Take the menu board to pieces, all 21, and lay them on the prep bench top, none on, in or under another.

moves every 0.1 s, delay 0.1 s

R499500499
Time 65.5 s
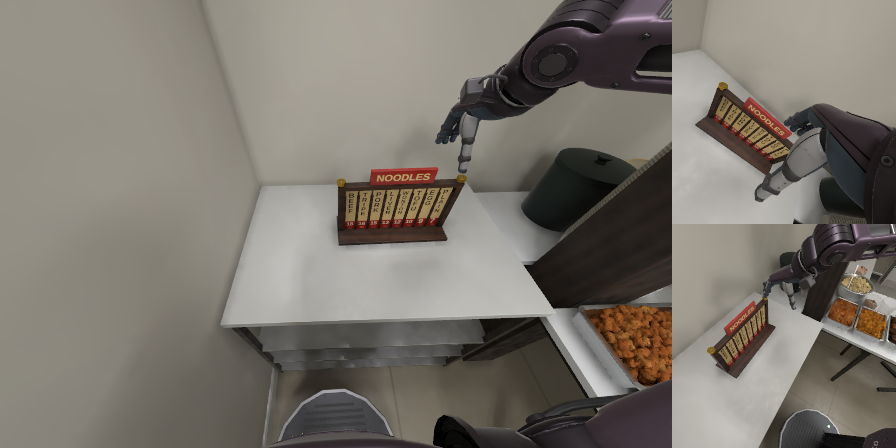C548 R556553347500600500493500600081t513490603i518589604m503590605r489590602l476588586e599505269

R499499499
R502498500501501500500
R508497500502503500500
R515495500503504500500
R522493499504506501500e509503486
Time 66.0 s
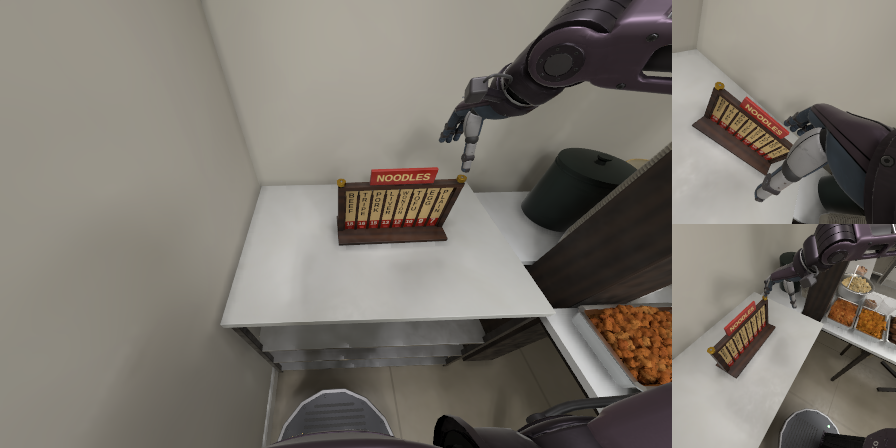C548 R559552347500600502496498600081t513490603i518589604m503590605r489590602l476588586e600506268

R528492499505508501500e510503483
R533491498506509501500e512505480
R538491497507510502500e514509478
R542492496508511503500e516513475
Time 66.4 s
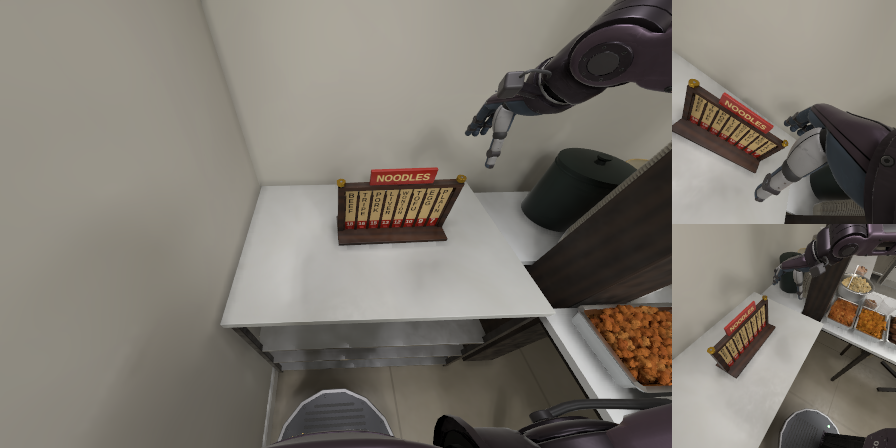C548 R572549347498599510508490599081t513490603i518589604m503590605r489590602l476588586e605508260

R545495494508512503500e517516474
R546498493508513504500e518520474
R546501492508513505500e518524475
R544505492508512506500e518529477
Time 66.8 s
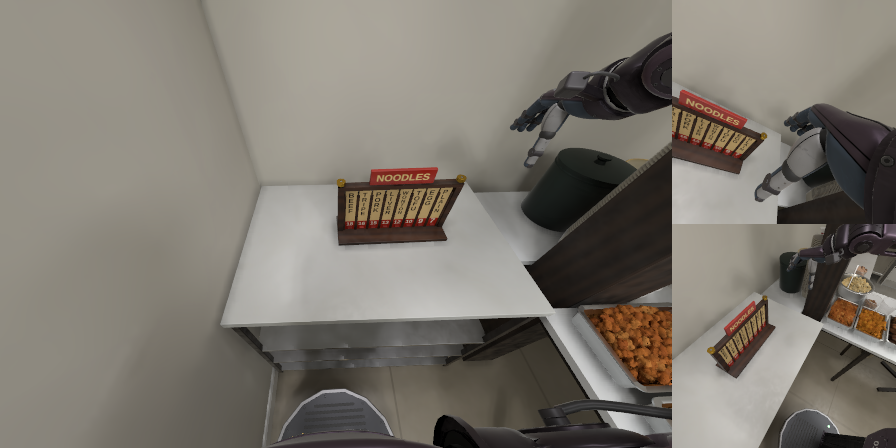C548 R590548345494597522525481595081t513490603i518589604m503590605r489590602l476588586e612515251

R540511493508511507500e517533480
R533516496507510508500e515535484
R526522499506509509500e513538491
R517527502504507510500e511539497
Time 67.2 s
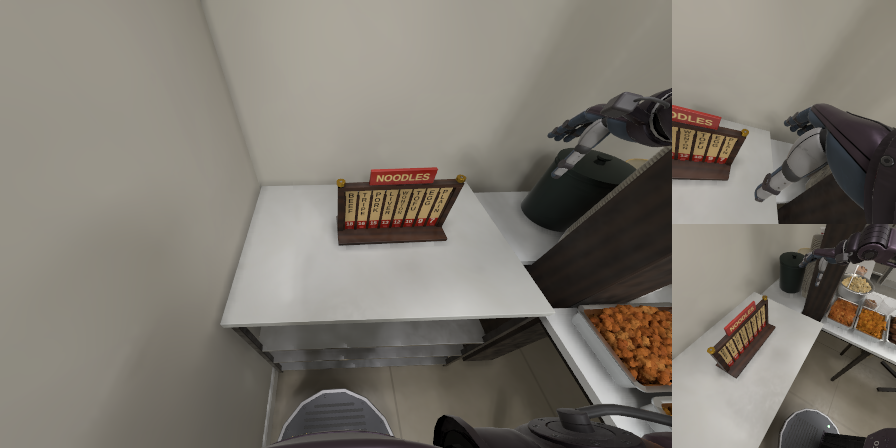C548 R604553344486594532540475588081t513490603i518589604m503590605r489590602l476588586e618529245

R507532504502505511500e509539501
R497536507499504512500e507539507
R487538509496502513500e505537514
R478538512494500513500e502531520
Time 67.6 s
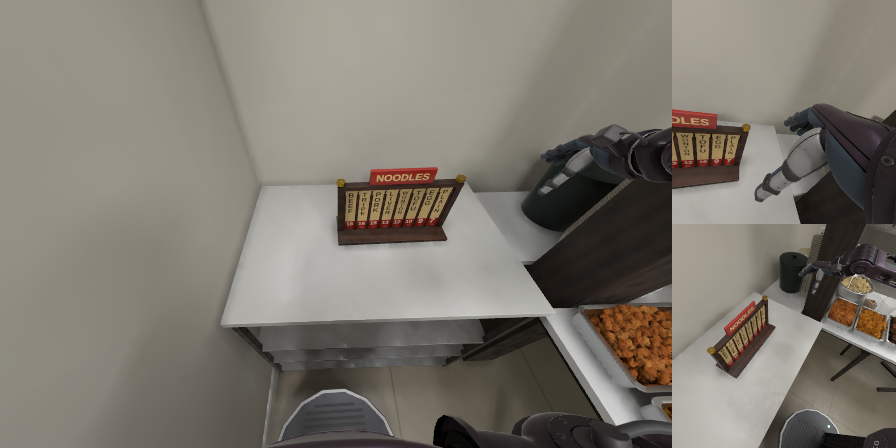C548 R604567346473590533548483586081t513490603i518589604m503590605r489590602l476588586e620544247

R469536514493498512500e499527524
R463532515492496510500
R459527515491495507500
R456521515491494505500e492519534
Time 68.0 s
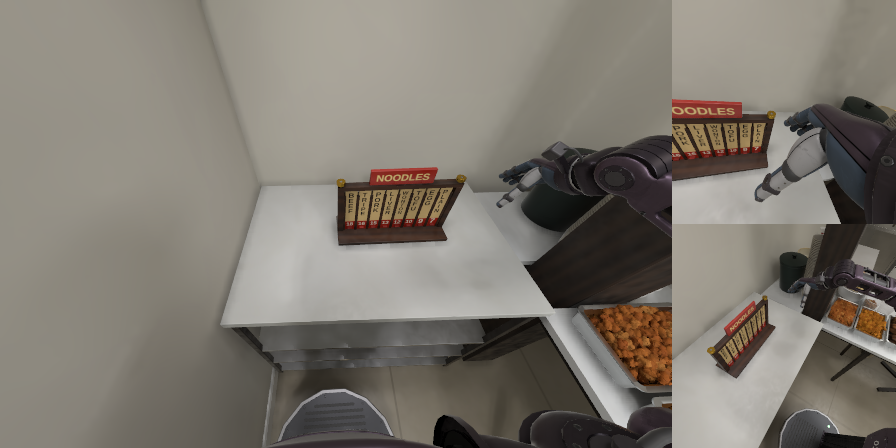C548 R591580351459589522546499589081t513490603i518589604m503590605r489590602l476588586e619555258

R456515514492493502500e491502534
R458509513493493499500e491486532
R462505510493494496500
R467501509494495494500
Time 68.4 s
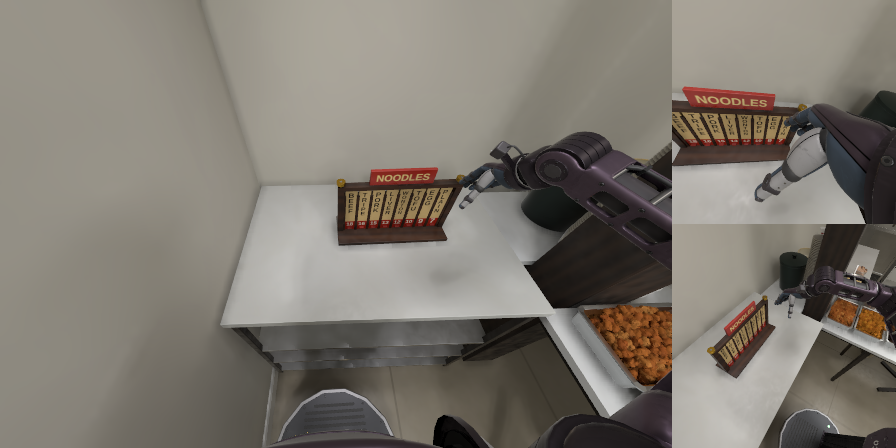C548 R575585356458590509538509592081t513490603i518589604m503590605r489590602l476588586e615554270

R472499507494496492500
R479495506495497490500
R486492505496498489500
R491490503497499488500
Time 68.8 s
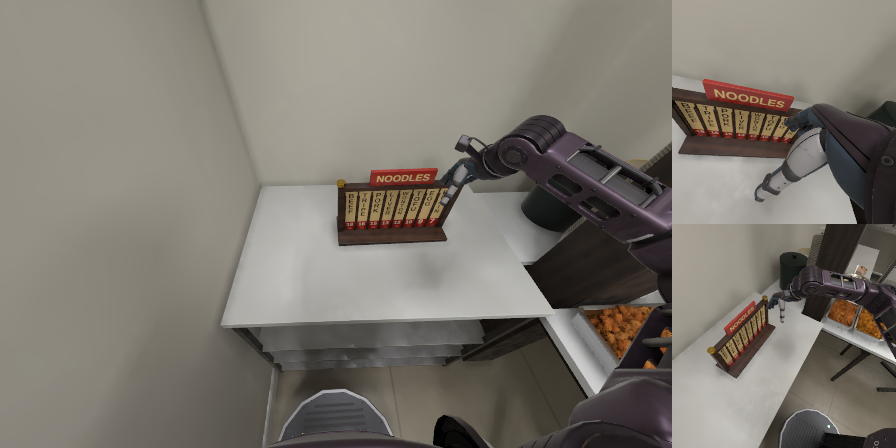C548 R567584358469595501535511593081t513490603i518589604m503590605r489590602l476588586e609554281

R497488502498500488500
R502487501499501488500
R505486501499502489500
R507485500500503489500e490411492
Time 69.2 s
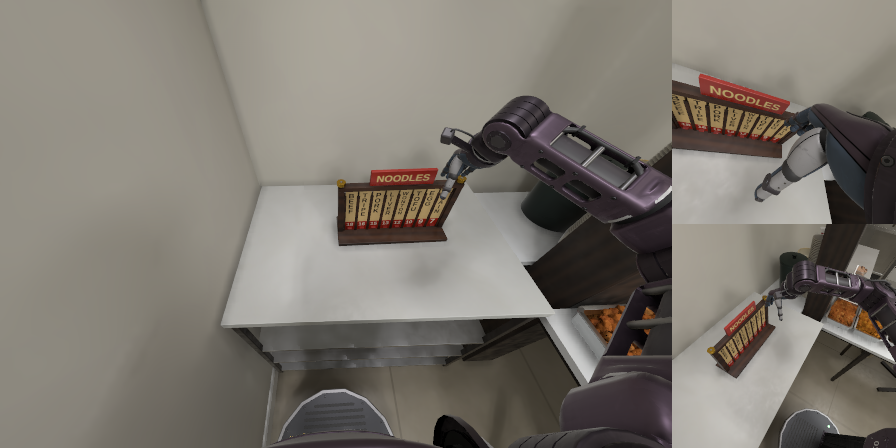C548 R567579359485599499537507593081t513490603i518589604m503590605r489590602l476588586e607549285

R508486499500504490500e488412489
R515484498500506491500e488424487
R523482496501508491500e491446486
R518485496501506493500e495472491
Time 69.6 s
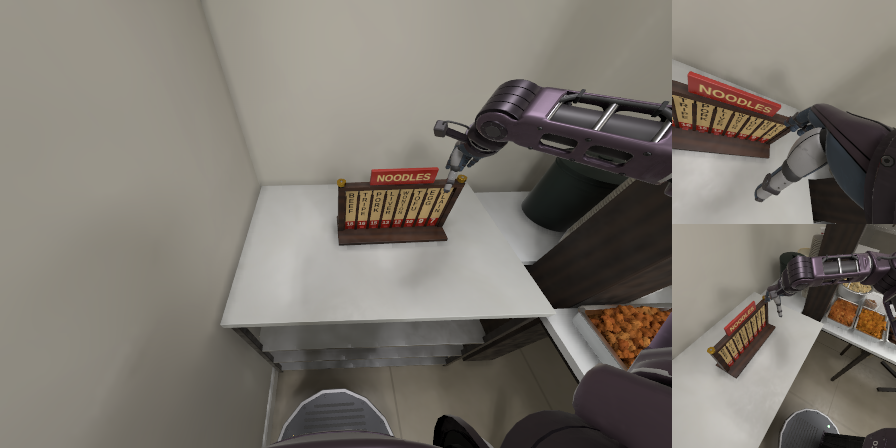C548 R571574359496600500542502591081t513490603i518589604m503590605r489590602l476588586e603524282

R507493497500502495500e497491498
R503496499e498495499
R500498500
hold
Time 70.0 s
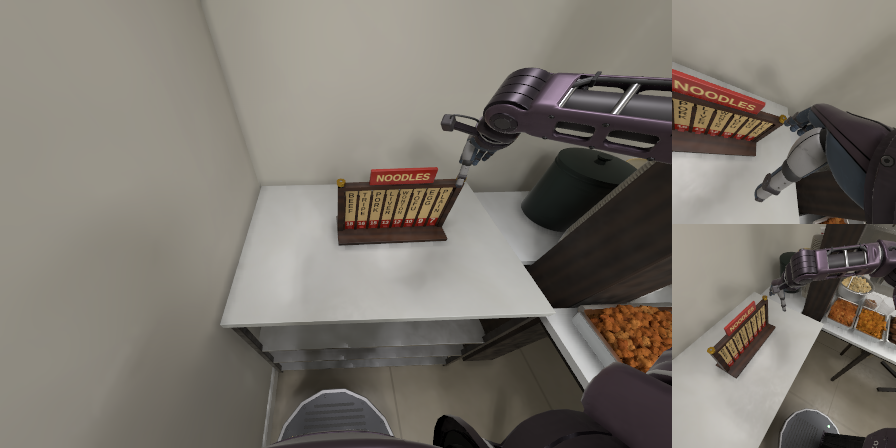C548 R573572359500600500544500590081t513490603i518589604m503590605r489590602l476588586e602521281

hold
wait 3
R498499498
hold
hold
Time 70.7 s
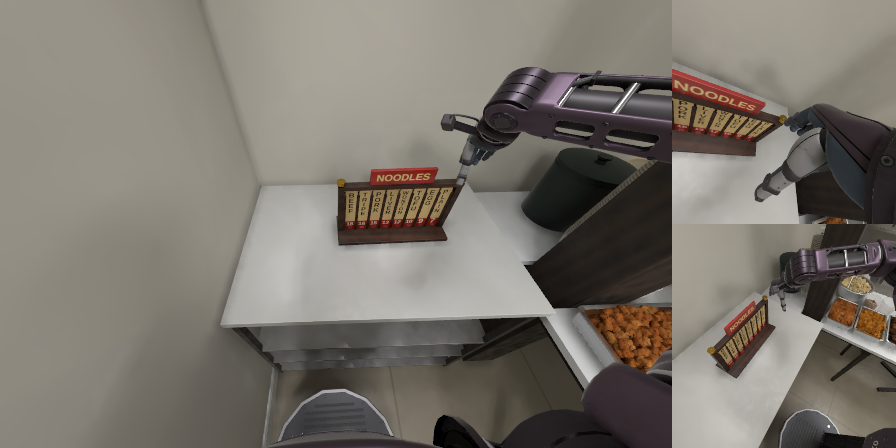C548 R573572359500600500544500590081t513490603i518589604m503590605r489590602l476588586e602521281

hold
hold
B500495506
B501484518
B502472531
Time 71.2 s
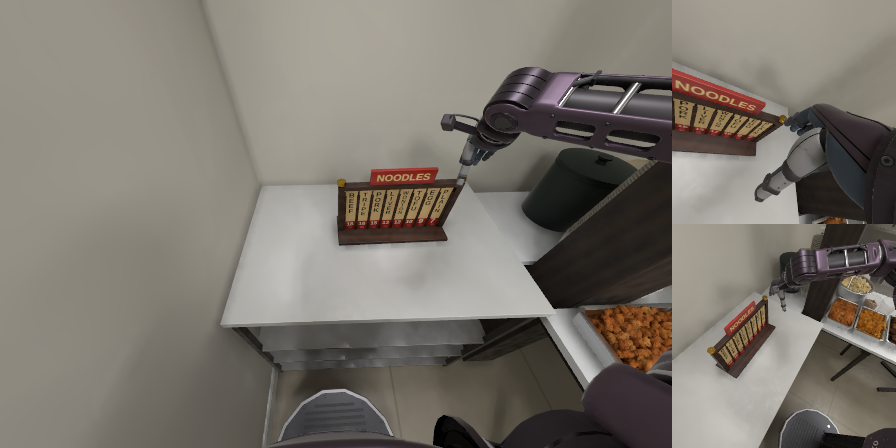C548 R573571359500600500544500590081t513490603i518589604m503590605r489590602l476588586e604521283

B503463542
B504455552
B505450557
B506449558
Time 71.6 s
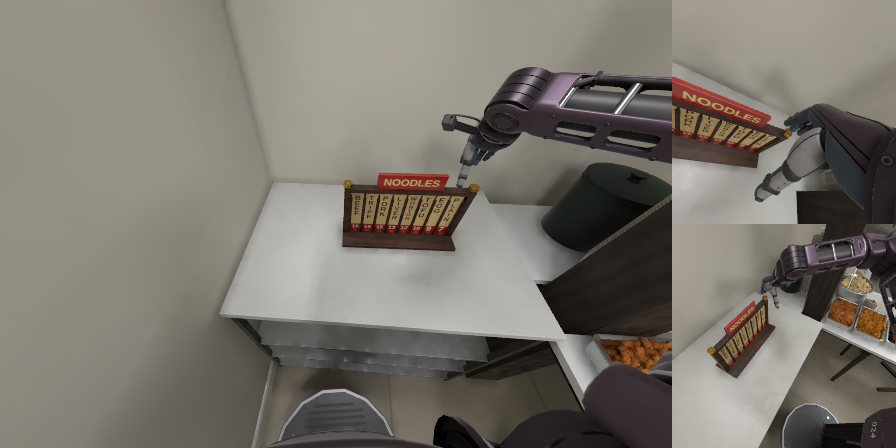C548 R574572359500600500544500590081t513490603i518589604m503590605r489590602l476588586e603521284

B506450557
B505454552
B503462543
B502472532
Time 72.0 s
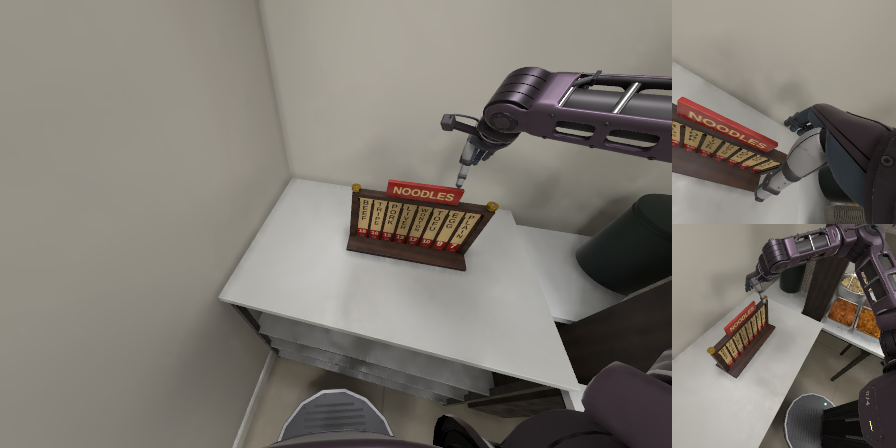C548 R573572359500600500544500590081t513490603i518589604m503590605r489590602l476588586e602521283

B501484519
hold
hold
hold
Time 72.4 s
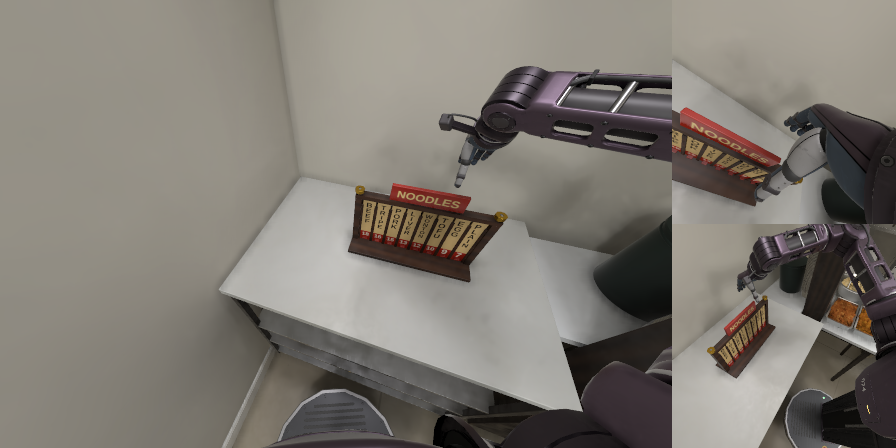C548 R572572359500600500544500590081t513490603i518589604m503590605r489590602l476588586e601521281

R501500499
hold
hold
hold
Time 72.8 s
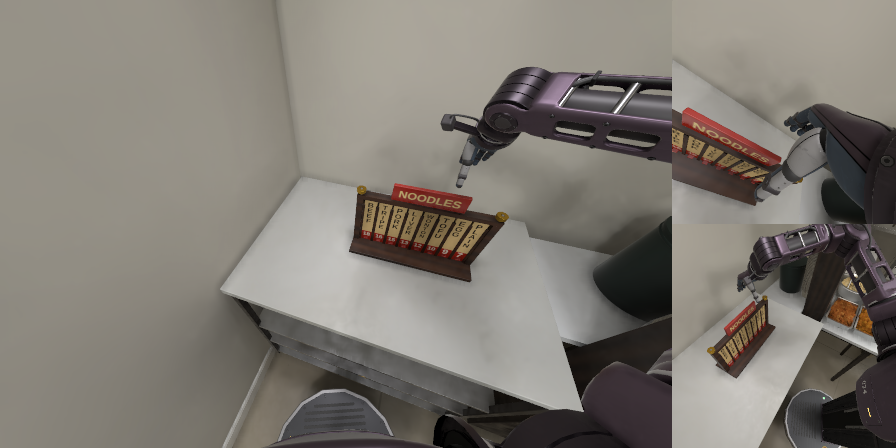C548 R573572359500600500544500590081t513490603i518589604m503590605r489590602l476588586e602521281

hold
R493502502500497500500t500509501i500491501m500491500r500491500l500493504
R489506506500493500500t500512501i500488501m500488500r500488500l500491504
R484514511500490500500t500513501i500487500m500488500r500489500l501491504e497512512
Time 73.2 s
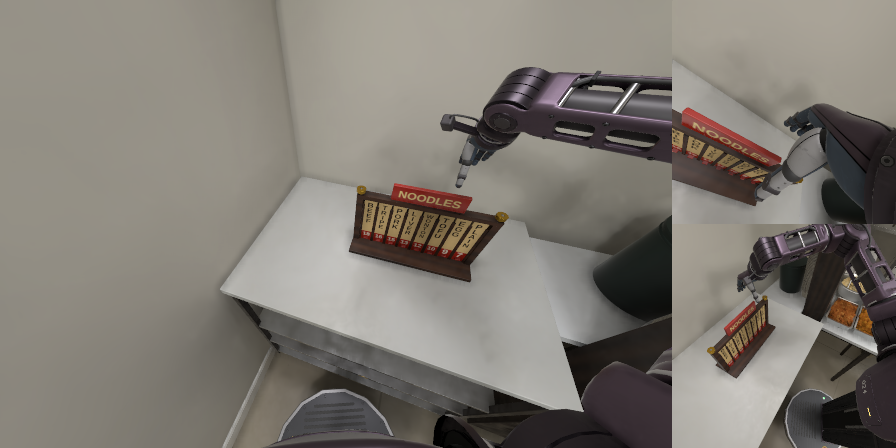C548 R572572360500600500542500591076t513495604i518583606m503584605r490585602l476584588e601522283

R481521515500488500500t500511500i500489500m500488500r500488500l501492503e497519516
R484528517500490500500t500512500i500489500m500488500r500488500l500490502e496523518
R490530516501494500500t500506500i500497500m500499500r500493500l500493501
R495526512501497500500t501523496i500488499m500495499r500495500l500494500
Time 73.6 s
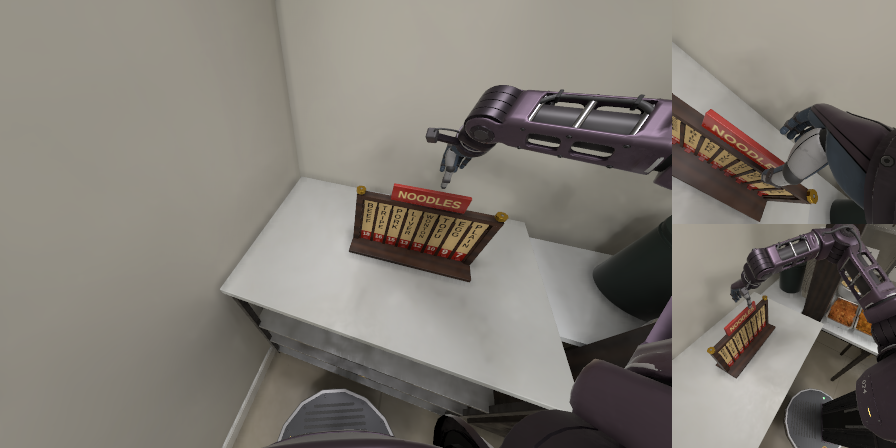C548 R566581365500600499529501596047t513510605i518568605m503569605r490569602l477571592e599529289

R497518507t500504500i500497500m500498500r500498500l500498500
R499509502t502522495i500486498m500489499
Rt500491501i500503500m500498500
hold
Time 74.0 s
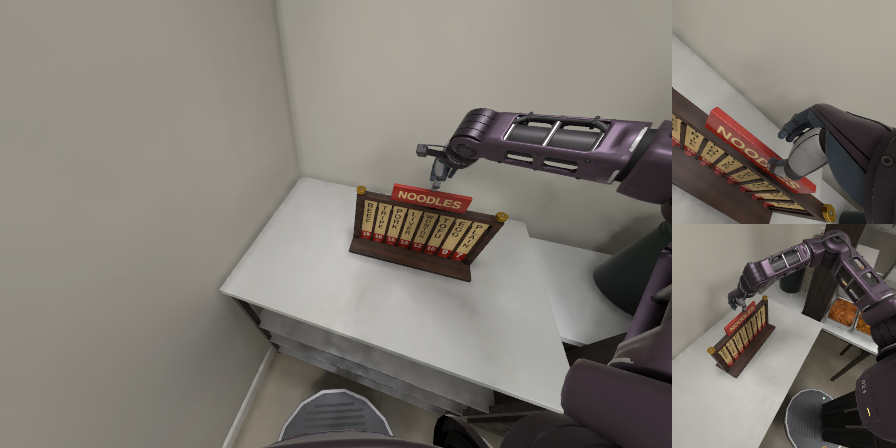C548 R566588368500600500527500596022t514526603i518558605m503564605r490567602l477568592e598531291

R499499499
hold
Ri500501500
R498501499t500505500i500496500m500496500r500495500l500496500
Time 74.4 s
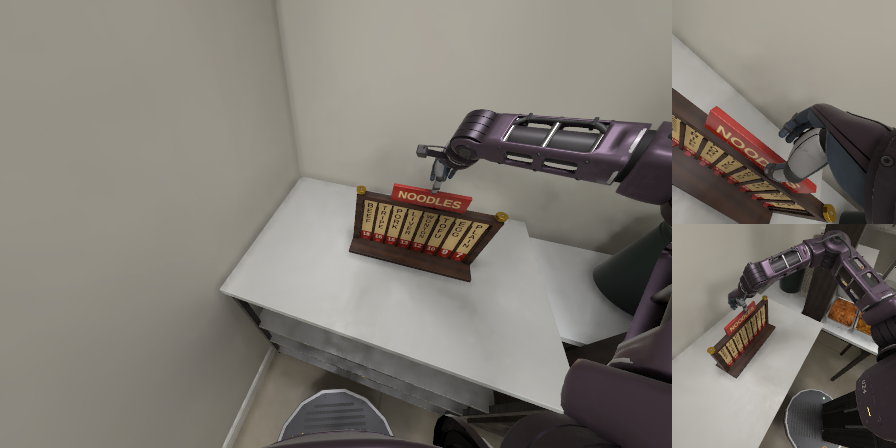C548 R566588368500600500527500596040t513513604i518565605m503566605r490567602l477568592e598531291

R498508500
R497516500i500496500m500496500r500495500l500496500
R496520501t500504500i500496500m500496500r500495500l500496500
R496519501t500504500i500496500m500496500r500495500l500496500
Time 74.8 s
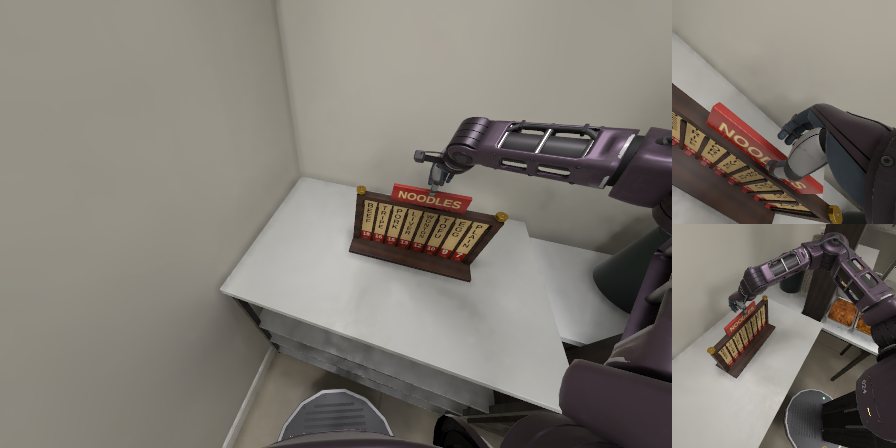C548 R565593369500600500527500596030t513518604i518560605m503561605r490560602l477563592e598533292

R497512500i500496500m500496500r500495500l500496500
Rt499504500i500496500m500496500r500494500l500496500
Rt499504500i500496500m500496500r500495500l500495500
Rt500504500i500496500m500496500r500494500l500495500
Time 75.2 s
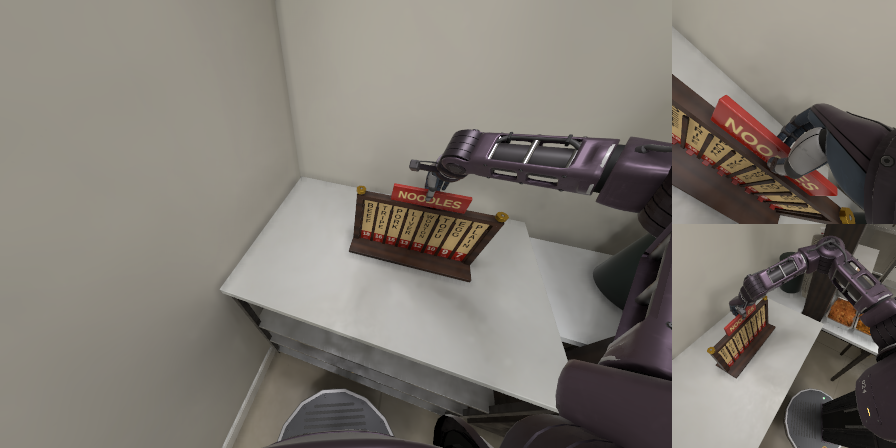C548 R564596369500600500527500596020t512523604i518555605m503556605r490553602l477558592e597535293

Rt500504500i500496500m500496500r500494500l500494500
Rt500504500i500496500m500496500r500494500l500494500
Rt500504500i500496500m500496500r500494500l500494500
Rt500499500i500496500m500496500r500499499l500494500
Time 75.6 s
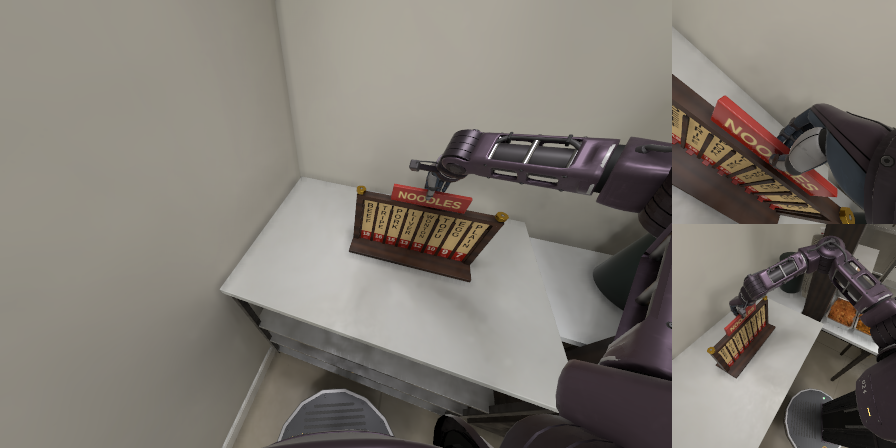C548 R564596369500600500527500596012t513526605i518550605m503551605r489548603l476550592e597535293

Rt500500499i500495500m500496500r500500499l500494500
Ri500495500m500495500
Rt500501500i500499500m500495500
Rt500503500i500499500m500501500l501498500
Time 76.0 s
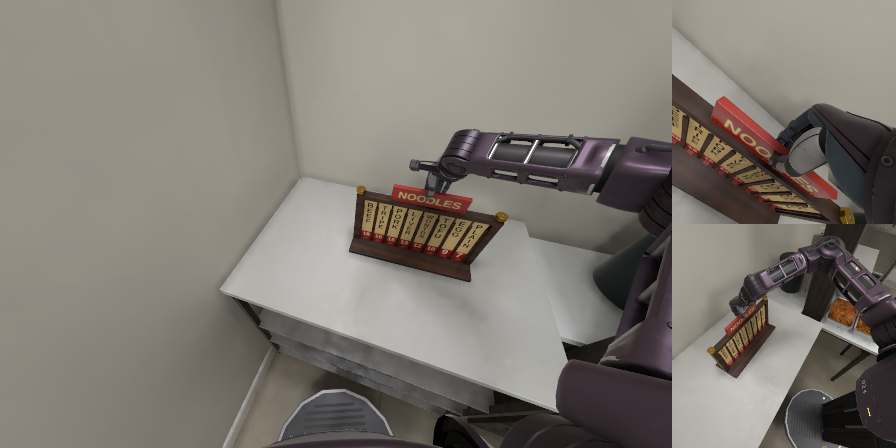C548 R565596369500600500527500596010t513524605i518546606m503546606r489548602l476545592e597535293

Rt501513497i500495498m500499499r500499500
R499498499t502523492i499489496m500497498r500498499
R499493499t503527488i499486493m500493496r501497499l501498499
R499485499l501497499
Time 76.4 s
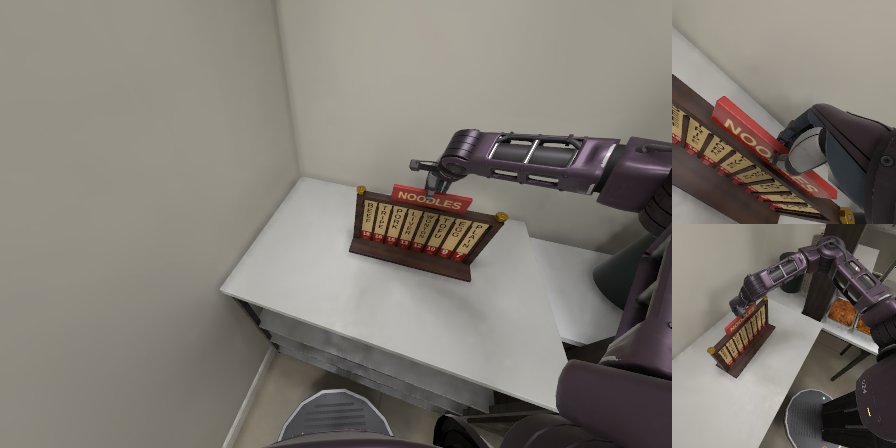C548 R565596369500600500527500596007t513527604i518546606m503547605r489547602l477545593e597534293

R498477499t503526488i498484493m501492496l501496498
R499473497500499500500t503526489i498485494r500498499e501487494
R505478485497493499500t501526489i495484493m501493497l500498499
R511487471493485499500t500528488l500499500
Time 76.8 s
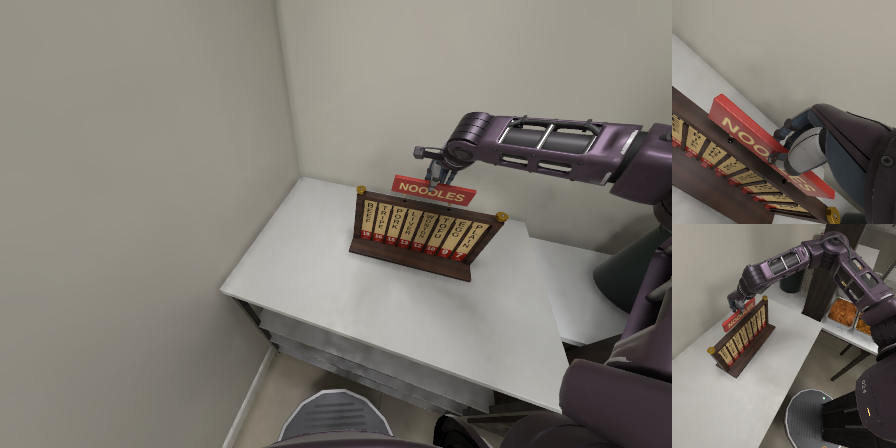C548 R565587367500600499524501597006t515525605i524544605m504545604r490545601l477543591e599530290

R518499457490477498500
R521509449488472498500
R522515445487469498500i492486493m500495498l501497499
R521517445487469498500
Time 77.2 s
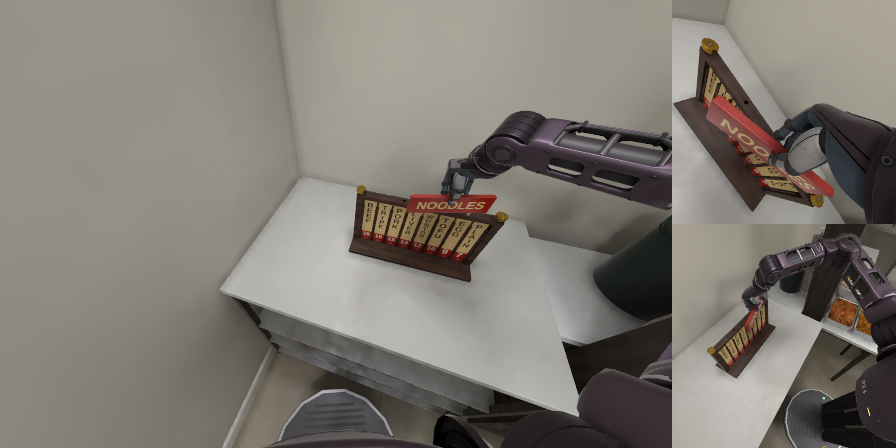C548 R573589349506599486490515598007t514525605i523544605m504545605r490546601l477543592e610535276

R521519447487469498500
R522523448486469497500
R524529452486469495500
R526535458487469493500
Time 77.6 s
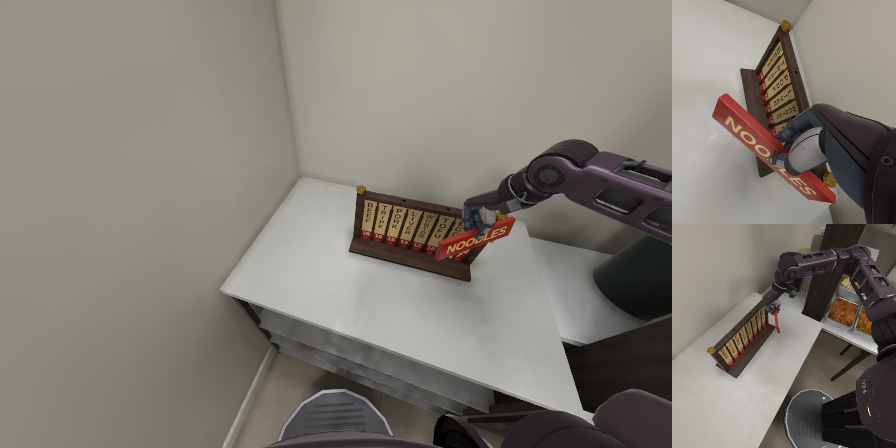C548 R583598330519595474454532583006t514526604i520545606m503545605r490545601l477542592e617544264

R527542465488470490500i496483492m500494497l503498499
R527547471489472489500
R526550476490474488500
R527551478491474488500l501500500
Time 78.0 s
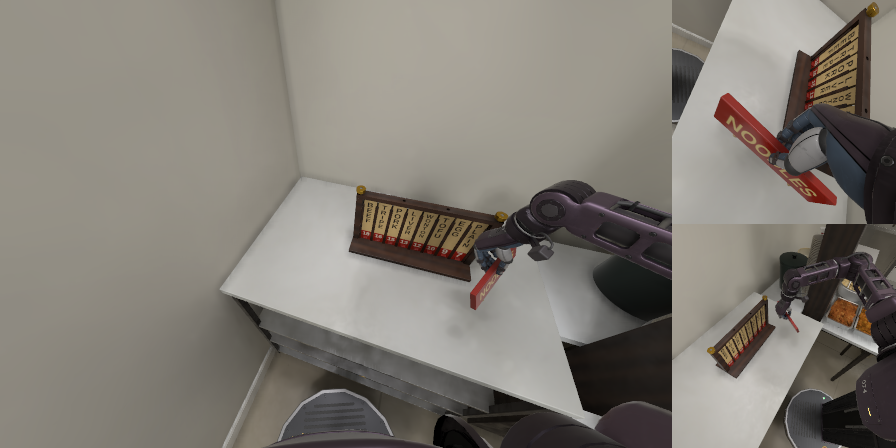C548 R595615318542587472433550554006t514527604i519546606m503545605r490545601l478542591e618549260

R527551480492474488500
R527551479492474488500
R525550481493476488500
R521549483494479490500t501527488l499499499
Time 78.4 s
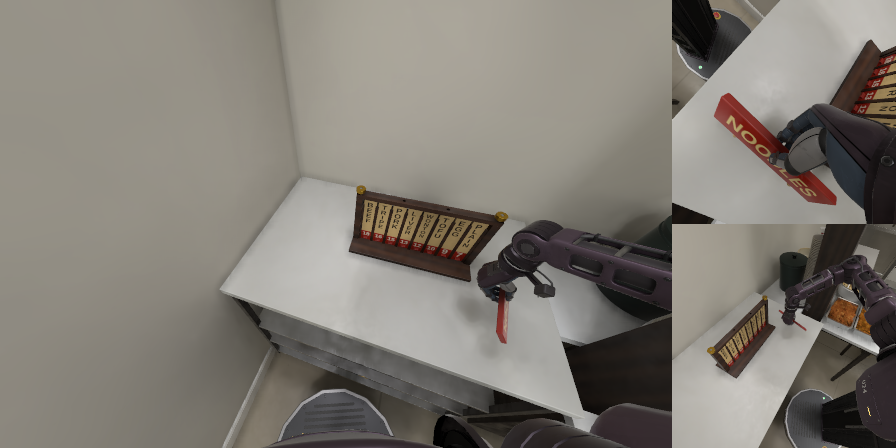C548 R607635310563576482428565524006t514527604i519546606m503545605r490545601l478543592e618552263

R512542489496486493500
R504535494498493497500e495519508
R499527499
R498522499
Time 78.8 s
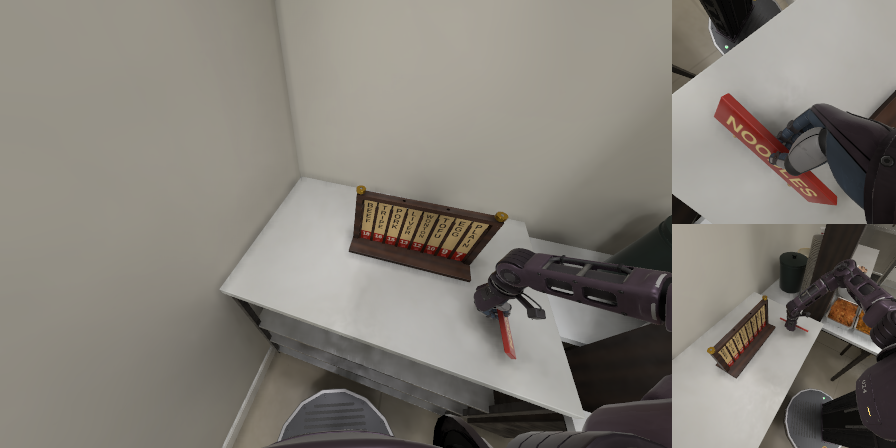C548 R610650308569571487430571512006t514527604i519546606m503545605r490545601l477543591e616558268

R497518501
R497516500e496510507
R498511499e498509502
Rt501526489m501492496r500496499l501499500e500503499
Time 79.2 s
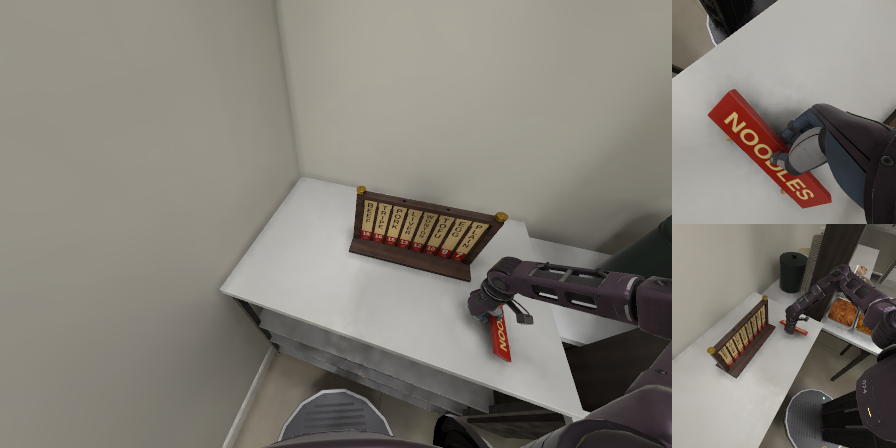C548 R610656308570571487430571512006t513527604i519546606m503546605r490547602l477544592e614562271

hold
R501501499
R501501499500500500500r501494498
hold
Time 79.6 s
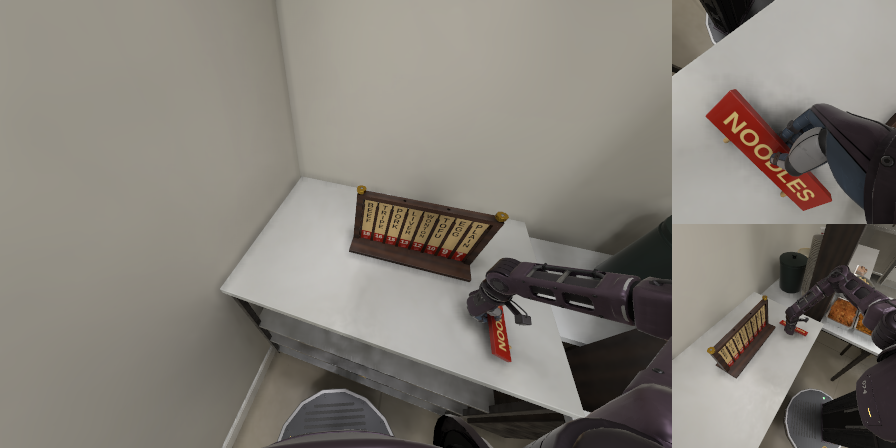C548 R610656308570570488431571512007t513527604i519546606m503546606r489547602l477544592e614561271

hold
hold
R499500500500500500500
hold
hold
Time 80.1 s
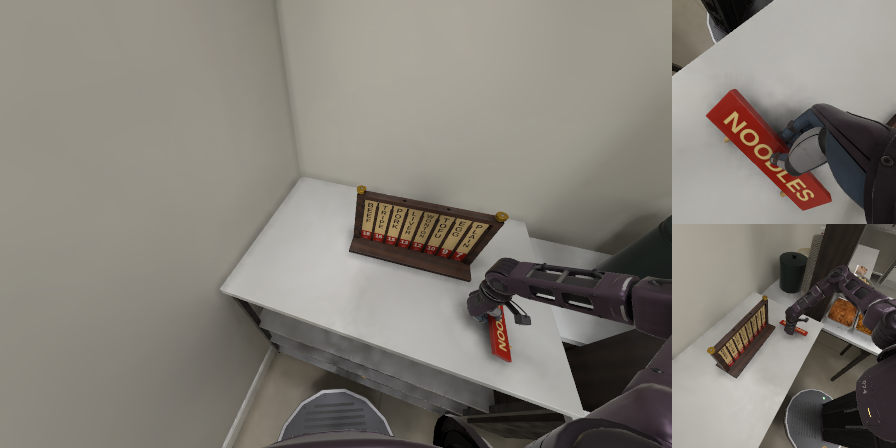C548 R610656308571569488432572512006t513527604i519546606m503546606r489546602l477544592e614561272

Ri497481490r501494497l500498499
Rt501516495i498488495m501495497r501496498l500499500
R500501499500501502500t500503499i500498499m500499499r500499500l501500500
R500501499500502503500t500499500i500502500m500502500r500502500l500502500
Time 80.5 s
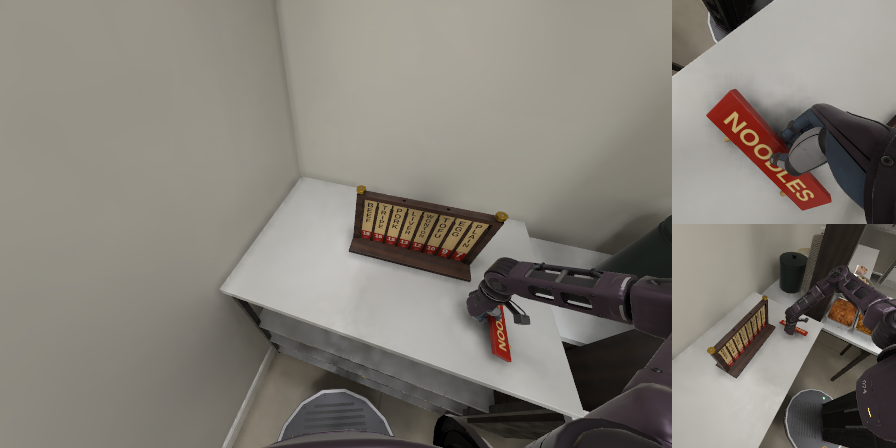C548 R610656308571569488432572512007t513526604i519546606m503546606r490546602l477544592e614562272

R498500500500501504500t500497500i500504500m500504500r500504500l499504500
R495498500501500505500t500494500i500510500m500510500r500510499l499509500
R492496501502499507500t500487500i500517499m500516500r500516500l500516500
R492490501503499509500t500492500i499512499m500511500r500511500
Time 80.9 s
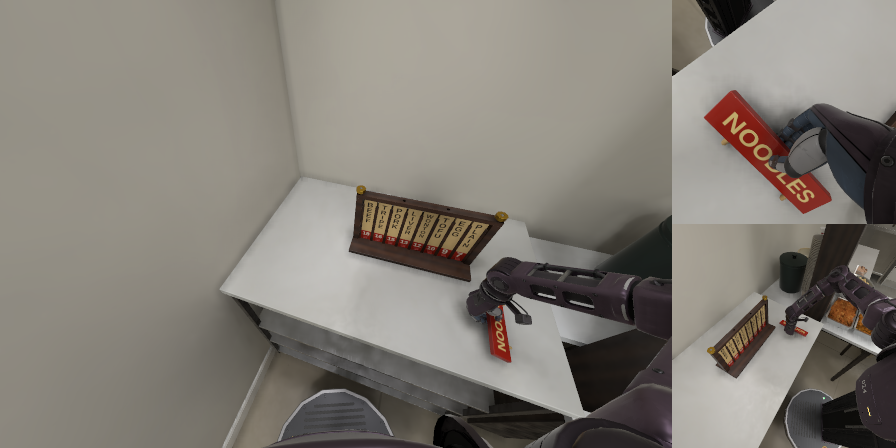C548 R608656308567573487428568512020t513521604i519554606m503554606r490554602l476550592e614561270

R493479501503500512500t500497500i499505499l500509500
R495466501504503514500l500505500
R495456503504509515500t500502500i499499500
R493454506505516514500
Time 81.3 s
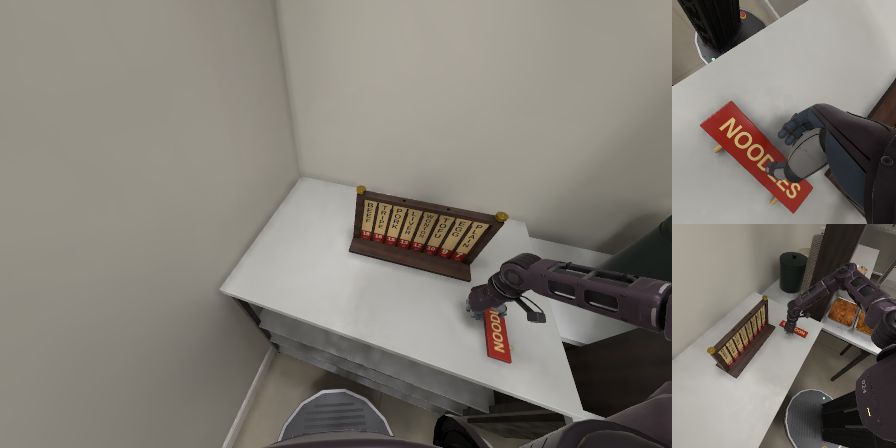C548 R606647309554584490418554517034t513516604i518563605m503562606r490562602l477563592e618557261

R490457510504523511500
R489463512503528508500
R490468512502530506500
R492473510502527504500
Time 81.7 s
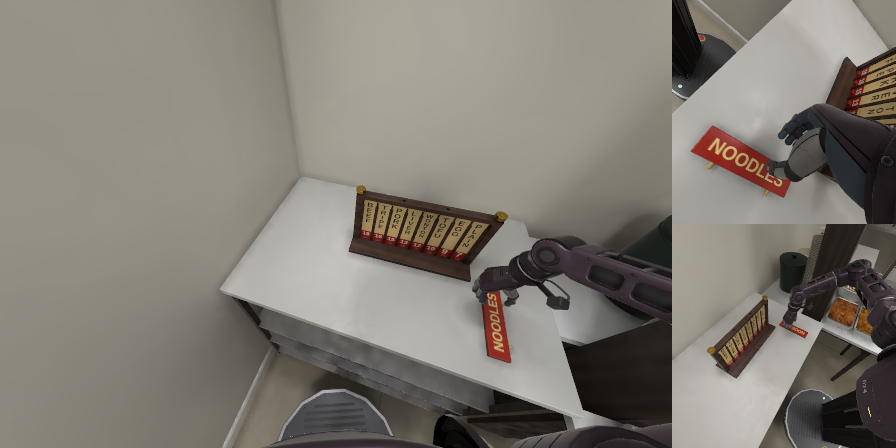C548 R602632313536591481421541545033t513517604i517562605m503562606r490562602l477564592e620554254

R493479507501520503500
R495486505501513502500
hold
hold
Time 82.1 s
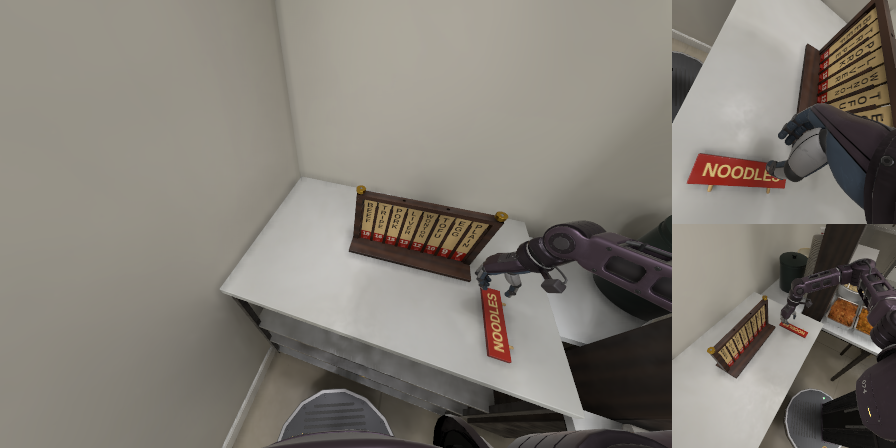C548 R599624315527593474433537564033t513517604i517562605m503562606r490562602l477564592e620553253

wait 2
Rm501500500
Rt500498501i500502501m501498499
Rt500491502i499510502m501487491r500493498l501497499
Rt500481501i497520501m501479478r501479485l503483494
Rt500477498i496522498m501478466r502471464l506470478
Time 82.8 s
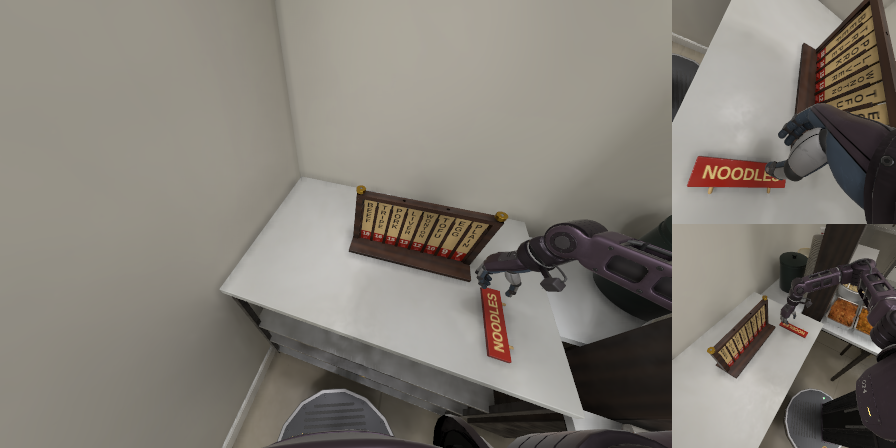C548 R599624315527593474433537564038t513511606i517569607m504553600r490558601l477561591e620553252

Rt500482497i497515497m502489469r501480460l504474464
Rr501494471l502488470
Ri499503499m500498494l500499481
Rm500499497r500501497
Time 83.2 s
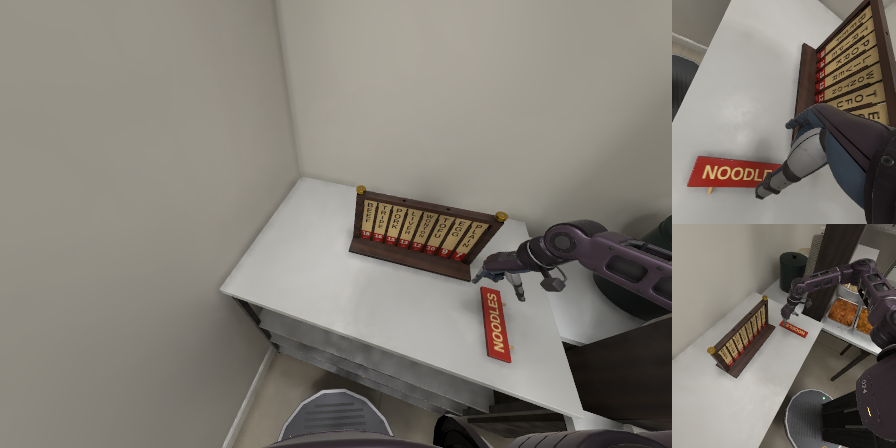C548 R599624315527593474433537564059t513490603i513587605m505537565r491533558l482532556e620553252

R498499500t500503501i499497501m500500498r500500499
R495496504501503500500t500511501i500488501r500500499
R490491508503506501500t500511501l500500499
R483483516506512502500t500512500i500489500
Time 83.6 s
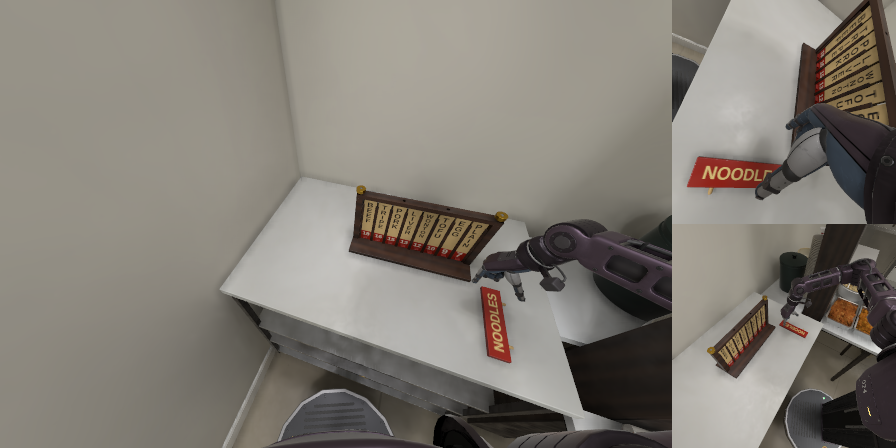C548 R598624316526593474434537566049t513497605i513579606m505537563r491533556l482533551e620553253

R477476522508516503500t500511500i500489500
R471470528510520505500t500512500i500488500
R466466532512523505500t500502500i500499500
R464464534512524505500t501510499i501492499m500500499r500500499l501500499
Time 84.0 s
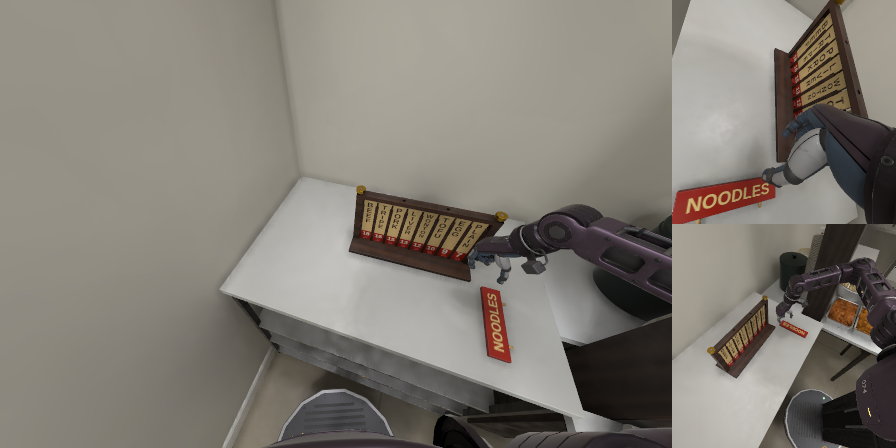C548 R589614325516597480450526583028t513510605i513566605m505537563r492533555l482533550e619552256

R464465534512524505500t500502500i500496500m500500499r500501500l501500500
R462467534512523506500t500503500m501500500
R460470535511521505500t500502500i500497500m500500501r500500501
R457474535508517504500t501514498i501486497m500500499r500500499l500500499e484488540
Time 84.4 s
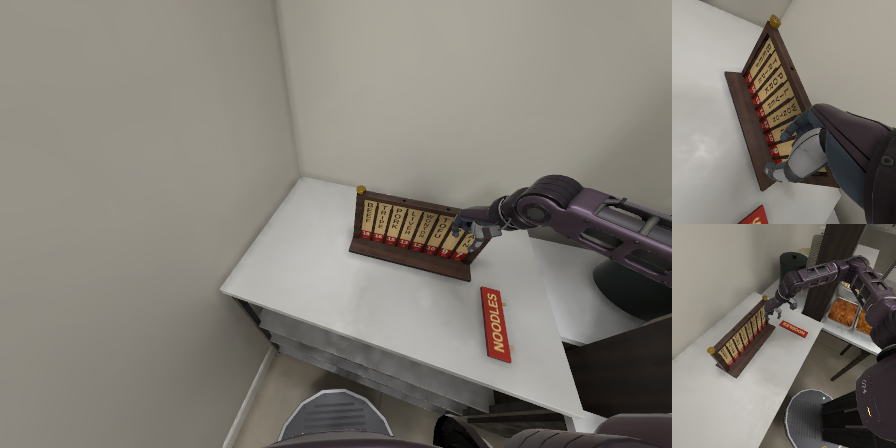C548 R575601338505600492477509597023t513514605i513562605m506537562r492534555l482533550e616551267

R455479536506513503500t500502500i500497500m499500500r500499500l499500500e479486546
R453485537505508502500i499505500l500500501e474488548
R452491537503505501500i499508501m500500501r500500501l500500501e469491548
R451493537e465493547
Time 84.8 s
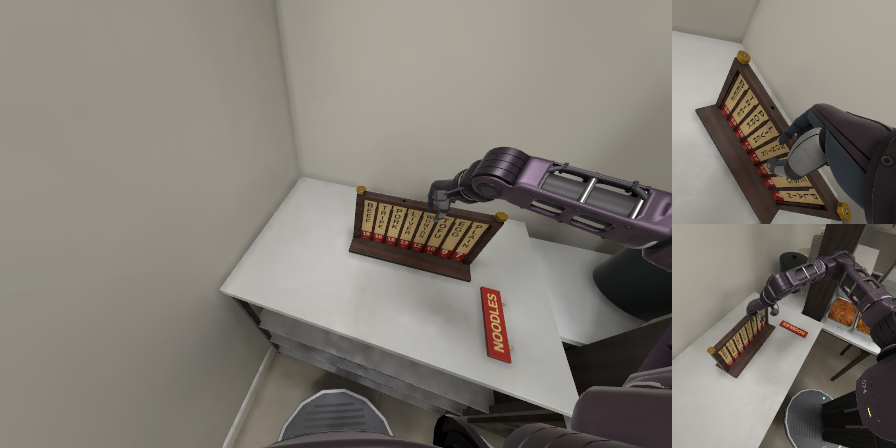C548 R557594353500600499492501600018t513518604i513560605m505537562r492533555l482533550e606546285

R450494536
R449495536
R450497536
R456502535
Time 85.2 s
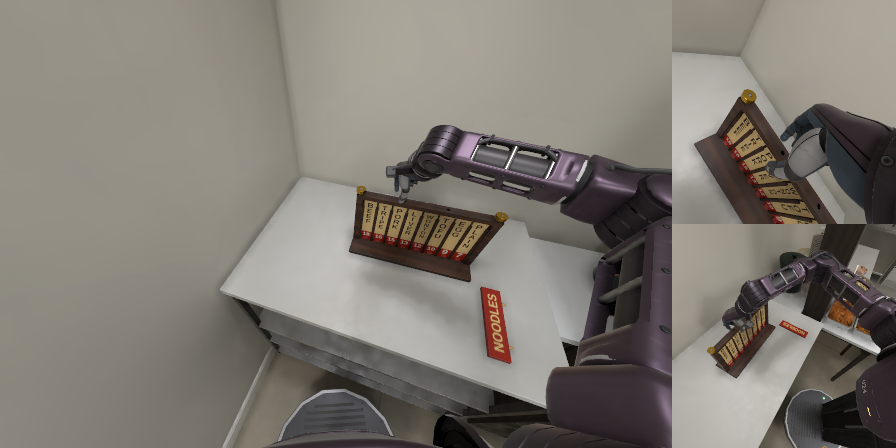C548 R538592367500600499494501600020t513516604i513562605m505537562r492534556l482533551e589545302

R465508533
R478513527
R490515519501499500500
R498511509
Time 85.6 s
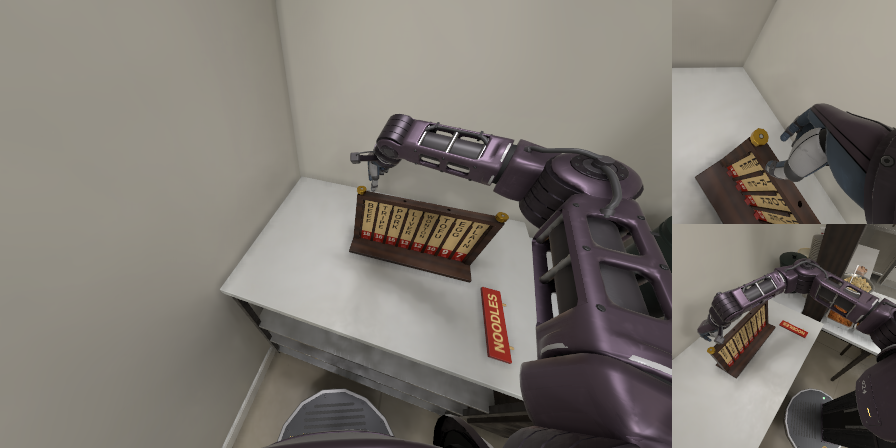C548 R526595379500600499493501600020t513516604i513562605m505537562r492534556l482533551e577547309

Re498500501
hold
hold
hold
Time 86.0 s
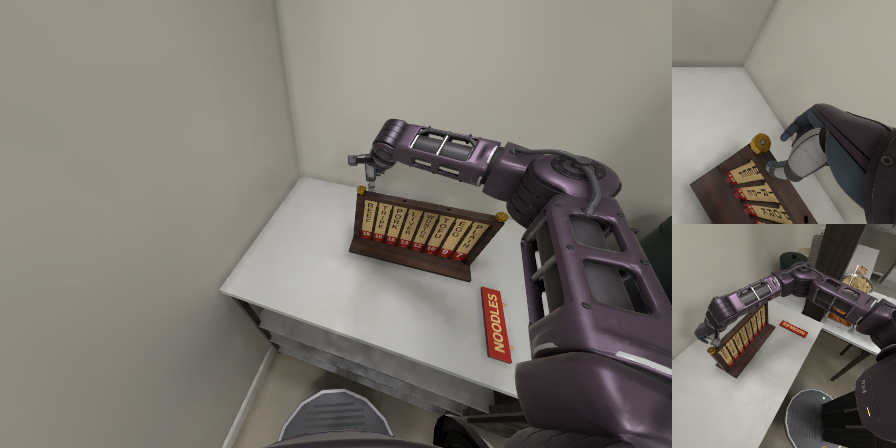C548 R526597380500600500493500600020t513516604i513562605m505537562r492534556l482533551e576547310

R499505500
R499511499
R499515499500501500500
R498513498
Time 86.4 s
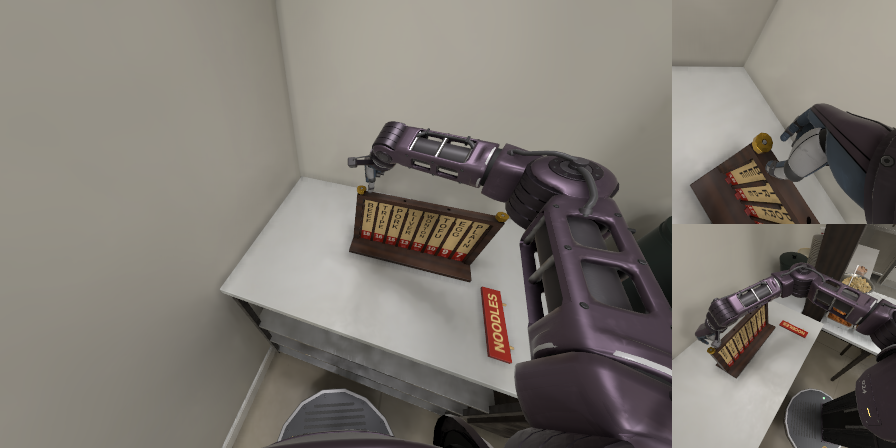C548 R526600381500600500493500600020t513516604i513562605m505537562r492534556l482533551e576549310

R494507495
R489503491
R487500492
R487499495
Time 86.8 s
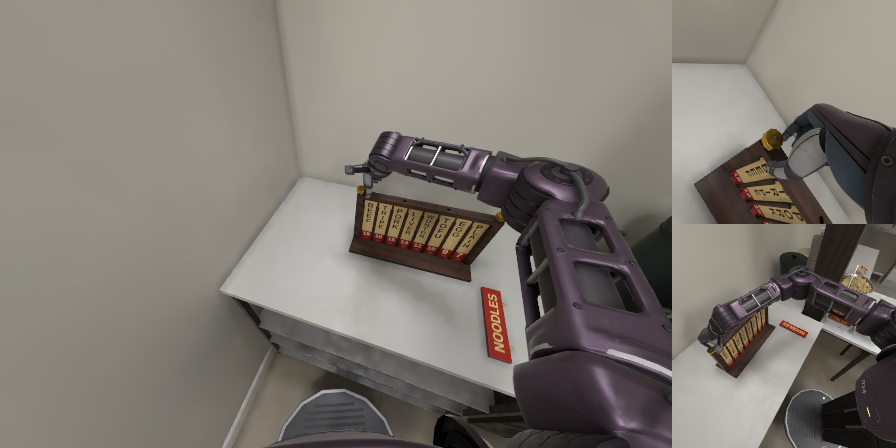C548 R524603379500600500494500600021t513516604i512564605m505537562r492534556l482533551e575550310

R485499496
R485499495i502495500
R487499492i502492500
R490499488i502491500
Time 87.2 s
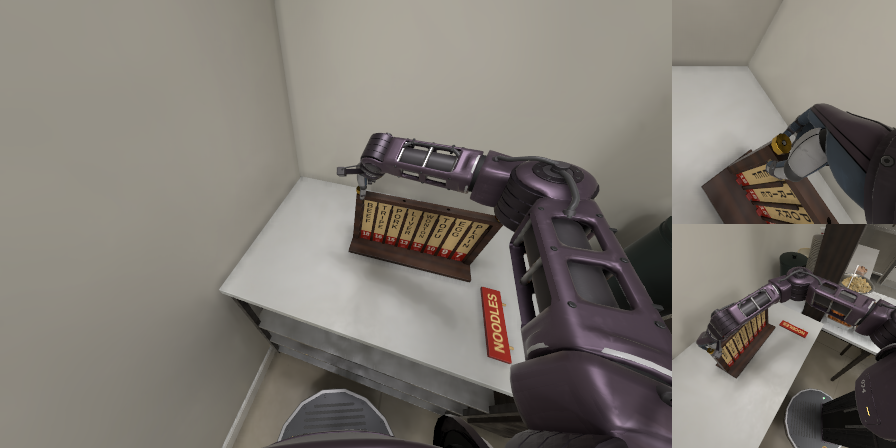C548 R519603378500600500494500600024t513516604i512569605m505537562r492534556l482533551e573550311

R496499485i502489499
R502499484i501489499
R509499487i500490499
R513499491
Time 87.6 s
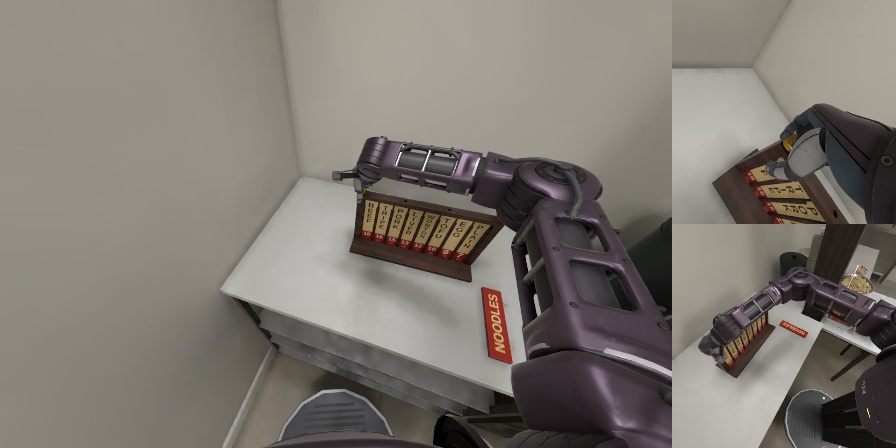C548 R519603373500600500493500600019t513516604i514560605m505537562r492534556l482533551e576550310

R516500496e513496493
R516500501i499501500
R513499508i499505500
R508498513i499506501
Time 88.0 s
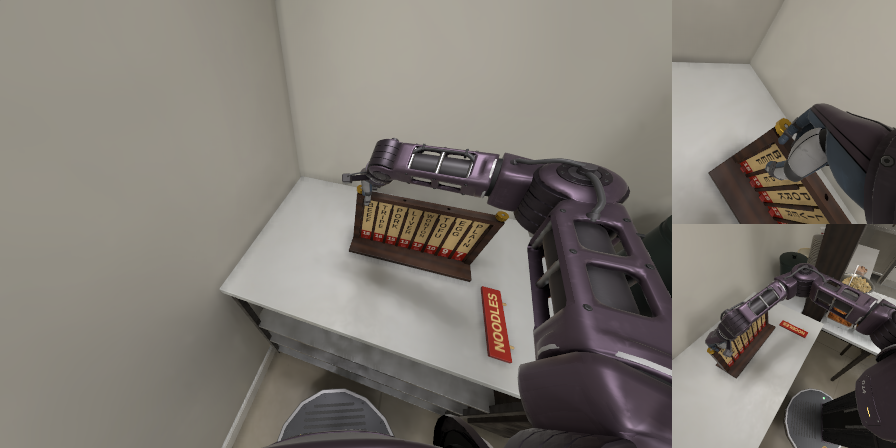C548 R524602373500600500494500600017t513516605i513556605m505537562r492534556l482533551e580549308

R504499511
Ri500504501
Ri500502500
hold
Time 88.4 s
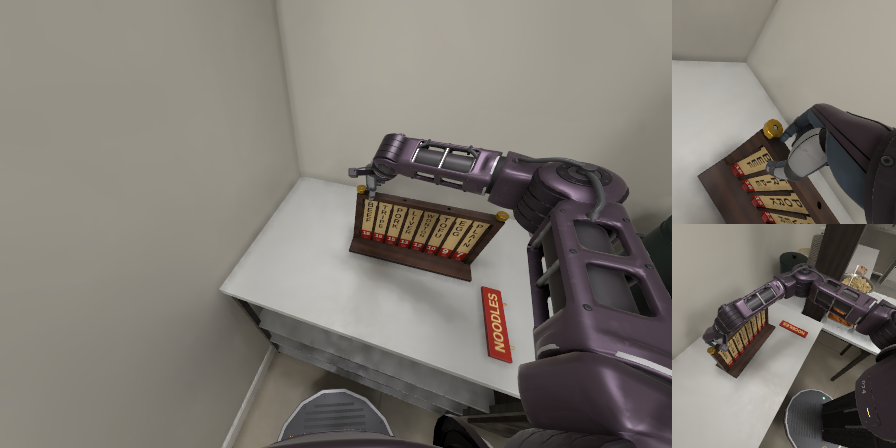C548 R526602376500600500494500600020t513516605i513562606m505537563r492534556l482533551e579549308

hold
hold
R492499503
R487499506
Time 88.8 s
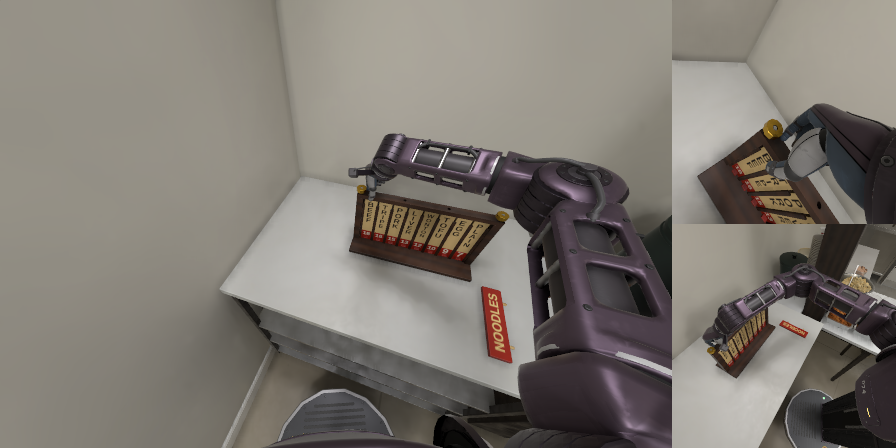C548 R526602377500600500494500600021t513516604i513563606m505537563r492534556l482533551e578549309

R484500505
R484500502i501500500
R484499498
R485499495i502495500
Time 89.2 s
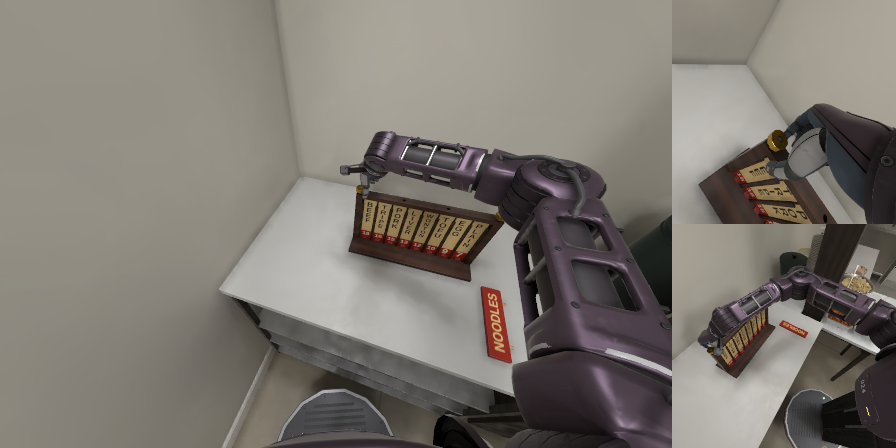C548 R521602378500600500494500600023t513516604i511568606m505537563r492534556l482533551e573549311

R487499491i502493499
R491499488i502491499
R496499485i501490499
R502499484i501490499
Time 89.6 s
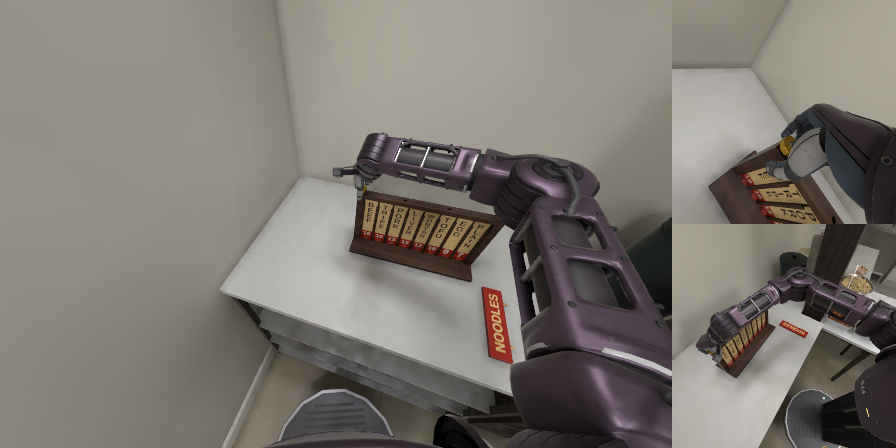C548 R518602375500600500493500600022t513516604i514565605m505537563r492534556l482533551e574549311

R508500486i500491499
R514500490
R517500496i499501500
R517500501i499505501e510497495
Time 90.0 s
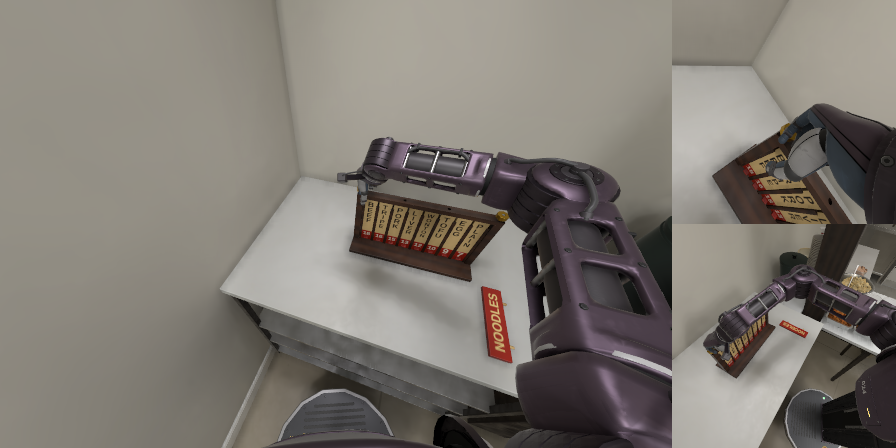C548 R522602372500600500493500600018t513516605i514557604m505537563r492534556l482533551e579549309

R512500508i499505501
R507500514i499506501
R497500515
R489500513i499505500
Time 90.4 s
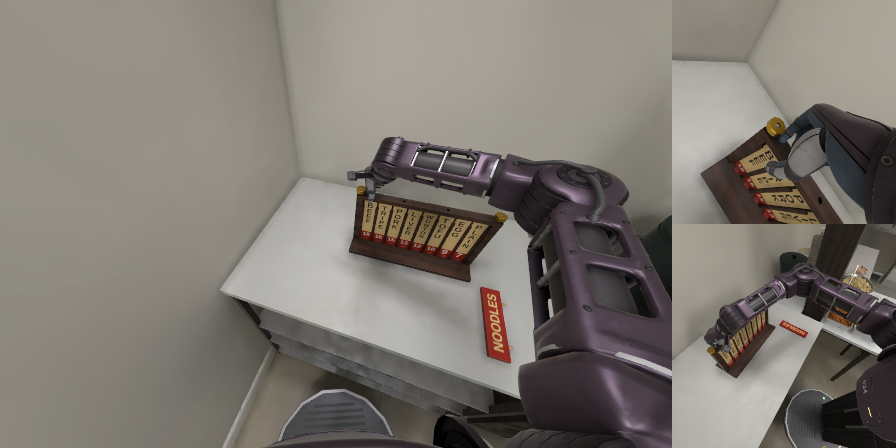C548 R526603377500600500494500600020t513516605i513561605m505537563r492534556l482533551e578550309

R484500507
R483499502i500502500
R484498497i501500500
R486498495i502497500
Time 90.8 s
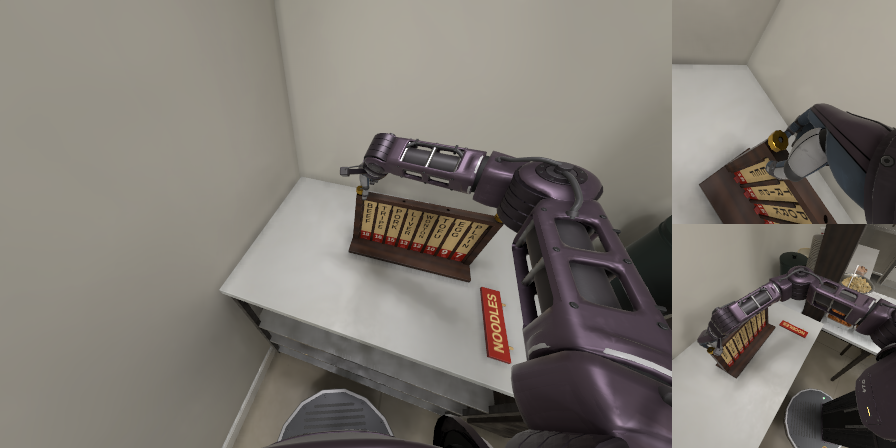C548 R521603378500600500494500600023t513516604i511568605m505537563r492534556l482533551e573550311

R488499491i502494500
R491499488i502492500
R495499485i502490500
R501499484i501489500
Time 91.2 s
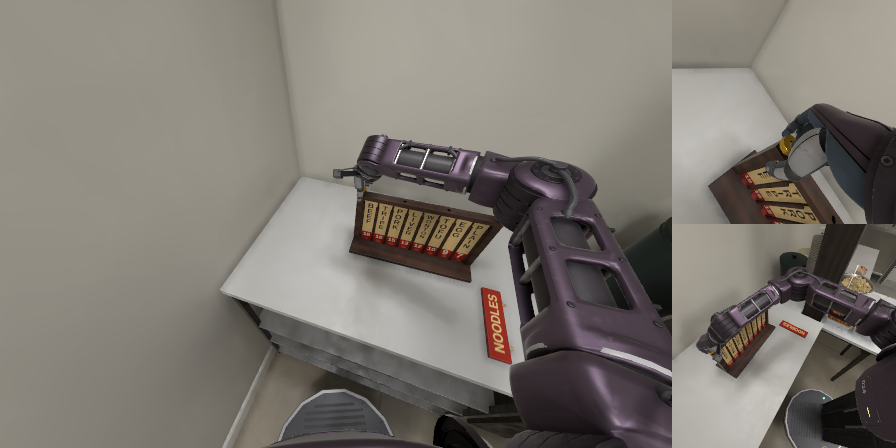C548 R518603375500600500493500600023t513516604i514568606m505537563r492534556l482533551e574550311

R508499486i500489499
R514499490
R518499496i499496499
R518500501e512496493
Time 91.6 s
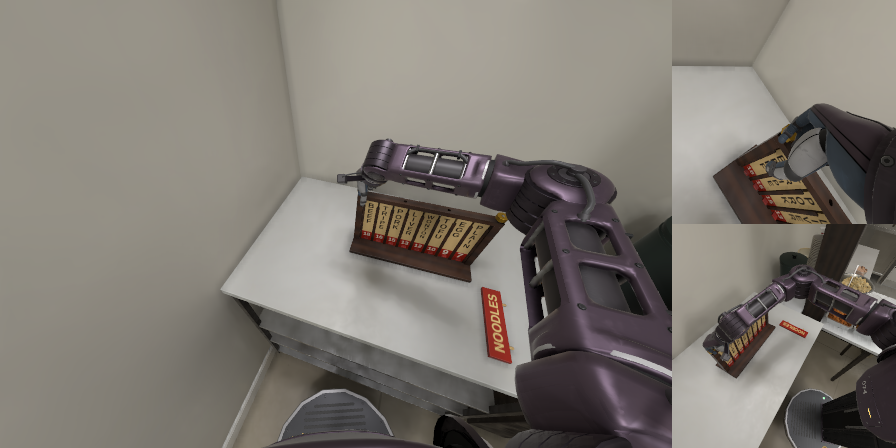C548 R522603372500600500493500600018t513516605i514556605m505537563r492534556l482533551e579550309

R514500508i499503500
R507499514500500500500i499505501
R497498514i499505501
R488499511i500505501
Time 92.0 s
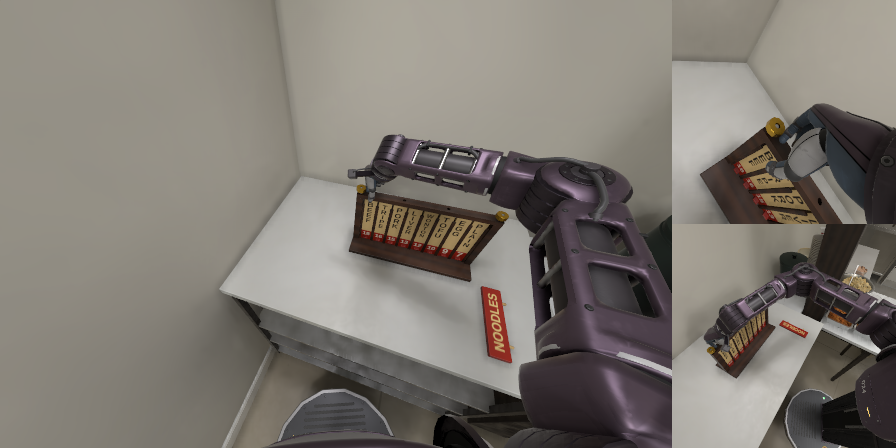C548 R526602377500600500494500600019t513516605i513560605m505537563r492534556l482533551e578549309

R485499506i500503500
R483499502
R483499498
R484499495
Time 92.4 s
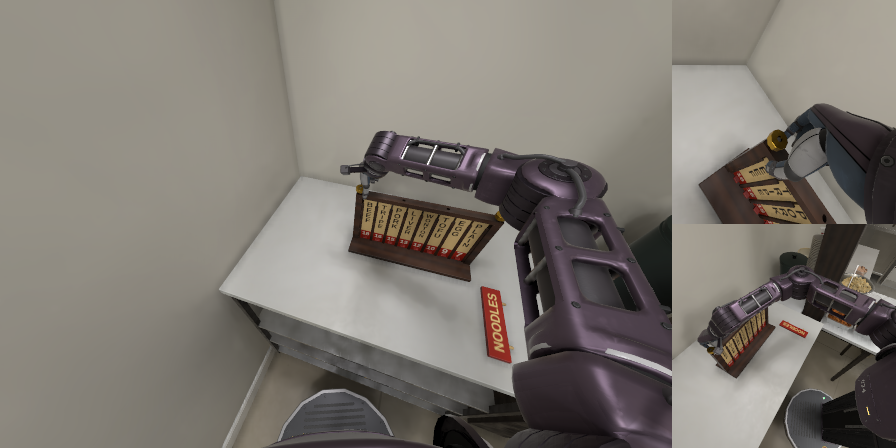C548 R521602378500600500494500600023t513516604i511568605m505537563r492534556l482533551e573549311

R488499491i502494500
R492499488i502492499
R497499485i502491499
R501499484i501490499
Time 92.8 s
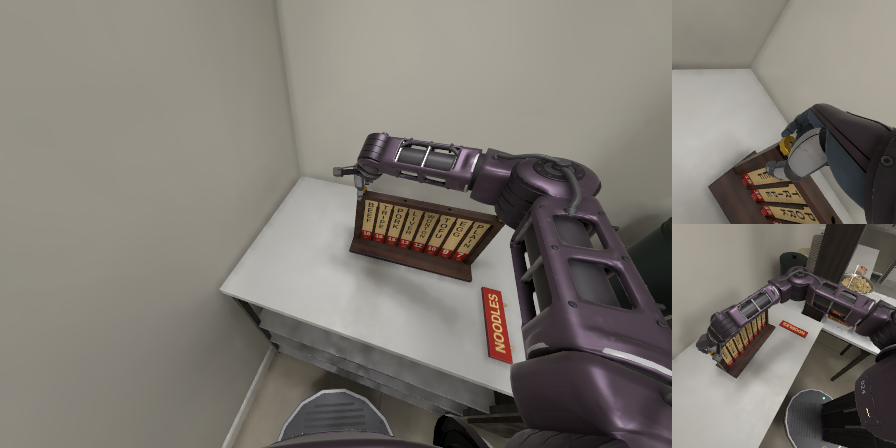C548 R518602375500600500493500600023t513516604i514567605m505537563r492534556l482533551e574549311

R508499486i500491499
R513500490i499493499
R518500495
R518500501i499500500
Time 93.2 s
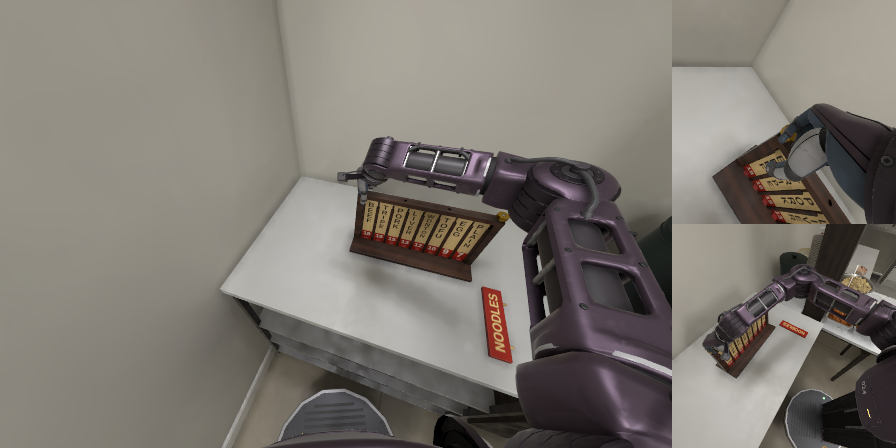C548 R522602372500600500493500600018t513516605i514556604m505537563r492534556l482533551e579549309

R514500508i499503501
R508500513i499505501e498497501
R503499510i499505501
hold
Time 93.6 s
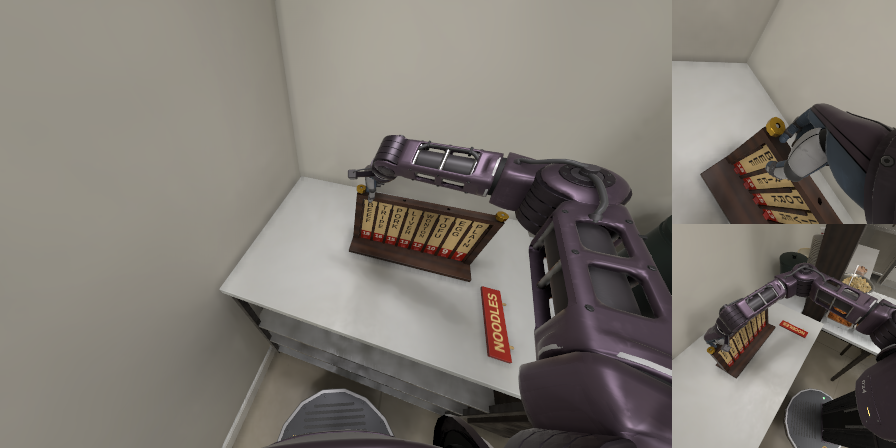C548 R526602376500600500493500600020t513516605i513561605m505537563r492534556l482533551e579549308

R499499500
Ri500501500
hold
R495499501
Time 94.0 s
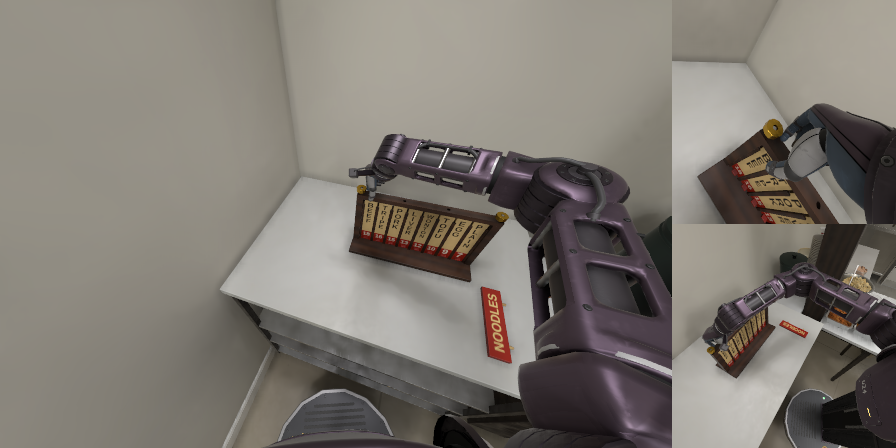C548 R526602376500600500493500600020t513516604i513562605m505537563r492534556l482533551e579549309

R490499504
R486499505
R484499504
R483499500
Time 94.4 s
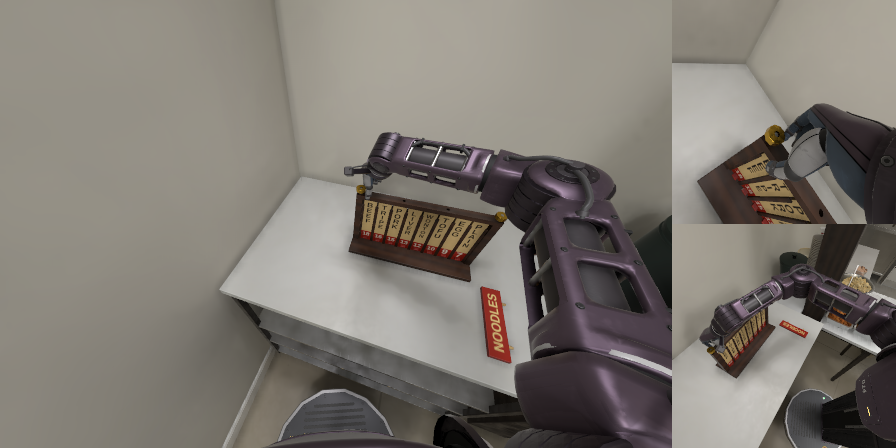C548 R523602378500600500494500600022t513516604i511565605m505537563r492534556l482533551e575549310

R484499497
R486499493i502494500
R489499489i502492499
R494499486i502490499
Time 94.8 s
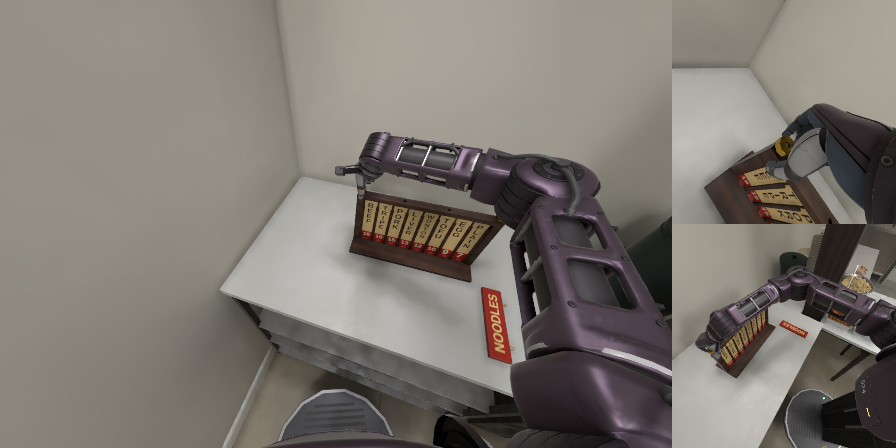C548 R518602377500600500494500600023t513516604i512568606m505537563r492534556l482533551e573549311

R499499484
R506499485i501490499
R511499488i500492499
R516500494
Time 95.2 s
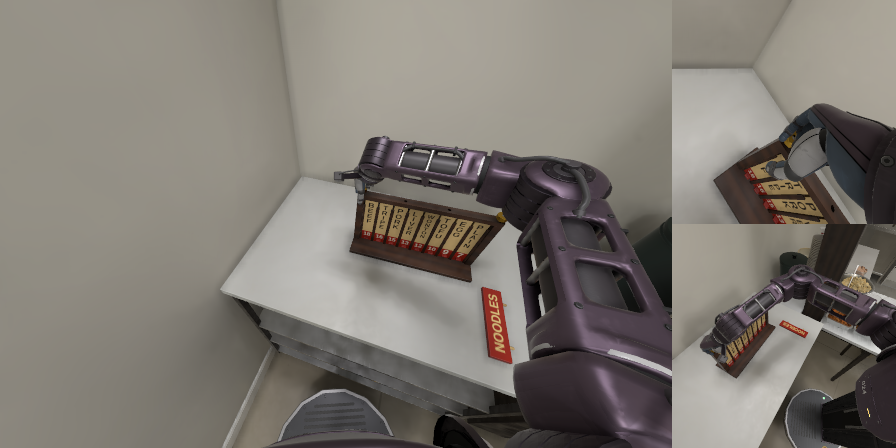C548 R520602372500600500493500600018t513516604i514557605m505537563r492534556l482533551e577549310

R517500499i499503501
R515500505i499505501
R510500511i499506501
R502500515i499505500
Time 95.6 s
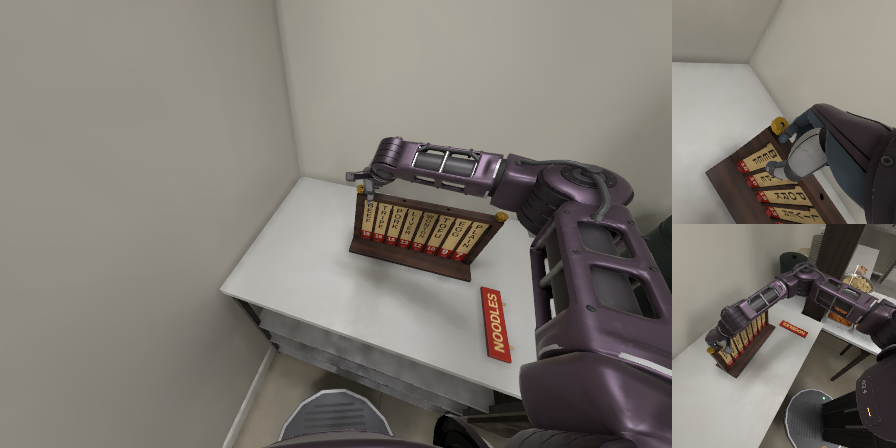C548 R526602374500600500493500600019t513516605i513559605m505537563r492534556l482533551e580549308

R492500514
R486500509i499505500
R484499504
R484498500
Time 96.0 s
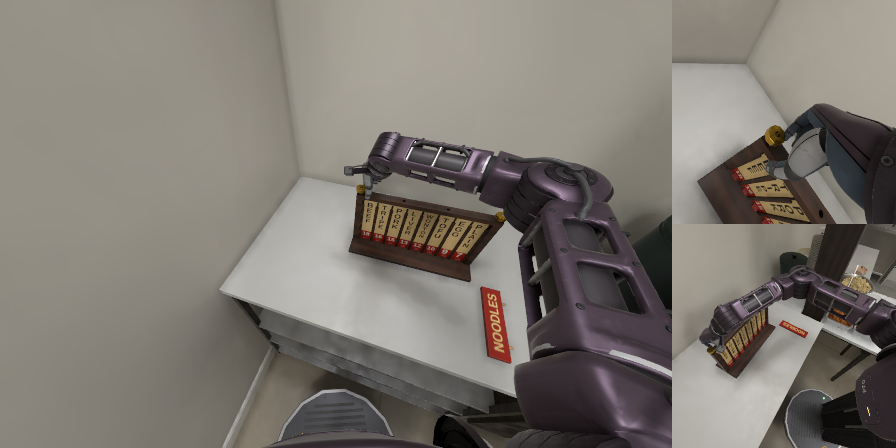C548 R523602378500600500494500600022t513516604i511566605m505537563r492534556l482533551e575550310

R485498497i501498500
R487499493i502495500
R489499489i502493500e498496501
R493499486i502492500e502494499
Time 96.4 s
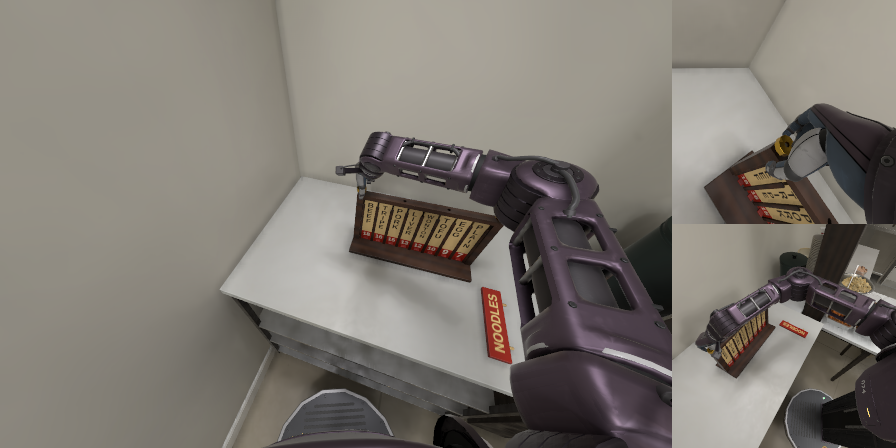C548 R519602377500600500494500600024t513516604i512569605m505537563r492534556l482533551e573550311

R498499484i501490500
R505499485i501489499
R511499487i500489499
R516500492
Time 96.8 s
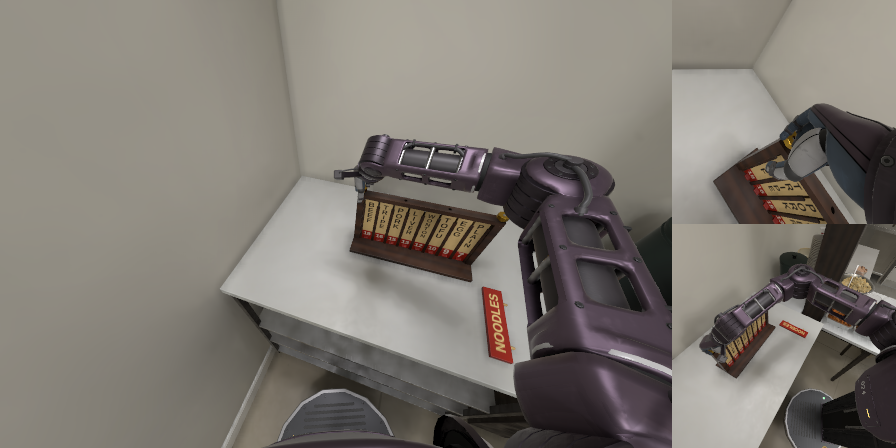C548 R520601372500600500493500600019t513516604i514559605m505537563r492534556l482533551e577548310

R519500498
R517500505i499502500
R511500512i499505501
R502499514i499505501
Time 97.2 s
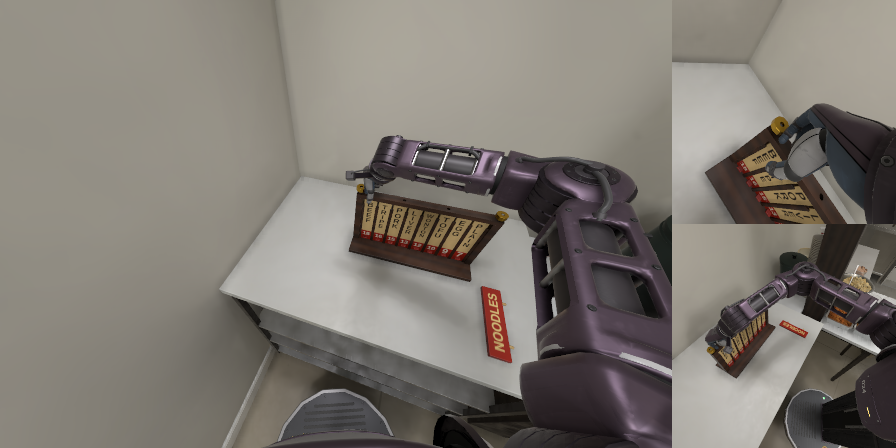C548 R526601374500600500493500600019t513516605i513558605m505537563r492534556l482533551e580548308

R492499513
R486499508i500502500
R484499504i500503500
R483499500i501502500
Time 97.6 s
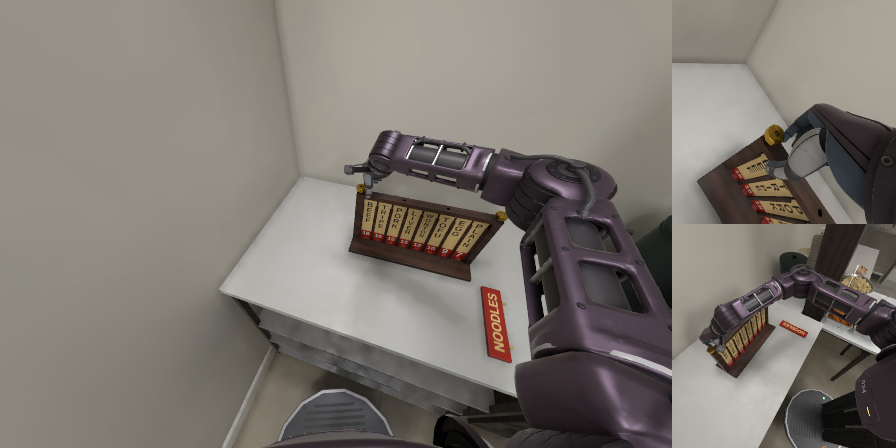C548 R523601378500600500494500600022t513516604i511565606m505537563r492534556l482533551e574549310

R483499497
R485499493
R489499489i502493499
R494499486i502492499
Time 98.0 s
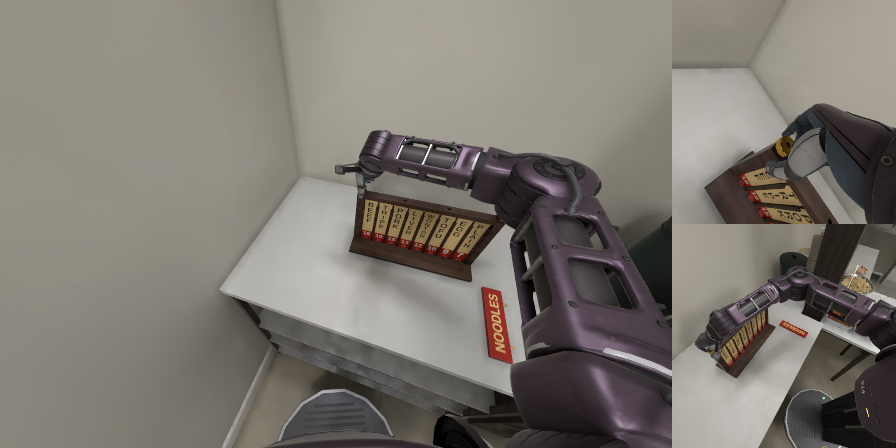C548 R518601377500600500494500600023t513516604i512568606m505537563r492534556l482533551e573549311

R500499484i502491499
R505499485i501491499e511497495
R511499488i500491499e514496493
R516499493e514497493
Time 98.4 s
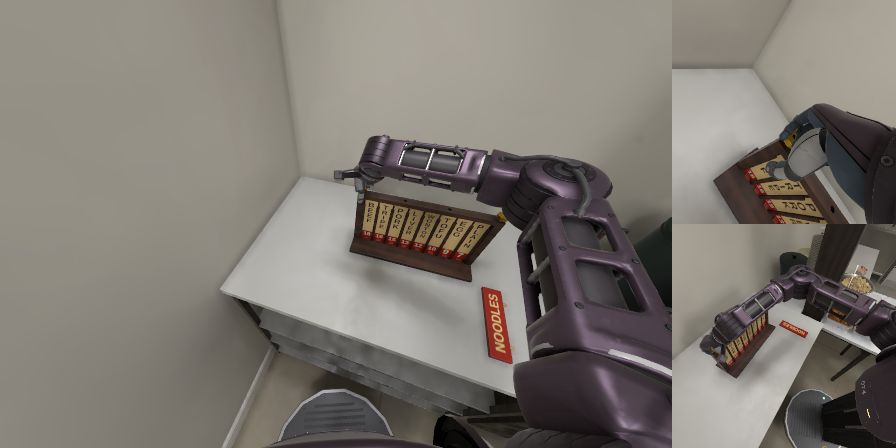C548 R520602372500600500493500600019t513516604i515559605m505537563r492534556l482533551e577548310

R519500498i499498500e512499494
R517500505i499502501
R511500511i498504501
R506499512i498505501
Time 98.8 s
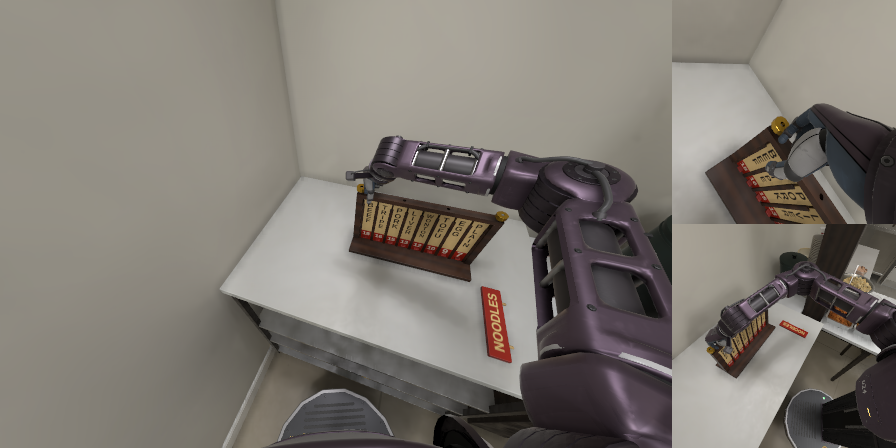C548 R526601374500600500493500600018t513516605i514558605m505537563r492534556l482533551e580548308

R501499507i499505500
hold
Ri500501500
hold
hold
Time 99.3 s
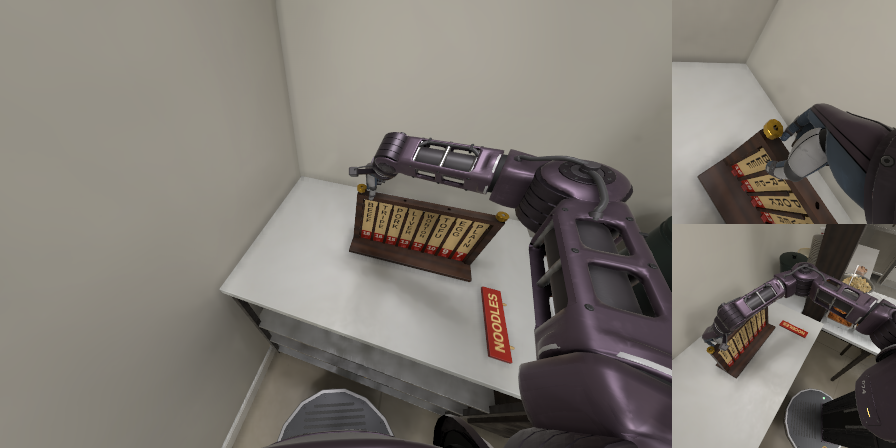C548 R526601376500600500493500600021t513516604i513562605m505537563r492534556l482533551e579548309

hold
R493499503
R487499506
R484499506
R483499502
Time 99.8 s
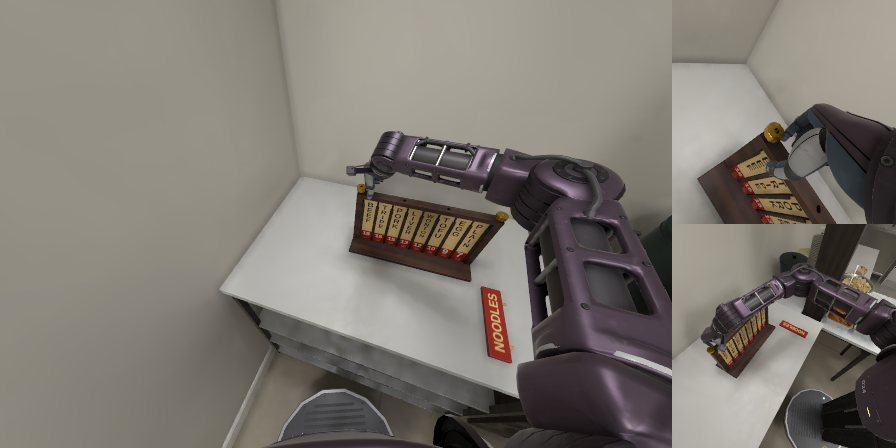C548 R524601378500600500494500600021t513516604i512562605m505537562r492534556l482533551e575548310

R483499498
R485499495i502496500
R488499491i503493500
R491499488i502491499
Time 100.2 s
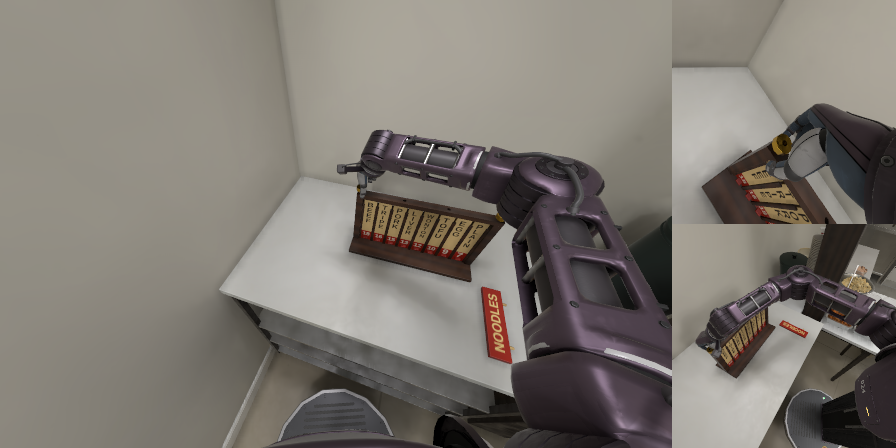C548 R519601378500600500494500600023t513516604i512568606m505537562r492534556l482533551e573549311

R497499486i501492499
R503499486i500494499
R509499488
R512499491i499500500
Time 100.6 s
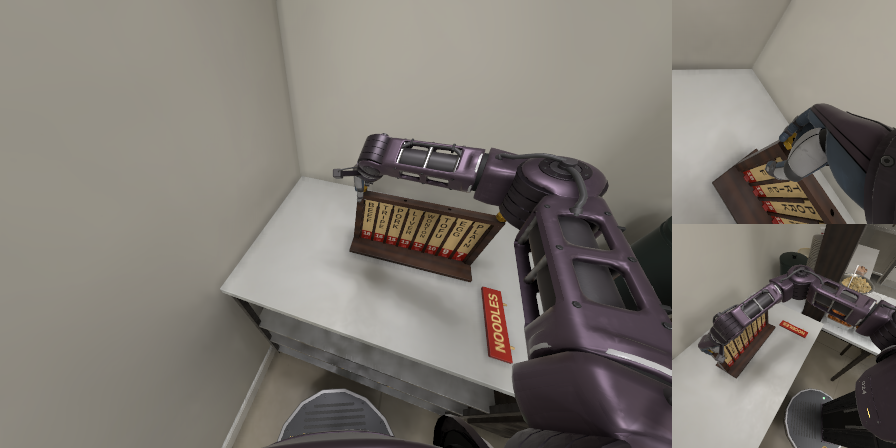C548 R519601373500600500493500600019t513516605i514558605m505537562r492534556l482533551e576548310

R515500496
R516500501i498503500e511497494
R513500508i498504501
R507499514i499504501
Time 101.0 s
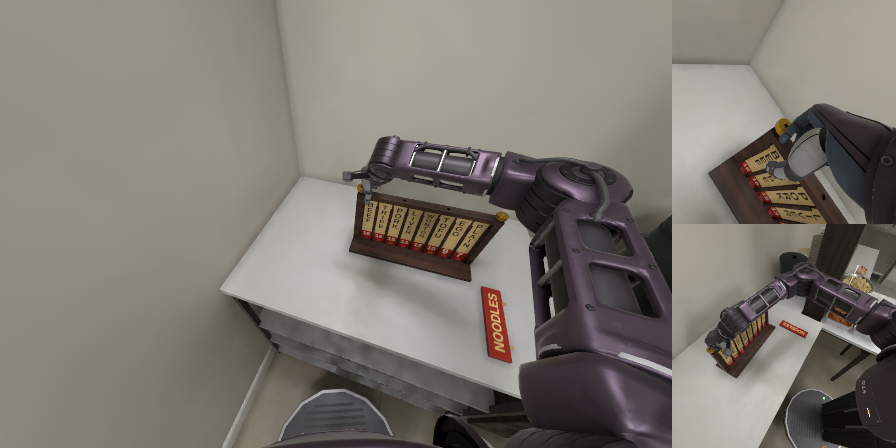C548 R525601373500600500493500600019t513516605i513559605m505537563r492534556l482533551e580548308

R497500514
R489499512
R485499506
R484499501
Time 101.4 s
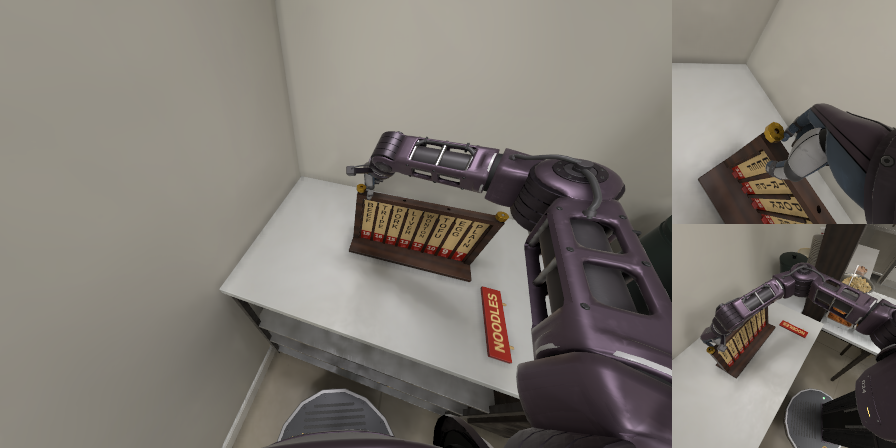C548 R524601378500600500494500600021t513516605i512564606m505537563r492534556l482533551e575548310

R485499497i502497499
R487499495i502494499
R489499491i502492499
R492499488i501491499
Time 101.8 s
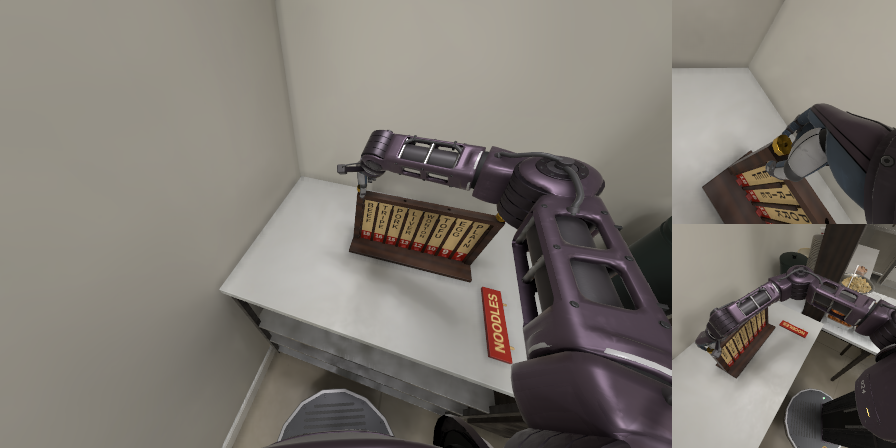C548 R519601378500600500493500600023t513516604i513567605m505537563r492534556l482533551e573548311

R497499486i500491499
R503499486
R509500488i499497500
R513500491
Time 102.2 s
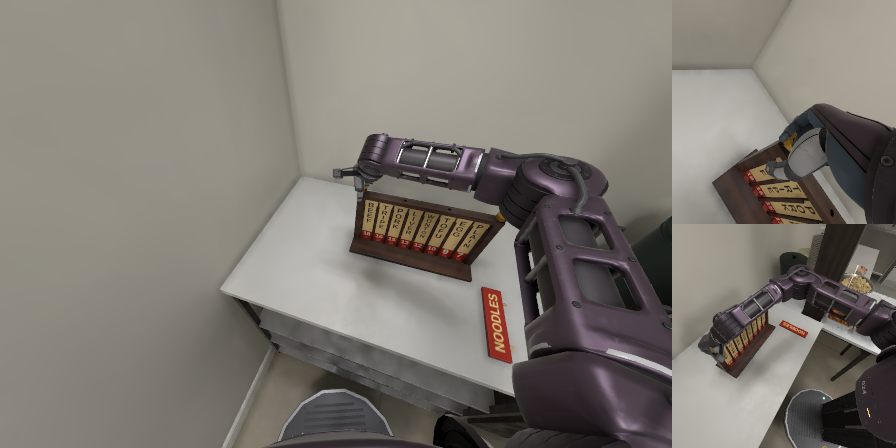C548 R519601373500600500493500600018t513516604i514557604m505537562r492534556l482533551e577548310

R515500496i499502501
R515499501i499504501e511497494
R512499508i499504501e505497497
R508499514i499504500
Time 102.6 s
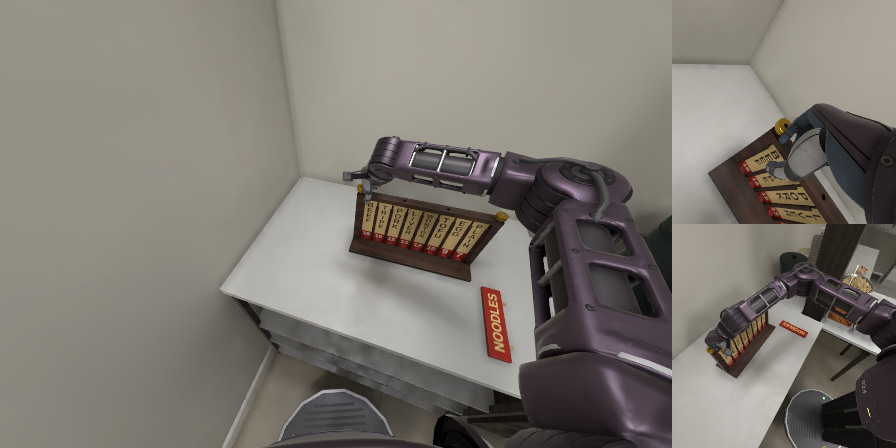C548 R525602373500600500493500600019t513516605i513559605m505537563r492534556l482533551e580548308

R502501516
R495500516i500502500
R487500513
R482499511
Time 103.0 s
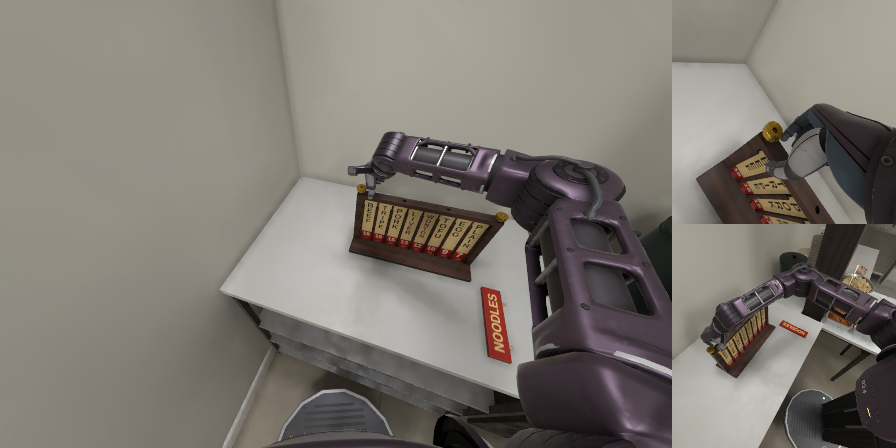C548 R525602379500600500494500600020t513516605i512562605m505537563r492534556l482533551e575549310

R485499506
hold
hold
hold
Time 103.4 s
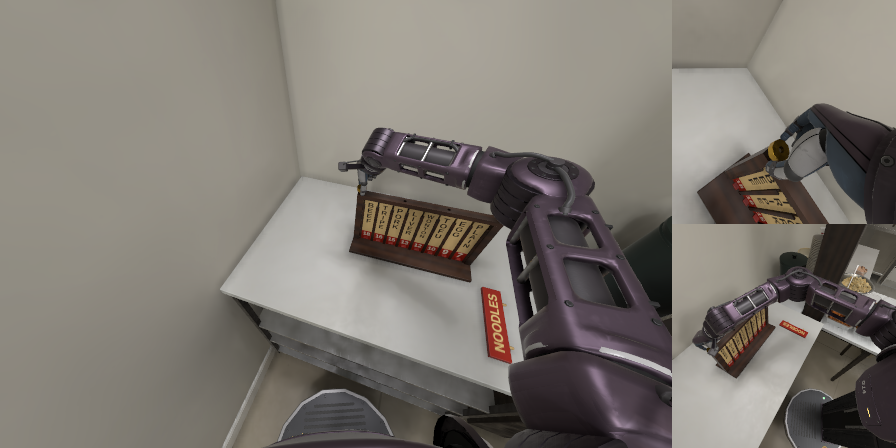C548 R521602381500600500493500600021t513516604i513563605m505537563r492534556l482533551e572549312

hold
Rt500505500i500494500
hold
R499500499t500505500i500494500
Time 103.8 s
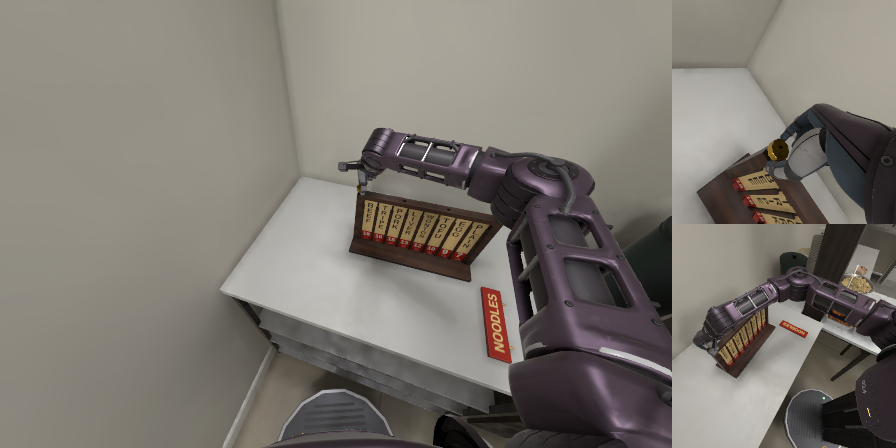C548 R521602381500600500493500600017t513519605i513560606m505537562r492534556l482533551e572549312

Rt500504500i500498500
Rt500504499i501495499l500500499
Rt501510498i502488497m500500498r500500498l501500498
Rt501516495i502482494m500500497
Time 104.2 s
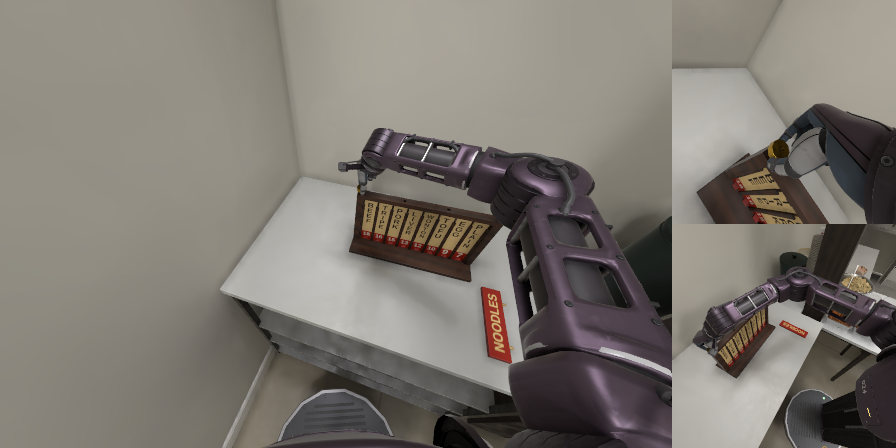C548 R521602382500600500493500600013t513521605i513558606m505537562r492534556l482533550e572549312

Rt501517495i502481494r500500497l501500498
R499498499t502518495m500500497l501500498
R499495499t501512497i502487497r500500498
R499493499t501507498i502492498m500500497r500500498l500500498
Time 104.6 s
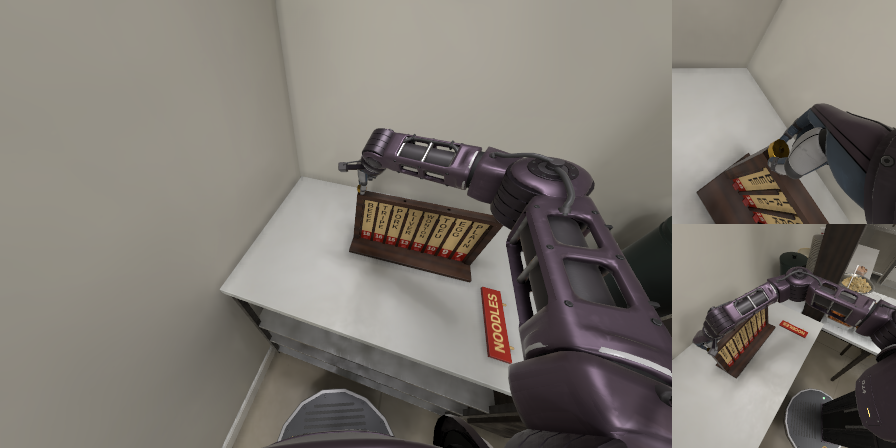C548 R521602382500600500493500600012t513522604i512556605m505537559r492533553l483533547e572549312

R499492498t501508498r500500498l500500498
R499494498m500500497r500500498l500500498
R499496499i500492498r500500498
hold
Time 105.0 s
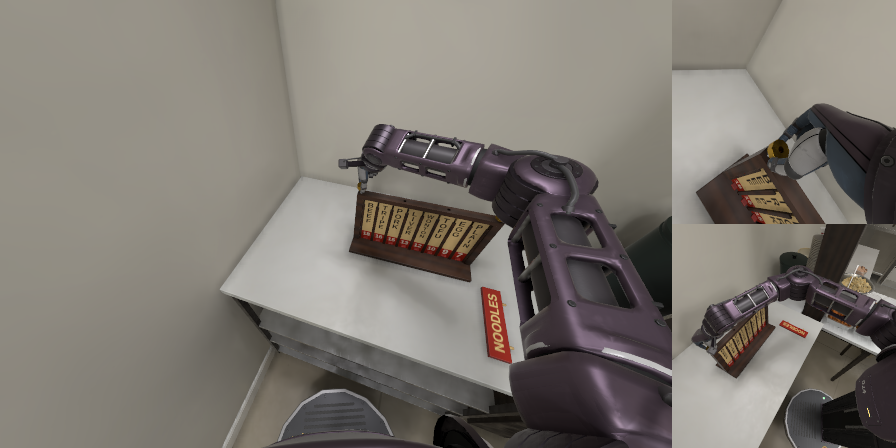C548 R521600381500600500493500600013t513521604i513556605m505537555r492533550l482533545e572548312

Rm500501498r500501498l500501499
hold
R499497499
R499489498
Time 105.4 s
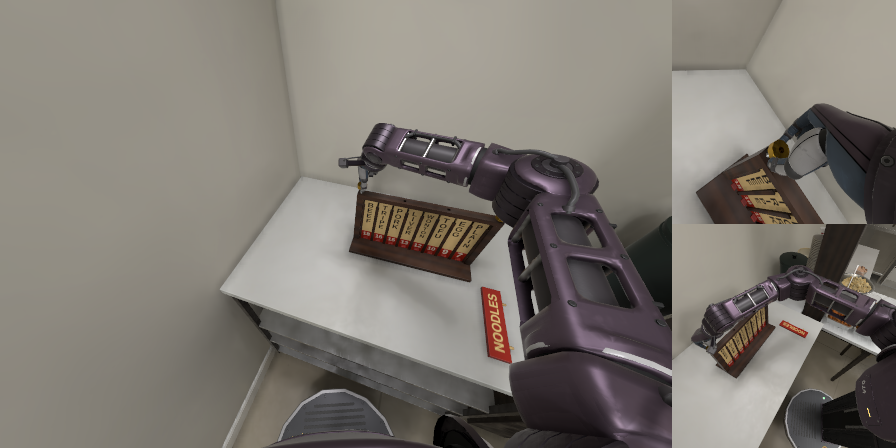C548 R521599382500600500493500600013t513521604i512556605m505538553r492534548l482534544e572548312

R502481498
R515477494500501500500r499501499l500501499
R532479489500503500500e527487486
R550487484500505500500e540492478
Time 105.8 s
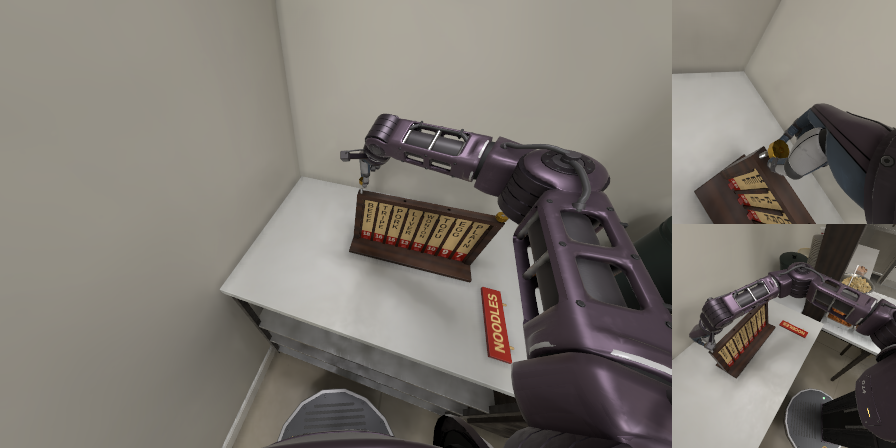C548 R525593380500600500494500600013t513521604i512556605m505538553r492535548l482534543e578544309

R561495481500506500500e545496472
R565500479499506500500t502510498i502490498r500501500
R566500479499506500500t502512497i502488497
R565500479500506500500t501514496i502486496
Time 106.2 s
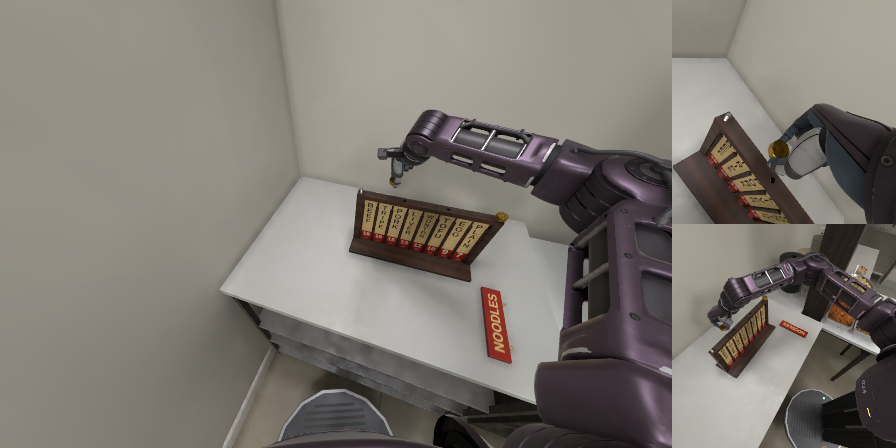C548 R548591374500600500502500600013t513521604i513556605m505538553r491535548l482535543e595544297

R565500479500506500500t501516495i502485495r500501499
R566500479500507499500t501510498i502490498e531503463
R566500480499507499500t501508498i501492498e527503463
R566500480499506500500t501509498i501491498e524502462
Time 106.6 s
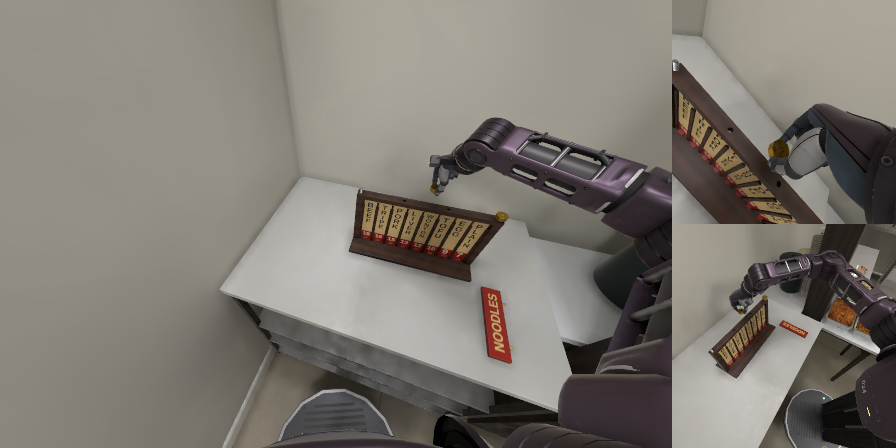C548 R574591367500600500511500599013t513522604i513556606m505538553r491536547l482535543e608546283

R566500479500506500500t501508499i501491498
R566500479500506499500t501509498
R565500479500506499500t502511497i502489497
R566500480500506500500t502513496i502487496
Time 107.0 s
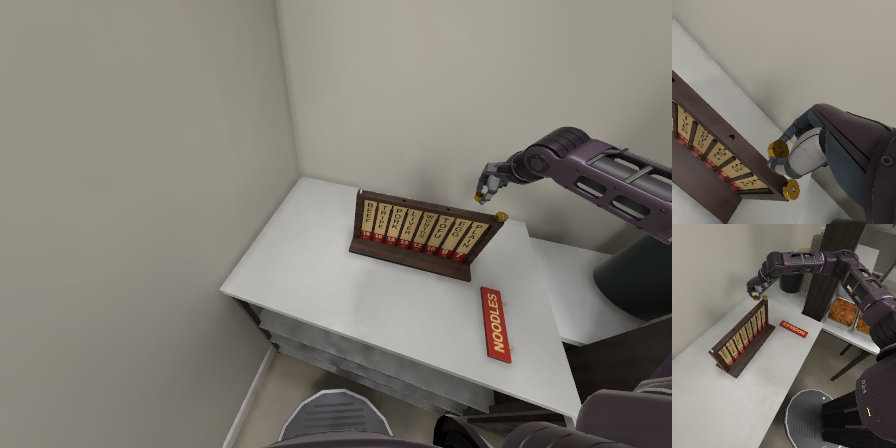C548 R601592360500600500519500598013t513521604i513556606m505538553r491536547l482535543e615548270

R564504481500506500500t502515496i502485495
R554519485500506499500t502516496i502484495
R541536489500505499500t502518495i502483494
R522550496
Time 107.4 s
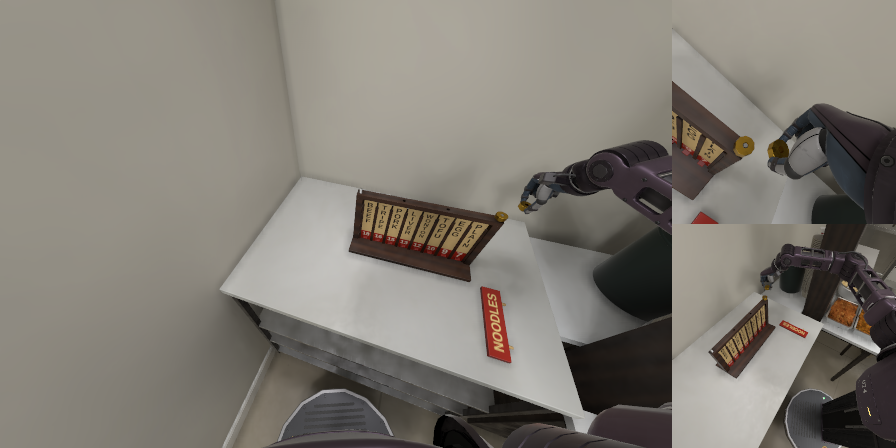C548 R624596354500600500526500596012t513522604i513556605m505538553r491536547l482535543e617551264

R506556502
R497559504
R495560505e492512519
R494560504500500500500
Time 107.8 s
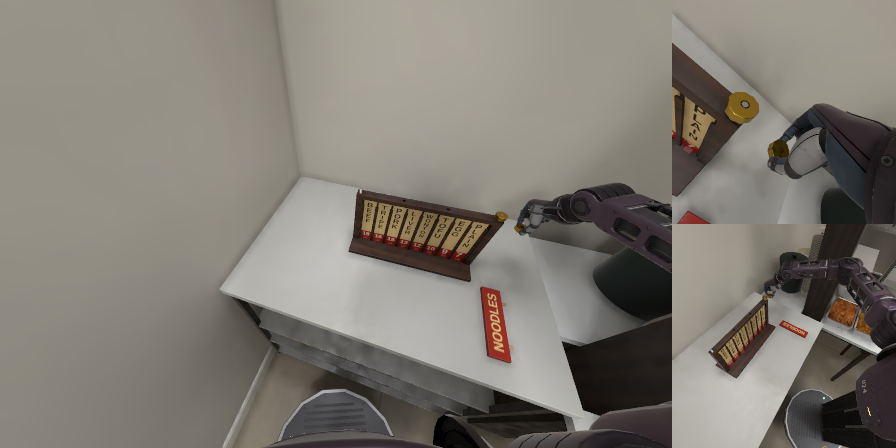C548 R628618354500600500528500596012t513522604i513555605m505538553r491536547l482535543e615555268

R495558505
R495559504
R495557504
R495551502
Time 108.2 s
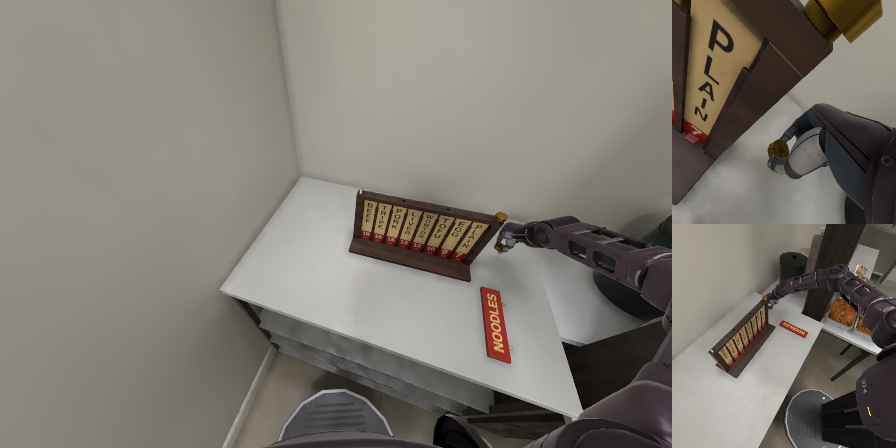C548 R627641356500600499528501596012t513522604i513555605m505538553r491536547l482535543e610565278

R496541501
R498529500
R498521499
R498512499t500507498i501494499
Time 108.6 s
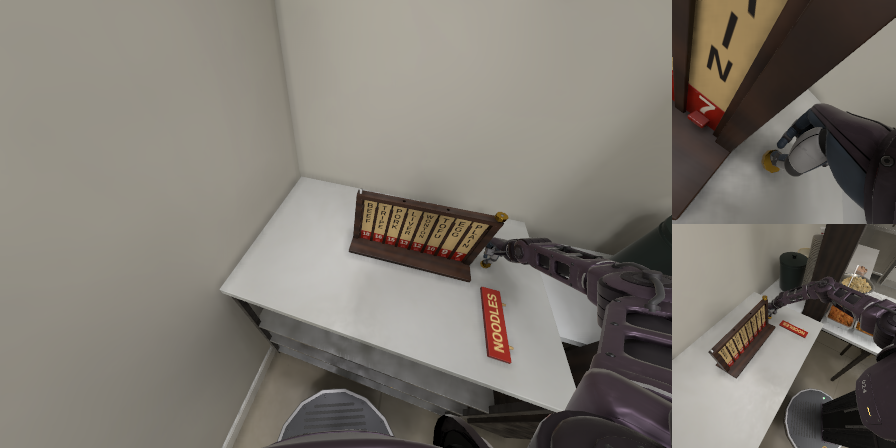C548 R626657356500600500528500596000t515535601i515543601m505538553r491536547l482535543e604574282

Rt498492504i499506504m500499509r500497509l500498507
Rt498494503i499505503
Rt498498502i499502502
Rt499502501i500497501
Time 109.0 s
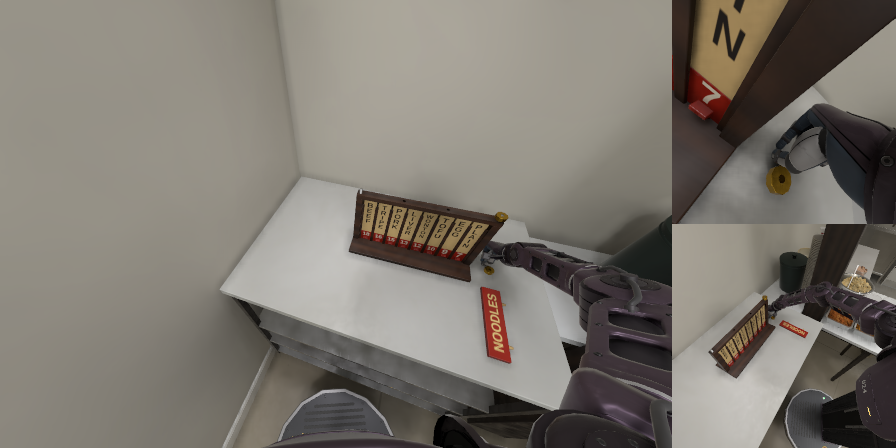C548 R626659356500600500528500596000t513530604i514548605m505536561r492533555l482533549e603576282

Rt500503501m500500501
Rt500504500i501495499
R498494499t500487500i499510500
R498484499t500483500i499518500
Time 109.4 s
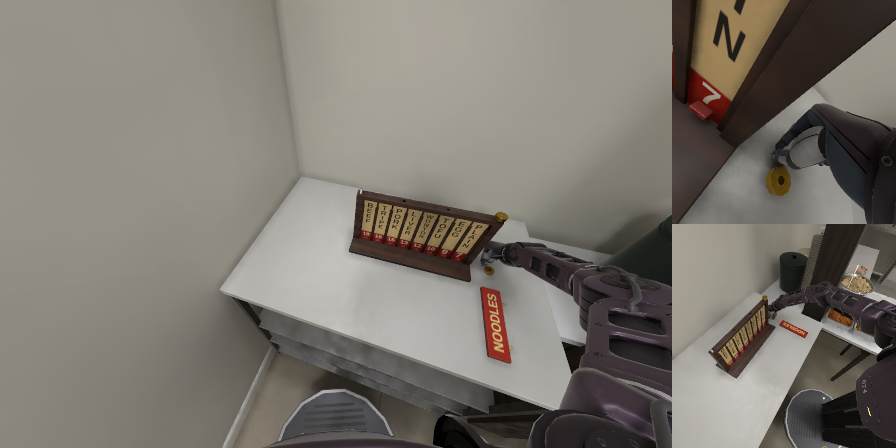C548 R626659356500600500528500596000t512533605i514544605m505536562r491533556l482533550e604575282

R498471498i499516500
R497460496500499500500
R494452490500497500500
R490445483500494500500
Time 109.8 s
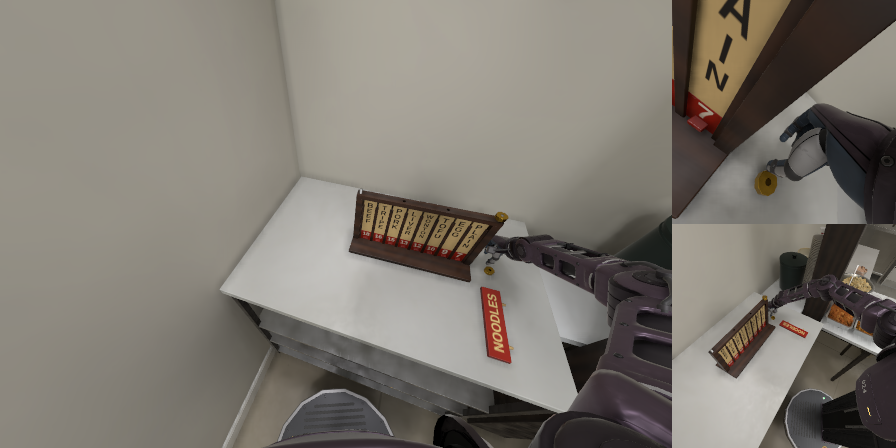C548 R626647356500600500527500596020t512517605i513562605m505537562r491533556l482533550e610565277

R486442476500491500500
R483441472500489500500
R482442470500488501500
R482443471499488501500
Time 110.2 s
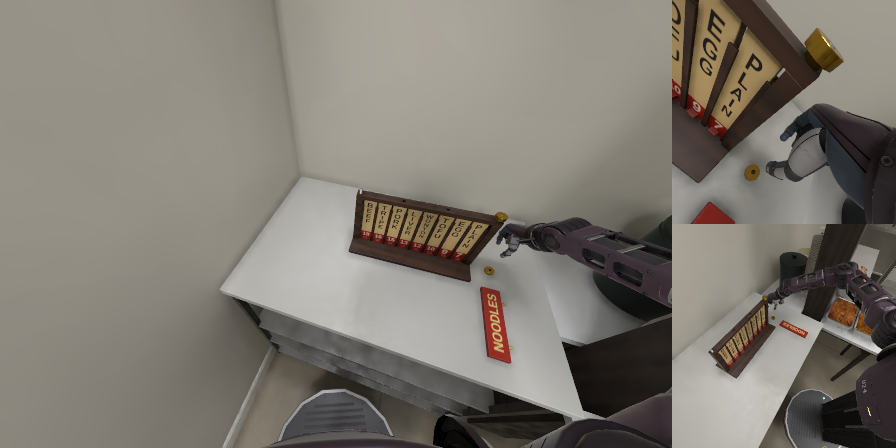C548 R621626347501600501516499599021t512516605i513562605m505537562r491533556l482533550e618555260

R482443472499489501500
R482442474499490501500
R485445487500497501500
R489450510500510500500
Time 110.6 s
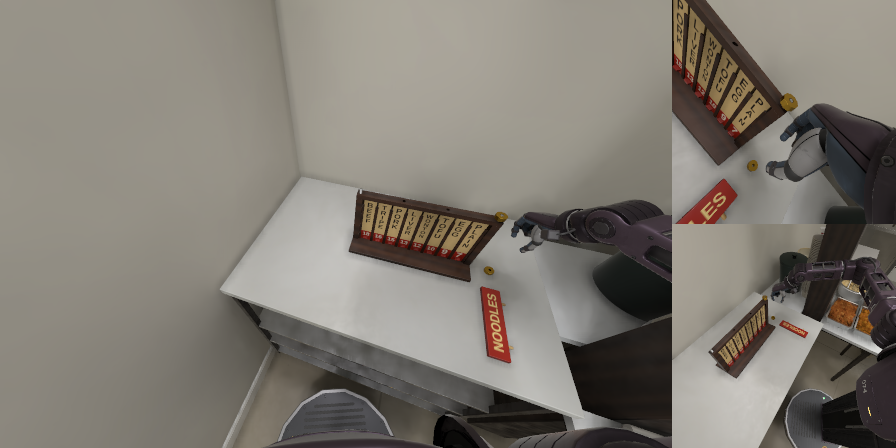C548 R615603337500600501503499600021t512516605i513562605m505537562r491533556l482533550e621551247

R495466530499518500500
R499487540499520500500
R503504536499515500500
R503513526500508500500
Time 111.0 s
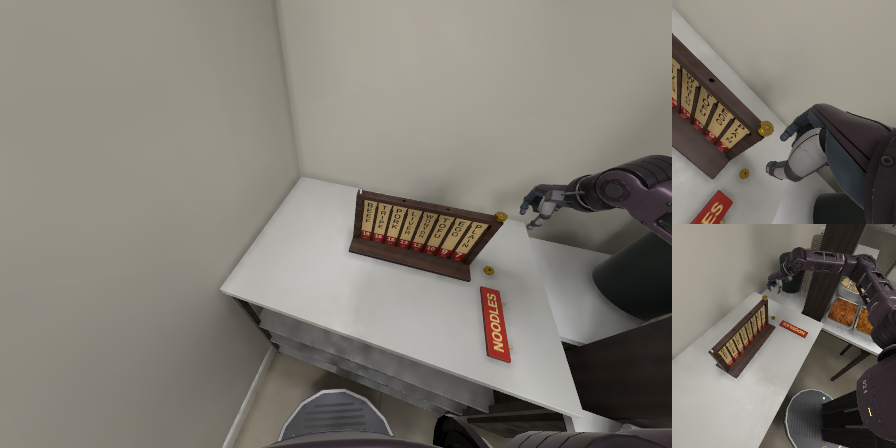C548 R614593347500600500524500597021t512516605i513562605m505537562r491533556l482533550e619551259

R502512513
R500507504
R500501500
hold
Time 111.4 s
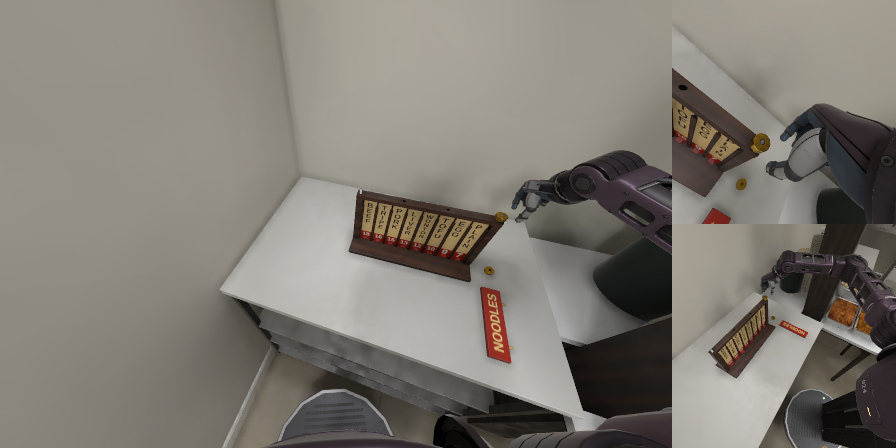C548 R615597352500600500528500596021t512516605i513562605m505537562r491533556l482533550e618552263

hold
R499506500
R499512500e500499501
R498516500e500500502
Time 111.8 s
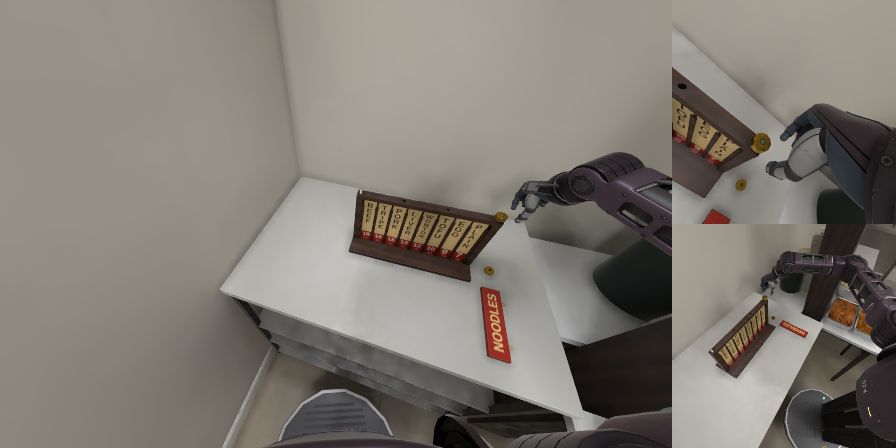C548 R615599353500600500528500596021t512516605i513562605m505537562r491533556l482533550e618552263

R497514500e501501501
R492509498e501502499
R487503496e501500498
R485500497
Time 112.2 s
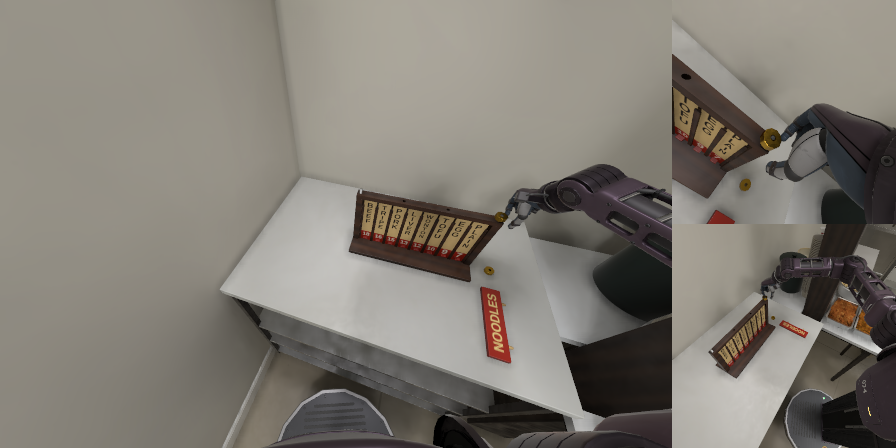C548 R613603352500600500528500596021t512516605i512563606m505537562r491533556l482533550e617552263

R486499500
R486499502
R485499501i501493500
R485499497i502491499
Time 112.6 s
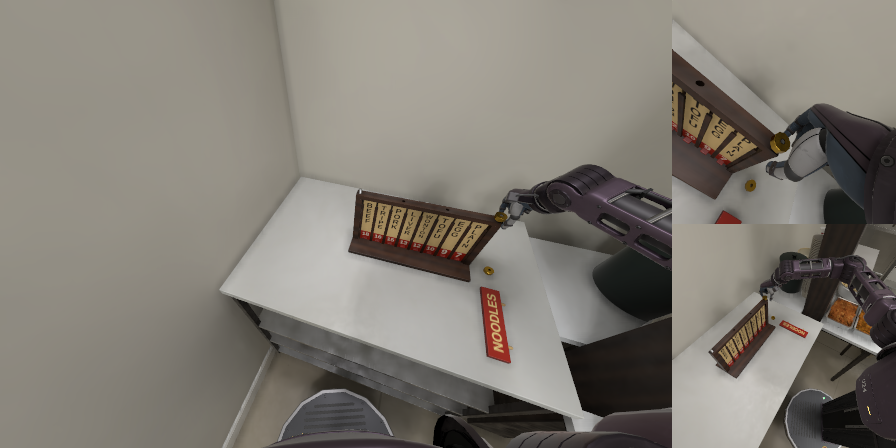C548 R608603352500600500528500596024t512516605i511569606m505537562r491533556l482533550e617552264

R487499492i502490499
R491499487i502489499
R497499484i501489499
R504499484
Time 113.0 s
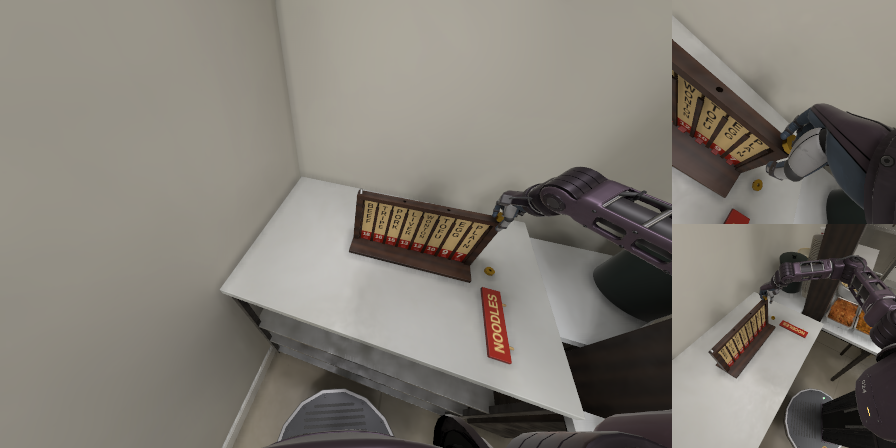C548 R605603349500600500528500596020t512516605i514560605m505537562r491533556l482533550e618552261

R510499486
R514499491
R515499496i499503500
R515500503i499505501
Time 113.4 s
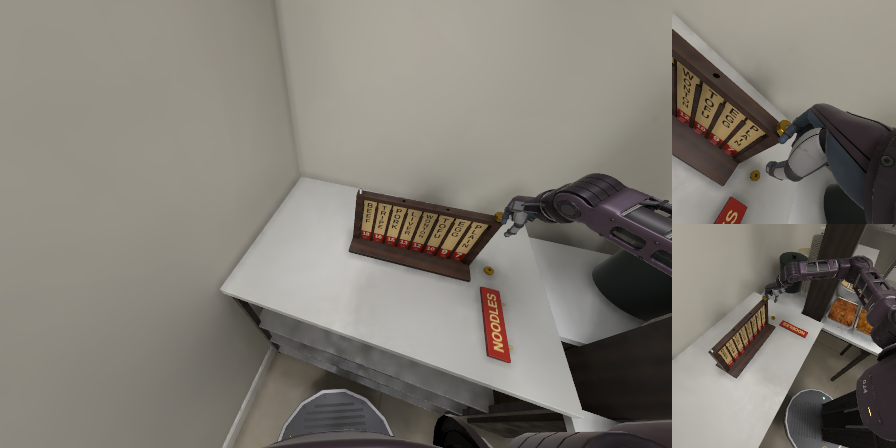C548 R610603346500600500528500596018t512516605i514557605m505537562r491533556l482533550e619552258

R513500509i499505501
R507499509
Ri500503500
hold
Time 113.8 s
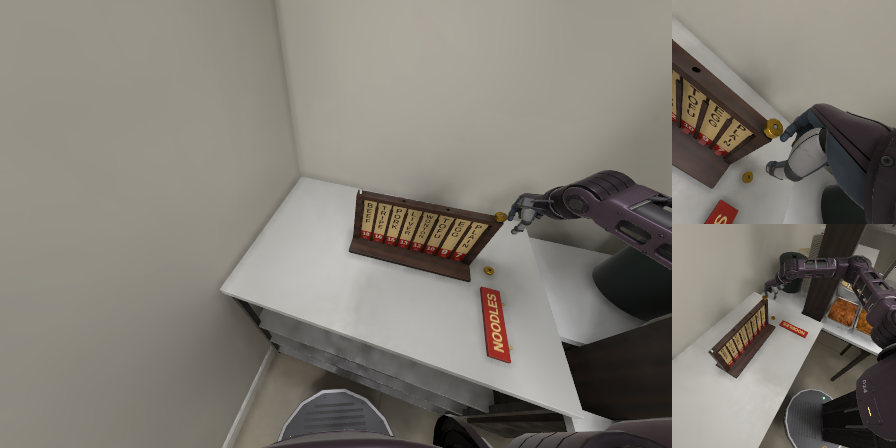C548 R614603348500600500528500596020t512516605i513562606m505537562r491533556l482533550e619552259

hold
hold
R495500506
R490501511
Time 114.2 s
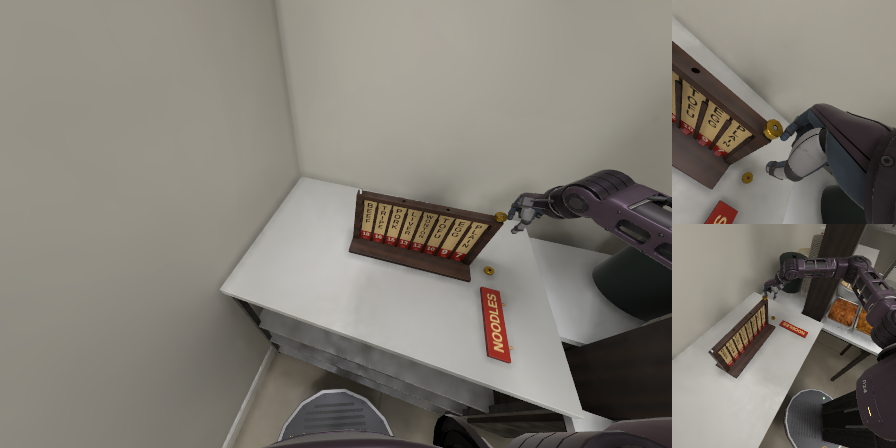C548 R614603349500600500528500596021t512516605i513562605m505537562r491533556l482533550e618552260

R487500512
R485500509
R484499505
R484499501i502495500
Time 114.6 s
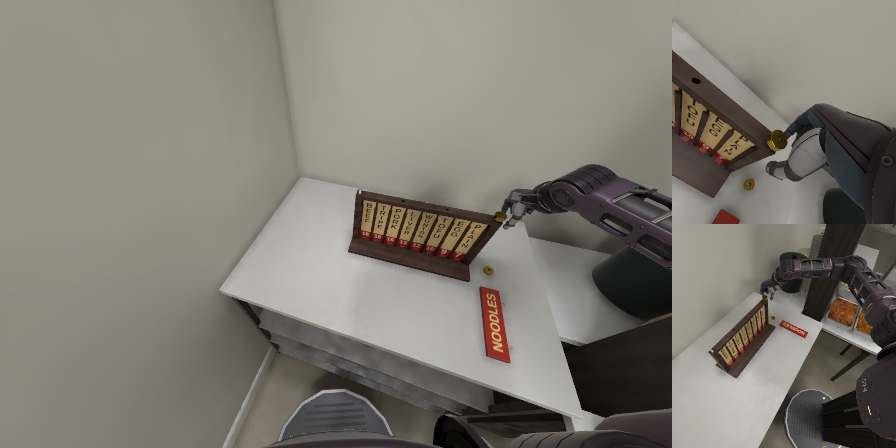C548 R610603352500600500528500596023t512516605i511568605m505537562r491533556l482533550e617552264

R485499496i502492500
R488499492i502491500
R492499487i501490499
R497499485i501490499
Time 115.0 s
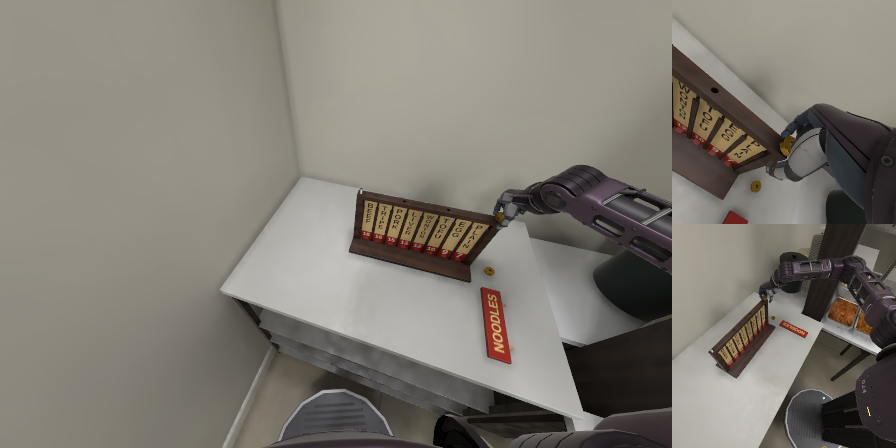C548 R606603351500600500528500596022t512516605i514566606m505537562r491533556l482533550e618552263

R503500484i500491499
R509499486
R515499489
R518500494i498501500
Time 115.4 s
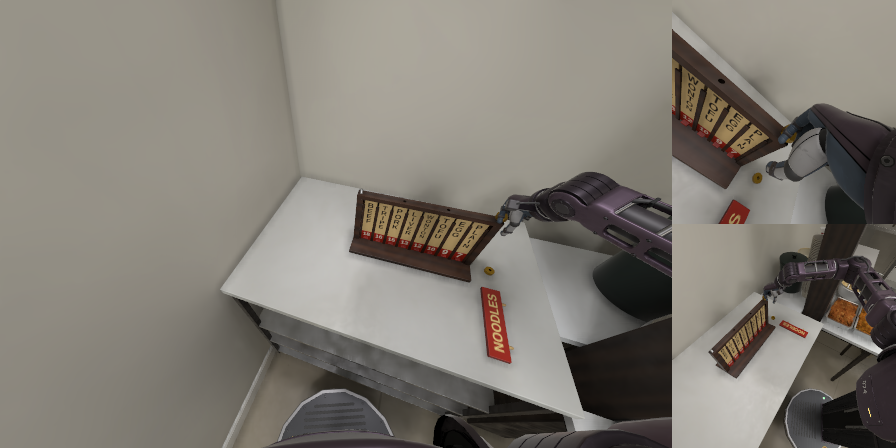C548 R609603346500600500528500596018t512516605i514556605m505537562r491533556l482533550e619552258

R516500503i499504500
R512499511i499505501
R502499515
R493499515i500503500
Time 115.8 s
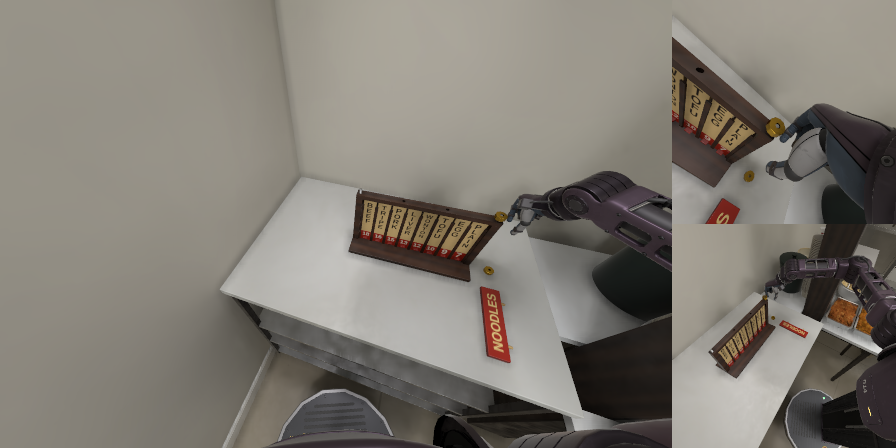C548 R613603349500600500528500596020t512516605i512560606m505537562r491533556l482533550e618552260

R488500511
R486500508i501502500
R484499505
R483499502i502496500
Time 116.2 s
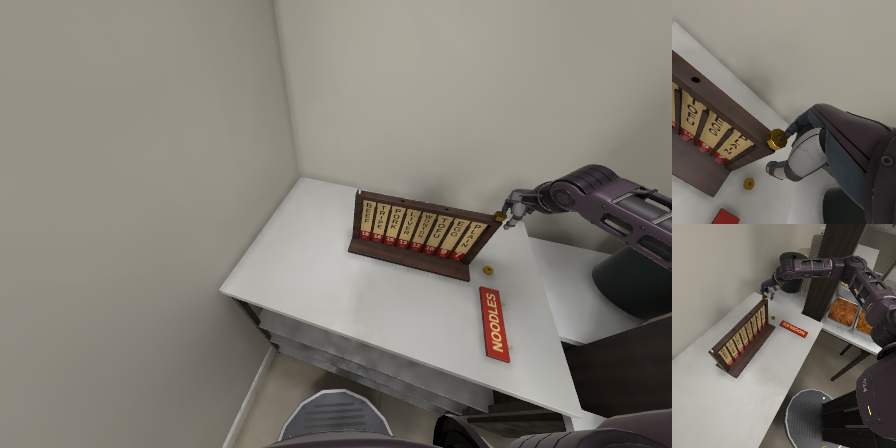C548 R610603352500600500528500596023t512516605i511568606m505537562r491533556l482533550e617552264

R484499497i502493500
R487499492i502492500
R492499487i501491499
R497499484i501490499
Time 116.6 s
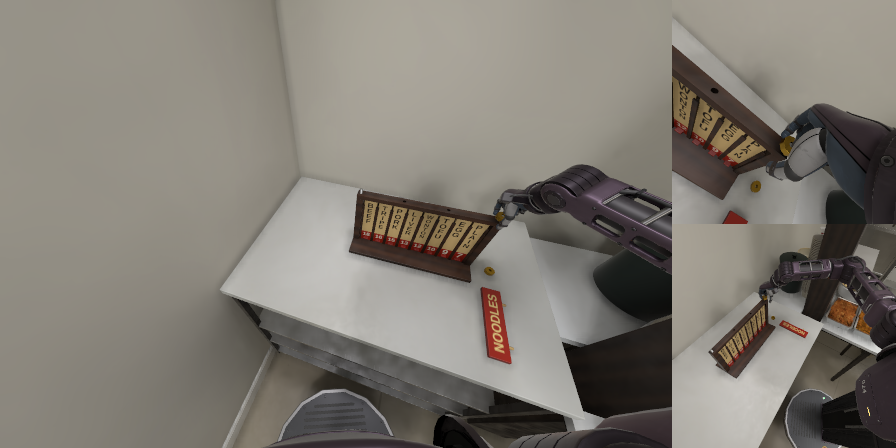C548 R606603351500600500528500596023t512516605i513566606m505537562r491533556l482533550e618552263

R503500484
R509499485i500493499
R515500489
R518500494
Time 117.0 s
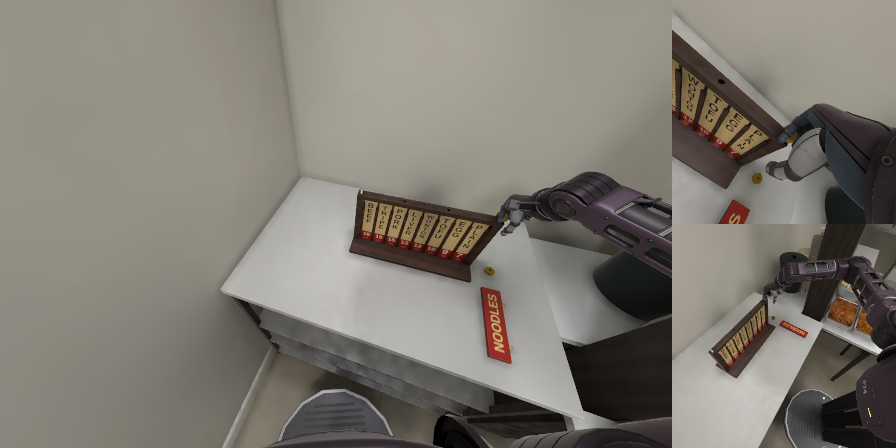C548 R609603346500600500528500596018t512516605i514557605m505537562r491533556l482533550e619552258

R516500503i498504501
R512499511i498506501
R502499516
R493499515i500504500
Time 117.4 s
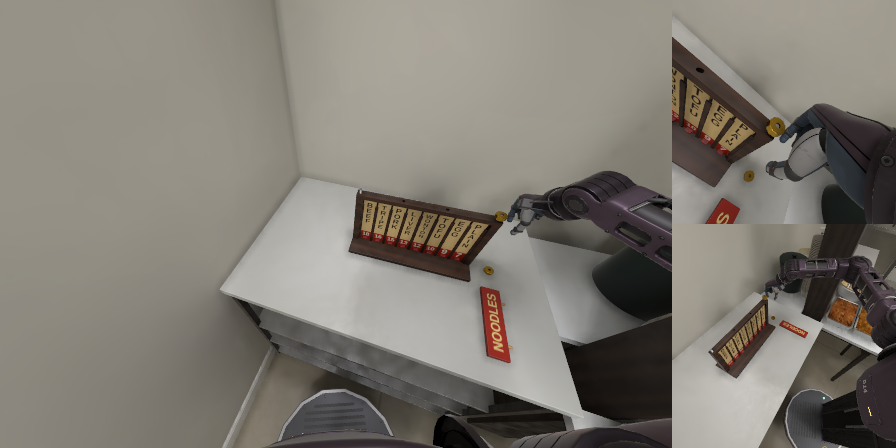C548 R613603349500600500528500596020t512516605i512561605m505537562r491533556l482533550e618552260

R488499511i500502500
R486499508i501502500
R484499505
R483499502i502496500
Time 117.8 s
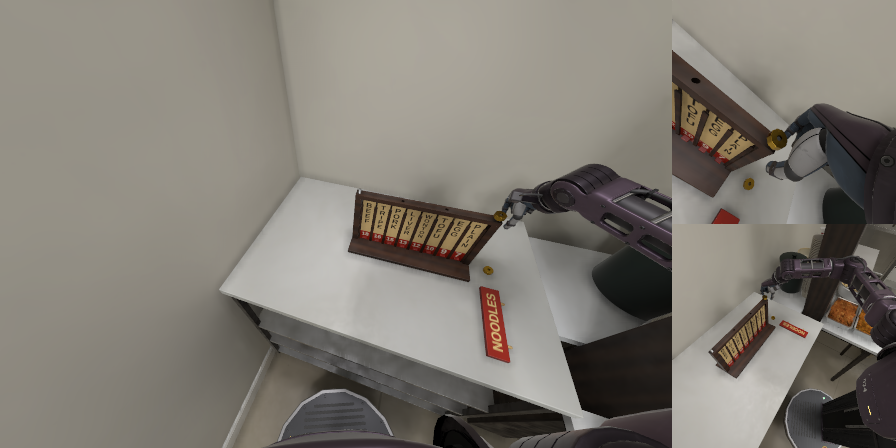C548 R610603352500600500528500596023t512516605i511568605m505537562r491533556l482533550e617553264

R484499497i502493500
R487499492i502492500
R492500487i501491500
R497500484i501491499
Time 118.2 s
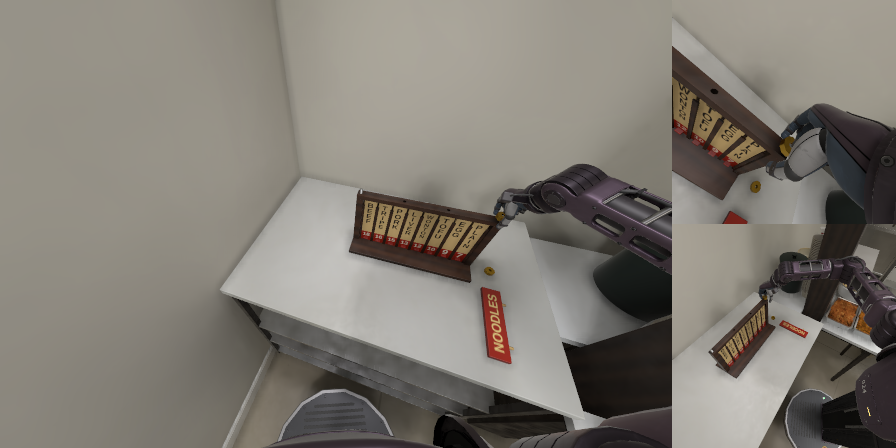C548 R606602351500600500528500596023t512516605i513566606m505537562r491533556l482533550e618553263

R503500483i500491499
R509500485
R515500489
R518500494
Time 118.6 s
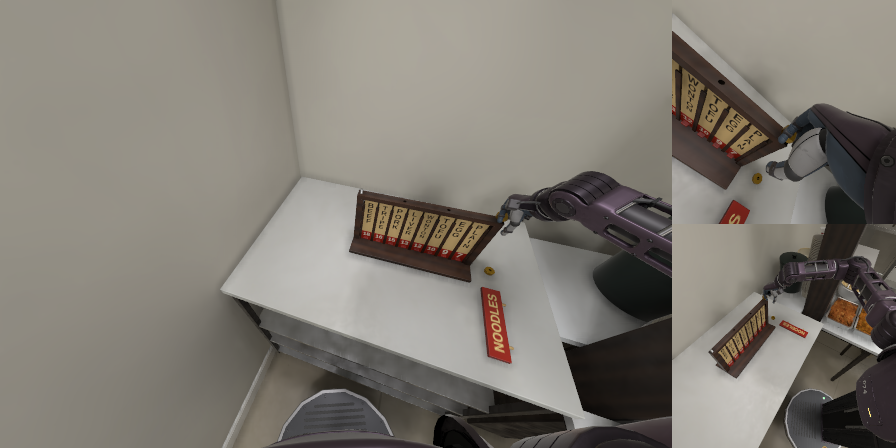C548 R609603346500600500528500596018t512516605i514556605m505537562r491533556l482533550e619552258

R517500503i499504500
R513499510i499505500
R506499509i499505501
hold
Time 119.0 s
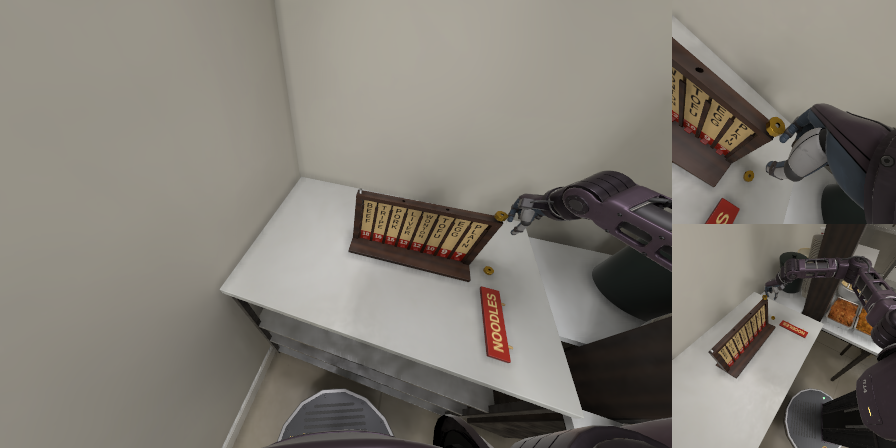C548 R614603348500600500528500596020t512516605i513561605m505537562r491533556l482533550e619553259

Ri500502500
R499499499
hold
R497499503
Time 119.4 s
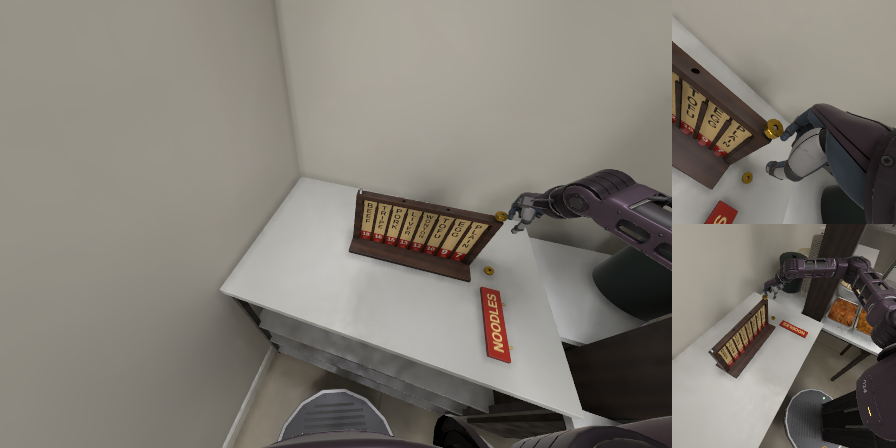C548 R614603348500600500528500596021t512516605i513562605m505537562r491533556l482533550e619553260

R493499509
R489499512
R487499510
R485499507500500500500
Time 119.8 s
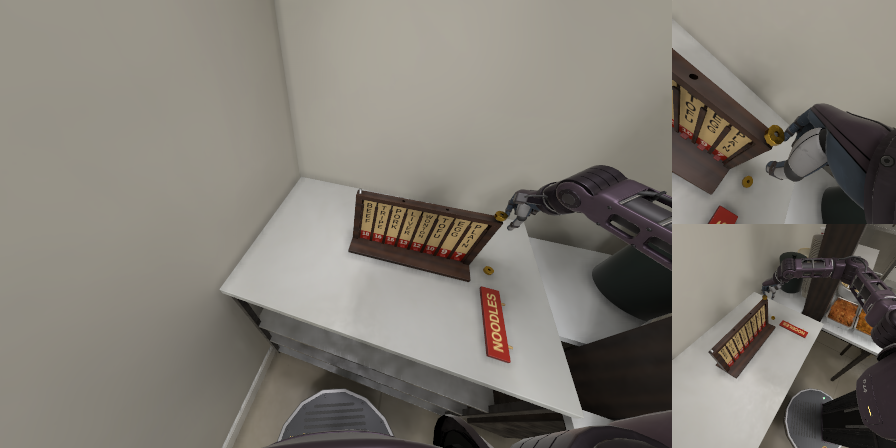C548 R611602352500600500528500596022t512516605i511565605m505537562r491533556l482533550e617553263

R484499503i502497500
R484499499i502494500
R486499494
R490499489i501491500
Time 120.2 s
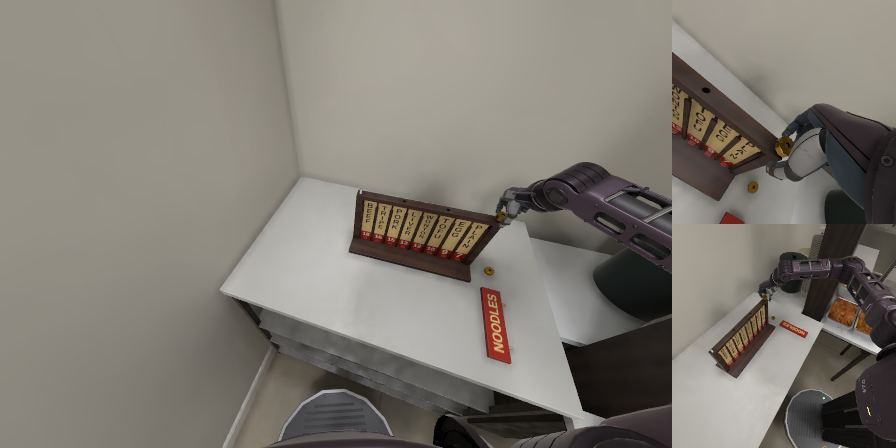C548 R607602352500600500528500596023t512516605i512567606m505537562r491533556l482533550e617553264

R494500485i501491500
R499500484i501490499
R506500484i500491499
R513500487
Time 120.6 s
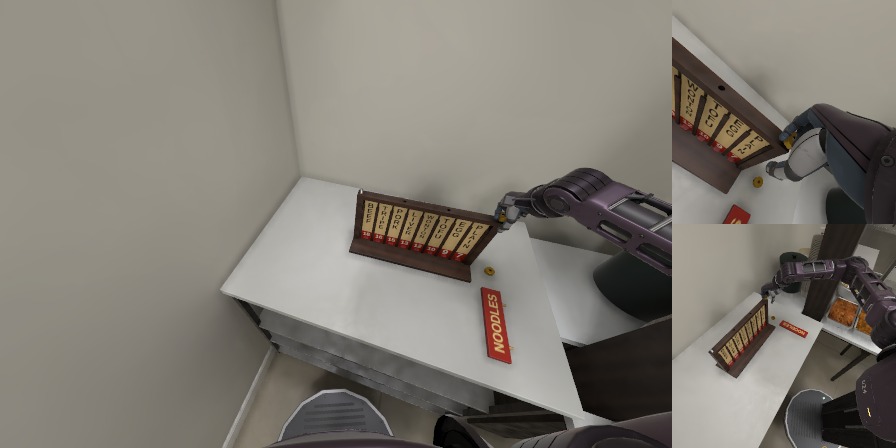C548 R606602348500600500528500596019t512516605i514558605m505537562r491533556l482533550e619553260

R518500491
R518500498i498502500
R515499507i499505500
R507499513i499506501
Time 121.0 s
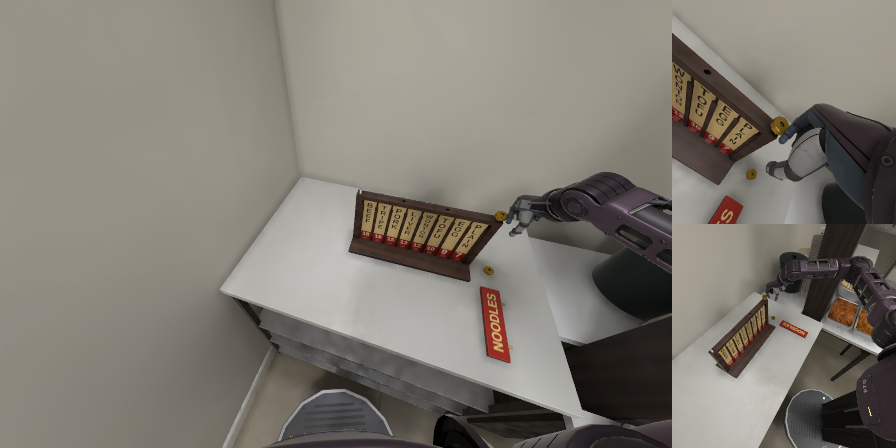C548 R613602347500600500528500596018t512516605i513558605m505537562r491533556l482533550e619553258

R497499516
R490500514i500502500
R487500509
R485499506
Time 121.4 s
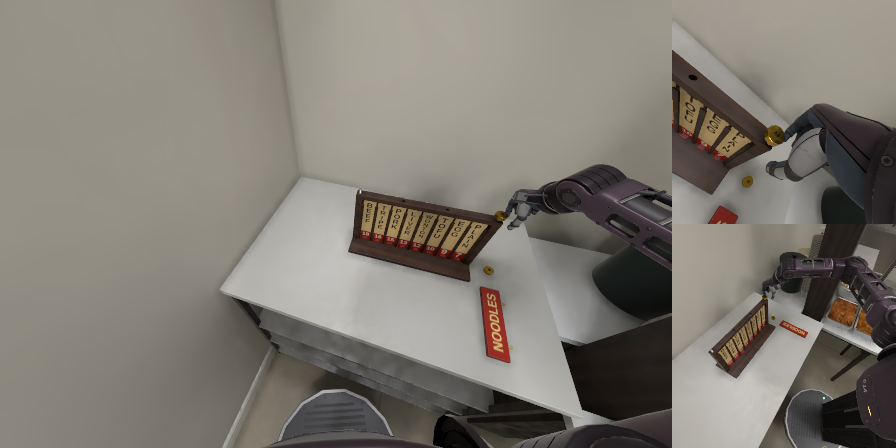C548 R611602352500600500529500596022t512516605i511565605m505537562r491533556l482533550e617553263

R484499503
R484499499i502495500
R485499494i502493500
R490499489i502491500
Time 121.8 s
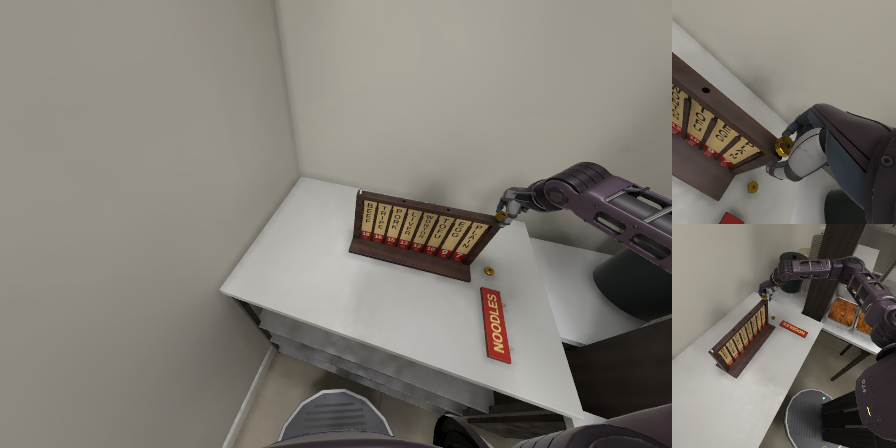C548 R607602352500600500528500596024t512516605i512568606m505537562r491533556l482533550e617553264

R494500486
R500500484i501490499
R506500484i500491498
R512499487
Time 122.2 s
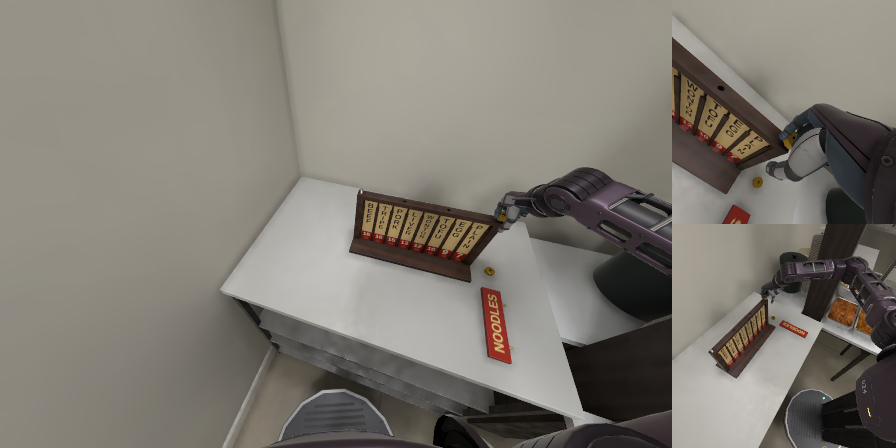C548 R606602348500600500528500596019t512516605i515559605m505537562r491533556l482533550e619553260

R518500490
R518500498i498502501
R515500507i498505501
R506499514i499505501
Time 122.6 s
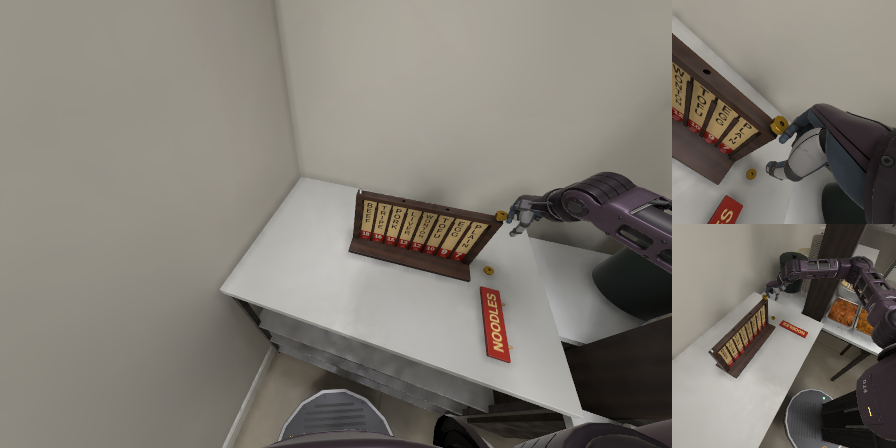C548 R613602347500600500528500596019t512516605i513558605m505537562r491533556l482533550e619553258

R497499515
R490499513i500502500
R487499509
R484499507i501502500
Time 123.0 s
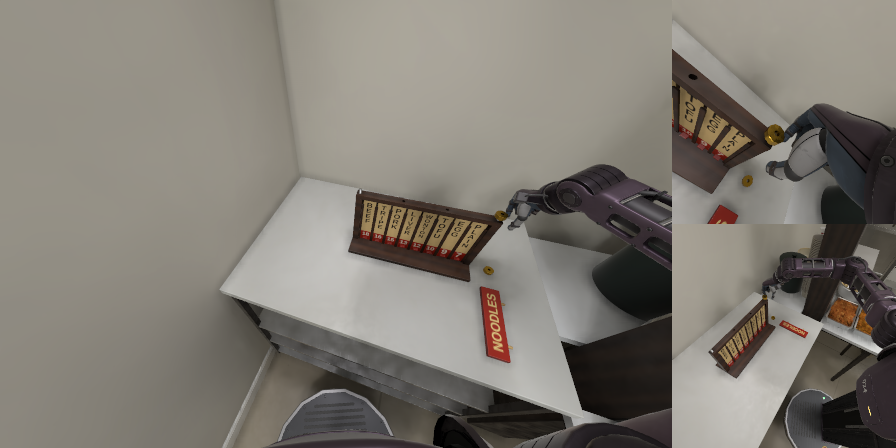C548 R611602352500600500529500596022t512516605i511564605m505537562r491533556l482533550e617553263

R483499504
R484499500i502495500
R486499494i502493500
R490500489i502492500
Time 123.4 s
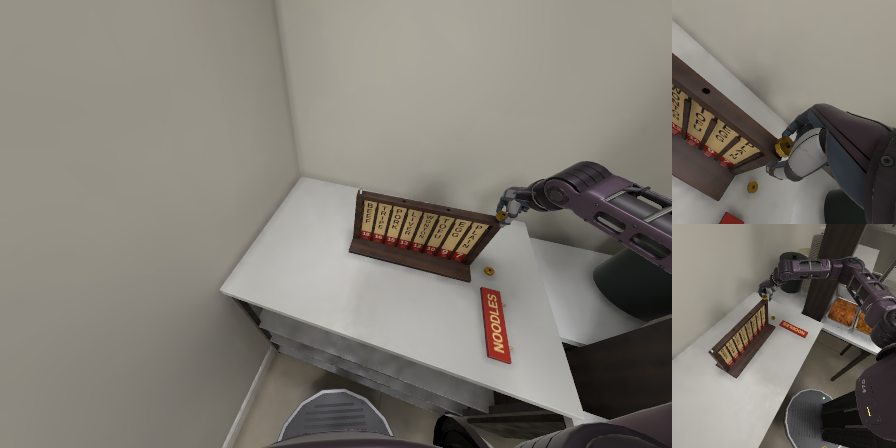C548 R607602352500600500529500596023t512516605i512568605m505537562r491533556l482533550e617553264

R494500485i501491500
R499500484i500490500
R506500484i500490499
R513500487
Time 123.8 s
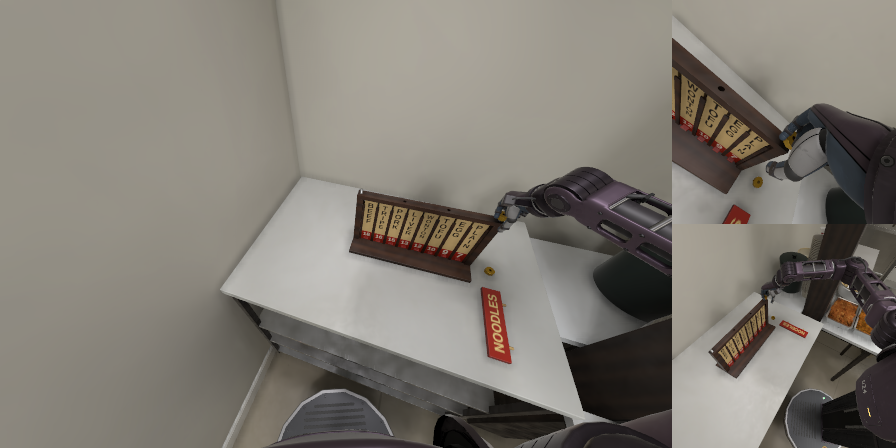C548 R606602348500600500528500596019t512516605i514559606m505537562r491533556l482533550e619553260

R518500491i499498499
R517500499i499502500
R514499507i499504500
R509499510i499505501
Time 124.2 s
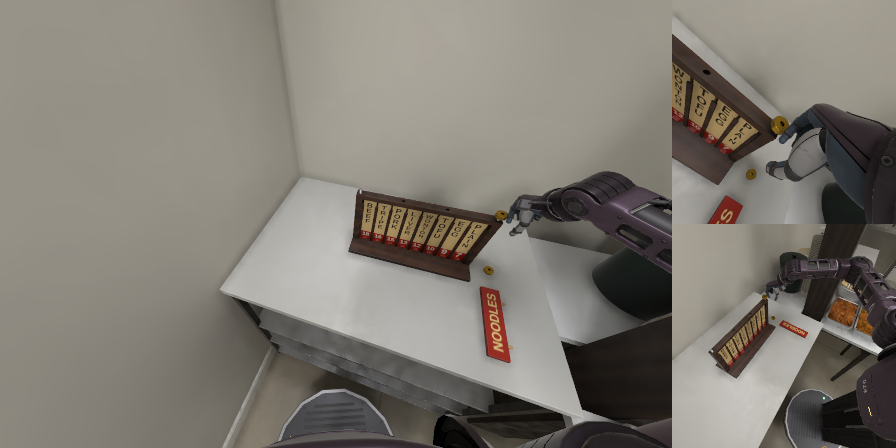C548 R613602347500600500528500596018t512516605i513558605m505537562r491533556l482533550e619553258

hold
hold
Ri500501500
hold
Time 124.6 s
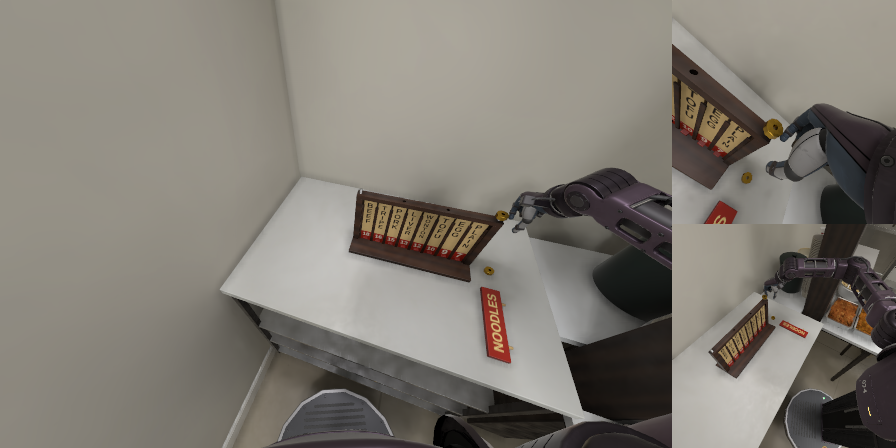C548 R614602349500600500528500596020t512516605i513562606m505537562r491533556l482533550e619553259

R498499501
R494499506
R490499511
R488499511
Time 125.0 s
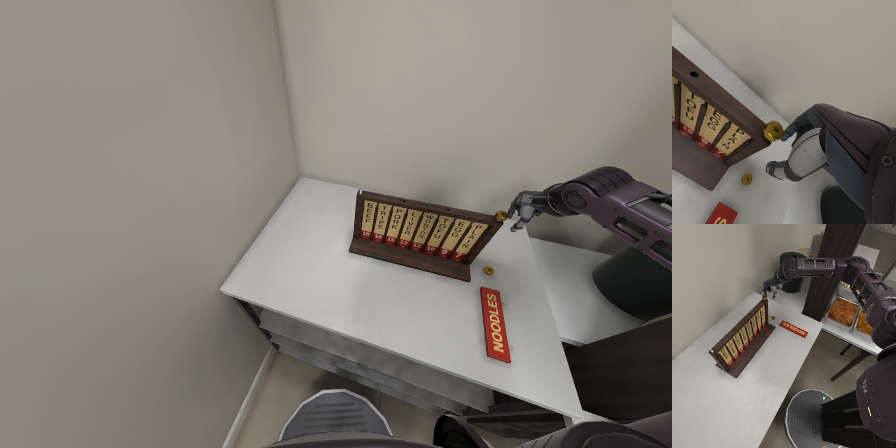C548 R613602350500600500529500596021t512516605i512563606m505537562r491533556l482533550e618553262

R486499508
R485499504
R486500500i501494499
R488500495i501493499
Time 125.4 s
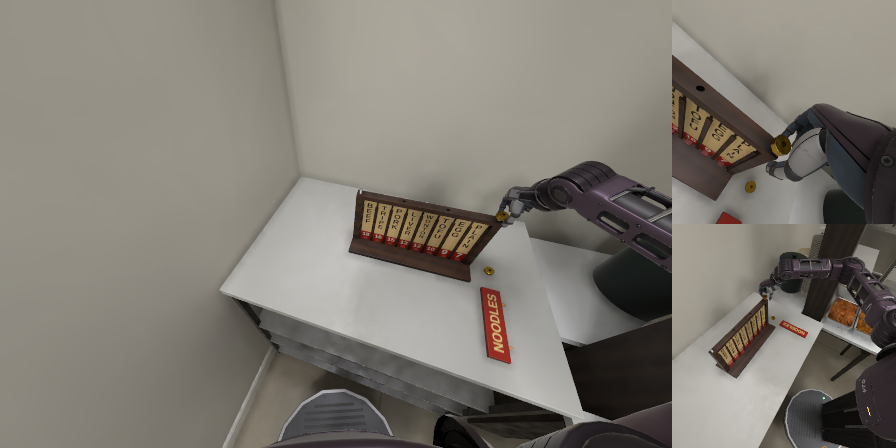C548 R608602353500600500528500596023t512516605i512566606m505537562r491533556l482533550e617554264

R490500492i501493499
R493500488i500493499
R497500485
R504500484
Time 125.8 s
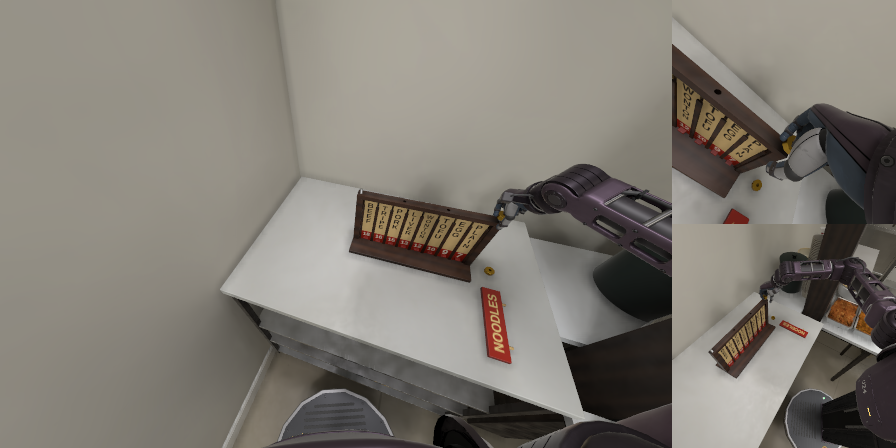C548 R605602350500600500528500596019t512516605i514559605m505537562r491533556l482533550e618553262

R510500486i499499500
R515500490i499502501
R516500496i499504501
R516499504i499504501
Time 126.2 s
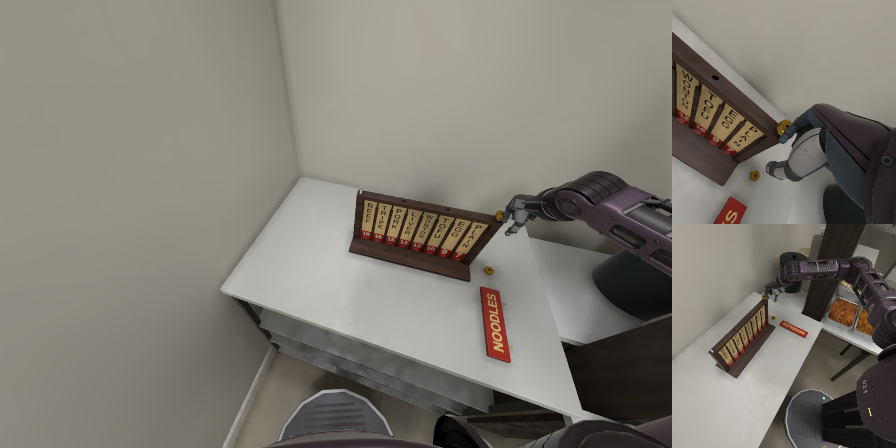C548 R610602346500600500528500596019t512516605i513558605m505537562r491533556l482533550e619553258

R513499511i500504501
R507500515i500503500
R500501517e496500516
R492500518e495499518
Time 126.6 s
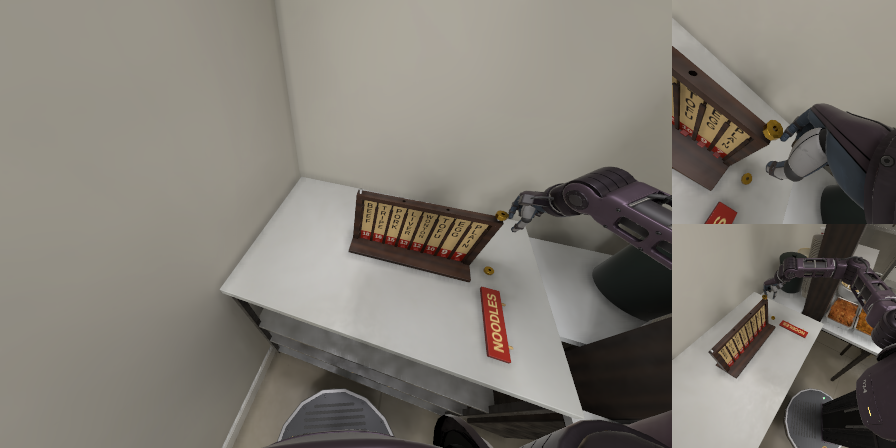C548 R614602351500600500528500596021t512516605i513562605m505537562r491533556l482533550e618554262

R487499517e495500518
R489500511e497500510
hold
hold
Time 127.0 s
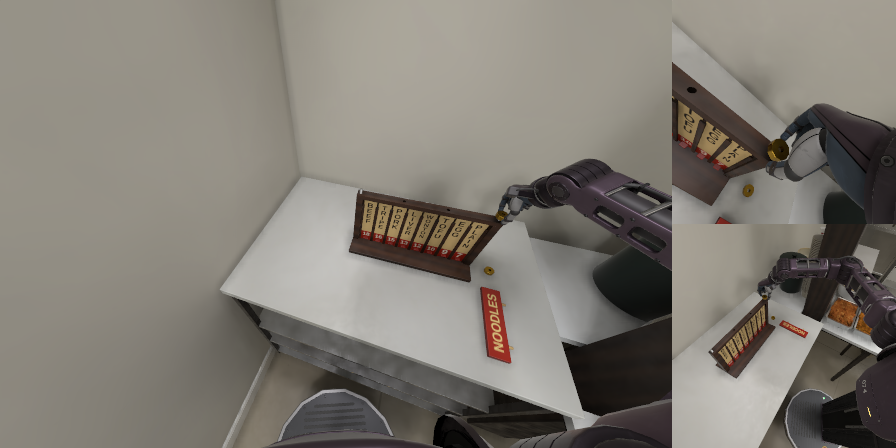C548 R611602356500600500528500596021t512516605i513563605m505537562r491533556l482533550e616553266

hold
R499499499t500506500i500495500
hold
Rt500506500i500495500
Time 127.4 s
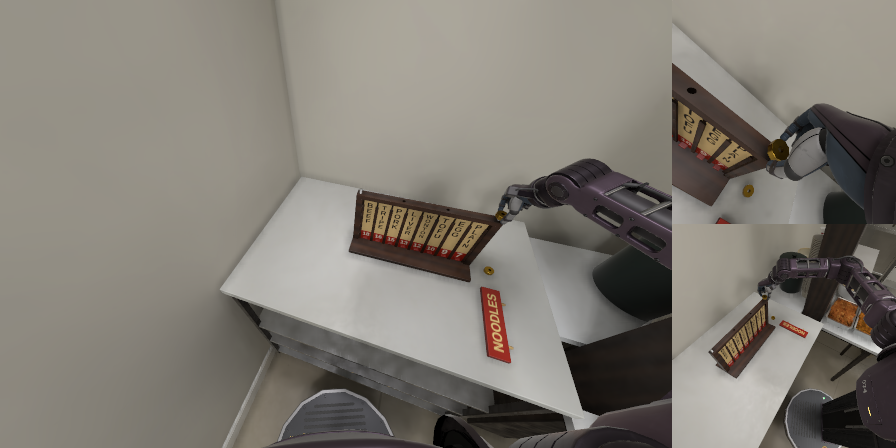C548 R611602356500600500528500596015t512520605i513559605m505537562r491533556l482533550e616553267

Rt500501500i500495500
Rt500503499i500497499
Rt501510497i501491497m500500498r500501498l501500499
Rt501518495i502485496m500500497r500500497l501500498
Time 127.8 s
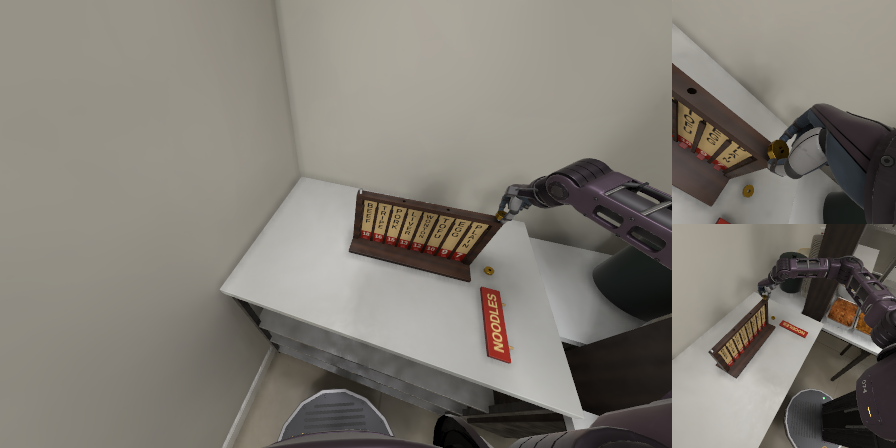C548 R611602356500600500528500596013t513521604i513557605m505537562r491534555l482533550e616553267

Rt502519494i503484495
Ri503484495m500500497r500500498l501500498
R499497500i502483495r500500498l501500498
R499494500i502483495m500500497r500500498
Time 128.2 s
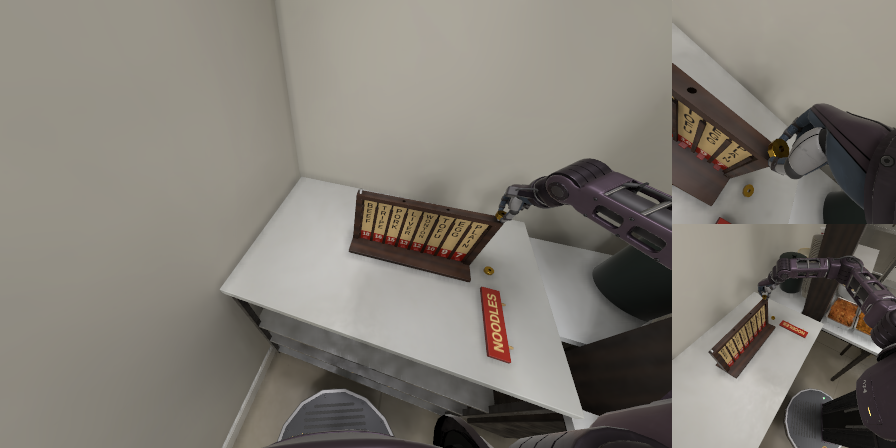C548 R611602356500600500528500596011t513522604i513557605m506537558r492534552l483533547e616553267

R498492500r500500498l500500498
R498493499
R499495500m500500498r500500498l500500498
hold
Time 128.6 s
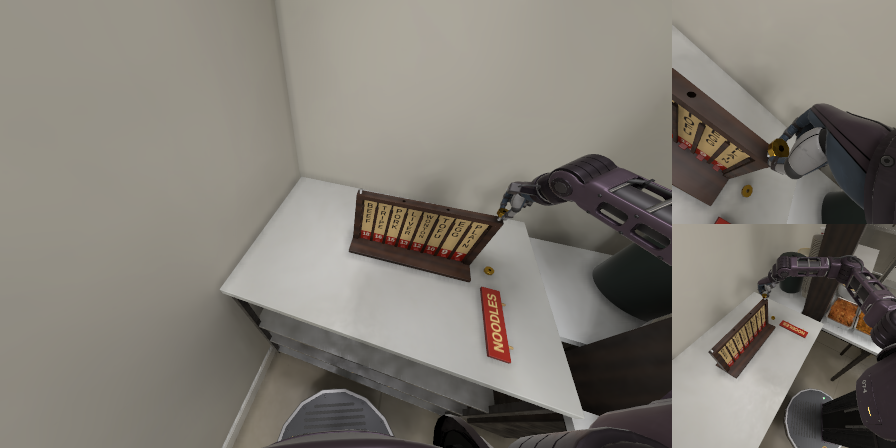C548 R611600356500600500528500596011t513523604i513557605m506537556r492533550l482533545e616552267

hold
Rt500517495m500501498r500501498l500501499
hold
R498494499
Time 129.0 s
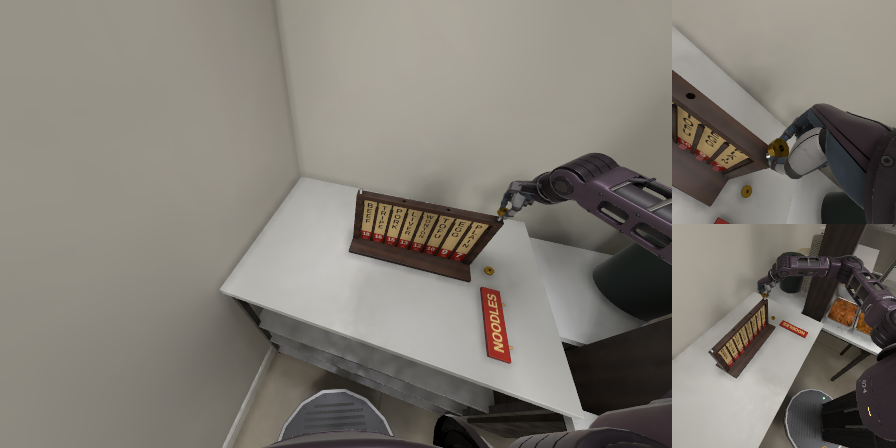C548 R611600356500600500528500596012t513523604i513557605m506538553r492534548l482534544e616552267

R498485498
R505478493
R516478483
R529489474500499500500
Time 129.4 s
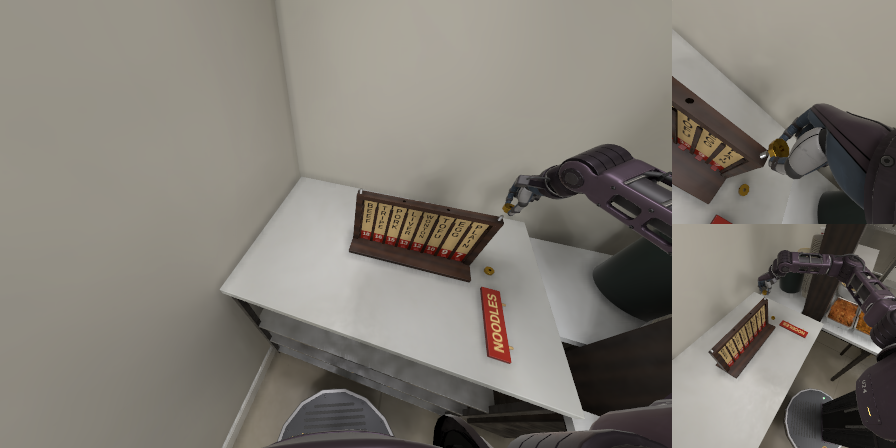C548 R613593353500600500528500596012t512523604i513557605m506538553r492534548l482534543e618551263

R538506467
R538525470
R528541481
R519551492t502517495i502482494r500501499l500501499
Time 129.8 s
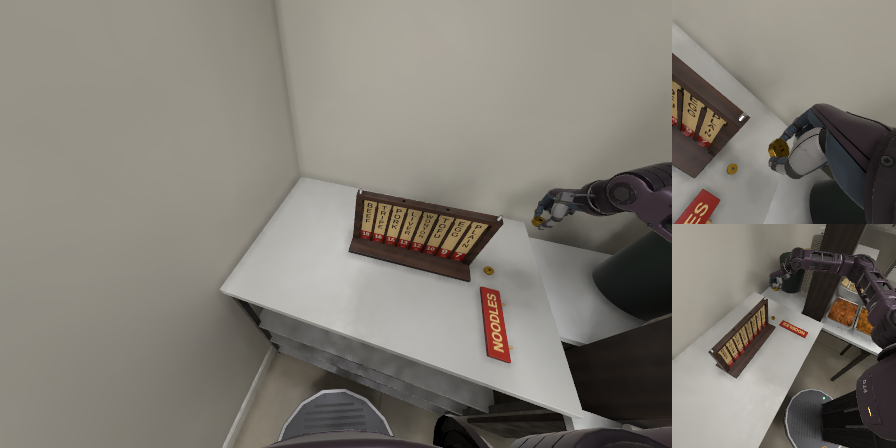C548 R627601343500600500527500596012t512523604i513557605m506538553r492534548l482534543e620552254

R513555498
R512554500
R511554500
R511554499r499501500
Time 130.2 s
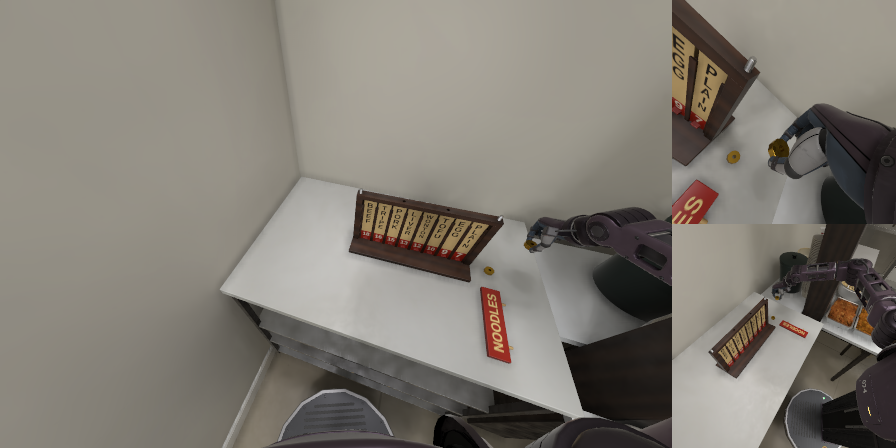C548 R633622343500600499527501596012t513523604i512557605m506538553r492535547l482535543e619555258

R511555499
R510554500
R510553500
R508547500
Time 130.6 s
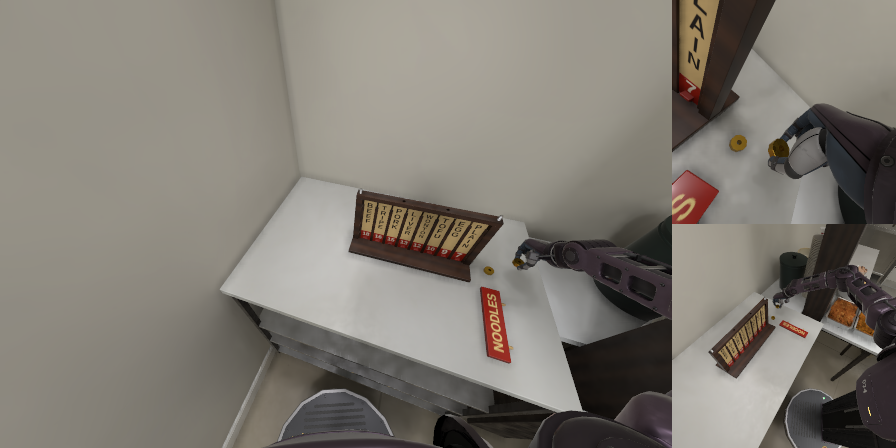C548 R637644343500600499527501596012t513523604i512557605m506538553r491536547l482535543e615564266

R504539500
R501530500
R499522499
R498514499
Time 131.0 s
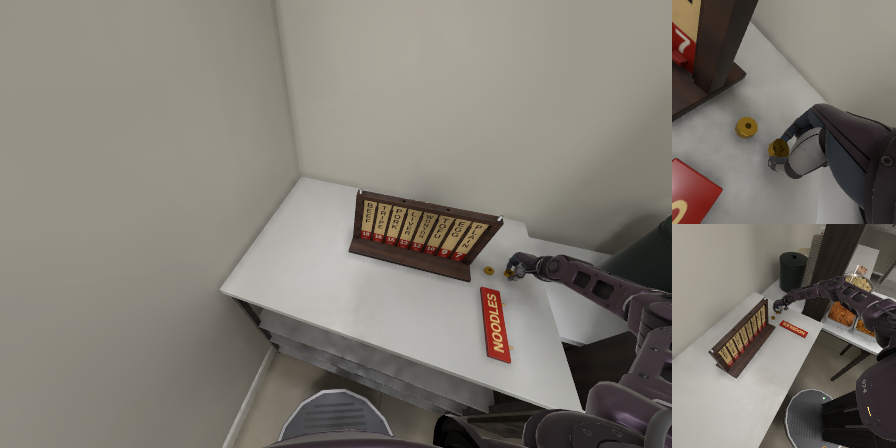C548 R639657343500600500527500596012t513523604i512557605m506538553r491536547l482535543e611574271

R498506499
hold
hold
hold
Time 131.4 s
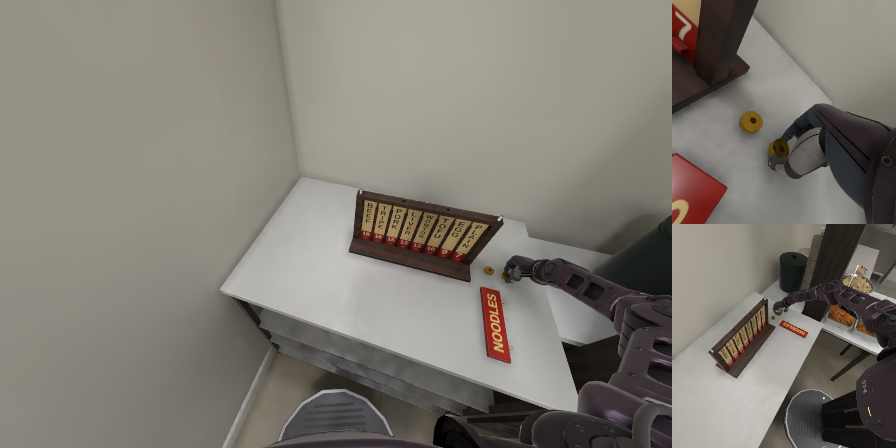C548 R639659343500600500527500596012t513523604i512557605m506538553r491536547l482535543e610576272

hold
hold
R498498500
Rt500517495
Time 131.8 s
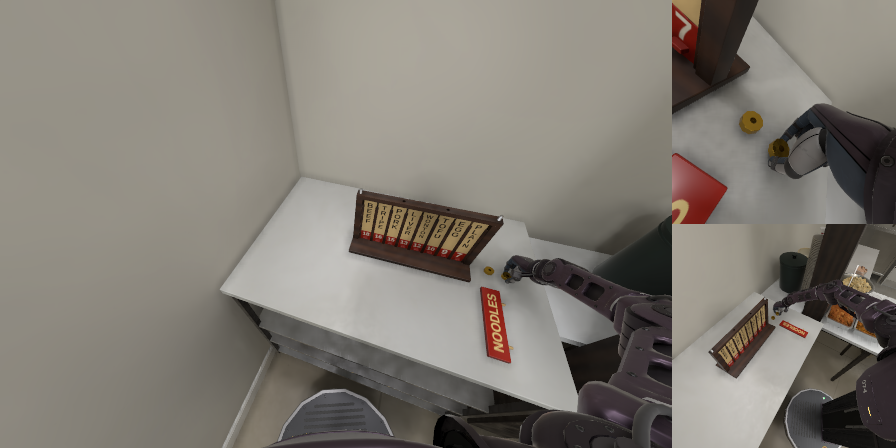C548 R639659343500600500527500596012t513523604i512557605m506538553r491536547l482535543e610576272

R497498500
hold
hold
hold
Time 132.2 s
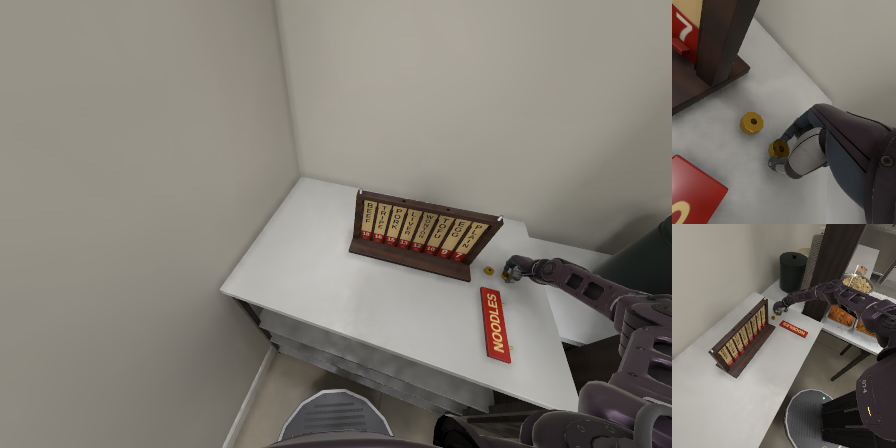C548 R639659343500600500527500596012t513523604i512557605m506538553r491536547l482535543e610576272

R499499499501500501500t500509498i501491498
Rt501500500i500499500
R498499499t500498500i500502500
R498497500500500499500t500496500i500504500
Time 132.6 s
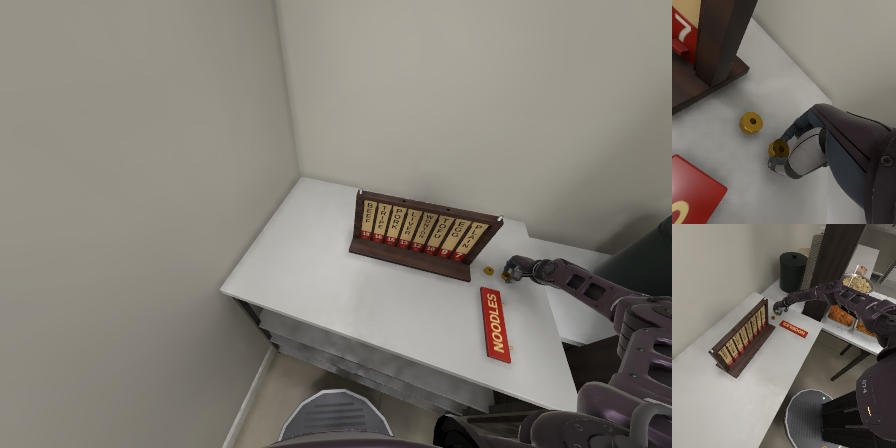C548 R639659343499600500527500596015t513521604i512558605m506538553r491536547l482535543e610576271

R498490500t500493500i501507500m500499502r500500501l500500501e504488501
R498481500t500493500i500506500m500500505r501497503l500499504
R497470499t500496500m500500505r500499505l500499503
R493463498i500501500m500500505r500499503l501499505
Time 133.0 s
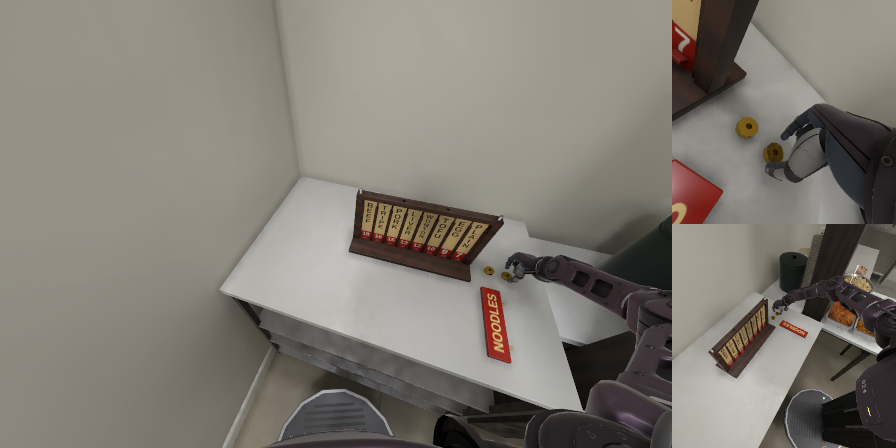C548 R639652343500600501527500596024t513514604i512565605m506537557r492534550l481534545e612569270

R483460496m500499504r500500502
R471461494499500500500m500499504r500500502l501499503
R463466494
R462471494r500500502l500500501
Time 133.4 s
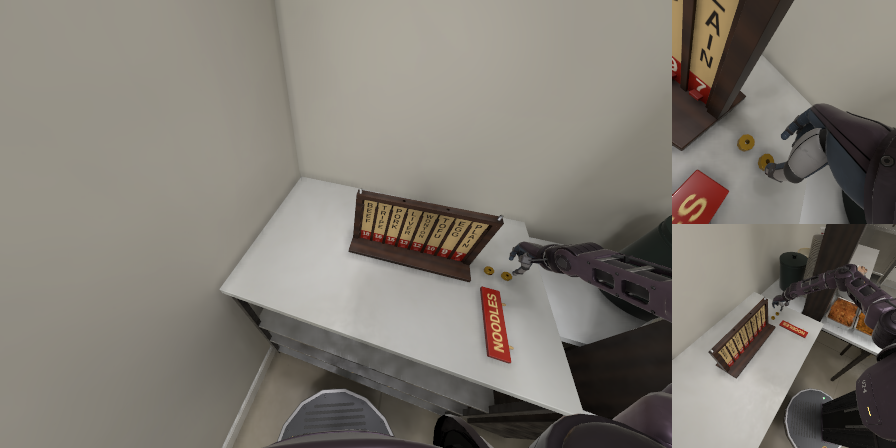C548 R630638341500600500527500596024t513514604i513565605m506536562r492534553l482533549e617559262

R469479496r500500502l500500501
R478486497
R488493499
Rr500500501
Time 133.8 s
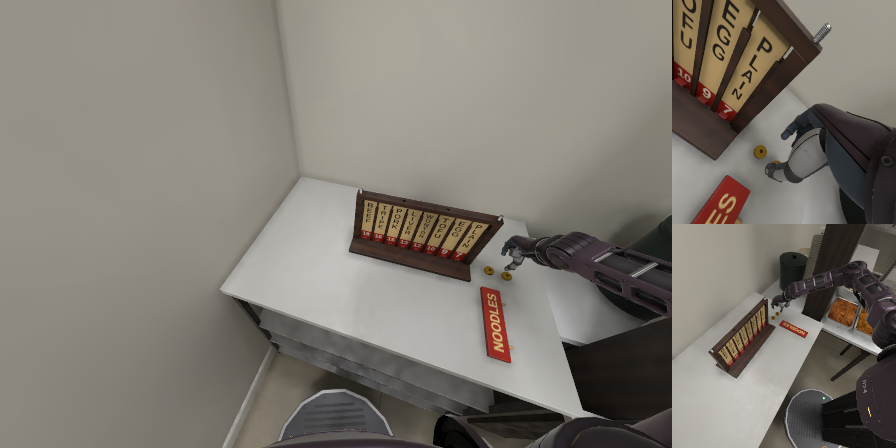C548 R621632340500600500528500596024t513514604i513565605m506536562r492534555l482533550e619556258

hold
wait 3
R499501499
hold
hold
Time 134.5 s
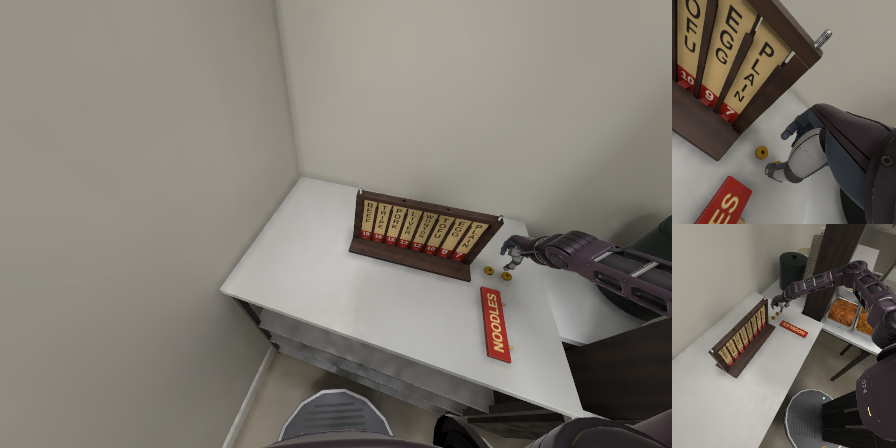C548 R621632340500600500527500596024t513514604i513565605m506536562r492534556l482533550e619556258

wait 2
Rt500498501i500504501m499500504r500500501
Rt500490501i502511501m499502517r500497509l500499503
Rt500482500i504519500m498520535r498510534l501500521
Rt500480498i505519498m498547536r498540545l498520538
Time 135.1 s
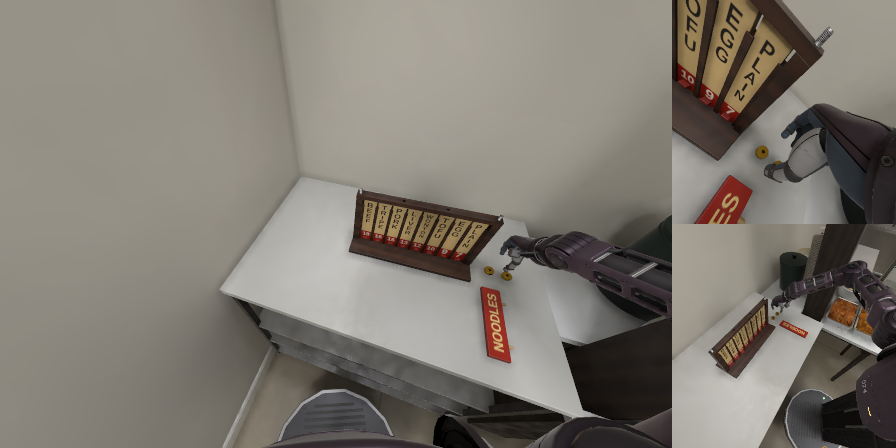C548 R621632340500600500527500596034t513508605i514573607m505536575r492531562l482532553e619556258

Rt500485498m499545523r497555533l493549533
Rm500531507r499540512l493552513
Rm500515500r501519499l497531498
Rr501510498l500514494
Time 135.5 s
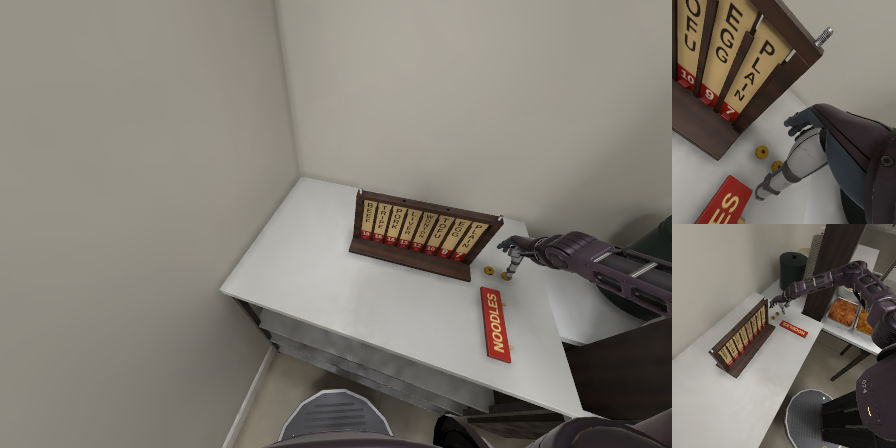C548 R621632340500600500527500596081t512490603i518589604m503585606r489582603l476579590e619556258

hold
R498498499t500509501i500495501m500494500r500494500l501496502
R497490498t500516501i500488501m500488500r500487500l500490505
R495480496t500515501i500487501m500488500r500488500l500490504
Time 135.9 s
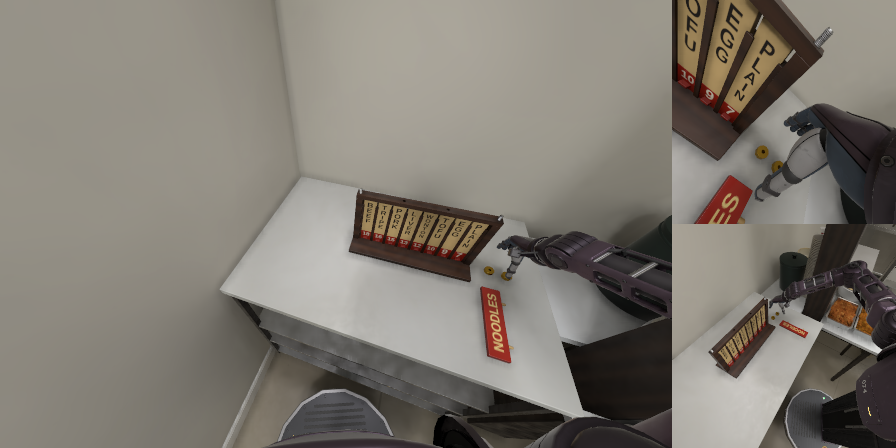C548 R621632340500600500527500596078t513495604i518585605m503586605r490584602l477583588e619556258

R491467493t500512500i500489500m500488500r500488500l500489502
R489456490t500506500i500490500m500489500r500495500l500494501
R487447489t500505500i500497500m500495500r500495500l500496500
R485443490500500500500i500497500m500496500r500497500
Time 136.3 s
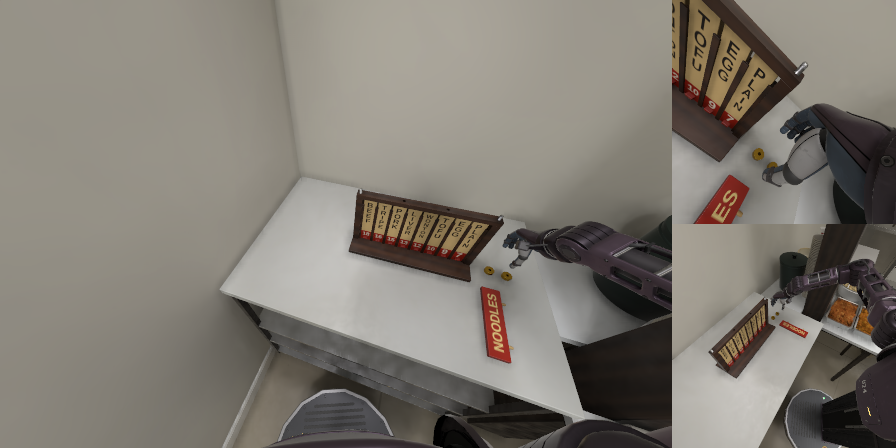C548 R618618337500600500528500596049t513509604i518570606m503570605r490572602l477571592e620553250

R479443495t500506500m500499500
R472448501t500501500m500498500
R462461513t500506500i500497500m500498500
R454474524t500498500i500499500m500499500
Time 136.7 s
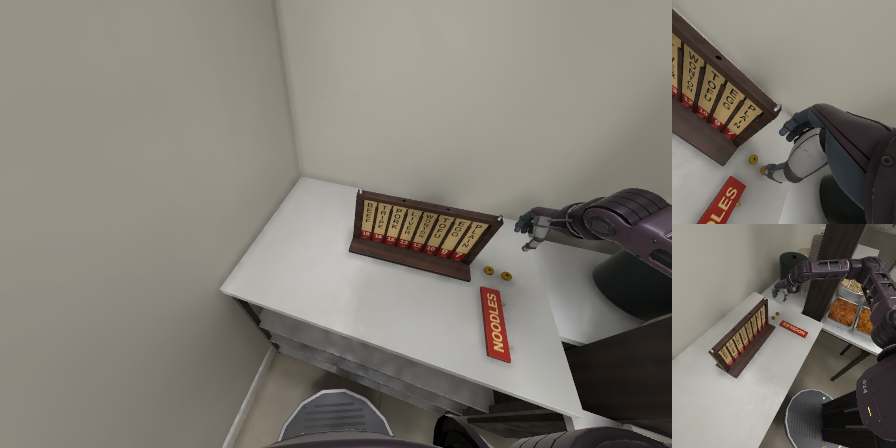C548 R610597336500600500528500596043t513513605i518568606m503568605r490569602l477570592e621551250

R450487533
R450495536e488498550
R449500537
R450501537
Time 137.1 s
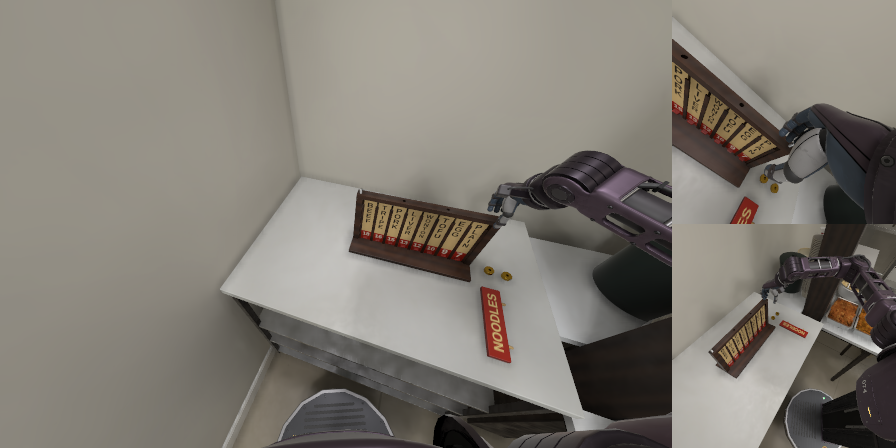C548 R591593348500600500528500596043t513511605i518567606m503567605r490569602l477570592e616551268

R450504536
R452505536
R459512532e475501539
R468518526e478501530
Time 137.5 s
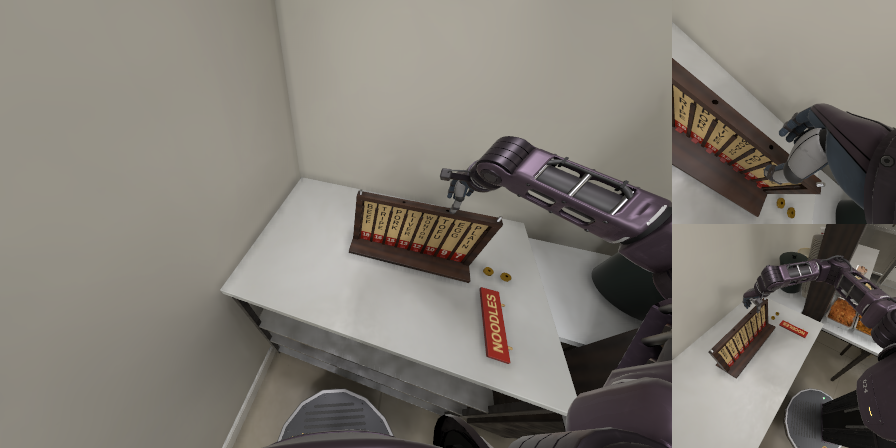C548 R572595362500600499528501596044t513511605i518567606m503567605r490569602l477570592e605553286

R479518518
R487514511
R493509505
hold
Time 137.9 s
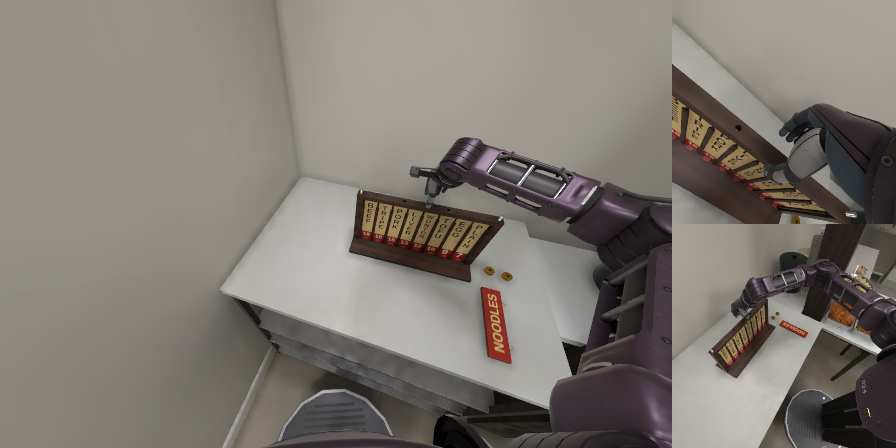C548 R565601369500600499528501596044t513511605i518567606m503567605r490569602l477570592e600553293

hold
hold
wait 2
R500498498
hold
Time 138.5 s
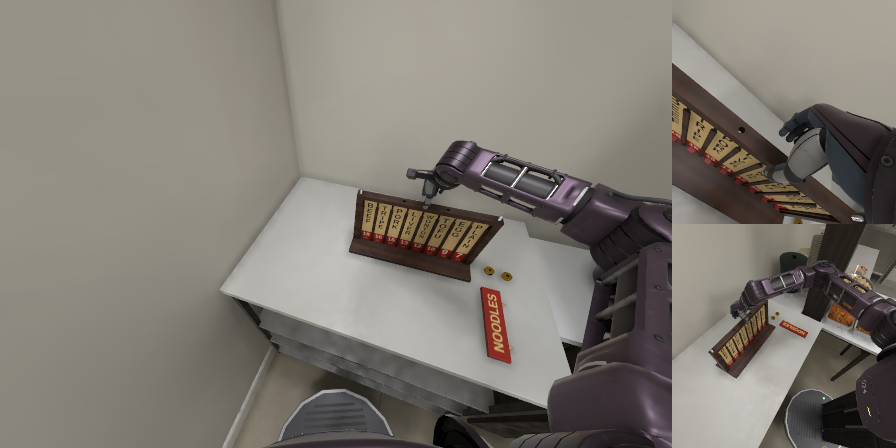C548 R564602369500600500528500596044t513511605i518567606m503567605r490569602l477570592e600554293

hold
hold
R499506499t500505500i500495500m500495500r500495500l500494500
R499512499500501500500
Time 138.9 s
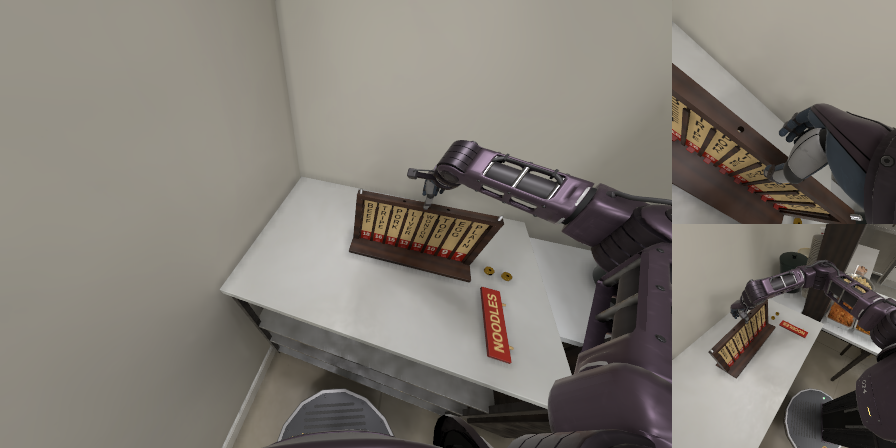C548 R565602369500600500528500596042t513512605i518566606m503566605r490568602l477568592e600554293

R499516499i500495500m500495500r500495500l500495500
R499514499t500504500i500494500m500495500r500495500l500495500
R499509500t500504500i500493500m500495500r500495500l500495500
Rt500504500i500493500m500495500r500495500l500495500
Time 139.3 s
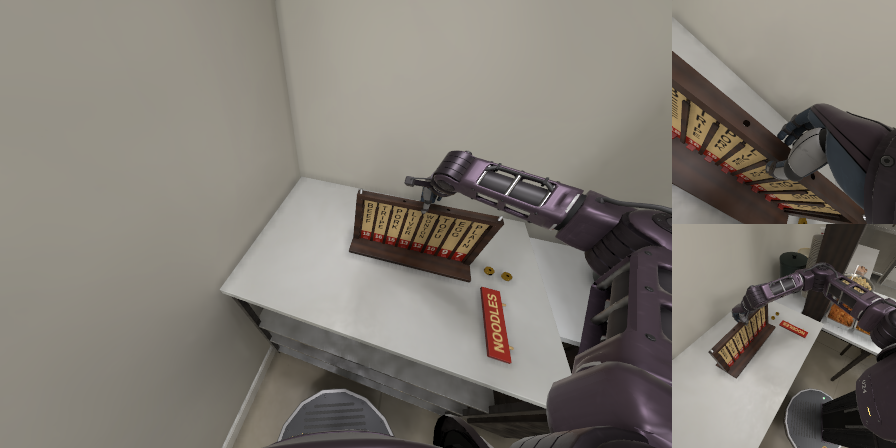C548 R565608369500600500528500596029t513518605i518559606m503559605r490561602l477561592e600556293

Rt500504500i500493500m500495500r500495500l500495500
Rt500505500i500498500m500495500r500495500l500495500
Rt500500499m500495500r500495500l500495500
Rt500507498i500493498m500498499r500492500l500494500
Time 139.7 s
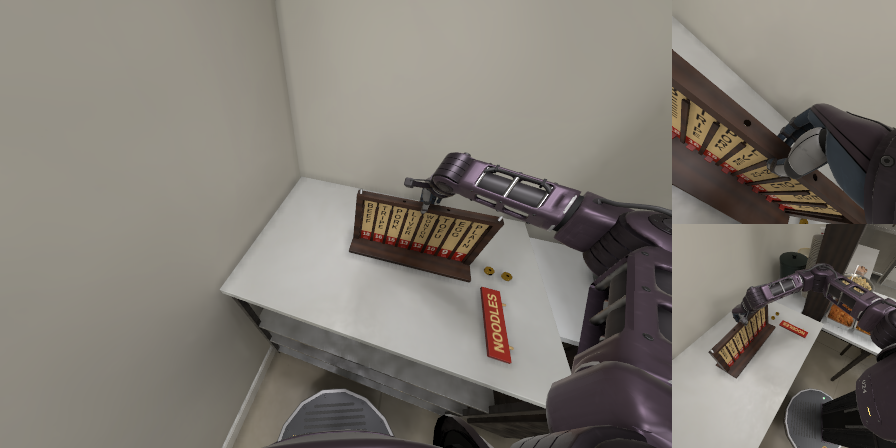C548 R565608369500600500528500596023t513519605i518556606m503555606r490556602l477555592e600556293

Rt501518495i499487496m500496498r500497499
Rt503529490i499483494m501493497r500495498
Rt503531489i499483494m501493497r500495498
R499498498i499482494m500492497r500495498l500499500
R499491498t503530488i499482493
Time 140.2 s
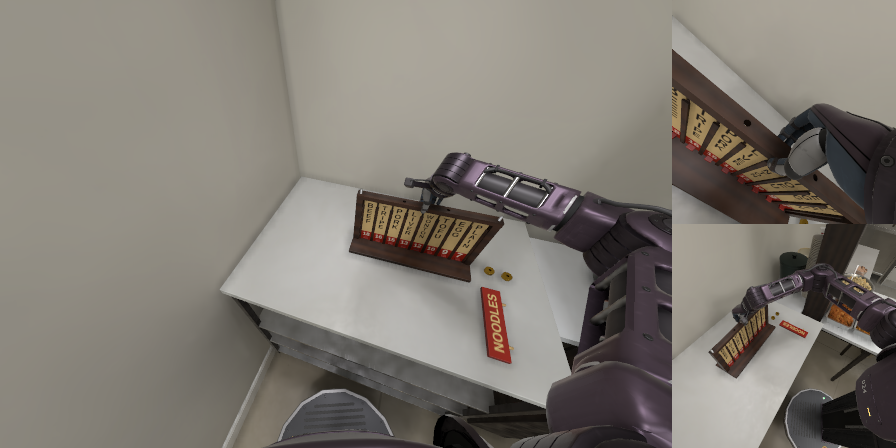C548 R565608369500600500528500596020t513521604i518554606m504555605r489554603l477550592e600556293

R499483498
R498477498i500481493
R498476498
R498475499
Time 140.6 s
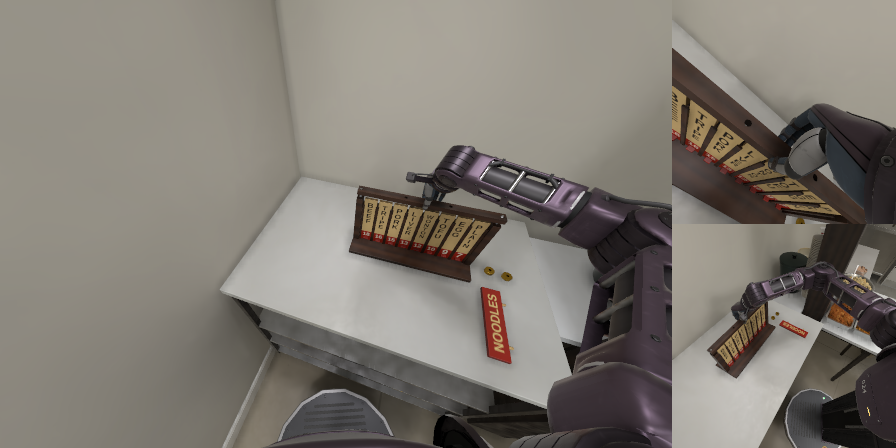C548 R565602369500600500528500596020t512522604i517554606m503555605r489555602l476549592e600554292

R497475498500499500500
R492476498500494500500
R486480497500487500500
R476486497500478500500
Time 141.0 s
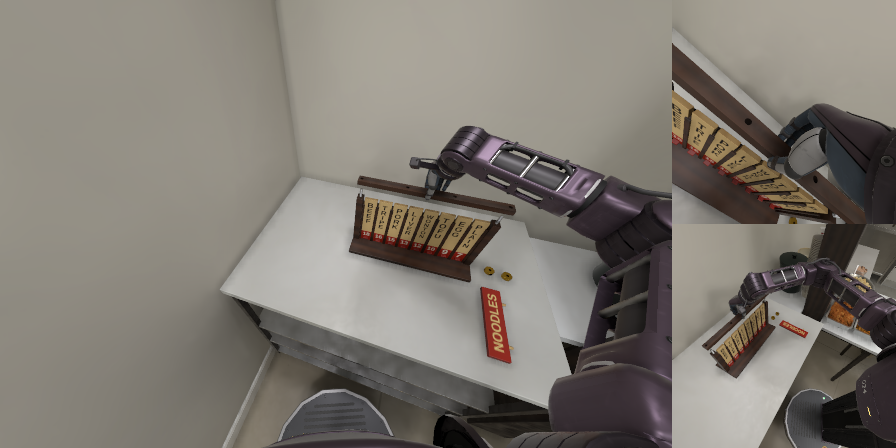C548 R563593369500600500523500597020t513522604i517554606m503554605r489554602l477549592e600551293

R469493496501471500500
R464497495501467500500
R463498494500465500500
R463497495500465500500
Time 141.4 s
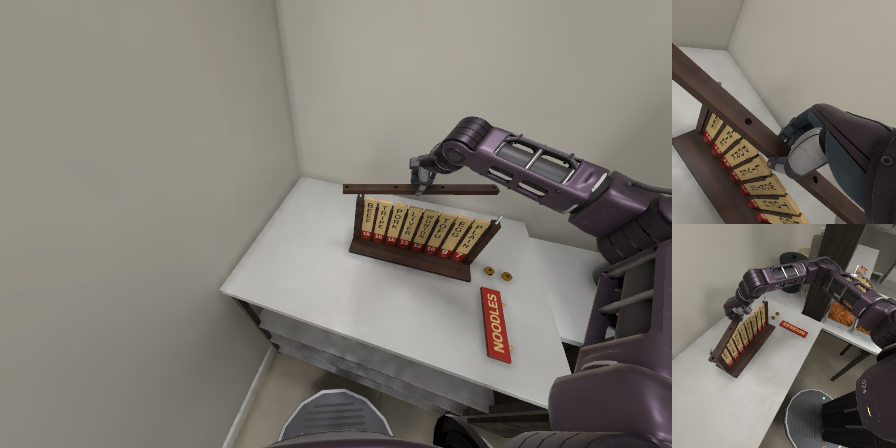C548 R551590367500600500485500599020t513522604i517554606m503554605r489554602l477549592e599551294

R463498495500466500500t501529488r501496499e492497509
R463498495500466500500e490497511
R462499495500466500500e486500514
R457500495500466500500e481503517
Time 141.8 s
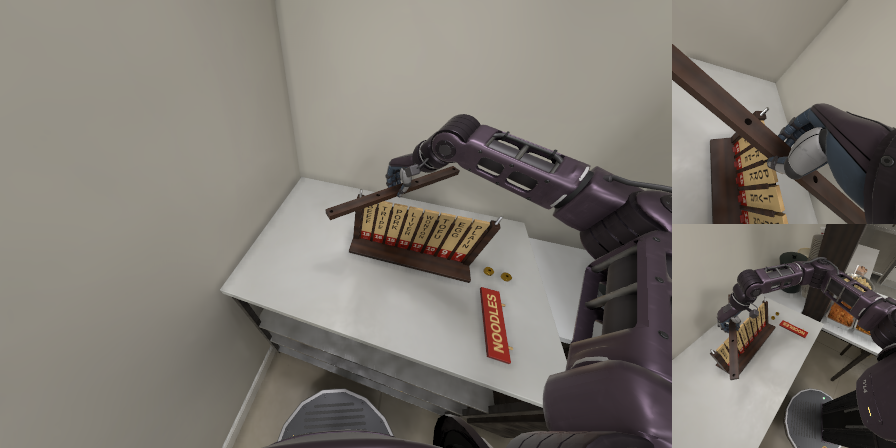C548 R537591365500600500442500582020t513522604i517554606m503554605r490554602l477549592e595551298

R452501496500467500500
R447504497500469500500
R444507497500472500500
R442510498501474500500
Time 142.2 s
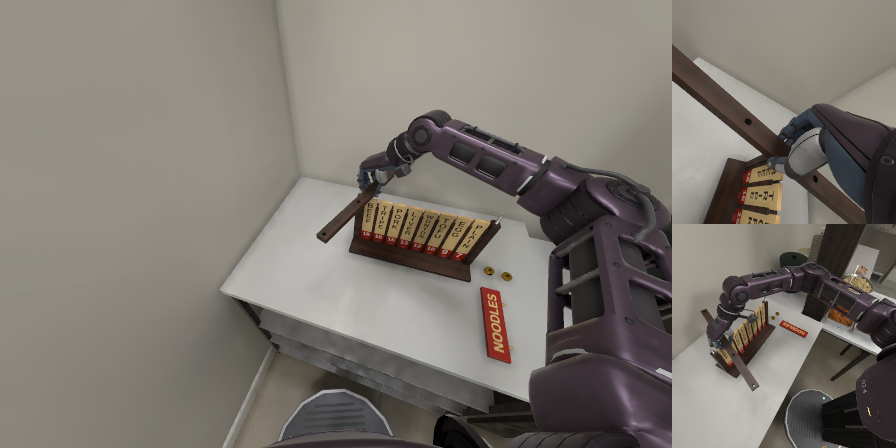C548 R519591364500600499413501550020t513522604i517554606m503554605r490554602l477549592e582553307

R445514498501477500500
R459528498500484500500
R475543498500490500500e478522506
R491553498e490526500
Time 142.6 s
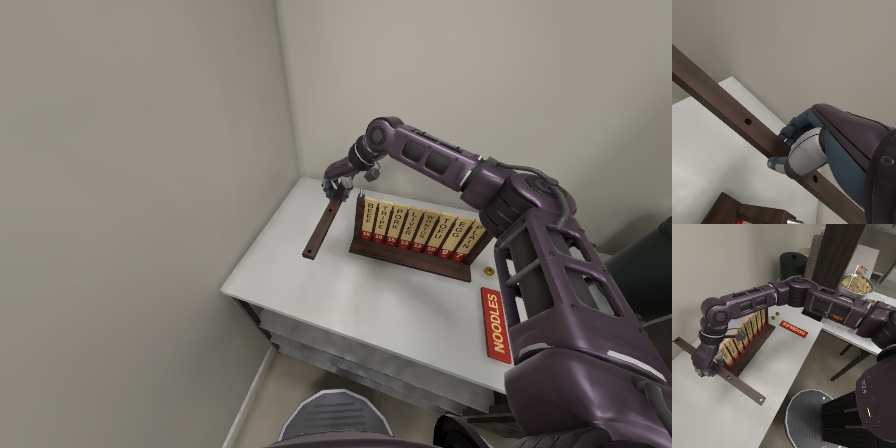C548 R501600363501600499403501524020t513522604i517554606m503554605r490554602l477549592e569560312

R499556498e495528497
R502557498t500529489e496532494
R502558498e493530495
R501558498
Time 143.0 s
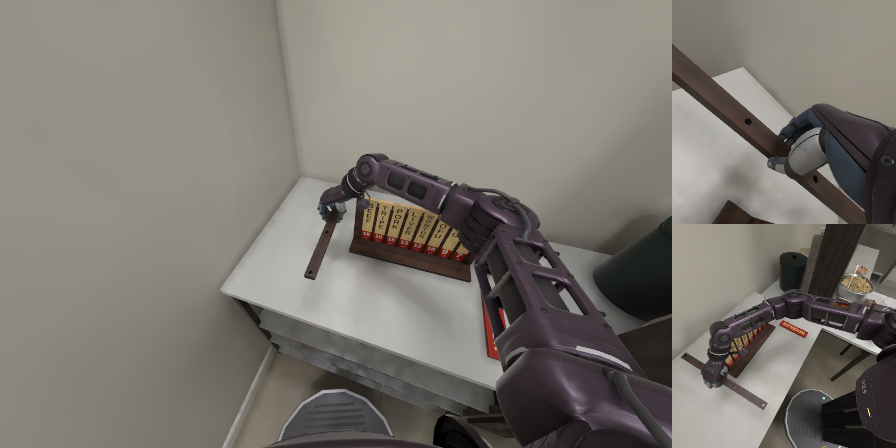C548 R500622363500600500402500522020t513522604i517554606m503555605r490554602l477549592e566571311

R501558498
R502556498
R501553498
R501544498
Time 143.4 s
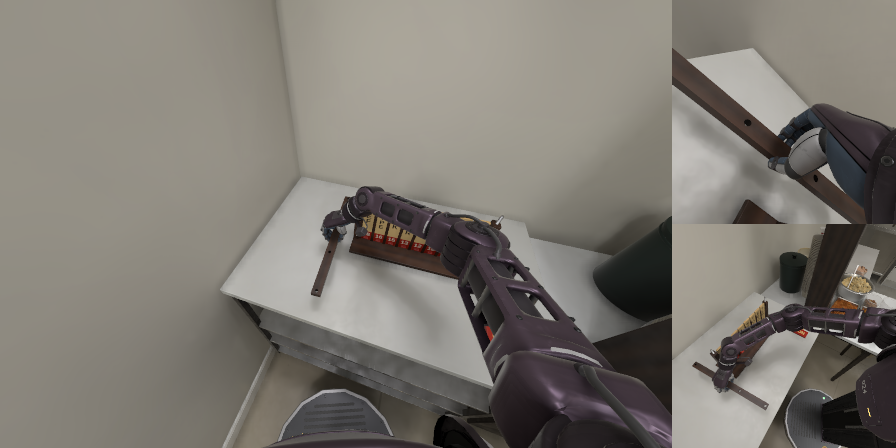C548 R501644363500600499402500522020t512521604i517554606m503554605r490554602l477549592e560583308

R500534498
R499525499
R499518499
R499510499
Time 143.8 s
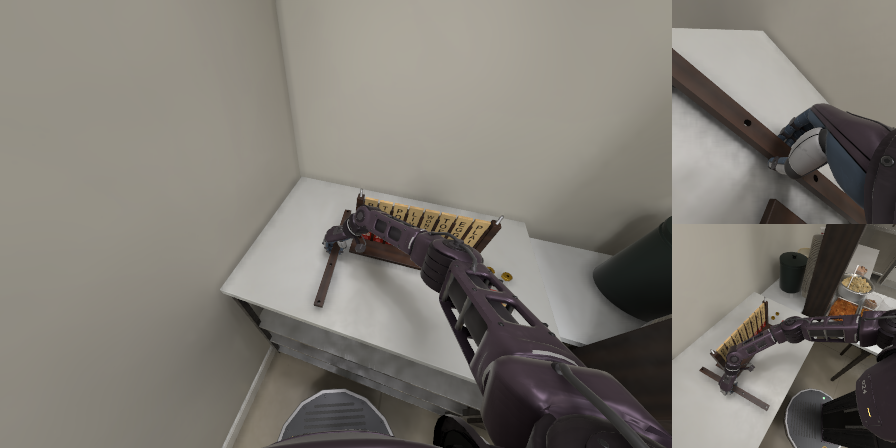C548 R501658363500600500403500522020t512521604i517554606m503554605r490554602l477549592e553589306

hold
hold
hold
R499499500500500500500t500515496i500490497m501496498r500498499
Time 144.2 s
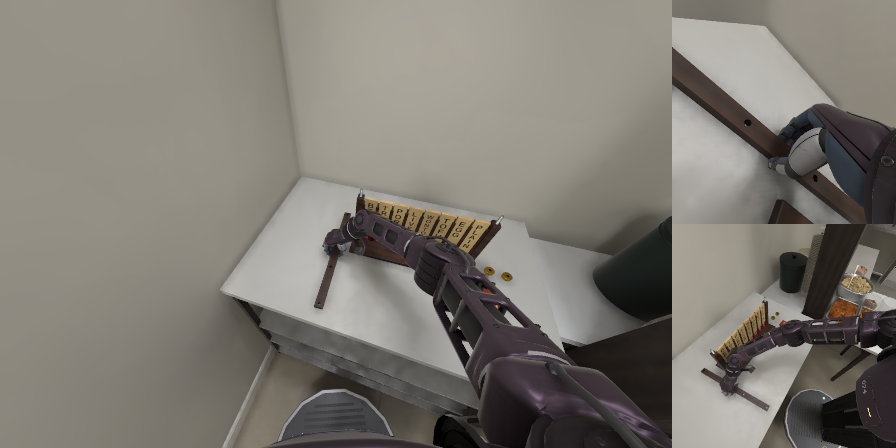C548 R501659362500600500403500522020t512521605i518554606m503554605r490554602l477549592e553590306

R499499500499500501500t500499500i500499500m500499500r500499500
Rt500498500i500502500m500502500r500502500l500502500
R499498499501500500500t500497500i500505500m499505500r500504500l500505500
R499489498t500493499i500512499m500511499r500511500l500516500
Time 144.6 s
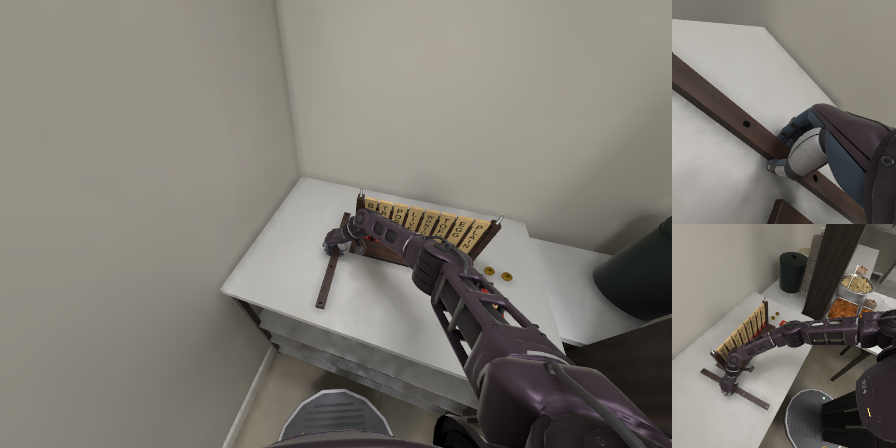C548 R501659363499600499403500522026t512518605i518556606m503557605r490556602l476551592e552590306

R499478498t500492499i500512499m500510500r500510500l500515500e518487504
R500465499500501500500t500495500i500507499m501506500l500512500e524479506
R501458498500504500500t500499500
R504453495500510500500i500499500
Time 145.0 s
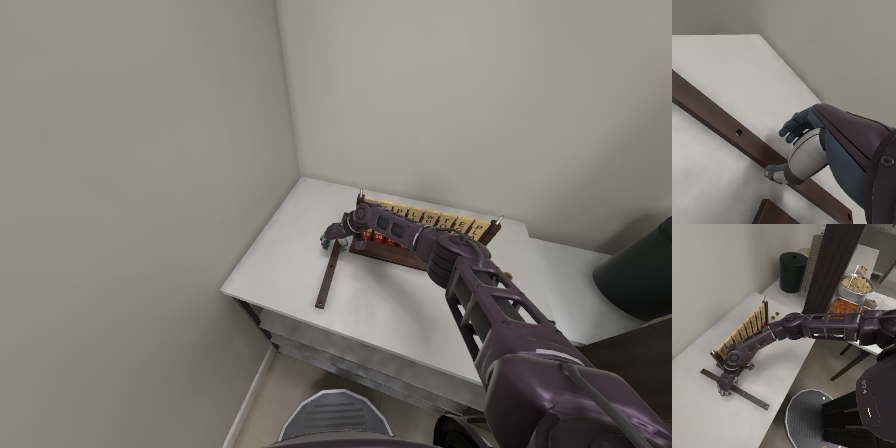C548 R501648363500600500403500524042t512511604i518567605m503566605r490566602l476568592e561583308

R506454493500516500500
R506463493499516500500l501500500
R503475495499512500500t501501500
R501487497499506500500
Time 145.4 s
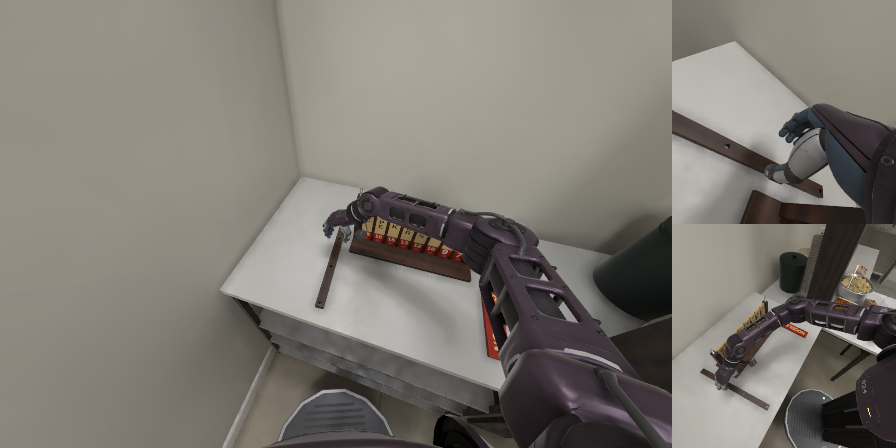C548 R504633361500600500409500542041t512512604i518566605m503566605r490566602l477568592e572574308

hold
hold
hold
Rt500499500i500501500m500499500
Rt500495501i499507501m500492497r500495498l500499500
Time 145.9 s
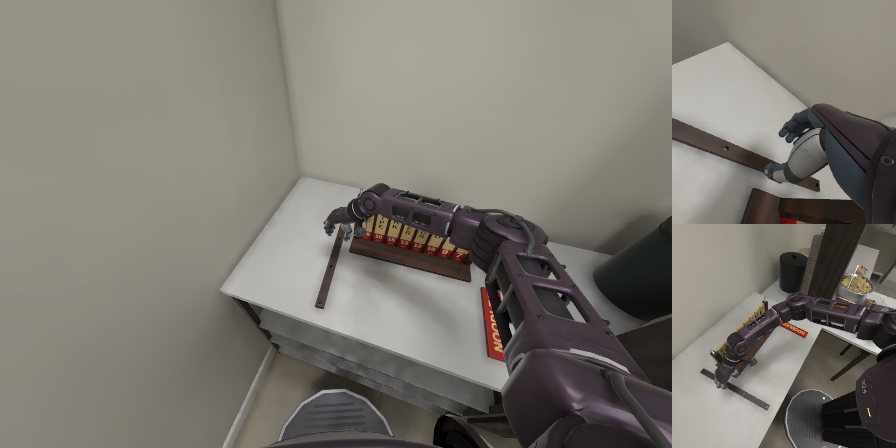C548 R504632361500600500410500544041t513513604i518566605m503566605r490566602l477568592e573573308

Rt500486501i497515501m501478483r501481490l502486498
Rt500481500i496519499m501473467r501471473l505470486
Rt500483498i496515497m501482464r502474462l505467467
Rm500493476r501487467l502481465
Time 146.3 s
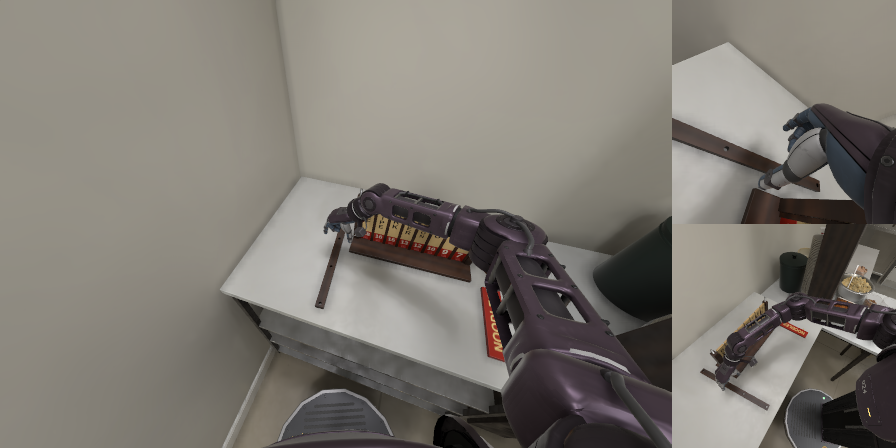C548 R504632361500600500410500544055t513494605i514586605m504538573r491536575l482537576e573573308

Rm501499491r501497484l501496475
Rm501500497l500500491
Rr500500498l501500498
Rr500501497l500500498
Rr500501497
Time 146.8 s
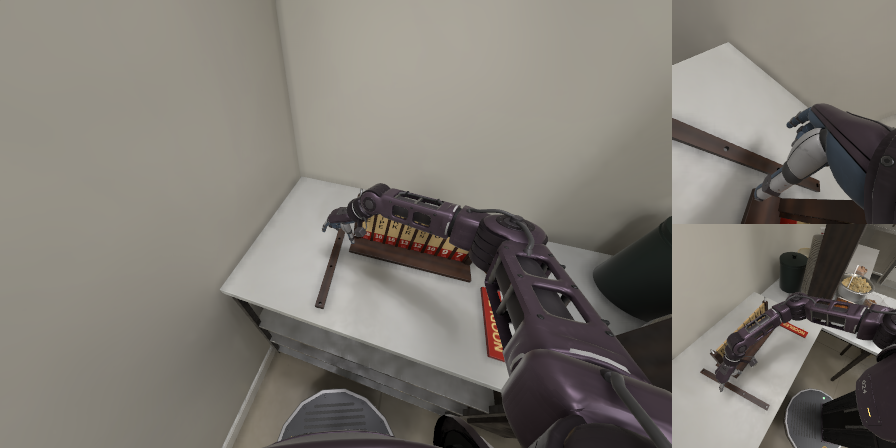C548 R504632361500600500410500544061t513490603i513589603m506537563r492533558l482532552e573573308

R500498499500503500500t500514501i500484502
R502493499500508500500t500516501i500482502
R506487499500515500500t500514501i500485501
R511480498500523500500t500512500i500489500
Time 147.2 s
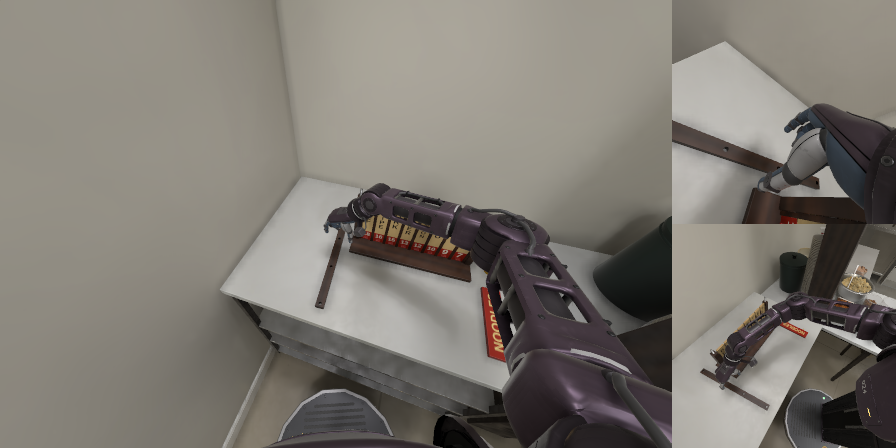C548 R505630361500600500413500550040t513503605i513573605m506537563r492534556l482532551e575571308

R514476498500529500500t500514500i500489500
R515473498501533500500t500503500i500498500
R515472499500534500500t501510499i501490499m500500498r500500498l500501498e511487497
R514472499500534500500t500502500i500496500m499500500r500500499l500500499
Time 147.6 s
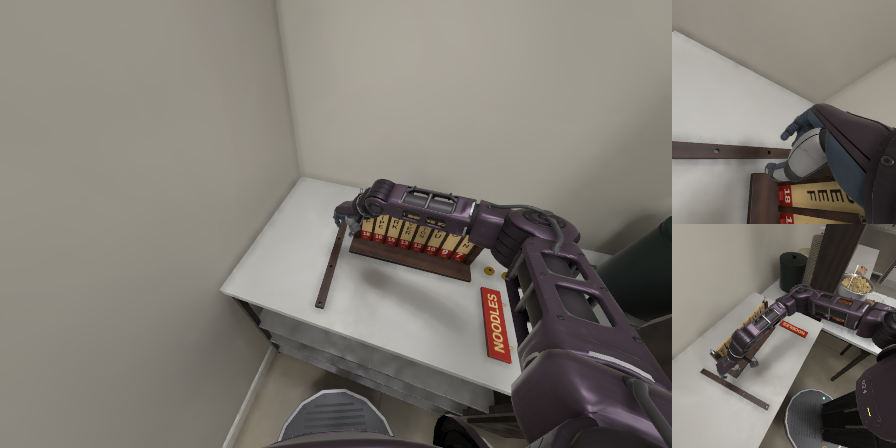C548 R510621360500600500438500579024t513514605i513564606m506537563r492534556l482532551e581567306

R515472499500534500500t500503500
R515473498500534500500t500506499i500493499m500499500
R515473499500534500500t500502500i499500500r500500501e497481505
R515473501499534500500i500502500e494467508
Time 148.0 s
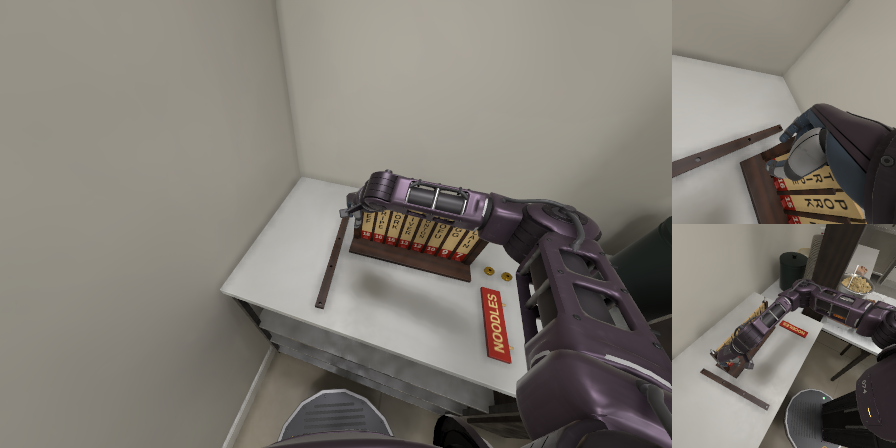C548 R517611360499600500479500598014t513520604i513556605m505536562r492534555l482532550e582562306

R517473508499533499500e491459509
R520475522499529499500m500500501
R521481535500523499500
R519495541500513500500
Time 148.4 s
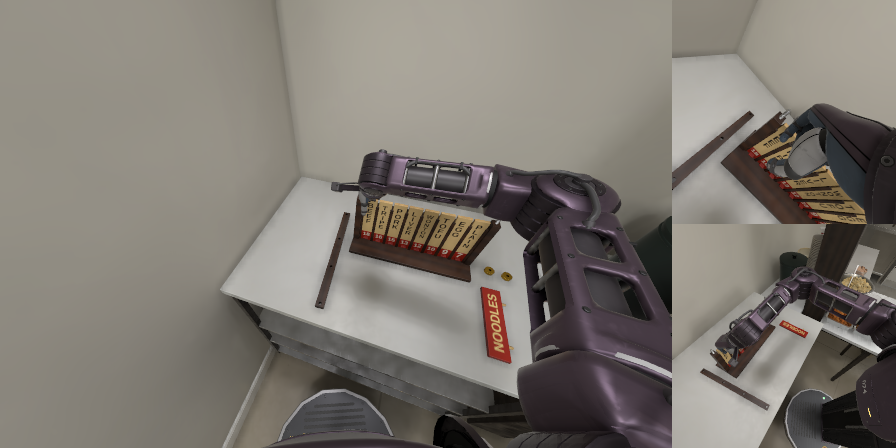C548 R524601366500600500521500598016t513519605i513560605m505536562r492534555l482532550e578551310

R514507537
R508515524500501500500
R503515511
R500510503
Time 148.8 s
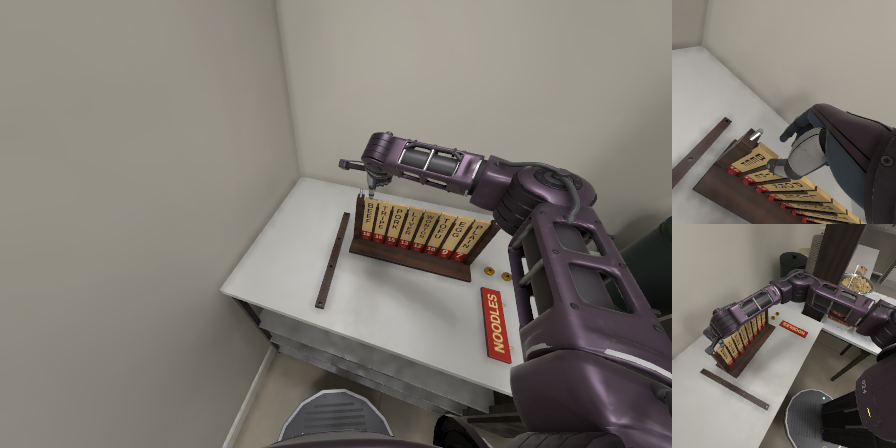C548 R529604379499600499529501596016t513519605i513560605m505536563r492534556l482532550e573554311

hold
hold
hold
R498506499t500505500i500495500e498499501
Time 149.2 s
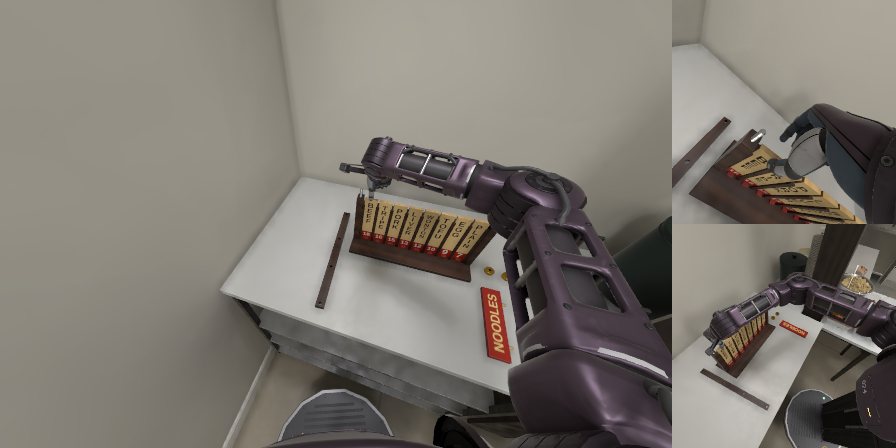C548 R529606379500600500528500596016t513519605i513560605m505536563r492534556l482532550e573555311

R498513498e498498501
R498517498t500505500i500495500e499501500
R499515498t500504500i500495500
R499509499t499504500i500495500
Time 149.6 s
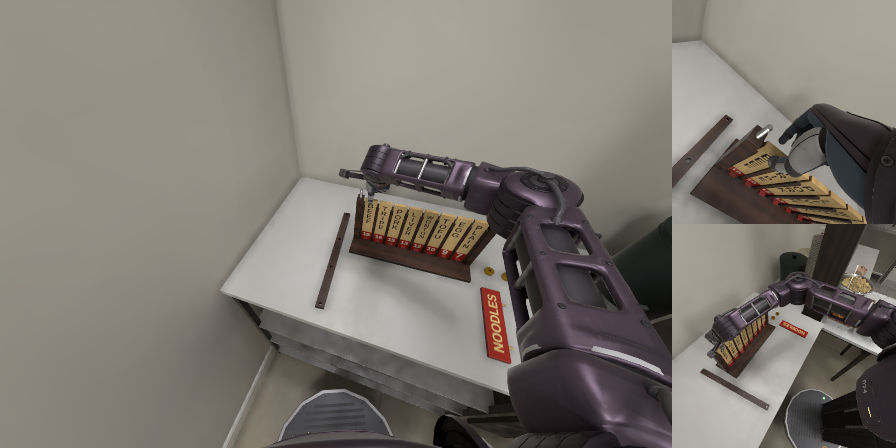C548 R529610379500600500528500596009t513524605i513555605m505536563r492534556l482532550e573555311

R499504499t499504500i500495500
Rt500505500i501495500
Rt500505500i500495500
Rt500505500i500494500
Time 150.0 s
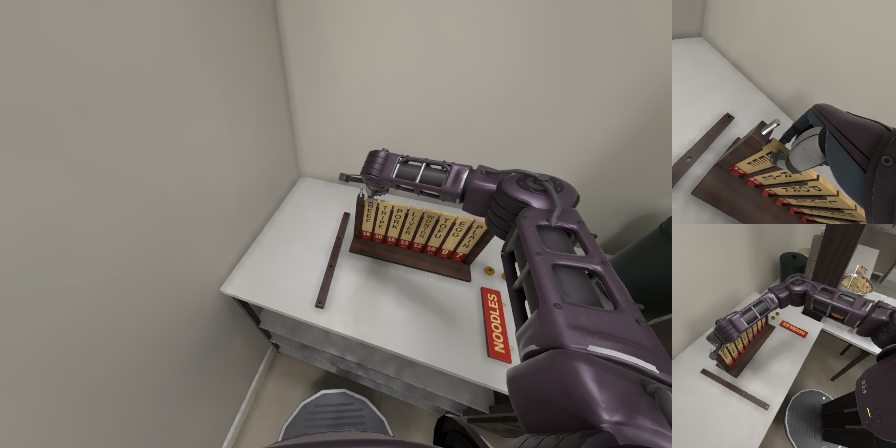C548 R529612379500600500528500596001t513529605i513549606m505536563r492534556l482532550e572555311

Rt501505498i501495498m500500499
Rt502513495i503487494m500500498r500500498l501501499
Rt502521491i504480490m500500497l501500498
Rt502521490i503479489m500500497r500500497l501500498
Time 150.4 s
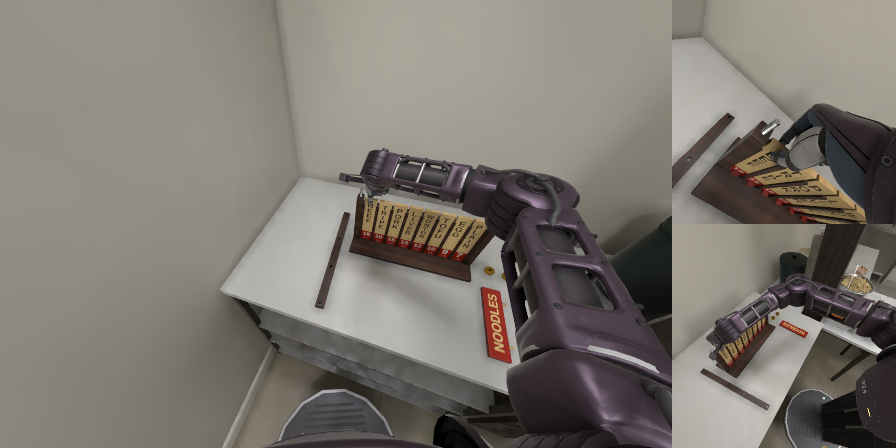C548 R529612379500600500528500596000t513531604i514547605m505536561r492534555l482533549e572555311

R499498499t502522491i503479490m500500497l500500498
R499491499m500500497r500500498l500500498
R499481499r500500498l500500498
R499469499m500500497r500500498e503482500
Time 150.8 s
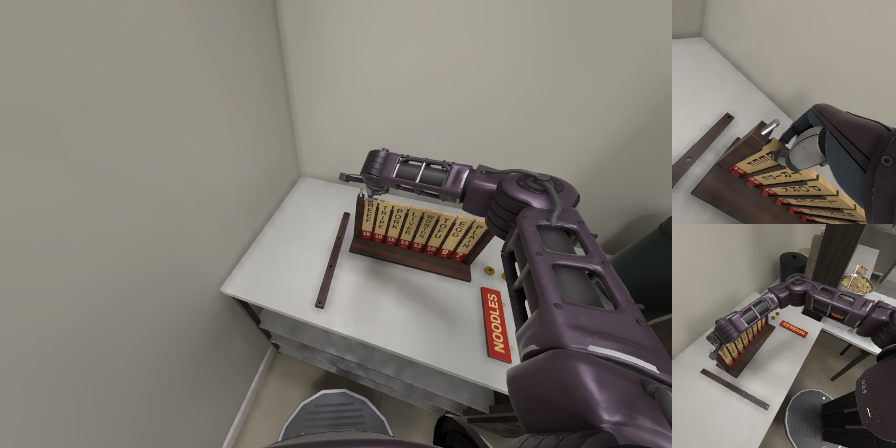C548 R529610379500600500528500596000t513532604i514547605m505536557r492534552l482533546e573554311

R499459499r500500498l501501498e501469499
R499449499e499456498
R499443498m500500498r500500498l500501498e497448495
R498440498e494445492
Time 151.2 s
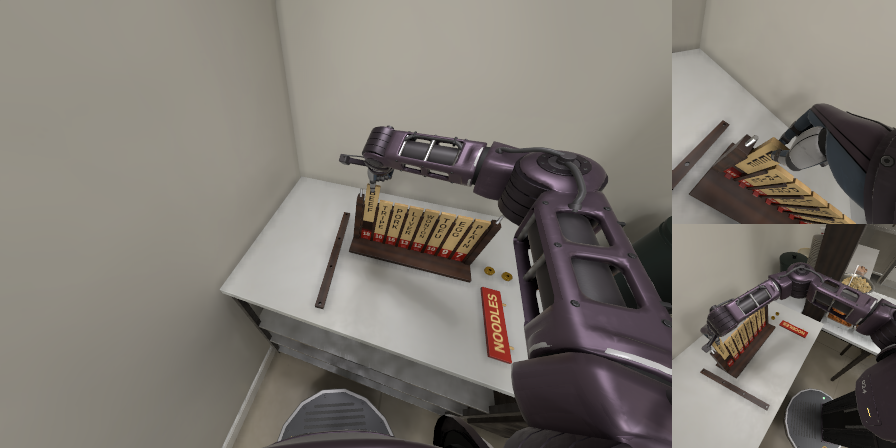C548 R529594379500600500528500596000t513532604i514547605m506536555r492534550l483534544e573539310

R497444495e493451490
R492462480498499500500t503521491m500501499r500501499l500501499e497459488
R486485463495499501500e502470488
R480516456490499503500e502489495
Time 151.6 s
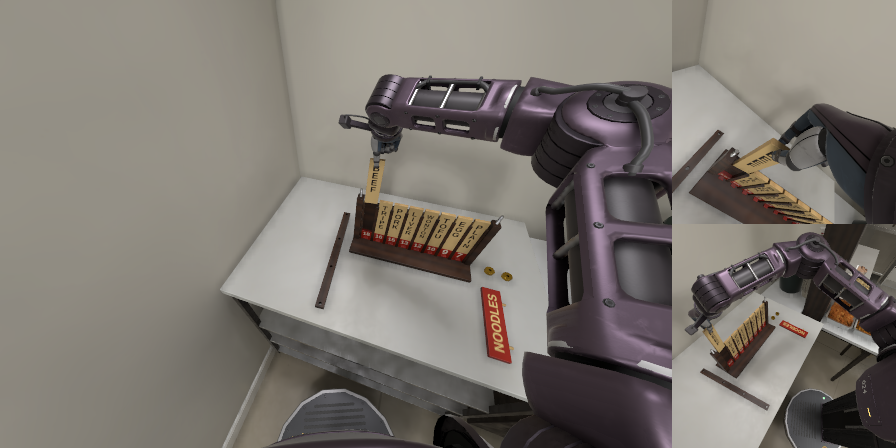C548 R527577375499600499528501596000t512532604i514547605m506537553r492534548l482535543e572523306

R476539459486500504500
R474554466482500505500r499501499
R474559470481500505500
R476561472479500506500e488532514
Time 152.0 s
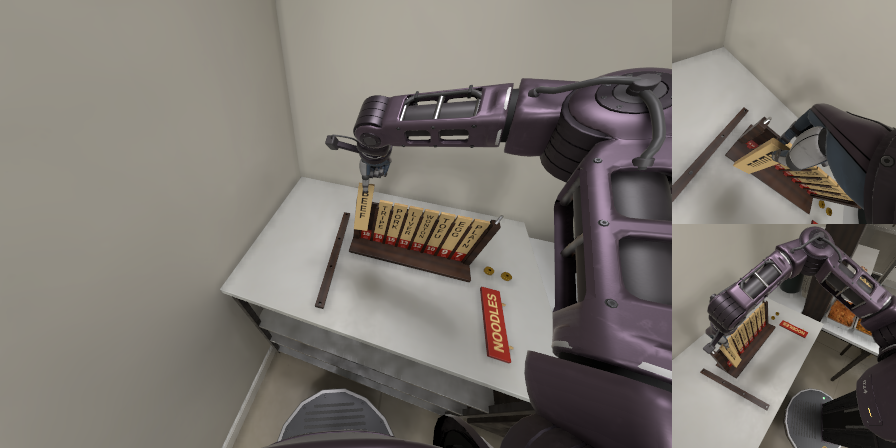C548 R519592359494598480527521594000t512532604i514547605m506537553r492535547l482535543e569529309

R480562471477500507500
R485562470474500508500
R489562470473500509500
R492560476476500508500
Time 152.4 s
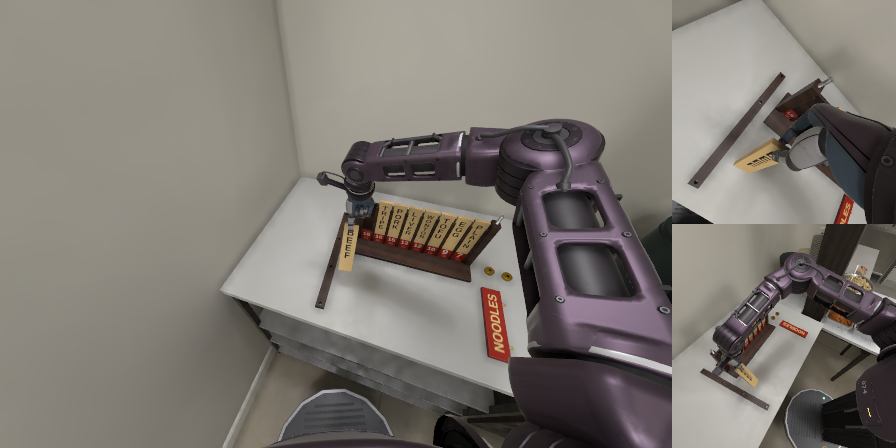C548 R512615347486585450524552582000t512532604i514547605m506537553r491535547l482535543e566545314

R494556483481500506500e488544503
R497549493489500503500t505521491r500501500e485536502
R500541502
R502537508
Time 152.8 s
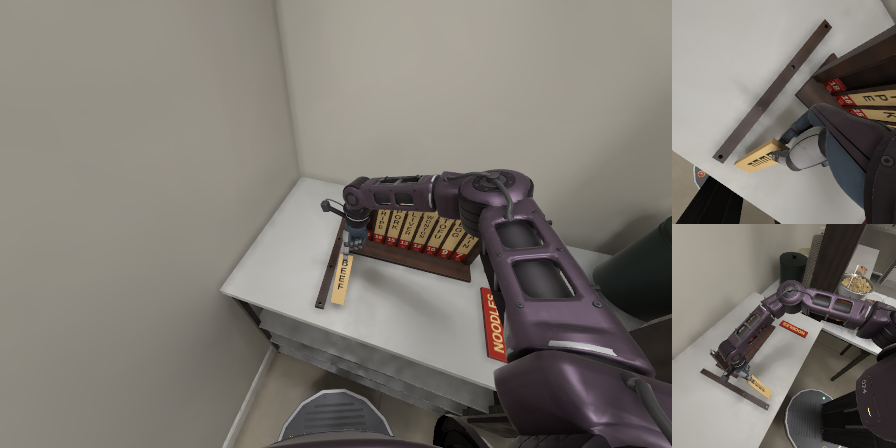C548 R510636341481571432520571568000t512532604i514547605m506537553r491536547l482535543e560561314

R503535509
R502534508
R501532506
R500527503t503518492
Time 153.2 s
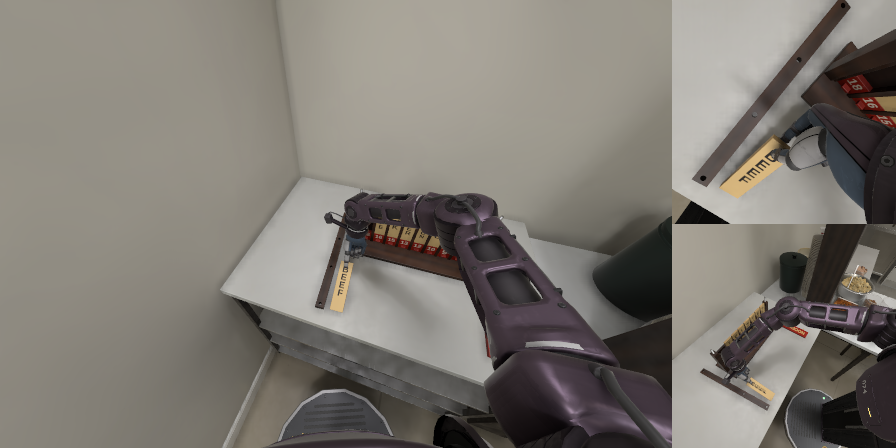C548 R511650345480570432519571567000t513534604i514550606m506537553r491536547l482535543e554571314

R500521500
R500512499t503516493i504475488
hold
hold
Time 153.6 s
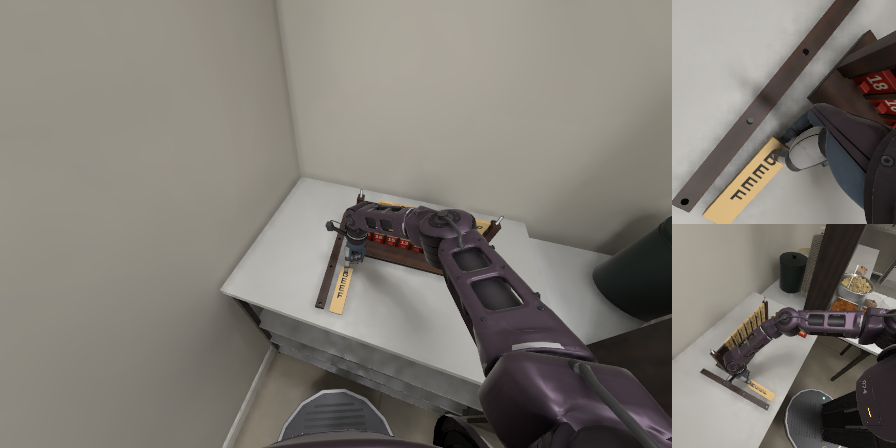C548 R511657346480570431519571567000t513532604i513550606m506537553r491536547l482535543e552576313

hold
R499500500501501500500t501510497i502487496
R499500500502501501500t500501500i500499500
R500499502504501500500t500498500i500502500
R500498504506500498500t501496500i500503499
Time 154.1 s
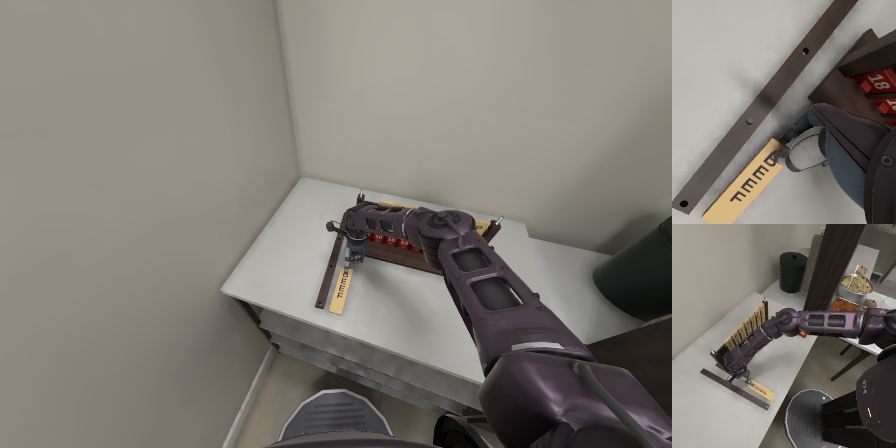C548 R511657346479571432519571568002t513531604i513552607m506537553r491536547l482535543e553575313

R501494506508499497500t500490500i500508499m500500502r500500501l500500501
R501488506510499496500t500488500i500509499m500498503r500500503l500498504
R502474505513500495500t500492500i500506499m500499505r500499503l500499503
R502460503517500494500t500497500i500501500m500500505r500498505l501499505
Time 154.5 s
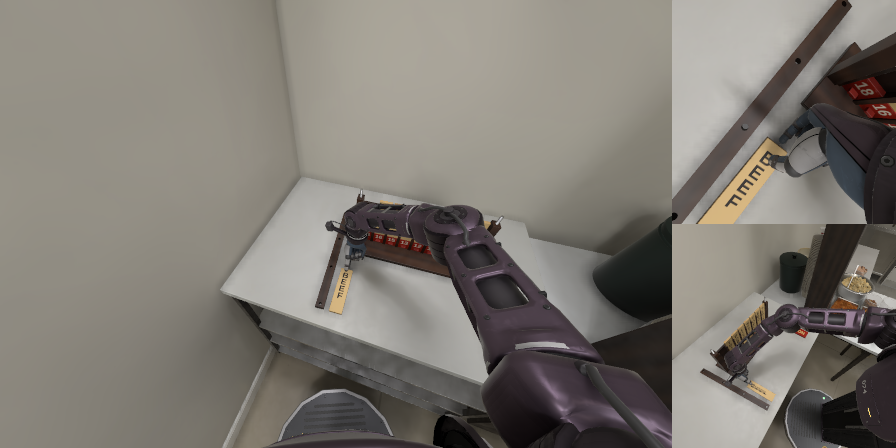C548 R512654349483579441521562576016t513520604i513561605m506536555r491536549l482534545e556569314

R509445503520500494500m500500505
R517437504521500493500m500500504r500500503l500499503e531444498
R525434506521500493500i500499500r500500502e531446492
R528435506520500494500l500500501e530449487
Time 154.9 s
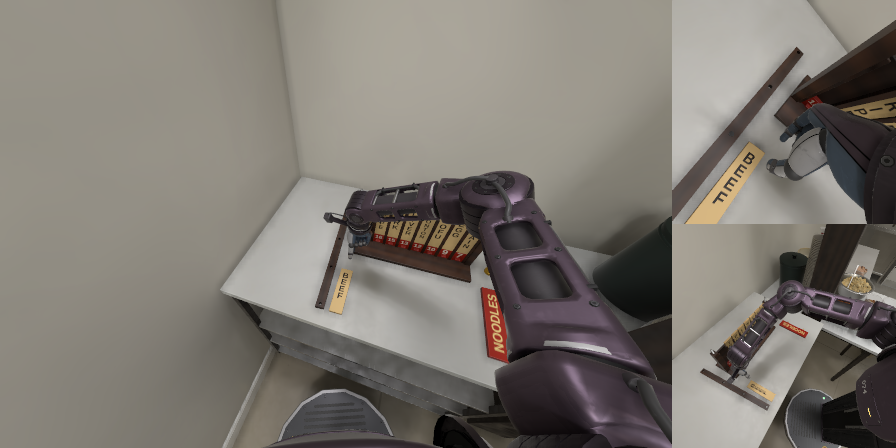C548 R517634352490593464526537589017t513519604i513561606m506536561r492534554l482533549e568549313

R530436507519500494500
R531438509518501494500r500500501
R530445520516500494500
R529455533514500495500
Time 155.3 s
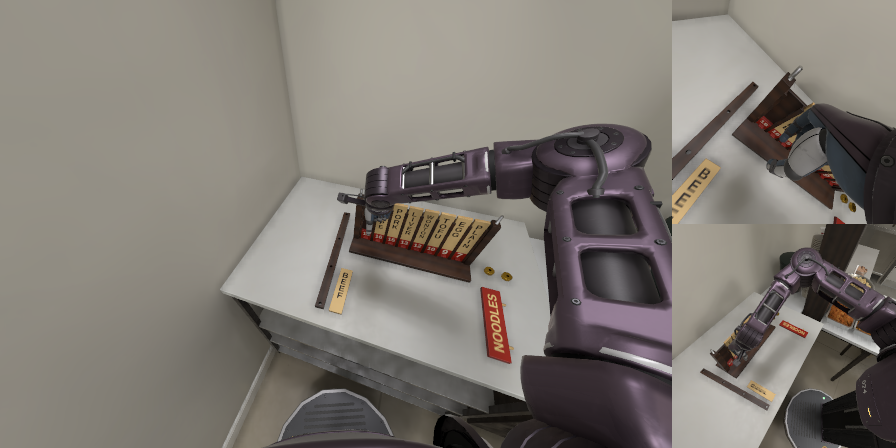C548 R529609356496599490528511595017t513519604i513560605m506536562r492534555l482533550e579534306

R525476544509500497500e502494497
R519495546
R511511534
R504517518
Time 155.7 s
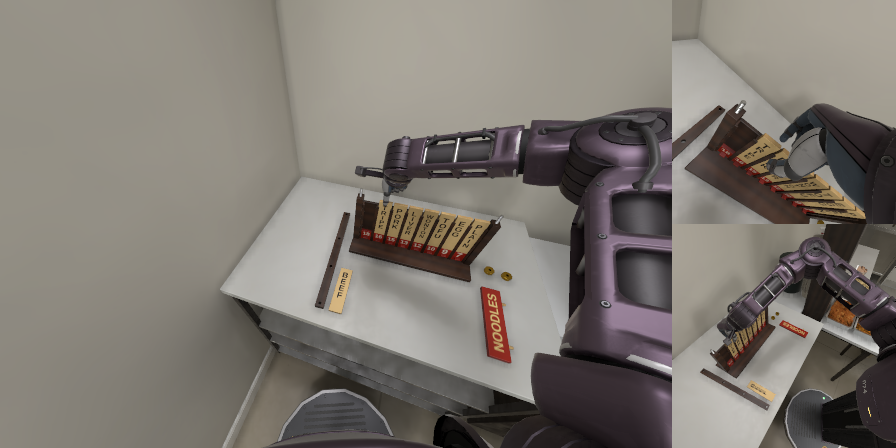C548 R539601373500600500528500596017t513519604i513560605m506536562r492534555l482533550e578534307

R501514506
hold
hold
hold
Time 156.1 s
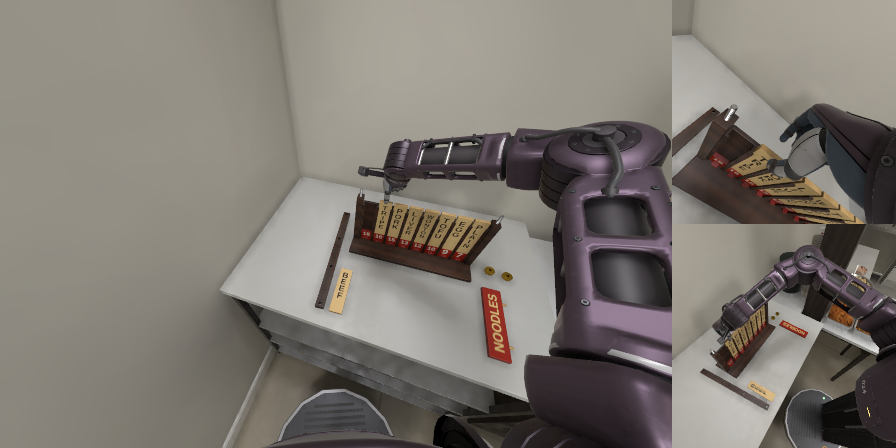C548 R540605376500600500528500596017t513519604i513560605m506536562r492534555l482533550e578536308

hold
R499506499t500505500i500495500
R499513499
R499517499i500494500
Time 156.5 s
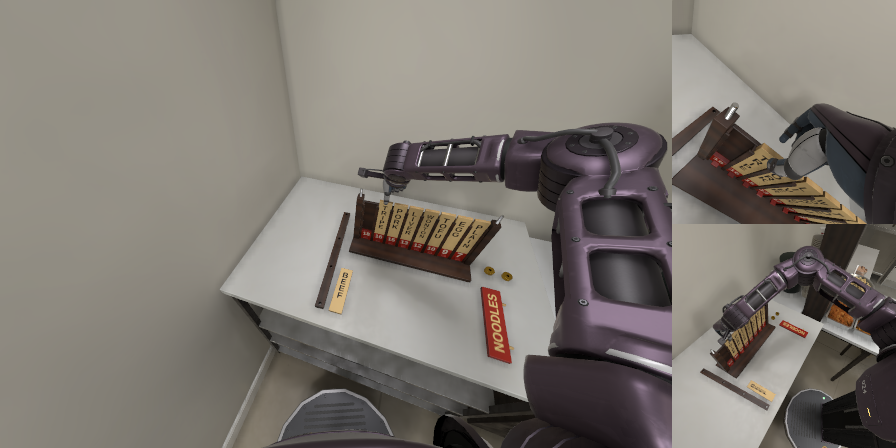C548 R540608376500600500528500596011t513522604i513557606m506536562r492534555l482533550e577538308

R499516499t499504500i500494500
R499510499i500494500
Rt500504500i501494500
Rt500504500i501494500
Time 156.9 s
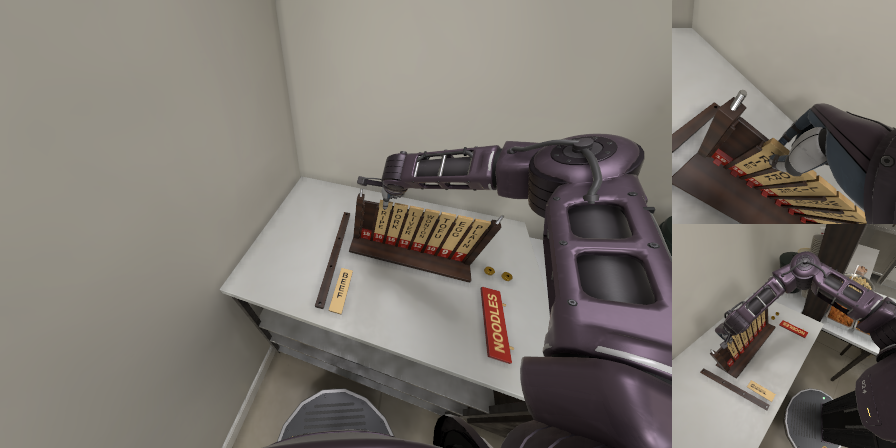C548 R540612376500600500528500596004t512526604i513550606m506536562r492534555l482533550e577541309

Rt500504500i501494500
Rt500504500i501494499
Rt501504499i501494498
Rt501512496i502486494m500500498r500500498l500500499
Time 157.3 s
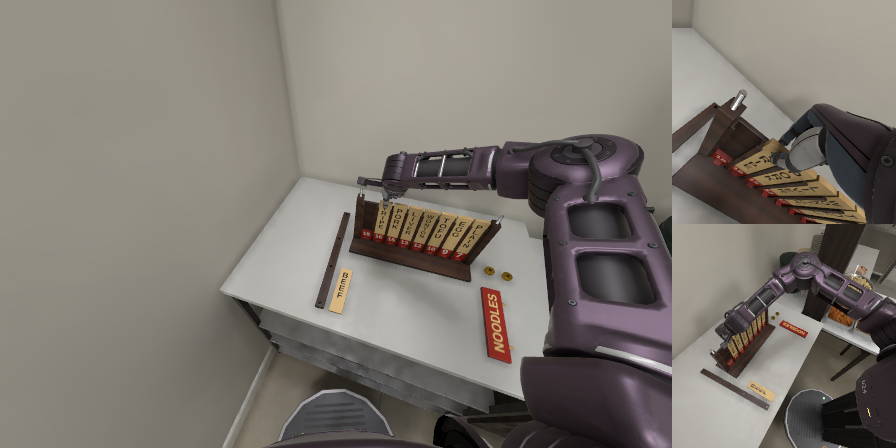C548 R540612376500600500528500596000t513528605i514547606m506536562r492534555l482533550e577541309

Rt502520492i504479490m500500497l501500498
Rt502522491i504478489r500500498
R498498498t502522490i504477489m500500497r500500498l501500498
R499491498r500500498l500500498
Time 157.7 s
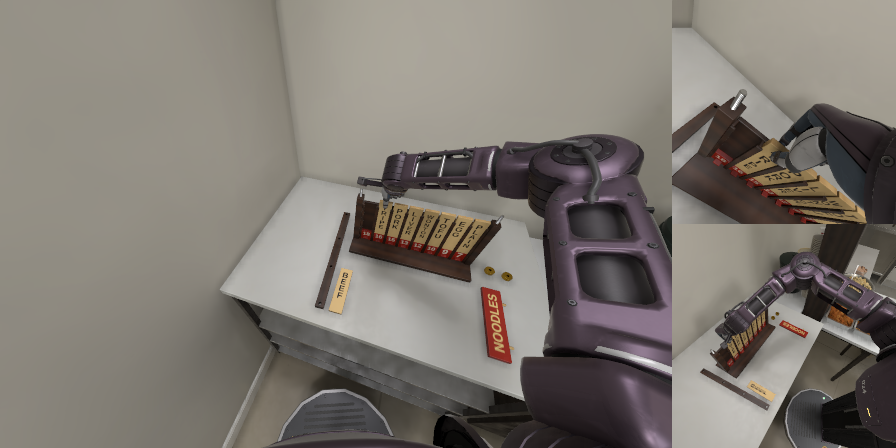C548 R540612376500600500528500596000t513530604i514546606m506536559r492534553l483533548e577541309

R499481498t502521491m500500497r500500498l500500498
R499469498i504476488r500500498l500500498e502482496
R498458499e502476494
R498449499m500500498r500500498l500501498e501473493
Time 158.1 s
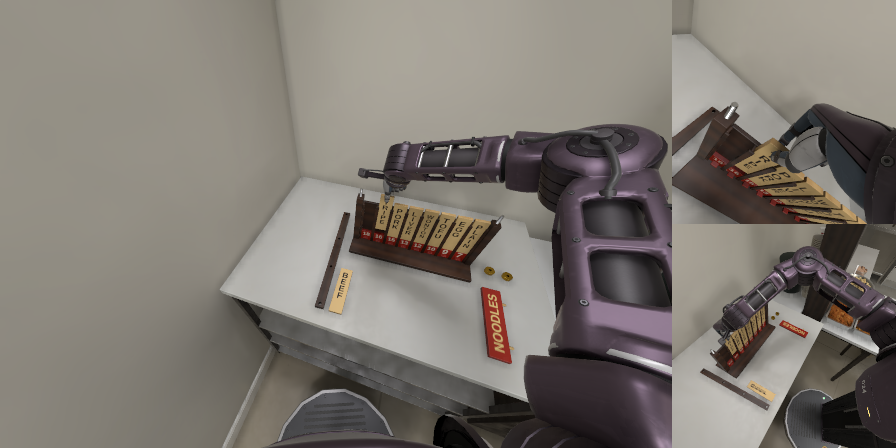C548 R540602376500600500528500596000t513530604i514546606m506536556r492534550l482533545e578535307

R498444498e502473491
R499441498e501473490
R498444495499500500500m500501498r500501498l500501499
R493463480497500500500
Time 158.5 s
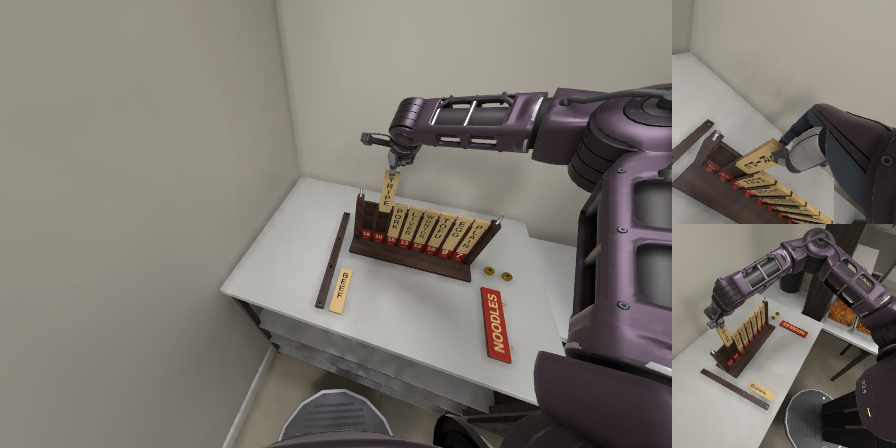C548 R539581376500600500528500596000t512530604i514546606m506537554r492534549l482534544e579524303

R486486463495500501500
R481517456490500503500
R478539458486500504500e501509504
R477554465482500505500t504521491r500501499l500500499e495517511
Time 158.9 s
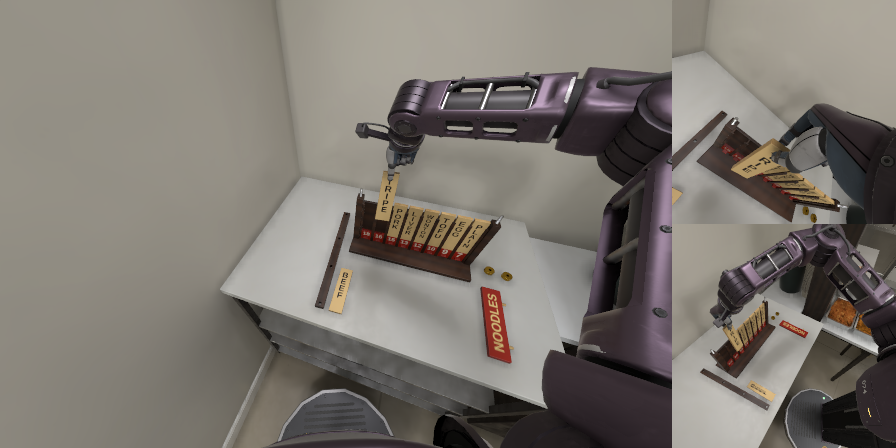C548 R533583361497599489528511595000t512530604i514546606m506537553r492535547l482535543e581523302

R477559468480500505500e492523514
R480561470478500506500e492530515
R484562470477500507500e493536514
R487563470475500508500e493541513
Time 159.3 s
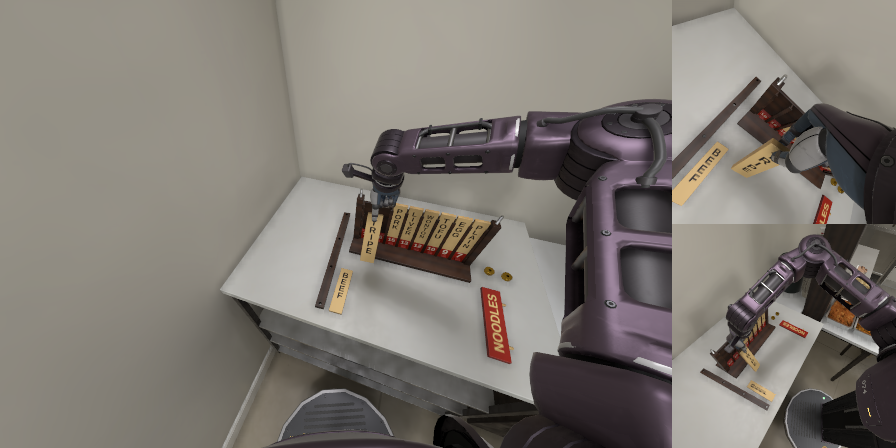C548 R526607348490592461526540588000t512530604i514546606m506537553r492536547l482535542e578534307

R489562471474500509500e492543511
R492559476477500508500
R494555483481500506500
R498548494489500503500
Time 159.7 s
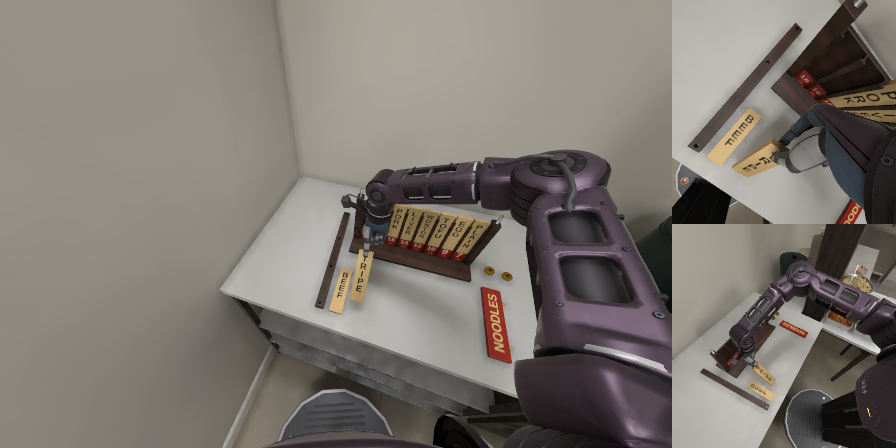C548 R523629338481574435520568571000t512530604i514546606m506537553r492536547l482535542e574551311

R501541503
R502537508500500500500
R502536509
R502534507e486523501
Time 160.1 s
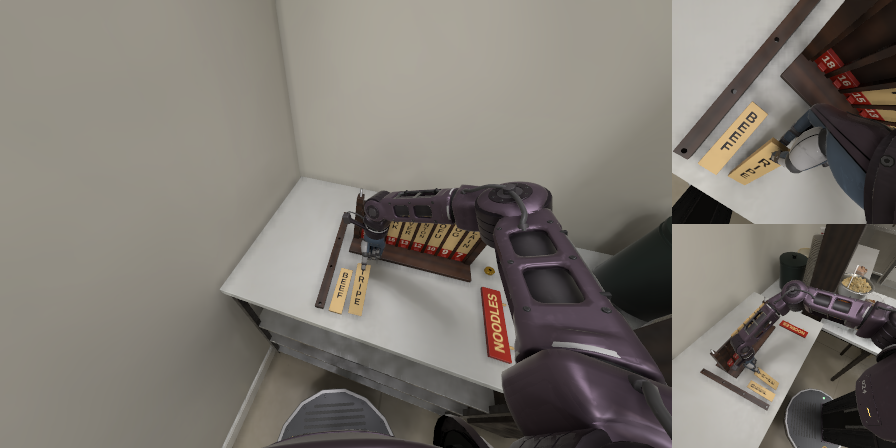C548 R523645340481570432520571567000t512531604i514546606m506537553r492536547l482535542e569563312

R502532505e487522500
R501526503501500500500e489518499
R499520501t504519492e491513499
R499511500e496507499
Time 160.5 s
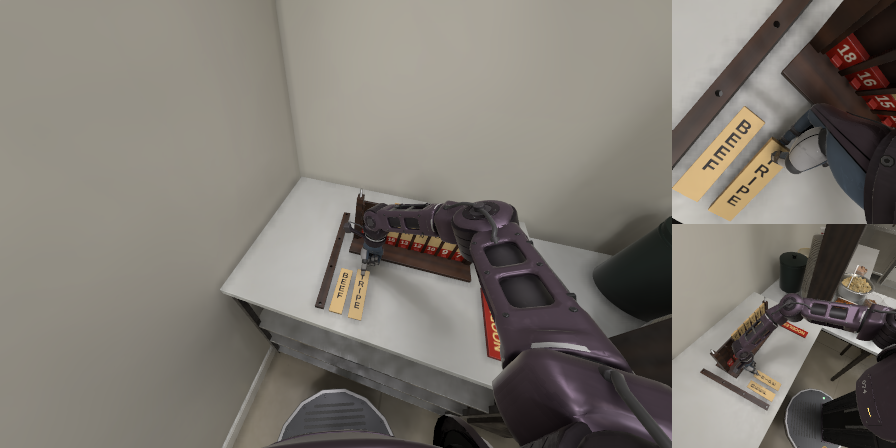C548 R524656342480570431519572567000t513530604i513547606m506537553r492536547l482535542e564571312

R499505499
hold
hold
R499500499502501500500t502516494i503480491
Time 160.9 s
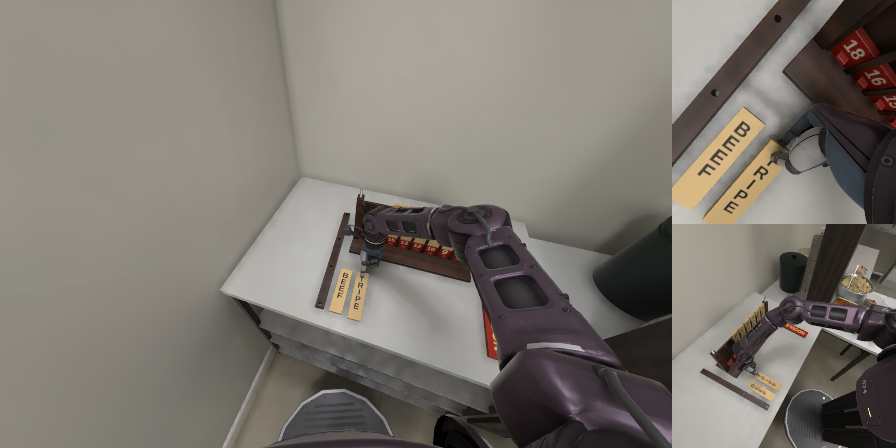C548 R524657342480570431519572567001t513529604i513548606m506537553r492536547l482535542e563572312

R499500500t501506499i501493498
R500499502504501500500t500499500i499501500
R501498504506500498500t499496500i498502499
R501494506508499497500t500495499i499504499
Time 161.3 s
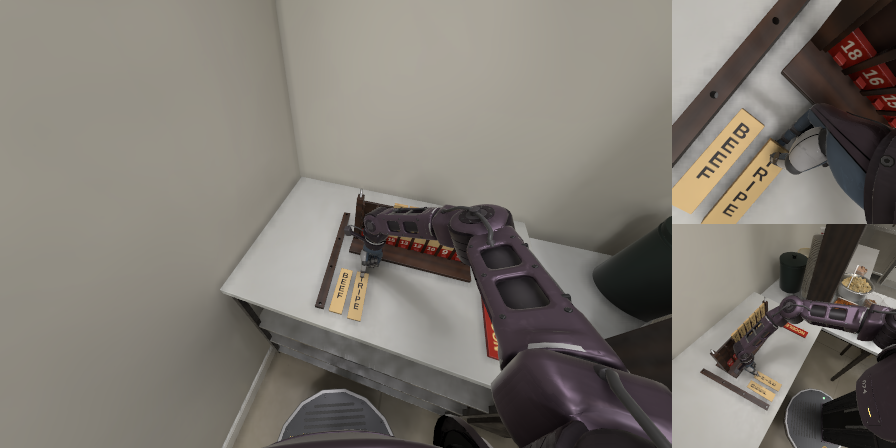C548 R524657343480573434520569570004t513527604i513551607m506537553r492536547l482535542e564571312

R501488506510499496500t500488500i499513498m500500503r500500503l501498502
R501475505513500495500r500499503l500498504
R502461503516500495500t500496501i500506500m500499507r500498506l500499503
R508446504520500494500t500501500m500499506r500500504l500500505e529457494
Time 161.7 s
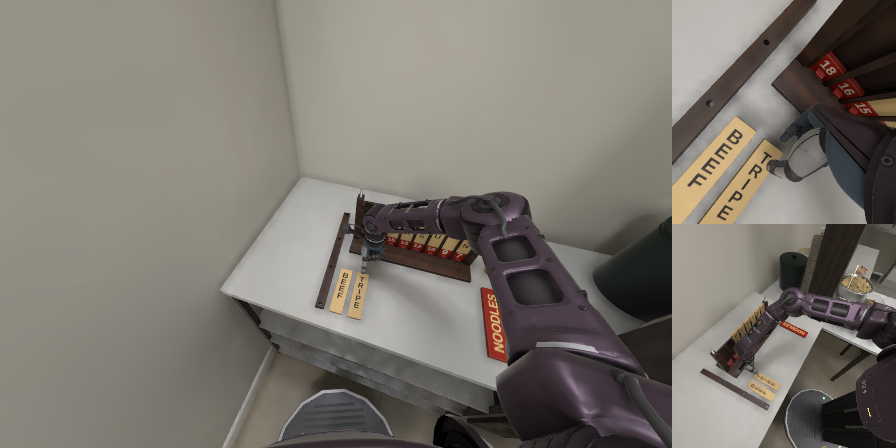C548 R525649346485584447523555580020t513516604i512562605m506537557r492534550l482533546e569561312

R515437505521500493500i500498500m500500505r500500502
R522434507521500493500r500500502
R526434507520500494500i500499500m500500502
R528434508520501494500l501500501e531461477
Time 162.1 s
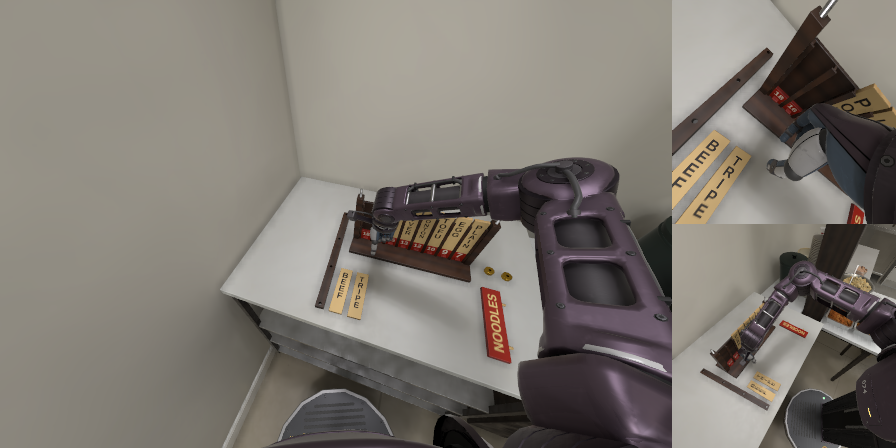C548 R533625349492596473526528592017t513519604i513560605m506537562r492534554l482533549e582544307

R528436511520501494500r500500502e526465477
R528444522517500494500
R527455534513500495500
R524476545508500497500
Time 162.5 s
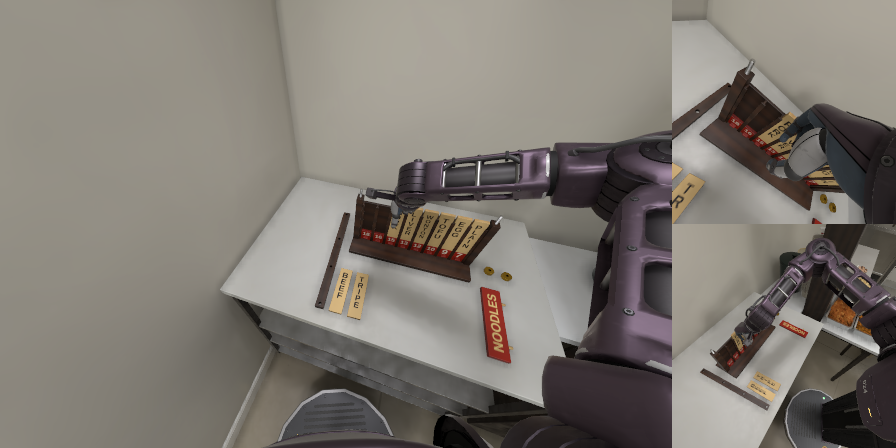C548 R544603359499600497528504596017t513519604i513560605m506536562r492534556l483533550e590534300

R519496546
R511511534501500499500
R505517519e491508508
R501513506e495507505
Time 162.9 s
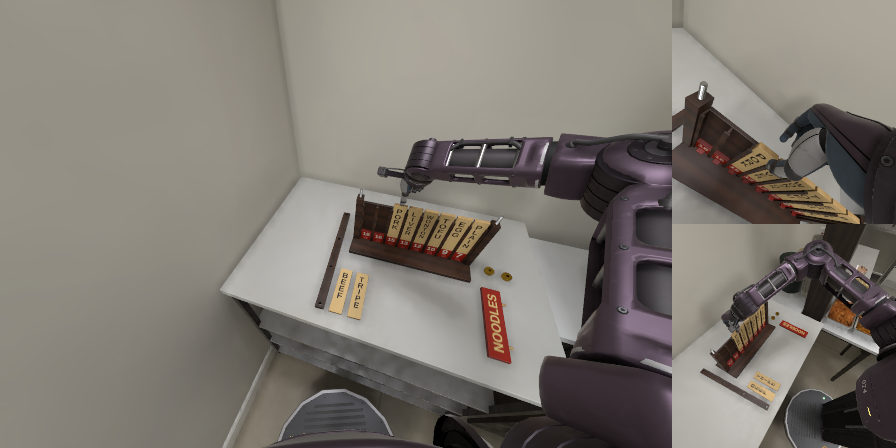C548 R550604372500600499528501596017t513519604i513560605m506536562r492534556l483533550e587537302

Re498503502
hold
hold
hold
hold
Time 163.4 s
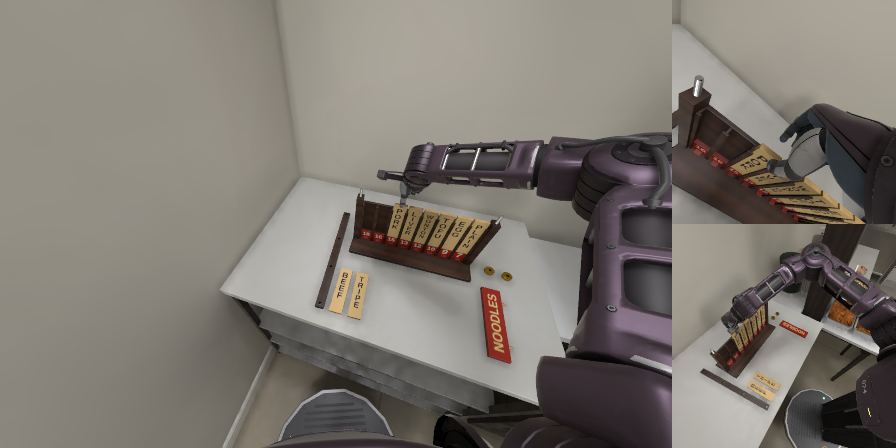C548 R550606373500600500528500596017t513519604i513560605m506536562r492534556l483533550e586537303

R499507499t500504500i500495500
R499514499
R499518499t500504500i500494500
R499515499t500504500i500494500
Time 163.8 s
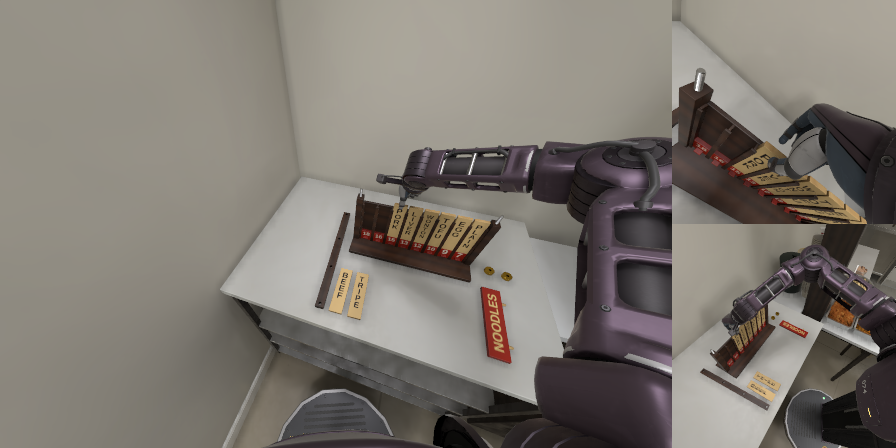C548 R550610373500600500528500596011t513522604i513555606m506536562r492534556l483533550e586540304

R499509498i501494500e503512500
Rt500503500i501494500
Rt500503500i501494500
Rt500504500i501494500
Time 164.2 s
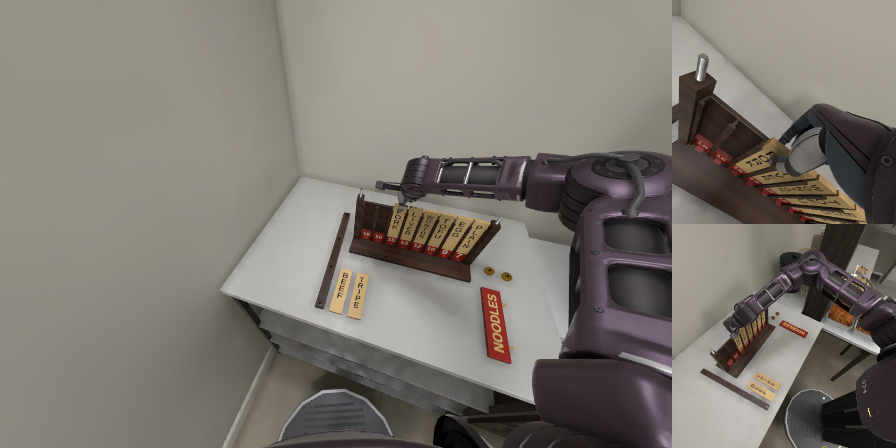C548 R550613373500600500528500596004t513526604i514549606m506536562r492534556l483533550e586543304

Rt500504500i500499499
R498500499t500504500i500499499
Rt499500500i500496499
Rt500507497i502487496m500500499r500500499l500500499
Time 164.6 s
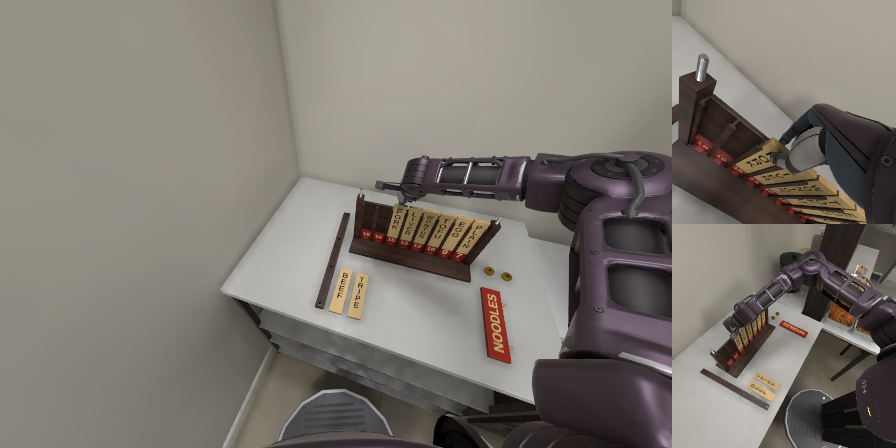C548 R550613373500600500528500596001t513529605i513548606m506536563r492534556l483533550e586543304

R499499499t502515494i504479492m500500497r500500497l500500498
R499498499t503521491i505475488
R499491498m500500497r500500498l500500498
R499481498m500500497r499500498l500500498
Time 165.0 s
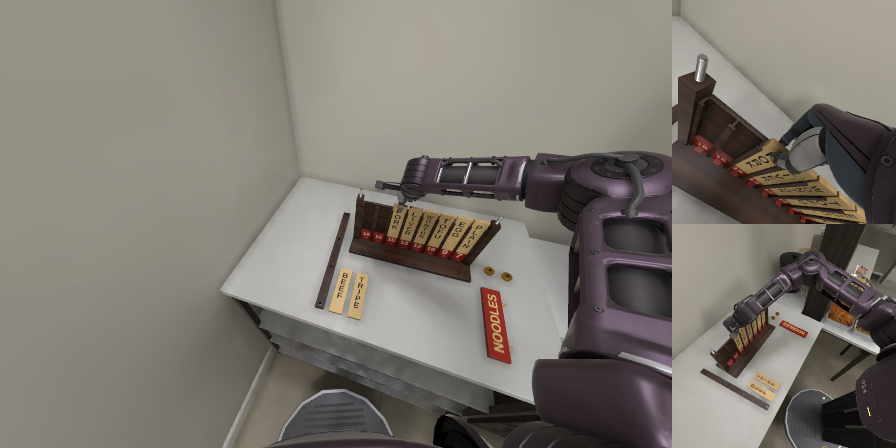C548 R550612373500600500528500596000t513529604i514545606m506536559r492534553l482533548e586542304

R499468498r499500498
R499458498m500500497r500500498l501500498
R499449498
R498444499t502521491m500500497r500500498l500501498e501474492
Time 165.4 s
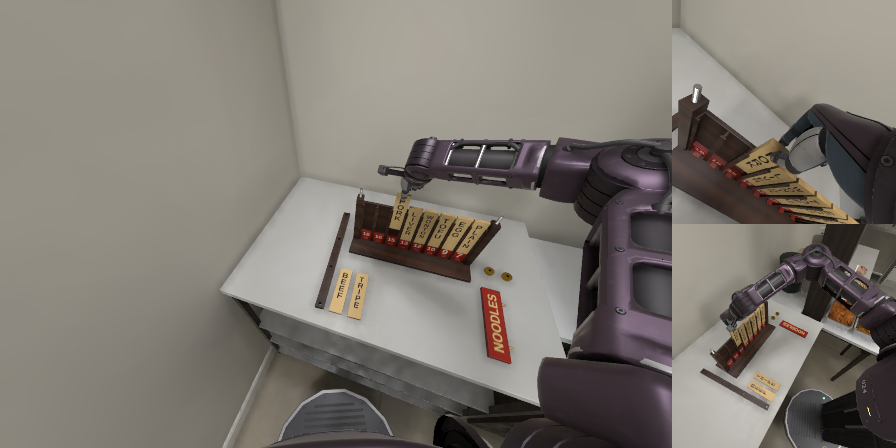C548 R550598373500600500528500596000t513529604i514545606m506536556r492534551l483533546e588536301

R498441499e500472491
R497444496e498471491
R493462479498500501500m500501499r500501498l500501498e504477488
R487487462495499501500e509485486
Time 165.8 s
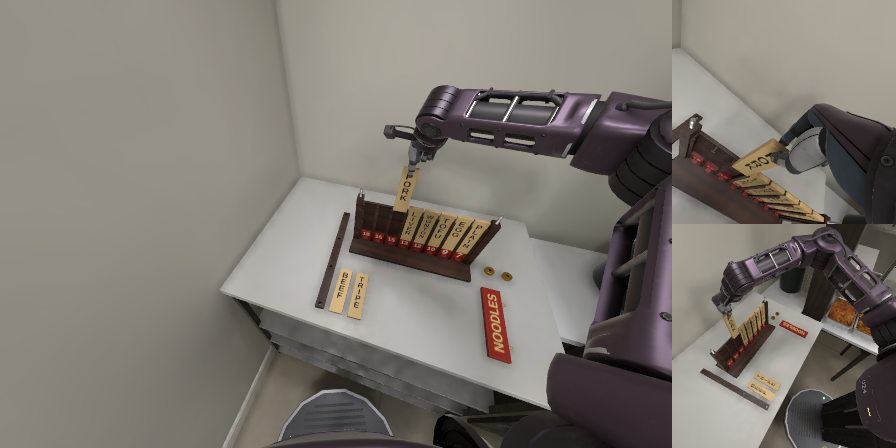C548 R549577371500600499528501596000t512529604i514545606m506537554r492534549l482534544e588525298

R483517454490499503500
R482539457486500504500
R482554464482500505500m500501499r500501499
R482560468480500506500
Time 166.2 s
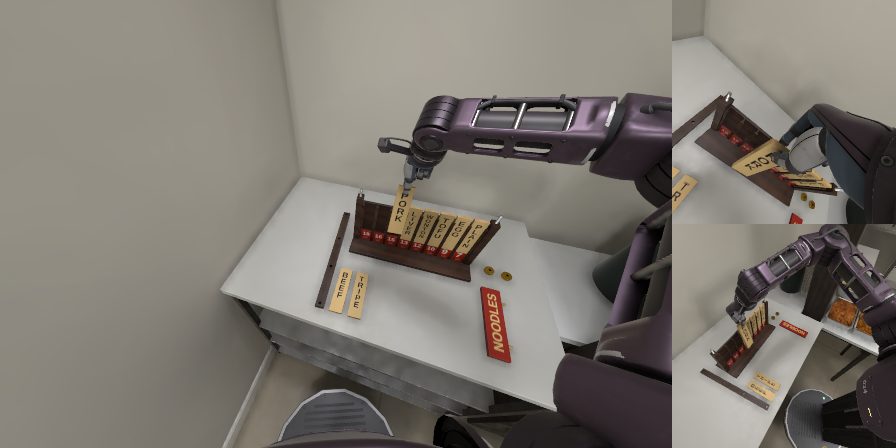C548 R543589354495598483527518595000t512529604i514545606m506538553r492535547l482535543e591528297

R483561469478500507500e495526513
R486562469476500507500e492527514
R488562470475500507500e492536514
R490562471474500508500
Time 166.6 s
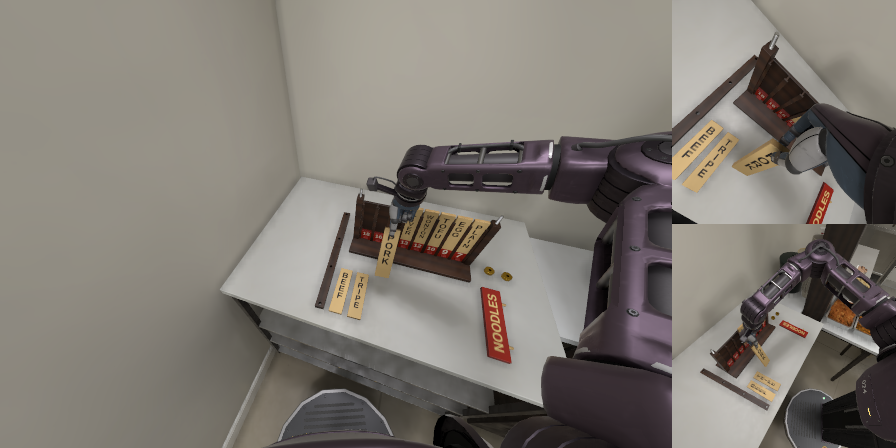C548 R537613341487588453524548584000t512529604i514545606m506538552r492536547l482535543e588539302

R492559476477500508500
R495556483481500506500
R498549494489500503500
R500541503496500501500
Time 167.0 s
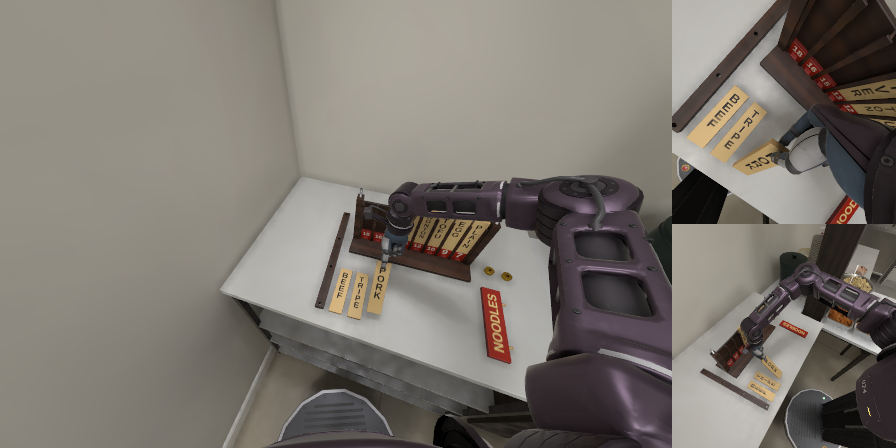C548 R535635334481571432520571568000t512530604i514545606m506538552r492536547l482535543e583555306

R502536508e486521506
R503535509
R502534508
R501532506
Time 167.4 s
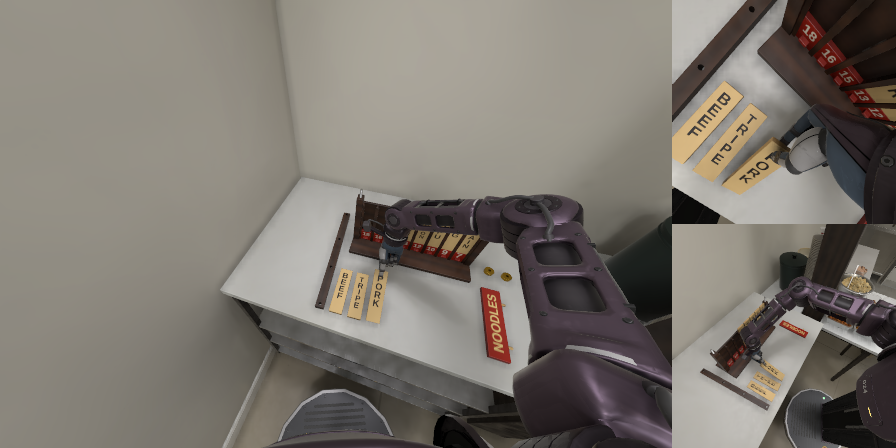C548 R536649337481570431519571567000t512531603i513546606m506538552r492536547l482535543e578565308

R500526503t504518492
R500520500
R499511499
hold
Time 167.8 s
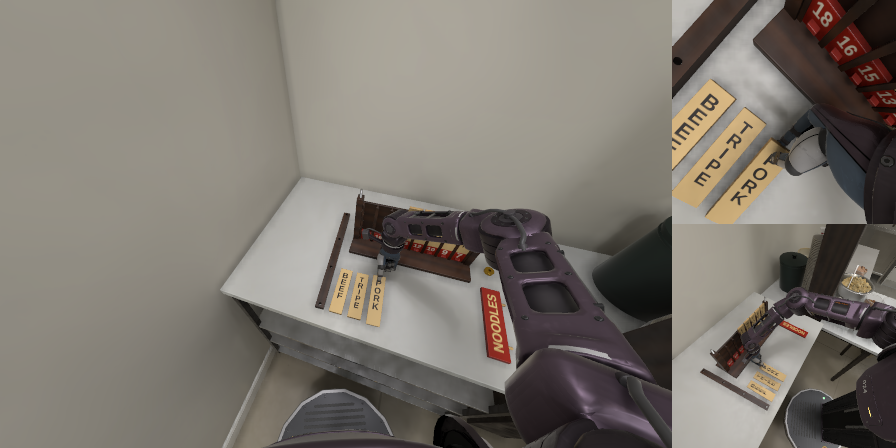C548 R537657338481570431519571567001t512529603i513547606m506538552r492536547l482535543e575571308

hold
hold
R500500499501501500500t501511497i502487495
R500500500502501501500t500499500i500499500
R500500502504501500500t500498500i500502500
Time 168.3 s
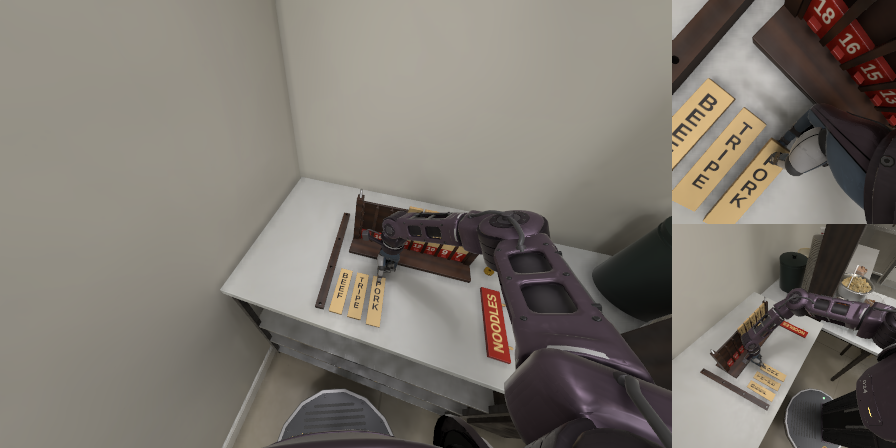C548 R537657338480570432519571567003t512528604i513549607m506538552r492536547l482535543e575571308

R500498504506500498500t501496500i500503500
R501494506508499497500t500490500i499512498m500500502r500500501l500500501
R501488506510499496500t500487500i499514497m500499505r500499505l500498504
R501475505513500495500t500494501i500509499m500499504r500499504l500499503e511473501
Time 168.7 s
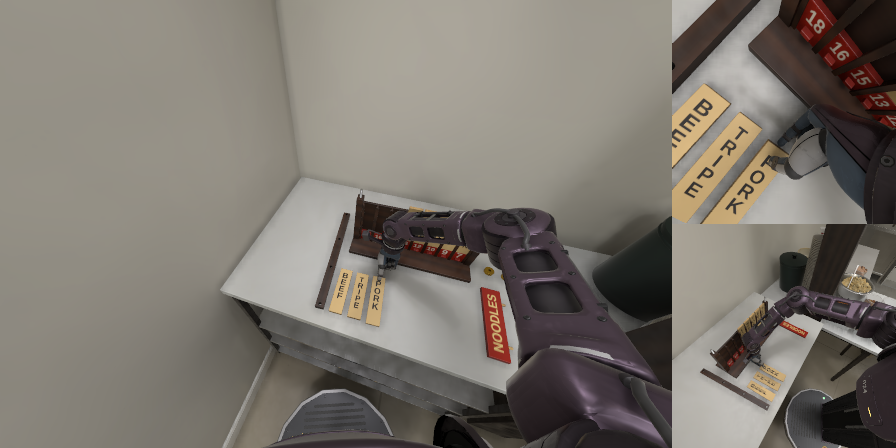C548 R537656341482577439521564574017t512518604i512558605m506538555r492535548l482534544e577568308

R502461504516500495500t500500501i500502500m499499506l501499505
R507446504519500494500i500498501r500498503
R513438505521500494500m500500504l500499503
R519433507522500493500t500501500r500499503
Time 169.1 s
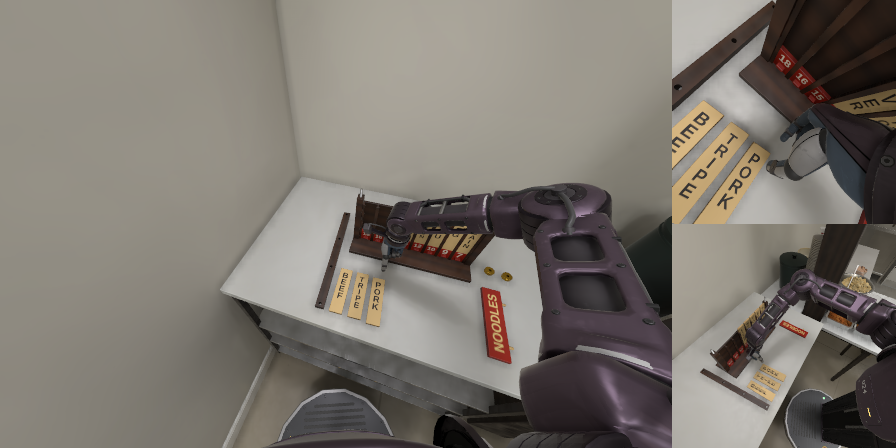C548 R540637344488591460525542587018t512518605i513561605m505537560r492533553l482533549e586552305

R523434508521501493500l500500501e534472473
R525433509520501493500m500500501e532476471
R526435512519500494500r500501501e527478472
R526443524517500494500e517481480
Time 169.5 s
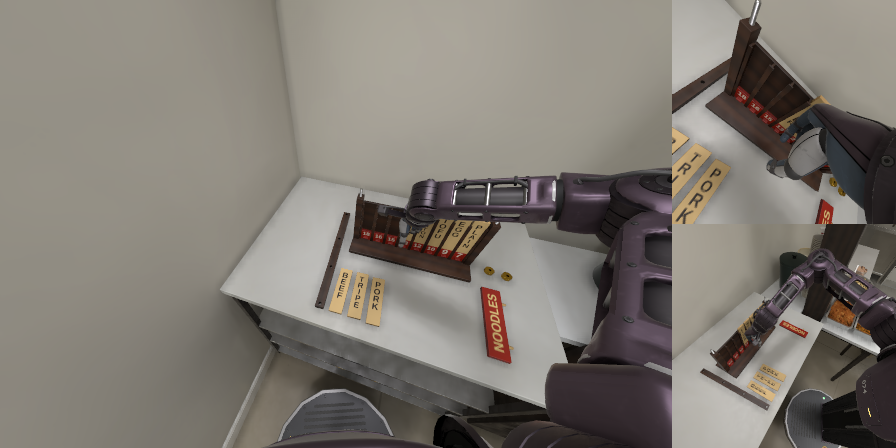C548 R550612349495599487528514595017t512518605i513560605m506537562r492533555l482533550e597541295

R526455536514500495500e508487489
R523477545508500497500e496496503
R517496546e489500511
R511511534501500499500
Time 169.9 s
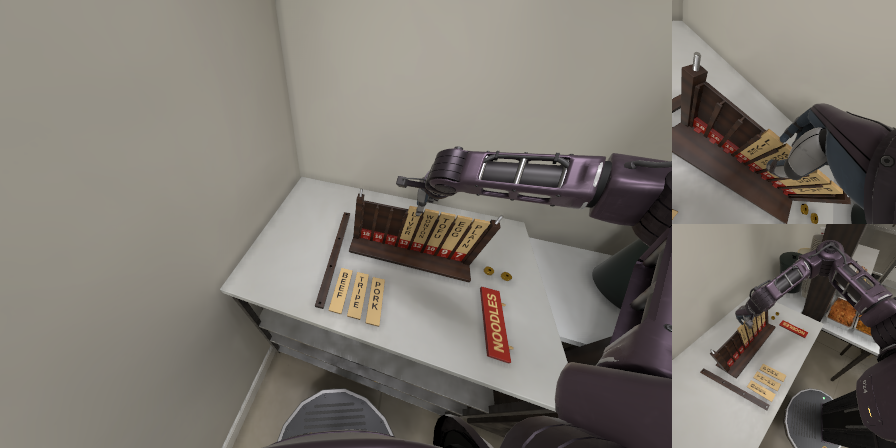C548 R559601365499600499528501596017t512518605i513560605m505537562r492534555l482533550e597538294

R505517519
R501513506
hold
hold
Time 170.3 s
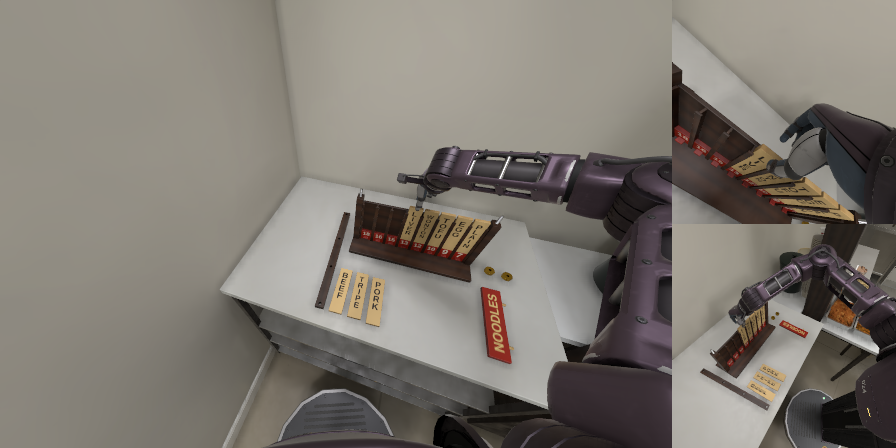C548 R560606370500600500528500596017t512518605i513560605m505537562r492534555l482533550e595540297

hold
R499507499t500506500i500494500
R499514499
R499517498t500506500i500494500
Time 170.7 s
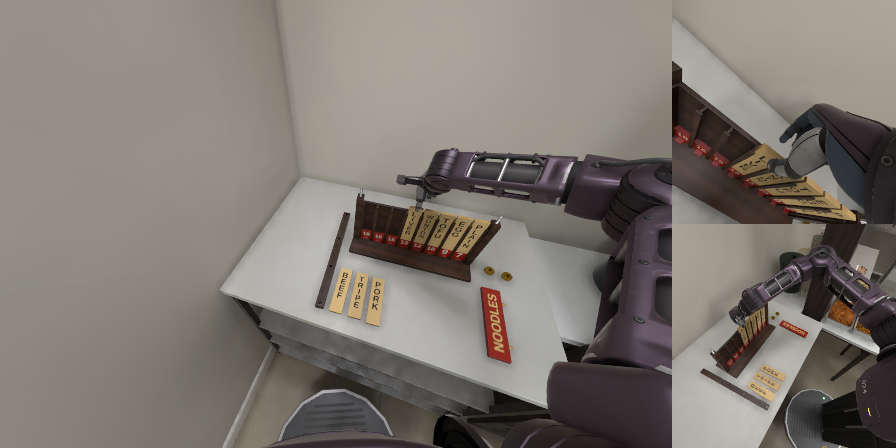C548 R560608370500600500528500596011t512522605i513556606m505537562r492534555l482533550e595542297

R499515499t500505500i501494500
R499510499t500505500i501494500
Rt500505500i501494500
Rt500506500i500494500
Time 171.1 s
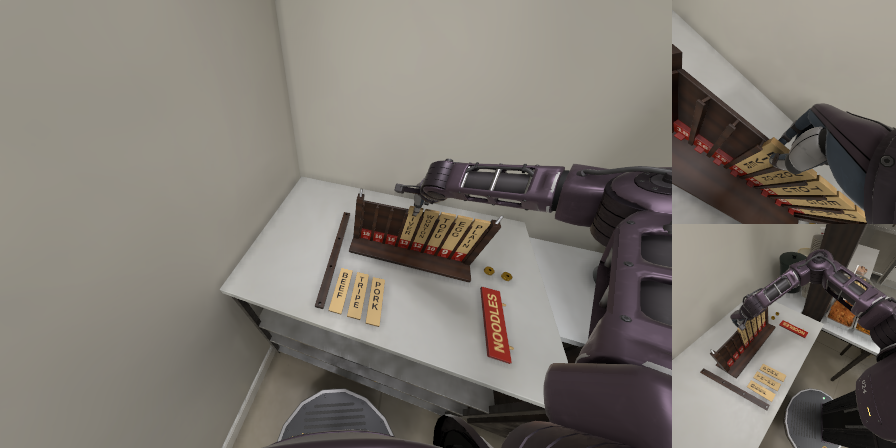C548 R560613370500600500528500596002t513528605i514549606m505537562r492534555l482533550e594544298

R499499498t500506500i500494500
Rt501505498i501494498
Rt502513494i503486493m500500498r500500498l500500499
Rt502521490i504479489m500500497l500500498
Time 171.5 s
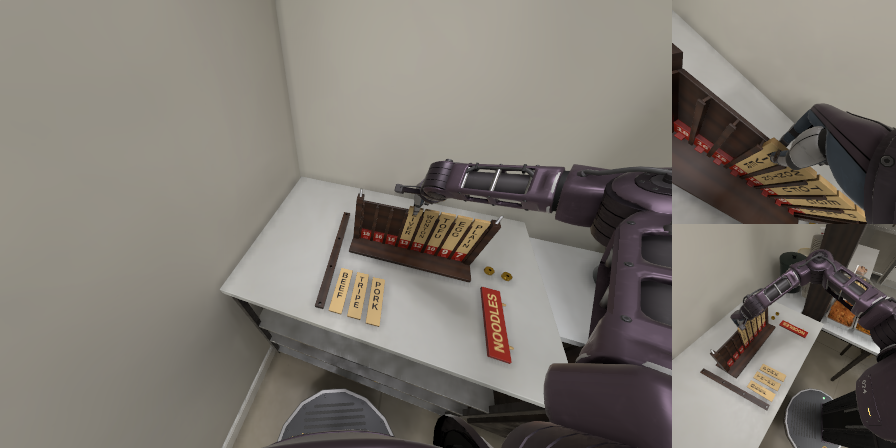C548 R561613370500600500528500596000t513530605i514547606m505537562r492534555l482533550e594544298

Rt502523490i504478488r500500497l501500498
Ri504478489m500500497l501500498
R499497499r500500498l501500498
R499491499m500500497r500500498l500500498
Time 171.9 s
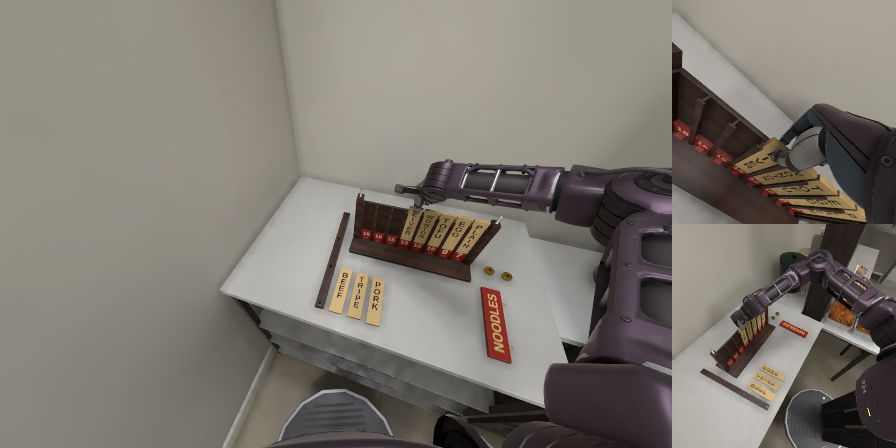C548 R561613370500600500528500596000t513531604i513547605m505537558r492534552l483533547e594544298

R499482499r500500498l500500498
R499469498
R499457499m500500498r499500498l500500498e503481494
R499449499e502476493
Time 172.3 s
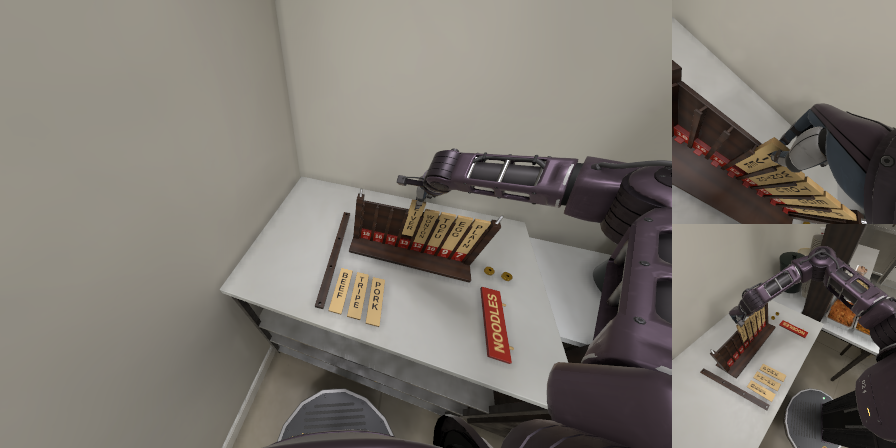C548 R561602370500600500528500596000t512531604i513546605m506537556r492534550l482533545e596540296

R498444499e501474492
R498441499m500501498r500501499l500501499e500475492
R498444495e500478492
R493462479497500501500e506485488
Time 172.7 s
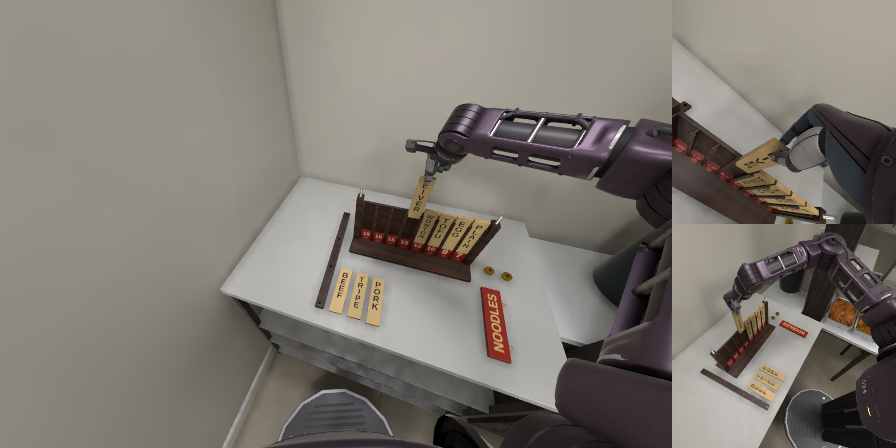C548 R560581370500600500528500596000t512531604i514546605m506538553r492534548l482534543e596530293

R488487462494500502500e511492485
R484517455490500503500
R484540456486500504500t504522491r500501499l500501499
R485554462482500505500
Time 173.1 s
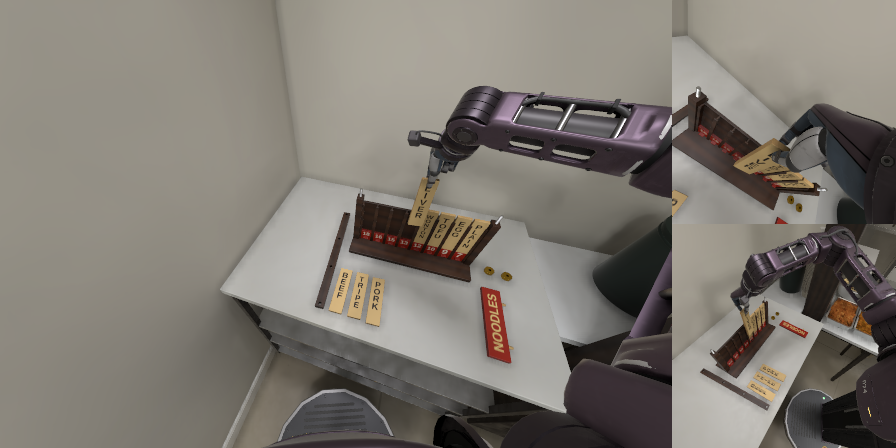C548 R556584355496599489528512595000t512531604i514546605m506538553r492535548l482534543e599530290

R486560466480500506500
R488561469478500506500e498520509
R488562468477500507500e494521512
R489562469475500508500
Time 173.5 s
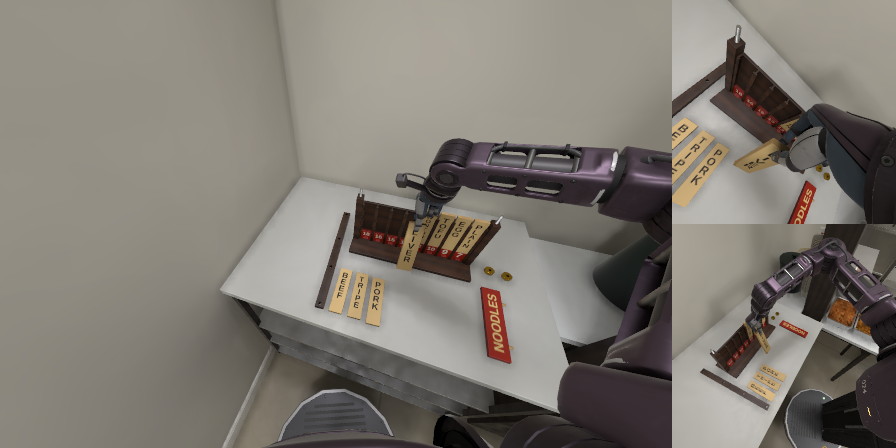C548 R551607341489592461526540588000t512531604i513547605m506538553r492535547l482535542e598538293

R490562471474500508500
R493559477477500507500
R495556484481500506500
R498548495489500504500
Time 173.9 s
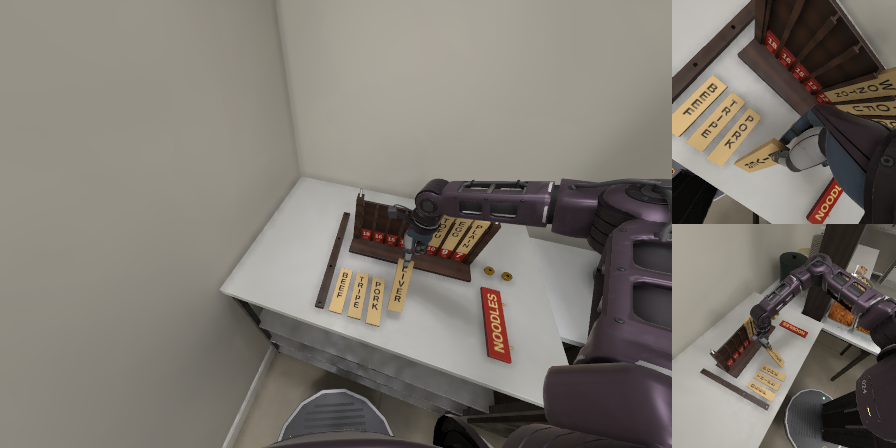C548 R548630331481573435521568571000t512531604i513547605m506538553r492535547l482535542e594551299

R500541503e486523510
R501536508
R502535509
R502534507
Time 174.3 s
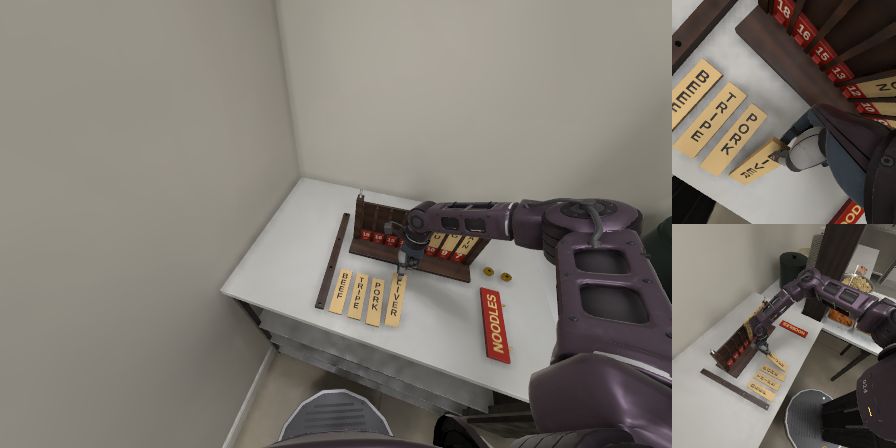C548 R549646333480570431519571567000t512532604i513548606m506538553r492535547l482535542e588561302

R502531506
R501526503t504519492i505476488r500501500
R499520500
R499511499
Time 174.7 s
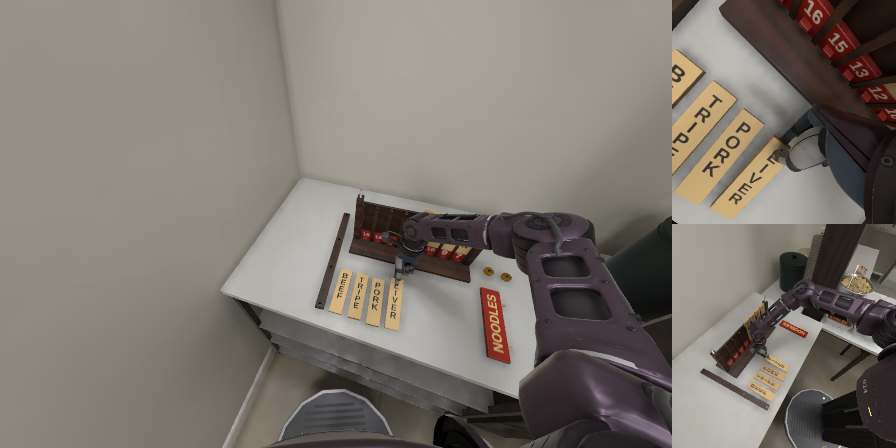C548 R549657335480570431519572567000t513532604i513549606m506538553r492536547l482535542e584568304

hold
hold
hold
R499500500502501500500t502511496i503486495
R500500500t500499500i500499500
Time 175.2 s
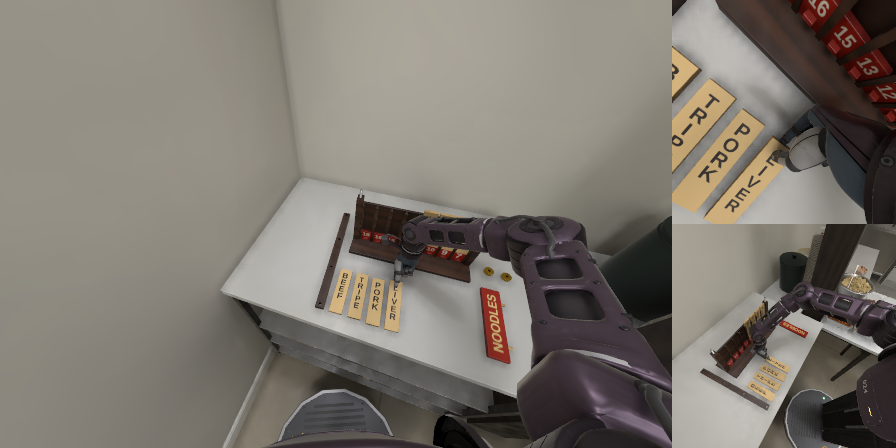C548 R549658335480570431519572567000t513531604i513550606m506538553r492536547l482535542e584569304

R500499502504501499500t500498500i499502500
R501498504506500498500t500496500i499503499
R501494506508499497500t500491500i499509499m500500502r500500501l500500501
R501489506510499496500t500488500i500510499m500499505r500497503l500498504e506485501
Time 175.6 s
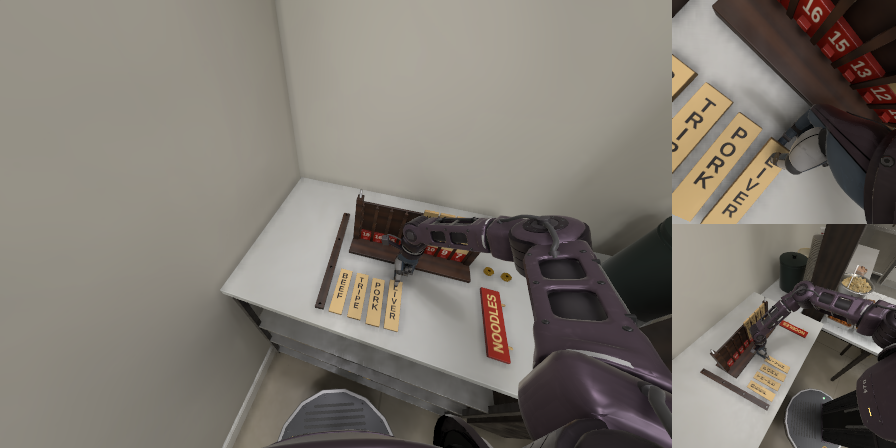C548 R550657336481574436520567572008t513526604i513555606m506538553r492536547l482535543e585568303

R501476505513500495500t500492500i500506499m500499504r500498505l500499503e514477496
R502461503516500495500t500497500i500501500m500499506r500499503l501499505e524473488
R506446504519500494500r500500502l501499503e530469480
R511438506521500494500t500501500i500499500m500500504r500500502l501499503e530467477
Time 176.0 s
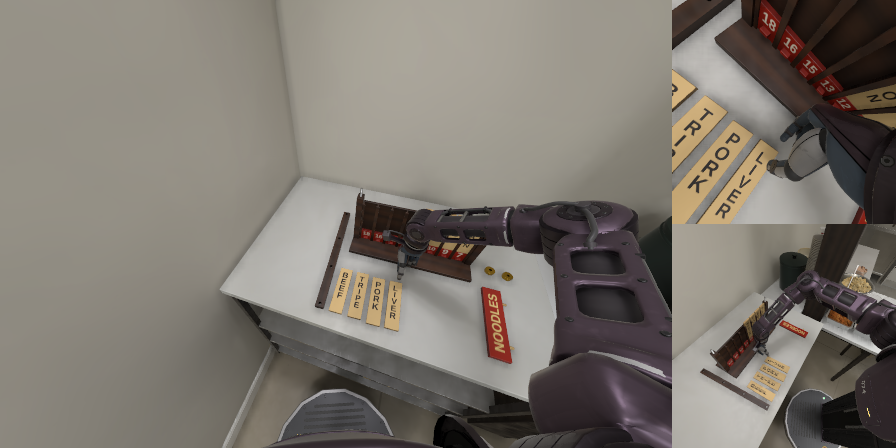C548 R551643339486587453524549584018t512518604i513561606m506537560r492534552l482533548e593557299

R517433508522500493500
R520433509521500493500r500500502
R522433511521500493500r500500502l500500501
R522436513519501494500
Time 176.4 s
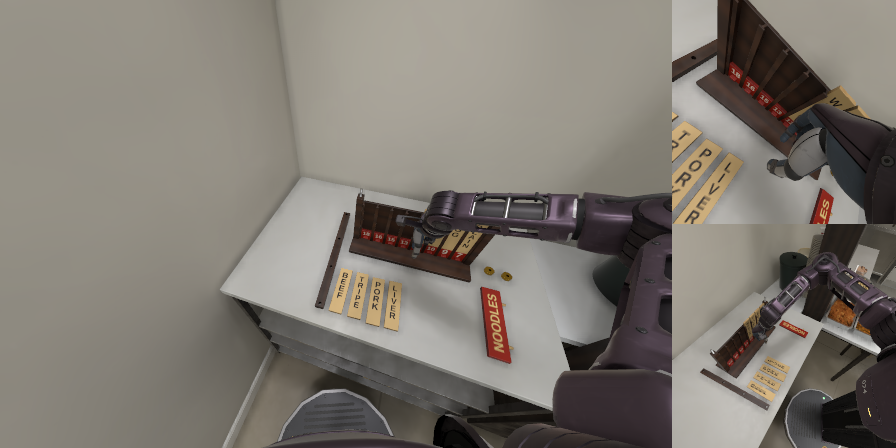C548 R559618344494598481527520594017t513519604i513560605m506537562r492534554l482533549e604546289

R523443524517501494500e512482481
R524455536513500495500r500500501
R522476546508500497500
R517497547
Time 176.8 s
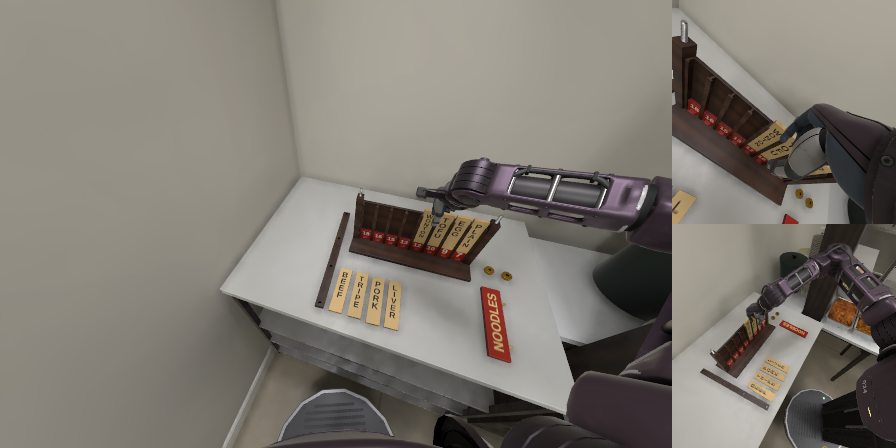C548 R568600357499600499528501596017t513519604i513560605m506537562r492534555l482533550e606541286

R510512534501500499500
R505517519
R501513506
hold
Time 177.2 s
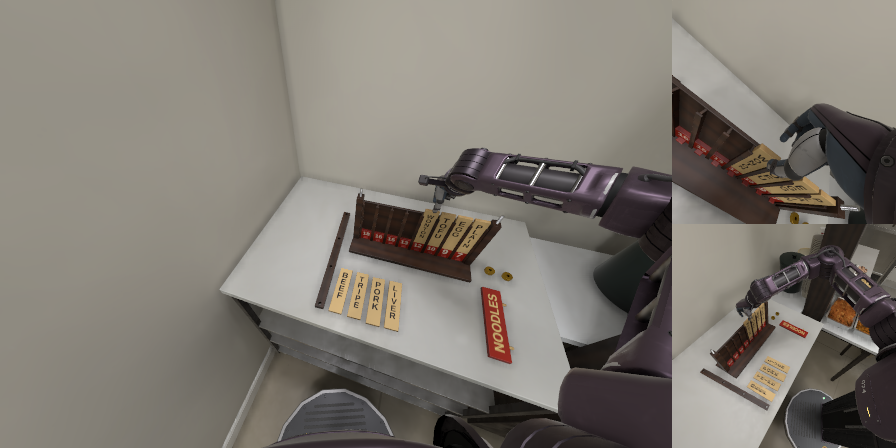C548 R571605367500600500528500596017t513519604i513560605m506537562r492534555l482533550e602543290

hold
hold
hold
R500506499t500505500i500495500
R500513499
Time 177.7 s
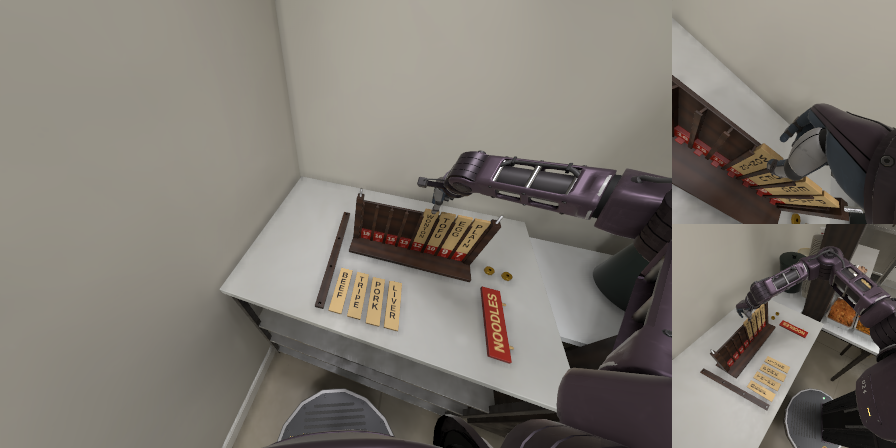C548 R571606367500600500528500596017t513519604i513560605m506537562r492534555l482533550e602543290

R499517499i500495500
R498516499t500504500i500495500
R499509499i500495500
Rt500504500i501495500
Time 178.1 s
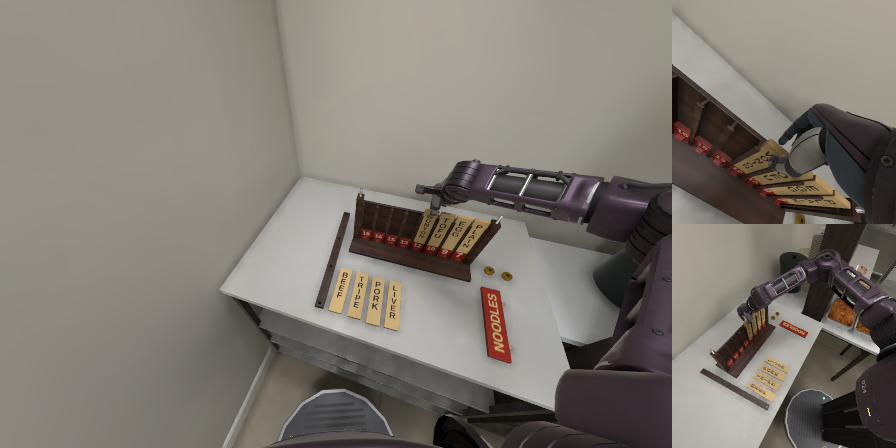C548 R571612367500600500528500596008t513525604i513553605m506537562r492534555l482533550e601546291

Rt500504500i501495500
Rt500504500i501495500
Rt500504500i500495500
Rt500505500i500499500
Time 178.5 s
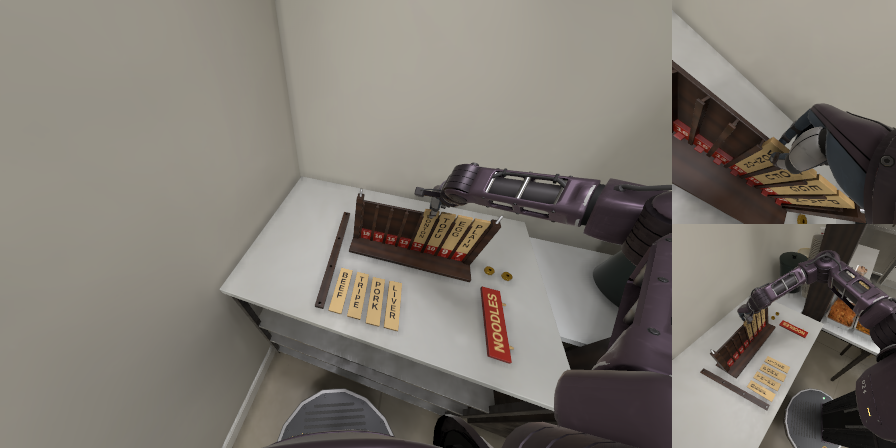C548 R571612367500600500528500596001t513529605i514548606m506537562r492534555l482533550e601546291

Rt500507498i501492497r500500499
Rt502515494i503483493m500500497r500500498l500500498
Rt503521490i505477488r500500497
R499498499i504478489l501500498
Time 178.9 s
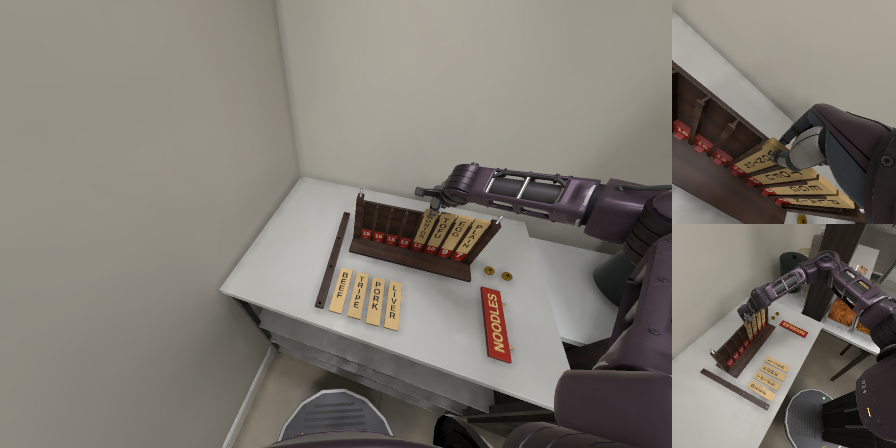C548 R571612367500600500528500596000t513531604i514547605m506537560r492534554l482533549e601546291

R498491499t502522490i504478489m500500497r500500498l501500498e501493498
R498482499t502522491r500500498e501491498
R498469498m500500497r500500498l500500498e502486496
R499459498e504483492
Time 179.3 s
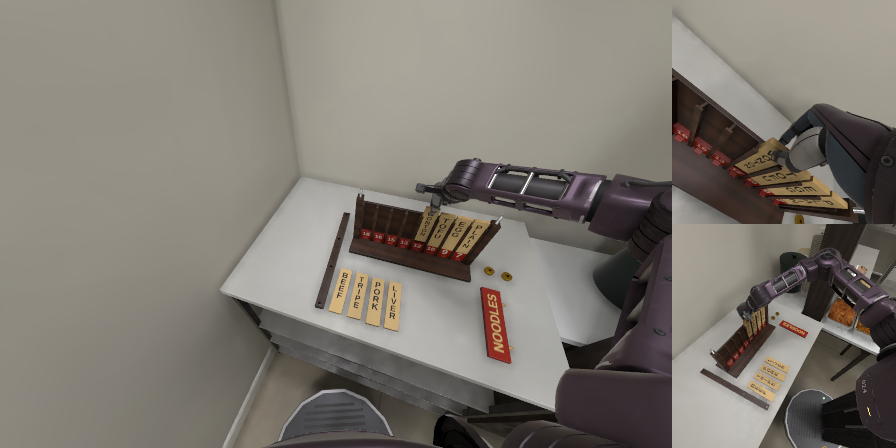C548 R571607367500600500528500596000t513531604i514546605m506537557r492534551l483533546e602543290

R499449498m500500498r500500498l500500498e503480492
R499444499e502480492
R499440499m500500498r500501498l500501498e500479494
R498444496e500480493
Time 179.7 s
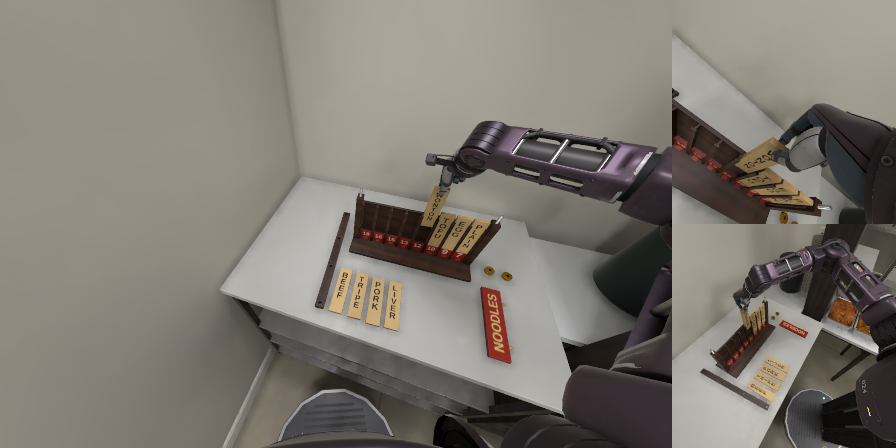C548 R571586367500600500528500596000t513531604i514546605m506537555r492534549l482533544e602535288

R493463480498500501500e505486488
R488487462495500502500m500501499r499501499l500501499
R486517453490499503500
R488540455485499504500t505521491
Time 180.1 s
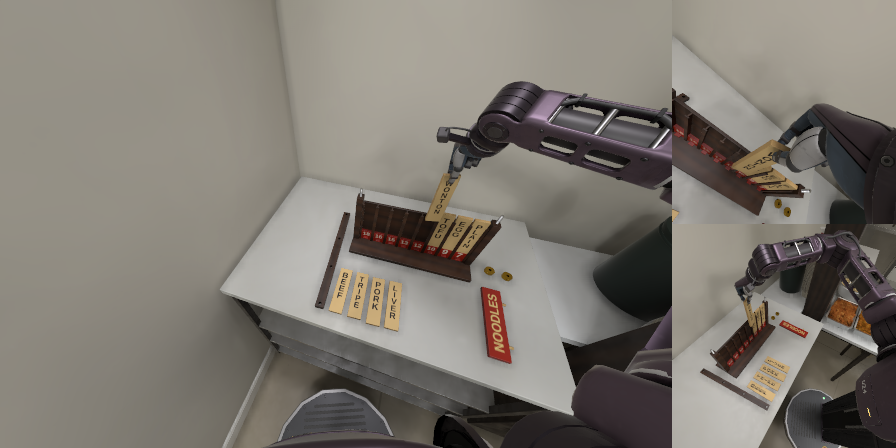C548 R568579356498600495528506596000t511531604i515546605m506538553r492535548l482534543e606533282

R489555461482500505500
R490560465480500506500e503516501
R490562467478500507500t506521491r500501499
R491562468476500507500
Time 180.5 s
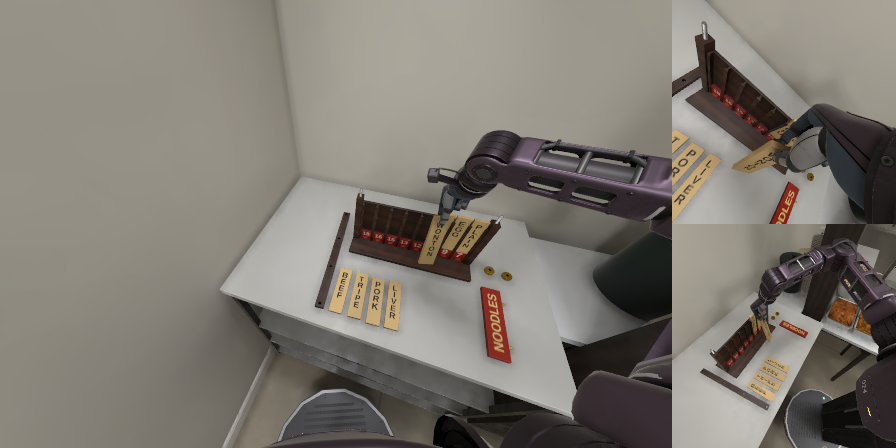C548 R564601340491595469526532591000t511531604i515546605m506538553r491535547l482535543e607539282

R491563469474500508500
R491562471474500508500
R492559477477500507500e487522519
R494555484482500506500t506522491
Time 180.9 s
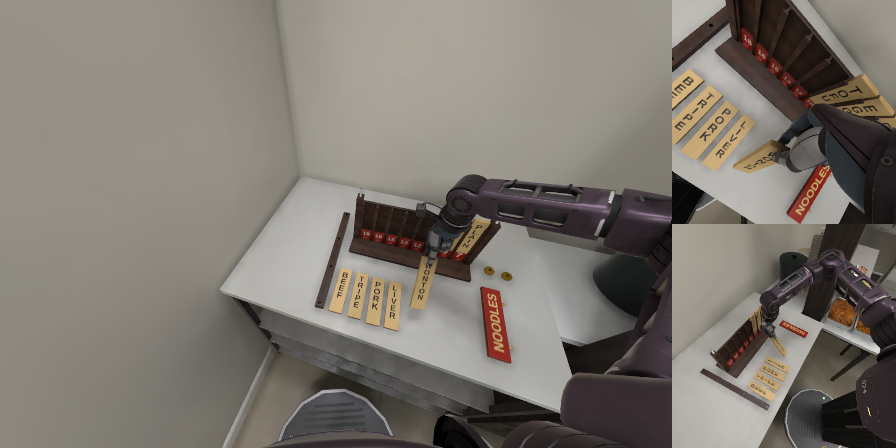C548 R561624329482578439521563575000t511531604i515546605m506538553r491536547l482535543e603548289

R497548495489500503500
R501541503
R502537508
R502535509t507522490i503478490
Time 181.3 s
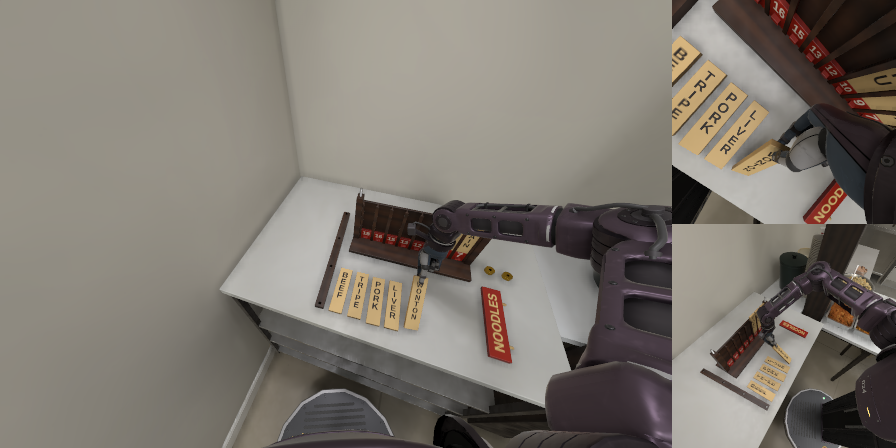C548 R561641328480570432519571568000t512531604i515547606m506538553r491536547l482535543e598557295

R501534508501500500500
R501532506t505519491
R501526502t504517492i504475488
R500519500e493510503
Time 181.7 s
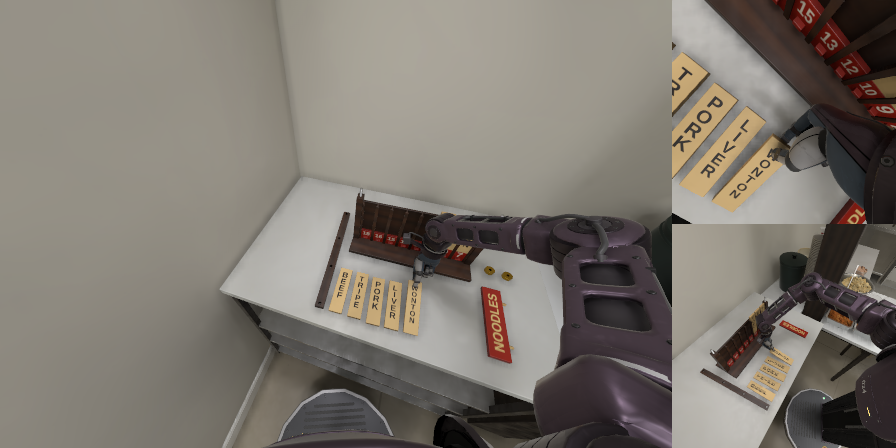C548 R562654331480570431519572567000t514532603i514550606m506538553r491536547l482535543e593565298

R499511499e495504503
hold
hold
hold
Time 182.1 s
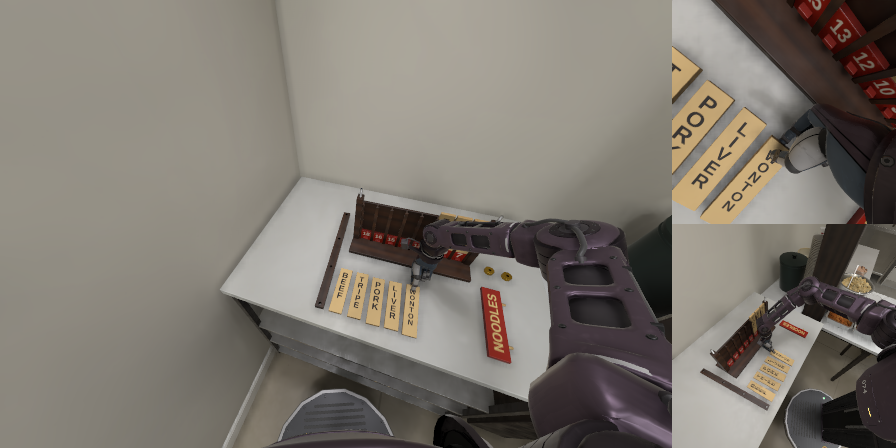C548 R562657331480570431519572567000t514531604i513550606m506538553r491536547l482535543e591566299

hold
R500499500502501500500t501510497i502486495
Rt499500500i500499500
R501499502504501500500t500498500i500502500
R501498504506500498500t501496500i500503500
R501494506508500497500t500490500i499510499m500500502r500500501l500500501
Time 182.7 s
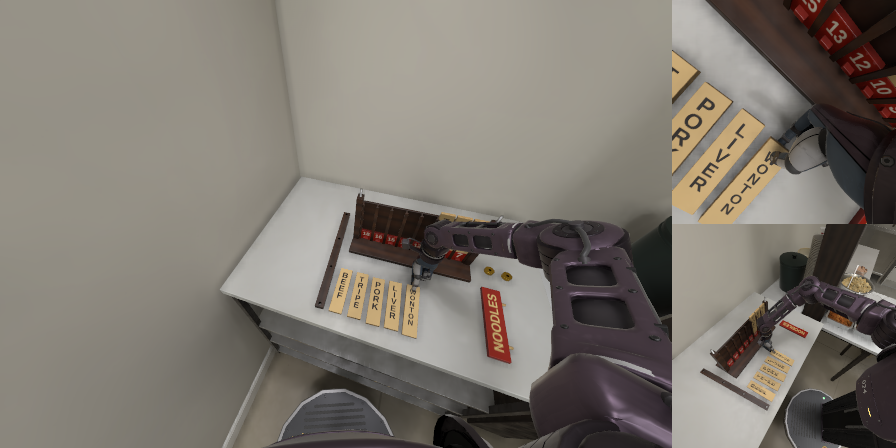C548 R562657332480573434520569570005t514528604i513553607m506538553r491536547l482535543e592566298

R501489506509499496500t499487500i499511498m500499505r500497503l500499504
R501476504512499495500t499493500i500507498m500499503r500498505e516484489
R501462503516500495500i500501499m500499506r500499503l500499502e524478481
R505446505520500494500r500500502l501498503
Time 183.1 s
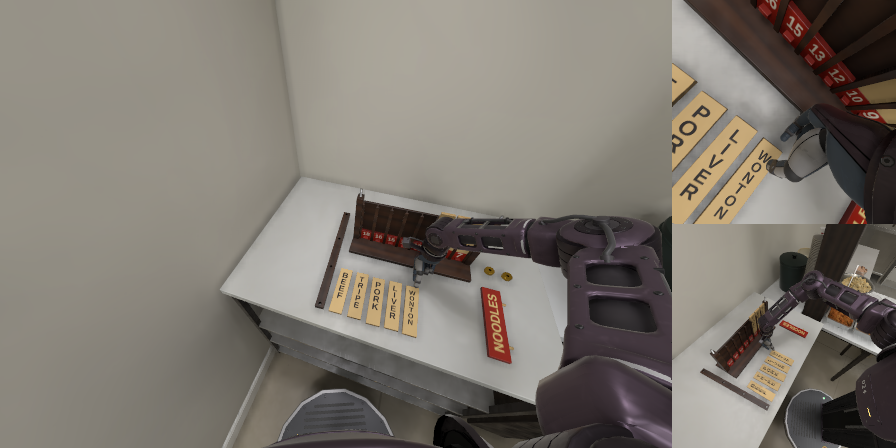C548 R563649334485583447523555580018t513518604i513562605m506537558r492534551l482534546e598559294

R510438506521500494500m499500504r500500502
R514433509522500493500l501499502
R516433510521501493500i500499500m500500501r500500502
R518434512520501493500r500500502l500501501
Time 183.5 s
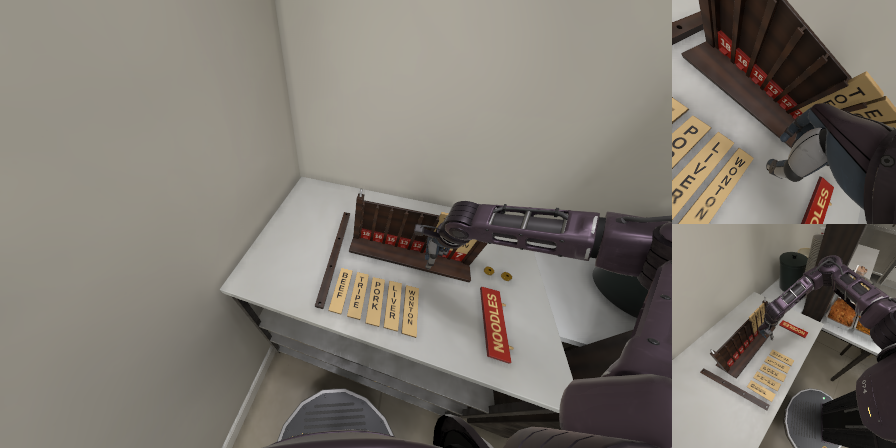C548 R568625339492596474527528592018t513518604i513561605m505536562r492533553l482532549e608550283

R519435515520500494500
R521443525517500495500e509488482
R522455537514500495500r500500501e500487498
R521477546
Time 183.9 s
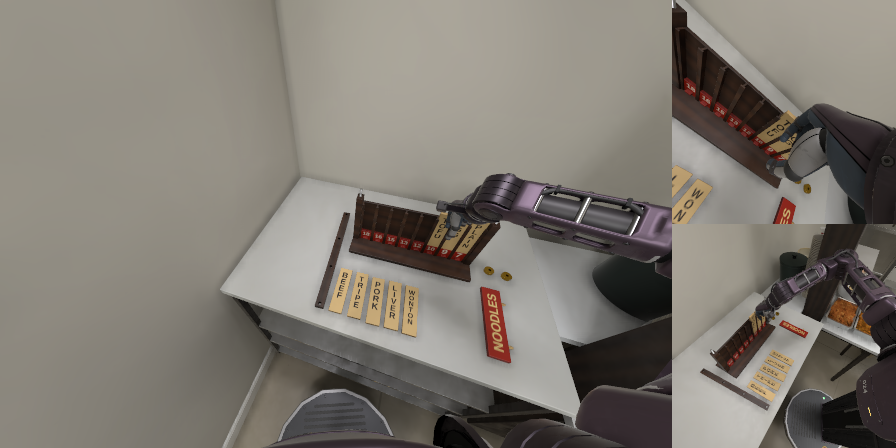C548 R577603350498600497528503596017t513518604i513560605m506536562r492533555l482533550e612545276

R516497547503500498500
R510512534
R505517518501500500500
R501513505
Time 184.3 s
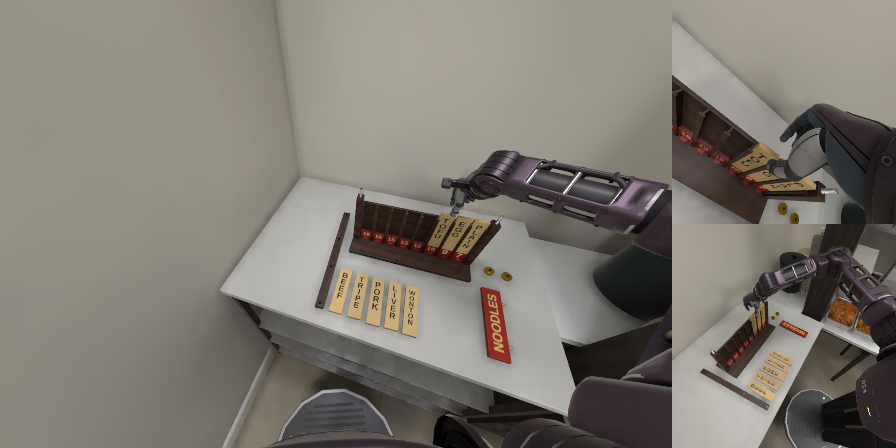C548 R581605363500600499528501596017t513518604i513560605m506536562r492533555l482533550e608545283

hold
hold
hold
hold
hold
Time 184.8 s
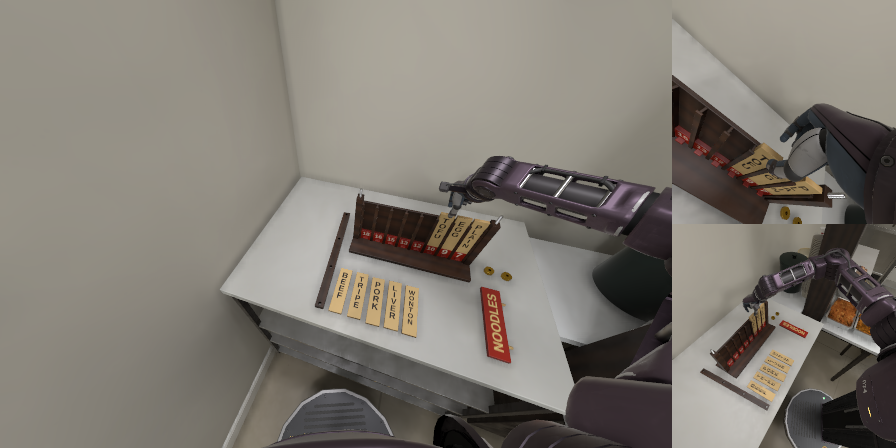C548 R581606364500600500528500596017t513518604i513560605m506536562r492533555l482533550e608545283

R500506500t499504500i500497500
R500513500
R499516500i500497500
R498515499t500503500i500497500
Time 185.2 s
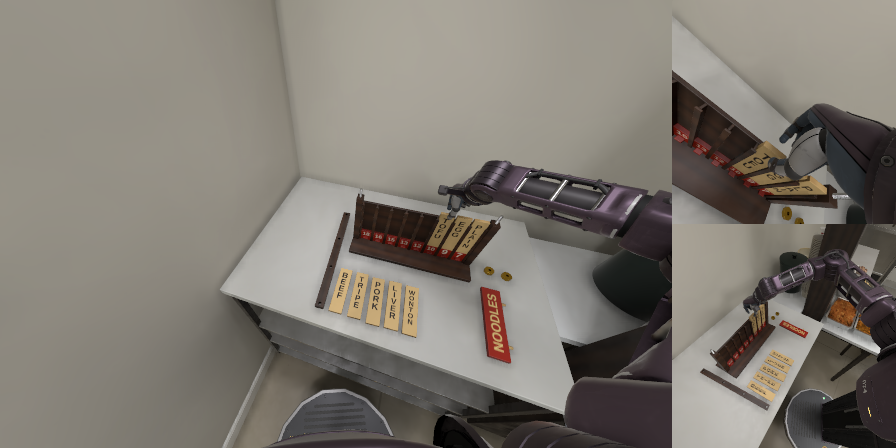C548 R582610364500600500528500596012t512522604i513557605m506536562r492533555l482533550e607547284

R498509499i500497500
Rt500503500i500496500
Rt500503500
R499499499t500503500i500496500
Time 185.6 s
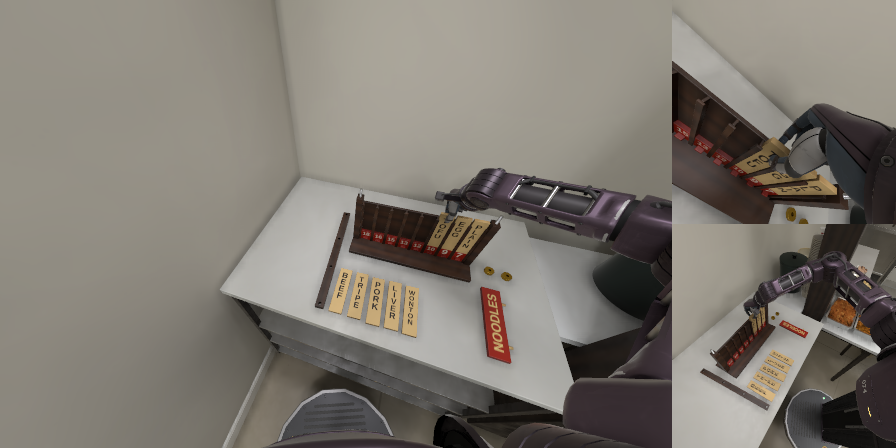C548 R582613364500600500528500596007t513525604i513554605m506536562r492533555l482533550e607548285

Rt500503500i500496500
Rt500503500i500496500
Rt500503500i501496500
Rt500499500i501496500
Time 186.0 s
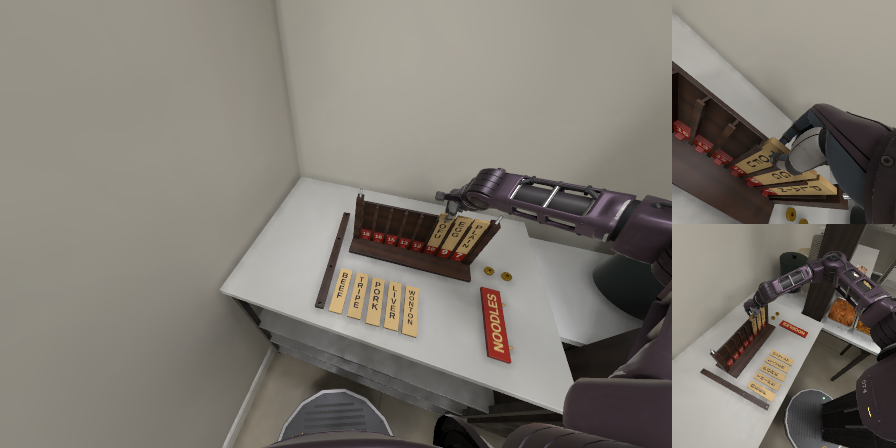C548 R582613364500600500528500596002t513528604i513549605m506536562r492533555l482533550e607548284

Rt500498500i501496500
R499498499t500504499i500496499
R499492499t501513496i502489495m500500498r500501498l500500499
R499482499t502520493i503482491m500500497r500500497l500500498
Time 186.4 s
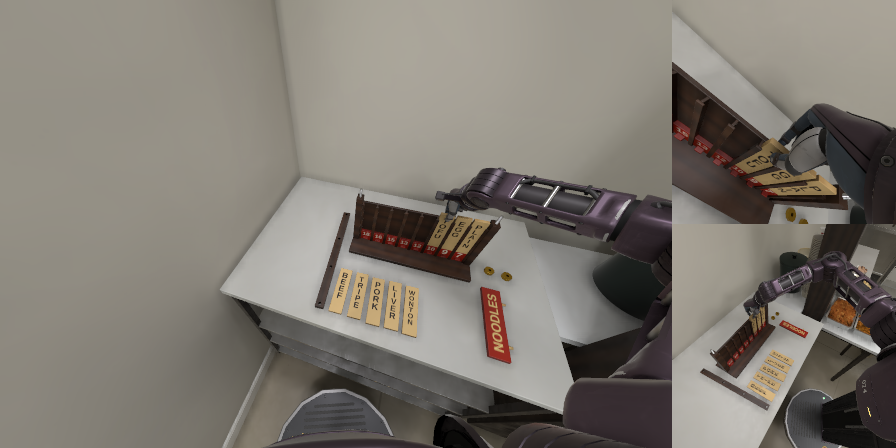C548 R582612364500600500528500596000t513529604i514547605m506536562r492534555l482533549e607548284

R499469499t502520492i503481490l501500498e502486495
R499458499i503481490m500500497r500500498l501501498
R499449499r500500498l501501498
R499444498t502519492m500500497r500500498l500500498
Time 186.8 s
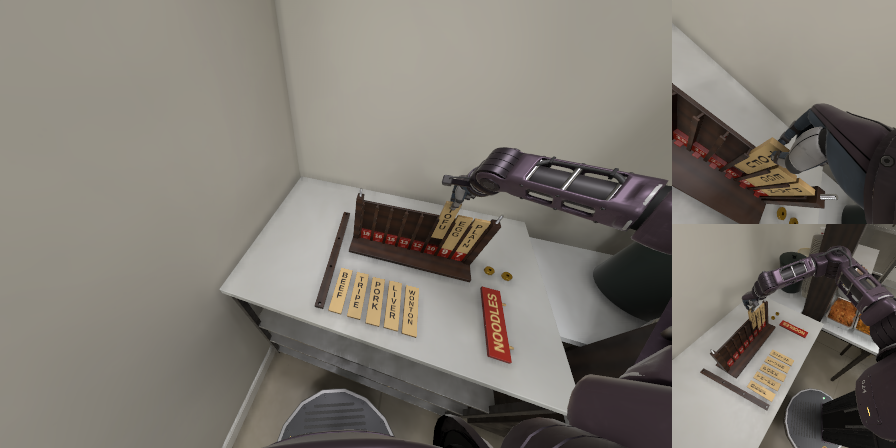C548 R582597364500600500528500596000t513530604i514546605m506537558r492534552l483534547e608542282

R498441499r500500498l500500498
R498445496499500500500
R493462480497500500500i504481491m500500498r500500498l500500498
R489487462494500501500e511496480
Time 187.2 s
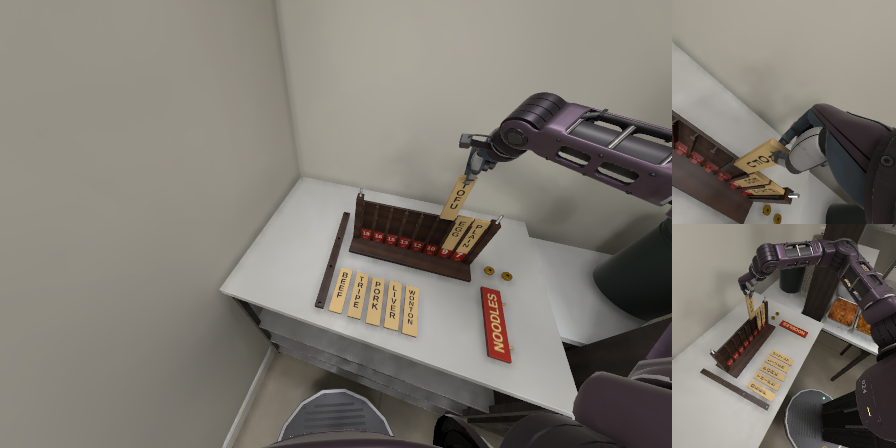C548 R581577361499600499528501596000t512530604i514546604m506537556r492534550l482533545e608536280

R488517454490499503500e513505479
R491540455486500504500t503519492m500501498r500501499l500501499
R494555459482500505500
R495560464480500506500
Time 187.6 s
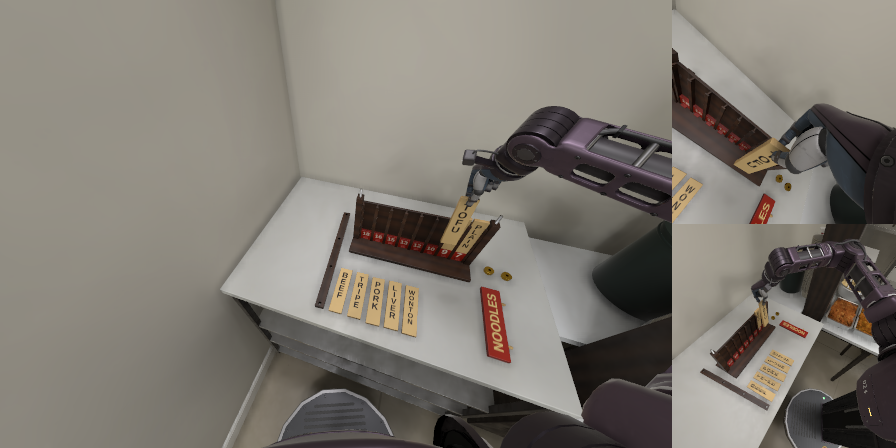C548 R578589344495598483527518595000t512531604i514546605m506538553r492534548l482534543e613540274

R494562466478500507500
R492562468476500507500r499501499l500501500
R491562469474500508500e494512514
R491562471474500508500e489513522
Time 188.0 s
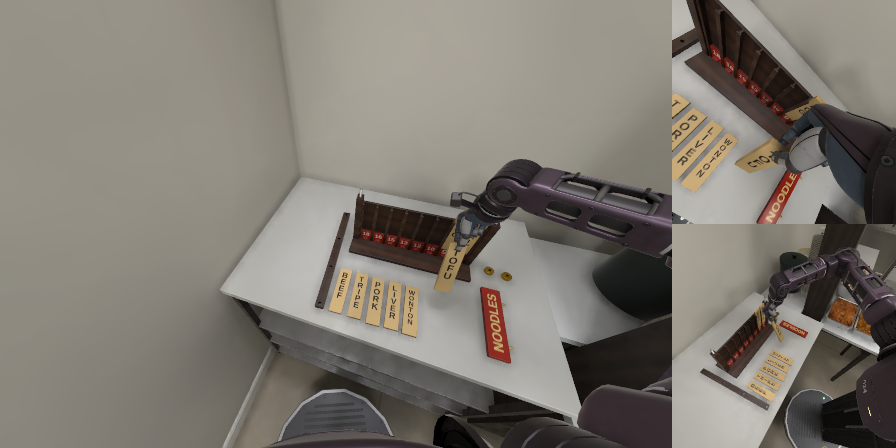C548 R575613331487587453524549584000t512531604i514546605m506538553r491535547l482535543e612546276

R493560476477500507500e488516523
R495555484482500506500e486519523
R498548495489500503500
R500541504
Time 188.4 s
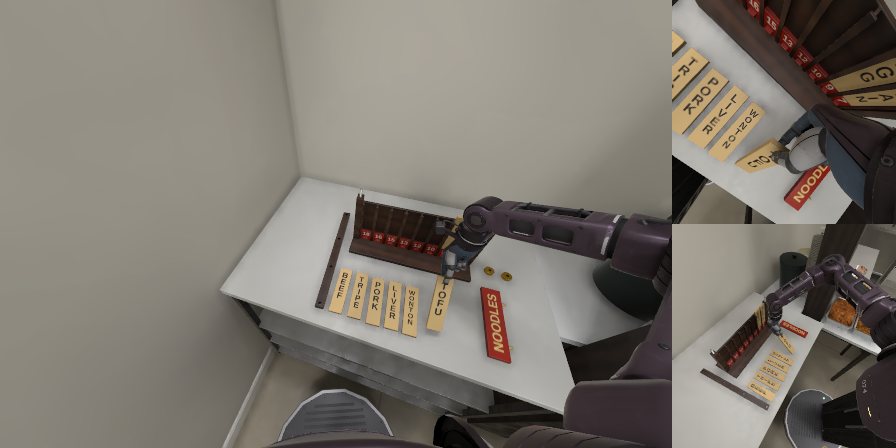C548 R573634323480571432519571568000t512531604i514546605m506538553r491535547l482535543e606553285

R501536508
R502535509
R502534507
R501532506
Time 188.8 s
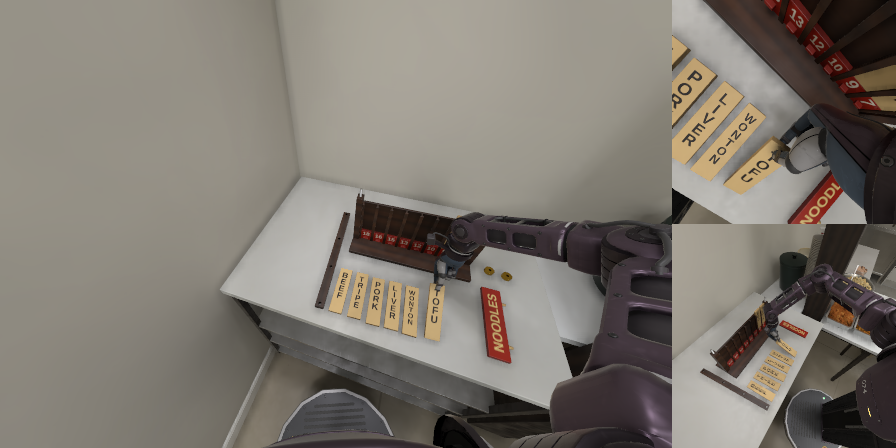C548 R574649327480570431519571567000t512532603i513548605m506538553r491535547l482535543e601561291

R500526503
R500519501t503515494r500501500
R500511499
hold
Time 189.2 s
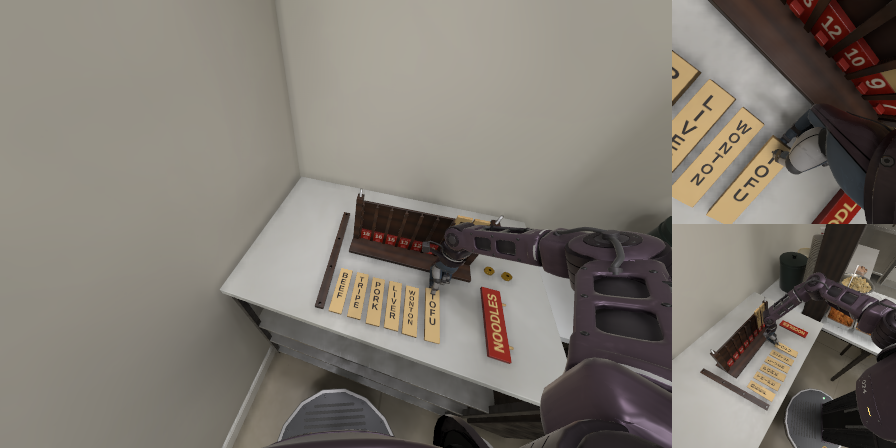C548 R575657327480570431519572567000t512532603i513550606m506538553r491536547l482535543e598566293

hold
hold
R499500499502501501500t501508498i502488496
Rt500501500i500499500
R500499501504501500500t500498500i500502500
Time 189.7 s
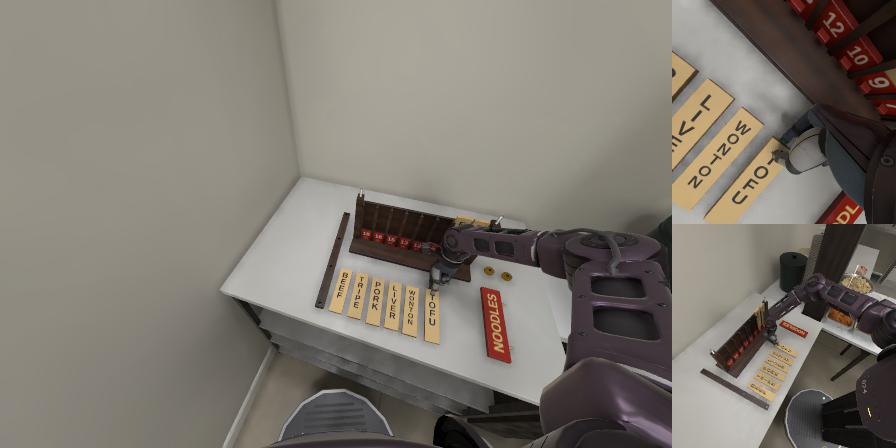C548 R575657327479570432519571567000t512532603i513551606m506538553r491536547l482535543e598566293

R501497504506500498500t500497500i499503500
R501494507508499497500t501490500i500509499m500500502r500500501l500500501
R501489507509499496500t501487501i500509499m500500503r500499504l501498503
R501476505512500495500t500491501i500506499m500499503r500499503l500499503
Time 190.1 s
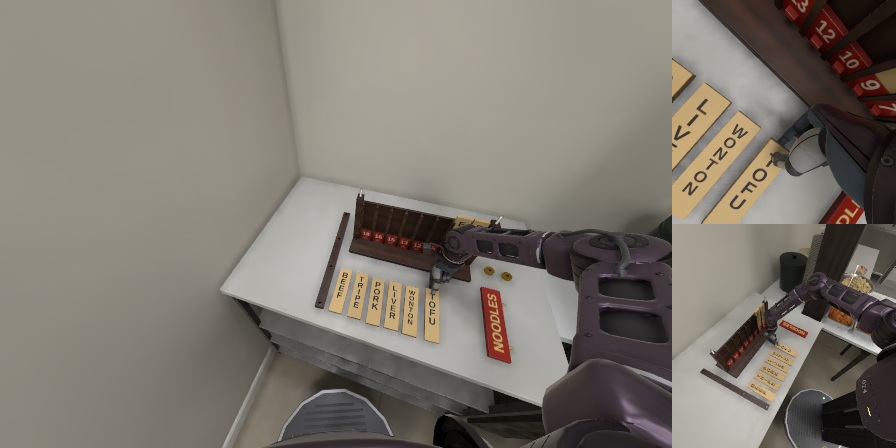C548 R575656330481576437521566573010t512525603i512558606m506538554r491536548l481535544e600564292

R501462503516500495500t500497501i500501500m500499506r500498504l500498504
R504447504520500494500i500499500m500499506r500499503l500499503
R507438506521500494500r500499503l501499503
R511433509521500493500i500499500m500500502
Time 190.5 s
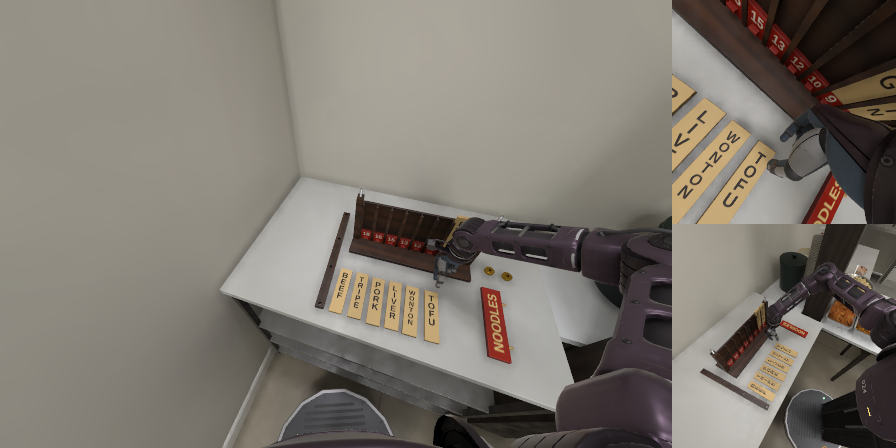C548 R577641332487589456525546585017t513519604i513561605m506536561r491534553l482533548e609554281

R514433512521500493500r500500502
R515433513521501493500l500500501
R516435516520501494500m499500501
R518443526517500495500
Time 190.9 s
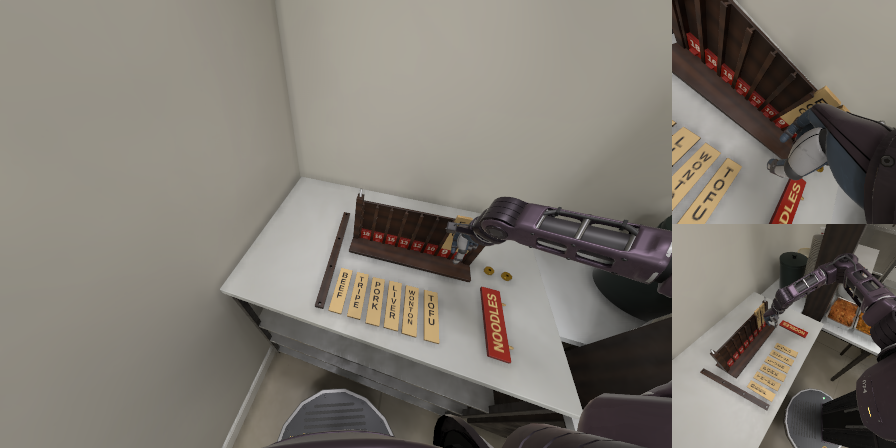C548 R583615338495599484528517595016t513519604i513560605m506536562r491534555l482533550e616549268

R520455538513500495500
R519477547508500497500
R515497547e487493529
R510512534
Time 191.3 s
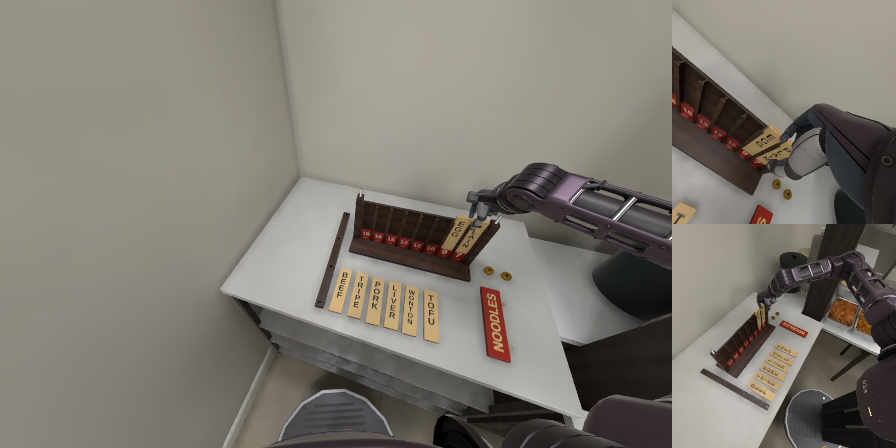C548 R590601354499600499528501596016t513519604i513560605m505536562r491534555l482533550e614547273

R505516518t500499500
R501513505
hold
hold
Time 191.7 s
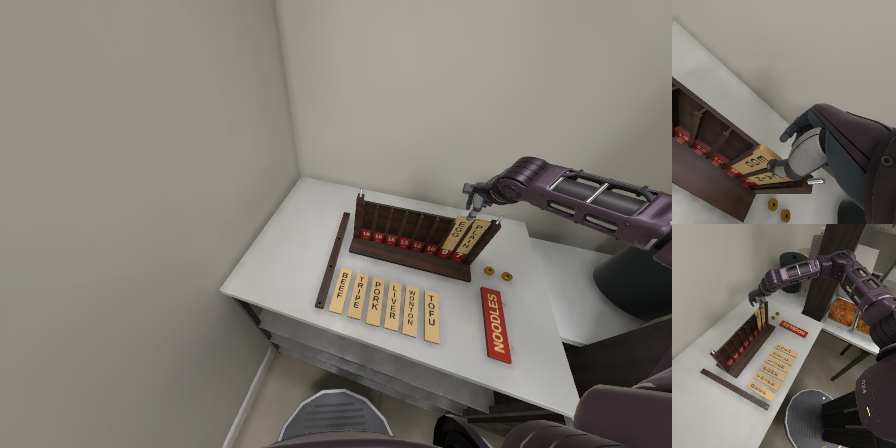C548 R592606361500600500528501596017t512519604i513560605m505536562r491534555l482533550e611547277

hold
R499507500t500505500i500494500
R499513500
R499517500t500505500i500494500
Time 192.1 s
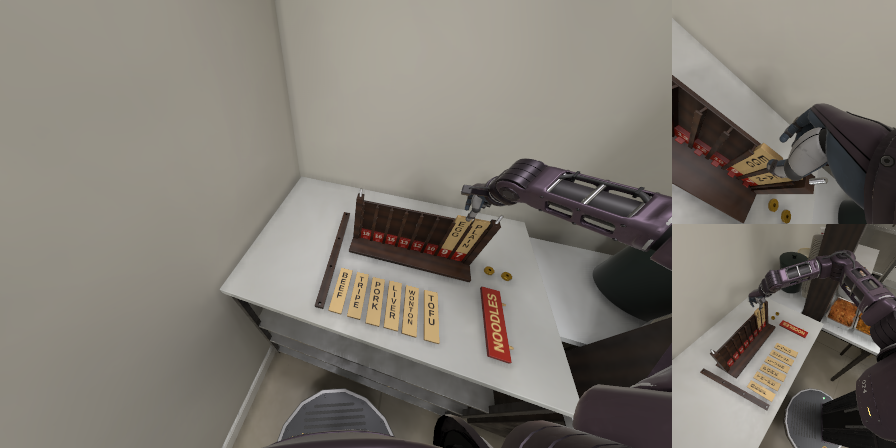C548 R592607361500600500528500596013t513521605i513557606m505536562r491534555l482533550e611548278

R500515499t500504500i500494500
R499509499t500504500i500494500
R499504499t500504500i501494500
Rt500504500i501493500
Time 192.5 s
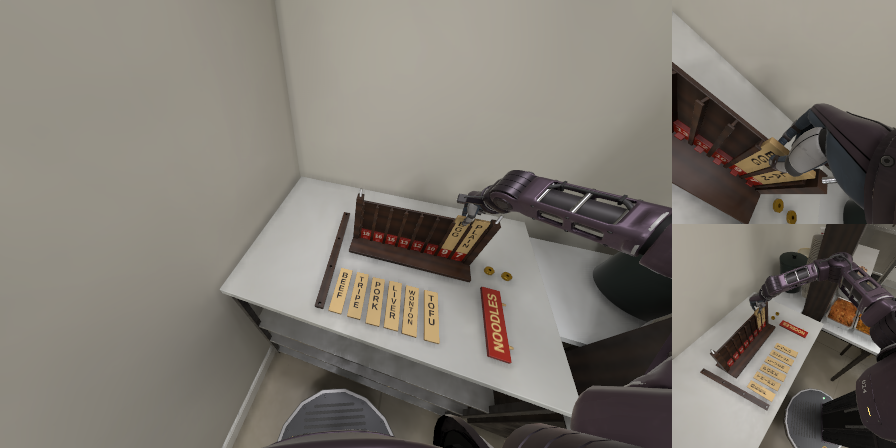C548 R592612361500600500528500596004t513526605i513550606m505536562r491534555l482533550e611549278

R499499499t500505500i501494500
Rt500505500i500496499
Rt500505498i501492497
Rt501513495i503484494m501500498r500500498l500501498
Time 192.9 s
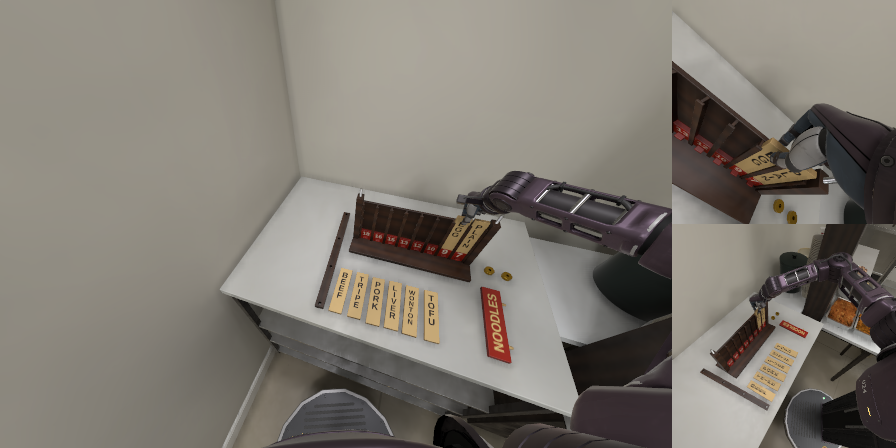C548 R592612361500600500528500596000t513529605i513547606m505536562r491534555l482533550e611549278

Rt502521491i504477489m501500497l501500498
Rt503523490i504477488r500500497l501500498
R498498498t502523490m500500497l501500498
R498491498m500500497r500500498
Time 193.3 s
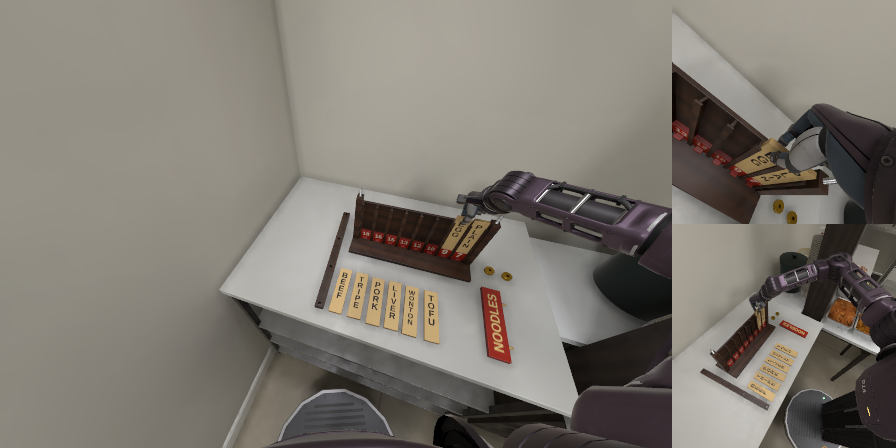C548 R592612361500600500528500596000t513529604i514545606m506536560r491534553l482533548e611549278

R498482499t503521491r500500498l500500498
R499468499m500500497r500500498l500500498
R499458498
R499448499m500500497r500501498l500501498e502485494
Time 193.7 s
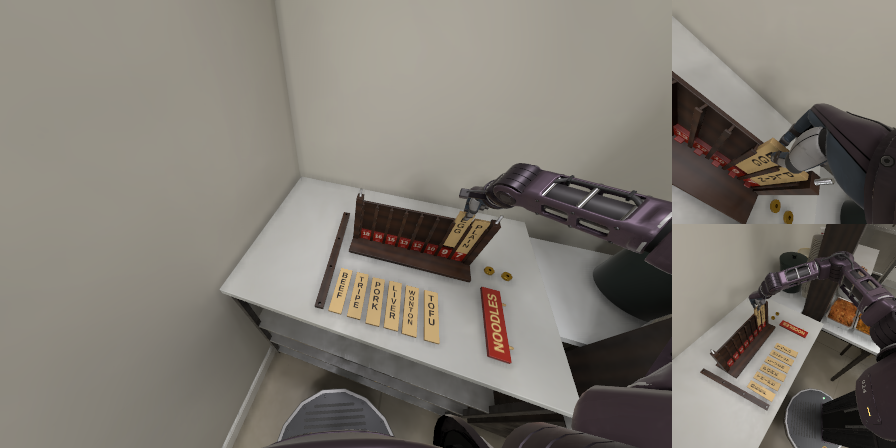C548 R592604361500600500528500596000t513529604i514545606m506536556r492534550l482533546e612547276

R498444499e500482497
R498441499e499481498
R497445496i504478489m500501499r500501498l500501499
R494463480498500500500
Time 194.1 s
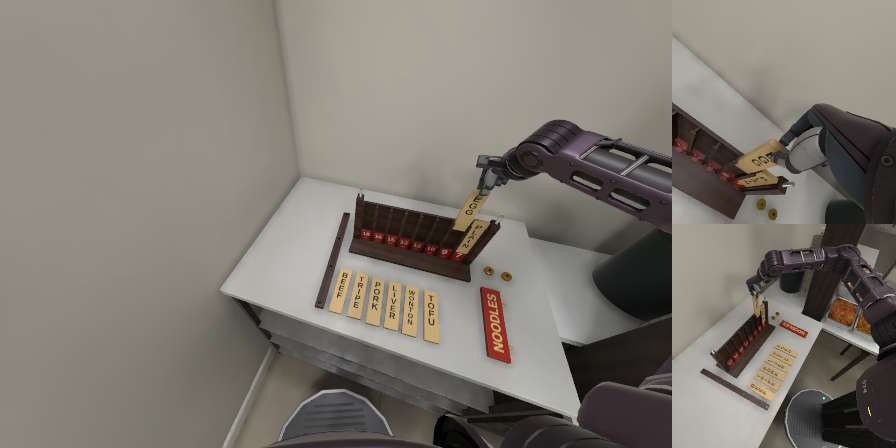C548 R592583361500600500528500596000t513529604i514545606m506536554r492535549l482534544e612540275

R490487462495500501500
R491517453490499503500
R494539454485499504500
R498554459482500505500
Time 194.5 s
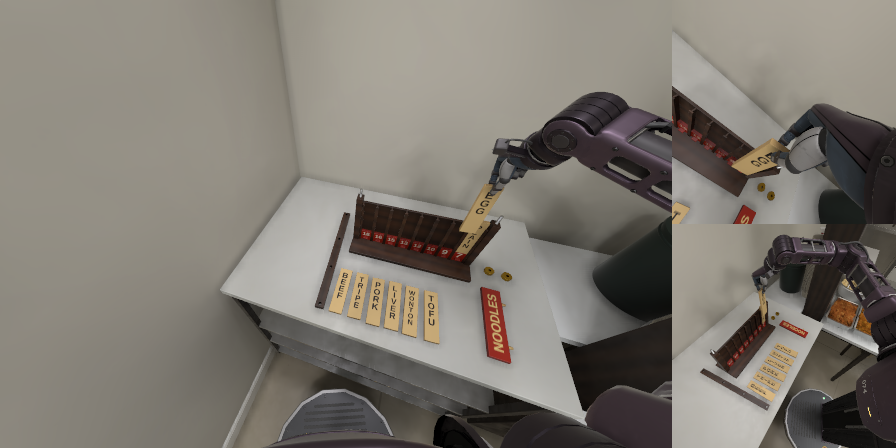C548 R590581347497600492527509596000t512529604i514545606m506537553r492535547l482535543e616543268

R499560463480500506500
R498561465478500507500
R495561467476500507500
R493562468475500508500
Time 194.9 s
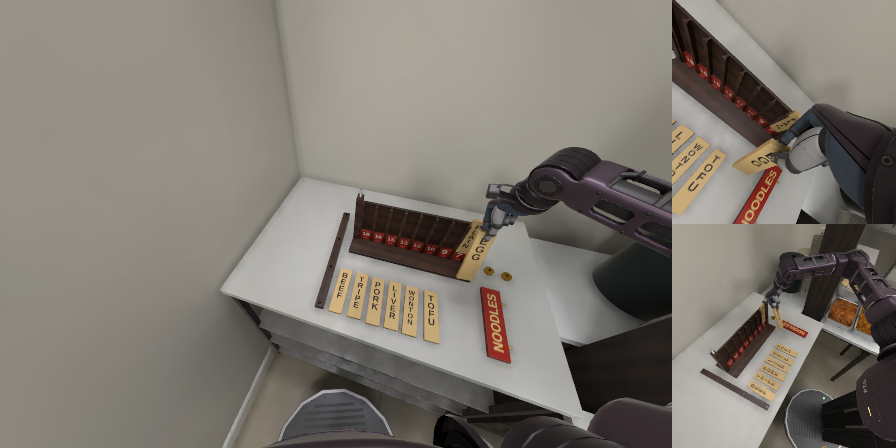C548 R589604332490593465526536590000t512529604i514545606m506537553r492535547l482535543e617548266

R491563471474500508500
R493560477476500507500e489508528
R494556485481500505500t505522491r500501500e486509531
R498547495490500503500e487511525
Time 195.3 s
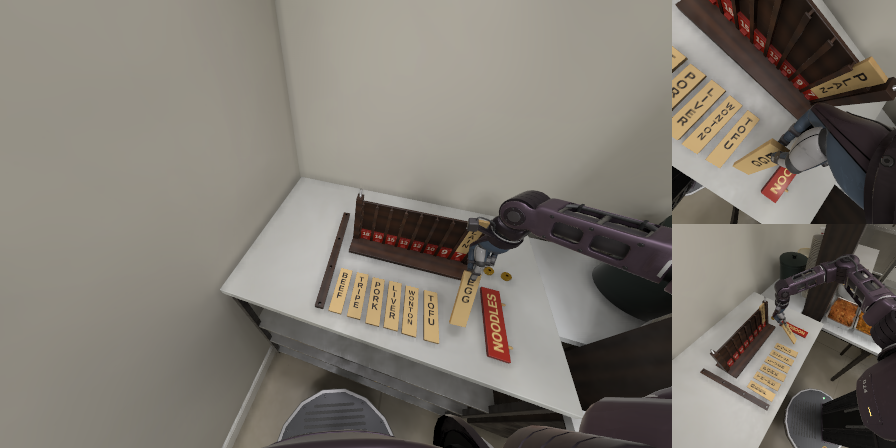C548 R586628321482575436520566572000t512529604i514545606m506537553r492535547l482535543e612553276

R500541503496500501500e487515523
R502536508
R502536509
R502534508
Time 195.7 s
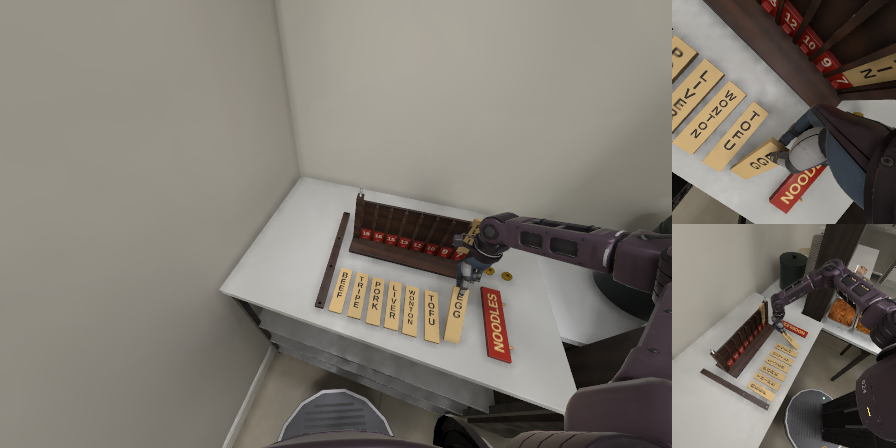C548 R587643322481570431519571567000t513530604i514545606m506537553r492536547l482535543e607558284

R501531506
R501526503t503519492i504476488
R500520500
R500511499
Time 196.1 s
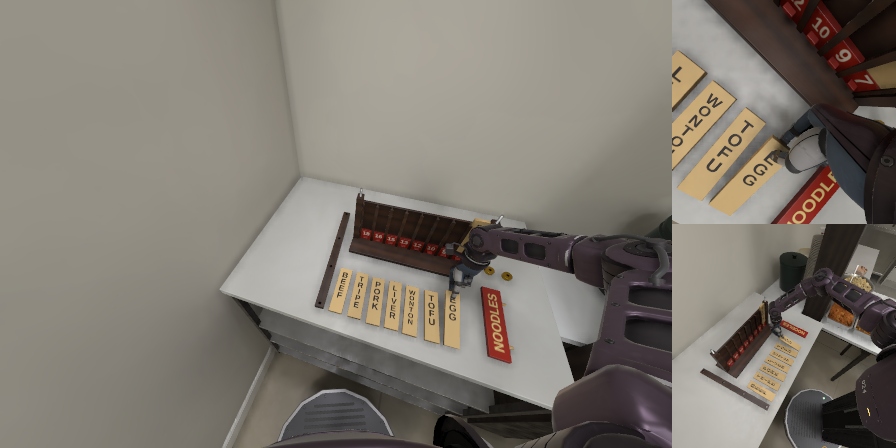C548 R587654324481570431519572567000t513530604i514548606m506537553r492536547l482535543e603564288

R499504499
hold
hold
R499500499501501500500t502511496i502486495
R500500500502502501500t501500500i500499500
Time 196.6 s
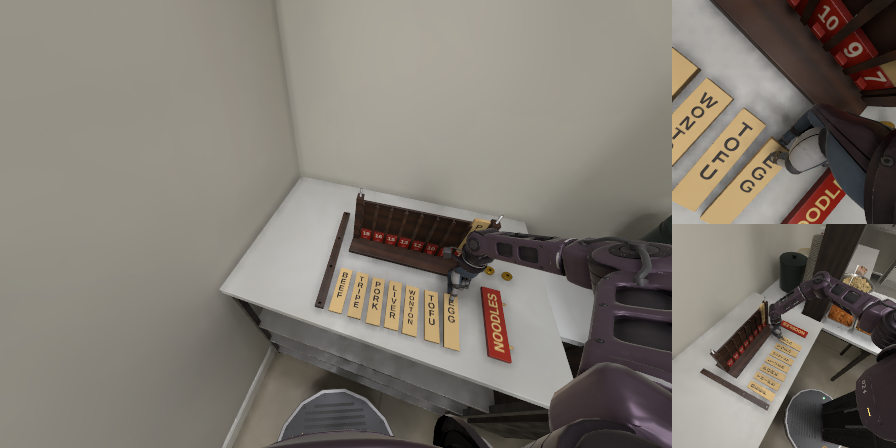C548 R587656324481570431519571567001t513529604i513548606m506537553r492536547l482535543e603565288

R501499502504501500500t500498500i500502500
R501498504506500498500t500496500i500503499
R501495506508499497500t500491500i500511498m500500502r500500501l500500501
R501489506509499496500t500488500i500513498m500499504r500499504l500499503
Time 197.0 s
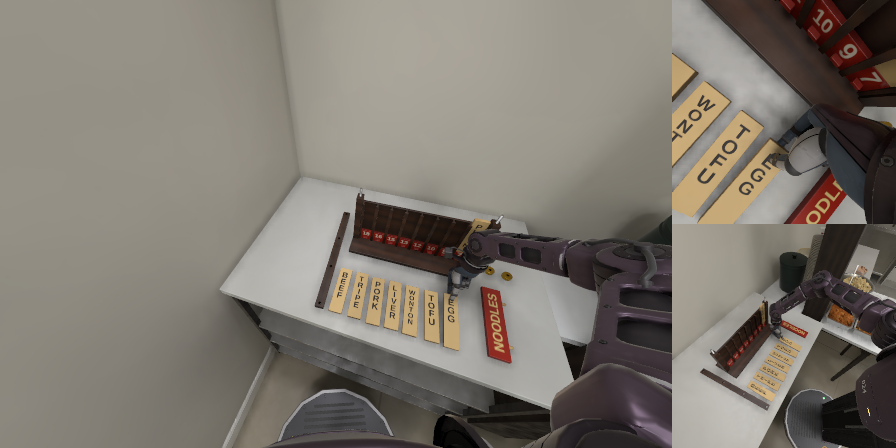C548 R588656325480573435520568571006t513525604i513551606m506537553r492536547l482535543e604564287

R501476505512500495500t500493500i500509499r500499503
R500462504516500494500t500499500i500502500m500499506r500498505l501498503
R502448505519500493500m500500505r500499504l501499503
R504439507521499492500i500498500m500500504r500499504l501499502
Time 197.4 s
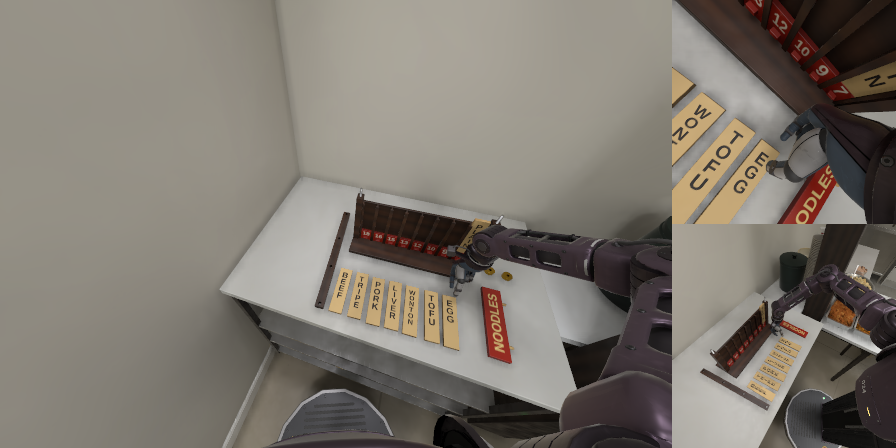C548 R589646328486585449524552582019t513517604i513562605m506536559r492534552l482533547e611556278

R506433511521499490500r500500502
R508431513520499489500l500500501
R509431515519499489500l500500501
R510435518518499490500l500500501
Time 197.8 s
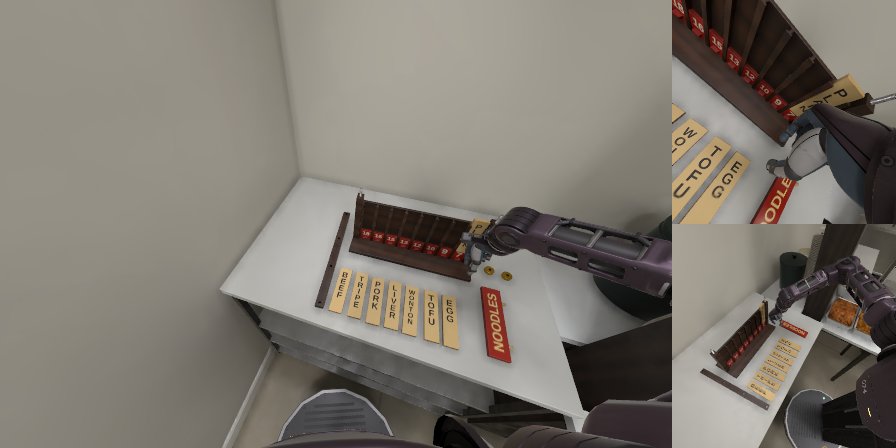C548 R592621334498597475528524593017t513518604i513560605m506536562r492534555l482533549e617551264

R513443529516499491500l500500501
R516455540513500492500
R516477547507500495500
R514497547503500498500
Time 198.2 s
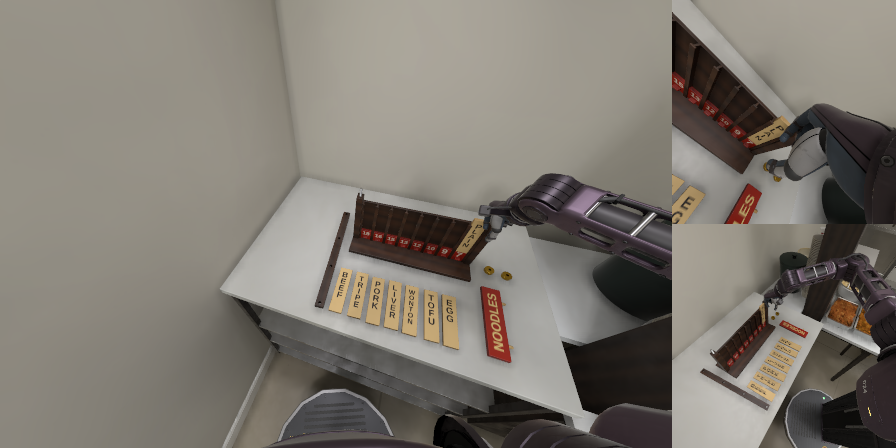C548 R598601347509599496528501596017t513518604i513560605m506536562r492534555l482532550e616548267

R509512534
R505517518e493499515
R501513505
hold
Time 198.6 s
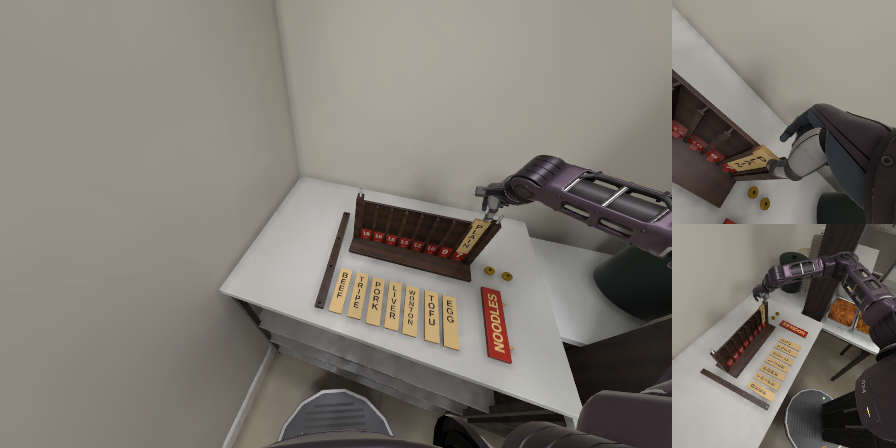C548 R601605358510599497528501596017t513518604i513560605m506536562r492534555l482533550e613548274

hold
hold
hold
hold
R499506499t499504500i499497500
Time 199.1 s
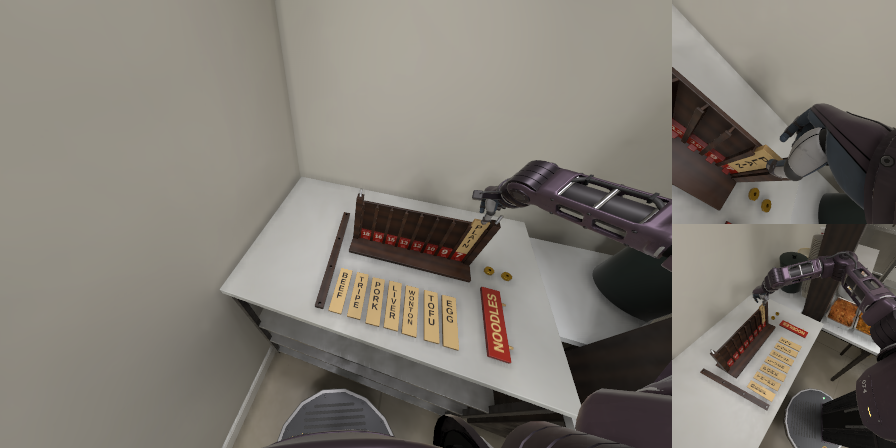C548 R601606358510599497528500596017t513518604i513560605m506536562r492534555l482533550e613548274

R499513499
R499516499t500504500i500497500
R498515500t500504500i500496500
R498509500t500504500
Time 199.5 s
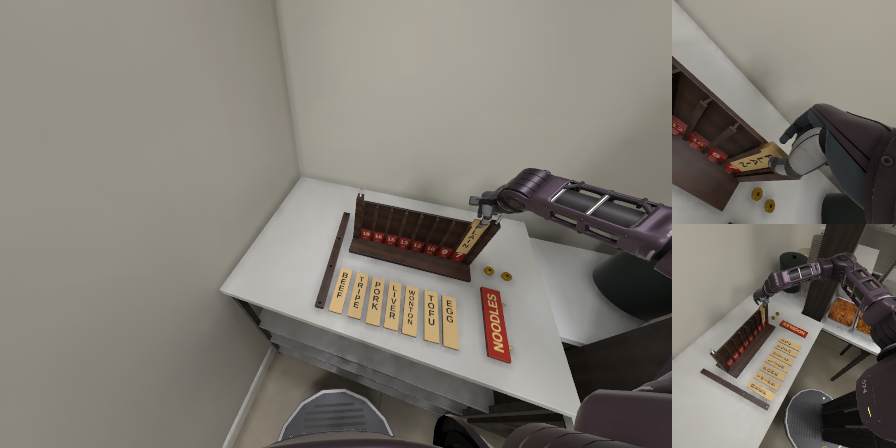C548 R601611358510599497528500596011t513523604i513557605m506536562r492534555l482533550e612550275

Ri500496500
Rt500503500i500496500
Rt500504500i500496500
Ri501496500
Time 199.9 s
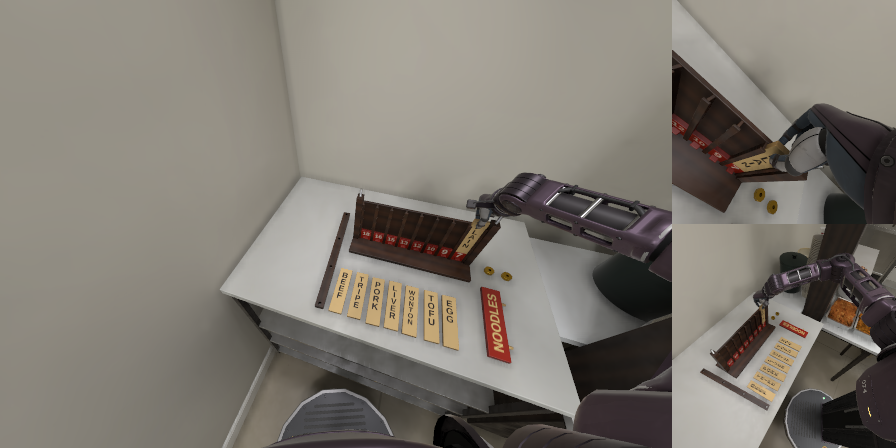C548 R601612358510599497528500596004t513527604i513552605m506536562r492534555l482533550e612550276

Rt500504500i501496500
Rt500504500i501496500
Rt500504500i500496500
Rt501506498i501493498
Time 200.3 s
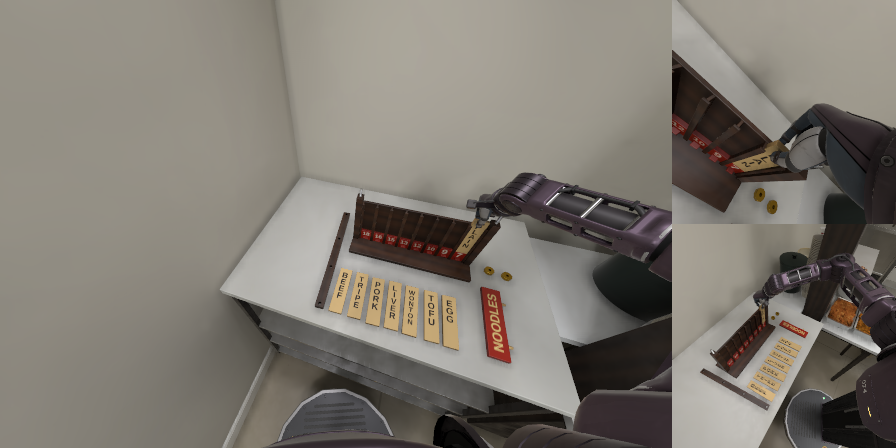C548 R601612358510599497528500596000t513530605i514549606m506536562r492534555l482533550e612550276

R499499499t501514494i502485494m500500498r500500498l500500498
R499492499t503521490i504479489m500500497l501500498
R499482499i504481490r500500497
R499469499t502522491i504480491m500500497l501500498
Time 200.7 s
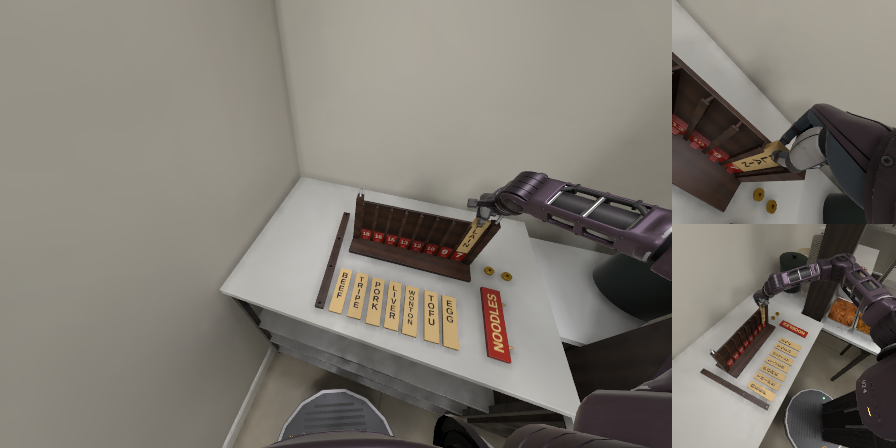C548 R601610358510599497528500596000t513531604i514547605m506536559r492534553l483533548e613549275

R499458499i504480491r500500498
R498449499m500500497r500500498l500500498
R498444499
R499442500i504479490m500500497r500500498l500500498e499482498
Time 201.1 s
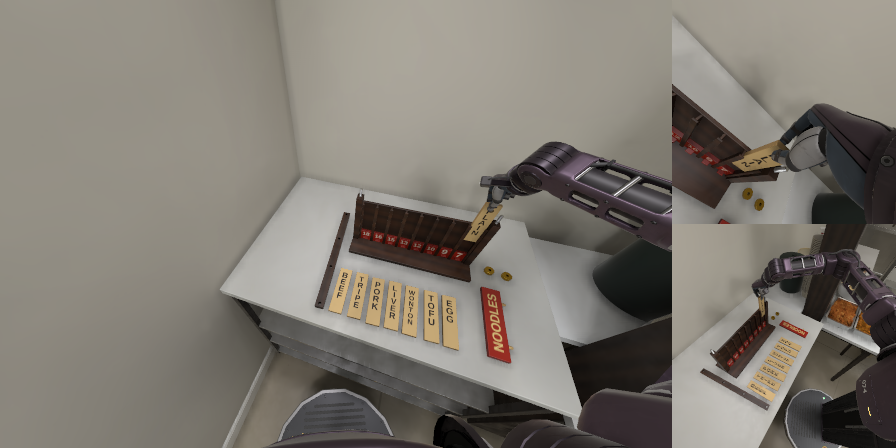C548 R601592358510599497528500596000t512532604i513547605m506536556r492534551l483533546e613545273

R498444496
R494462480497499500500t503521491r500500498l500501498
R489487462494499501500m500501499
R493518453490500503500
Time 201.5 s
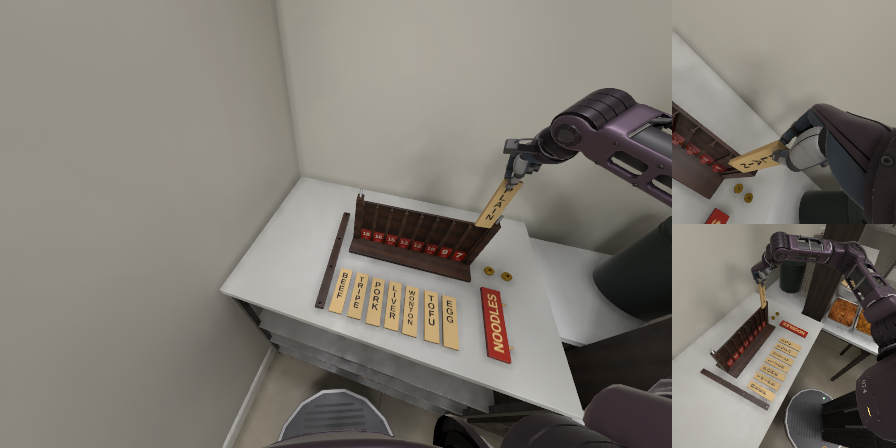C548 R600577351509599494528503596000t512532604i514548605m506537554r492534549l482533544e615542269

R498539453486500504500m500501499r499501499l500501499
R502554458483500505500
R503558462481500506500
R501561465478500507500
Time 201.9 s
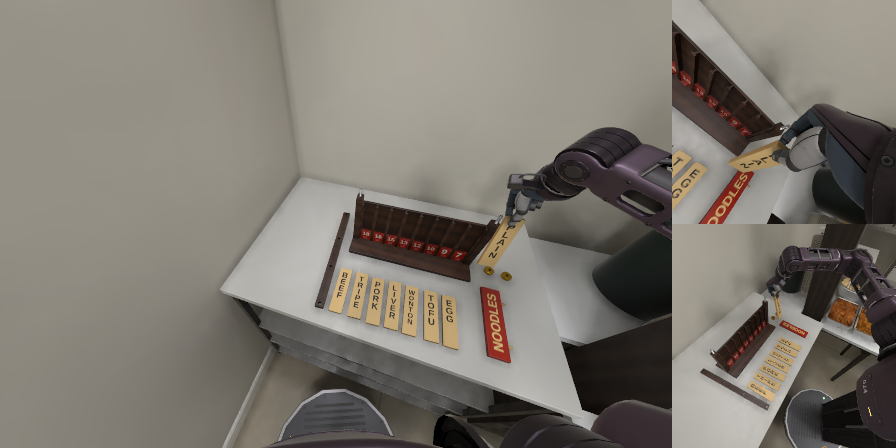C548 R600595334503596474527524593000t512532604i514548605m506538553r491535548l482534543e618548261

R498561467476500507500r500501499l500501500
R494562468474500508500
R492562471474500508500
R493560476476500507500
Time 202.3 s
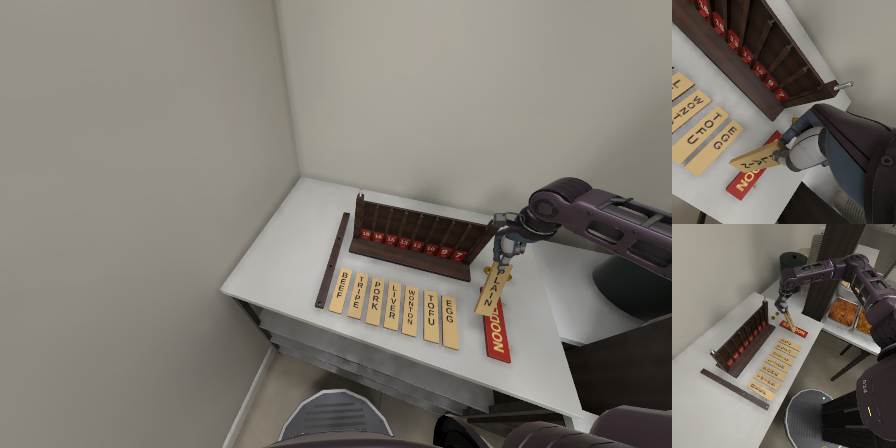C548 R598619321495582443523556579000t512532604i514548605m506538553r491535547l482535543e617551265

R494556484481500505500e488508532
R497548495489500503500e487508528
R500541504e487510526
R502537508
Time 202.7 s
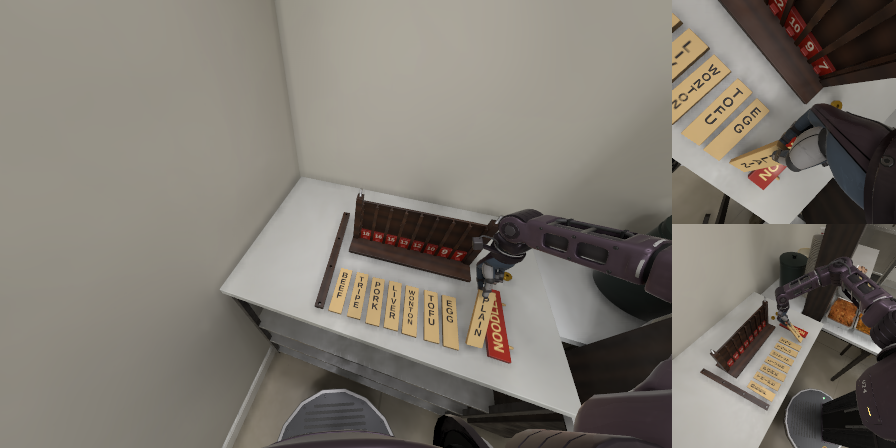C548 R597638317491570429519571567000t512532604i514548605m506538553r491535547l482535543e612555276

R503535509
R502534508
R501532506t505519491r500501500
R500526503
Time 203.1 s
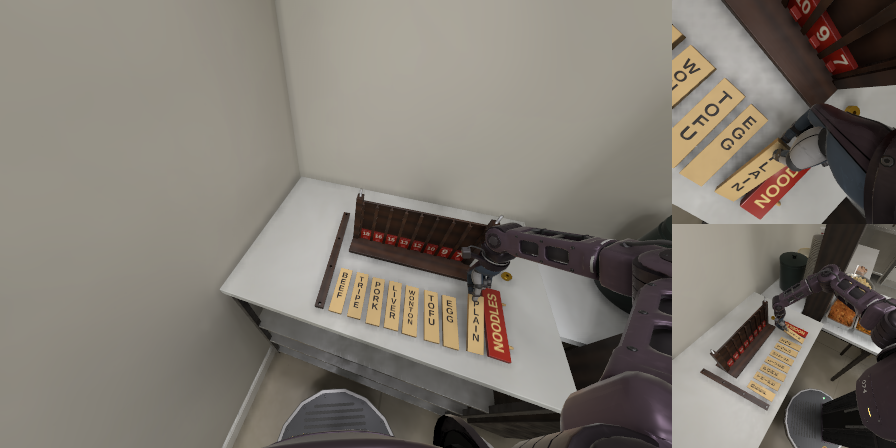C548 R599651320491570429519571567000t512534603i514550606m506538553r491536547l482535543e607562284

R500519501t504517493
R500511499
hold
hold
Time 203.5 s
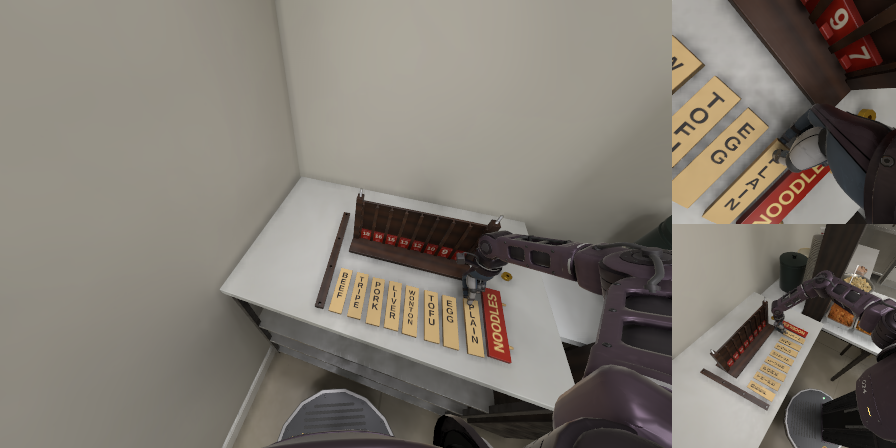C548 R599657321491570429519571567000t512533603i514550606m506538553r492536547l482535543e605565286

hold
R499500500
Rt502509497i501487496
R499500500501501501500t500499500i500501500
R500499501502501501500t500498500i500502500
R500499503504501499500t500496500i500504500
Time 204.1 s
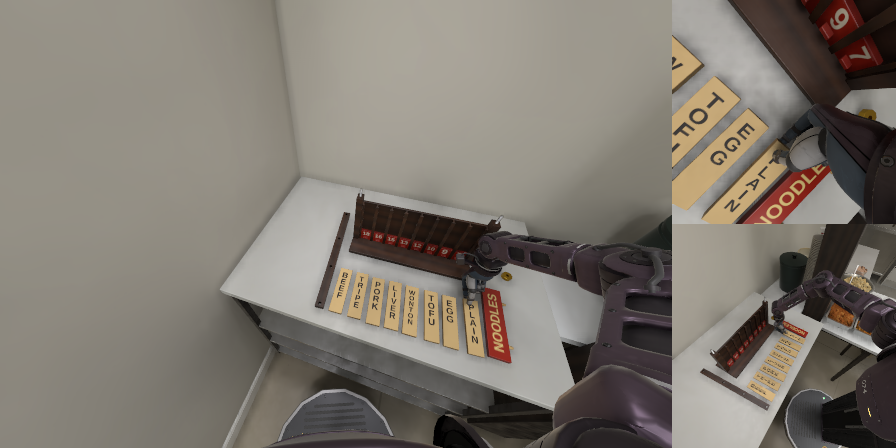C548 R599657321490570429519571568001t512532604i513553606m506538553r492536547l482535543e605565285

R500496505507500497500t501490500i500508499m500500502r500500501l500500501
R501492506509499496500t501475500i500521498m500500503r500500503l500498504
R501481506512499496500t501470501i500526499m500500505r500498505l500499503
R499468504515498496500t500478500i500518499m499500505r500499503l501498504
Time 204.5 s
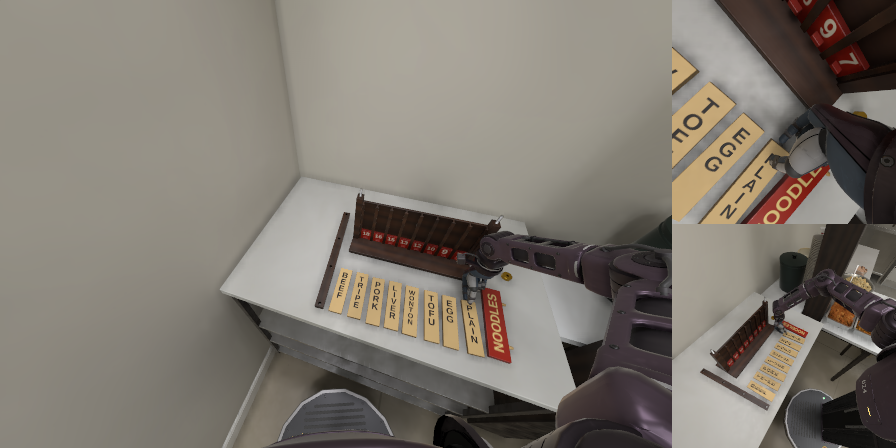C548 R599655323493577436521564574025t512515604i513568606m506538555r492536549l482534545e608562282

R488460505519491499500i500507500m499500505r500499504l501499503e520477470
R471461507521479505500m500499504r500498503l501499503
R454467510521468511500r500499503
R444475512519460514500
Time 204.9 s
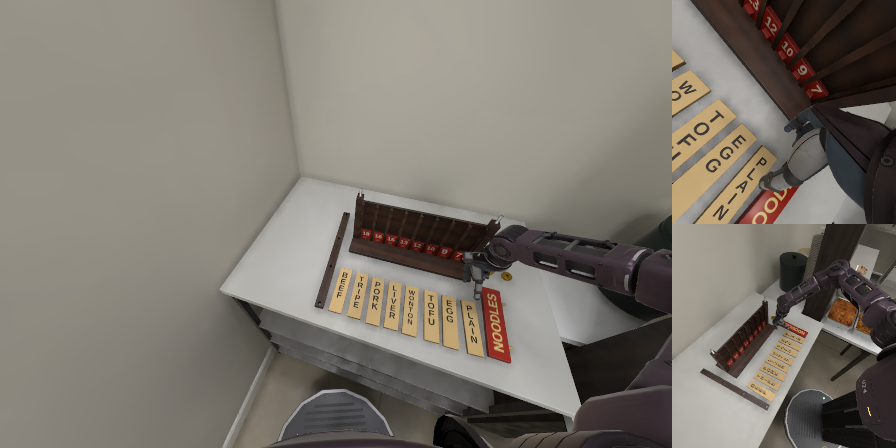C548 R593641327500590457505543590047t512499604i513580605m505537561r492534554l482533549e614555272

R440480513518456516500l500500501
R439483514517454516500
R440483514518454516500
R440483514518454516500
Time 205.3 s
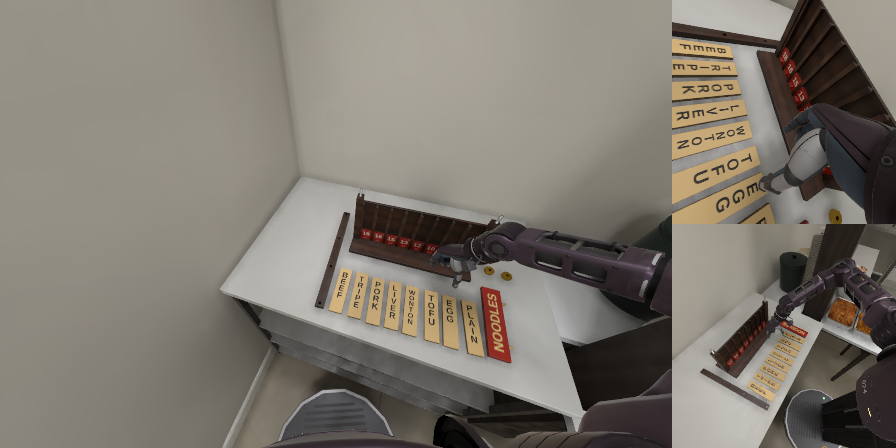C548 R570634332499598480446517583047t512498604i513580606m506536562r492534555l482533550e614555273

R441484515518453515500
R442486516518453511500e481514531
R446490517520453504500
R452494517521455495500
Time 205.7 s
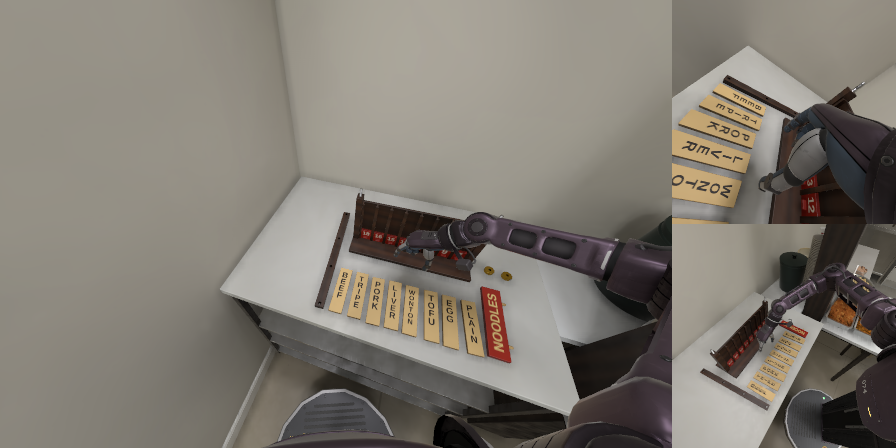C548 R548628338489599500407490535047t512498604i513580606m506536562r492534555l482533550e607560284

R461499516523458486500
R470504515525463477500
R479509515527467471500e473484530
R483511514528471468500
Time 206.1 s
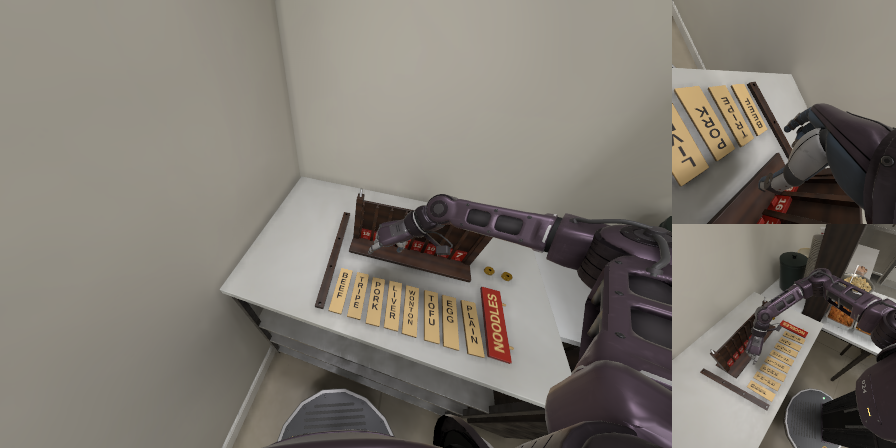C548 R535628345503596528402509480047t512498604i513580606m506536562r492534555l482533550e596559296

R486512514529472468500
R487513514529472467500
R488513514529473467500
R489514514529473467500
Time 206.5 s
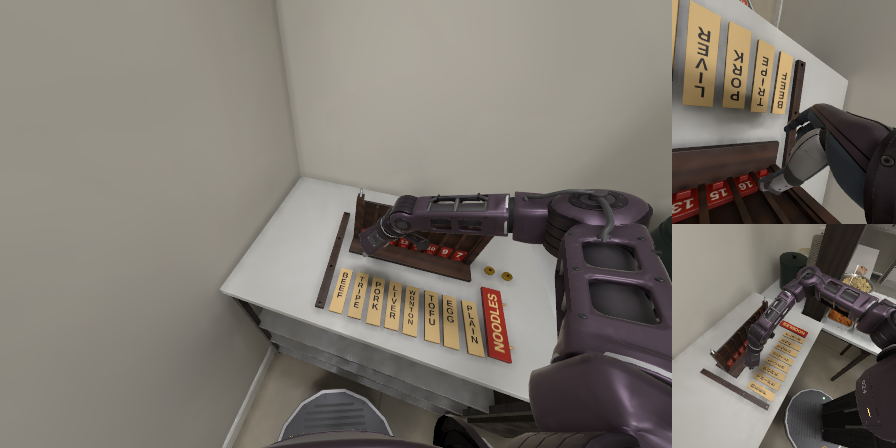C548 R530633353521571567429558460047t512498604i513580606m506536562r492534555l482533550e584555306

R489514515530473468500
R490515515529472468500
R492517519526475471500
R498522525521481477500e481532502
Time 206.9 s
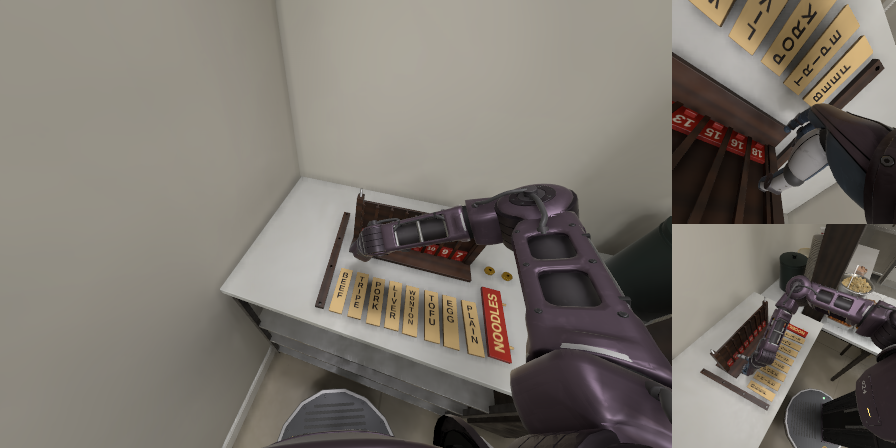C548 R526637360512531594476593472047t512498604i513580606m506536562r492534555l482533550e572562311

R503523527514488485500e488530498
R506520523
R505513515
R503506507
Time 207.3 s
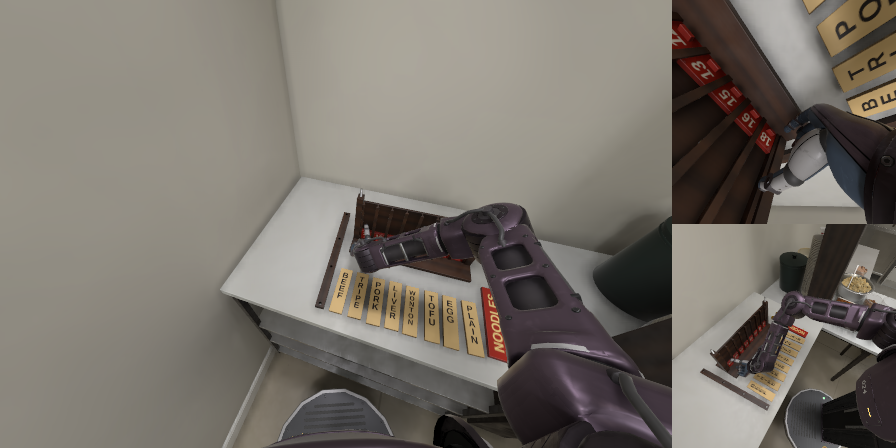C548 R526645370502514599496599487047t512498604i513580606m506536562r492534555l482533550e568571310

R501502501500500500500
hold
hold
hold
hold
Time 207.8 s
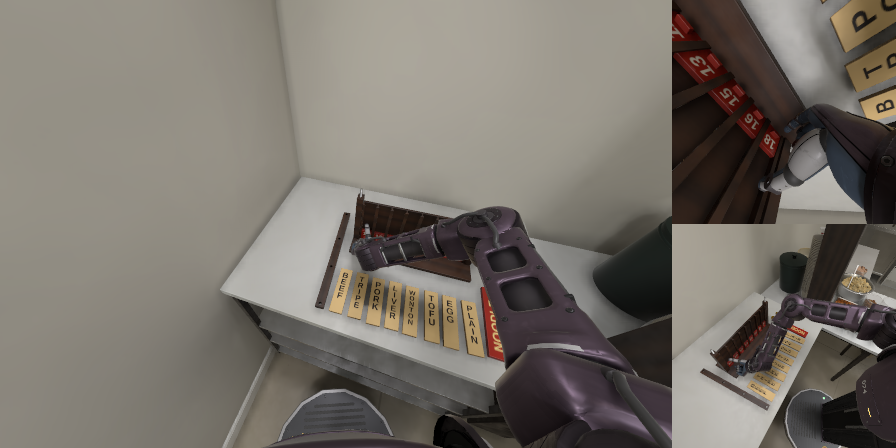C548 R527646371502514599496599487047t512498604i513580606m506536562r492534555l482533550e568571310

R501502502
R503504506
R503504508
R502502508
R501501506
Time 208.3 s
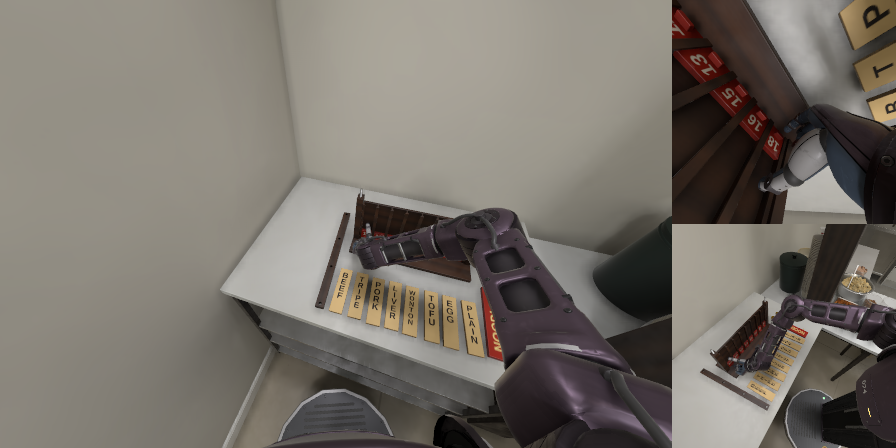C548 R528647374502513599496599487047t512498604i513580606m506536562r492534555l482533550e567572310

R501500505500500499500
R500497503
R500495501
hold
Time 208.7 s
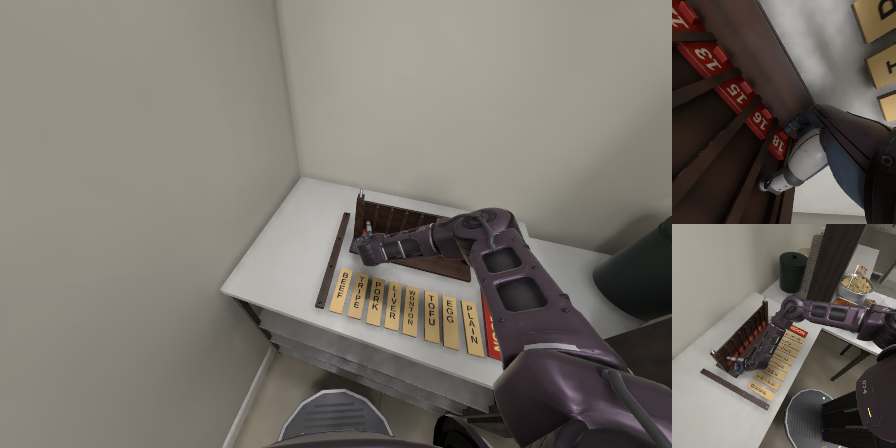C548 R529647376502514599497599486047t512498604i513580606m506536562r492534555l482533550e567572311

hold
hold
R499489500t500506501i500496500
R499478501
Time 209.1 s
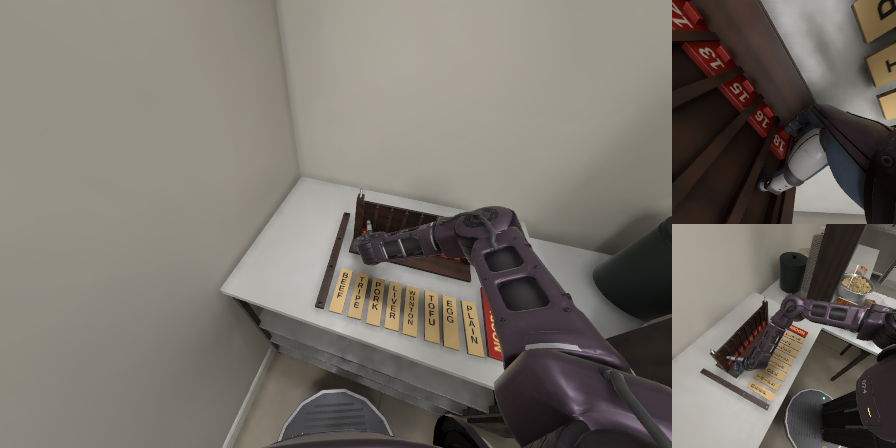C548 R529646376502514599497599486047t512498604i513580606m506536562r492534555l482533550e567571311

R499465501t500505500i500496500
R500458500t501503500i500496500
R500454500i500496500
R499456500499501500500t501503500i500496500
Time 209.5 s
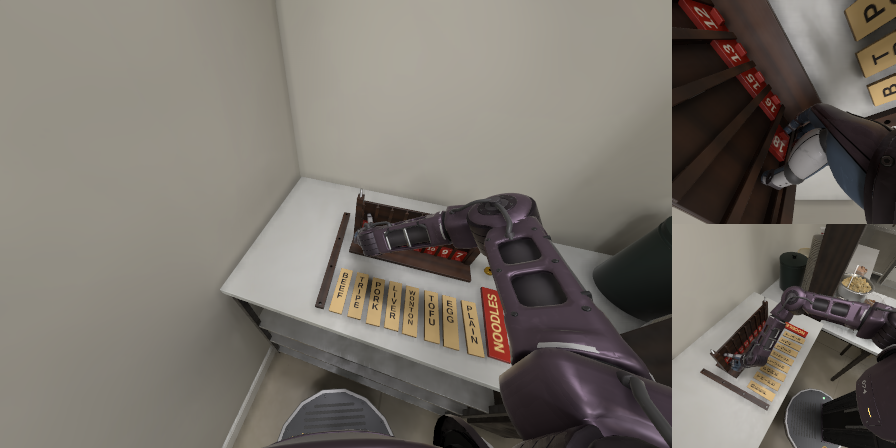C548 R529633376502514599497599487038t512505605i513575605m506536562r492534555l482533550e572560311

R499463501496501501500t500502500i500496500
R500471502491500503500t500502500i500496500
R500481503489500504500t500503500i500496500
R498489503490500504500i500495500e502489499
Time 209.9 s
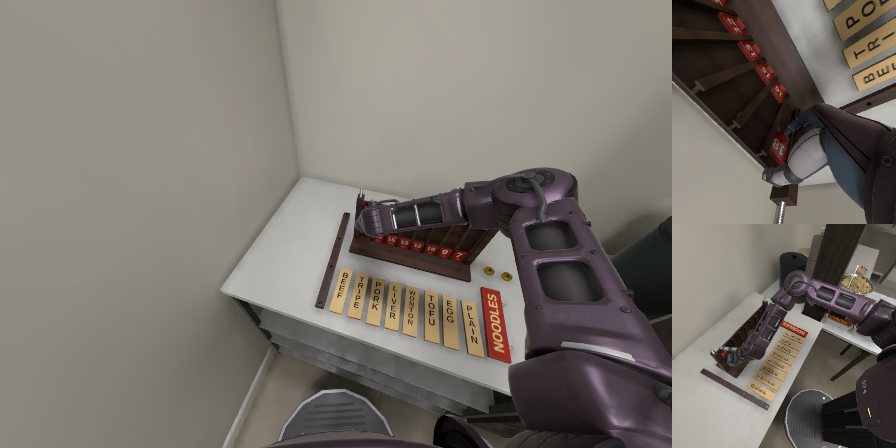C548 R529620377502521598494598479032t512508605i513570605m506536562r492534555l482533550e574550311

R498495502493500502500t500503500i500495500e502498499
R498497500t500504500i500495500
Rt500504500i500495500
R499499499t500504500i500501500
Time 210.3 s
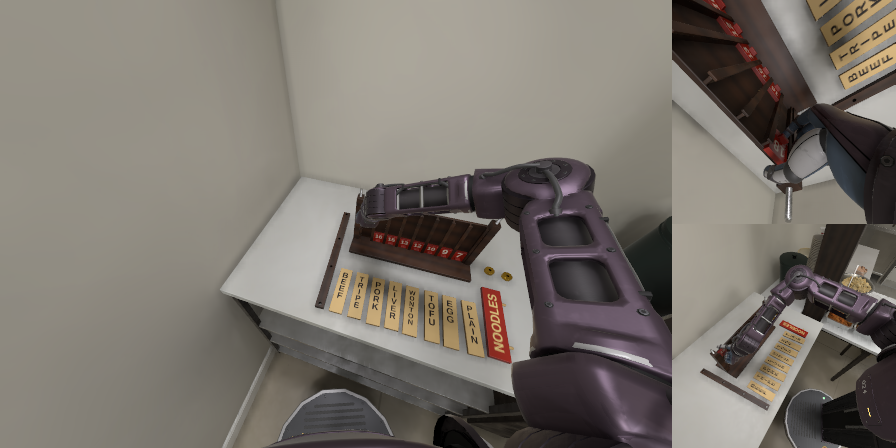C548 R529618377501529596492595471026t513512605i513565606m506536562r492534555l482533550e574549311

Rt500504500
Rt500505500i500502500
Rt500505500
Rt500505500
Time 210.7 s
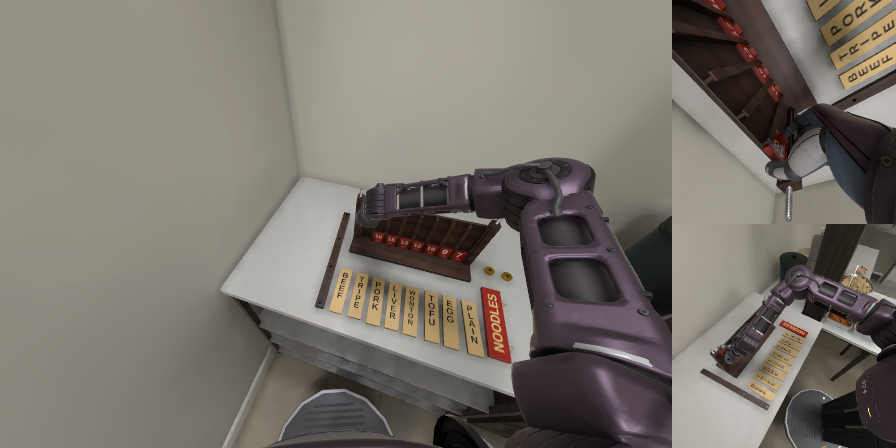C548 R529618378501529596492595471021t513517605i513566606m506536562r492534555l482533550e574549311

Rt500505500
Rt500505500
Rt500502500
Rt500503499i500494499
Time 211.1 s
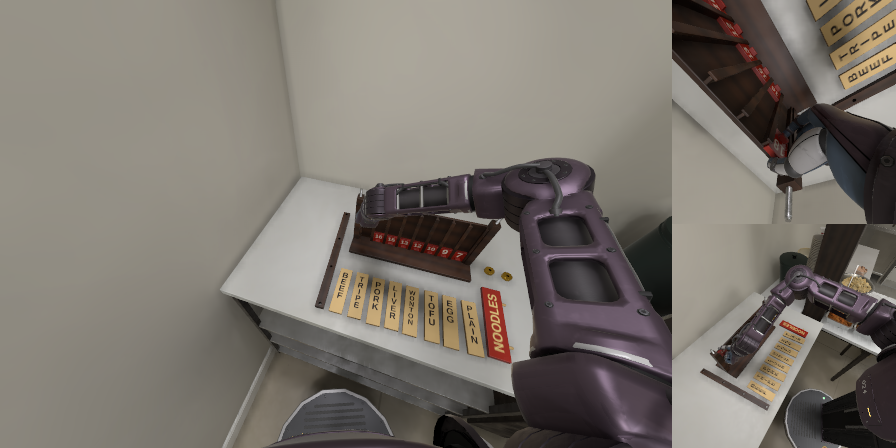C548 R529618378501529596492595471017t513522605i513568606m506536562r492534555l482533550e574549311

Rt500507498i501489499m500500498r500500498l500500498
Rt501511497i501486498m500500497l501500498
Rr500500497l501500498
Rt501512497i501487498m500500497l501500498
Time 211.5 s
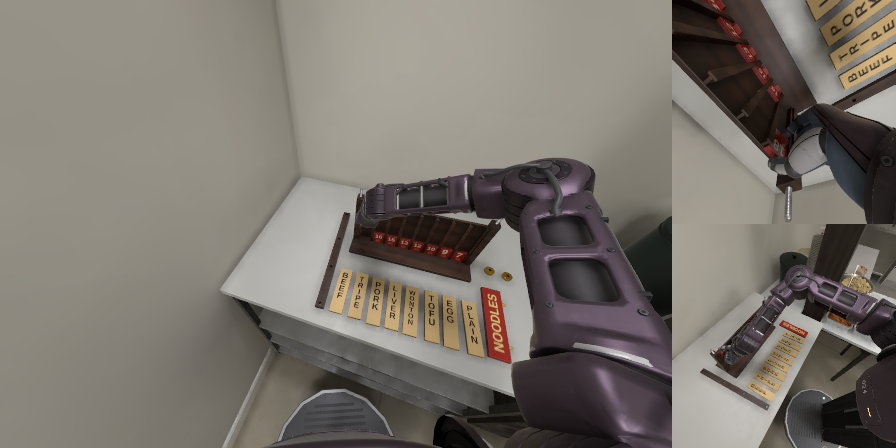C548 R529618378501529596492595471016t513522605i513565605m506536560r492534553l482533548e574549311

Rr500500498
R499494499m500500497r500500498l500500498
R499484499r500500498l500500498
R499473499
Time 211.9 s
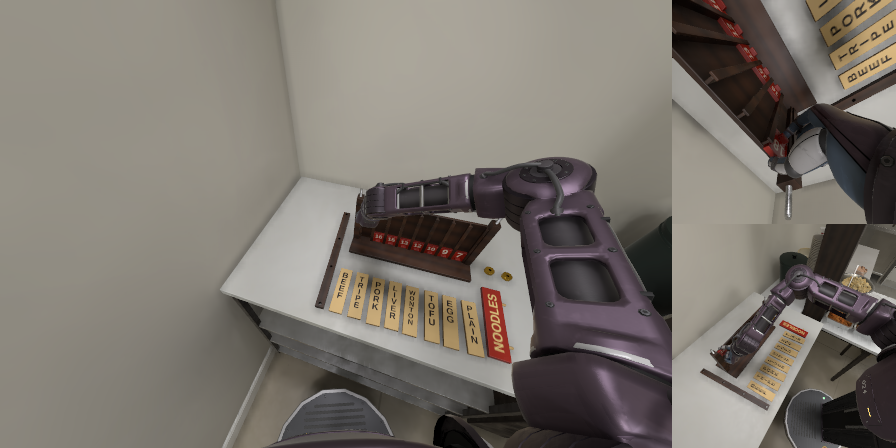C548 R529616377501529596492595471016t513523605i512565605m506537556r492534551l482533546e575548311

R499465499m500500498r500500498l500501498
R497464492499502502500
R492470478497506506500
R488485467493512514500m500501498r500501499l500501499
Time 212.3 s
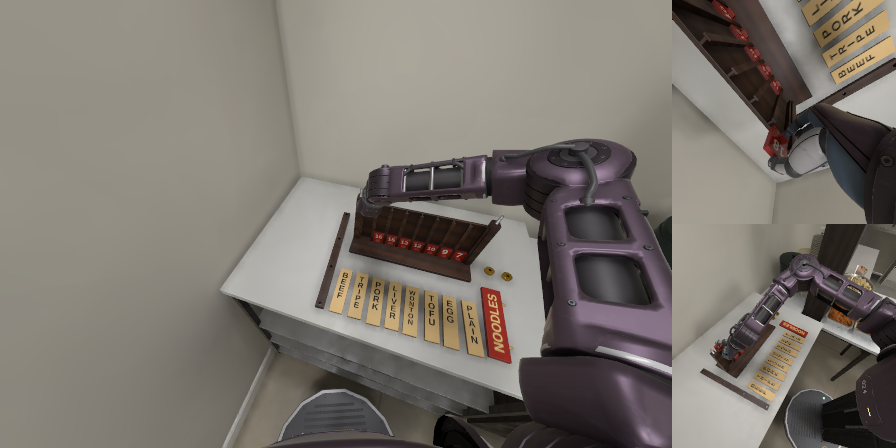C548 R528604374503531595488595470016t513522605i512565605m506537554r492533549l482534544e578540308

R484504463488520522500
R485522468484526529500
R486533478482530533500e508524498
R488538487482531535500r500501499l500501499
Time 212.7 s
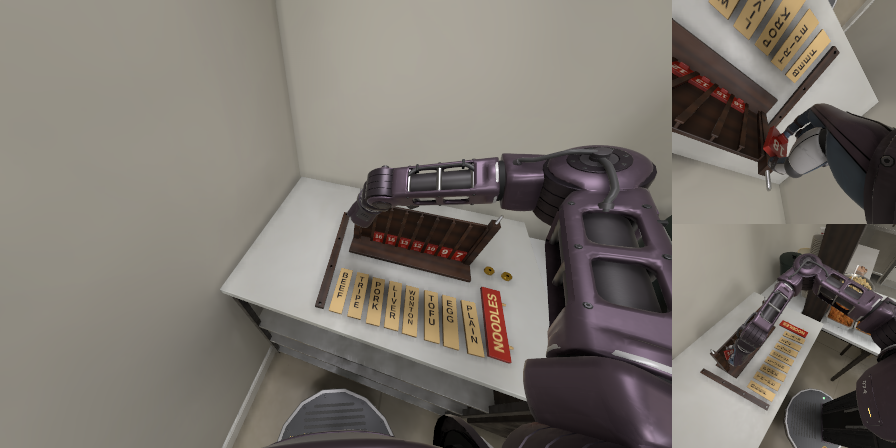C548 R523610362517552584447576464016t513522605i512565605m506538553r492534548l482534543e581545308

R489539490481532536500
R490539491482531535500
R490539491482531535500
R491540490482531536500
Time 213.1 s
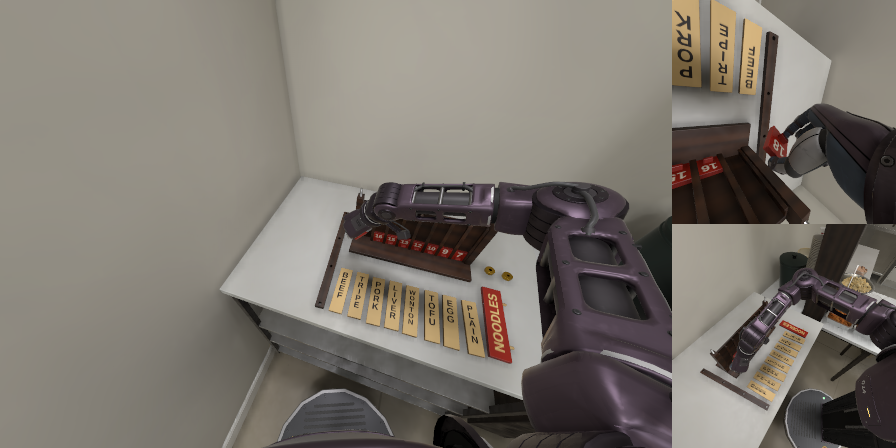C548 R519626358517579559408534481016t513522605i512565605m506538553r492535547l482535542e585559305

R492540490482531536500
R494542492483529533500
R495546495485526529500
R497545499490519521500e493531492
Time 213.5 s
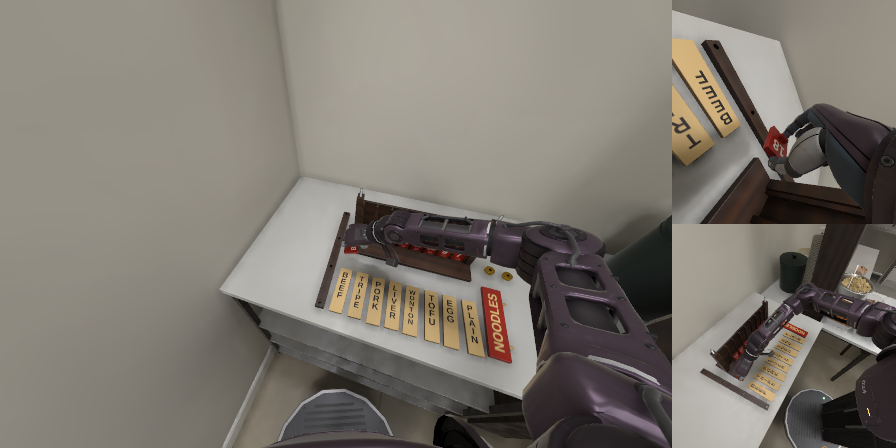C548 R516642354497594534402490517016t513522605i512565605m506538553r492535547l482535542e587575300

R499540503495510511500e488526496
R501531505499504504500e488523496
R501525505e490524494
R501516503e493517495
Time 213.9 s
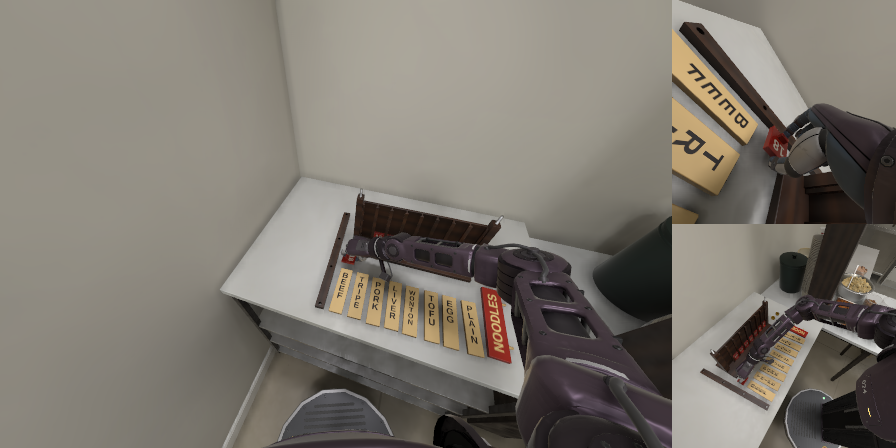C548 R516656356490595530406481527016t513522605i512565605m506538553r492535547l482535542e583585297

R500508501e496509497
Re499502499
hold
hold
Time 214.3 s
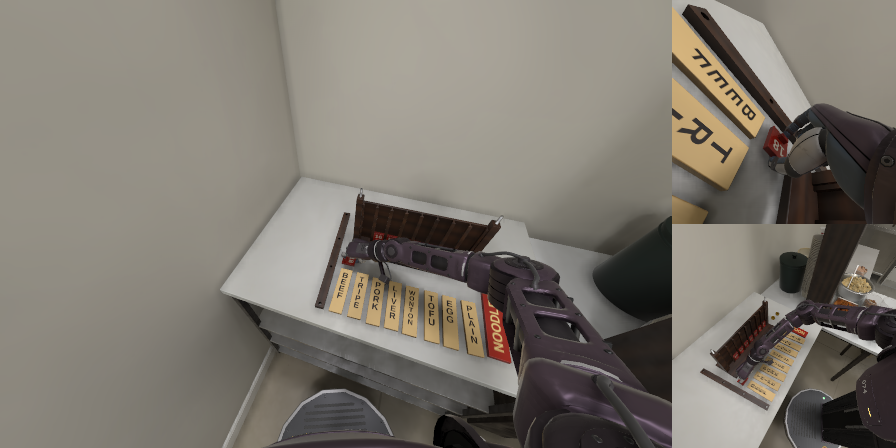C548 R516659356490595530406481527016t513522605i512565605m506538553r492535547l482535542e582587297

hold
R499499500499500501500t500509498i501491499r499501500
Rt500503500i500497500r500501500
Rt500499500i500501500r500499500
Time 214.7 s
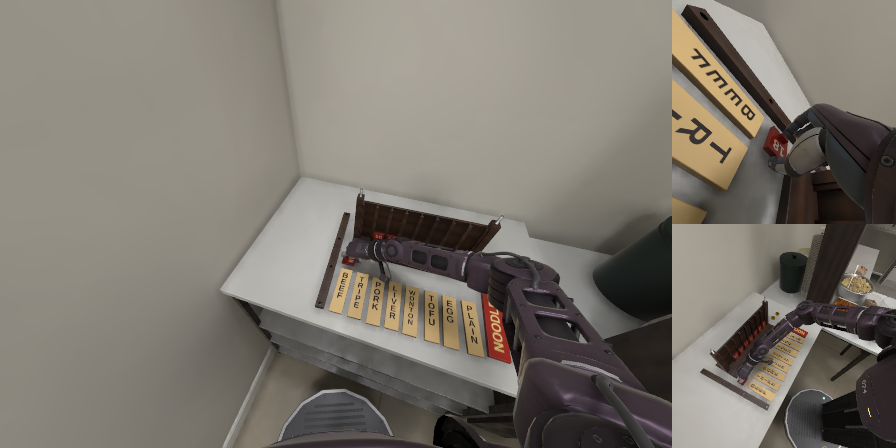C548 R516658357489595529406481527017t512522605i512565605m506538553r492536547l482535542e582588297

R499498499501500499500t500497500i500503500r500499500
R499490498t500495500i500505500
R500480499t500479500i500516500m500499504r500499503l500499503
R500468499501499499500t500479500i500514500m500498506l500499502e511470509
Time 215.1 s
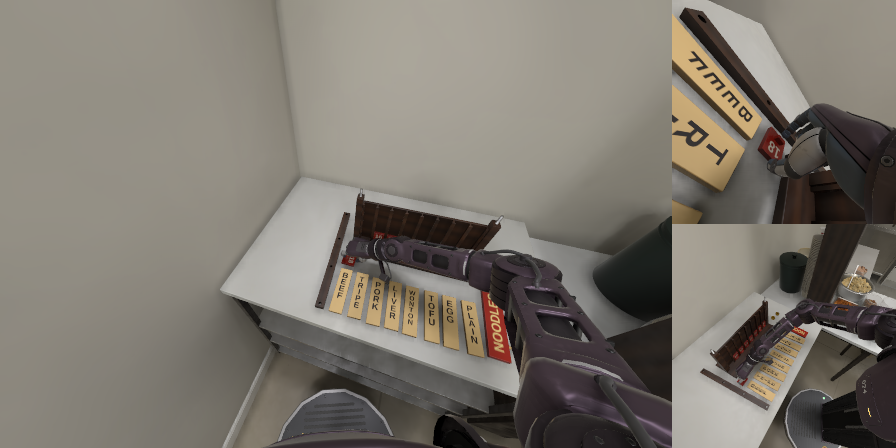C548 R516655356490595530406481527029t512514605i512574606m506537554r492535548l482535543e583584298

R501463499502496495500i500507499m500499506r500499506l501498505e511466509
R503467499507489485500m500500505l500499502e507465510
R507477498513481475500m500501504l501498503e502470510
R510487498517476468500r500500502l500499502
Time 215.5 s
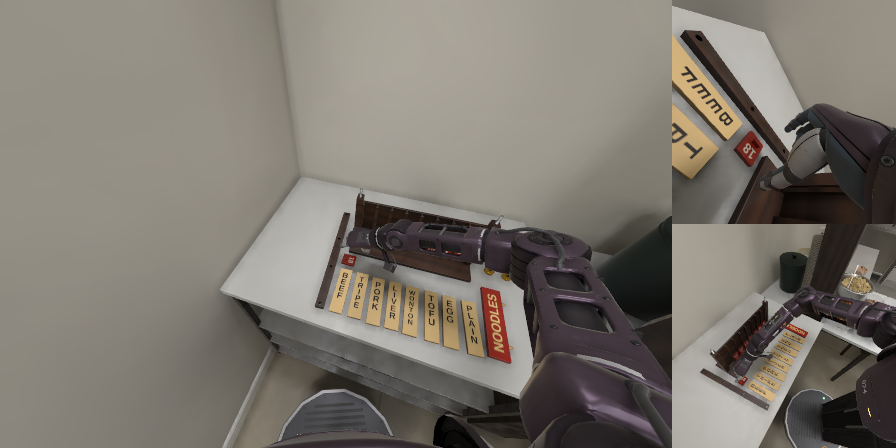C548 R518643357501592539401496513047t512498605i512580605m506536561r492533553l482533547e586571302

R511493499518474465500
R512497499518473464500l500500501
R513499499519473463500r500500501l500500501
R513500499519473464500
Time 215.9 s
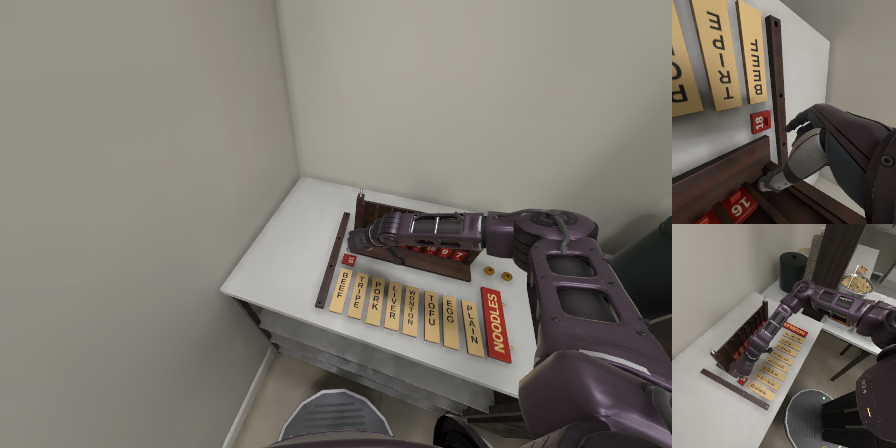C548 R524641358522572565411543483048t512498605i512580605m506537562r492533555l482532549e583565305

R513500499519473464500
R514499499519473464500
R515500499519474464500
R516500500519474464500
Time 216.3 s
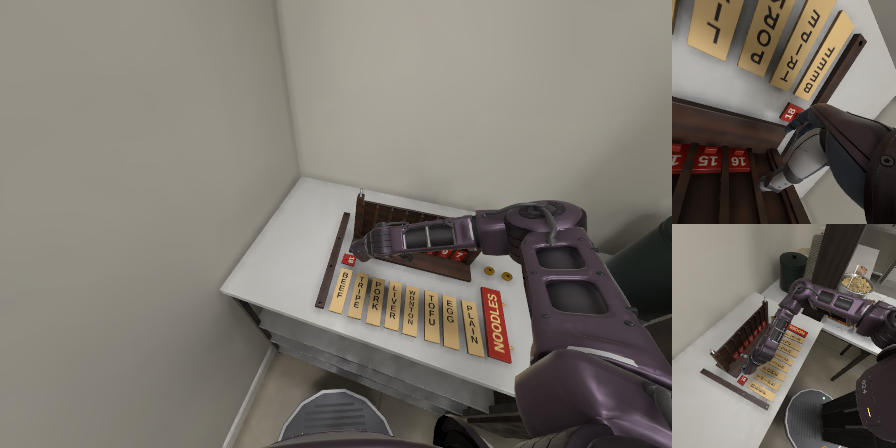C548 R530640359521541589450583474048t512498605i512581605m506537562r492533555l482532549e580564307

R516501502518475465500e496505501
R516507511515479471500e498513498
R515514520510485480500e500520495
R512517521505492489500e499517496
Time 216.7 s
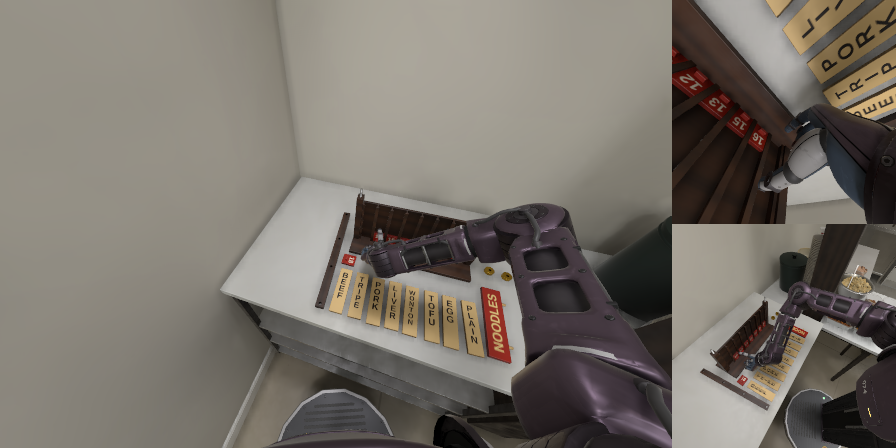C548 R536642363504515599492599485048t512498605i512581605m506537562r492533555l482532549e579568307

R508514517
R503508509
R500502503
hold
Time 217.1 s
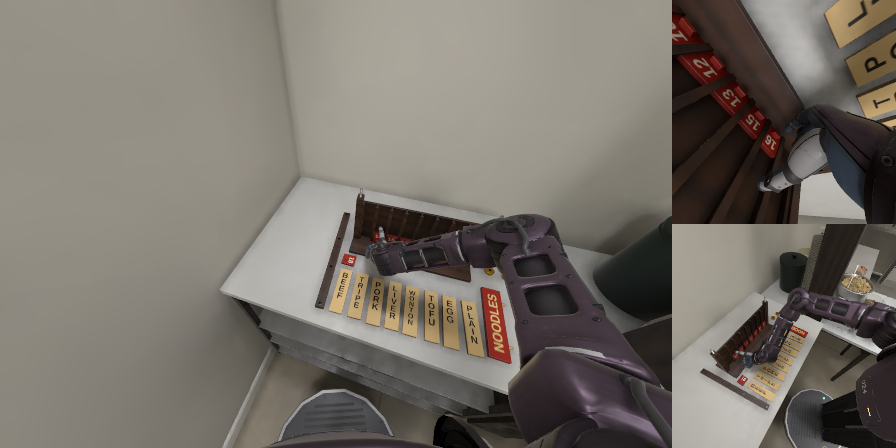C548 R538646368502514599497599486048t512498605i512581605m506537562r492533555l482532549e578571306

hold
R500502503
R501505506
R502505508
R502503508501500501500
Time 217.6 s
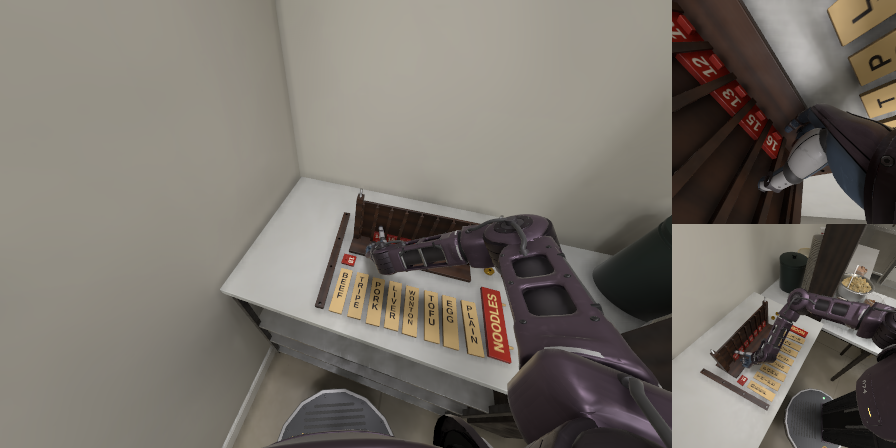C548 R538647370502514599496599486048t512498605i512580605m506537562r492533555l482532549e577572306

R502501507i501500500
R501499505
R500497503i501502500
R500495502
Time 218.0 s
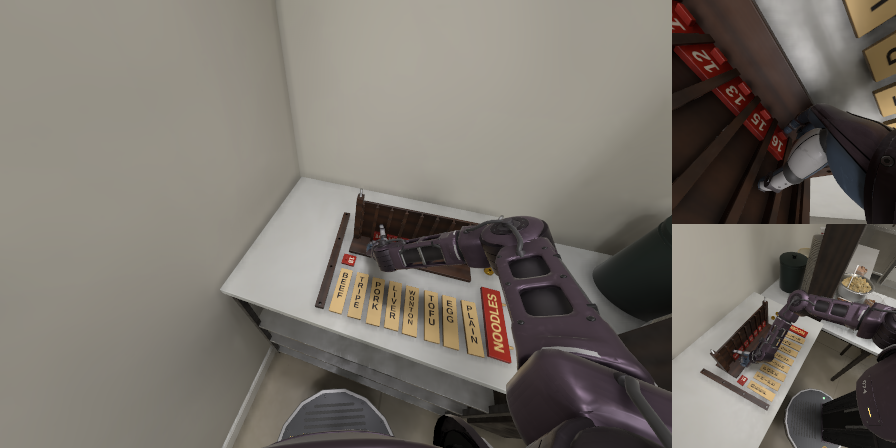C548 R539647372502513599495599487047t512498605i513579605m506537562r492533555l482532549e577572307

hold
R499497499
hold
hold
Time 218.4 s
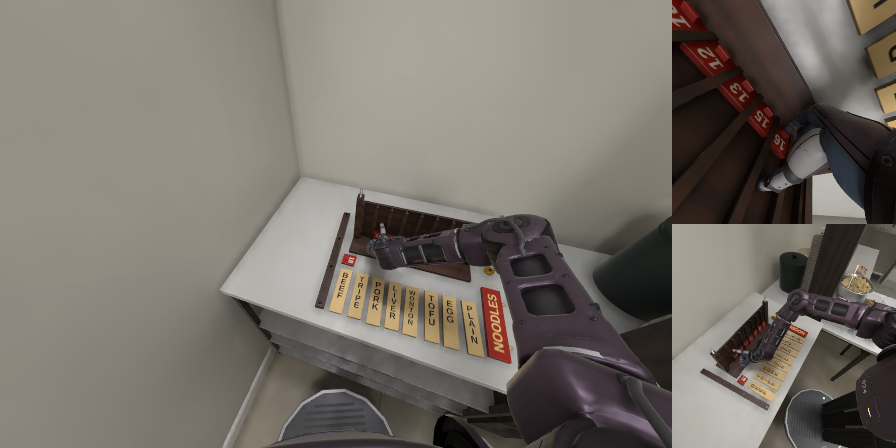C548 R539646373502513599495599487048t512498605i513581605m506537562r492533555l482532549e577572307

hold
R500490500t500504500i499494500
R500479501
R500465500i500495500
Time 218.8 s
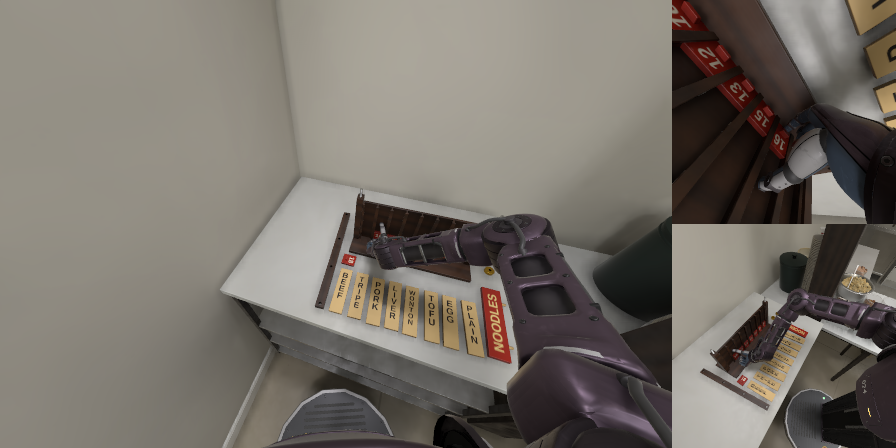C548 R539644373502513599496599487044t512500605i512578605m506537562r492533555l482532549e578569307

R499457500t500502500i500495500
R499454500t500503499i500495500
R499456500499500500500i500495500
R500463501495500501500t500503500i500495500
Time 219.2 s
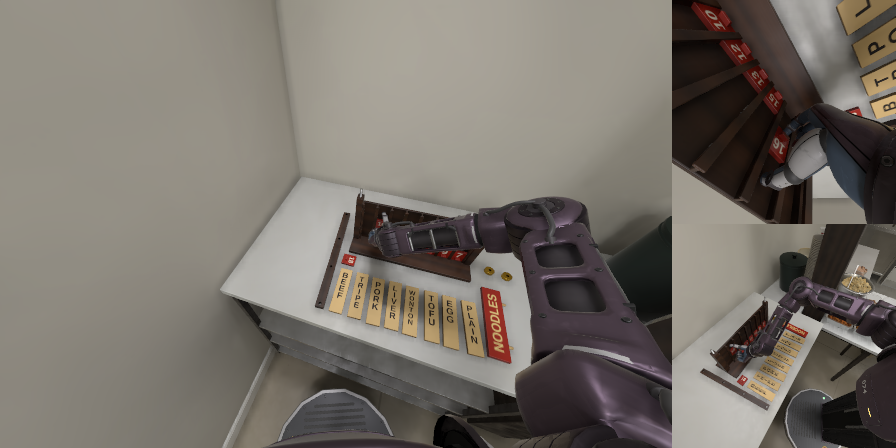C548 R539628373502513599495599487037t512505604i512572605m506537562r492533555l482532549e583558306

R500472502491500502500t500505500i500495500
R499482503489500503500i500495500e504483499
R498489503490500503500t500504500i500495500
R498494501493500502500t500504500i500495500
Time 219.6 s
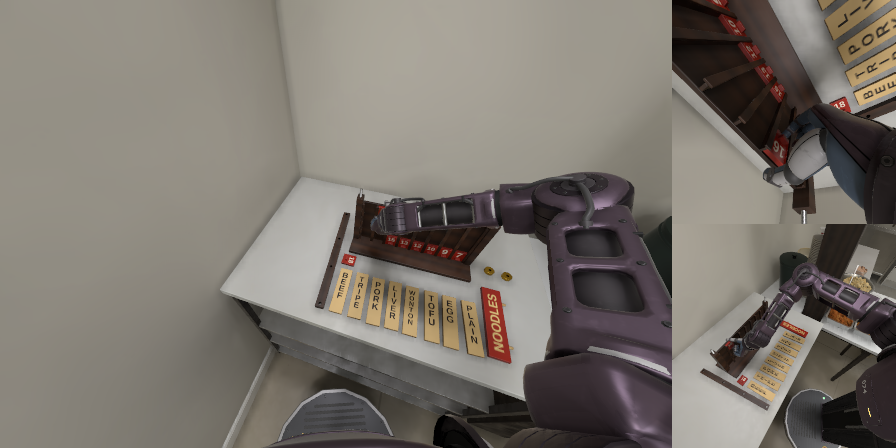C548 R540619374502525597493597475029t512509604i512566605m506537562r492533555l482532549e584550306

R498497500t500504500i500495500
Rt500504500i500501500
Rt500504500
Rt500504500
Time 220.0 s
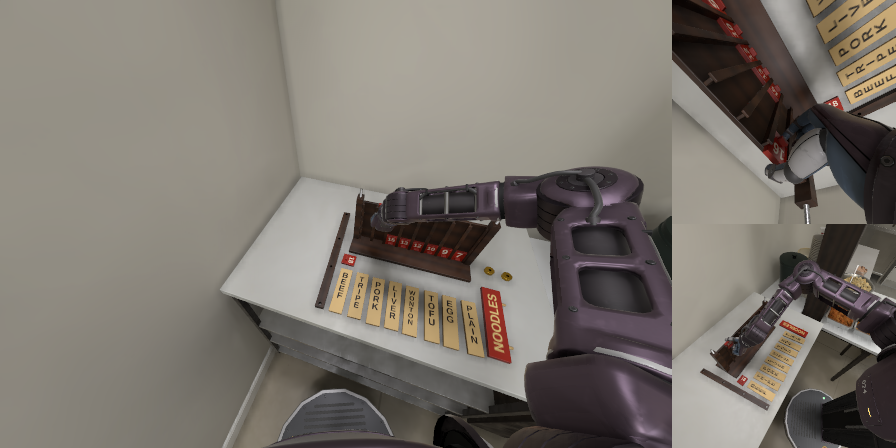C548 R539618374501529596492595471024t512514604i512564605m506537562r492533555l482532549e584549306

Rt500504500
Rt500504500
Rt500504500
Rt500504500
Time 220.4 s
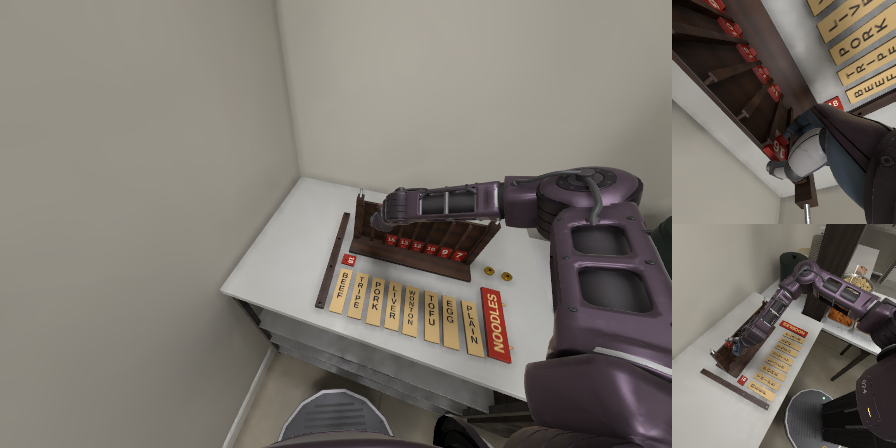C548 R539618374501529596492595471020t512518604i512565605m506537562r492533555l482532549e584549306

Rt500504500
Rt500501500i500498500
Rt501504499i501492499m500500499r500500499l501501500
Rt501508498i502487498m500500497r500500498l501501498
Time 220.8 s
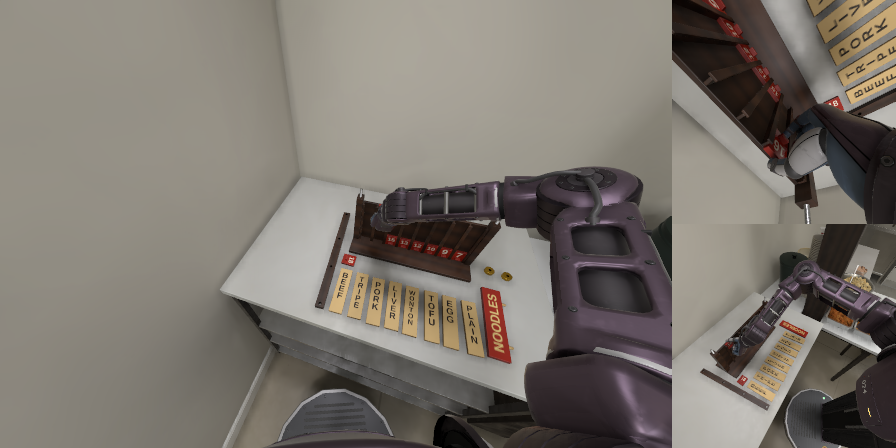C548 R539618374501529596492595471018t512520605i512565605m506537562r492533555l482532549e584549306

Rt501511497i502487498r500500497
Rt501512497m500500497l500500498
Ri501488498m500500497r500500498l500500498
Rr500500498
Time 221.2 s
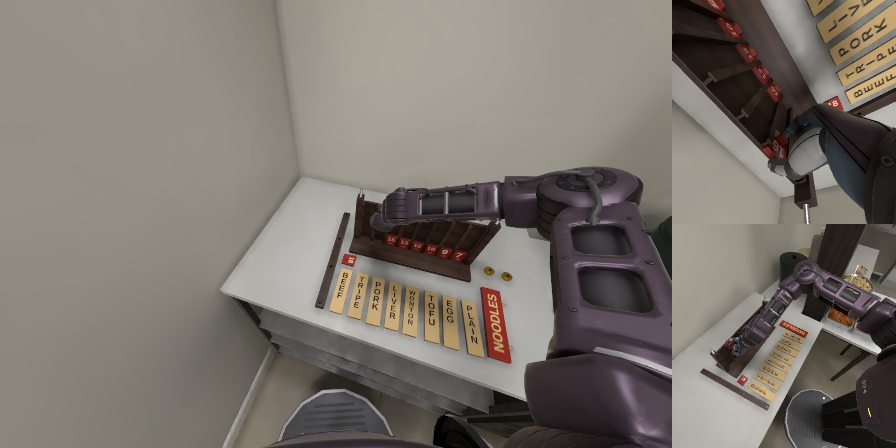C548 R539618374501529596492595471016t513521604i513564605m506537558r492533552l482533547e584549306

R499494499m500500497r500500498l500500498
R499484499
R499473499m500500498r500500498l500501498
R499465499m500500498r500500498
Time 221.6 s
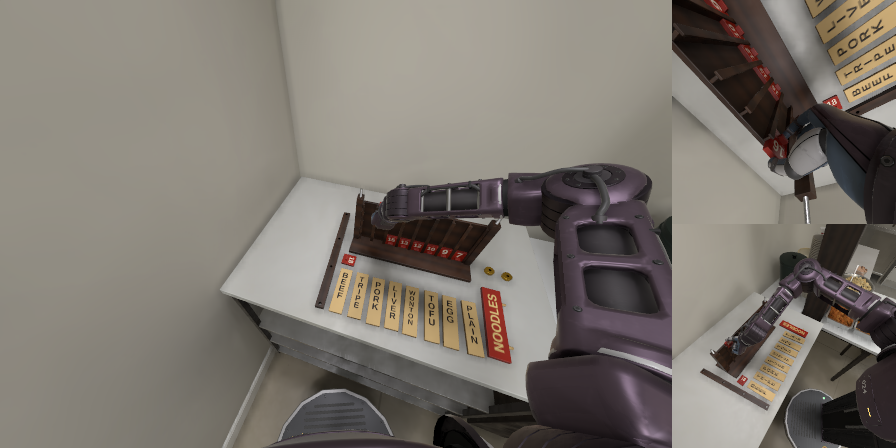C548 R539613374501529596492595471016t513521604i513564605m506537555r492533550l482533545e585546305

R497464492499502503500
R493470479497505507500
R488485467493512514500m500501499r500501499l500501499
R486504462488520522500
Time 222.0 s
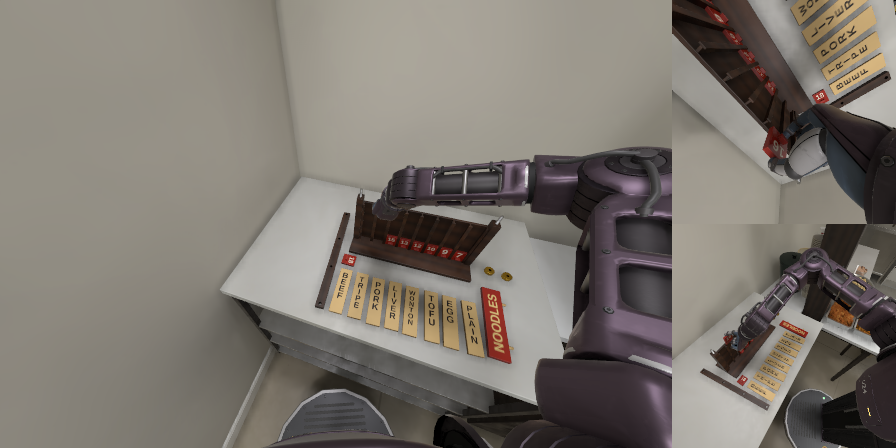C548 R537602368505533594481593468017t513521604i513564605m506537553r492534549l482534544e588540302

R485521468484526529500
R487533478482530533500
R489539486481531535500r499501499e508527496
R491540490481531535500e507528495
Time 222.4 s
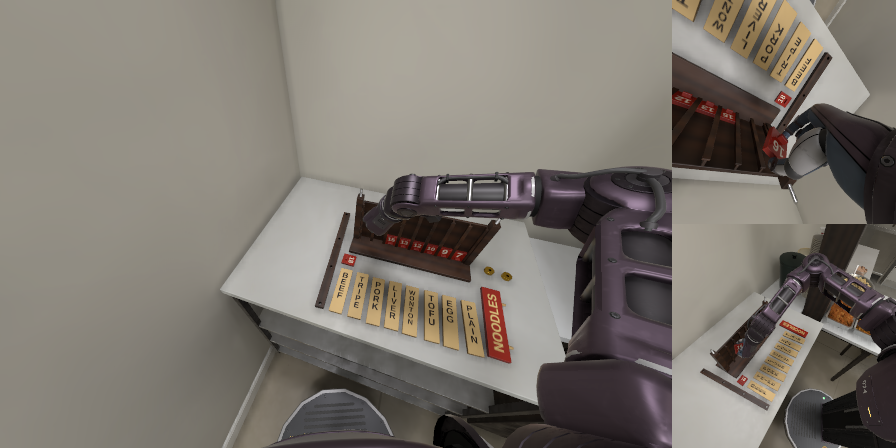C548 R533614358519559578434567465017t513521604i513564605m506538553r492534548l482535543e591549301

R492539490481531535500
R492540490481532536500
R493540490482532536500
R494541490482531536500
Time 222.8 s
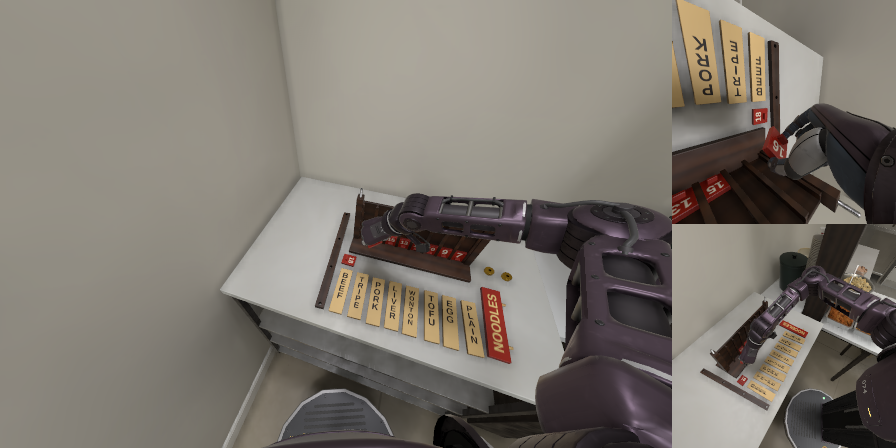C548 R530630353513585552403521490017t513521604i513564605m506538553r491535547l482535543e594561298

R495543491483529533500
R496545494485525529500
R498545499490519521500
R500540503495511512500
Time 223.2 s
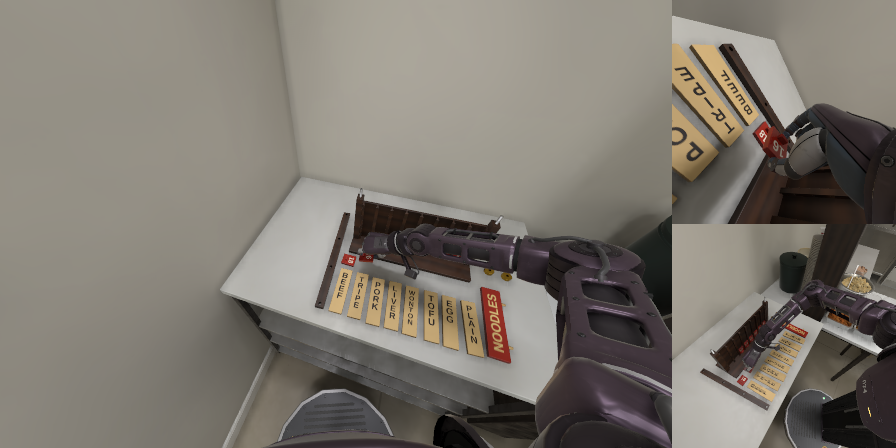C548 R528647351492595531404484523017t513521604i513564605m506538553r491535547l482535543e594576293

R501533505
R501525504500501501500
R501517503
hold
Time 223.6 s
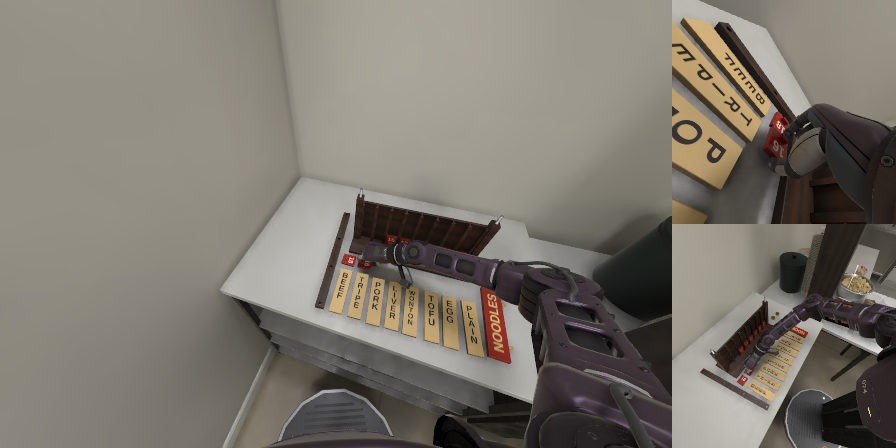C548 R529658352489595530406481527017t513521604i513564605m506538553r491535547l482535543e591587290

hold
hold
R499499499499500500500t502508498i501491499r500501500
R499499500t500503500i500497500
Rt500499500i500501500r500499500
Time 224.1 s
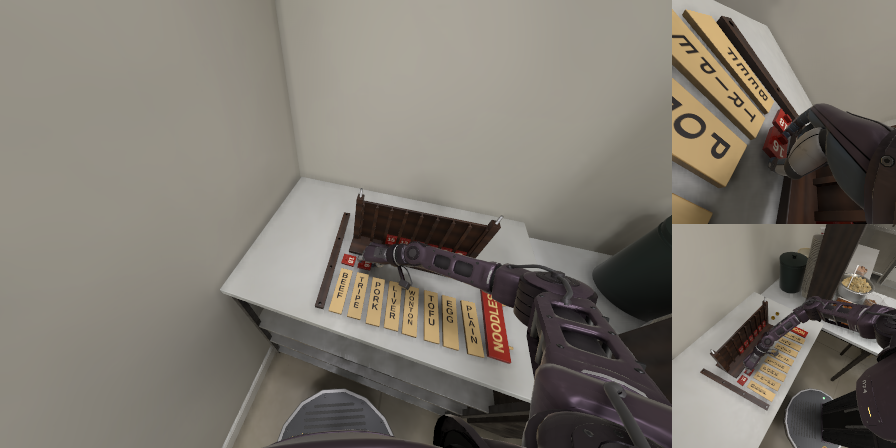C548 R529659353489595529406481527017t513521604i513564605m506538553r491535547l482535543e590587290

R499498499501500500500t499497500i500503500r500499500
R499490498t500495500i500505500
R499480499501500499500t500480500i500516500m500499504r500500503l500498502
R499468500501499498500t500481500i500513500m500500505r500499503l501498503e511469509
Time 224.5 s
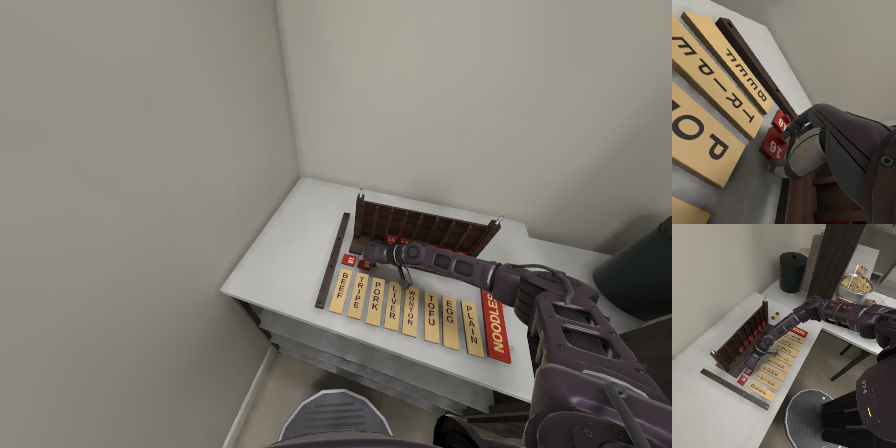C548 R529656353489595530406481527024t513516605i513569605m506538553r491535547l482535543e592584291

R500463499502497495500m500500505r500499506l500499505
R503467499507489486500m500500505
R506477499513481475500t500498500l500500503
R509487499517476468500m500499503r500500502l501499502
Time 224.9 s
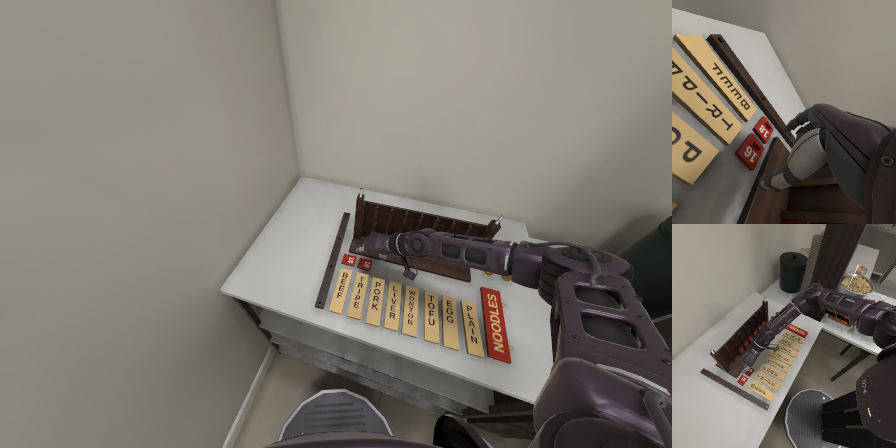C548 R530644353498593536402491517047t513499604i513580605m506537560r492533554l482533548e594570295

R510493499519474465500l500500501
R510497499519473464500l500500501
R511498500519473463500
R511500500519473463500
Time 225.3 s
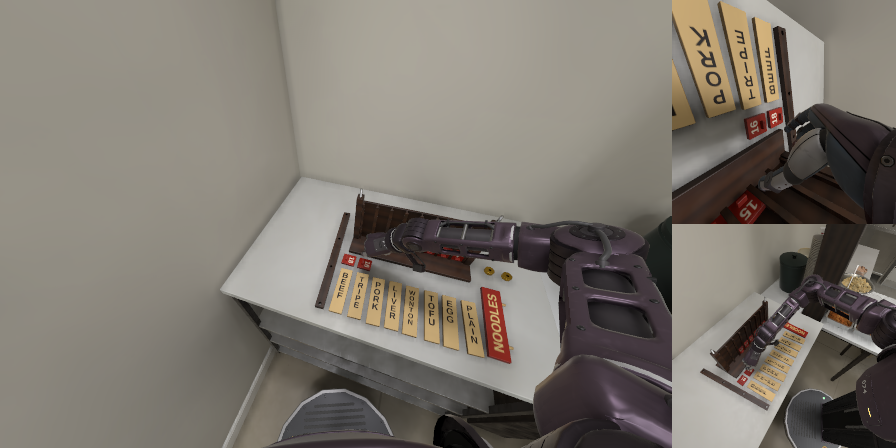C548 R535641354520576562408536486047t513499605i513580605m506536562r492533555l482533550e593565298

R512500500519473464500
R512500500519473464500
R513499500519473464500
R514500500519474464500
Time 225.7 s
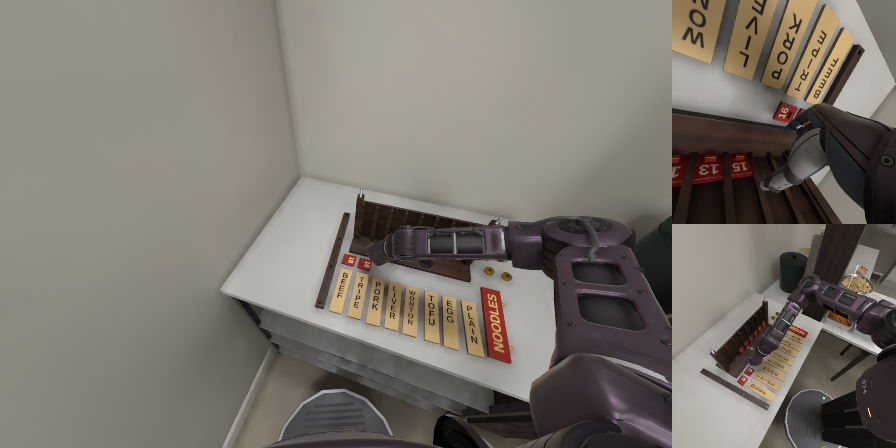C548 R541640355522545586444579474047t513499605i513580605m506536562r492533555l482533550e591565300

R515501503518475465500e496502503
R515508511515479471500e494507503
R514514521511485480500e495515500
R511517522506492489500e495516499
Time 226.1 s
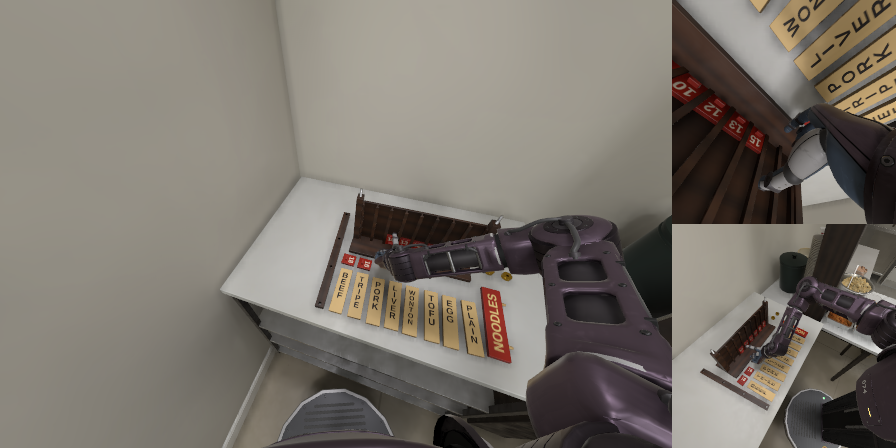C548 R546641359506517598489598484047t513499605i513580605m506536562r492533555l482533550e589568301

R507513518
R502507510
hold
hold
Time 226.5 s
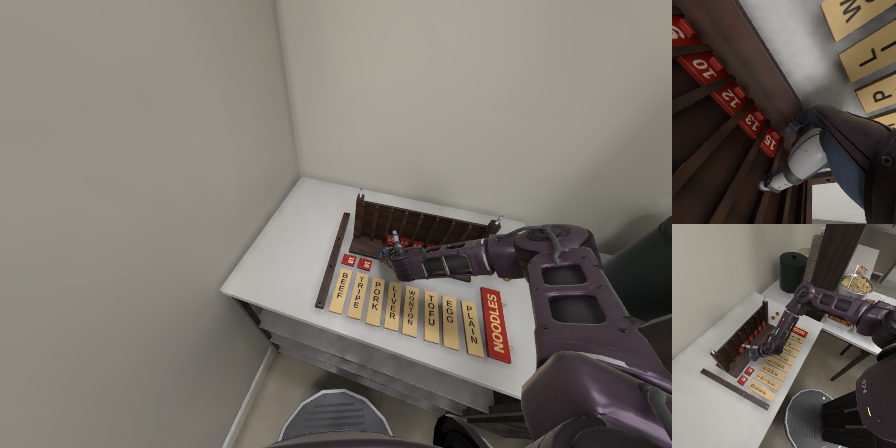C548 R548646365502513599496599487047t513499605i513580605m506536562r492533555l482533550e587571301

hold
R501502502
R502505506500499500500
R502505508
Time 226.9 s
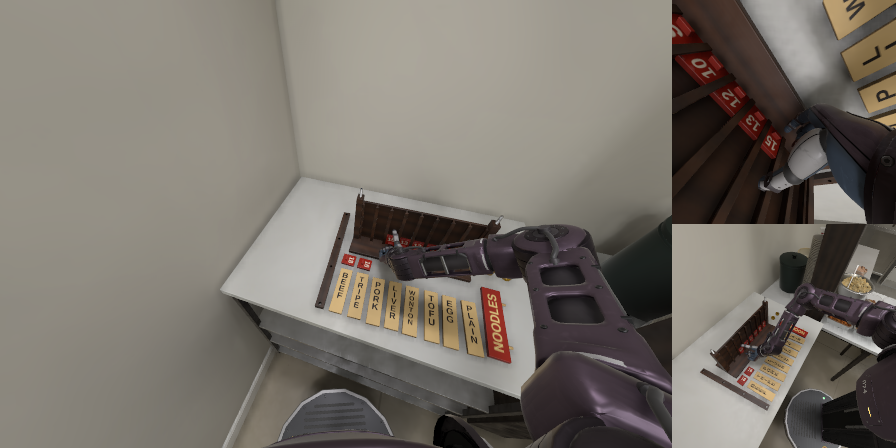C548 R549647366502513599496599487047t513499605i513580605m506536562r492533555l482533550e586571301

R501502508
R501500507
R501499506
R501497503
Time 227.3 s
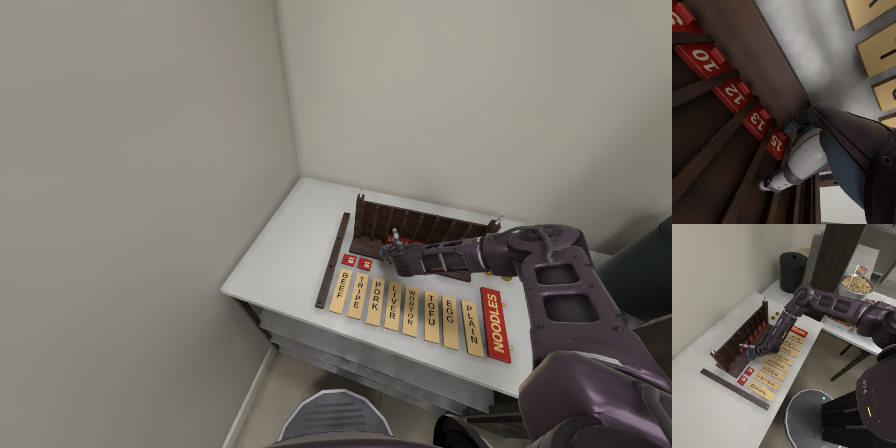C548 R550647369502513599496599487046t513499605i513579605m506536562r492533555l482533550e585572302

R501495501
Ri500501500
hold
hold
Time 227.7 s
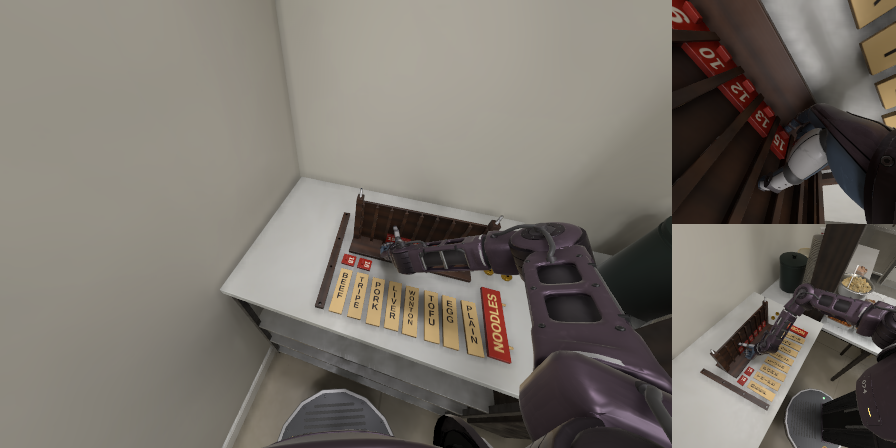C548 R550646370502513599496599487047t513499605i513581605m506536562r492533555l482533550e586571302

Ri500499500
R499494499t500504500i500495500
R499485500i500495500
R499472501t500504500i500495500
R499462500t500504500i500495500
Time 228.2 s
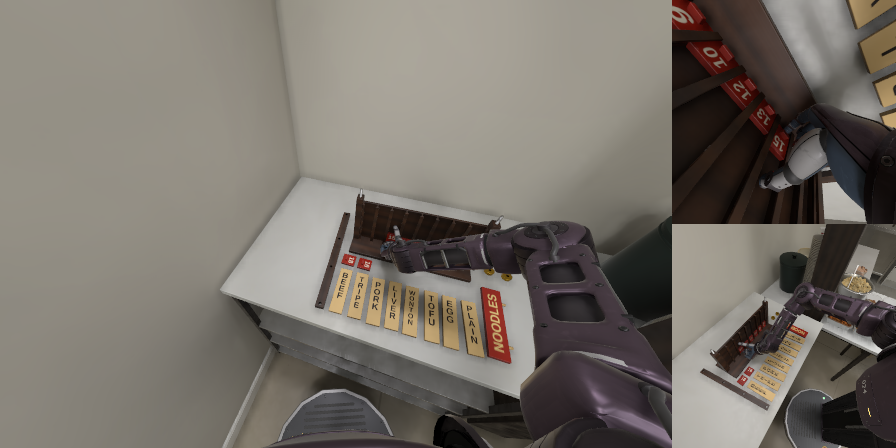C548 R550643370502513599496599487042t513502605i513577605m506536562r492533555l482533550e587567302

R499455499i500495500
R499455499t500503500i500495500
R500460500498501501500t500503500i500495500
R500467502493501502500t500503500i500495500
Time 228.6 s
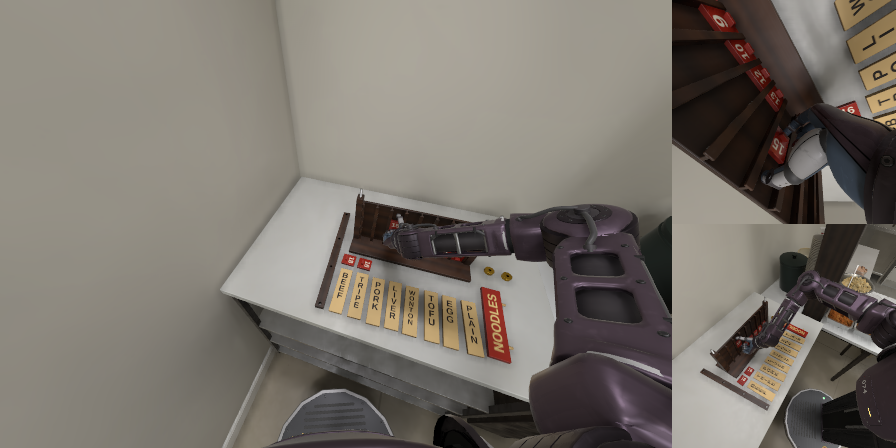C548 R550626370502514599496599486035t512506605i513571605m506536562r492533555l482533550e592556300

R499477503490500503500t500503500i500495500e504480498
R498485503489500503500t500503500i500495500
R498492502491500503500t500503500i500495500
R498496501t500504500i500495500
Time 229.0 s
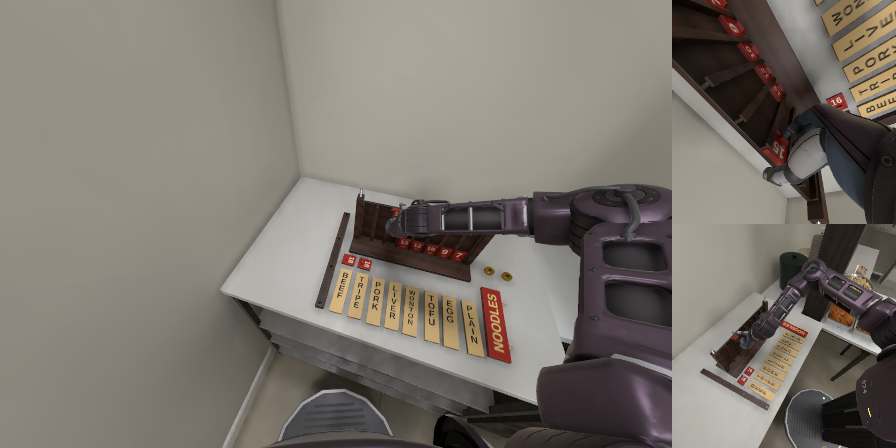C548 R550619371501526596492596474028t512510605i513565605m506536562r492533555l482533550e592549300

Rt500504500i500495500
Rt500504500i500498500
Rt500505500i500501500
Rt500505500i500501500
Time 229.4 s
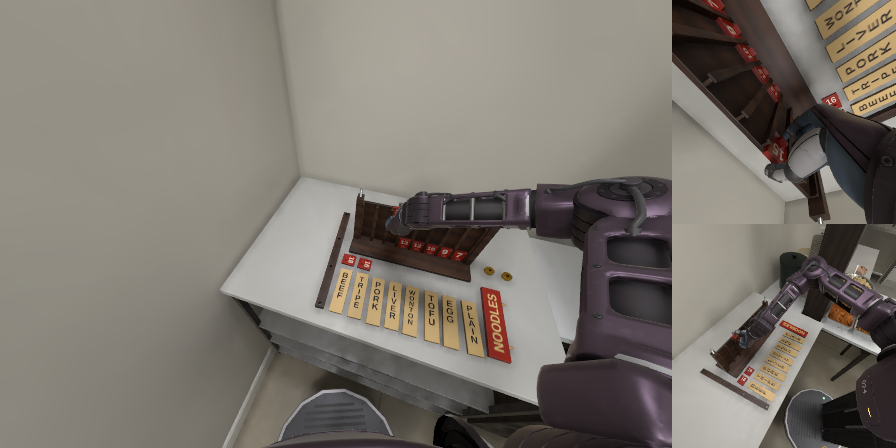C548 R550618371501529596491595471022t512514605i513562605m506536562r492533555l482533550e592549300

Rt500505500
Rt500505500
Rt500503499i500496499
Rt500506498i501490498m500500499r500501499l501500499
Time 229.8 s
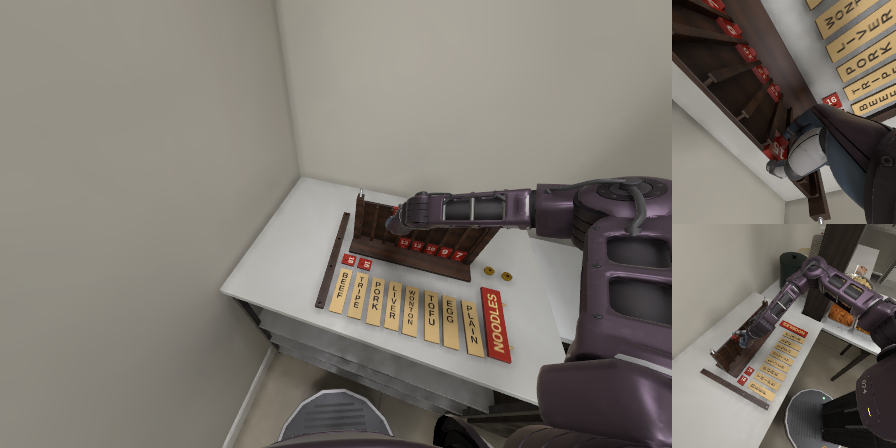C548 R550618371501529596491595471019t513519605i512564606m506536562r492533555l482533550e592549300

Rt501510497i502486497m500500497r500500497l501500498
Rt501511498
Rm500500497r500500498l501500498
R500497500i501488498m500500497r500500498l500500498
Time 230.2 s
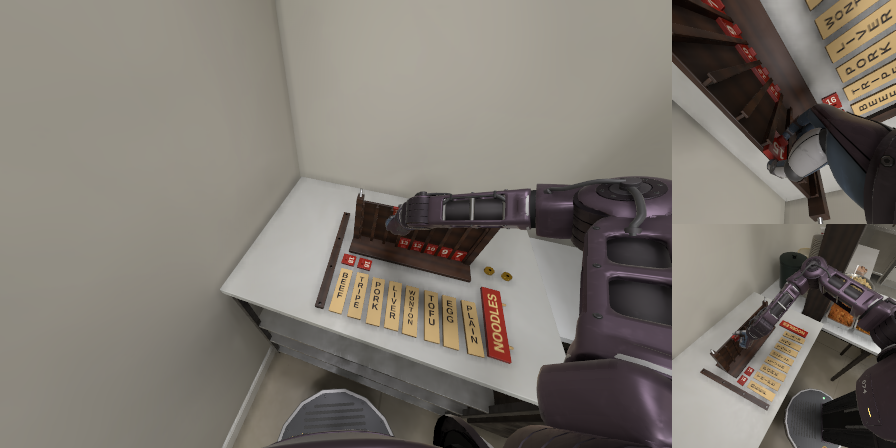C548 R550618371501529596491595471018t513519604i513562605m506536559r492533553l482533548e592549300

R500489500r500500498
R499479500m500500497r500500498l500500498
R499468500
R498463497500500500500t501511498i502487498m500500498r500500498l500501498
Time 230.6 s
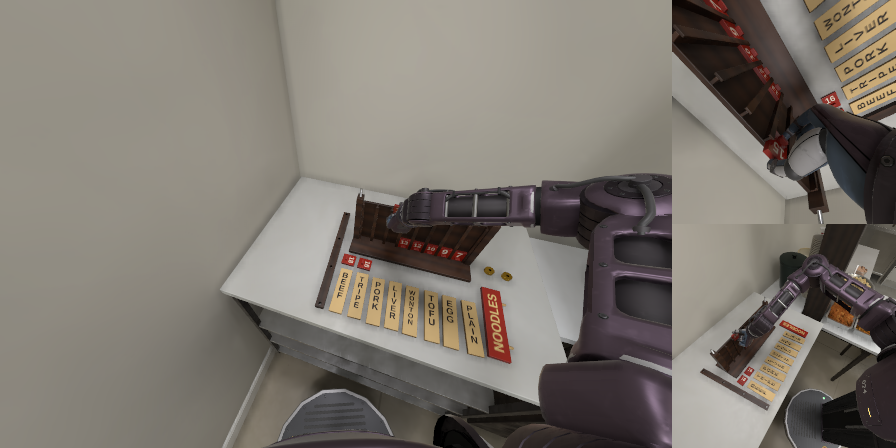C548 R550613371501529596491595471017t513519604i512562605m506536556r492533550l482533546e593545299

R495466486498503504500
R490476472495508509500m500501498r500501498l500501498
R487494464490516518500
R486513464486523526500
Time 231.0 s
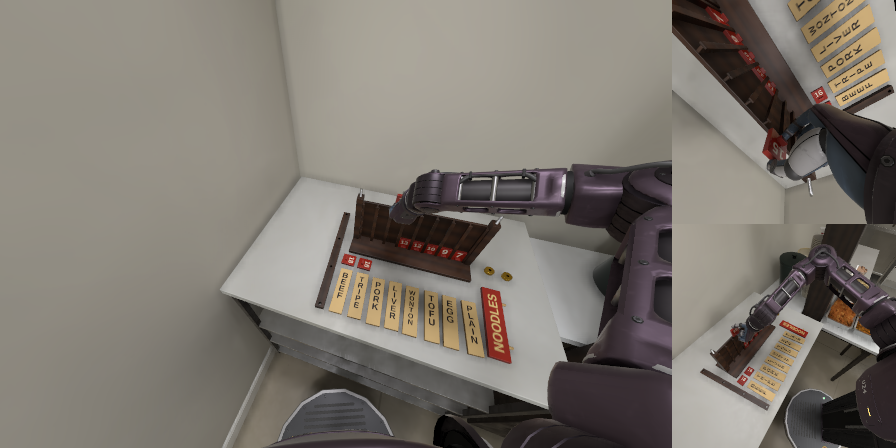C548 R548602364505533594482593468018t513519605i513561605m506537553r492534548l482534544e597540295

R488529472483529532500
R490536481481531535500t501512497r500501499l500501499
R493539488481531535500
R493539490481531535500e506525494
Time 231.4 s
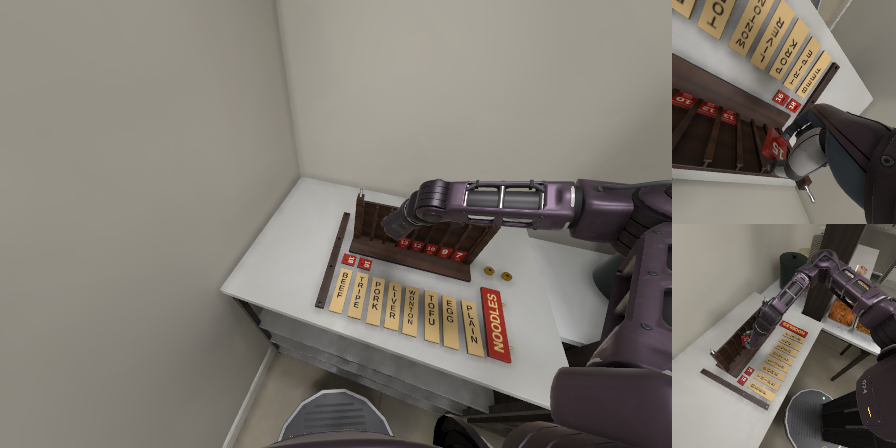C548 R545614354519559578434567465018t513519604i513561605m506537553r492535547l482535543e600549293

R494540489481531535500e506524493
R495539489481532536500
R496540489482531535500
R496541490482531535500
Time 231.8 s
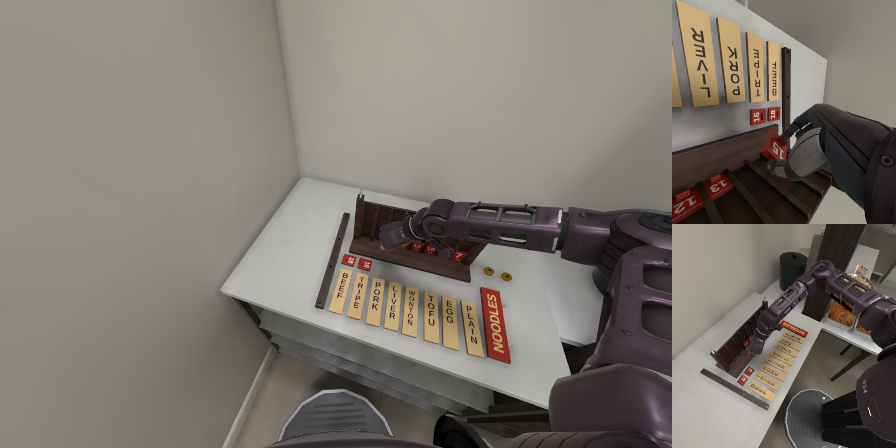C548 R542630349512585551403521489018t513519604i513561605m506537553r492535547l482535542e602559290

R497544493484528531500
R499546497487523525500
R500542501493514516500
R501536504497507508500
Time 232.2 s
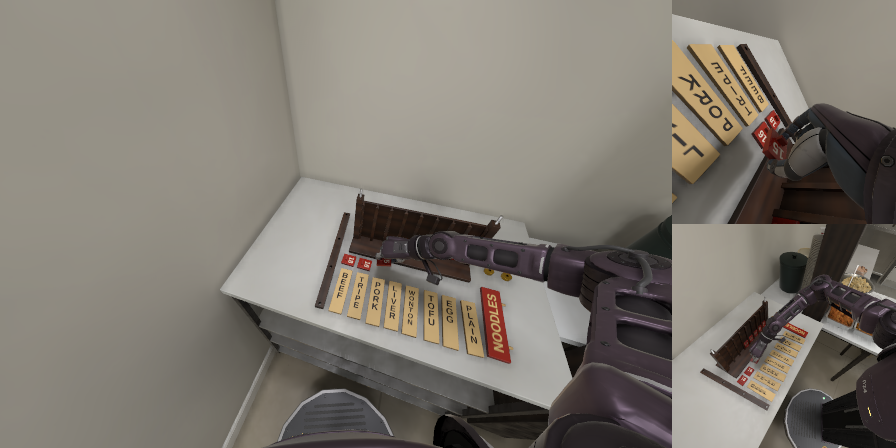C548 R541648347492595531404484523018t513519604i513561605m506537553r492535547l482535542e601576285

R501528505
R500521504
R500512502
hold
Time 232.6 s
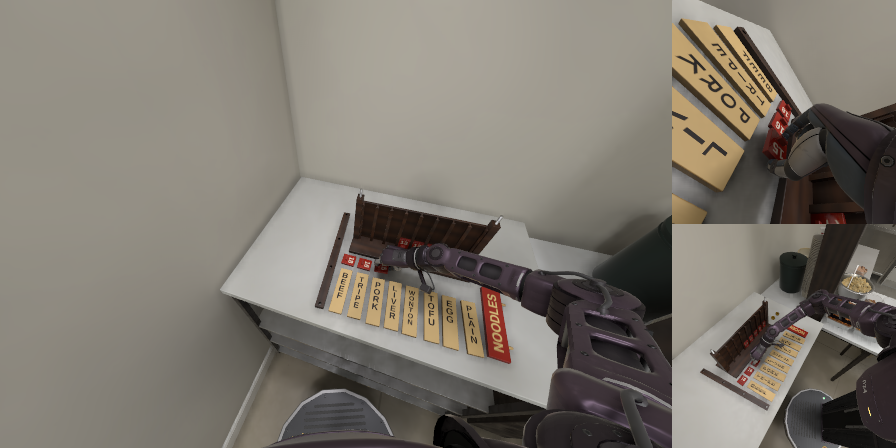C548 R542658349489595530406481527018t513519604i513561605m506537553r492535547l482535542e597585284

hold
R499500499
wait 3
R499500500
hold
hold
R499501500499500500500t502509498i501491498r500501500
R499501500498500500500t500503500i500497500
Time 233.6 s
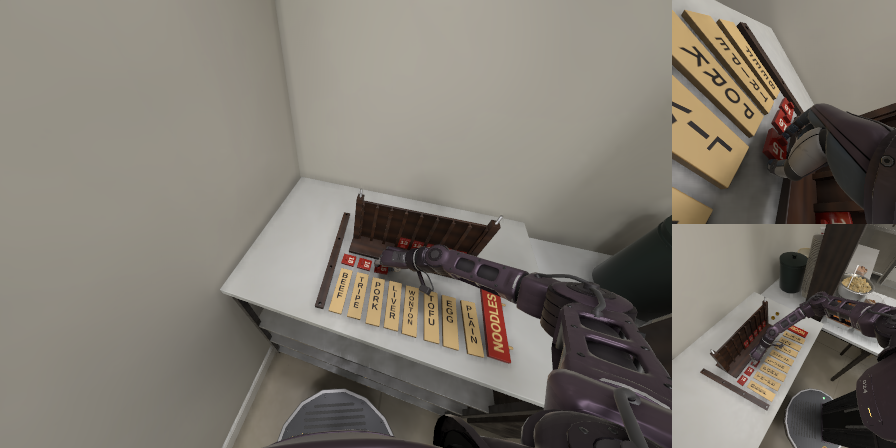C548 R542659349489595530406481527018t513519604i513561605m506537553r492535547l482535542e597585284

R499501500499500500500t500499500i500501500r500499500
R499499500501500500500t500497500i500503500r500499500
R499491499t500495500i500505500
R499481499501500499500t500481500i500516500m500499504r500500502l501498502
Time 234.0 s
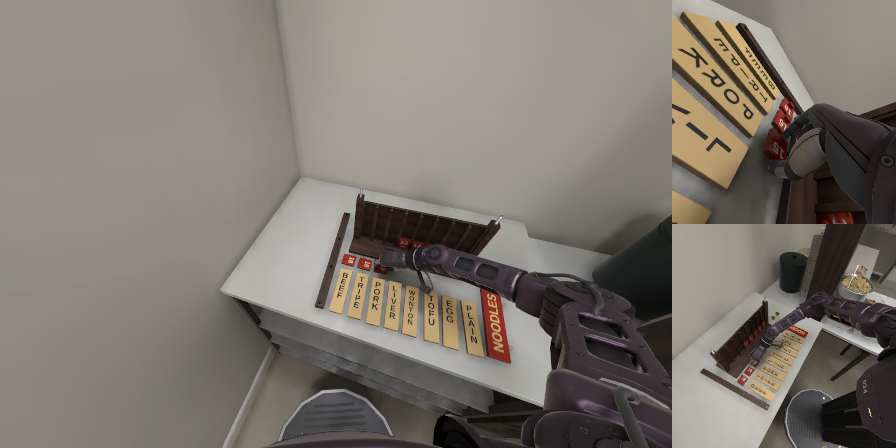C548 R542658349489595530406481527021t512517604i513564606m506537553r492535547l482535542e598585284

R499468500501499498500t500481500i500516500m500499506r500499505l500498504e512471505
R500462500502497495500t500487500i500510500m500499506r500499504e512464507
R502466500508489486500m500500505l500499505e509458510
R505476499513481475500m500500504r499501503
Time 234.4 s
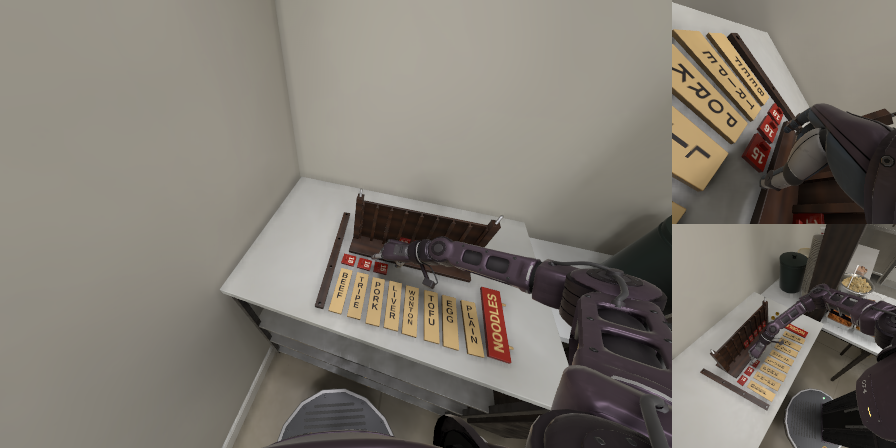C548 R542646349493594532404485524047t512499605i513580606m506536559r492534551l482533546e602572287

R507487499517476468500r499500503l501500503
R508494500518474465500r500500503
R508498500519473464500i500500499
R509499501519473463500
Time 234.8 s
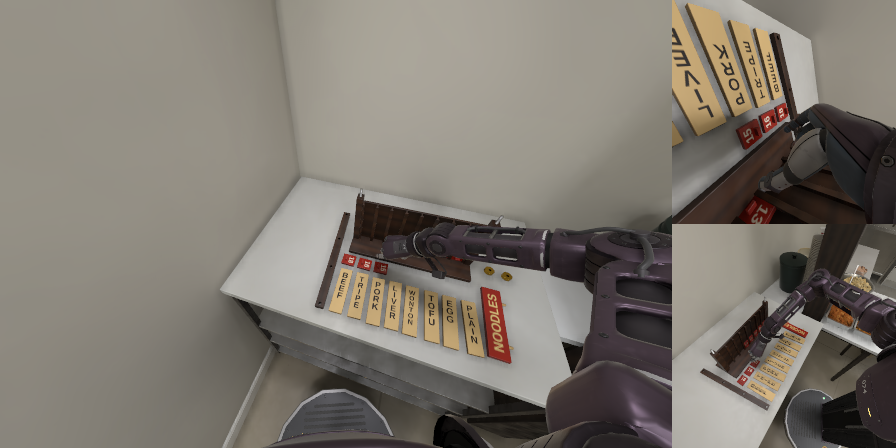C548 R546641350516582555403524492047t512498605i513580606m506536562r492534554l482533550e600561292

R510499501519473464500r500500501
R511499501519473464500
R511499501519473464500
R512500501520473464500
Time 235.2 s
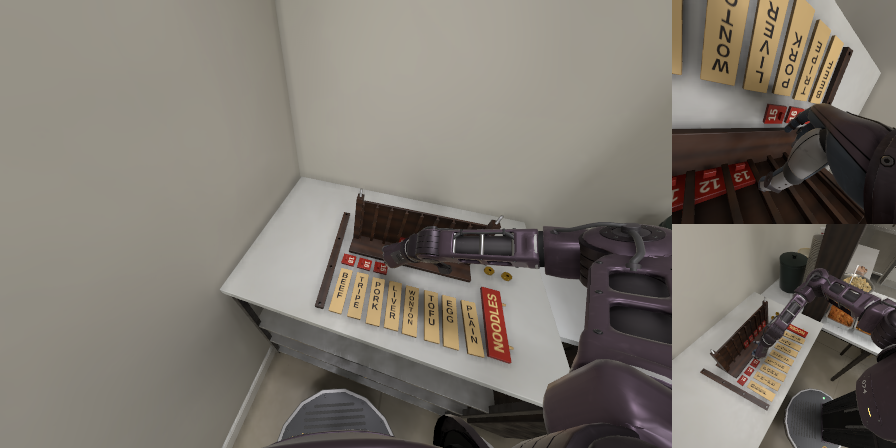C548 R551641351524554581433569474047t512498605i513580605m506536562r492534555l482533550e599562293

R512500501520473464500
R512501503519474466500
R513507512515479472500
R513514521511485479500e493517502
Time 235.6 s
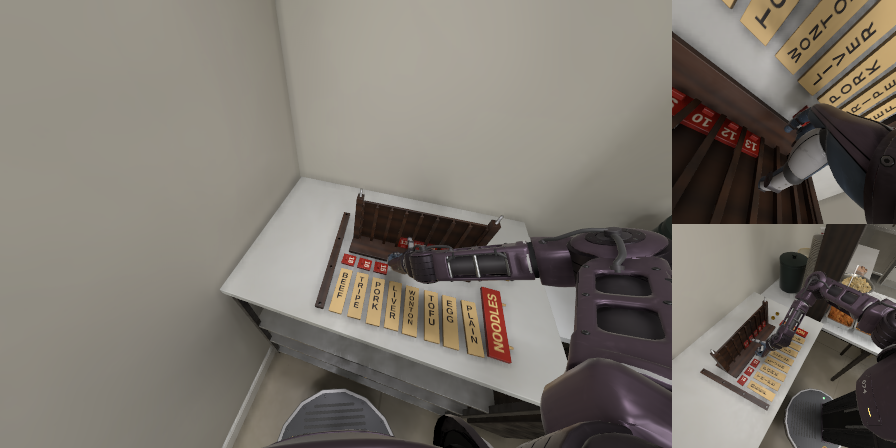C548 R555640354509521597481596481047t512498605i513580605m506536562r492534555l482533550e597565294

R510516522506492489500e493516502
R507514518e494512502
R503507510
hold
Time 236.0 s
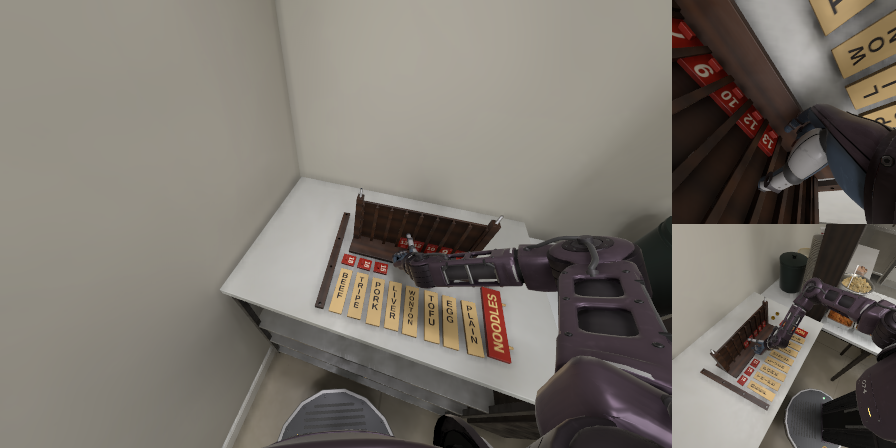C548 R559645362501513599496599487047t512498605i513580605m506536562r492534555l482533550e595570295

hold
R499500499
hold
R500501501
R501503504
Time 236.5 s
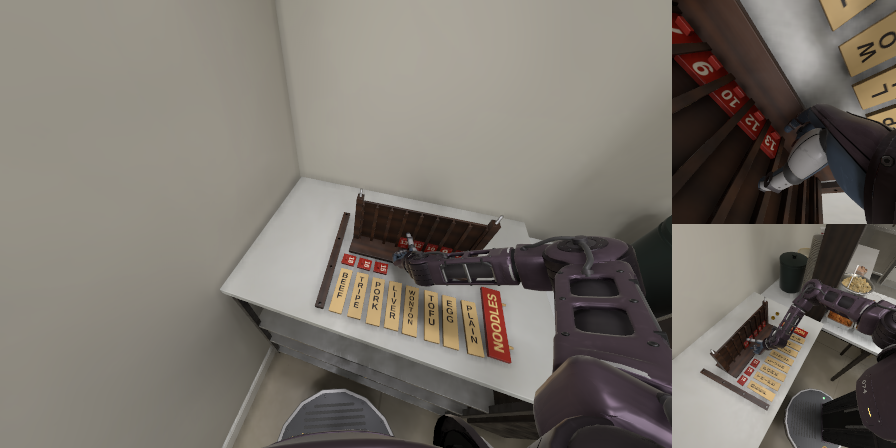C548 R559646362502513599496599487047t512498605i513580605m506536562r492534555l482533550e595570295

R501504507500500499500
R502503509
R501501508
R502501507i500501500
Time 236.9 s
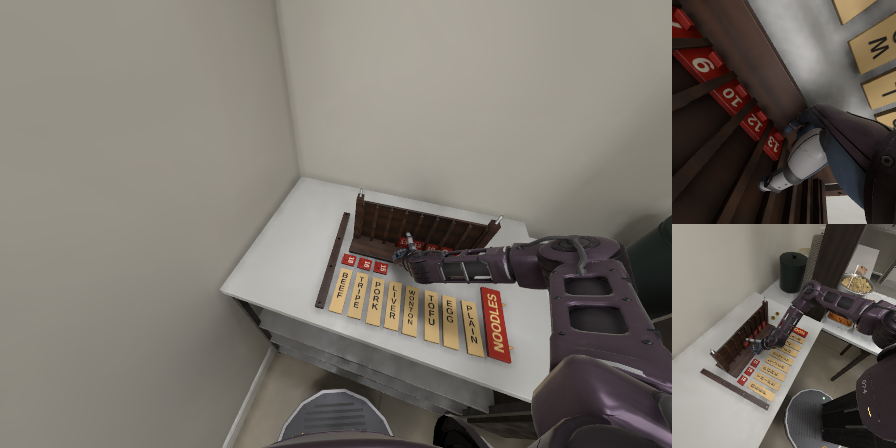C548 R560647365502513599496599487047t512498605i513579605m506536562r492534555l482533550e593571296

R501499505i500502500
R500496502
R500495501
hold
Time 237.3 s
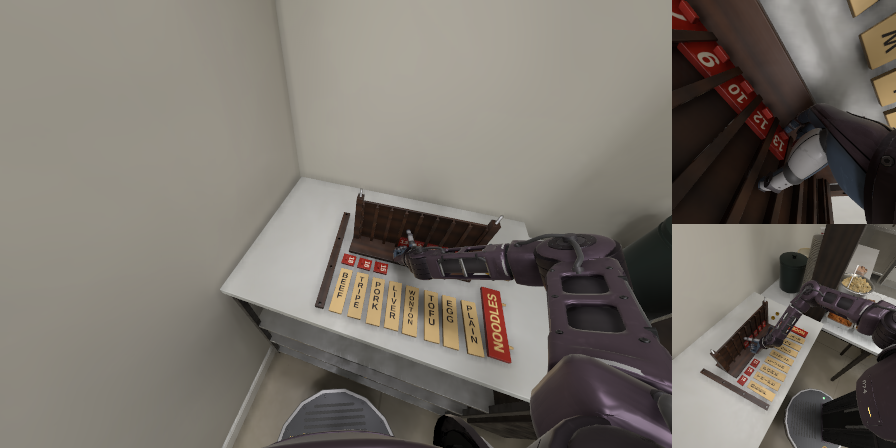C548 R560647367502513599496599487047t512498605i512580605m506536562r492534555l482533550e593570296

R499499499
Ri500499500
hold
hold
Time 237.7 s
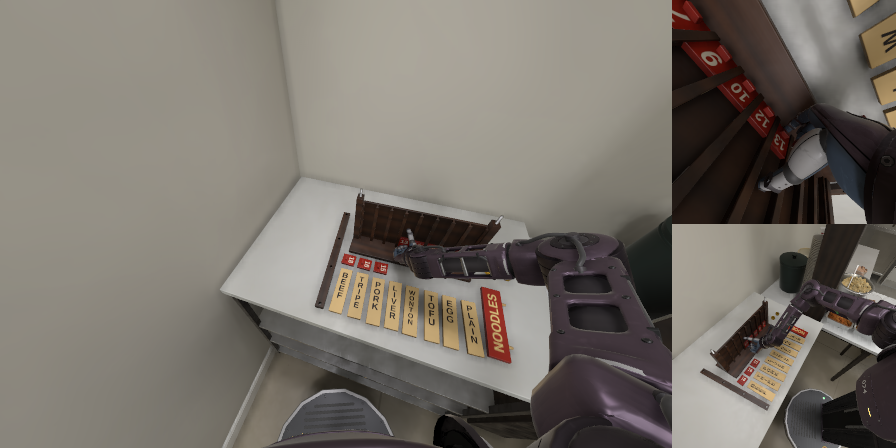C548 R560646367502513599496599487047t512498605i512580605m506536562r492534555l482533550e593570296

R499490500t500502500i500496500
R500479501t500504500i500494500
R500465501i500494500
R499457500t501503500i500494500
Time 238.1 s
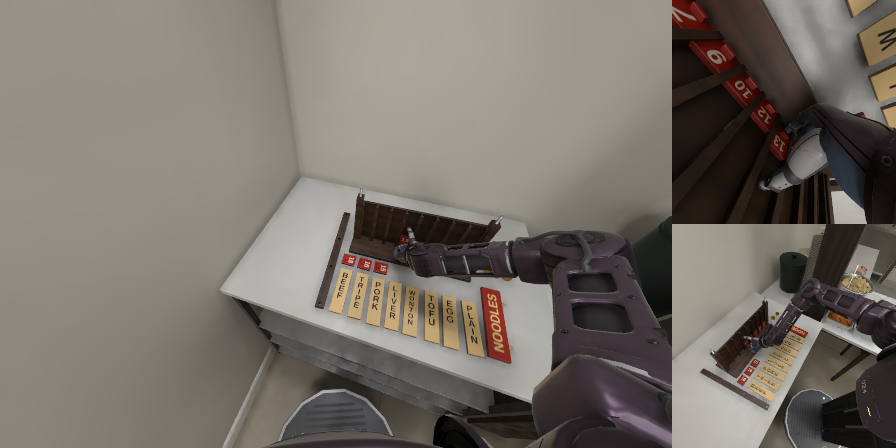C548 R561642367502513599497599487042t512502605i513576605m506536562r492534555l482533550e595566296

R499453500t501503500i500494500
R499455500499500500500t501503500i500494500
R500463501495501501500t500503500i500495500e509479493
R500472502491501503500t500503500i500495500
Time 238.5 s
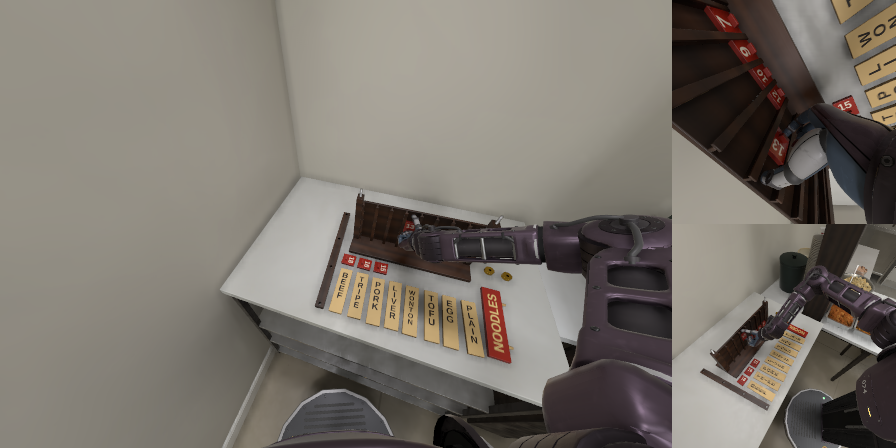C548 R561625367502514599496599486035t513505605i512569605m506536562r492534555l482533550e600555293

R499481503489500504500t500503500i500495500
R498488503490500504500t500503500i500495500
R497494503493500502500t500504500i500495500e500496501
R498498501t500504500i500495500
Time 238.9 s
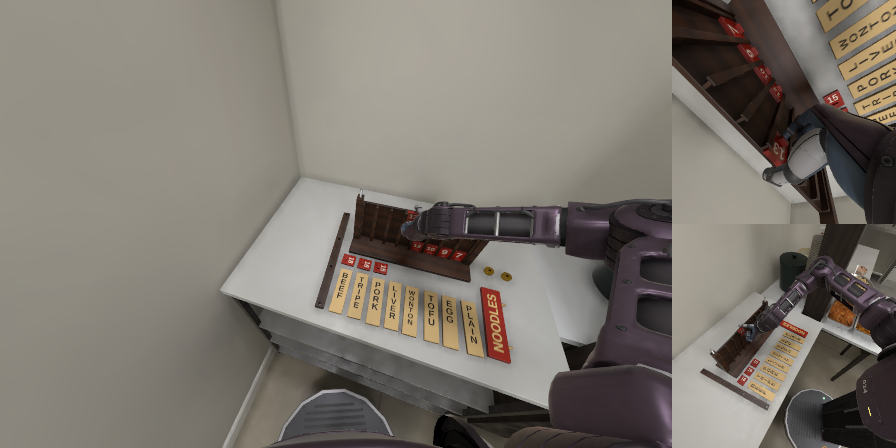C548 R560619368501528596492596473028t513509605i512563605m506536562r492534555l482533550e600550294

Rt500504500i500501500
Rt500504500
Rt500505500
Rt500505500
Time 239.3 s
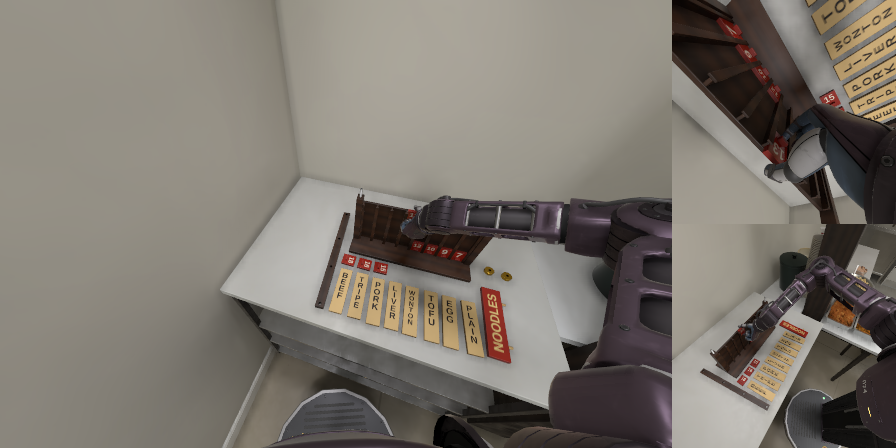C548 R560619368501529596492595471024t513514605i512564605m506536562r492534555l482533550e600551293

Rt500505500
Rt500505500
Rt500505500
Rt500502500i501497500
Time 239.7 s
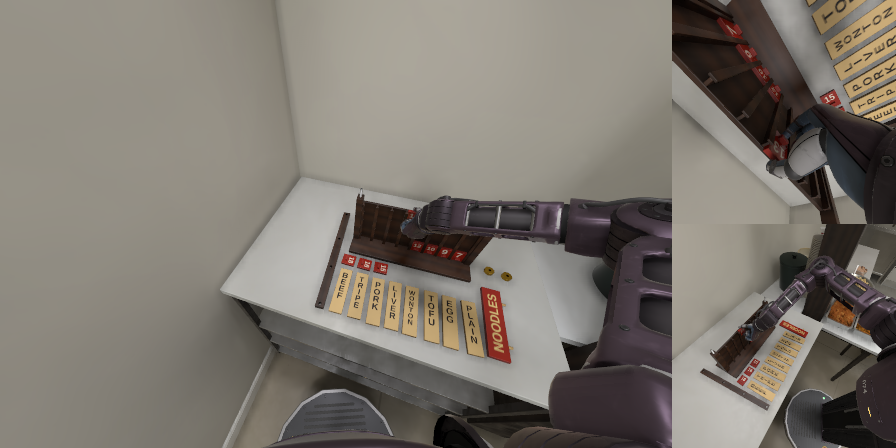C548 R560619368501529596492595471019t513519605i512565605m506536562r492534555l482533550e600551293

Rt500505498i501492499m500500499r500500499l500500499
Rt501509497i502487498m500500497r500500497l500500498
Rt501511497i501486498
Rm500500497r500500498l501500498
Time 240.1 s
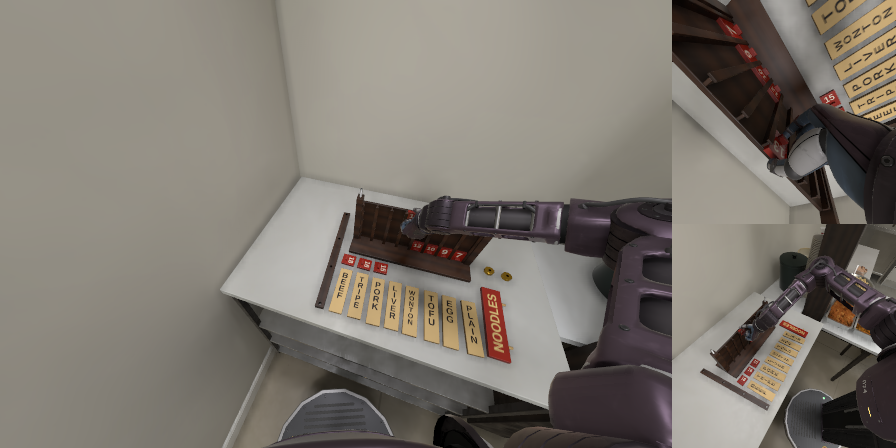C548 R560619368501529596492595471017t513520604i513564605m506536560r492534554l482533548e600551293

Rm500500497r500500498l501500498
R499498500t501511498r500500498
Rm500500497r500500498l500500498
hold
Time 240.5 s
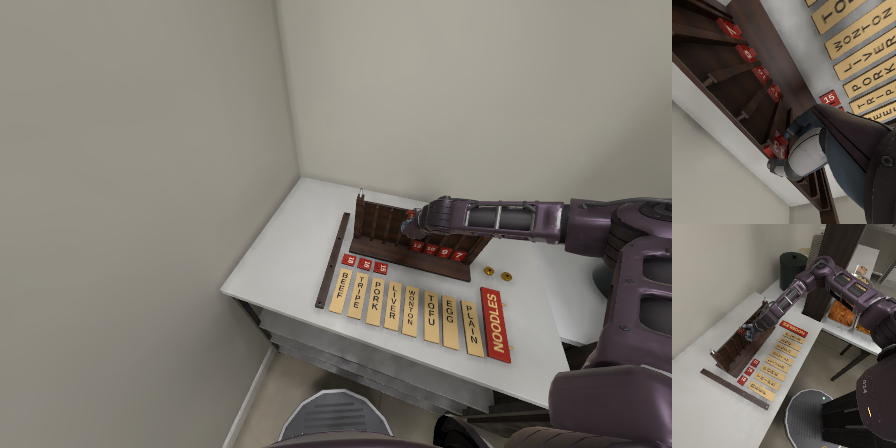C548 R560618368501529596492595471017t513520604i512563605m506536557r492534551l483533546e600551293

Rm500500497r500500498l500500498
hold
hold
R499489500m500501499r500501498l500501499
R499479500
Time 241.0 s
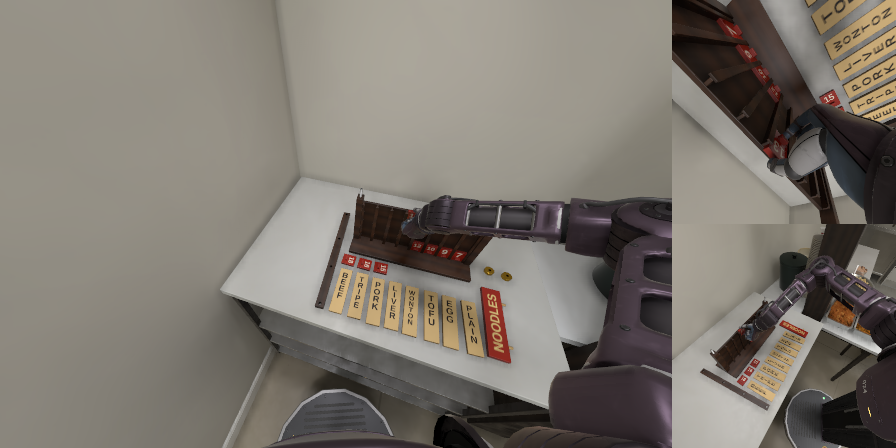C548 R560618368501529596492595471017t513520604i512563605m506536554r492534549l482533544e600550293

R500468500
R499464498500501501500
R495466486498504504500r499501499l500501499
R490476473495508509500
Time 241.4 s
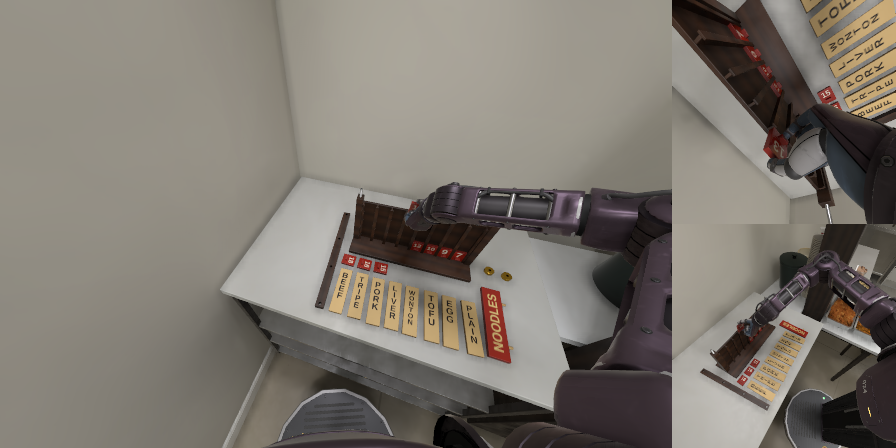C548 R560606368502530596490595471017t513520604i512563605m506537553r492535548l482534543e603545290

R487495464491516518500
R487513463486523527500
R489529471483528532500
R492536481482531535500
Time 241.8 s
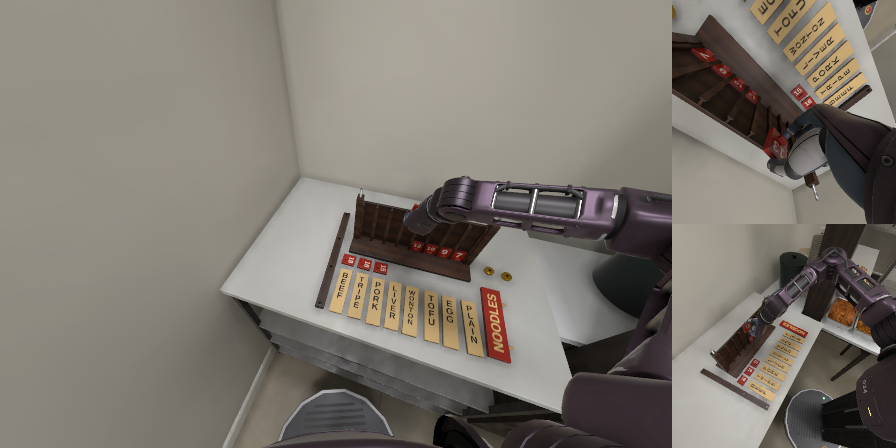C548 R557606355513545589459584464017t513520604i512563605m506537553r491535547l482535543e606546286

R494539488481532535500e502516496
R495539489481531535500e503516496
R496539489481531535500
R497540488481531535500
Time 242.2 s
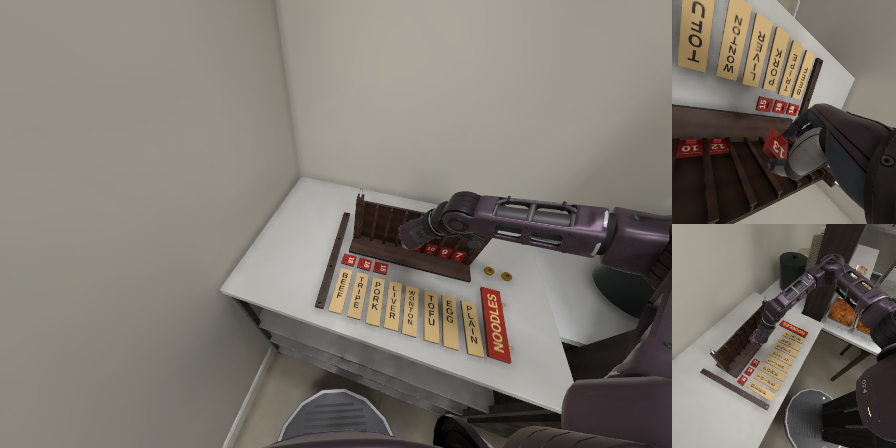C548 R555622349519573565414545474017t513520604i512563605m506537553r491535547l482535543e607553284

R498540489482531535500
R498540489482531535500
R499543492484528531500
R501545496487522525500
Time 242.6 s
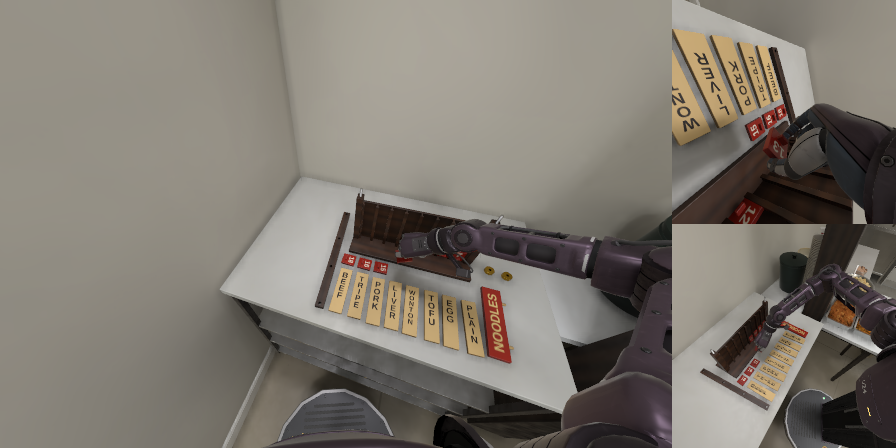C548 R554638344502592538400498509017t513520604i512563605m506537553r491535547l482535543e608565280

R501543500492514516500
R501536504497507508500
R500527505
R500520504
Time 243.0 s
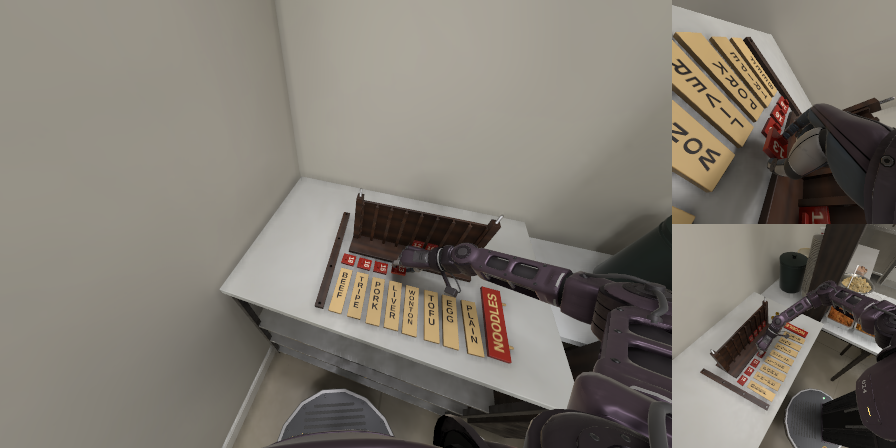C548 R554654345489595529406481527017t513520604i512563605m506537553r491535547l482535543e604579279

R500511502
hold
hold
hold
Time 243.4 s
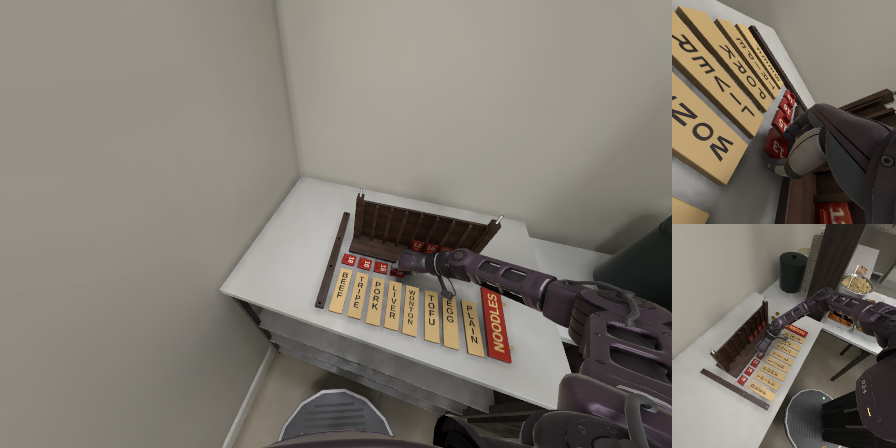C548 R555658346489595530406481527017t513520604i512563605m506537553r491535547l482535543e603582279

R499500500499500500500t500505499i501494499
Rt500501500i500499500
Rt500498500i500502500
R499498499501500499500t500496500i500504500
R499490499t500487500i500510500m500500502r500500501l500500501
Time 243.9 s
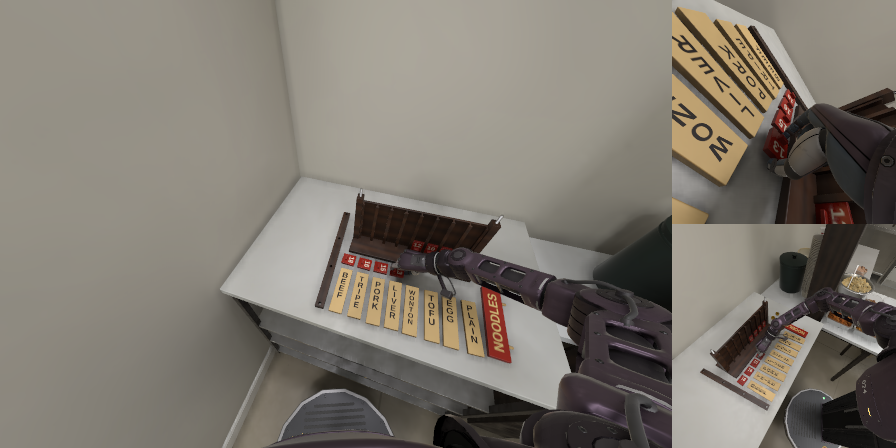C548 R555658346489595529406481527019t513519604i512565606m506537553r491535547l482535543e603582280

R499480499t500478500i500517500m500500505r500499505l500498504
R499468499501499499500t500483500i500512500m500499506r500499504l500499503e511473500
R499463499502496496500m500499506l501498503
R502467501508489485500t500498500r500500502l501499504
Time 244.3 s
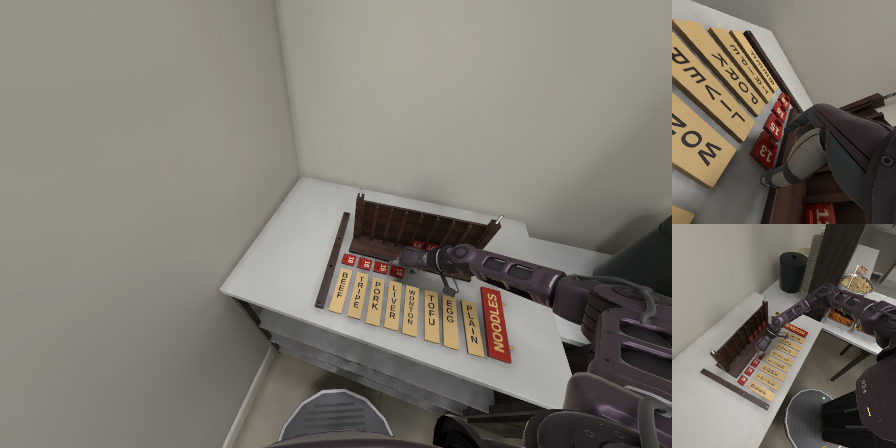C548 R554650346490595531405482526047t513499605i512580606m506536558r491534551l482534546e606573280

R504477500513481475500m499500503
R505486501517476468500r500500502
R506494500518474465500r500500502
R507498500518473464500
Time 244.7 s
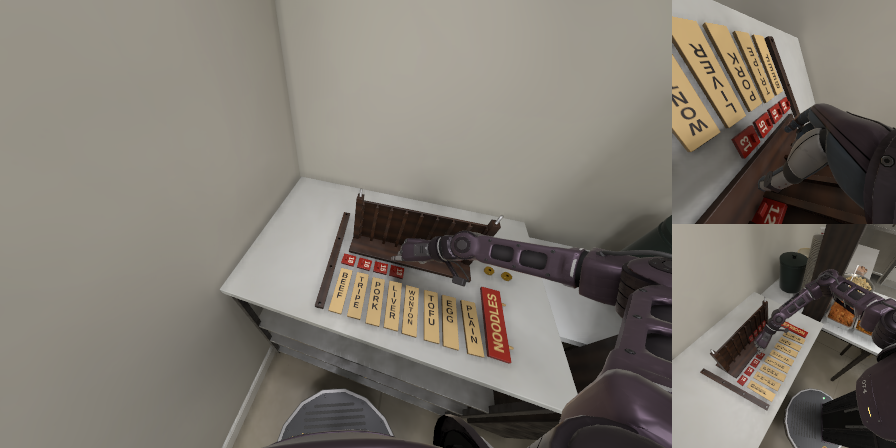C548 R557642346511587548401512501047t513498605i512581606m505536562r491534553l482532549e606560284

R508499501519473464500r500500502l500500501
R509499502519473464500
R509499502520473463500
R509499501520473463500
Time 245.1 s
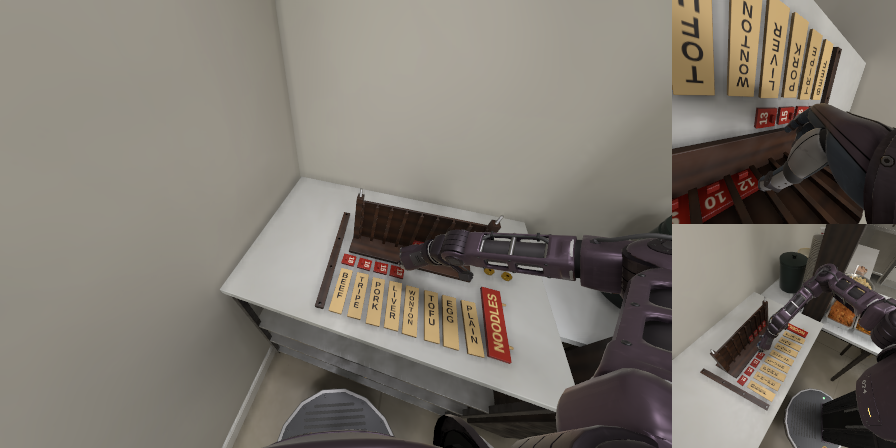C548 R561641348525562574422559477047t513498605i512581606m505536562r492534555l482532550e606560286

R510499501520472463500
R510499502519473464500
R511501504518474466500
R512508513515479472500
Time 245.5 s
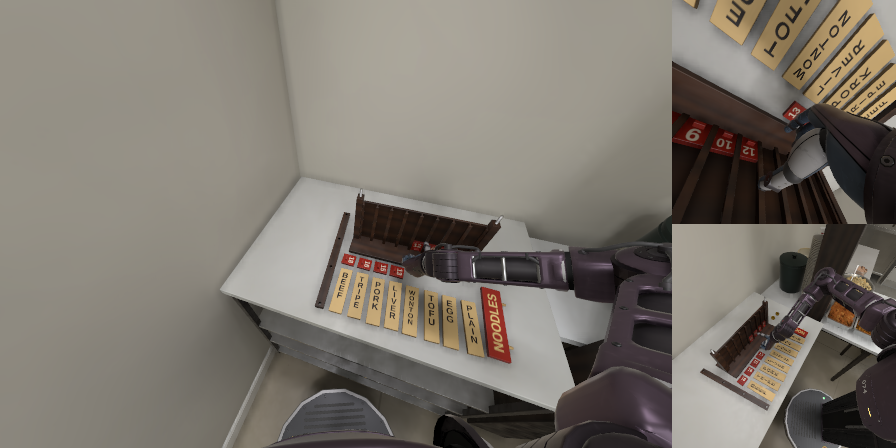C548 R565640349515529595469592477047t513498605i512581606m505536562r492534555l482532550e605564285

R512514522511485480500
R510516523506491488500
R506513518
R503507510
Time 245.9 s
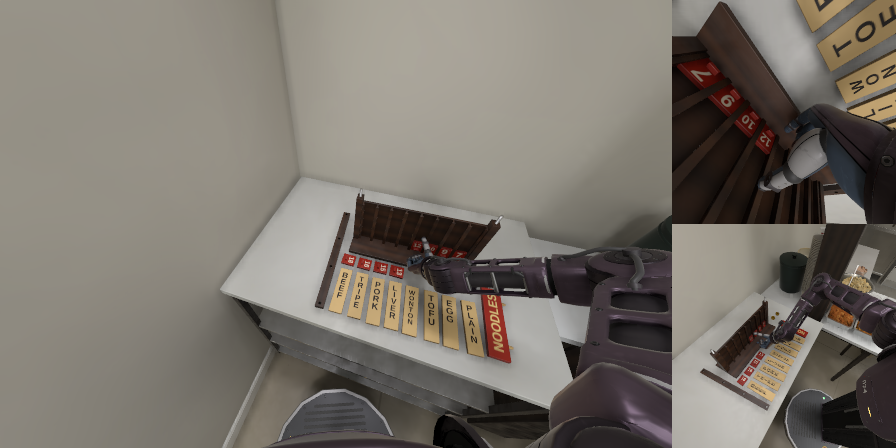C548 R569644357502513599496599487047t513498605i512581606m505536562r492534555l482532550e602568288

hold
hold
R499500499
hold
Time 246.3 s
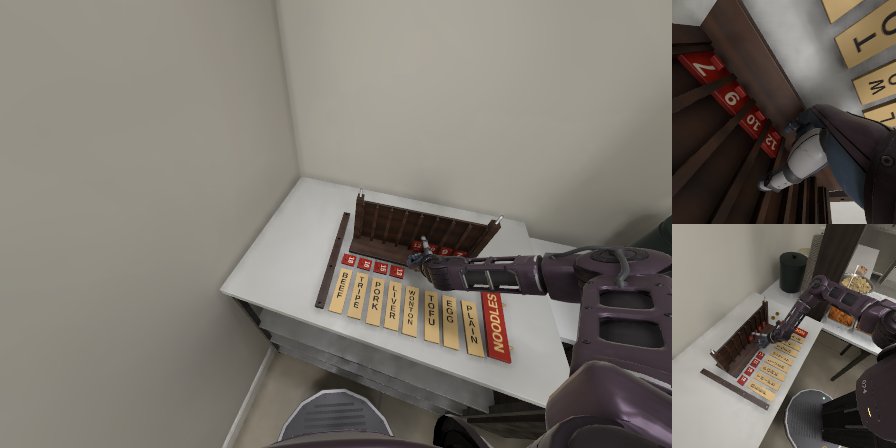C548 R570645359502514599497599487047t513498605i512581606m505536562r492534555l482532550e601569289

R499501501
R500503505
R501505507
R502504508
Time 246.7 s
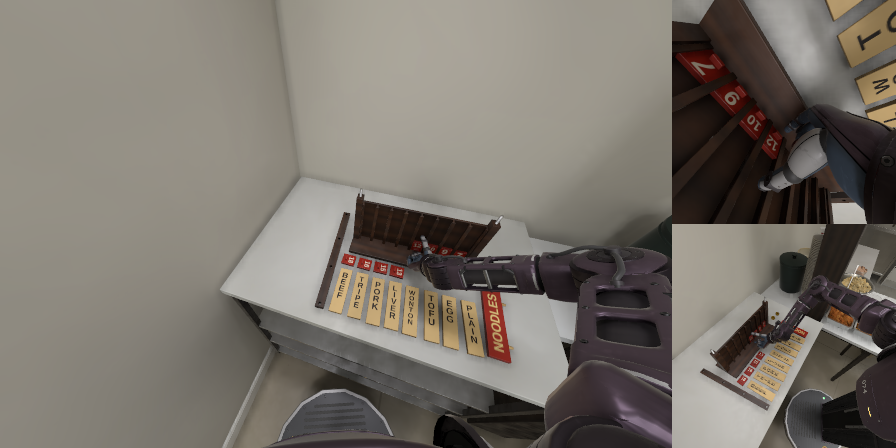C548 R570647361502514599496599487047t513498605i512581606m505536562r492534555l482532550e600569290

R502502508
R502500507i501501499
R501498505
R500496502
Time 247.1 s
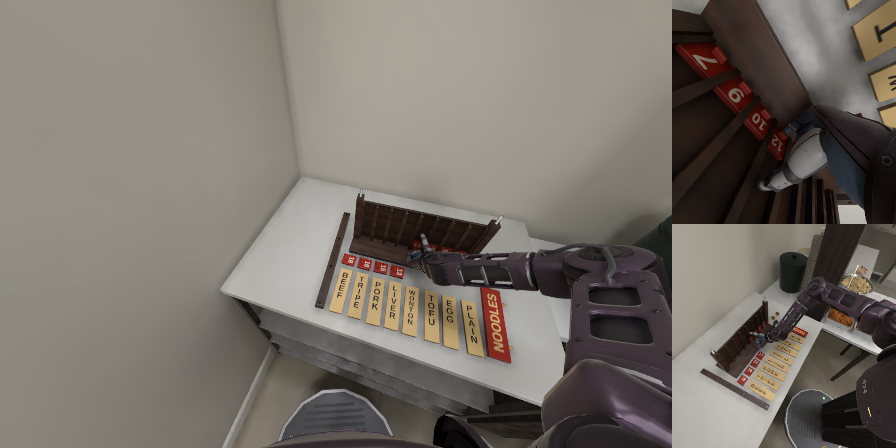C548 R571647363502514599496599486047t513498605i513579605m505536562r492534555l482532550e599570291

R499495501
hold
hold
hold
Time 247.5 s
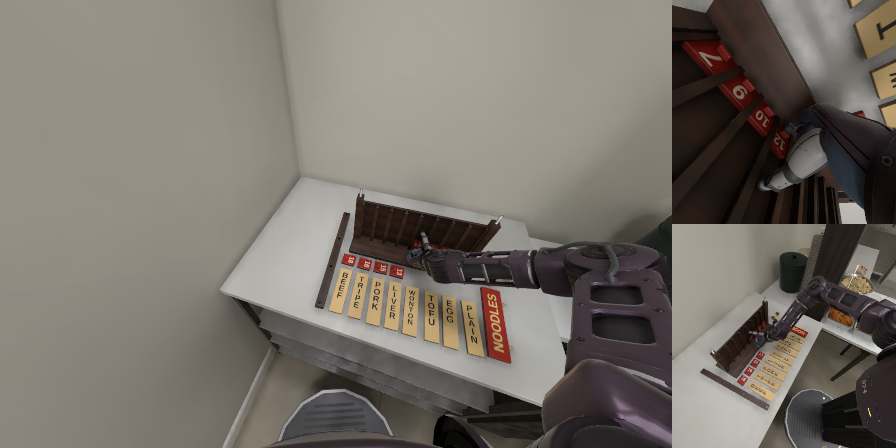C548 R571646364502514599496599487047t513499605i513581605m505536562r492534555l482532550e599569291

hold
R500490500t500503499i500493500
R500479500
R500466500t500503500i499493501
R499458500t500505500i499493500
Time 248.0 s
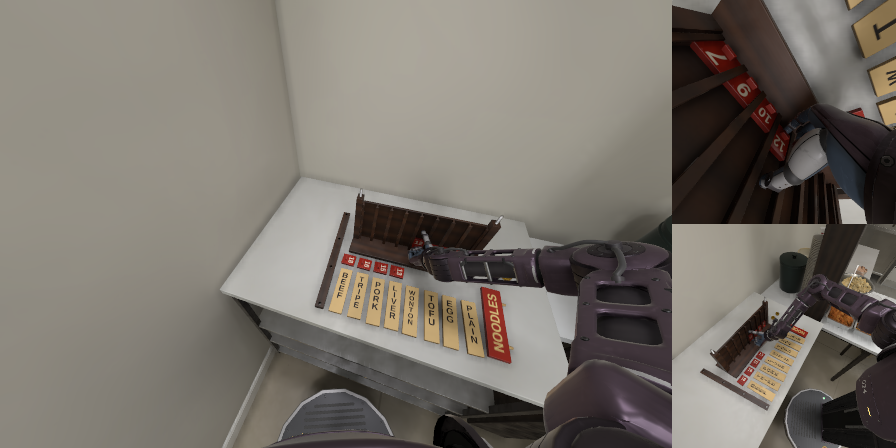C548 R571641364502514599496599486041t512502604i513575605m505536562r492534555l482532550e602564290

R499454500t500505500i500494500
R499456500e512478488
R500464501496501502500t500504500i500495500e510481489
R500472502491501503500t500503500i500495500e506484493
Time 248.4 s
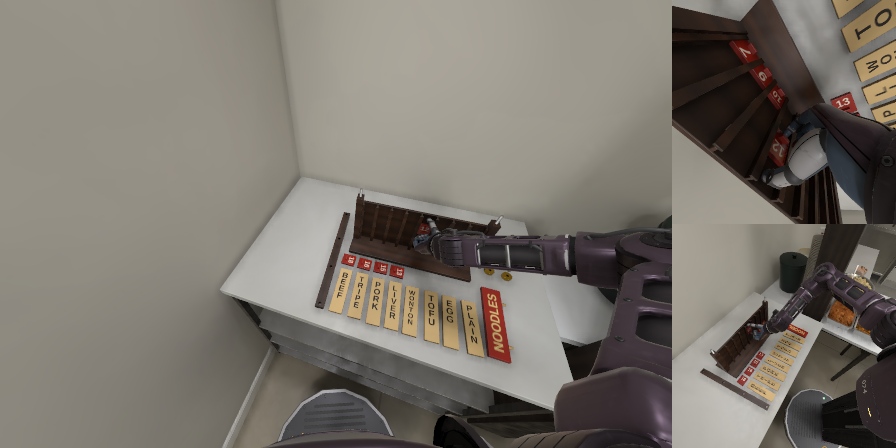C548 R571625364502514599496599486033t512507604i513569605m505536562r492534555l482532550e606555286

R498481504489500504500t500504500i500495500e502486499
R498488504490500503500t500504500i500495500e500490501
R498494502493500502500t500504500i500500501e499496501
Rt500504500i500501500
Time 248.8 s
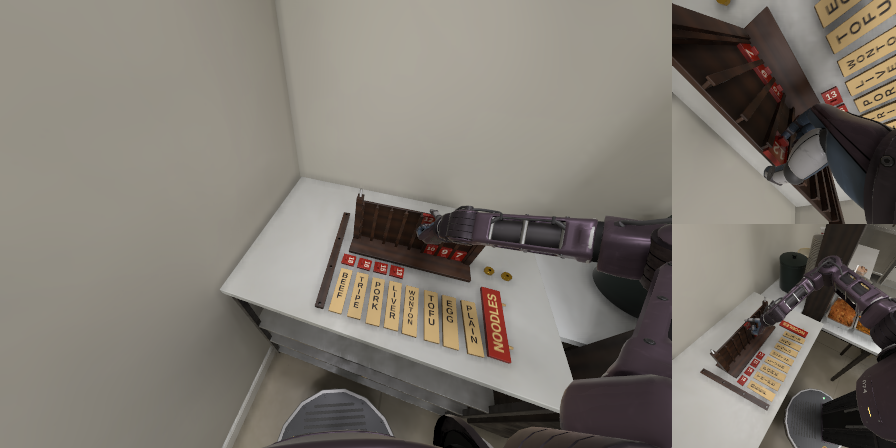C548 R571618365501527596492596473026t512512604i512564605m505536562r492534555l482532550e606551286

R499500500t500504500
Rt500504500
Rt500504500
Rt500504500
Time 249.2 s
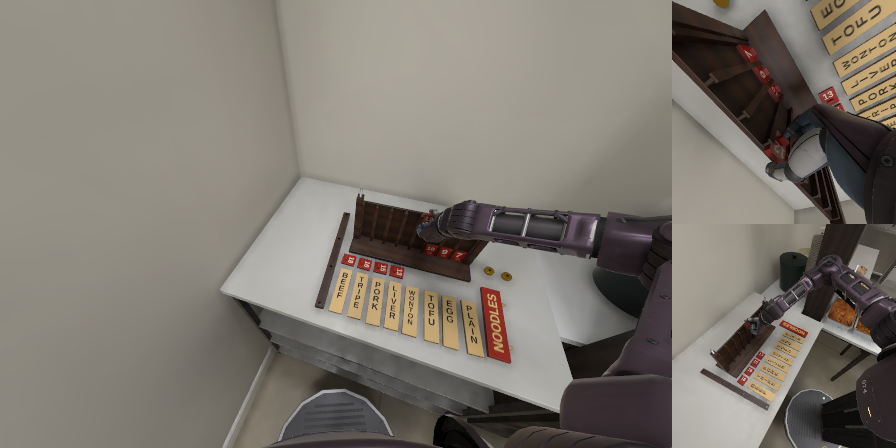C548 R571618365501529596491595471022t512516604i513565605m505536562r492534555l482532550e606551286

Rt500504500
Rt500504500
Rt500501500i500497500
Rt501505499i501492499m500500499r500500499l500501499
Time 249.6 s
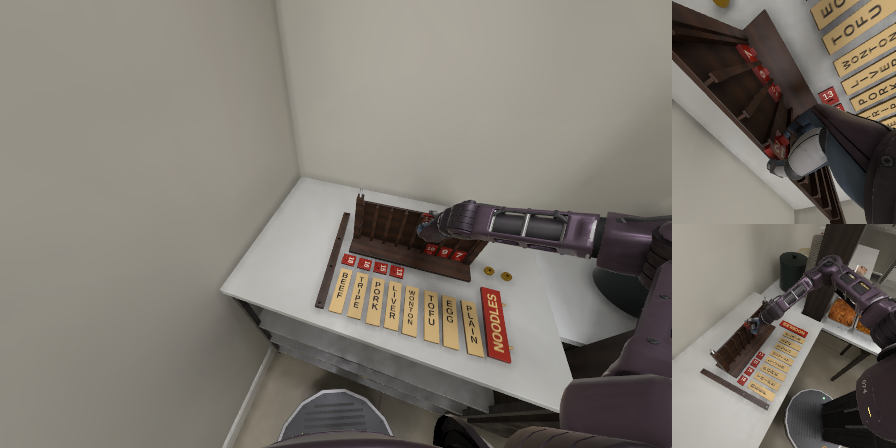C548 R571618365501529596491595471019t512520605i512566605m505536562r492534555l482532550e606551286

Rt501509498i501487498m501500497r500500497l501500498
Ri501489499l501500498
Rt500509498i501489499m500500497l501500498
R499499500t501511497i502488498m500500497r500500498l501500498
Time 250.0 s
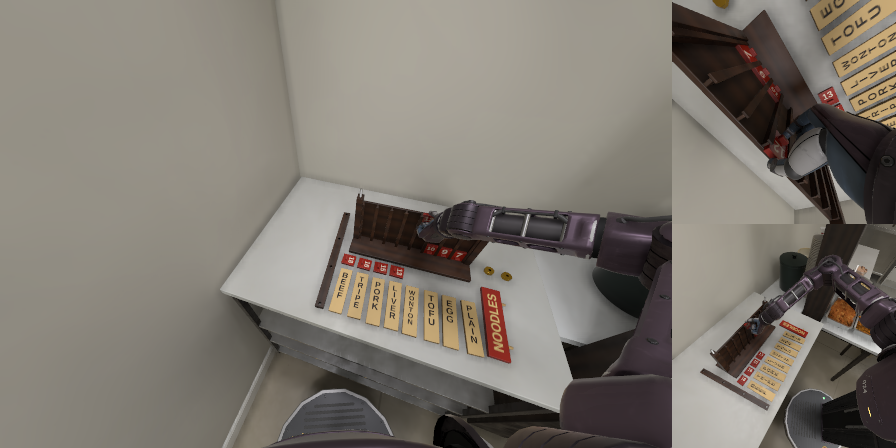C548 R571618365501529596491595471017t513521604i512564605m505536559r492534553l483533548e606551286

Rt501512497i502487497r500500498
R499494500m500500497r500500498l500500498
R499484500
R499473500i501487498m500500497r500500498l500500498
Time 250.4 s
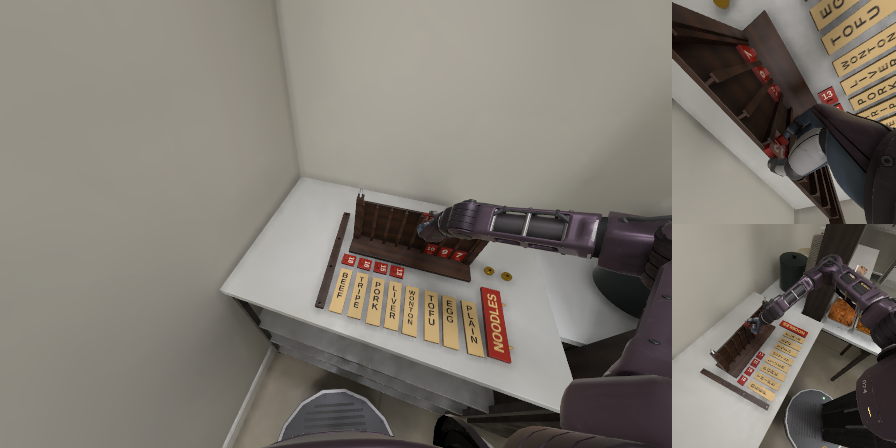C548 R571616365501529596491595471016t513521604i513564605m505536555r492534550l482533546e607550285

R499466500
R497465492499502502500
R493470479497506507500m500501499r500501498l500501499
R489485468493512514500
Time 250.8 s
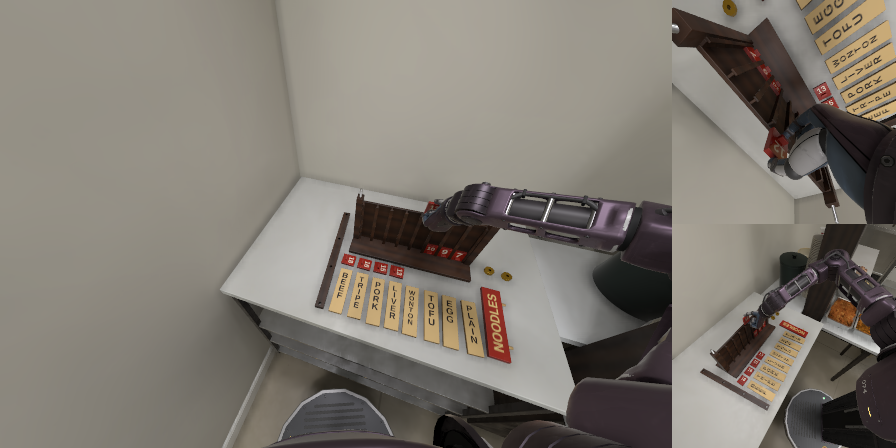C548 R570604362503531595487594470016t513521604i513564605m505537553r492534549l482533544e609546281

R488504463488520522500
R489522467484526529500
R492533477482529533500
R495538485481531535500
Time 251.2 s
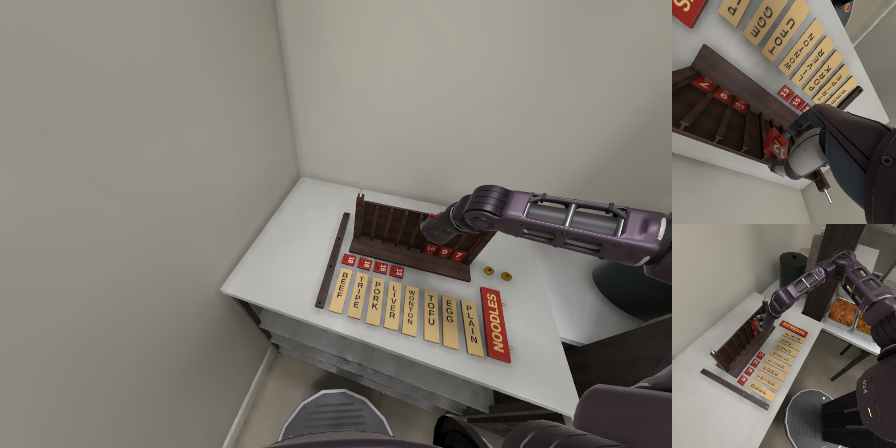C548 R567610350517552584446576464017t513521604i513564605m505537553r492535548l482534544e612548277

R497540488481532536500r500501499l500501499e502512498
R498540488481532536500e502513496
R498539488482531535500e502516495
R499539488482531535500e502520494
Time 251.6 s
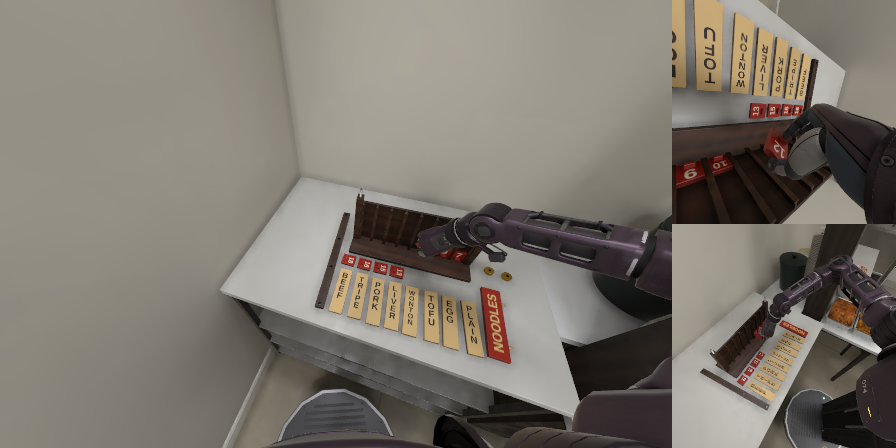C548 R566627344516580558407532482017t513521604i513564605m505537553r492536547l482535543e612554276

R500539488482531535500
R501541491483529532500
R501545494485525528500
R501544498490518521500
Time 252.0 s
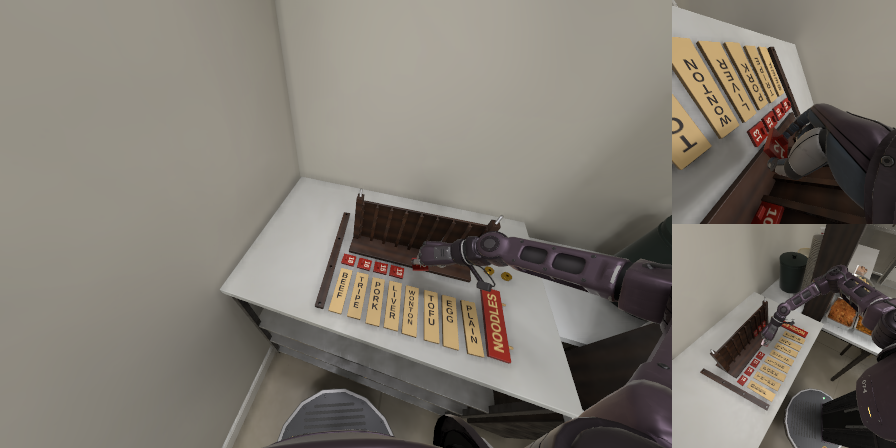C548 R566643340497594534402490517017t513521604i513563605m505537553r492536547l482535543e612565274

R501539502495511512500e490540497
R501531504498505505500e489534499
R500524505e489528501
R500515503e492519502
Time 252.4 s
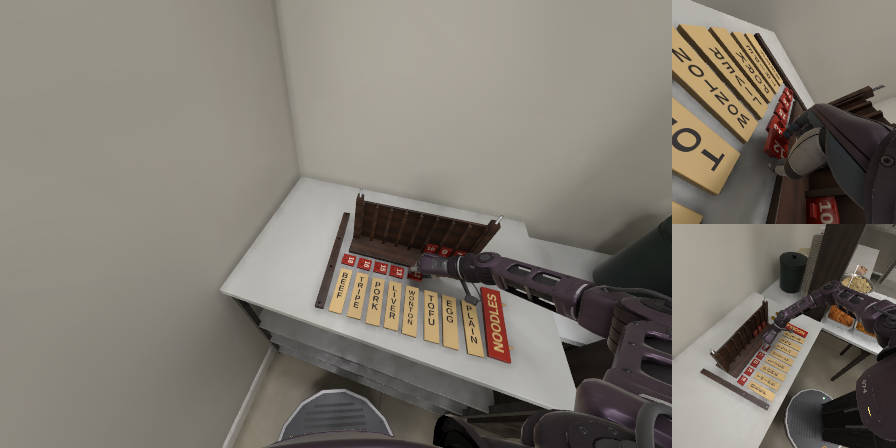C548 R567657342489595530406481528017t513521604i513563605m505537553r492536547l482535543e608579274

R499507501
hold
hold
hold
hold
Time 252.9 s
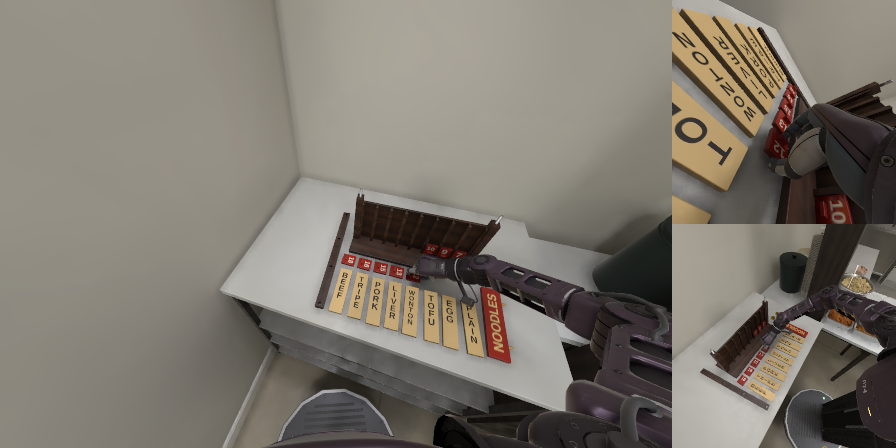C548 R567659342489595530406481528017t513521604i513563605m505537553r492536547l482535543e607581274

R499500500499499500500t500506499i500493499
Rt499500500i500499500
Rt500498500i500502500
R500498500501501500500t500496500i500504500e501503495
R500490499t500486500i500510500m500500502r500500501l500500501
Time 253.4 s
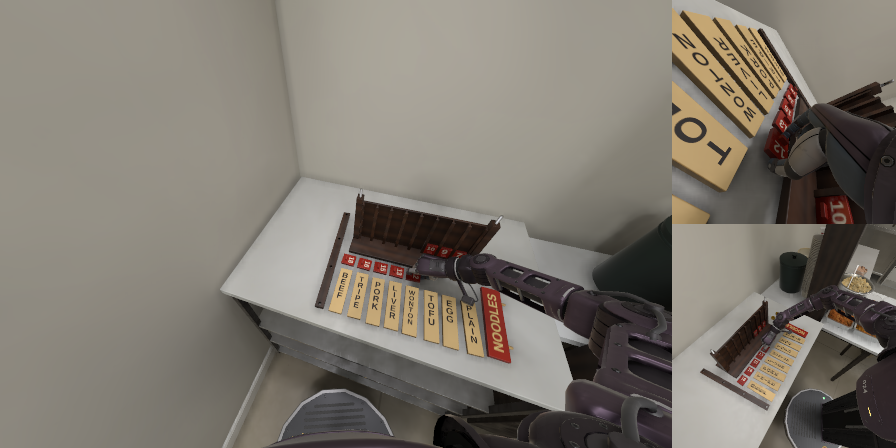C548 R567659342489595529406481527019t512520604i512566605m505537553r492536547l482535543e607581274

R499480499501500499500t500478500i500516500m500500505r500499505l501498502
R499468500501498498500t500483500i500511500m500499506r500499504l500498504
R499463500502496495500m500499506l500499503
R501467500507489486500m500500504r500498503
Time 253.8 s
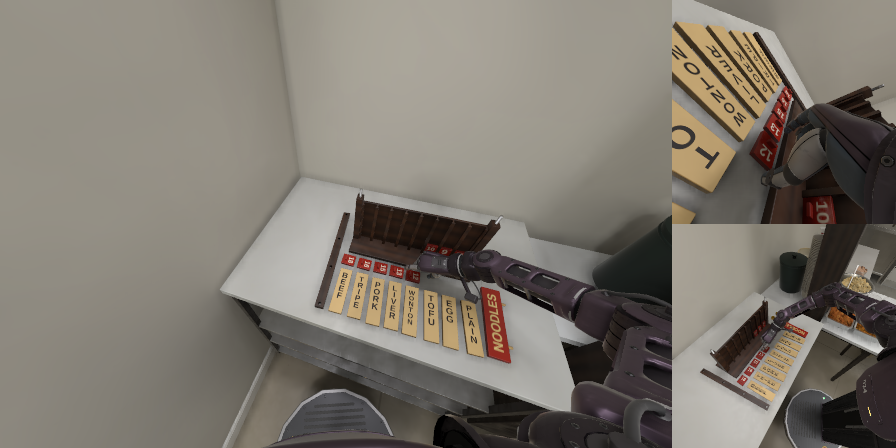C548 R567650342491595531405482526046t512500605i512580606m505536558r492535551l482533546e610574272

R503476501513481475500m500500503l500500501
R504487501517476468500l500500501
R504494501519474465500m500500501r500500501l500500501
R505498501519473464500r500501502l501500503
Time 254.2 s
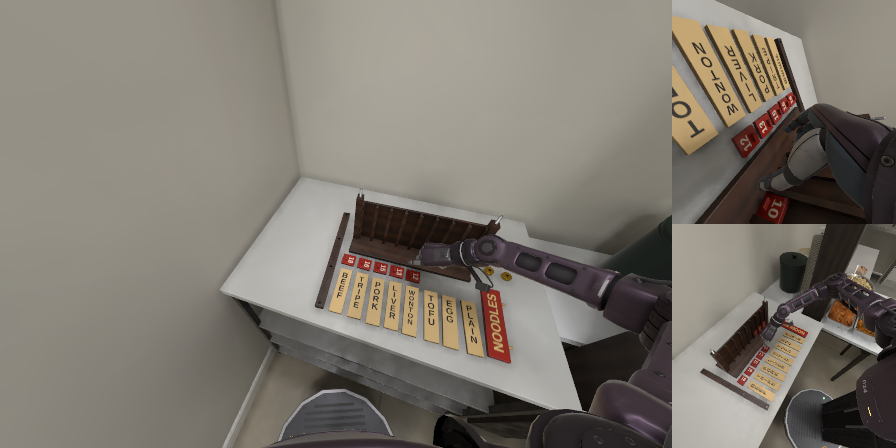C548 R569642343511587548401512501047t512498604i512580605m505536562r492533553l482533547e612567273

R506498502519473464500
R507499502519473464500
R507499502519473464500
R508500501519473464500
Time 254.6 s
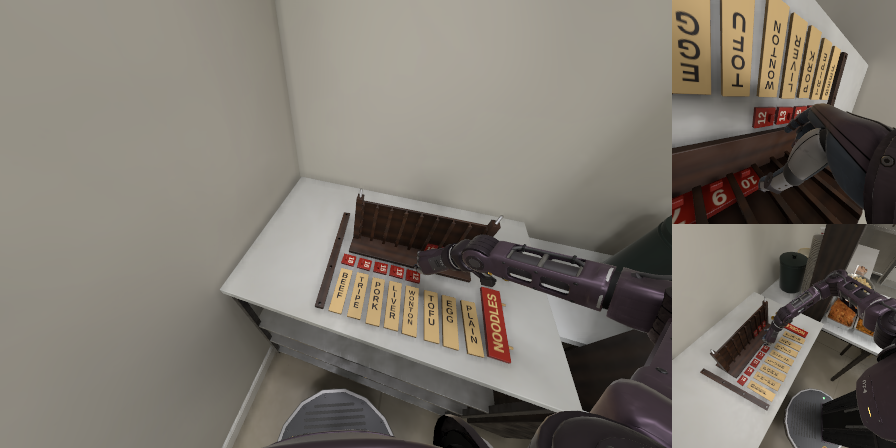C548 R573641345525562575422559477047t512498604i512580605m505536562r492534555l482533550e612566273

R508500502519473464500
R509500503519473464500
R510501505519474465500
R510507513516479471500e496509504
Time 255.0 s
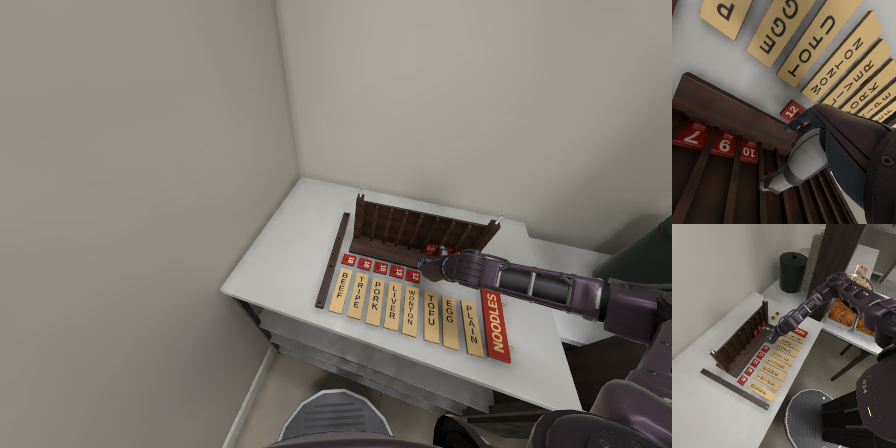C548 R576640346515529594469592477047t512498604i512580605m505536562r492534555l482533550e612569271

R511514521511485479500
R509515524506491488500
R506514519
R503508510
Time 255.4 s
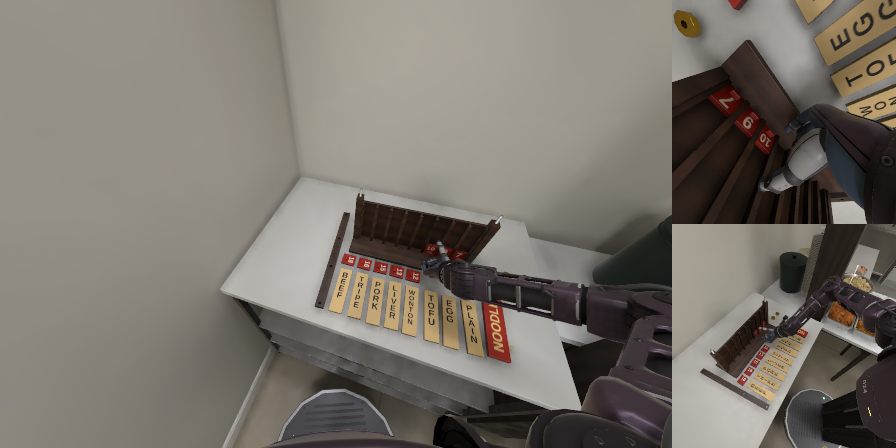C548 R579644354502513599496599487047t512498604i512580605m505536562r492534555l482533550e609573275

hold
hold
hold
R500502503
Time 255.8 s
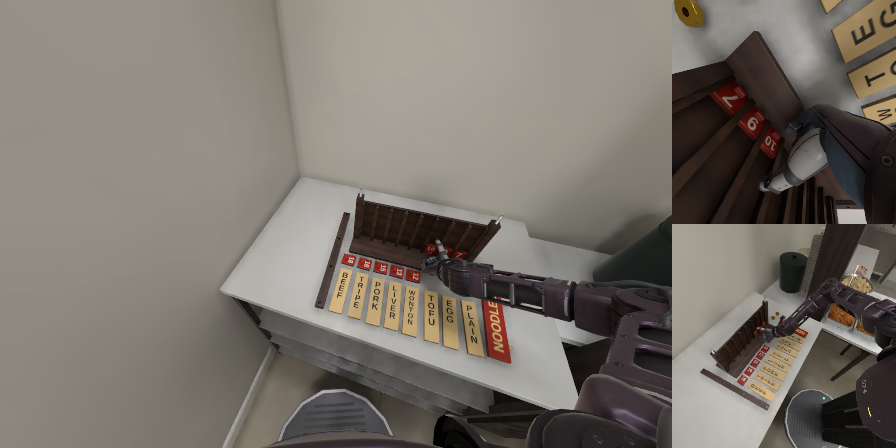C548 R580646356502513599496599487047t512498604i512580605m505536562r492534555l482533550e608574276

R501504507
R501504509
R502502509
R502501507
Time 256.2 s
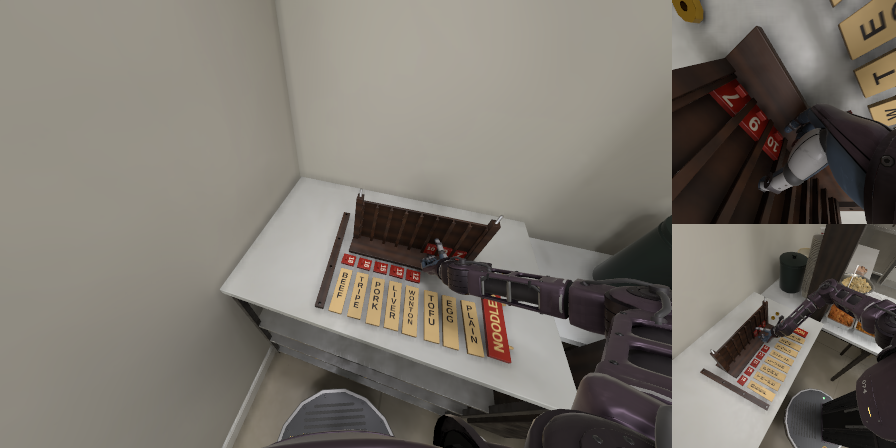C548 R581647358502513599496599487047t512498604i512580606m505536562r492534555l482533550e607575278

R501500506
R500497503i501501499
R500495501
R500496500
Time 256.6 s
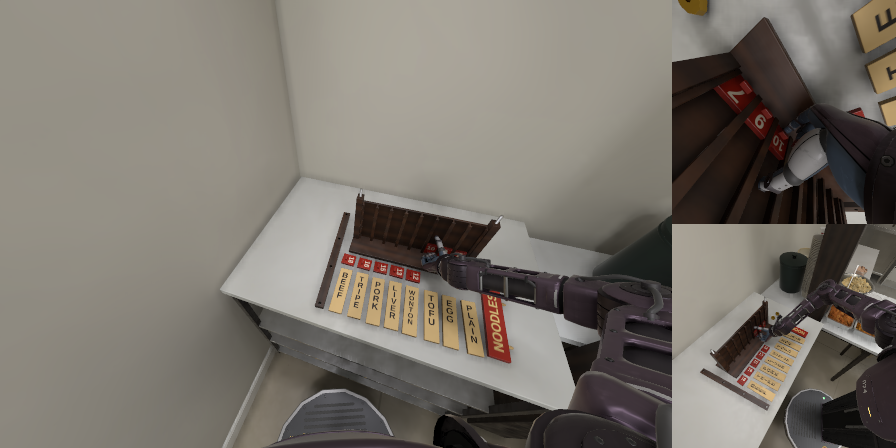C548 R581647360502514599496599487047t512498604i513580605m505536562r492534555l482533550e607574279

hold
hold
hold
R499489500t500505500i499492501
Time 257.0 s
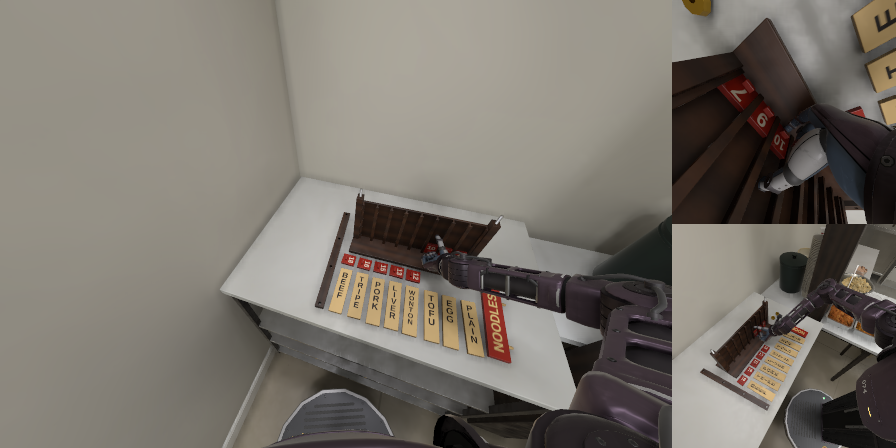C548 R581646361502514599496599487048t512498604i513580605m505536562r492534555l482533550e607574279

R499479501
R499466501t500505500i500493500
R499457500t500504500i500496500
R499454499t500504500i500495500
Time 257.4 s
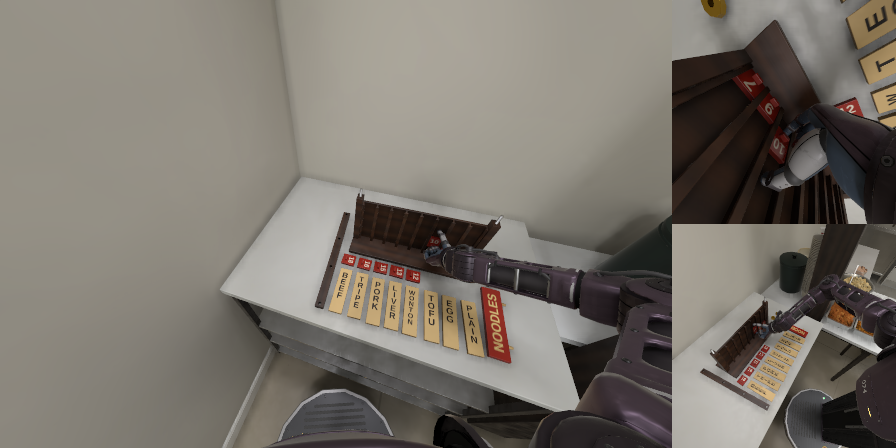C548 R581635361502513599496599487037t512504604i512572605m505536562r492534555l482533550e610567277

R499456500i500494500
R500464501496501502500t500504500
R500472503491501503500t500504500i500495500
R499482503489500503500t500504500i500495500
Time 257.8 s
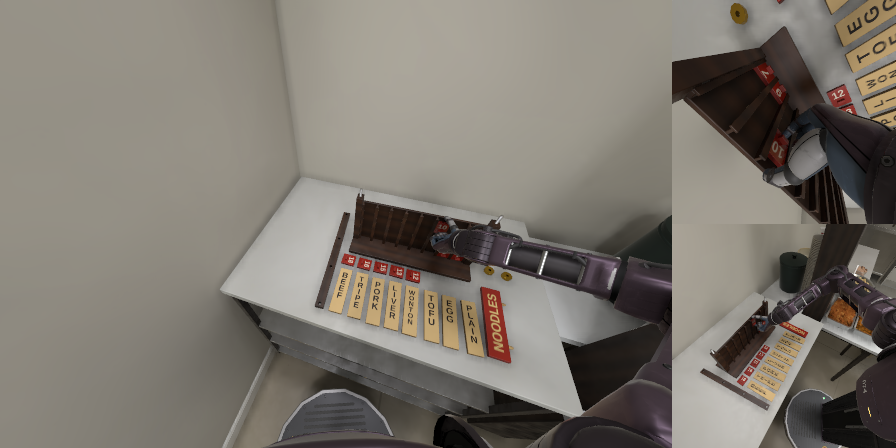C548 R582621361503519598494598481030t512509604i512566605m505536562r492534555l482533550e612560275

R498488504489499503500t500504500i500495500
Rt500504500i501500500
R499498501497500501500t500504500i500501500
Rt500504500
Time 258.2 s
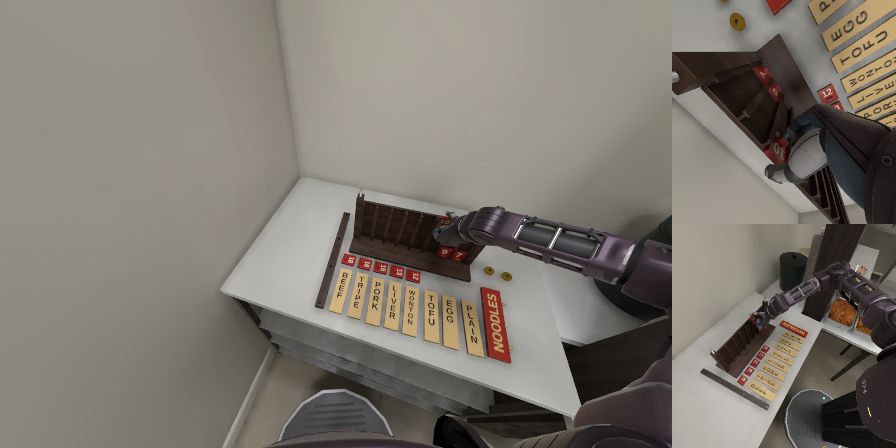C548 R581618362501529596492595471024t512513604i513564605m505536562r492534555l482533550e612557276

Rt501504500
Rt500504500
Rt500504500
Rt500504500
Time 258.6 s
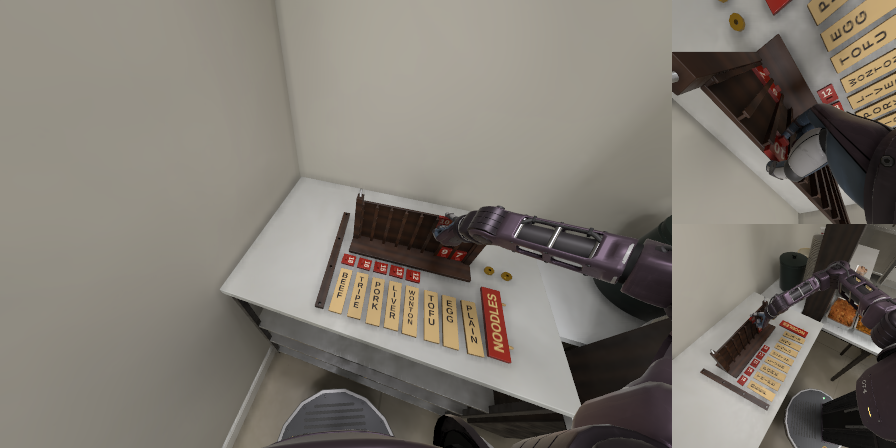C548 R581618362501529596492595471020t512518604i512565605m505536562r492534555l482533550e612557276

R498499499t500504500
Rt500501500i500497500
Rt500505499i501492499m500500499r500500499l500500499
Rt501509498i502487498m500500497r500500497l500500498
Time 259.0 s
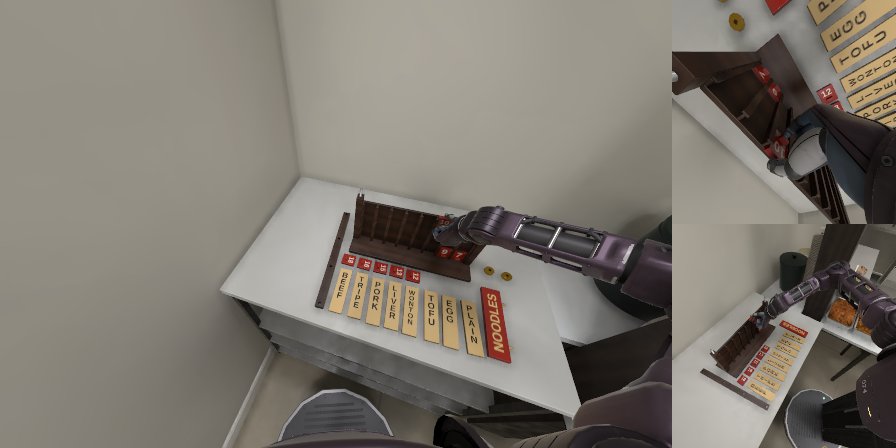C548 R581618362501529596492595471018t513519605i512564605m505536562r492534555l482533550e612557276

Rt501511497i502487498
Rt501512497i502487498m500500497l501500498
Rm500500497r500500498l501500498
Ri501487498r500500498
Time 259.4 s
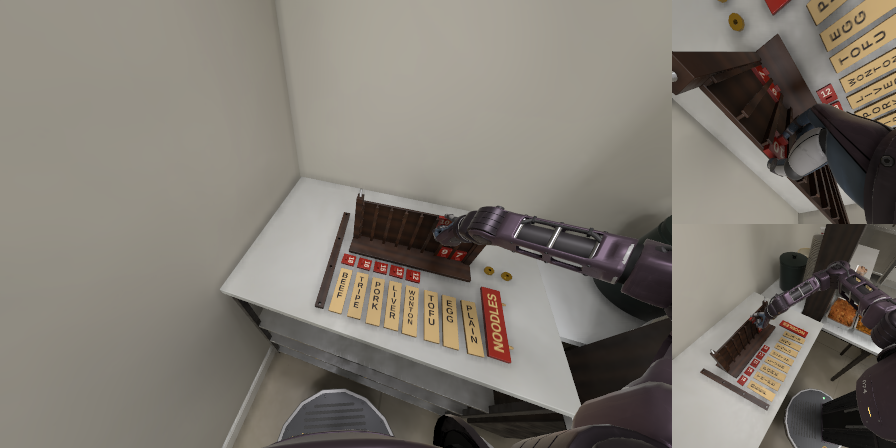C548 R581618362501529596492595471017t513521604i513563605m505537558r492534552l483533547e612557276

R500494500m500500497r500500498l500500498
R500485500
R499473500m500500498r499500498l500500498
R499465500m500500498r499500498
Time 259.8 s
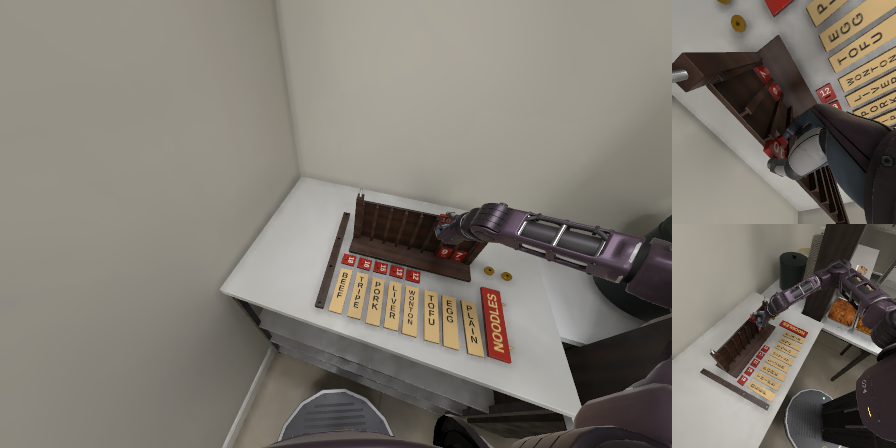C548 R581613362501529596491595471017t513521604i513563606m505537555r492533550l483533545e613555275

R496465493499502502500
R493470480497506507500
R490485468493512514500m500501499r500501499l500501499
R489504462488520523500
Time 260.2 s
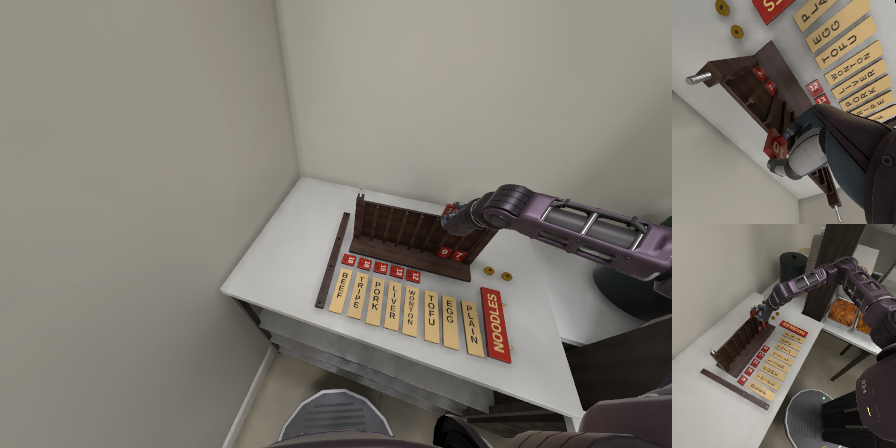C548 R580602355506534594481593468017t513520604i513563606m505537554r492533548l482533544e615552269

R490522467484526530500
R494533476482530533500
R497538485481531535500
R499540488481532536500
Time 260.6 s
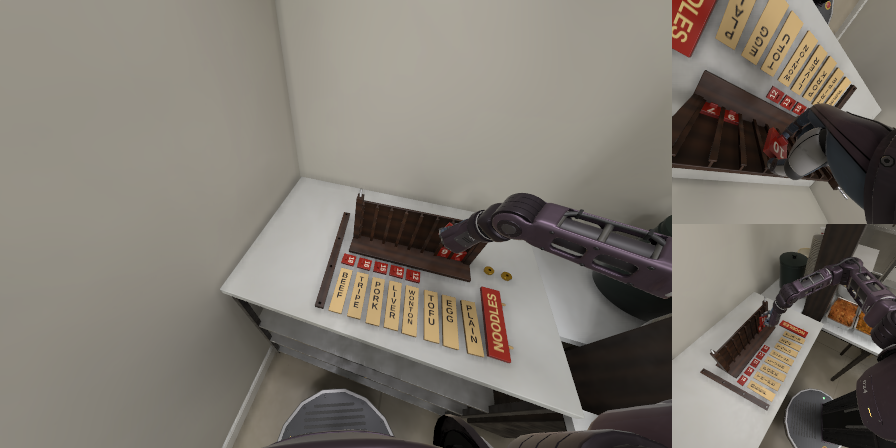C548 R578614345519559578434567466017t513520604i513563606m505538553r492534548l482534544e617554266

R500540488481532536500e500506500
R500539487481531535500
R501538488482531535500
R501539488482531535500
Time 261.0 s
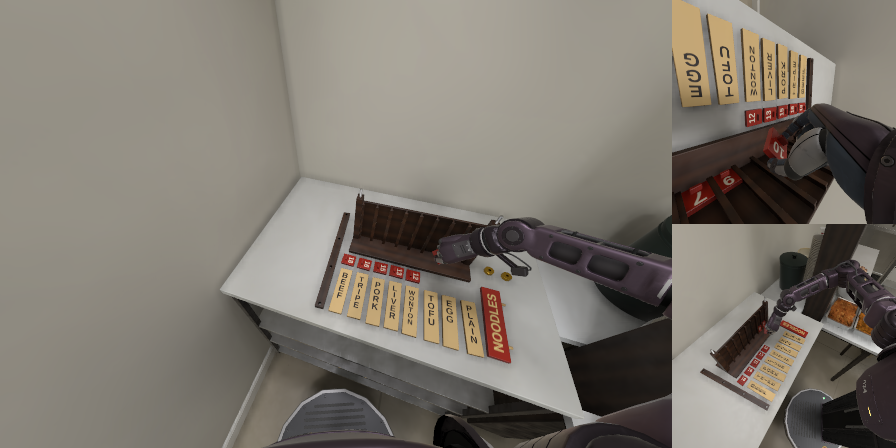C548 R578631339512585552402520490017t513520604i513563606m505538553r492534548l482534544e616558267

R502541490483529532500
R502544494485525528500
R502543498489518521500e490536506
R501539503494510512500e488537505
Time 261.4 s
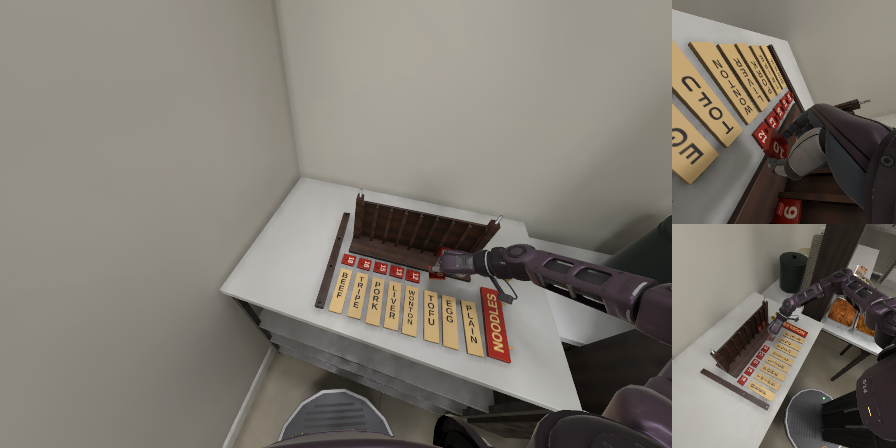C548 R579648336492595531404484523017t513520604i513563606m505538553r492534548l482534544e613568269

R501530504498504505500e489532504
R500523505e489525504
R500515503
R500508501
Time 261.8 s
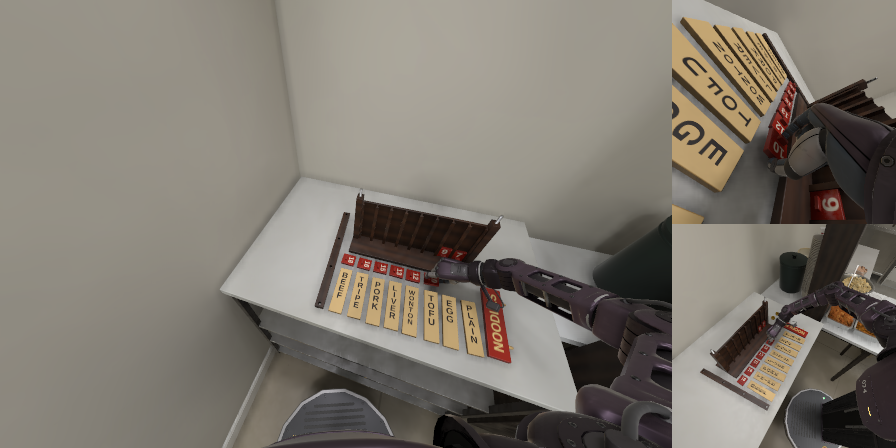C548 R579658338489595530406480527017t513520604i513563606m505538553r492534548l482534544e609579270

hold
hold
R499499500499500500500t501508498i500490498r500501500
Rt500503500i500497500
Rt500499500i500501500r500499500
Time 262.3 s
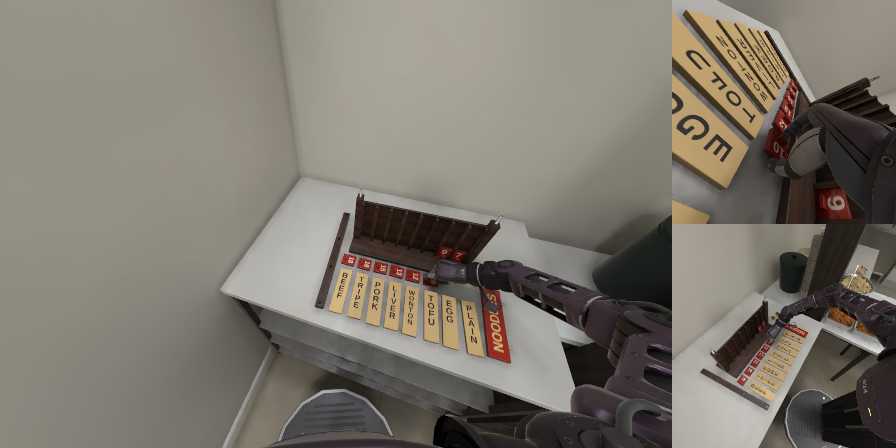C548 R580659338489595529406480527018t513520604i512563606m505538553r492535548l482534543e609579271

R499498500501500499500t500497500i501503500r500499500e501503495
R499490500t500495500i501505500e504500492
R499480499t500482500i500516500m500499504r500500503l500500501e507493490
R499468499501499499500t500481500m500499506l500499504e511481491
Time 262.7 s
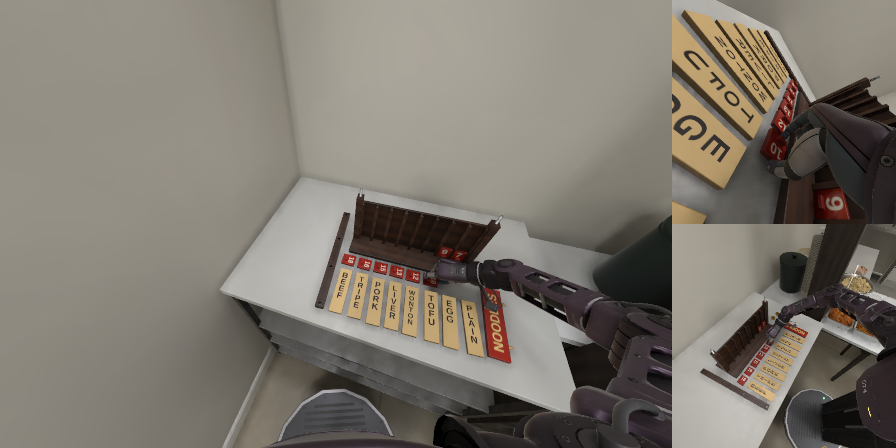C548 R580656338489595530406481527024t513516605i513568606m505537553r492534548l482534543e611578268

R499463500502497496500t500486500i500509499m500499506r500500506
R500467501508489486500i500502499m500500505r500501504
R502476502513481475500l500500501
R502487501517476468500m500500502r500500502l500500501
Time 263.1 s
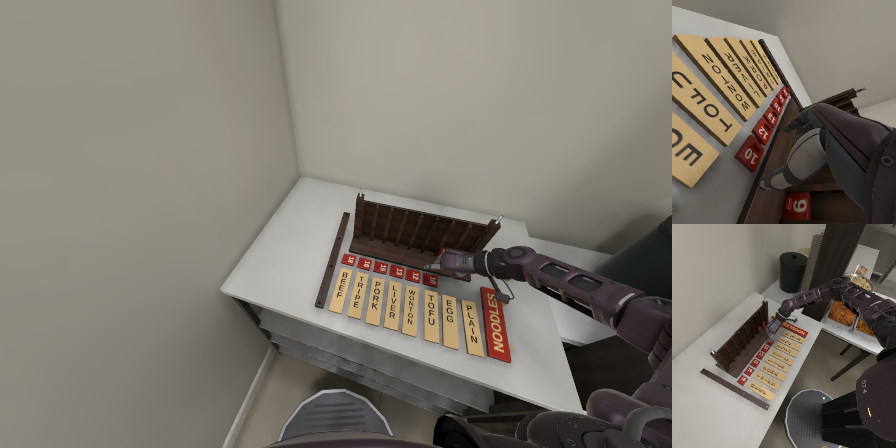C548 R580644339498593536402491517047t513499605i513580605m505536561r492534554l482533547e614569266

R503494502519474465500l500500501
R504498501519473464500m500500501l500500501
R504499502519472463500l501500502
R505499502519473464500
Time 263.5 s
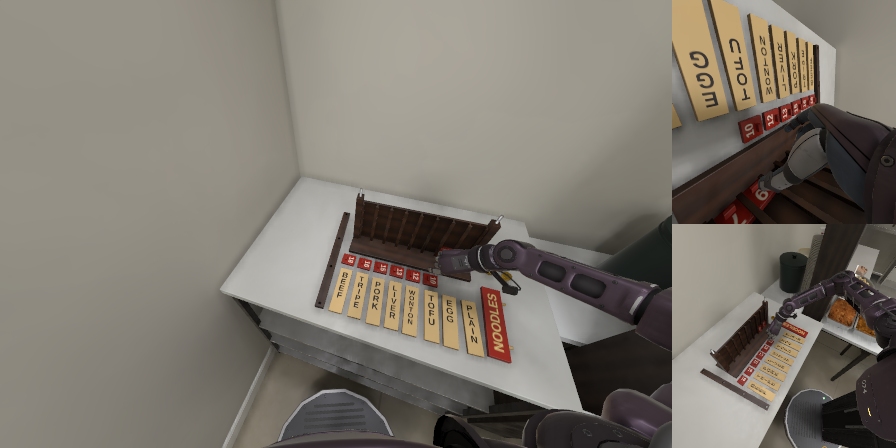C548 R583641340520576561408536486047t513498605i513580605m505536562r492534555l482533549e616565265

R505499502519473464500
R506500502519473463500
R507500502519473463500
R507500503519473464500
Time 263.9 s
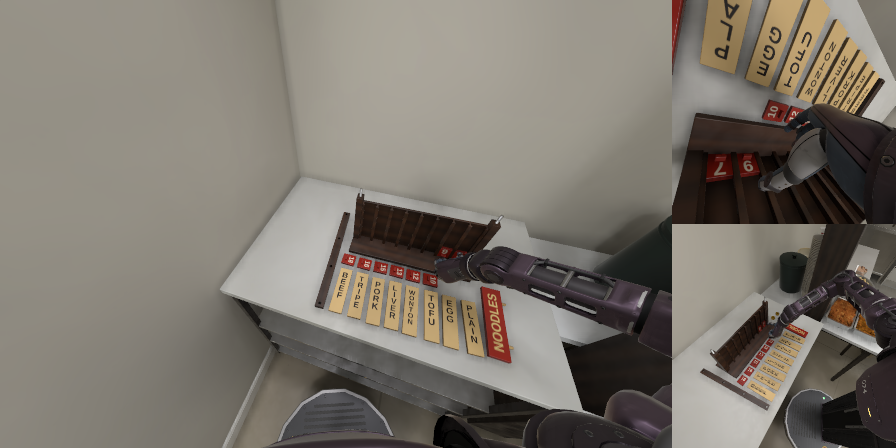C548 R585640342523546586444578473047t513498605i513580605m505536562r492534555l483533550e616566264

R508501505519474465500
R509508514516478471500
R511514522511485479500
R509515524506492489500
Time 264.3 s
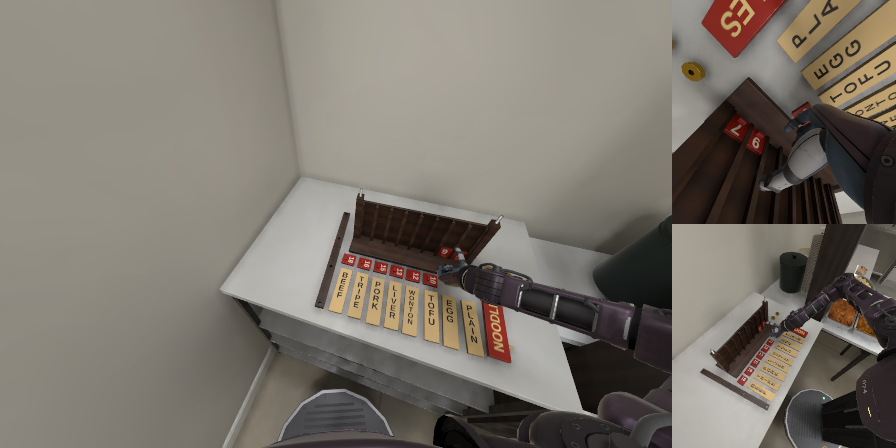C548 R588641346506517598489598484047t513498605i513580605m505536562r492534555l483533550e614571265

R506513519
R503507511501499499500
hold
hold
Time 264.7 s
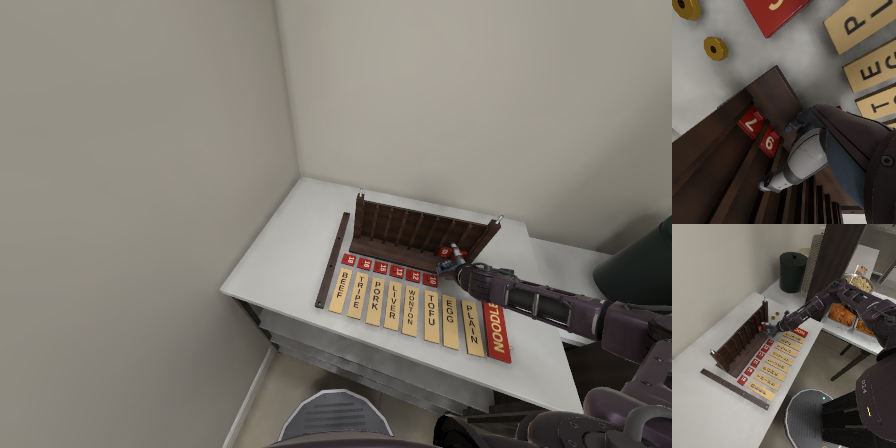C548 R590645353502513599496599487047t513498605i513580605m505536562r492534555l483533550e612575267

hold
R500503503
R501505507
R501505509
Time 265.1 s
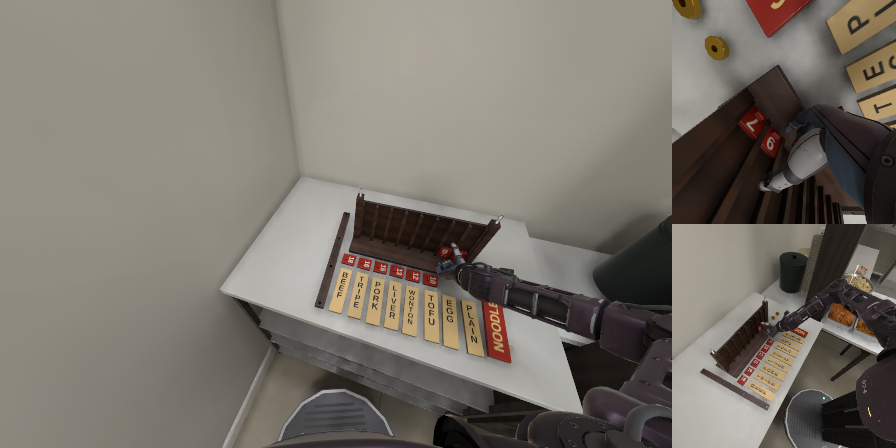C548 R591646353502513599496599487047t513498605i513580605m505536562r492534555l483533550e612575268

R502502509
R501501507
R501500506
R501497504
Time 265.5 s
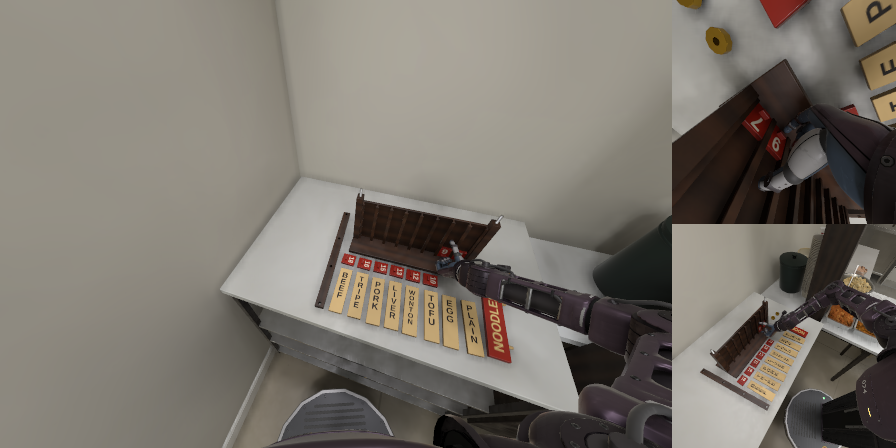C548 R592647357502513599496599487046t513498605i513579605m505536562r492534555l483533550e611576270

R500495502
Ri500501500
hold
hold
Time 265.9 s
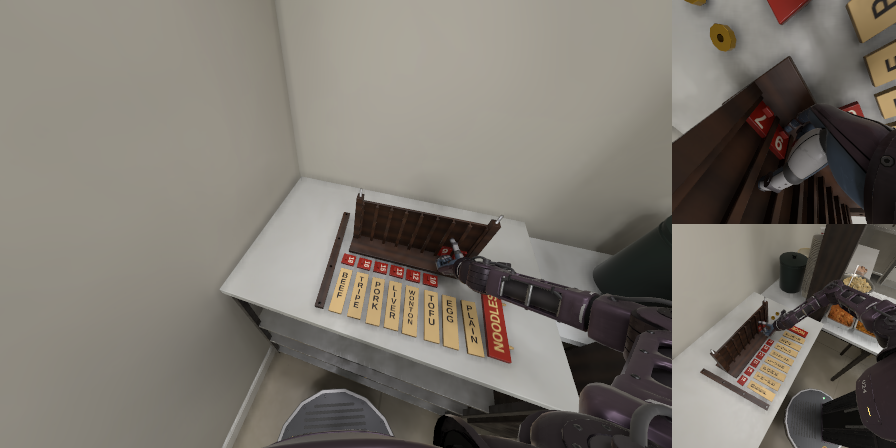C548 R592646357502513599496599487047t513498605i513581605m505536562r492534555l483533550e611576270

R500489501t500504500i500494500
R500478501
R500466501i500494500
R499458500t500503499i500494500
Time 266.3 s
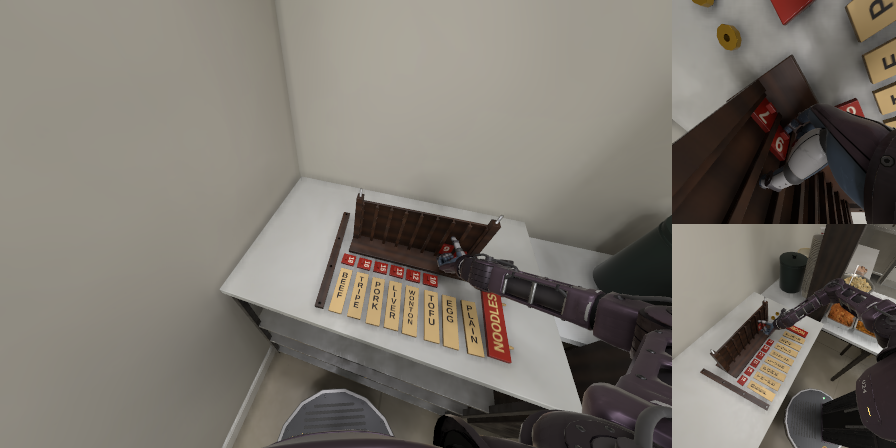C548 R592641358502513599496599487041t512502605i513576605m505536562r492534555l483533550e613571269

R499454500t500503500i500493501
R499456500499500500500t500503500i500494500
R499464501495500501500t500504500i500495500
R499472503491500502500i500496500
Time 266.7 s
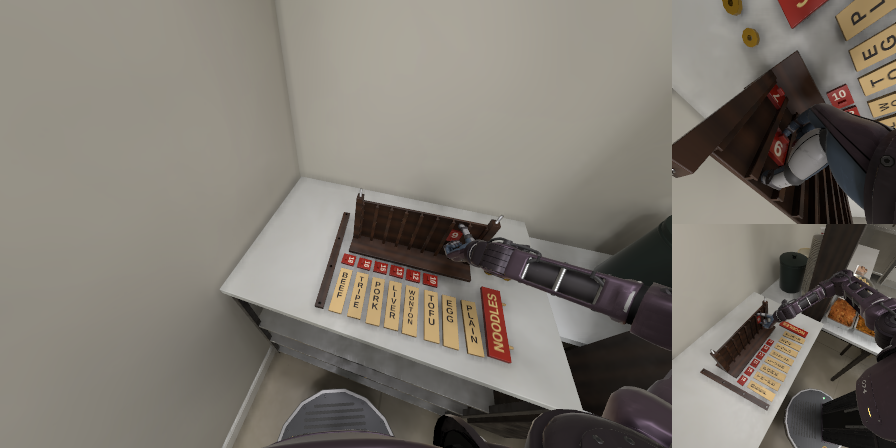C548 R592624358502514599496599486034t512506605i513569605m505536562r492534555l483533550e616563266

R499482504489500504500t500504500i500495500
R498489504489500504500t500504500i500495500
R497495502t500505500i500495500
Rt500504500i499500500
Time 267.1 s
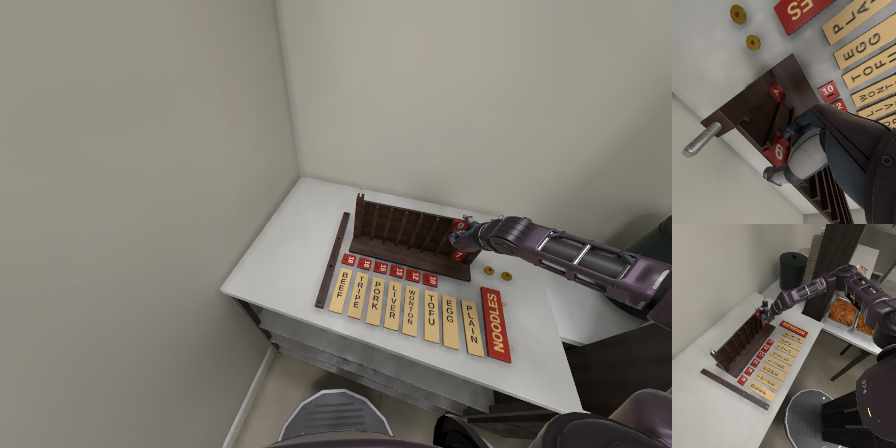C548 R592618359501528596492596472027t512511604i513564605m505536562r492534555l483533550e616560268

Rt500504500i500501500
R499499500500500500500t500504500
Rt500504500
Rt500504500
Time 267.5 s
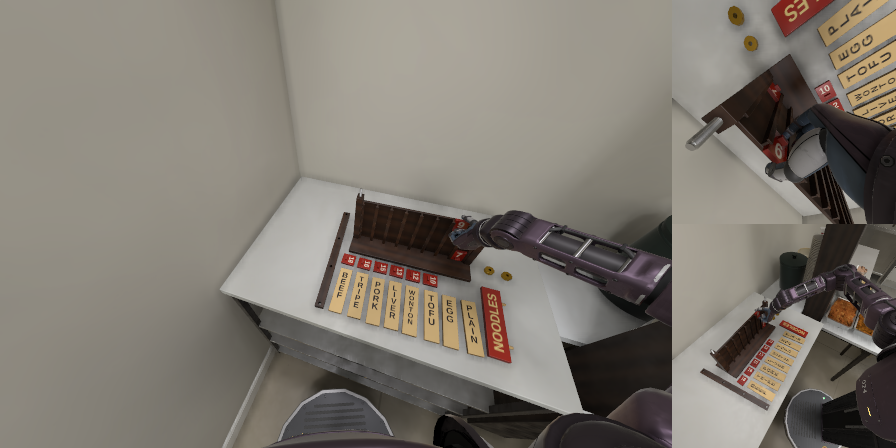C548 R592618359501529596491595471022t513516604i513565605m505536562r492534555l483533550e615560268

Rt500504500
Rt500504500
Rt500504500
Rt500501500i500496500
Rt501505499i501491499m500500499r500500499l500500499
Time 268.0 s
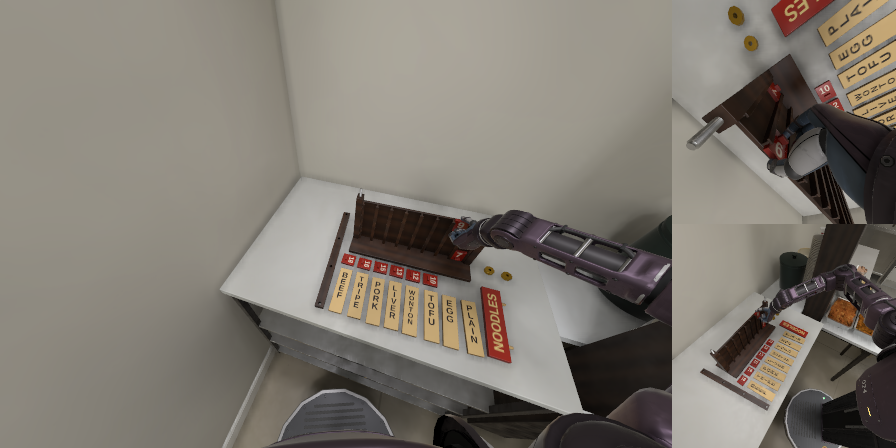C548 R592618359501529596491595471018t513520605i512565606m505536562r492534555l483533550e615560268

Rt501510498i502486498m500500497r500500497l500500498
Rt501511497
Rt500512497i501487497m500500497l500500498
Rt501512497i501486497m500500497r500500498l500500498
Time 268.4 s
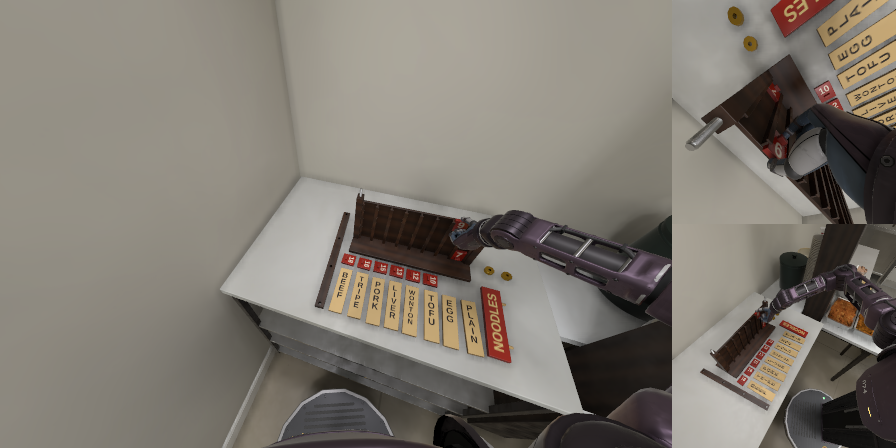C548 R592618359501529596491595471017t513521604i513563605m505536559r492534553l482533547e616560268

Rr500500498
Rm500500497r500500498l501501498
R499494500
R499484500m500500497r500500498l500500498
R499473500
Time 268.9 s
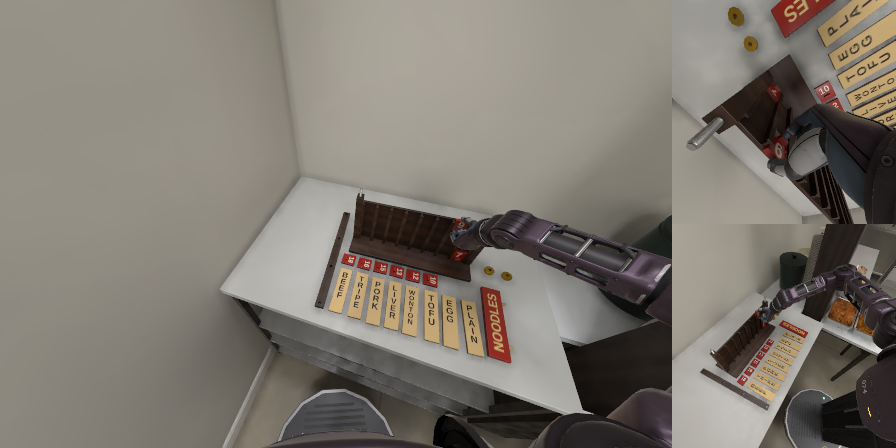C548 R592617359501529596491595471017t513520604i512563605m505536555r492534550l483534545e616559267

R499466500
R496465493499502502500m500501499r499501498l500501499
R492470480497506506500
R490485468493512514500
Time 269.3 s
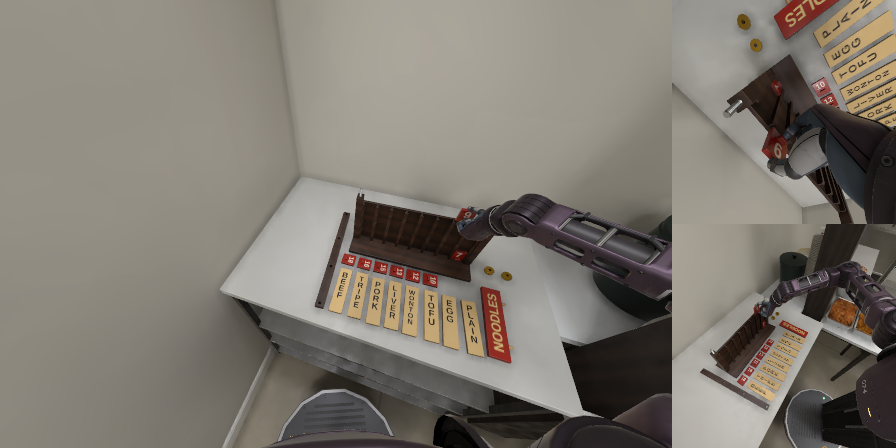C548 R591605357502530595489595470017t513521604i513563605m505537553r492534548l482534544e617555263

R490505462488520523500
R492523466484526530500
R495534476482530534500r500501499l500501499
R499538484481531535500
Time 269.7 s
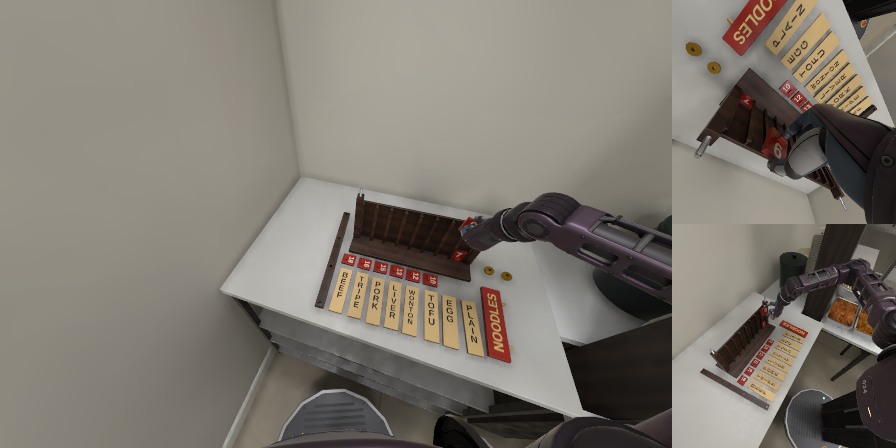C548 R589608344515548586452580464017t513521604i513563605m505537553r491534548l482535543e619555258

R501539488481531536500
R502540487481532536500
R502539487481532535500
R503539487481531535500e498507507
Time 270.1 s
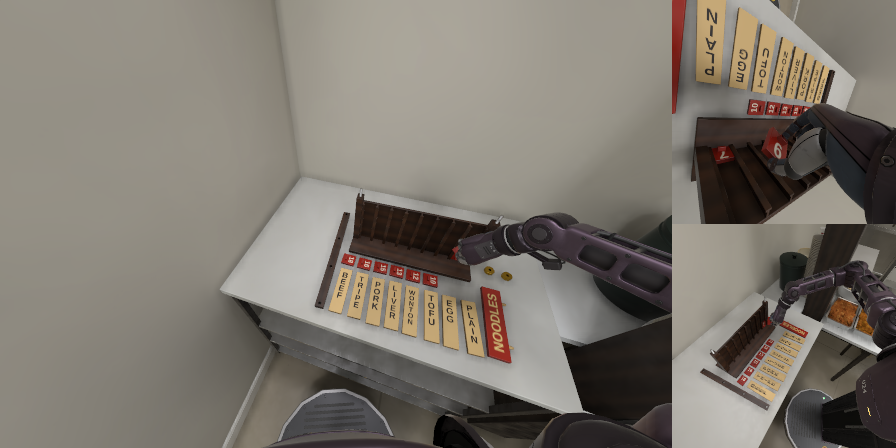C548 R590624338517577562410538478017t513521604i513563605m505537553r491535547l482535543e618557259

R504539488482531535500e496513509
R504541491483529532500e494518511
R504545493485525528500e491528512
R503542498490518520500e490534513
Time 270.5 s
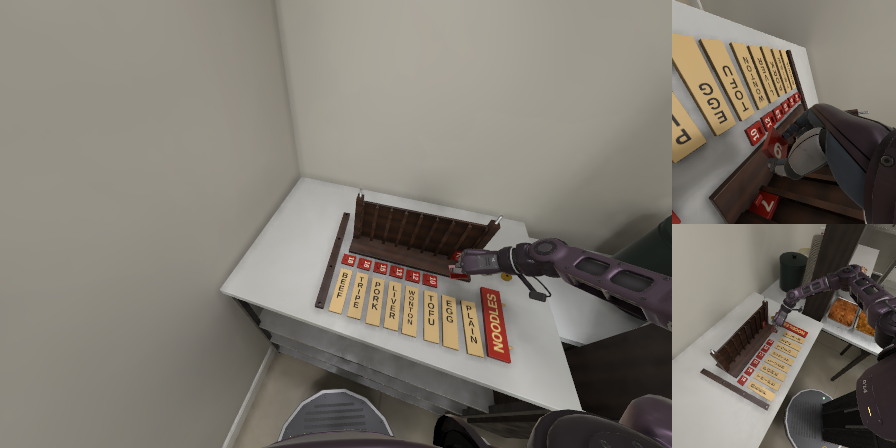C548 R591642333499593536401494513017t513521604i513563605m505537553r491535547l482535543e616565264

R502537502495510511500e488535510
R501530505498504504500e488531509
R500524505e488525508
R500516503500501500500e492518505
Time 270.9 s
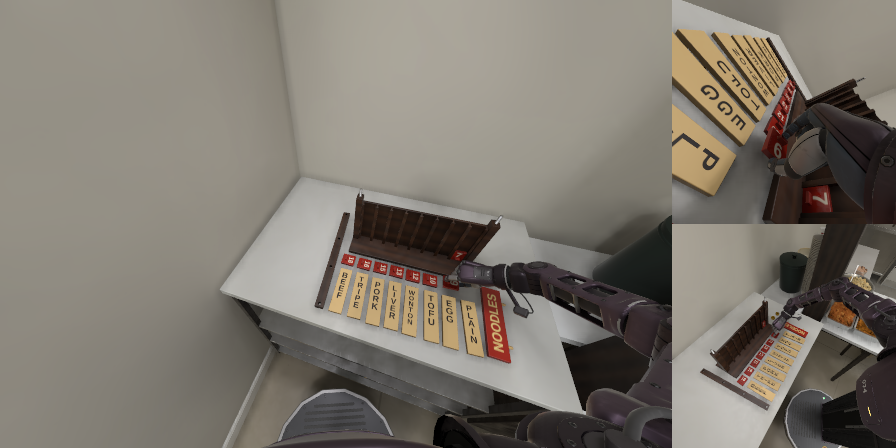C548 R592656334489595530406481527017t513521604i513563605m505537553r491535547l482535543e611577267

R500507501
R499501500
hold
hold
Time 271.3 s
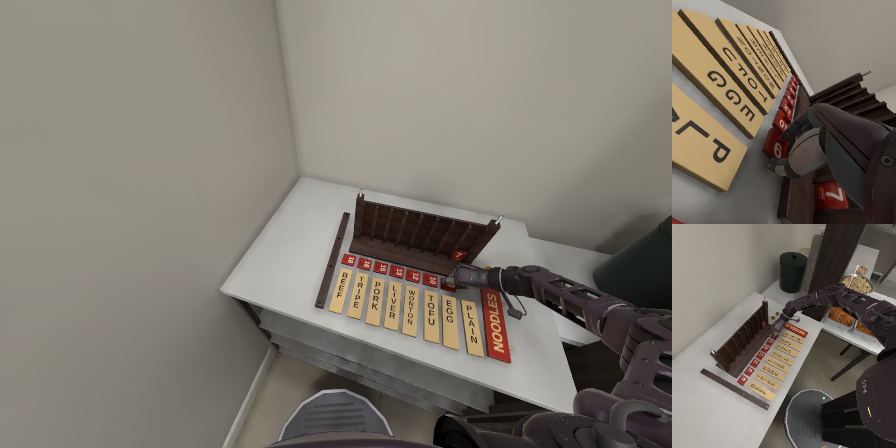C548 R592658335489595530406481528017t513521604i513563605m505537553r491535547l482535543e611579268

R499500500499500500500t500506499i501494499
Rt499500500i500500501
Rt500498500i500502500
R499498500501500500500t500496500i500503500e500503496
R499490499t500487500i500509499m500499502r500500501l500500501e504499493
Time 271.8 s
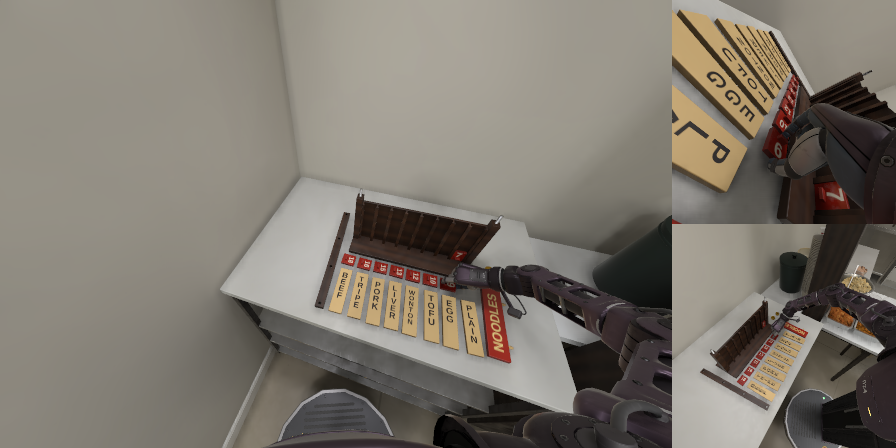C548 R592658335489595529406481528019t512520604i513565606m505537553r491535547l482535543e611579268

R499480499t500476499i500517499m500500505r500499505l501497503e507492490
R499468500501499498500t500482500i500512500m500499506r500499504l500499503e510484487
R499462500502496495500t500491500m500500505l500499505
R500466501508489485500m500500504r500500502l500499503
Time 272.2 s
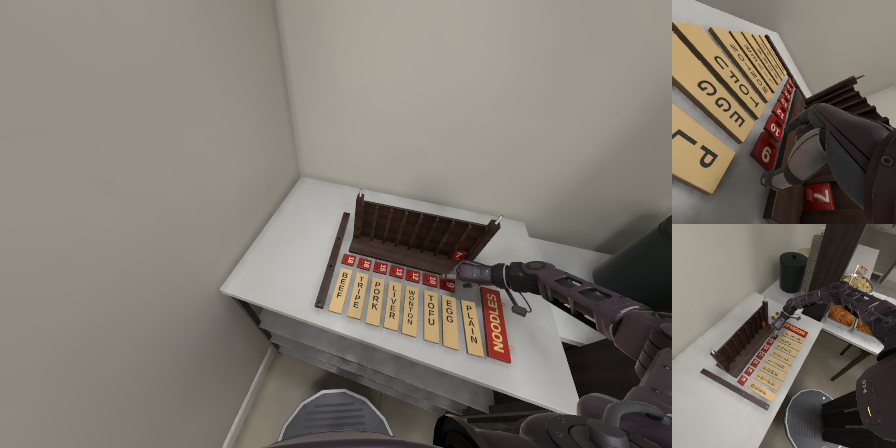C548 R592650335491595531405482527047t512499604i513580605m505536558r492534551l482534546e614574263

R500476502513481475500m500500503l501499503
R501487503517475468500r500500502
R501494502518473466500r500500502
R502498502519473465500l500500501
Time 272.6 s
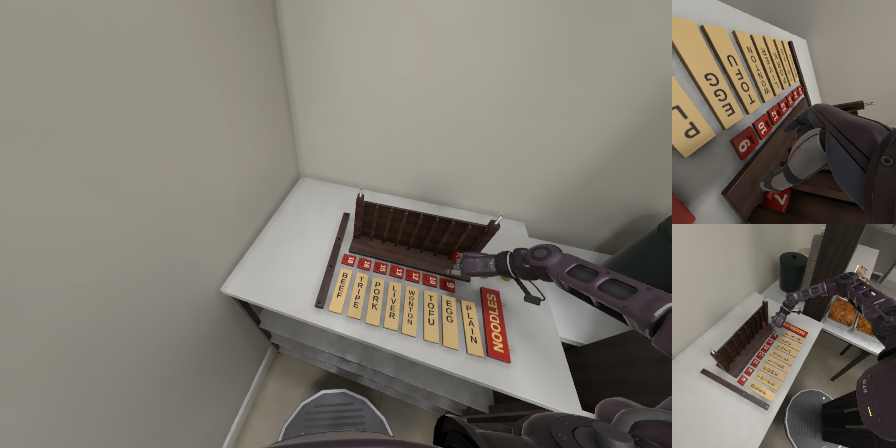C548 R594642336511587548401513501047t512498605i513580606m505536562r492534553l482533549e617566260

R502499502519473464500r500500502
R503499503519473464500
R503499502519473464500
R504500502519473464500
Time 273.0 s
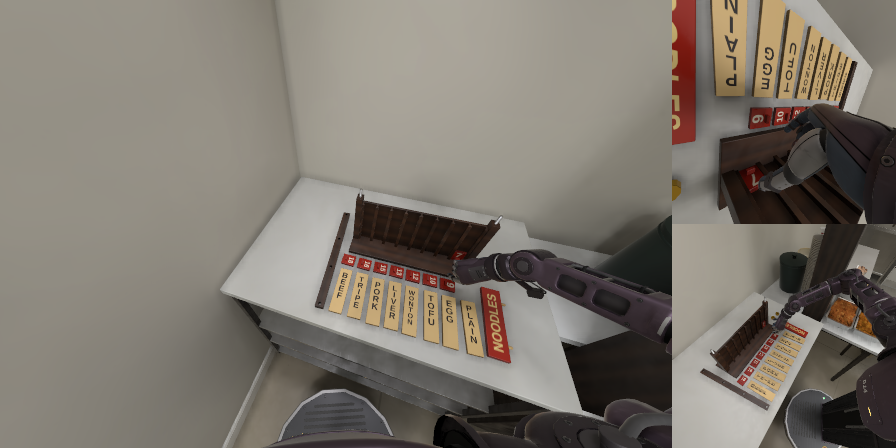C548 R596641338525562575423559477047t512499605i513580606m505536562r492534555l482533550e618564258

R505500503519473464500
R506500504519473464500
R506501506519474465500
R508507514516478471500
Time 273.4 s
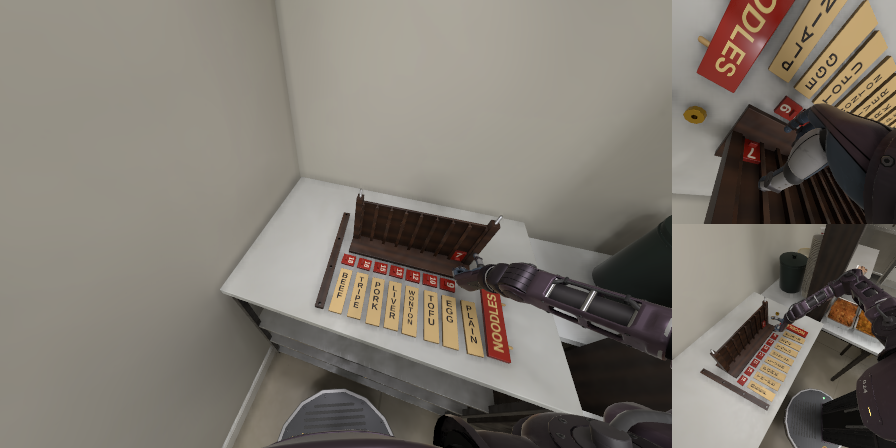C548 R598640340515529594468592477047t512499605i513580606m505536562r492534555l482533550e618566257

R509514523511484479500
R509516524506492488500
R506513520
R503507511
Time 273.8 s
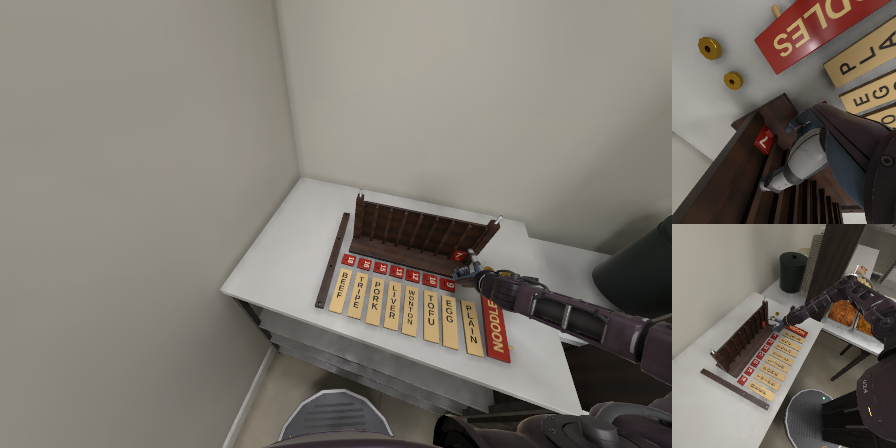C548 R600645348502514599495599487047t512499605i513580606m505536562r492534555l482533550e615574260

hold
hold
hold
R501502503
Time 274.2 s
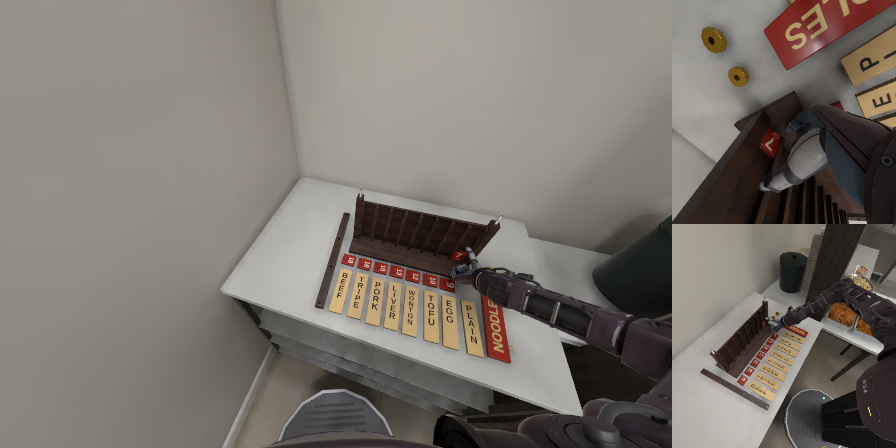C548 R601646350503513599496599487047t512499605i513580606m505536562r492534555l482533550e614575261

R502505507
R502505509
R502502509500500499500
R501500508
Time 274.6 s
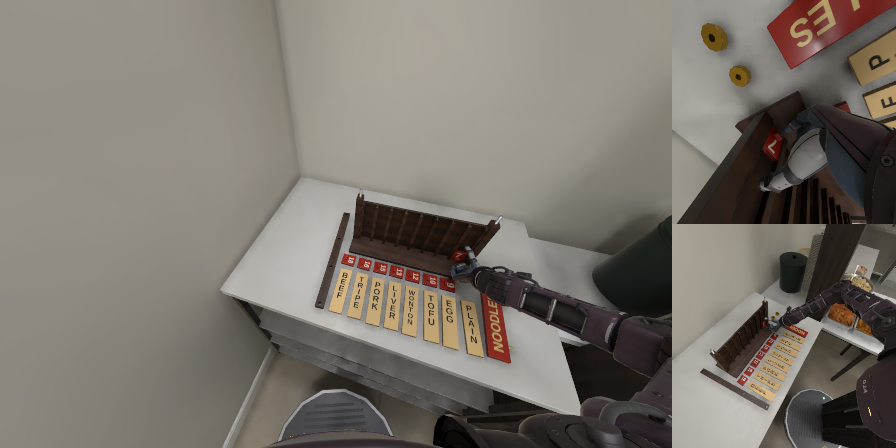C548 R602647352503513599496599487047t512499605i513579606m505536562r492534555l482533550e613576263

R501499506
R500497504
R500496502
R500496500
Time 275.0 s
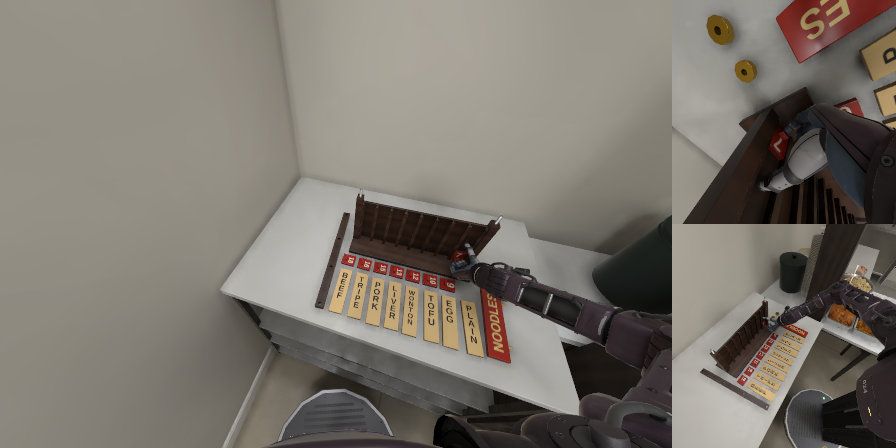C548 R602647354503513599496599487047t512499605i513580606m505536562r492534555l482533550e613576264

hold
hold
hold
R499490501t500504500i500496500
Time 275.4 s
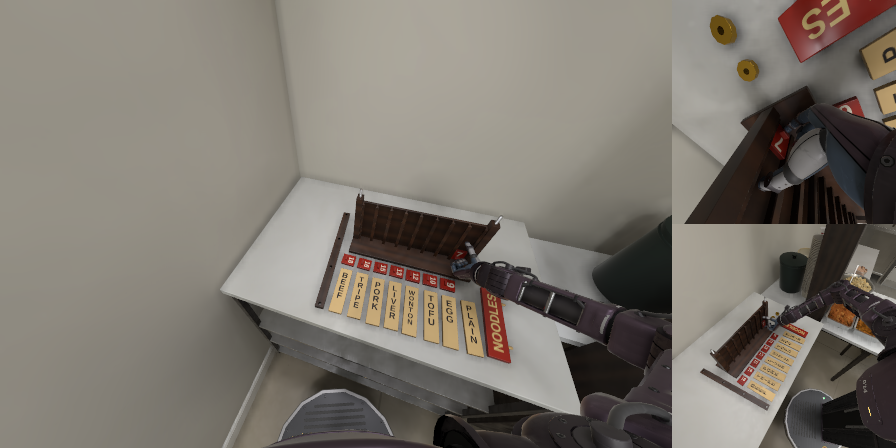C548 R603646354503513599496599487047t512499605i513580605m505536562r492534555l482533550e613576264

R499479501
R499465501t500504500i500496500
R499457500t500503500i500496500
R499454500t500503500i500496500
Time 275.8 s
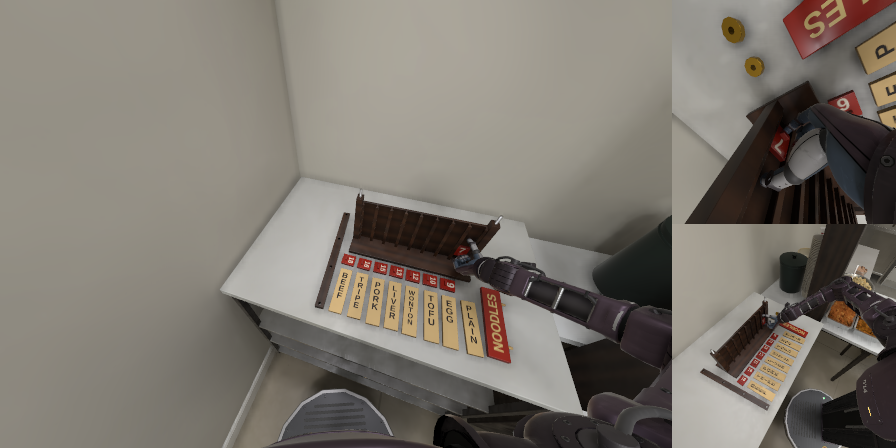C548 R602637355503513599496599487040t512503605i513576605m505536562r492534555l482533550e616568263

R499457500499499500500t501503500i500496500
R499465501495500502500i500496500
R500472503491500503500t500503500i500495500
R498482504489500504500t500503500
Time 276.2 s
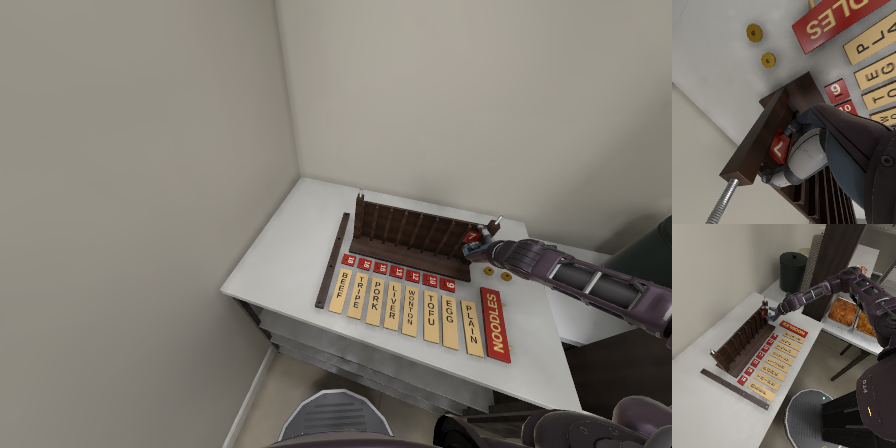C548 R603622355503517598495598483035t513506605i513571605m505536562r492534555l482533550e618561260

R497489504490499503500t500503500i500495500
R497495502493500502500t500503500i500495500
R498498501497500501500t500504500i500495500
R499499500t500504500i500495500
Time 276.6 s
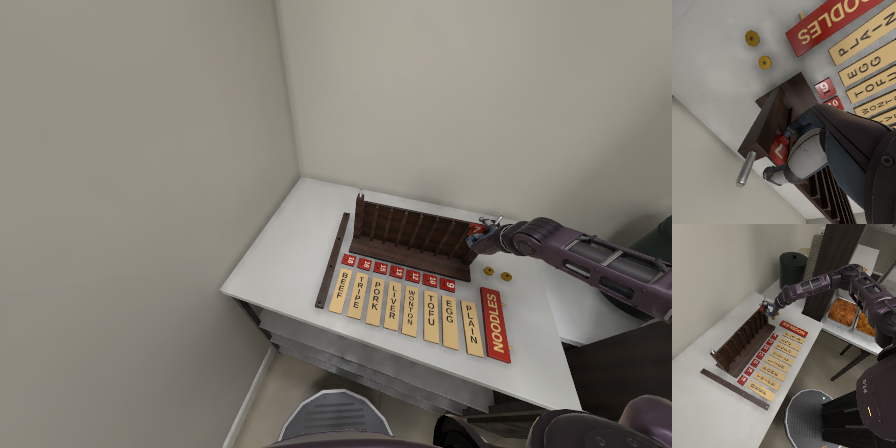C548 R602619356502529596492595471028t513510605i513566605m505536562r492534555l482533550e617560262

Rt500504500i500495500
Rt500504500i500499500
Rt500504500i500501500
Rt500505500
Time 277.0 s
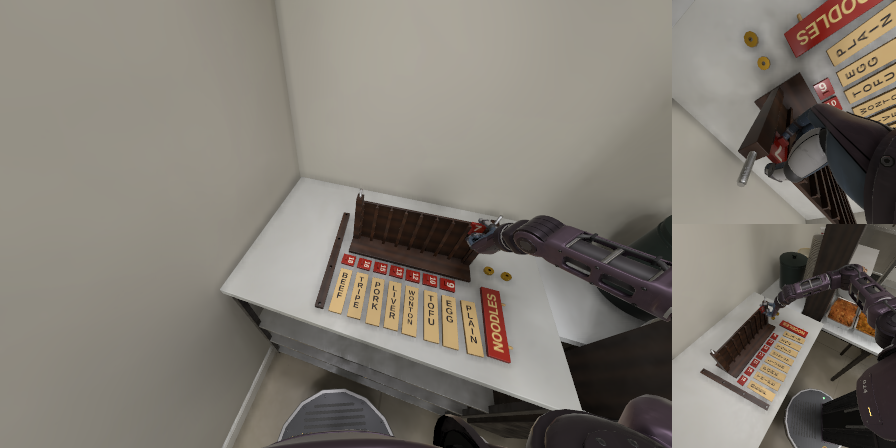C548 R602618356501529596492595471022t513515605i512563606m505536562r492534555l482533550e618560262

Rt500505500
Rt500505500
Rt500505500
Rt500503499i501494499
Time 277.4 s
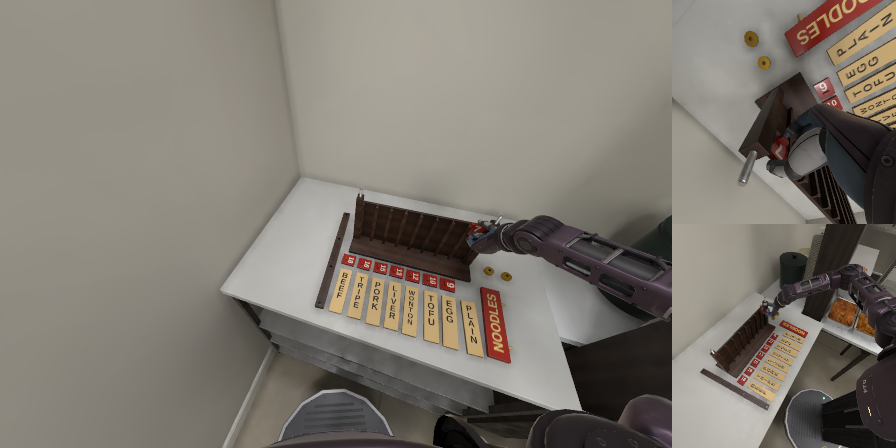C548 R602618356501529596492595471019t513520605i512566606m505536562r492534555l482533550e617560262

Rt500506498i501488498m500500498r500500498l500500498
Rt501510497i502485497m500500497l501500498
Rt501511497r500500498
Rt501512498m500500497r500500498l501501498
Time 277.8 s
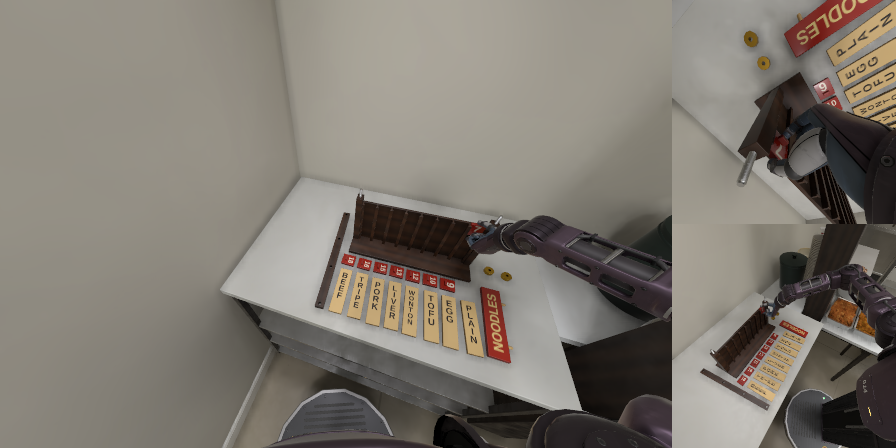C548 R602618356501529596492595471017t513520604i513563605m505536560r492534553l482533548e618560262

Rr500500498
Rm500500497r500500498l500500498
R499494500t501511497r500500498l500500498
R499485500
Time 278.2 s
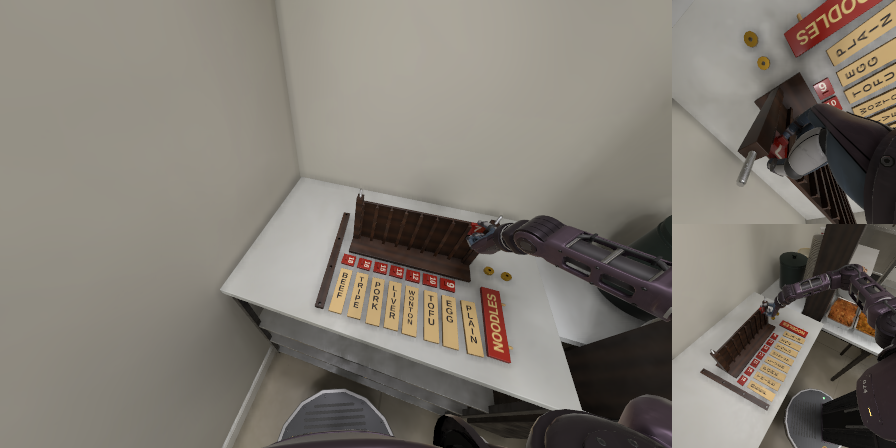C548 R602618356501529596492595471017t513520605i513563605m505537557r492534551l482533546e618560262

R498473500m500500498r500500498l500500498
R499465500
R497464493499502502500
R493471479497506507500m500501498r500501498l500501499
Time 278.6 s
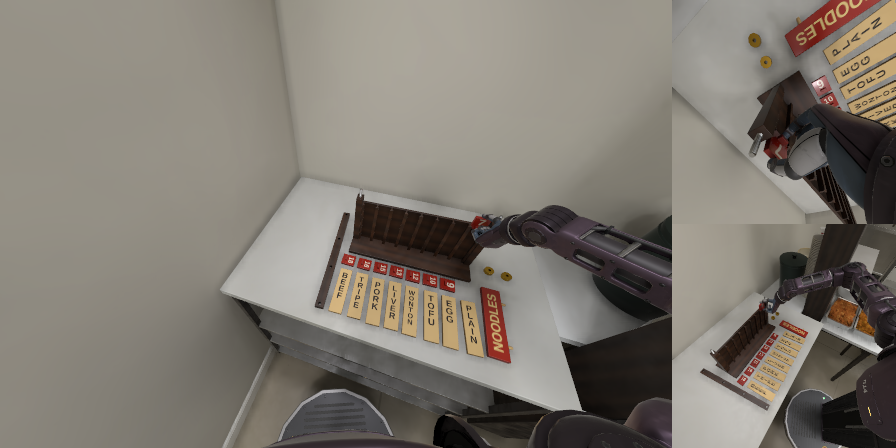C548 R602608356501529596491595471017t513520604i513563605m505537555r492534549l482533544e619556259

R490486467493512514500
R490505463488520523500
R493522467484526530500
R498533476482530533500
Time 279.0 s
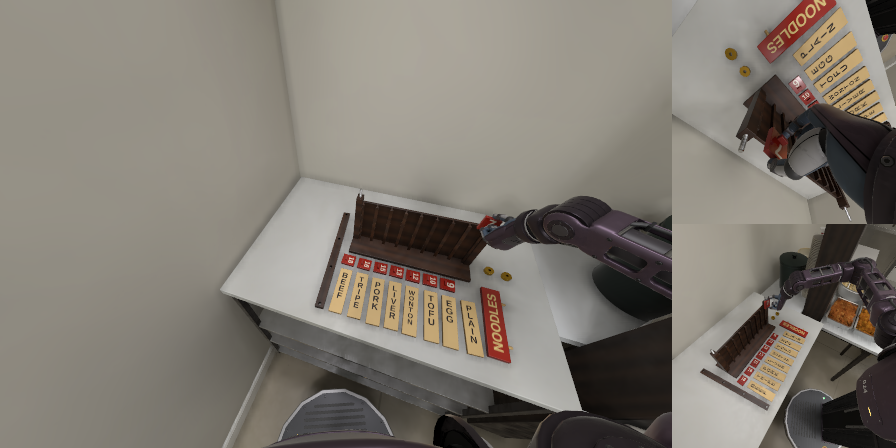C548 R600605344512541590465587465017t513520604i513563605m505538553r492535547l482534543e620553252

R502538484481531535500i501488498r500501499l500501500
R503540487481531535500
R504539487481531535500
R504539486481531535500
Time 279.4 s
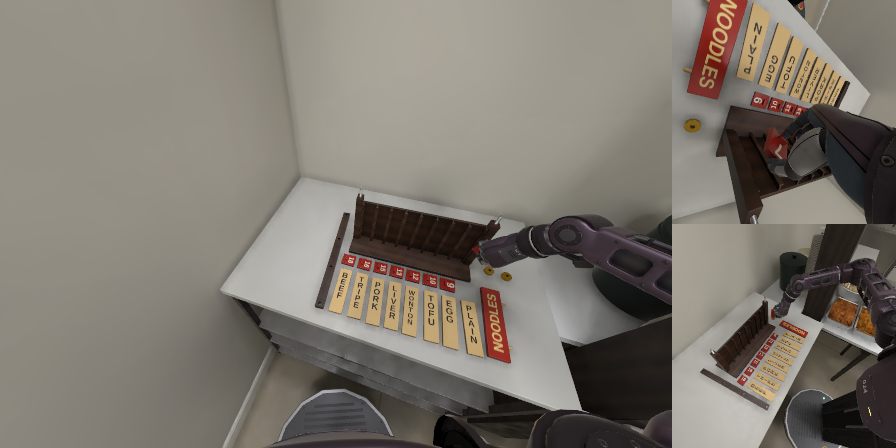C548 R601621336519570569418550472017t513520604i513563605m505538553r492536547l482535543e620555254

R505539487481532535500
R505540487482531535500
R506542489483529532500
R506544493486525528500
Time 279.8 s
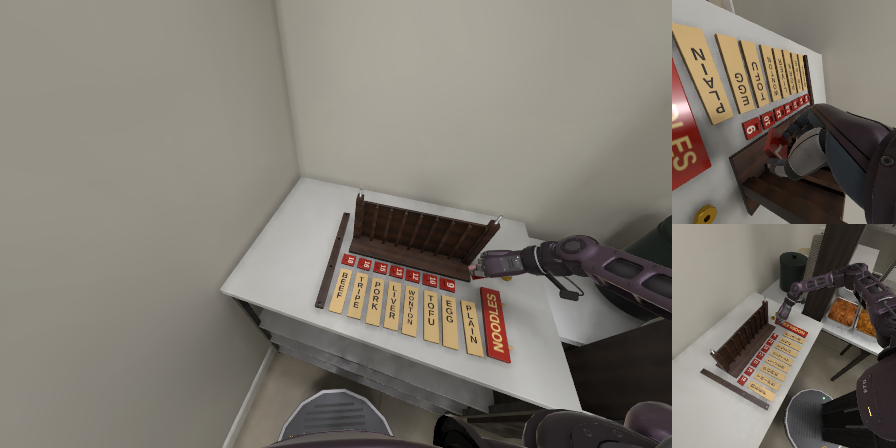C548 R603637330504591542400503504017t513520604i513563605m505538553r492536547l482535543e618562259

R504543498490519520500
R502537503495510511500
R501530505498504504500
R501523505499501501500e486528511
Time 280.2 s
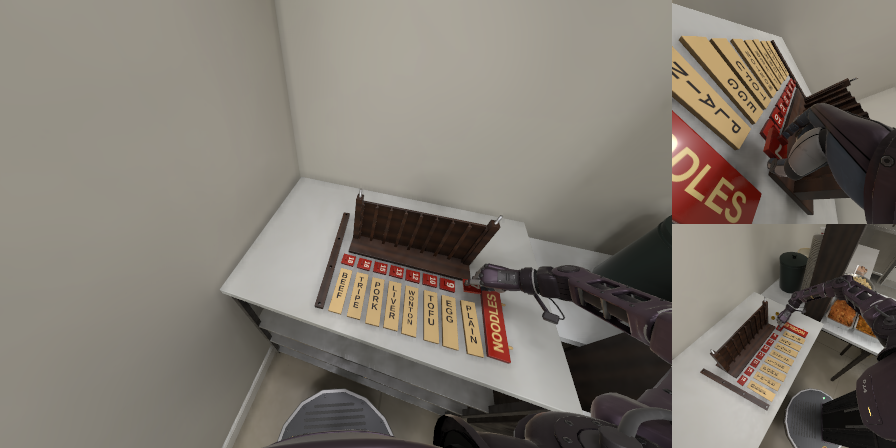C548 R605653330490595530405481526017t513520604i513563605m505538553r492536547l482535543e612575266

R501516503
R500508501
Rt502512498
hold
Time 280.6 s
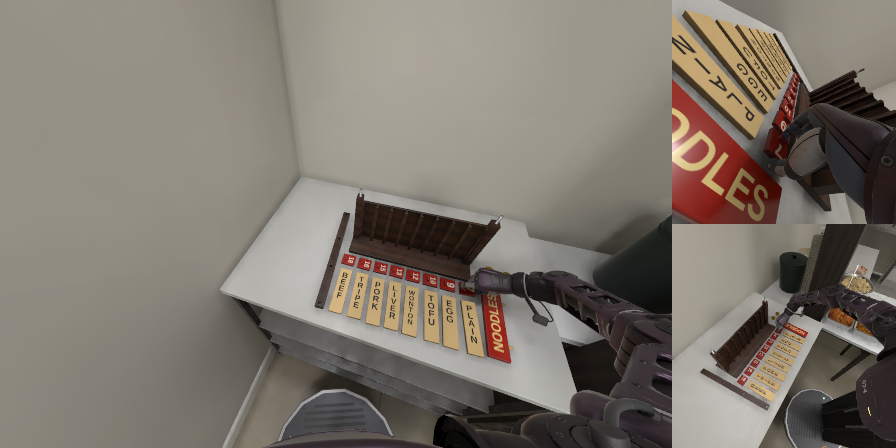C548 R605658331489595530406481527017t513520604i513563605m505538553r492536547l482535543e610580267

hold
R499500500499500500500t501506499i500494499
Rt500500499i500499500
Rt500497500i500502500
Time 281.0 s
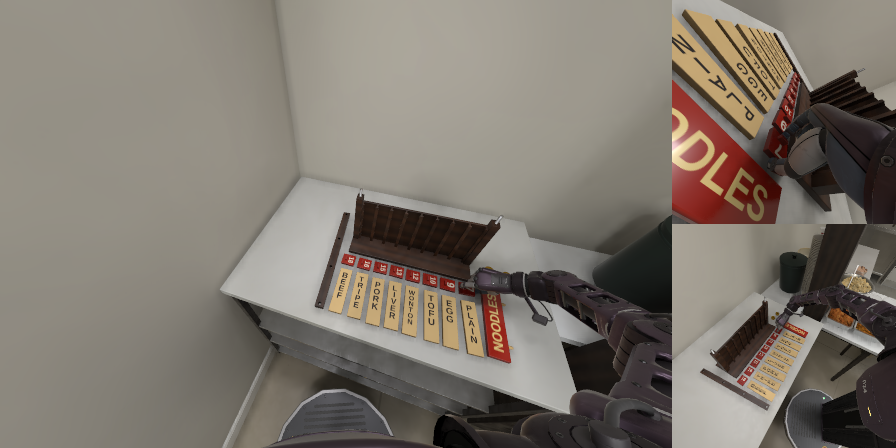C548 R605658331489595529406481527018t513520604i512564605m505538553r492536547l482535543e610580268

R499498499501500500500t500495500i501504500e500503496
R499490499t500486500i500510500m500499502r500500501l500500501e504498491
R499480499t500483500i500512500m500500505r500498505l500498504e508491486
R498469499500501500500t500488500i500507500m500500506r500499504l500499503e512482483
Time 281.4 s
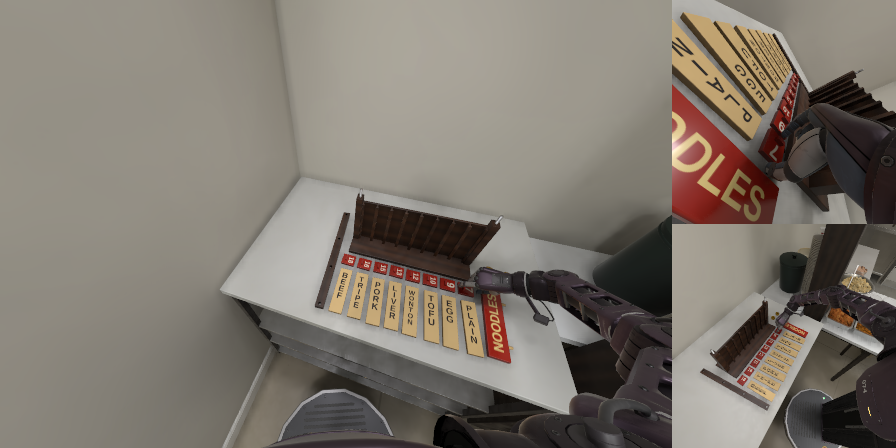C548 R605655331489595530406481527035t513508605i513574605m505537555r492535548l481535544e611579265

R496461498499503500500i500502500m500500505l501499504
R489455495497508500500m500500504r500500502l501499503
R480452491495513500500m500500503
R471453485492518501500r500500502
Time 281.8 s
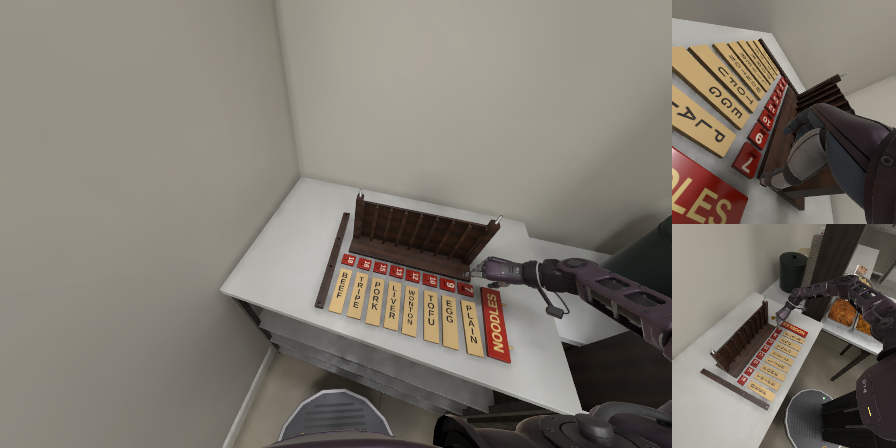C548 R602639329493596527409483537041t513502605i513576605m505537561r492534552l482533549e618565256

R466455482490522501500r500500502l500500501
R465458482490524502500m500500501l500500501
R466459484491524502500r500500502
R468463485492522502500e498459488
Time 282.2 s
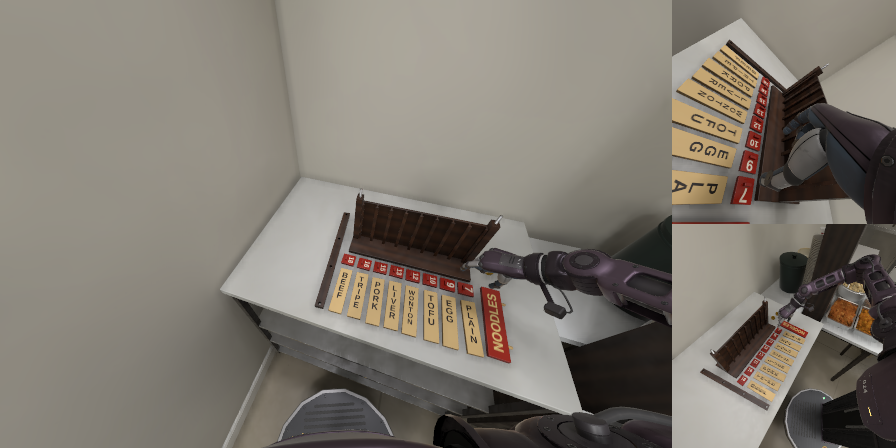C548 R590623322499599516424489564042t513502605i513576605m505537562r492534554l482533550e621546247

R471466487492520502500
R473469488492518502500e490453504
R473471489492517502500e489458505
R473473490493516501500
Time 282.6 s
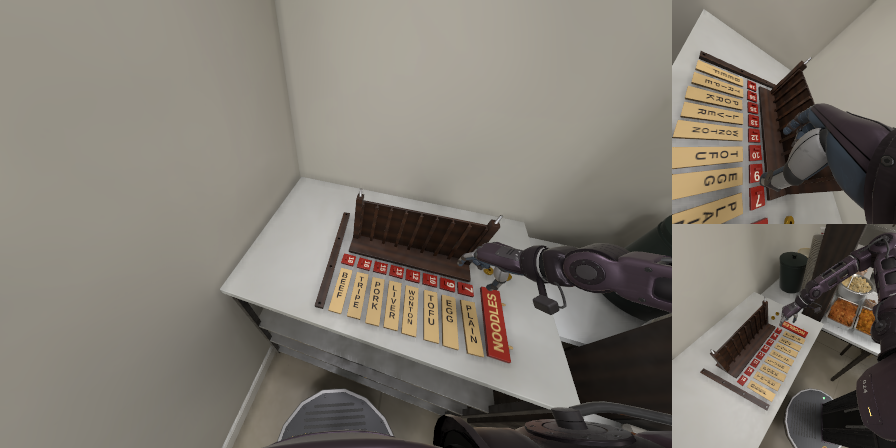C548 R580610316501600506443495582042t513502605i513576605m505537562r492534555l482533550e617528247

R478477492495514501500
R484482493496511501500
R491489495498507501500
hold
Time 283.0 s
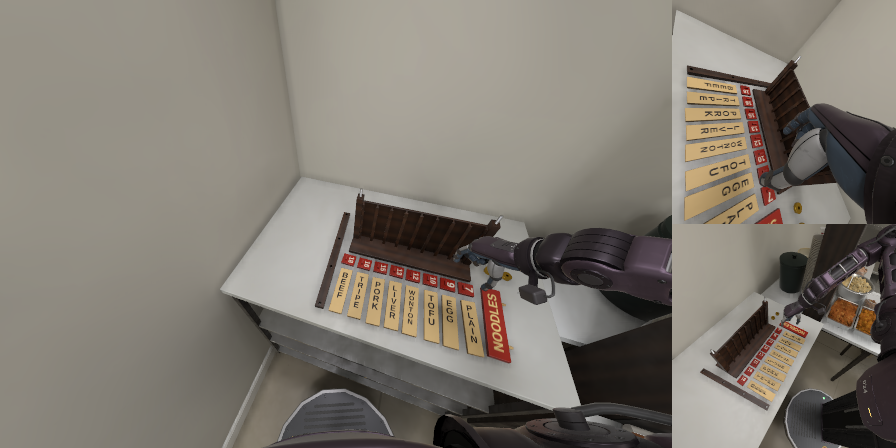C548 R574602313500600501456500590041t513502605i513576605m505537562r492534555l482533550e617525245

R498500500499501500500
hold
hold
hold
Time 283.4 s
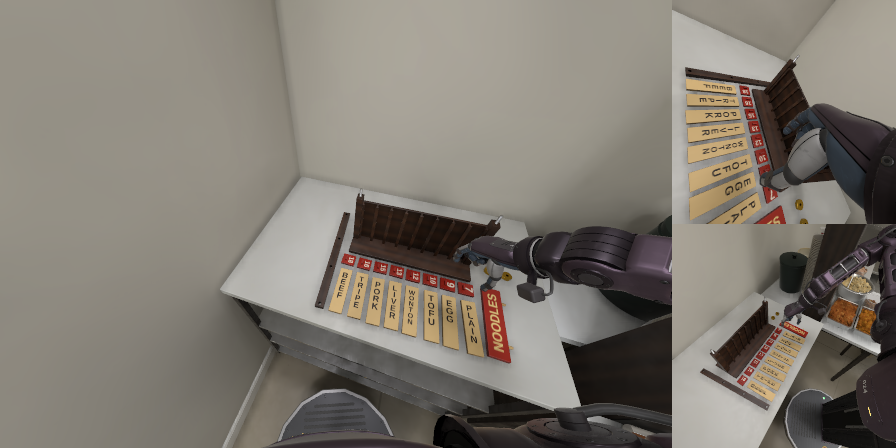C548 R574602313500600500456500590041t513502605i513576605m505537562r492534555l482533550e617526245

hold
hold
hold
hold
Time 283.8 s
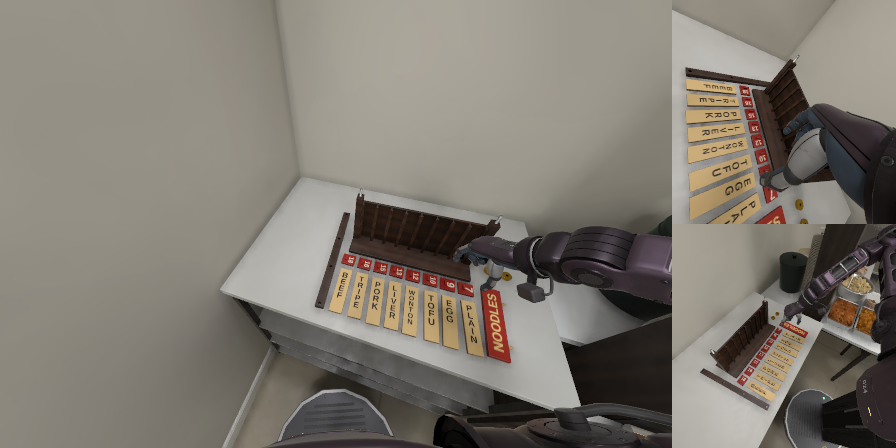C548 R574602313500600500456500590041t513502605i513576605m505537562r492534555l482533550e617526245

hold
hold
hold
hold
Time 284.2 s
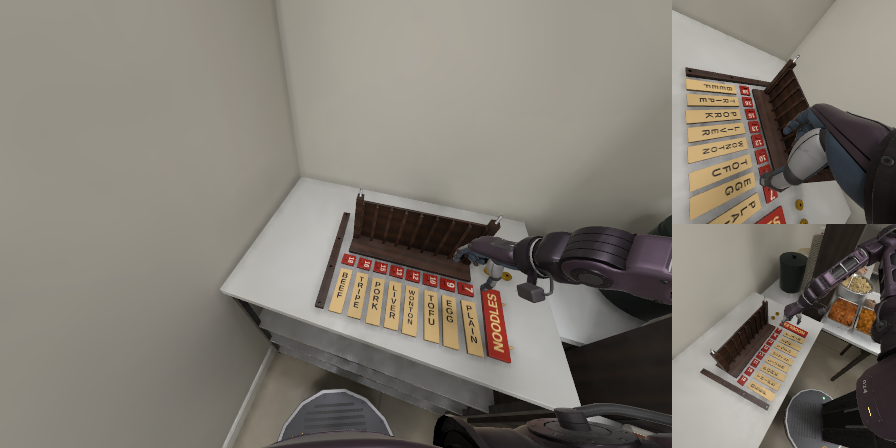C548 R574602313500600500456500590041t513502605i513576605m505537562r492534555l482533550e617526245

done
